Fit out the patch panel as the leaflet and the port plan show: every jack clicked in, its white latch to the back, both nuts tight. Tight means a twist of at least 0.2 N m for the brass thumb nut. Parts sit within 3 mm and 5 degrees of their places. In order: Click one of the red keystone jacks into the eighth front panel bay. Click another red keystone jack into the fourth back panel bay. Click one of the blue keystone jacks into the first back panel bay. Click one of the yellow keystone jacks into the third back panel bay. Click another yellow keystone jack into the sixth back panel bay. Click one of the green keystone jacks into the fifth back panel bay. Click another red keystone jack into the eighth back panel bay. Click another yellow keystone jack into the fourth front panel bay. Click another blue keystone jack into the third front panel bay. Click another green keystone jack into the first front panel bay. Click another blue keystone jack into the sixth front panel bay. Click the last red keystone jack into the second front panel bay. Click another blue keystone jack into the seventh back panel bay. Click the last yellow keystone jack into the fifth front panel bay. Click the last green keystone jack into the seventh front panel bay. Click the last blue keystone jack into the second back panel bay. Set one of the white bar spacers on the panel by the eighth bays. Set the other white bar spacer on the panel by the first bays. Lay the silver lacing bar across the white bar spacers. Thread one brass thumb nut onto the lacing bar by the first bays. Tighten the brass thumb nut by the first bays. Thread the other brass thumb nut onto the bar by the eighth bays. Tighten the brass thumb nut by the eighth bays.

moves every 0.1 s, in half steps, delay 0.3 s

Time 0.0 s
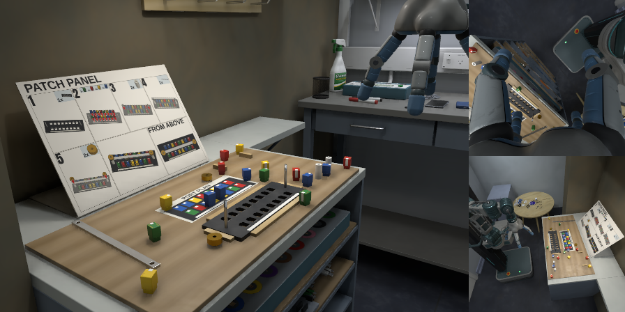C517 R575526413500600500450500414160t500407658i593500658m500593658r407500658e617470359

hold
B500500497
B502500489
B504500478
B505500467
B506500458
R502500499 B508500449
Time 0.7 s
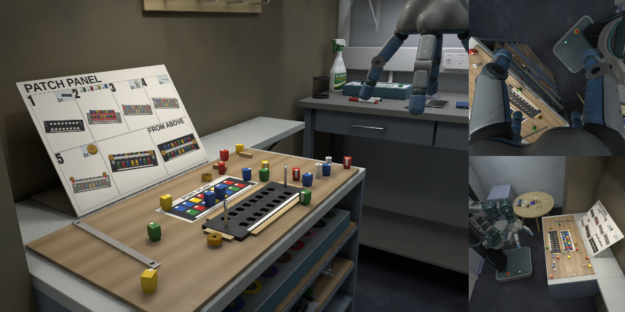C517 R577526414500600500447500415160t500407658i593500658m500593658r407500658e617470359

B509499441
B510499435
R502500499 B511499430
B512499426
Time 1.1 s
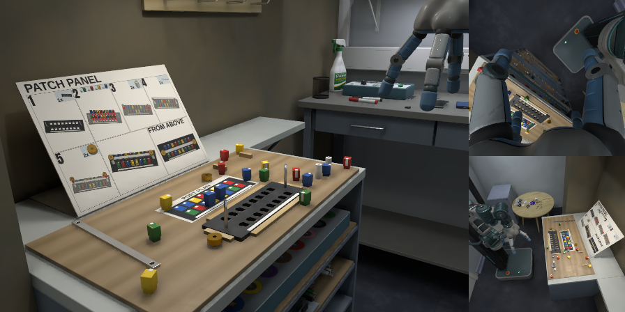C517 R589526420500600500435500424160t500407658i593500658m500593658r407500658e620470359

B512499423
B512499422
B512499423
B512499424
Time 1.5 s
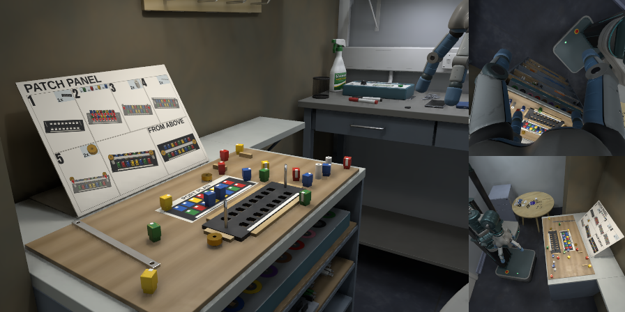C517 R607526424500600500419500441160t500407658i593500658m500593658r407500658e624470358

B512499428
B511499432
B510499439
B509499446
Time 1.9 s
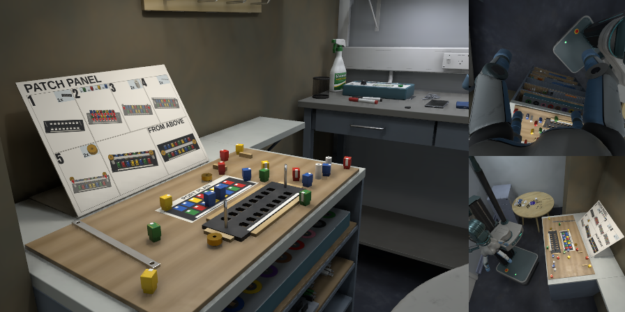C517 R627526424500600500408500461160t500407658i593500658m500593658r407500658e628470356

B507500454
B505500463
B504500473
B503500483
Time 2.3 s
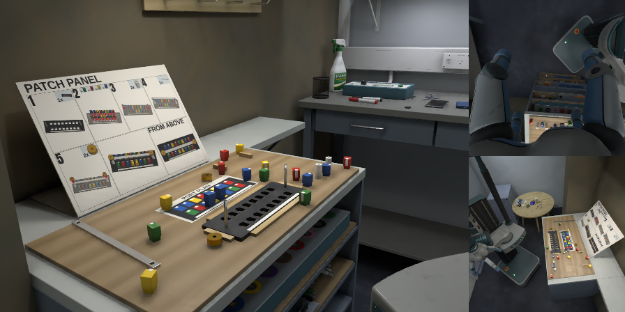C517 R642526421500600500402500479160t500407658i593500658m500593658r407500658e630470355

R499500502
B502500505
B504500517
B507500529
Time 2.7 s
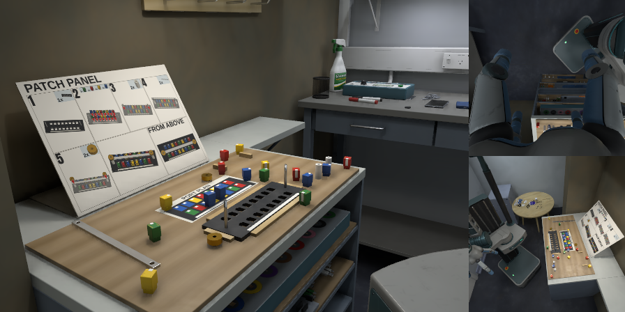C517 R645526421500600500401500483160t500407658i593500658m500593658r407500658e631470354

R498500501 B510500540
B513500549
B515501558
R499498502 B517501565
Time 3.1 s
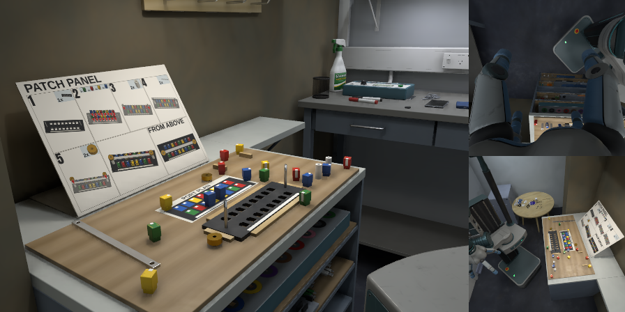C517 R638526427500600500403500476160t500407658i593500658m500593658r407500658e629470360

B519501570
R498500501 B520501574
B521501578
B521502579
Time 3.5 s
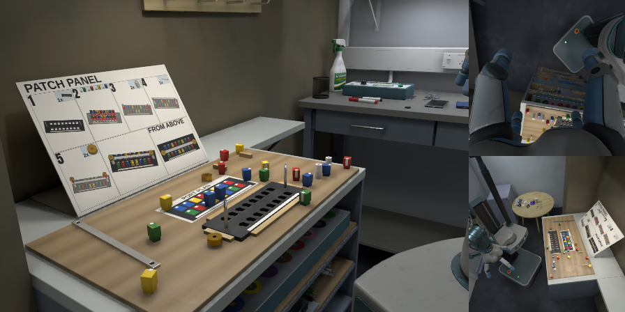C517 R618526441500600500409500458160t500407658i593500658m500593658r407500658e622470373

B521502579
B520501575
B519501569
B517501564
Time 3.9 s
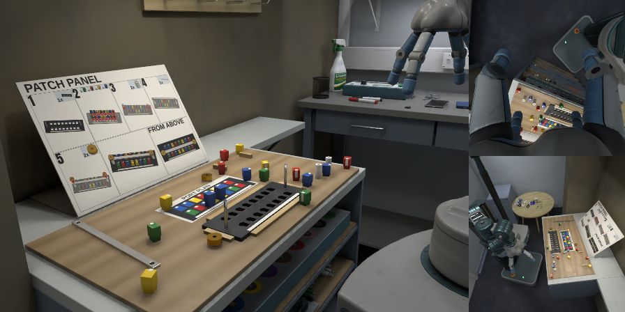C517 R590526452500600500422500437160t500407658i593500658m500593658r407500658e610470387

B515501556
B513501547
B510501537
R502500499 B507500526
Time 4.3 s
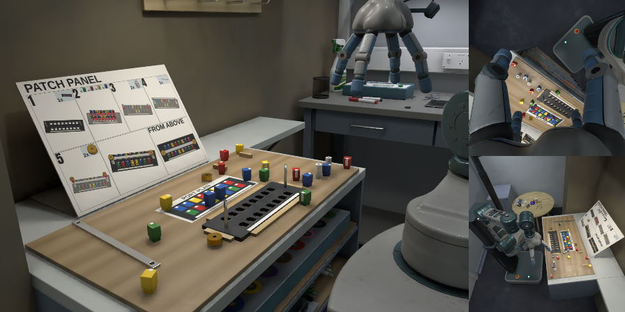C517 R564526456500600500437500422160t500407658i593500658m500593658r407500658e598470396

B504500514
hold
R502500501
hold
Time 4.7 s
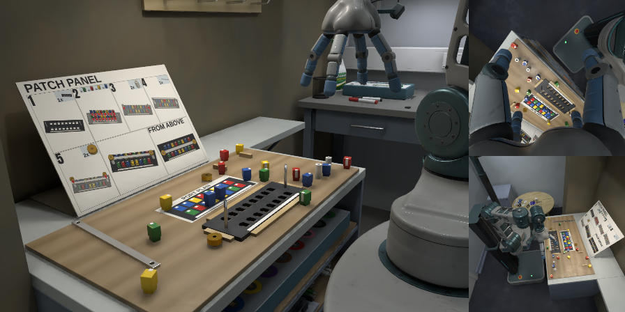C517 R555526456500600500443500418160t500407658i593500658m500593658r407500658e593470399

R500500500
hold
hold
hold
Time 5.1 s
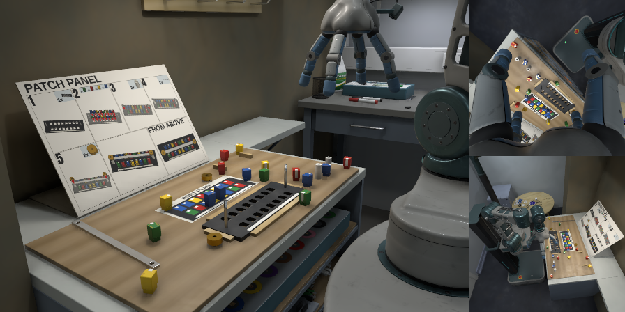C517 R556526456500600500443500418160t500407658i593500658m500593658r407500658e593470399

Ri504500498r496500498
Ri513500493r487500493
Ri519500490r481500490
Ri520500488r480500488
Ri516500489r484500489
Ri513500490r487500490
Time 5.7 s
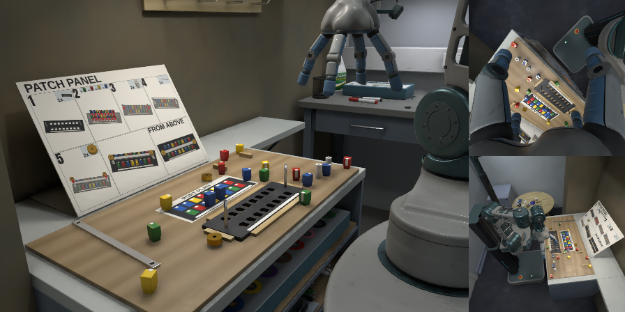C517 R556526456500600500443500418160t500407658i607500650m500593658r393500650e593470399

hold
Ri505500496r495500496
Rt500503500m500497500
R502500506t500512500i501500499m500488500r499500499
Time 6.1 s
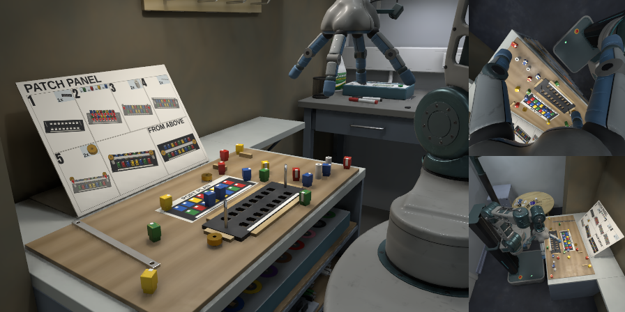C517 R556526456500600500443500418160t500407658i622500640m500593658r378500640e593470399

R504502514500498500500e483502498
R509504527500496500500t500511499m500489499e462504489
R512506536500494500500t500511499m500490499e436508484
R515506540500494500500t500512500m500489500e413510486
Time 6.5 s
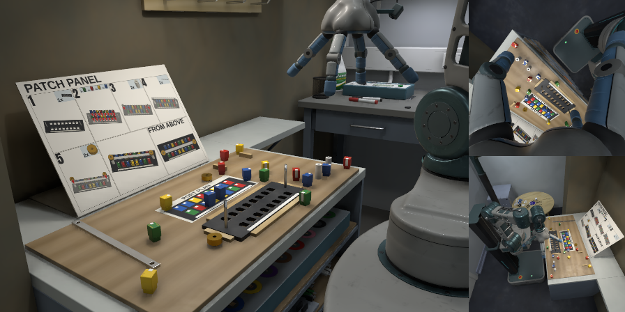C517 R556527459500600500444500417145t500418658i624500638m500582658r376500638e591470400

R515506541502492499500t500513500m500488500e404508490
R518512551501490498500t500513500m500488500e429500513
R525520562501490498500t500512500m500488500
R529528571501490498500t500512500m500488500
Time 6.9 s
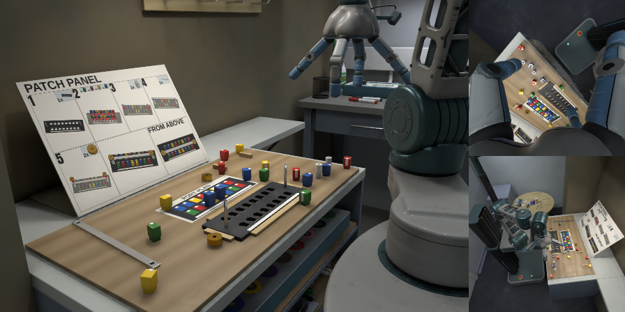C517 R559530467499600499447499415121t500431657i624500638m500571658r376500638e576471398

R530550579502488499500t500512500m500488500
R527566584504488499500t500512500m500488500
R523574569504490499500t500512500m500488500
R516576543t500512500m500488500
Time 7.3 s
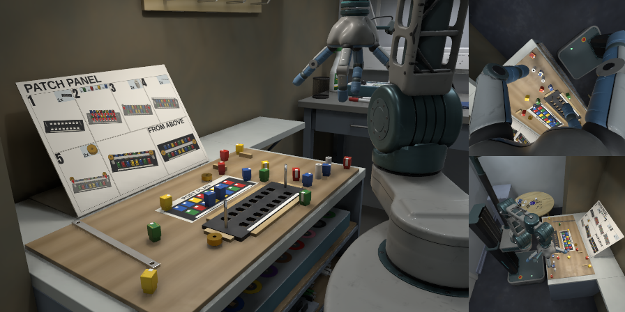C517 R565539483499600499455498410087t500449657i624500638m500555658r376500638e572470410

R505576519t500512500m500488500
R500576506t500511500m500488500
R498576501502498499500t500505500m500488500
R498574499t500504500m500495500
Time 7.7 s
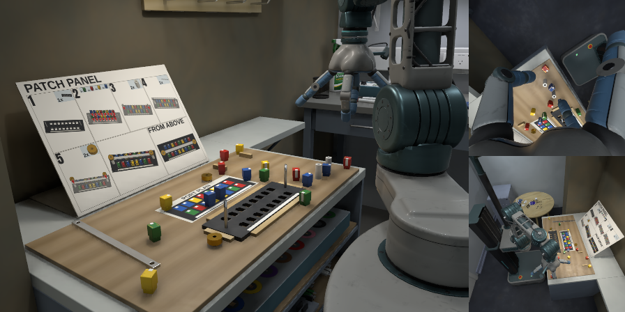C517 R568553491499600499458499409062t500462657i624500638m500543658r376500638e573470422

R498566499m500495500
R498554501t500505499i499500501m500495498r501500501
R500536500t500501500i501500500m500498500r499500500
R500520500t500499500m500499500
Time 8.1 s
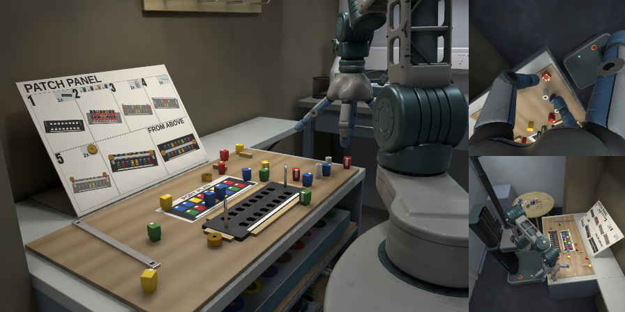C517 R568569491500600499459499409045t500469657i624500638m500533658r376500638e572471427

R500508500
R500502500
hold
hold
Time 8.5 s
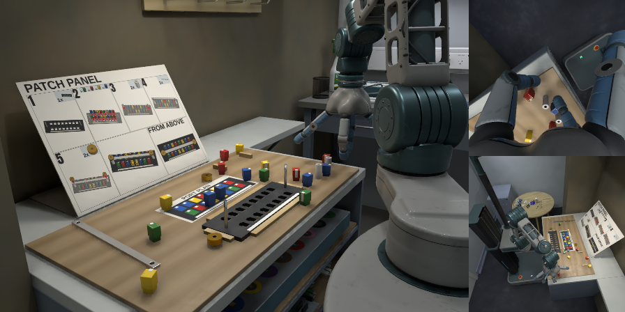C517 R568574492500600500459500409042t500470657i625500638m500531657r375500638e572472430

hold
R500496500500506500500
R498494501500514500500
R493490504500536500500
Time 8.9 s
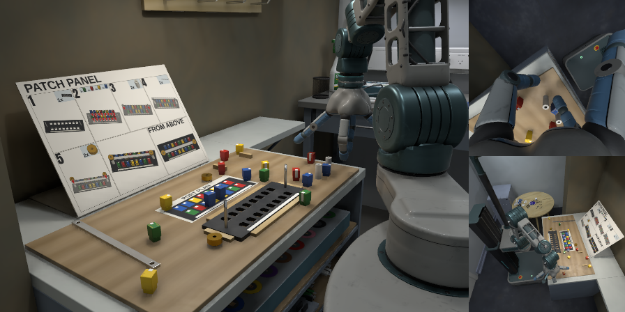C517 R568574492500600500459500409042t500469657i625500638m500531657r375500638e572472430

R488490507500558500500
R483492513499580498500
R477498516499594498500
R476500517500602500500
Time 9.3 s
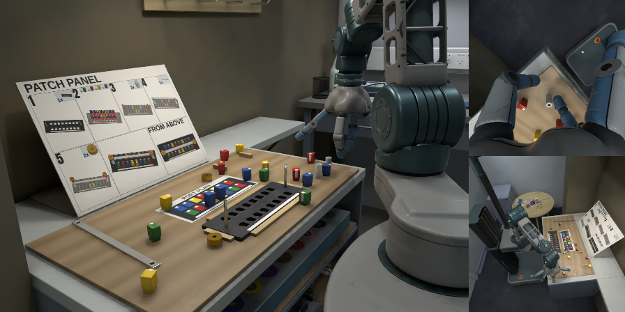C517 R566572492500600500437500422042t500469657i625500638m500531657r375500638e571472429

R473500516500604500500
R475498515500604500500
R475496515500600500500
R480500511500588500500
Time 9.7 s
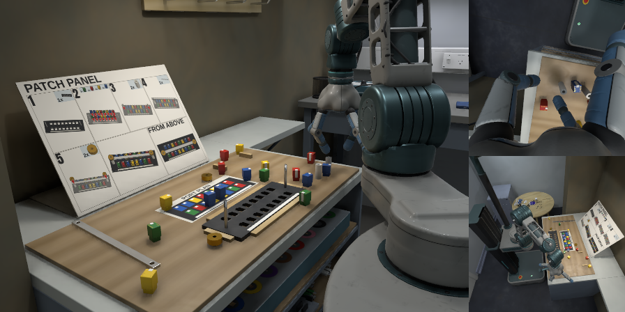C517 R561572496500600500400500494042t500469657i625500638m500531657r375500638e565473432

R484504509500572500500
R489510505500546500500
R497510503500522500500
R501508502500508500500
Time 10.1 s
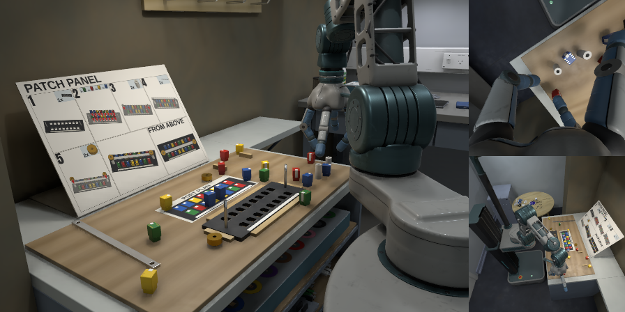C517 R557572498500600499414500552042t500469657i625500638m500531657r375500638e560473435

R500506500
R500504500
hold
hold
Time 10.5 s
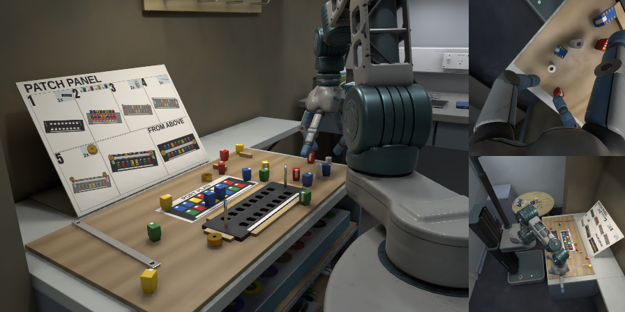C517 R556574499500600499418500557042t500469657i625500638m500531657r375500638e559474436

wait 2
R501492498t500492500m500508500
R503480497
R514458490
R524436483
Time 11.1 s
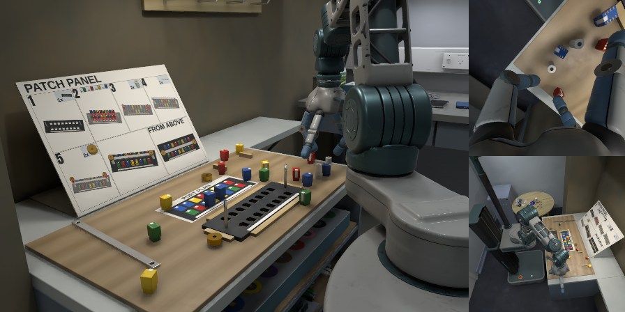C517 R557573498500600499418500557050t500465657i625500638m500534657r375500638e559474435

R534422472
R539422467500500500500
R535438470
R527460476
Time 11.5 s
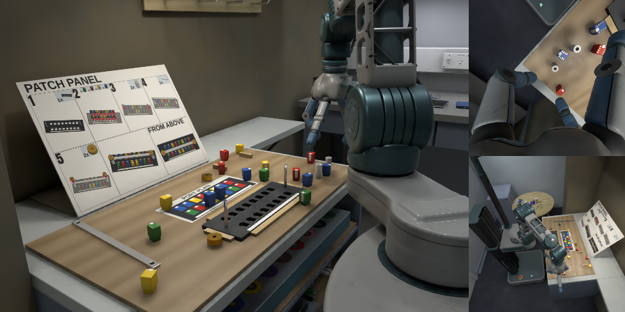C517 R561561495500600500418500557058t500461657i625500638m500538657r375500638e561471427

R515484488
R507500496
R502506501
R501506502
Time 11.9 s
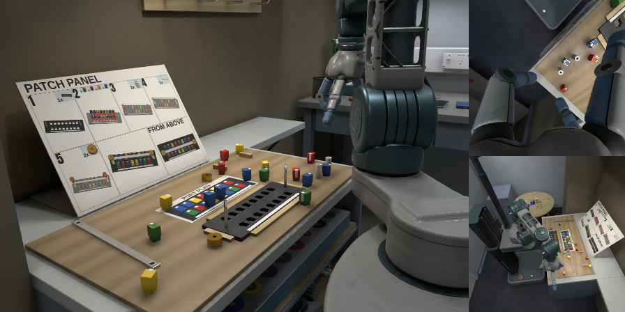C517 R567552490500600500418500557058t500461657i625500638m500539657r375500638e563470420

hold
hold
hold
hold
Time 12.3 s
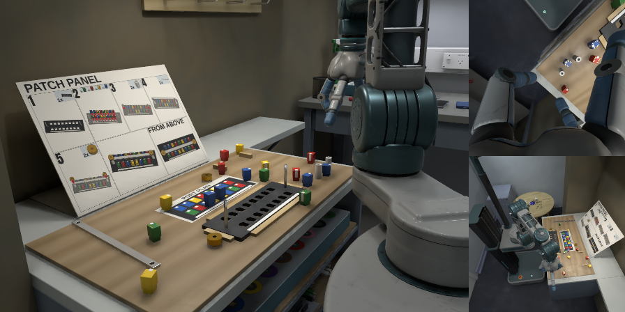C517 R567553490500600500418500557058t500461657i625500638m500539657r375500638e563470421

hold
R495500503t500505500m500495500
R486502510500498500500
R469508523500496500500t500505500
R450516538500494500500t500504500m500495500
R437536550500492500500t500503499i499500501m500494498r501500501
R432552554500490500500t500511496i497500503m500482494r503500503
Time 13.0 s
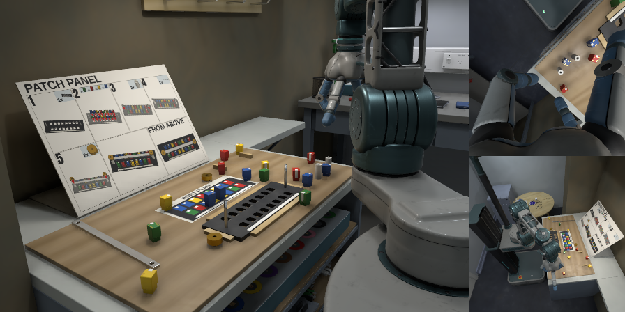C517 R563554494500600500417500555048t500467657i625500638m500534657r375500638e562470423

R445564544502492501500t500503499i499500501m500495499r501500501
R462566529502494501500t500508498i497500502m500488496r503500502
R481558513t500495503i501500499m500508504r499500499
R493546504m500508503
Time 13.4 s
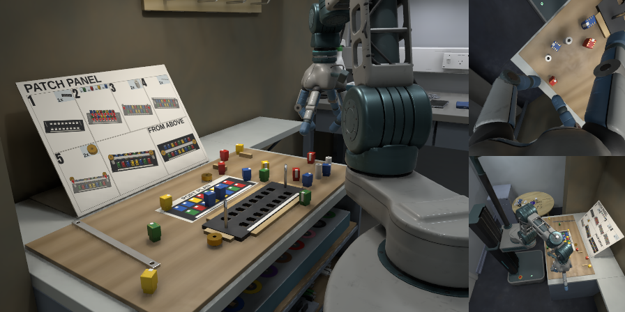C517 R551564503500600499414501550029t500474655i623500639m500522654r377500639e557474436

R498528499t500494502
R499512498i501500499r499500499
R500504500
hold
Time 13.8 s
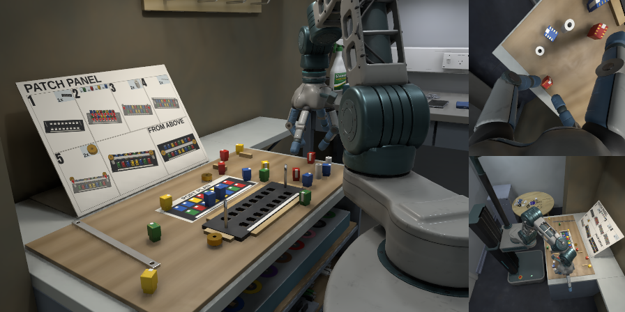C517 R548574504500600500413500549040t500470658i624500638m500529657r376500638e555476441

R500500500
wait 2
R499504498t500501500m500498500
R501508498t500503499i496500504m500496499r504500504
R499512498t500501500i500500501m500499500r500500501
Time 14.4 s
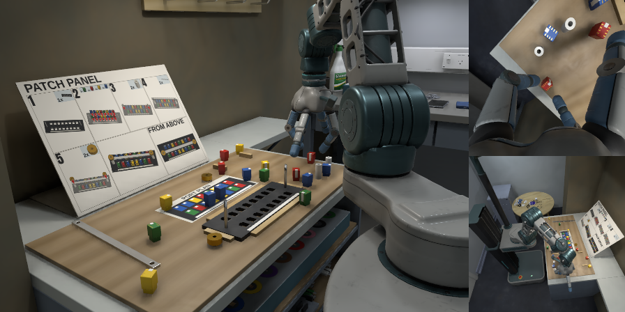C517 R548574505500600500413500549041t500469657i624500638m500530657r376500638e555476441

R499516498t500503499i497500503m500496499r503500503
R500514500500498500500t500504501i502500498m500497501r498500498
R500510500m500497501
Rt500504501m500497501
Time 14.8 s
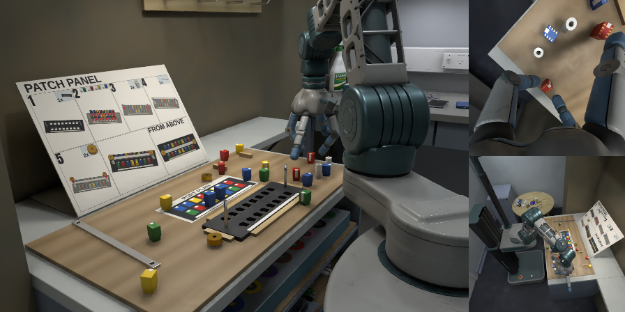C517 R548577504500600500413500549037t500471657i622500640m500527657r378500640e555477441

Rt500506500m500495500
R500500500t500506500m500495500
Rt500506500m500495500
Rt500506500m500495500
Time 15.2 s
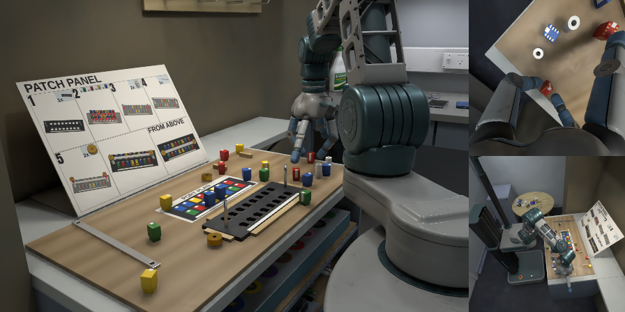C517 R548578504500600500413500549025t500478658i624500638m500522658r376500638e555477442

Rt500506500m500495500
Rt500506500m500494500
Rt500503498m500496498
Rt500503497i497500503m500494496r503500503
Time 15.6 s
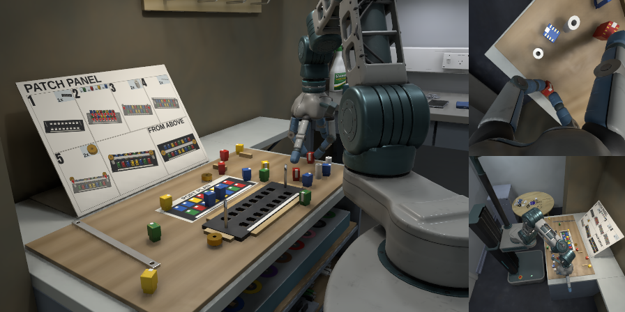C517 R548578504500600500413500549015t500484658i624500638m500518658r376500638e555477442

Ri495500504r505500504
R500498500i495500504m500495497r505500504
R499492498500502500500i496500504r504500504
R498482494500504500500i493500505r507500505
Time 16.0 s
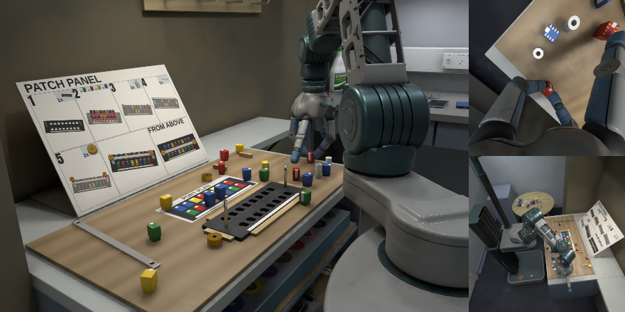C517 R548578504500600500413500549013t500485657i622500640m500517657r378500640e555477442

R492462477500516500500
R483444459500532500500
R471434431500556500500i497500502r503500502
R464436410500578500500
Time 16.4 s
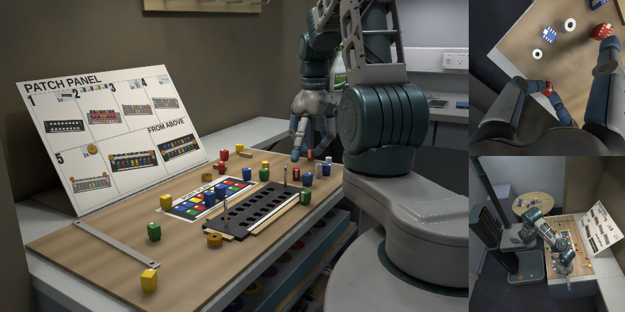C517 R547572501500600500417499556013t500485657i613500647m500517657r386500646e555475438

R456452396500592500500
R452474389498598501500
R449494387499600502500
R449504385500600500500
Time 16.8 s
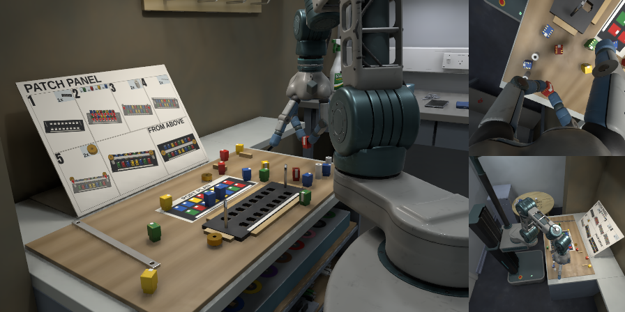C517 R540561485500600502454498589013t500485657i612500648m500517657r388500648e551470417

R453502386500596500500
R461500392498588501500
R471506417498568501500
R479520446498544501500
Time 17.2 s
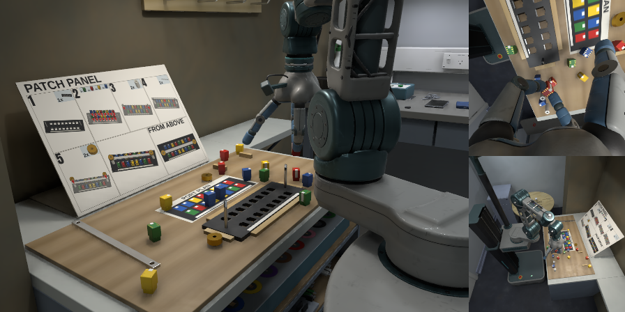C517 R530561461500600503525497597013t500485657i611500648m500517657r389500648e545471392

R486538473498522501500
R495548489498508501500
R498550501e480490526
R499544504e467490525
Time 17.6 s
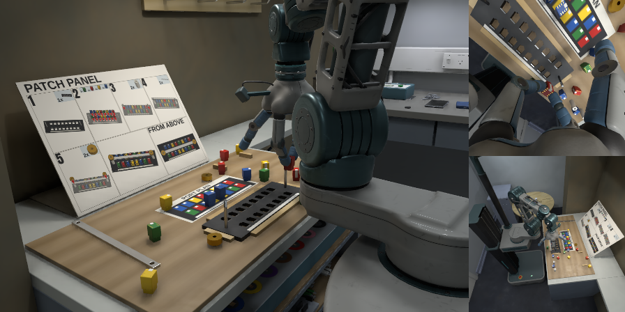C517 R525565448501600502558497581013t500485657i611500648m500517657r389500648e542472381

R499530502e474492517
R500516500e486496508
R502506499
hold
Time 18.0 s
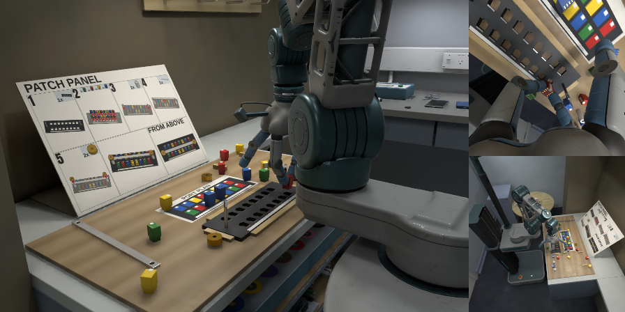C517 R525574448501600502559498581013t500485657i611500648m500517657r389500648e537471387

hold
hold
hold
R502502506
R505502509
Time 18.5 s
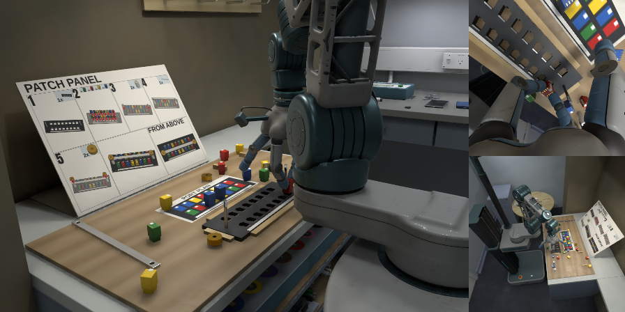C517 R525575448501600502559498581013t500485657i611500648m500517657r389500648e537470387

R504502507e489498507
R501502502e486498504
R498502501e490498503
R499504502e492498502
R501508502e491500506
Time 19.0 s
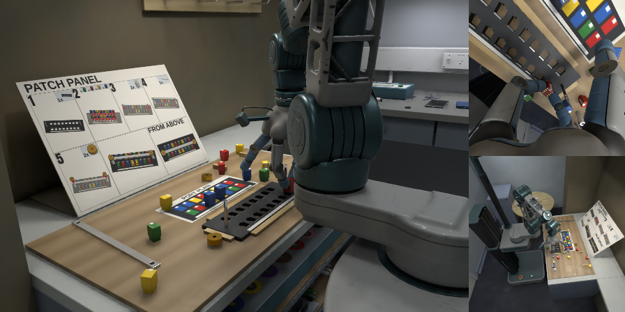C517 R526575449501600502559498581013t500485657i611500648m500517657r389500648e535470389

R500512500e492500508
hold
hold
R500500500
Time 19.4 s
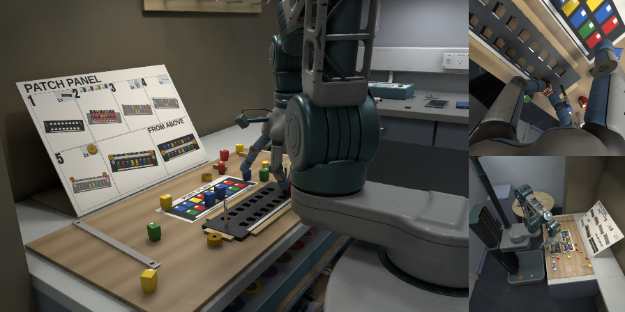C517 R526577449501600502559498581013t500485657i611500648m500517657r389500648e533470390

hold
hold
R500506500t500504498i498500501m500492496r502500501
R500510500i496500503r504500503
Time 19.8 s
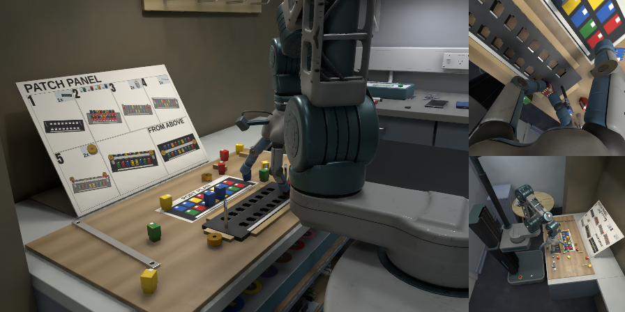C517 R526577449501600502559498581013t500485657i611500648m500517657r389500648e533470390

R501512502t500505498i494500504r506500504e490498509
R501512502i494500504m500493497r506500504
R501510502
Ri497500502r503500502
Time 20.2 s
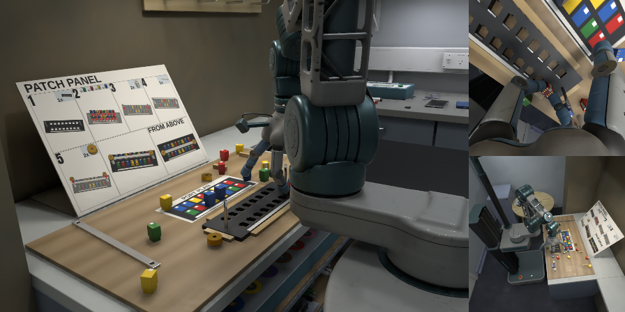C517 R526579449501600502558498581012t500484657i608500650m500516656r392500650e532470391

hold
hold
R501502502t500504499i501500499m500496499r499500499
R501500502t500503499i503500498m500497499r497500498
R501496502i506500496m500498500r495500496e491500496
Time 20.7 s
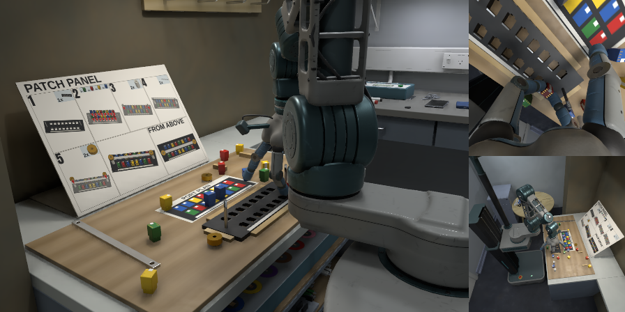C517 R526579449501600502558498581012t500484657i603500653m500516656r397500653e532470392

R499492502t500503499i507500496r493500496e488500493
R499488502t500503499i507500495m500499500r492500495e492500492
R501482502t500502499i507500495m500498499r493500495e494500487
R502480501i506500496r495500496e496498486
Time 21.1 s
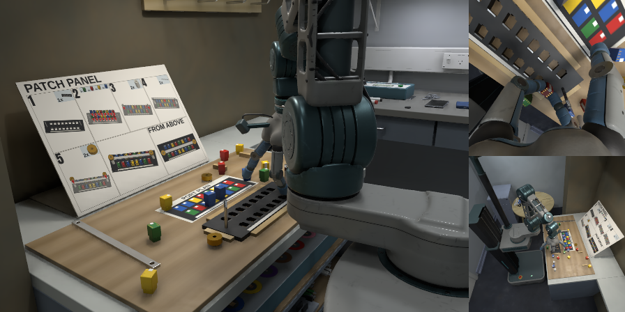C517 R526579449501600502558498581014t500484658i608500650m500517658r392500650e531470391

R502482501i505500496r496500497e497498488
R502486501i503500497r496500497
R500490500i502500498
R498494499t500504501i507500494m500497501r492500494
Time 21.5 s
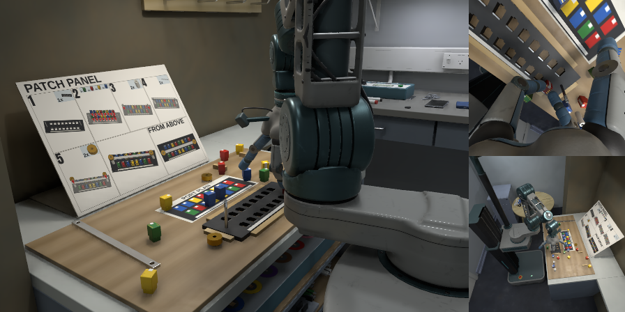C517 R526575450501600502559498581011t500486657i616500645m500516657r385500645e530470388

hold
R500500500t500505500m500496500
Rt500506500m500495500
R500498500t500495500m500505500
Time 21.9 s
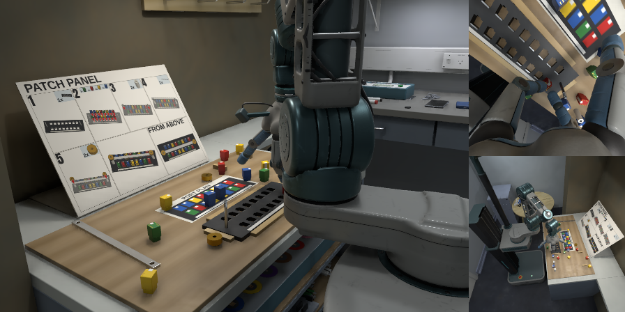C517 R526573450501600502559498581006t500489658i622500640m500514658r378500640e530470387

R500492500t500480499m500518500
R498480501500498500500t500478500m500519500
R497458503500496500500t500485500
R492440510500490500500
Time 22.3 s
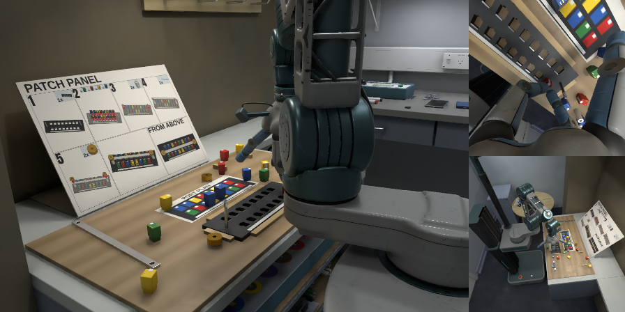C517 R526573450501600502559498581014t500484658i623500638m500517658r376500638e530470387

R482434532500476500500
R468438558499462498500
R455460587498448499500
R444480606498438501500
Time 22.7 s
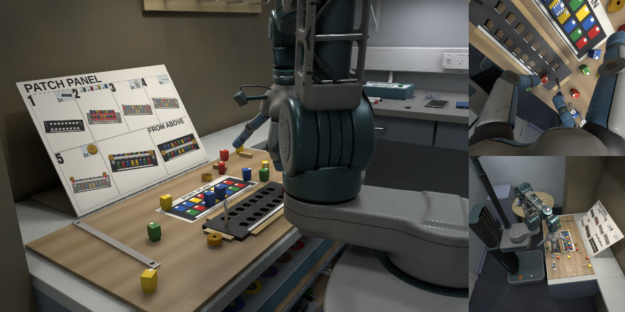C517 R523559454501600503548497588042t500470658i623500638m500530658r376500638e530470384

R441496613498432501500
R439502612499430502500
R436504608501430502500
R434508609501430502500
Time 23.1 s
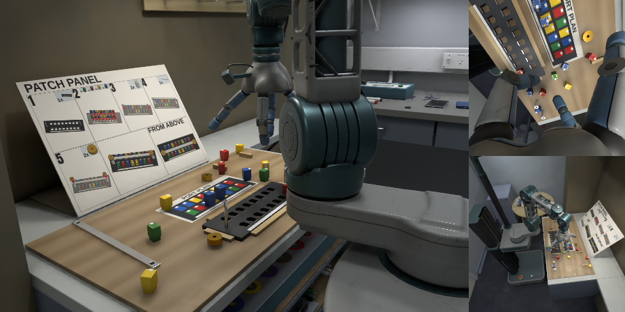C517 R511555476501600501504499600042t500469658i623500638m500530658r376500638e529471404

R437520612501432502500
R441536613501434502500
R446554601502440501500
R451566581502452501500
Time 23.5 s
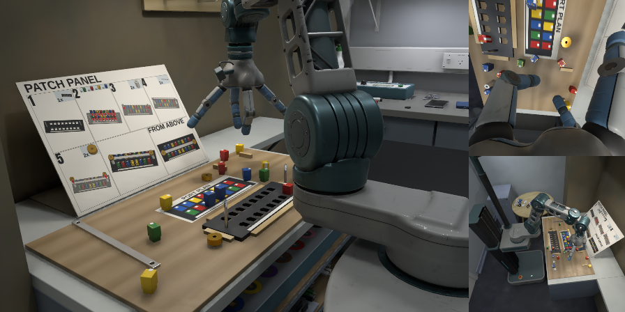C517 R499557495500600500460500592042t500469658i623500638m500530658r376500638e524479429

R468564552502470501500
R487554528502484501500
R499534511
R501516502
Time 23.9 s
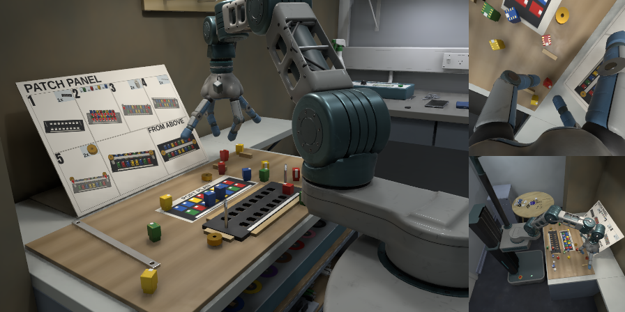C517 R489569512500600499431501573042t500469658i623500638m500530658r376500638e518493448

R502506499
R500502500500500500500
hold
R500500500
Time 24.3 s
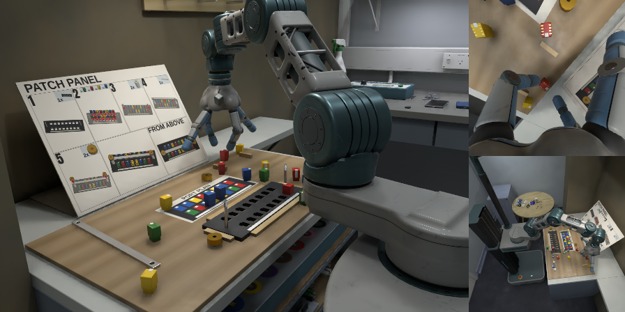C517 R489573514500600500429500571042t500469658i623500638m500530658r376500638e518494449

hold
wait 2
R504504501t500502499m500497499
R508510500t500504498i497500503m500495498r503500502
R510516499t500501499i501500500m500498499r501500500
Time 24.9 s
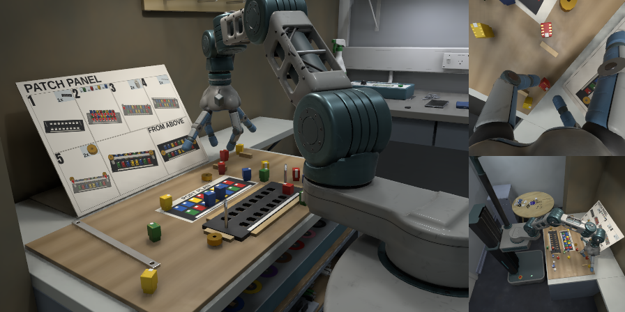C517 R489573514500600500429500571042t500469658i623500638m500530658r376500638e518495449

R506520500t500502500i497500503m500497499r503500502
R502518499t500502501i502500498m500498501r498500499
R502512499
Rt500503501i502500498m500498501
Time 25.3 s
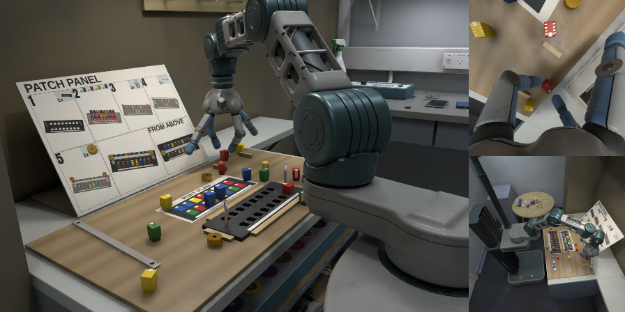C517 R491576514500600500429500571036t500472656i623500639m500527656r378500639e519495450

R500502500t500504500m500496500
Rt500505500m500496500
R500500500t500505500m500496500
Rt500505500m500496500
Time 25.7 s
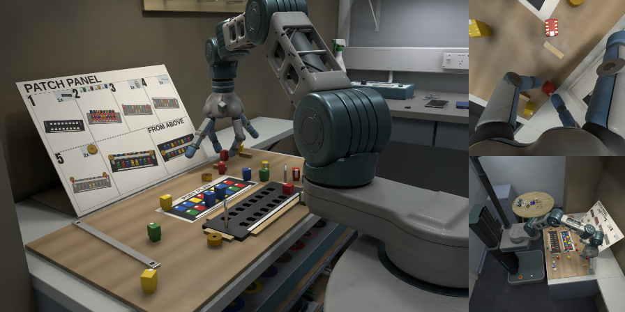C517 R491578514500600500429500571028t500477657i624500638m500523657r376500638e519495450

Rt500505500m500496500
Rt500505500m500496500
Rt500505500m500496500
Rt500502498i499500501m500496498
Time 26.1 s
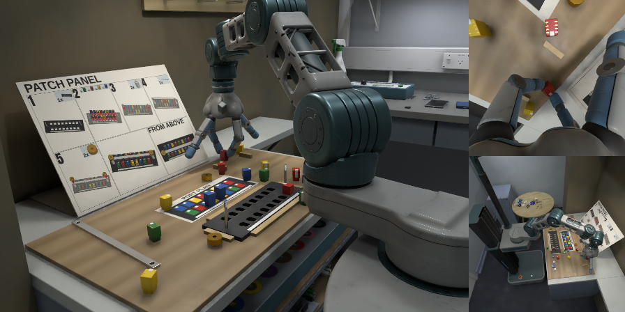C517 R491578514500600500429500571018t500483658i624500638m500519657r376500638e519495450

Rt500502498i495500505m500495497r503500503
R500500500i493500506r505500504
R499492498m500496498r505500505
R500480494i496500503r505500504
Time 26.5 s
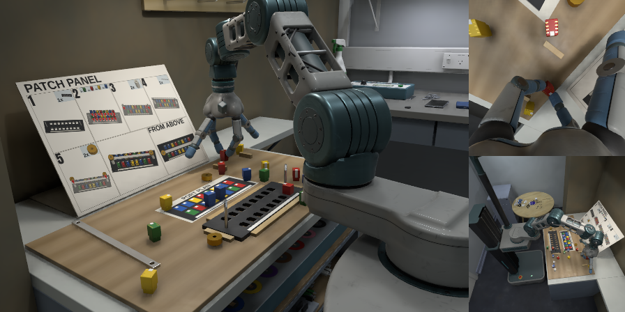C517 R491578514500600500429500571016t500483657i623500639m500519657r376500639e519495450

R503466479i496500503r505500504
R505454457500498500500i495500503
R512460422500494500500i496500503r504500503
R519474393500492500500
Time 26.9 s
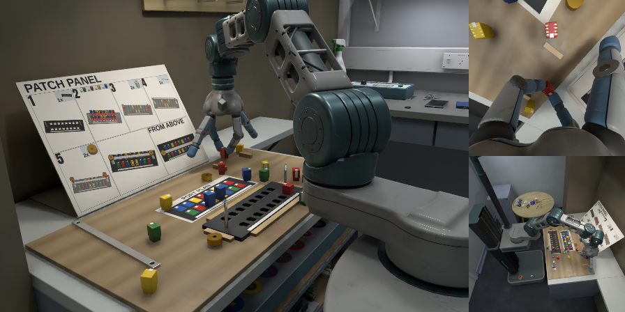C517 R491573511500600500429500571016t500483657i615500645m500518657r384500645e519492447

R521486376499492498500
R520492373498492499500
R519498369498492499500i499500501r502500501
R520502366498492499500e513466385
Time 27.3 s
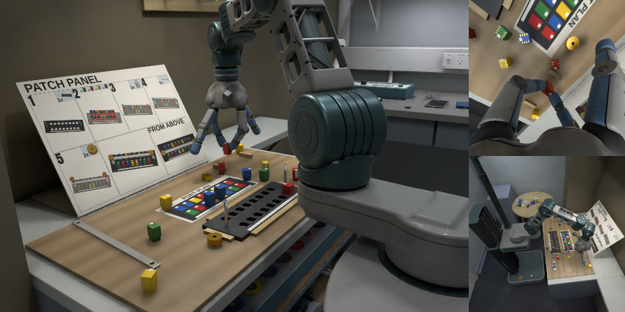C517 R495568488499600501425499566016t500483657i612500648m500518657r386500647e522479429

R521502364498492499500
R522500366498492499500i501500499
R525500375498492499500
R525500386498492499500
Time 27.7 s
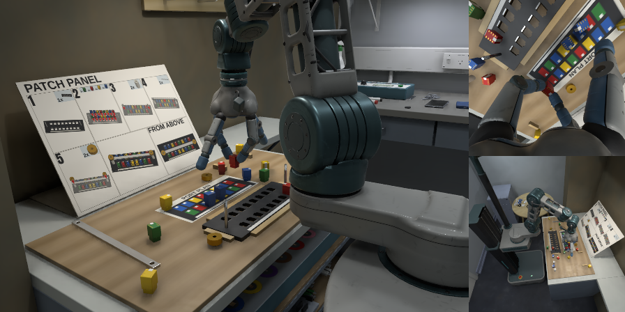C517 R499568463499600501422499563016t500483657i612500648m500518657r388500648e526471404

R518502412i499500500
R512504443498496499500
R503510472
R499518488
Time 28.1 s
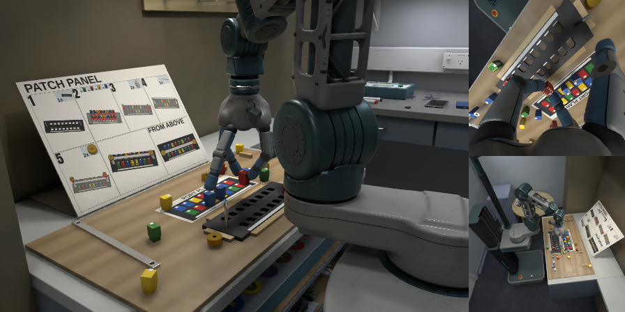C517 R504568438499600501419499558016t500483657i612500648m500518657r388500648e533470382

R499524496
R498526499e480498511
R498518501e479498506
R498510499e486498502
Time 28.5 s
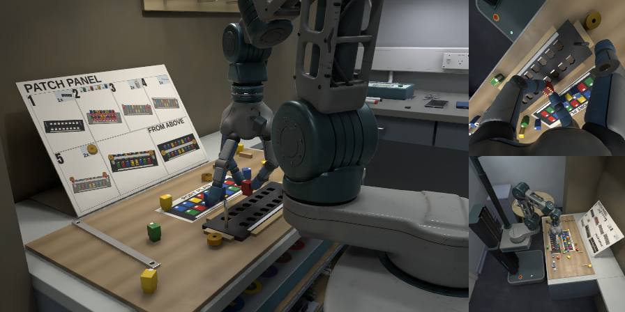C517 R504573436500600500418500557016t500483657i611500648m500518657r388500648e533470381

hold
hold
R500500500
hold
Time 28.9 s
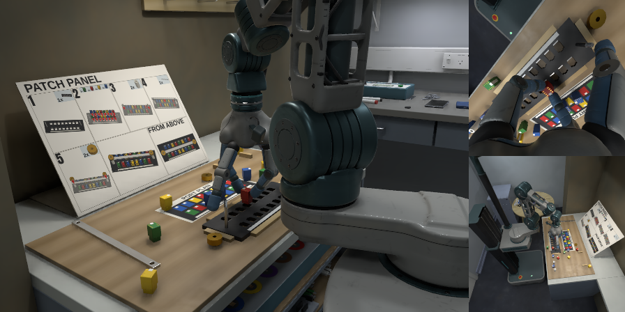C517 R504575436500600500418500557016t500483657i611500648m500518657r388500648e530470381

hold
R501502502
R501504502
R500504500e489500499
R500504500e487500497
R500508500e490500503
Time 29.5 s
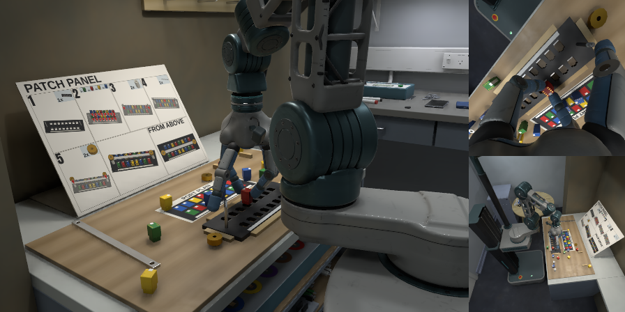C517 R504575436500600500418500558016t500483657i611500648m500518657r388500648e530470382

R501510502e493500504
hold
R499502498
hold
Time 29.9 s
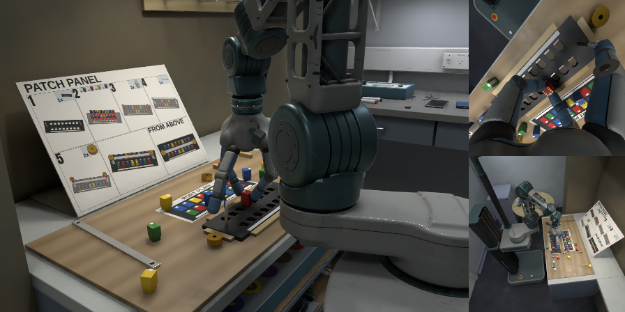C517 R504577436500600500418500558016t500483657i611500648m500518657r388500648e527470382

hold
hold
R500506500t500504498i499500501m500494497r502500501
R502512499i497500502m500493497r505500503
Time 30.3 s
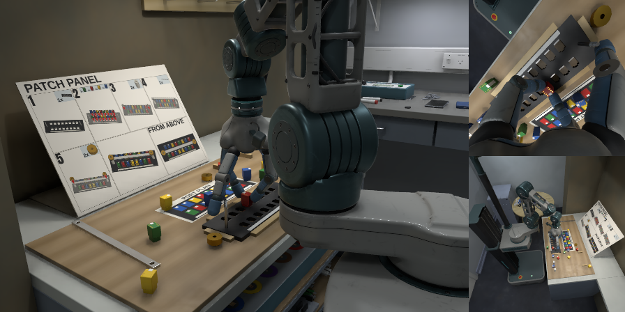C517 R504577436500600500418500557016t500483657i611500648m500518657r388500648e527470382

R502514499i496500503r506500504
R502512499t500504498i495500503e489500505
Ri494500503r505500503
R501508498t500503499i495500503
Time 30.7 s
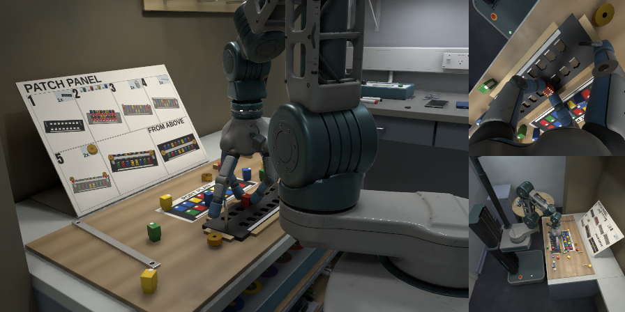C517 R504579436499600500418500557015t500484657i609500649m500518657r392500650e527470383

hold
hold
R501502498t500502499m500494497
R501498498t500501500i502500499m500495498r498500499
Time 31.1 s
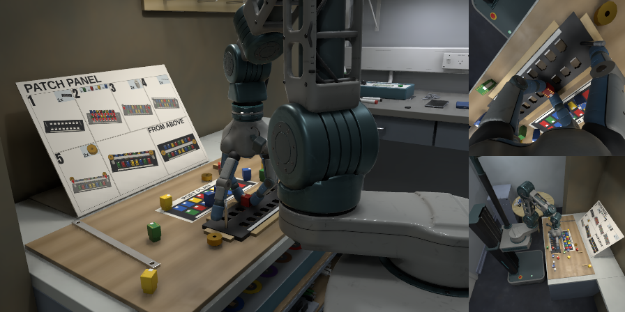C517 R504579436499600500418499557015t500484656i603500653m500518657r397500653e526470383

R501494498i505500497m500496498r496500498
R502490499i507500496m500496499r493500496e493500489
R500486500t500501500i508500495m500496499r492500495
R499484498t500499500i508500495m500496499r492500495
R500484500i507500495m500497498r494500495
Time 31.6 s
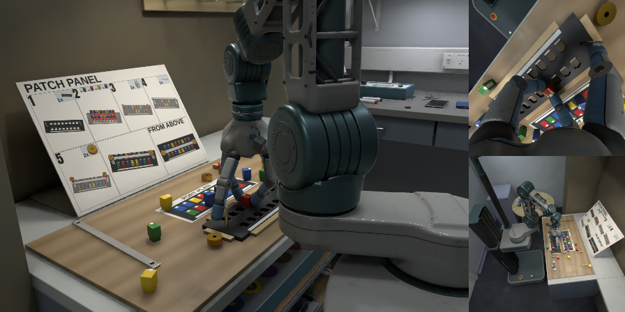C517 R504579436500600500418500557017t500484657i606500652m500520657r394500652e525470382

R500484500t500501500i505500496m500498499r495500496
R498486499i504500497r496500497
R498488501i503500498
Rt500504500i508500493m500497501r492500494
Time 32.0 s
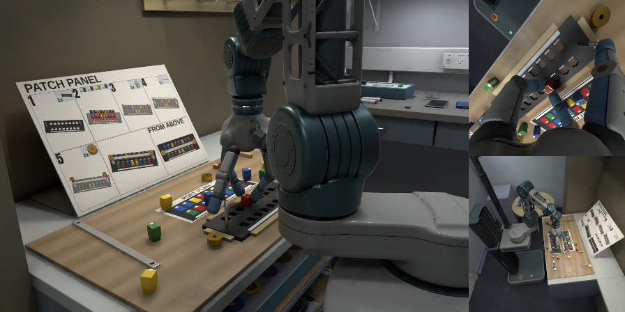C517 R504575436500600500418500558015t500483657i615500645m500517656r385500645e525470380

Rt500504500
Rt500505500m500496500
Rt500505500i502500498m500495500
Rt500505500m500495500
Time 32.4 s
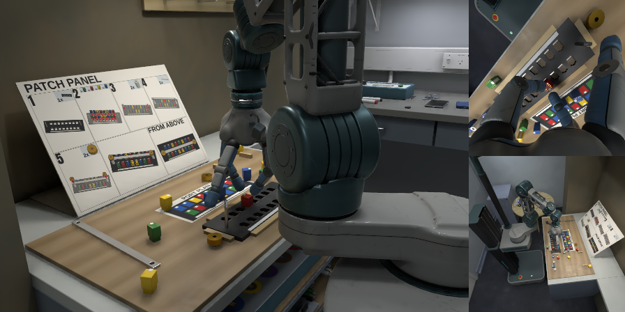C517 R504573436500600500418500557010t500487657i622500640m500516657r378500640e526470379

Rt500498500m500502500
R497498505500502500500t500480500m500516500
R492494510500504500500m500519500
R474488526500508500500t500484500
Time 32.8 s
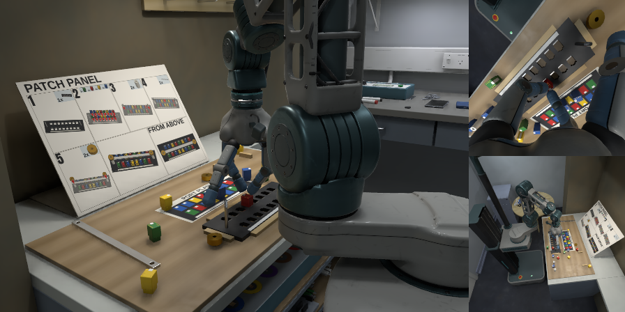C517 R504573436500600500418500557000t500492657i624500638m500511657r376500639e526470379

R454484543500512500500t500493500
R444488552500516500500
R444496552500516500500
R460506536500512500500
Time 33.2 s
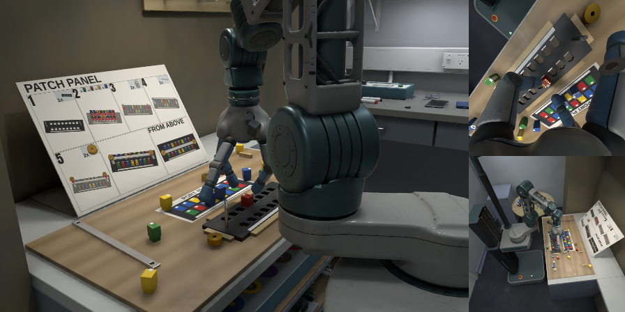C517 R498571441500600500422500562040t500471658i624500638m500530657r376500639e524470384

R479514520
R492512508502502501500
R497506503
hold
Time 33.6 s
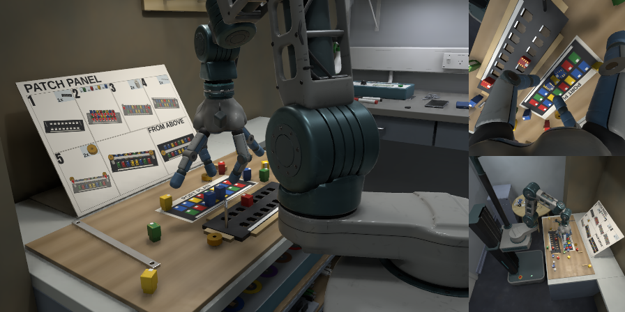C517 R490572449501600499427501569042t500470658i624500638m500531658r376500639e519472393

hold
hold
hold
hold
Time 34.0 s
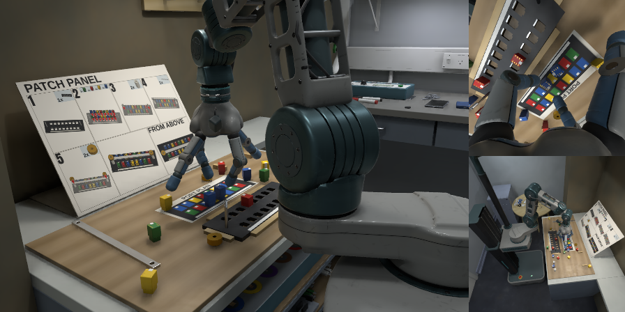C517 R489573449500600500427500569042t500470658i624500638m500531658r376500639e518472394

R502506499t500501500m500498500
R501512498t500504499i498500502m500495498r502500501
R502518499t500504500i501500500m500496500r500500499
R500520500t500503499i499500501m500496499r501500501
R502520499t500503501i501500499m500498501r498500499
R502514499t500504500m500496500
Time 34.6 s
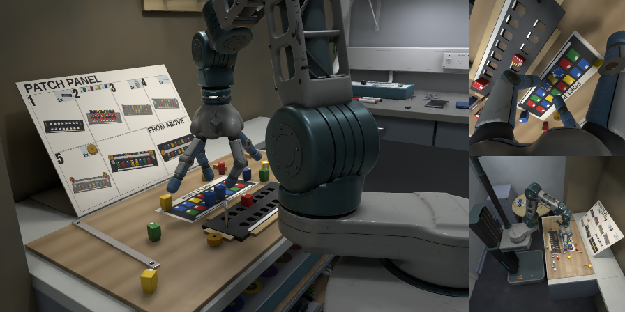C517 R489575449500600500427500569036t500473657i623500639m500527657r378500639e518472394

R502508499m500497501
Rt500505500m500496500
Rt500505500m500496500
Rt500505500m500495500
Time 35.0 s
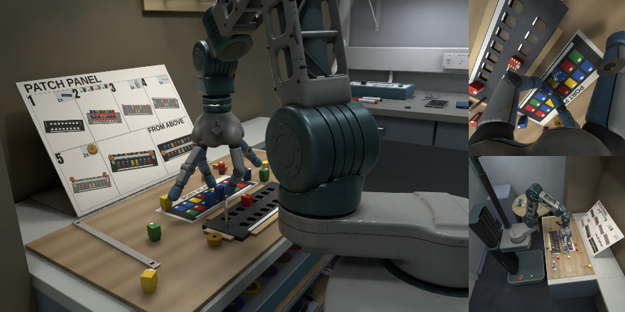C517 R490578449500600500427500569028t500477657i624500638m500524657r376500638e517473396

Rt500505500m500495500
Rt500505500m500495500
Rt500501499m500499499
Rt500502498i497500503m500495497r502500502
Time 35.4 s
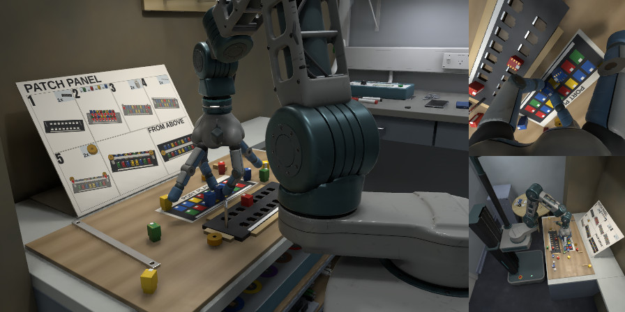C517 R490578449500600500427500569018t500482658i624500638m500519658r376500638e517473396

Ri495500504r504500504
Rt500504499i494500505m500494498r505500504
R500498500i493500505r505500504
R500492500i495500504r504500503
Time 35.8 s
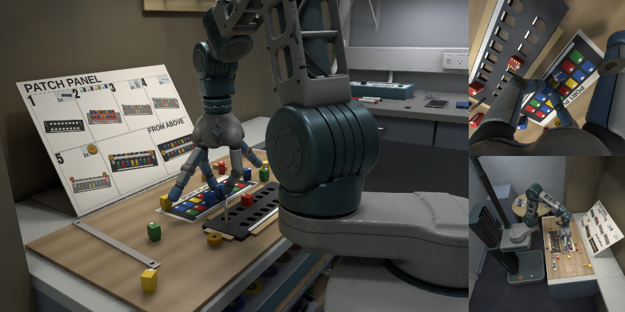C517 R490578449500600500427500569017t500483657i623500639m500518657r377500639e517473396

R499482496i496500503r506500505
R501466481500496500500i497500502r506500505
R503452458500494500500i497500503r505500503
R511458427500490500500i497500502r499500499
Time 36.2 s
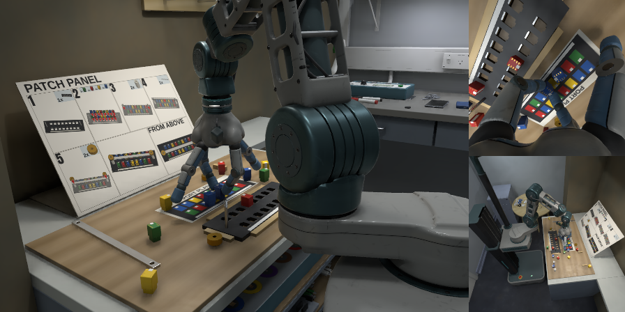C517 R490576449500600500427500569016t500484658i615500645m500519658r383500644e518472395

R518474404498486501500r498500499
R515490401498486501500r501500501
R510502414499488498500
R507514442499492498500r500500499
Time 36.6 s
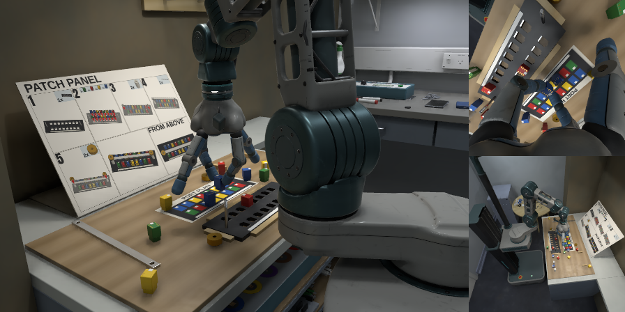C517 R491569437500600501424499564016t500484658i612500647m500519658r386500647e524470379

R504522470498496499500
R499528490r501500500
R497528497
R499520498
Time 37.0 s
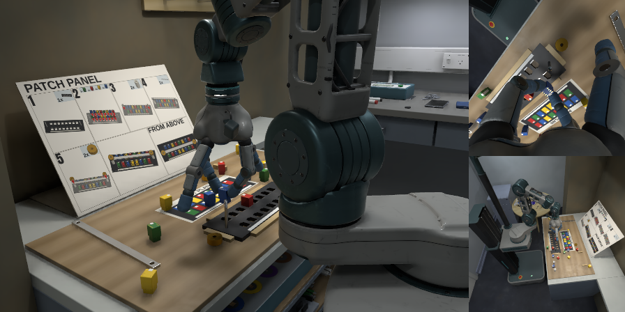C517 R494571421500600500419500558016t500484658i611500648m500519658r387500647e528470369

R502512499
Re493500496
hold
hold
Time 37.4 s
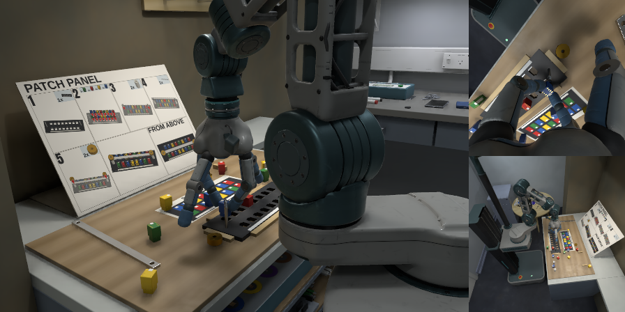C517 R493575421500600500419500558016t500484658i611500648m500519658r388500647e526470371

hold
hold
hold
hold
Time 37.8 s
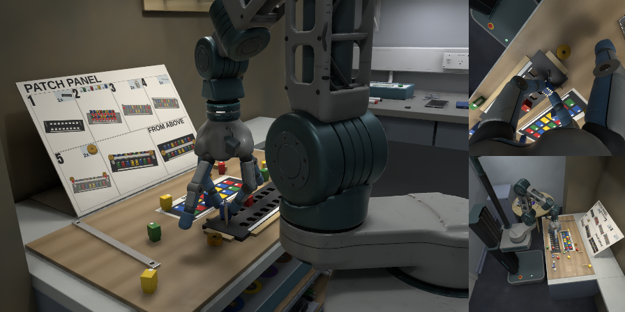C517 R494575421500600500419500558016t500484658i611500648m500519658r388500647e525470371

R501502502500498500500
hold
R499502502
R501506502
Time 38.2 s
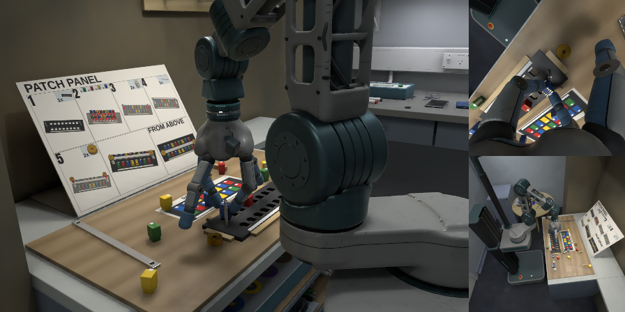C517 R493575421500600500419500558016t500484658i611500648m500519658r388500647e525470371

R502510501
hold
hold
hold
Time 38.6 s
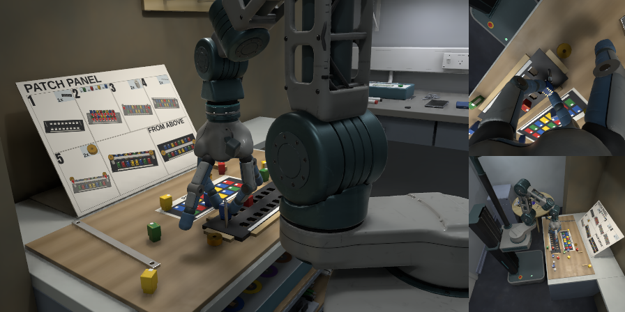C517 R493577421500600500418500558016t500484658i611500648m500519658r388500647e525470372

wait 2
R500506500t500504498i498500502m500491496r502500502
R500512500t500505498i497500502r504500503
R500514500i495500503m500491496r506500504e488502501
R500512500i494500504r506500504
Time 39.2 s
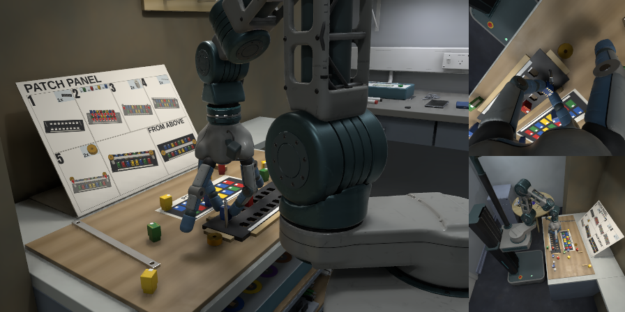C517 R494577421500600500418500558016t500484658i611500648m500518658r388500648e524470372

R501510502i495500503r505500503
Ri496500503r504500502
hold
hold
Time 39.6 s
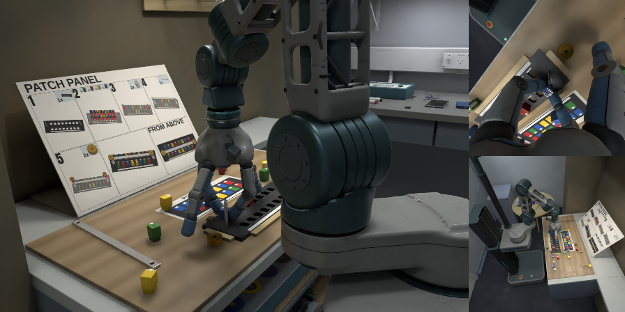C517 R493579421500600500418500557015t500484657i605500652m500517657r395500652e523470373

R500502500t500504498i500500499m500494497r499500500
R500498500t500503499i503500498m500495498r496500498
R500494500i506500496m500496499r494500497
R498490501t500502499i508500495r493500495
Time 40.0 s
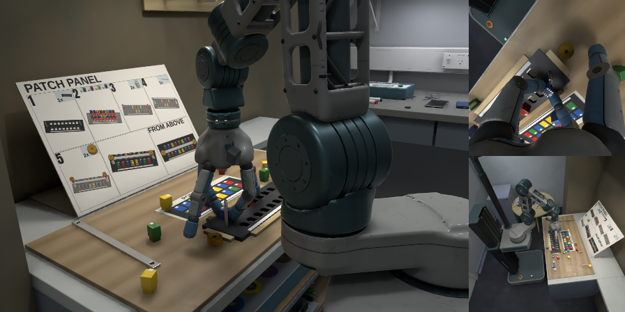C517 R493579421500600500418500558015t500484658i603500653m500518657r397500653e523470372

R498488501i508500495r493500495
R499484498i507500495m500496498r493500495
R502482499i506500496r494500496
R502482499t500502499i505500497m500497498r495500496
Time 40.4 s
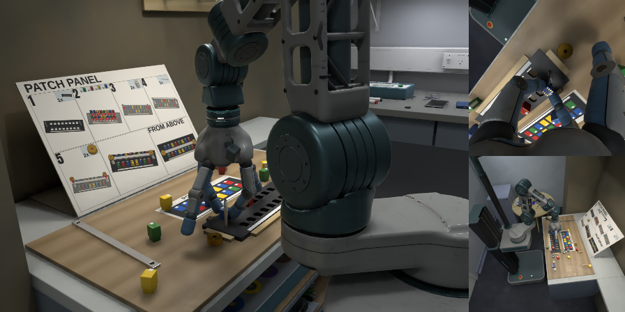C517 R493577421500600500418500558017t500483658i612500648m500518658r389500648e523470372

R500486500i504500497r496500497
R498490501
Rt500503500i507500494m500498501r493500494
Rt500504501
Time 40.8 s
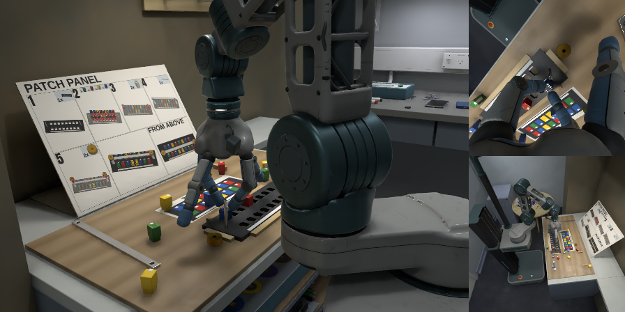C517 R493574421500600500418500558011t500485657i617500644m500515656r383500644e525470369

Rm500497501
Rt500504500m500496500
Rt500505500m500496500r499500499
R500498500t500493500m500507500
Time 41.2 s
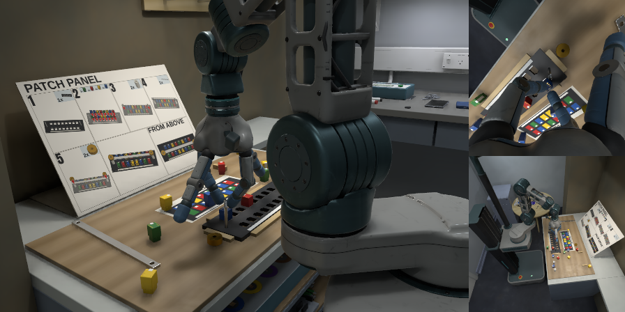C517 R493573421500600500418500558006t500488658i623500639m500513657r377500639e525470369

R500492500t500480500m500519500
R499482498500502500500t500480500
R498464494500504500500t500487500
R494452487500512500500
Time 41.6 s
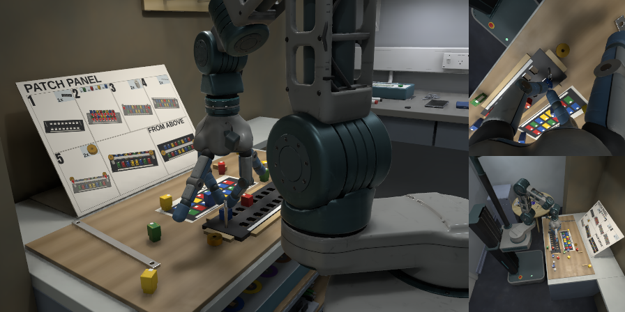C517 R493572421500600500418500558025t500478658i624500638m500522657r376500638e525470369

R481456462500528500500m500502500
R466470435500546500500
R449488404500562500500
R438498386500574500500
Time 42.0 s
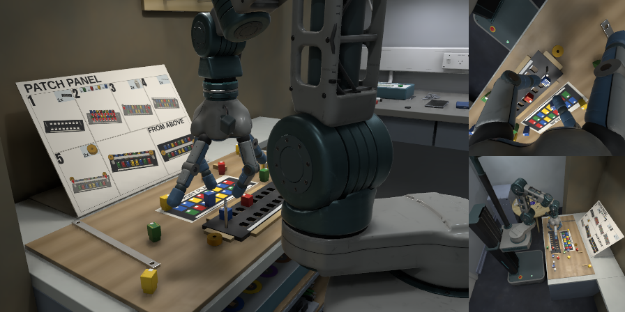C517 R491564417500600500425500566041t500470658i624500638m500530657r376500638e528470362

R437498380498578501500
R438496384498578501500
R440500394498576501500
R445508405499568502500
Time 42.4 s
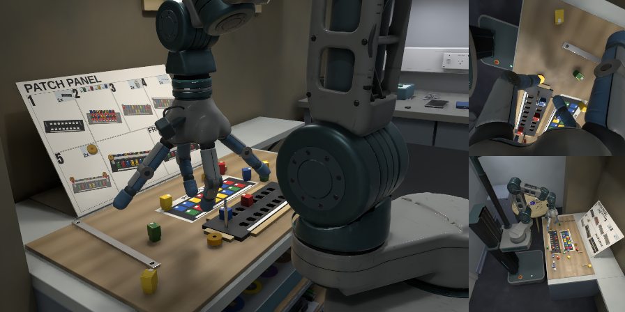C517 R478562392500600500474500597041t500470658i624500638m500530657r376500638e532470353

R459524430499552502500
R474536455499534502500
R486542479499516502500
R495540491
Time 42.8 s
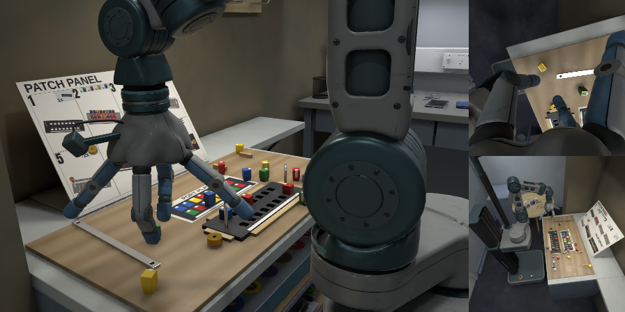C517 R468565374500600500519499598041t500470658i624500638m500530657r376500638e530470349

R499528496500500500500
R499516498
hold
hold
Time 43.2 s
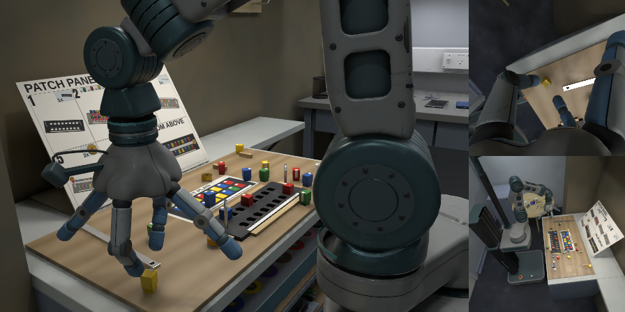C517 R467572371500600500523500597041t500470658i624500638m500530657r376500638e525470350

hold
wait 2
R501504502t500502500m500499500
R502510501t500504499i499500501m500495499r502500502
R502518499t500504500i500500499m500496500r499500500
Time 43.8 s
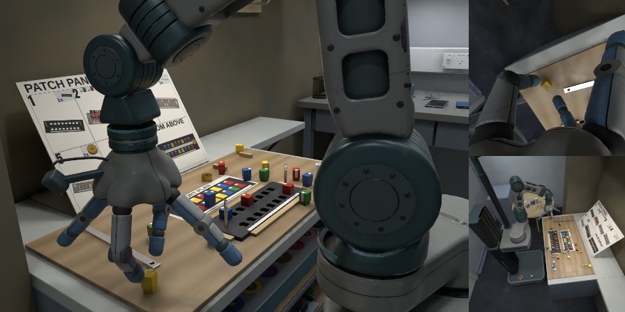C517 R467573371500600500523500597041t500470658i624500638m500530657r376500638e525471350

R502522499t500503499i499500501m500497499r501500501
R500520500t500504500i501500499m500497500r499500499
R500514500t500505500m500496500
Rm500497501
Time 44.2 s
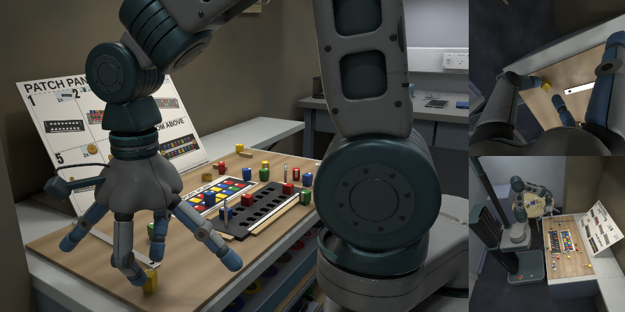C517 R467577371500600500523500597033t500474657i624500638m500526657r377500639e523471351

R500502500t500504500m500497501
Rt500505500m500496500
Rt500505500m500495500
Rt500505500m500495500
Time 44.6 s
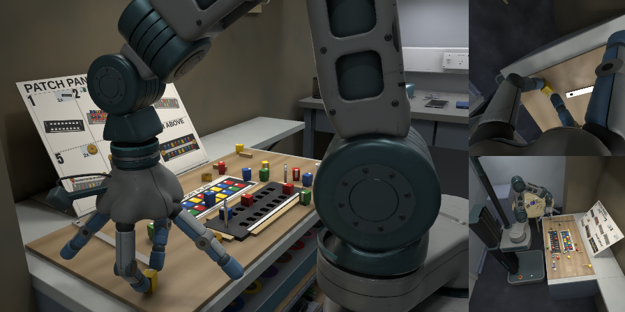C517 R467578371500600500523500597024t500480657i624500638m500522658r376500638e522471351

Rt500505500m500495500
Rt500502499i499500501m500497498r501500501
Rt500502498i496500504m500495497r505500504
Ri495500505r506500505
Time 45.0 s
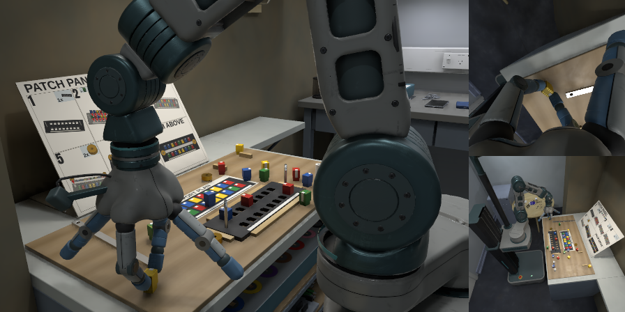C517 R467578371500600500523500597017t500484658i624500638m500519658r376500638e522471351

Rt500504499i495500504m500494498r506500505
R501498502i496500503r505500504
R501492502i497500502r504500504
R501480504500498500500t500504498i495500504r505500504
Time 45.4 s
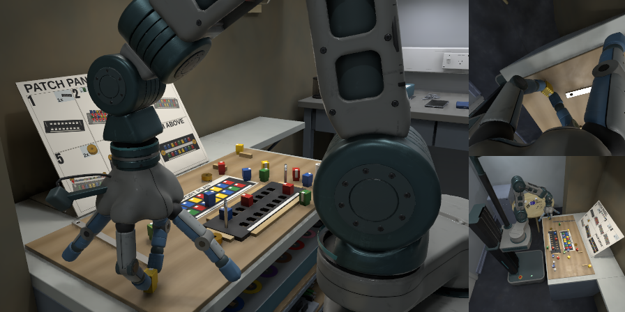C517 R467578371500600500523500597016t500483657i620500642m500519657r381500642e522471351

R509458518500490500500i494500504r505500504
R520438536500480500500r502500501
R538426564500464500500i497500502r502500501e542494493
R552428587500450500500
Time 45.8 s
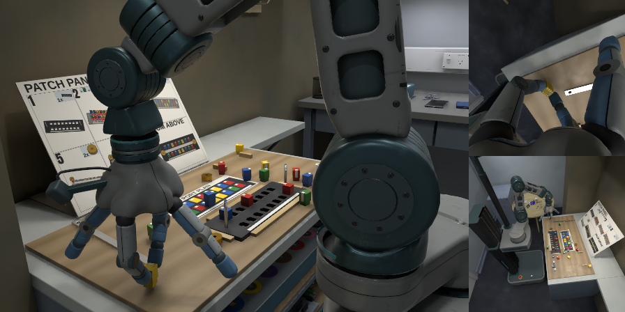C517 R468572374500600500518500598016t500484658i613500647m500519658r387500647e525470351

R560450600499442498500
R560472608499438498500
R561488610499436498500
R562494608501436498500
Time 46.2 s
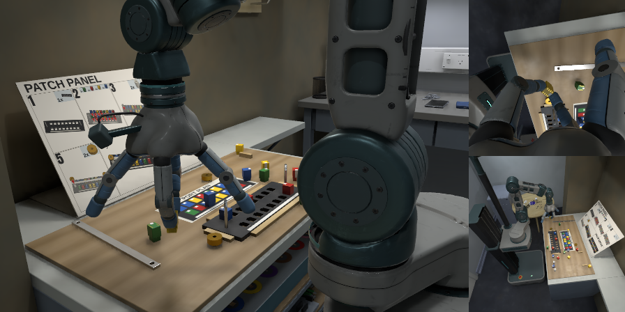C517 R478560390499600500487500599016t500484658i612500648m500519658r388500648e533470350

R563500610501438498500
R564506607501440498500
R556516595499446498500
R545528575499456498500
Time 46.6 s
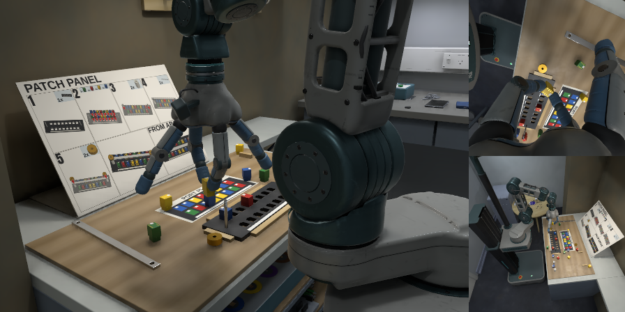C517 R490558413499600500443500582016t500484658i612500648m500519658r388500648e531470357

R526546549502472499500
R511558526502486499500
R503558510
R499550504
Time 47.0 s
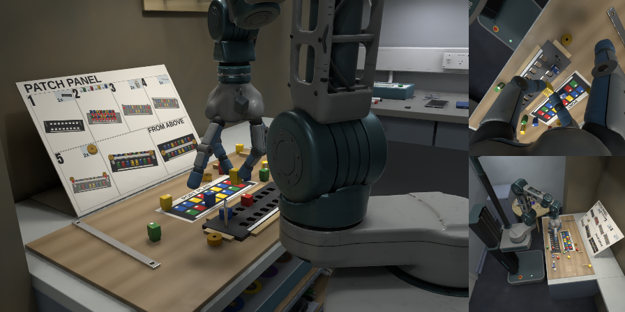C517 R500564429499600499420500560016t500484658i612500648m500519658r388500648e527470369

R499534502
R500518500
hold
R500502500
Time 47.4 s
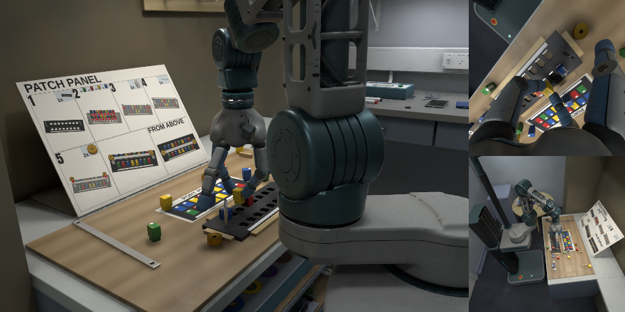C517 R500574431500600499419500558016t500484658i612500648m500519658r388500648e524470376

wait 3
R502500501
R502502501
R502504501
hold
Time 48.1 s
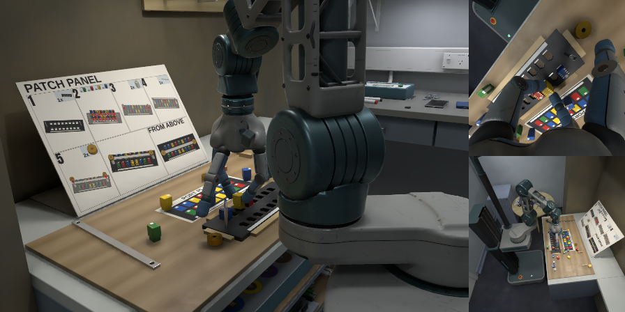C517 R500575431500600500419500559016t500484658i612500648m500519658r388500648e524470376

R502508499
R502512499
hold
hold
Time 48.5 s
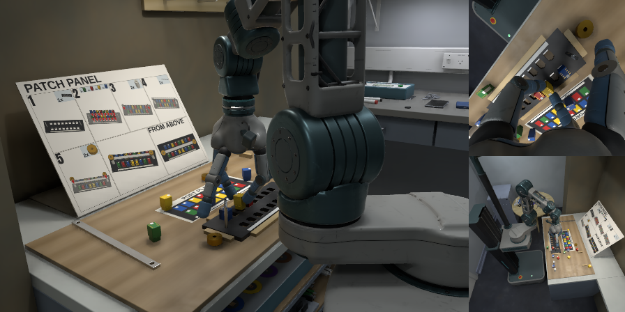C517 R500576431500600500419500559016t500484658i612500648m500519658r388500648e524470377

hold
hold
hold
R502496499
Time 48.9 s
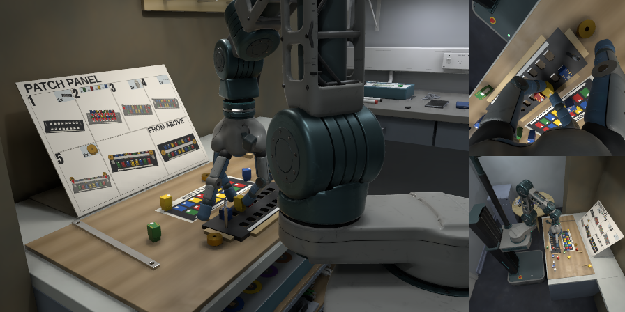C517 R500577431500600500419500559016t500485657i612500648m500519658r388500648e524470377

R502490499
R501486502500498500500t500503499m500493497
R499490502
R499500502
R498506501
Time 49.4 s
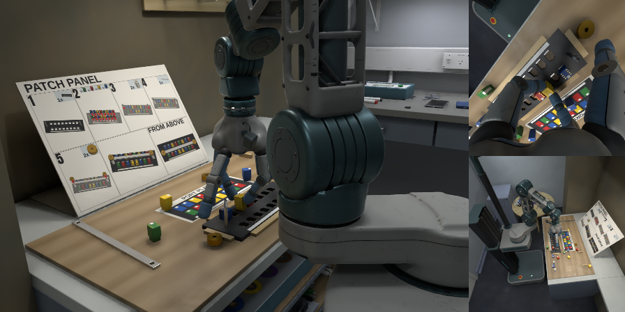C517 R500575431500600500419500558016t500484657i612500648m500519658r388500648e524470376

R500506500
hold
hold
hold
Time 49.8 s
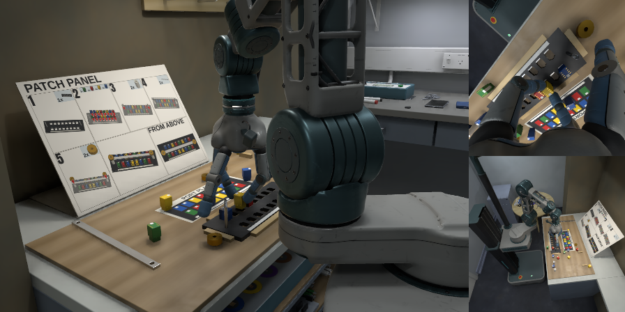C517 R500576431500600500418500558016t500484658i612500648m500519658r388500648e524470377

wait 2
R502500499
hold
R500502500
R500508500
R500512500
hold
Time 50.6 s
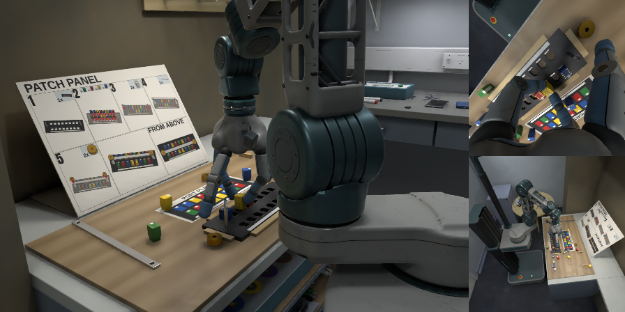C517 R500576431500600500418500558016t500484658i612500648m500519658r388500648e524470377

hold
hold
hold
hold
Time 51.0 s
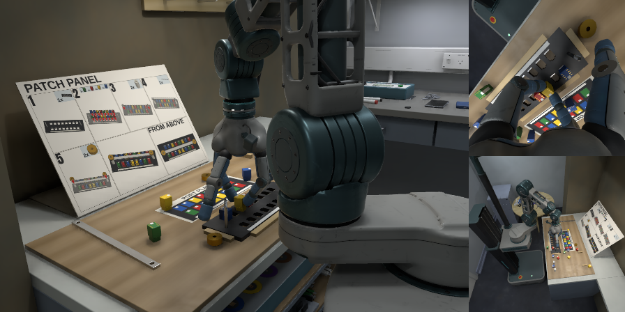C517 R500577431500600500418500558015t500484657i612500648m500519658r388500648e524470377

R501498502
R501492502
R498490501500502500500
R498492499
R498498501
R499504502
hold
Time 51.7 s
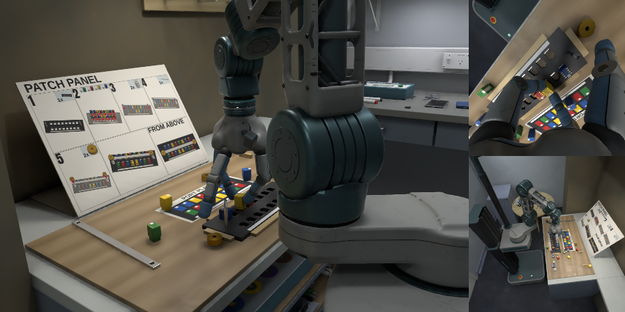C517 R500575431500600500419500559016t500484658i612500648m500519658r388500648e524470377

hold
hold
hold
hold
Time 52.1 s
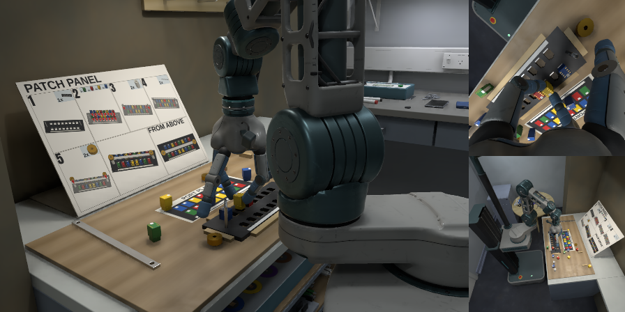C517 R500576431500600500419500559016t500484658i612500648m500519658r388500648e524470377

hold
R501500498
hold
R500500500
R498506501
R498512501
R499508498
hold
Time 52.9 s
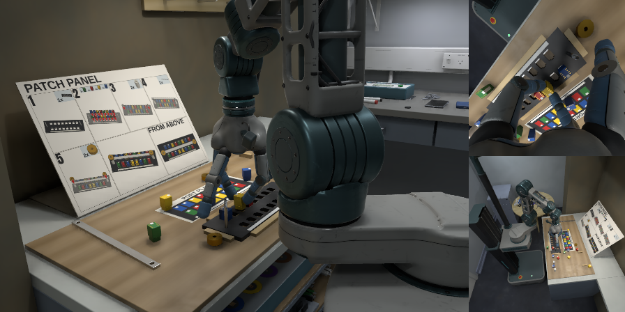C517 R500576431500600500419500559016t500484658i612500648m500519658r388500648e524470377

R500500500
hold
hold
hold
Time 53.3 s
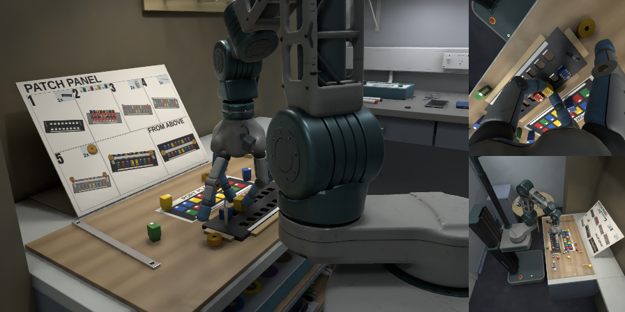C517 R500577431500600500419500559016t500484658i612500648m500519658r388500648e524470378

R502504499t500505498i498500501m500490496r502500501
R504510499i496500503m500490495r505500503
R502512499i494500504r506500504
R500512500i494500504m500491496r505500503
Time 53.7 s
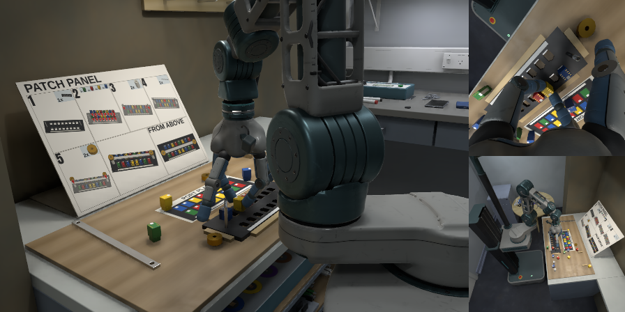C517 R500577431500600500419500559016t500484658i612500648m500519658r388500648e524470378

Rr505500503
hold
hold
R502504499m500494498r500500501
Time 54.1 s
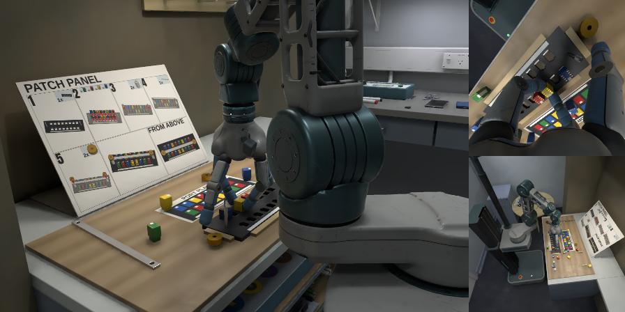C517 R500579431500600500419500558015t500484658i606500652m500517657r394500651e523470379

R502500499t500504498i502500499m500495498r497500499
R502498499t500503499i505500497m500496499r495500497
R501494502i507500496r493500495
R501490502i507500495r493500495
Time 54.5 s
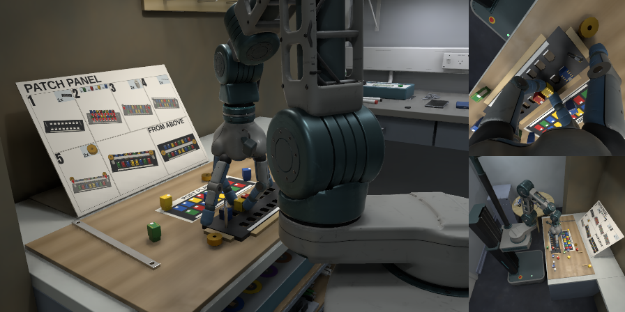C517 R500579431500600500419500558015t500484658i605500653m500518657r395500653e523470378

R501486502t500503499i506500495m500496498r493500495
R501482502i506500495r494500496
R500480500t500502499r495500496
R500484500t500502499i504500497m500498499r496500497
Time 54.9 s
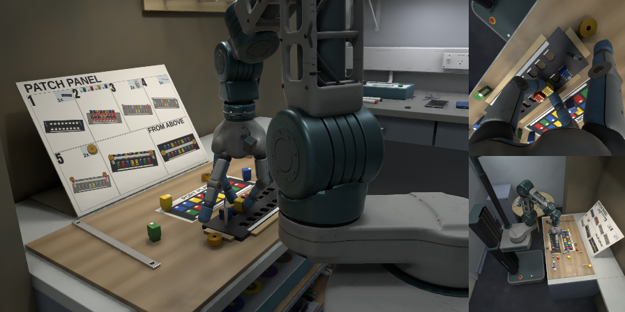C517 R500577431500600500419500559016t500484658i612500648m500519658r388500648e524470378

R500490500i503500498
Rr498500498
Rt500505500i507500494m500498501r494500494
Ri506500495r494500495
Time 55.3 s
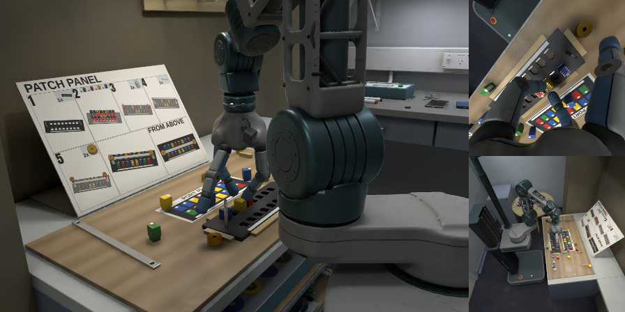C517 R500574431500600500419500559011t500486657i617500643m500516656r382500644e525470376

Rt500505500m500497501
Rt500505500m500496500
Rt500494500m500504500
R494496502t500481500m500517500
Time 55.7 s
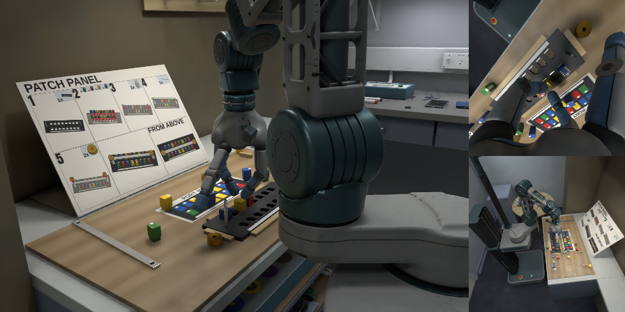C517 R500574431500600500419500559003t500491657i624500638m500513657r376500638e525470376

R485492504t500480499m500518500
R461486510500504500500t500485500
R436484515500506500500e476506519
R407490517500508500500
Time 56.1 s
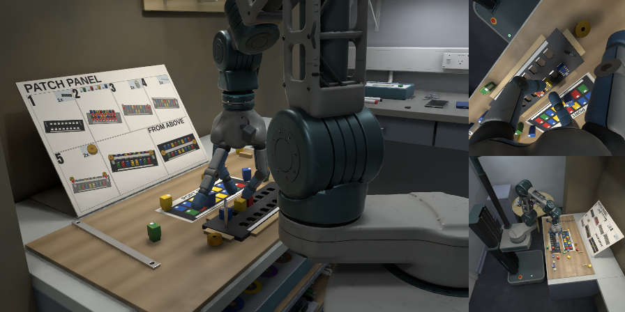C517 R499573432500600500419500558029t500477657i624500638m500525657r376500638e524470376

R388498516500510500500
R385502518501510502500
R395502518501510502500
R421500513501508502500
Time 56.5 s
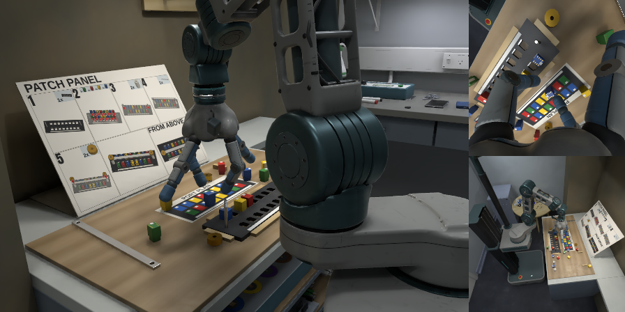C517 R478571435501600499423501564042t500470657i624500638m500531657r376500638e517472383

R449502510
R475506507
R491510505
R498510501
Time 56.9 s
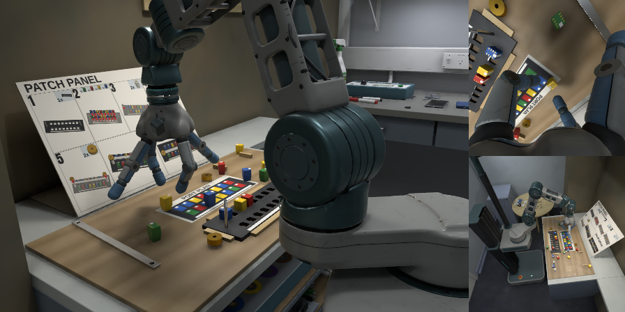C517 R463571437501600499426501568042t500470657i624500638m500531657r376500638e507476390

R502506499
hold
R500500500
hold
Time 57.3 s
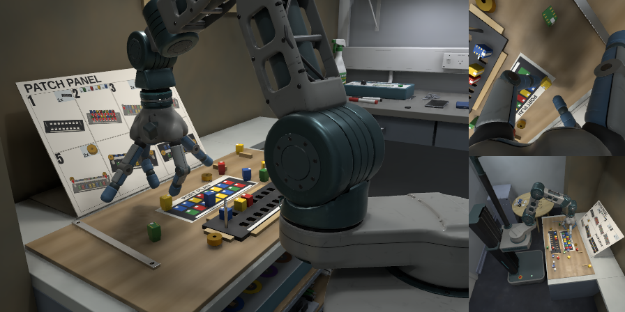C517 R462573438500600500426500568042t500470657i624500638m500531657r376500638e507476391

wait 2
R502504499500502500500t500501499m500498499
R502510499t500503499i497500502m500495499r502500502
R502516501t500501500i499500500m500499500r501500500
R502520501t500502500i497500502m500497499r502500502
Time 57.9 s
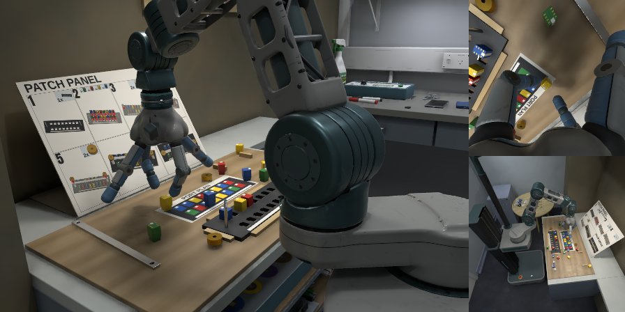C517 R462573438500600500427500568041t500470657i624500638m500530657r376500638e507476391

R502520499t500503501i502500499m500497501r499500499
R500514500t500504501
R500506500t500504501m500497501
R500502500t500505500m500496500
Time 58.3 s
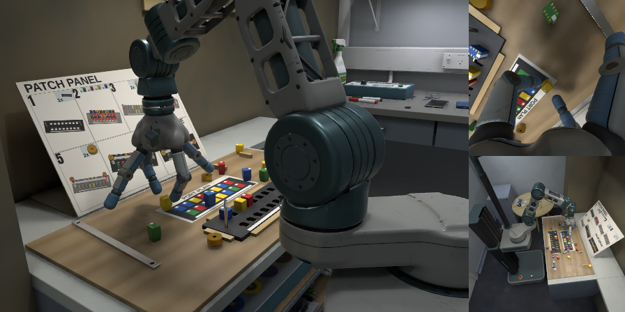C517 R462577438500600499427500568035t500473657i622500639m500527657r377500639e506477392

Rt500506500m500495500
Rt500506500m500495500
Rt500506500m500495500
Rt500506500m500495500
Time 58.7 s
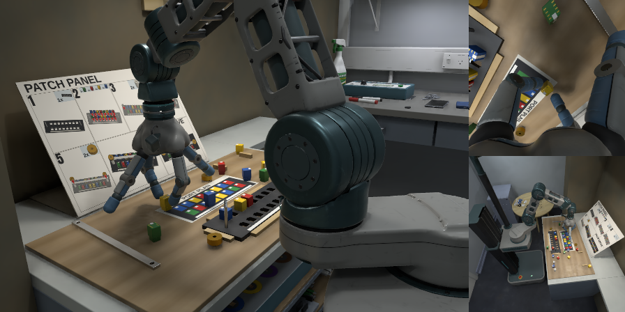C517 R462578438500600500427500568023t500480658i624500638m500522657r376500638e505477392

Rt500506500m500495500
Rt500502499m500498499
Rt500503497i498500502m500495497r502500501
Ri496500504r504500503
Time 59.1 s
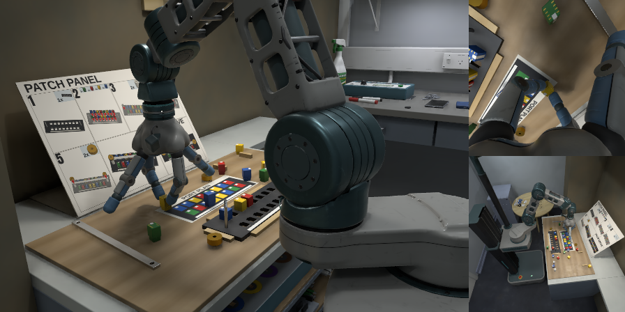C517 R462578438500600500427500568014t500485659i624500638m500518658r376500638e505477392

Rt500505498i495500504m500493497r506500505
R501492502i496500504r505500505
R504482501500496500500i496500503r505500504
R515462502500484500500i495500504r506500505
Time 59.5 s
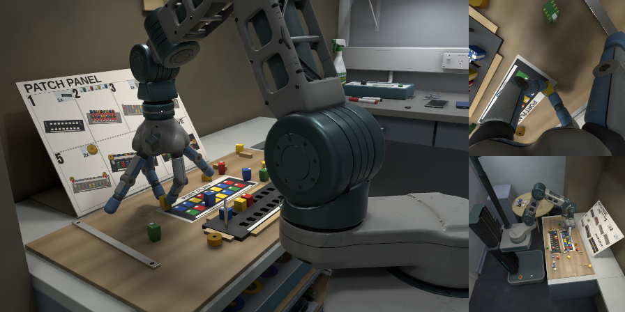C517 R462578438500600500427500568013t500485657i621500641m500518657r380500641e505477392

R532446504500468500500r503500502
R556446510500444500500i496500503r503500502
R578460512500422500500r501500500
R589480515499408498500r502500501
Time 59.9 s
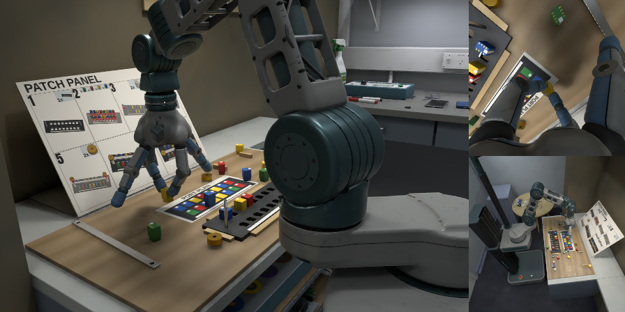C517 R466571438499600500419500559013t500486658i616500645m500518658r386500646e509475390

R595494516499402498500e539488483
R604500516499400498500i498500501
R607502515499400498500
R602502516499404498500
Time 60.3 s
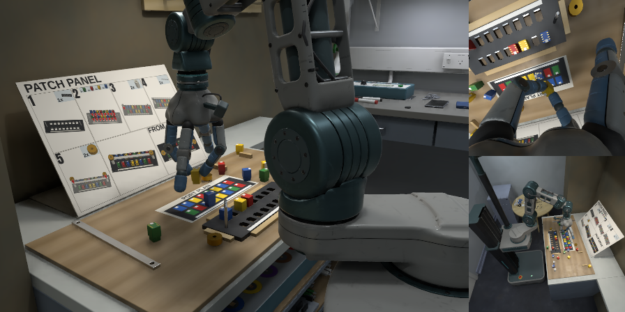C517 R486565442499600500401499489013t500486658i613500647m500518658r388500647e519471386

R589502515501412498500
R567502511501432498500
R544506509499456498500
R522518506499478498500
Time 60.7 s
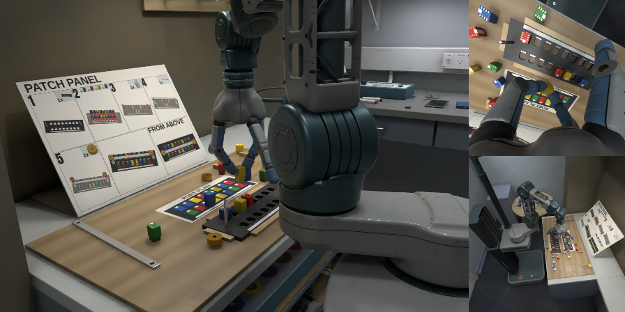C517 R507565445499600500429500429013t500486658i611500648m500518658r388500647e527470383

R507530504499492498500
R500536500
R498538501
R500528500
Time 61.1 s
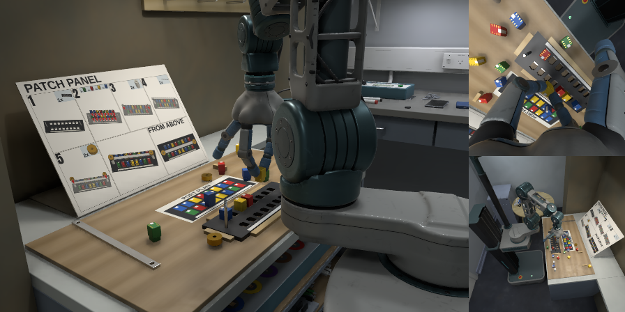C517 R511569446500600500441500419013t500486658i611500648m500518658r388500647e528470385

R502514499
hold
hold
hold
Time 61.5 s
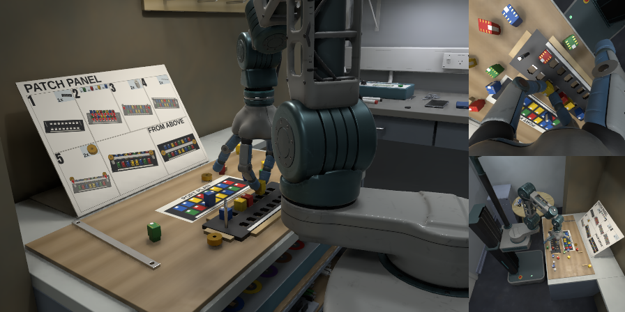C517 R511575446500600500441500419013t500486658i611500648m500518658r388500647e527470389

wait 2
R498502501
R498504499
hold
R499502498
R500508500
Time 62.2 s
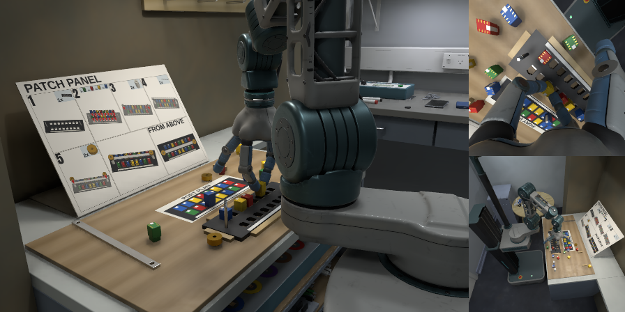C517 R511575446500600500441500419013t500486658i611500648m500518658r388500647e527470389

R500512500
R500508500
hold
hold
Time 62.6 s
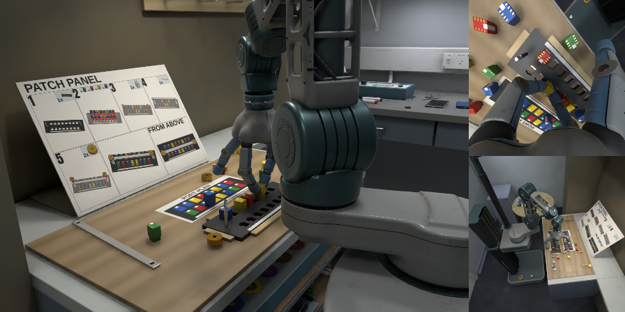C517 R510577446500600500441500419013t500486657i611500648m500518658r388500647e527470390

hold
hold
R498504501
hold
R498506501t500503499m500492497
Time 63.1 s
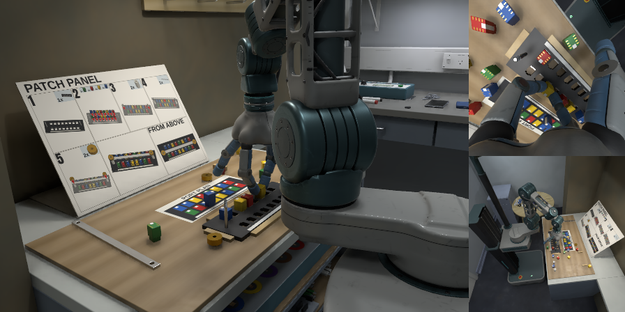C517 R510577446500600500441500419013t500486657i611500648m500518658r388500647e527470390

R498508501
hold
hold
hold
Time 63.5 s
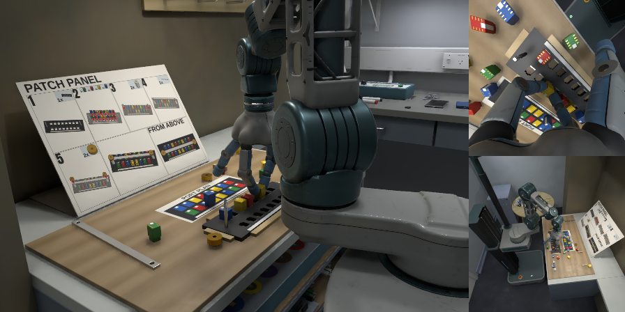C517 R510577446500600500441500419013t500486657i611500648m500518658r388500647e527470390

hold
hold
R500504500t500506497i498500501m500491496r502500502
R500508500i496500503r505500503
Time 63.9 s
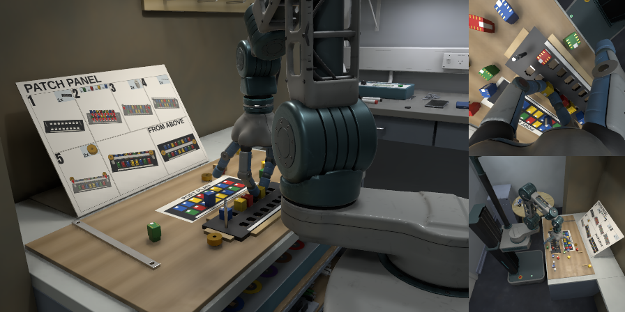C517 R510578446500600500441500419013t500485658i611500648m500517658r388500647e527470390

R500510500i494500504m500490495r507500504
R500510500i494500504m500491496r505500503
Ri495500503r504500503
Rr503500502
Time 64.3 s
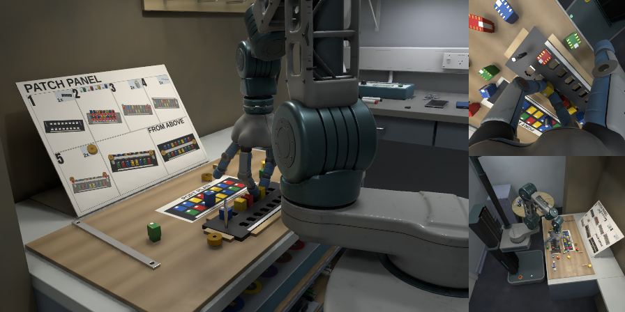C517 R510579446500600500441500419012t500485658i608500650m500516657r392500650e526470391

hold
hold
R499504498t500505498m500494498
R499500498i503500498m500495498r497500498
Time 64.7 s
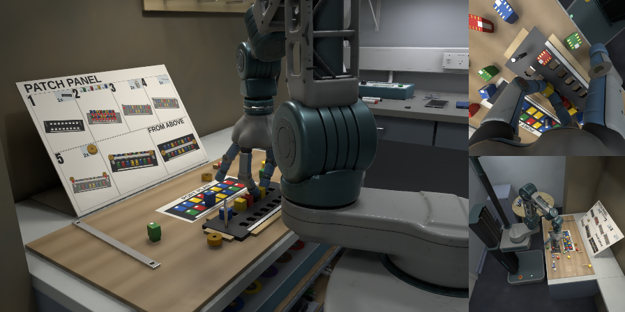C517 R510579446500600500441500419012t500485658i604500653m500516657r397500653e526470391

R499498498t500504499i505500497m500496499r494500496
R499494498i507500495r492500495
R499490498i508500495m500496499r492500495
R500486500t500504498i507500495m500497498r493500495
R500482500i506500496r494500496
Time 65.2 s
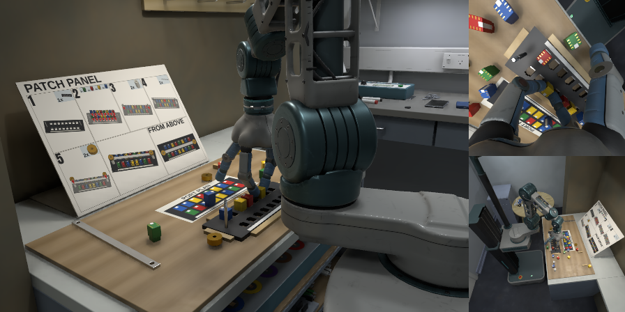C517 R510578446500600500441500419013t500484659i607500651m500517658r393500651e527470390

R500482500i505500497m500497498r495500497
R502486499i504500497r496500497
R502490501i503500498
R502494501t500504500i507500494m500498501r493500494
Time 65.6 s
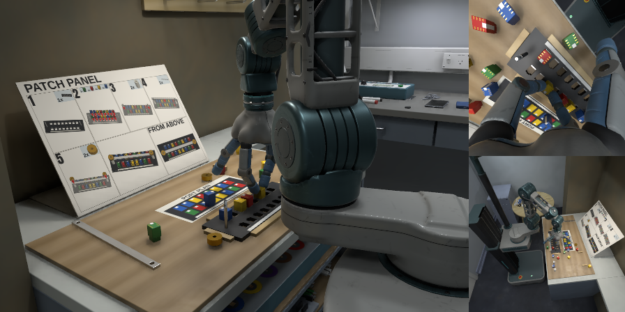C517 R510575446500600500441500419008t500488657i616500645m500515656r384500645e527470388

hold
R500500500t500504500m500497501
Rt500504500m500496500
Rt500493500m500505500
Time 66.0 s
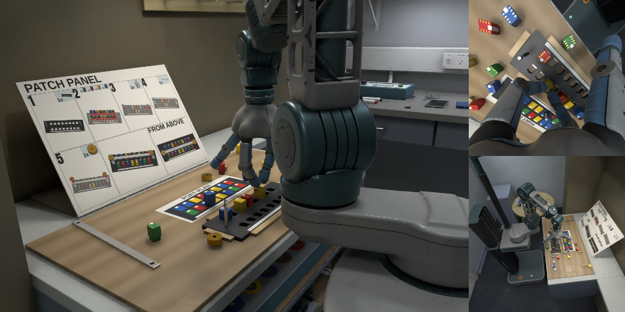C517 R511573446500600500441500419005t500490657i621500641m500514657r379500641e528470387

R505496497500502500500t500480500m500518500
R515492494500504500500t500480500m500519500
R537486490500508500500t500485500m500513500
R558484484500512500500e503500464
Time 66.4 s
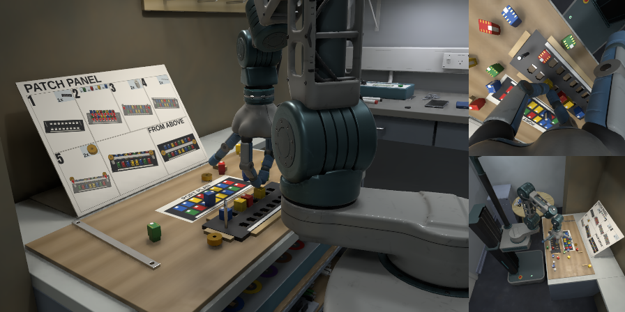C517 R511573446500600500441500419006t500489657i624500638m500514657r376500638e528470387

R575492480500516500500e495500464
R581502476500516500500e488500472
R570506483500514500500t500499500e490500484
R550506487499510498500e492500494
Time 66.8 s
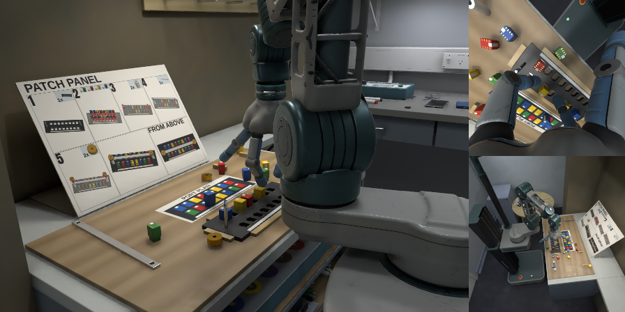C517 R520571443500600500435500424040t500470657i624500638m500530657r376500638e528470380

R525508493
R510510497499502498500
R502508499
R500504500
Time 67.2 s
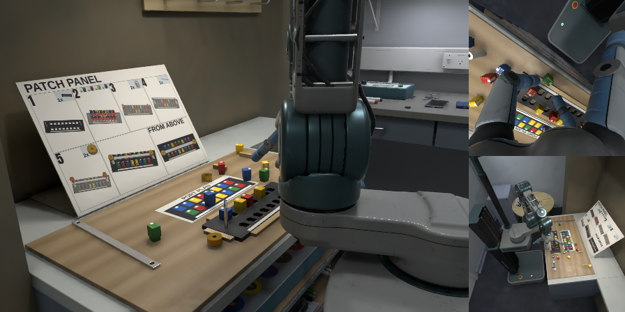C517 R533572440499600500429500430042t500469657i624500638m500530657r376500638e527470378

R500502500
hold
hold
hold
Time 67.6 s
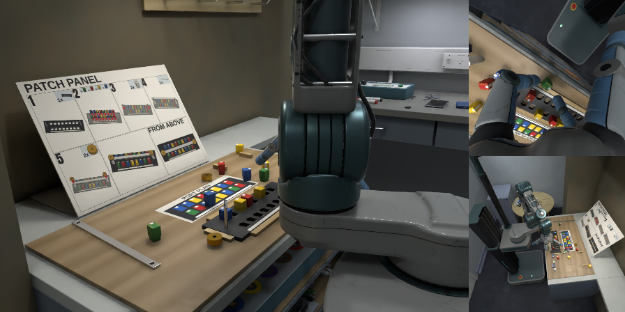C517 R533573440500600500428500430042t500469657i624500638m500530657r376500638e527470379

hold
R500504500t500501500m500498500
R499510502t500503499i498500502m500495498r502500502
R498518501t500501500i500500499m500499500r500500499
R500520500t500502500i498500501m500496499r502500501
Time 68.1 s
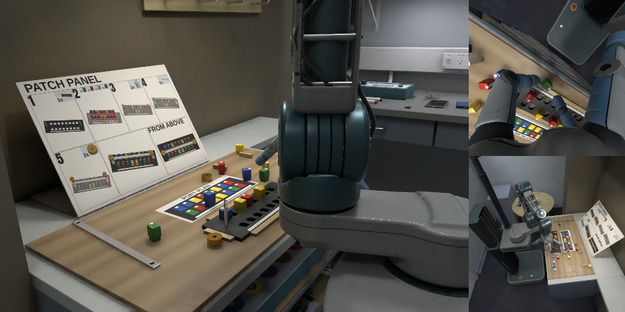C517 R533574440500600500428500430040t500470657i624500638m500529657r376500638e527470379

R502518499t500503501i501500499m500497501r499500499
R500514500t500504501
R500508500t500504500m500497501
Rt500505500m500496500
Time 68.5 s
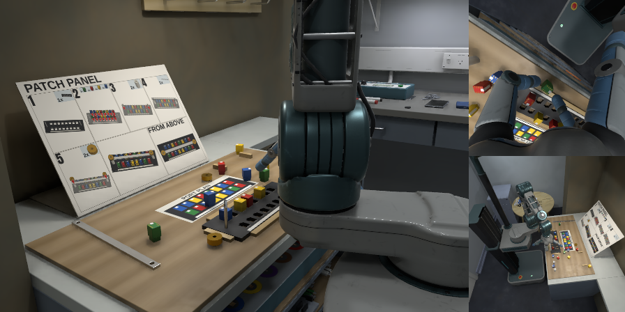C517 R533578440500600500428500430033t500473657i623500639m500525657r377500639e527470382

Rt500506500m500495500
R500500500t500505500m500495500
Rt500505500m500495500
Rt500506500m500495500
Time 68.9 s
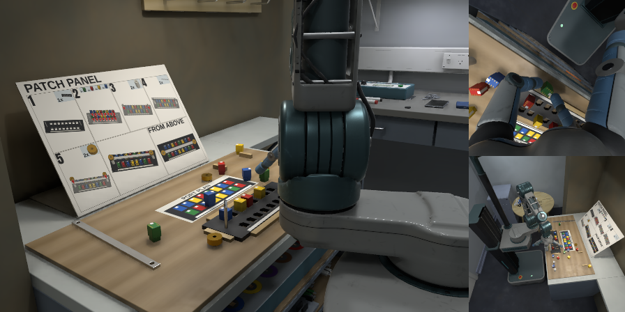C517 R533578440500600500428500430024t500478658i624500638m500522657r376500638e527470383

Rm500495500
Rt500502499i499500501m500496498r501500501
Rt500502498i495500504m500494497r505500504
Ri494500505r506500505
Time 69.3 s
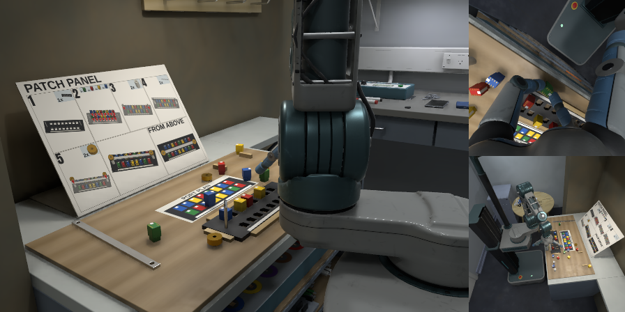C517 R533578440500600500428500430016t500483659i624500638m500518659r376500638e527470382

Rt500503498i493500505m500495497r507500506
R500492500i494500505r506500505
R498482501500504500500i495500504m500496498r506500505
R489460499500516500500
R477444498500534500500i497500502r502500501
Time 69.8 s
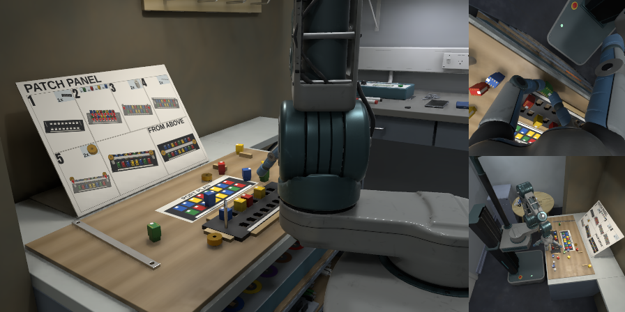C517 R533578440500600500428500430016t500483657i617500644m500518657r383500644e527470382

R460446498500560500500
R446460500498584501500
R435478505498598501500i499500501r501500501
R431492506498604501500
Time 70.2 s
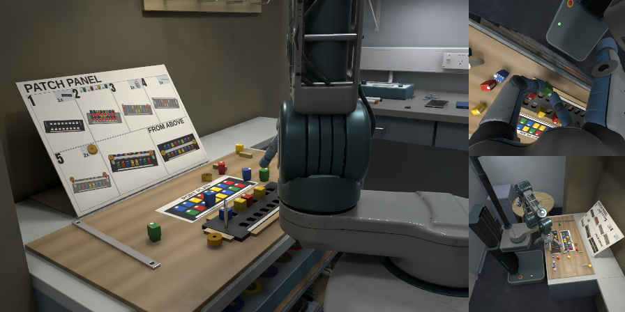C517 R529568439500600501413501451016t500483657i613500647m500518657r387500647e527470375

R433500504501602502500
R441504503501592502500
R455504502501570502500
R470506504501548502500r499500499
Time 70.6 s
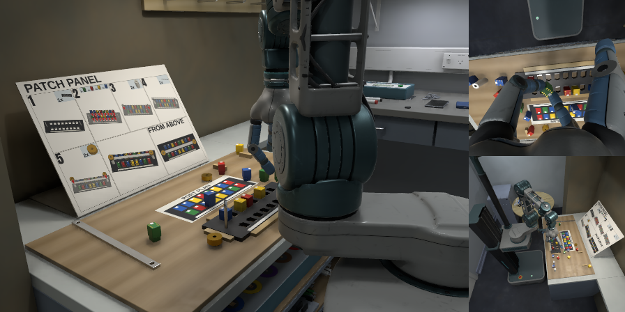C517 R515565440501600500403501523016t500483657i612500648m500518657r388500648e526470376

R484518502501526502500
R494532502
R498538501r501500501
R500538500
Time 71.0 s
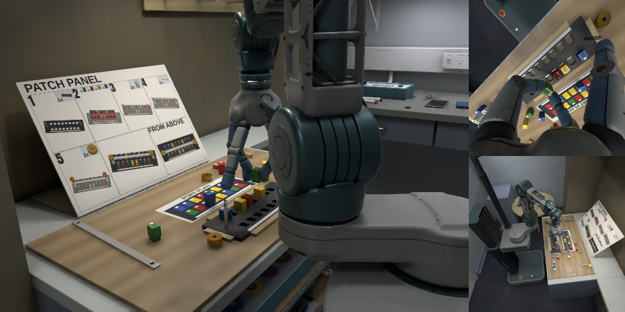C517 R507567440500600500419500558016t500483657i612500648m500518657r387500647e525470378

R502526499
R502514499r499500499
Rr497500498
hold
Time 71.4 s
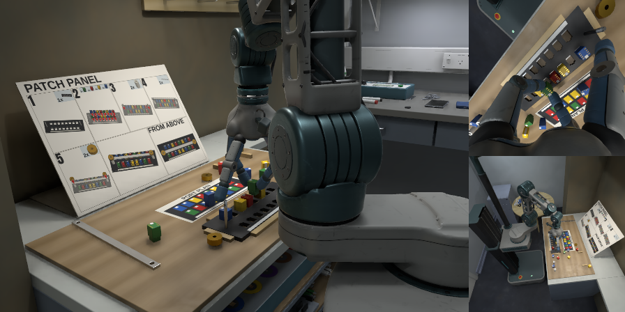C517 R507574440500600500419500558016t500483657i612500648m500518657r388500648e524470382

Rt500502499r500500499
Rr498500499
Rr499500499
Rr502500501
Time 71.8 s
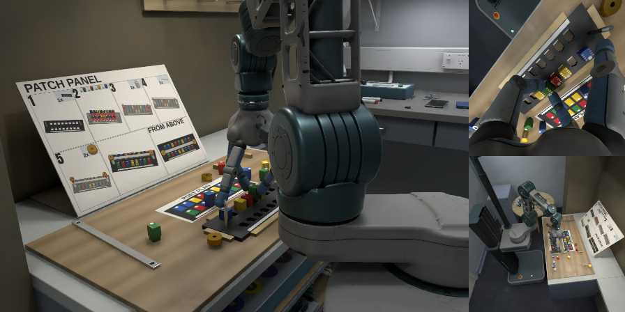C517 R507575440500600500419500558016t500483657i612500648m500518657r386500647e524470383

Rr501500501
Rr503500502
R498500501
R496504501r500500499
R496506501r501500500
R499506502
R501506502
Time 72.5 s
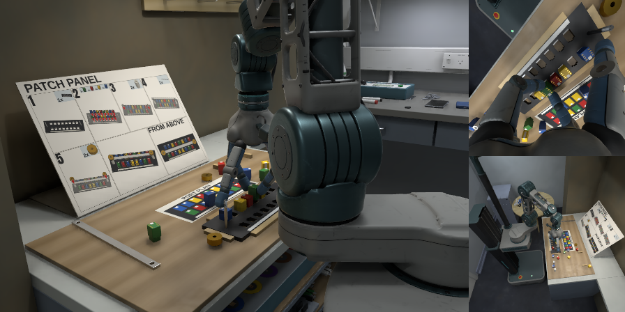C517 R507575440500600500419500558016t500482657i612500648m500518657r388500648e523470383

R502508499
R500512500
R500508500
hold
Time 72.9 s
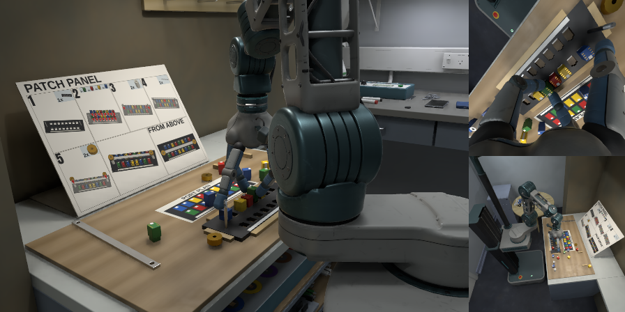C517 R507577441500600500419500558016t500482657i612500648m500518657r389500648e523470384

hold
R500500500
hold
hold
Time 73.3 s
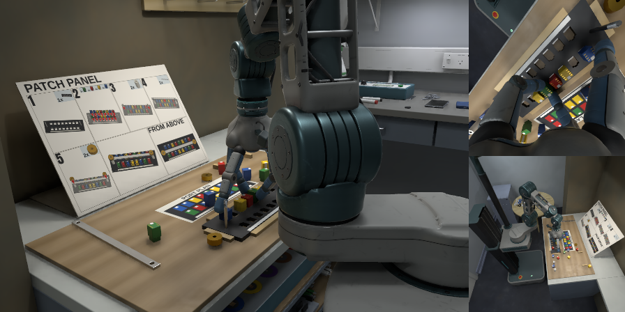C517 R507578441500600500419500558015t500483657i612500648m500517657r389500648e523471385

hold
R500504500t500505498i498500501m500493497r502500502
R500510500i497500502r503500503
R500512500i495500503r505500503
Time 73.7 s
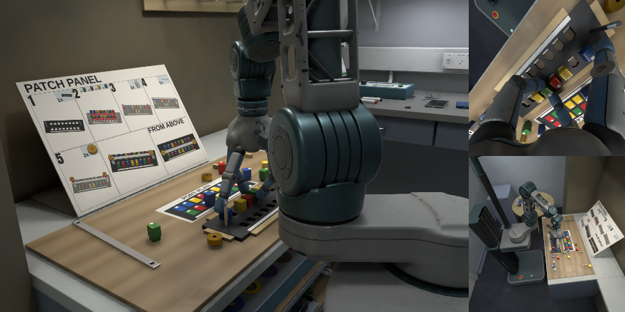C517 R507578441500600500419500558016t500482657i612500648m500517657r389500648e523471385

R502510499i494500504m500493496r505500503
Rr502500501
Ri493500504r504500502
hold
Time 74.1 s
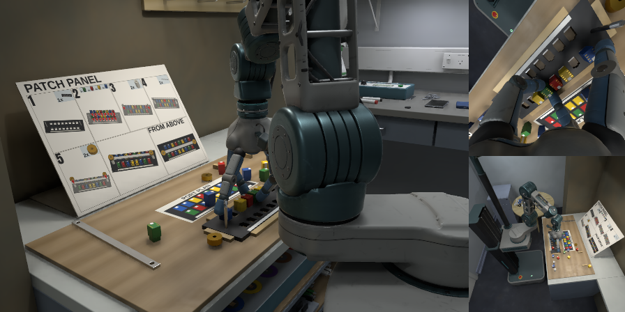C517 R507579441500600500419500558015t500483657i612500648m500517657r392500651e523471386

hold
R501502502t500503499m500494498r501500500
R501498502t500502499i494500504m500496499r497500499
R501494502i497500502m500497499r494500497
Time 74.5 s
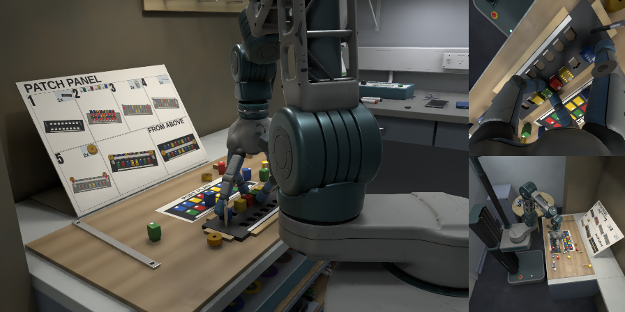C517 R507579441499600499419500558015t500483657i612500648m500517657r397500653e523471386

R502490501t500502499i500500501r492500496
R500486500i502500499m500497499r493500495
R499484498t500502500i503500498r494500495
R499482498i505500496m500497499r493500494
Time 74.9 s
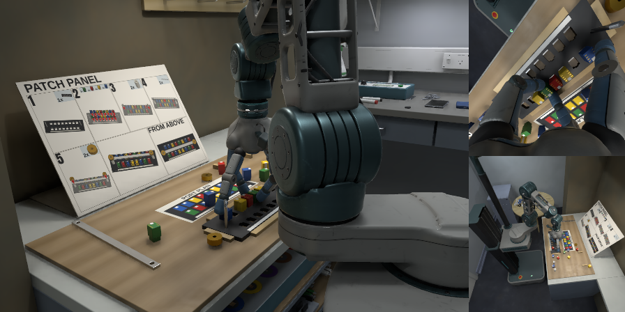C517 R507578441500600500419500558017t500482657i612500648m500518657r390500649e523471385

R500482500t500501500i507500494r495500496
R500486500t500501499
R500490500r498500499
Rt500504500i505500495m500497501r493500494
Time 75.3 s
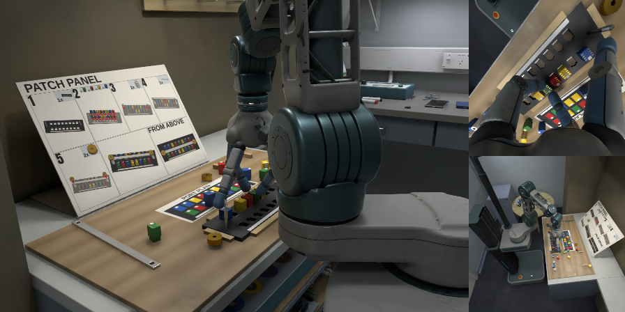C517 R507575440500600500419500558013t500484657i617500645m500516657r384500644e524470382

hold
Rt500504501m500496501
Rt500504500m500495500r498500498
Rt500505500m500494500
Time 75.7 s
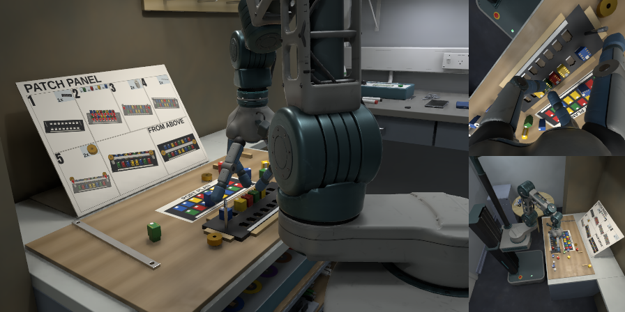C517 R507574440500600500419500558007t500487657i623500639m500513658r377500639e524470382

R501498502t500492500m500507500
R498494509500498500500t500479500m500521500
R493490520500492500500
R485486545500480500500
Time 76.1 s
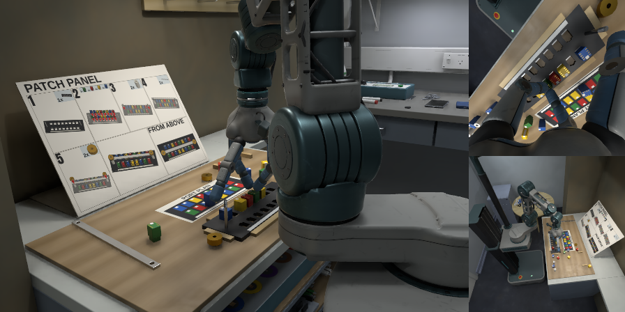C517 R507573441500600500419500558002t500489658i624500638m500510658r376500638e524470382

R476484573500468500500e483512559
R467492602500458500500
R460500621500450500500
R458504629500446500500
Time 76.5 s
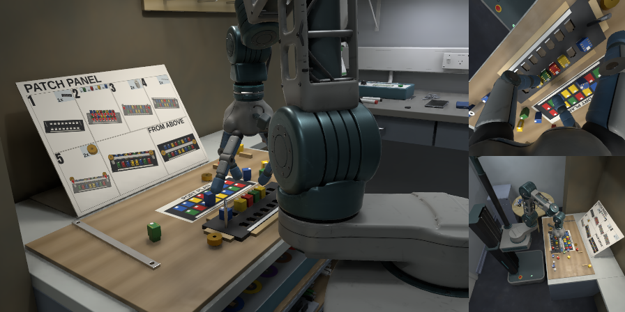C517 R504571450500600500411500546041t500470657i624500638m500530658r376500638e522471389

R458506623501448502500
R463504603502454501500
R470504583502464501500
R479506551502478501500
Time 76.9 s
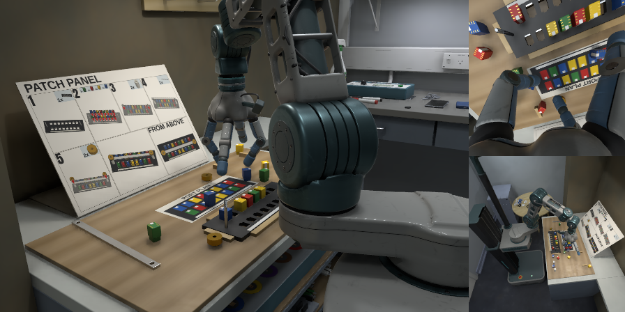C517 R494571478501600498400501506042t500470657i624500638m500530658r376500638e517478414

R486510525502490501500
R493508506502496501500
R498504499
hold
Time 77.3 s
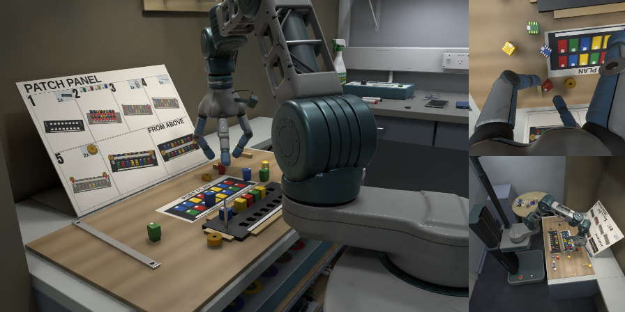C517 R490573488501600499400501491042t500470657i624500638m500531658r376500638e514484425

hold
hold
hold
hold
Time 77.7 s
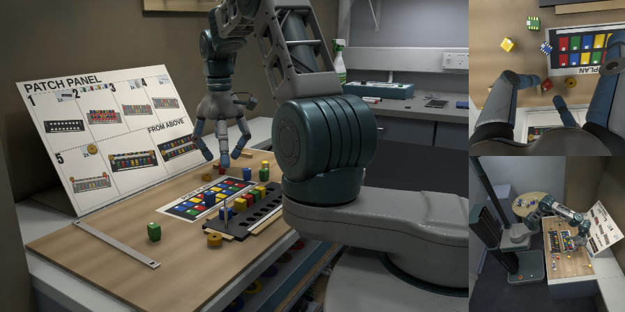C517 R490573488500600500400500491042t500470657i624500638m500531658r376500638e514483424

R500506500t500502500m500498500
R498512501t500503499i499500502m500494498r503500503
R498518501t500504500i501500500m500496500r500500501
R498520501t500502499i499500501m500496498r501500501
R499518502t500503501i500500499m500497501r499500499
R499514502t500504500m500496500
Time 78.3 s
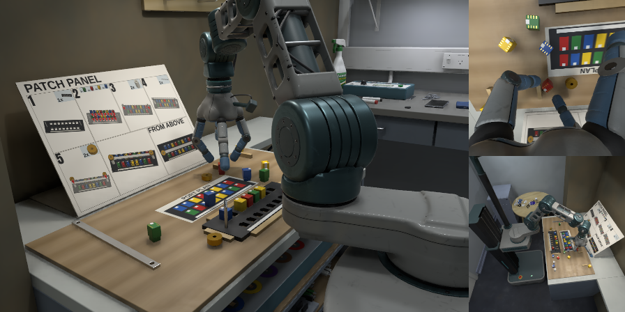C517 R489575488500600500400500491035t500472657i624500638m500527657r377500639e514484425

Ri501500499m500497501
Rt500505500m500496500
Rt500504500m500495500
R500500500t500504500m500495500
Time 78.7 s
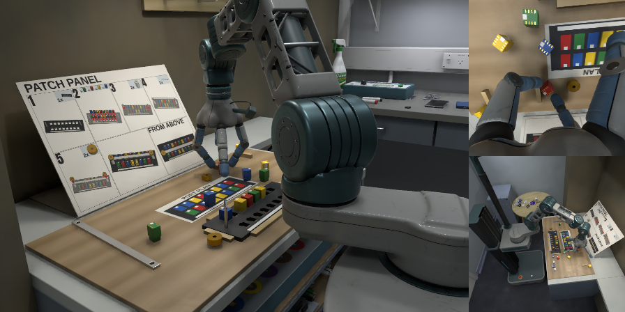C517 R489578488500600500400500491027t500477657i624500638m500523657r376500638e513485426

Rt500505500m500495500
Rm500495500
Rt500505500m500495500
Rt500501499i499500501m500498499
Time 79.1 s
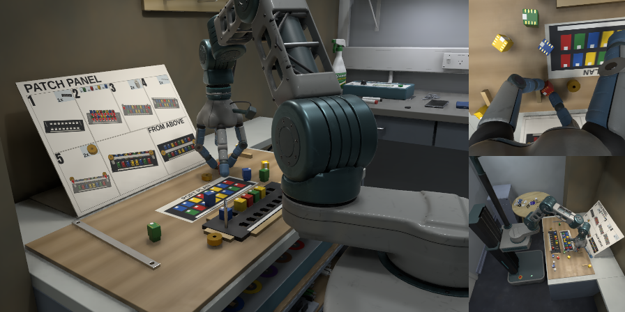C517 R489578488500600500400500491017t500482657i624500638m500518657r376500638e513485426

Rt500502498i496500504m500495497r504500503
Ri495500505r506500505
Rt500505499i493500506m500494498r507500506
R501492498i496500504r506500505
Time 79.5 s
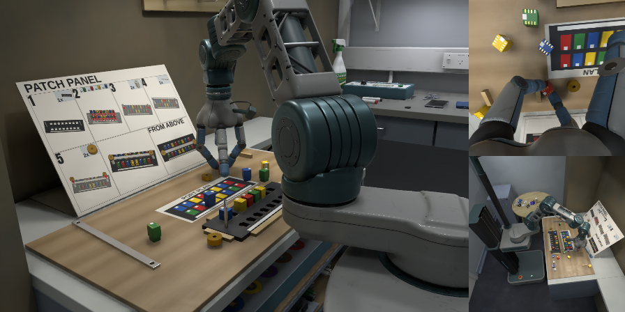C517 R489578488500600500400500491014t500483657i623500639m500516658r377500639e513485426

R505482495500498500500i497500502r506500505
R516466483500488500500i497500502m500494497r505500503
R532454466500476500500
R553456442500458500500t500503498i496500503m500493497r502500501
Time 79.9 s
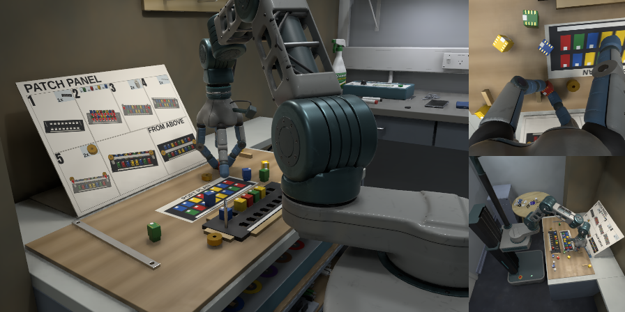C517 R490576487500600500401500489013t500484658i617500644m500516658r385500646e514484425

R568472420500440500500
R576486405500430500500
R577494403498428499500e528470405
R570500413497436497500
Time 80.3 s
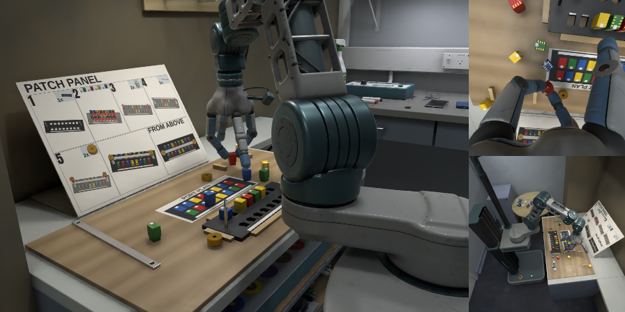C517 R502568474499600501410500456013t500484657i613500647m500516658r388500647e520476412

R556504429498446499500
R538512457499466498500
R523520477499484498500
R508528492498494499500
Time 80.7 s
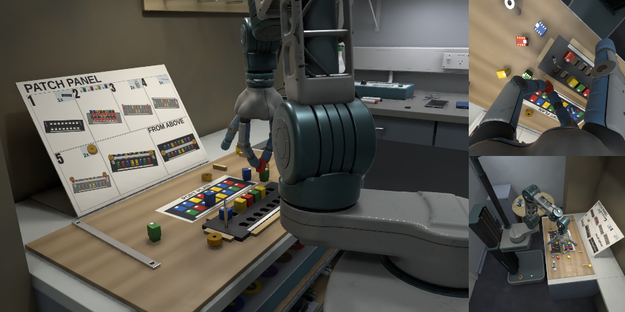C517 R514568458499600500435500424013t500484657i612500647m500516658r388500648e526471394

R501532498498498499500
R501524502
R500514500
R500506500
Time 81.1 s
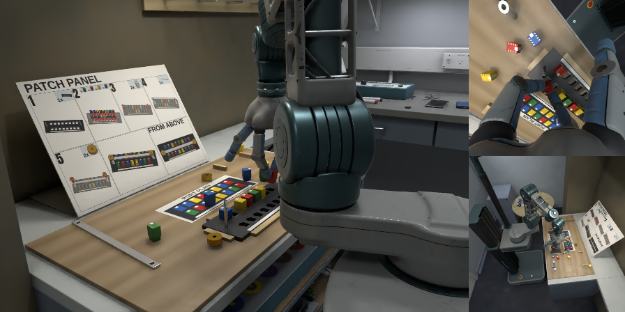C517 R517574455500600500442500419013t500484657i612500648m500516658r388500648e526471395

hold
hold
hold
hold
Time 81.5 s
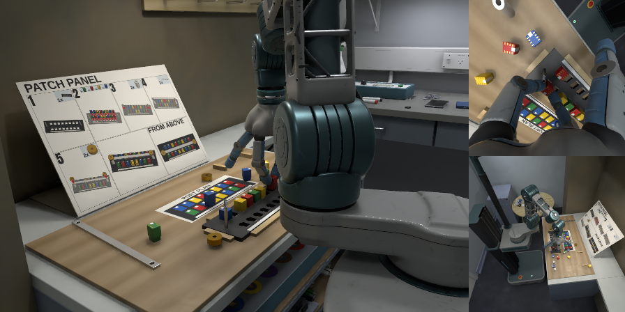C517 R517575455500600500441500419013t500484657i612500648m500516658r388500648e526471396

R500500500
R499502498
hold
R498502501
R498506501
R500510500
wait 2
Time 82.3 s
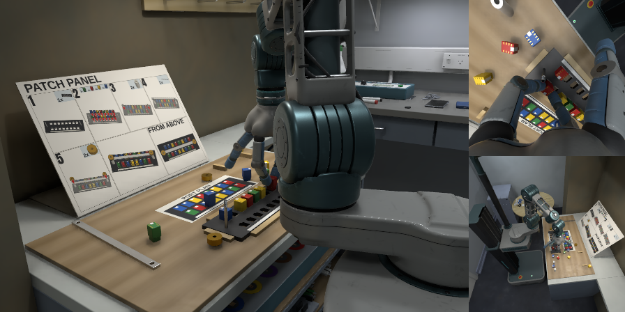C517 R517576455500600500441500419013t500484657i612500648m500516658r388500648e526471396

hold
hold
hold
R499496498
R500490500
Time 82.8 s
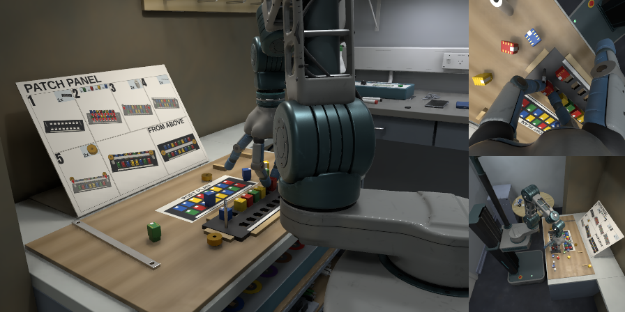C517 R517577455500600500441500419013t500484657i612500648m500516658r388500648e526471396

R501488502
R502490501500502500500
R501498502
R501506502
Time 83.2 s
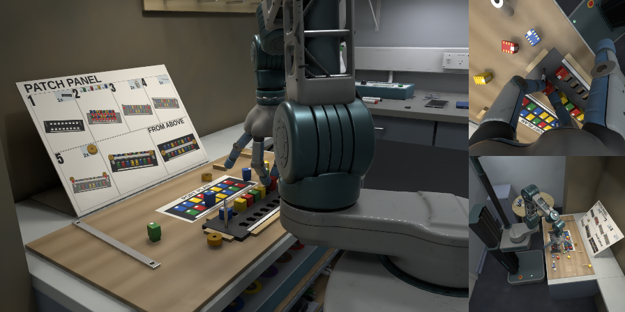C517 R517575455500600500441500419013t500484657i612500648m500516658r388500648e526471395

hold
hold
hold
hold
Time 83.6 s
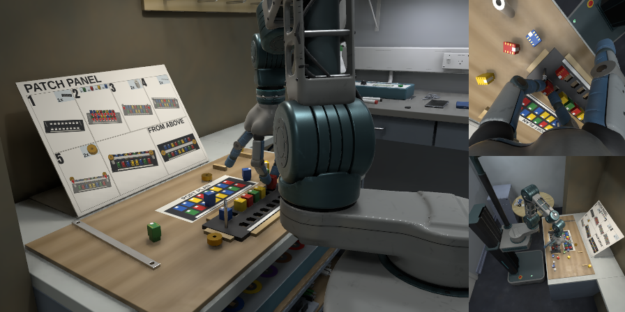C517 R517575456500600500441500420013t500484657i612500648m500516658r388500648e526471396

hold
R500502500
hold
R499508498
R499510498
R500508500
hold
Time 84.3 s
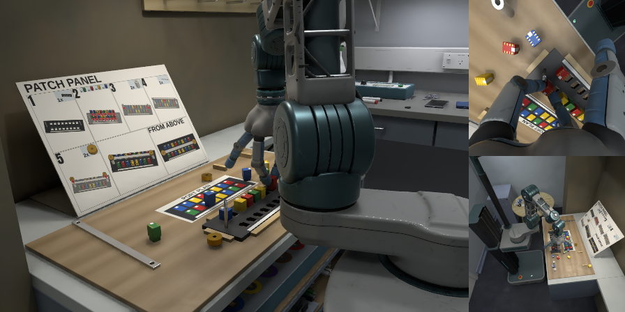C517 R517576455500600500441500420013t500484657i612500648m500516658r388500648e526471396

hold
hold
hold
R499506498t500505498i498500501m500491495r502500502
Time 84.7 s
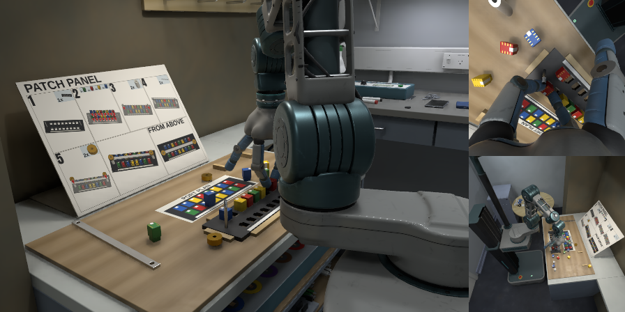C517 R517577455500600500441500420013t500484657i612500648m500516658r388500648e526471397

R499510498i496500502m500490495r505500503
R500512500i495500503r506500504
R500512500i493500504r505500503
R500512500r505500503
Ri495500503
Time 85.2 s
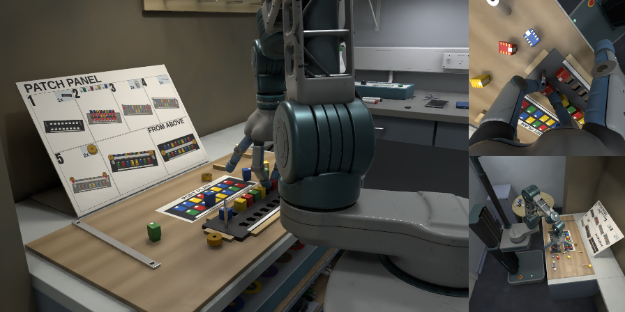C517 R517578455500600500441500419012t500484657i609500649m500515657r392500650e525471398

hold
hold
R500504500t500504499i501500500m500493497
R500500500t500503499i504500498m500495498r497500498
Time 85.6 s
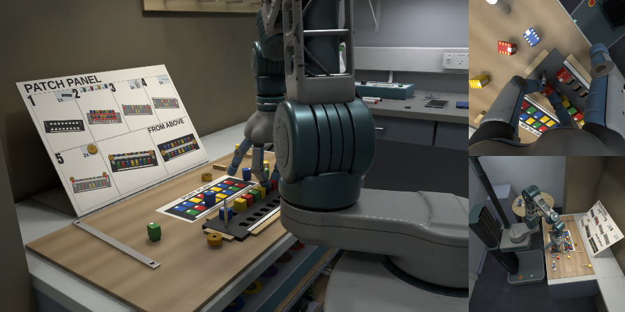C517 R517579455500600500441500419012t500484657i603500653m500515657r396500653e525471398

R500498500i506500496m500496498r494500497
R502494499t500503499i507500495r492500495
R502490499i507500495m500496499r493500495
R500486500i507500496m500496499r494500495
R500482500i506500496m500497499r494500496
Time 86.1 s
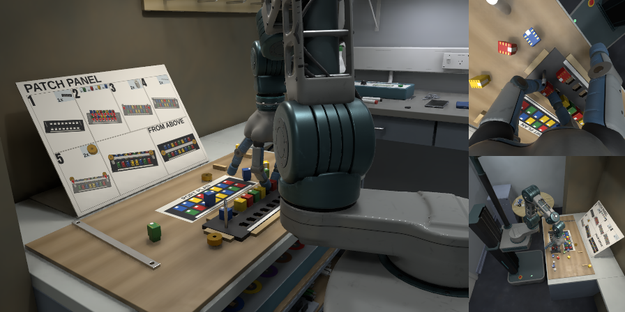C517 R517579455500600500441500420013t500483658i607500651m500515657r393500651e526471397

R500482500t500503499i505500497r495500497
R500484500t500502499i503500497r496500497
R500488500t500501500i505500496
Rr498500498
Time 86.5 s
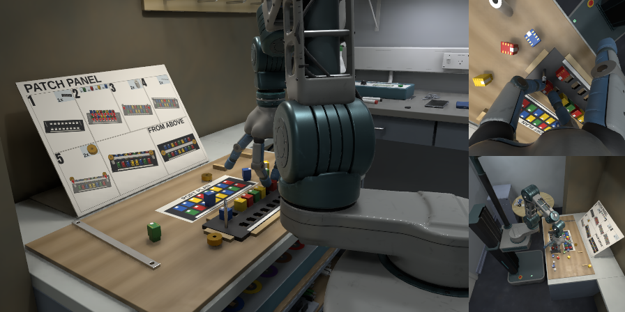C517 R517576455500600500441500420011t500485658i616500645m500514657r385500645e526471396

Rt500504500i506500495m500496500r493500494
Rt500505500m500496501r494500495
Rt500505500
R501500502t500494500m500507500
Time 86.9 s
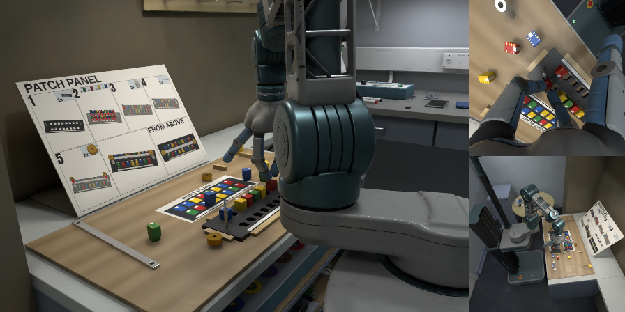C517 R517574455500600500441500420006t500487657i621500641m500512657r380500642e526471395

R500496506500504500500t500479500m500520500
R500492516500510500500m500520500
R501488541500528500500
R500486570500548500500
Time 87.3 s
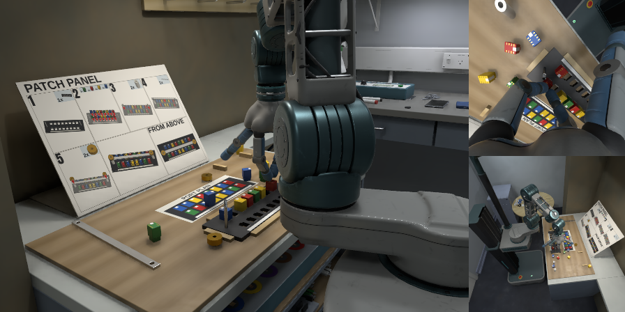C517 R517574456500600500440500420007t500487657i623500639m500513658r376500638e526471395

R497490596500568500500
R492496610500576500500
R494502601500572500500
R498506583502558501500
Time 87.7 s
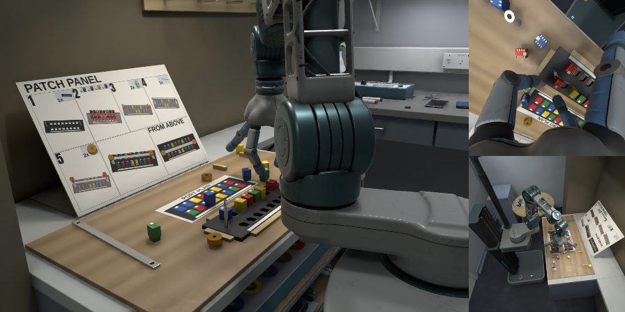C517 R517571467500600500421500438042t500470657i624500639m500530658r376500638e526473406

R500510554502538501500
R501510527502520501500
R501508510
R502504501
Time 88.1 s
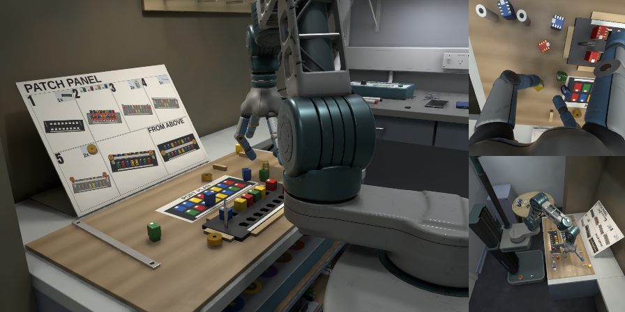C517 R516572487500600499401500484042t500470657i624500639m500531658r376500638e525478422

hold
hold
hold
hold
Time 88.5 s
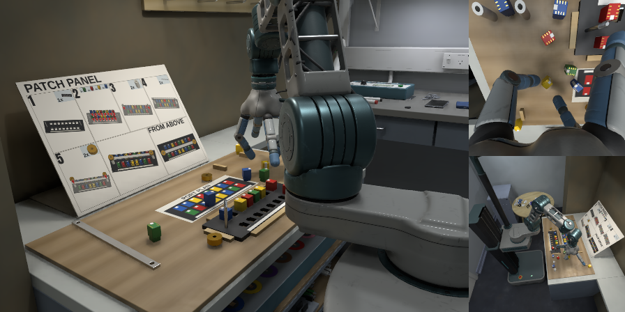C517 R516573488500600500401500487042t500470657i624500639m500531658r376500638e526479423

hold
R501504498t500501500m500497499
R503510495t500503499i498500502m500494498r503500502
R503518495t500501499i500500499m500498499r501500500
R501522498t500503499i498500501m500496499r503500502
R500518500t500503501i501500499m500497501r498500498
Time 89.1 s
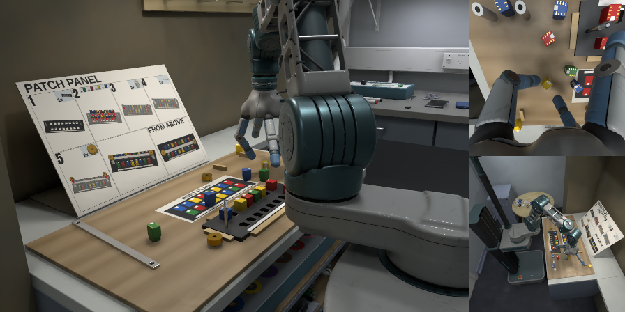C517 R516574488500600500401500487039t500471657i623500639m500528657r377500639e526479423

R500512500
R500508500t500503501m500497501
Rt500505500m500496500
R500500500t500505500m500495500
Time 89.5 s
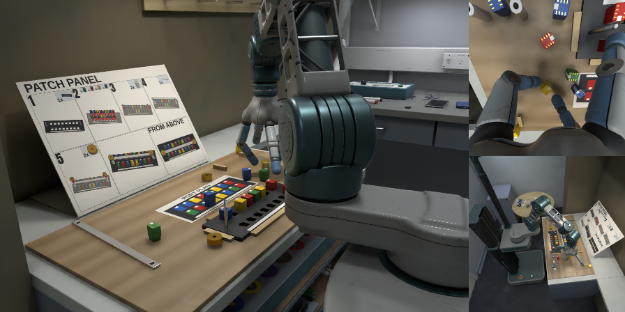C517 R516577488500600500401500487033t500474657i623500639m500525657r378500639e525479424

Rt500505500m500495500
Rt500505500m500495500
Rt500505500m500495500
Rt500505500m500495500
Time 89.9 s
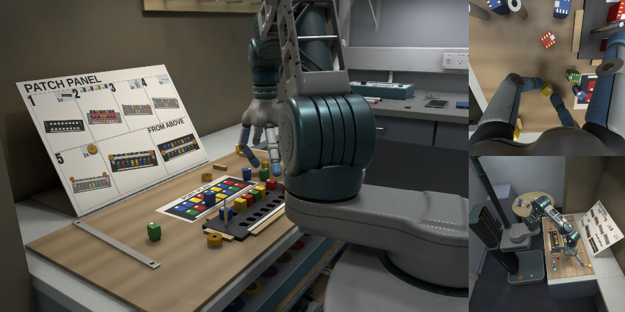C517 R517578488500600500401500487023t500479658i624500638m500521657r376500638e525480424

Rm500498500
Rt500503498i498500502m500495497r501500501
Ri495500504r502500502
R500500500t500505498i494500505m500493497r503500503
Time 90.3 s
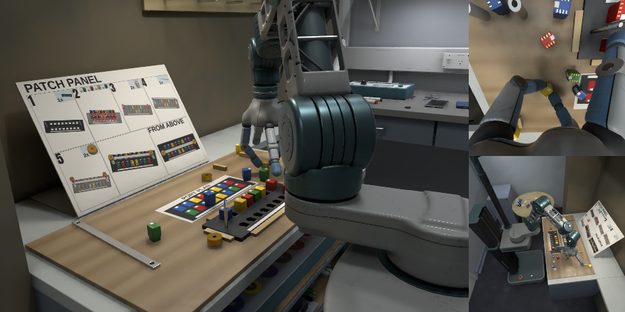C517 R517578488500600500401500487014t500484658i624500638m500517658r376500638e525479424

R501492498i495500505r504500504
R501482496500504500500i493500505r505500505
R500464485500516500500t500504498r507500505
R499452471500534500500i497500502r505500504
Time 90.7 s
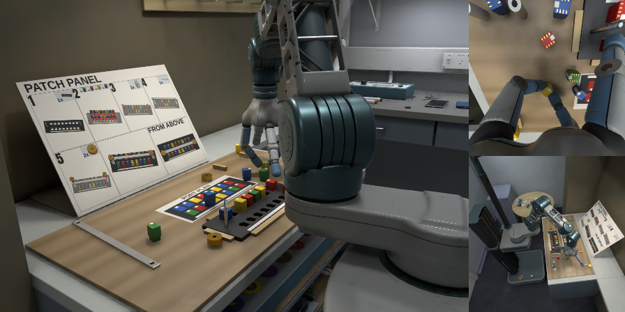C517 R517578487500600500401500487013t500484658i618500643m500517658r379500641e525479424

R496460447500558500500i498500502
R495476429500580500500r504500503
R494488417498596501500
R493496411498602501500i502500498
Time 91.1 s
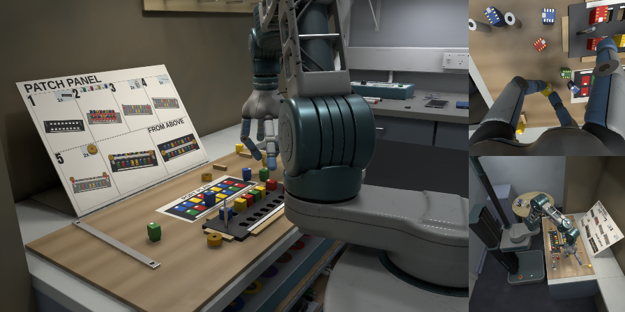C517 R517570483500600500400500505013t500485658i613500647m500517658r385500645e526476415

R491500411498604501500i504500497
R489502412498604501500
R493500413498604501500
R495500412498604499500
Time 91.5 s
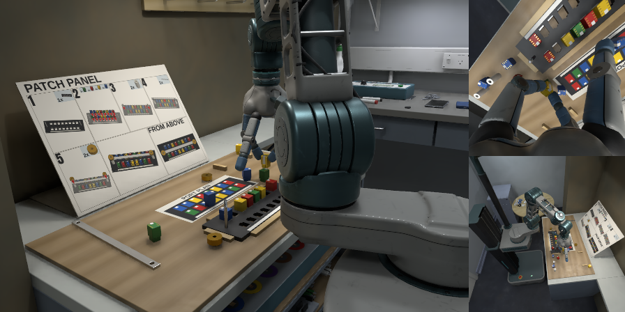C517 R515568465500600501428499569013t500485658i614500647m500517658r388500648e525472398

R495502410498604499500
R493502413498600501500
R492502423500588500500
R492502438500570500500
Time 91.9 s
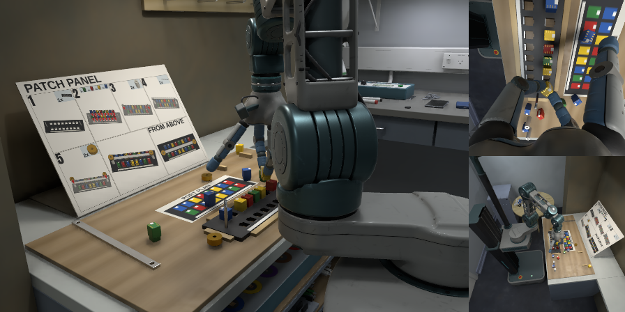C517 R513569444500600500506500600013t500485658i616500645m500517658r388500648e525470381

R493510460498546501500
R497518482498524501500
R499526496
R500528500
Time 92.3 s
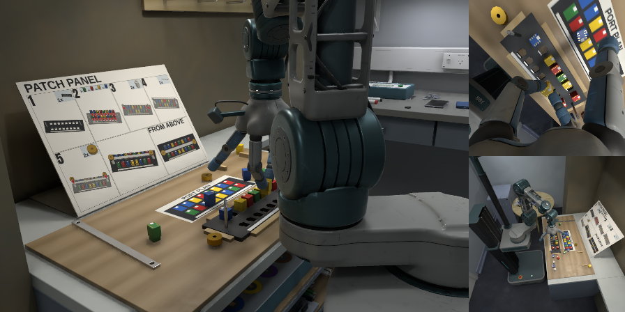C517 R512569430500600501556499583013t500485658i616500645m500517658r388500648e526470368

R500520500
R501512502
hold
R500502500
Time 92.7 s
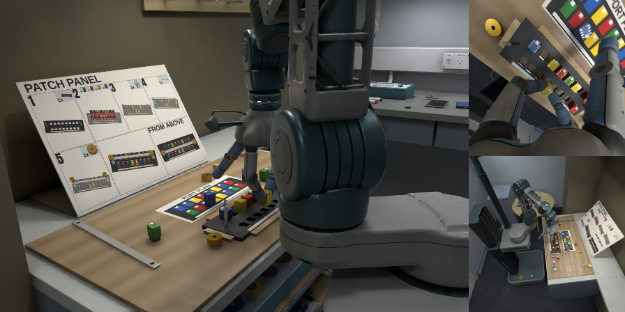C517 R512574430500600500559500581013t500485658i616500645m500517658r388500648e526470371

hold
hold
hold
R499500498
R499502498500498500500
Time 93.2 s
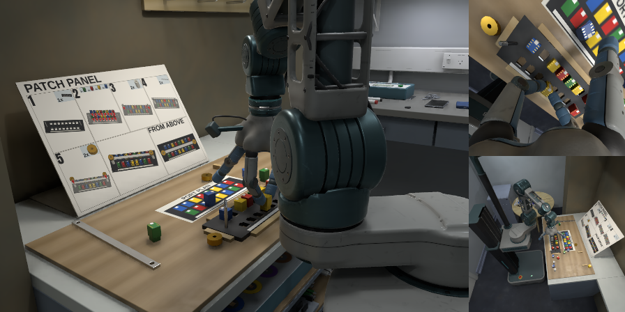C517 R512575430500600500558500581013t500485658i616500645m500517658r388500648e526470371

R499502498
R498502499
R498506499
R499508498
R500506500
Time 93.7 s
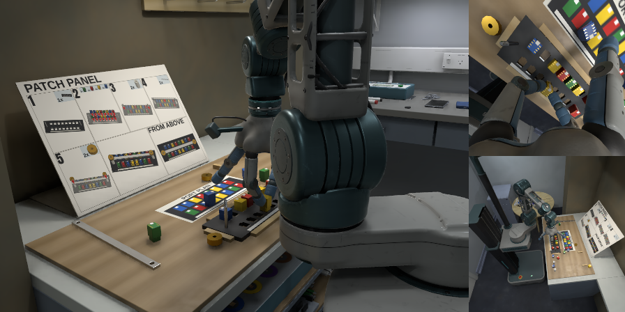C517 R512576429500600500558500582013t500485658i616500645m500517658r388500648e526470371

Rt500502499m500492496
hold
hold
hold
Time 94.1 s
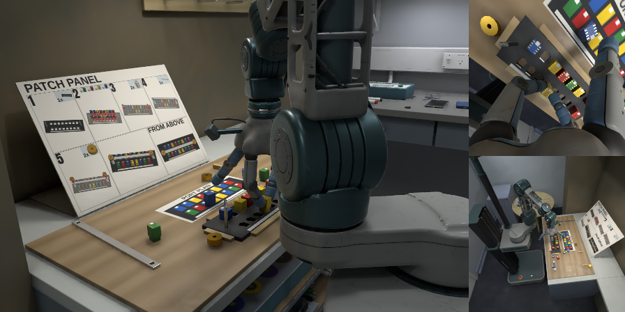C517 R512577429500600500558500582013t500485657i616500645m500517658r388500648e525470372

R500496500
R500488500
R500486500
R501490502
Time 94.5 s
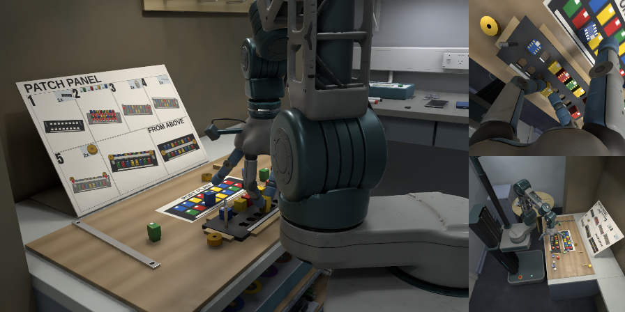C517 R512576429500600500558500582013t500484658i616500645m500516657r388500648e525470372

R501500502
R501508502
R502508499
hold
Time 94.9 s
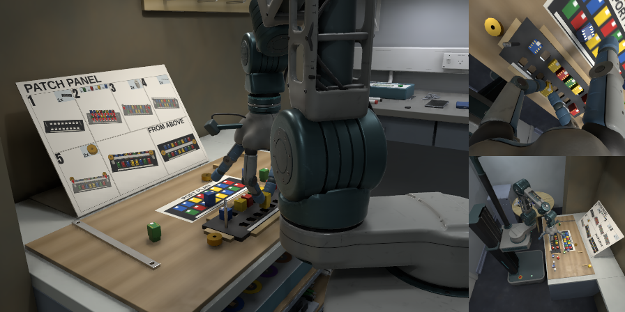C517 R512575429500600500558500582013t500484658i616500645m500516657r388500648e526470371

hold
hold
hold
R500502500
hold
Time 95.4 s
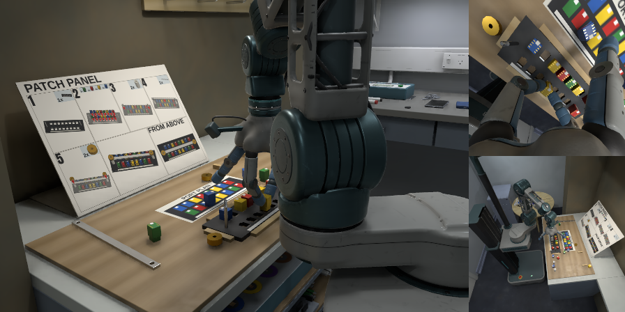C517 R512576429500600500558500582013t500484658i616500645m500516657r388500648e526470371

hold
R500502500500502500500
R500506500
R498510499
R498508499
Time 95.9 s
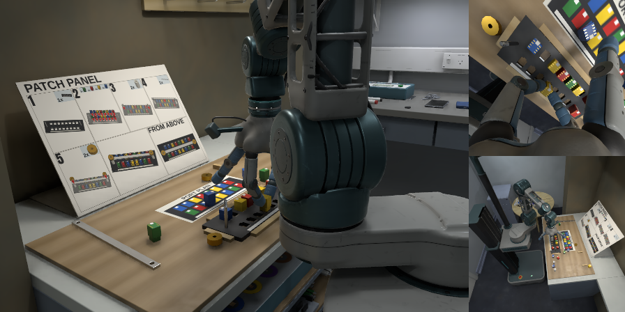C517 R512576429500600500558500581013t500484658i616500645m500516657r388500648e526470372

hold
hold
hold
hold
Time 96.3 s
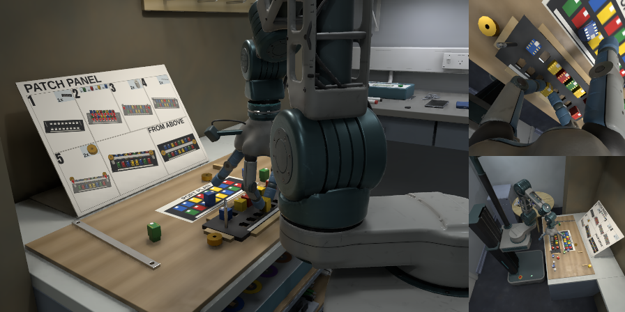C517 R512577429500600500558500581013t500484658i616500645m500516657r388500648e525470372

R502504501t500506498m500492497r502500501
R503510503t500507497i498500501m500491496r504500502
R501512504i497500502r505500503
R501512502i496500503r506500504
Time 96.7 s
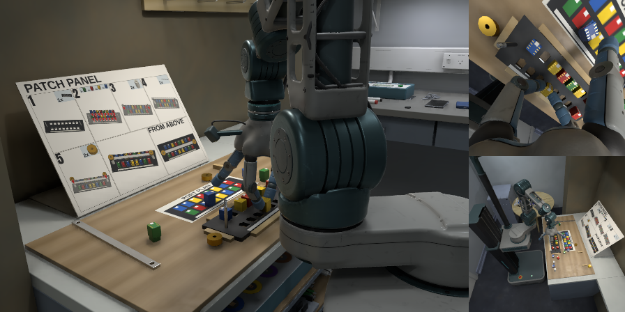C517 R512578429500600500558500581013t500484658i616500645m500516657r389500649e525470373

Ri493500505r505500503
Rt500505498r504500502
Ri497500502
hold
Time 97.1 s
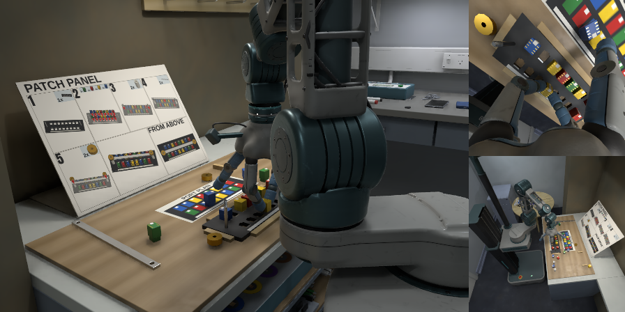C517 R512579430500600500558500581012t500485657i612500648m500515657r395500652e525470374

Ri499500500m500492497
R500504500t500504499i500500499m500493498r498500499
R500502500t500503499i501500499m500494498r495500497
R501500502i502500498m500495498r493500496
R502496501t500503499i504500497r492500495
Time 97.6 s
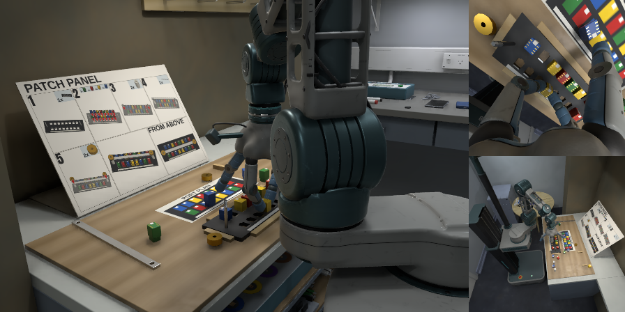C517 R512579430500600500558500581012t500484658i608500650m500516657r397500653e525470374

R502492501i505500497m500496498r492500495
R502486499t500503499i506500496r493500496
R500480500i505500497r495500496
R500480500i504500497m500497499r496500497
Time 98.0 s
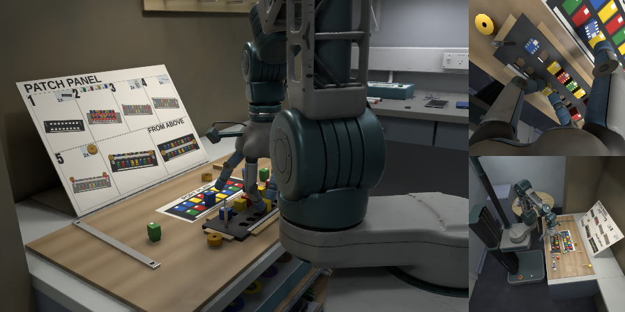C517 R512578430500600500558500581014t500483658i612500648m500516658r389500648e525470373

R500484500i503500498r496500497
R501490502i502500498r496500496
Ri502500498
Rt500505500i506500494m500497501r495500495
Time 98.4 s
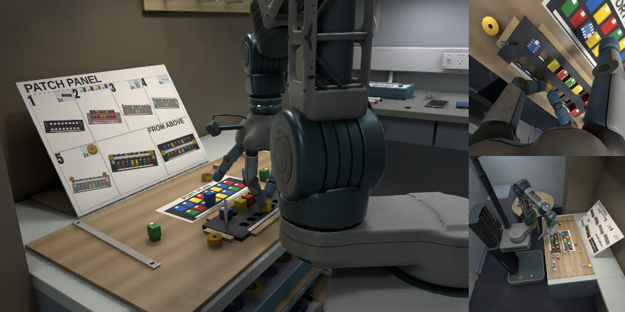C517 R512574430500600500558500581008t500486657i617500644m500513657r382500644e526470370

Ri506500495
Rt500505500m500496500
R500498500t500494500m500506500
R503494505t500479500m500519500
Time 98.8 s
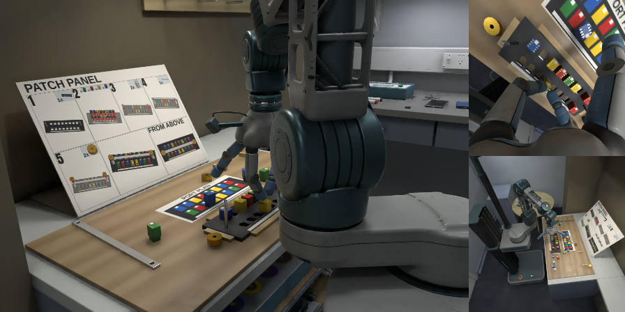C517 R512574430500600500558500581002t500490657i622500639m500511657r377500639e526470370

R512488513500502500500t500479500m500520500
R531478537500504500500m500514500
R550472561500508500500
R567480581500512500500
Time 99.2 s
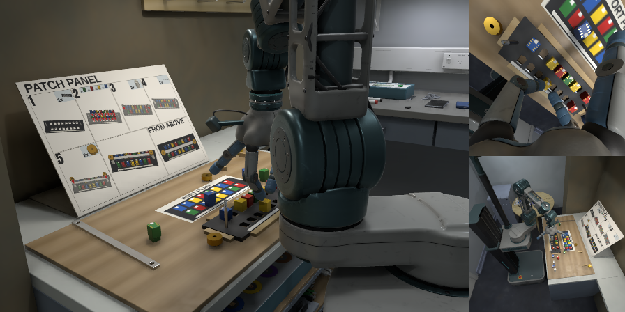C517 R514572432500600500559500581036t500472657i624500638m500527658r376500638e526470371

R575492594500514500500
R577500595500514500500
R573504588500514500500
R556506568500510500500e514512567
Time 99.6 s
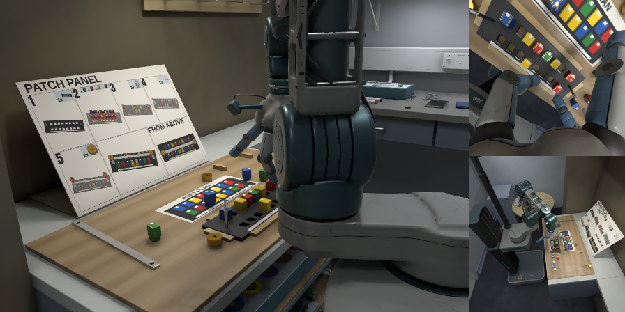C517 R528568450500600500566500575042t500469657i624500638m500530658r376500638e527470383

R537510546502506499500
R518516522
R507520512501502498500
R499518504
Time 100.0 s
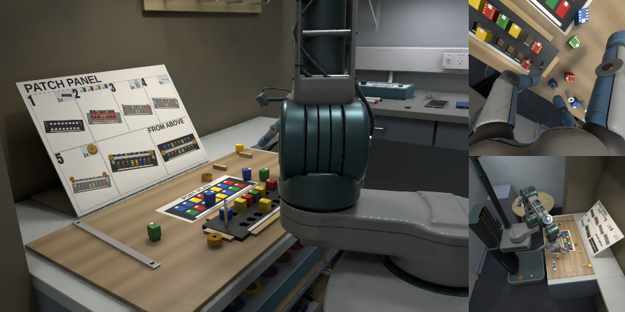C517 R538569462499600499570501571042t500469657i624500638m500531658r376500638e530472399

R496510501
hold
hold
R500500500
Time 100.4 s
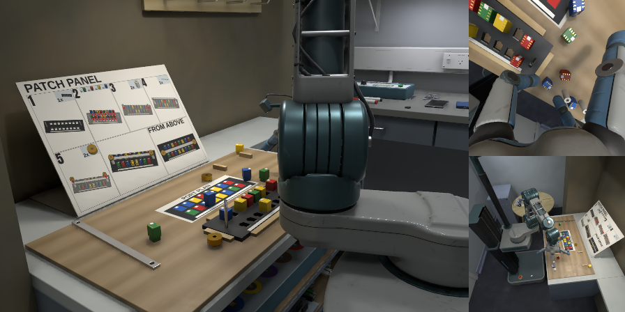C517 R539573464500600500571500571042t500469657i624500638m500531658r376500638e530473401

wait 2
R502504501t500501499m500497499
R503510503500498500500t500503499i496500503m500495498r502500502
R502516501t500501500i499500500m500498500r500500499
R500520500t500502500i497500503m500497499r502500502
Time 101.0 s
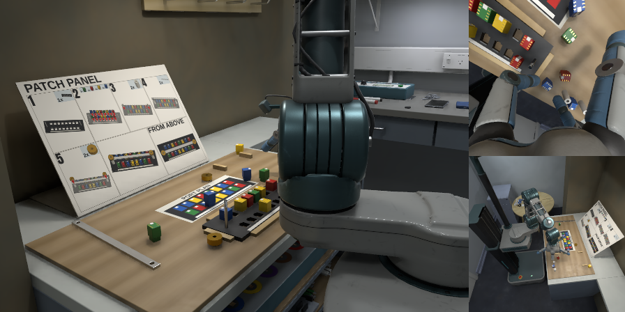C517 R539573464500600500571500571041t500470657i624500638m500530657r376500638e530473402

R500518500t500503501i502500498m500497501r499500499
R500514500
R502508499t500504501m500497501
Rt500505500m500496500
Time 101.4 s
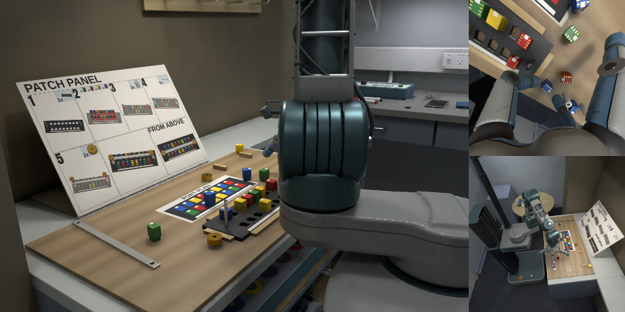C517 R539577464500600500570500571034t500473657i623500639m500526657r377500639e530473404

R500500500t500506500m500495500
Rt500506500m500495500
Rt500506500m500495500
Rt500506500m500495500
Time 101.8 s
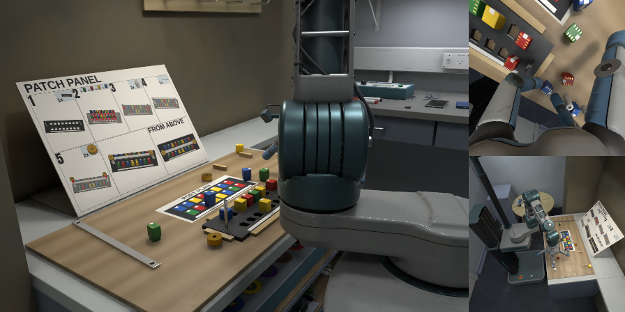C517 R539578464500600500570500571025t500478658i624500638m500522657r376500638e531474404

Rt500501500m500498500
Rt500503498i499500501m500495498r501500501
Ri496500503m500495497r503500503
Rt500505498i495500504m500493497r505500504
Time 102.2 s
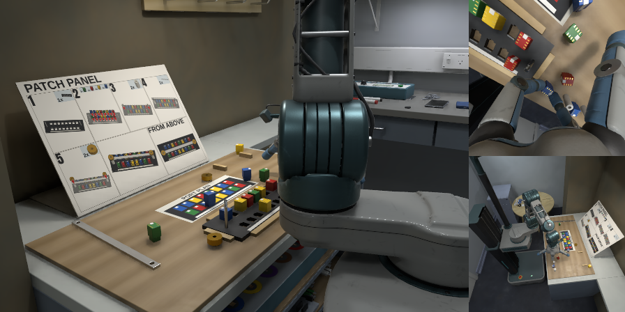C517 R539578464500600500570500571017t500483658i624500638m500519658r376500638e530474404

R500498500i495500505r505500504
R499492498i493500505m500494498r504500503
R497482497500496500500i493500505r506500505
R491462490500484500500i496500503r506500505
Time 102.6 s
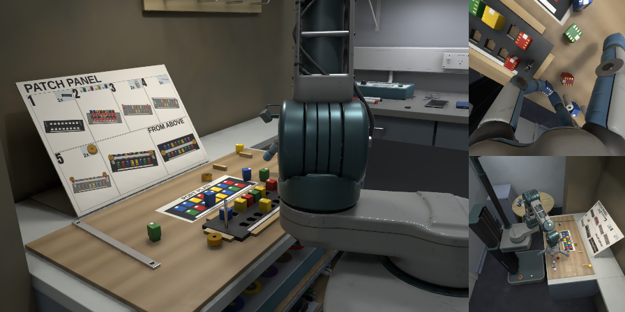C517 R539578464500600500570500571016t500483658i620500642m500518658r381500642e530474404

R480444479500468500500i497500502
R463446456500442500500r500500499
R448460437500420500500r497500497
R439478425500406500500i499500501r498500498
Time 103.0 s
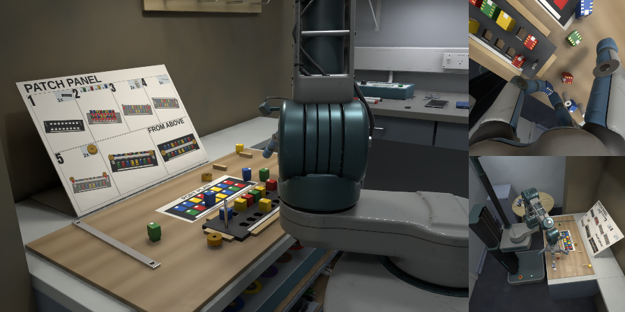C517 R537570462500600501561499579016t500484658i614500647m500518658r387500647e529472398

R433492419500400500500r503500502
R432500415500398500500
R431500413500398500500
R436498418498402501500
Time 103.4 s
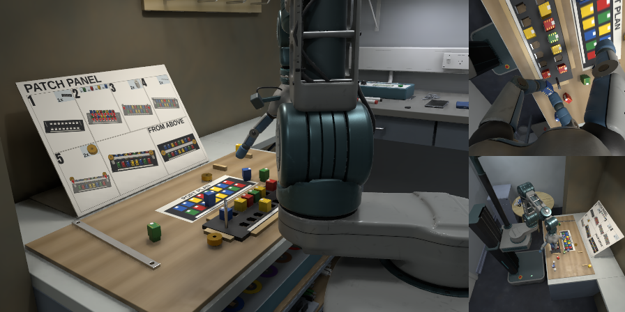C517 R525565447500600502500498600016t500484658i612500648m500518658r386500646e526470380

R443500428498410499500
R459504447500430500500
R474508466500454500500
R490518484498478501500
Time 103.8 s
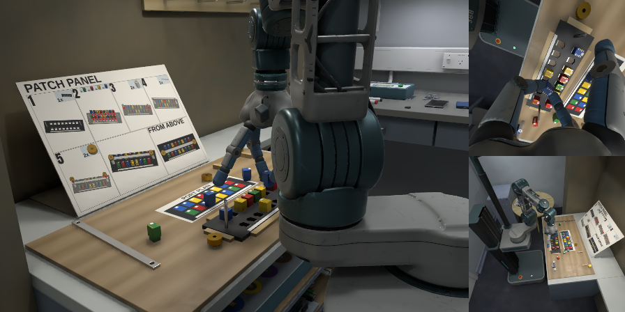C517 R510565428499600501429499570016t500484658i612500648m500518658r389500648e527470365

R498532499
R502540506
R502540506500500500500
R501528502
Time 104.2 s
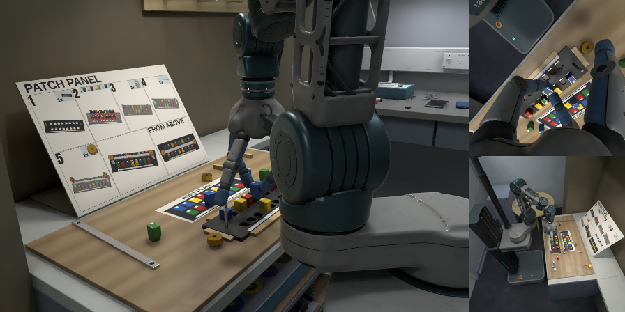C517 R508570425499600501419499559016t500484658i612500648m500518658r389500648e527470363

R502516499
R502506499
hold
hold
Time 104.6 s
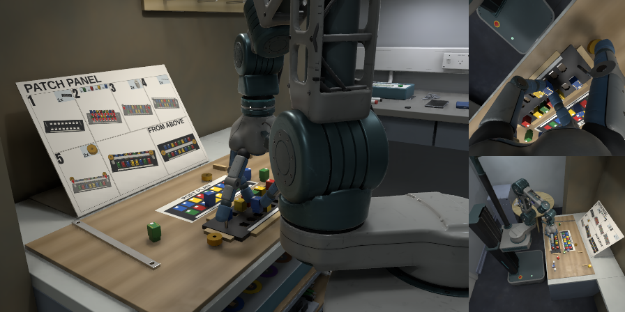C517 R508575425499600501419499558016t500484658i612500648m500518658r389500648e526470368

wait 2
R502500499
R505500497t500503499m500493497
hold
R501500498
hold
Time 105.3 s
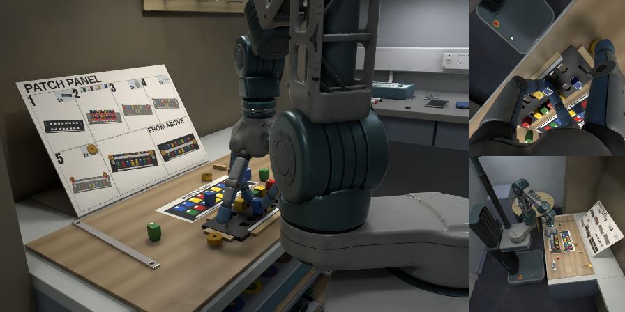C517 R509575425499600501419499558016t500484658i612500648m500518658r389500648e526470367

R499502498
R500506500
R500510500
hold
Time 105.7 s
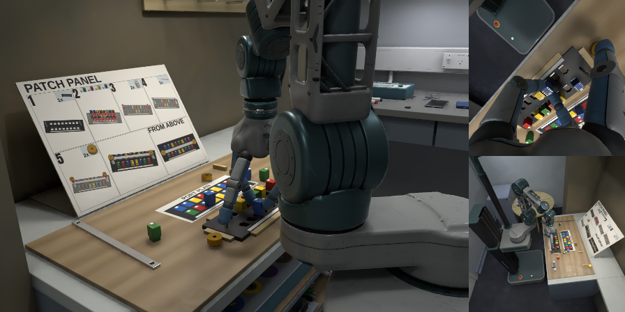C517 R509576424499600501419499558016t500483658i612500648m500518658r389500648e526470367

hold
hold
hold
hold
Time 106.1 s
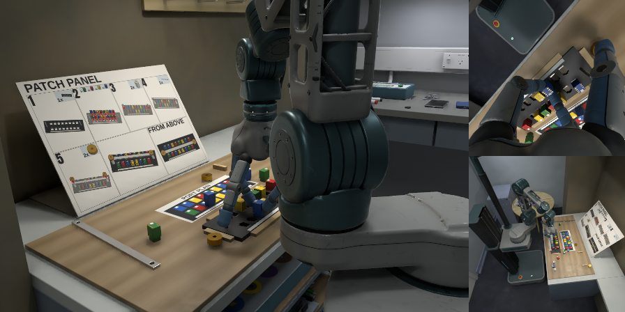C517 R509577425499600501419499558015t500483658i612500648m500518658r389500648e526470368

R499494498
R498486499
R498486501
R499490502
R499500504500498500500
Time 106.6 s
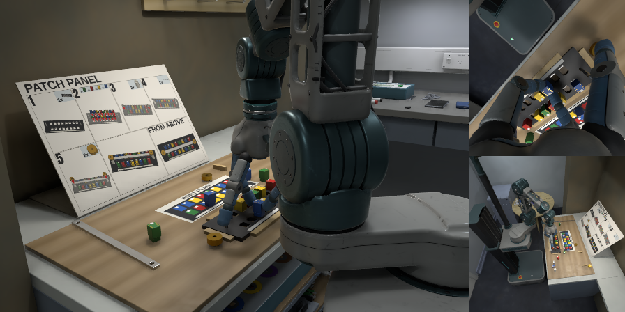C517 R509575424499600501419499558016t500483658i612500648m500518658r389500648e527470367

R499508502
hold
hold
hold
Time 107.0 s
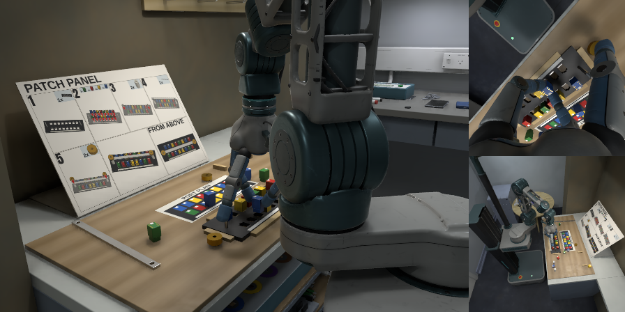C517 R509575425499600501418499558016t500483658i612500648m500518658r389500648e527470367

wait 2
R502502499
R502504501
R502504501500502500500
hold
R500506500
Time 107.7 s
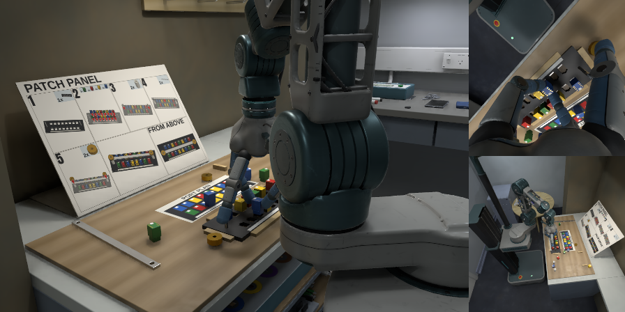C517 R509576425499600501418499558016t500483658i612500648m500518658r389500648e526470367

R500510500
R500508500
hold
hold
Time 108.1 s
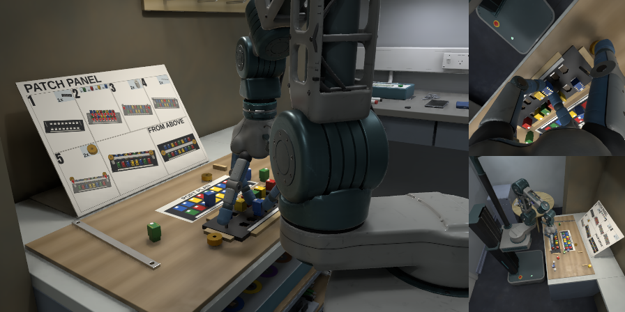C517 R509577425499600501419499558016t500483658i612500648m500518658r389500648e526470368

hold
hold
R500506500t500506497i498500501m500491495r502500501
R500510500i496500502m500490495r504500503
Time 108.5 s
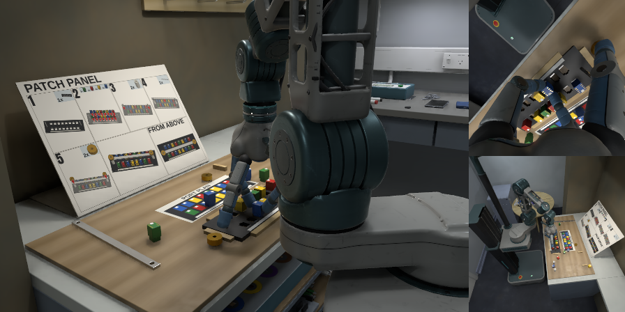C517 R509577425499600501419499558016t500483658i612500648m500518658r389500648e526470368

R500512500i495500503r506500504
R499514498i494500503r507500504
Ri495500503
hold
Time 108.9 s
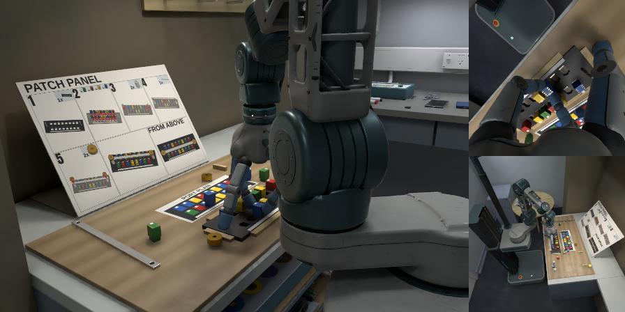C517 R509578425499600502419498558015t500483658i607500650m500517657r389500648e526470369

hold
R500506500t500505498m500493497r505500503
R500502500t500504499i503500499m500494498r504500503
R499498498t500503499i506500497m500495498r502500502
R499496498i507500495m500496498r500500501
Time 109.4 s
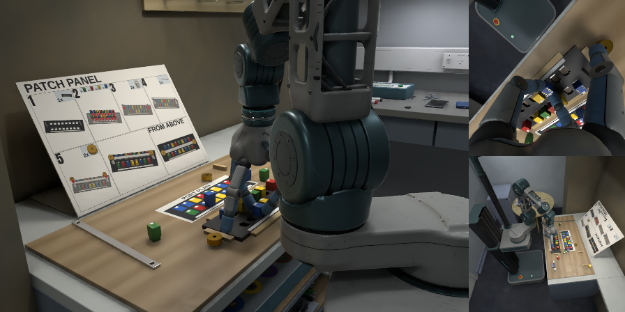C517 R509579425500600503419498559015t500483658i603500653m500517657r389500648e526470369

R500490500i507500495m500496498r498500499
R500486500i507500495r497500497
R500482500t500503499i506500496r495500496
R500482500i505500497m500496499
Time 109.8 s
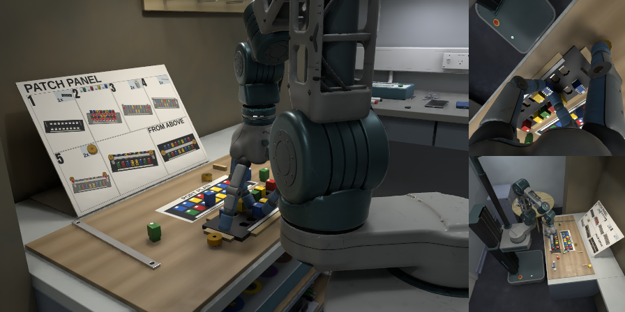C517 R509578425499600501419499558016t500483658i609500649m500518658r388500648e526470368

R501486502i504500497m500499500r496500497
R501490502
Rt500504500i507500494m500498501r493500494
Rt500505500m500497501
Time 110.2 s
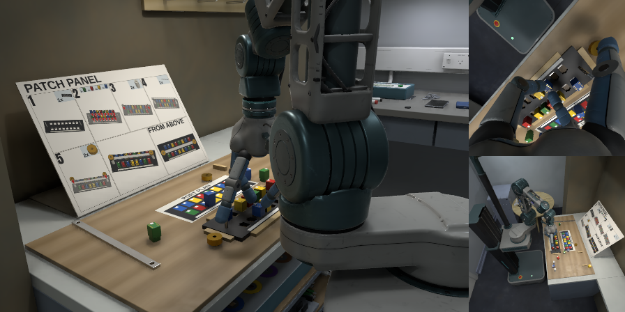C517 R509574425499600501419499558010t500486657i617500644m500515656r384500645e527470366

Rt500505500m500496501
Rt500505500m500495500
R499498498t500494500m500505500
R495492497t500480500m500518500r499500499
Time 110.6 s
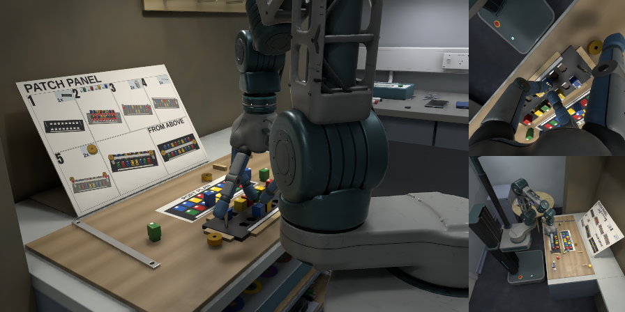C517 R509573425499600501419499558003t500490657i623500639m500512658r377500639e527470366

R484482494500502500500t500480500m500519500
R457464485500508500500t500485500
R428450472500512500500t500494500
R401452464500516500500
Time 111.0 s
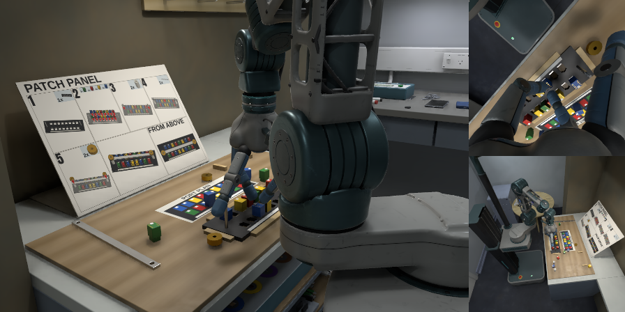C517 R507571424499600501419499559030t500476658i624500638m500524658r376500638e527470365

R386468460498518501500
R377490457498520501500
R378508456498520501500e452506521
R394524460498518501500
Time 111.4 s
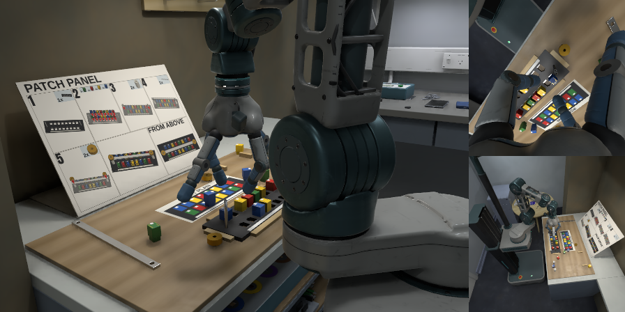C517 R491563418499600501425499566041t500470658i624500638m500530658r376500638e527470362

R415536469498514501500
R445542482501508502500
R473542491501504502500
R490530494
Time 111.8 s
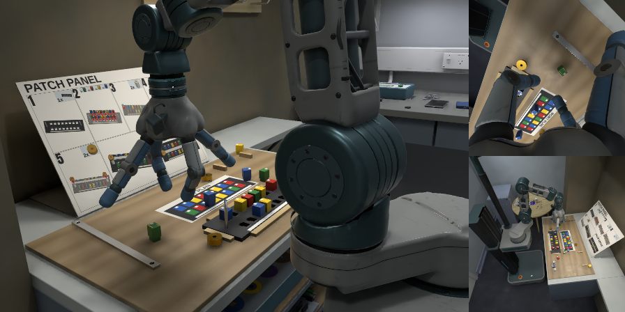C517 R466566408501600500436501577041t500470658i624500638m500530658r376500638e516472367

R496516499
R500508500
hold
hold
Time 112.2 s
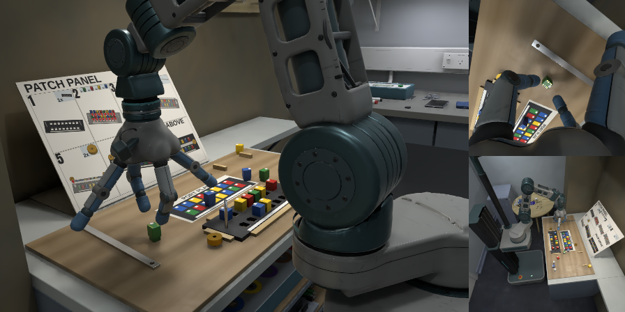C517 R462572407501600500438500578041t500470658i624500638m500530658r376500638e512473369

hold
hold
R500506500t500502499m500497499
R500512500t500503499i498500502m500494498r504500504
R500518500t500501500i500500499m500498500r500500501
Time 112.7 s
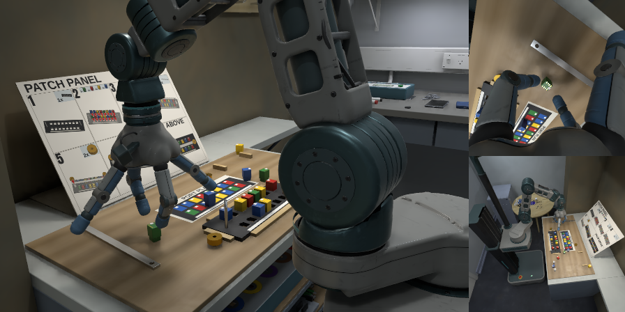C517 R462573407500600500437500578041t500470658i624500638m500530658r376500638e512473369

R500520500t500502500i498500502m500497499r503500503
R500518500t500503501i501500499m500497501r498500498
R500514500t500504501
R500508500t500504500m500497501r498500498
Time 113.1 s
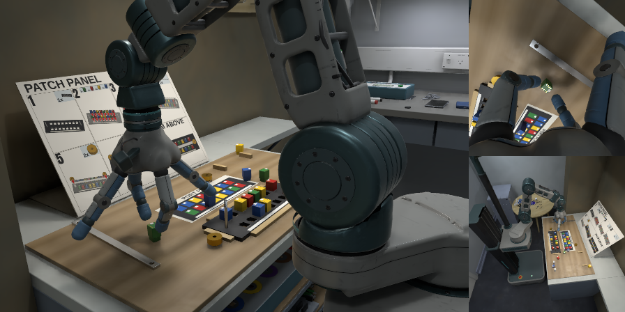C517 R462577407500600500437500578035t500472657i623500639m500526657r378500640e511473370

Rt500506500m500496500
Rt500506500m500495500
Rt500505500m500495500
Rt500506500m500495500
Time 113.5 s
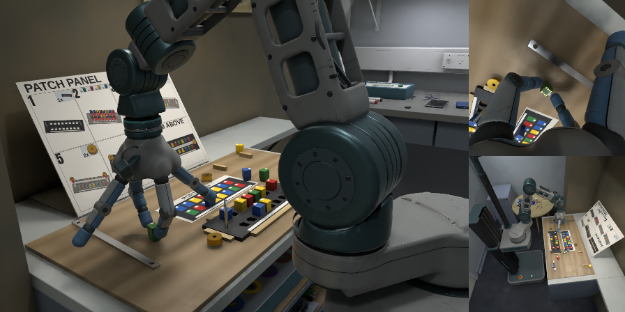C517 R462578407500600500437500578025t500478658i624500638m500522657r376500638e510474371

Rt500506500m500495500
Rt500501499m500498499
Rt500502498i498500502m500494497r503500503
Ri496500503r507500506
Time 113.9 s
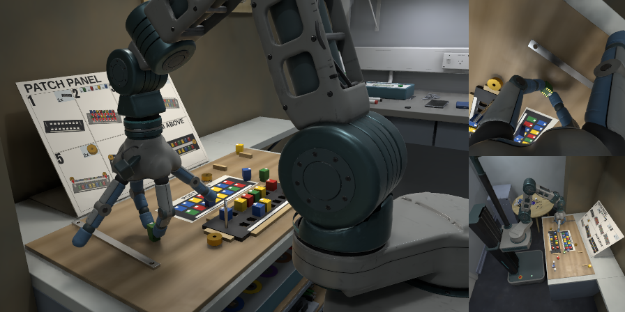C517 R462578407500600500437500578016t500483658i624500638m500519658r376500638e510474371

Rt500505498i495500504m500493497
Ri495500504m500494498r505500504
R500492500i493500505r505500504
R504482501r505500504
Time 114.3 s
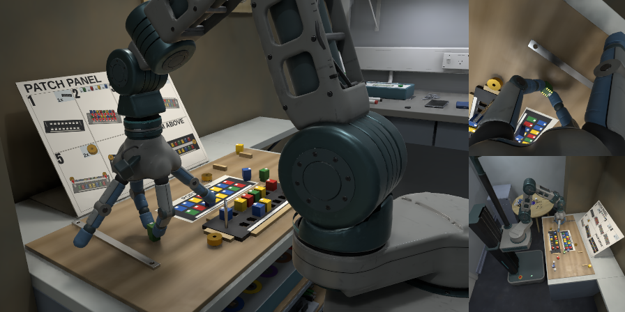C517 R462578407500600500437500578016t500483658i620500642m500518658r382500643e510474371

R519460503500498500500i495500504
R539440506500492500500
R570430514500486500500
R596434524500482500500
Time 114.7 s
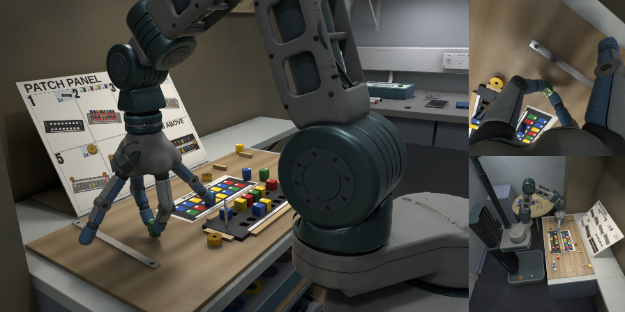C517 R463574407500600500437500578016t500483657i614500646m500518658r386500647e513473369

R611450528498478501500
R614470525499476498500
R605500521499478496500
R588526518499484496500
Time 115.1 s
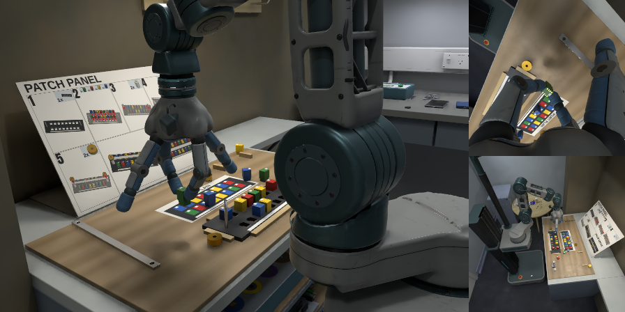C517 R485560412498600500426499567016t500484657i613500647m500518658r387500647e527470361

R555546512499490498500
R527556507
R511556501499498498500
R502550499e479496522
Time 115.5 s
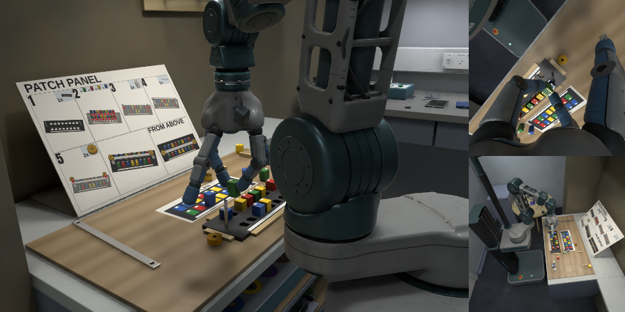C517 R500565415499600500419499559016t500484657i612500648m500518658r387500647e530470357

R501532498
R503516495
hold
hold
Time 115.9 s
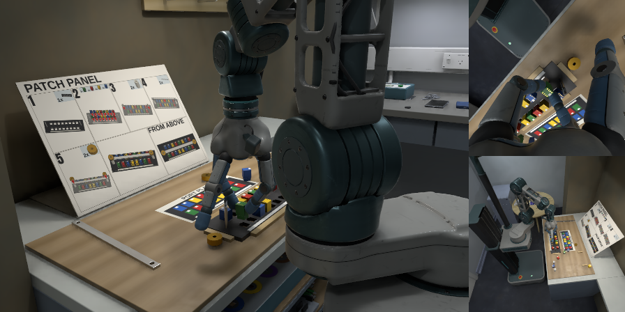C517 R501575415500600499419500558016t500484657i612500648m500518658r387500647e527470362

Rt500503499i499500501m500492497
hold
hold
R502502499i502500499
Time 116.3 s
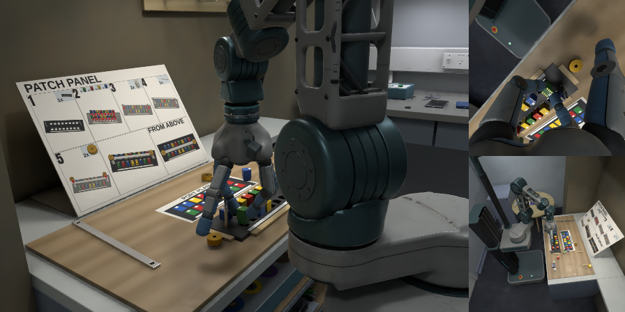C517 R501575415500600500419500558016t500483658i612500648m500518658r387500647e527470362

R503502497
Rt500504498i503500498
R501502498i504500497
R502508499
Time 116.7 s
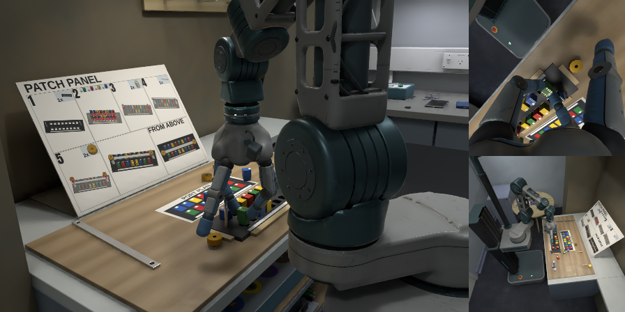C517 R502576415500600500419500558016t500483658i614500647m500517658r387500647e527470361

R502512499
hold
hold
hold
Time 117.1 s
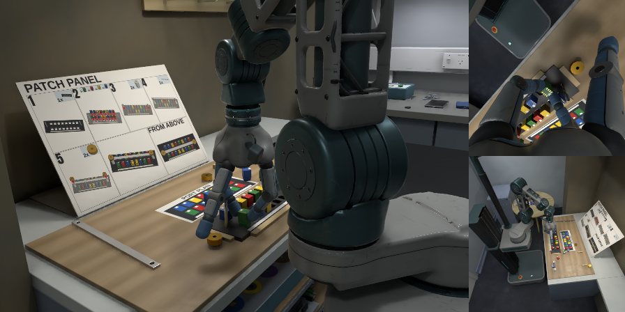C517 R502577415500600500419500558015t500483657i617500645m500518658r387500647e527470362

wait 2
R500498500
R500490500
R501490502
R501492502
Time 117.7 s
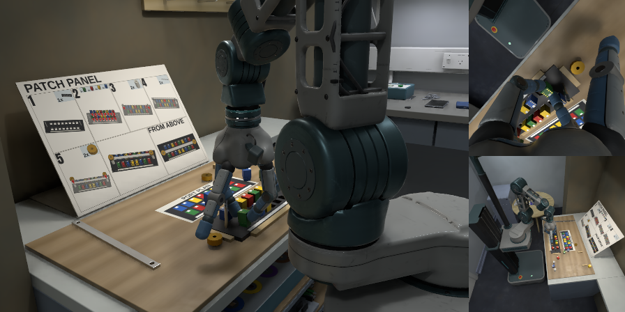C517 R502577415500600500419500558015t500483657i617500644m500518658r387500647e527470362

R499500502
R498504501
R498504501
hold
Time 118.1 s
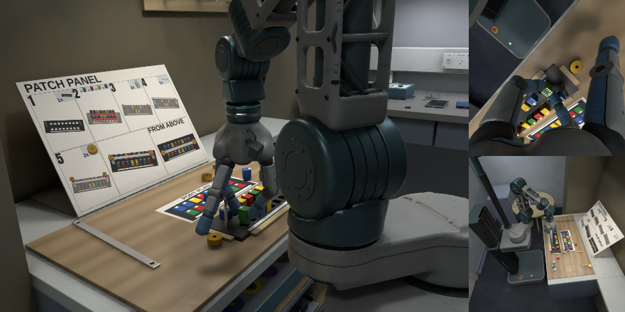C517 R502576415500600500419500558016t500483658i617500644m500518658r387500647e527470361

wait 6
R501502502
R500508500
R499512498
hold
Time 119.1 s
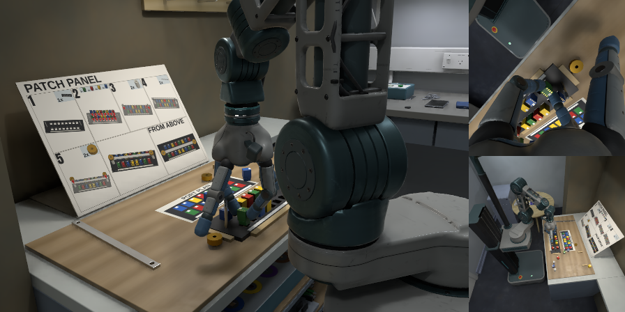C517 R501576415500600500419500558016t500483658i617500644m500518658r387500647e527470362

R500502500
hold
hold
hold
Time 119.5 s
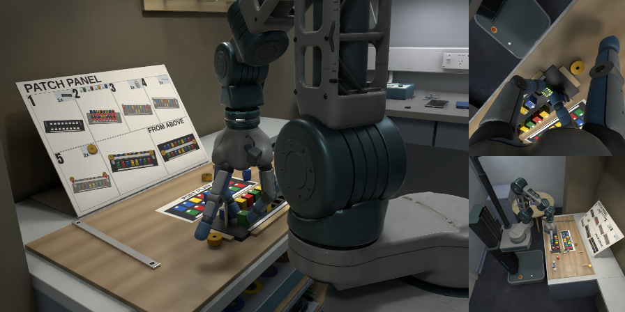C517 R501578415500600500419500558016t500483658i617500644m500518658r387500647e526470363

R502506499t500505498i499500501m500490495
R502510499i498500502r502500501
R502512499t500506498i497500502m500489495r503500502
R502512499i497500502m500490495r504500503
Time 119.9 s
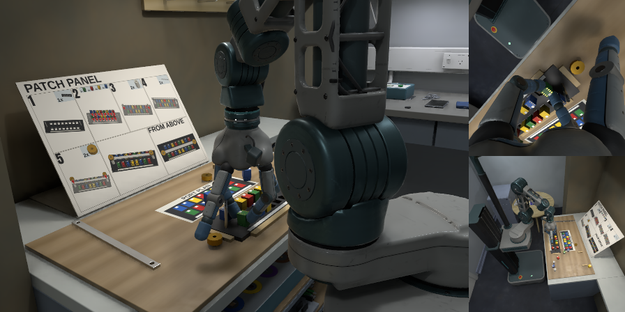C517 R501578415500600500419500558015t500483658i617500645m500517658r387500647e526470363

Ri497500502m500491496r505500503
Ri495500504r503500502
Ri494500504r501500500
Ri496500503r502500501
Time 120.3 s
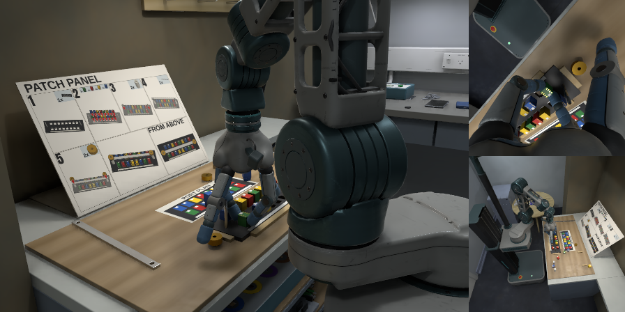C517 R502579415499600500419500558014t500483658i613500647m500516657r391500650e526470363

Rt500505498i499500500m500492496
R502504499t500504498i501500499m500494497
R502500499t500503499i504500497m500495498r499500499
R502498499i502500499m500495498r496500497
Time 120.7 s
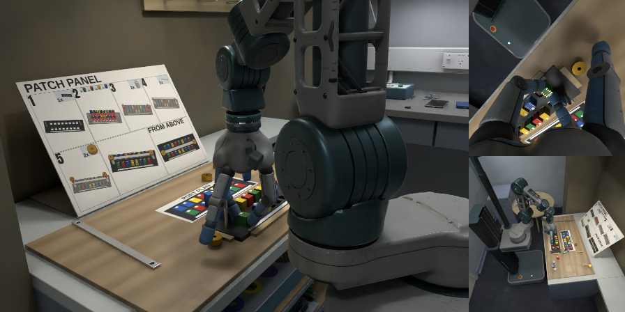C517 R502579415499600500419499558014t500483658i608500651m500516657r394500651e526470363

R500494500i503500498m500495498r493500496
R500490500i503500497m500495498r493500495
R502484499t500503499i505500496m500495498r494500496
R502482499r495500496
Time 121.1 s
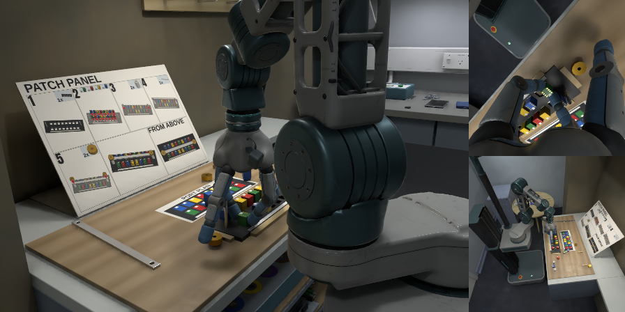C517 R502578415500600500419500558016t500483658i611500649m500518658r391500649e526470363

R500482500t500502499i504500497m500496498r496500497
R500486500t500501499i503500498r497500497
R501490502i503500498r497500498
Rm500500501
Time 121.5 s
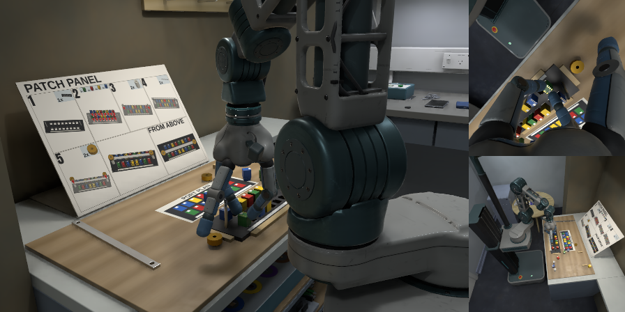C517 R502575415500600500419500558011t500485657i616500645m500515657r384500645e527470361

Rt500504501i506500495m500498502r494500495
R500500500m500497501
Rt500504500m500496500r496500496
Rt500506500m500495500
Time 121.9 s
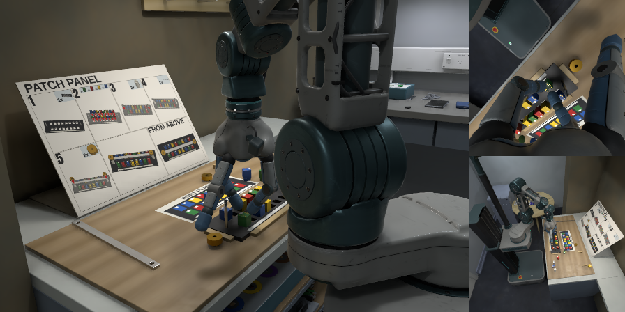C517 R502574415500600500419500558009t500486657i620500642m500514657r380500642e528470360

R500498500t500495500m500505500
R500494506500502500500t500480500m500519500
R502488516500506500500m500520500
R503482543500516500500t500486500m500514500
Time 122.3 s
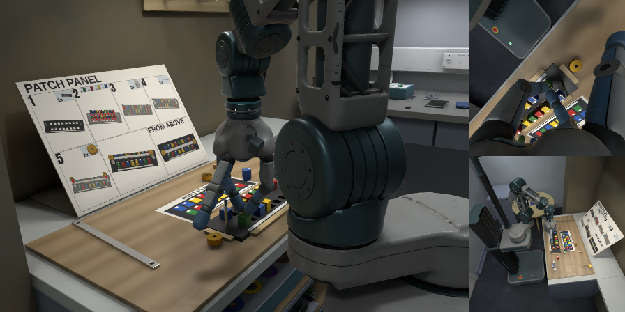C517 R502573415500600500419500558006t500488658i624500638m500513658r376500638e528470360

R504478569500524500500
R506480600500534500500
R509488618500540500500
R507496627500544500500
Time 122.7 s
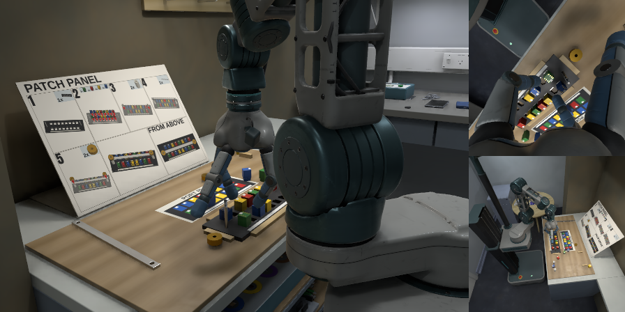C517 R502569426500600500428500569041t500470658i624500638m500530658r376500638e526470365

R507502627500544500500e479522607
R507504625502544499500
R509504618502542501500
R510506605502536501500
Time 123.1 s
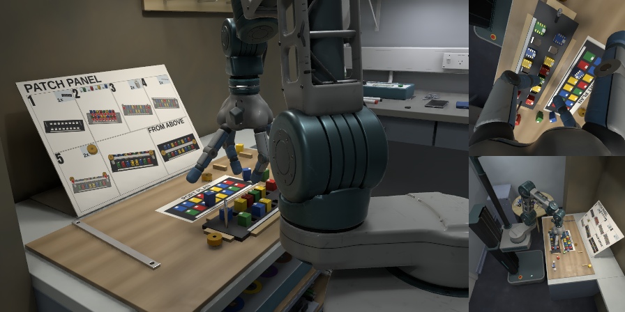C517 R504568450500600499450501586042t500470658i624500638m500530658r376500638e521472387

R508510585502530501500
R502516553502520501500
R500520529502510501500
R499516511
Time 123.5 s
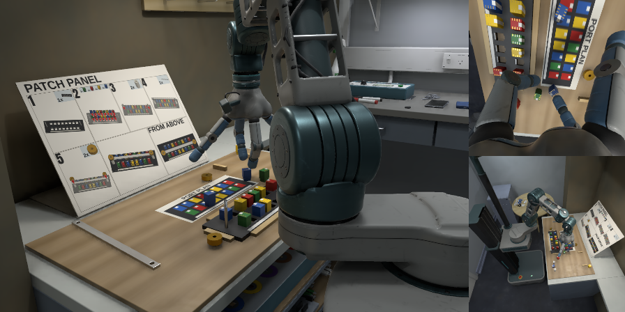C517 R505570473500600499477501597042t500470658i624500638m500530658r376500638e519478407

R501508502502500499500
R499504498
hold
hold
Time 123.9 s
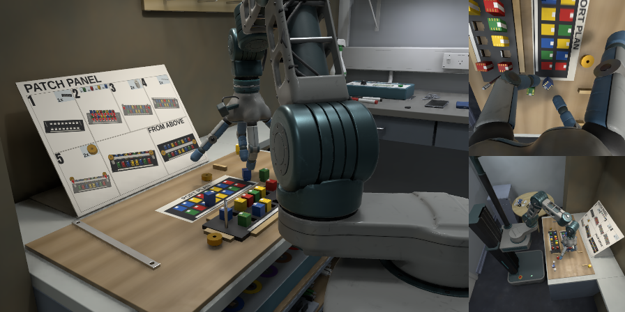C517 R505573475500600500480500598042t500470658i624500638m500530658r376500638e519480411

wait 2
R500504500t500503499m500497499
R499510502t500504498i498500502m500494498r502500502
R497518503500498500500t500502499i500500499m500497499r500500499
R497522503t500502500i498500502m500496499r502500502
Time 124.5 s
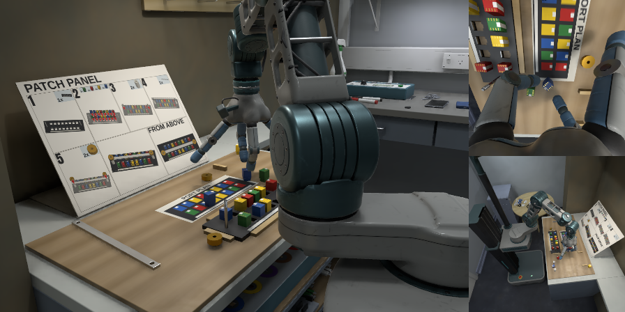C517 R505573475500600500480500598041t500470658i624500638m500530658r376500638e519480411

R498520501t500502501i501500499m500497501r499500499
R499514498t500503501
Rt500504501m500497501
R500502500t500505500m500496500
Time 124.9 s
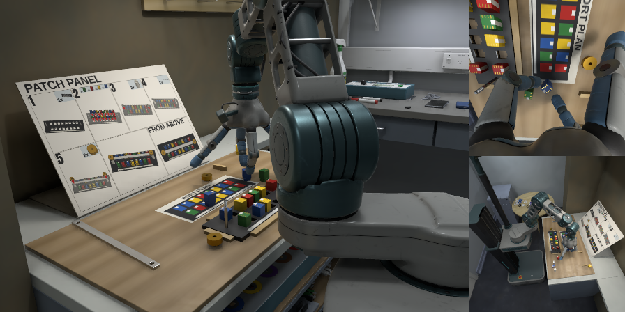C517 R504578476500600500479500598032t500474657i623500639m500525656r377500639e518481412

Rt500505500m500495500
Rt500506500m500495500
Rt500505500m500496500
Rt500505500m500495500
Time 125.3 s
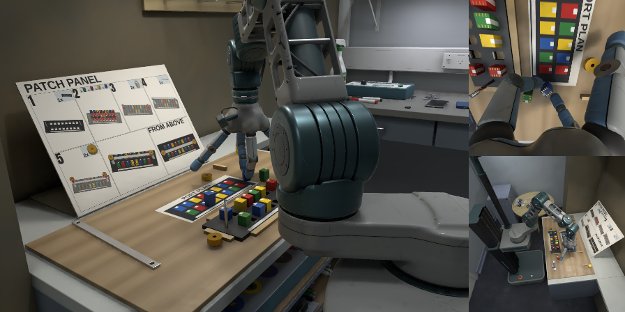C517 R504579476500600500479500598023t500479658i624500638m500521657r376500638e518481413

Rt500506500m500495500
Rt500502499m500498499
Rt500503498i498500502m500496497r502500502
Ri496500503m500495497r504500504
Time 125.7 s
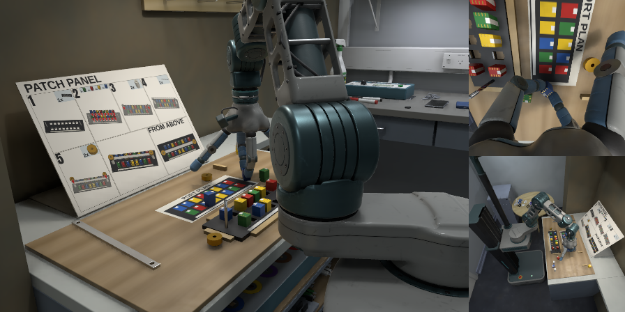C517 R504578476500600500479500598014t500485659i624500638m500517658r376500638e518481413

Rt500505498i495500504m500493497r505500504
R500492500i495500504r504500504
R502482499500496500500i493500505r503500503
R504464493500484500500i494500505r505500504
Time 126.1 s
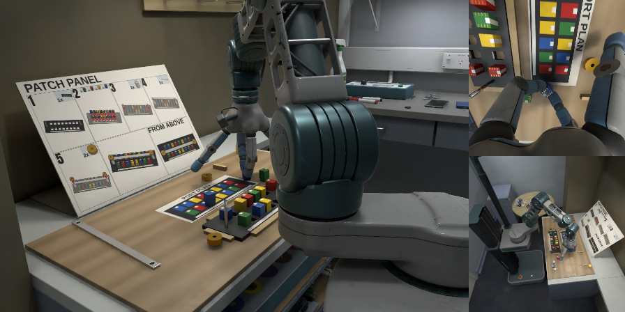C517 R504578476500600500479500598013t500485658i619500642m500517657r380500642e518481413

R505452480500468500500i495500504r502500502
R509456464500442500500
R514472453500420500500
R518488445498406501500
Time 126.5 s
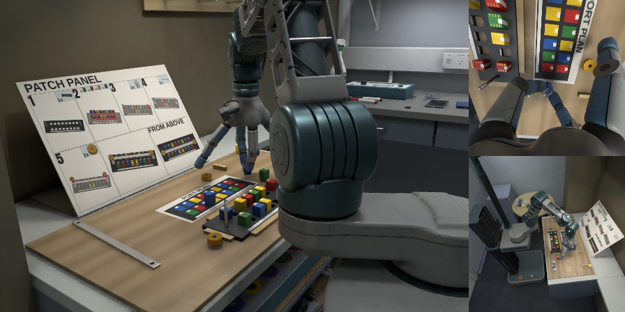C517 R505570473500600500462499592013t500485658i613500647m500517658r384500645e519478409

R520498443498400499500
R522502444499398498500
R525502446499396498500
R524502444499396498500
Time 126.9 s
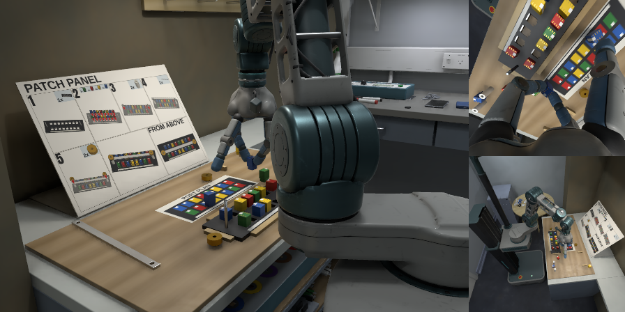C517 R509568461500600500411500546013t500485658i612500648m500517658r384500645e522474398

R522502442499396498500
R520498445500398500500
R523496448498402499500
R521498455498414499500
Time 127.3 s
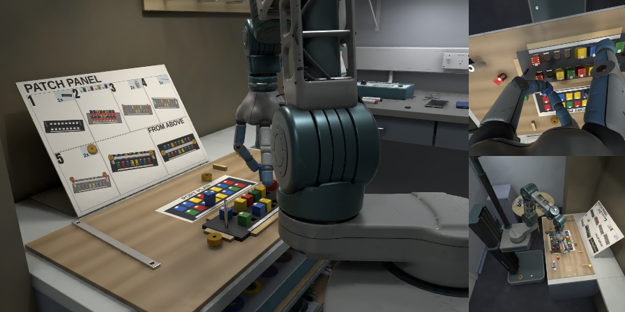C517 R514569449500600501404500471013t500485658i612500648m500517658r384500645e524471387

R517502462499430498500
R512510476499454498500
R507520488500476500500
R503528497
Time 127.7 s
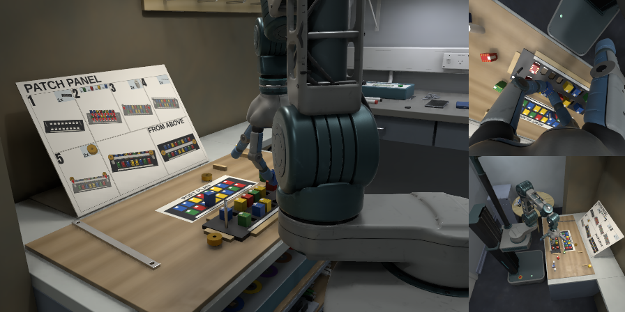C517 R518568441500600500433500426013t500485658i612500648m500517658r384500645e526470377

R502530499
R500522500
R498514501499500498500
hold
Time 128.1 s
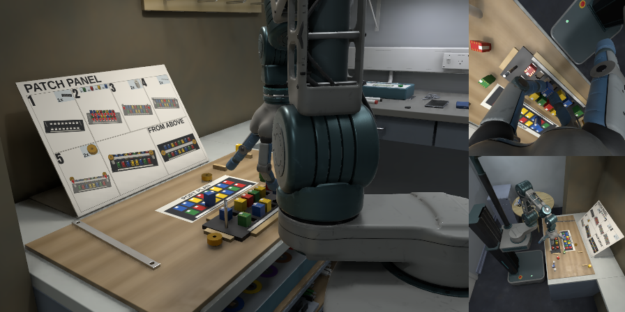C517 R519574439500600500441500419013t500485658i612500648m500517658r384500645e526470379

hold
hold
hold
hold
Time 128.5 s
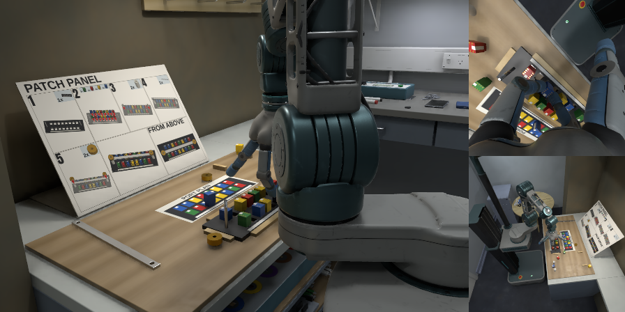C517 R519575439501600500441500419013t500485658i612500648m500517658r384500645e525470380

R501500502
R501502504
hold
R501502502
R500504500
R500506500
R500508500
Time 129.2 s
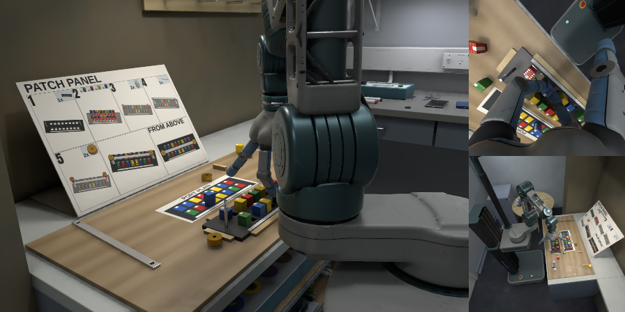C517 R519576440501600500441500419013t500485658i612500648m500517658r384500645e525470381

R500510500
R500508500
hold
R500506500
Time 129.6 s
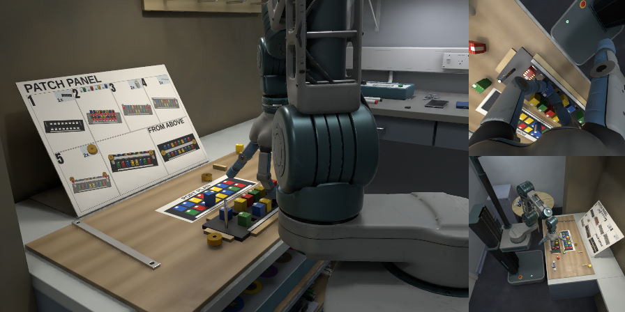C517 R519577440500600500441500419013t500486657i612500648m500517658r384500645e525470382

Rt500502499i499500500m500492497r499500499
hold
hold
R501498502
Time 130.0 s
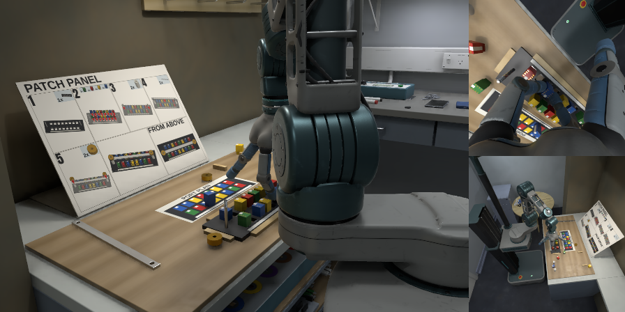C517 R519577440500600500442500419013t500486657i611500648m500517658r383500645e525470382

R501492502
R500490500
R499490498500502500500
R499498498
R499504498
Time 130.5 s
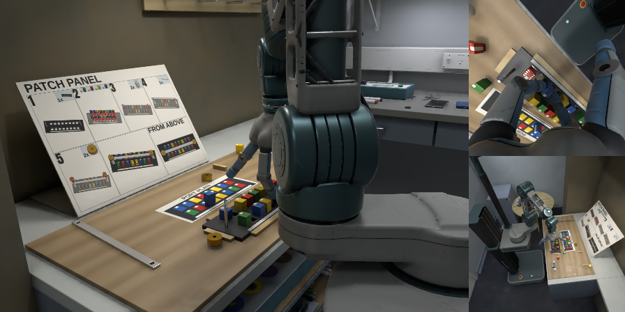C517 R519576440500600500441500419013t500485658i611500648m500517658r383500644e525470381

hold
hold
R500500500
hold
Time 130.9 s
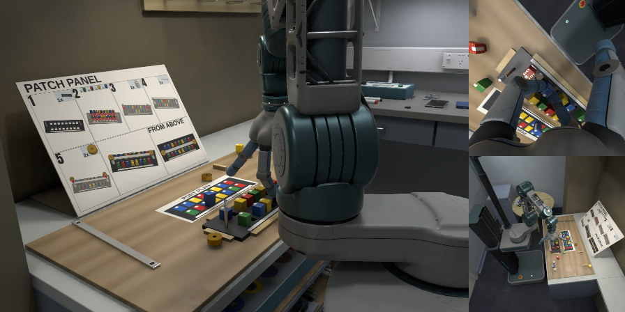C517 R519576440501600500441500419013t500485658i611500648m500517658r383500644e525470381

hold
R500502500
R499502498
hold
R500500500
R500506500
R500512500
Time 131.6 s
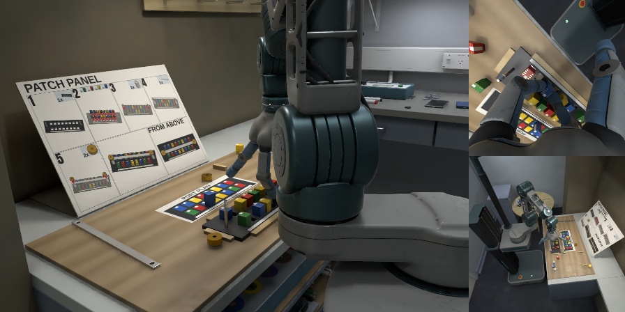C517 R519576439501600500441500419013t500485658i611500648m500517658r383500644e525470381

hold
hold
hold
hold
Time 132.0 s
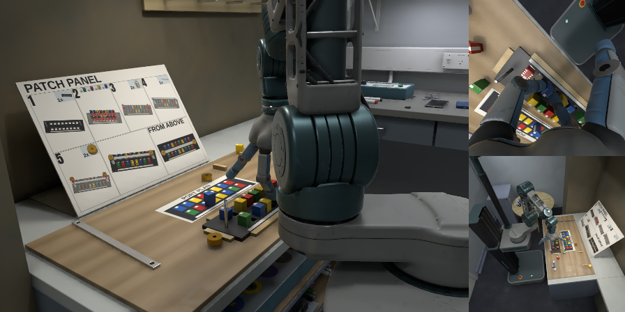C517 R519578439501600500441500419013t500485658i611500648m500517658r383500644e525470382

hold
R500504500t500506498i498500502m500491496r501500501
R500508500i496500503m500490495r503500502
R500510500i495500503r503500503
R500510500t500506497i494500503r504500503
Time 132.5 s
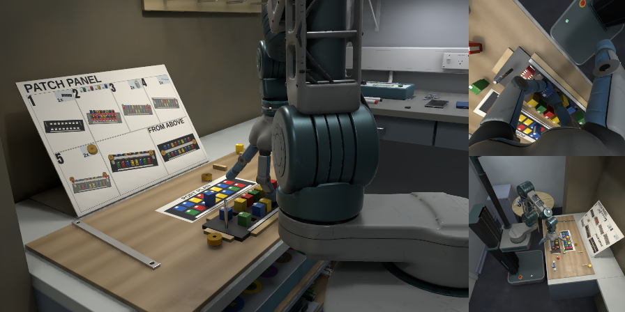C517 R519578439501600500441500419013t500484658i611500648m500516658r383500644e525470382

R500510500i495500503r505500503
Rm500491496r503500502
Ri498500502r503500502
Ri498500501r505500503
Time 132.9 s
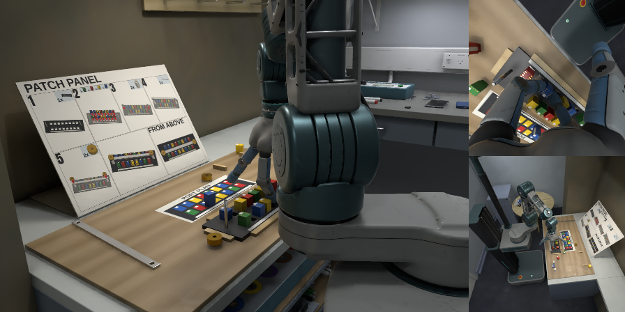C517 R519579439500600500441500419012t500485658i605500652m500516657r388500648e525470383

Rt500505498i499500500m500492497r504500502
R499504498i502500499m500494498r502500501
R499500498t500504499i505500497
R498498499t500503499i507500496m500495498r497500498
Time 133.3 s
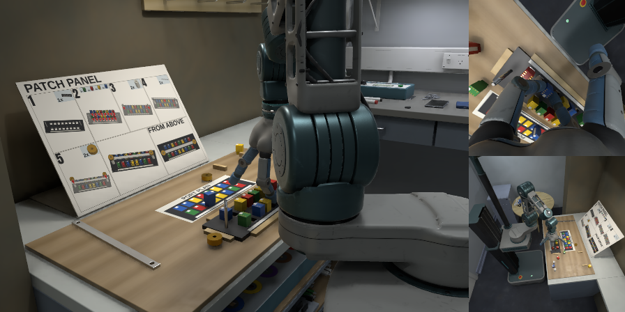C517 R519579439500600500441500419012t500485658i603500653m500516657r392500650e525470383

R498494499i508500495m500496498r495500496
R499490498i508500495r493500495
R499484498i507500495m500497499r493500496
R500480500i505500496r494500496
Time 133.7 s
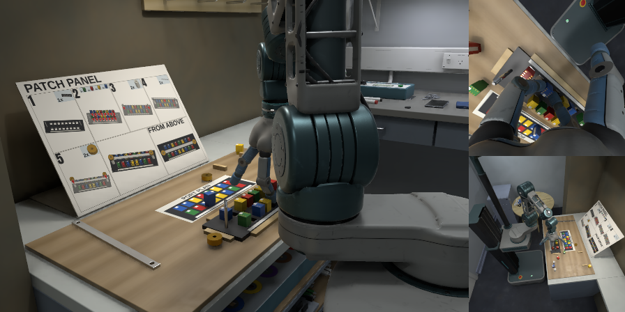C517 R519579439501600500441500420013t500484659i609500650m500516657r391500649e525470382

R500480500i504500497r496500497
R500484500i503500498m500498499r497500498
R500488500i503500498r496500497
hold
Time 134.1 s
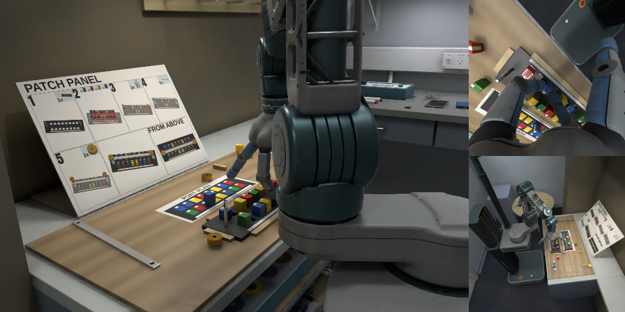C517 R519576439500600500441500419010t500486658i616500645m500515657r383500645e525470380

Rt500504501i506500495m500497501r494500495
hold
R501500502t500504500m500497501
Rt500494500m500506500
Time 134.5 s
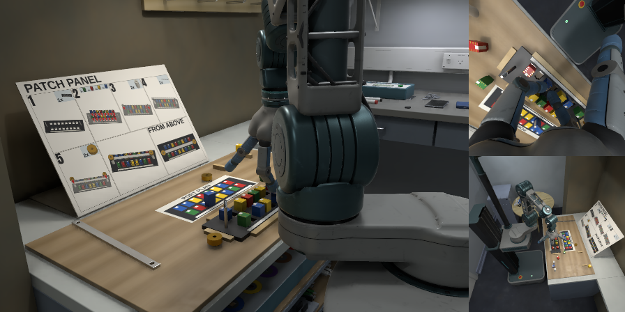C517 R519573439500600500441500419007t500488657i619500643m500513656r380500642e526470378

R500494500t500480500m500518500
R503484503500498500500t500479500m500519500
R510462516500492500500
R520448534500484500500
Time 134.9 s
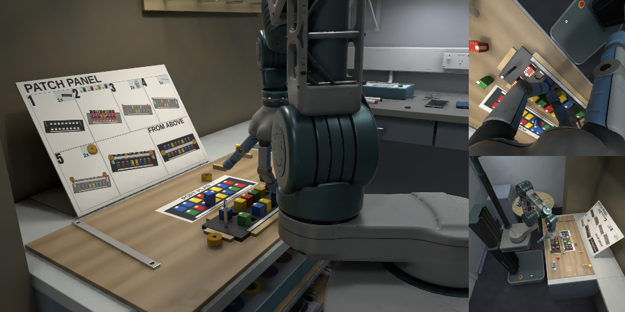C517 R519573439501600500441500419007t500488658i624500639m500514657r376500638e526470378

R527454563500472500500
R534470588498462501500
R543492605498454501500
R546508602500454500500
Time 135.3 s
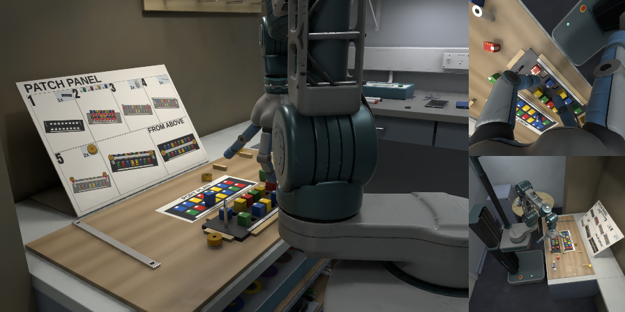C517 R522565444500600501448501415042t500470657i624500638m500530658r376500638e526470380

R536516573500466500500
R519518547502480501500
R510518530502486501500e526496536
R512518528502486499500e541492537
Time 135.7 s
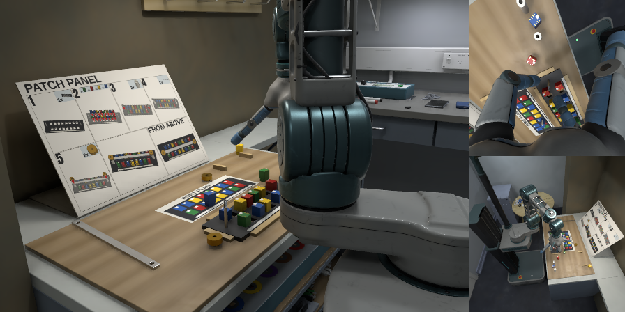C517 R530564465501600499477499403042t500469658i624500638m500531658r376500638e529471400

R517524526500488500500e541494537
R513534517501492502500e528500536
R505532509501494502500e517500526
R503522505
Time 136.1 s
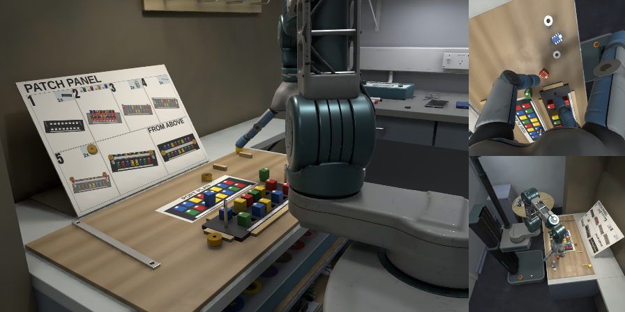C517 R533569473501600499490499401042t500469658i624500638m500531658r376500638e535471409

R501510502502500499500
R499502498
hold
hold
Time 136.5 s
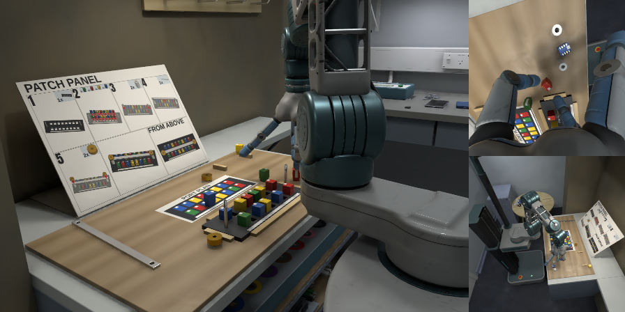C517 R534574474500600500493500400042t500469658i624500638m500531658r376500638e537471413

hold
hold
R500504500t500502499m500497499
R498508499500502500500t500503499i498500502m500495498r502500502
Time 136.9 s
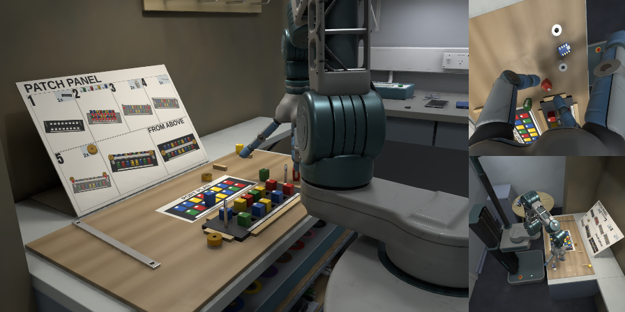C517 R534573474500600500492500400042t500469658i624500638m500531658r376500638e537471412

R499514498t500501500i500500499m500498500r501500500
R502518499t500502500i498500502m500497499r502500502
R502518499t500503501i501500499m500497501r499500499
R500514500t500504501
Rt500504500m500497501
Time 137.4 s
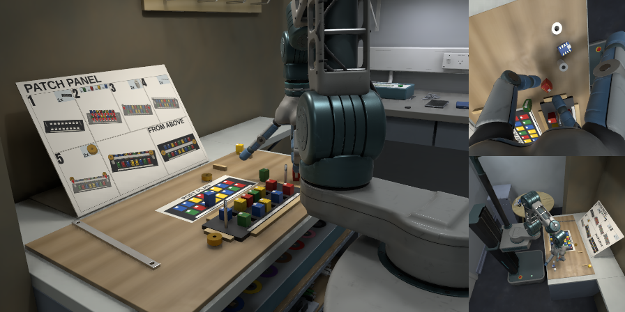C517 R534576474500600500491500400037t500471657i623500639m500528657r377500639e537471414

R500502500t500506500m500496501
Rt500506500m500495500
Rt500505500m500495500
Rt500506500m500494500
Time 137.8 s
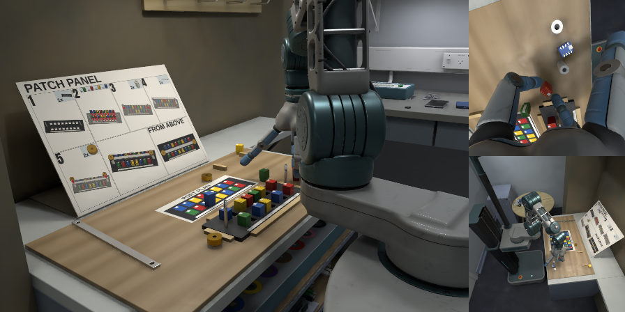C517 R534578474500600500491500400029t500476658i624500639m500524657r376500638e537471415

Rt500506500m500495500
Rt500501500m500497500
Rt500503498i499500501m500494497r501500501
Ri497500503r503500503
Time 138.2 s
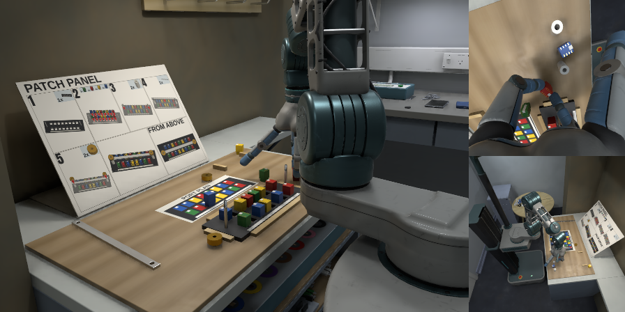C517 R534578474500600500491500400017t500483658i624500638m500519658r376500638e537471415

Rt500505498i495500504m500493497r505500504
R500498500i495500504r505500504
R500490500i496500503r504500503
R497478497500504500500i494500505r506500505
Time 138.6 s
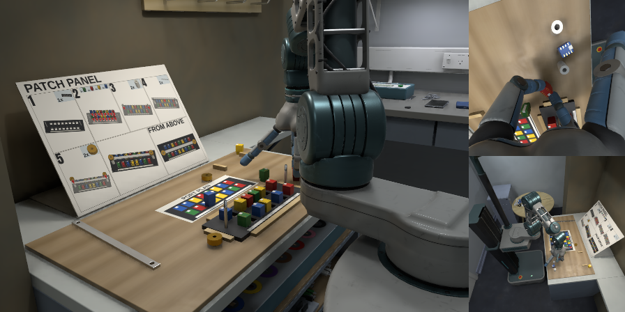C517 R534578474500600500491500400016t500483658i622500640m500518658r378500640e537471415

R492460486500516500500i494500505r506500505
R486442471500532500500
R474432451500558500500i500500499r501500500
R463434433498580501500i503500497r498500498
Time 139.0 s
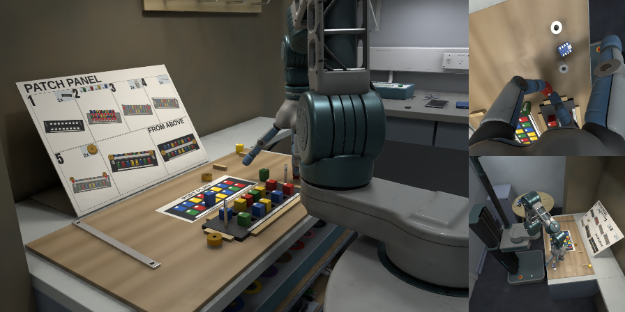C517 R534575473500600500489500401016t500484658i616500645m500518658r384500645e537470411

R453454419498594501500i502500498r499500499
R449476410498600501500i497500502r502500501
R448490408498602501500
R451496410498604501500
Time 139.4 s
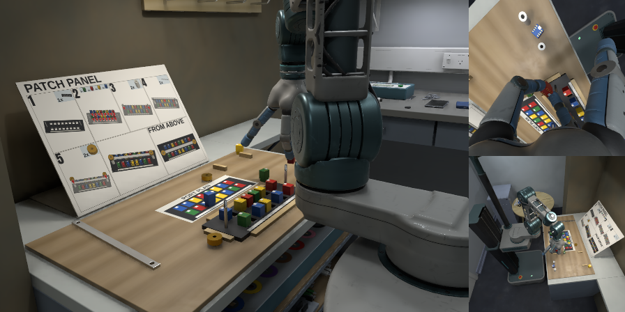C517 R528561462500600501445501417016t500484658i615500646m500518658r386500646e534470392

R451498410498604501500
R449500410498602501500
R452500414498596501500
R456502421498588501500
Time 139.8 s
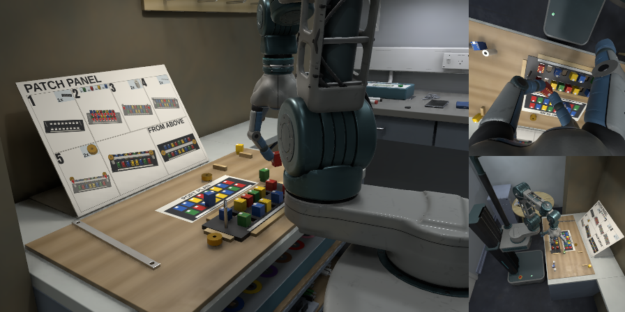C517 R517559442500600501402500478016t500484658i612500648m500518658r389500648e532471373

R467512440498568501500
R477526461498546501500e491494482
R487544481498524501500e478490504
R492556492e476490519
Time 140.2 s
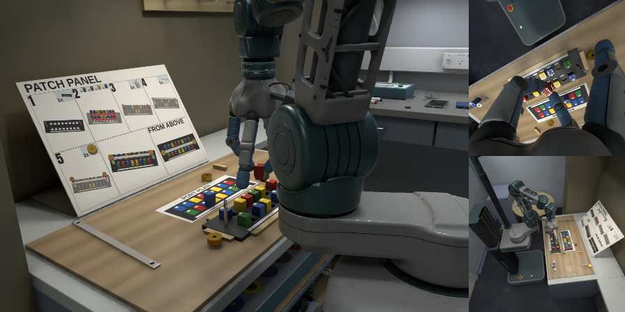C517 R507560424500600501410500544016t500484658i611500648m500518658r389500648e533472360

R497554497e480492524
R499544498501500502500e484496519
R501528498
R501516498
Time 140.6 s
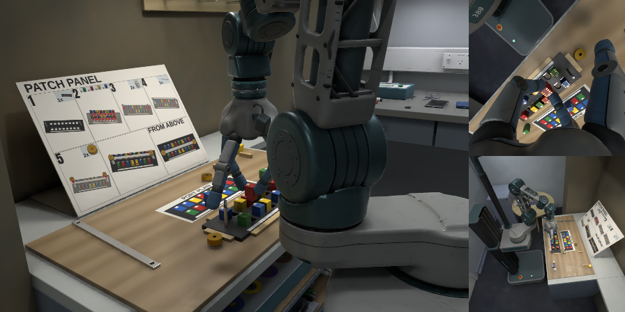C517 R505570420501600500418501558016t500484658i611500648m500518658r389500648e528470363

hold
hold
hold
hold
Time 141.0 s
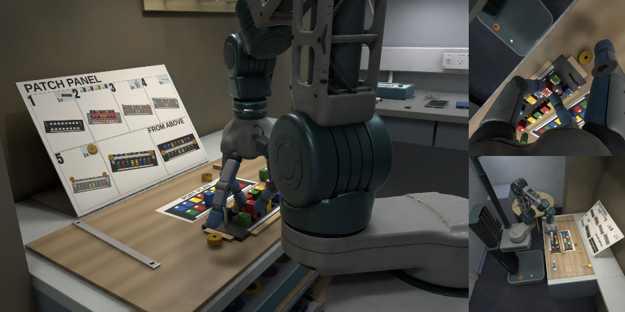C517 R505575420500600500419500558016t500484658i611500648m500518658r389500648e527470364

hold
R499500498
R499500496
R499502496
R499504498
R500508500
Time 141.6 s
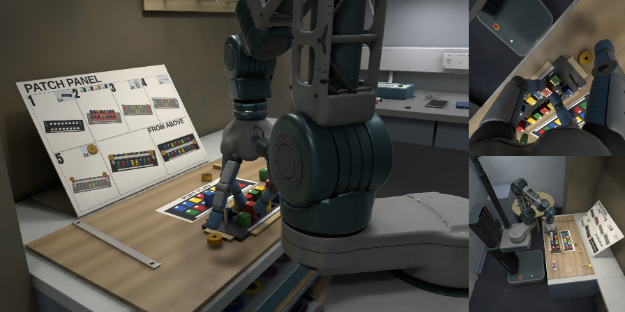C517 R505575419500600500418500558016t500484658i611500648m500518658r389500648e527470364

R500510500
R500508500
hold
hold
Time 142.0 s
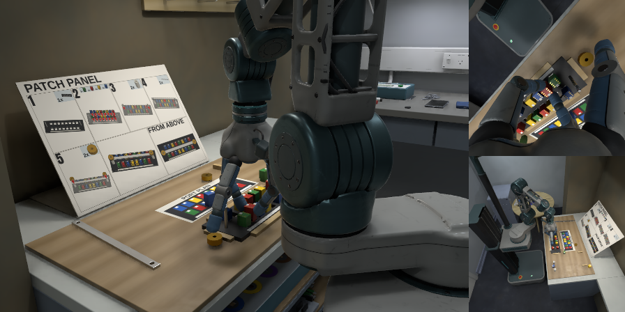C517 R505577419500600500418500558016t500484658i611500648m500518658r389500648e527470365

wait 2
R500504500t500506497i498500501m500490495r502500501
R499510498i496500503m500489495r504500503
R499512498i494500504r505500503
R499512498i494500503
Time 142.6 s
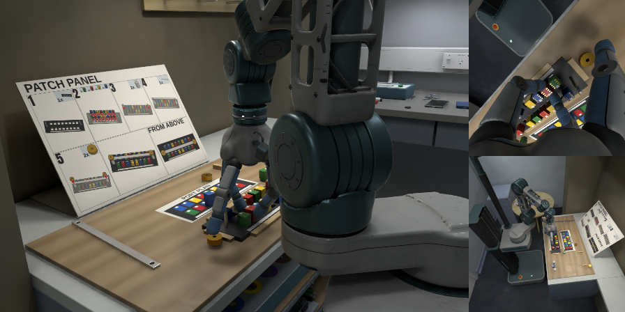C517 R505577419500600500418500558015t500484658i611500648m500518658r389500648e527470365

Ri496500502r507500504
Ri497500502r506500504
hold
hold
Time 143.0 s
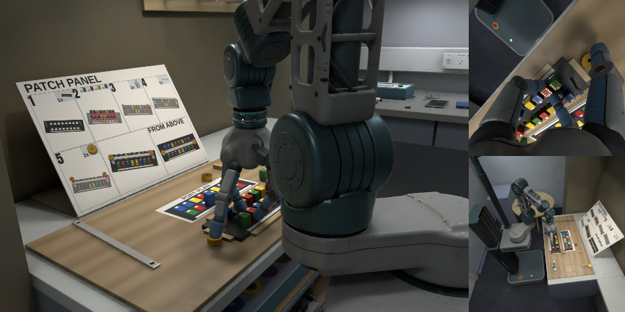C517 R505578419500600501419499558015t500484658i604500652m500517658r390500648e527470366

R499506498t500505498i500500499m500492497r506500504
R499502498t500504499i503500498m500494498r504500503
R499498498i506500496r501500501
R499496498t500503499i508500495m500495498r499500499
R499492498i508500495r497500498e495500495
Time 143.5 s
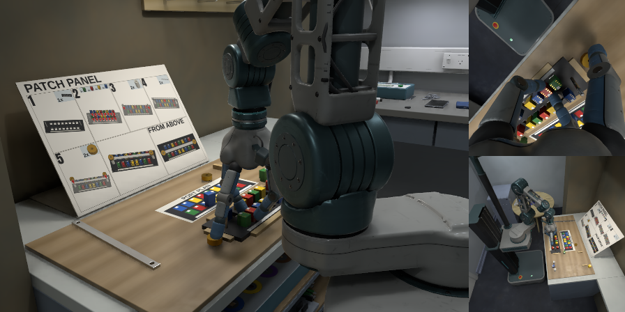C517 R505578419500600502419499558015t500483658i603500653m500517658r390500649e527470365

R499486498i507500495r496500497e495500491
R499482496i506500496m500495498r495500496e501500487
R500482500i505500497m500495498r495500497
R500486500i504500497m500497499r496500497
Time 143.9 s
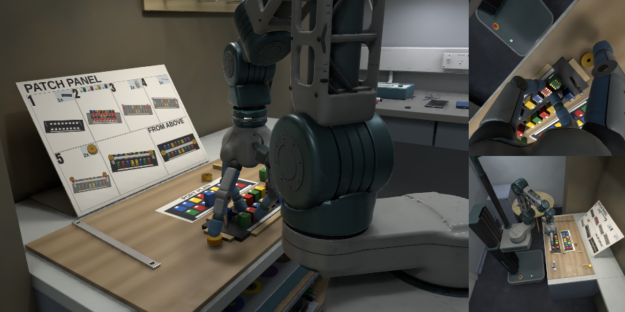C517 R505577419500600500418500558016t500483658i612500647m500518658r387500647e526470364

R498488501r497500498
Rt500504501i507500494m500497501r493500494
hold
Rt500505500m500496500
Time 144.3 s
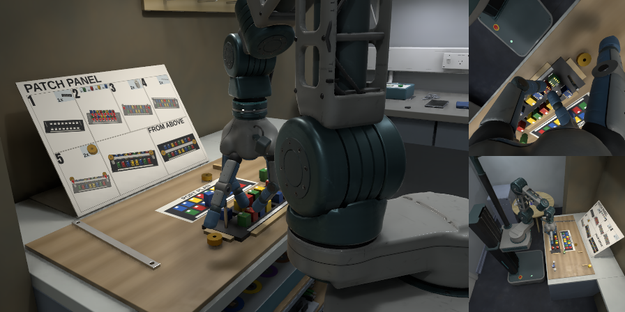C517 R504573419500600500418500558009t500486657i617500644m500514657r382500643e527470362

Rt500506500m500495500
R501500502500502500500t500495500m500505500
R499496502500506500500t500480500m500518500
R495492505500514500500m500520500
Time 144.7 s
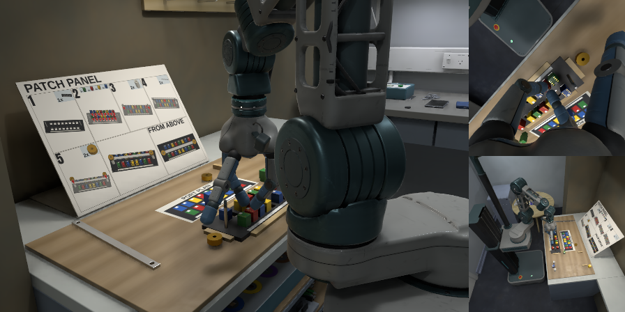C517 R504573419500600500418500558001t500491658i624500638m500511657r376500639e527470362

R489486513500532500500t500485500
R481486522500554500500
R470492533500576500500t500497500
R463498539500590500500
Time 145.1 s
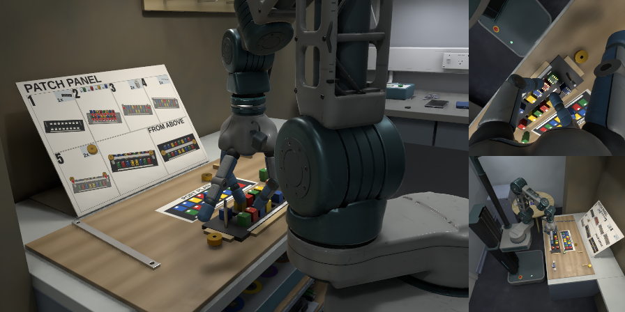C517 R503572420500600500426500568036t500472658i624500638m500528658r376500638e527470363

R461500541500596500500
R461500541501598502500
R463498541501598502500
R465498540501598502500
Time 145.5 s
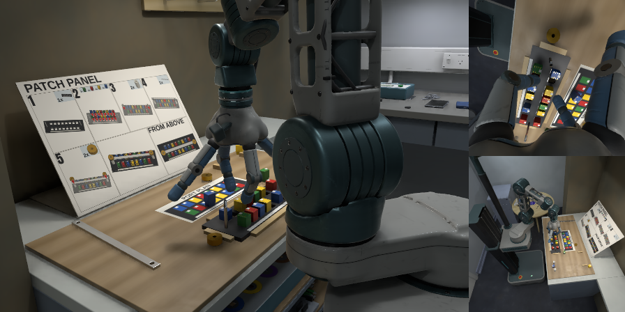C517 R496571428501600500480500598042t500469658i624500638m500530658r376500638e523470371

R465500538501594502500
R466502536501586502500
R476502527502564501500
R486504518502542501500
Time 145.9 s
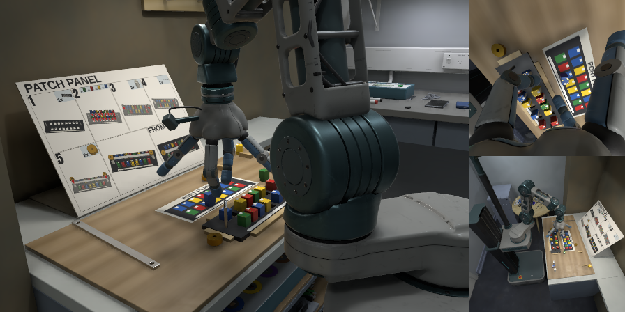C517 R488570436501600500550500587042t500469658i624500638m500530658r376500638e518472380

R492506508501522502500
R497510505
R501510502500502500500
R502508499
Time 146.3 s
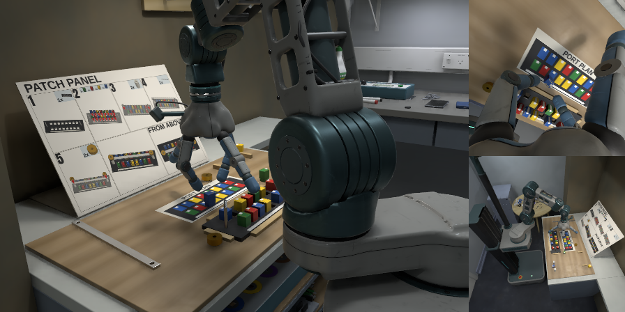C517 R484571440500600500576500564042t500469658i624500638m500530658r376500638e516474384

hold
hold
hold
hold
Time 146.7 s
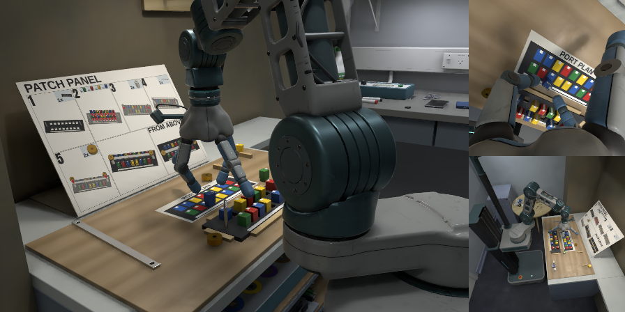C517 R484573441500600500578500563042t500469658i624500638m500530658r376500638e515474385

hold
R500504500500498500500t500503499m500496499
R501510502t500504498i497500503m500494498r503500502
R501518502t500502499i499500500m500497499r501500500
R501524502t500502500i498500502m500496499r503500502
R500520500t500503501i501500499m500497501r498500498e494510502
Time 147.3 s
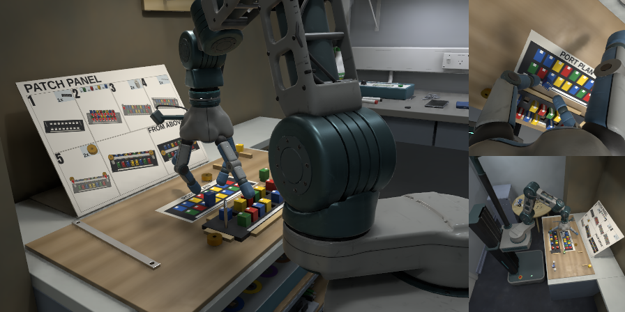C517 R484574441500600500577500564039t500471657i624500638m500529657r376500638e515474385

R500514500
Rt500504501m500497501
Rt500505500i501500499m500496500
Rt500505500m500495500
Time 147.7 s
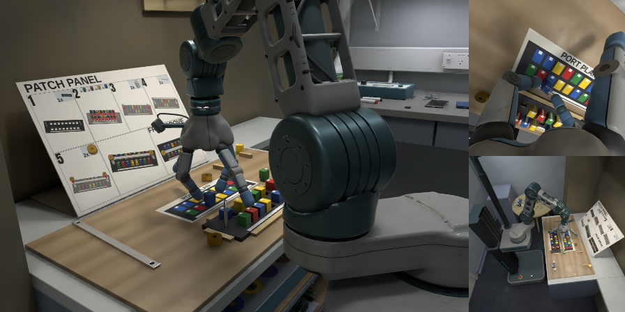C517 R484578441500600500577500564031t500474657i623500639m500524657r378500639e514476387

Rt500506500m500495500
Rt500505500m500495500
Rt500505500m500495500
Rt500502499m500497499
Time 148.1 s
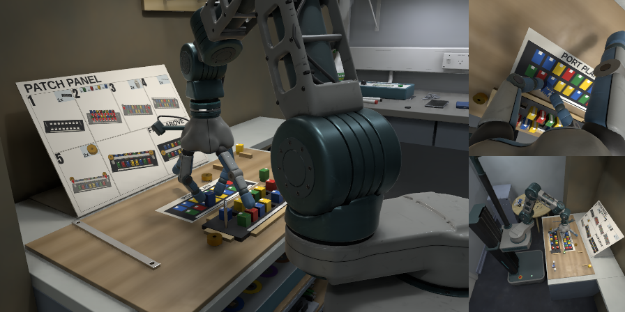C517 R484578441500600500577500564019t500481658i624500639m500519657r376500638e514476387

Rt500503498i498500502m500495497r502500502
Ri496500504r503500503
Ri495500504r504500504
Ri496500504r505500504
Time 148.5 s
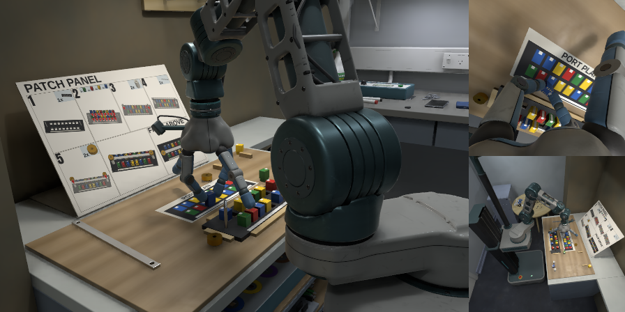C517 R484578441500600500577500564016t500483658i623500639m500518658r376500638e514476387

R502492501500496500500i497500503r507500505
R507482504500488500500i496500503r507500505
R519464507500470500500i498500501
R530450513500450500500
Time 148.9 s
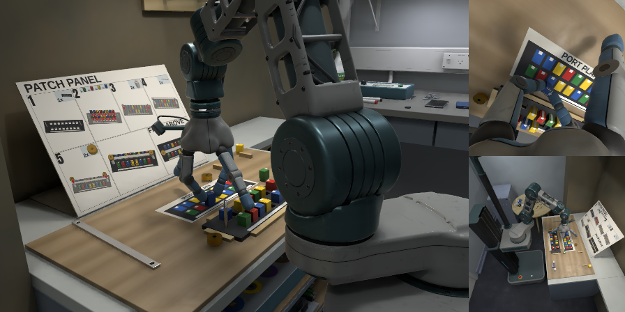C517 R484578441500600500577500564016t500483657i619500643m500518657r381500642e514476386

R541456514500432500500i497500502r502500502
R547472514500418500500i496500503r502500502
R551490513500412500500
R553498513499410498500
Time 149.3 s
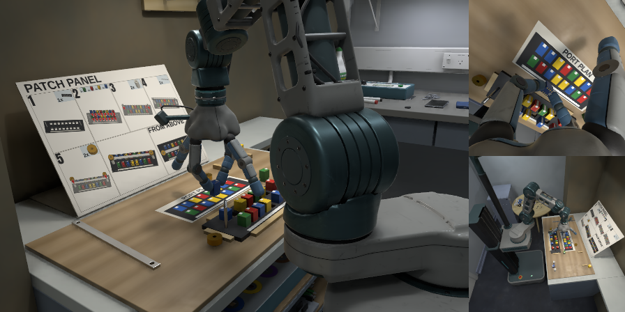C517 R489570443500600500556500583016t500483657i616500645m500518657r387500646e518473384

R551502513499410498500
R550502516499412498500
R550500516500412500500
R547500514500414500500
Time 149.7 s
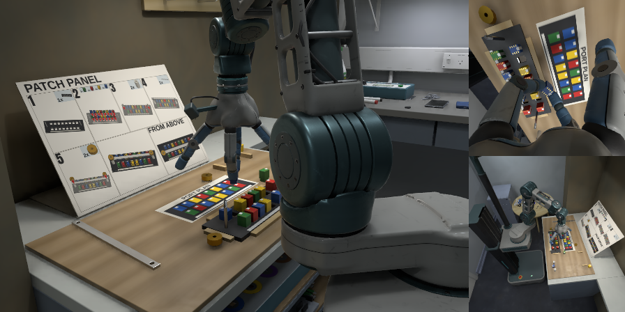C517 R500568446500600500495500600016t500483657i612500648m500518657r388500648e521472384

R540500512499424498500
R532502512499438498500
R520510507499460498500
R511520503500482500500
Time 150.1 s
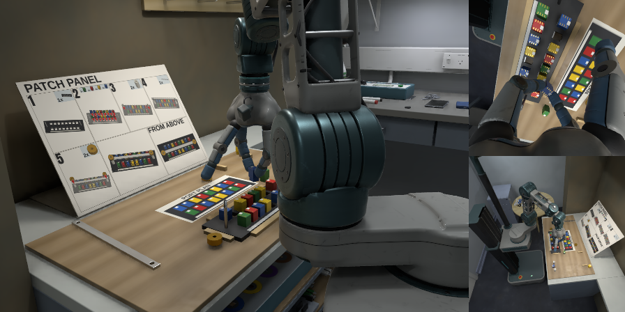C517 R510568449499600500436499577016t500483657i612500648m500518657r388500648e523471386

R504528499500494500500
R500530500
R500522500
R500512500
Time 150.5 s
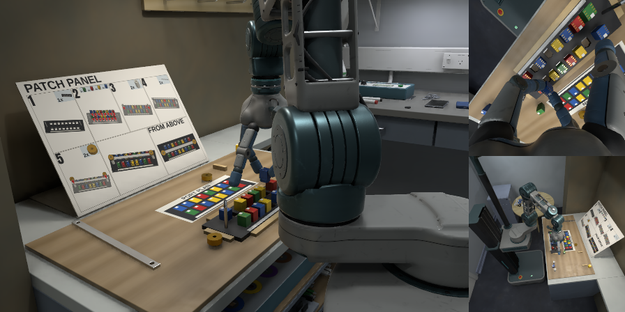C517 R514572450499600500419500558016t500483657i612500648m500518657r388500648e524471388

R500504500
R500502500
hold
hold
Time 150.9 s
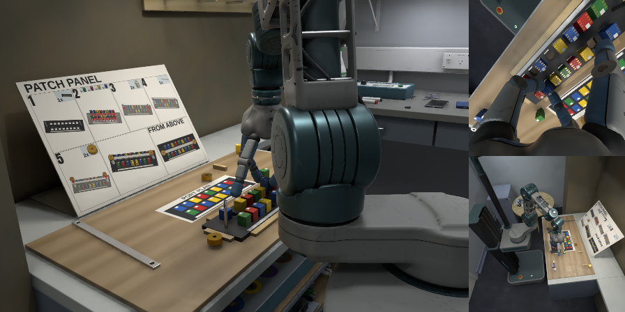C517 R514575450500600500419500558016t500483657i612500648m500518657r388500648e524472390

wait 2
R498502501
hold
R498504501
R500508500
R499510498
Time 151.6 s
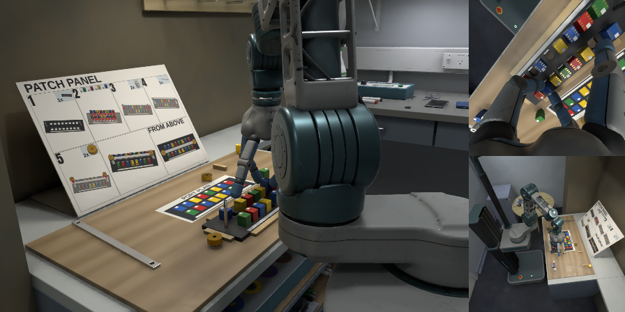C517 R514576450500600500419500558016t500483657i612500648m500518657r388500648e523472390

hold
hold
R500504500
hold
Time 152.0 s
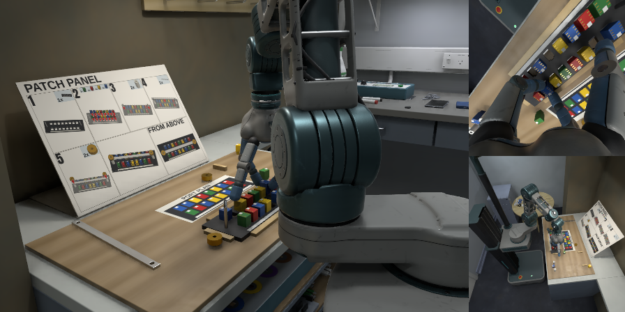C517 R514577450500600500419500558016t500483657i612500648m500518657r388500648e523472391

hold
hold
hold
R501500502
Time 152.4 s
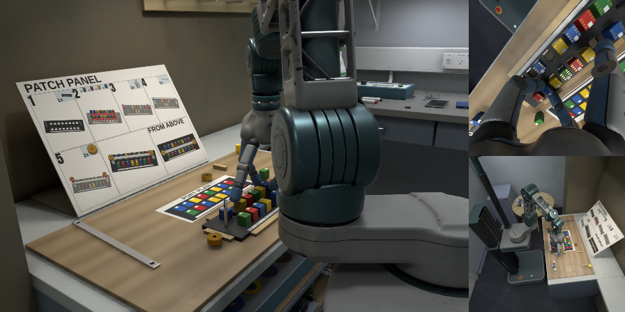C517 R514577450500600500419500558016t500483657i612500648m500518657r388500648e523472391

R501502502
hold
R500502500
hold
hold
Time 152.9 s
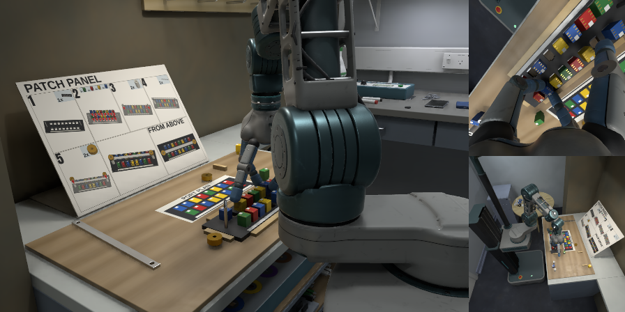C517 R514578450500600500419500558016t500483657i612500648m500518657r388500648e523472391

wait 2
R502506499t500504498i498500501m500493497r502500501
R502510499i495500503m500492496r503500502
R500514500i494500504r505500503
R500516500i493500504r505500503
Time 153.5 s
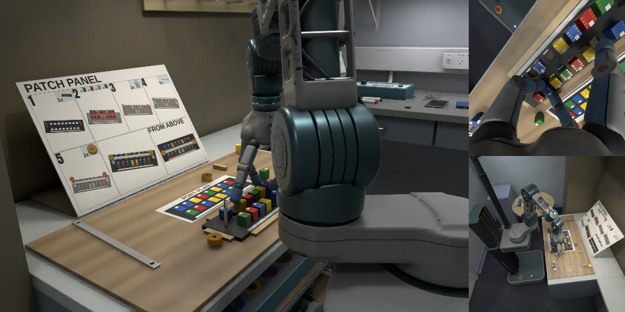C517 R514578450500600500419500558016t500483657i612500648m500518657r389500648e523472392

Rr505500503
Rr505500502
R502510499
R502510499501500498500
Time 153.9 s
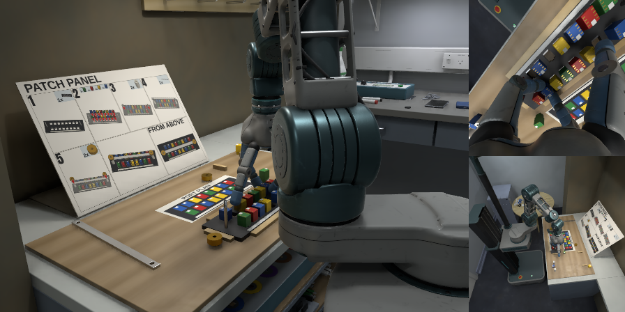C517 R514579450499600499419500558015t500483657i612500648m500517656r394500652e523473393

Rt500504498i494500504r501500501
hold
R502508499t500504499m500494498
R502504499t500503500i494500504m500495499r497500499
R502500499t500502500i495500503m500496499r495500497
R500496500i498500501m500496499r493500495
R500492500t500501499i501500500m500497498r492500495
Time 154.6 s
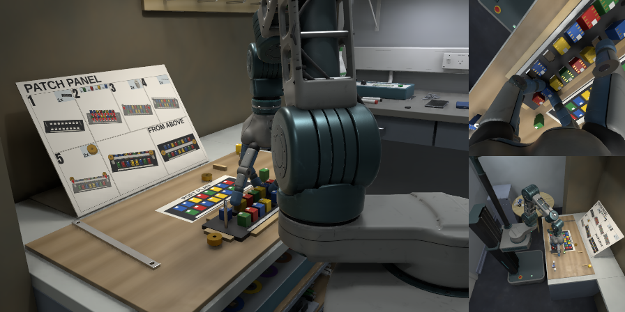C517 R514579450499600499419500558015t500483657i612500647m500518657r397500653e523473393

R501488502i502500499r492500495
R501482502i504500498m500497498r493500496
R500480500i504500497m500497499r495500496
R500482500t500501500i504500497r496500497
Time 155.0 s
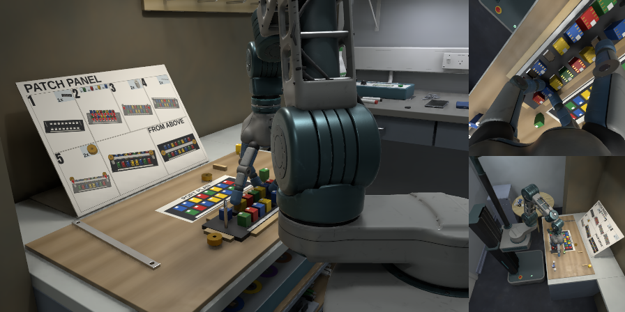C517 R514578450500600500419500558017t500483658i613500647m500518657r390500649e523472392

R500488500i504500496m500499500r496500497
R500490500i504500496r496500496
Rt500505500i506500494m500498501r494500494
hold
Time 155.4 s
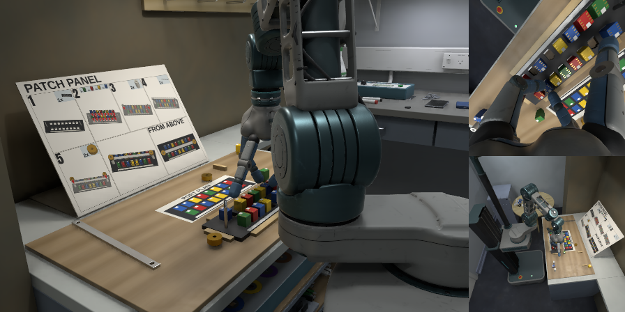C517 R514575450500600500419500558013t500484657i617500644m500516656r383500644e524472390

Rt500505500m500497501
Rt500505500m500496500
Rt500505500m500495500
R499500502t500494500m500505500
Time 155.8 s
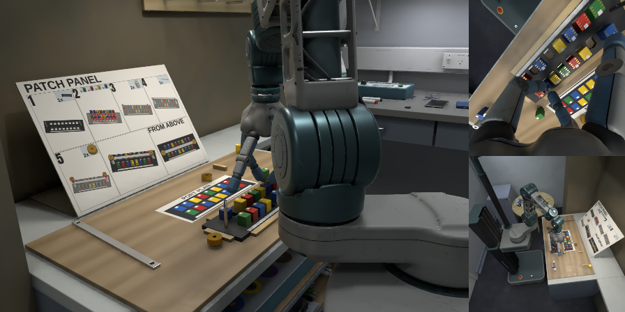C517 R514574450500600500419500558007t500488657i623500639m500514657r377500639e524472389

R498494509t500480500i500500501m500519500
R496486518500498500500t500479500
R493476543500494500500i501500500
R488468572500492500500
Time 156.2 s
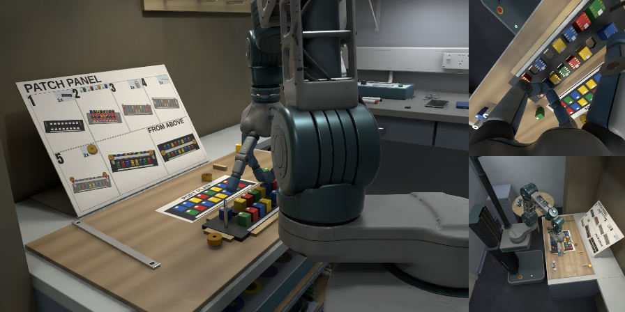C517 R514573451500600500419500558007t500488658i624500638m500514657r376500638e523472390

R484478604500488500500e491524581
R482492625500486500500e487536607
R480498634501486502500
R479498638501486502500
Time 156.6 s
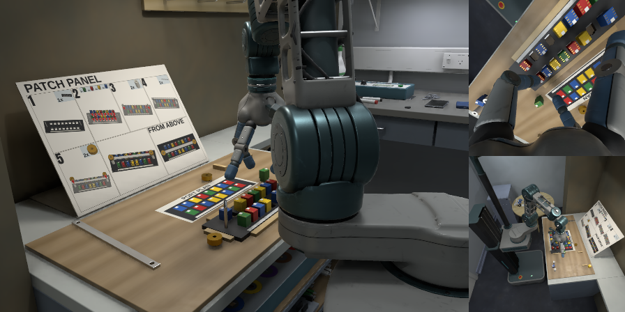C517 R512568462500600500416500554041t500470658i624500638m500530657r376500638e522474400

R475498637502484501500
R470500636502484501500
R473502631502484501500
R479504624502486501500
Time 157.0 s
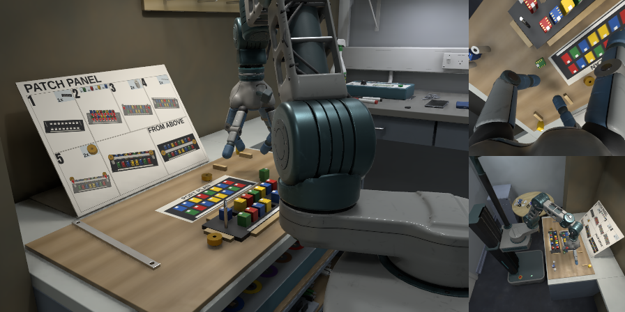C517 R507567490500600499411501545042t500470658i624500638m500530657r376500638e520484426

R484508610502488501500
R489512590502490501500
R495520557502492501500
R500524529
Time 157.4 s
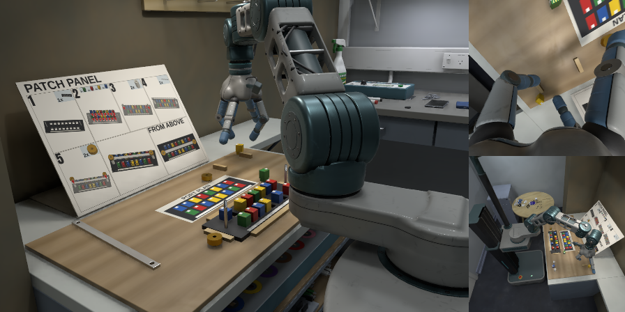C517 R502567517501600499406501535042t500470658i624500638m500530657r376500638e520499451

R499518511
R499512504
R500506500
hold
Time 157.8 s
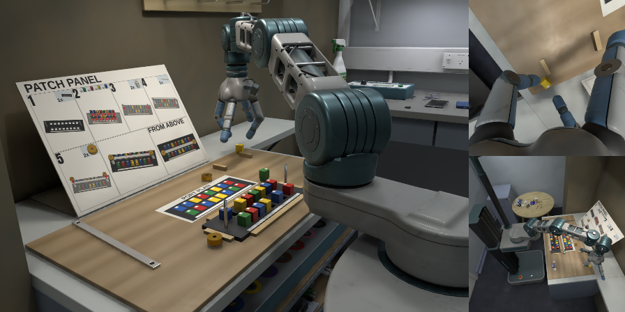C517 R501572528500600499405500531042t500470658i624500638m500530657r376500638e522508459

hold
hold
hold
hold
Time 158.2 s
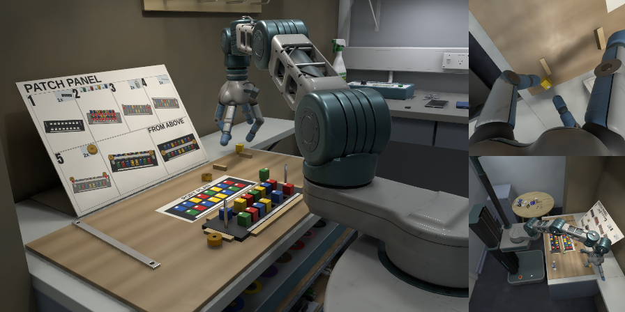C517 R500572528500600500405500531042t500470658i624500638m500530657r376500638e522507459

R502506499t500502499m500498499
R504514499t500503499i497500503m500495499r502500502
R504520499t500501500i499500500m500499500r500500499
R499524498t500502499i498500502m500497499r502500501
R498522499t500503501i501500499m500497501r499500499
R499516498
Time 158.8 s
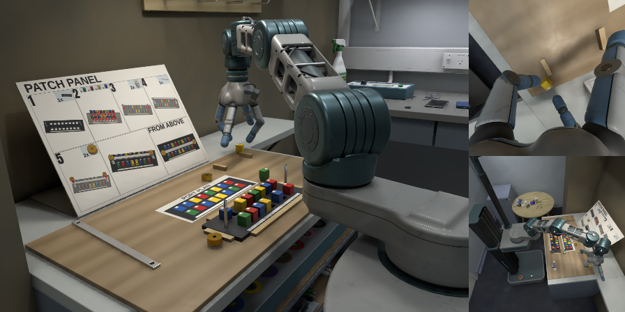C517 R501575528500600500405500531037t500472657i623500639m500527657r377500639e522507459

Rt500503501m500497501
Rt500505500m500495500
Rt500506500m500495500
Rt500505500m500495500
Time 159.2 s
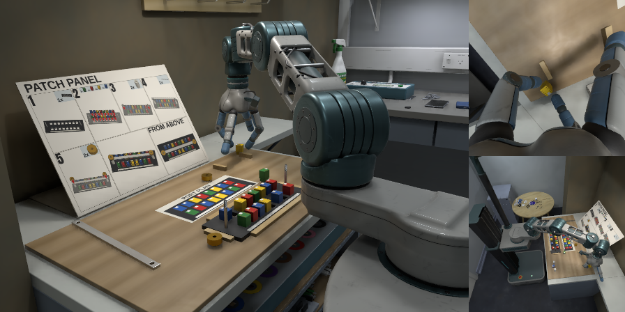C517 R501579527500600500405500531031t500475658i624500639m500525658r376500638e521508458

Rt500505500m500495500
Rt500506500m500495500
Rt500506500m500495500
Rt500502498m500496498r501500501
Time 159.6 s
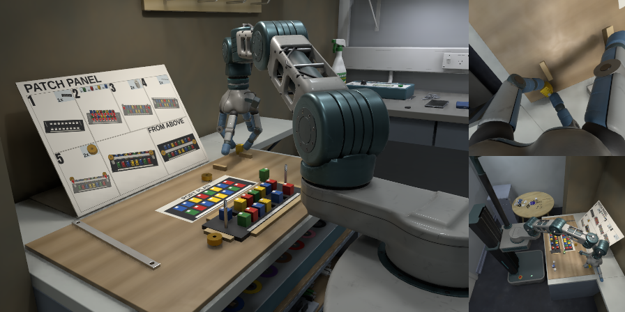C517 R501578527500600500405500531020t500481658i624500638m500520658r376500638e521508458

Rt500502497i497500502m500494496r505500504
Ri496500504r506500505
Ri494500505r506500505
R500492500t500503499i493500505m500496498r507500505
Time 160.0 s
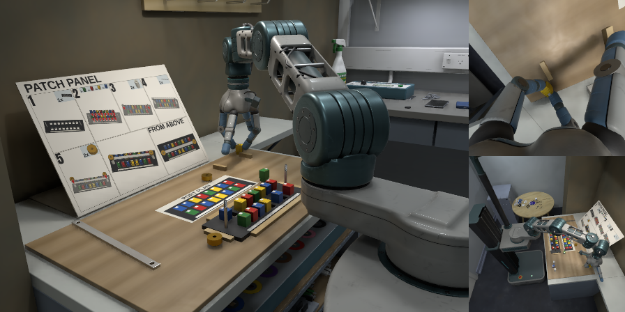C517 R501578527500600500405500531016t500483658i624500638m500518658r376500639e521508458

R502482499
R502466493500502500500i495500504r505500504
R503452481e497478480
R504456453500504500500
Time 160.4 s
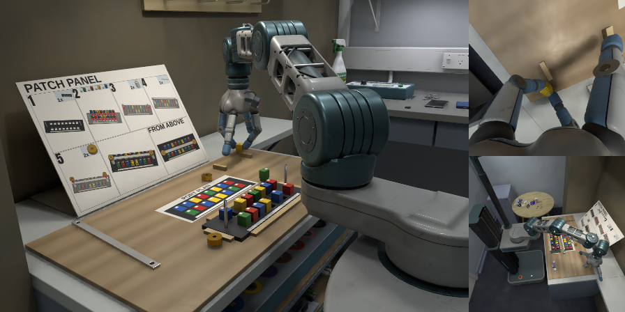C517 R501577527500600500405500531016t500482657i616500644m500517657r384500645e521507458

R506470424500508500500
R513484393500510500500
R518494375499512498500
R520500366498512499500
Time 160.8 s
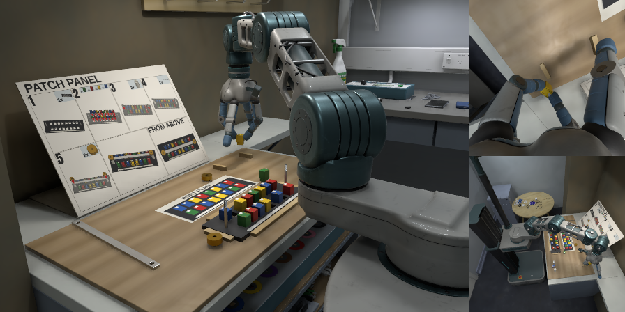C517 R502569518500600500406499534016t500482657i613500647m500518657r388500648e520498448

R520502366498512499500
R521500368498512499500
R520500366498512499500
R519500364498514499500
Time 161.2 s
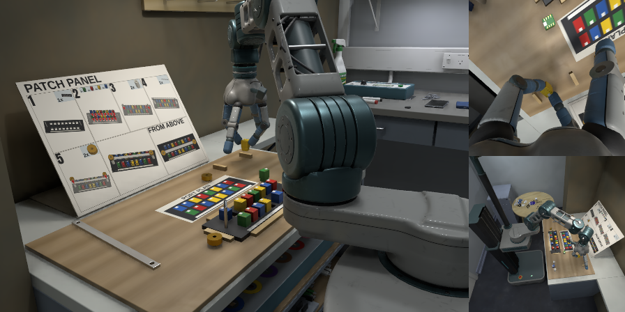C517 R506568491499600501409499542016t500482657i613500647m500518657r388500648e520483422

R519498364498514499500
R519498364498512499500
R521500368498512499500
R519502387498510499500
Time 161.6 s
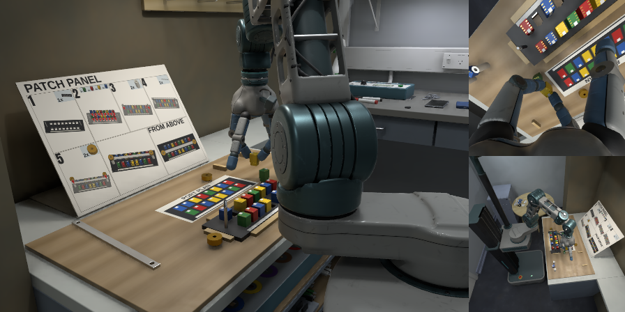C517 R511568462499600501414499551016t500482657i613500647m500518657r388500648e522474397

R515504411498508499500
R508510444498506499500
R503518472
R500526492
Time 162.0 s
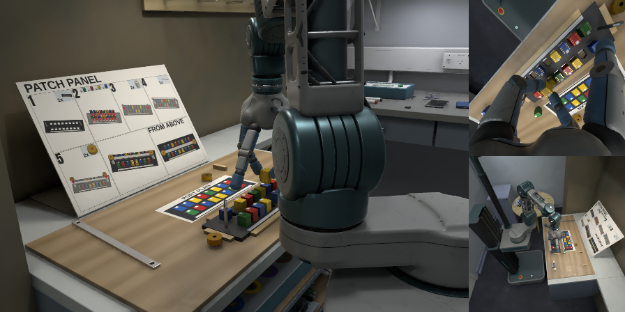C517 R515568440499600501418499557016t500482657i613500647m500518657r388500648e525470374

R499530498498500499500
R500522500
R500512500
R502504499
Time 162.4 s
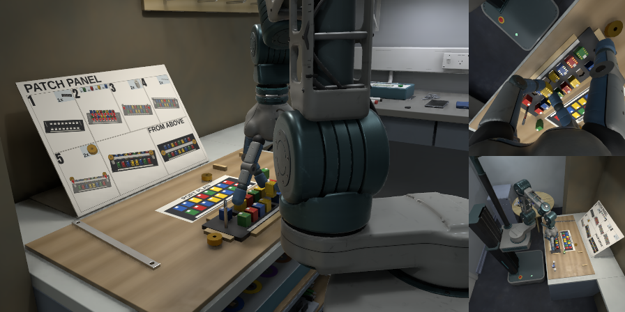C517 R515573434500600500419499558016t500482657i613500647m500518657r388500648e525470374

hold
R501500502
hold
hold
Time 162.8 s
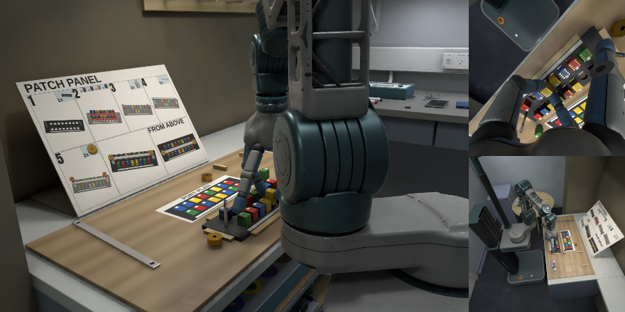C517 R515575434500600500419500558016t500482657i613500647m500518657r388500648e525470375

R500500500
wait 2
R500502500
hold
R501504502
R501506502
R500508500
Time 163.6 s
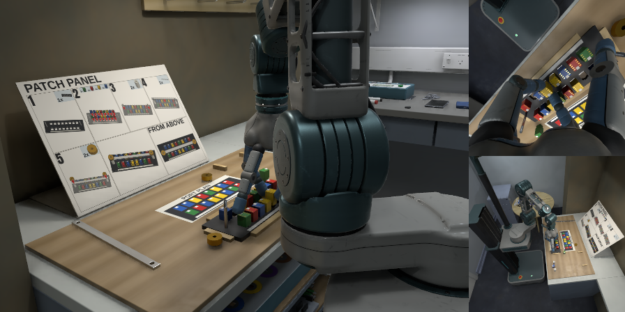C517 R515576434500600500419500558016t500482657i613500647m500518657r388500648e525470375

R500510500
R500508500
hold
hold
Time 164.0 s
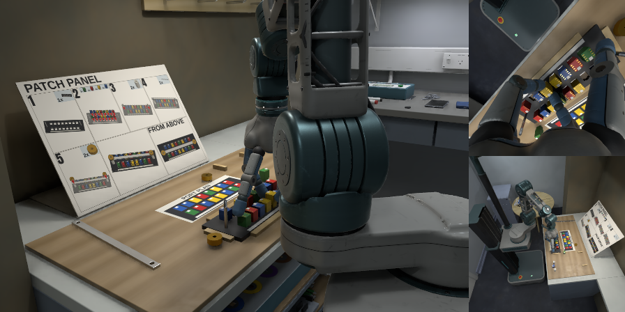C517 R515577434500600500419500558016t500482657i613500647m500518657r388500648e525470376

hold
hold
R500504500t500504498i499500500m500494497r501500501
R499508498t500505498i498500501m500493497r503500502
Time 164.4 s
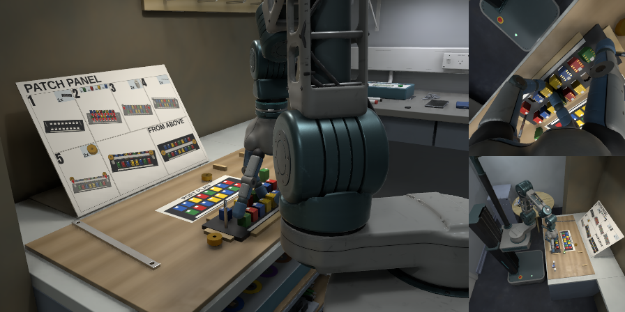C517 R515578434500600500419500558016t500482657i613500647m500518657r388500648e525470377

R499510498i496500503
R502510499i493500504r501500500
R502510499i494500504r502500501
Ri496500503r504500502
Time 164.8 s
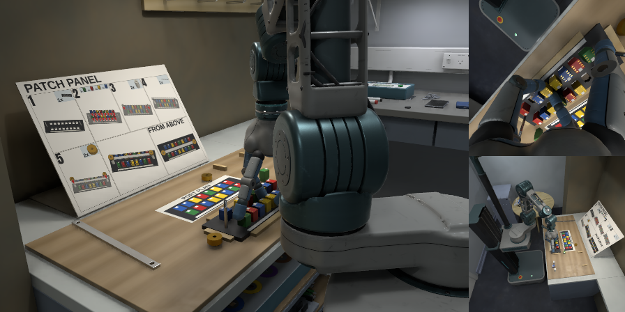C517 R515579434500600500419500558015t500483657i611500648m500517657r391500650e525470377

Ri494500504r506500503
Ri496500502r505500503
Rt500503499i499500500m500494498
R500504500t500502499i498500501m500496498r499500500
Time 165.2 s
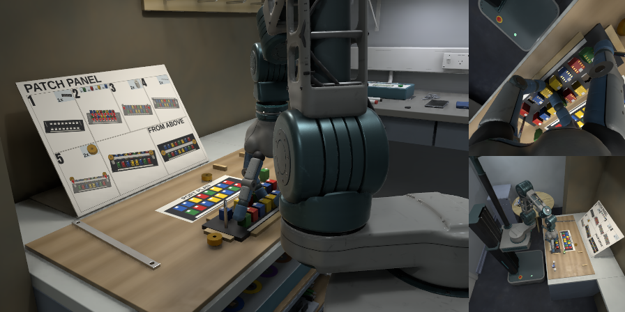C517 R515579434499600500419500558015t500483657i611500649m500517657r395500652e525470377

R500502500i497500502m500497499r496500498
R500498500t500501499i499500501r494500496
R502494499t500501500i501500499m500498500r493500495
R502488499i503500498r493500495
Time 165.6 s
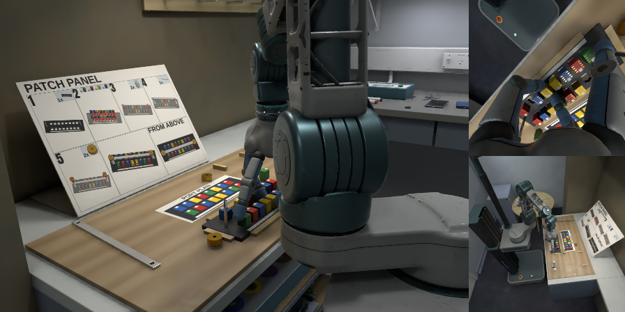C517 R515579434500600500419500558015t500483657i611500648m500517657r395500652e525470377

R502484499i505500497r493500496
R500482500t500501500i505500496r495500496
R500482500i504500497m500497499r496500497
R500486500t500501500i504500497m500498499r497500497
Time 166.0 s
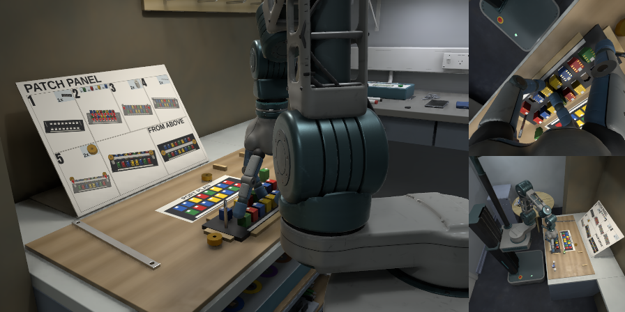C517 R516576434500600500419500558016t500483657i615500646m500519658r385500646e525470376

R500490500i504500496r496500496
Rt500504500i507500494m500496500r493500494
Rt500504500
Rt500504500m500496500
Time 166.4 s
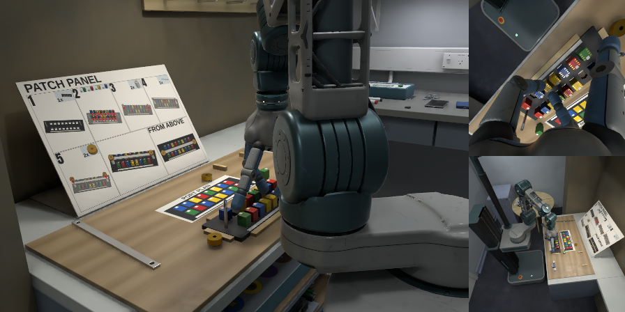C517 R516574434500600500419500558013t500484657i619500643m500516657r381500643e525470374

Rt500504500m500496500
Rt500504500m500496500
Rt500505500m500496500
R500498500t500490500m500509500
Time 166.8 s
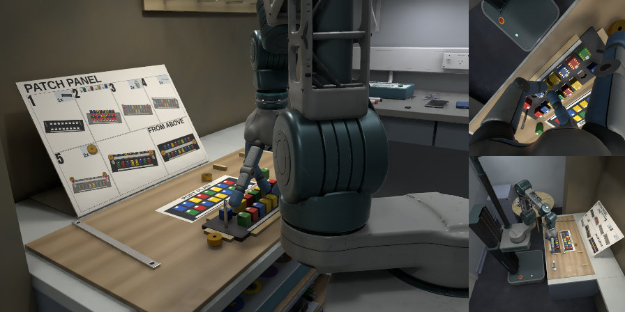C517 R516574434500600500419500558002t500490657i624500638m500511657r376500638e525470374

R500492500t500477501m500521500
R500484500t500479500
R499474504500504500500
R500472515500516500500
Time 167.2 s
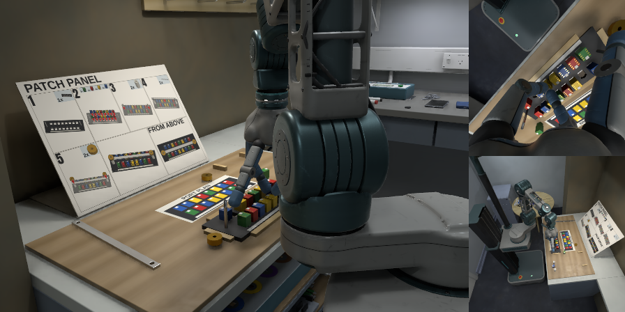C517 R516573434500600500419500558017t500481658i624500638m500518657r376500638e525470373

R501480533500540500500
R499492552500562500500
R497500567500582500500
R495502576500594500500
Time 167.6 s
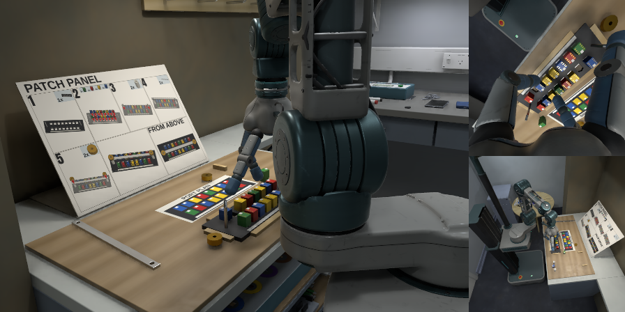C517 R515568437500600500428500569042t500469658i624500638m500530657r376500638e525470374

R498500579501600502500
R500498579501602502500
R501498581502602501500
R500502579502596499500
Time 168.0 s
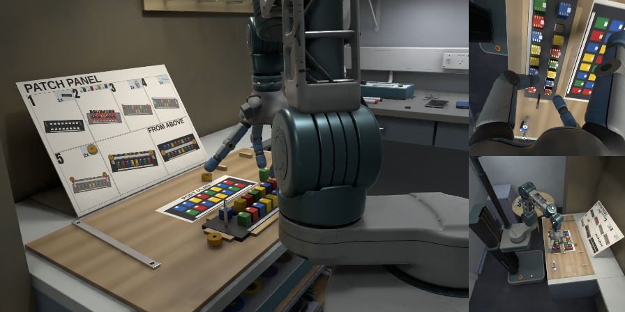C517 R515568455500600499496501600042t500469658i624500638m500530657r376500638e524472388

R500510568501582502500e497524557
R499516552502564501500
R501520529502540501500
R502522514502520499500
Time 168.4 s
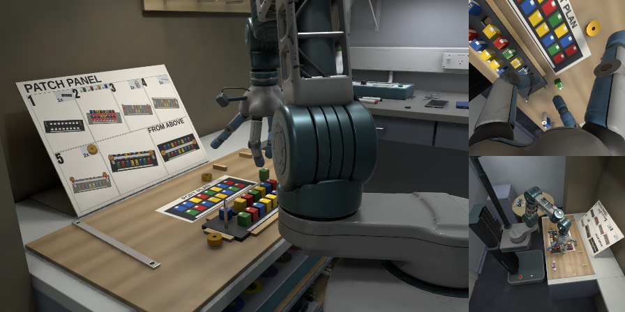C517 R514568469500600499553501585042t500469658i624500638m500530657r376500638e523475403

R502516508
R501510502
hold
hold
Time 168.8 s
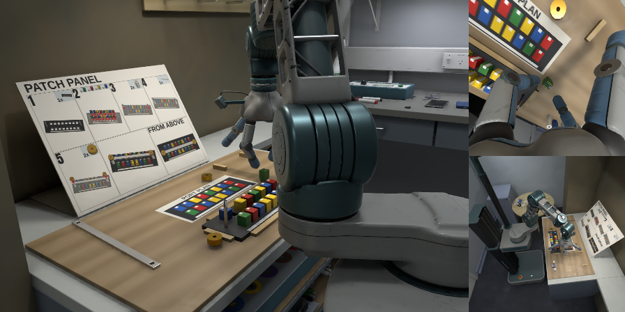C517 R515572473500600500569500572042t500469658i624500638m500530657r376500638e522478408

hold
hold
hold
R499504498t500501500m500499500
R498510499t500503499i498500502m500495499r502500501
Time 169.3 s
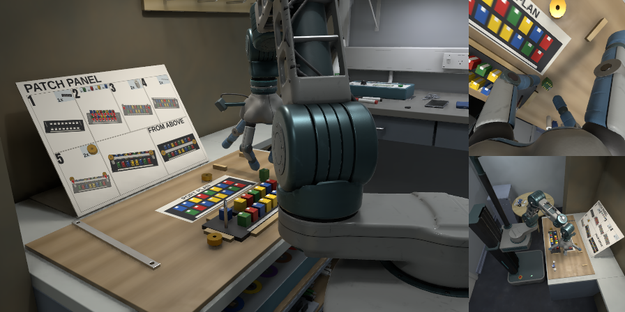C517 R515573473500600500569500573042t500469658i624500638m500530657r376500638e522478408

R498518501t500504500i499500500m500496500r500500499
R501522502t500503499m500497499r501500501
R501518502t500503501i501500499m500497501r499500499
R500514500t500504500m500496500
hold
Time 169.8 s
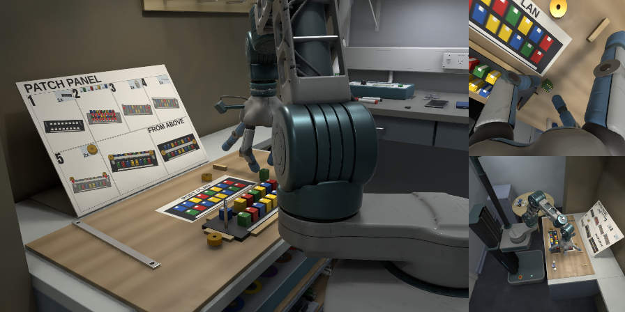C517 R515576473500600500569500573035t500473657i623500639m500527657r377500638e522479409

Rt500505500m500495500
Rt500504500
Rt500505500m500496500
Rt500505500m500495500
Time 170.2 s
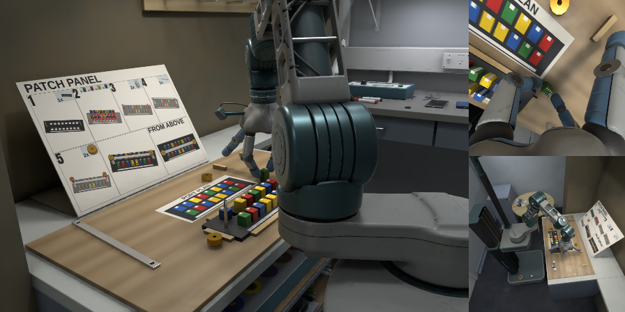C517 R515578473500600500569500573028t500477657i624500638m500523657r376500638e522479410

Rt500505500
Rt500503500m500498500
Rt500502498i499500501m500496497r501500501
Ri497500503m500495497r503500503
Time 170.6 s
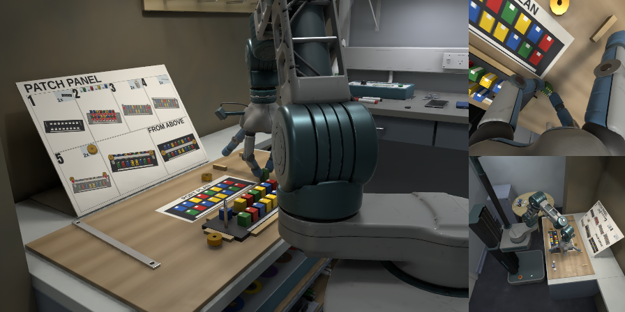C517 R515578473500600500569500573017t500483658i624500638m500519658r376500638e522479410

Rt500504498i495500504m500493497r504500504
Rt500504499i495500504r505500504
R500494500500498500500i496500504r507500505
R499482498500496500500i494500505r507500505
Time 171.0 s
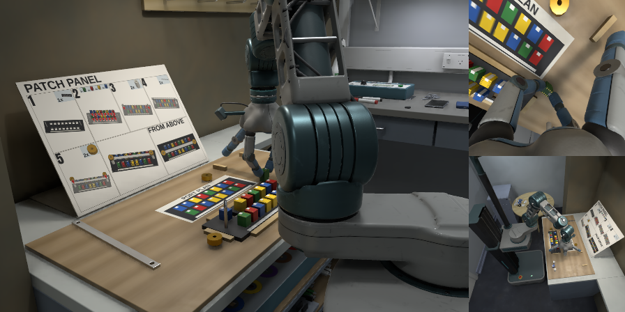C517 R515578473500600500569500573016t500483657i621500641m500518657r379500640e522479410

R503464489500484500500
R508454477500468500500i498500501
R513460463500444500500i501500499r502500502
R514474453498422501500i500500499r502500502
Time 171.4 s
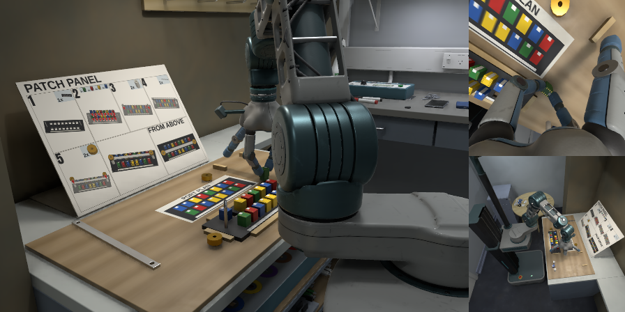C517 R514575473500600500567500574016t500483657i616500645m500518657r385500645e522478408

R517490446498408501500i497500502
R516500444500402500500
R515502440499398498500
R515500440499398498500
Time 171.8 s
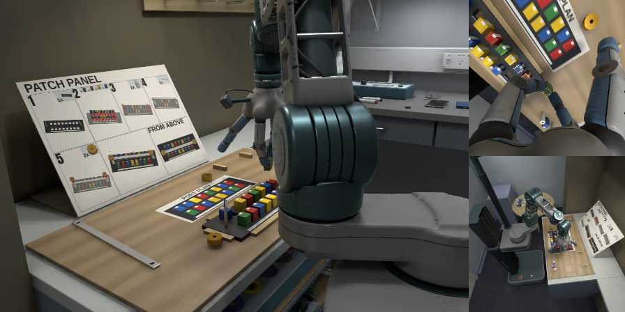C517 R517568465500600501526500597016t500483657i615500646m500518657r388500647e524474397

R516498444498404499500
R513498449498412499500
R508498461499432498500
R505500472499456498500
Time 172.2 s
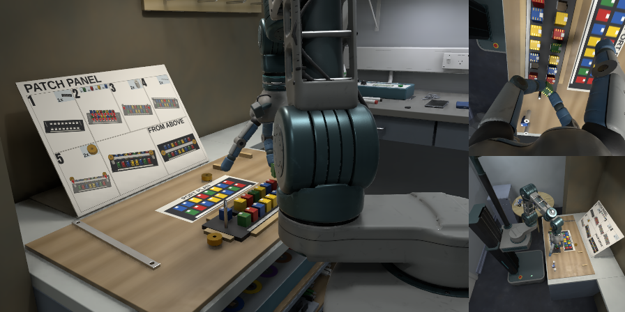C517 R521568452499600501454499589016t500483657i612500648m500518657r388500648e525471386

R504510484498478499500
R503520495498492501500
R502526501
R501526502
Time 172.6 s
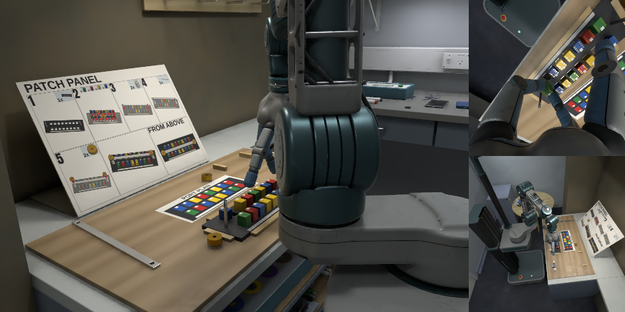C517 R523568444500600500420500560016t500483657i612500648m500518657r388500648e526470380

R500522500
R500514500
hold
hold
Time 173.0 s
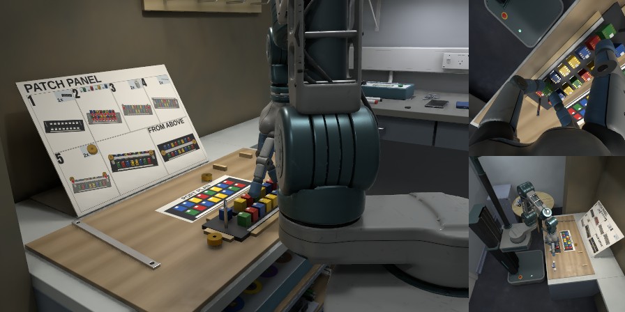C517 R523574444500600500419500559016t500483657i612500648m500518657r388500648e526471383

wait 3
R498502499
hold
R498504499
R498506499
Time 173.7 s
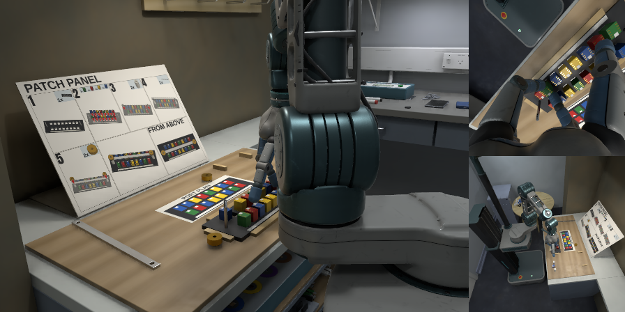C517 R523575444500600500419500559016t500483657i612500648m500518657r388500648e526471384

R500510500
R500512500
R501510502
R500504500
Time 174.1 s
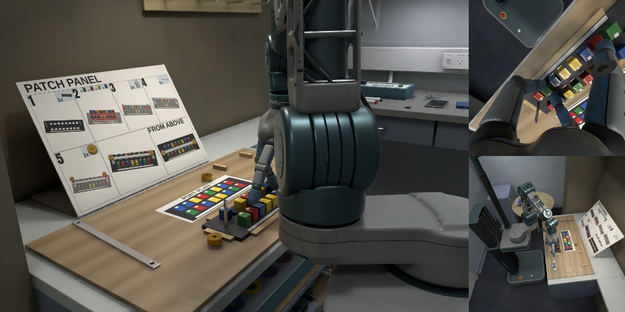C517 R522577444500600500419500559016t500483657i612500648m500518657r388500648e525471384

hold
hold
hold
R500504500t500505498i498500501m500492497r502500501
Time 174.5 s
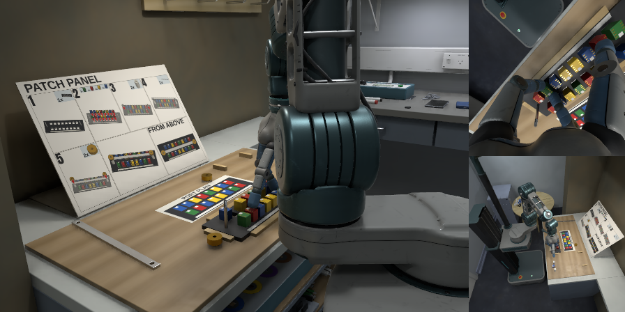C517 R522578444500600500419500559016t500483657i612500648m500518657r388500648e525471385

R500508500i495500503m500491496r503500502
R500510500i493500504r505500503
R502510499t500505498r506500503
R502510499r505500503
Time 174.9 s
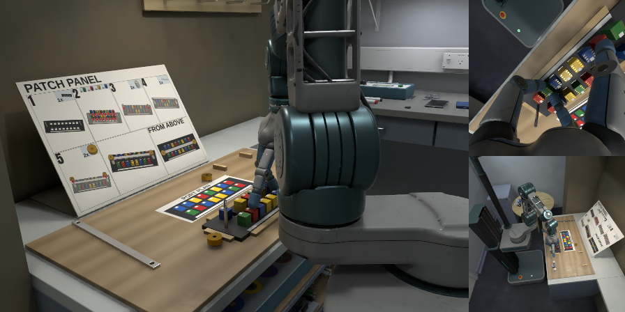C517 R522578444499600500419500559015t500484657i612500648m500518657r390500649e525471385

R500510500501500498500r504500502
hold
hold
R500506500t500504498i494500504m500492497
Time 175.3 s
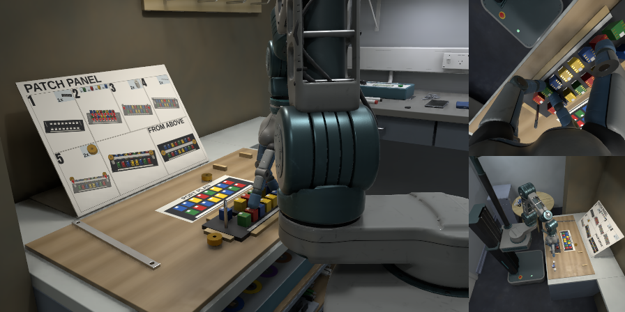C517 R522578444499600499419500559015t500484657i612500647m500518657r396500652e525471386

R499502498t500503499i495500503m500494498r498500499
R501500498i496500503m500495498r495500498
R501496498t500502499i499500501m500495498r493500496
R502490499i501500500m500495498r493500495
R500484500t500501499i503500498m500495498r493500495
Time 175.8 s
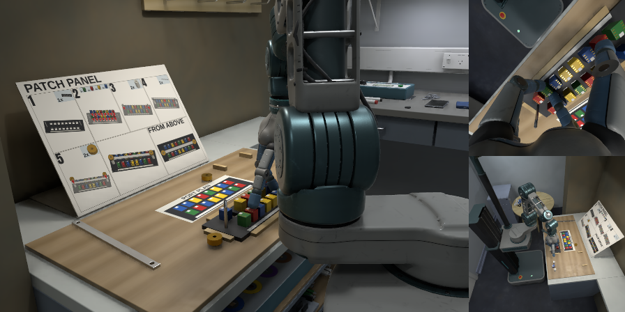C517 R523578444499600499419500559016t500484657i611500648m500519658r394500651e525471386

R500482500t500501500i504500497m500495498r494500496
R500484500i504500497r495500496
R501488502i504500497m500499500r496500497
R501490502t500501500r497500497
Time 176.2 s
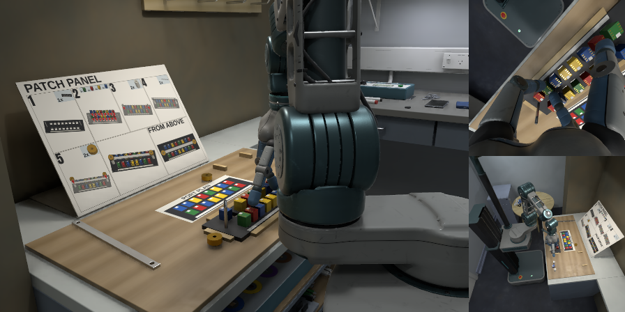C517 R523575444500600500419500559013t500484657i614500647m500516657r387500647e525471384

R500494500t500505500i508500493m500497501r492500493
hold
R500500500t500505500m500496500
Rt500505500m500495500
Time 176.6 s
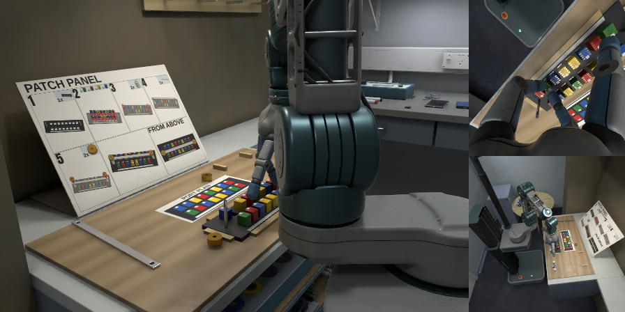C517 R523573444500600500419500559009t500486657i618500643m500515657r382500642e525470382

R501498502t500494500m500506500r499500500
R505492505500498500500t500479500m500519500
R513482511500496500500m500520500
R533460530500492500500
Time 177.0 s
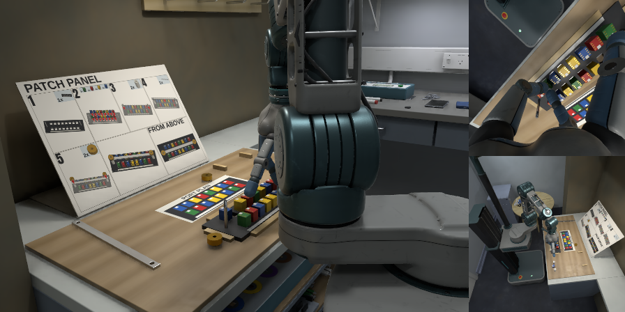C517 R523573444500600500419500559007t500488657i624500638m500513657r376500638e525470382

R552442554500488500500t500495500m500506500
R567442573500484500500
R576456583500480500500
R582486590500478500500
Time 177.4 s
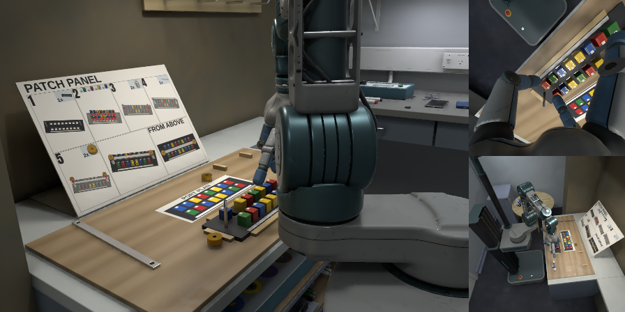C517 R531563452500600500415500553042t500470657i624500638m500530657r376500638e527470385

R583514592500478500500e530524597
R572538582500482500500e534528595
R556550562500486500500
R536552542502490499500
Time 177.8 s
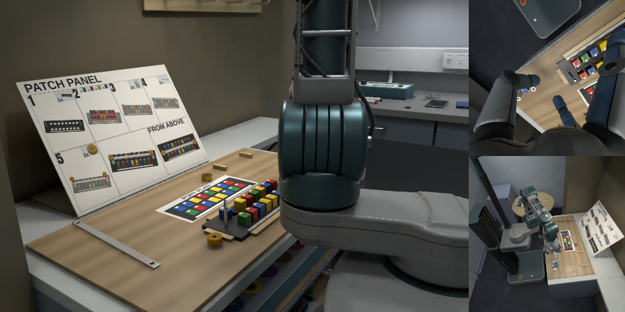C517 R546561469500600500409500540042t500469658i624500638m500530658r376500638e532473402

R518548522
R503530505
R499516502
hold
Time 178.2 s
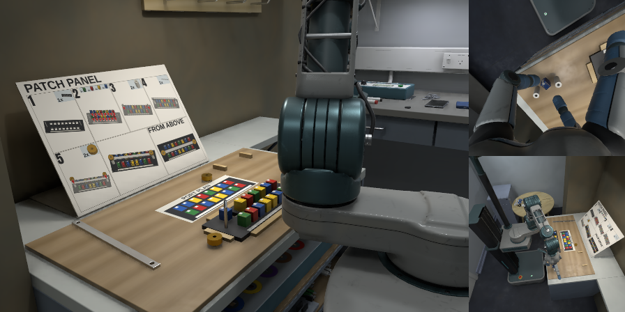C517 R554571479499600499406500533042t500469658i624500638m500531658r376500638e537477416

R498502501
hold
hold
hold
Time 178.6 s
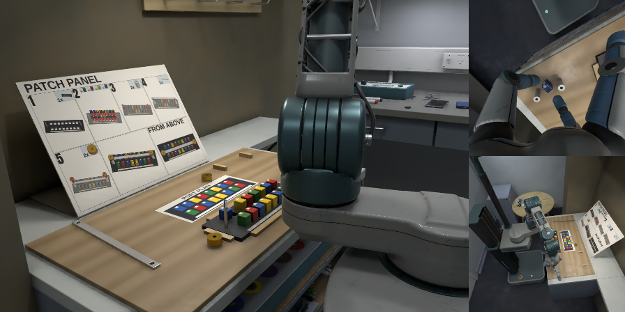C517 R554573479500600500406500533042t500469658i624500638m500531658r376500638e537478416

R497504503500498500500t500502499m500497499
R493510506t500503499i497500503m500495498r502500502
R495516503t500501500i500500501m500498500r500500499
R498518501t500502499i497500503m500497499r502500501
R500516500t500503501i502500499m500498501r499500499
R500514500m500497501
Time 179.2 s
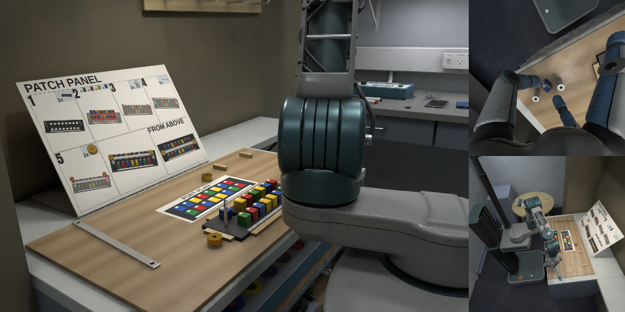C517 R553575480500600500405500533037t500471657i623500639m500528656r377500639e537478417

Rt500503501m500497501
Rt500505500m500496500
Rt500506500m500495500
Rt500505500m500495500
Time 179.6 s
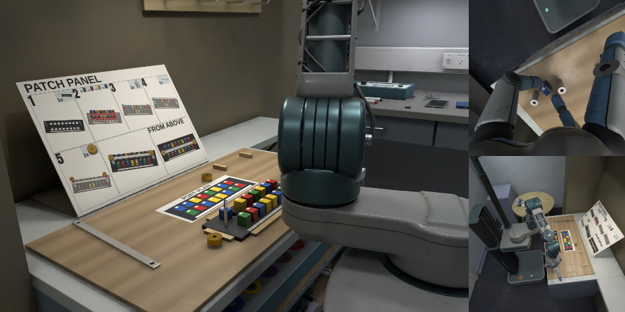C517 R553578480500600500405500533031t500474658i624500639m500525657r376500638e537479418

Rt500505500m500495500
Rt500506500m500495500
Rt500506500m500495500
Rt500502499m500497499
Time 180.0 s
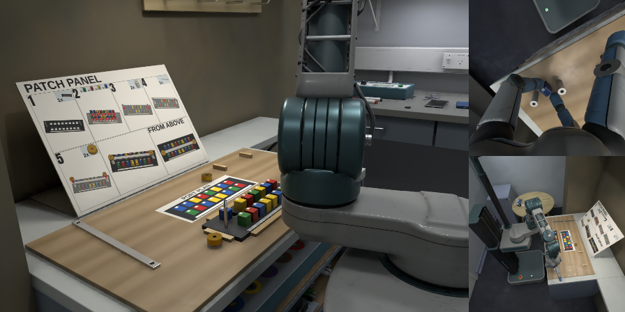C517 R553578480500600500405500533019t500481658i624500638m500519657r376500638e537479418

Rt500502498i497500502m500495497r504500504
Ri496500504r506500505
Ri494500505r506500505
R498492501i493500505r505500504
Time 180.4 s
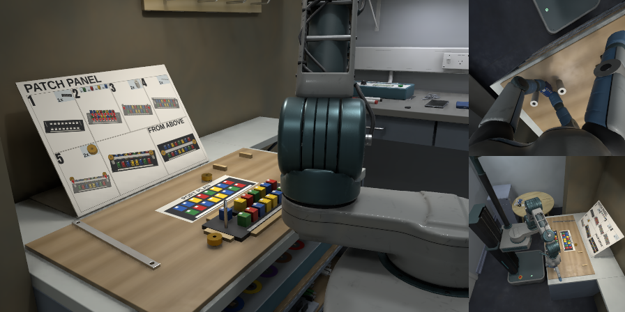C517 R553578480500600500405500533016t500483658i623500639m500518658r377500639e537479418

R498480501500498500500i495500504r506500504
R497458497500494500500i494500504r506500504
R492438492500486500500
R475428478500466500500
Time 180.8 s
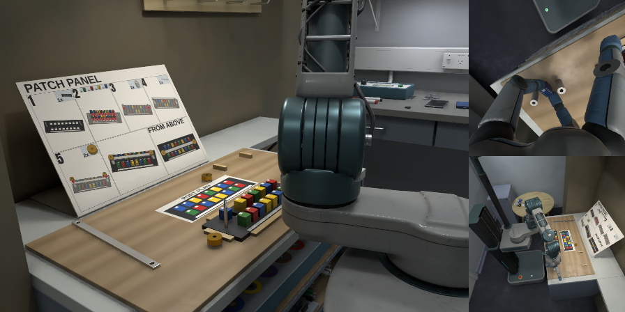C517 R553575480500600500405500532016t500483658i616500645m500518657r385500645e537478418

R461432461500444500500
R446452446498422499500
R438476438498406499500
R431492438498400501500
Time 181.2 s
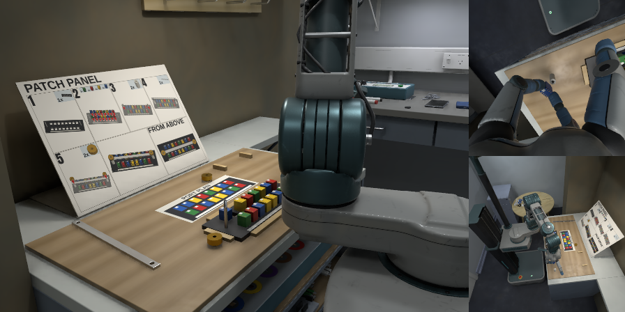C517 R547561474500600501400500501016t500483658i612500647m500518657r388500647e533474408

R430496438500400500500
R429496436500398500500
R429496434498398501500
R430498434498398501500
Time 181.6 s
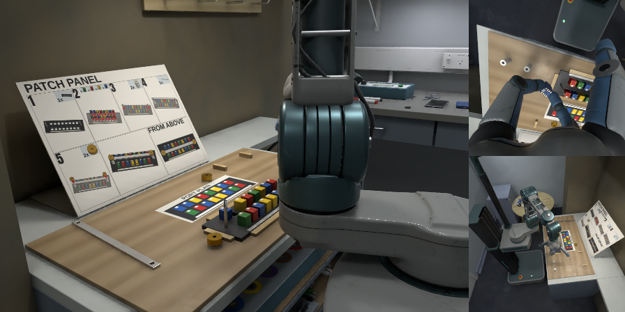C517 R534559462500600500420500441016t500483658i612500647m500518657r388500647e528471393

R433500437500404500500
R453500455500430500500
R470500473498458501500
R479500485498474501500e512500491
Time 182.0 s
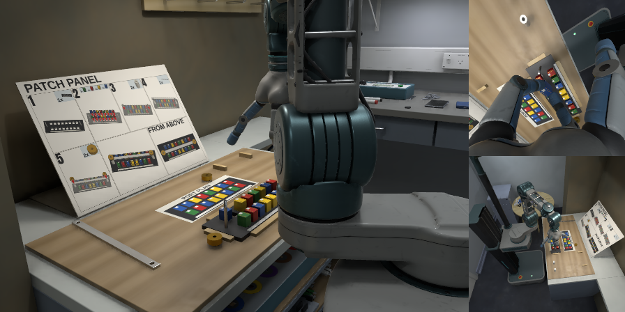C517 R519559448500600501481501402016t500483658i612500647m500518657r388500647e526470380

R483500482498476501500e533502491
R487500483500476500500e542506493
R487500483498476501500e540508495
R485500481498476501500e539510500
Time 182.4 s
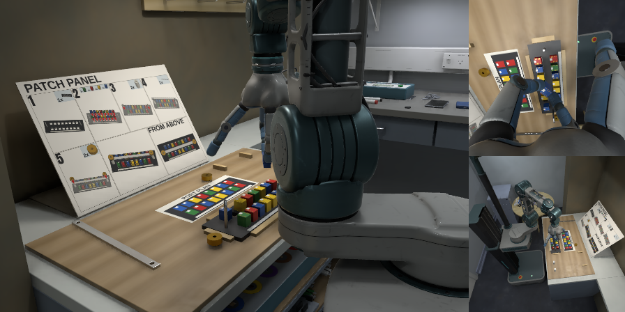C517 R513559442501600500510500400016t500483658i612500647m500518657r388500647e528470376

R483500482498474501500e544510501
R475500478501462502500e558510509
R465498470501450502500e573510524
R462498465498442501500e577508539
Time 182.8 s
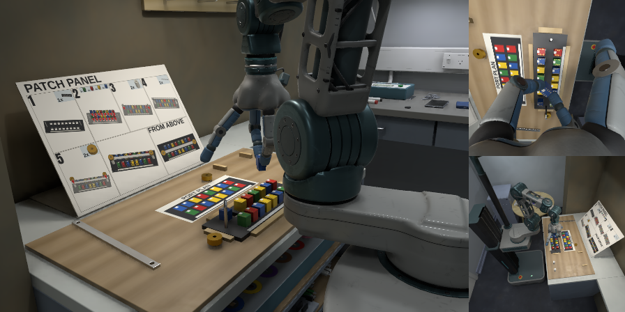C517 R510559439501600500526500404016t500483658i612500647m500518657r388500647e537472375

R459508461498440501500e567504559
R454522459498438501500e551496575
R459538463499446502500e527490578
R473554476499466502500e503488564
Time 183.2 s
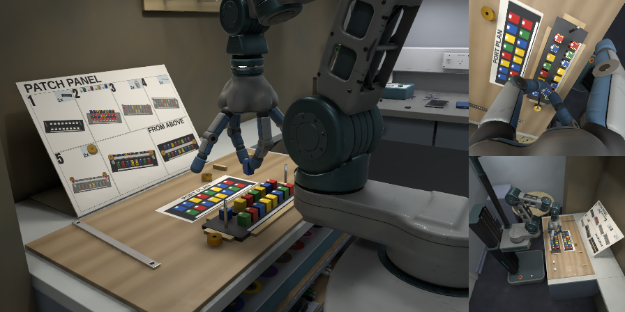C517 R501560430501600501567500425016t500483658i612500647m500518657r388500647e552474383

R487560489499486502500e486488547
R495556497499496502500e481492538
R501542502e487494528
R502524501e494496518
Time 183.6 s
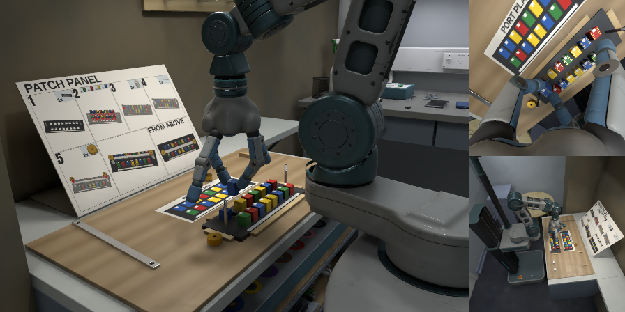C517 R497569426501600500581500441016t500483658i612500647m500518657r388500647e554471397

R500510500e498498509
hold
R500500500
hold
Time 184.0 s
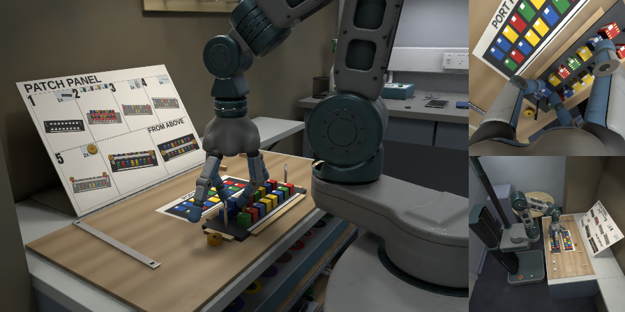C517 R497575426500600500581500442016t500483658i612500647m500518657r388500647e551470402

hold
hold
R501500502500498500500
Re503500510
R501502502
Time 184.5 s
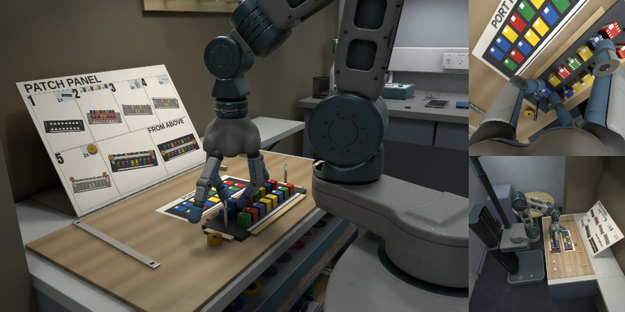C517 R497575426500600500581500442016t500483658i612500647m500518657r388500647e552470402

R502502501
R502504499e501500510
R502506499e500498515
R502506499e498500509
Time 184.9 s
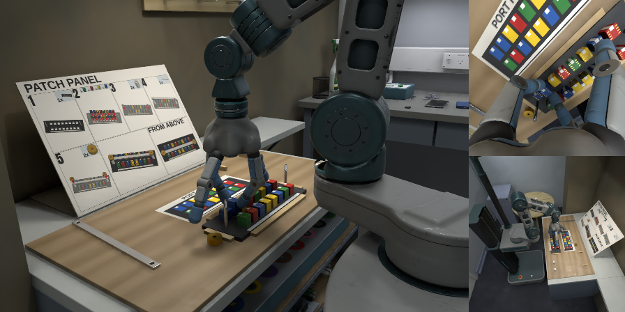C517 R497576426500600500582500442016t500483658i612500647m500518657r388500647e552470403

hold
hold
hold
hold
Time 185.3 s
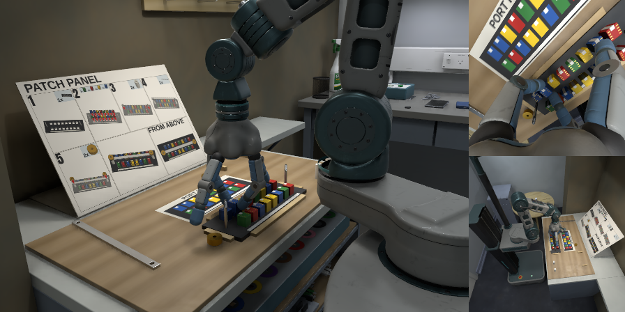C517 R497577426500600500582500442016t500482658i612500647m500517657r388500647e552470405

R498502501
R498504501
R498504501e497500511
R499504502e500500515
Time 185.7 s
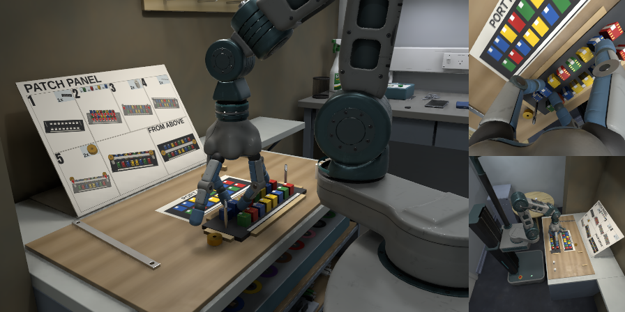C517 R497577426500600500582500442016t500482658i612500647m500517657r388500647e552470405

hold
hold
hold
hold
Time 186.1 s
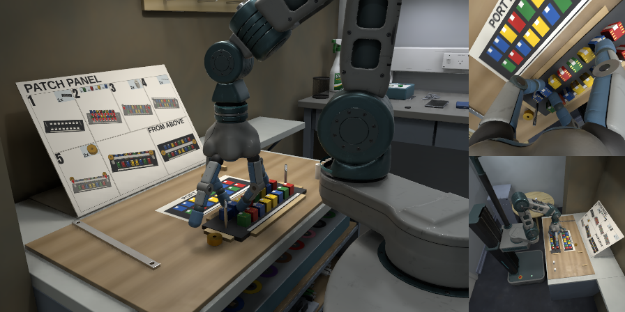C517 R497578427500600500582500442016t500482658i612500647m500518657r388500647e552470407

Rt500504498i500500501m500497499r501500501
hold
hold
R500504500t500504498i501500499m500494497r502500501
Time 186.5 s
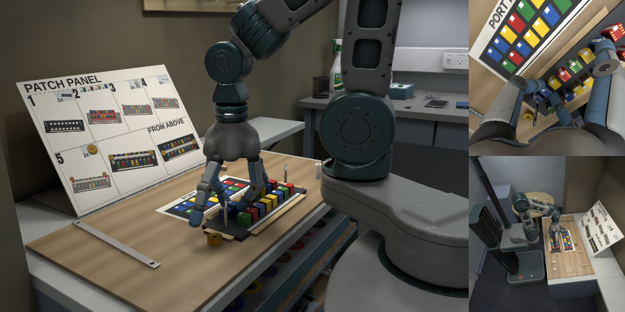C517 R497578427500600500582500442016t500483658i612500648m500518657r388500647e552470407

R499510498t500505498i502500498m500493497r504500503
R499512498i501500500r506500504e493498512
R500512500i495500503m500493497r506500504e493498514
Ri494500504e494500510
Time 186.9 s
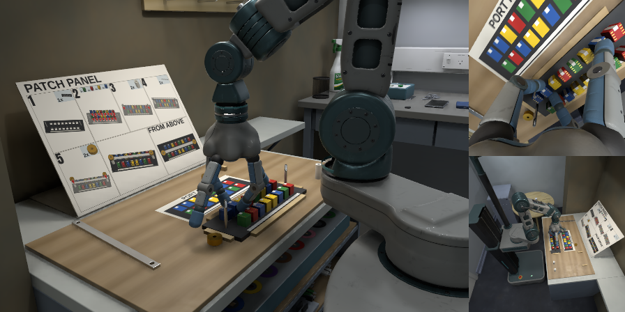C517 R497578426500600500582500442016t500483657i613500647m500518657r390500649e551470407

Ri495500503
Ri493500505r502500501
hold
Rt500504498m500494498
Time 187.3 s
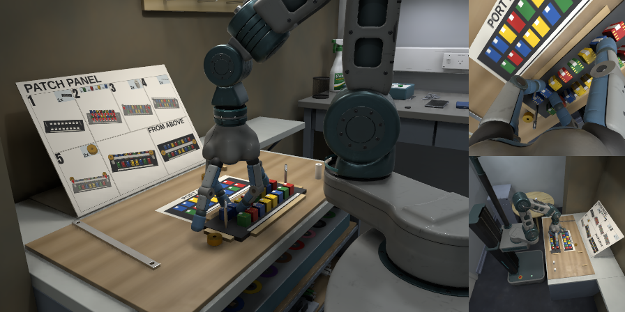C517 R497579426501600501582500442015t500484657i614500647m500517657r396500653e551469408

R500506500t500503499i496500503m500496499r498500499
R500504500t500502499i499500501m500497499r495500497
R500500500i501500499m500497499r493500496e507502511
R500496500t500501499i503500497m500498499r492500495e509500512
R501490502i504500496r493500495e512500507
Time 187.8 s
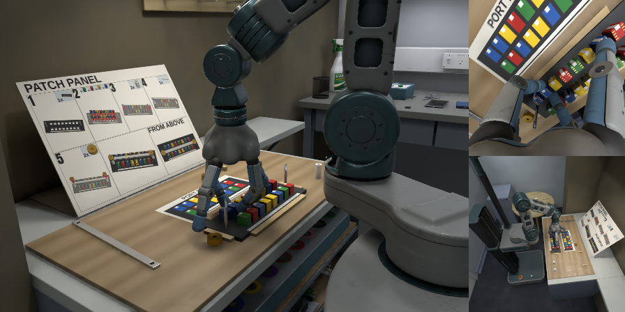C517 R497579426501600501582500442015t500483657i614500647m500518657r396500653e551470408

R500484500t500501500i505500496m500498499r494500495e514500505
R502482499r495500496e516500504
R502484499i503500498r496500497e515500502
R502488499i502500498r496500498e509500504
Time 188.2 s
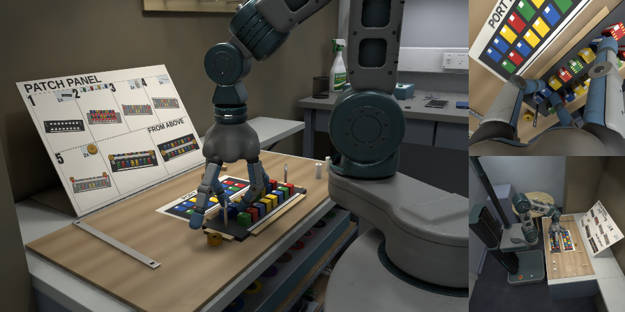C517 R497577426500600500582500442017t500483657i617500644m500519658r388500647e553470410

R501490502r497500498e507500504
R501494502t500504501i504500496m500497501r493500494
hold
Rt500505500m500496501
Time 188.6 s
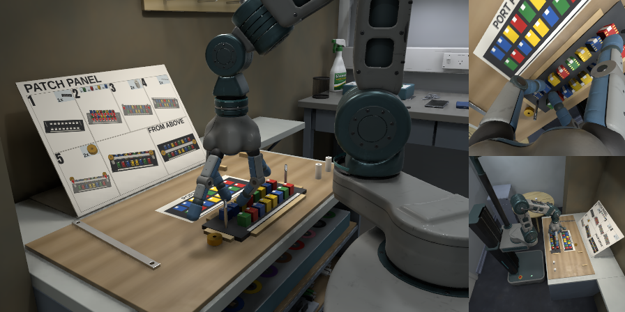C517 R497574426500600500582500442014t500484657i620500642m500517657r382500643e556470411

Rt500506499m500495500
Rt500506500m500494500
R501498502t500495500m500505500
R505492505500502500500t500480500m500519500
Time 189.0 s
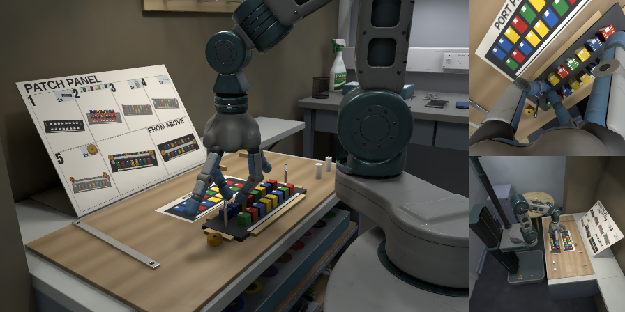C517 R497574427500600500582500442006t500489658i623500639m500514658r376500639e556470411

R512482513500506500500t500481499
R530464533500518500500t500485500e540500504
R547450554500528500500e556502501
R571454572500540500500
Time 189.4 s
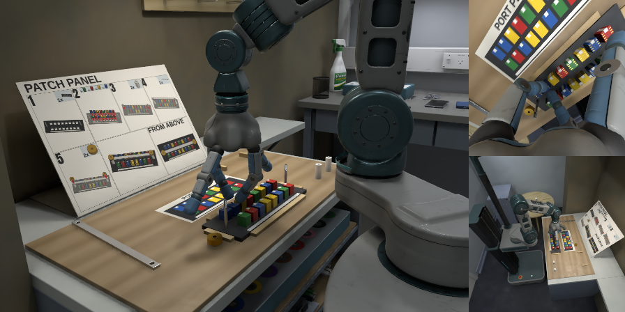C517 R498572427500600500581500441023t500479658i624500639m500521658r376500638e558470410

R584468583499548498500m500501500
R592486589499550498500
R595498592499552498500
R598504596500552500500
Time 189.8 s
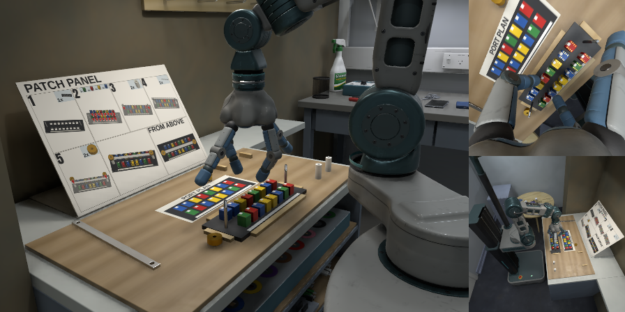C517 R509563440499600500565501424041t500469658i624500639m500530658r376500638e570470409

R601504597502552499500
R603504599501550498500
R599502600501550498500
R589502592502548499500
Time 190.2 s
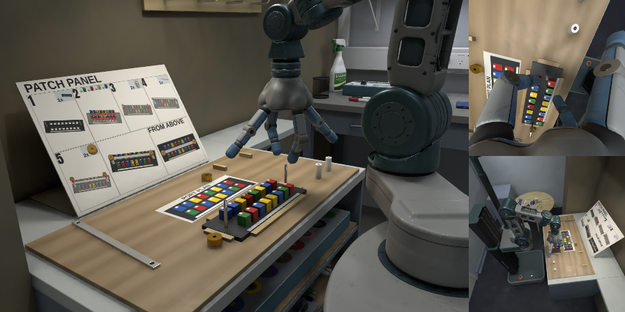C517 R533563463499600499527499404042t500469658i624500639m500530658r376500638e574470411

R576504581502546499500
R556514562502534499500
R536526542501522498500
R518534522501512498500
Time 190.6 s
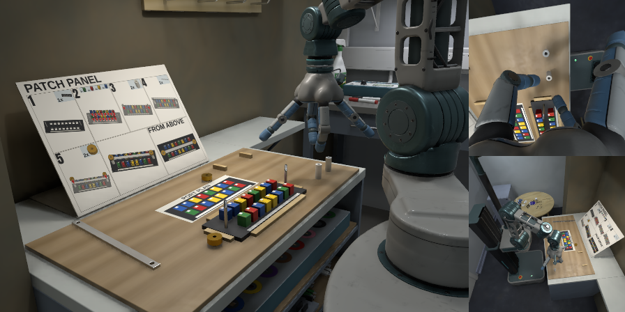C517 R550563480499600499496499400042t500469658i624500639m500530658r376500638e574470420

R503536505502504499500
R498526499
R498512499
hold
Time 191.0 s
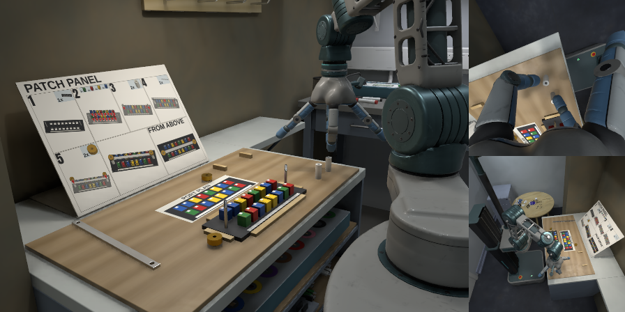C517 R557570488500600499480499402042t500469658i624500638m500530658r376500638e574472427

hold
hold
hold
hold
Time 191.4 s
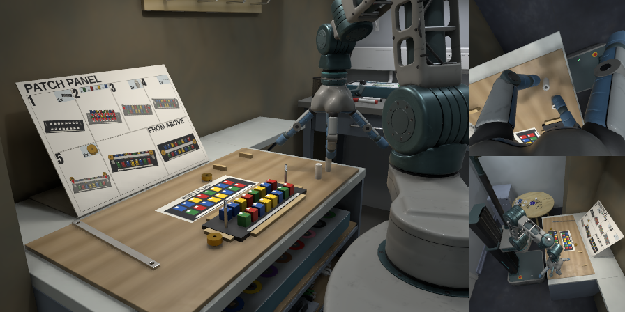C517 R557571488500600500481500402042t500469658i624500638m500530658r376500638e574472427

R498506501t500503499m500496499
R496512501t500504499i498500502m500494498r503500502
R496518499t500502499i500500499m500497499r501500500
R496522499t500502499i498500502m500496498r503500502
R498520501t500503501i501500499m500497501r498500498
R498514501t500503501
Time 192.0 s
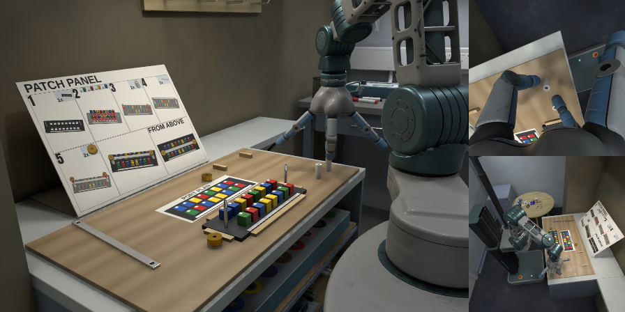C517 R556573488500600500481500402035t500472657i623500639m500526657r377500639e573472428

R501506502t500503501m500498501
R500502500t500505500m500496500
Rt500505500m500495500
Rt500505500
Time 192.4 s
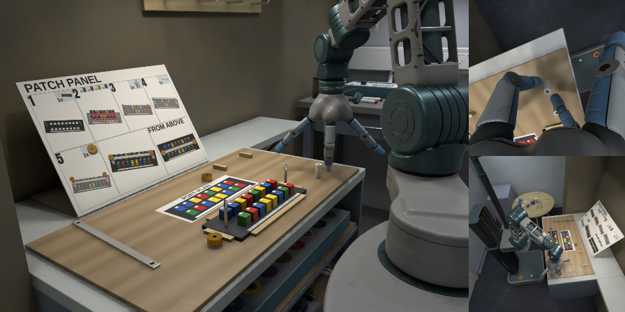C517 R556577488500600500481500402029t500475658i623500639m500523657r377500638e572473430

Rt500505500m500496500
Rt500505500m500495500
Rt500505500
Rt500505500m500495500
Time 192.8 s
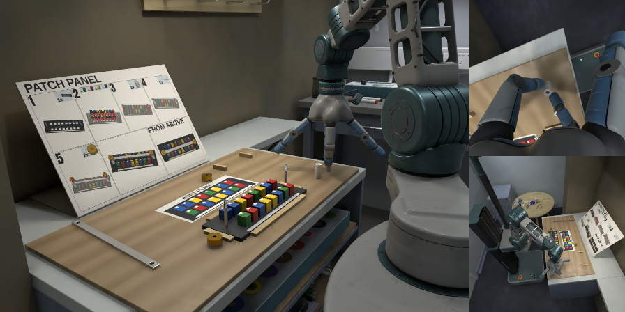C517 R556577488500600500481500402019t500481658i624500639m500519657r376500638e572473430

Rt500501499m500499499
Rt500503498i499500501m500495497r501500501
R500498500i497500503r503500503
R500492500t500504499i495500504m500494498r504500503
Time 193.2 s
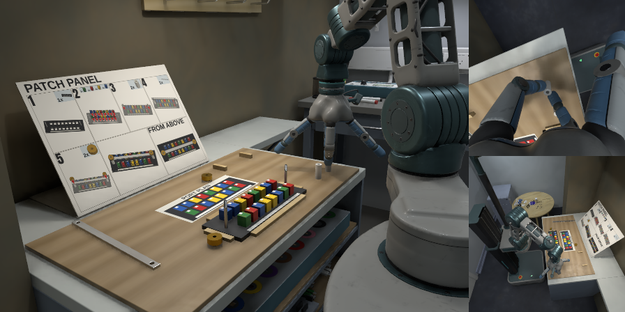C517 R556577488500600500481500402011t500486658i624500639m500516658r376500638e572473430

R499480498i495500504r505500504
R497458495500502500500i496500503r505500504
R488438487500504500500i494500504
R466428468500510500500t500503498i494500504r503500502
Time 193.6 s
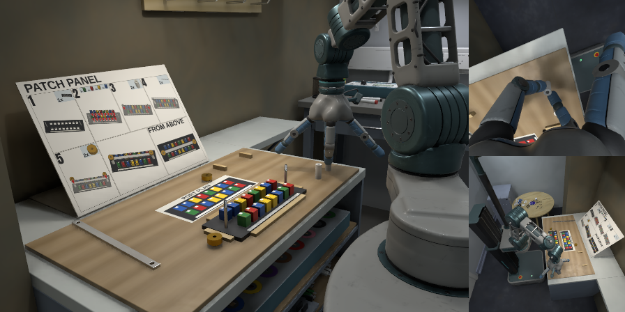C517 R556575488500600500481500402010t500486658i619500642m500515658r380500641e573472429

R442432447500518500500i495500504r503500503
R424452425499524498500
R414474411498528499500r503500502
R410488410498528501500r504500503
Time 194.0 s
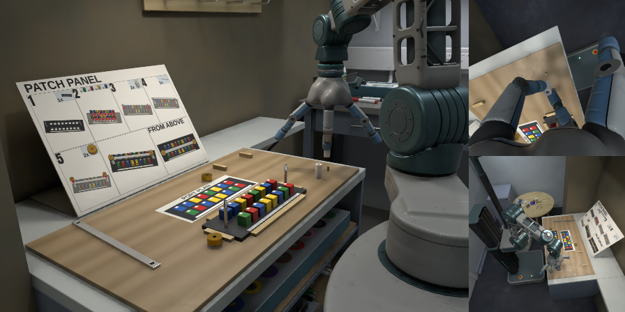C517 R549561481500600501473501404010t500486658i613500647m500515658r384500644e573470418

R412494420498526501500
R433500437498520501500
R456504458498512501500
R480504479498506501500
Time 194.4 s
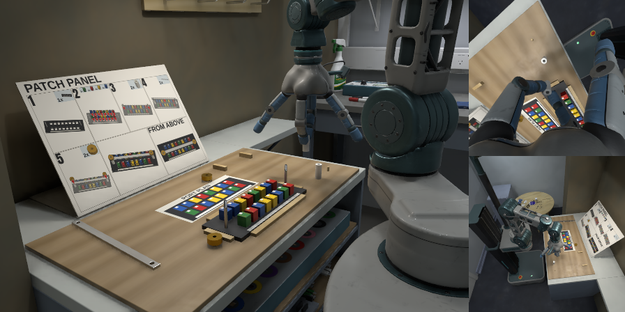C517 R533557465500600501457501410010t500486657i612500648m500515658r387500647e571470407

R492504492
R499508498
R500512500498500501500
R500510500
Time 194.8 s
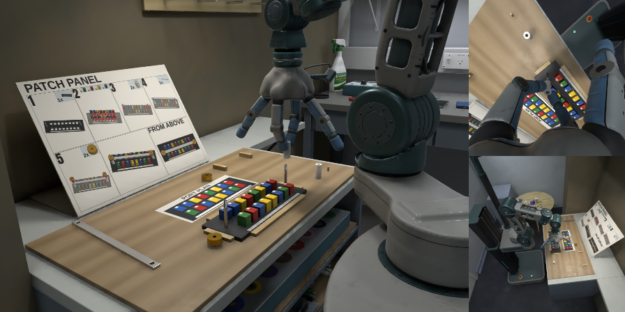C517 R525558458501600501449501414010t500486657i612500648m500515658r389500648e570470405

R502506501
R502502501
hold
hold
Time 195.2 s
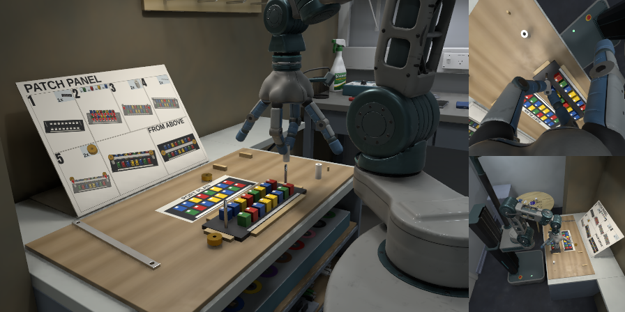C517 R525560457500600500449500414010t500486657i612500648m500515658r389500648e569470406

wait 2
R498504501
R496508499
R496508499
R498504501
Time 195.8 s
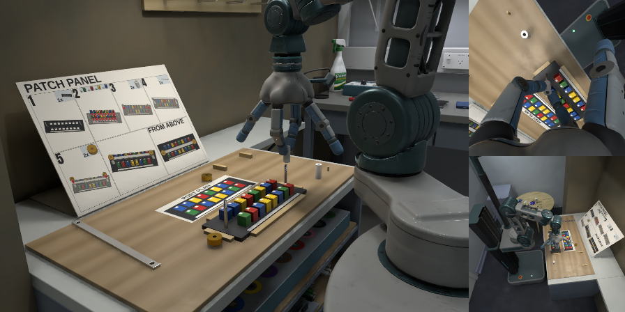C517 R525560458500600500449500414010t500486657i612500648m500515658r389500648e569470406

R500508500
R501512502
R500510500
R500504500
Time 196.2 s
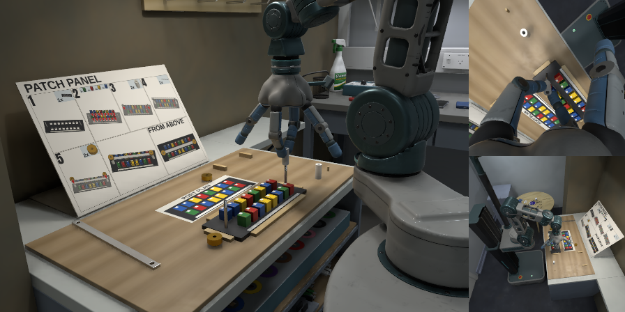C517 R525562458500600500449500414010t500486657i612500648m500515658r389500648e568470407

hold
Rm500494497
hold
hold
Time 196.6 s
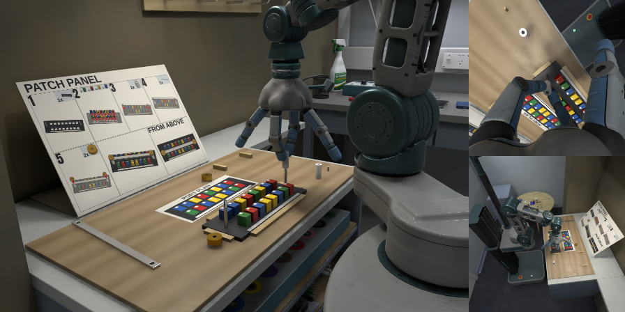C517 R525563458500600500449500414010t500486657i612500648m500515658r389500648e568470407

R500506500
R500512500
R500516500
R500514500
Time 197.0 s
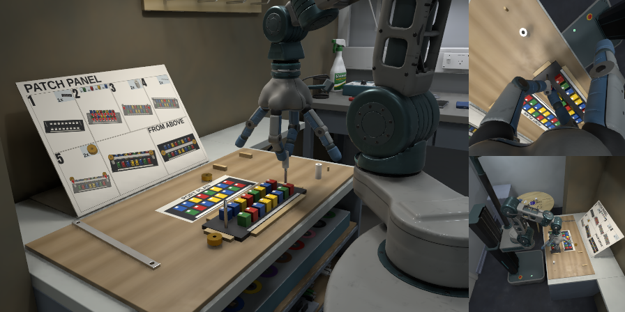C517 R525563458500600500449500414010t500486657i612500648m500515658r389500648e568470407

R500510500
hold
hold
hold
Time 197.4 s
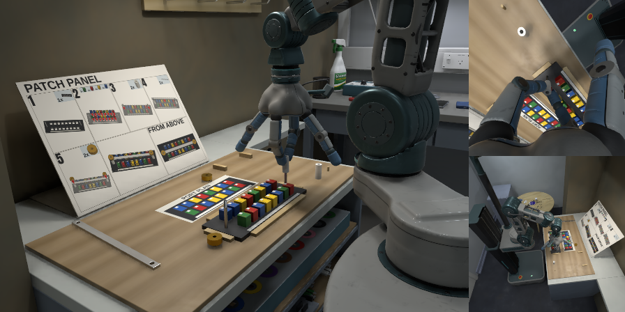C517 R525566458500600500449500414010t500486657i612500648m500515658r389500648e567470409

hold
R500504500
R500512500
R500522500
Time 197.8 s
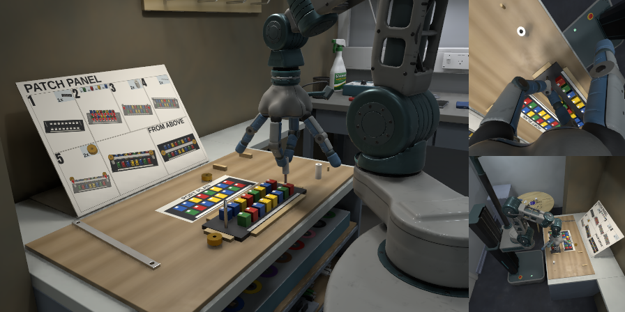C517 R525566458500600500449500414010t500486657i612500648m500515658r389500648e567470409

R498528501
R498530501
R498528501
R498522501
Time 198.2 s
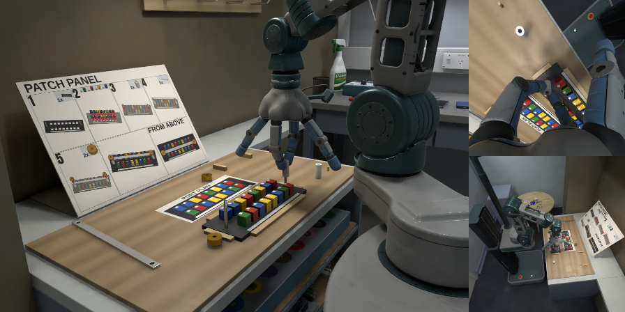C517 R525570458500600500449500414010t500486657i612500648m500515657r389500648e565470410

R498516501t500502499m500496498
R500510500t500501500m500499499
Rt500499500m500501500
Rt500497500m500504500
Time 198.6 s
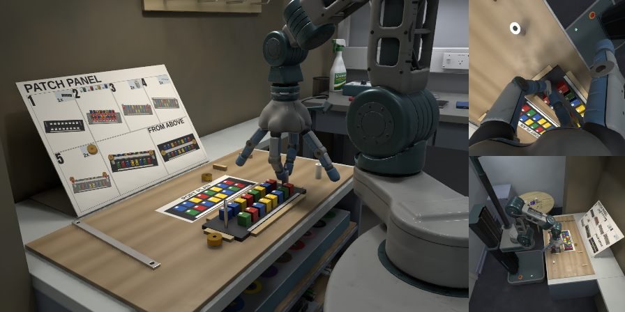C517 R525575458500600500449500414010t500486657i612500648m500514657r389500648e563470413

Rt500495500m500505500
Rt500484500i506500496m500516500r494500496
Rt500487500i509500493m500513500r491500493
Ri509500492r490500492
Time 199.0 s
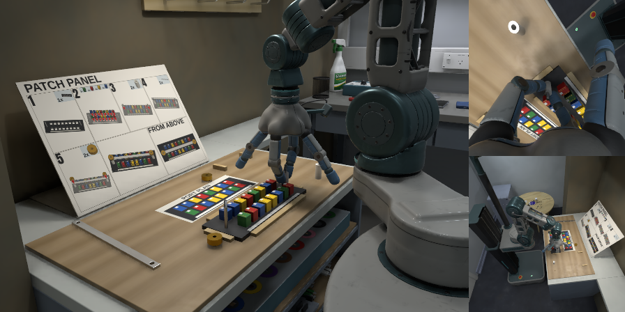C517 R525576458500600500449500414015t500483658i612500648m500517657r389500648e563470413

Ri507500494r493500494
hold
Ri503500497r497500498
hold
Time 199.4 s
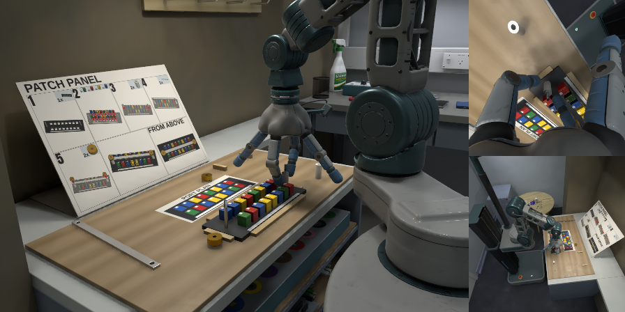C517 R525576458500600500449500414042t500470658i621500641m500530657r379500641e563470413

hold
R499492498
R499480498
R500464500
R504452501500502500500
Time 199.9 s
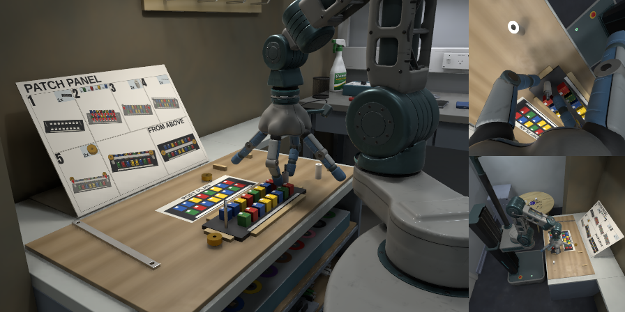C517 R525576458500600500449500414042t500469658i624500638m500531657r377500639e563470413

R510454506500506500500
R518466512500512500500
R534482528500524500500
R553494544500536500500
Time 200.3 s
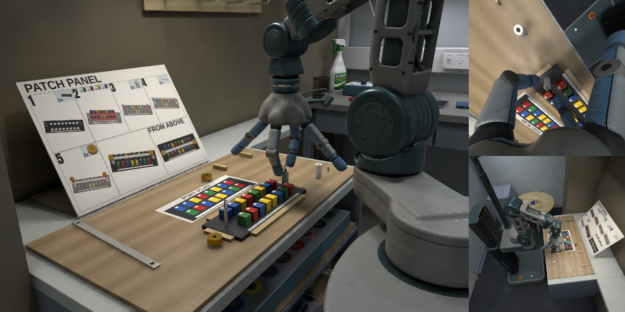C517 R526567458500600500447500415042t500469658i624500638m500531657r376500639e567470408

R566502553498546501500
R569508556500552500500
R561512550500548500500
R550516538500538500500
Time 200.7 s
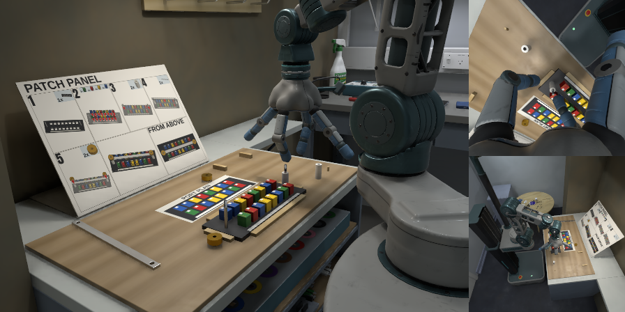C517 R536564466500600500428499430042t500469658i624500638m500531657r376500639e569470409

R531522523501524498500
R517526510501512498500
R505520503
R500510500
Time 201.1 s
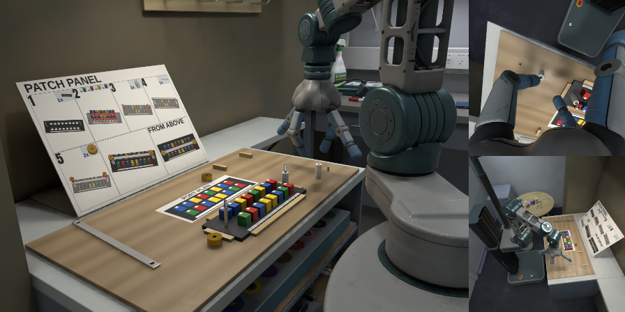C517 R546568475500600499411499454042t500469658i624500638m500531657r376500639e569470415

R499504498
hold
R500500500
hold
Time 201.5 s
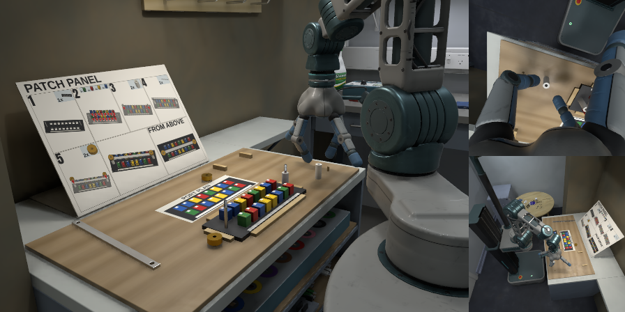C517 R547571475500600500411500455042t500469658i624500638m500531657r376500639e568470416

hold
R500506500t500502499m500498499
R500514500t500504499i497500502m500495499r502500502
R501520502t500501500i499500500m500499500r500500499
R503522503t500502499i497500503m500497499r502500501
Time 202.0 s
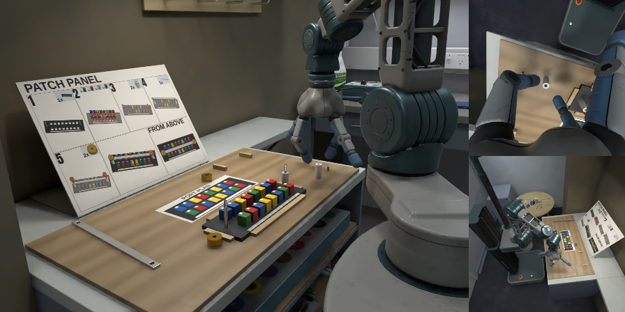C517 R547571475500600500411500455042t500470657i624500638m500530657r376500639e568470417

R503520503t500504501i502500499m500497501r499500499
R502516499
R500510500t500504501m500497501
Rt500505500m500496500
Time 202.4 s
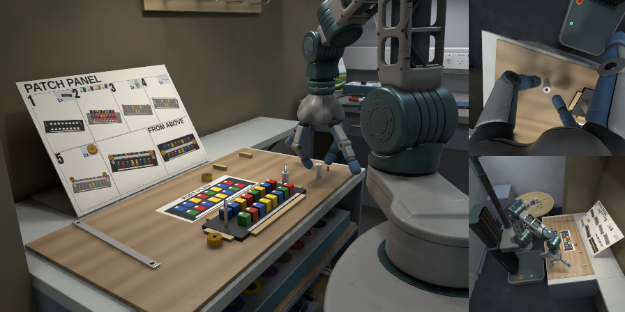C517 R548576476500600500411500455034t500473657i622500640m500527656r378500640e567470420

R500500500t500506500m500495500
Rt500506500m500495500
Rt500506500m500495500
Rt500506500m500495500
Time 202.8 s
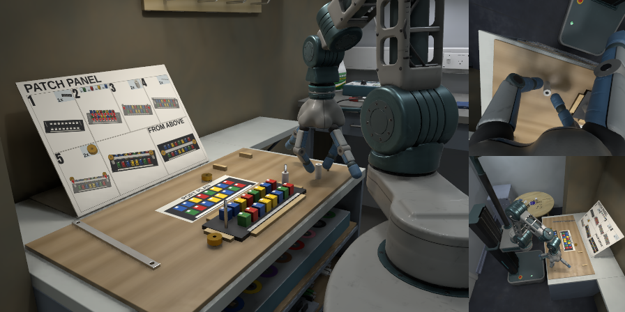C517 R548577476500600500411500455024t500480658i624500638m500522657r376500638e567470420

Rt500506500m500495500
Rt500506499m500495500
Rt500502499m500497499
Rt500503498i498500502m500495497r504500504
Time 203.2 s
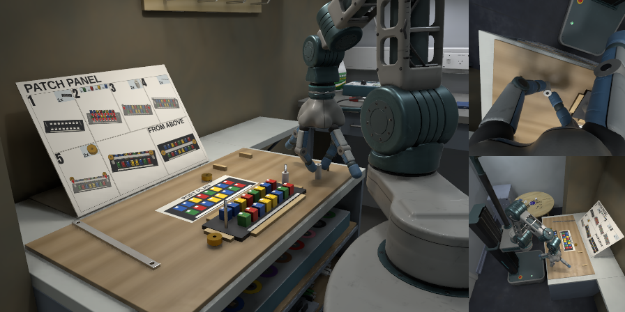C517 R548577476500600500411500455011t500487658i624500638m500517658r376500638e567470420

R500498500i496500504r506500505
R500492500t500505498i495500504m500493497r506500505
R498482501i496500504r504500504
R495460495500504500500i496500503r505500504
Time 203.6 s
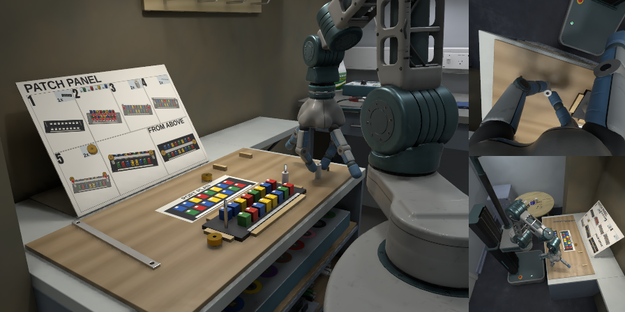C517 R548577476500600500411500455010t500487658i622500640m500517658r379500641e567470420

R489438489500508500500i495500504
R473428470500520500500i497500503r502500501
R454432450500536500500i496500503r501500501
R429452428498550501500i498500501r502500501
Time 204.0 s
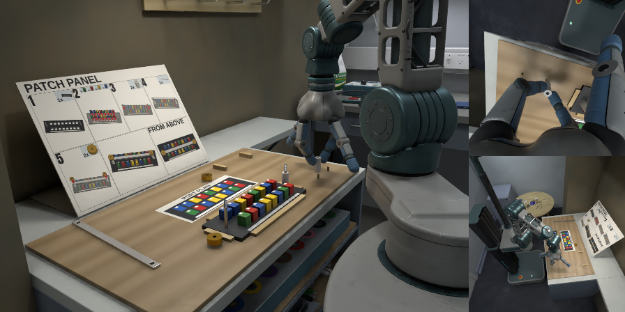C517 R546567474500600500409500459010t500488658i616500645m500517658r385500646e568470415

R414476411498558501500i500500499e493510444
R410494402498562501500i499500501r501500500
R413500399498564501500i498500502r501500501
R413500399498564501500
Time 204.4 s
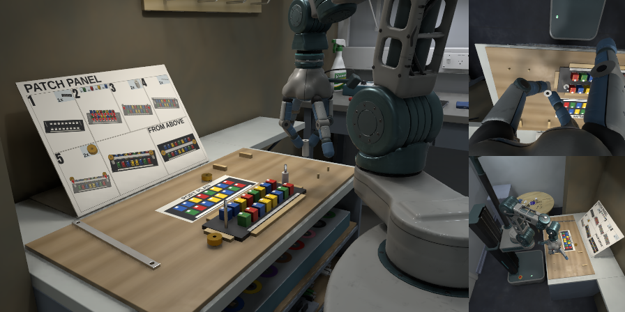C517 R533558461500600501401500490010t500488658i614500646m500517658r387500647e568471401

R413500399498564501500i501500499
R413498399498564501500i504500497
R413496401496564501500
R419498406497560503500r499500499
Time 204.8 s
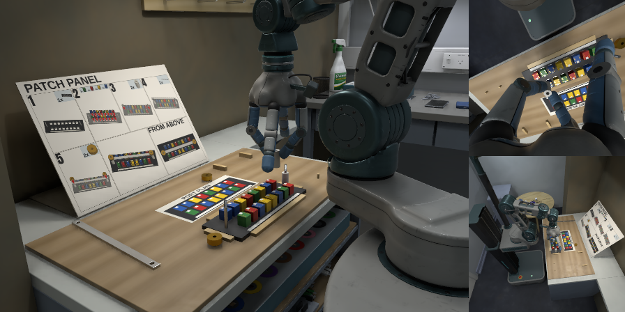C517 R513558437500600501409500542010t500488658i613500647m500517658r388500648e565475391

R427502414499554502500
R444502432498542501500
R463502454498528501500r501500501
R482502478498514501500
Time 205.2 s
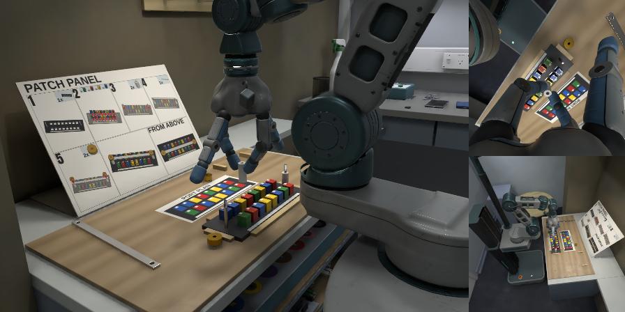C517 R498558419500600501431500573010t500488658i616500645m500517658r388500648e559476385

R495504491499506502500
R499508498r499500499
R500510500r497500498
R500510500
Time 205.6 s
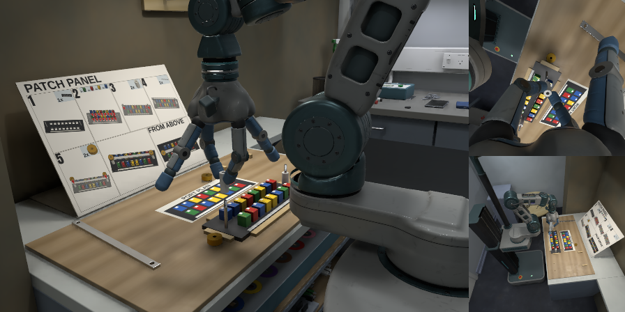C517 R493558413500600500442500582010t500488658i616500645m500517658r388500648e556475383

R500506500r499500499
Rr498500499
hold
Rt500504498r501500500
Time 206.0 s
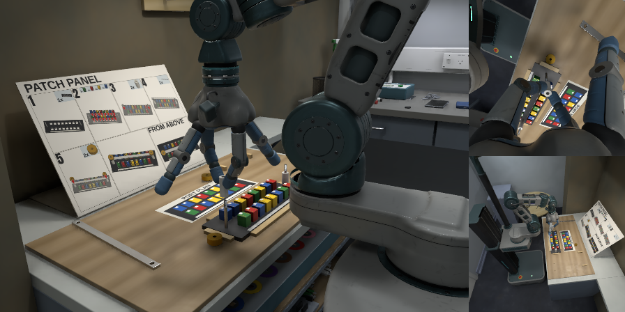C517 R493560413500600500442500582010t500488658i616500645m500517658r386500646e556475383

Rr499500499
Rr500500499
Rr503500502
hold
hold
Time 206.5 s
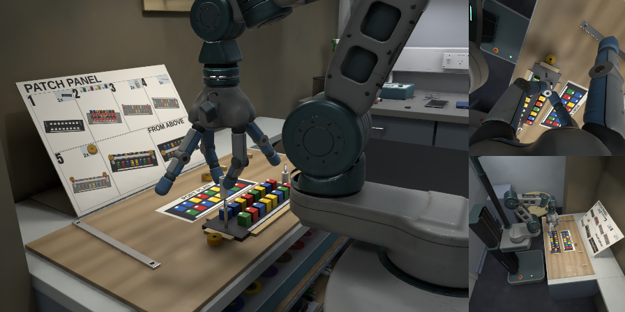C517 R493560413499600500442500582010t500488658i616500645m500517658r385500646e556475383

R501504498
R501506496
hold
R502502499
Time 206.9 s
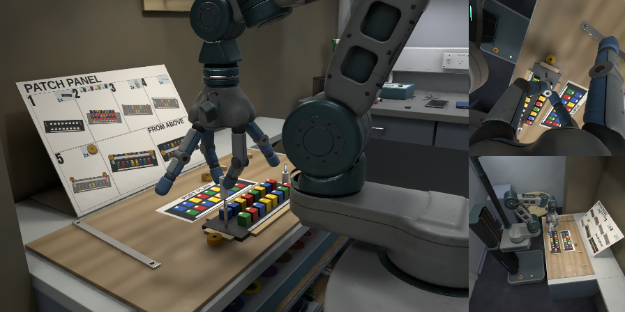C517 R493560413499600500442500582010t500488658i616500645m500517658r388500648e556475383

R502508499
R499514498
R499512498
hold
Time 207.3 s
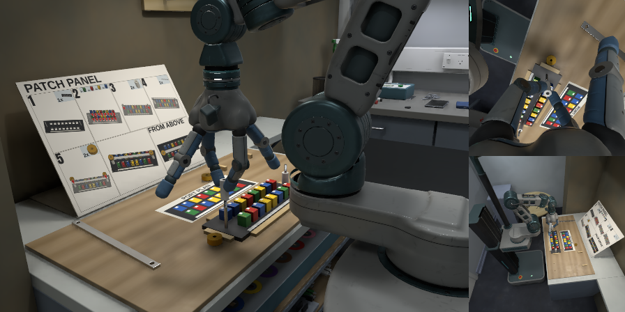C517 R494561412500600500442500582010t500488658i616500645m500517658r388500648e556475383

hold
hold
hold
R500504500
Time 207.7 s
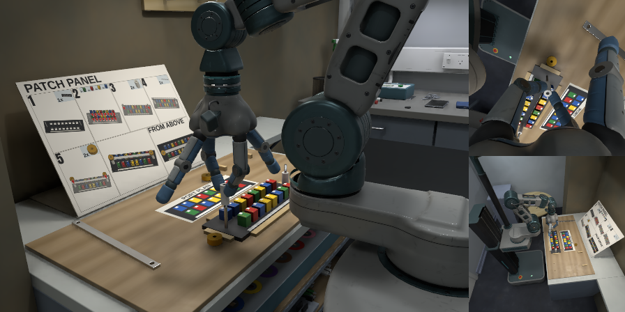C517 R493563412499600500442500582010t500488658i616500645m500517658r388500648e556475383

R501508502e501496518
R499512504e510492553
R503514503e521492577
R504510501500500500500e517496555
Re508498521
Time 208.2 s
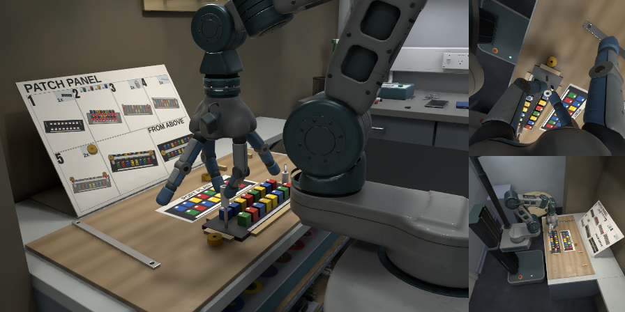C517 R493565412500600500442500582010t500488658i616500645m500517658r388500648e556474388

R499500498
hold
hold
R499504498
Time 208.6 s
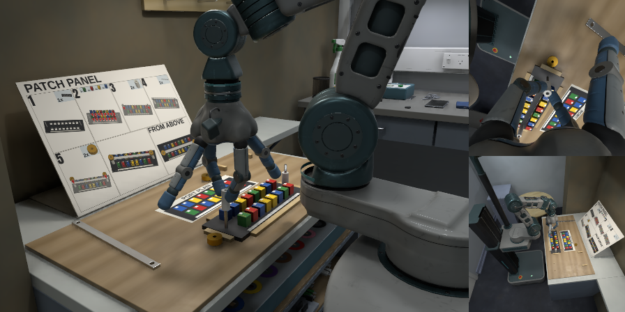C517 R494566412500600500442500582010t500488658i616500645m500516658r388500648e558473395

R498512499
R498522499e490492525
R498528499e488490540
R500530500e486490539
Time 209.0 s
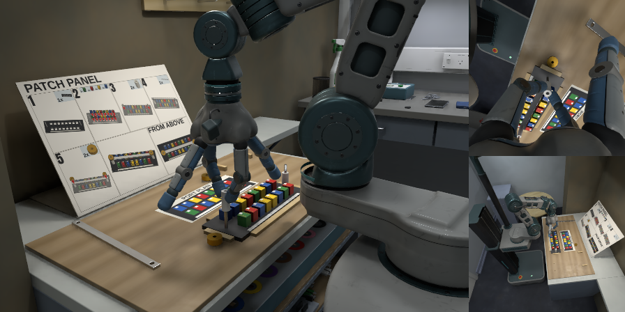C517 R493568412500600500442500582010t500488658i616500645m500516658r388500648e558473395

R499528498e485492529
R499522498e489494520
R500516500t500503499m500494497e493496512
R500508500t500501500m500498499e496498509
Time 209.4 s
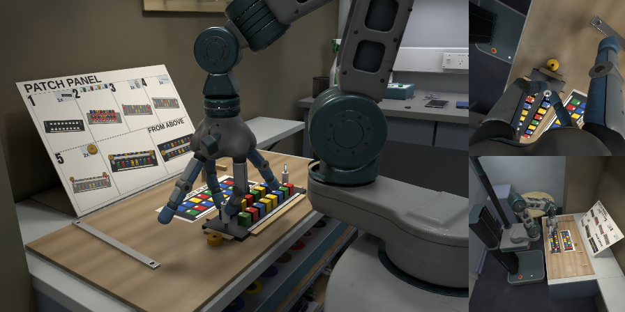C517 R493573412500600500442500582010t500488658i616500645m500516658r388500648e554471403

Rt500499500m500501500e500500508
R500502500t500497500m500504500
Rt500495500m500505500
Rt500481499i504500497m500516500r494500496
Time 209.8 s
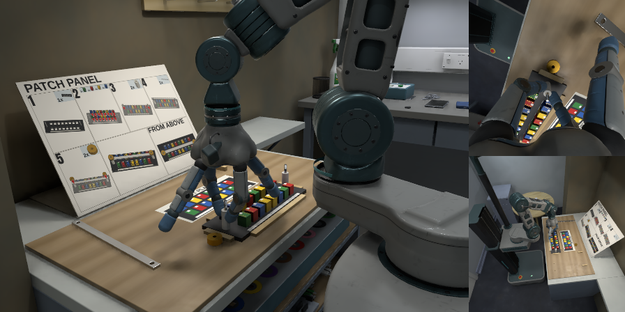C517 R493575412500600500442500582012t500487658i616500645m500518658r388500648e553470405

Rt500484499i506500495m500511500r491500493
Rt500490499i506500495r491500493
Ri505500496r493500494
hold
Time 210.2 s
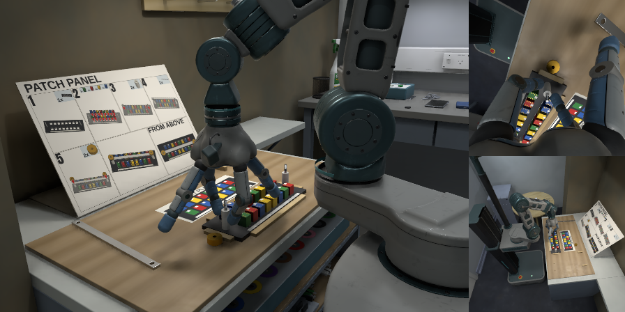C517 R493576412500600500442500582041t500470658i620500642m500530658r382500643e553470405

hold
Ri501500499r499500499
Rr499500499
R500498500e500498508
R500494500e503498512
R500486500e511500510
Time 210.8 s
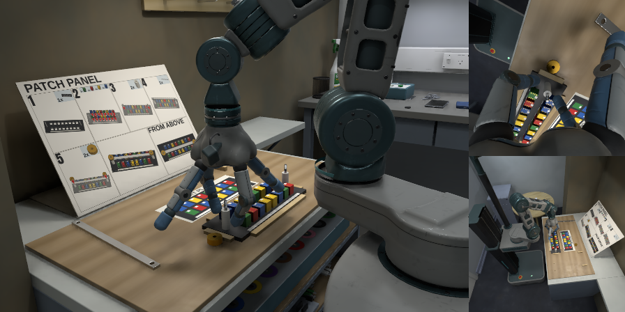C517 R493576412500600500442500582042t500469657i623500639m500531658r377500639e553470405

R500478500e514500507
R498474501e514500505
R496476501e510500506
R498486501
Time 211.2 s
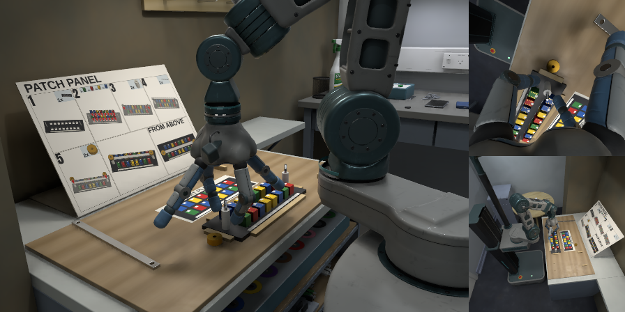C517 R493573412500600500442500582042t500469657i624500639m500531658r376500639e555470407

hold
hold
hold
Rt500497501i499500501m500503501r501500501
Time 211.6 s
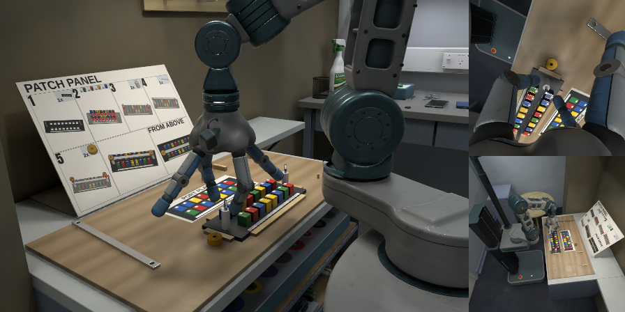C517 R493569412500600500442500582042t500469657i624500639m500531658r376500639e557470408

Rt500482505i492500506m500518504r508500506
Rt500461505i481500513m500541504r519500513
Rt500448500i474500516m500550501r526500516
Rt500460496i478500513m500546496r522500513
Rt500475494
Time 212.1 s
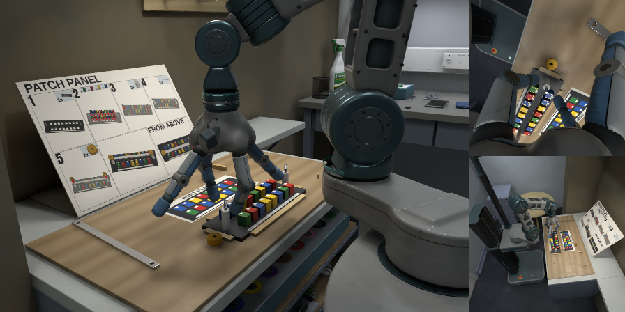C517 R493569412500600500442500582078t500450662i616500645m500547662r384500645e557470408

Rm500514496
hold
hold
R496494501500494500500t500513500i487500500m500489499r513500500
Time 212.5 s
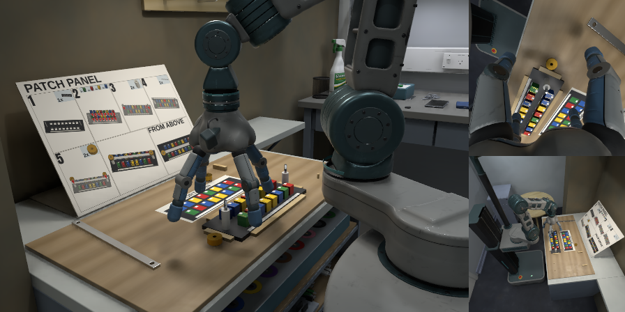C517 R493569412500600500442500582160t500409658i595500657m500590659r405500657e557470408

R491484498500486500500
R476472496500464500500t500512500m500490499
R459464494500440500500t500511500i490500499m500490499r510500499
R444472492500416500500t500512500i489500500m500488500r511500500
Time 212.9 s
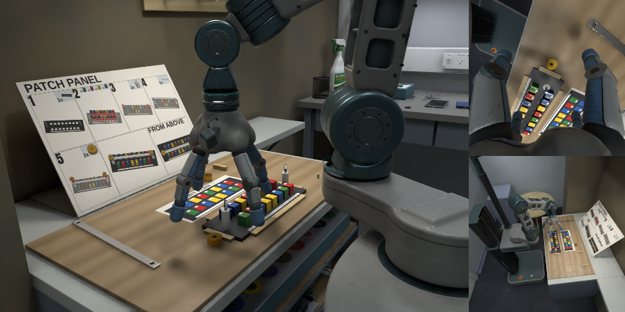C517 R492568412500600500439500579148t500418658i585500658m500585658r415500658e557470408

R435486490500402500500t500512500i489500500m500488500r511500500
R431496490500394500500t500511500i489500500m500488500r511500500
R429500490500392500500t500512500i489500500m500488500r511500500
R429500490501392502500t500512500i489500500m500488500r511500500
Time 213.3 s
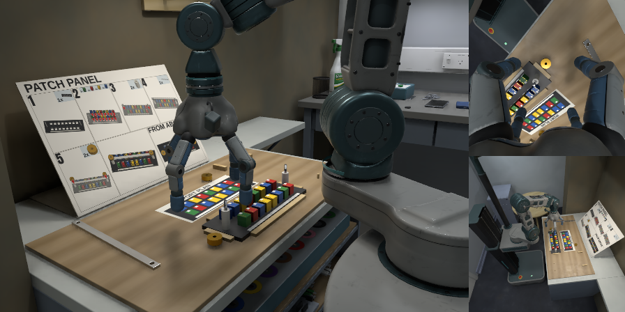C517 R483562411500600500409500542125t500430658i574500658m500574657r426500658e548470408

R429498490501394502500t500512500i489500500m500488500r511500500
R428500493501394502500t500512500i489500500m500488500r511500500
R426502493501392502500t500512500i488500500m500488500r512500500
R427504491501392502500t500512500i488500500m500488500r512500500
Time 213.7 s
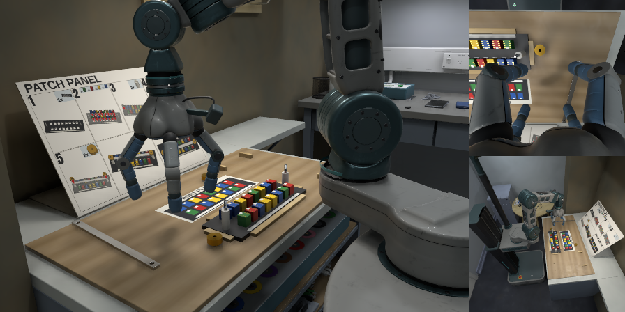C517 R466562408501600499411500455093t500446658i560500658m500558657r440500658e533471408

R432508487501396502500t500513500i488500500m500488500r512500500
R441522489501410502500t500506500i487500500m500488500r513500500
R452538492501428502500t500506500i487500500m500488500r513500500
R470544496501452502500t500505499i495500499m500495499r505500499
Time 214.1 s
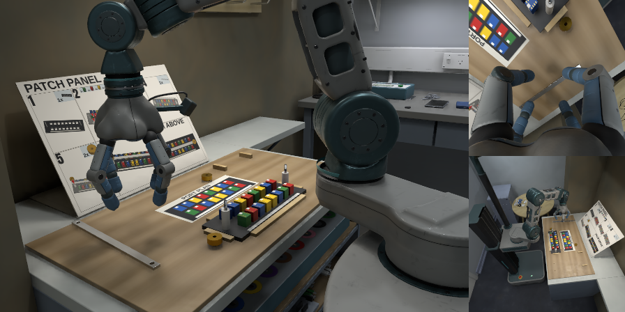C517 R452563406501600499461500408067t500460658i548500658m500546658r452500658e519475406

R485542498501476502500t500515495i482500493m500482493r518500493
R498530499501492502500t500504499i493500498m500494498r507500498
R501516498t500508497i484500495m500485495r516500495
Rt500493502i505500503m500506503r495500503
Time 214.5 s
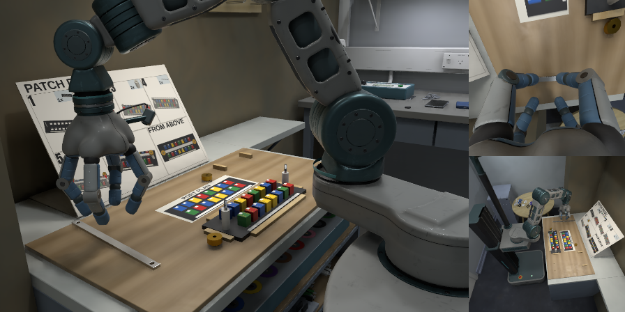C517 R443572405501600499507499400042t500471656i533500656m500532656r467500656e510479405

Rt500493502
Rm500509504
hold
hold
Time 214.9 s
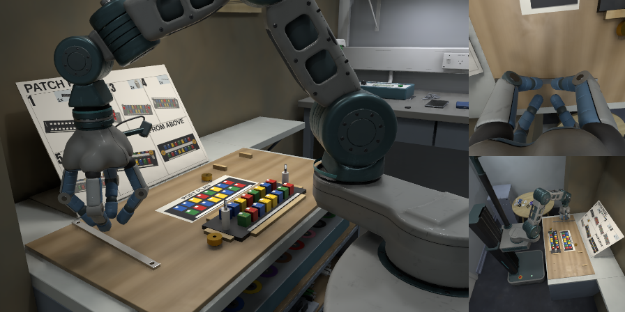C517 R444574404500600500508500400034t500473656i526500655m500526655r474500655e509479405

R501506502
R501514502
R499528502
R497536503t500504500i496500500m500495500r504500500
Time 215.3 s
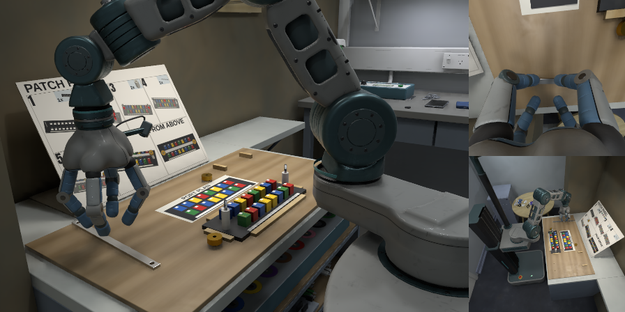C517 R444574404500600500508500400045t500468657i532500657m500532657r468500657e509480405

R497530503
R501520502t500504500i496500500m500495500r504500500
Rt500504500i496500500m500495500r504500500
Rt500504500i496500500m500495500r504500500
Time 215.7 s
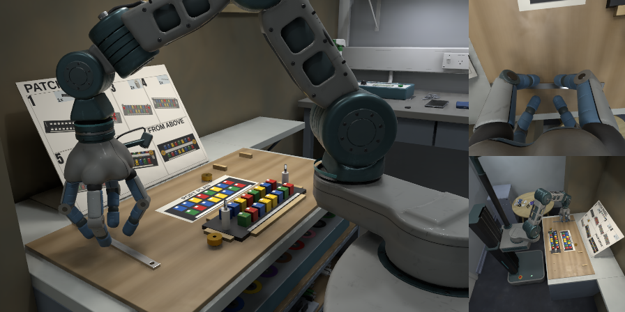C517 R443580405501600500508500400039t500471657i530500657m500529658r470500657e506481406

R500500500t500504500i496500500m500495500r504500500
Rt500504500i496500500m500495500r504500500
Rt500504500i496500500m500495500r504500500
Rt500504500i496500500m500495500r504500500
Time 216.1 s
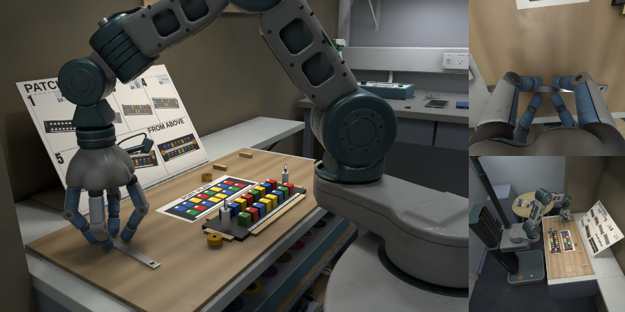C517 R443581405500600500508500400029t500475657i525500657m500523658r475500657e506482406

Rt500504500i496500500m500495500r504500500
Rt500504500i496500500m500495500r504500500
Rt500504500i496500500m500495500r504500500
Rt500504500i496500500m500494499r504500500
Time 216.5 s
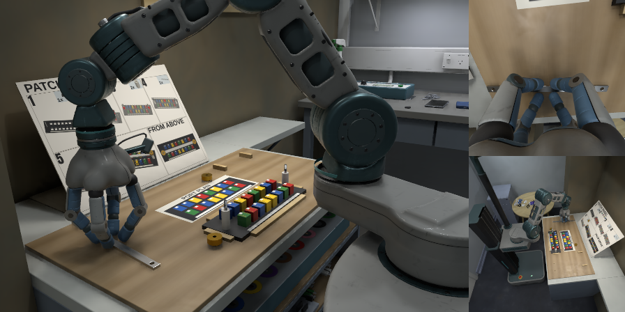C517 R443581405500600500508500400017t500481657i520500657m500517658r480500657e506482406

Rt500505500i496500500m500494499r504500500
Rt500500501i496500500m500499499r504500500
R502494501t500500499i501500500m500499499r504500500
R504484501500502500500t500499499i501500500r504500500
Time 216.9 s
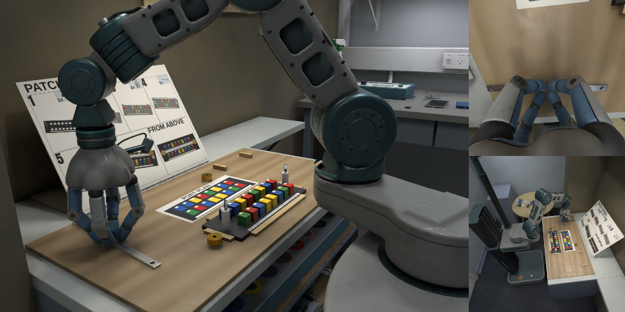C517 R443581405500600500508500400011t500484658i516500657m500514658r484500657e506482406

R519460507500512500500t500505498i494500497m500493497r504500498
R537438515500524500500t500510496i488500494m500487494r510500494
R567428532500542500500t500513495i484500492m500484492r514500491
R593430547500560500500t500512494
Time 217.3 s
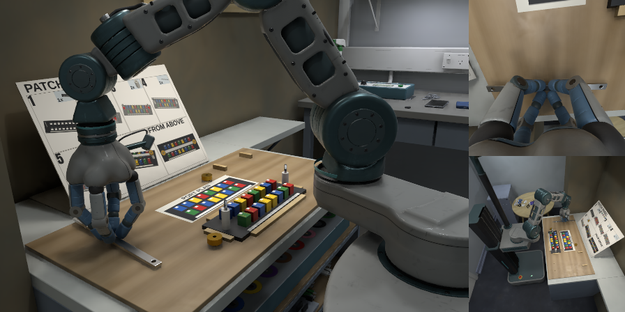C517 R445577406500600500504500400010t500484658i516500657m500513657r486500658e509480406

R614448556499572498500r516500491
R626468553499578498500
R629482550499580498500e623484517
R627488549499580498500
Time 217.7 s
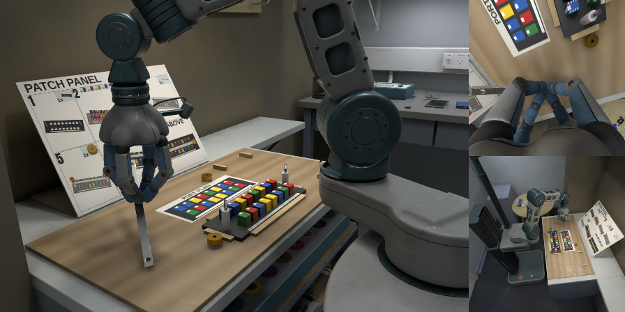C517 R463564415499600500464500407000t500489656i511500655m500508655r483500659e530472410

R626490553499580498500
R621492557499580498500
R607496552499570498500
R588500543498558499500
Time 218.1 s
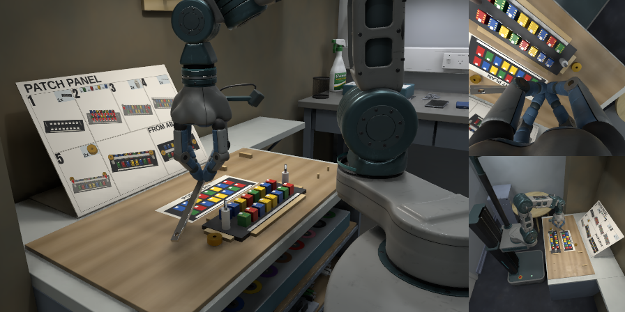C517 R490560426499600500419499442000t500489656i511500655m500508655r483500659e556470412

R557504526499538498500
R528508513499520498500
R510512506
R502514501
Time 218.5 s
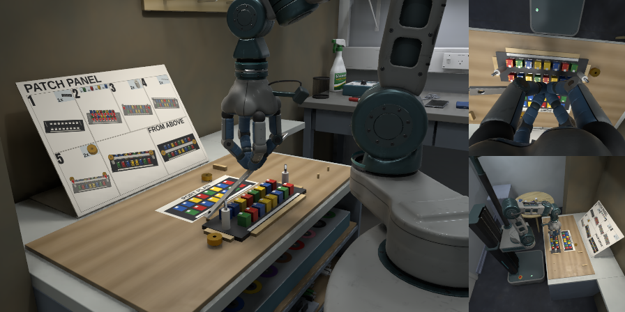C517 R508560435499600500402499481000t500489656i511500655m500508655r483500659e571470409

R500510500
R500506500
R500504500
hold
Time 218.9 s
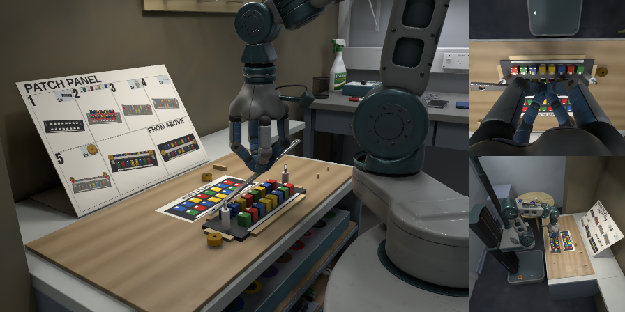C517 R510563435500600500401499484000t500489655i511500655m500508655r483500659e571470409

hold
hold
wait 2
R502502499501500502500
R504506501500500508500
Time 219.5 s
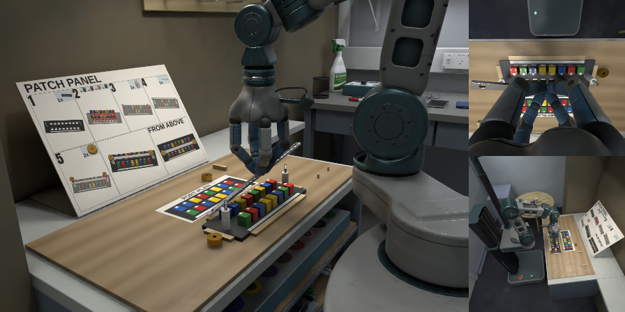C517 R510563435500600500401500484000t500489655i511500655m500508655r483500659e571470409

R507510502499498513500
R511512503498498517500
R511514503497498521500e542500495
R513516503498498523500e543498499
R513516503498498523500e538498496
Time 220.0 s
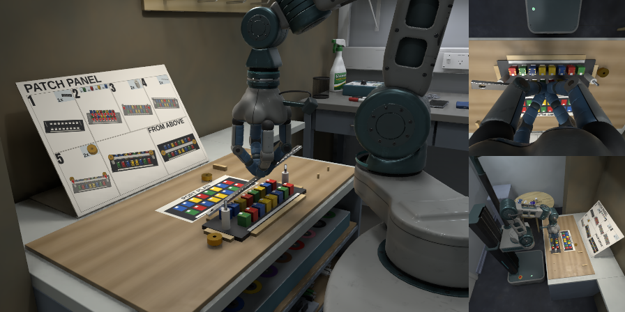C517 R511565436491600499402491483000t500490655i511500655m500508655r483500659e575471408

R509516502498498523500e532498496
R507516502498498523500e526498497
R509518504496498524500e520498499
R509518502498496523500e516498500
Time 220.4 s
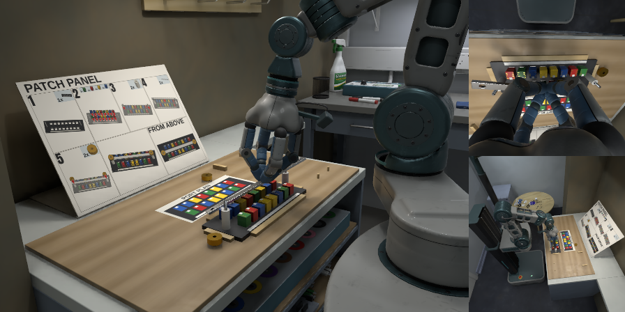C517 R512569436475597498405475482000t500490655i511500655m500508655r483500659e583470407

R509516502499496521500e511498503
R507512502498498517500
R503508503499500511500
hold
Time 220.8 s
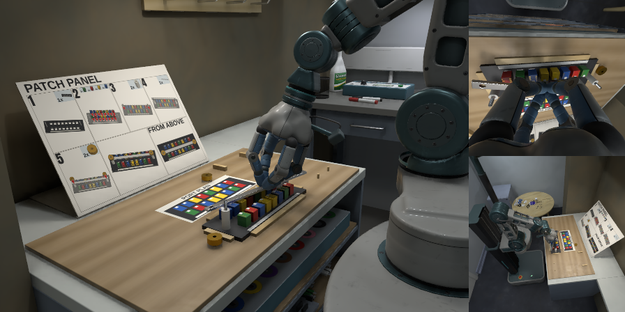C517 R514572437461592496410461480000t500490655i511500655m500508655r483500659e587470407

R500502500499500502500
R502500499
R502500499500500500500
hold
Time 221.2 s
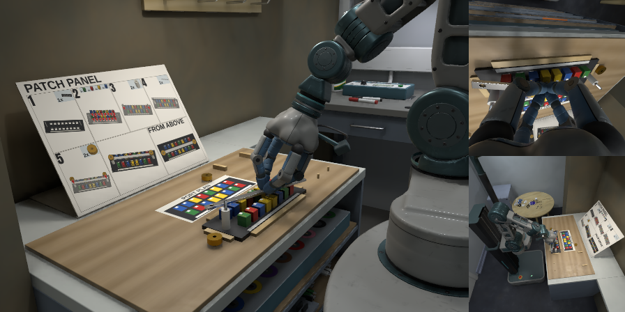C517 R514574437455589495413455480000t500490655i511500655m500508655r483500659e587470408

hold
R500498500t500505497i490500495m500491494r516500491
R499496498t500500499i497500498m500499498r509500494
R498492499t500493501i505500501m500508501r501500498
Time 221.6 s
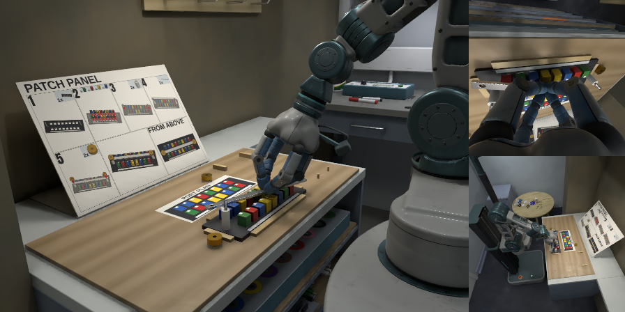C517 R514574437455589495413454480000t500490655i511500655m500508655r483500659e587470408

R498490499501502496500t500490502i509500502m500512502r497500499
R496486501502508491500t500478502i519500502m500522502r483500500e510500499
R492484502500514485500t500482501r484500500e507500502
R492486500500522477500t500490500r489500500
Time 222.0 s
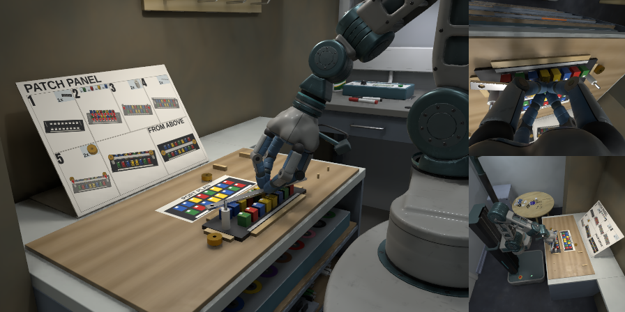C517 R514572437456590495412456481012t500483656i515500656m500514656r483500657e588470407

R485490504500528469500i505500500
R485494504497530466500t500501500
R486496502497530466500
R486500502496528468500
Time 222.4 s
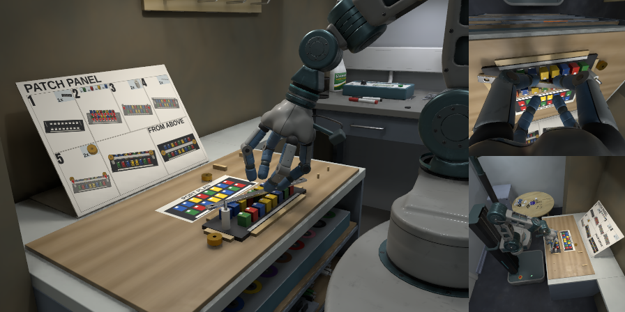C517 R513570437467594500406467492045t500467657i531500658m500531657r468500657e586470408

R486502502494526471500
R492502502496520478500
R496502501498512486500
hold
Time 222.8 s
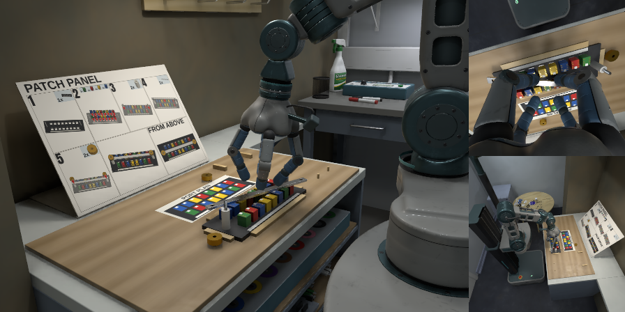C517 R511569438491600501401491513045t500468657i532500658m500532657r468500657e574470414

hold
hold
hold
hold
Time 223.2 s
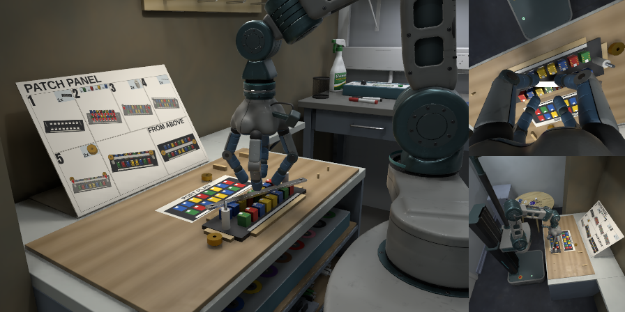C517 R510570438500600500402500521045t500468657i532500658m500532657r468500657e569470415

R500506500t500505500i495500500m500495500r505500500
R500510500
R498514499t500502500i499500500m500499500r502500500
R498514499t500503499i494500498m500494498r505500498
R498516501t500501500i499500500m500499500r501500500
R500514500t500504499i494500498m500494498r505500498
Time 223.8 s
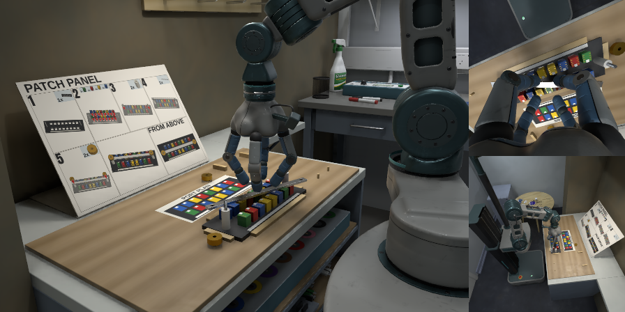C517 R510571438500600500402500521037t500472657i528500658m500528657r472500657e568470415

R500508500t500506498i490500497m500491497r509500497
Rt500499501i501500501m500501501r499500501
Rt500497501
Rt500502501i499500502m500500502r500500502
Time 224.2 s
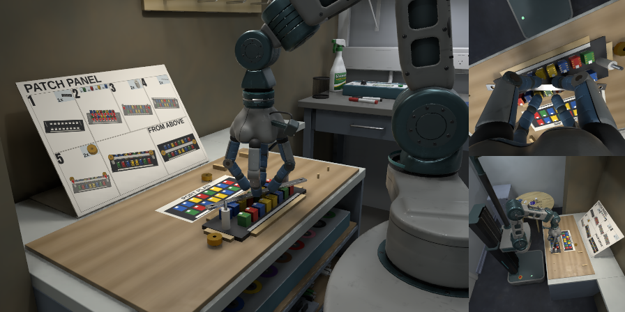C517 R510574438500600500402500521031t500475657i525500656m500525656r475500656e567471416

hold
Rm500495500r504500500
Rt500504500i495500500m500495500r504500500
Rt500504500i495500500m500495500r504500500
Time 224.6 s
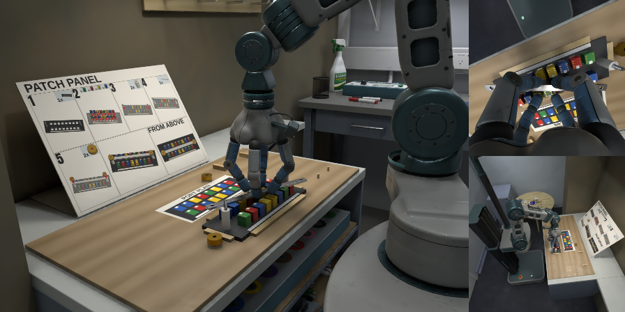C517 R509574438500600500402500521027t500477657i522500658m500523657r476500657e567471416

Rt500504500i495500500m500495500r504500500
Rt500504500i495500500m500495500r504500500
Rt500504500i495500500m500495500r504500500
R500502500t500504500i494500500m500495500r504500500
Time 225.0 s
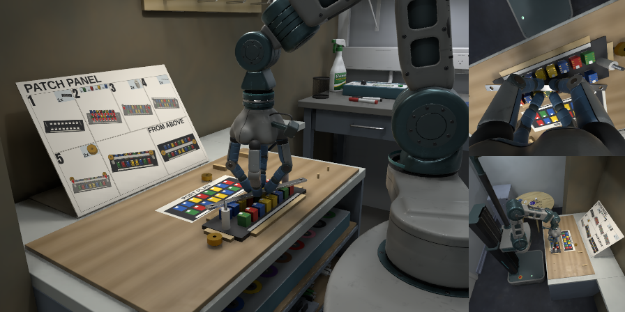C517 R509574438500600500402500521018t500481657i517500658m500518657r480500657e567471416

Rt500504500i499500499m500500499r504500500
Rt500499500m500500499r504500500
Rt500503498i493500496m500493497r504500498
R500502500t500507496i487500494m500487494r509500494
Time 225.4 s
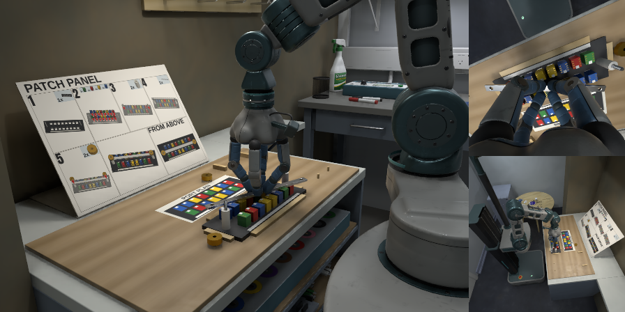C517 R509574438500600500402499521012t500485658i515500658m500516658r485500658e567471416

Rt500511495i481500491m500482491r515500491
hold
hold
R502496499499498498500i481500490
R501484498499496498500
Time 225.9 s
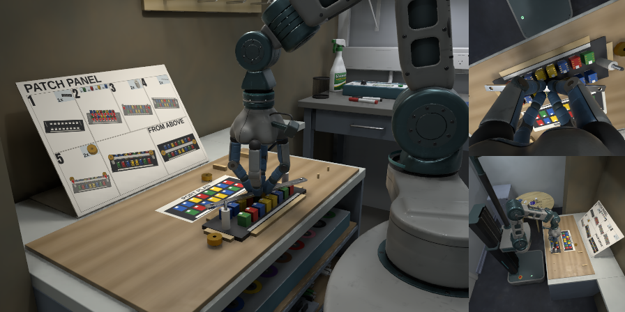C517 R509574438499600500402499521011t500485658i514500659m500515658r485500657e567471416

R497460495500484500500
R495442491500470500500
R494446487500458500500
R496462485500454500500
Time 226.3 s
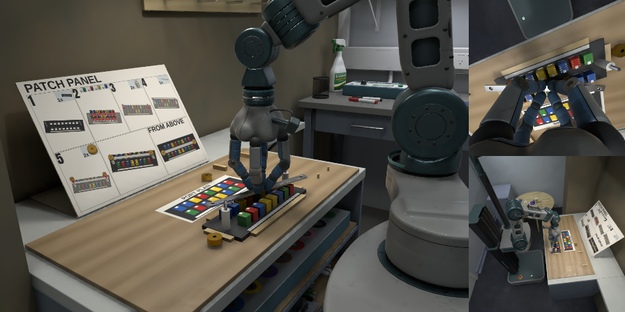C517 R509568437500600500401500513011t500485658i514500659m500515658r485500657e569470415

R497480490499466498500
R501496496499480498500
R502508499
R502512499500498500500
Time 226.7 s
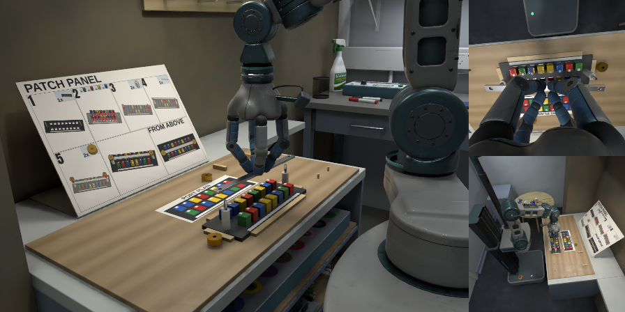C517 R509561435500600500401500487011t500485658i514500659m500515658r485500657e573470413

R502510499
R501506502
hold
hold
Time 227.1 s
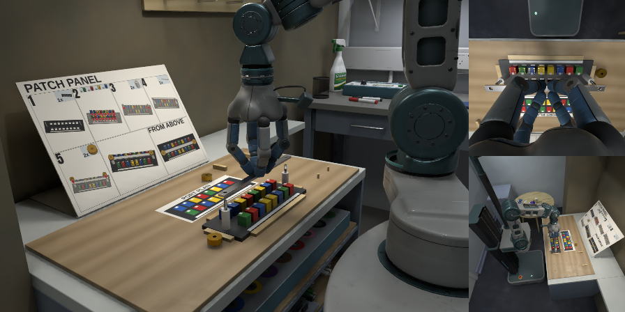C517 R509563435500600500401500483011t500485658i514500659m500515658r485500657e572470413

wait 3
R499504498498500501500
R501510498
R502508499499500502500
R500504500
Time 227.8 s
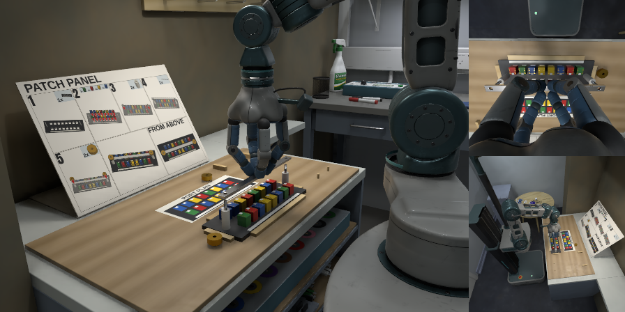C517 R509564435500600499401500483011t500485658i514500659m500515658r485500657e572470414

R498508501
R498514501
R500512500
R500504500
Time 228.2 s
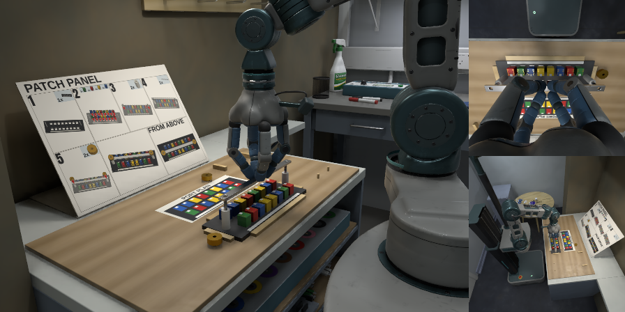C517 R509566435499600499401499483011t500485658i514500659m500515658r485500657e571470414

hold
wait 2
R500502500500498500500
R499506498
R501514498
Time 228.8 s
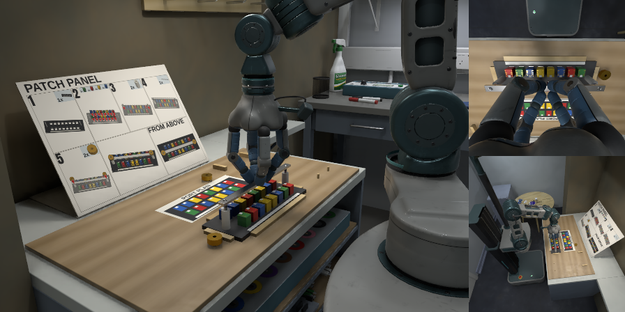C517 R509567435499600499401499483011t500485658i514500659m500515658r485500657e571470414

R501520498
R502514499
hold
hold
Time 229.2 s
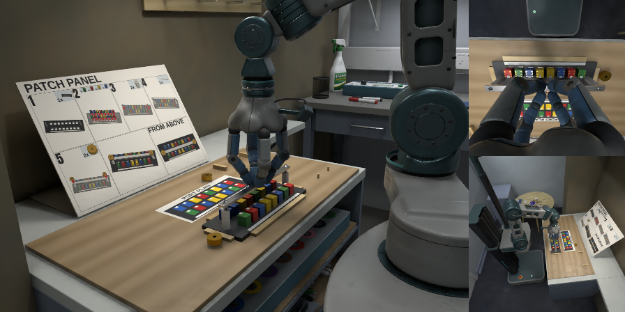C517 R509570434499600499402499482011t500485658i514500659m500515658r485500657e570470414

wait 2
Rt500508495i485500491m500485492r512500493
Rt500496498i500500496m500500496r498500497
Rt500483500i517500499m500516499r483500500
Rt500482501i523500500m500522500r478500501
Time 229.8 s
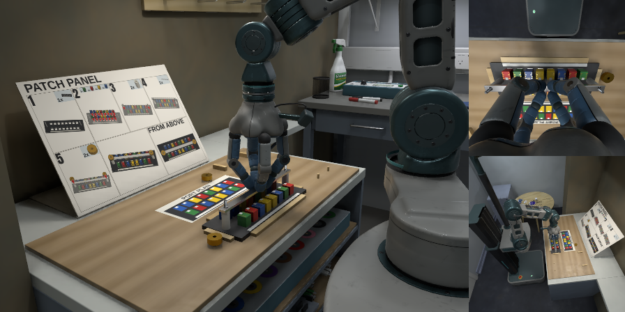C517 R509570434499600499402499482011t500485658i514500659m500515658r485500657e569470414

Rt500483501i521500501m500521501
Rt500491500i511500500m500511500
Rm500504500
hold
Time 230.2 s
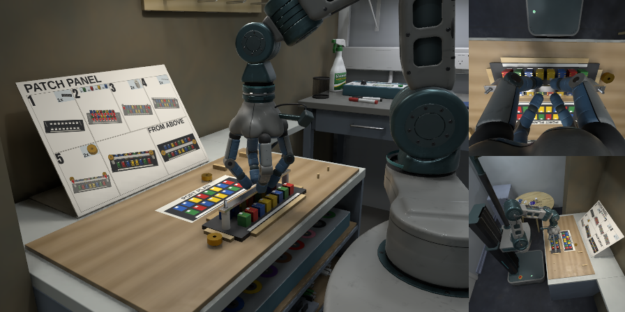C517 R509570434499600499402499482042t500469658i530500658m500531657r469500657e569470415

R501496502
R501490502
R497478495500492500500
R489462482500478500500
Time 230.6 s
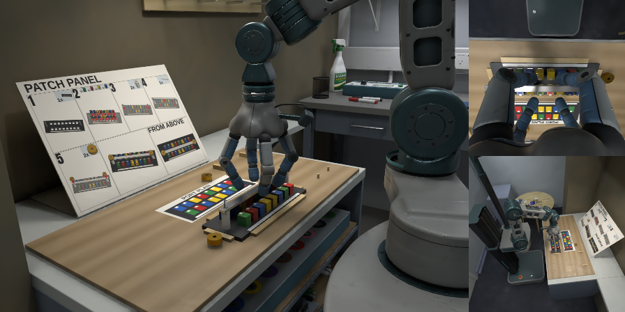C517 R509570434499600499402499482056t500463657i537500657m500538657r463500658e570470414

R478460464500458500500
R467472447502438499500
R458486435501422498500
R449494427499412498500
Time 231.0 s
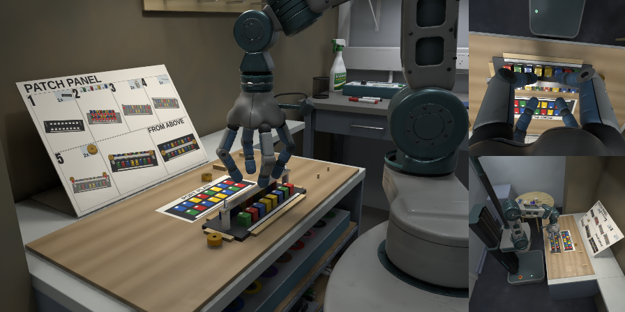C517 R507563431499600499406498466056t500463657i537500657m500538657r463500658e571470413

R446500423500408500500
R446500423500406500500
R449504425500410500500
R452514428501414502500
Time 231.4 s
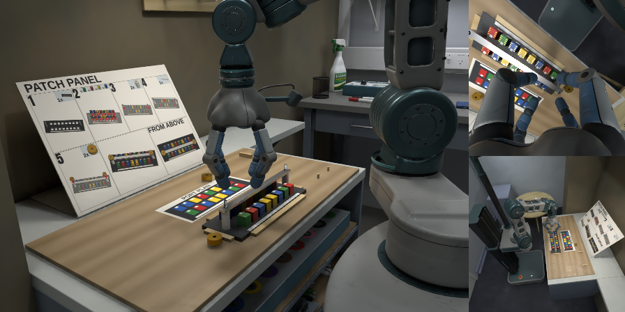C517 R497562416500600499444500417056t500463657i537500657m500538657r463500658e564470413

R459528441501428502500
R471544460500450500500e455510487
R484550477498470501500e464516489
R495548491
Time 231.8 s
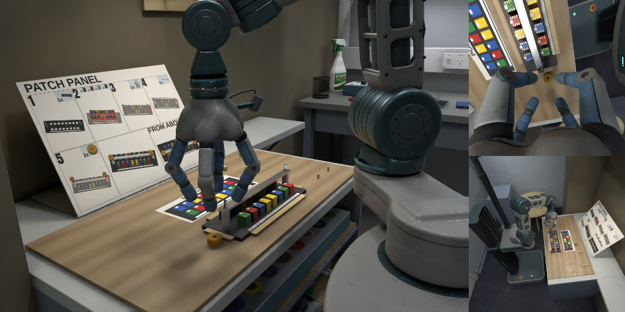C517 R486566400501600500507500400056t500463657i537500657m500538657r463500658e552471411

R499536498499498502500
R500522500
hold
hold
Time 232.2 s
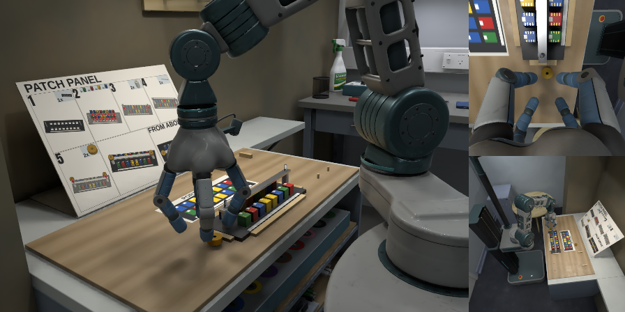C517 R485574397501600500517500401056t500463657i537500657m500538657r463500658e546473409

R500500500
hold
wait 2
R500506500
R500510500
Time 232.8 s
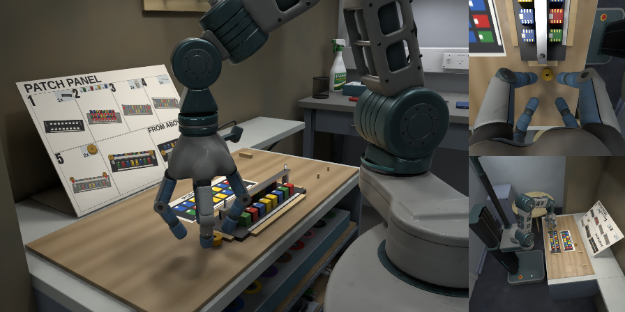C517 R485575397500600500516500401056t500463657i537500657m500538657r463500658e546473409

R502516499
R502520499
R500520500
R500516500t500506500i494500500m500495500r506500500
R502508501t500512500i488500500m500489500r512500500
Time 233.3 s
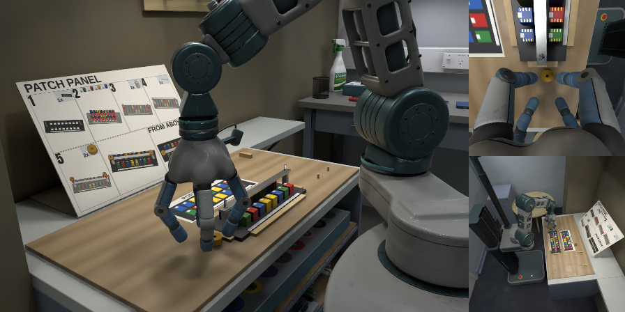C517 R485579397500600500516500401056t500463657i537500657m500538657r463500658e544474409

Rt500511500i488500500m500488500r512500500
R503502503t500502499i496500499m500496499r504500499
Rt500502498i494500497m500495498r505500497
Rt500503498m500497498
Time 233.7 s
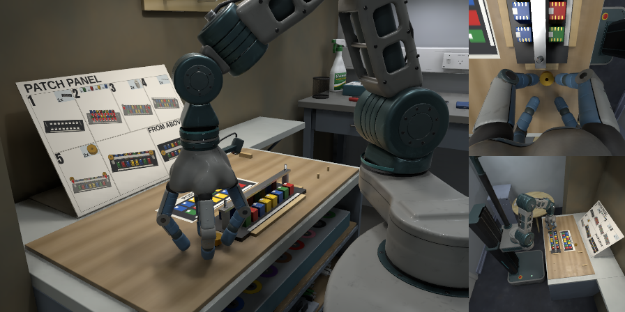C517 R485581398500600500516500401038t500472658i529500658m500529657r472500658e543474409

Rt500506498i492500497m500495498r506500498
Ri493500498
Rt500505499
hold
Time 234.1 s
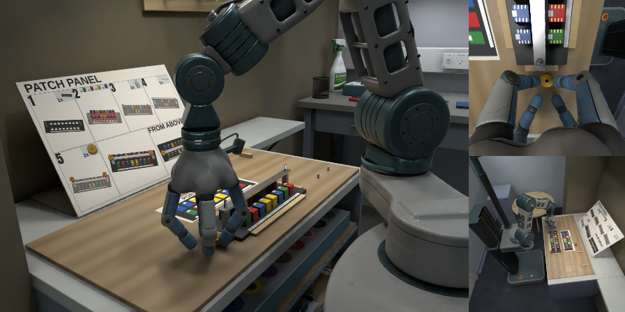C517 R486581398500600500516500401035t500471657i528500657m500525656r476500655e543474409

R497500497
R496500493
R491500488
R488500485
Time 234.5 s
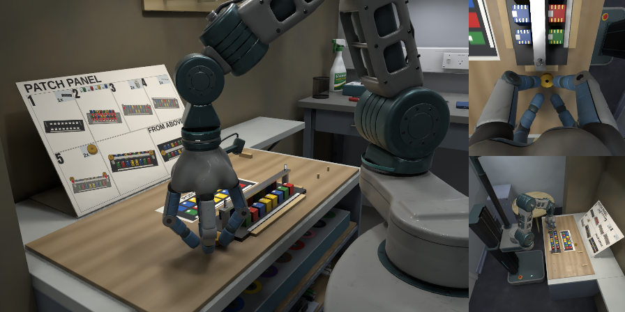C517 R485581398500600500516500401031t500473657i528500657m500523655r479500655e543474409

R487500481
R489500480
R490500486
R492500492
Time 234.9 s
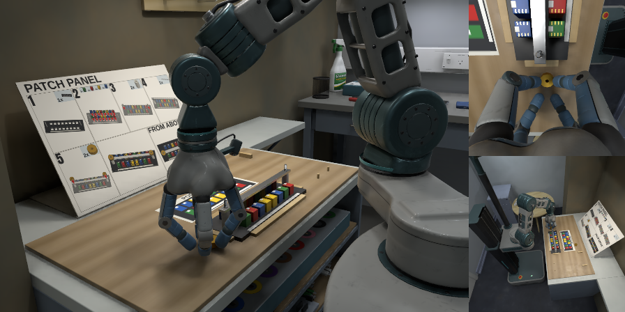C517 R484581395500600500516500401031t500473657i528500657m500523655r480500655e541474408

R497500495
R499500498
hold
hold
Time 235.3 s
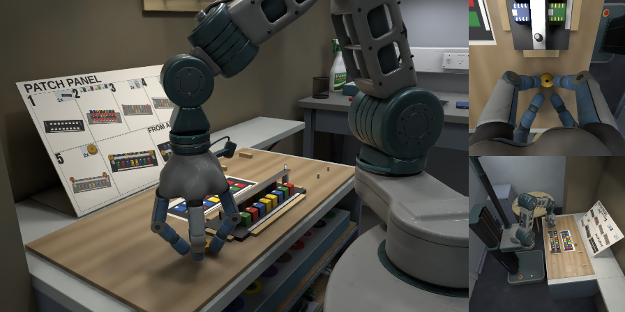C517 R482581392500600500516500401031t500473657i528500657m500523655r480500655e539475407

Rt500502499i496500499
Rt500499500i500500501
Rt500498500i502500500m500502500r498500500
Rt500496500i504500499m500505500r495500500
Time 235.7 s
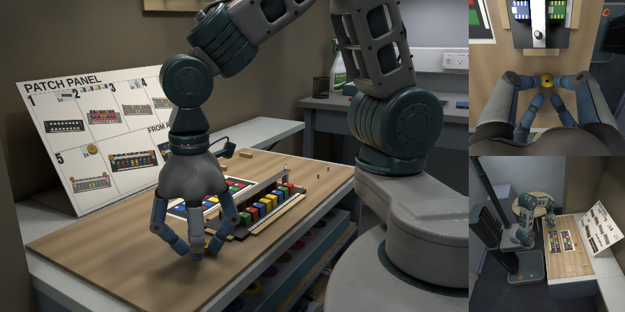C517 R482581392500600500516500401031t500473657i529500657m500523655r480500655e539475407

Rm500504500
hold
Ri501500500m500503501r495500501
Rt500499500m500504502r494500502
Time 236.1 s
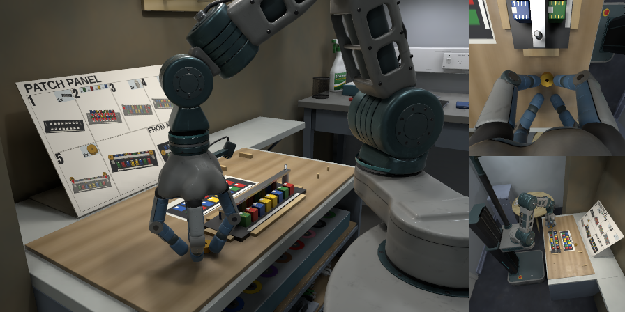C517 R482581392500600500516500401038t500469657i532500657m500526655r476500655e539475407

R501500502m500505502r494500502
R503500503m500504502
R506500509m500503501r497500501
R511500511
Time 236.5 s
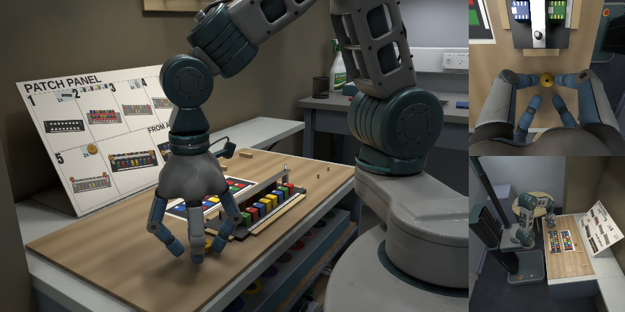C517 R482581392500600500516500401043t500468657i533500657m500530656r470500656e539475407

R512500513
R510502514
R509504512
R506502509
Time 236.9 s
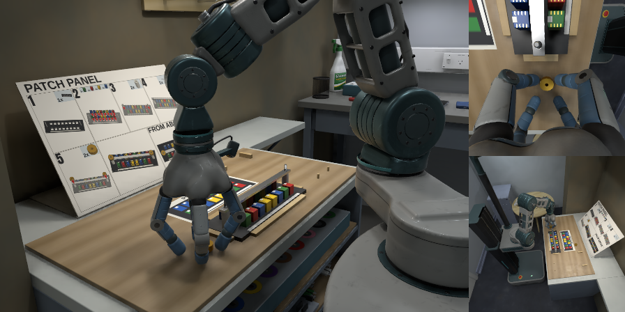C517 R484581395500600500516500401046t500467657i533500657m500532657r468500657e541474408

hold
R500500500
Rt500504500i496500500m500496500r504500500
hold
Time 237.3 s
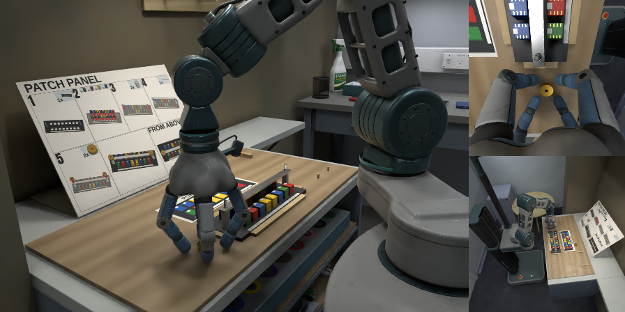C517 R485581396500600500516500401046t500467657i533500657m500532657r468500657e542474408

R500498500t500504500m500496500r504500500
Rt500504500i496500500m500496500r504500500
Rt500504500m500496500r504500500
Rt500504500i496500500m500496500r504500500
Rt500504500i496500500m500496500r504500500
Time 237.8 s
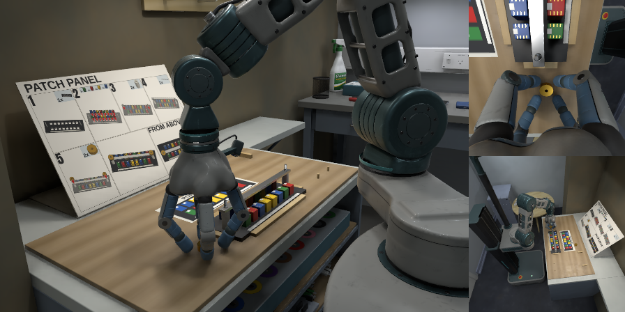C517 R485581396500600500516500401037t500472657i529500657m500528657r472500657e542474408

Rt500504500i496500500m500496500r504500500
Rt500504500i496500500m500496500r504500500
Rt500504500i496500500m500496500r504500500
Rt500504500i496500500m500496500r504500500
Rt500499500i496500500m500501500r499500500
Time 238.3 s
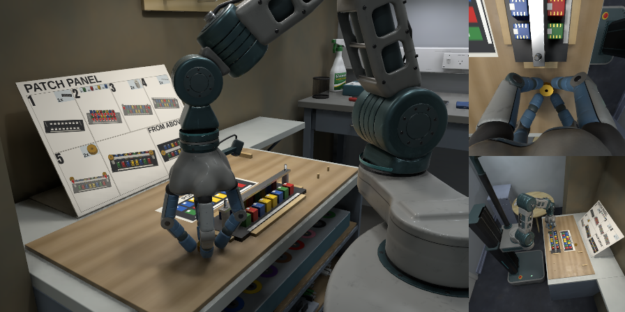C517 R485581396500600500516500401025t500478657i523500657m500522657r478500657e542474408

Rt500502499i499500499m500498499r502500499
Rt500505498i495500498m500493497r507500497
Rt500507497i493500496m500490496r510500496
hold
hold
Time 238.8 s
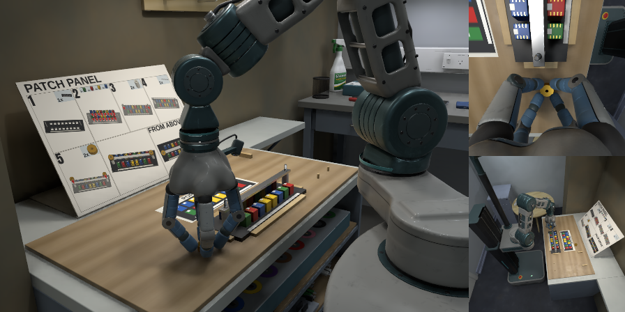C517 R485581396500600500516500401022t500480657i521500657m500521657r479500657e542474408

R500492500i493500497
R501480502500496500500m500491496
R506460507500482500500i492500497m500490496
R513442517500466500500r509500496
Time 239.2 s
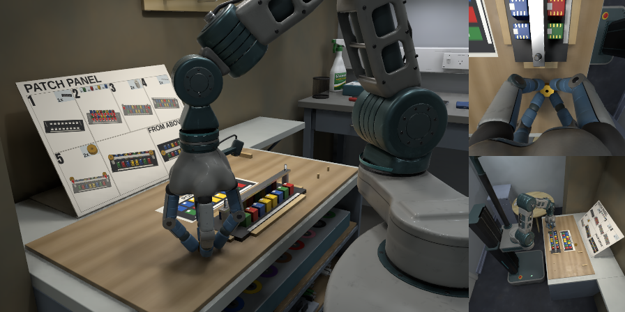C517 R485580396500600500517500401021t500481657i520500657m500520657r480500657e543474408

R518432537502442499500t500506497i491500496m500489495
R522432552502420499500t500507497i490500496m500488495r511500495
R525448555500410500500i490500495m500488494
R526470551499412498500
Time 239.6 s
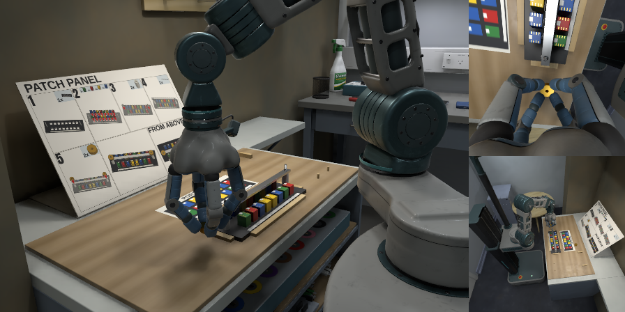C517 R487570400500600500541500409020t500481657i520500657m500520657r480500657e551471411

R521488540501430498500
R516498527502452499500
R510502514500476500500
R503502505500492500500
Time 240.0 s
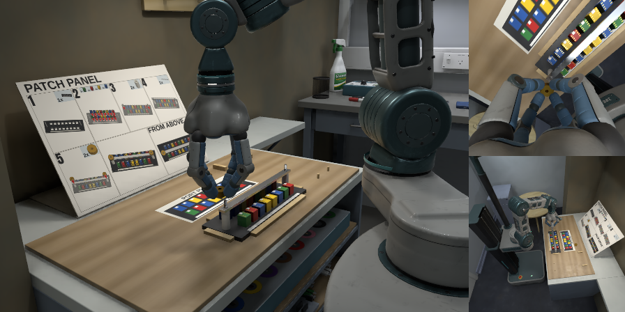C517 R492562411500600500585500448020t500481657i520500657m500520657r480500657e559470413

R498506501
R499510498
R502510499
R500506500
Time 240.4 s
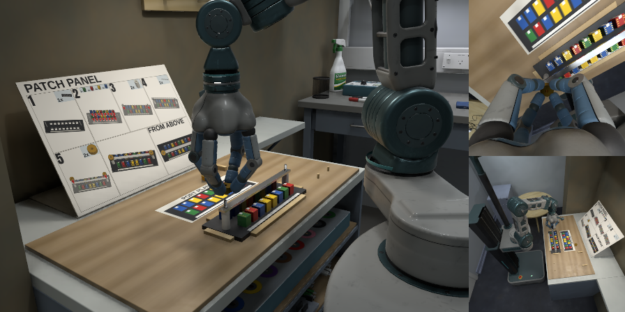C517 R493563413500600500591500458020t500481657i520500657m500520657r480500657e560470413

hold
hold
R500500500
hold
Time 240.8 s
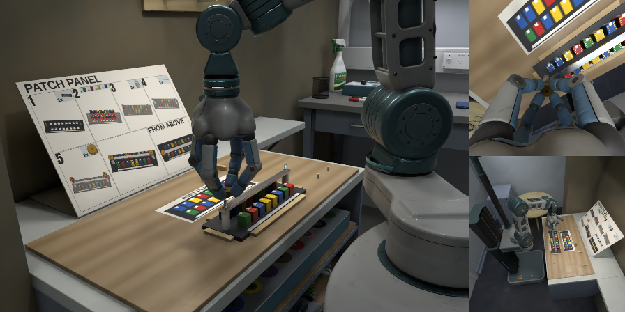C517 R493564413500600500591500458020t500481657i520500657m500520657r480500657e559470413

hold
R499504498
R499508498
hold
R500502500
R499506498
R499512498
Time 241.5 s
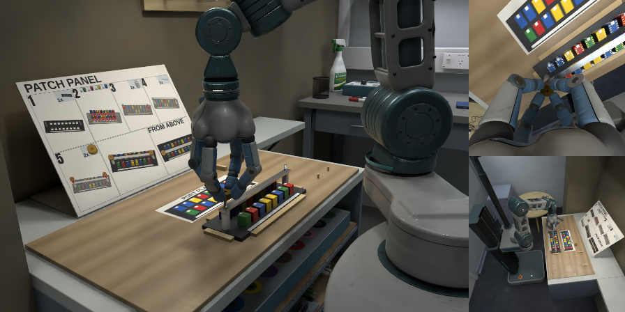C517 R493565413500600500591500458020t500481657i520500657m500520657r480500657e559470413

R499510498
hold
hold
hold
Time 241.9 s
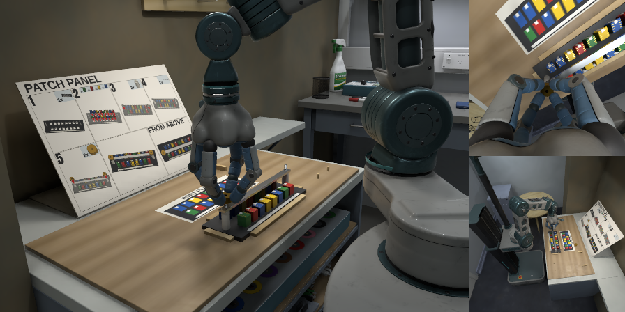C517 R493567412500600500591500458020t500481657i520500657m500520657r480500657e558470413

hold
R500504500500506500500
R500508500500522500500
R500506500500560500500
R500500500500598500500
R500500500500616500500
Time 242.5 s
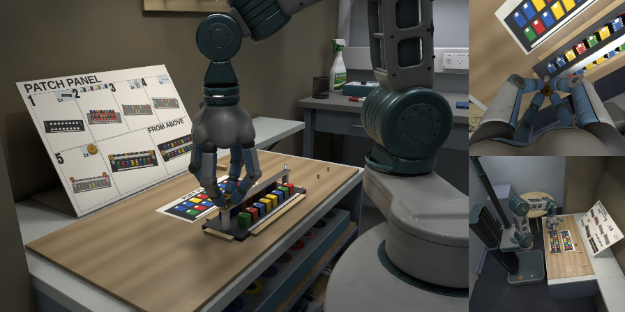C517 R493568412500600500587500452020t500481657i520500657m500520657r481500657e558471413

R499500498500620500500
R499500498500620500500
R499500498500620500500
R500500500500620500500
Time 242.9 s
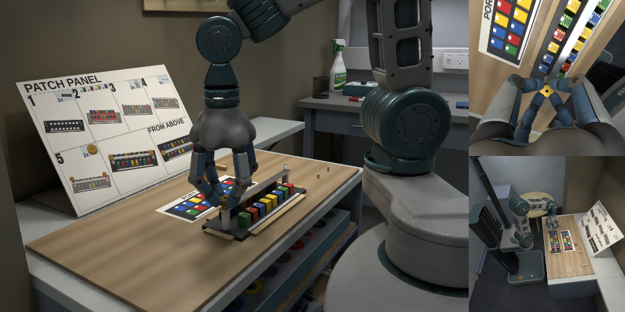C517 R493568412500600500527500404020t500480657i520500657m500520657r481500657e558470413

R500502500500620500500
R499502498500620500500e502506499
R499500498498620501500
R499500498498620501500
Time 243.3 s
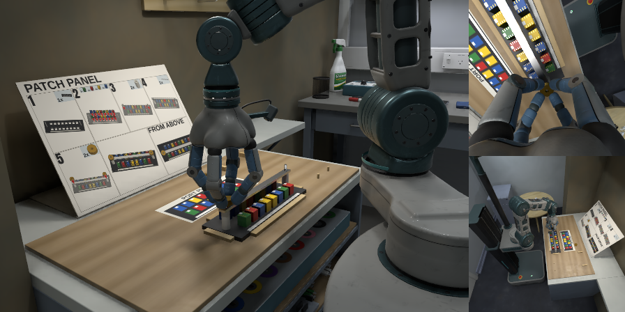C517 R493568412500600500443500418020t500480657i520500656m500519657r481500657e558470413

R499502498500620500500
R498500499500620500500
R498500499498620501500
R498500499498620501500i491499496m499489495r512499495
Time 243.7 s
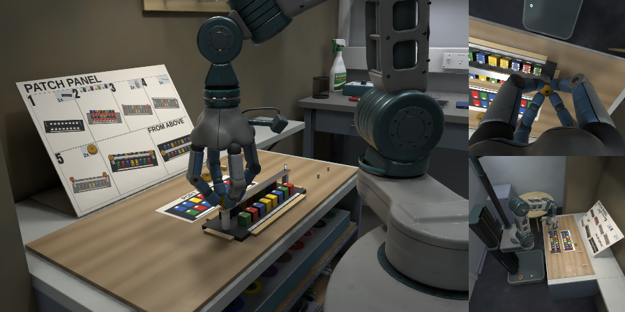C517 R493568412500600500402500482020t500480657i520500656m500519657r480500657e558471413

R498500501500620500500
R498500501500620500500
R498500501500620500500
R498500501501622502500
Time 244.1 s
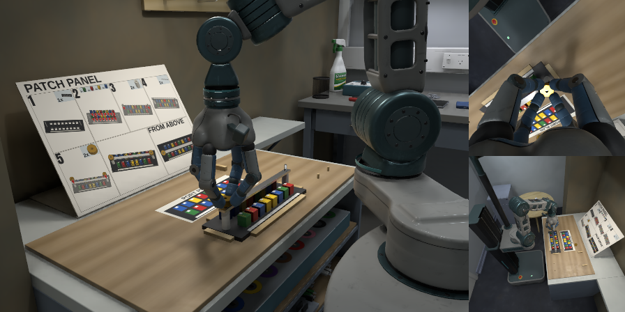C517 R493568412500600500424500565020t500480657i520500656m500520657r480500657e558471413

R498500501501622502500
R498502501501620502500i491499496m499489495r512499494e501500504
R498502501500620500500
R500502500498620501500i491499496m499488495r512499494
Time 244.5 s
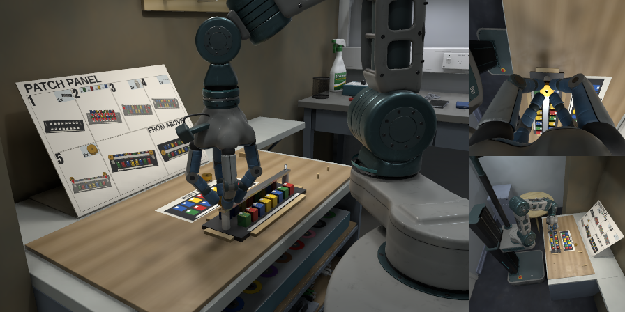C517 R493568412500600500503500600020t500480657i520500656m500520657r480500657e558471412

R500502500498616501500t500506498i493499497m499491496r509499496
R500502500501598502500t500502499i498500499m500497499r503500499
R500502500500574500500t500499500i501500500m500501500r499500500
R500502500500542500500t500497500i503500500m500503500r497500500
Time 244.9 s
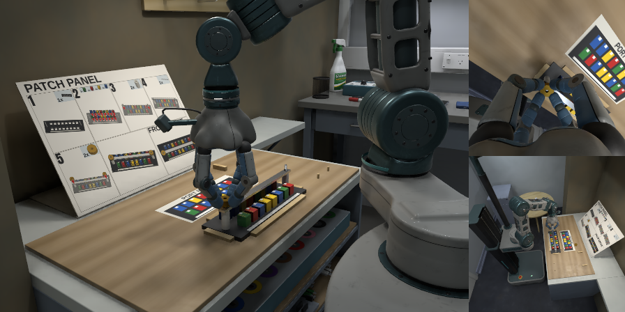C517 R493568412500600500585500553020t500481657i520500657m500520657r481500657e558471413

Rt500495500i505500500m500505500r495500500e501510496
Rt500491500i508500500m500508500r491500500e501510496
Rt500494500i505500500m500506500r493500500e501510496
Ri503500501r496500500
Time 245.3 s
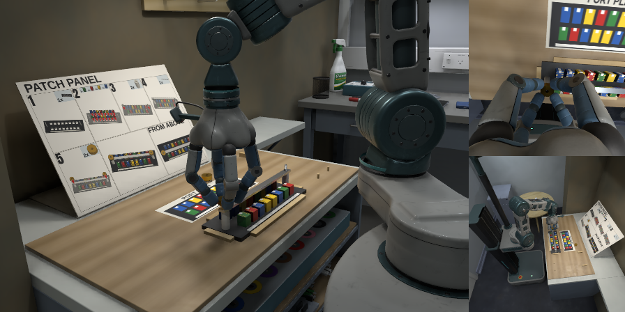C517 R493569412500600500598500520025t500478657i522500657m500522657r478500657e558471413

hold
R500500500500492500500
R500500500500450500500
R500500500500404500500
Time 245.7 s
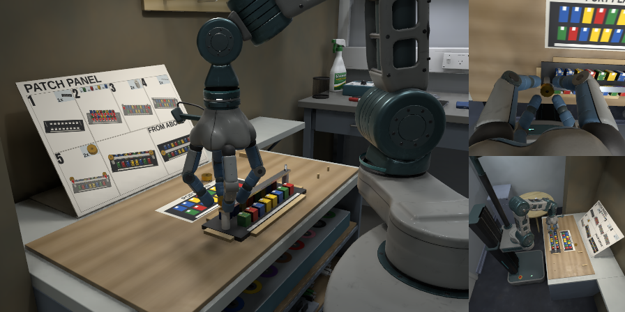C517 R493569412500600500598500521038t500472657i528500657m500529657r471500657e558471413

R498500501500382500500
R498500501502380499500
R500500500502380499500
R502500499500378500500
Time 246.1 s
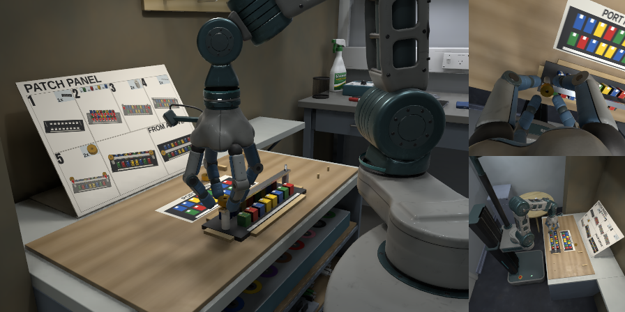C517 R493569412500600500570500571038t500472657i528500658m500529657r471500657e558471413

R500500500500378500500
R500500500500378500500
R502500499500378500500
R502500499500378500500
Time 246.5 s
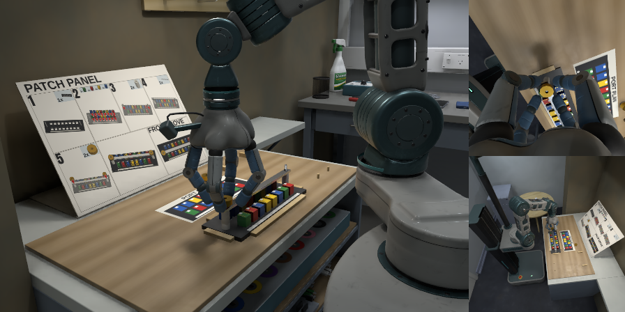C517 R493569412499600500489500599038t500472657i528500658m500529657r471500657e558471413

R500500500500380500500
R499500498502380499500
R500498500502378499500
R500498500500378500500
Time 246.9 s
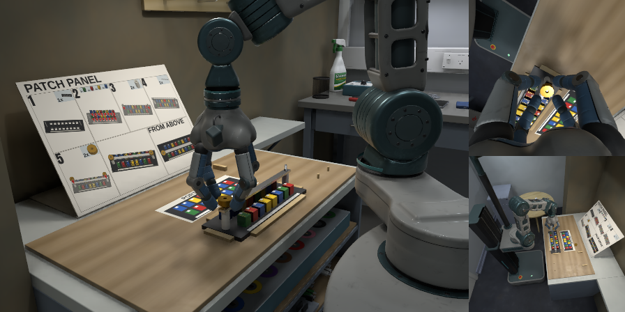C517 R493569412499600499415500553038t500472657i528500658m500529657r471500657e558470413

R498500501500378500500
R498500499502378499500
R499500498502380499500
R500500500500380500500
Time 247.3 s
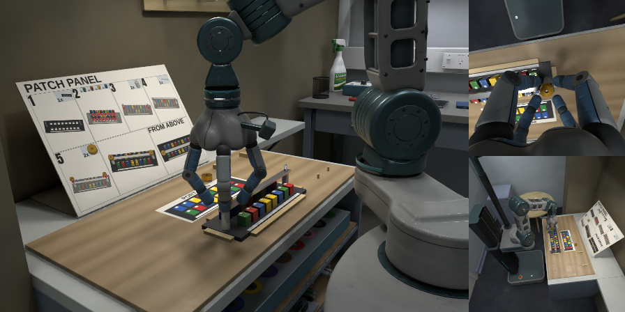C517 R493568412500600499406499466038t500472657i528500658m500529657r471500657e558470413

R502500501500378500500
R500500500500378500500
R500500500502378499500
R500498500502378499500
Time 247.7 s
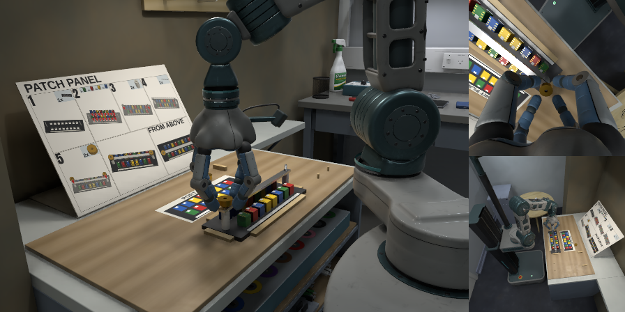C517 R493568412500600499468499405038t500472657i528500658m500529657r471500657e557470413

R502498499500380500500
R500500500500380500500t500505500i494500500m500495500r505500500
R500502500500378500500
R500500500500386500500t500505500i494500500m500495500r505500500
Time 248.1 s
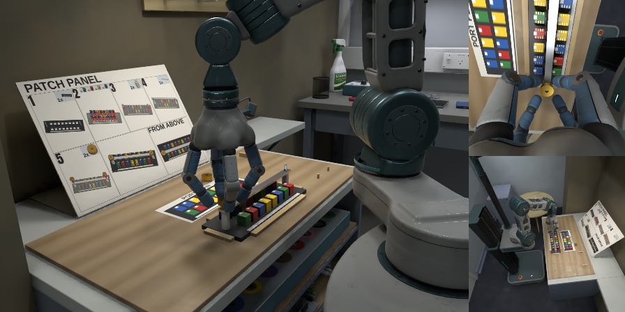C517 R493568412500600500544500410038t500472657i528500658m500529657r471500657e557470413

R500500500501428502500t500505500i494500500m500495500r505500500
R500500500501474502500t500505500i494500500m500495500r505500500
R500500500500496500500t500500501i499500499m500495500r505500500
Rt500501499i497500498m500499499r501500499
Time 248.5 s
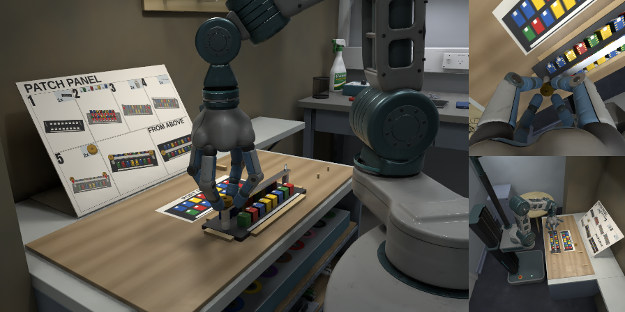C517 R493568412500600500596500472028t500477657i523500658m500524657r476500657e557470413

R500500500500506500500t500506497i490500495m500493496r507500496
R500500500500528500500t500510495i484500493m500488494r512500494
R500500500500556500500m500487494r513500494
R499500498500586500500t500509496i485500493r513500494
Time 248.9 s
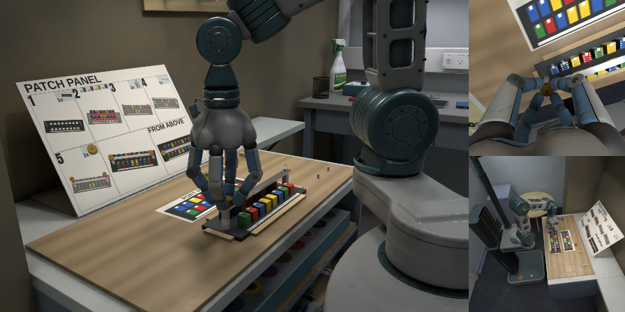C517 R493568412500600500597500476024t500478657i521500658m500521657r479500657e558470413

R499500498500608500500t500510496i483500492m500486493r514500493
R500500500500618500500t500511495i482500491m500484492r516500492
R500500500500620500500i481500491r517500492
R500500500500622500500t500511495
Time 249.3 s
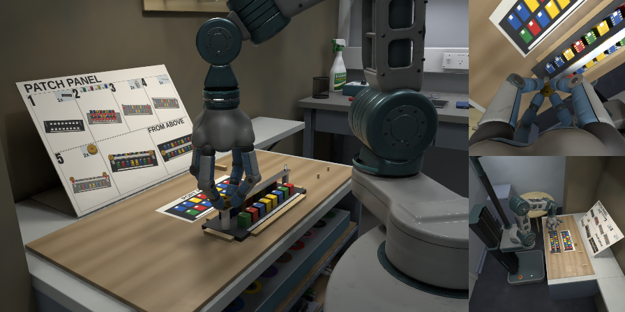C517 R493569412500600500575500434021t500480657i520500657m500520657r480500657e557470413

R500500500500622500500m500484492
R500500500500620500500
R500500500500620500500e502504506
R500500500500622500500
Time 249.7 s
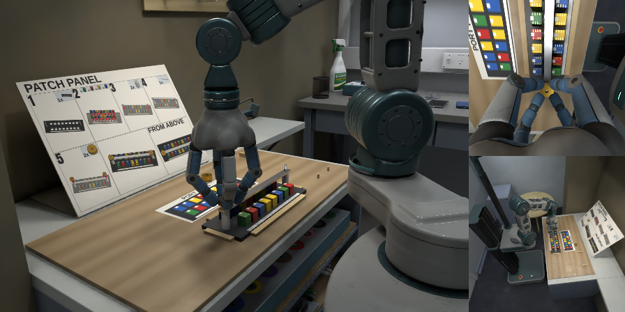C517 R493569412500600500485500401021t500480657i520500657m500520657r480500657e557470412

R500500500498622501500
R498500501498620501500
R500498500500620500500
R500498500500622500500
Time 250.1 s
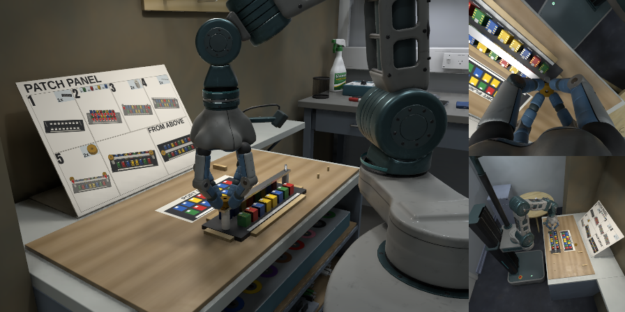C517 R493569412500600500420500440021t500480657i519500658m500520657r480500657e557471413

R500498500500622500500
R500498500501620502500
R498500501500620500500
R498500501500620500500
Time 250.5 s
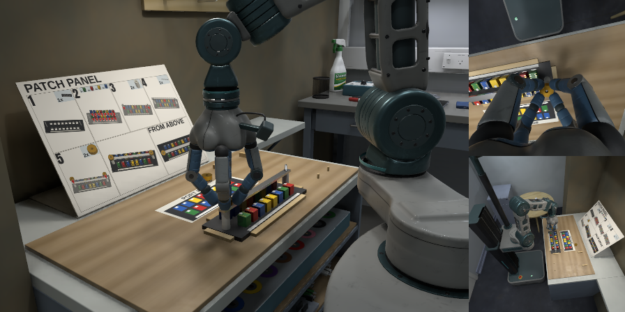C517 R493569412500600500403500525021t500480657i519500658m500520657r480500657e557471413

R500498500500620500500
R500498500501622502500
R502500499500622500500
R502500499500620500500
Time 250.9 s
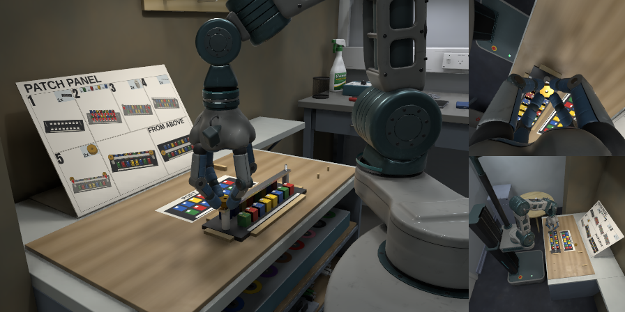C517 R493569413500600500469500595020t500480657i519500658m500520657r480500657e557470413

R500500500500620500500
R500500500500620500500
R500500500500618500500t500508496i486499493m500488494r513499493
R499500498500600500500t500503499i495500498m500496498r505500498
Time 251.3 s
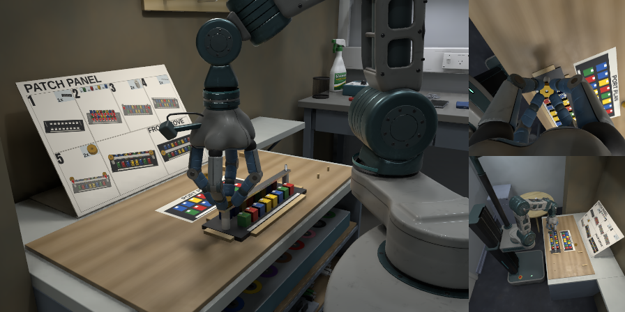C517 R493569413500600500545500589020t500480657i519500658m500520657r480500657e557470413

R499502498500574500500t500499500i501500500m500501500r499500500
R499502498500540500500t500497500i503500500m500503500r497500500
Rt500495500i505500500m500505500r495500500
R500500500t500492500i509500499m500508500r492500500
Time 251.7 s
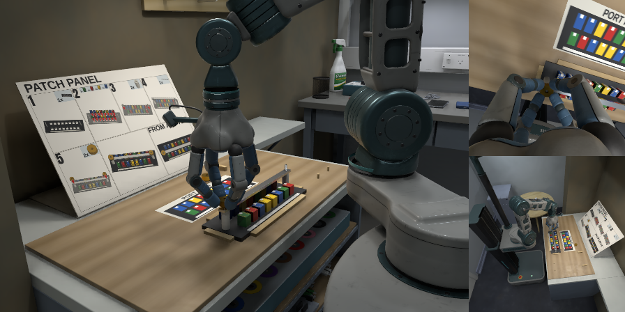C517 R493569412500600500595500532022t500480657i520500658m500521657r480500657e557470412

Rt500494500i507500499m500506500r494500500
Ri504500499
R500500500500492500500i501500500
R500498500500450500500
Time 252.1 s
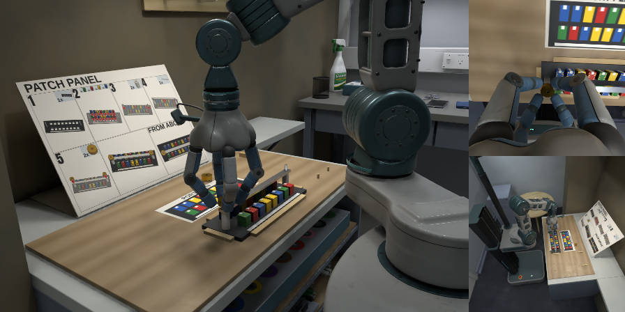C517 R493569412500600500598500521035t500473657i527500658m500527657r474500657e557470412

R500498500500406500500
R501498502500384500500
R501500502500378500500
R500500500500378500500
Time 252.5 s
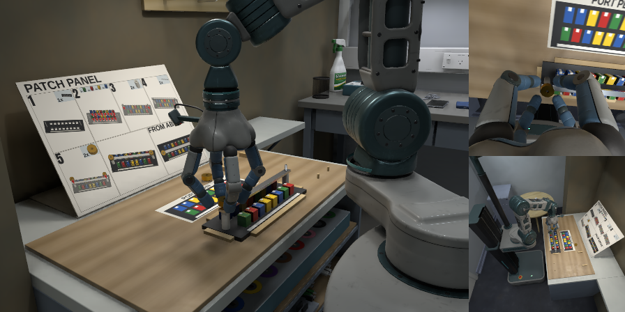C517 R493569412500600500590500544039t500471657i529500657m500529657r471500657e557470412

R499500498500378500500
R499500498500378500500
R500500500500378500500
R500500500500380500500
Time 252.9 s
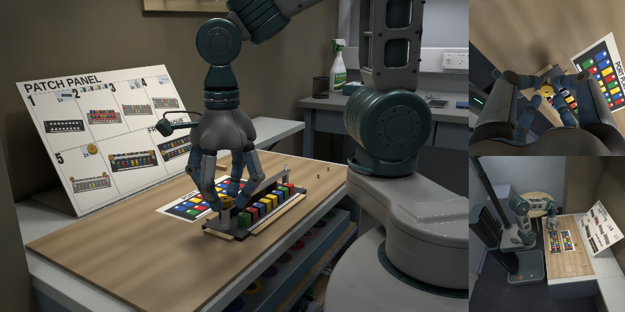C517 R493569412500600500511500599039t500471657i529500657m500529657r471500657e557470412

R500500500500380500500
R500500500500378500500
R500500500500378500500
R500500500500378500500
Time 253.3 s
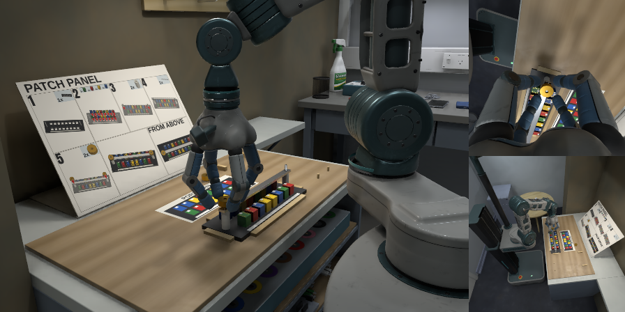C517 R493569412500600500429500571039t500471657i529500657m500529657r471500657e557470412

R498500501500378500500
R498500501500380500500
R500500500502380499500
R502500499502378499500
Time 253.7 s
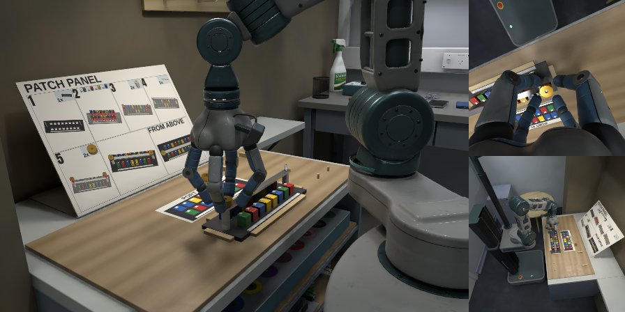C517 R493569412500600499400500499039t500471657i529500657m500529657r471500657e557470412

R502500499500378500500
R501500502500378500500
R501500502500378500500
R500498500500380500500
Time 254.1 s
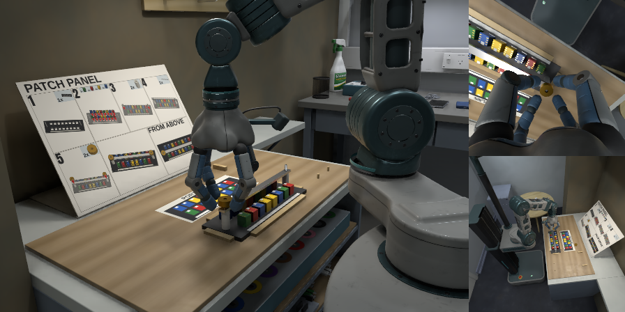C517 R493569412500600500438500421039t500471657i529500657m500529657r471500657e557470413

R501498498500380500500
R501500498501378502500
R500500500501378502500t500504500i496500500m500496500r504500500
R500500500500378500500
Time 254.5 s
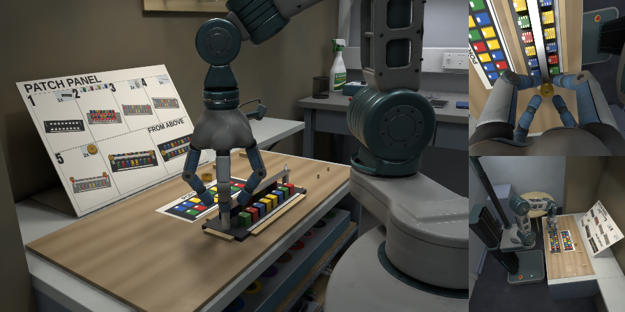C517 R493569412501600500534499406039t500471657i529500657m500529657r471500657e557470413

R500500500500388500500i495500500r504500500
R500500500500430500500t500504500i495500500m500496500r504500500
R500500500500474500500i495500500m500496500r504500500
Rt500504500i495500500m500496500r504500500
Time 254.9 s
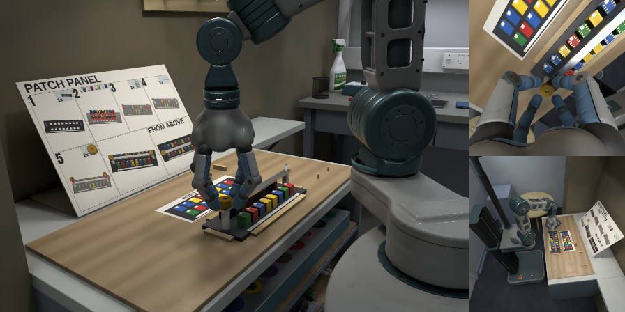C517 R493569412500600500590500457032t500475657i526500657m500526657r474500657e557470413

Rt500504500i498500500m500496500r504500500
R500500500501504502500t500499500i500500499m500496500r504500500
R500500500500528500500t500501499i495500498m500497499r503500499
R501502502500556500500t500506497i488500495m500491495r509500495
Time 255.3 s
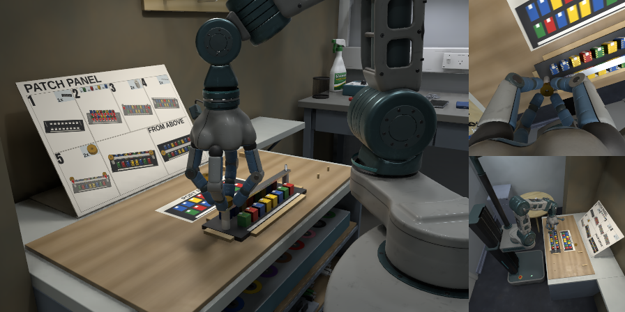C517 R493569412500600500597500477025t500478657i522500658m500522657r478500657e557470413

R501502502500586500500t500510496i484500493m500488493r513500493
R500500500500608500500t500510496i484500493m500486493r515500493
R500500500500620500500t500510495i483500492m500485493r516500492
R500500500500622500500t500511495i482500491m500484492r517500491
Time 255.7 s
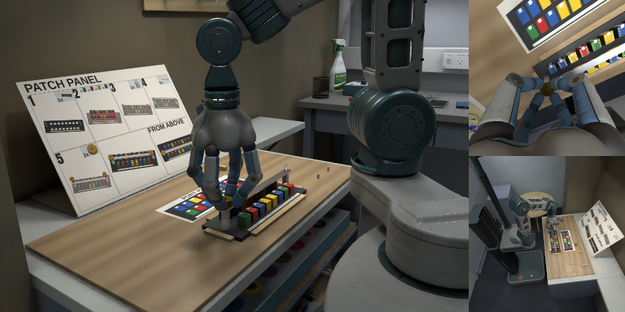C517 R493569412500600500582500443022t500479657i521500657m500520657r480500657e557470412

R500500500499620498500
R500500500499620498500
R500500500500622500500e502502506
R502500499500622500500
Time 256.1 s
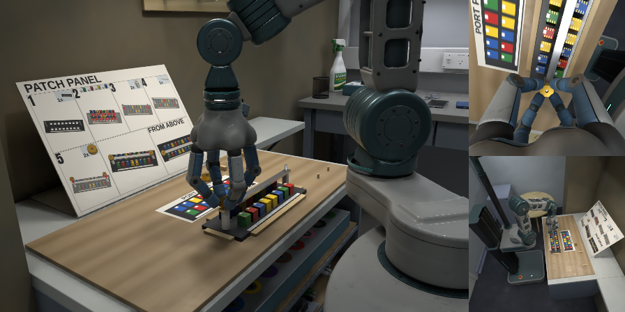C517 R493569412500600500518500402022t500479656i521500657m500520656r480500657e557470412

R502500499500620500500
R500500500499620498500
R500500500500620500500
R500500500501620502500
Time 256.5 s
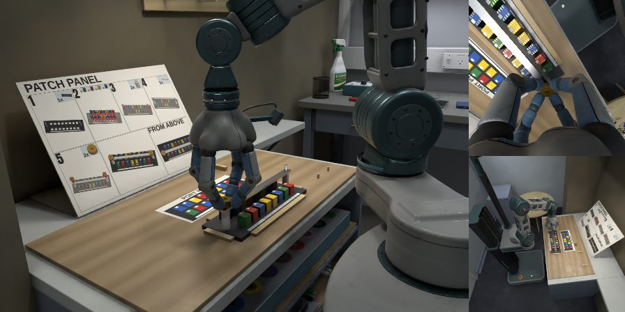C517 R493569412500600500427500432021t500479656i521500657m500520656r480500657e557470413

R499500498500622500500
R501500498498622501500
R502500499498620501500
R502500499500620500500
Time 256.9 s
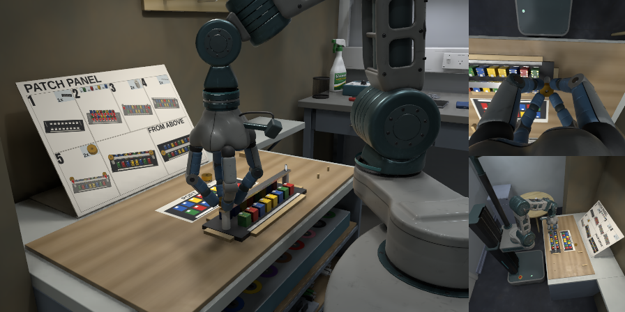C517 R493569413500600500401500514021t500479656i520500657m500520656r480500657e557470413

R501500498500620500500
R501500498500620500500
R499502498500620500500
R499502498500622500500
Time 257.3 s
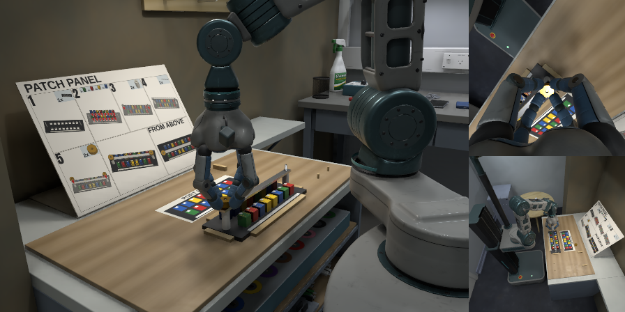C517 R493569413500600500440500580021t500480656i520500657m500520656r480500657e557470412

R499500498500622500500
R499500498500620500500
R499500498500620500500
R499500498500616500500t500508497i487499494m500488495r513499494
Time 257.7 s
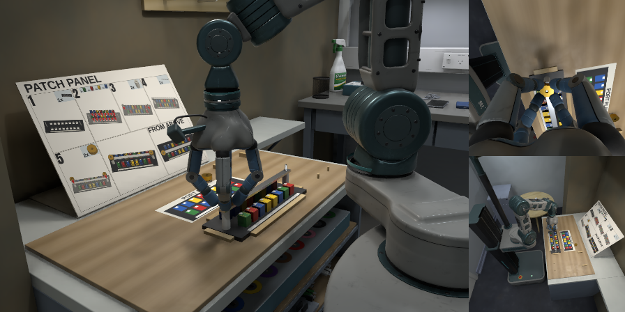C517 R493569413500600500525500597021t500480656i520500657m500520656r480500657e557470412

R498500499500598500500t500503499i495500498m500496498r504500498
R498500499500574500500t500499500i501500500m500501500r499500500e500502506
R498500501500542500500t500497500i503500500m500503500r497500500
Rt500495500i505500500m500504500r495500500
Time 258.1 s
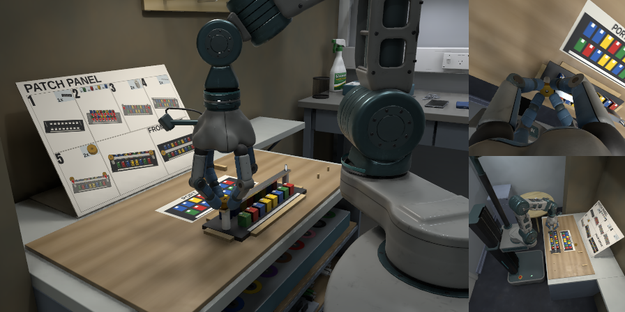C517 R493569412500600500592500538022t500479657i521500657m500520657r480500657e557470411

Rt500493500i507500500m500506500r493500500
Ri505500500
R500500500500492500500
R500500500500450500500
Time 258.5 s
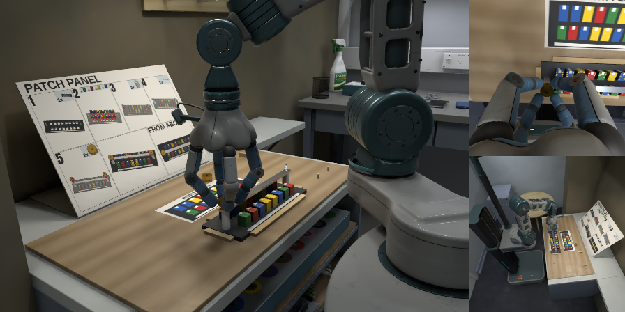C517 R493569412500600500598500520032t500474657i526500657m500525657r475500657e557470412

R500500500500404500500
R502500499500382500500
R502500499500380500500
R500500500500378500500
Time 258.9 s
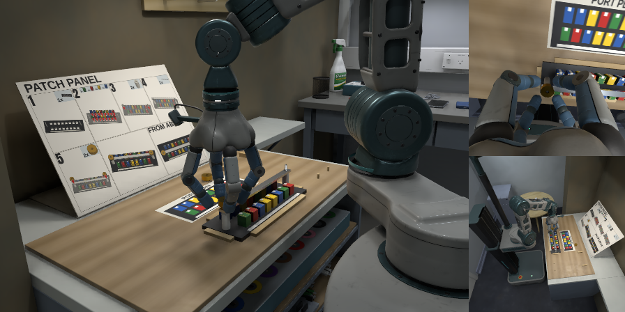C517 R493569412500600500590500544038t500471657i529500657m500528657r471500657e557470412

R500500500500378500500
R500500500500378500500
R500500500500378500500
R500500500500378500500
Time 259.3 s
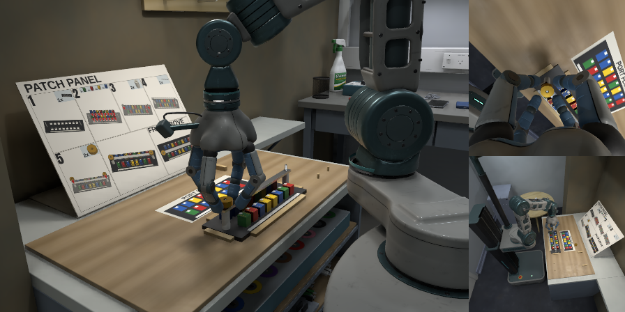C517 R493569412500600500511500599038t500471657i529500657m500528657r471500657e557470412

R500500500500380500500
R500498500500380500500
R500500500500378500500
R500500500500378500500
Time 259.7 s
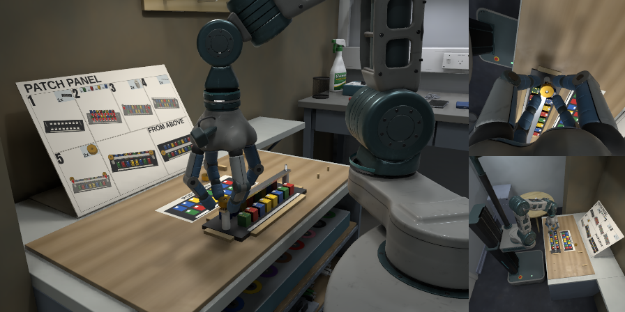C517 R493569412500600500437500578038t500471657i529500657m500528657r471500657e557470412

R498500501500378500500
R498500501500380500500
R500500500502380499500
R499500498502378499500
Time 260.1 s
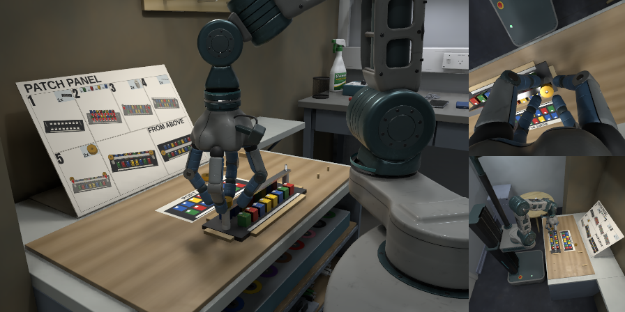C517 R493569412500600500400500499038t500471657i529500657m500528657r471500657e557470413

R499498498500378500500
R500498500500378500500
R502500499500380500500
R500500500500380500500
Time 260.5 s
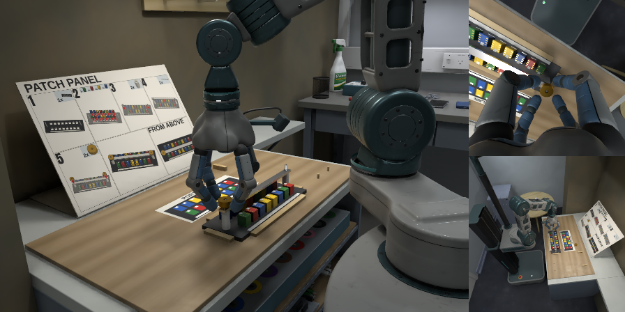C517 R493569412500600500447500415038t500471657i529500657m500528657r471500657e557470413

R500500500500378500500
R500500500500378500500
R502500499501378502500t500504500i495500500m500496500r504500500
R500500500501378502500
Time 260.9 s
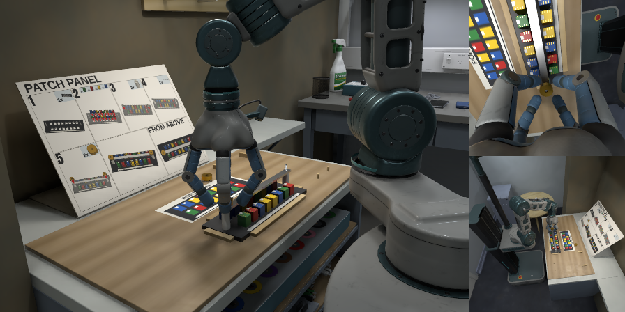C517 R493569412500600499534499406038t500471657i529500657m500528657r471500657e557470413

R500500500500388500500i495500500m500496500r504500500
R499500498500428500500t500504500i495500500m500496500r504500500
Ri495500500m500496500r504500500
Rt500504500i498500500m500496500r504500500
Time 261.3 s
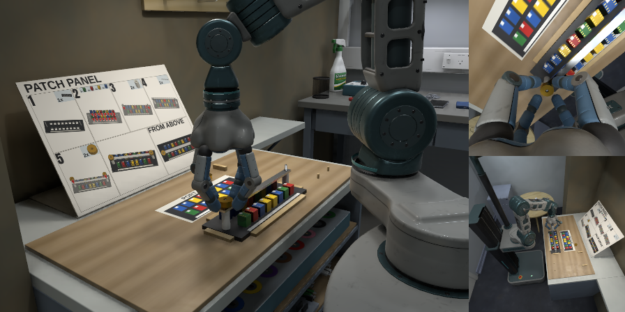C517 R493569412500600500594500466031t500474657i524500657m500525657r475500657e557470413

Rt500504500i500500499m500496500r504500500
R500500500i501500499m500496500r504500500
R500500500500504500500t500499500m500501500r504500500
R500500500500528500500m500501500r504500500
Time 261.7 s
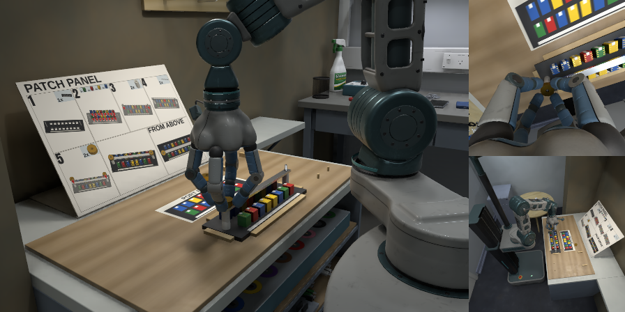C517 R493569412500600500597500477024t500478657i523500658m500521657r479500657e557470413

R499500502500556500500t500505498i493500497m500492496r506500497
R499500502500586500500t500514494i479500490m500478489r519500489
R501500502502608499500t500522488i468500481m500468480r530500479
R501500502502618499500t500522487i467500479m500466478r533500477
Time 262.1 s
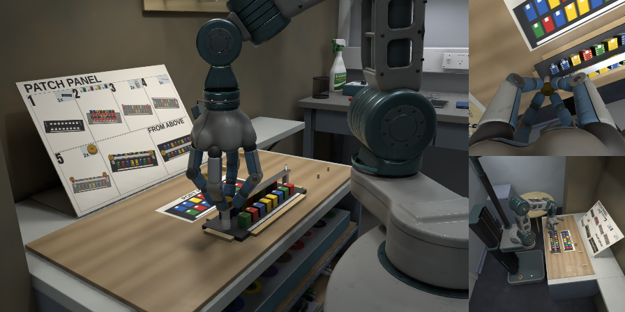C517 R493569412500600500591500458023t500479657i523500657m500521657r482500658e557470413

R501500502500622500500i468500480r532500478
R501498502500622500500t500521488
R502498501500620500500
R502498501500620500500
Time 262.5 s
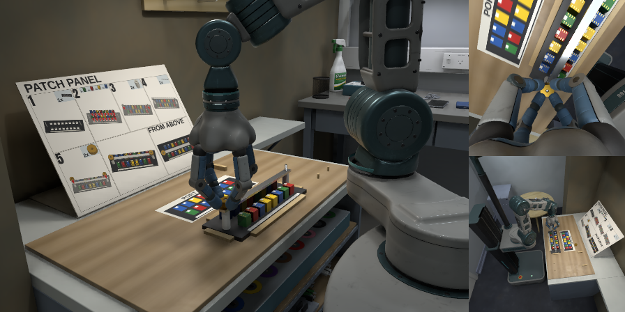C517 R493569412500600500540500408019t500481656i521500656m500518657r483500656e557470412

R502500501500622500500e502502506
R502500499500622500500
R504498499500620500500
R501500498498620499500
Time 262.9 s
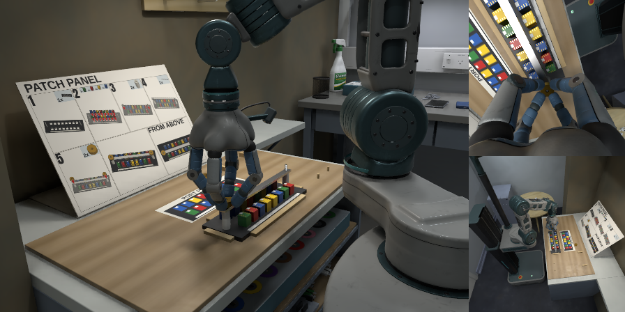C517 R493569413500600500444500417019t500481656i521500656m500518657r483500656e557470413

R501500498498620501500
R501500498500620500500
R501500498500620500500
R499500498500620500500
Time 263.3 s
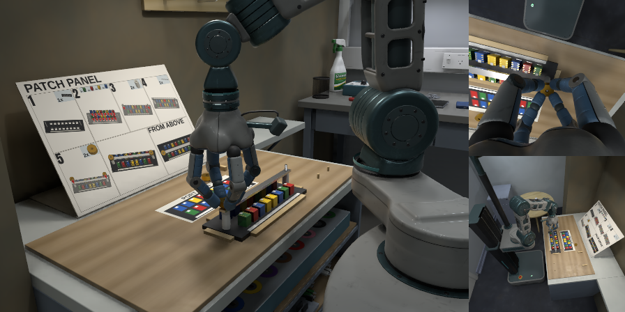C517 R493569413500600500400500492019t500481656i520500656m500518657r483500656e557470413

R499500496500620500500
R497500497498620501500
R497500497498620501500
R498500499500620500500
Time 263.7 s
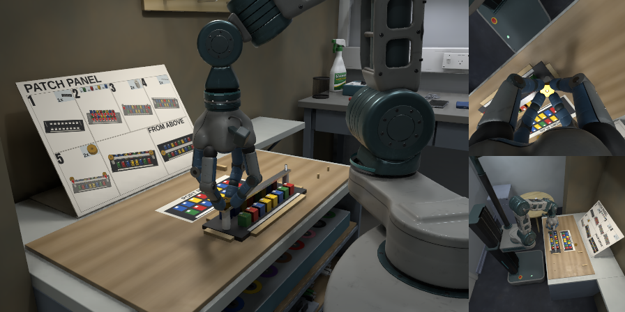C517 R494569413500600501431500573019t500481656i520500656m500518657r483500657e557470412

R498500499500620500500
R496498499501622502500m499467478
R496498501501622502500m499467478e501500504
R496498501501620502500m499467478
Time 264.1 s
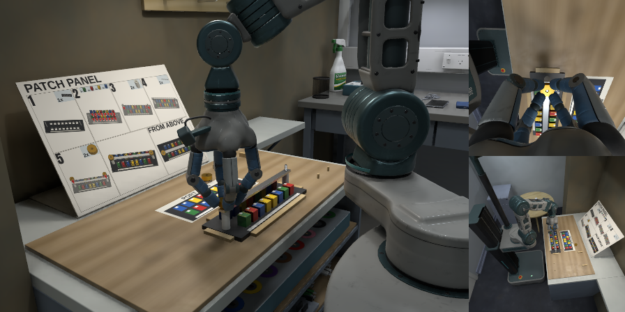C517 R494569413501600500502500600019t500481656i520500656m500518657r483500656e557470412

R496498501501616502500t500516492i476500486m499474485r525500485
R498498501500600500500t500506498i491500496m500491496r509500496
R499498502500574500500t500499500i501500500m500501500r499500500
R499500502500540500500t500497500i503500500m500503500r497500500
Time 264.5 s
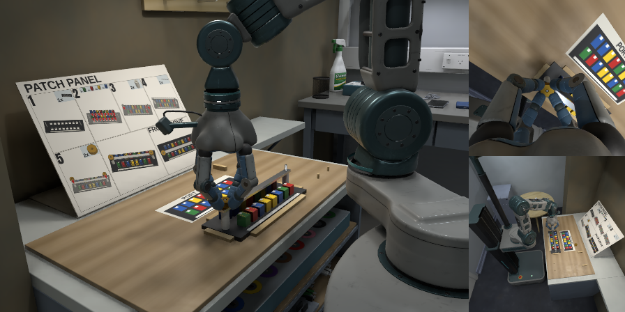C517 R493569412500600500579500562019t500481656i520500656m500518657r483500656e557470412

R499500502500514500500t500495499i505500499m500505499r496500499
Rt500492500i508500500m500508500r491500500
Rt500494501i505500501r490500500
R500500500500492500500r493500500
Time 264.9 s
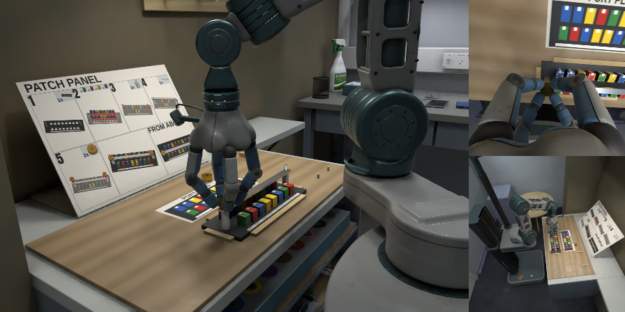C517 R493569412500600500598500521024t500478657i523500657m500521657r480500657e557470412

R500500500500452500500r498500500
R500500500500408500500
R500500500500384500500
R502500499500380500500
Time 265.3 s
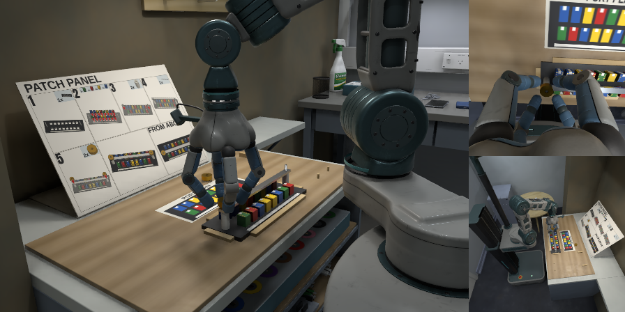C517 R493569413500600500594500534038t500471657i529500657m500529657r470500657e557470412

R502502499500382500500
R500502500500382500500
R500500500500380500500
R500498500500380500500
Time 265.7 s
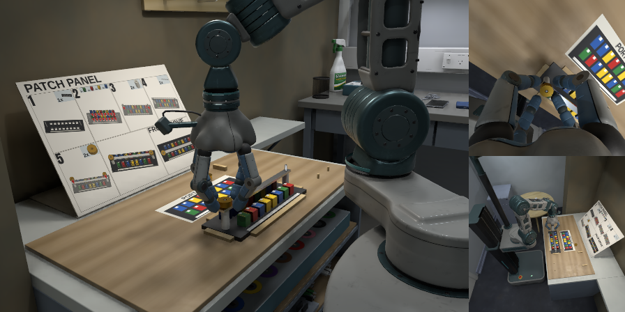C517 R493569413500600500535500594039t500471657i529500657m500529657r471500657e557470412

R500500500500382500500
R498500499500382500500
R498500499500382500500
R500500500499382498500
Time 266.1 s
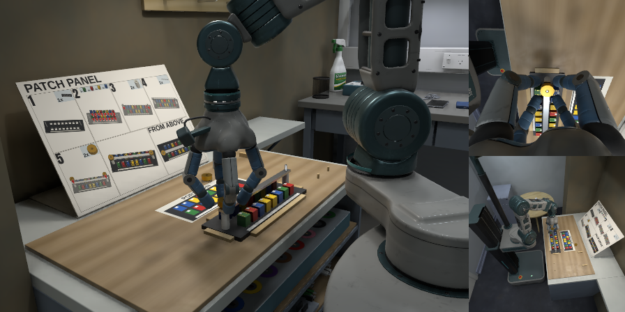C517 R493569413500600500460500592039t500471657i529500657m500529657r471500657e557470412

R500500500499380498500
R500500500500380500500
R500500500500382500500
R502500499500382500500
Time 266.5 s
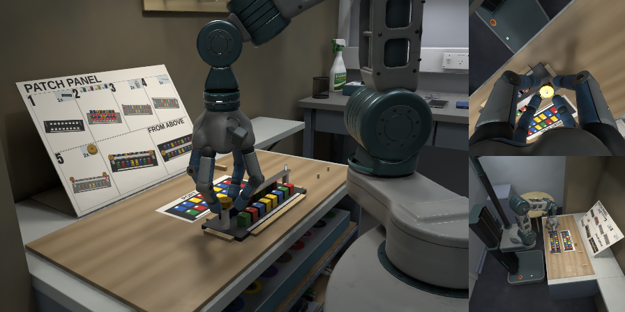C517 R493569413500600500401500517039t500471657i529500657m500529657r471500657e556470412

R500500500500382500500
R500500500500382500500
R500500500500380500500
R500500500501380502500
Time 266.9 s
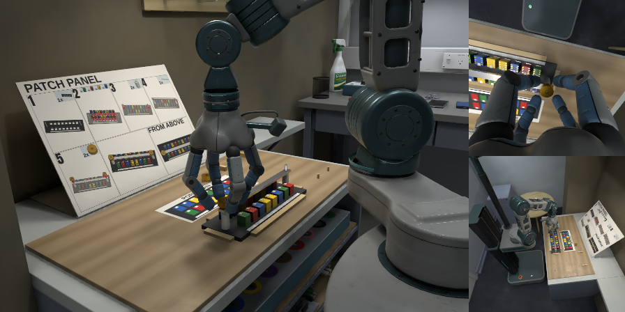C517 R493570413500600499418500443039t500471657i529500657m500529657r471500657e557470412

R500498500501382502500
R500498500500382500500
R498498501502382499500
R500500500500382500500t500505500i495500500m500495500r504500500
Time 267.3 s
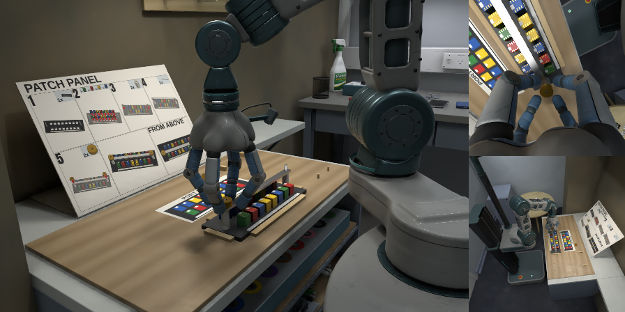C517 R493570413500600500491500400039t500471657i529500657m500529657r471500657e557470413

R500500500500380500500
R500500500500388500500t500505500i495500500m500495500r504500500
R500500500501430502500t500505500i495500500m500495500r504500500
R500500500t500505500i495500500m500495500r504500500
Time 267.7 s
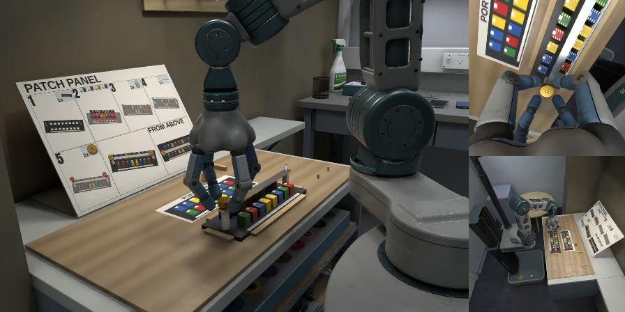C517 R493569413501600500571499430034t500474657i527500657m500527657r473500657e556470413

R500500500500496500500t500505500i495500500m500495500r504500500
Rt500500499i495500500m500495500r504500500
Rt500499500i500500499m500500499r504500501
R500500500500506500500t500501499i498500499m500498499r499500500
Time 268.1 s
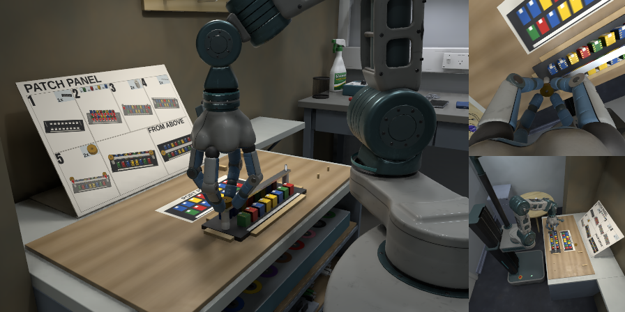C517 R493569413500600500594500465023t500479658i521500658m500521658r478500657e557470413

R500502500500528500500t500511496i485500493m500486493r512500494
R502502499500556500500t500517492i475500487m500475487r523500487
R501500498500584500500t500518491i472500484m500472484r526500485
R500500500500604500500t500520489i470500481m500470481r528500482
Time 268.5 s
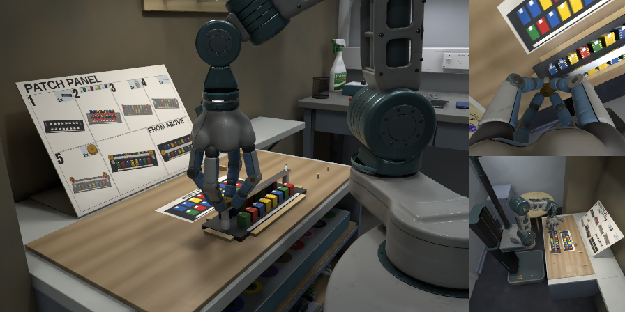C517 R493569413500600500592500462023t500479657i521500658m500521658r479500658e557470413

R500500500500612500500t500522488i467500479m500467479r530500480
R500500500500614500500t500523487i466500477m500466477r532500479
R500500500500614500500
R500500500500614500500e501504504
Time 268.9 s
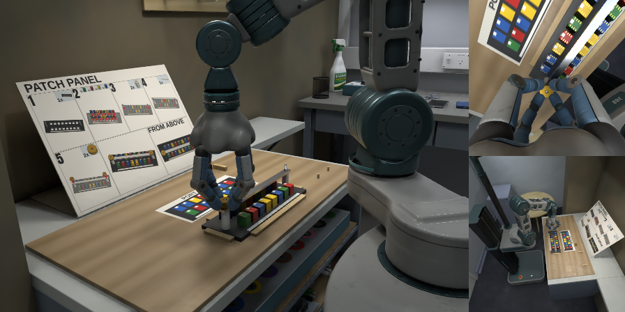C517 R493570413500600500551500414019t500481657i519500657m500519657r481500657e557470412

R500500500500614500500
R500500500500614500500
R498500501500616500500
R498500501500616500500
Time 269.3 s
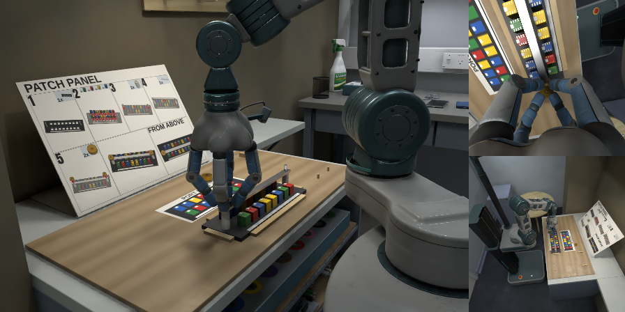C517 R493570413500600500469500405018t500481657i518500657m500519657r481500657e557471413

R498500501500614500500
R498500501500614500500
R500500500500614500500
R500500500500614500500
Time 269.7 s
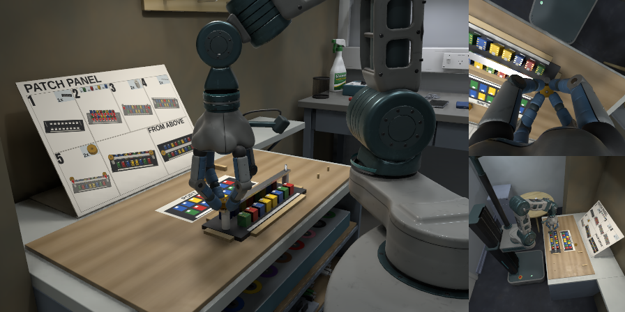C517 R493570412500600500408500460018t500481657i518500657m500519657r481500657e556470412

R500500500500614500500
R500500500500614500500
R502500501500614500500
R502500501500616500500e503500505
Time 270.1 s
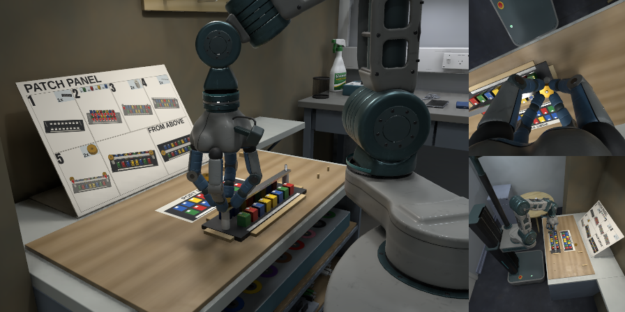C517 R493570413500600500409500542018t500481657i518500657m500519657r481500657e556470412

R502500501500616500500t500520489i469500480m499468480r528500483
R502500501501612502500t500519489i471500481m499470481r526500484
R500500500500596500500t500520489i469500480m499468480r528500483
R502500499500574500500t500522487i466500477m499466477r531500480
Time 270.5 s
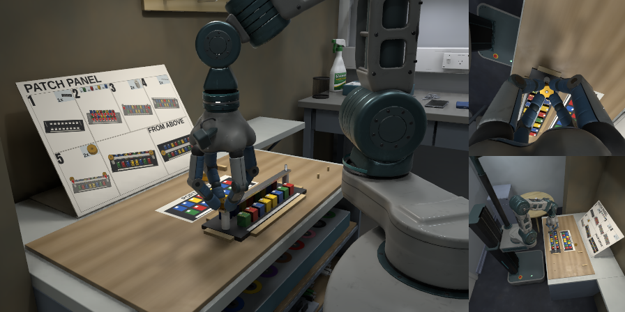C517 R493570413500600500471500596018t500481657i518500657m500519657r481500657e557470412

R502502499500544500500m499465476
Rm499465477
Rm499465477
hold
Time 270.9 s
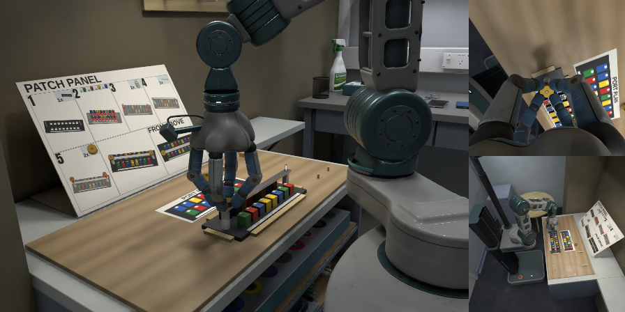C517 R493570413500600500531500595018t500481657i519500657m500519657r481500657e557470412

Rt500517491i473500484m499473484r524500486
R502500499t500506497i490500495m500490495r508500496
Rt500499500i501500500m500501500r499500500
Rt500497500i503500500m500503500r497500500
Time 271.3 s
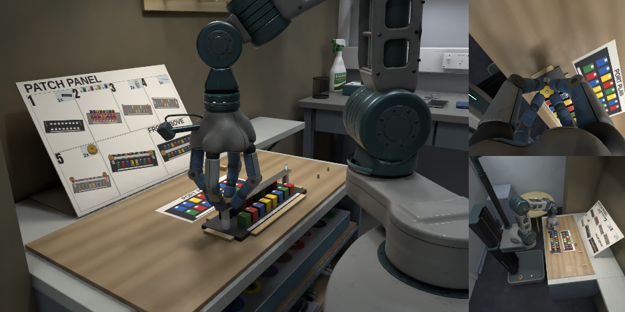C517 R493570413500600500534500594019t500481657i519500657m500519657r481500657e557470412

Rt500495500i505500500m500505500r495500500
Rt500485500i515500499m500515499r485500500
Ri516500499m500517499r487500500
Rt500492501i510500500m500515500
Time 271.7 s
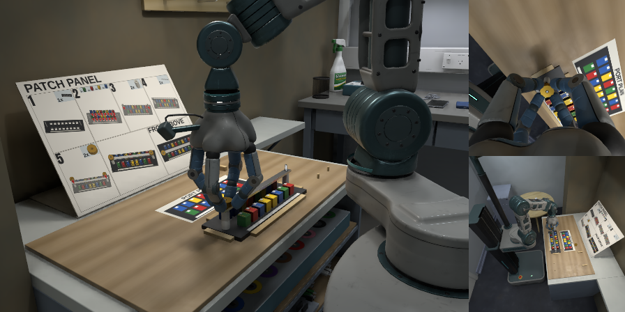C517 R493570413500600500535500594025t500478657i523500658m500522657r478500657e557470412

Ri503500500m500504500r497500500
Ri499500500m500498500
R500498500
R500492500
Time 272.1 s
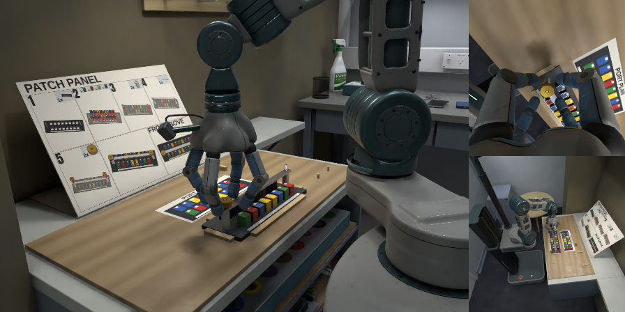C517 R493570413500600500535500594054t500465658i536500657m500538657r466500657e557470412

R501484502500496500500m500499501
R497470513500484500500
R495462528500468500500
R490472548500442500500
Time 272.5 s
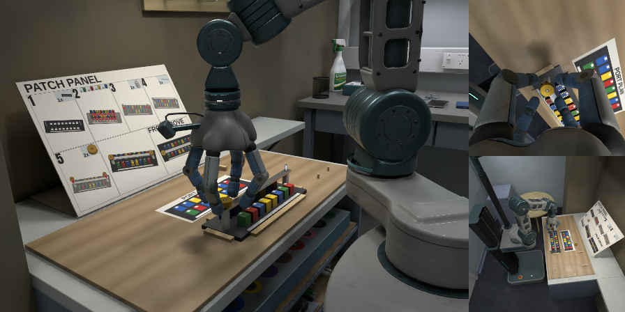C517 R493568413500600500534500594050t500466658i535500657m500535657r465500657e558470412

R487486566499420498500
R486496578499406498500
R487500584500398500500
R488502586501396502500
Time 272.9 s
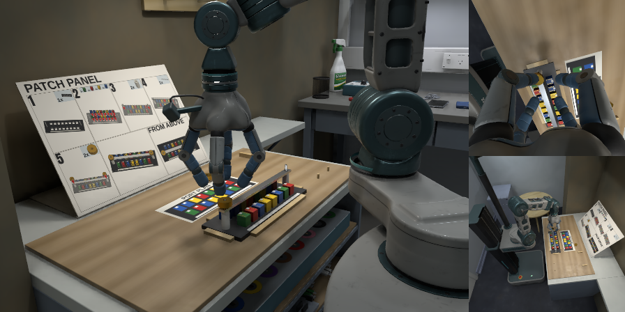C517 R491562422500600500495500600050t500466658i535500657m500535658r465500657e558470413

R484502587502396501500
R480500588502396501500
R480498586502396499500
R482500586502396499500e469522539
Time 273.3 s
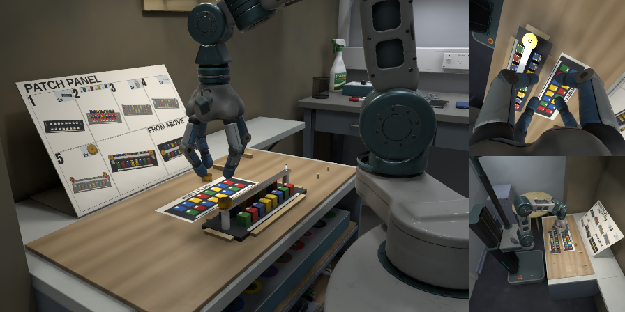C517 R488562440500600499428501569050t500466658i535500657m500535658r465500657e552472418

R483502583502396501500
R485510585501398502500
R483518583501400502500
R482532571502412501500
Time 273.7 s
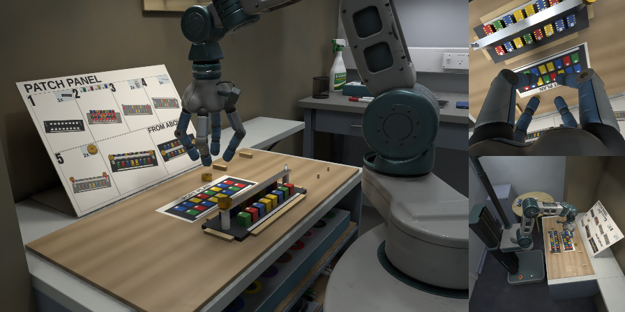C517 R484562459500600499400500499050t500466658i535500657m500535658r465500657e545476426

R484542556502428501500
R487546535502454501500
R492544517502476499500
R497530503
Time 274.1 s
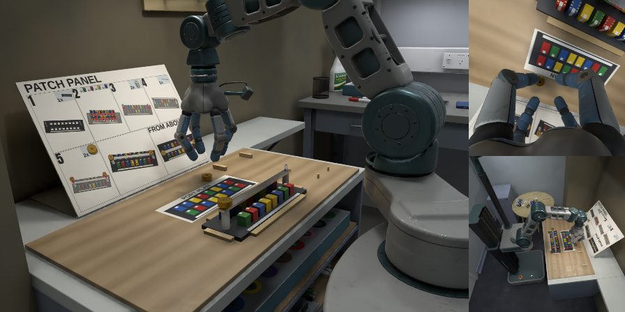C517 R481568474500600499421499439050t500466658i535500657m500535658r465500657e537482435

R499516498
R499508498
hold
hold
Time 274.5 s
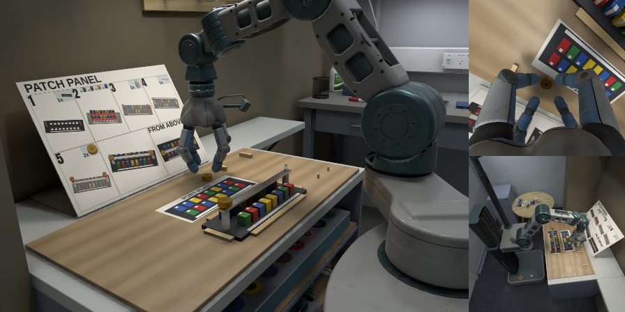C517 R480575477500600499428500431050t500466658i535500657m500535658r465500657e535485437

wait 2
R501504502t500505500i496500501m500495500r504500501
R502512501
R502520501i495500500r504500500
R502522499t500504498i495500498m500494498r504500498
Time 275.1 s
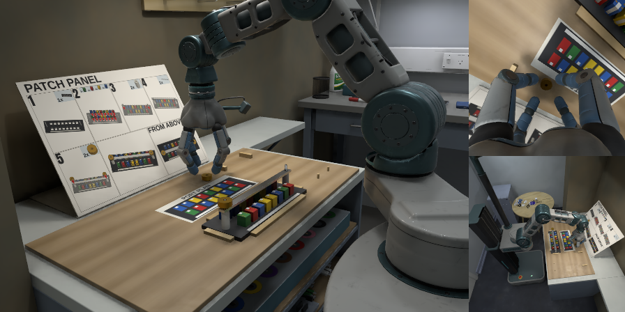C517 R480576477500600500427500431050t500466658i535500657m500535658r466500657e534485437

R500520500t500506500i495500500m500495500r505500500
R500516500t500505500i495500500m500495500
Rt500504501m500496501r503500501
Rt500505500i495500500m500495500r505500500
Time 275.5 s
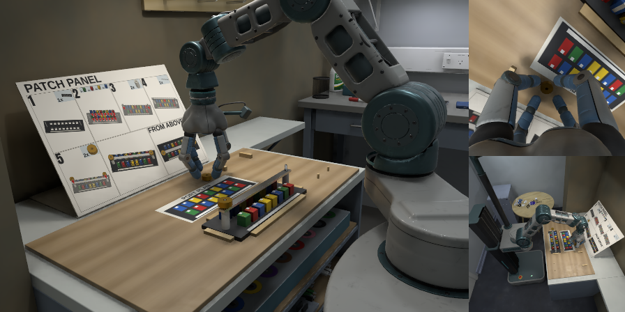C517 R481580477501600500427500431037t500472657i529500657m500528657r471500657e534486438

Rt500505500i495500500m500495500r505500500
Rt500506500i495500500m500494500r505500500
Rt500501500i495500500m500499500r505500500
Rt500500499i495500500m500500499r500500499
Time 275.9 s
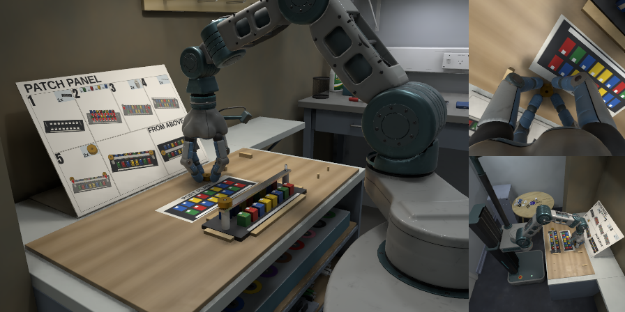C517 R481581477500600500427500431025t500479658i523500657m500523658r476500657e533486438

Rt500505498i497500498m500494497r504500498
Rt500508497i493500496m500489495r509500496
Rt500509497i493500496m500488496r511500496
R500492500t500507497r510500496
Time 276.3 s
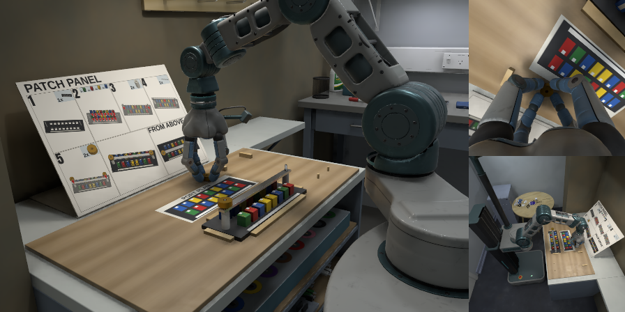C517 R481581477500600500427500431025t500479658i520500658m500523658r477500658e534486438

R506482498500496500500i493500497
R521460492500484500500m500488495
R541440483500468500500
R568428469501442502500
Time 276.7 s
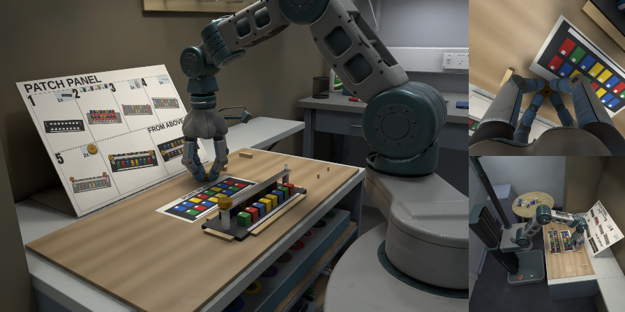C517 R481580477500600500428500431022t500481658i520500657m500522658r478500658e534486438

R592430457500420500500t500508497i491500496m500487494r511500495
R609450450499408498500t500509496i490500495m500485493r512500494
R615472449499402498500i489500495r513500494
R614490453498402499500
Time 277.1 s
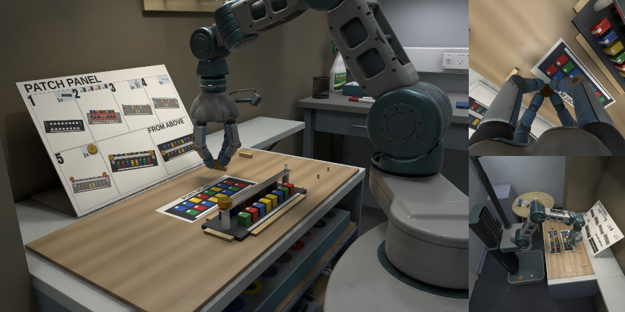C517 R492568472500600500453500412022t500481658i520500657m500521658r478500658e550477430

R609498458498410499500
R584500467498432499500
R556500479499454498500
R526502489499476498500
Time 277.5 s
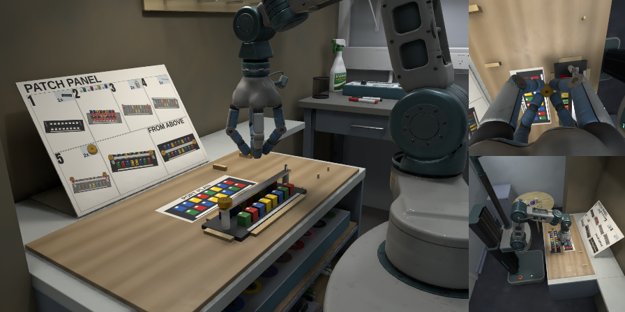C517 R518563461500600500529501404021t500481658i519500657m500521658r479500657e571472419

R508504498
R500508500
R500510500
R499508498
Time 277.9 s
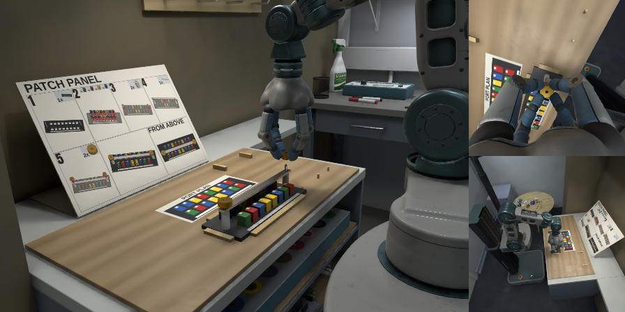C517 R526563458500600500549500413021t500481658i519500657m500521658r479500657e577471415

R498506499
hold
R500500500
hold
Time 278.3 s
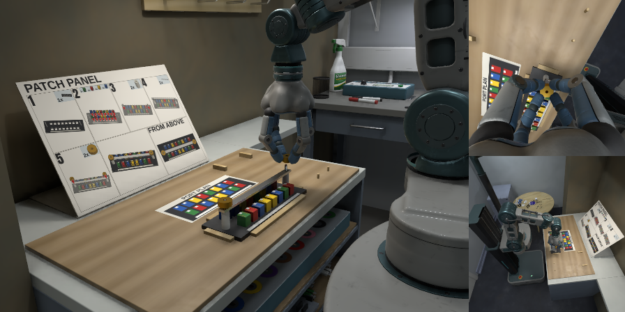C517 R526565458500600500548500413021t500481658i519500657m500521658r479500657e577471416

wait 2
R500500500
R500502500
R499510498
R499514498
R498510499
hold
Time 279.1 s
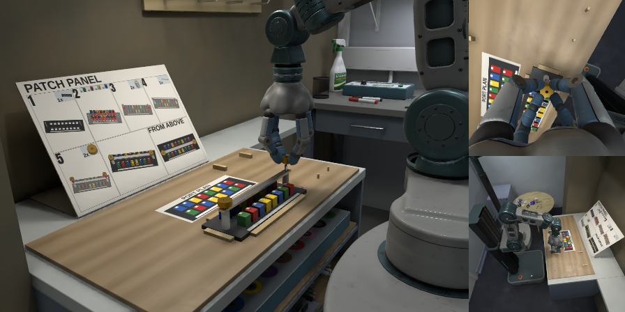C517 R526566458500600500548500412021t500481658i519500657m500521658r479500657e576471416

R500500500
hold
hold
R500504500500506500500
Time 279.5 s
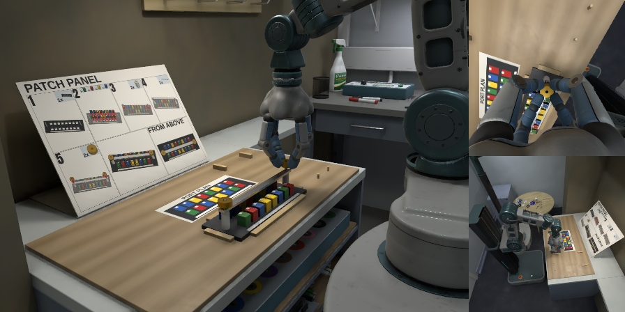C517 R526567458500600500548500412021t500481658i519500657m500521658r479500657e576471416

R500508500500520500500
R502506499500556500500
R502502499500592500500i490501495m499485493r512501495e504504501
R501498498500610500500i490501495m499485493r512501495
R501498498500612500500i490501495m499485493r512501495
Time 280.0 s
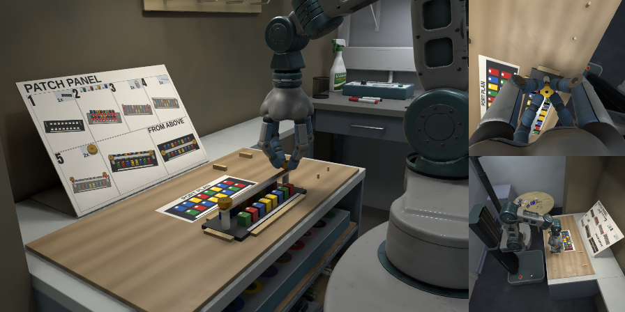C517 R526568458500600500530500405021t500481658i519500657m500521658r479500657e575471417

R501500498500612500500i490501495m499485493r513501494
R501500498500614500500i490501495m499485493r512501494
R499500498500614500500i490501495m499485493r512501494
R500500500500612500500i490501496m499485493r513501494
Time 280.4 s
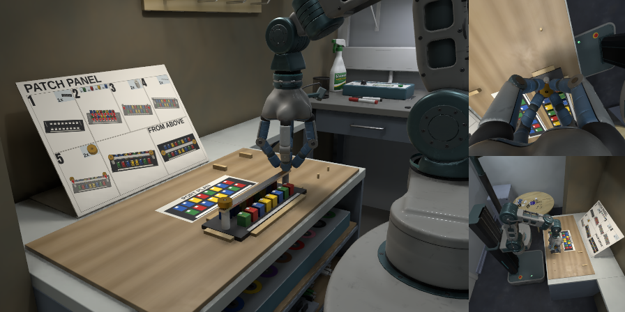C517 R526568458500600500461500408021t500481658i519500657m500521658r479500657e576471416

R499500498500612500500i490501495m499485493r512501494
R499500498500612500500i490501495m499485493r512501494
R499500498498612501500i490501495m499485493r512501494
R499500498498612501500i490501496m499485493r512501495e501500504
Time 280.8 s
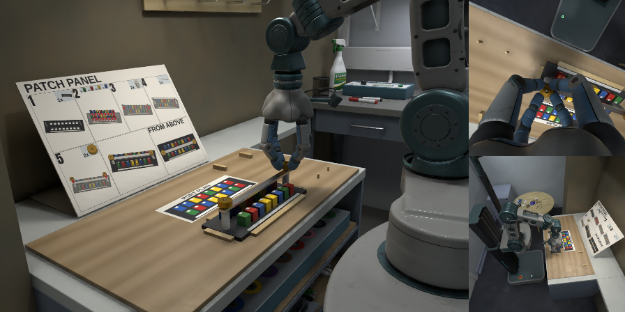C517 R526568457500600500403500477021t500481658i519500657m500521658r479500657e575471416

R499500498500612500500i490501496m499485493r512501495
R500500500500612500500i490501495m499485492r512501494
R500500500500612500500i490501495m499485492r512501494
R500500500500612500500i490501495m499485493r512501494
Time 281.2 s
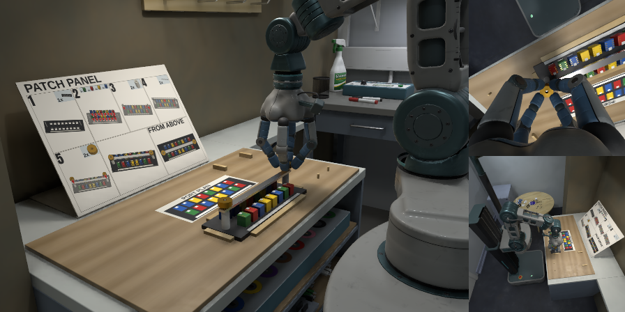C517 R526568457500600500412500548021t500481658i519500657m500521658r479500657e575471416

R500500500500612500500i490501495m499485493r512501494
R501500502500612500500i490501495m499485493r512501495
R501500502500612500500i490501495m499485493r512501495e501500502
R501500502500614500500i490501495m499485493r512501495
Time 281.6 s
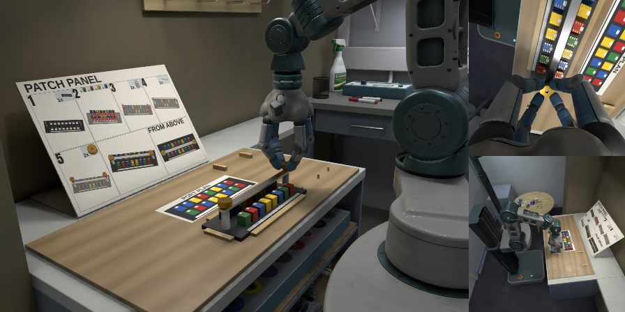C517 R525568457500600500476500597021t500481658i519500657m500521658r479500657e574470415

R501500502500614500500i490501495m499485493r512501494
R501500502500612500500i490501495m499485493r512501494
R501500502500612500500i490501495m499485493r512501494
R502498499500612500500i490501496m499485493r512501495
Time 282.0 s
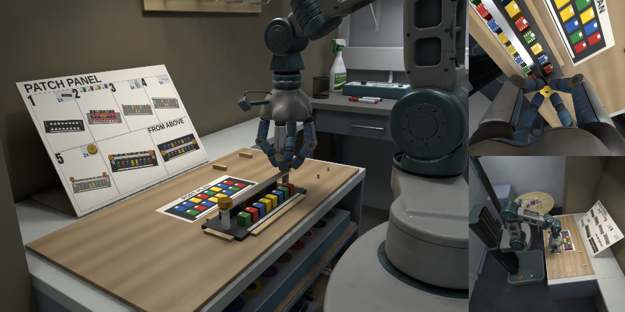C517 R525568458500600500555500583021t500481658i519500657m500521658r479500657e574470416

R502500499502612499500i490501496m499485493r512501495
R502500499502610499500t500507497i492501497m499489495r509501496e501500498
R502500499500594500500t500502499i497500499m500496499r503500499
R502500499500572500500t500499500i501500500m500501500r499500500
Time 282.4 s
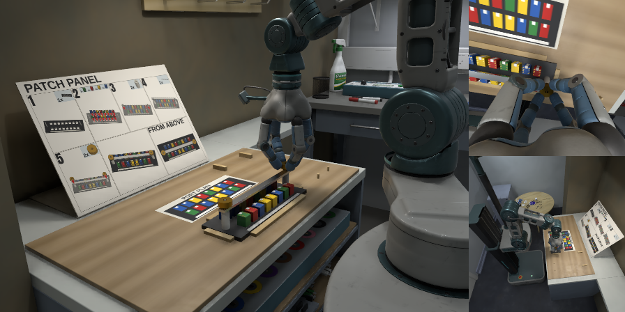C517 R525568458500600500600500505021t500481658i519500657m500521658r479500657e573470414

R500500500500540500500t500497500i503500500m500503500r497500500
R500500500500514500500t500495500i505500500m500505500r495500500
Rt500490500i509500500m500508500r491500500
R500500500t500493500i506500500m500506500r495500500
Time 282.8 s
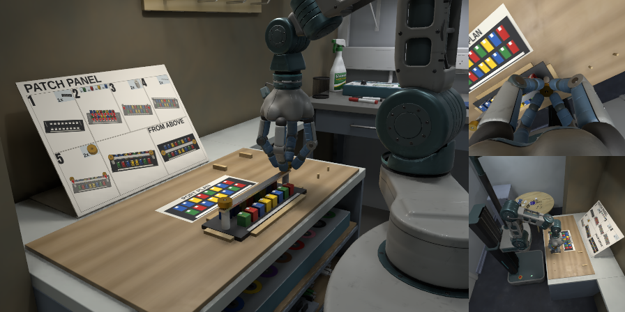C517 R526568458500600500589500455023t500479658i521500657m500522658r478500658e572470414

Rt500497499
R500500500500492500500
R500500500500450500500
R500500500500404500500
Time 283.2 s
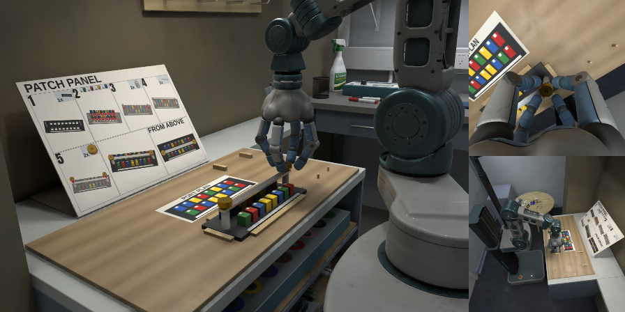C517 R526568458500600500588500453039t500471658i528500657m500529658r471500658e572470414

R500500500500382500500
R499500498500378500500
R500500500500378500500
R500500500500378500500
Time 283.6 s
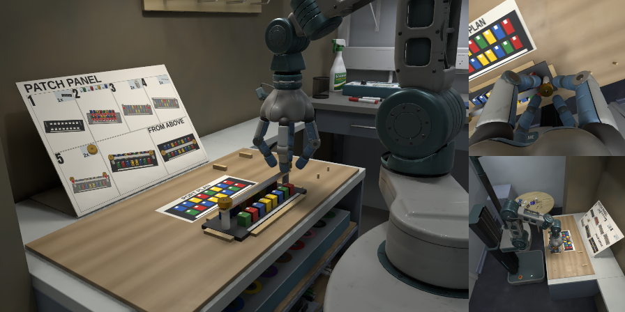C517 R526568458500600500600500509039t500471657i528500657m500529658r471500658e573470415

R500500500500380500500
R500498500500380500500
R500498500500378500500
R500500500500378500500
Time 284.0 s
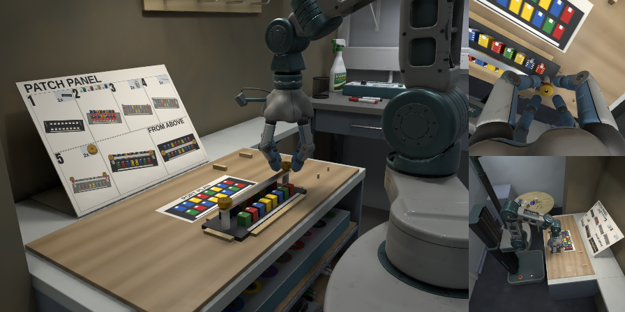C517 R526568458500600500564500577039t500471657i528500657m500529658r471500658e574470415

R498500499500378500500
R499500498500378500500
R499500498500380500500
R500500500500380500500
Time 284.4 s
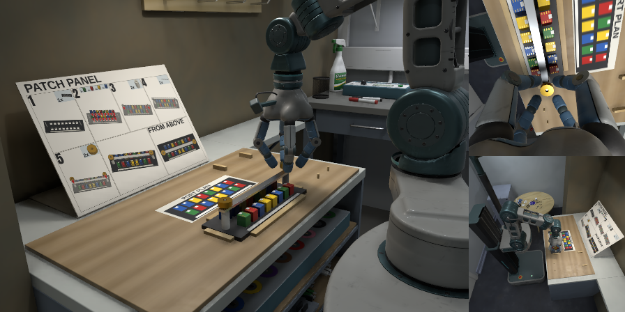C517 R526568458500600500480500598039t500471657i528500657m500529658r471500658e574470415

R500500500499378498500e506504507
R500500500500378500500
R502500499500380500500
R500500500500380500500
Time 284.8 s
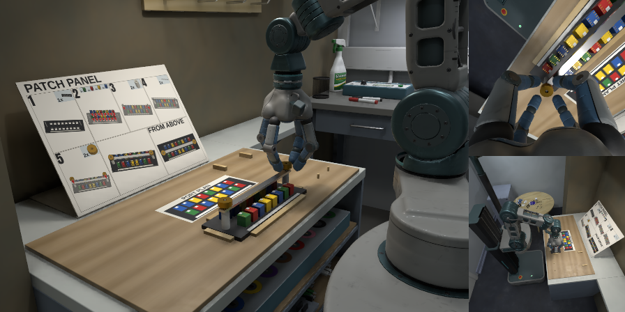C517 R526568458500600500411500545039t500471657i528500657m500529658r471500658e575471416

R500502500500378500500
R500500500500378500500
R500500500502378499500
R500500500502378499500
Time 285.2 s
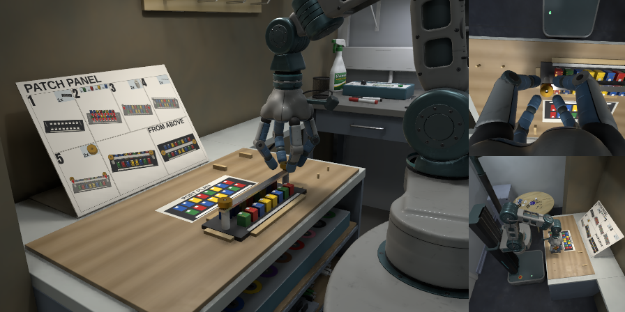C517 R526568457500600499414500448039t500471657i528500657m500529658r471500658e576471417

R500500500500380500500
R500500500500380500500t500504500i496500500m500494499r505500500
R500502500500378500500
R500500500500386500500t500504500i496500500m500494500r505500500
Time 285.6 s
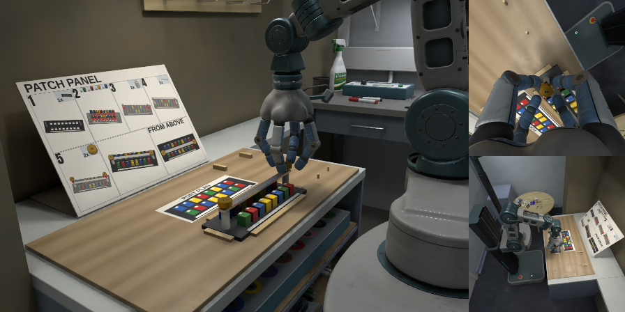C517 R526568458500600500476500403039t500471657i528500657m500529658r471500658e576471417

R500500500500428500500t500504500i496500500m500496500r505500500
Rt500504500i496500500m500496500r505500500
Rt500504500i496500500m500495500r505500500
Rt500499500i496500500m500495500r501500500
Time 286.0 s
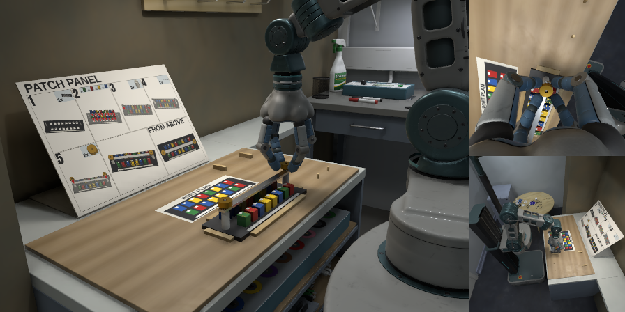C517 R526569458500600500556500417029t500476657i524500657m500523657r476500658e576471417

R500500500500504500500t500502499i497500499m500497499r505500498
R500500500500526500500t500507497i490500495m500491495r512500494
R500500500500556500500t500510496i488500494m500488494r515500493
R501500502500588500500i487500494m500487494r515500493
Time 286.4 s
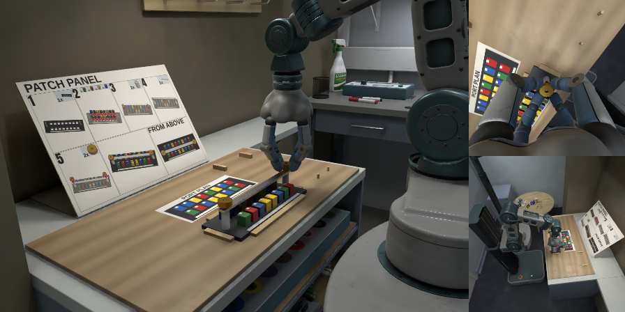C517 R526569457500600500559500420025t500477658i522500658m500520658r478500658e576471417

R501500502500608500500t500510496i486500493m500486493r516500492
R501498502500618500500t500511495i485500492m500484492r518500491e504502501
R502498501500622500500i484500492m500483491r519500491
R502498499500622500500
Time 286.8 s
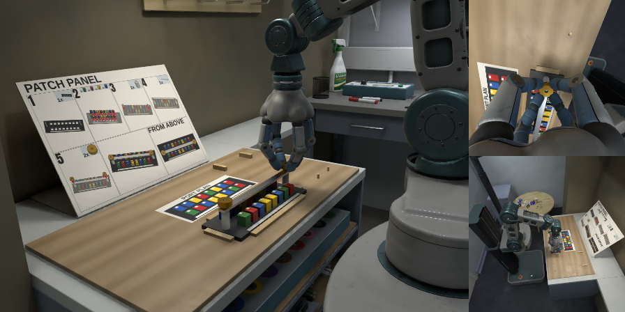C517 R526569457500600500515500401022t500479657i520500657m500520657r480500658e575471417

R500500500500622500500r519500490
R502498499500620500500
R502498499500620500500
R502498499499622498500
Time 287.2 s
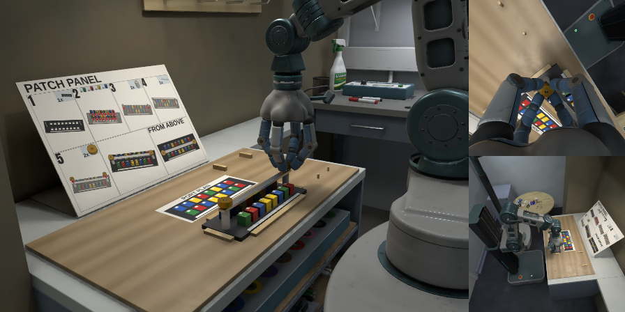C517 R526569458500600500425500434021t500479657i520500657m500519657r480500658e576471417

R502498499498622499500
R502498499498620501500
R501498498500620500500e504502501
R501498498500620500500
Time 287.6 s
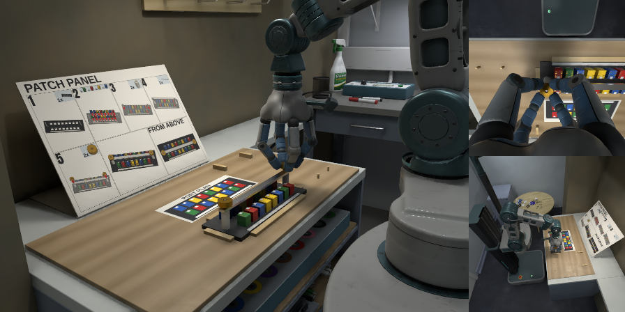C517 R525569458500600500400500506021t500479657i520500657m500519657r480500657e575471416

R501498498500620500500
R501500498498622501500
R501498498498622501500
R499498498500620500500
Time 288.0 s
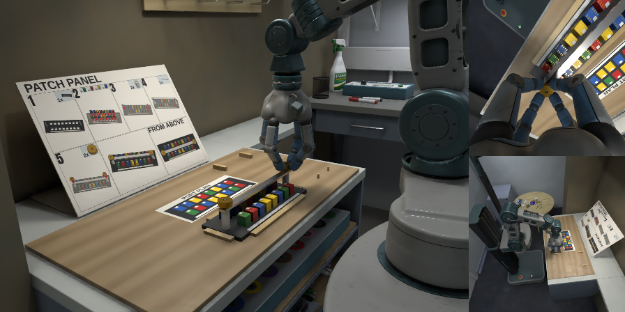C517 R526569458500600500451500587021t500479657i520500657m500519657r480500657e575471416

R499498498500620500500
R501500498500620500500
R501500498500620500500
R499500498500620500500e500500500
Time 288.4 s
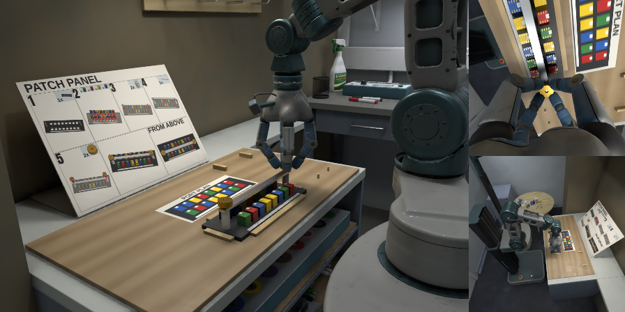C517 R526569458500600500527500596021t500479657i520500657m500519657r480500657e574470416

R499498498500620500500
R499498498500620500500
R498498499500618500500t500508497i488500494m500487494r513500494
R498498501500600500500t500503499i496500498m500496498r505500498
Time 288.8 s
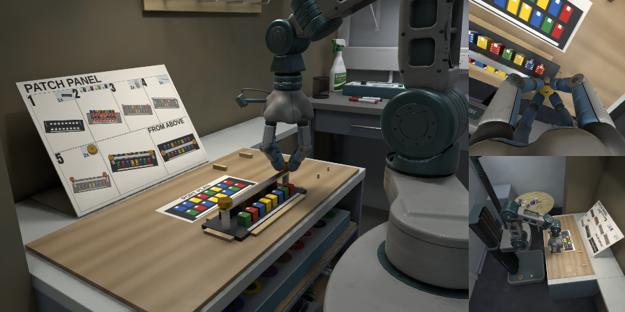C517 R526569458500600500596500529021t500479657i520500657m500519657r480500657e574470415

R498498501500574500500t500499500i501500500m500501500r499500500
R498498501500540500500t500497500i503500500m500503500r497500500
Rt500495500i505500500m500504500r495500500
R500500500t500493500i507500500m500508500r492500500
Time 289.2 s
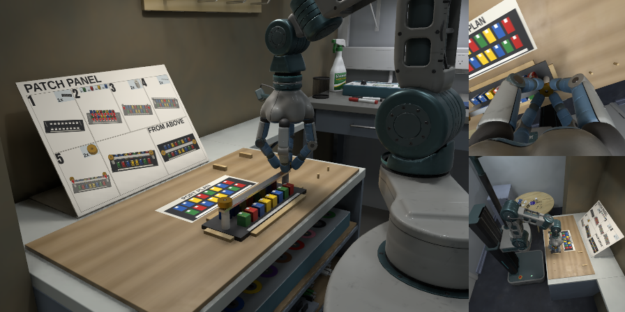C517 R526569458500600500593500463023t500479657i521500657m500520657r479500658e572470414

R500500500500500500500t500496500i505500500r494500500
Rt500498500m500504500
R500500500500492500500
R500500500500450500500
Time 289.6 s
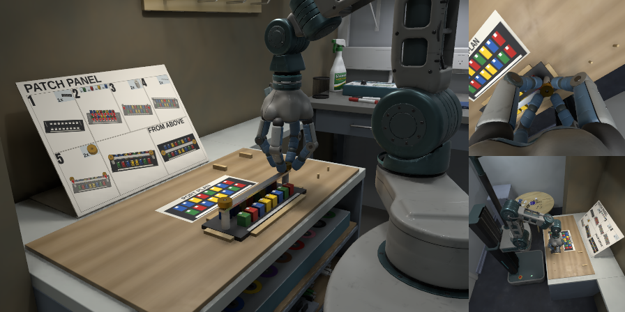C517 R525569458500600500588500453035t500472657i527500657m500526658r473500658e572470414

R500500500500404500500
R502500499500382500500
R502500499500380500500e512500507
R502500499500378500500
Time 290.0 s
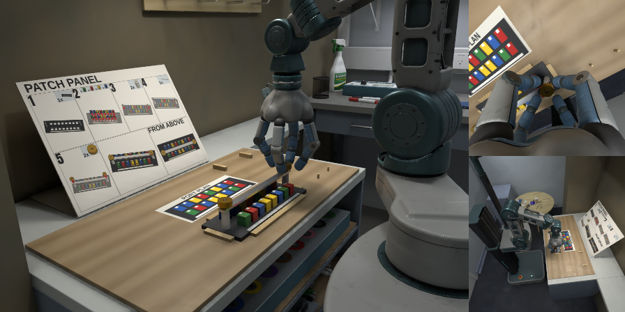C517 R525569458500600500599500486038t500472657i528500657m500529658r471500658e572470414

R502500499500378500500
R498502499500378500500
R498500501500380500500
R500500500500380500500
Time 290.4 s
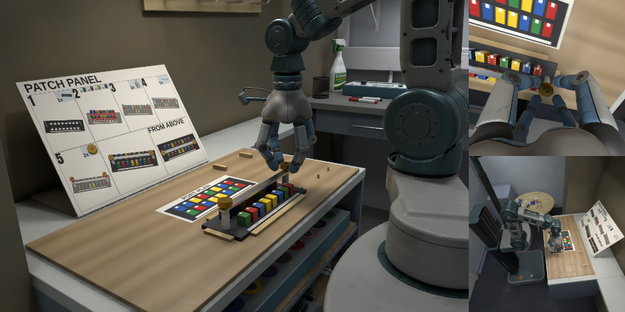C517 R526569458500600500580500561038t500472657i528500657m500529658r471500658e574470415

R500500500500378500500
R500500500500378500500
R500500500500378500500
R500500500500378500500
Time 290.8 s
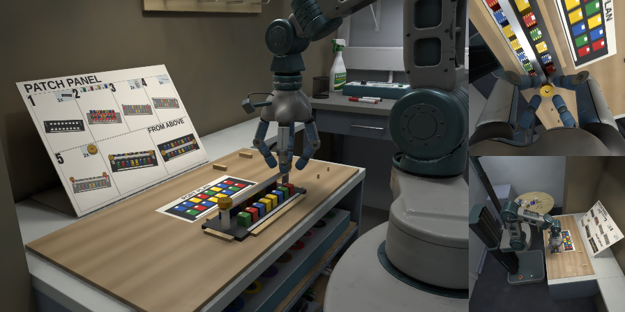C517 R526569458500600500491500600038t500472657i528500657m500529658r471500658e574470416

R500500500500378500500
R500500500499380498500
R500500500499380498500
R500500500500378500500
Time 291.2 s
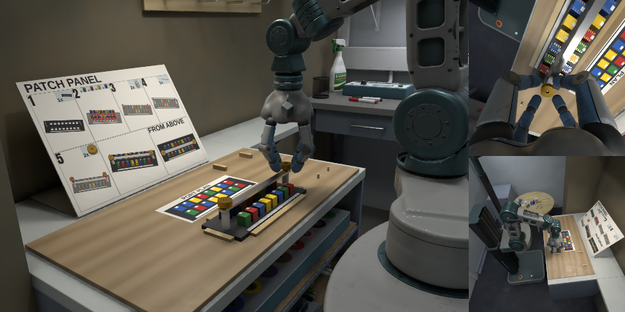C517 R526569458499600500416499555038t500472657i528500657m500529658r471500658e575471416

R500500500500378500500
R500500500500380500500
R500500500500380500500
R500500500500378500500
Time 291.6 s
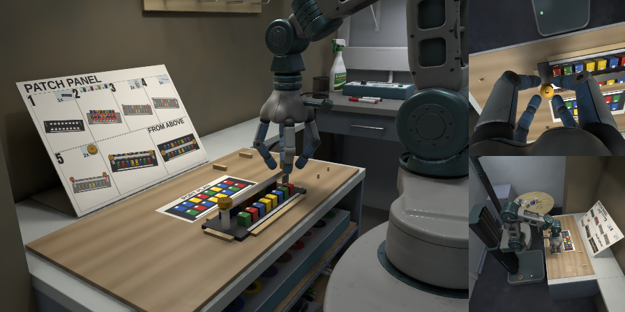C517 R526569458500600500402500479038t500472657i528500657m500529658r471500658e575471417

R502500499500378500500
R500500500500378500500
R498498501501378502500t500505500i496500500m500495500r506500500
R500498500501380502500
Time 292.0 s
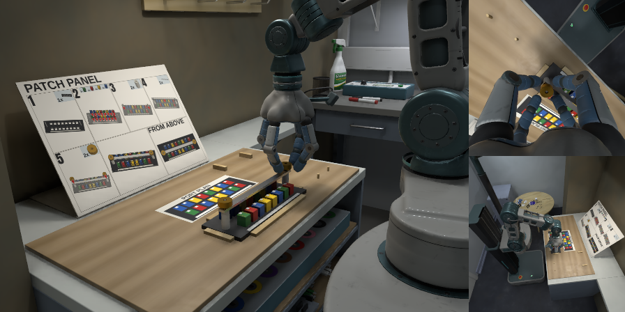C517 R526569458500600499455500411038t500472657i528500657m500529658r471500658e575471417

R501500498502388499500t500505500i496500500m500495500r506500500
R499500498502428499500t500505500i496500500m500495500r506500500
Rt500505500i496500500m500495500r506500500
R500500500500496500500t500499500i496500500m500495500r506500500
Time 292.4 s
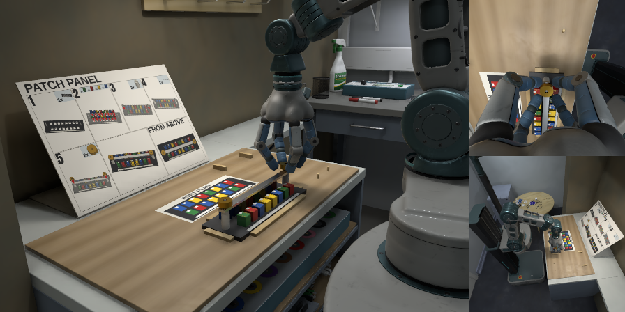C517 R526569458500600500541500409030t500476657i525500657m500525658r476500658e575471417

Ri496500500m500495500r501500499
Ri495500500m500499500
R501500502500506500500t500505499i496500498m500495498r508500497e507506502
R501500502500528500500t500509497i491500495m500490495r514500495
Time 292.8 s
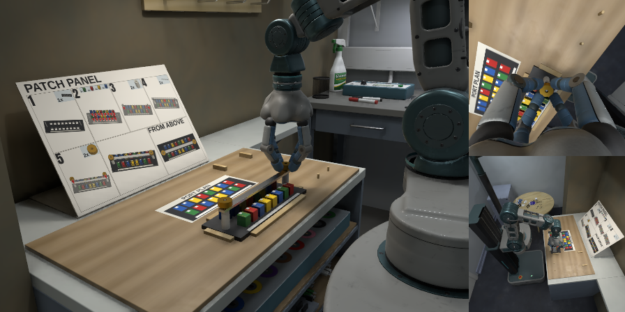C517 R526569457500600500560500420024t500477658i521500658m500520658r480500659e575471417

R500500500501556502500t500511496i487500493m500486493r517500493
R499500502500586500500t500511495i486500493m500485492r519500491
R501498502500608500500t500511495i484500492m500483491r520500490
R501498502500618500500t500511494i483500491m500482490r521500489
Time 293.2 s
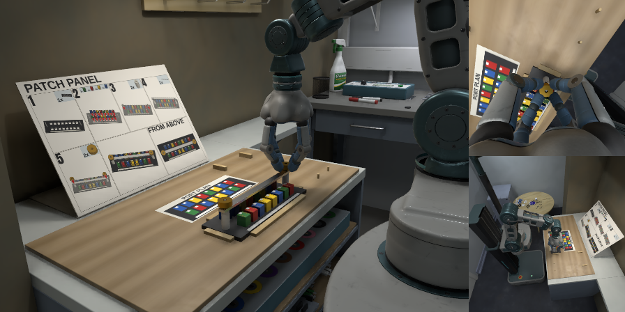C517 R526569457500600500548500412021t500479657i520500657m500519658r480500658e576472417

R501498502500622500500
R501498502500622500500
R501498502500622500500
R501498502500622500500
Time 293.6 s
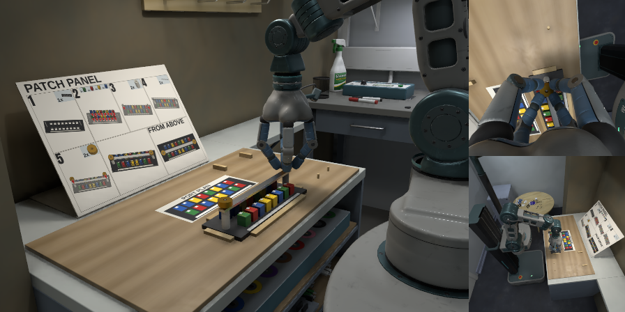C517 R526569458500600500461500408019t500480657i519500657m500518657r481500658e576471417

R500498500500620500500
R500500500500620500500
R500500500499622498500
R500500500498622499500e501502504
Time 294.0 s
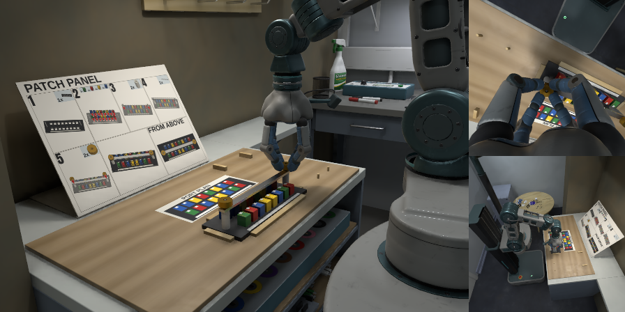C517 R525569458500600500404500473019t500480657i519500657m500518657r481500658e575471417

R502500499498620501500
R502498499501620502500
R500498500500620500500
R500498500500620500500
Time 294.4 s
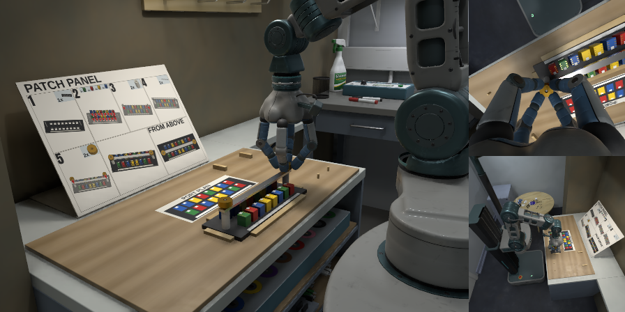C517 R526569458500600500418500558019t500480656i519500657m500518657r481500658e575471417

R498498501500620500500t500511495i484501492r521501488
R498498499500622500500
R499498498501622502500
R499498498501620502500
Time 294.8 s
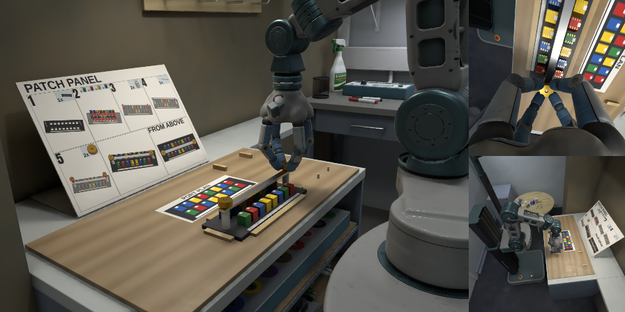C517 R526569458500600500483500598019t500480656i519500657m500518657r481500658e574471416

R500498500500620500500e501500502
R498500501500620500500
R499498498501620502500
R498498499501622502500i484501492m501483491r521501488
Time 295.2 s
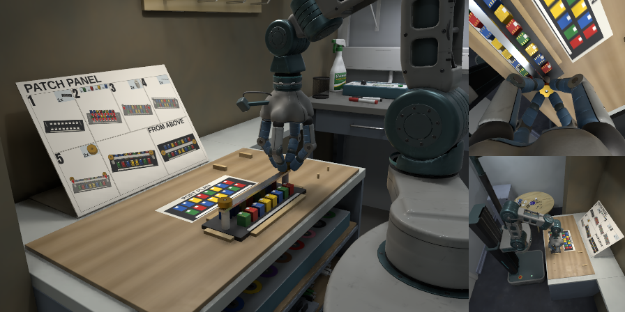C517 R526569458500600500574500567019t500480656i519500657m500518657r481500658e573470416

R500500500500618500500t500508496i488501494m501487493r516501491
R500498500500598500500t500503499i496500498m500496498r506500498
R500498500500574500500t500499500i501500500m500501500r499500500
R500500500500540500500t500497500i503500500m500503500r497500500
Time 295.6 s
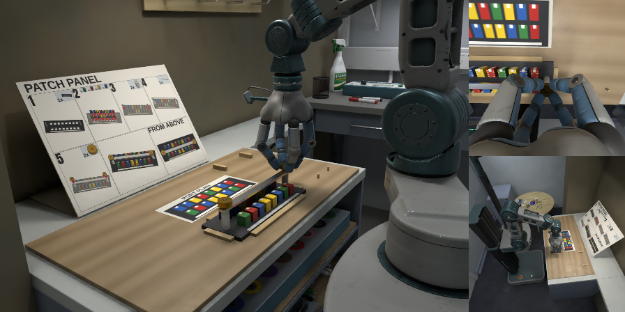C517 R526569458500600500600500496020t500480657i520500657m500518657r481500658e573470415

R500500500500514500500t500495500i505500500m500505500r495500500
Rt500492500i508500500m500510500r490500499
Rt500495500i506500500m500508500r492500499
Rm500505500r496500499
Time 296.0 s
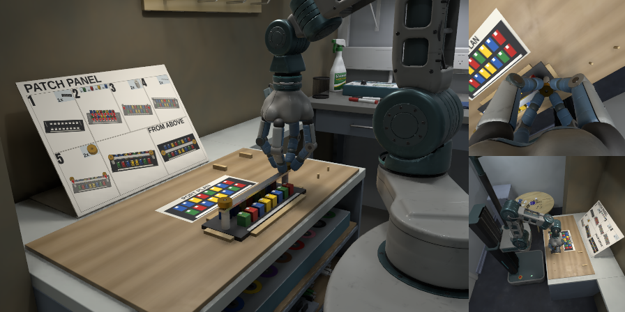C517 R525569458500600500588500453025t500477657i522500657m500521657r478500658e572470414

R500500500500492500500m500501500
R500500500500450500500
R500498500500404500500t500500501
R500498500500382500500
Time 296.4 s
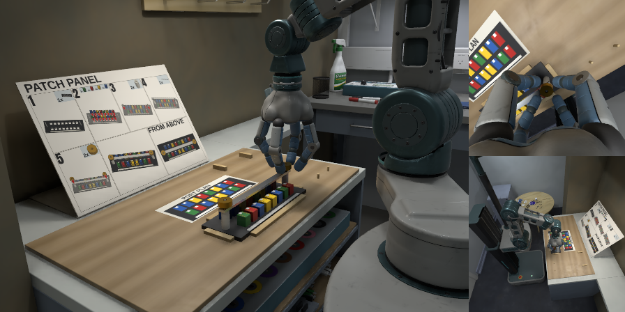C517 R526569458500600500588500453039t500471657i528500657m500529657r471500657e572470414

R502500499500380500500
R502502499500378500500e511502510
R500500500500378500500
R500498500500378500500
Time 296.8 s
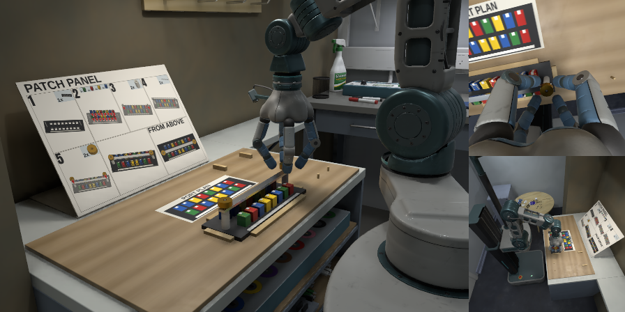C517 R525569458500600500598500520039t500471658i529500657m500529657r471500657e573470415

R498500501500380500500
R500500500500380500500
R502500501500378500500
R501500502500378500500
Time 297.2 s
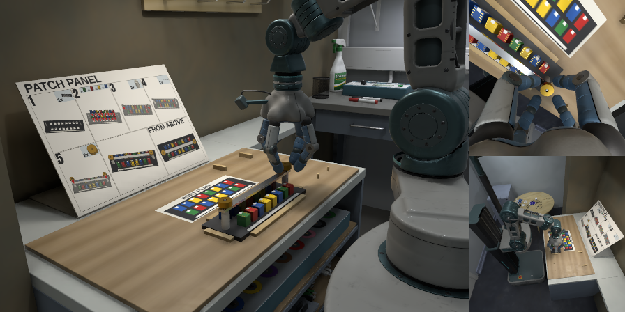C517 R526569458500600500545500589039t500471658i529500657m500529657r471500657e574471416

R499500502500378500500
R500500500500378500500
R500500500500380500500
R500500500500380500500
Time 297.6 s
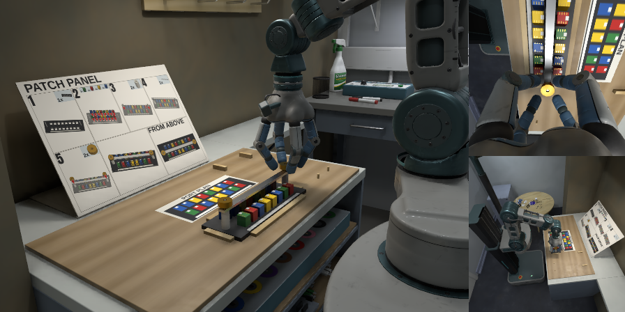C517 R526569458500600500449500586039t500471658i529500657m500529657r471500657e575471416

R500500500500378500500
R500500500500378500500
R500500500502378499500
R499500498502378499500
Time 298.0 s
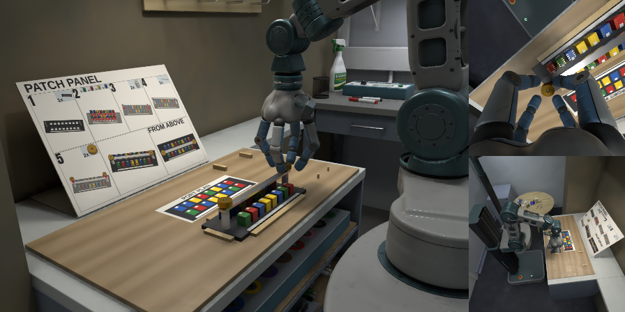C517 R526569458500600500401500513039t500471658i529500657m500529657r471500657e575471417

R499500498500380500500
R499500498500380500500
R500500500500378500500
R500498500502378499500
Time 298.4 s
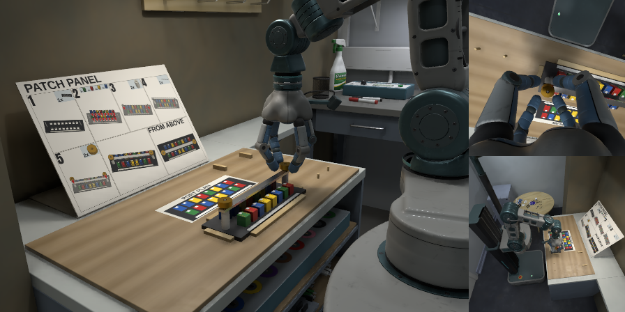C517 R526569458500600500428500431039t500471658i529500657m500529657r471500657e575471417

R498500501502378499500t500506500i496500500m500495500r504500500
R498500501500378500500
R500500500500388500500t500506499i496500500m500495500r504500500
R500500500500430500500t500506499i496500500m500495500r504500500
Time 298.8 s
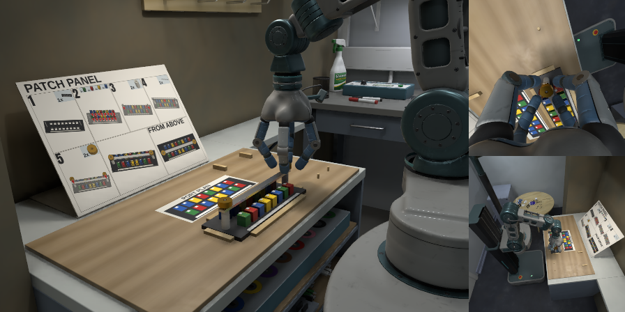C517 R526569458500600500510500400036t500473658i528500657m500528657r472500657e575471417

R499500498500474500500t500505500i496500500m500495500r504500500
Rt500499500i496500500m500495500r504500500
Ri496500501m500499500r504500501
R500500500500504500500i496500500m500500499r499500500
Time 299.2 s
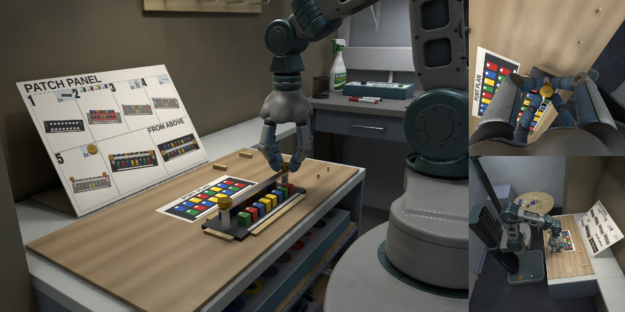C517 R525569458500600500560500420024t500479658i523500657m500522658r477500657e575471417

R500500500500528500500t500507498i494500497m500492496r506500497e505504503
R500500500500556500500t500516493i481500489m500478489r520500489
R500500500500586500500t500521489i471500481m500468481r530500482
R498500501500608500500t500523487i469500479m500466478r533500479
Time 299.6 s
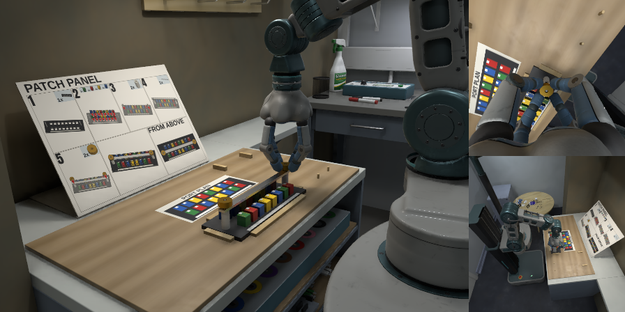C517 R525569458501600500553500415024t500479657i520500658m500521657r478500657e575472417

R498498501502618499500
R500498500502620499500r531500480
R500498500500622500500t500521488
R500498500500622500500
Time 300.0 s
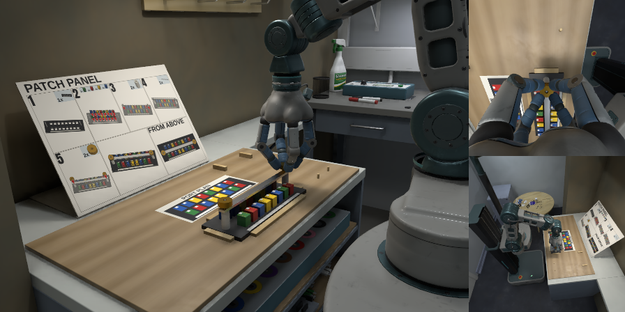C517 R525569458500600500483500402019t500481656i518500656m500519657r481500656e575471417

R500498500500622500500
R502498499500620500500
R502498501500620500500
R502498501500622500500e502504501
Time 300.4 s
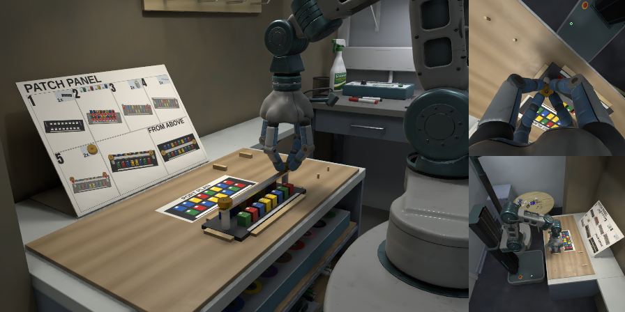C517 R525569458500600500418500443019t500481656i518500656m500519657r481500656e575471417

R501498502500622500500
R500498500500620500500
R500500500500620500500
R500500500500620500500
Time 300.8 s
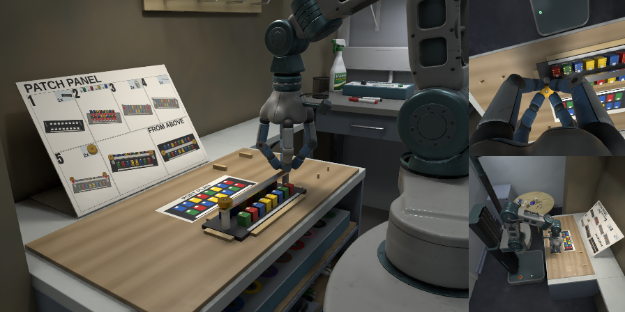C517 R526569458500600500408500539019t500481656i518500656m500519657r481500656e575471417

R500500500498622501500
R500500500498622501500
R502500499500620500500
R502500499500620500500e504500499
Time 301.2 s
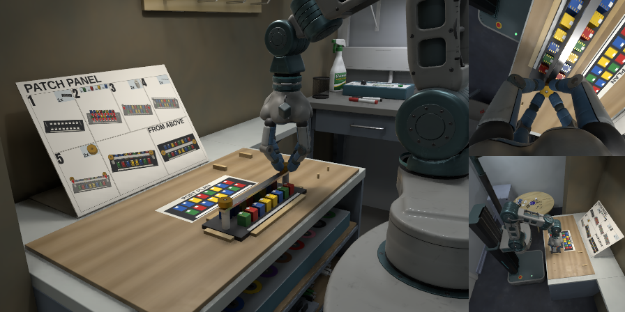C517 R525569458500600500461500592019t500481656i518500656m500519657r481500656e574471416

R500500500500620500500
R500498500500620500500
R500498500500622500500
R500498500500622500500i471500481m500466478
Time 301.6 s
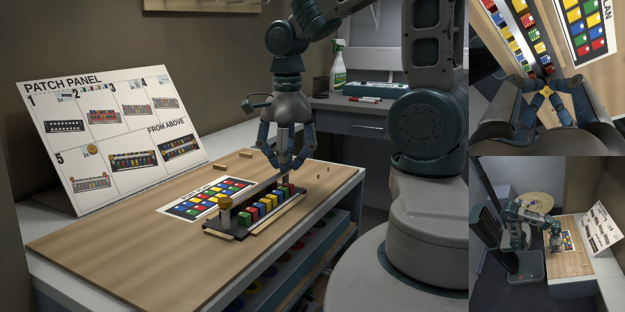C517 R526569458500600500548500588019t500481656i518500656m500519657r481500656e574471416

R499498498500620500500
R499498498500616500500t500517491i477500487m500474484r524500486e499498498
R499498498502598499500t500506497i492500496m500491495r509500496
R500498500502574499500t500499500i501500500m500501500r499500500
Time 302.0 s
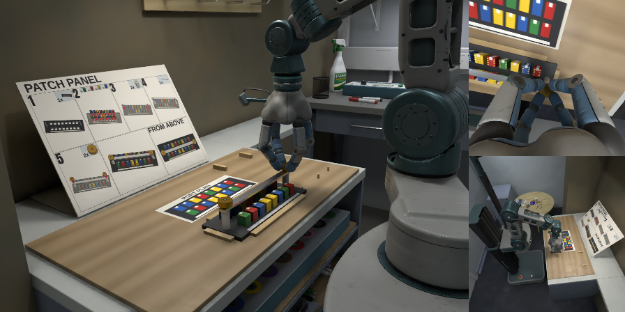C517 R526569458500600500598500518019t500481656i518500656m500519657r481500656e573470415

R500500500500542500500t500497500i503500500m500503500r497500500
R500500500t500495500i504500500m500504500r495500500
Rt500492500i508500500m500508500r492500500
Rr494500500
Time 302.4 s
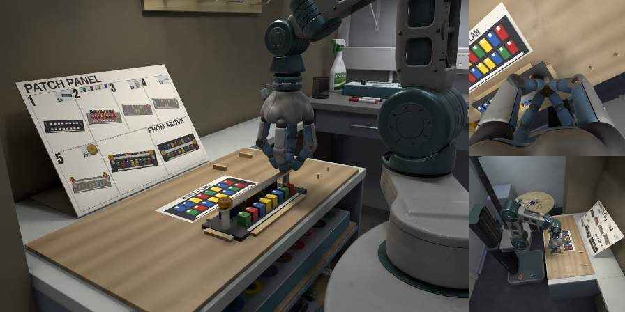C517 R526569458500600500588500453023t500479657i521500657m500521657r478500657e572470415

Rt500496501
R500500500500492500500i502500501r499500501
R500500500500452500500
R500500500500410500500
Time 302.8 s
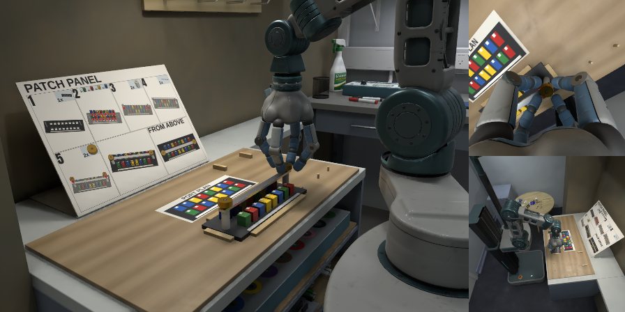C517 R526569458500600500588500452037t500472657i527500657m500528657r472500657e572470415

R500500500500388500500
R500500500500384500500
R500500500500384500500
R500500500500384500500
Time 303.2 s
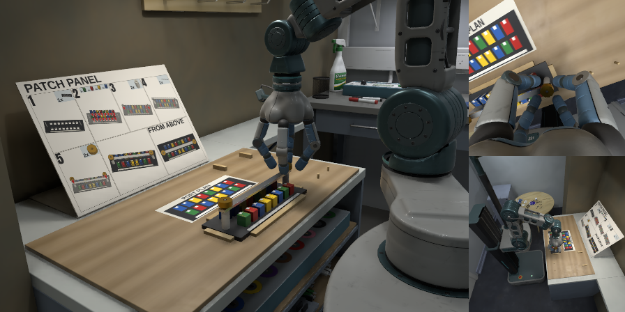C517 R526569458500600500600500506039t500471658i529500658m500529657r471500658e573470415

R500500500500384500500
R500500500500384500500
R500500500500384500500
R500500500500384500500
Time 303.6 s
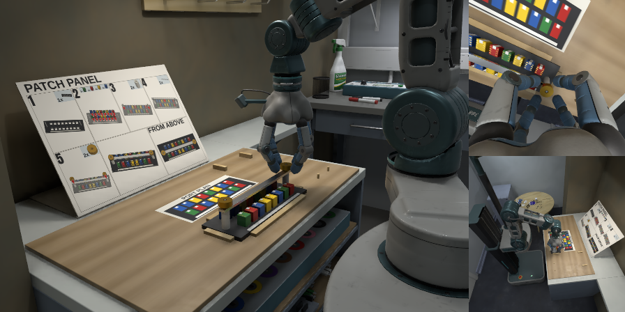C517 R526569458500600500569500573039t500471658i529500658m500529657r471500658e573470416

R500500500500384500500e508504506
R500500500500384500500
R502500499500384500500
R498500501500384500500
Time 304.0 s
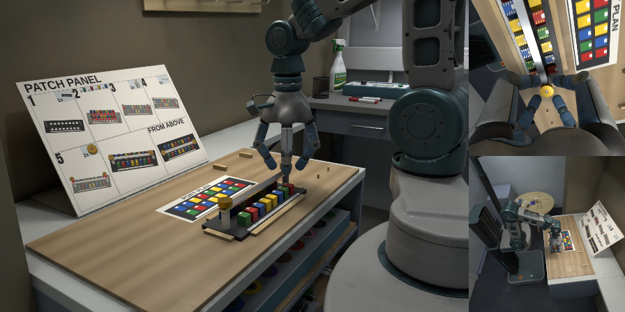C517 R525569458500600500490500599039t500471658i529500658m500529657r471500658e574471416

R498500501500384500500
R500500500499384498500
R502500499499384498500
R500500500500384500500
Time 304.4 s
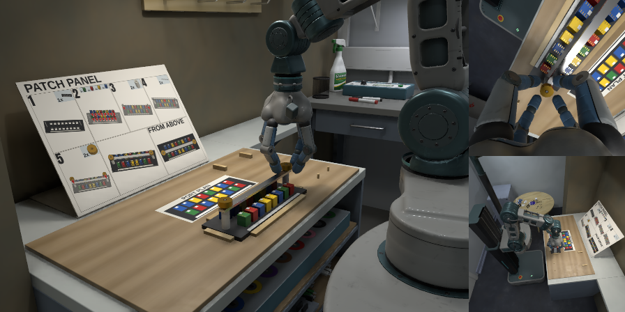C517 R526570458499600500418500557039t500471658i529500658m500529657r471500658e575471417

R502500499500384500500
R501500498500386500500
R499500498500386500500
R500500500500384500500
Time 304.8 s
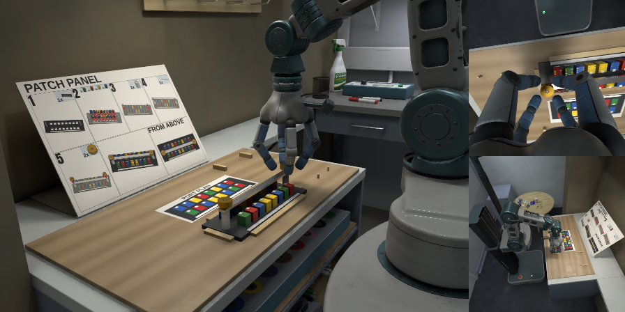C517 R526569458500600500406500465039t500471658i529500658m500529657r471500658e575471417

R500500500500384500500
R498500501502384499500t500505500i494500500m500495500r506500500
R498498501502384499500
R500498500500392500500t500505500i494500500r506500500
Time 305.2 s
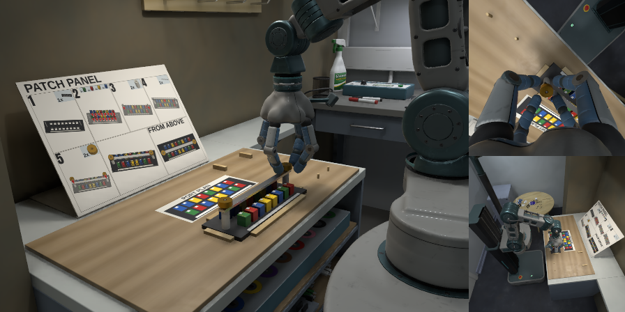C517 R526570458500600499455500411039t500471658i529500658m500529657r471500658e575471417

R500500500500432500500t500505500i494500500m500495500r506500500
R500500500500474500500t500505500i494500500m500495500r506500500
R500500500t500505500i494500500m500495500r506500500
Rt500501500i499500499m500495500r501500499
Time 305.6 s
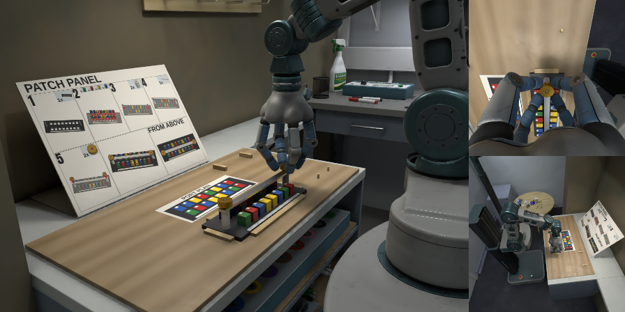C517 R526569458500600500535500406028t500477658i522500658m500524657r478500658e575471417

R500500500500506500500t500506497i490500495m500492496r510500495
R500500500500528500500t500514492i477500487m500479489r524500487
R500500500500554500500t500522487i466500478m500469479r535500478
R500498500500582500500t500523487i464500476m500467478r536500476e506504500
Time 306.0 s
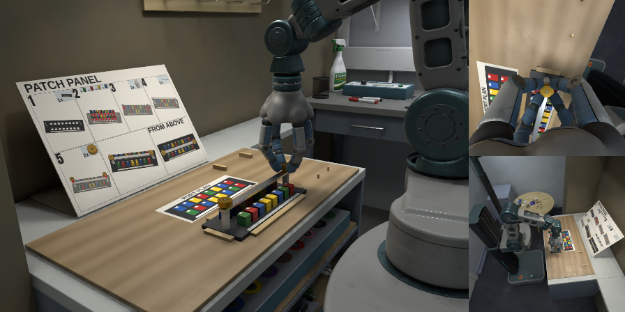C517 R526569458501600500536500407022t500480658i520500658m500521658r479500658e575471417

R500498500500604500500t500522487
R500498500501612502500
R500498500500612500500i466500477
R500498500500612500500
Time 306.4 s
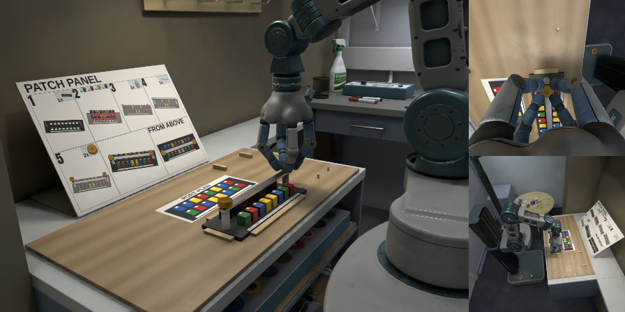C517 R526570458501600500491500400019t500482657i519500657m500519657r481500658e575472417

R500498500500614500500
R500498500500614500500
R501498502500614500500
R501498502500614500500
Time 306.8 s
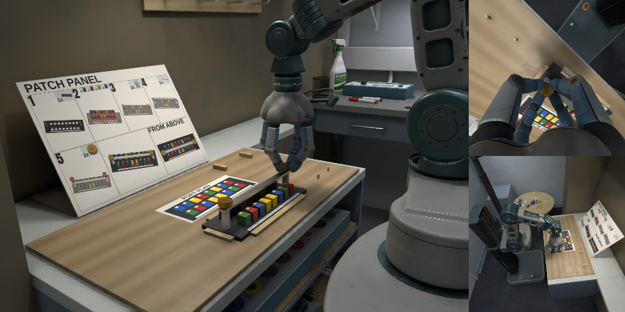C517 R526570458500600500414500449019t500482656i519500657m500519657r481500658e575471417

R501498502500612500500
R501498502500612500500t500519489
R500498500500614500500e501502504
R498498501498614501500
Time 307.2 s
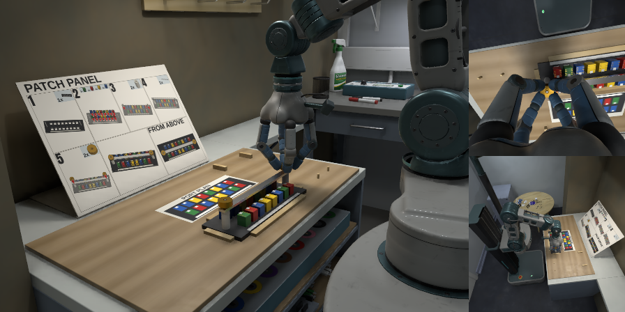C517 R526570458500600500402500519015t500483656i517500657m500518656r483500657e575471417

R500498500498612501500
R500500500500612500500
R500500500500614500500
R500500500500614500500
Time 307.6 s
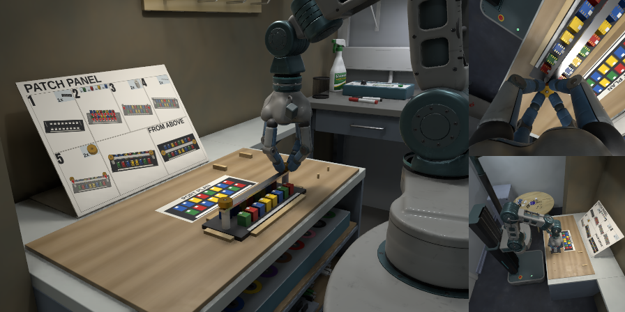C517 R526570458500600500457500590017t500482656i518500657m500518656r482500657e574471417

R500500500500614500500
R502500499500614500500
R502500499500610500500
R500500500500594500500
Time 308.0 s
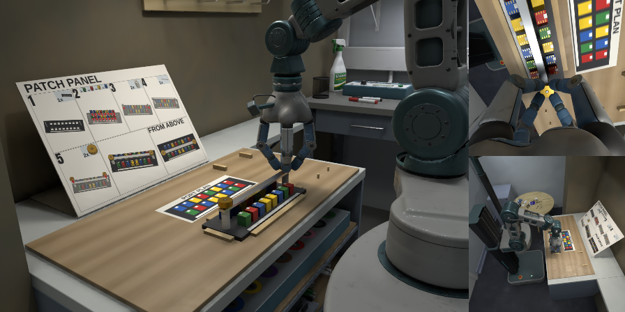C517 R525570458500600500538500592018t500482656i519500657m500519657r482500658e574470416

R500500500500574500500e502502501
R500500500500544500500
hold
hold
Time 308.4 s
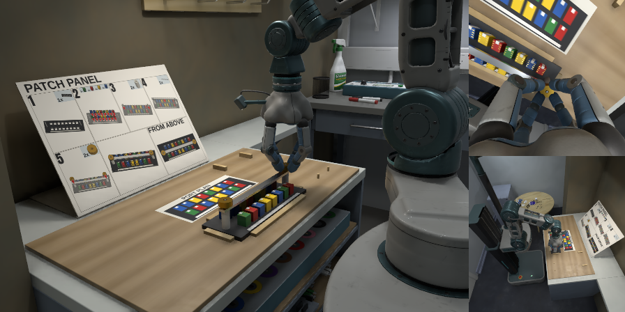C517 R525570458500600500585500553018t500482656i519500657m500519657r482500657e573470416

hold
R501500502500498500500t500511495i481500490m500483491r519500490
R501498502500494500500t500501500i501500500m500501500r501500500
R501492502500496500500t500498500i502500500m500502500r498500500
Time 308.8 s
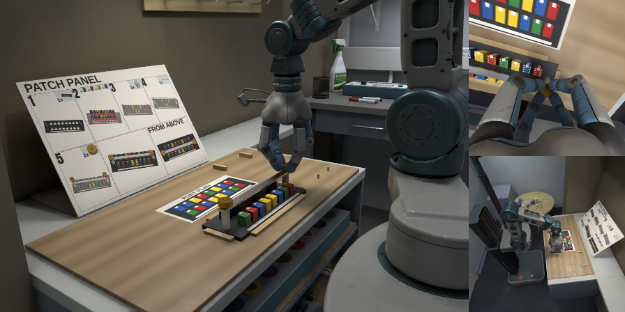C517 R525570458500600500590500543018t500482656i519500657m500519657r482500657e573471416

R500484500t500496500i504500500m500504500r496500500
R502468499t500490499i511500499m500510500r489500499
R505452497t500477500i522500499m500522500r476500498
R511436493t500481501i519500500m500519501r480500500
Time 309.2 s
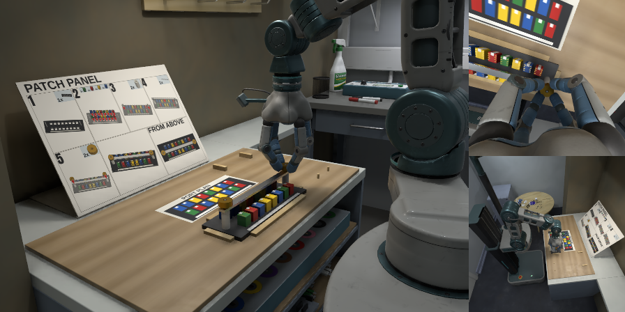C517 R526569458500600500589500546023t500479657i521500658m500521657r479500658e574471415

R516424490m500512500
R523418484m500505500r496500500
R527416478
R529424476
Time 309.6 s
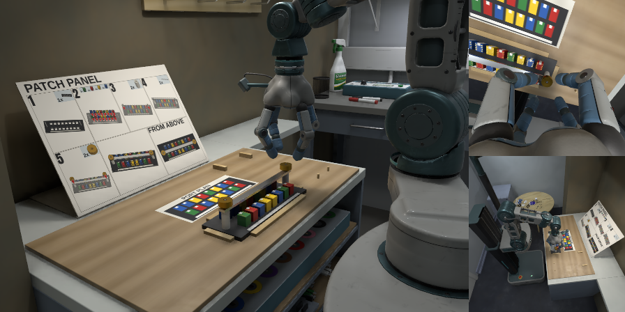C517 R528555457500600500589500546064t500458657i541500658m500541658r458500658e580470410

R529438478
R523454484
R516468490
R507484494
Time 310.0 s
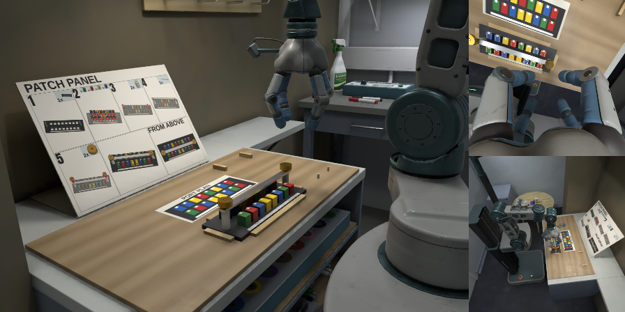C517 R533540453499600501589500545067t500457658i543500658m500543657r457500657e588471403

R501494498
hold
hold
hold
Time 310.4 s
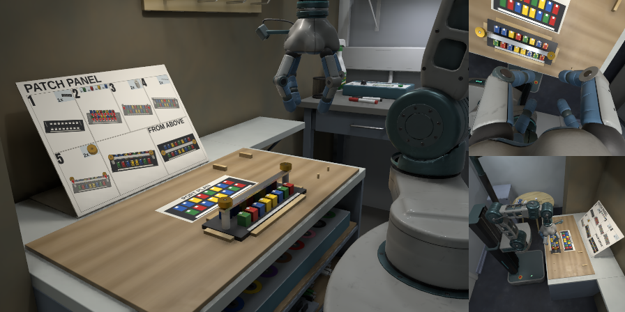C517 R536535451500600500589500546067t500457658i543500658m500543657r457500657e589472402

hold
hold
hold
hold
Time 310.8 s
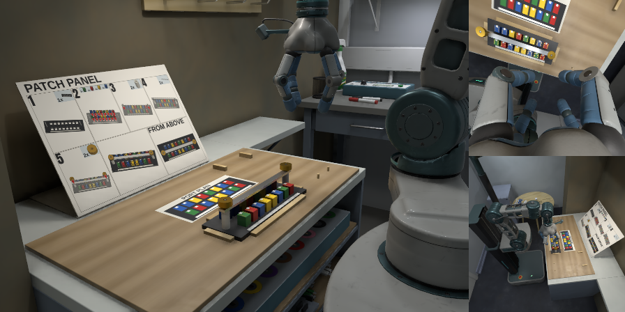C517 R536534451500600500589500546067t500457658i543500658m500543657r457500657e589472402

hold
hold
hold
hold
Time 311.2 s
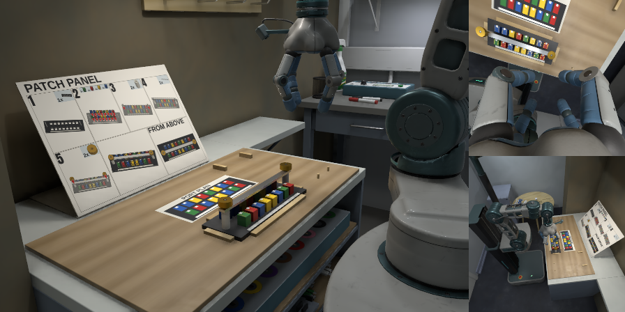C517 R536535451500600500589500546067t500457658i543500658m500543657r457500657e589472402

done
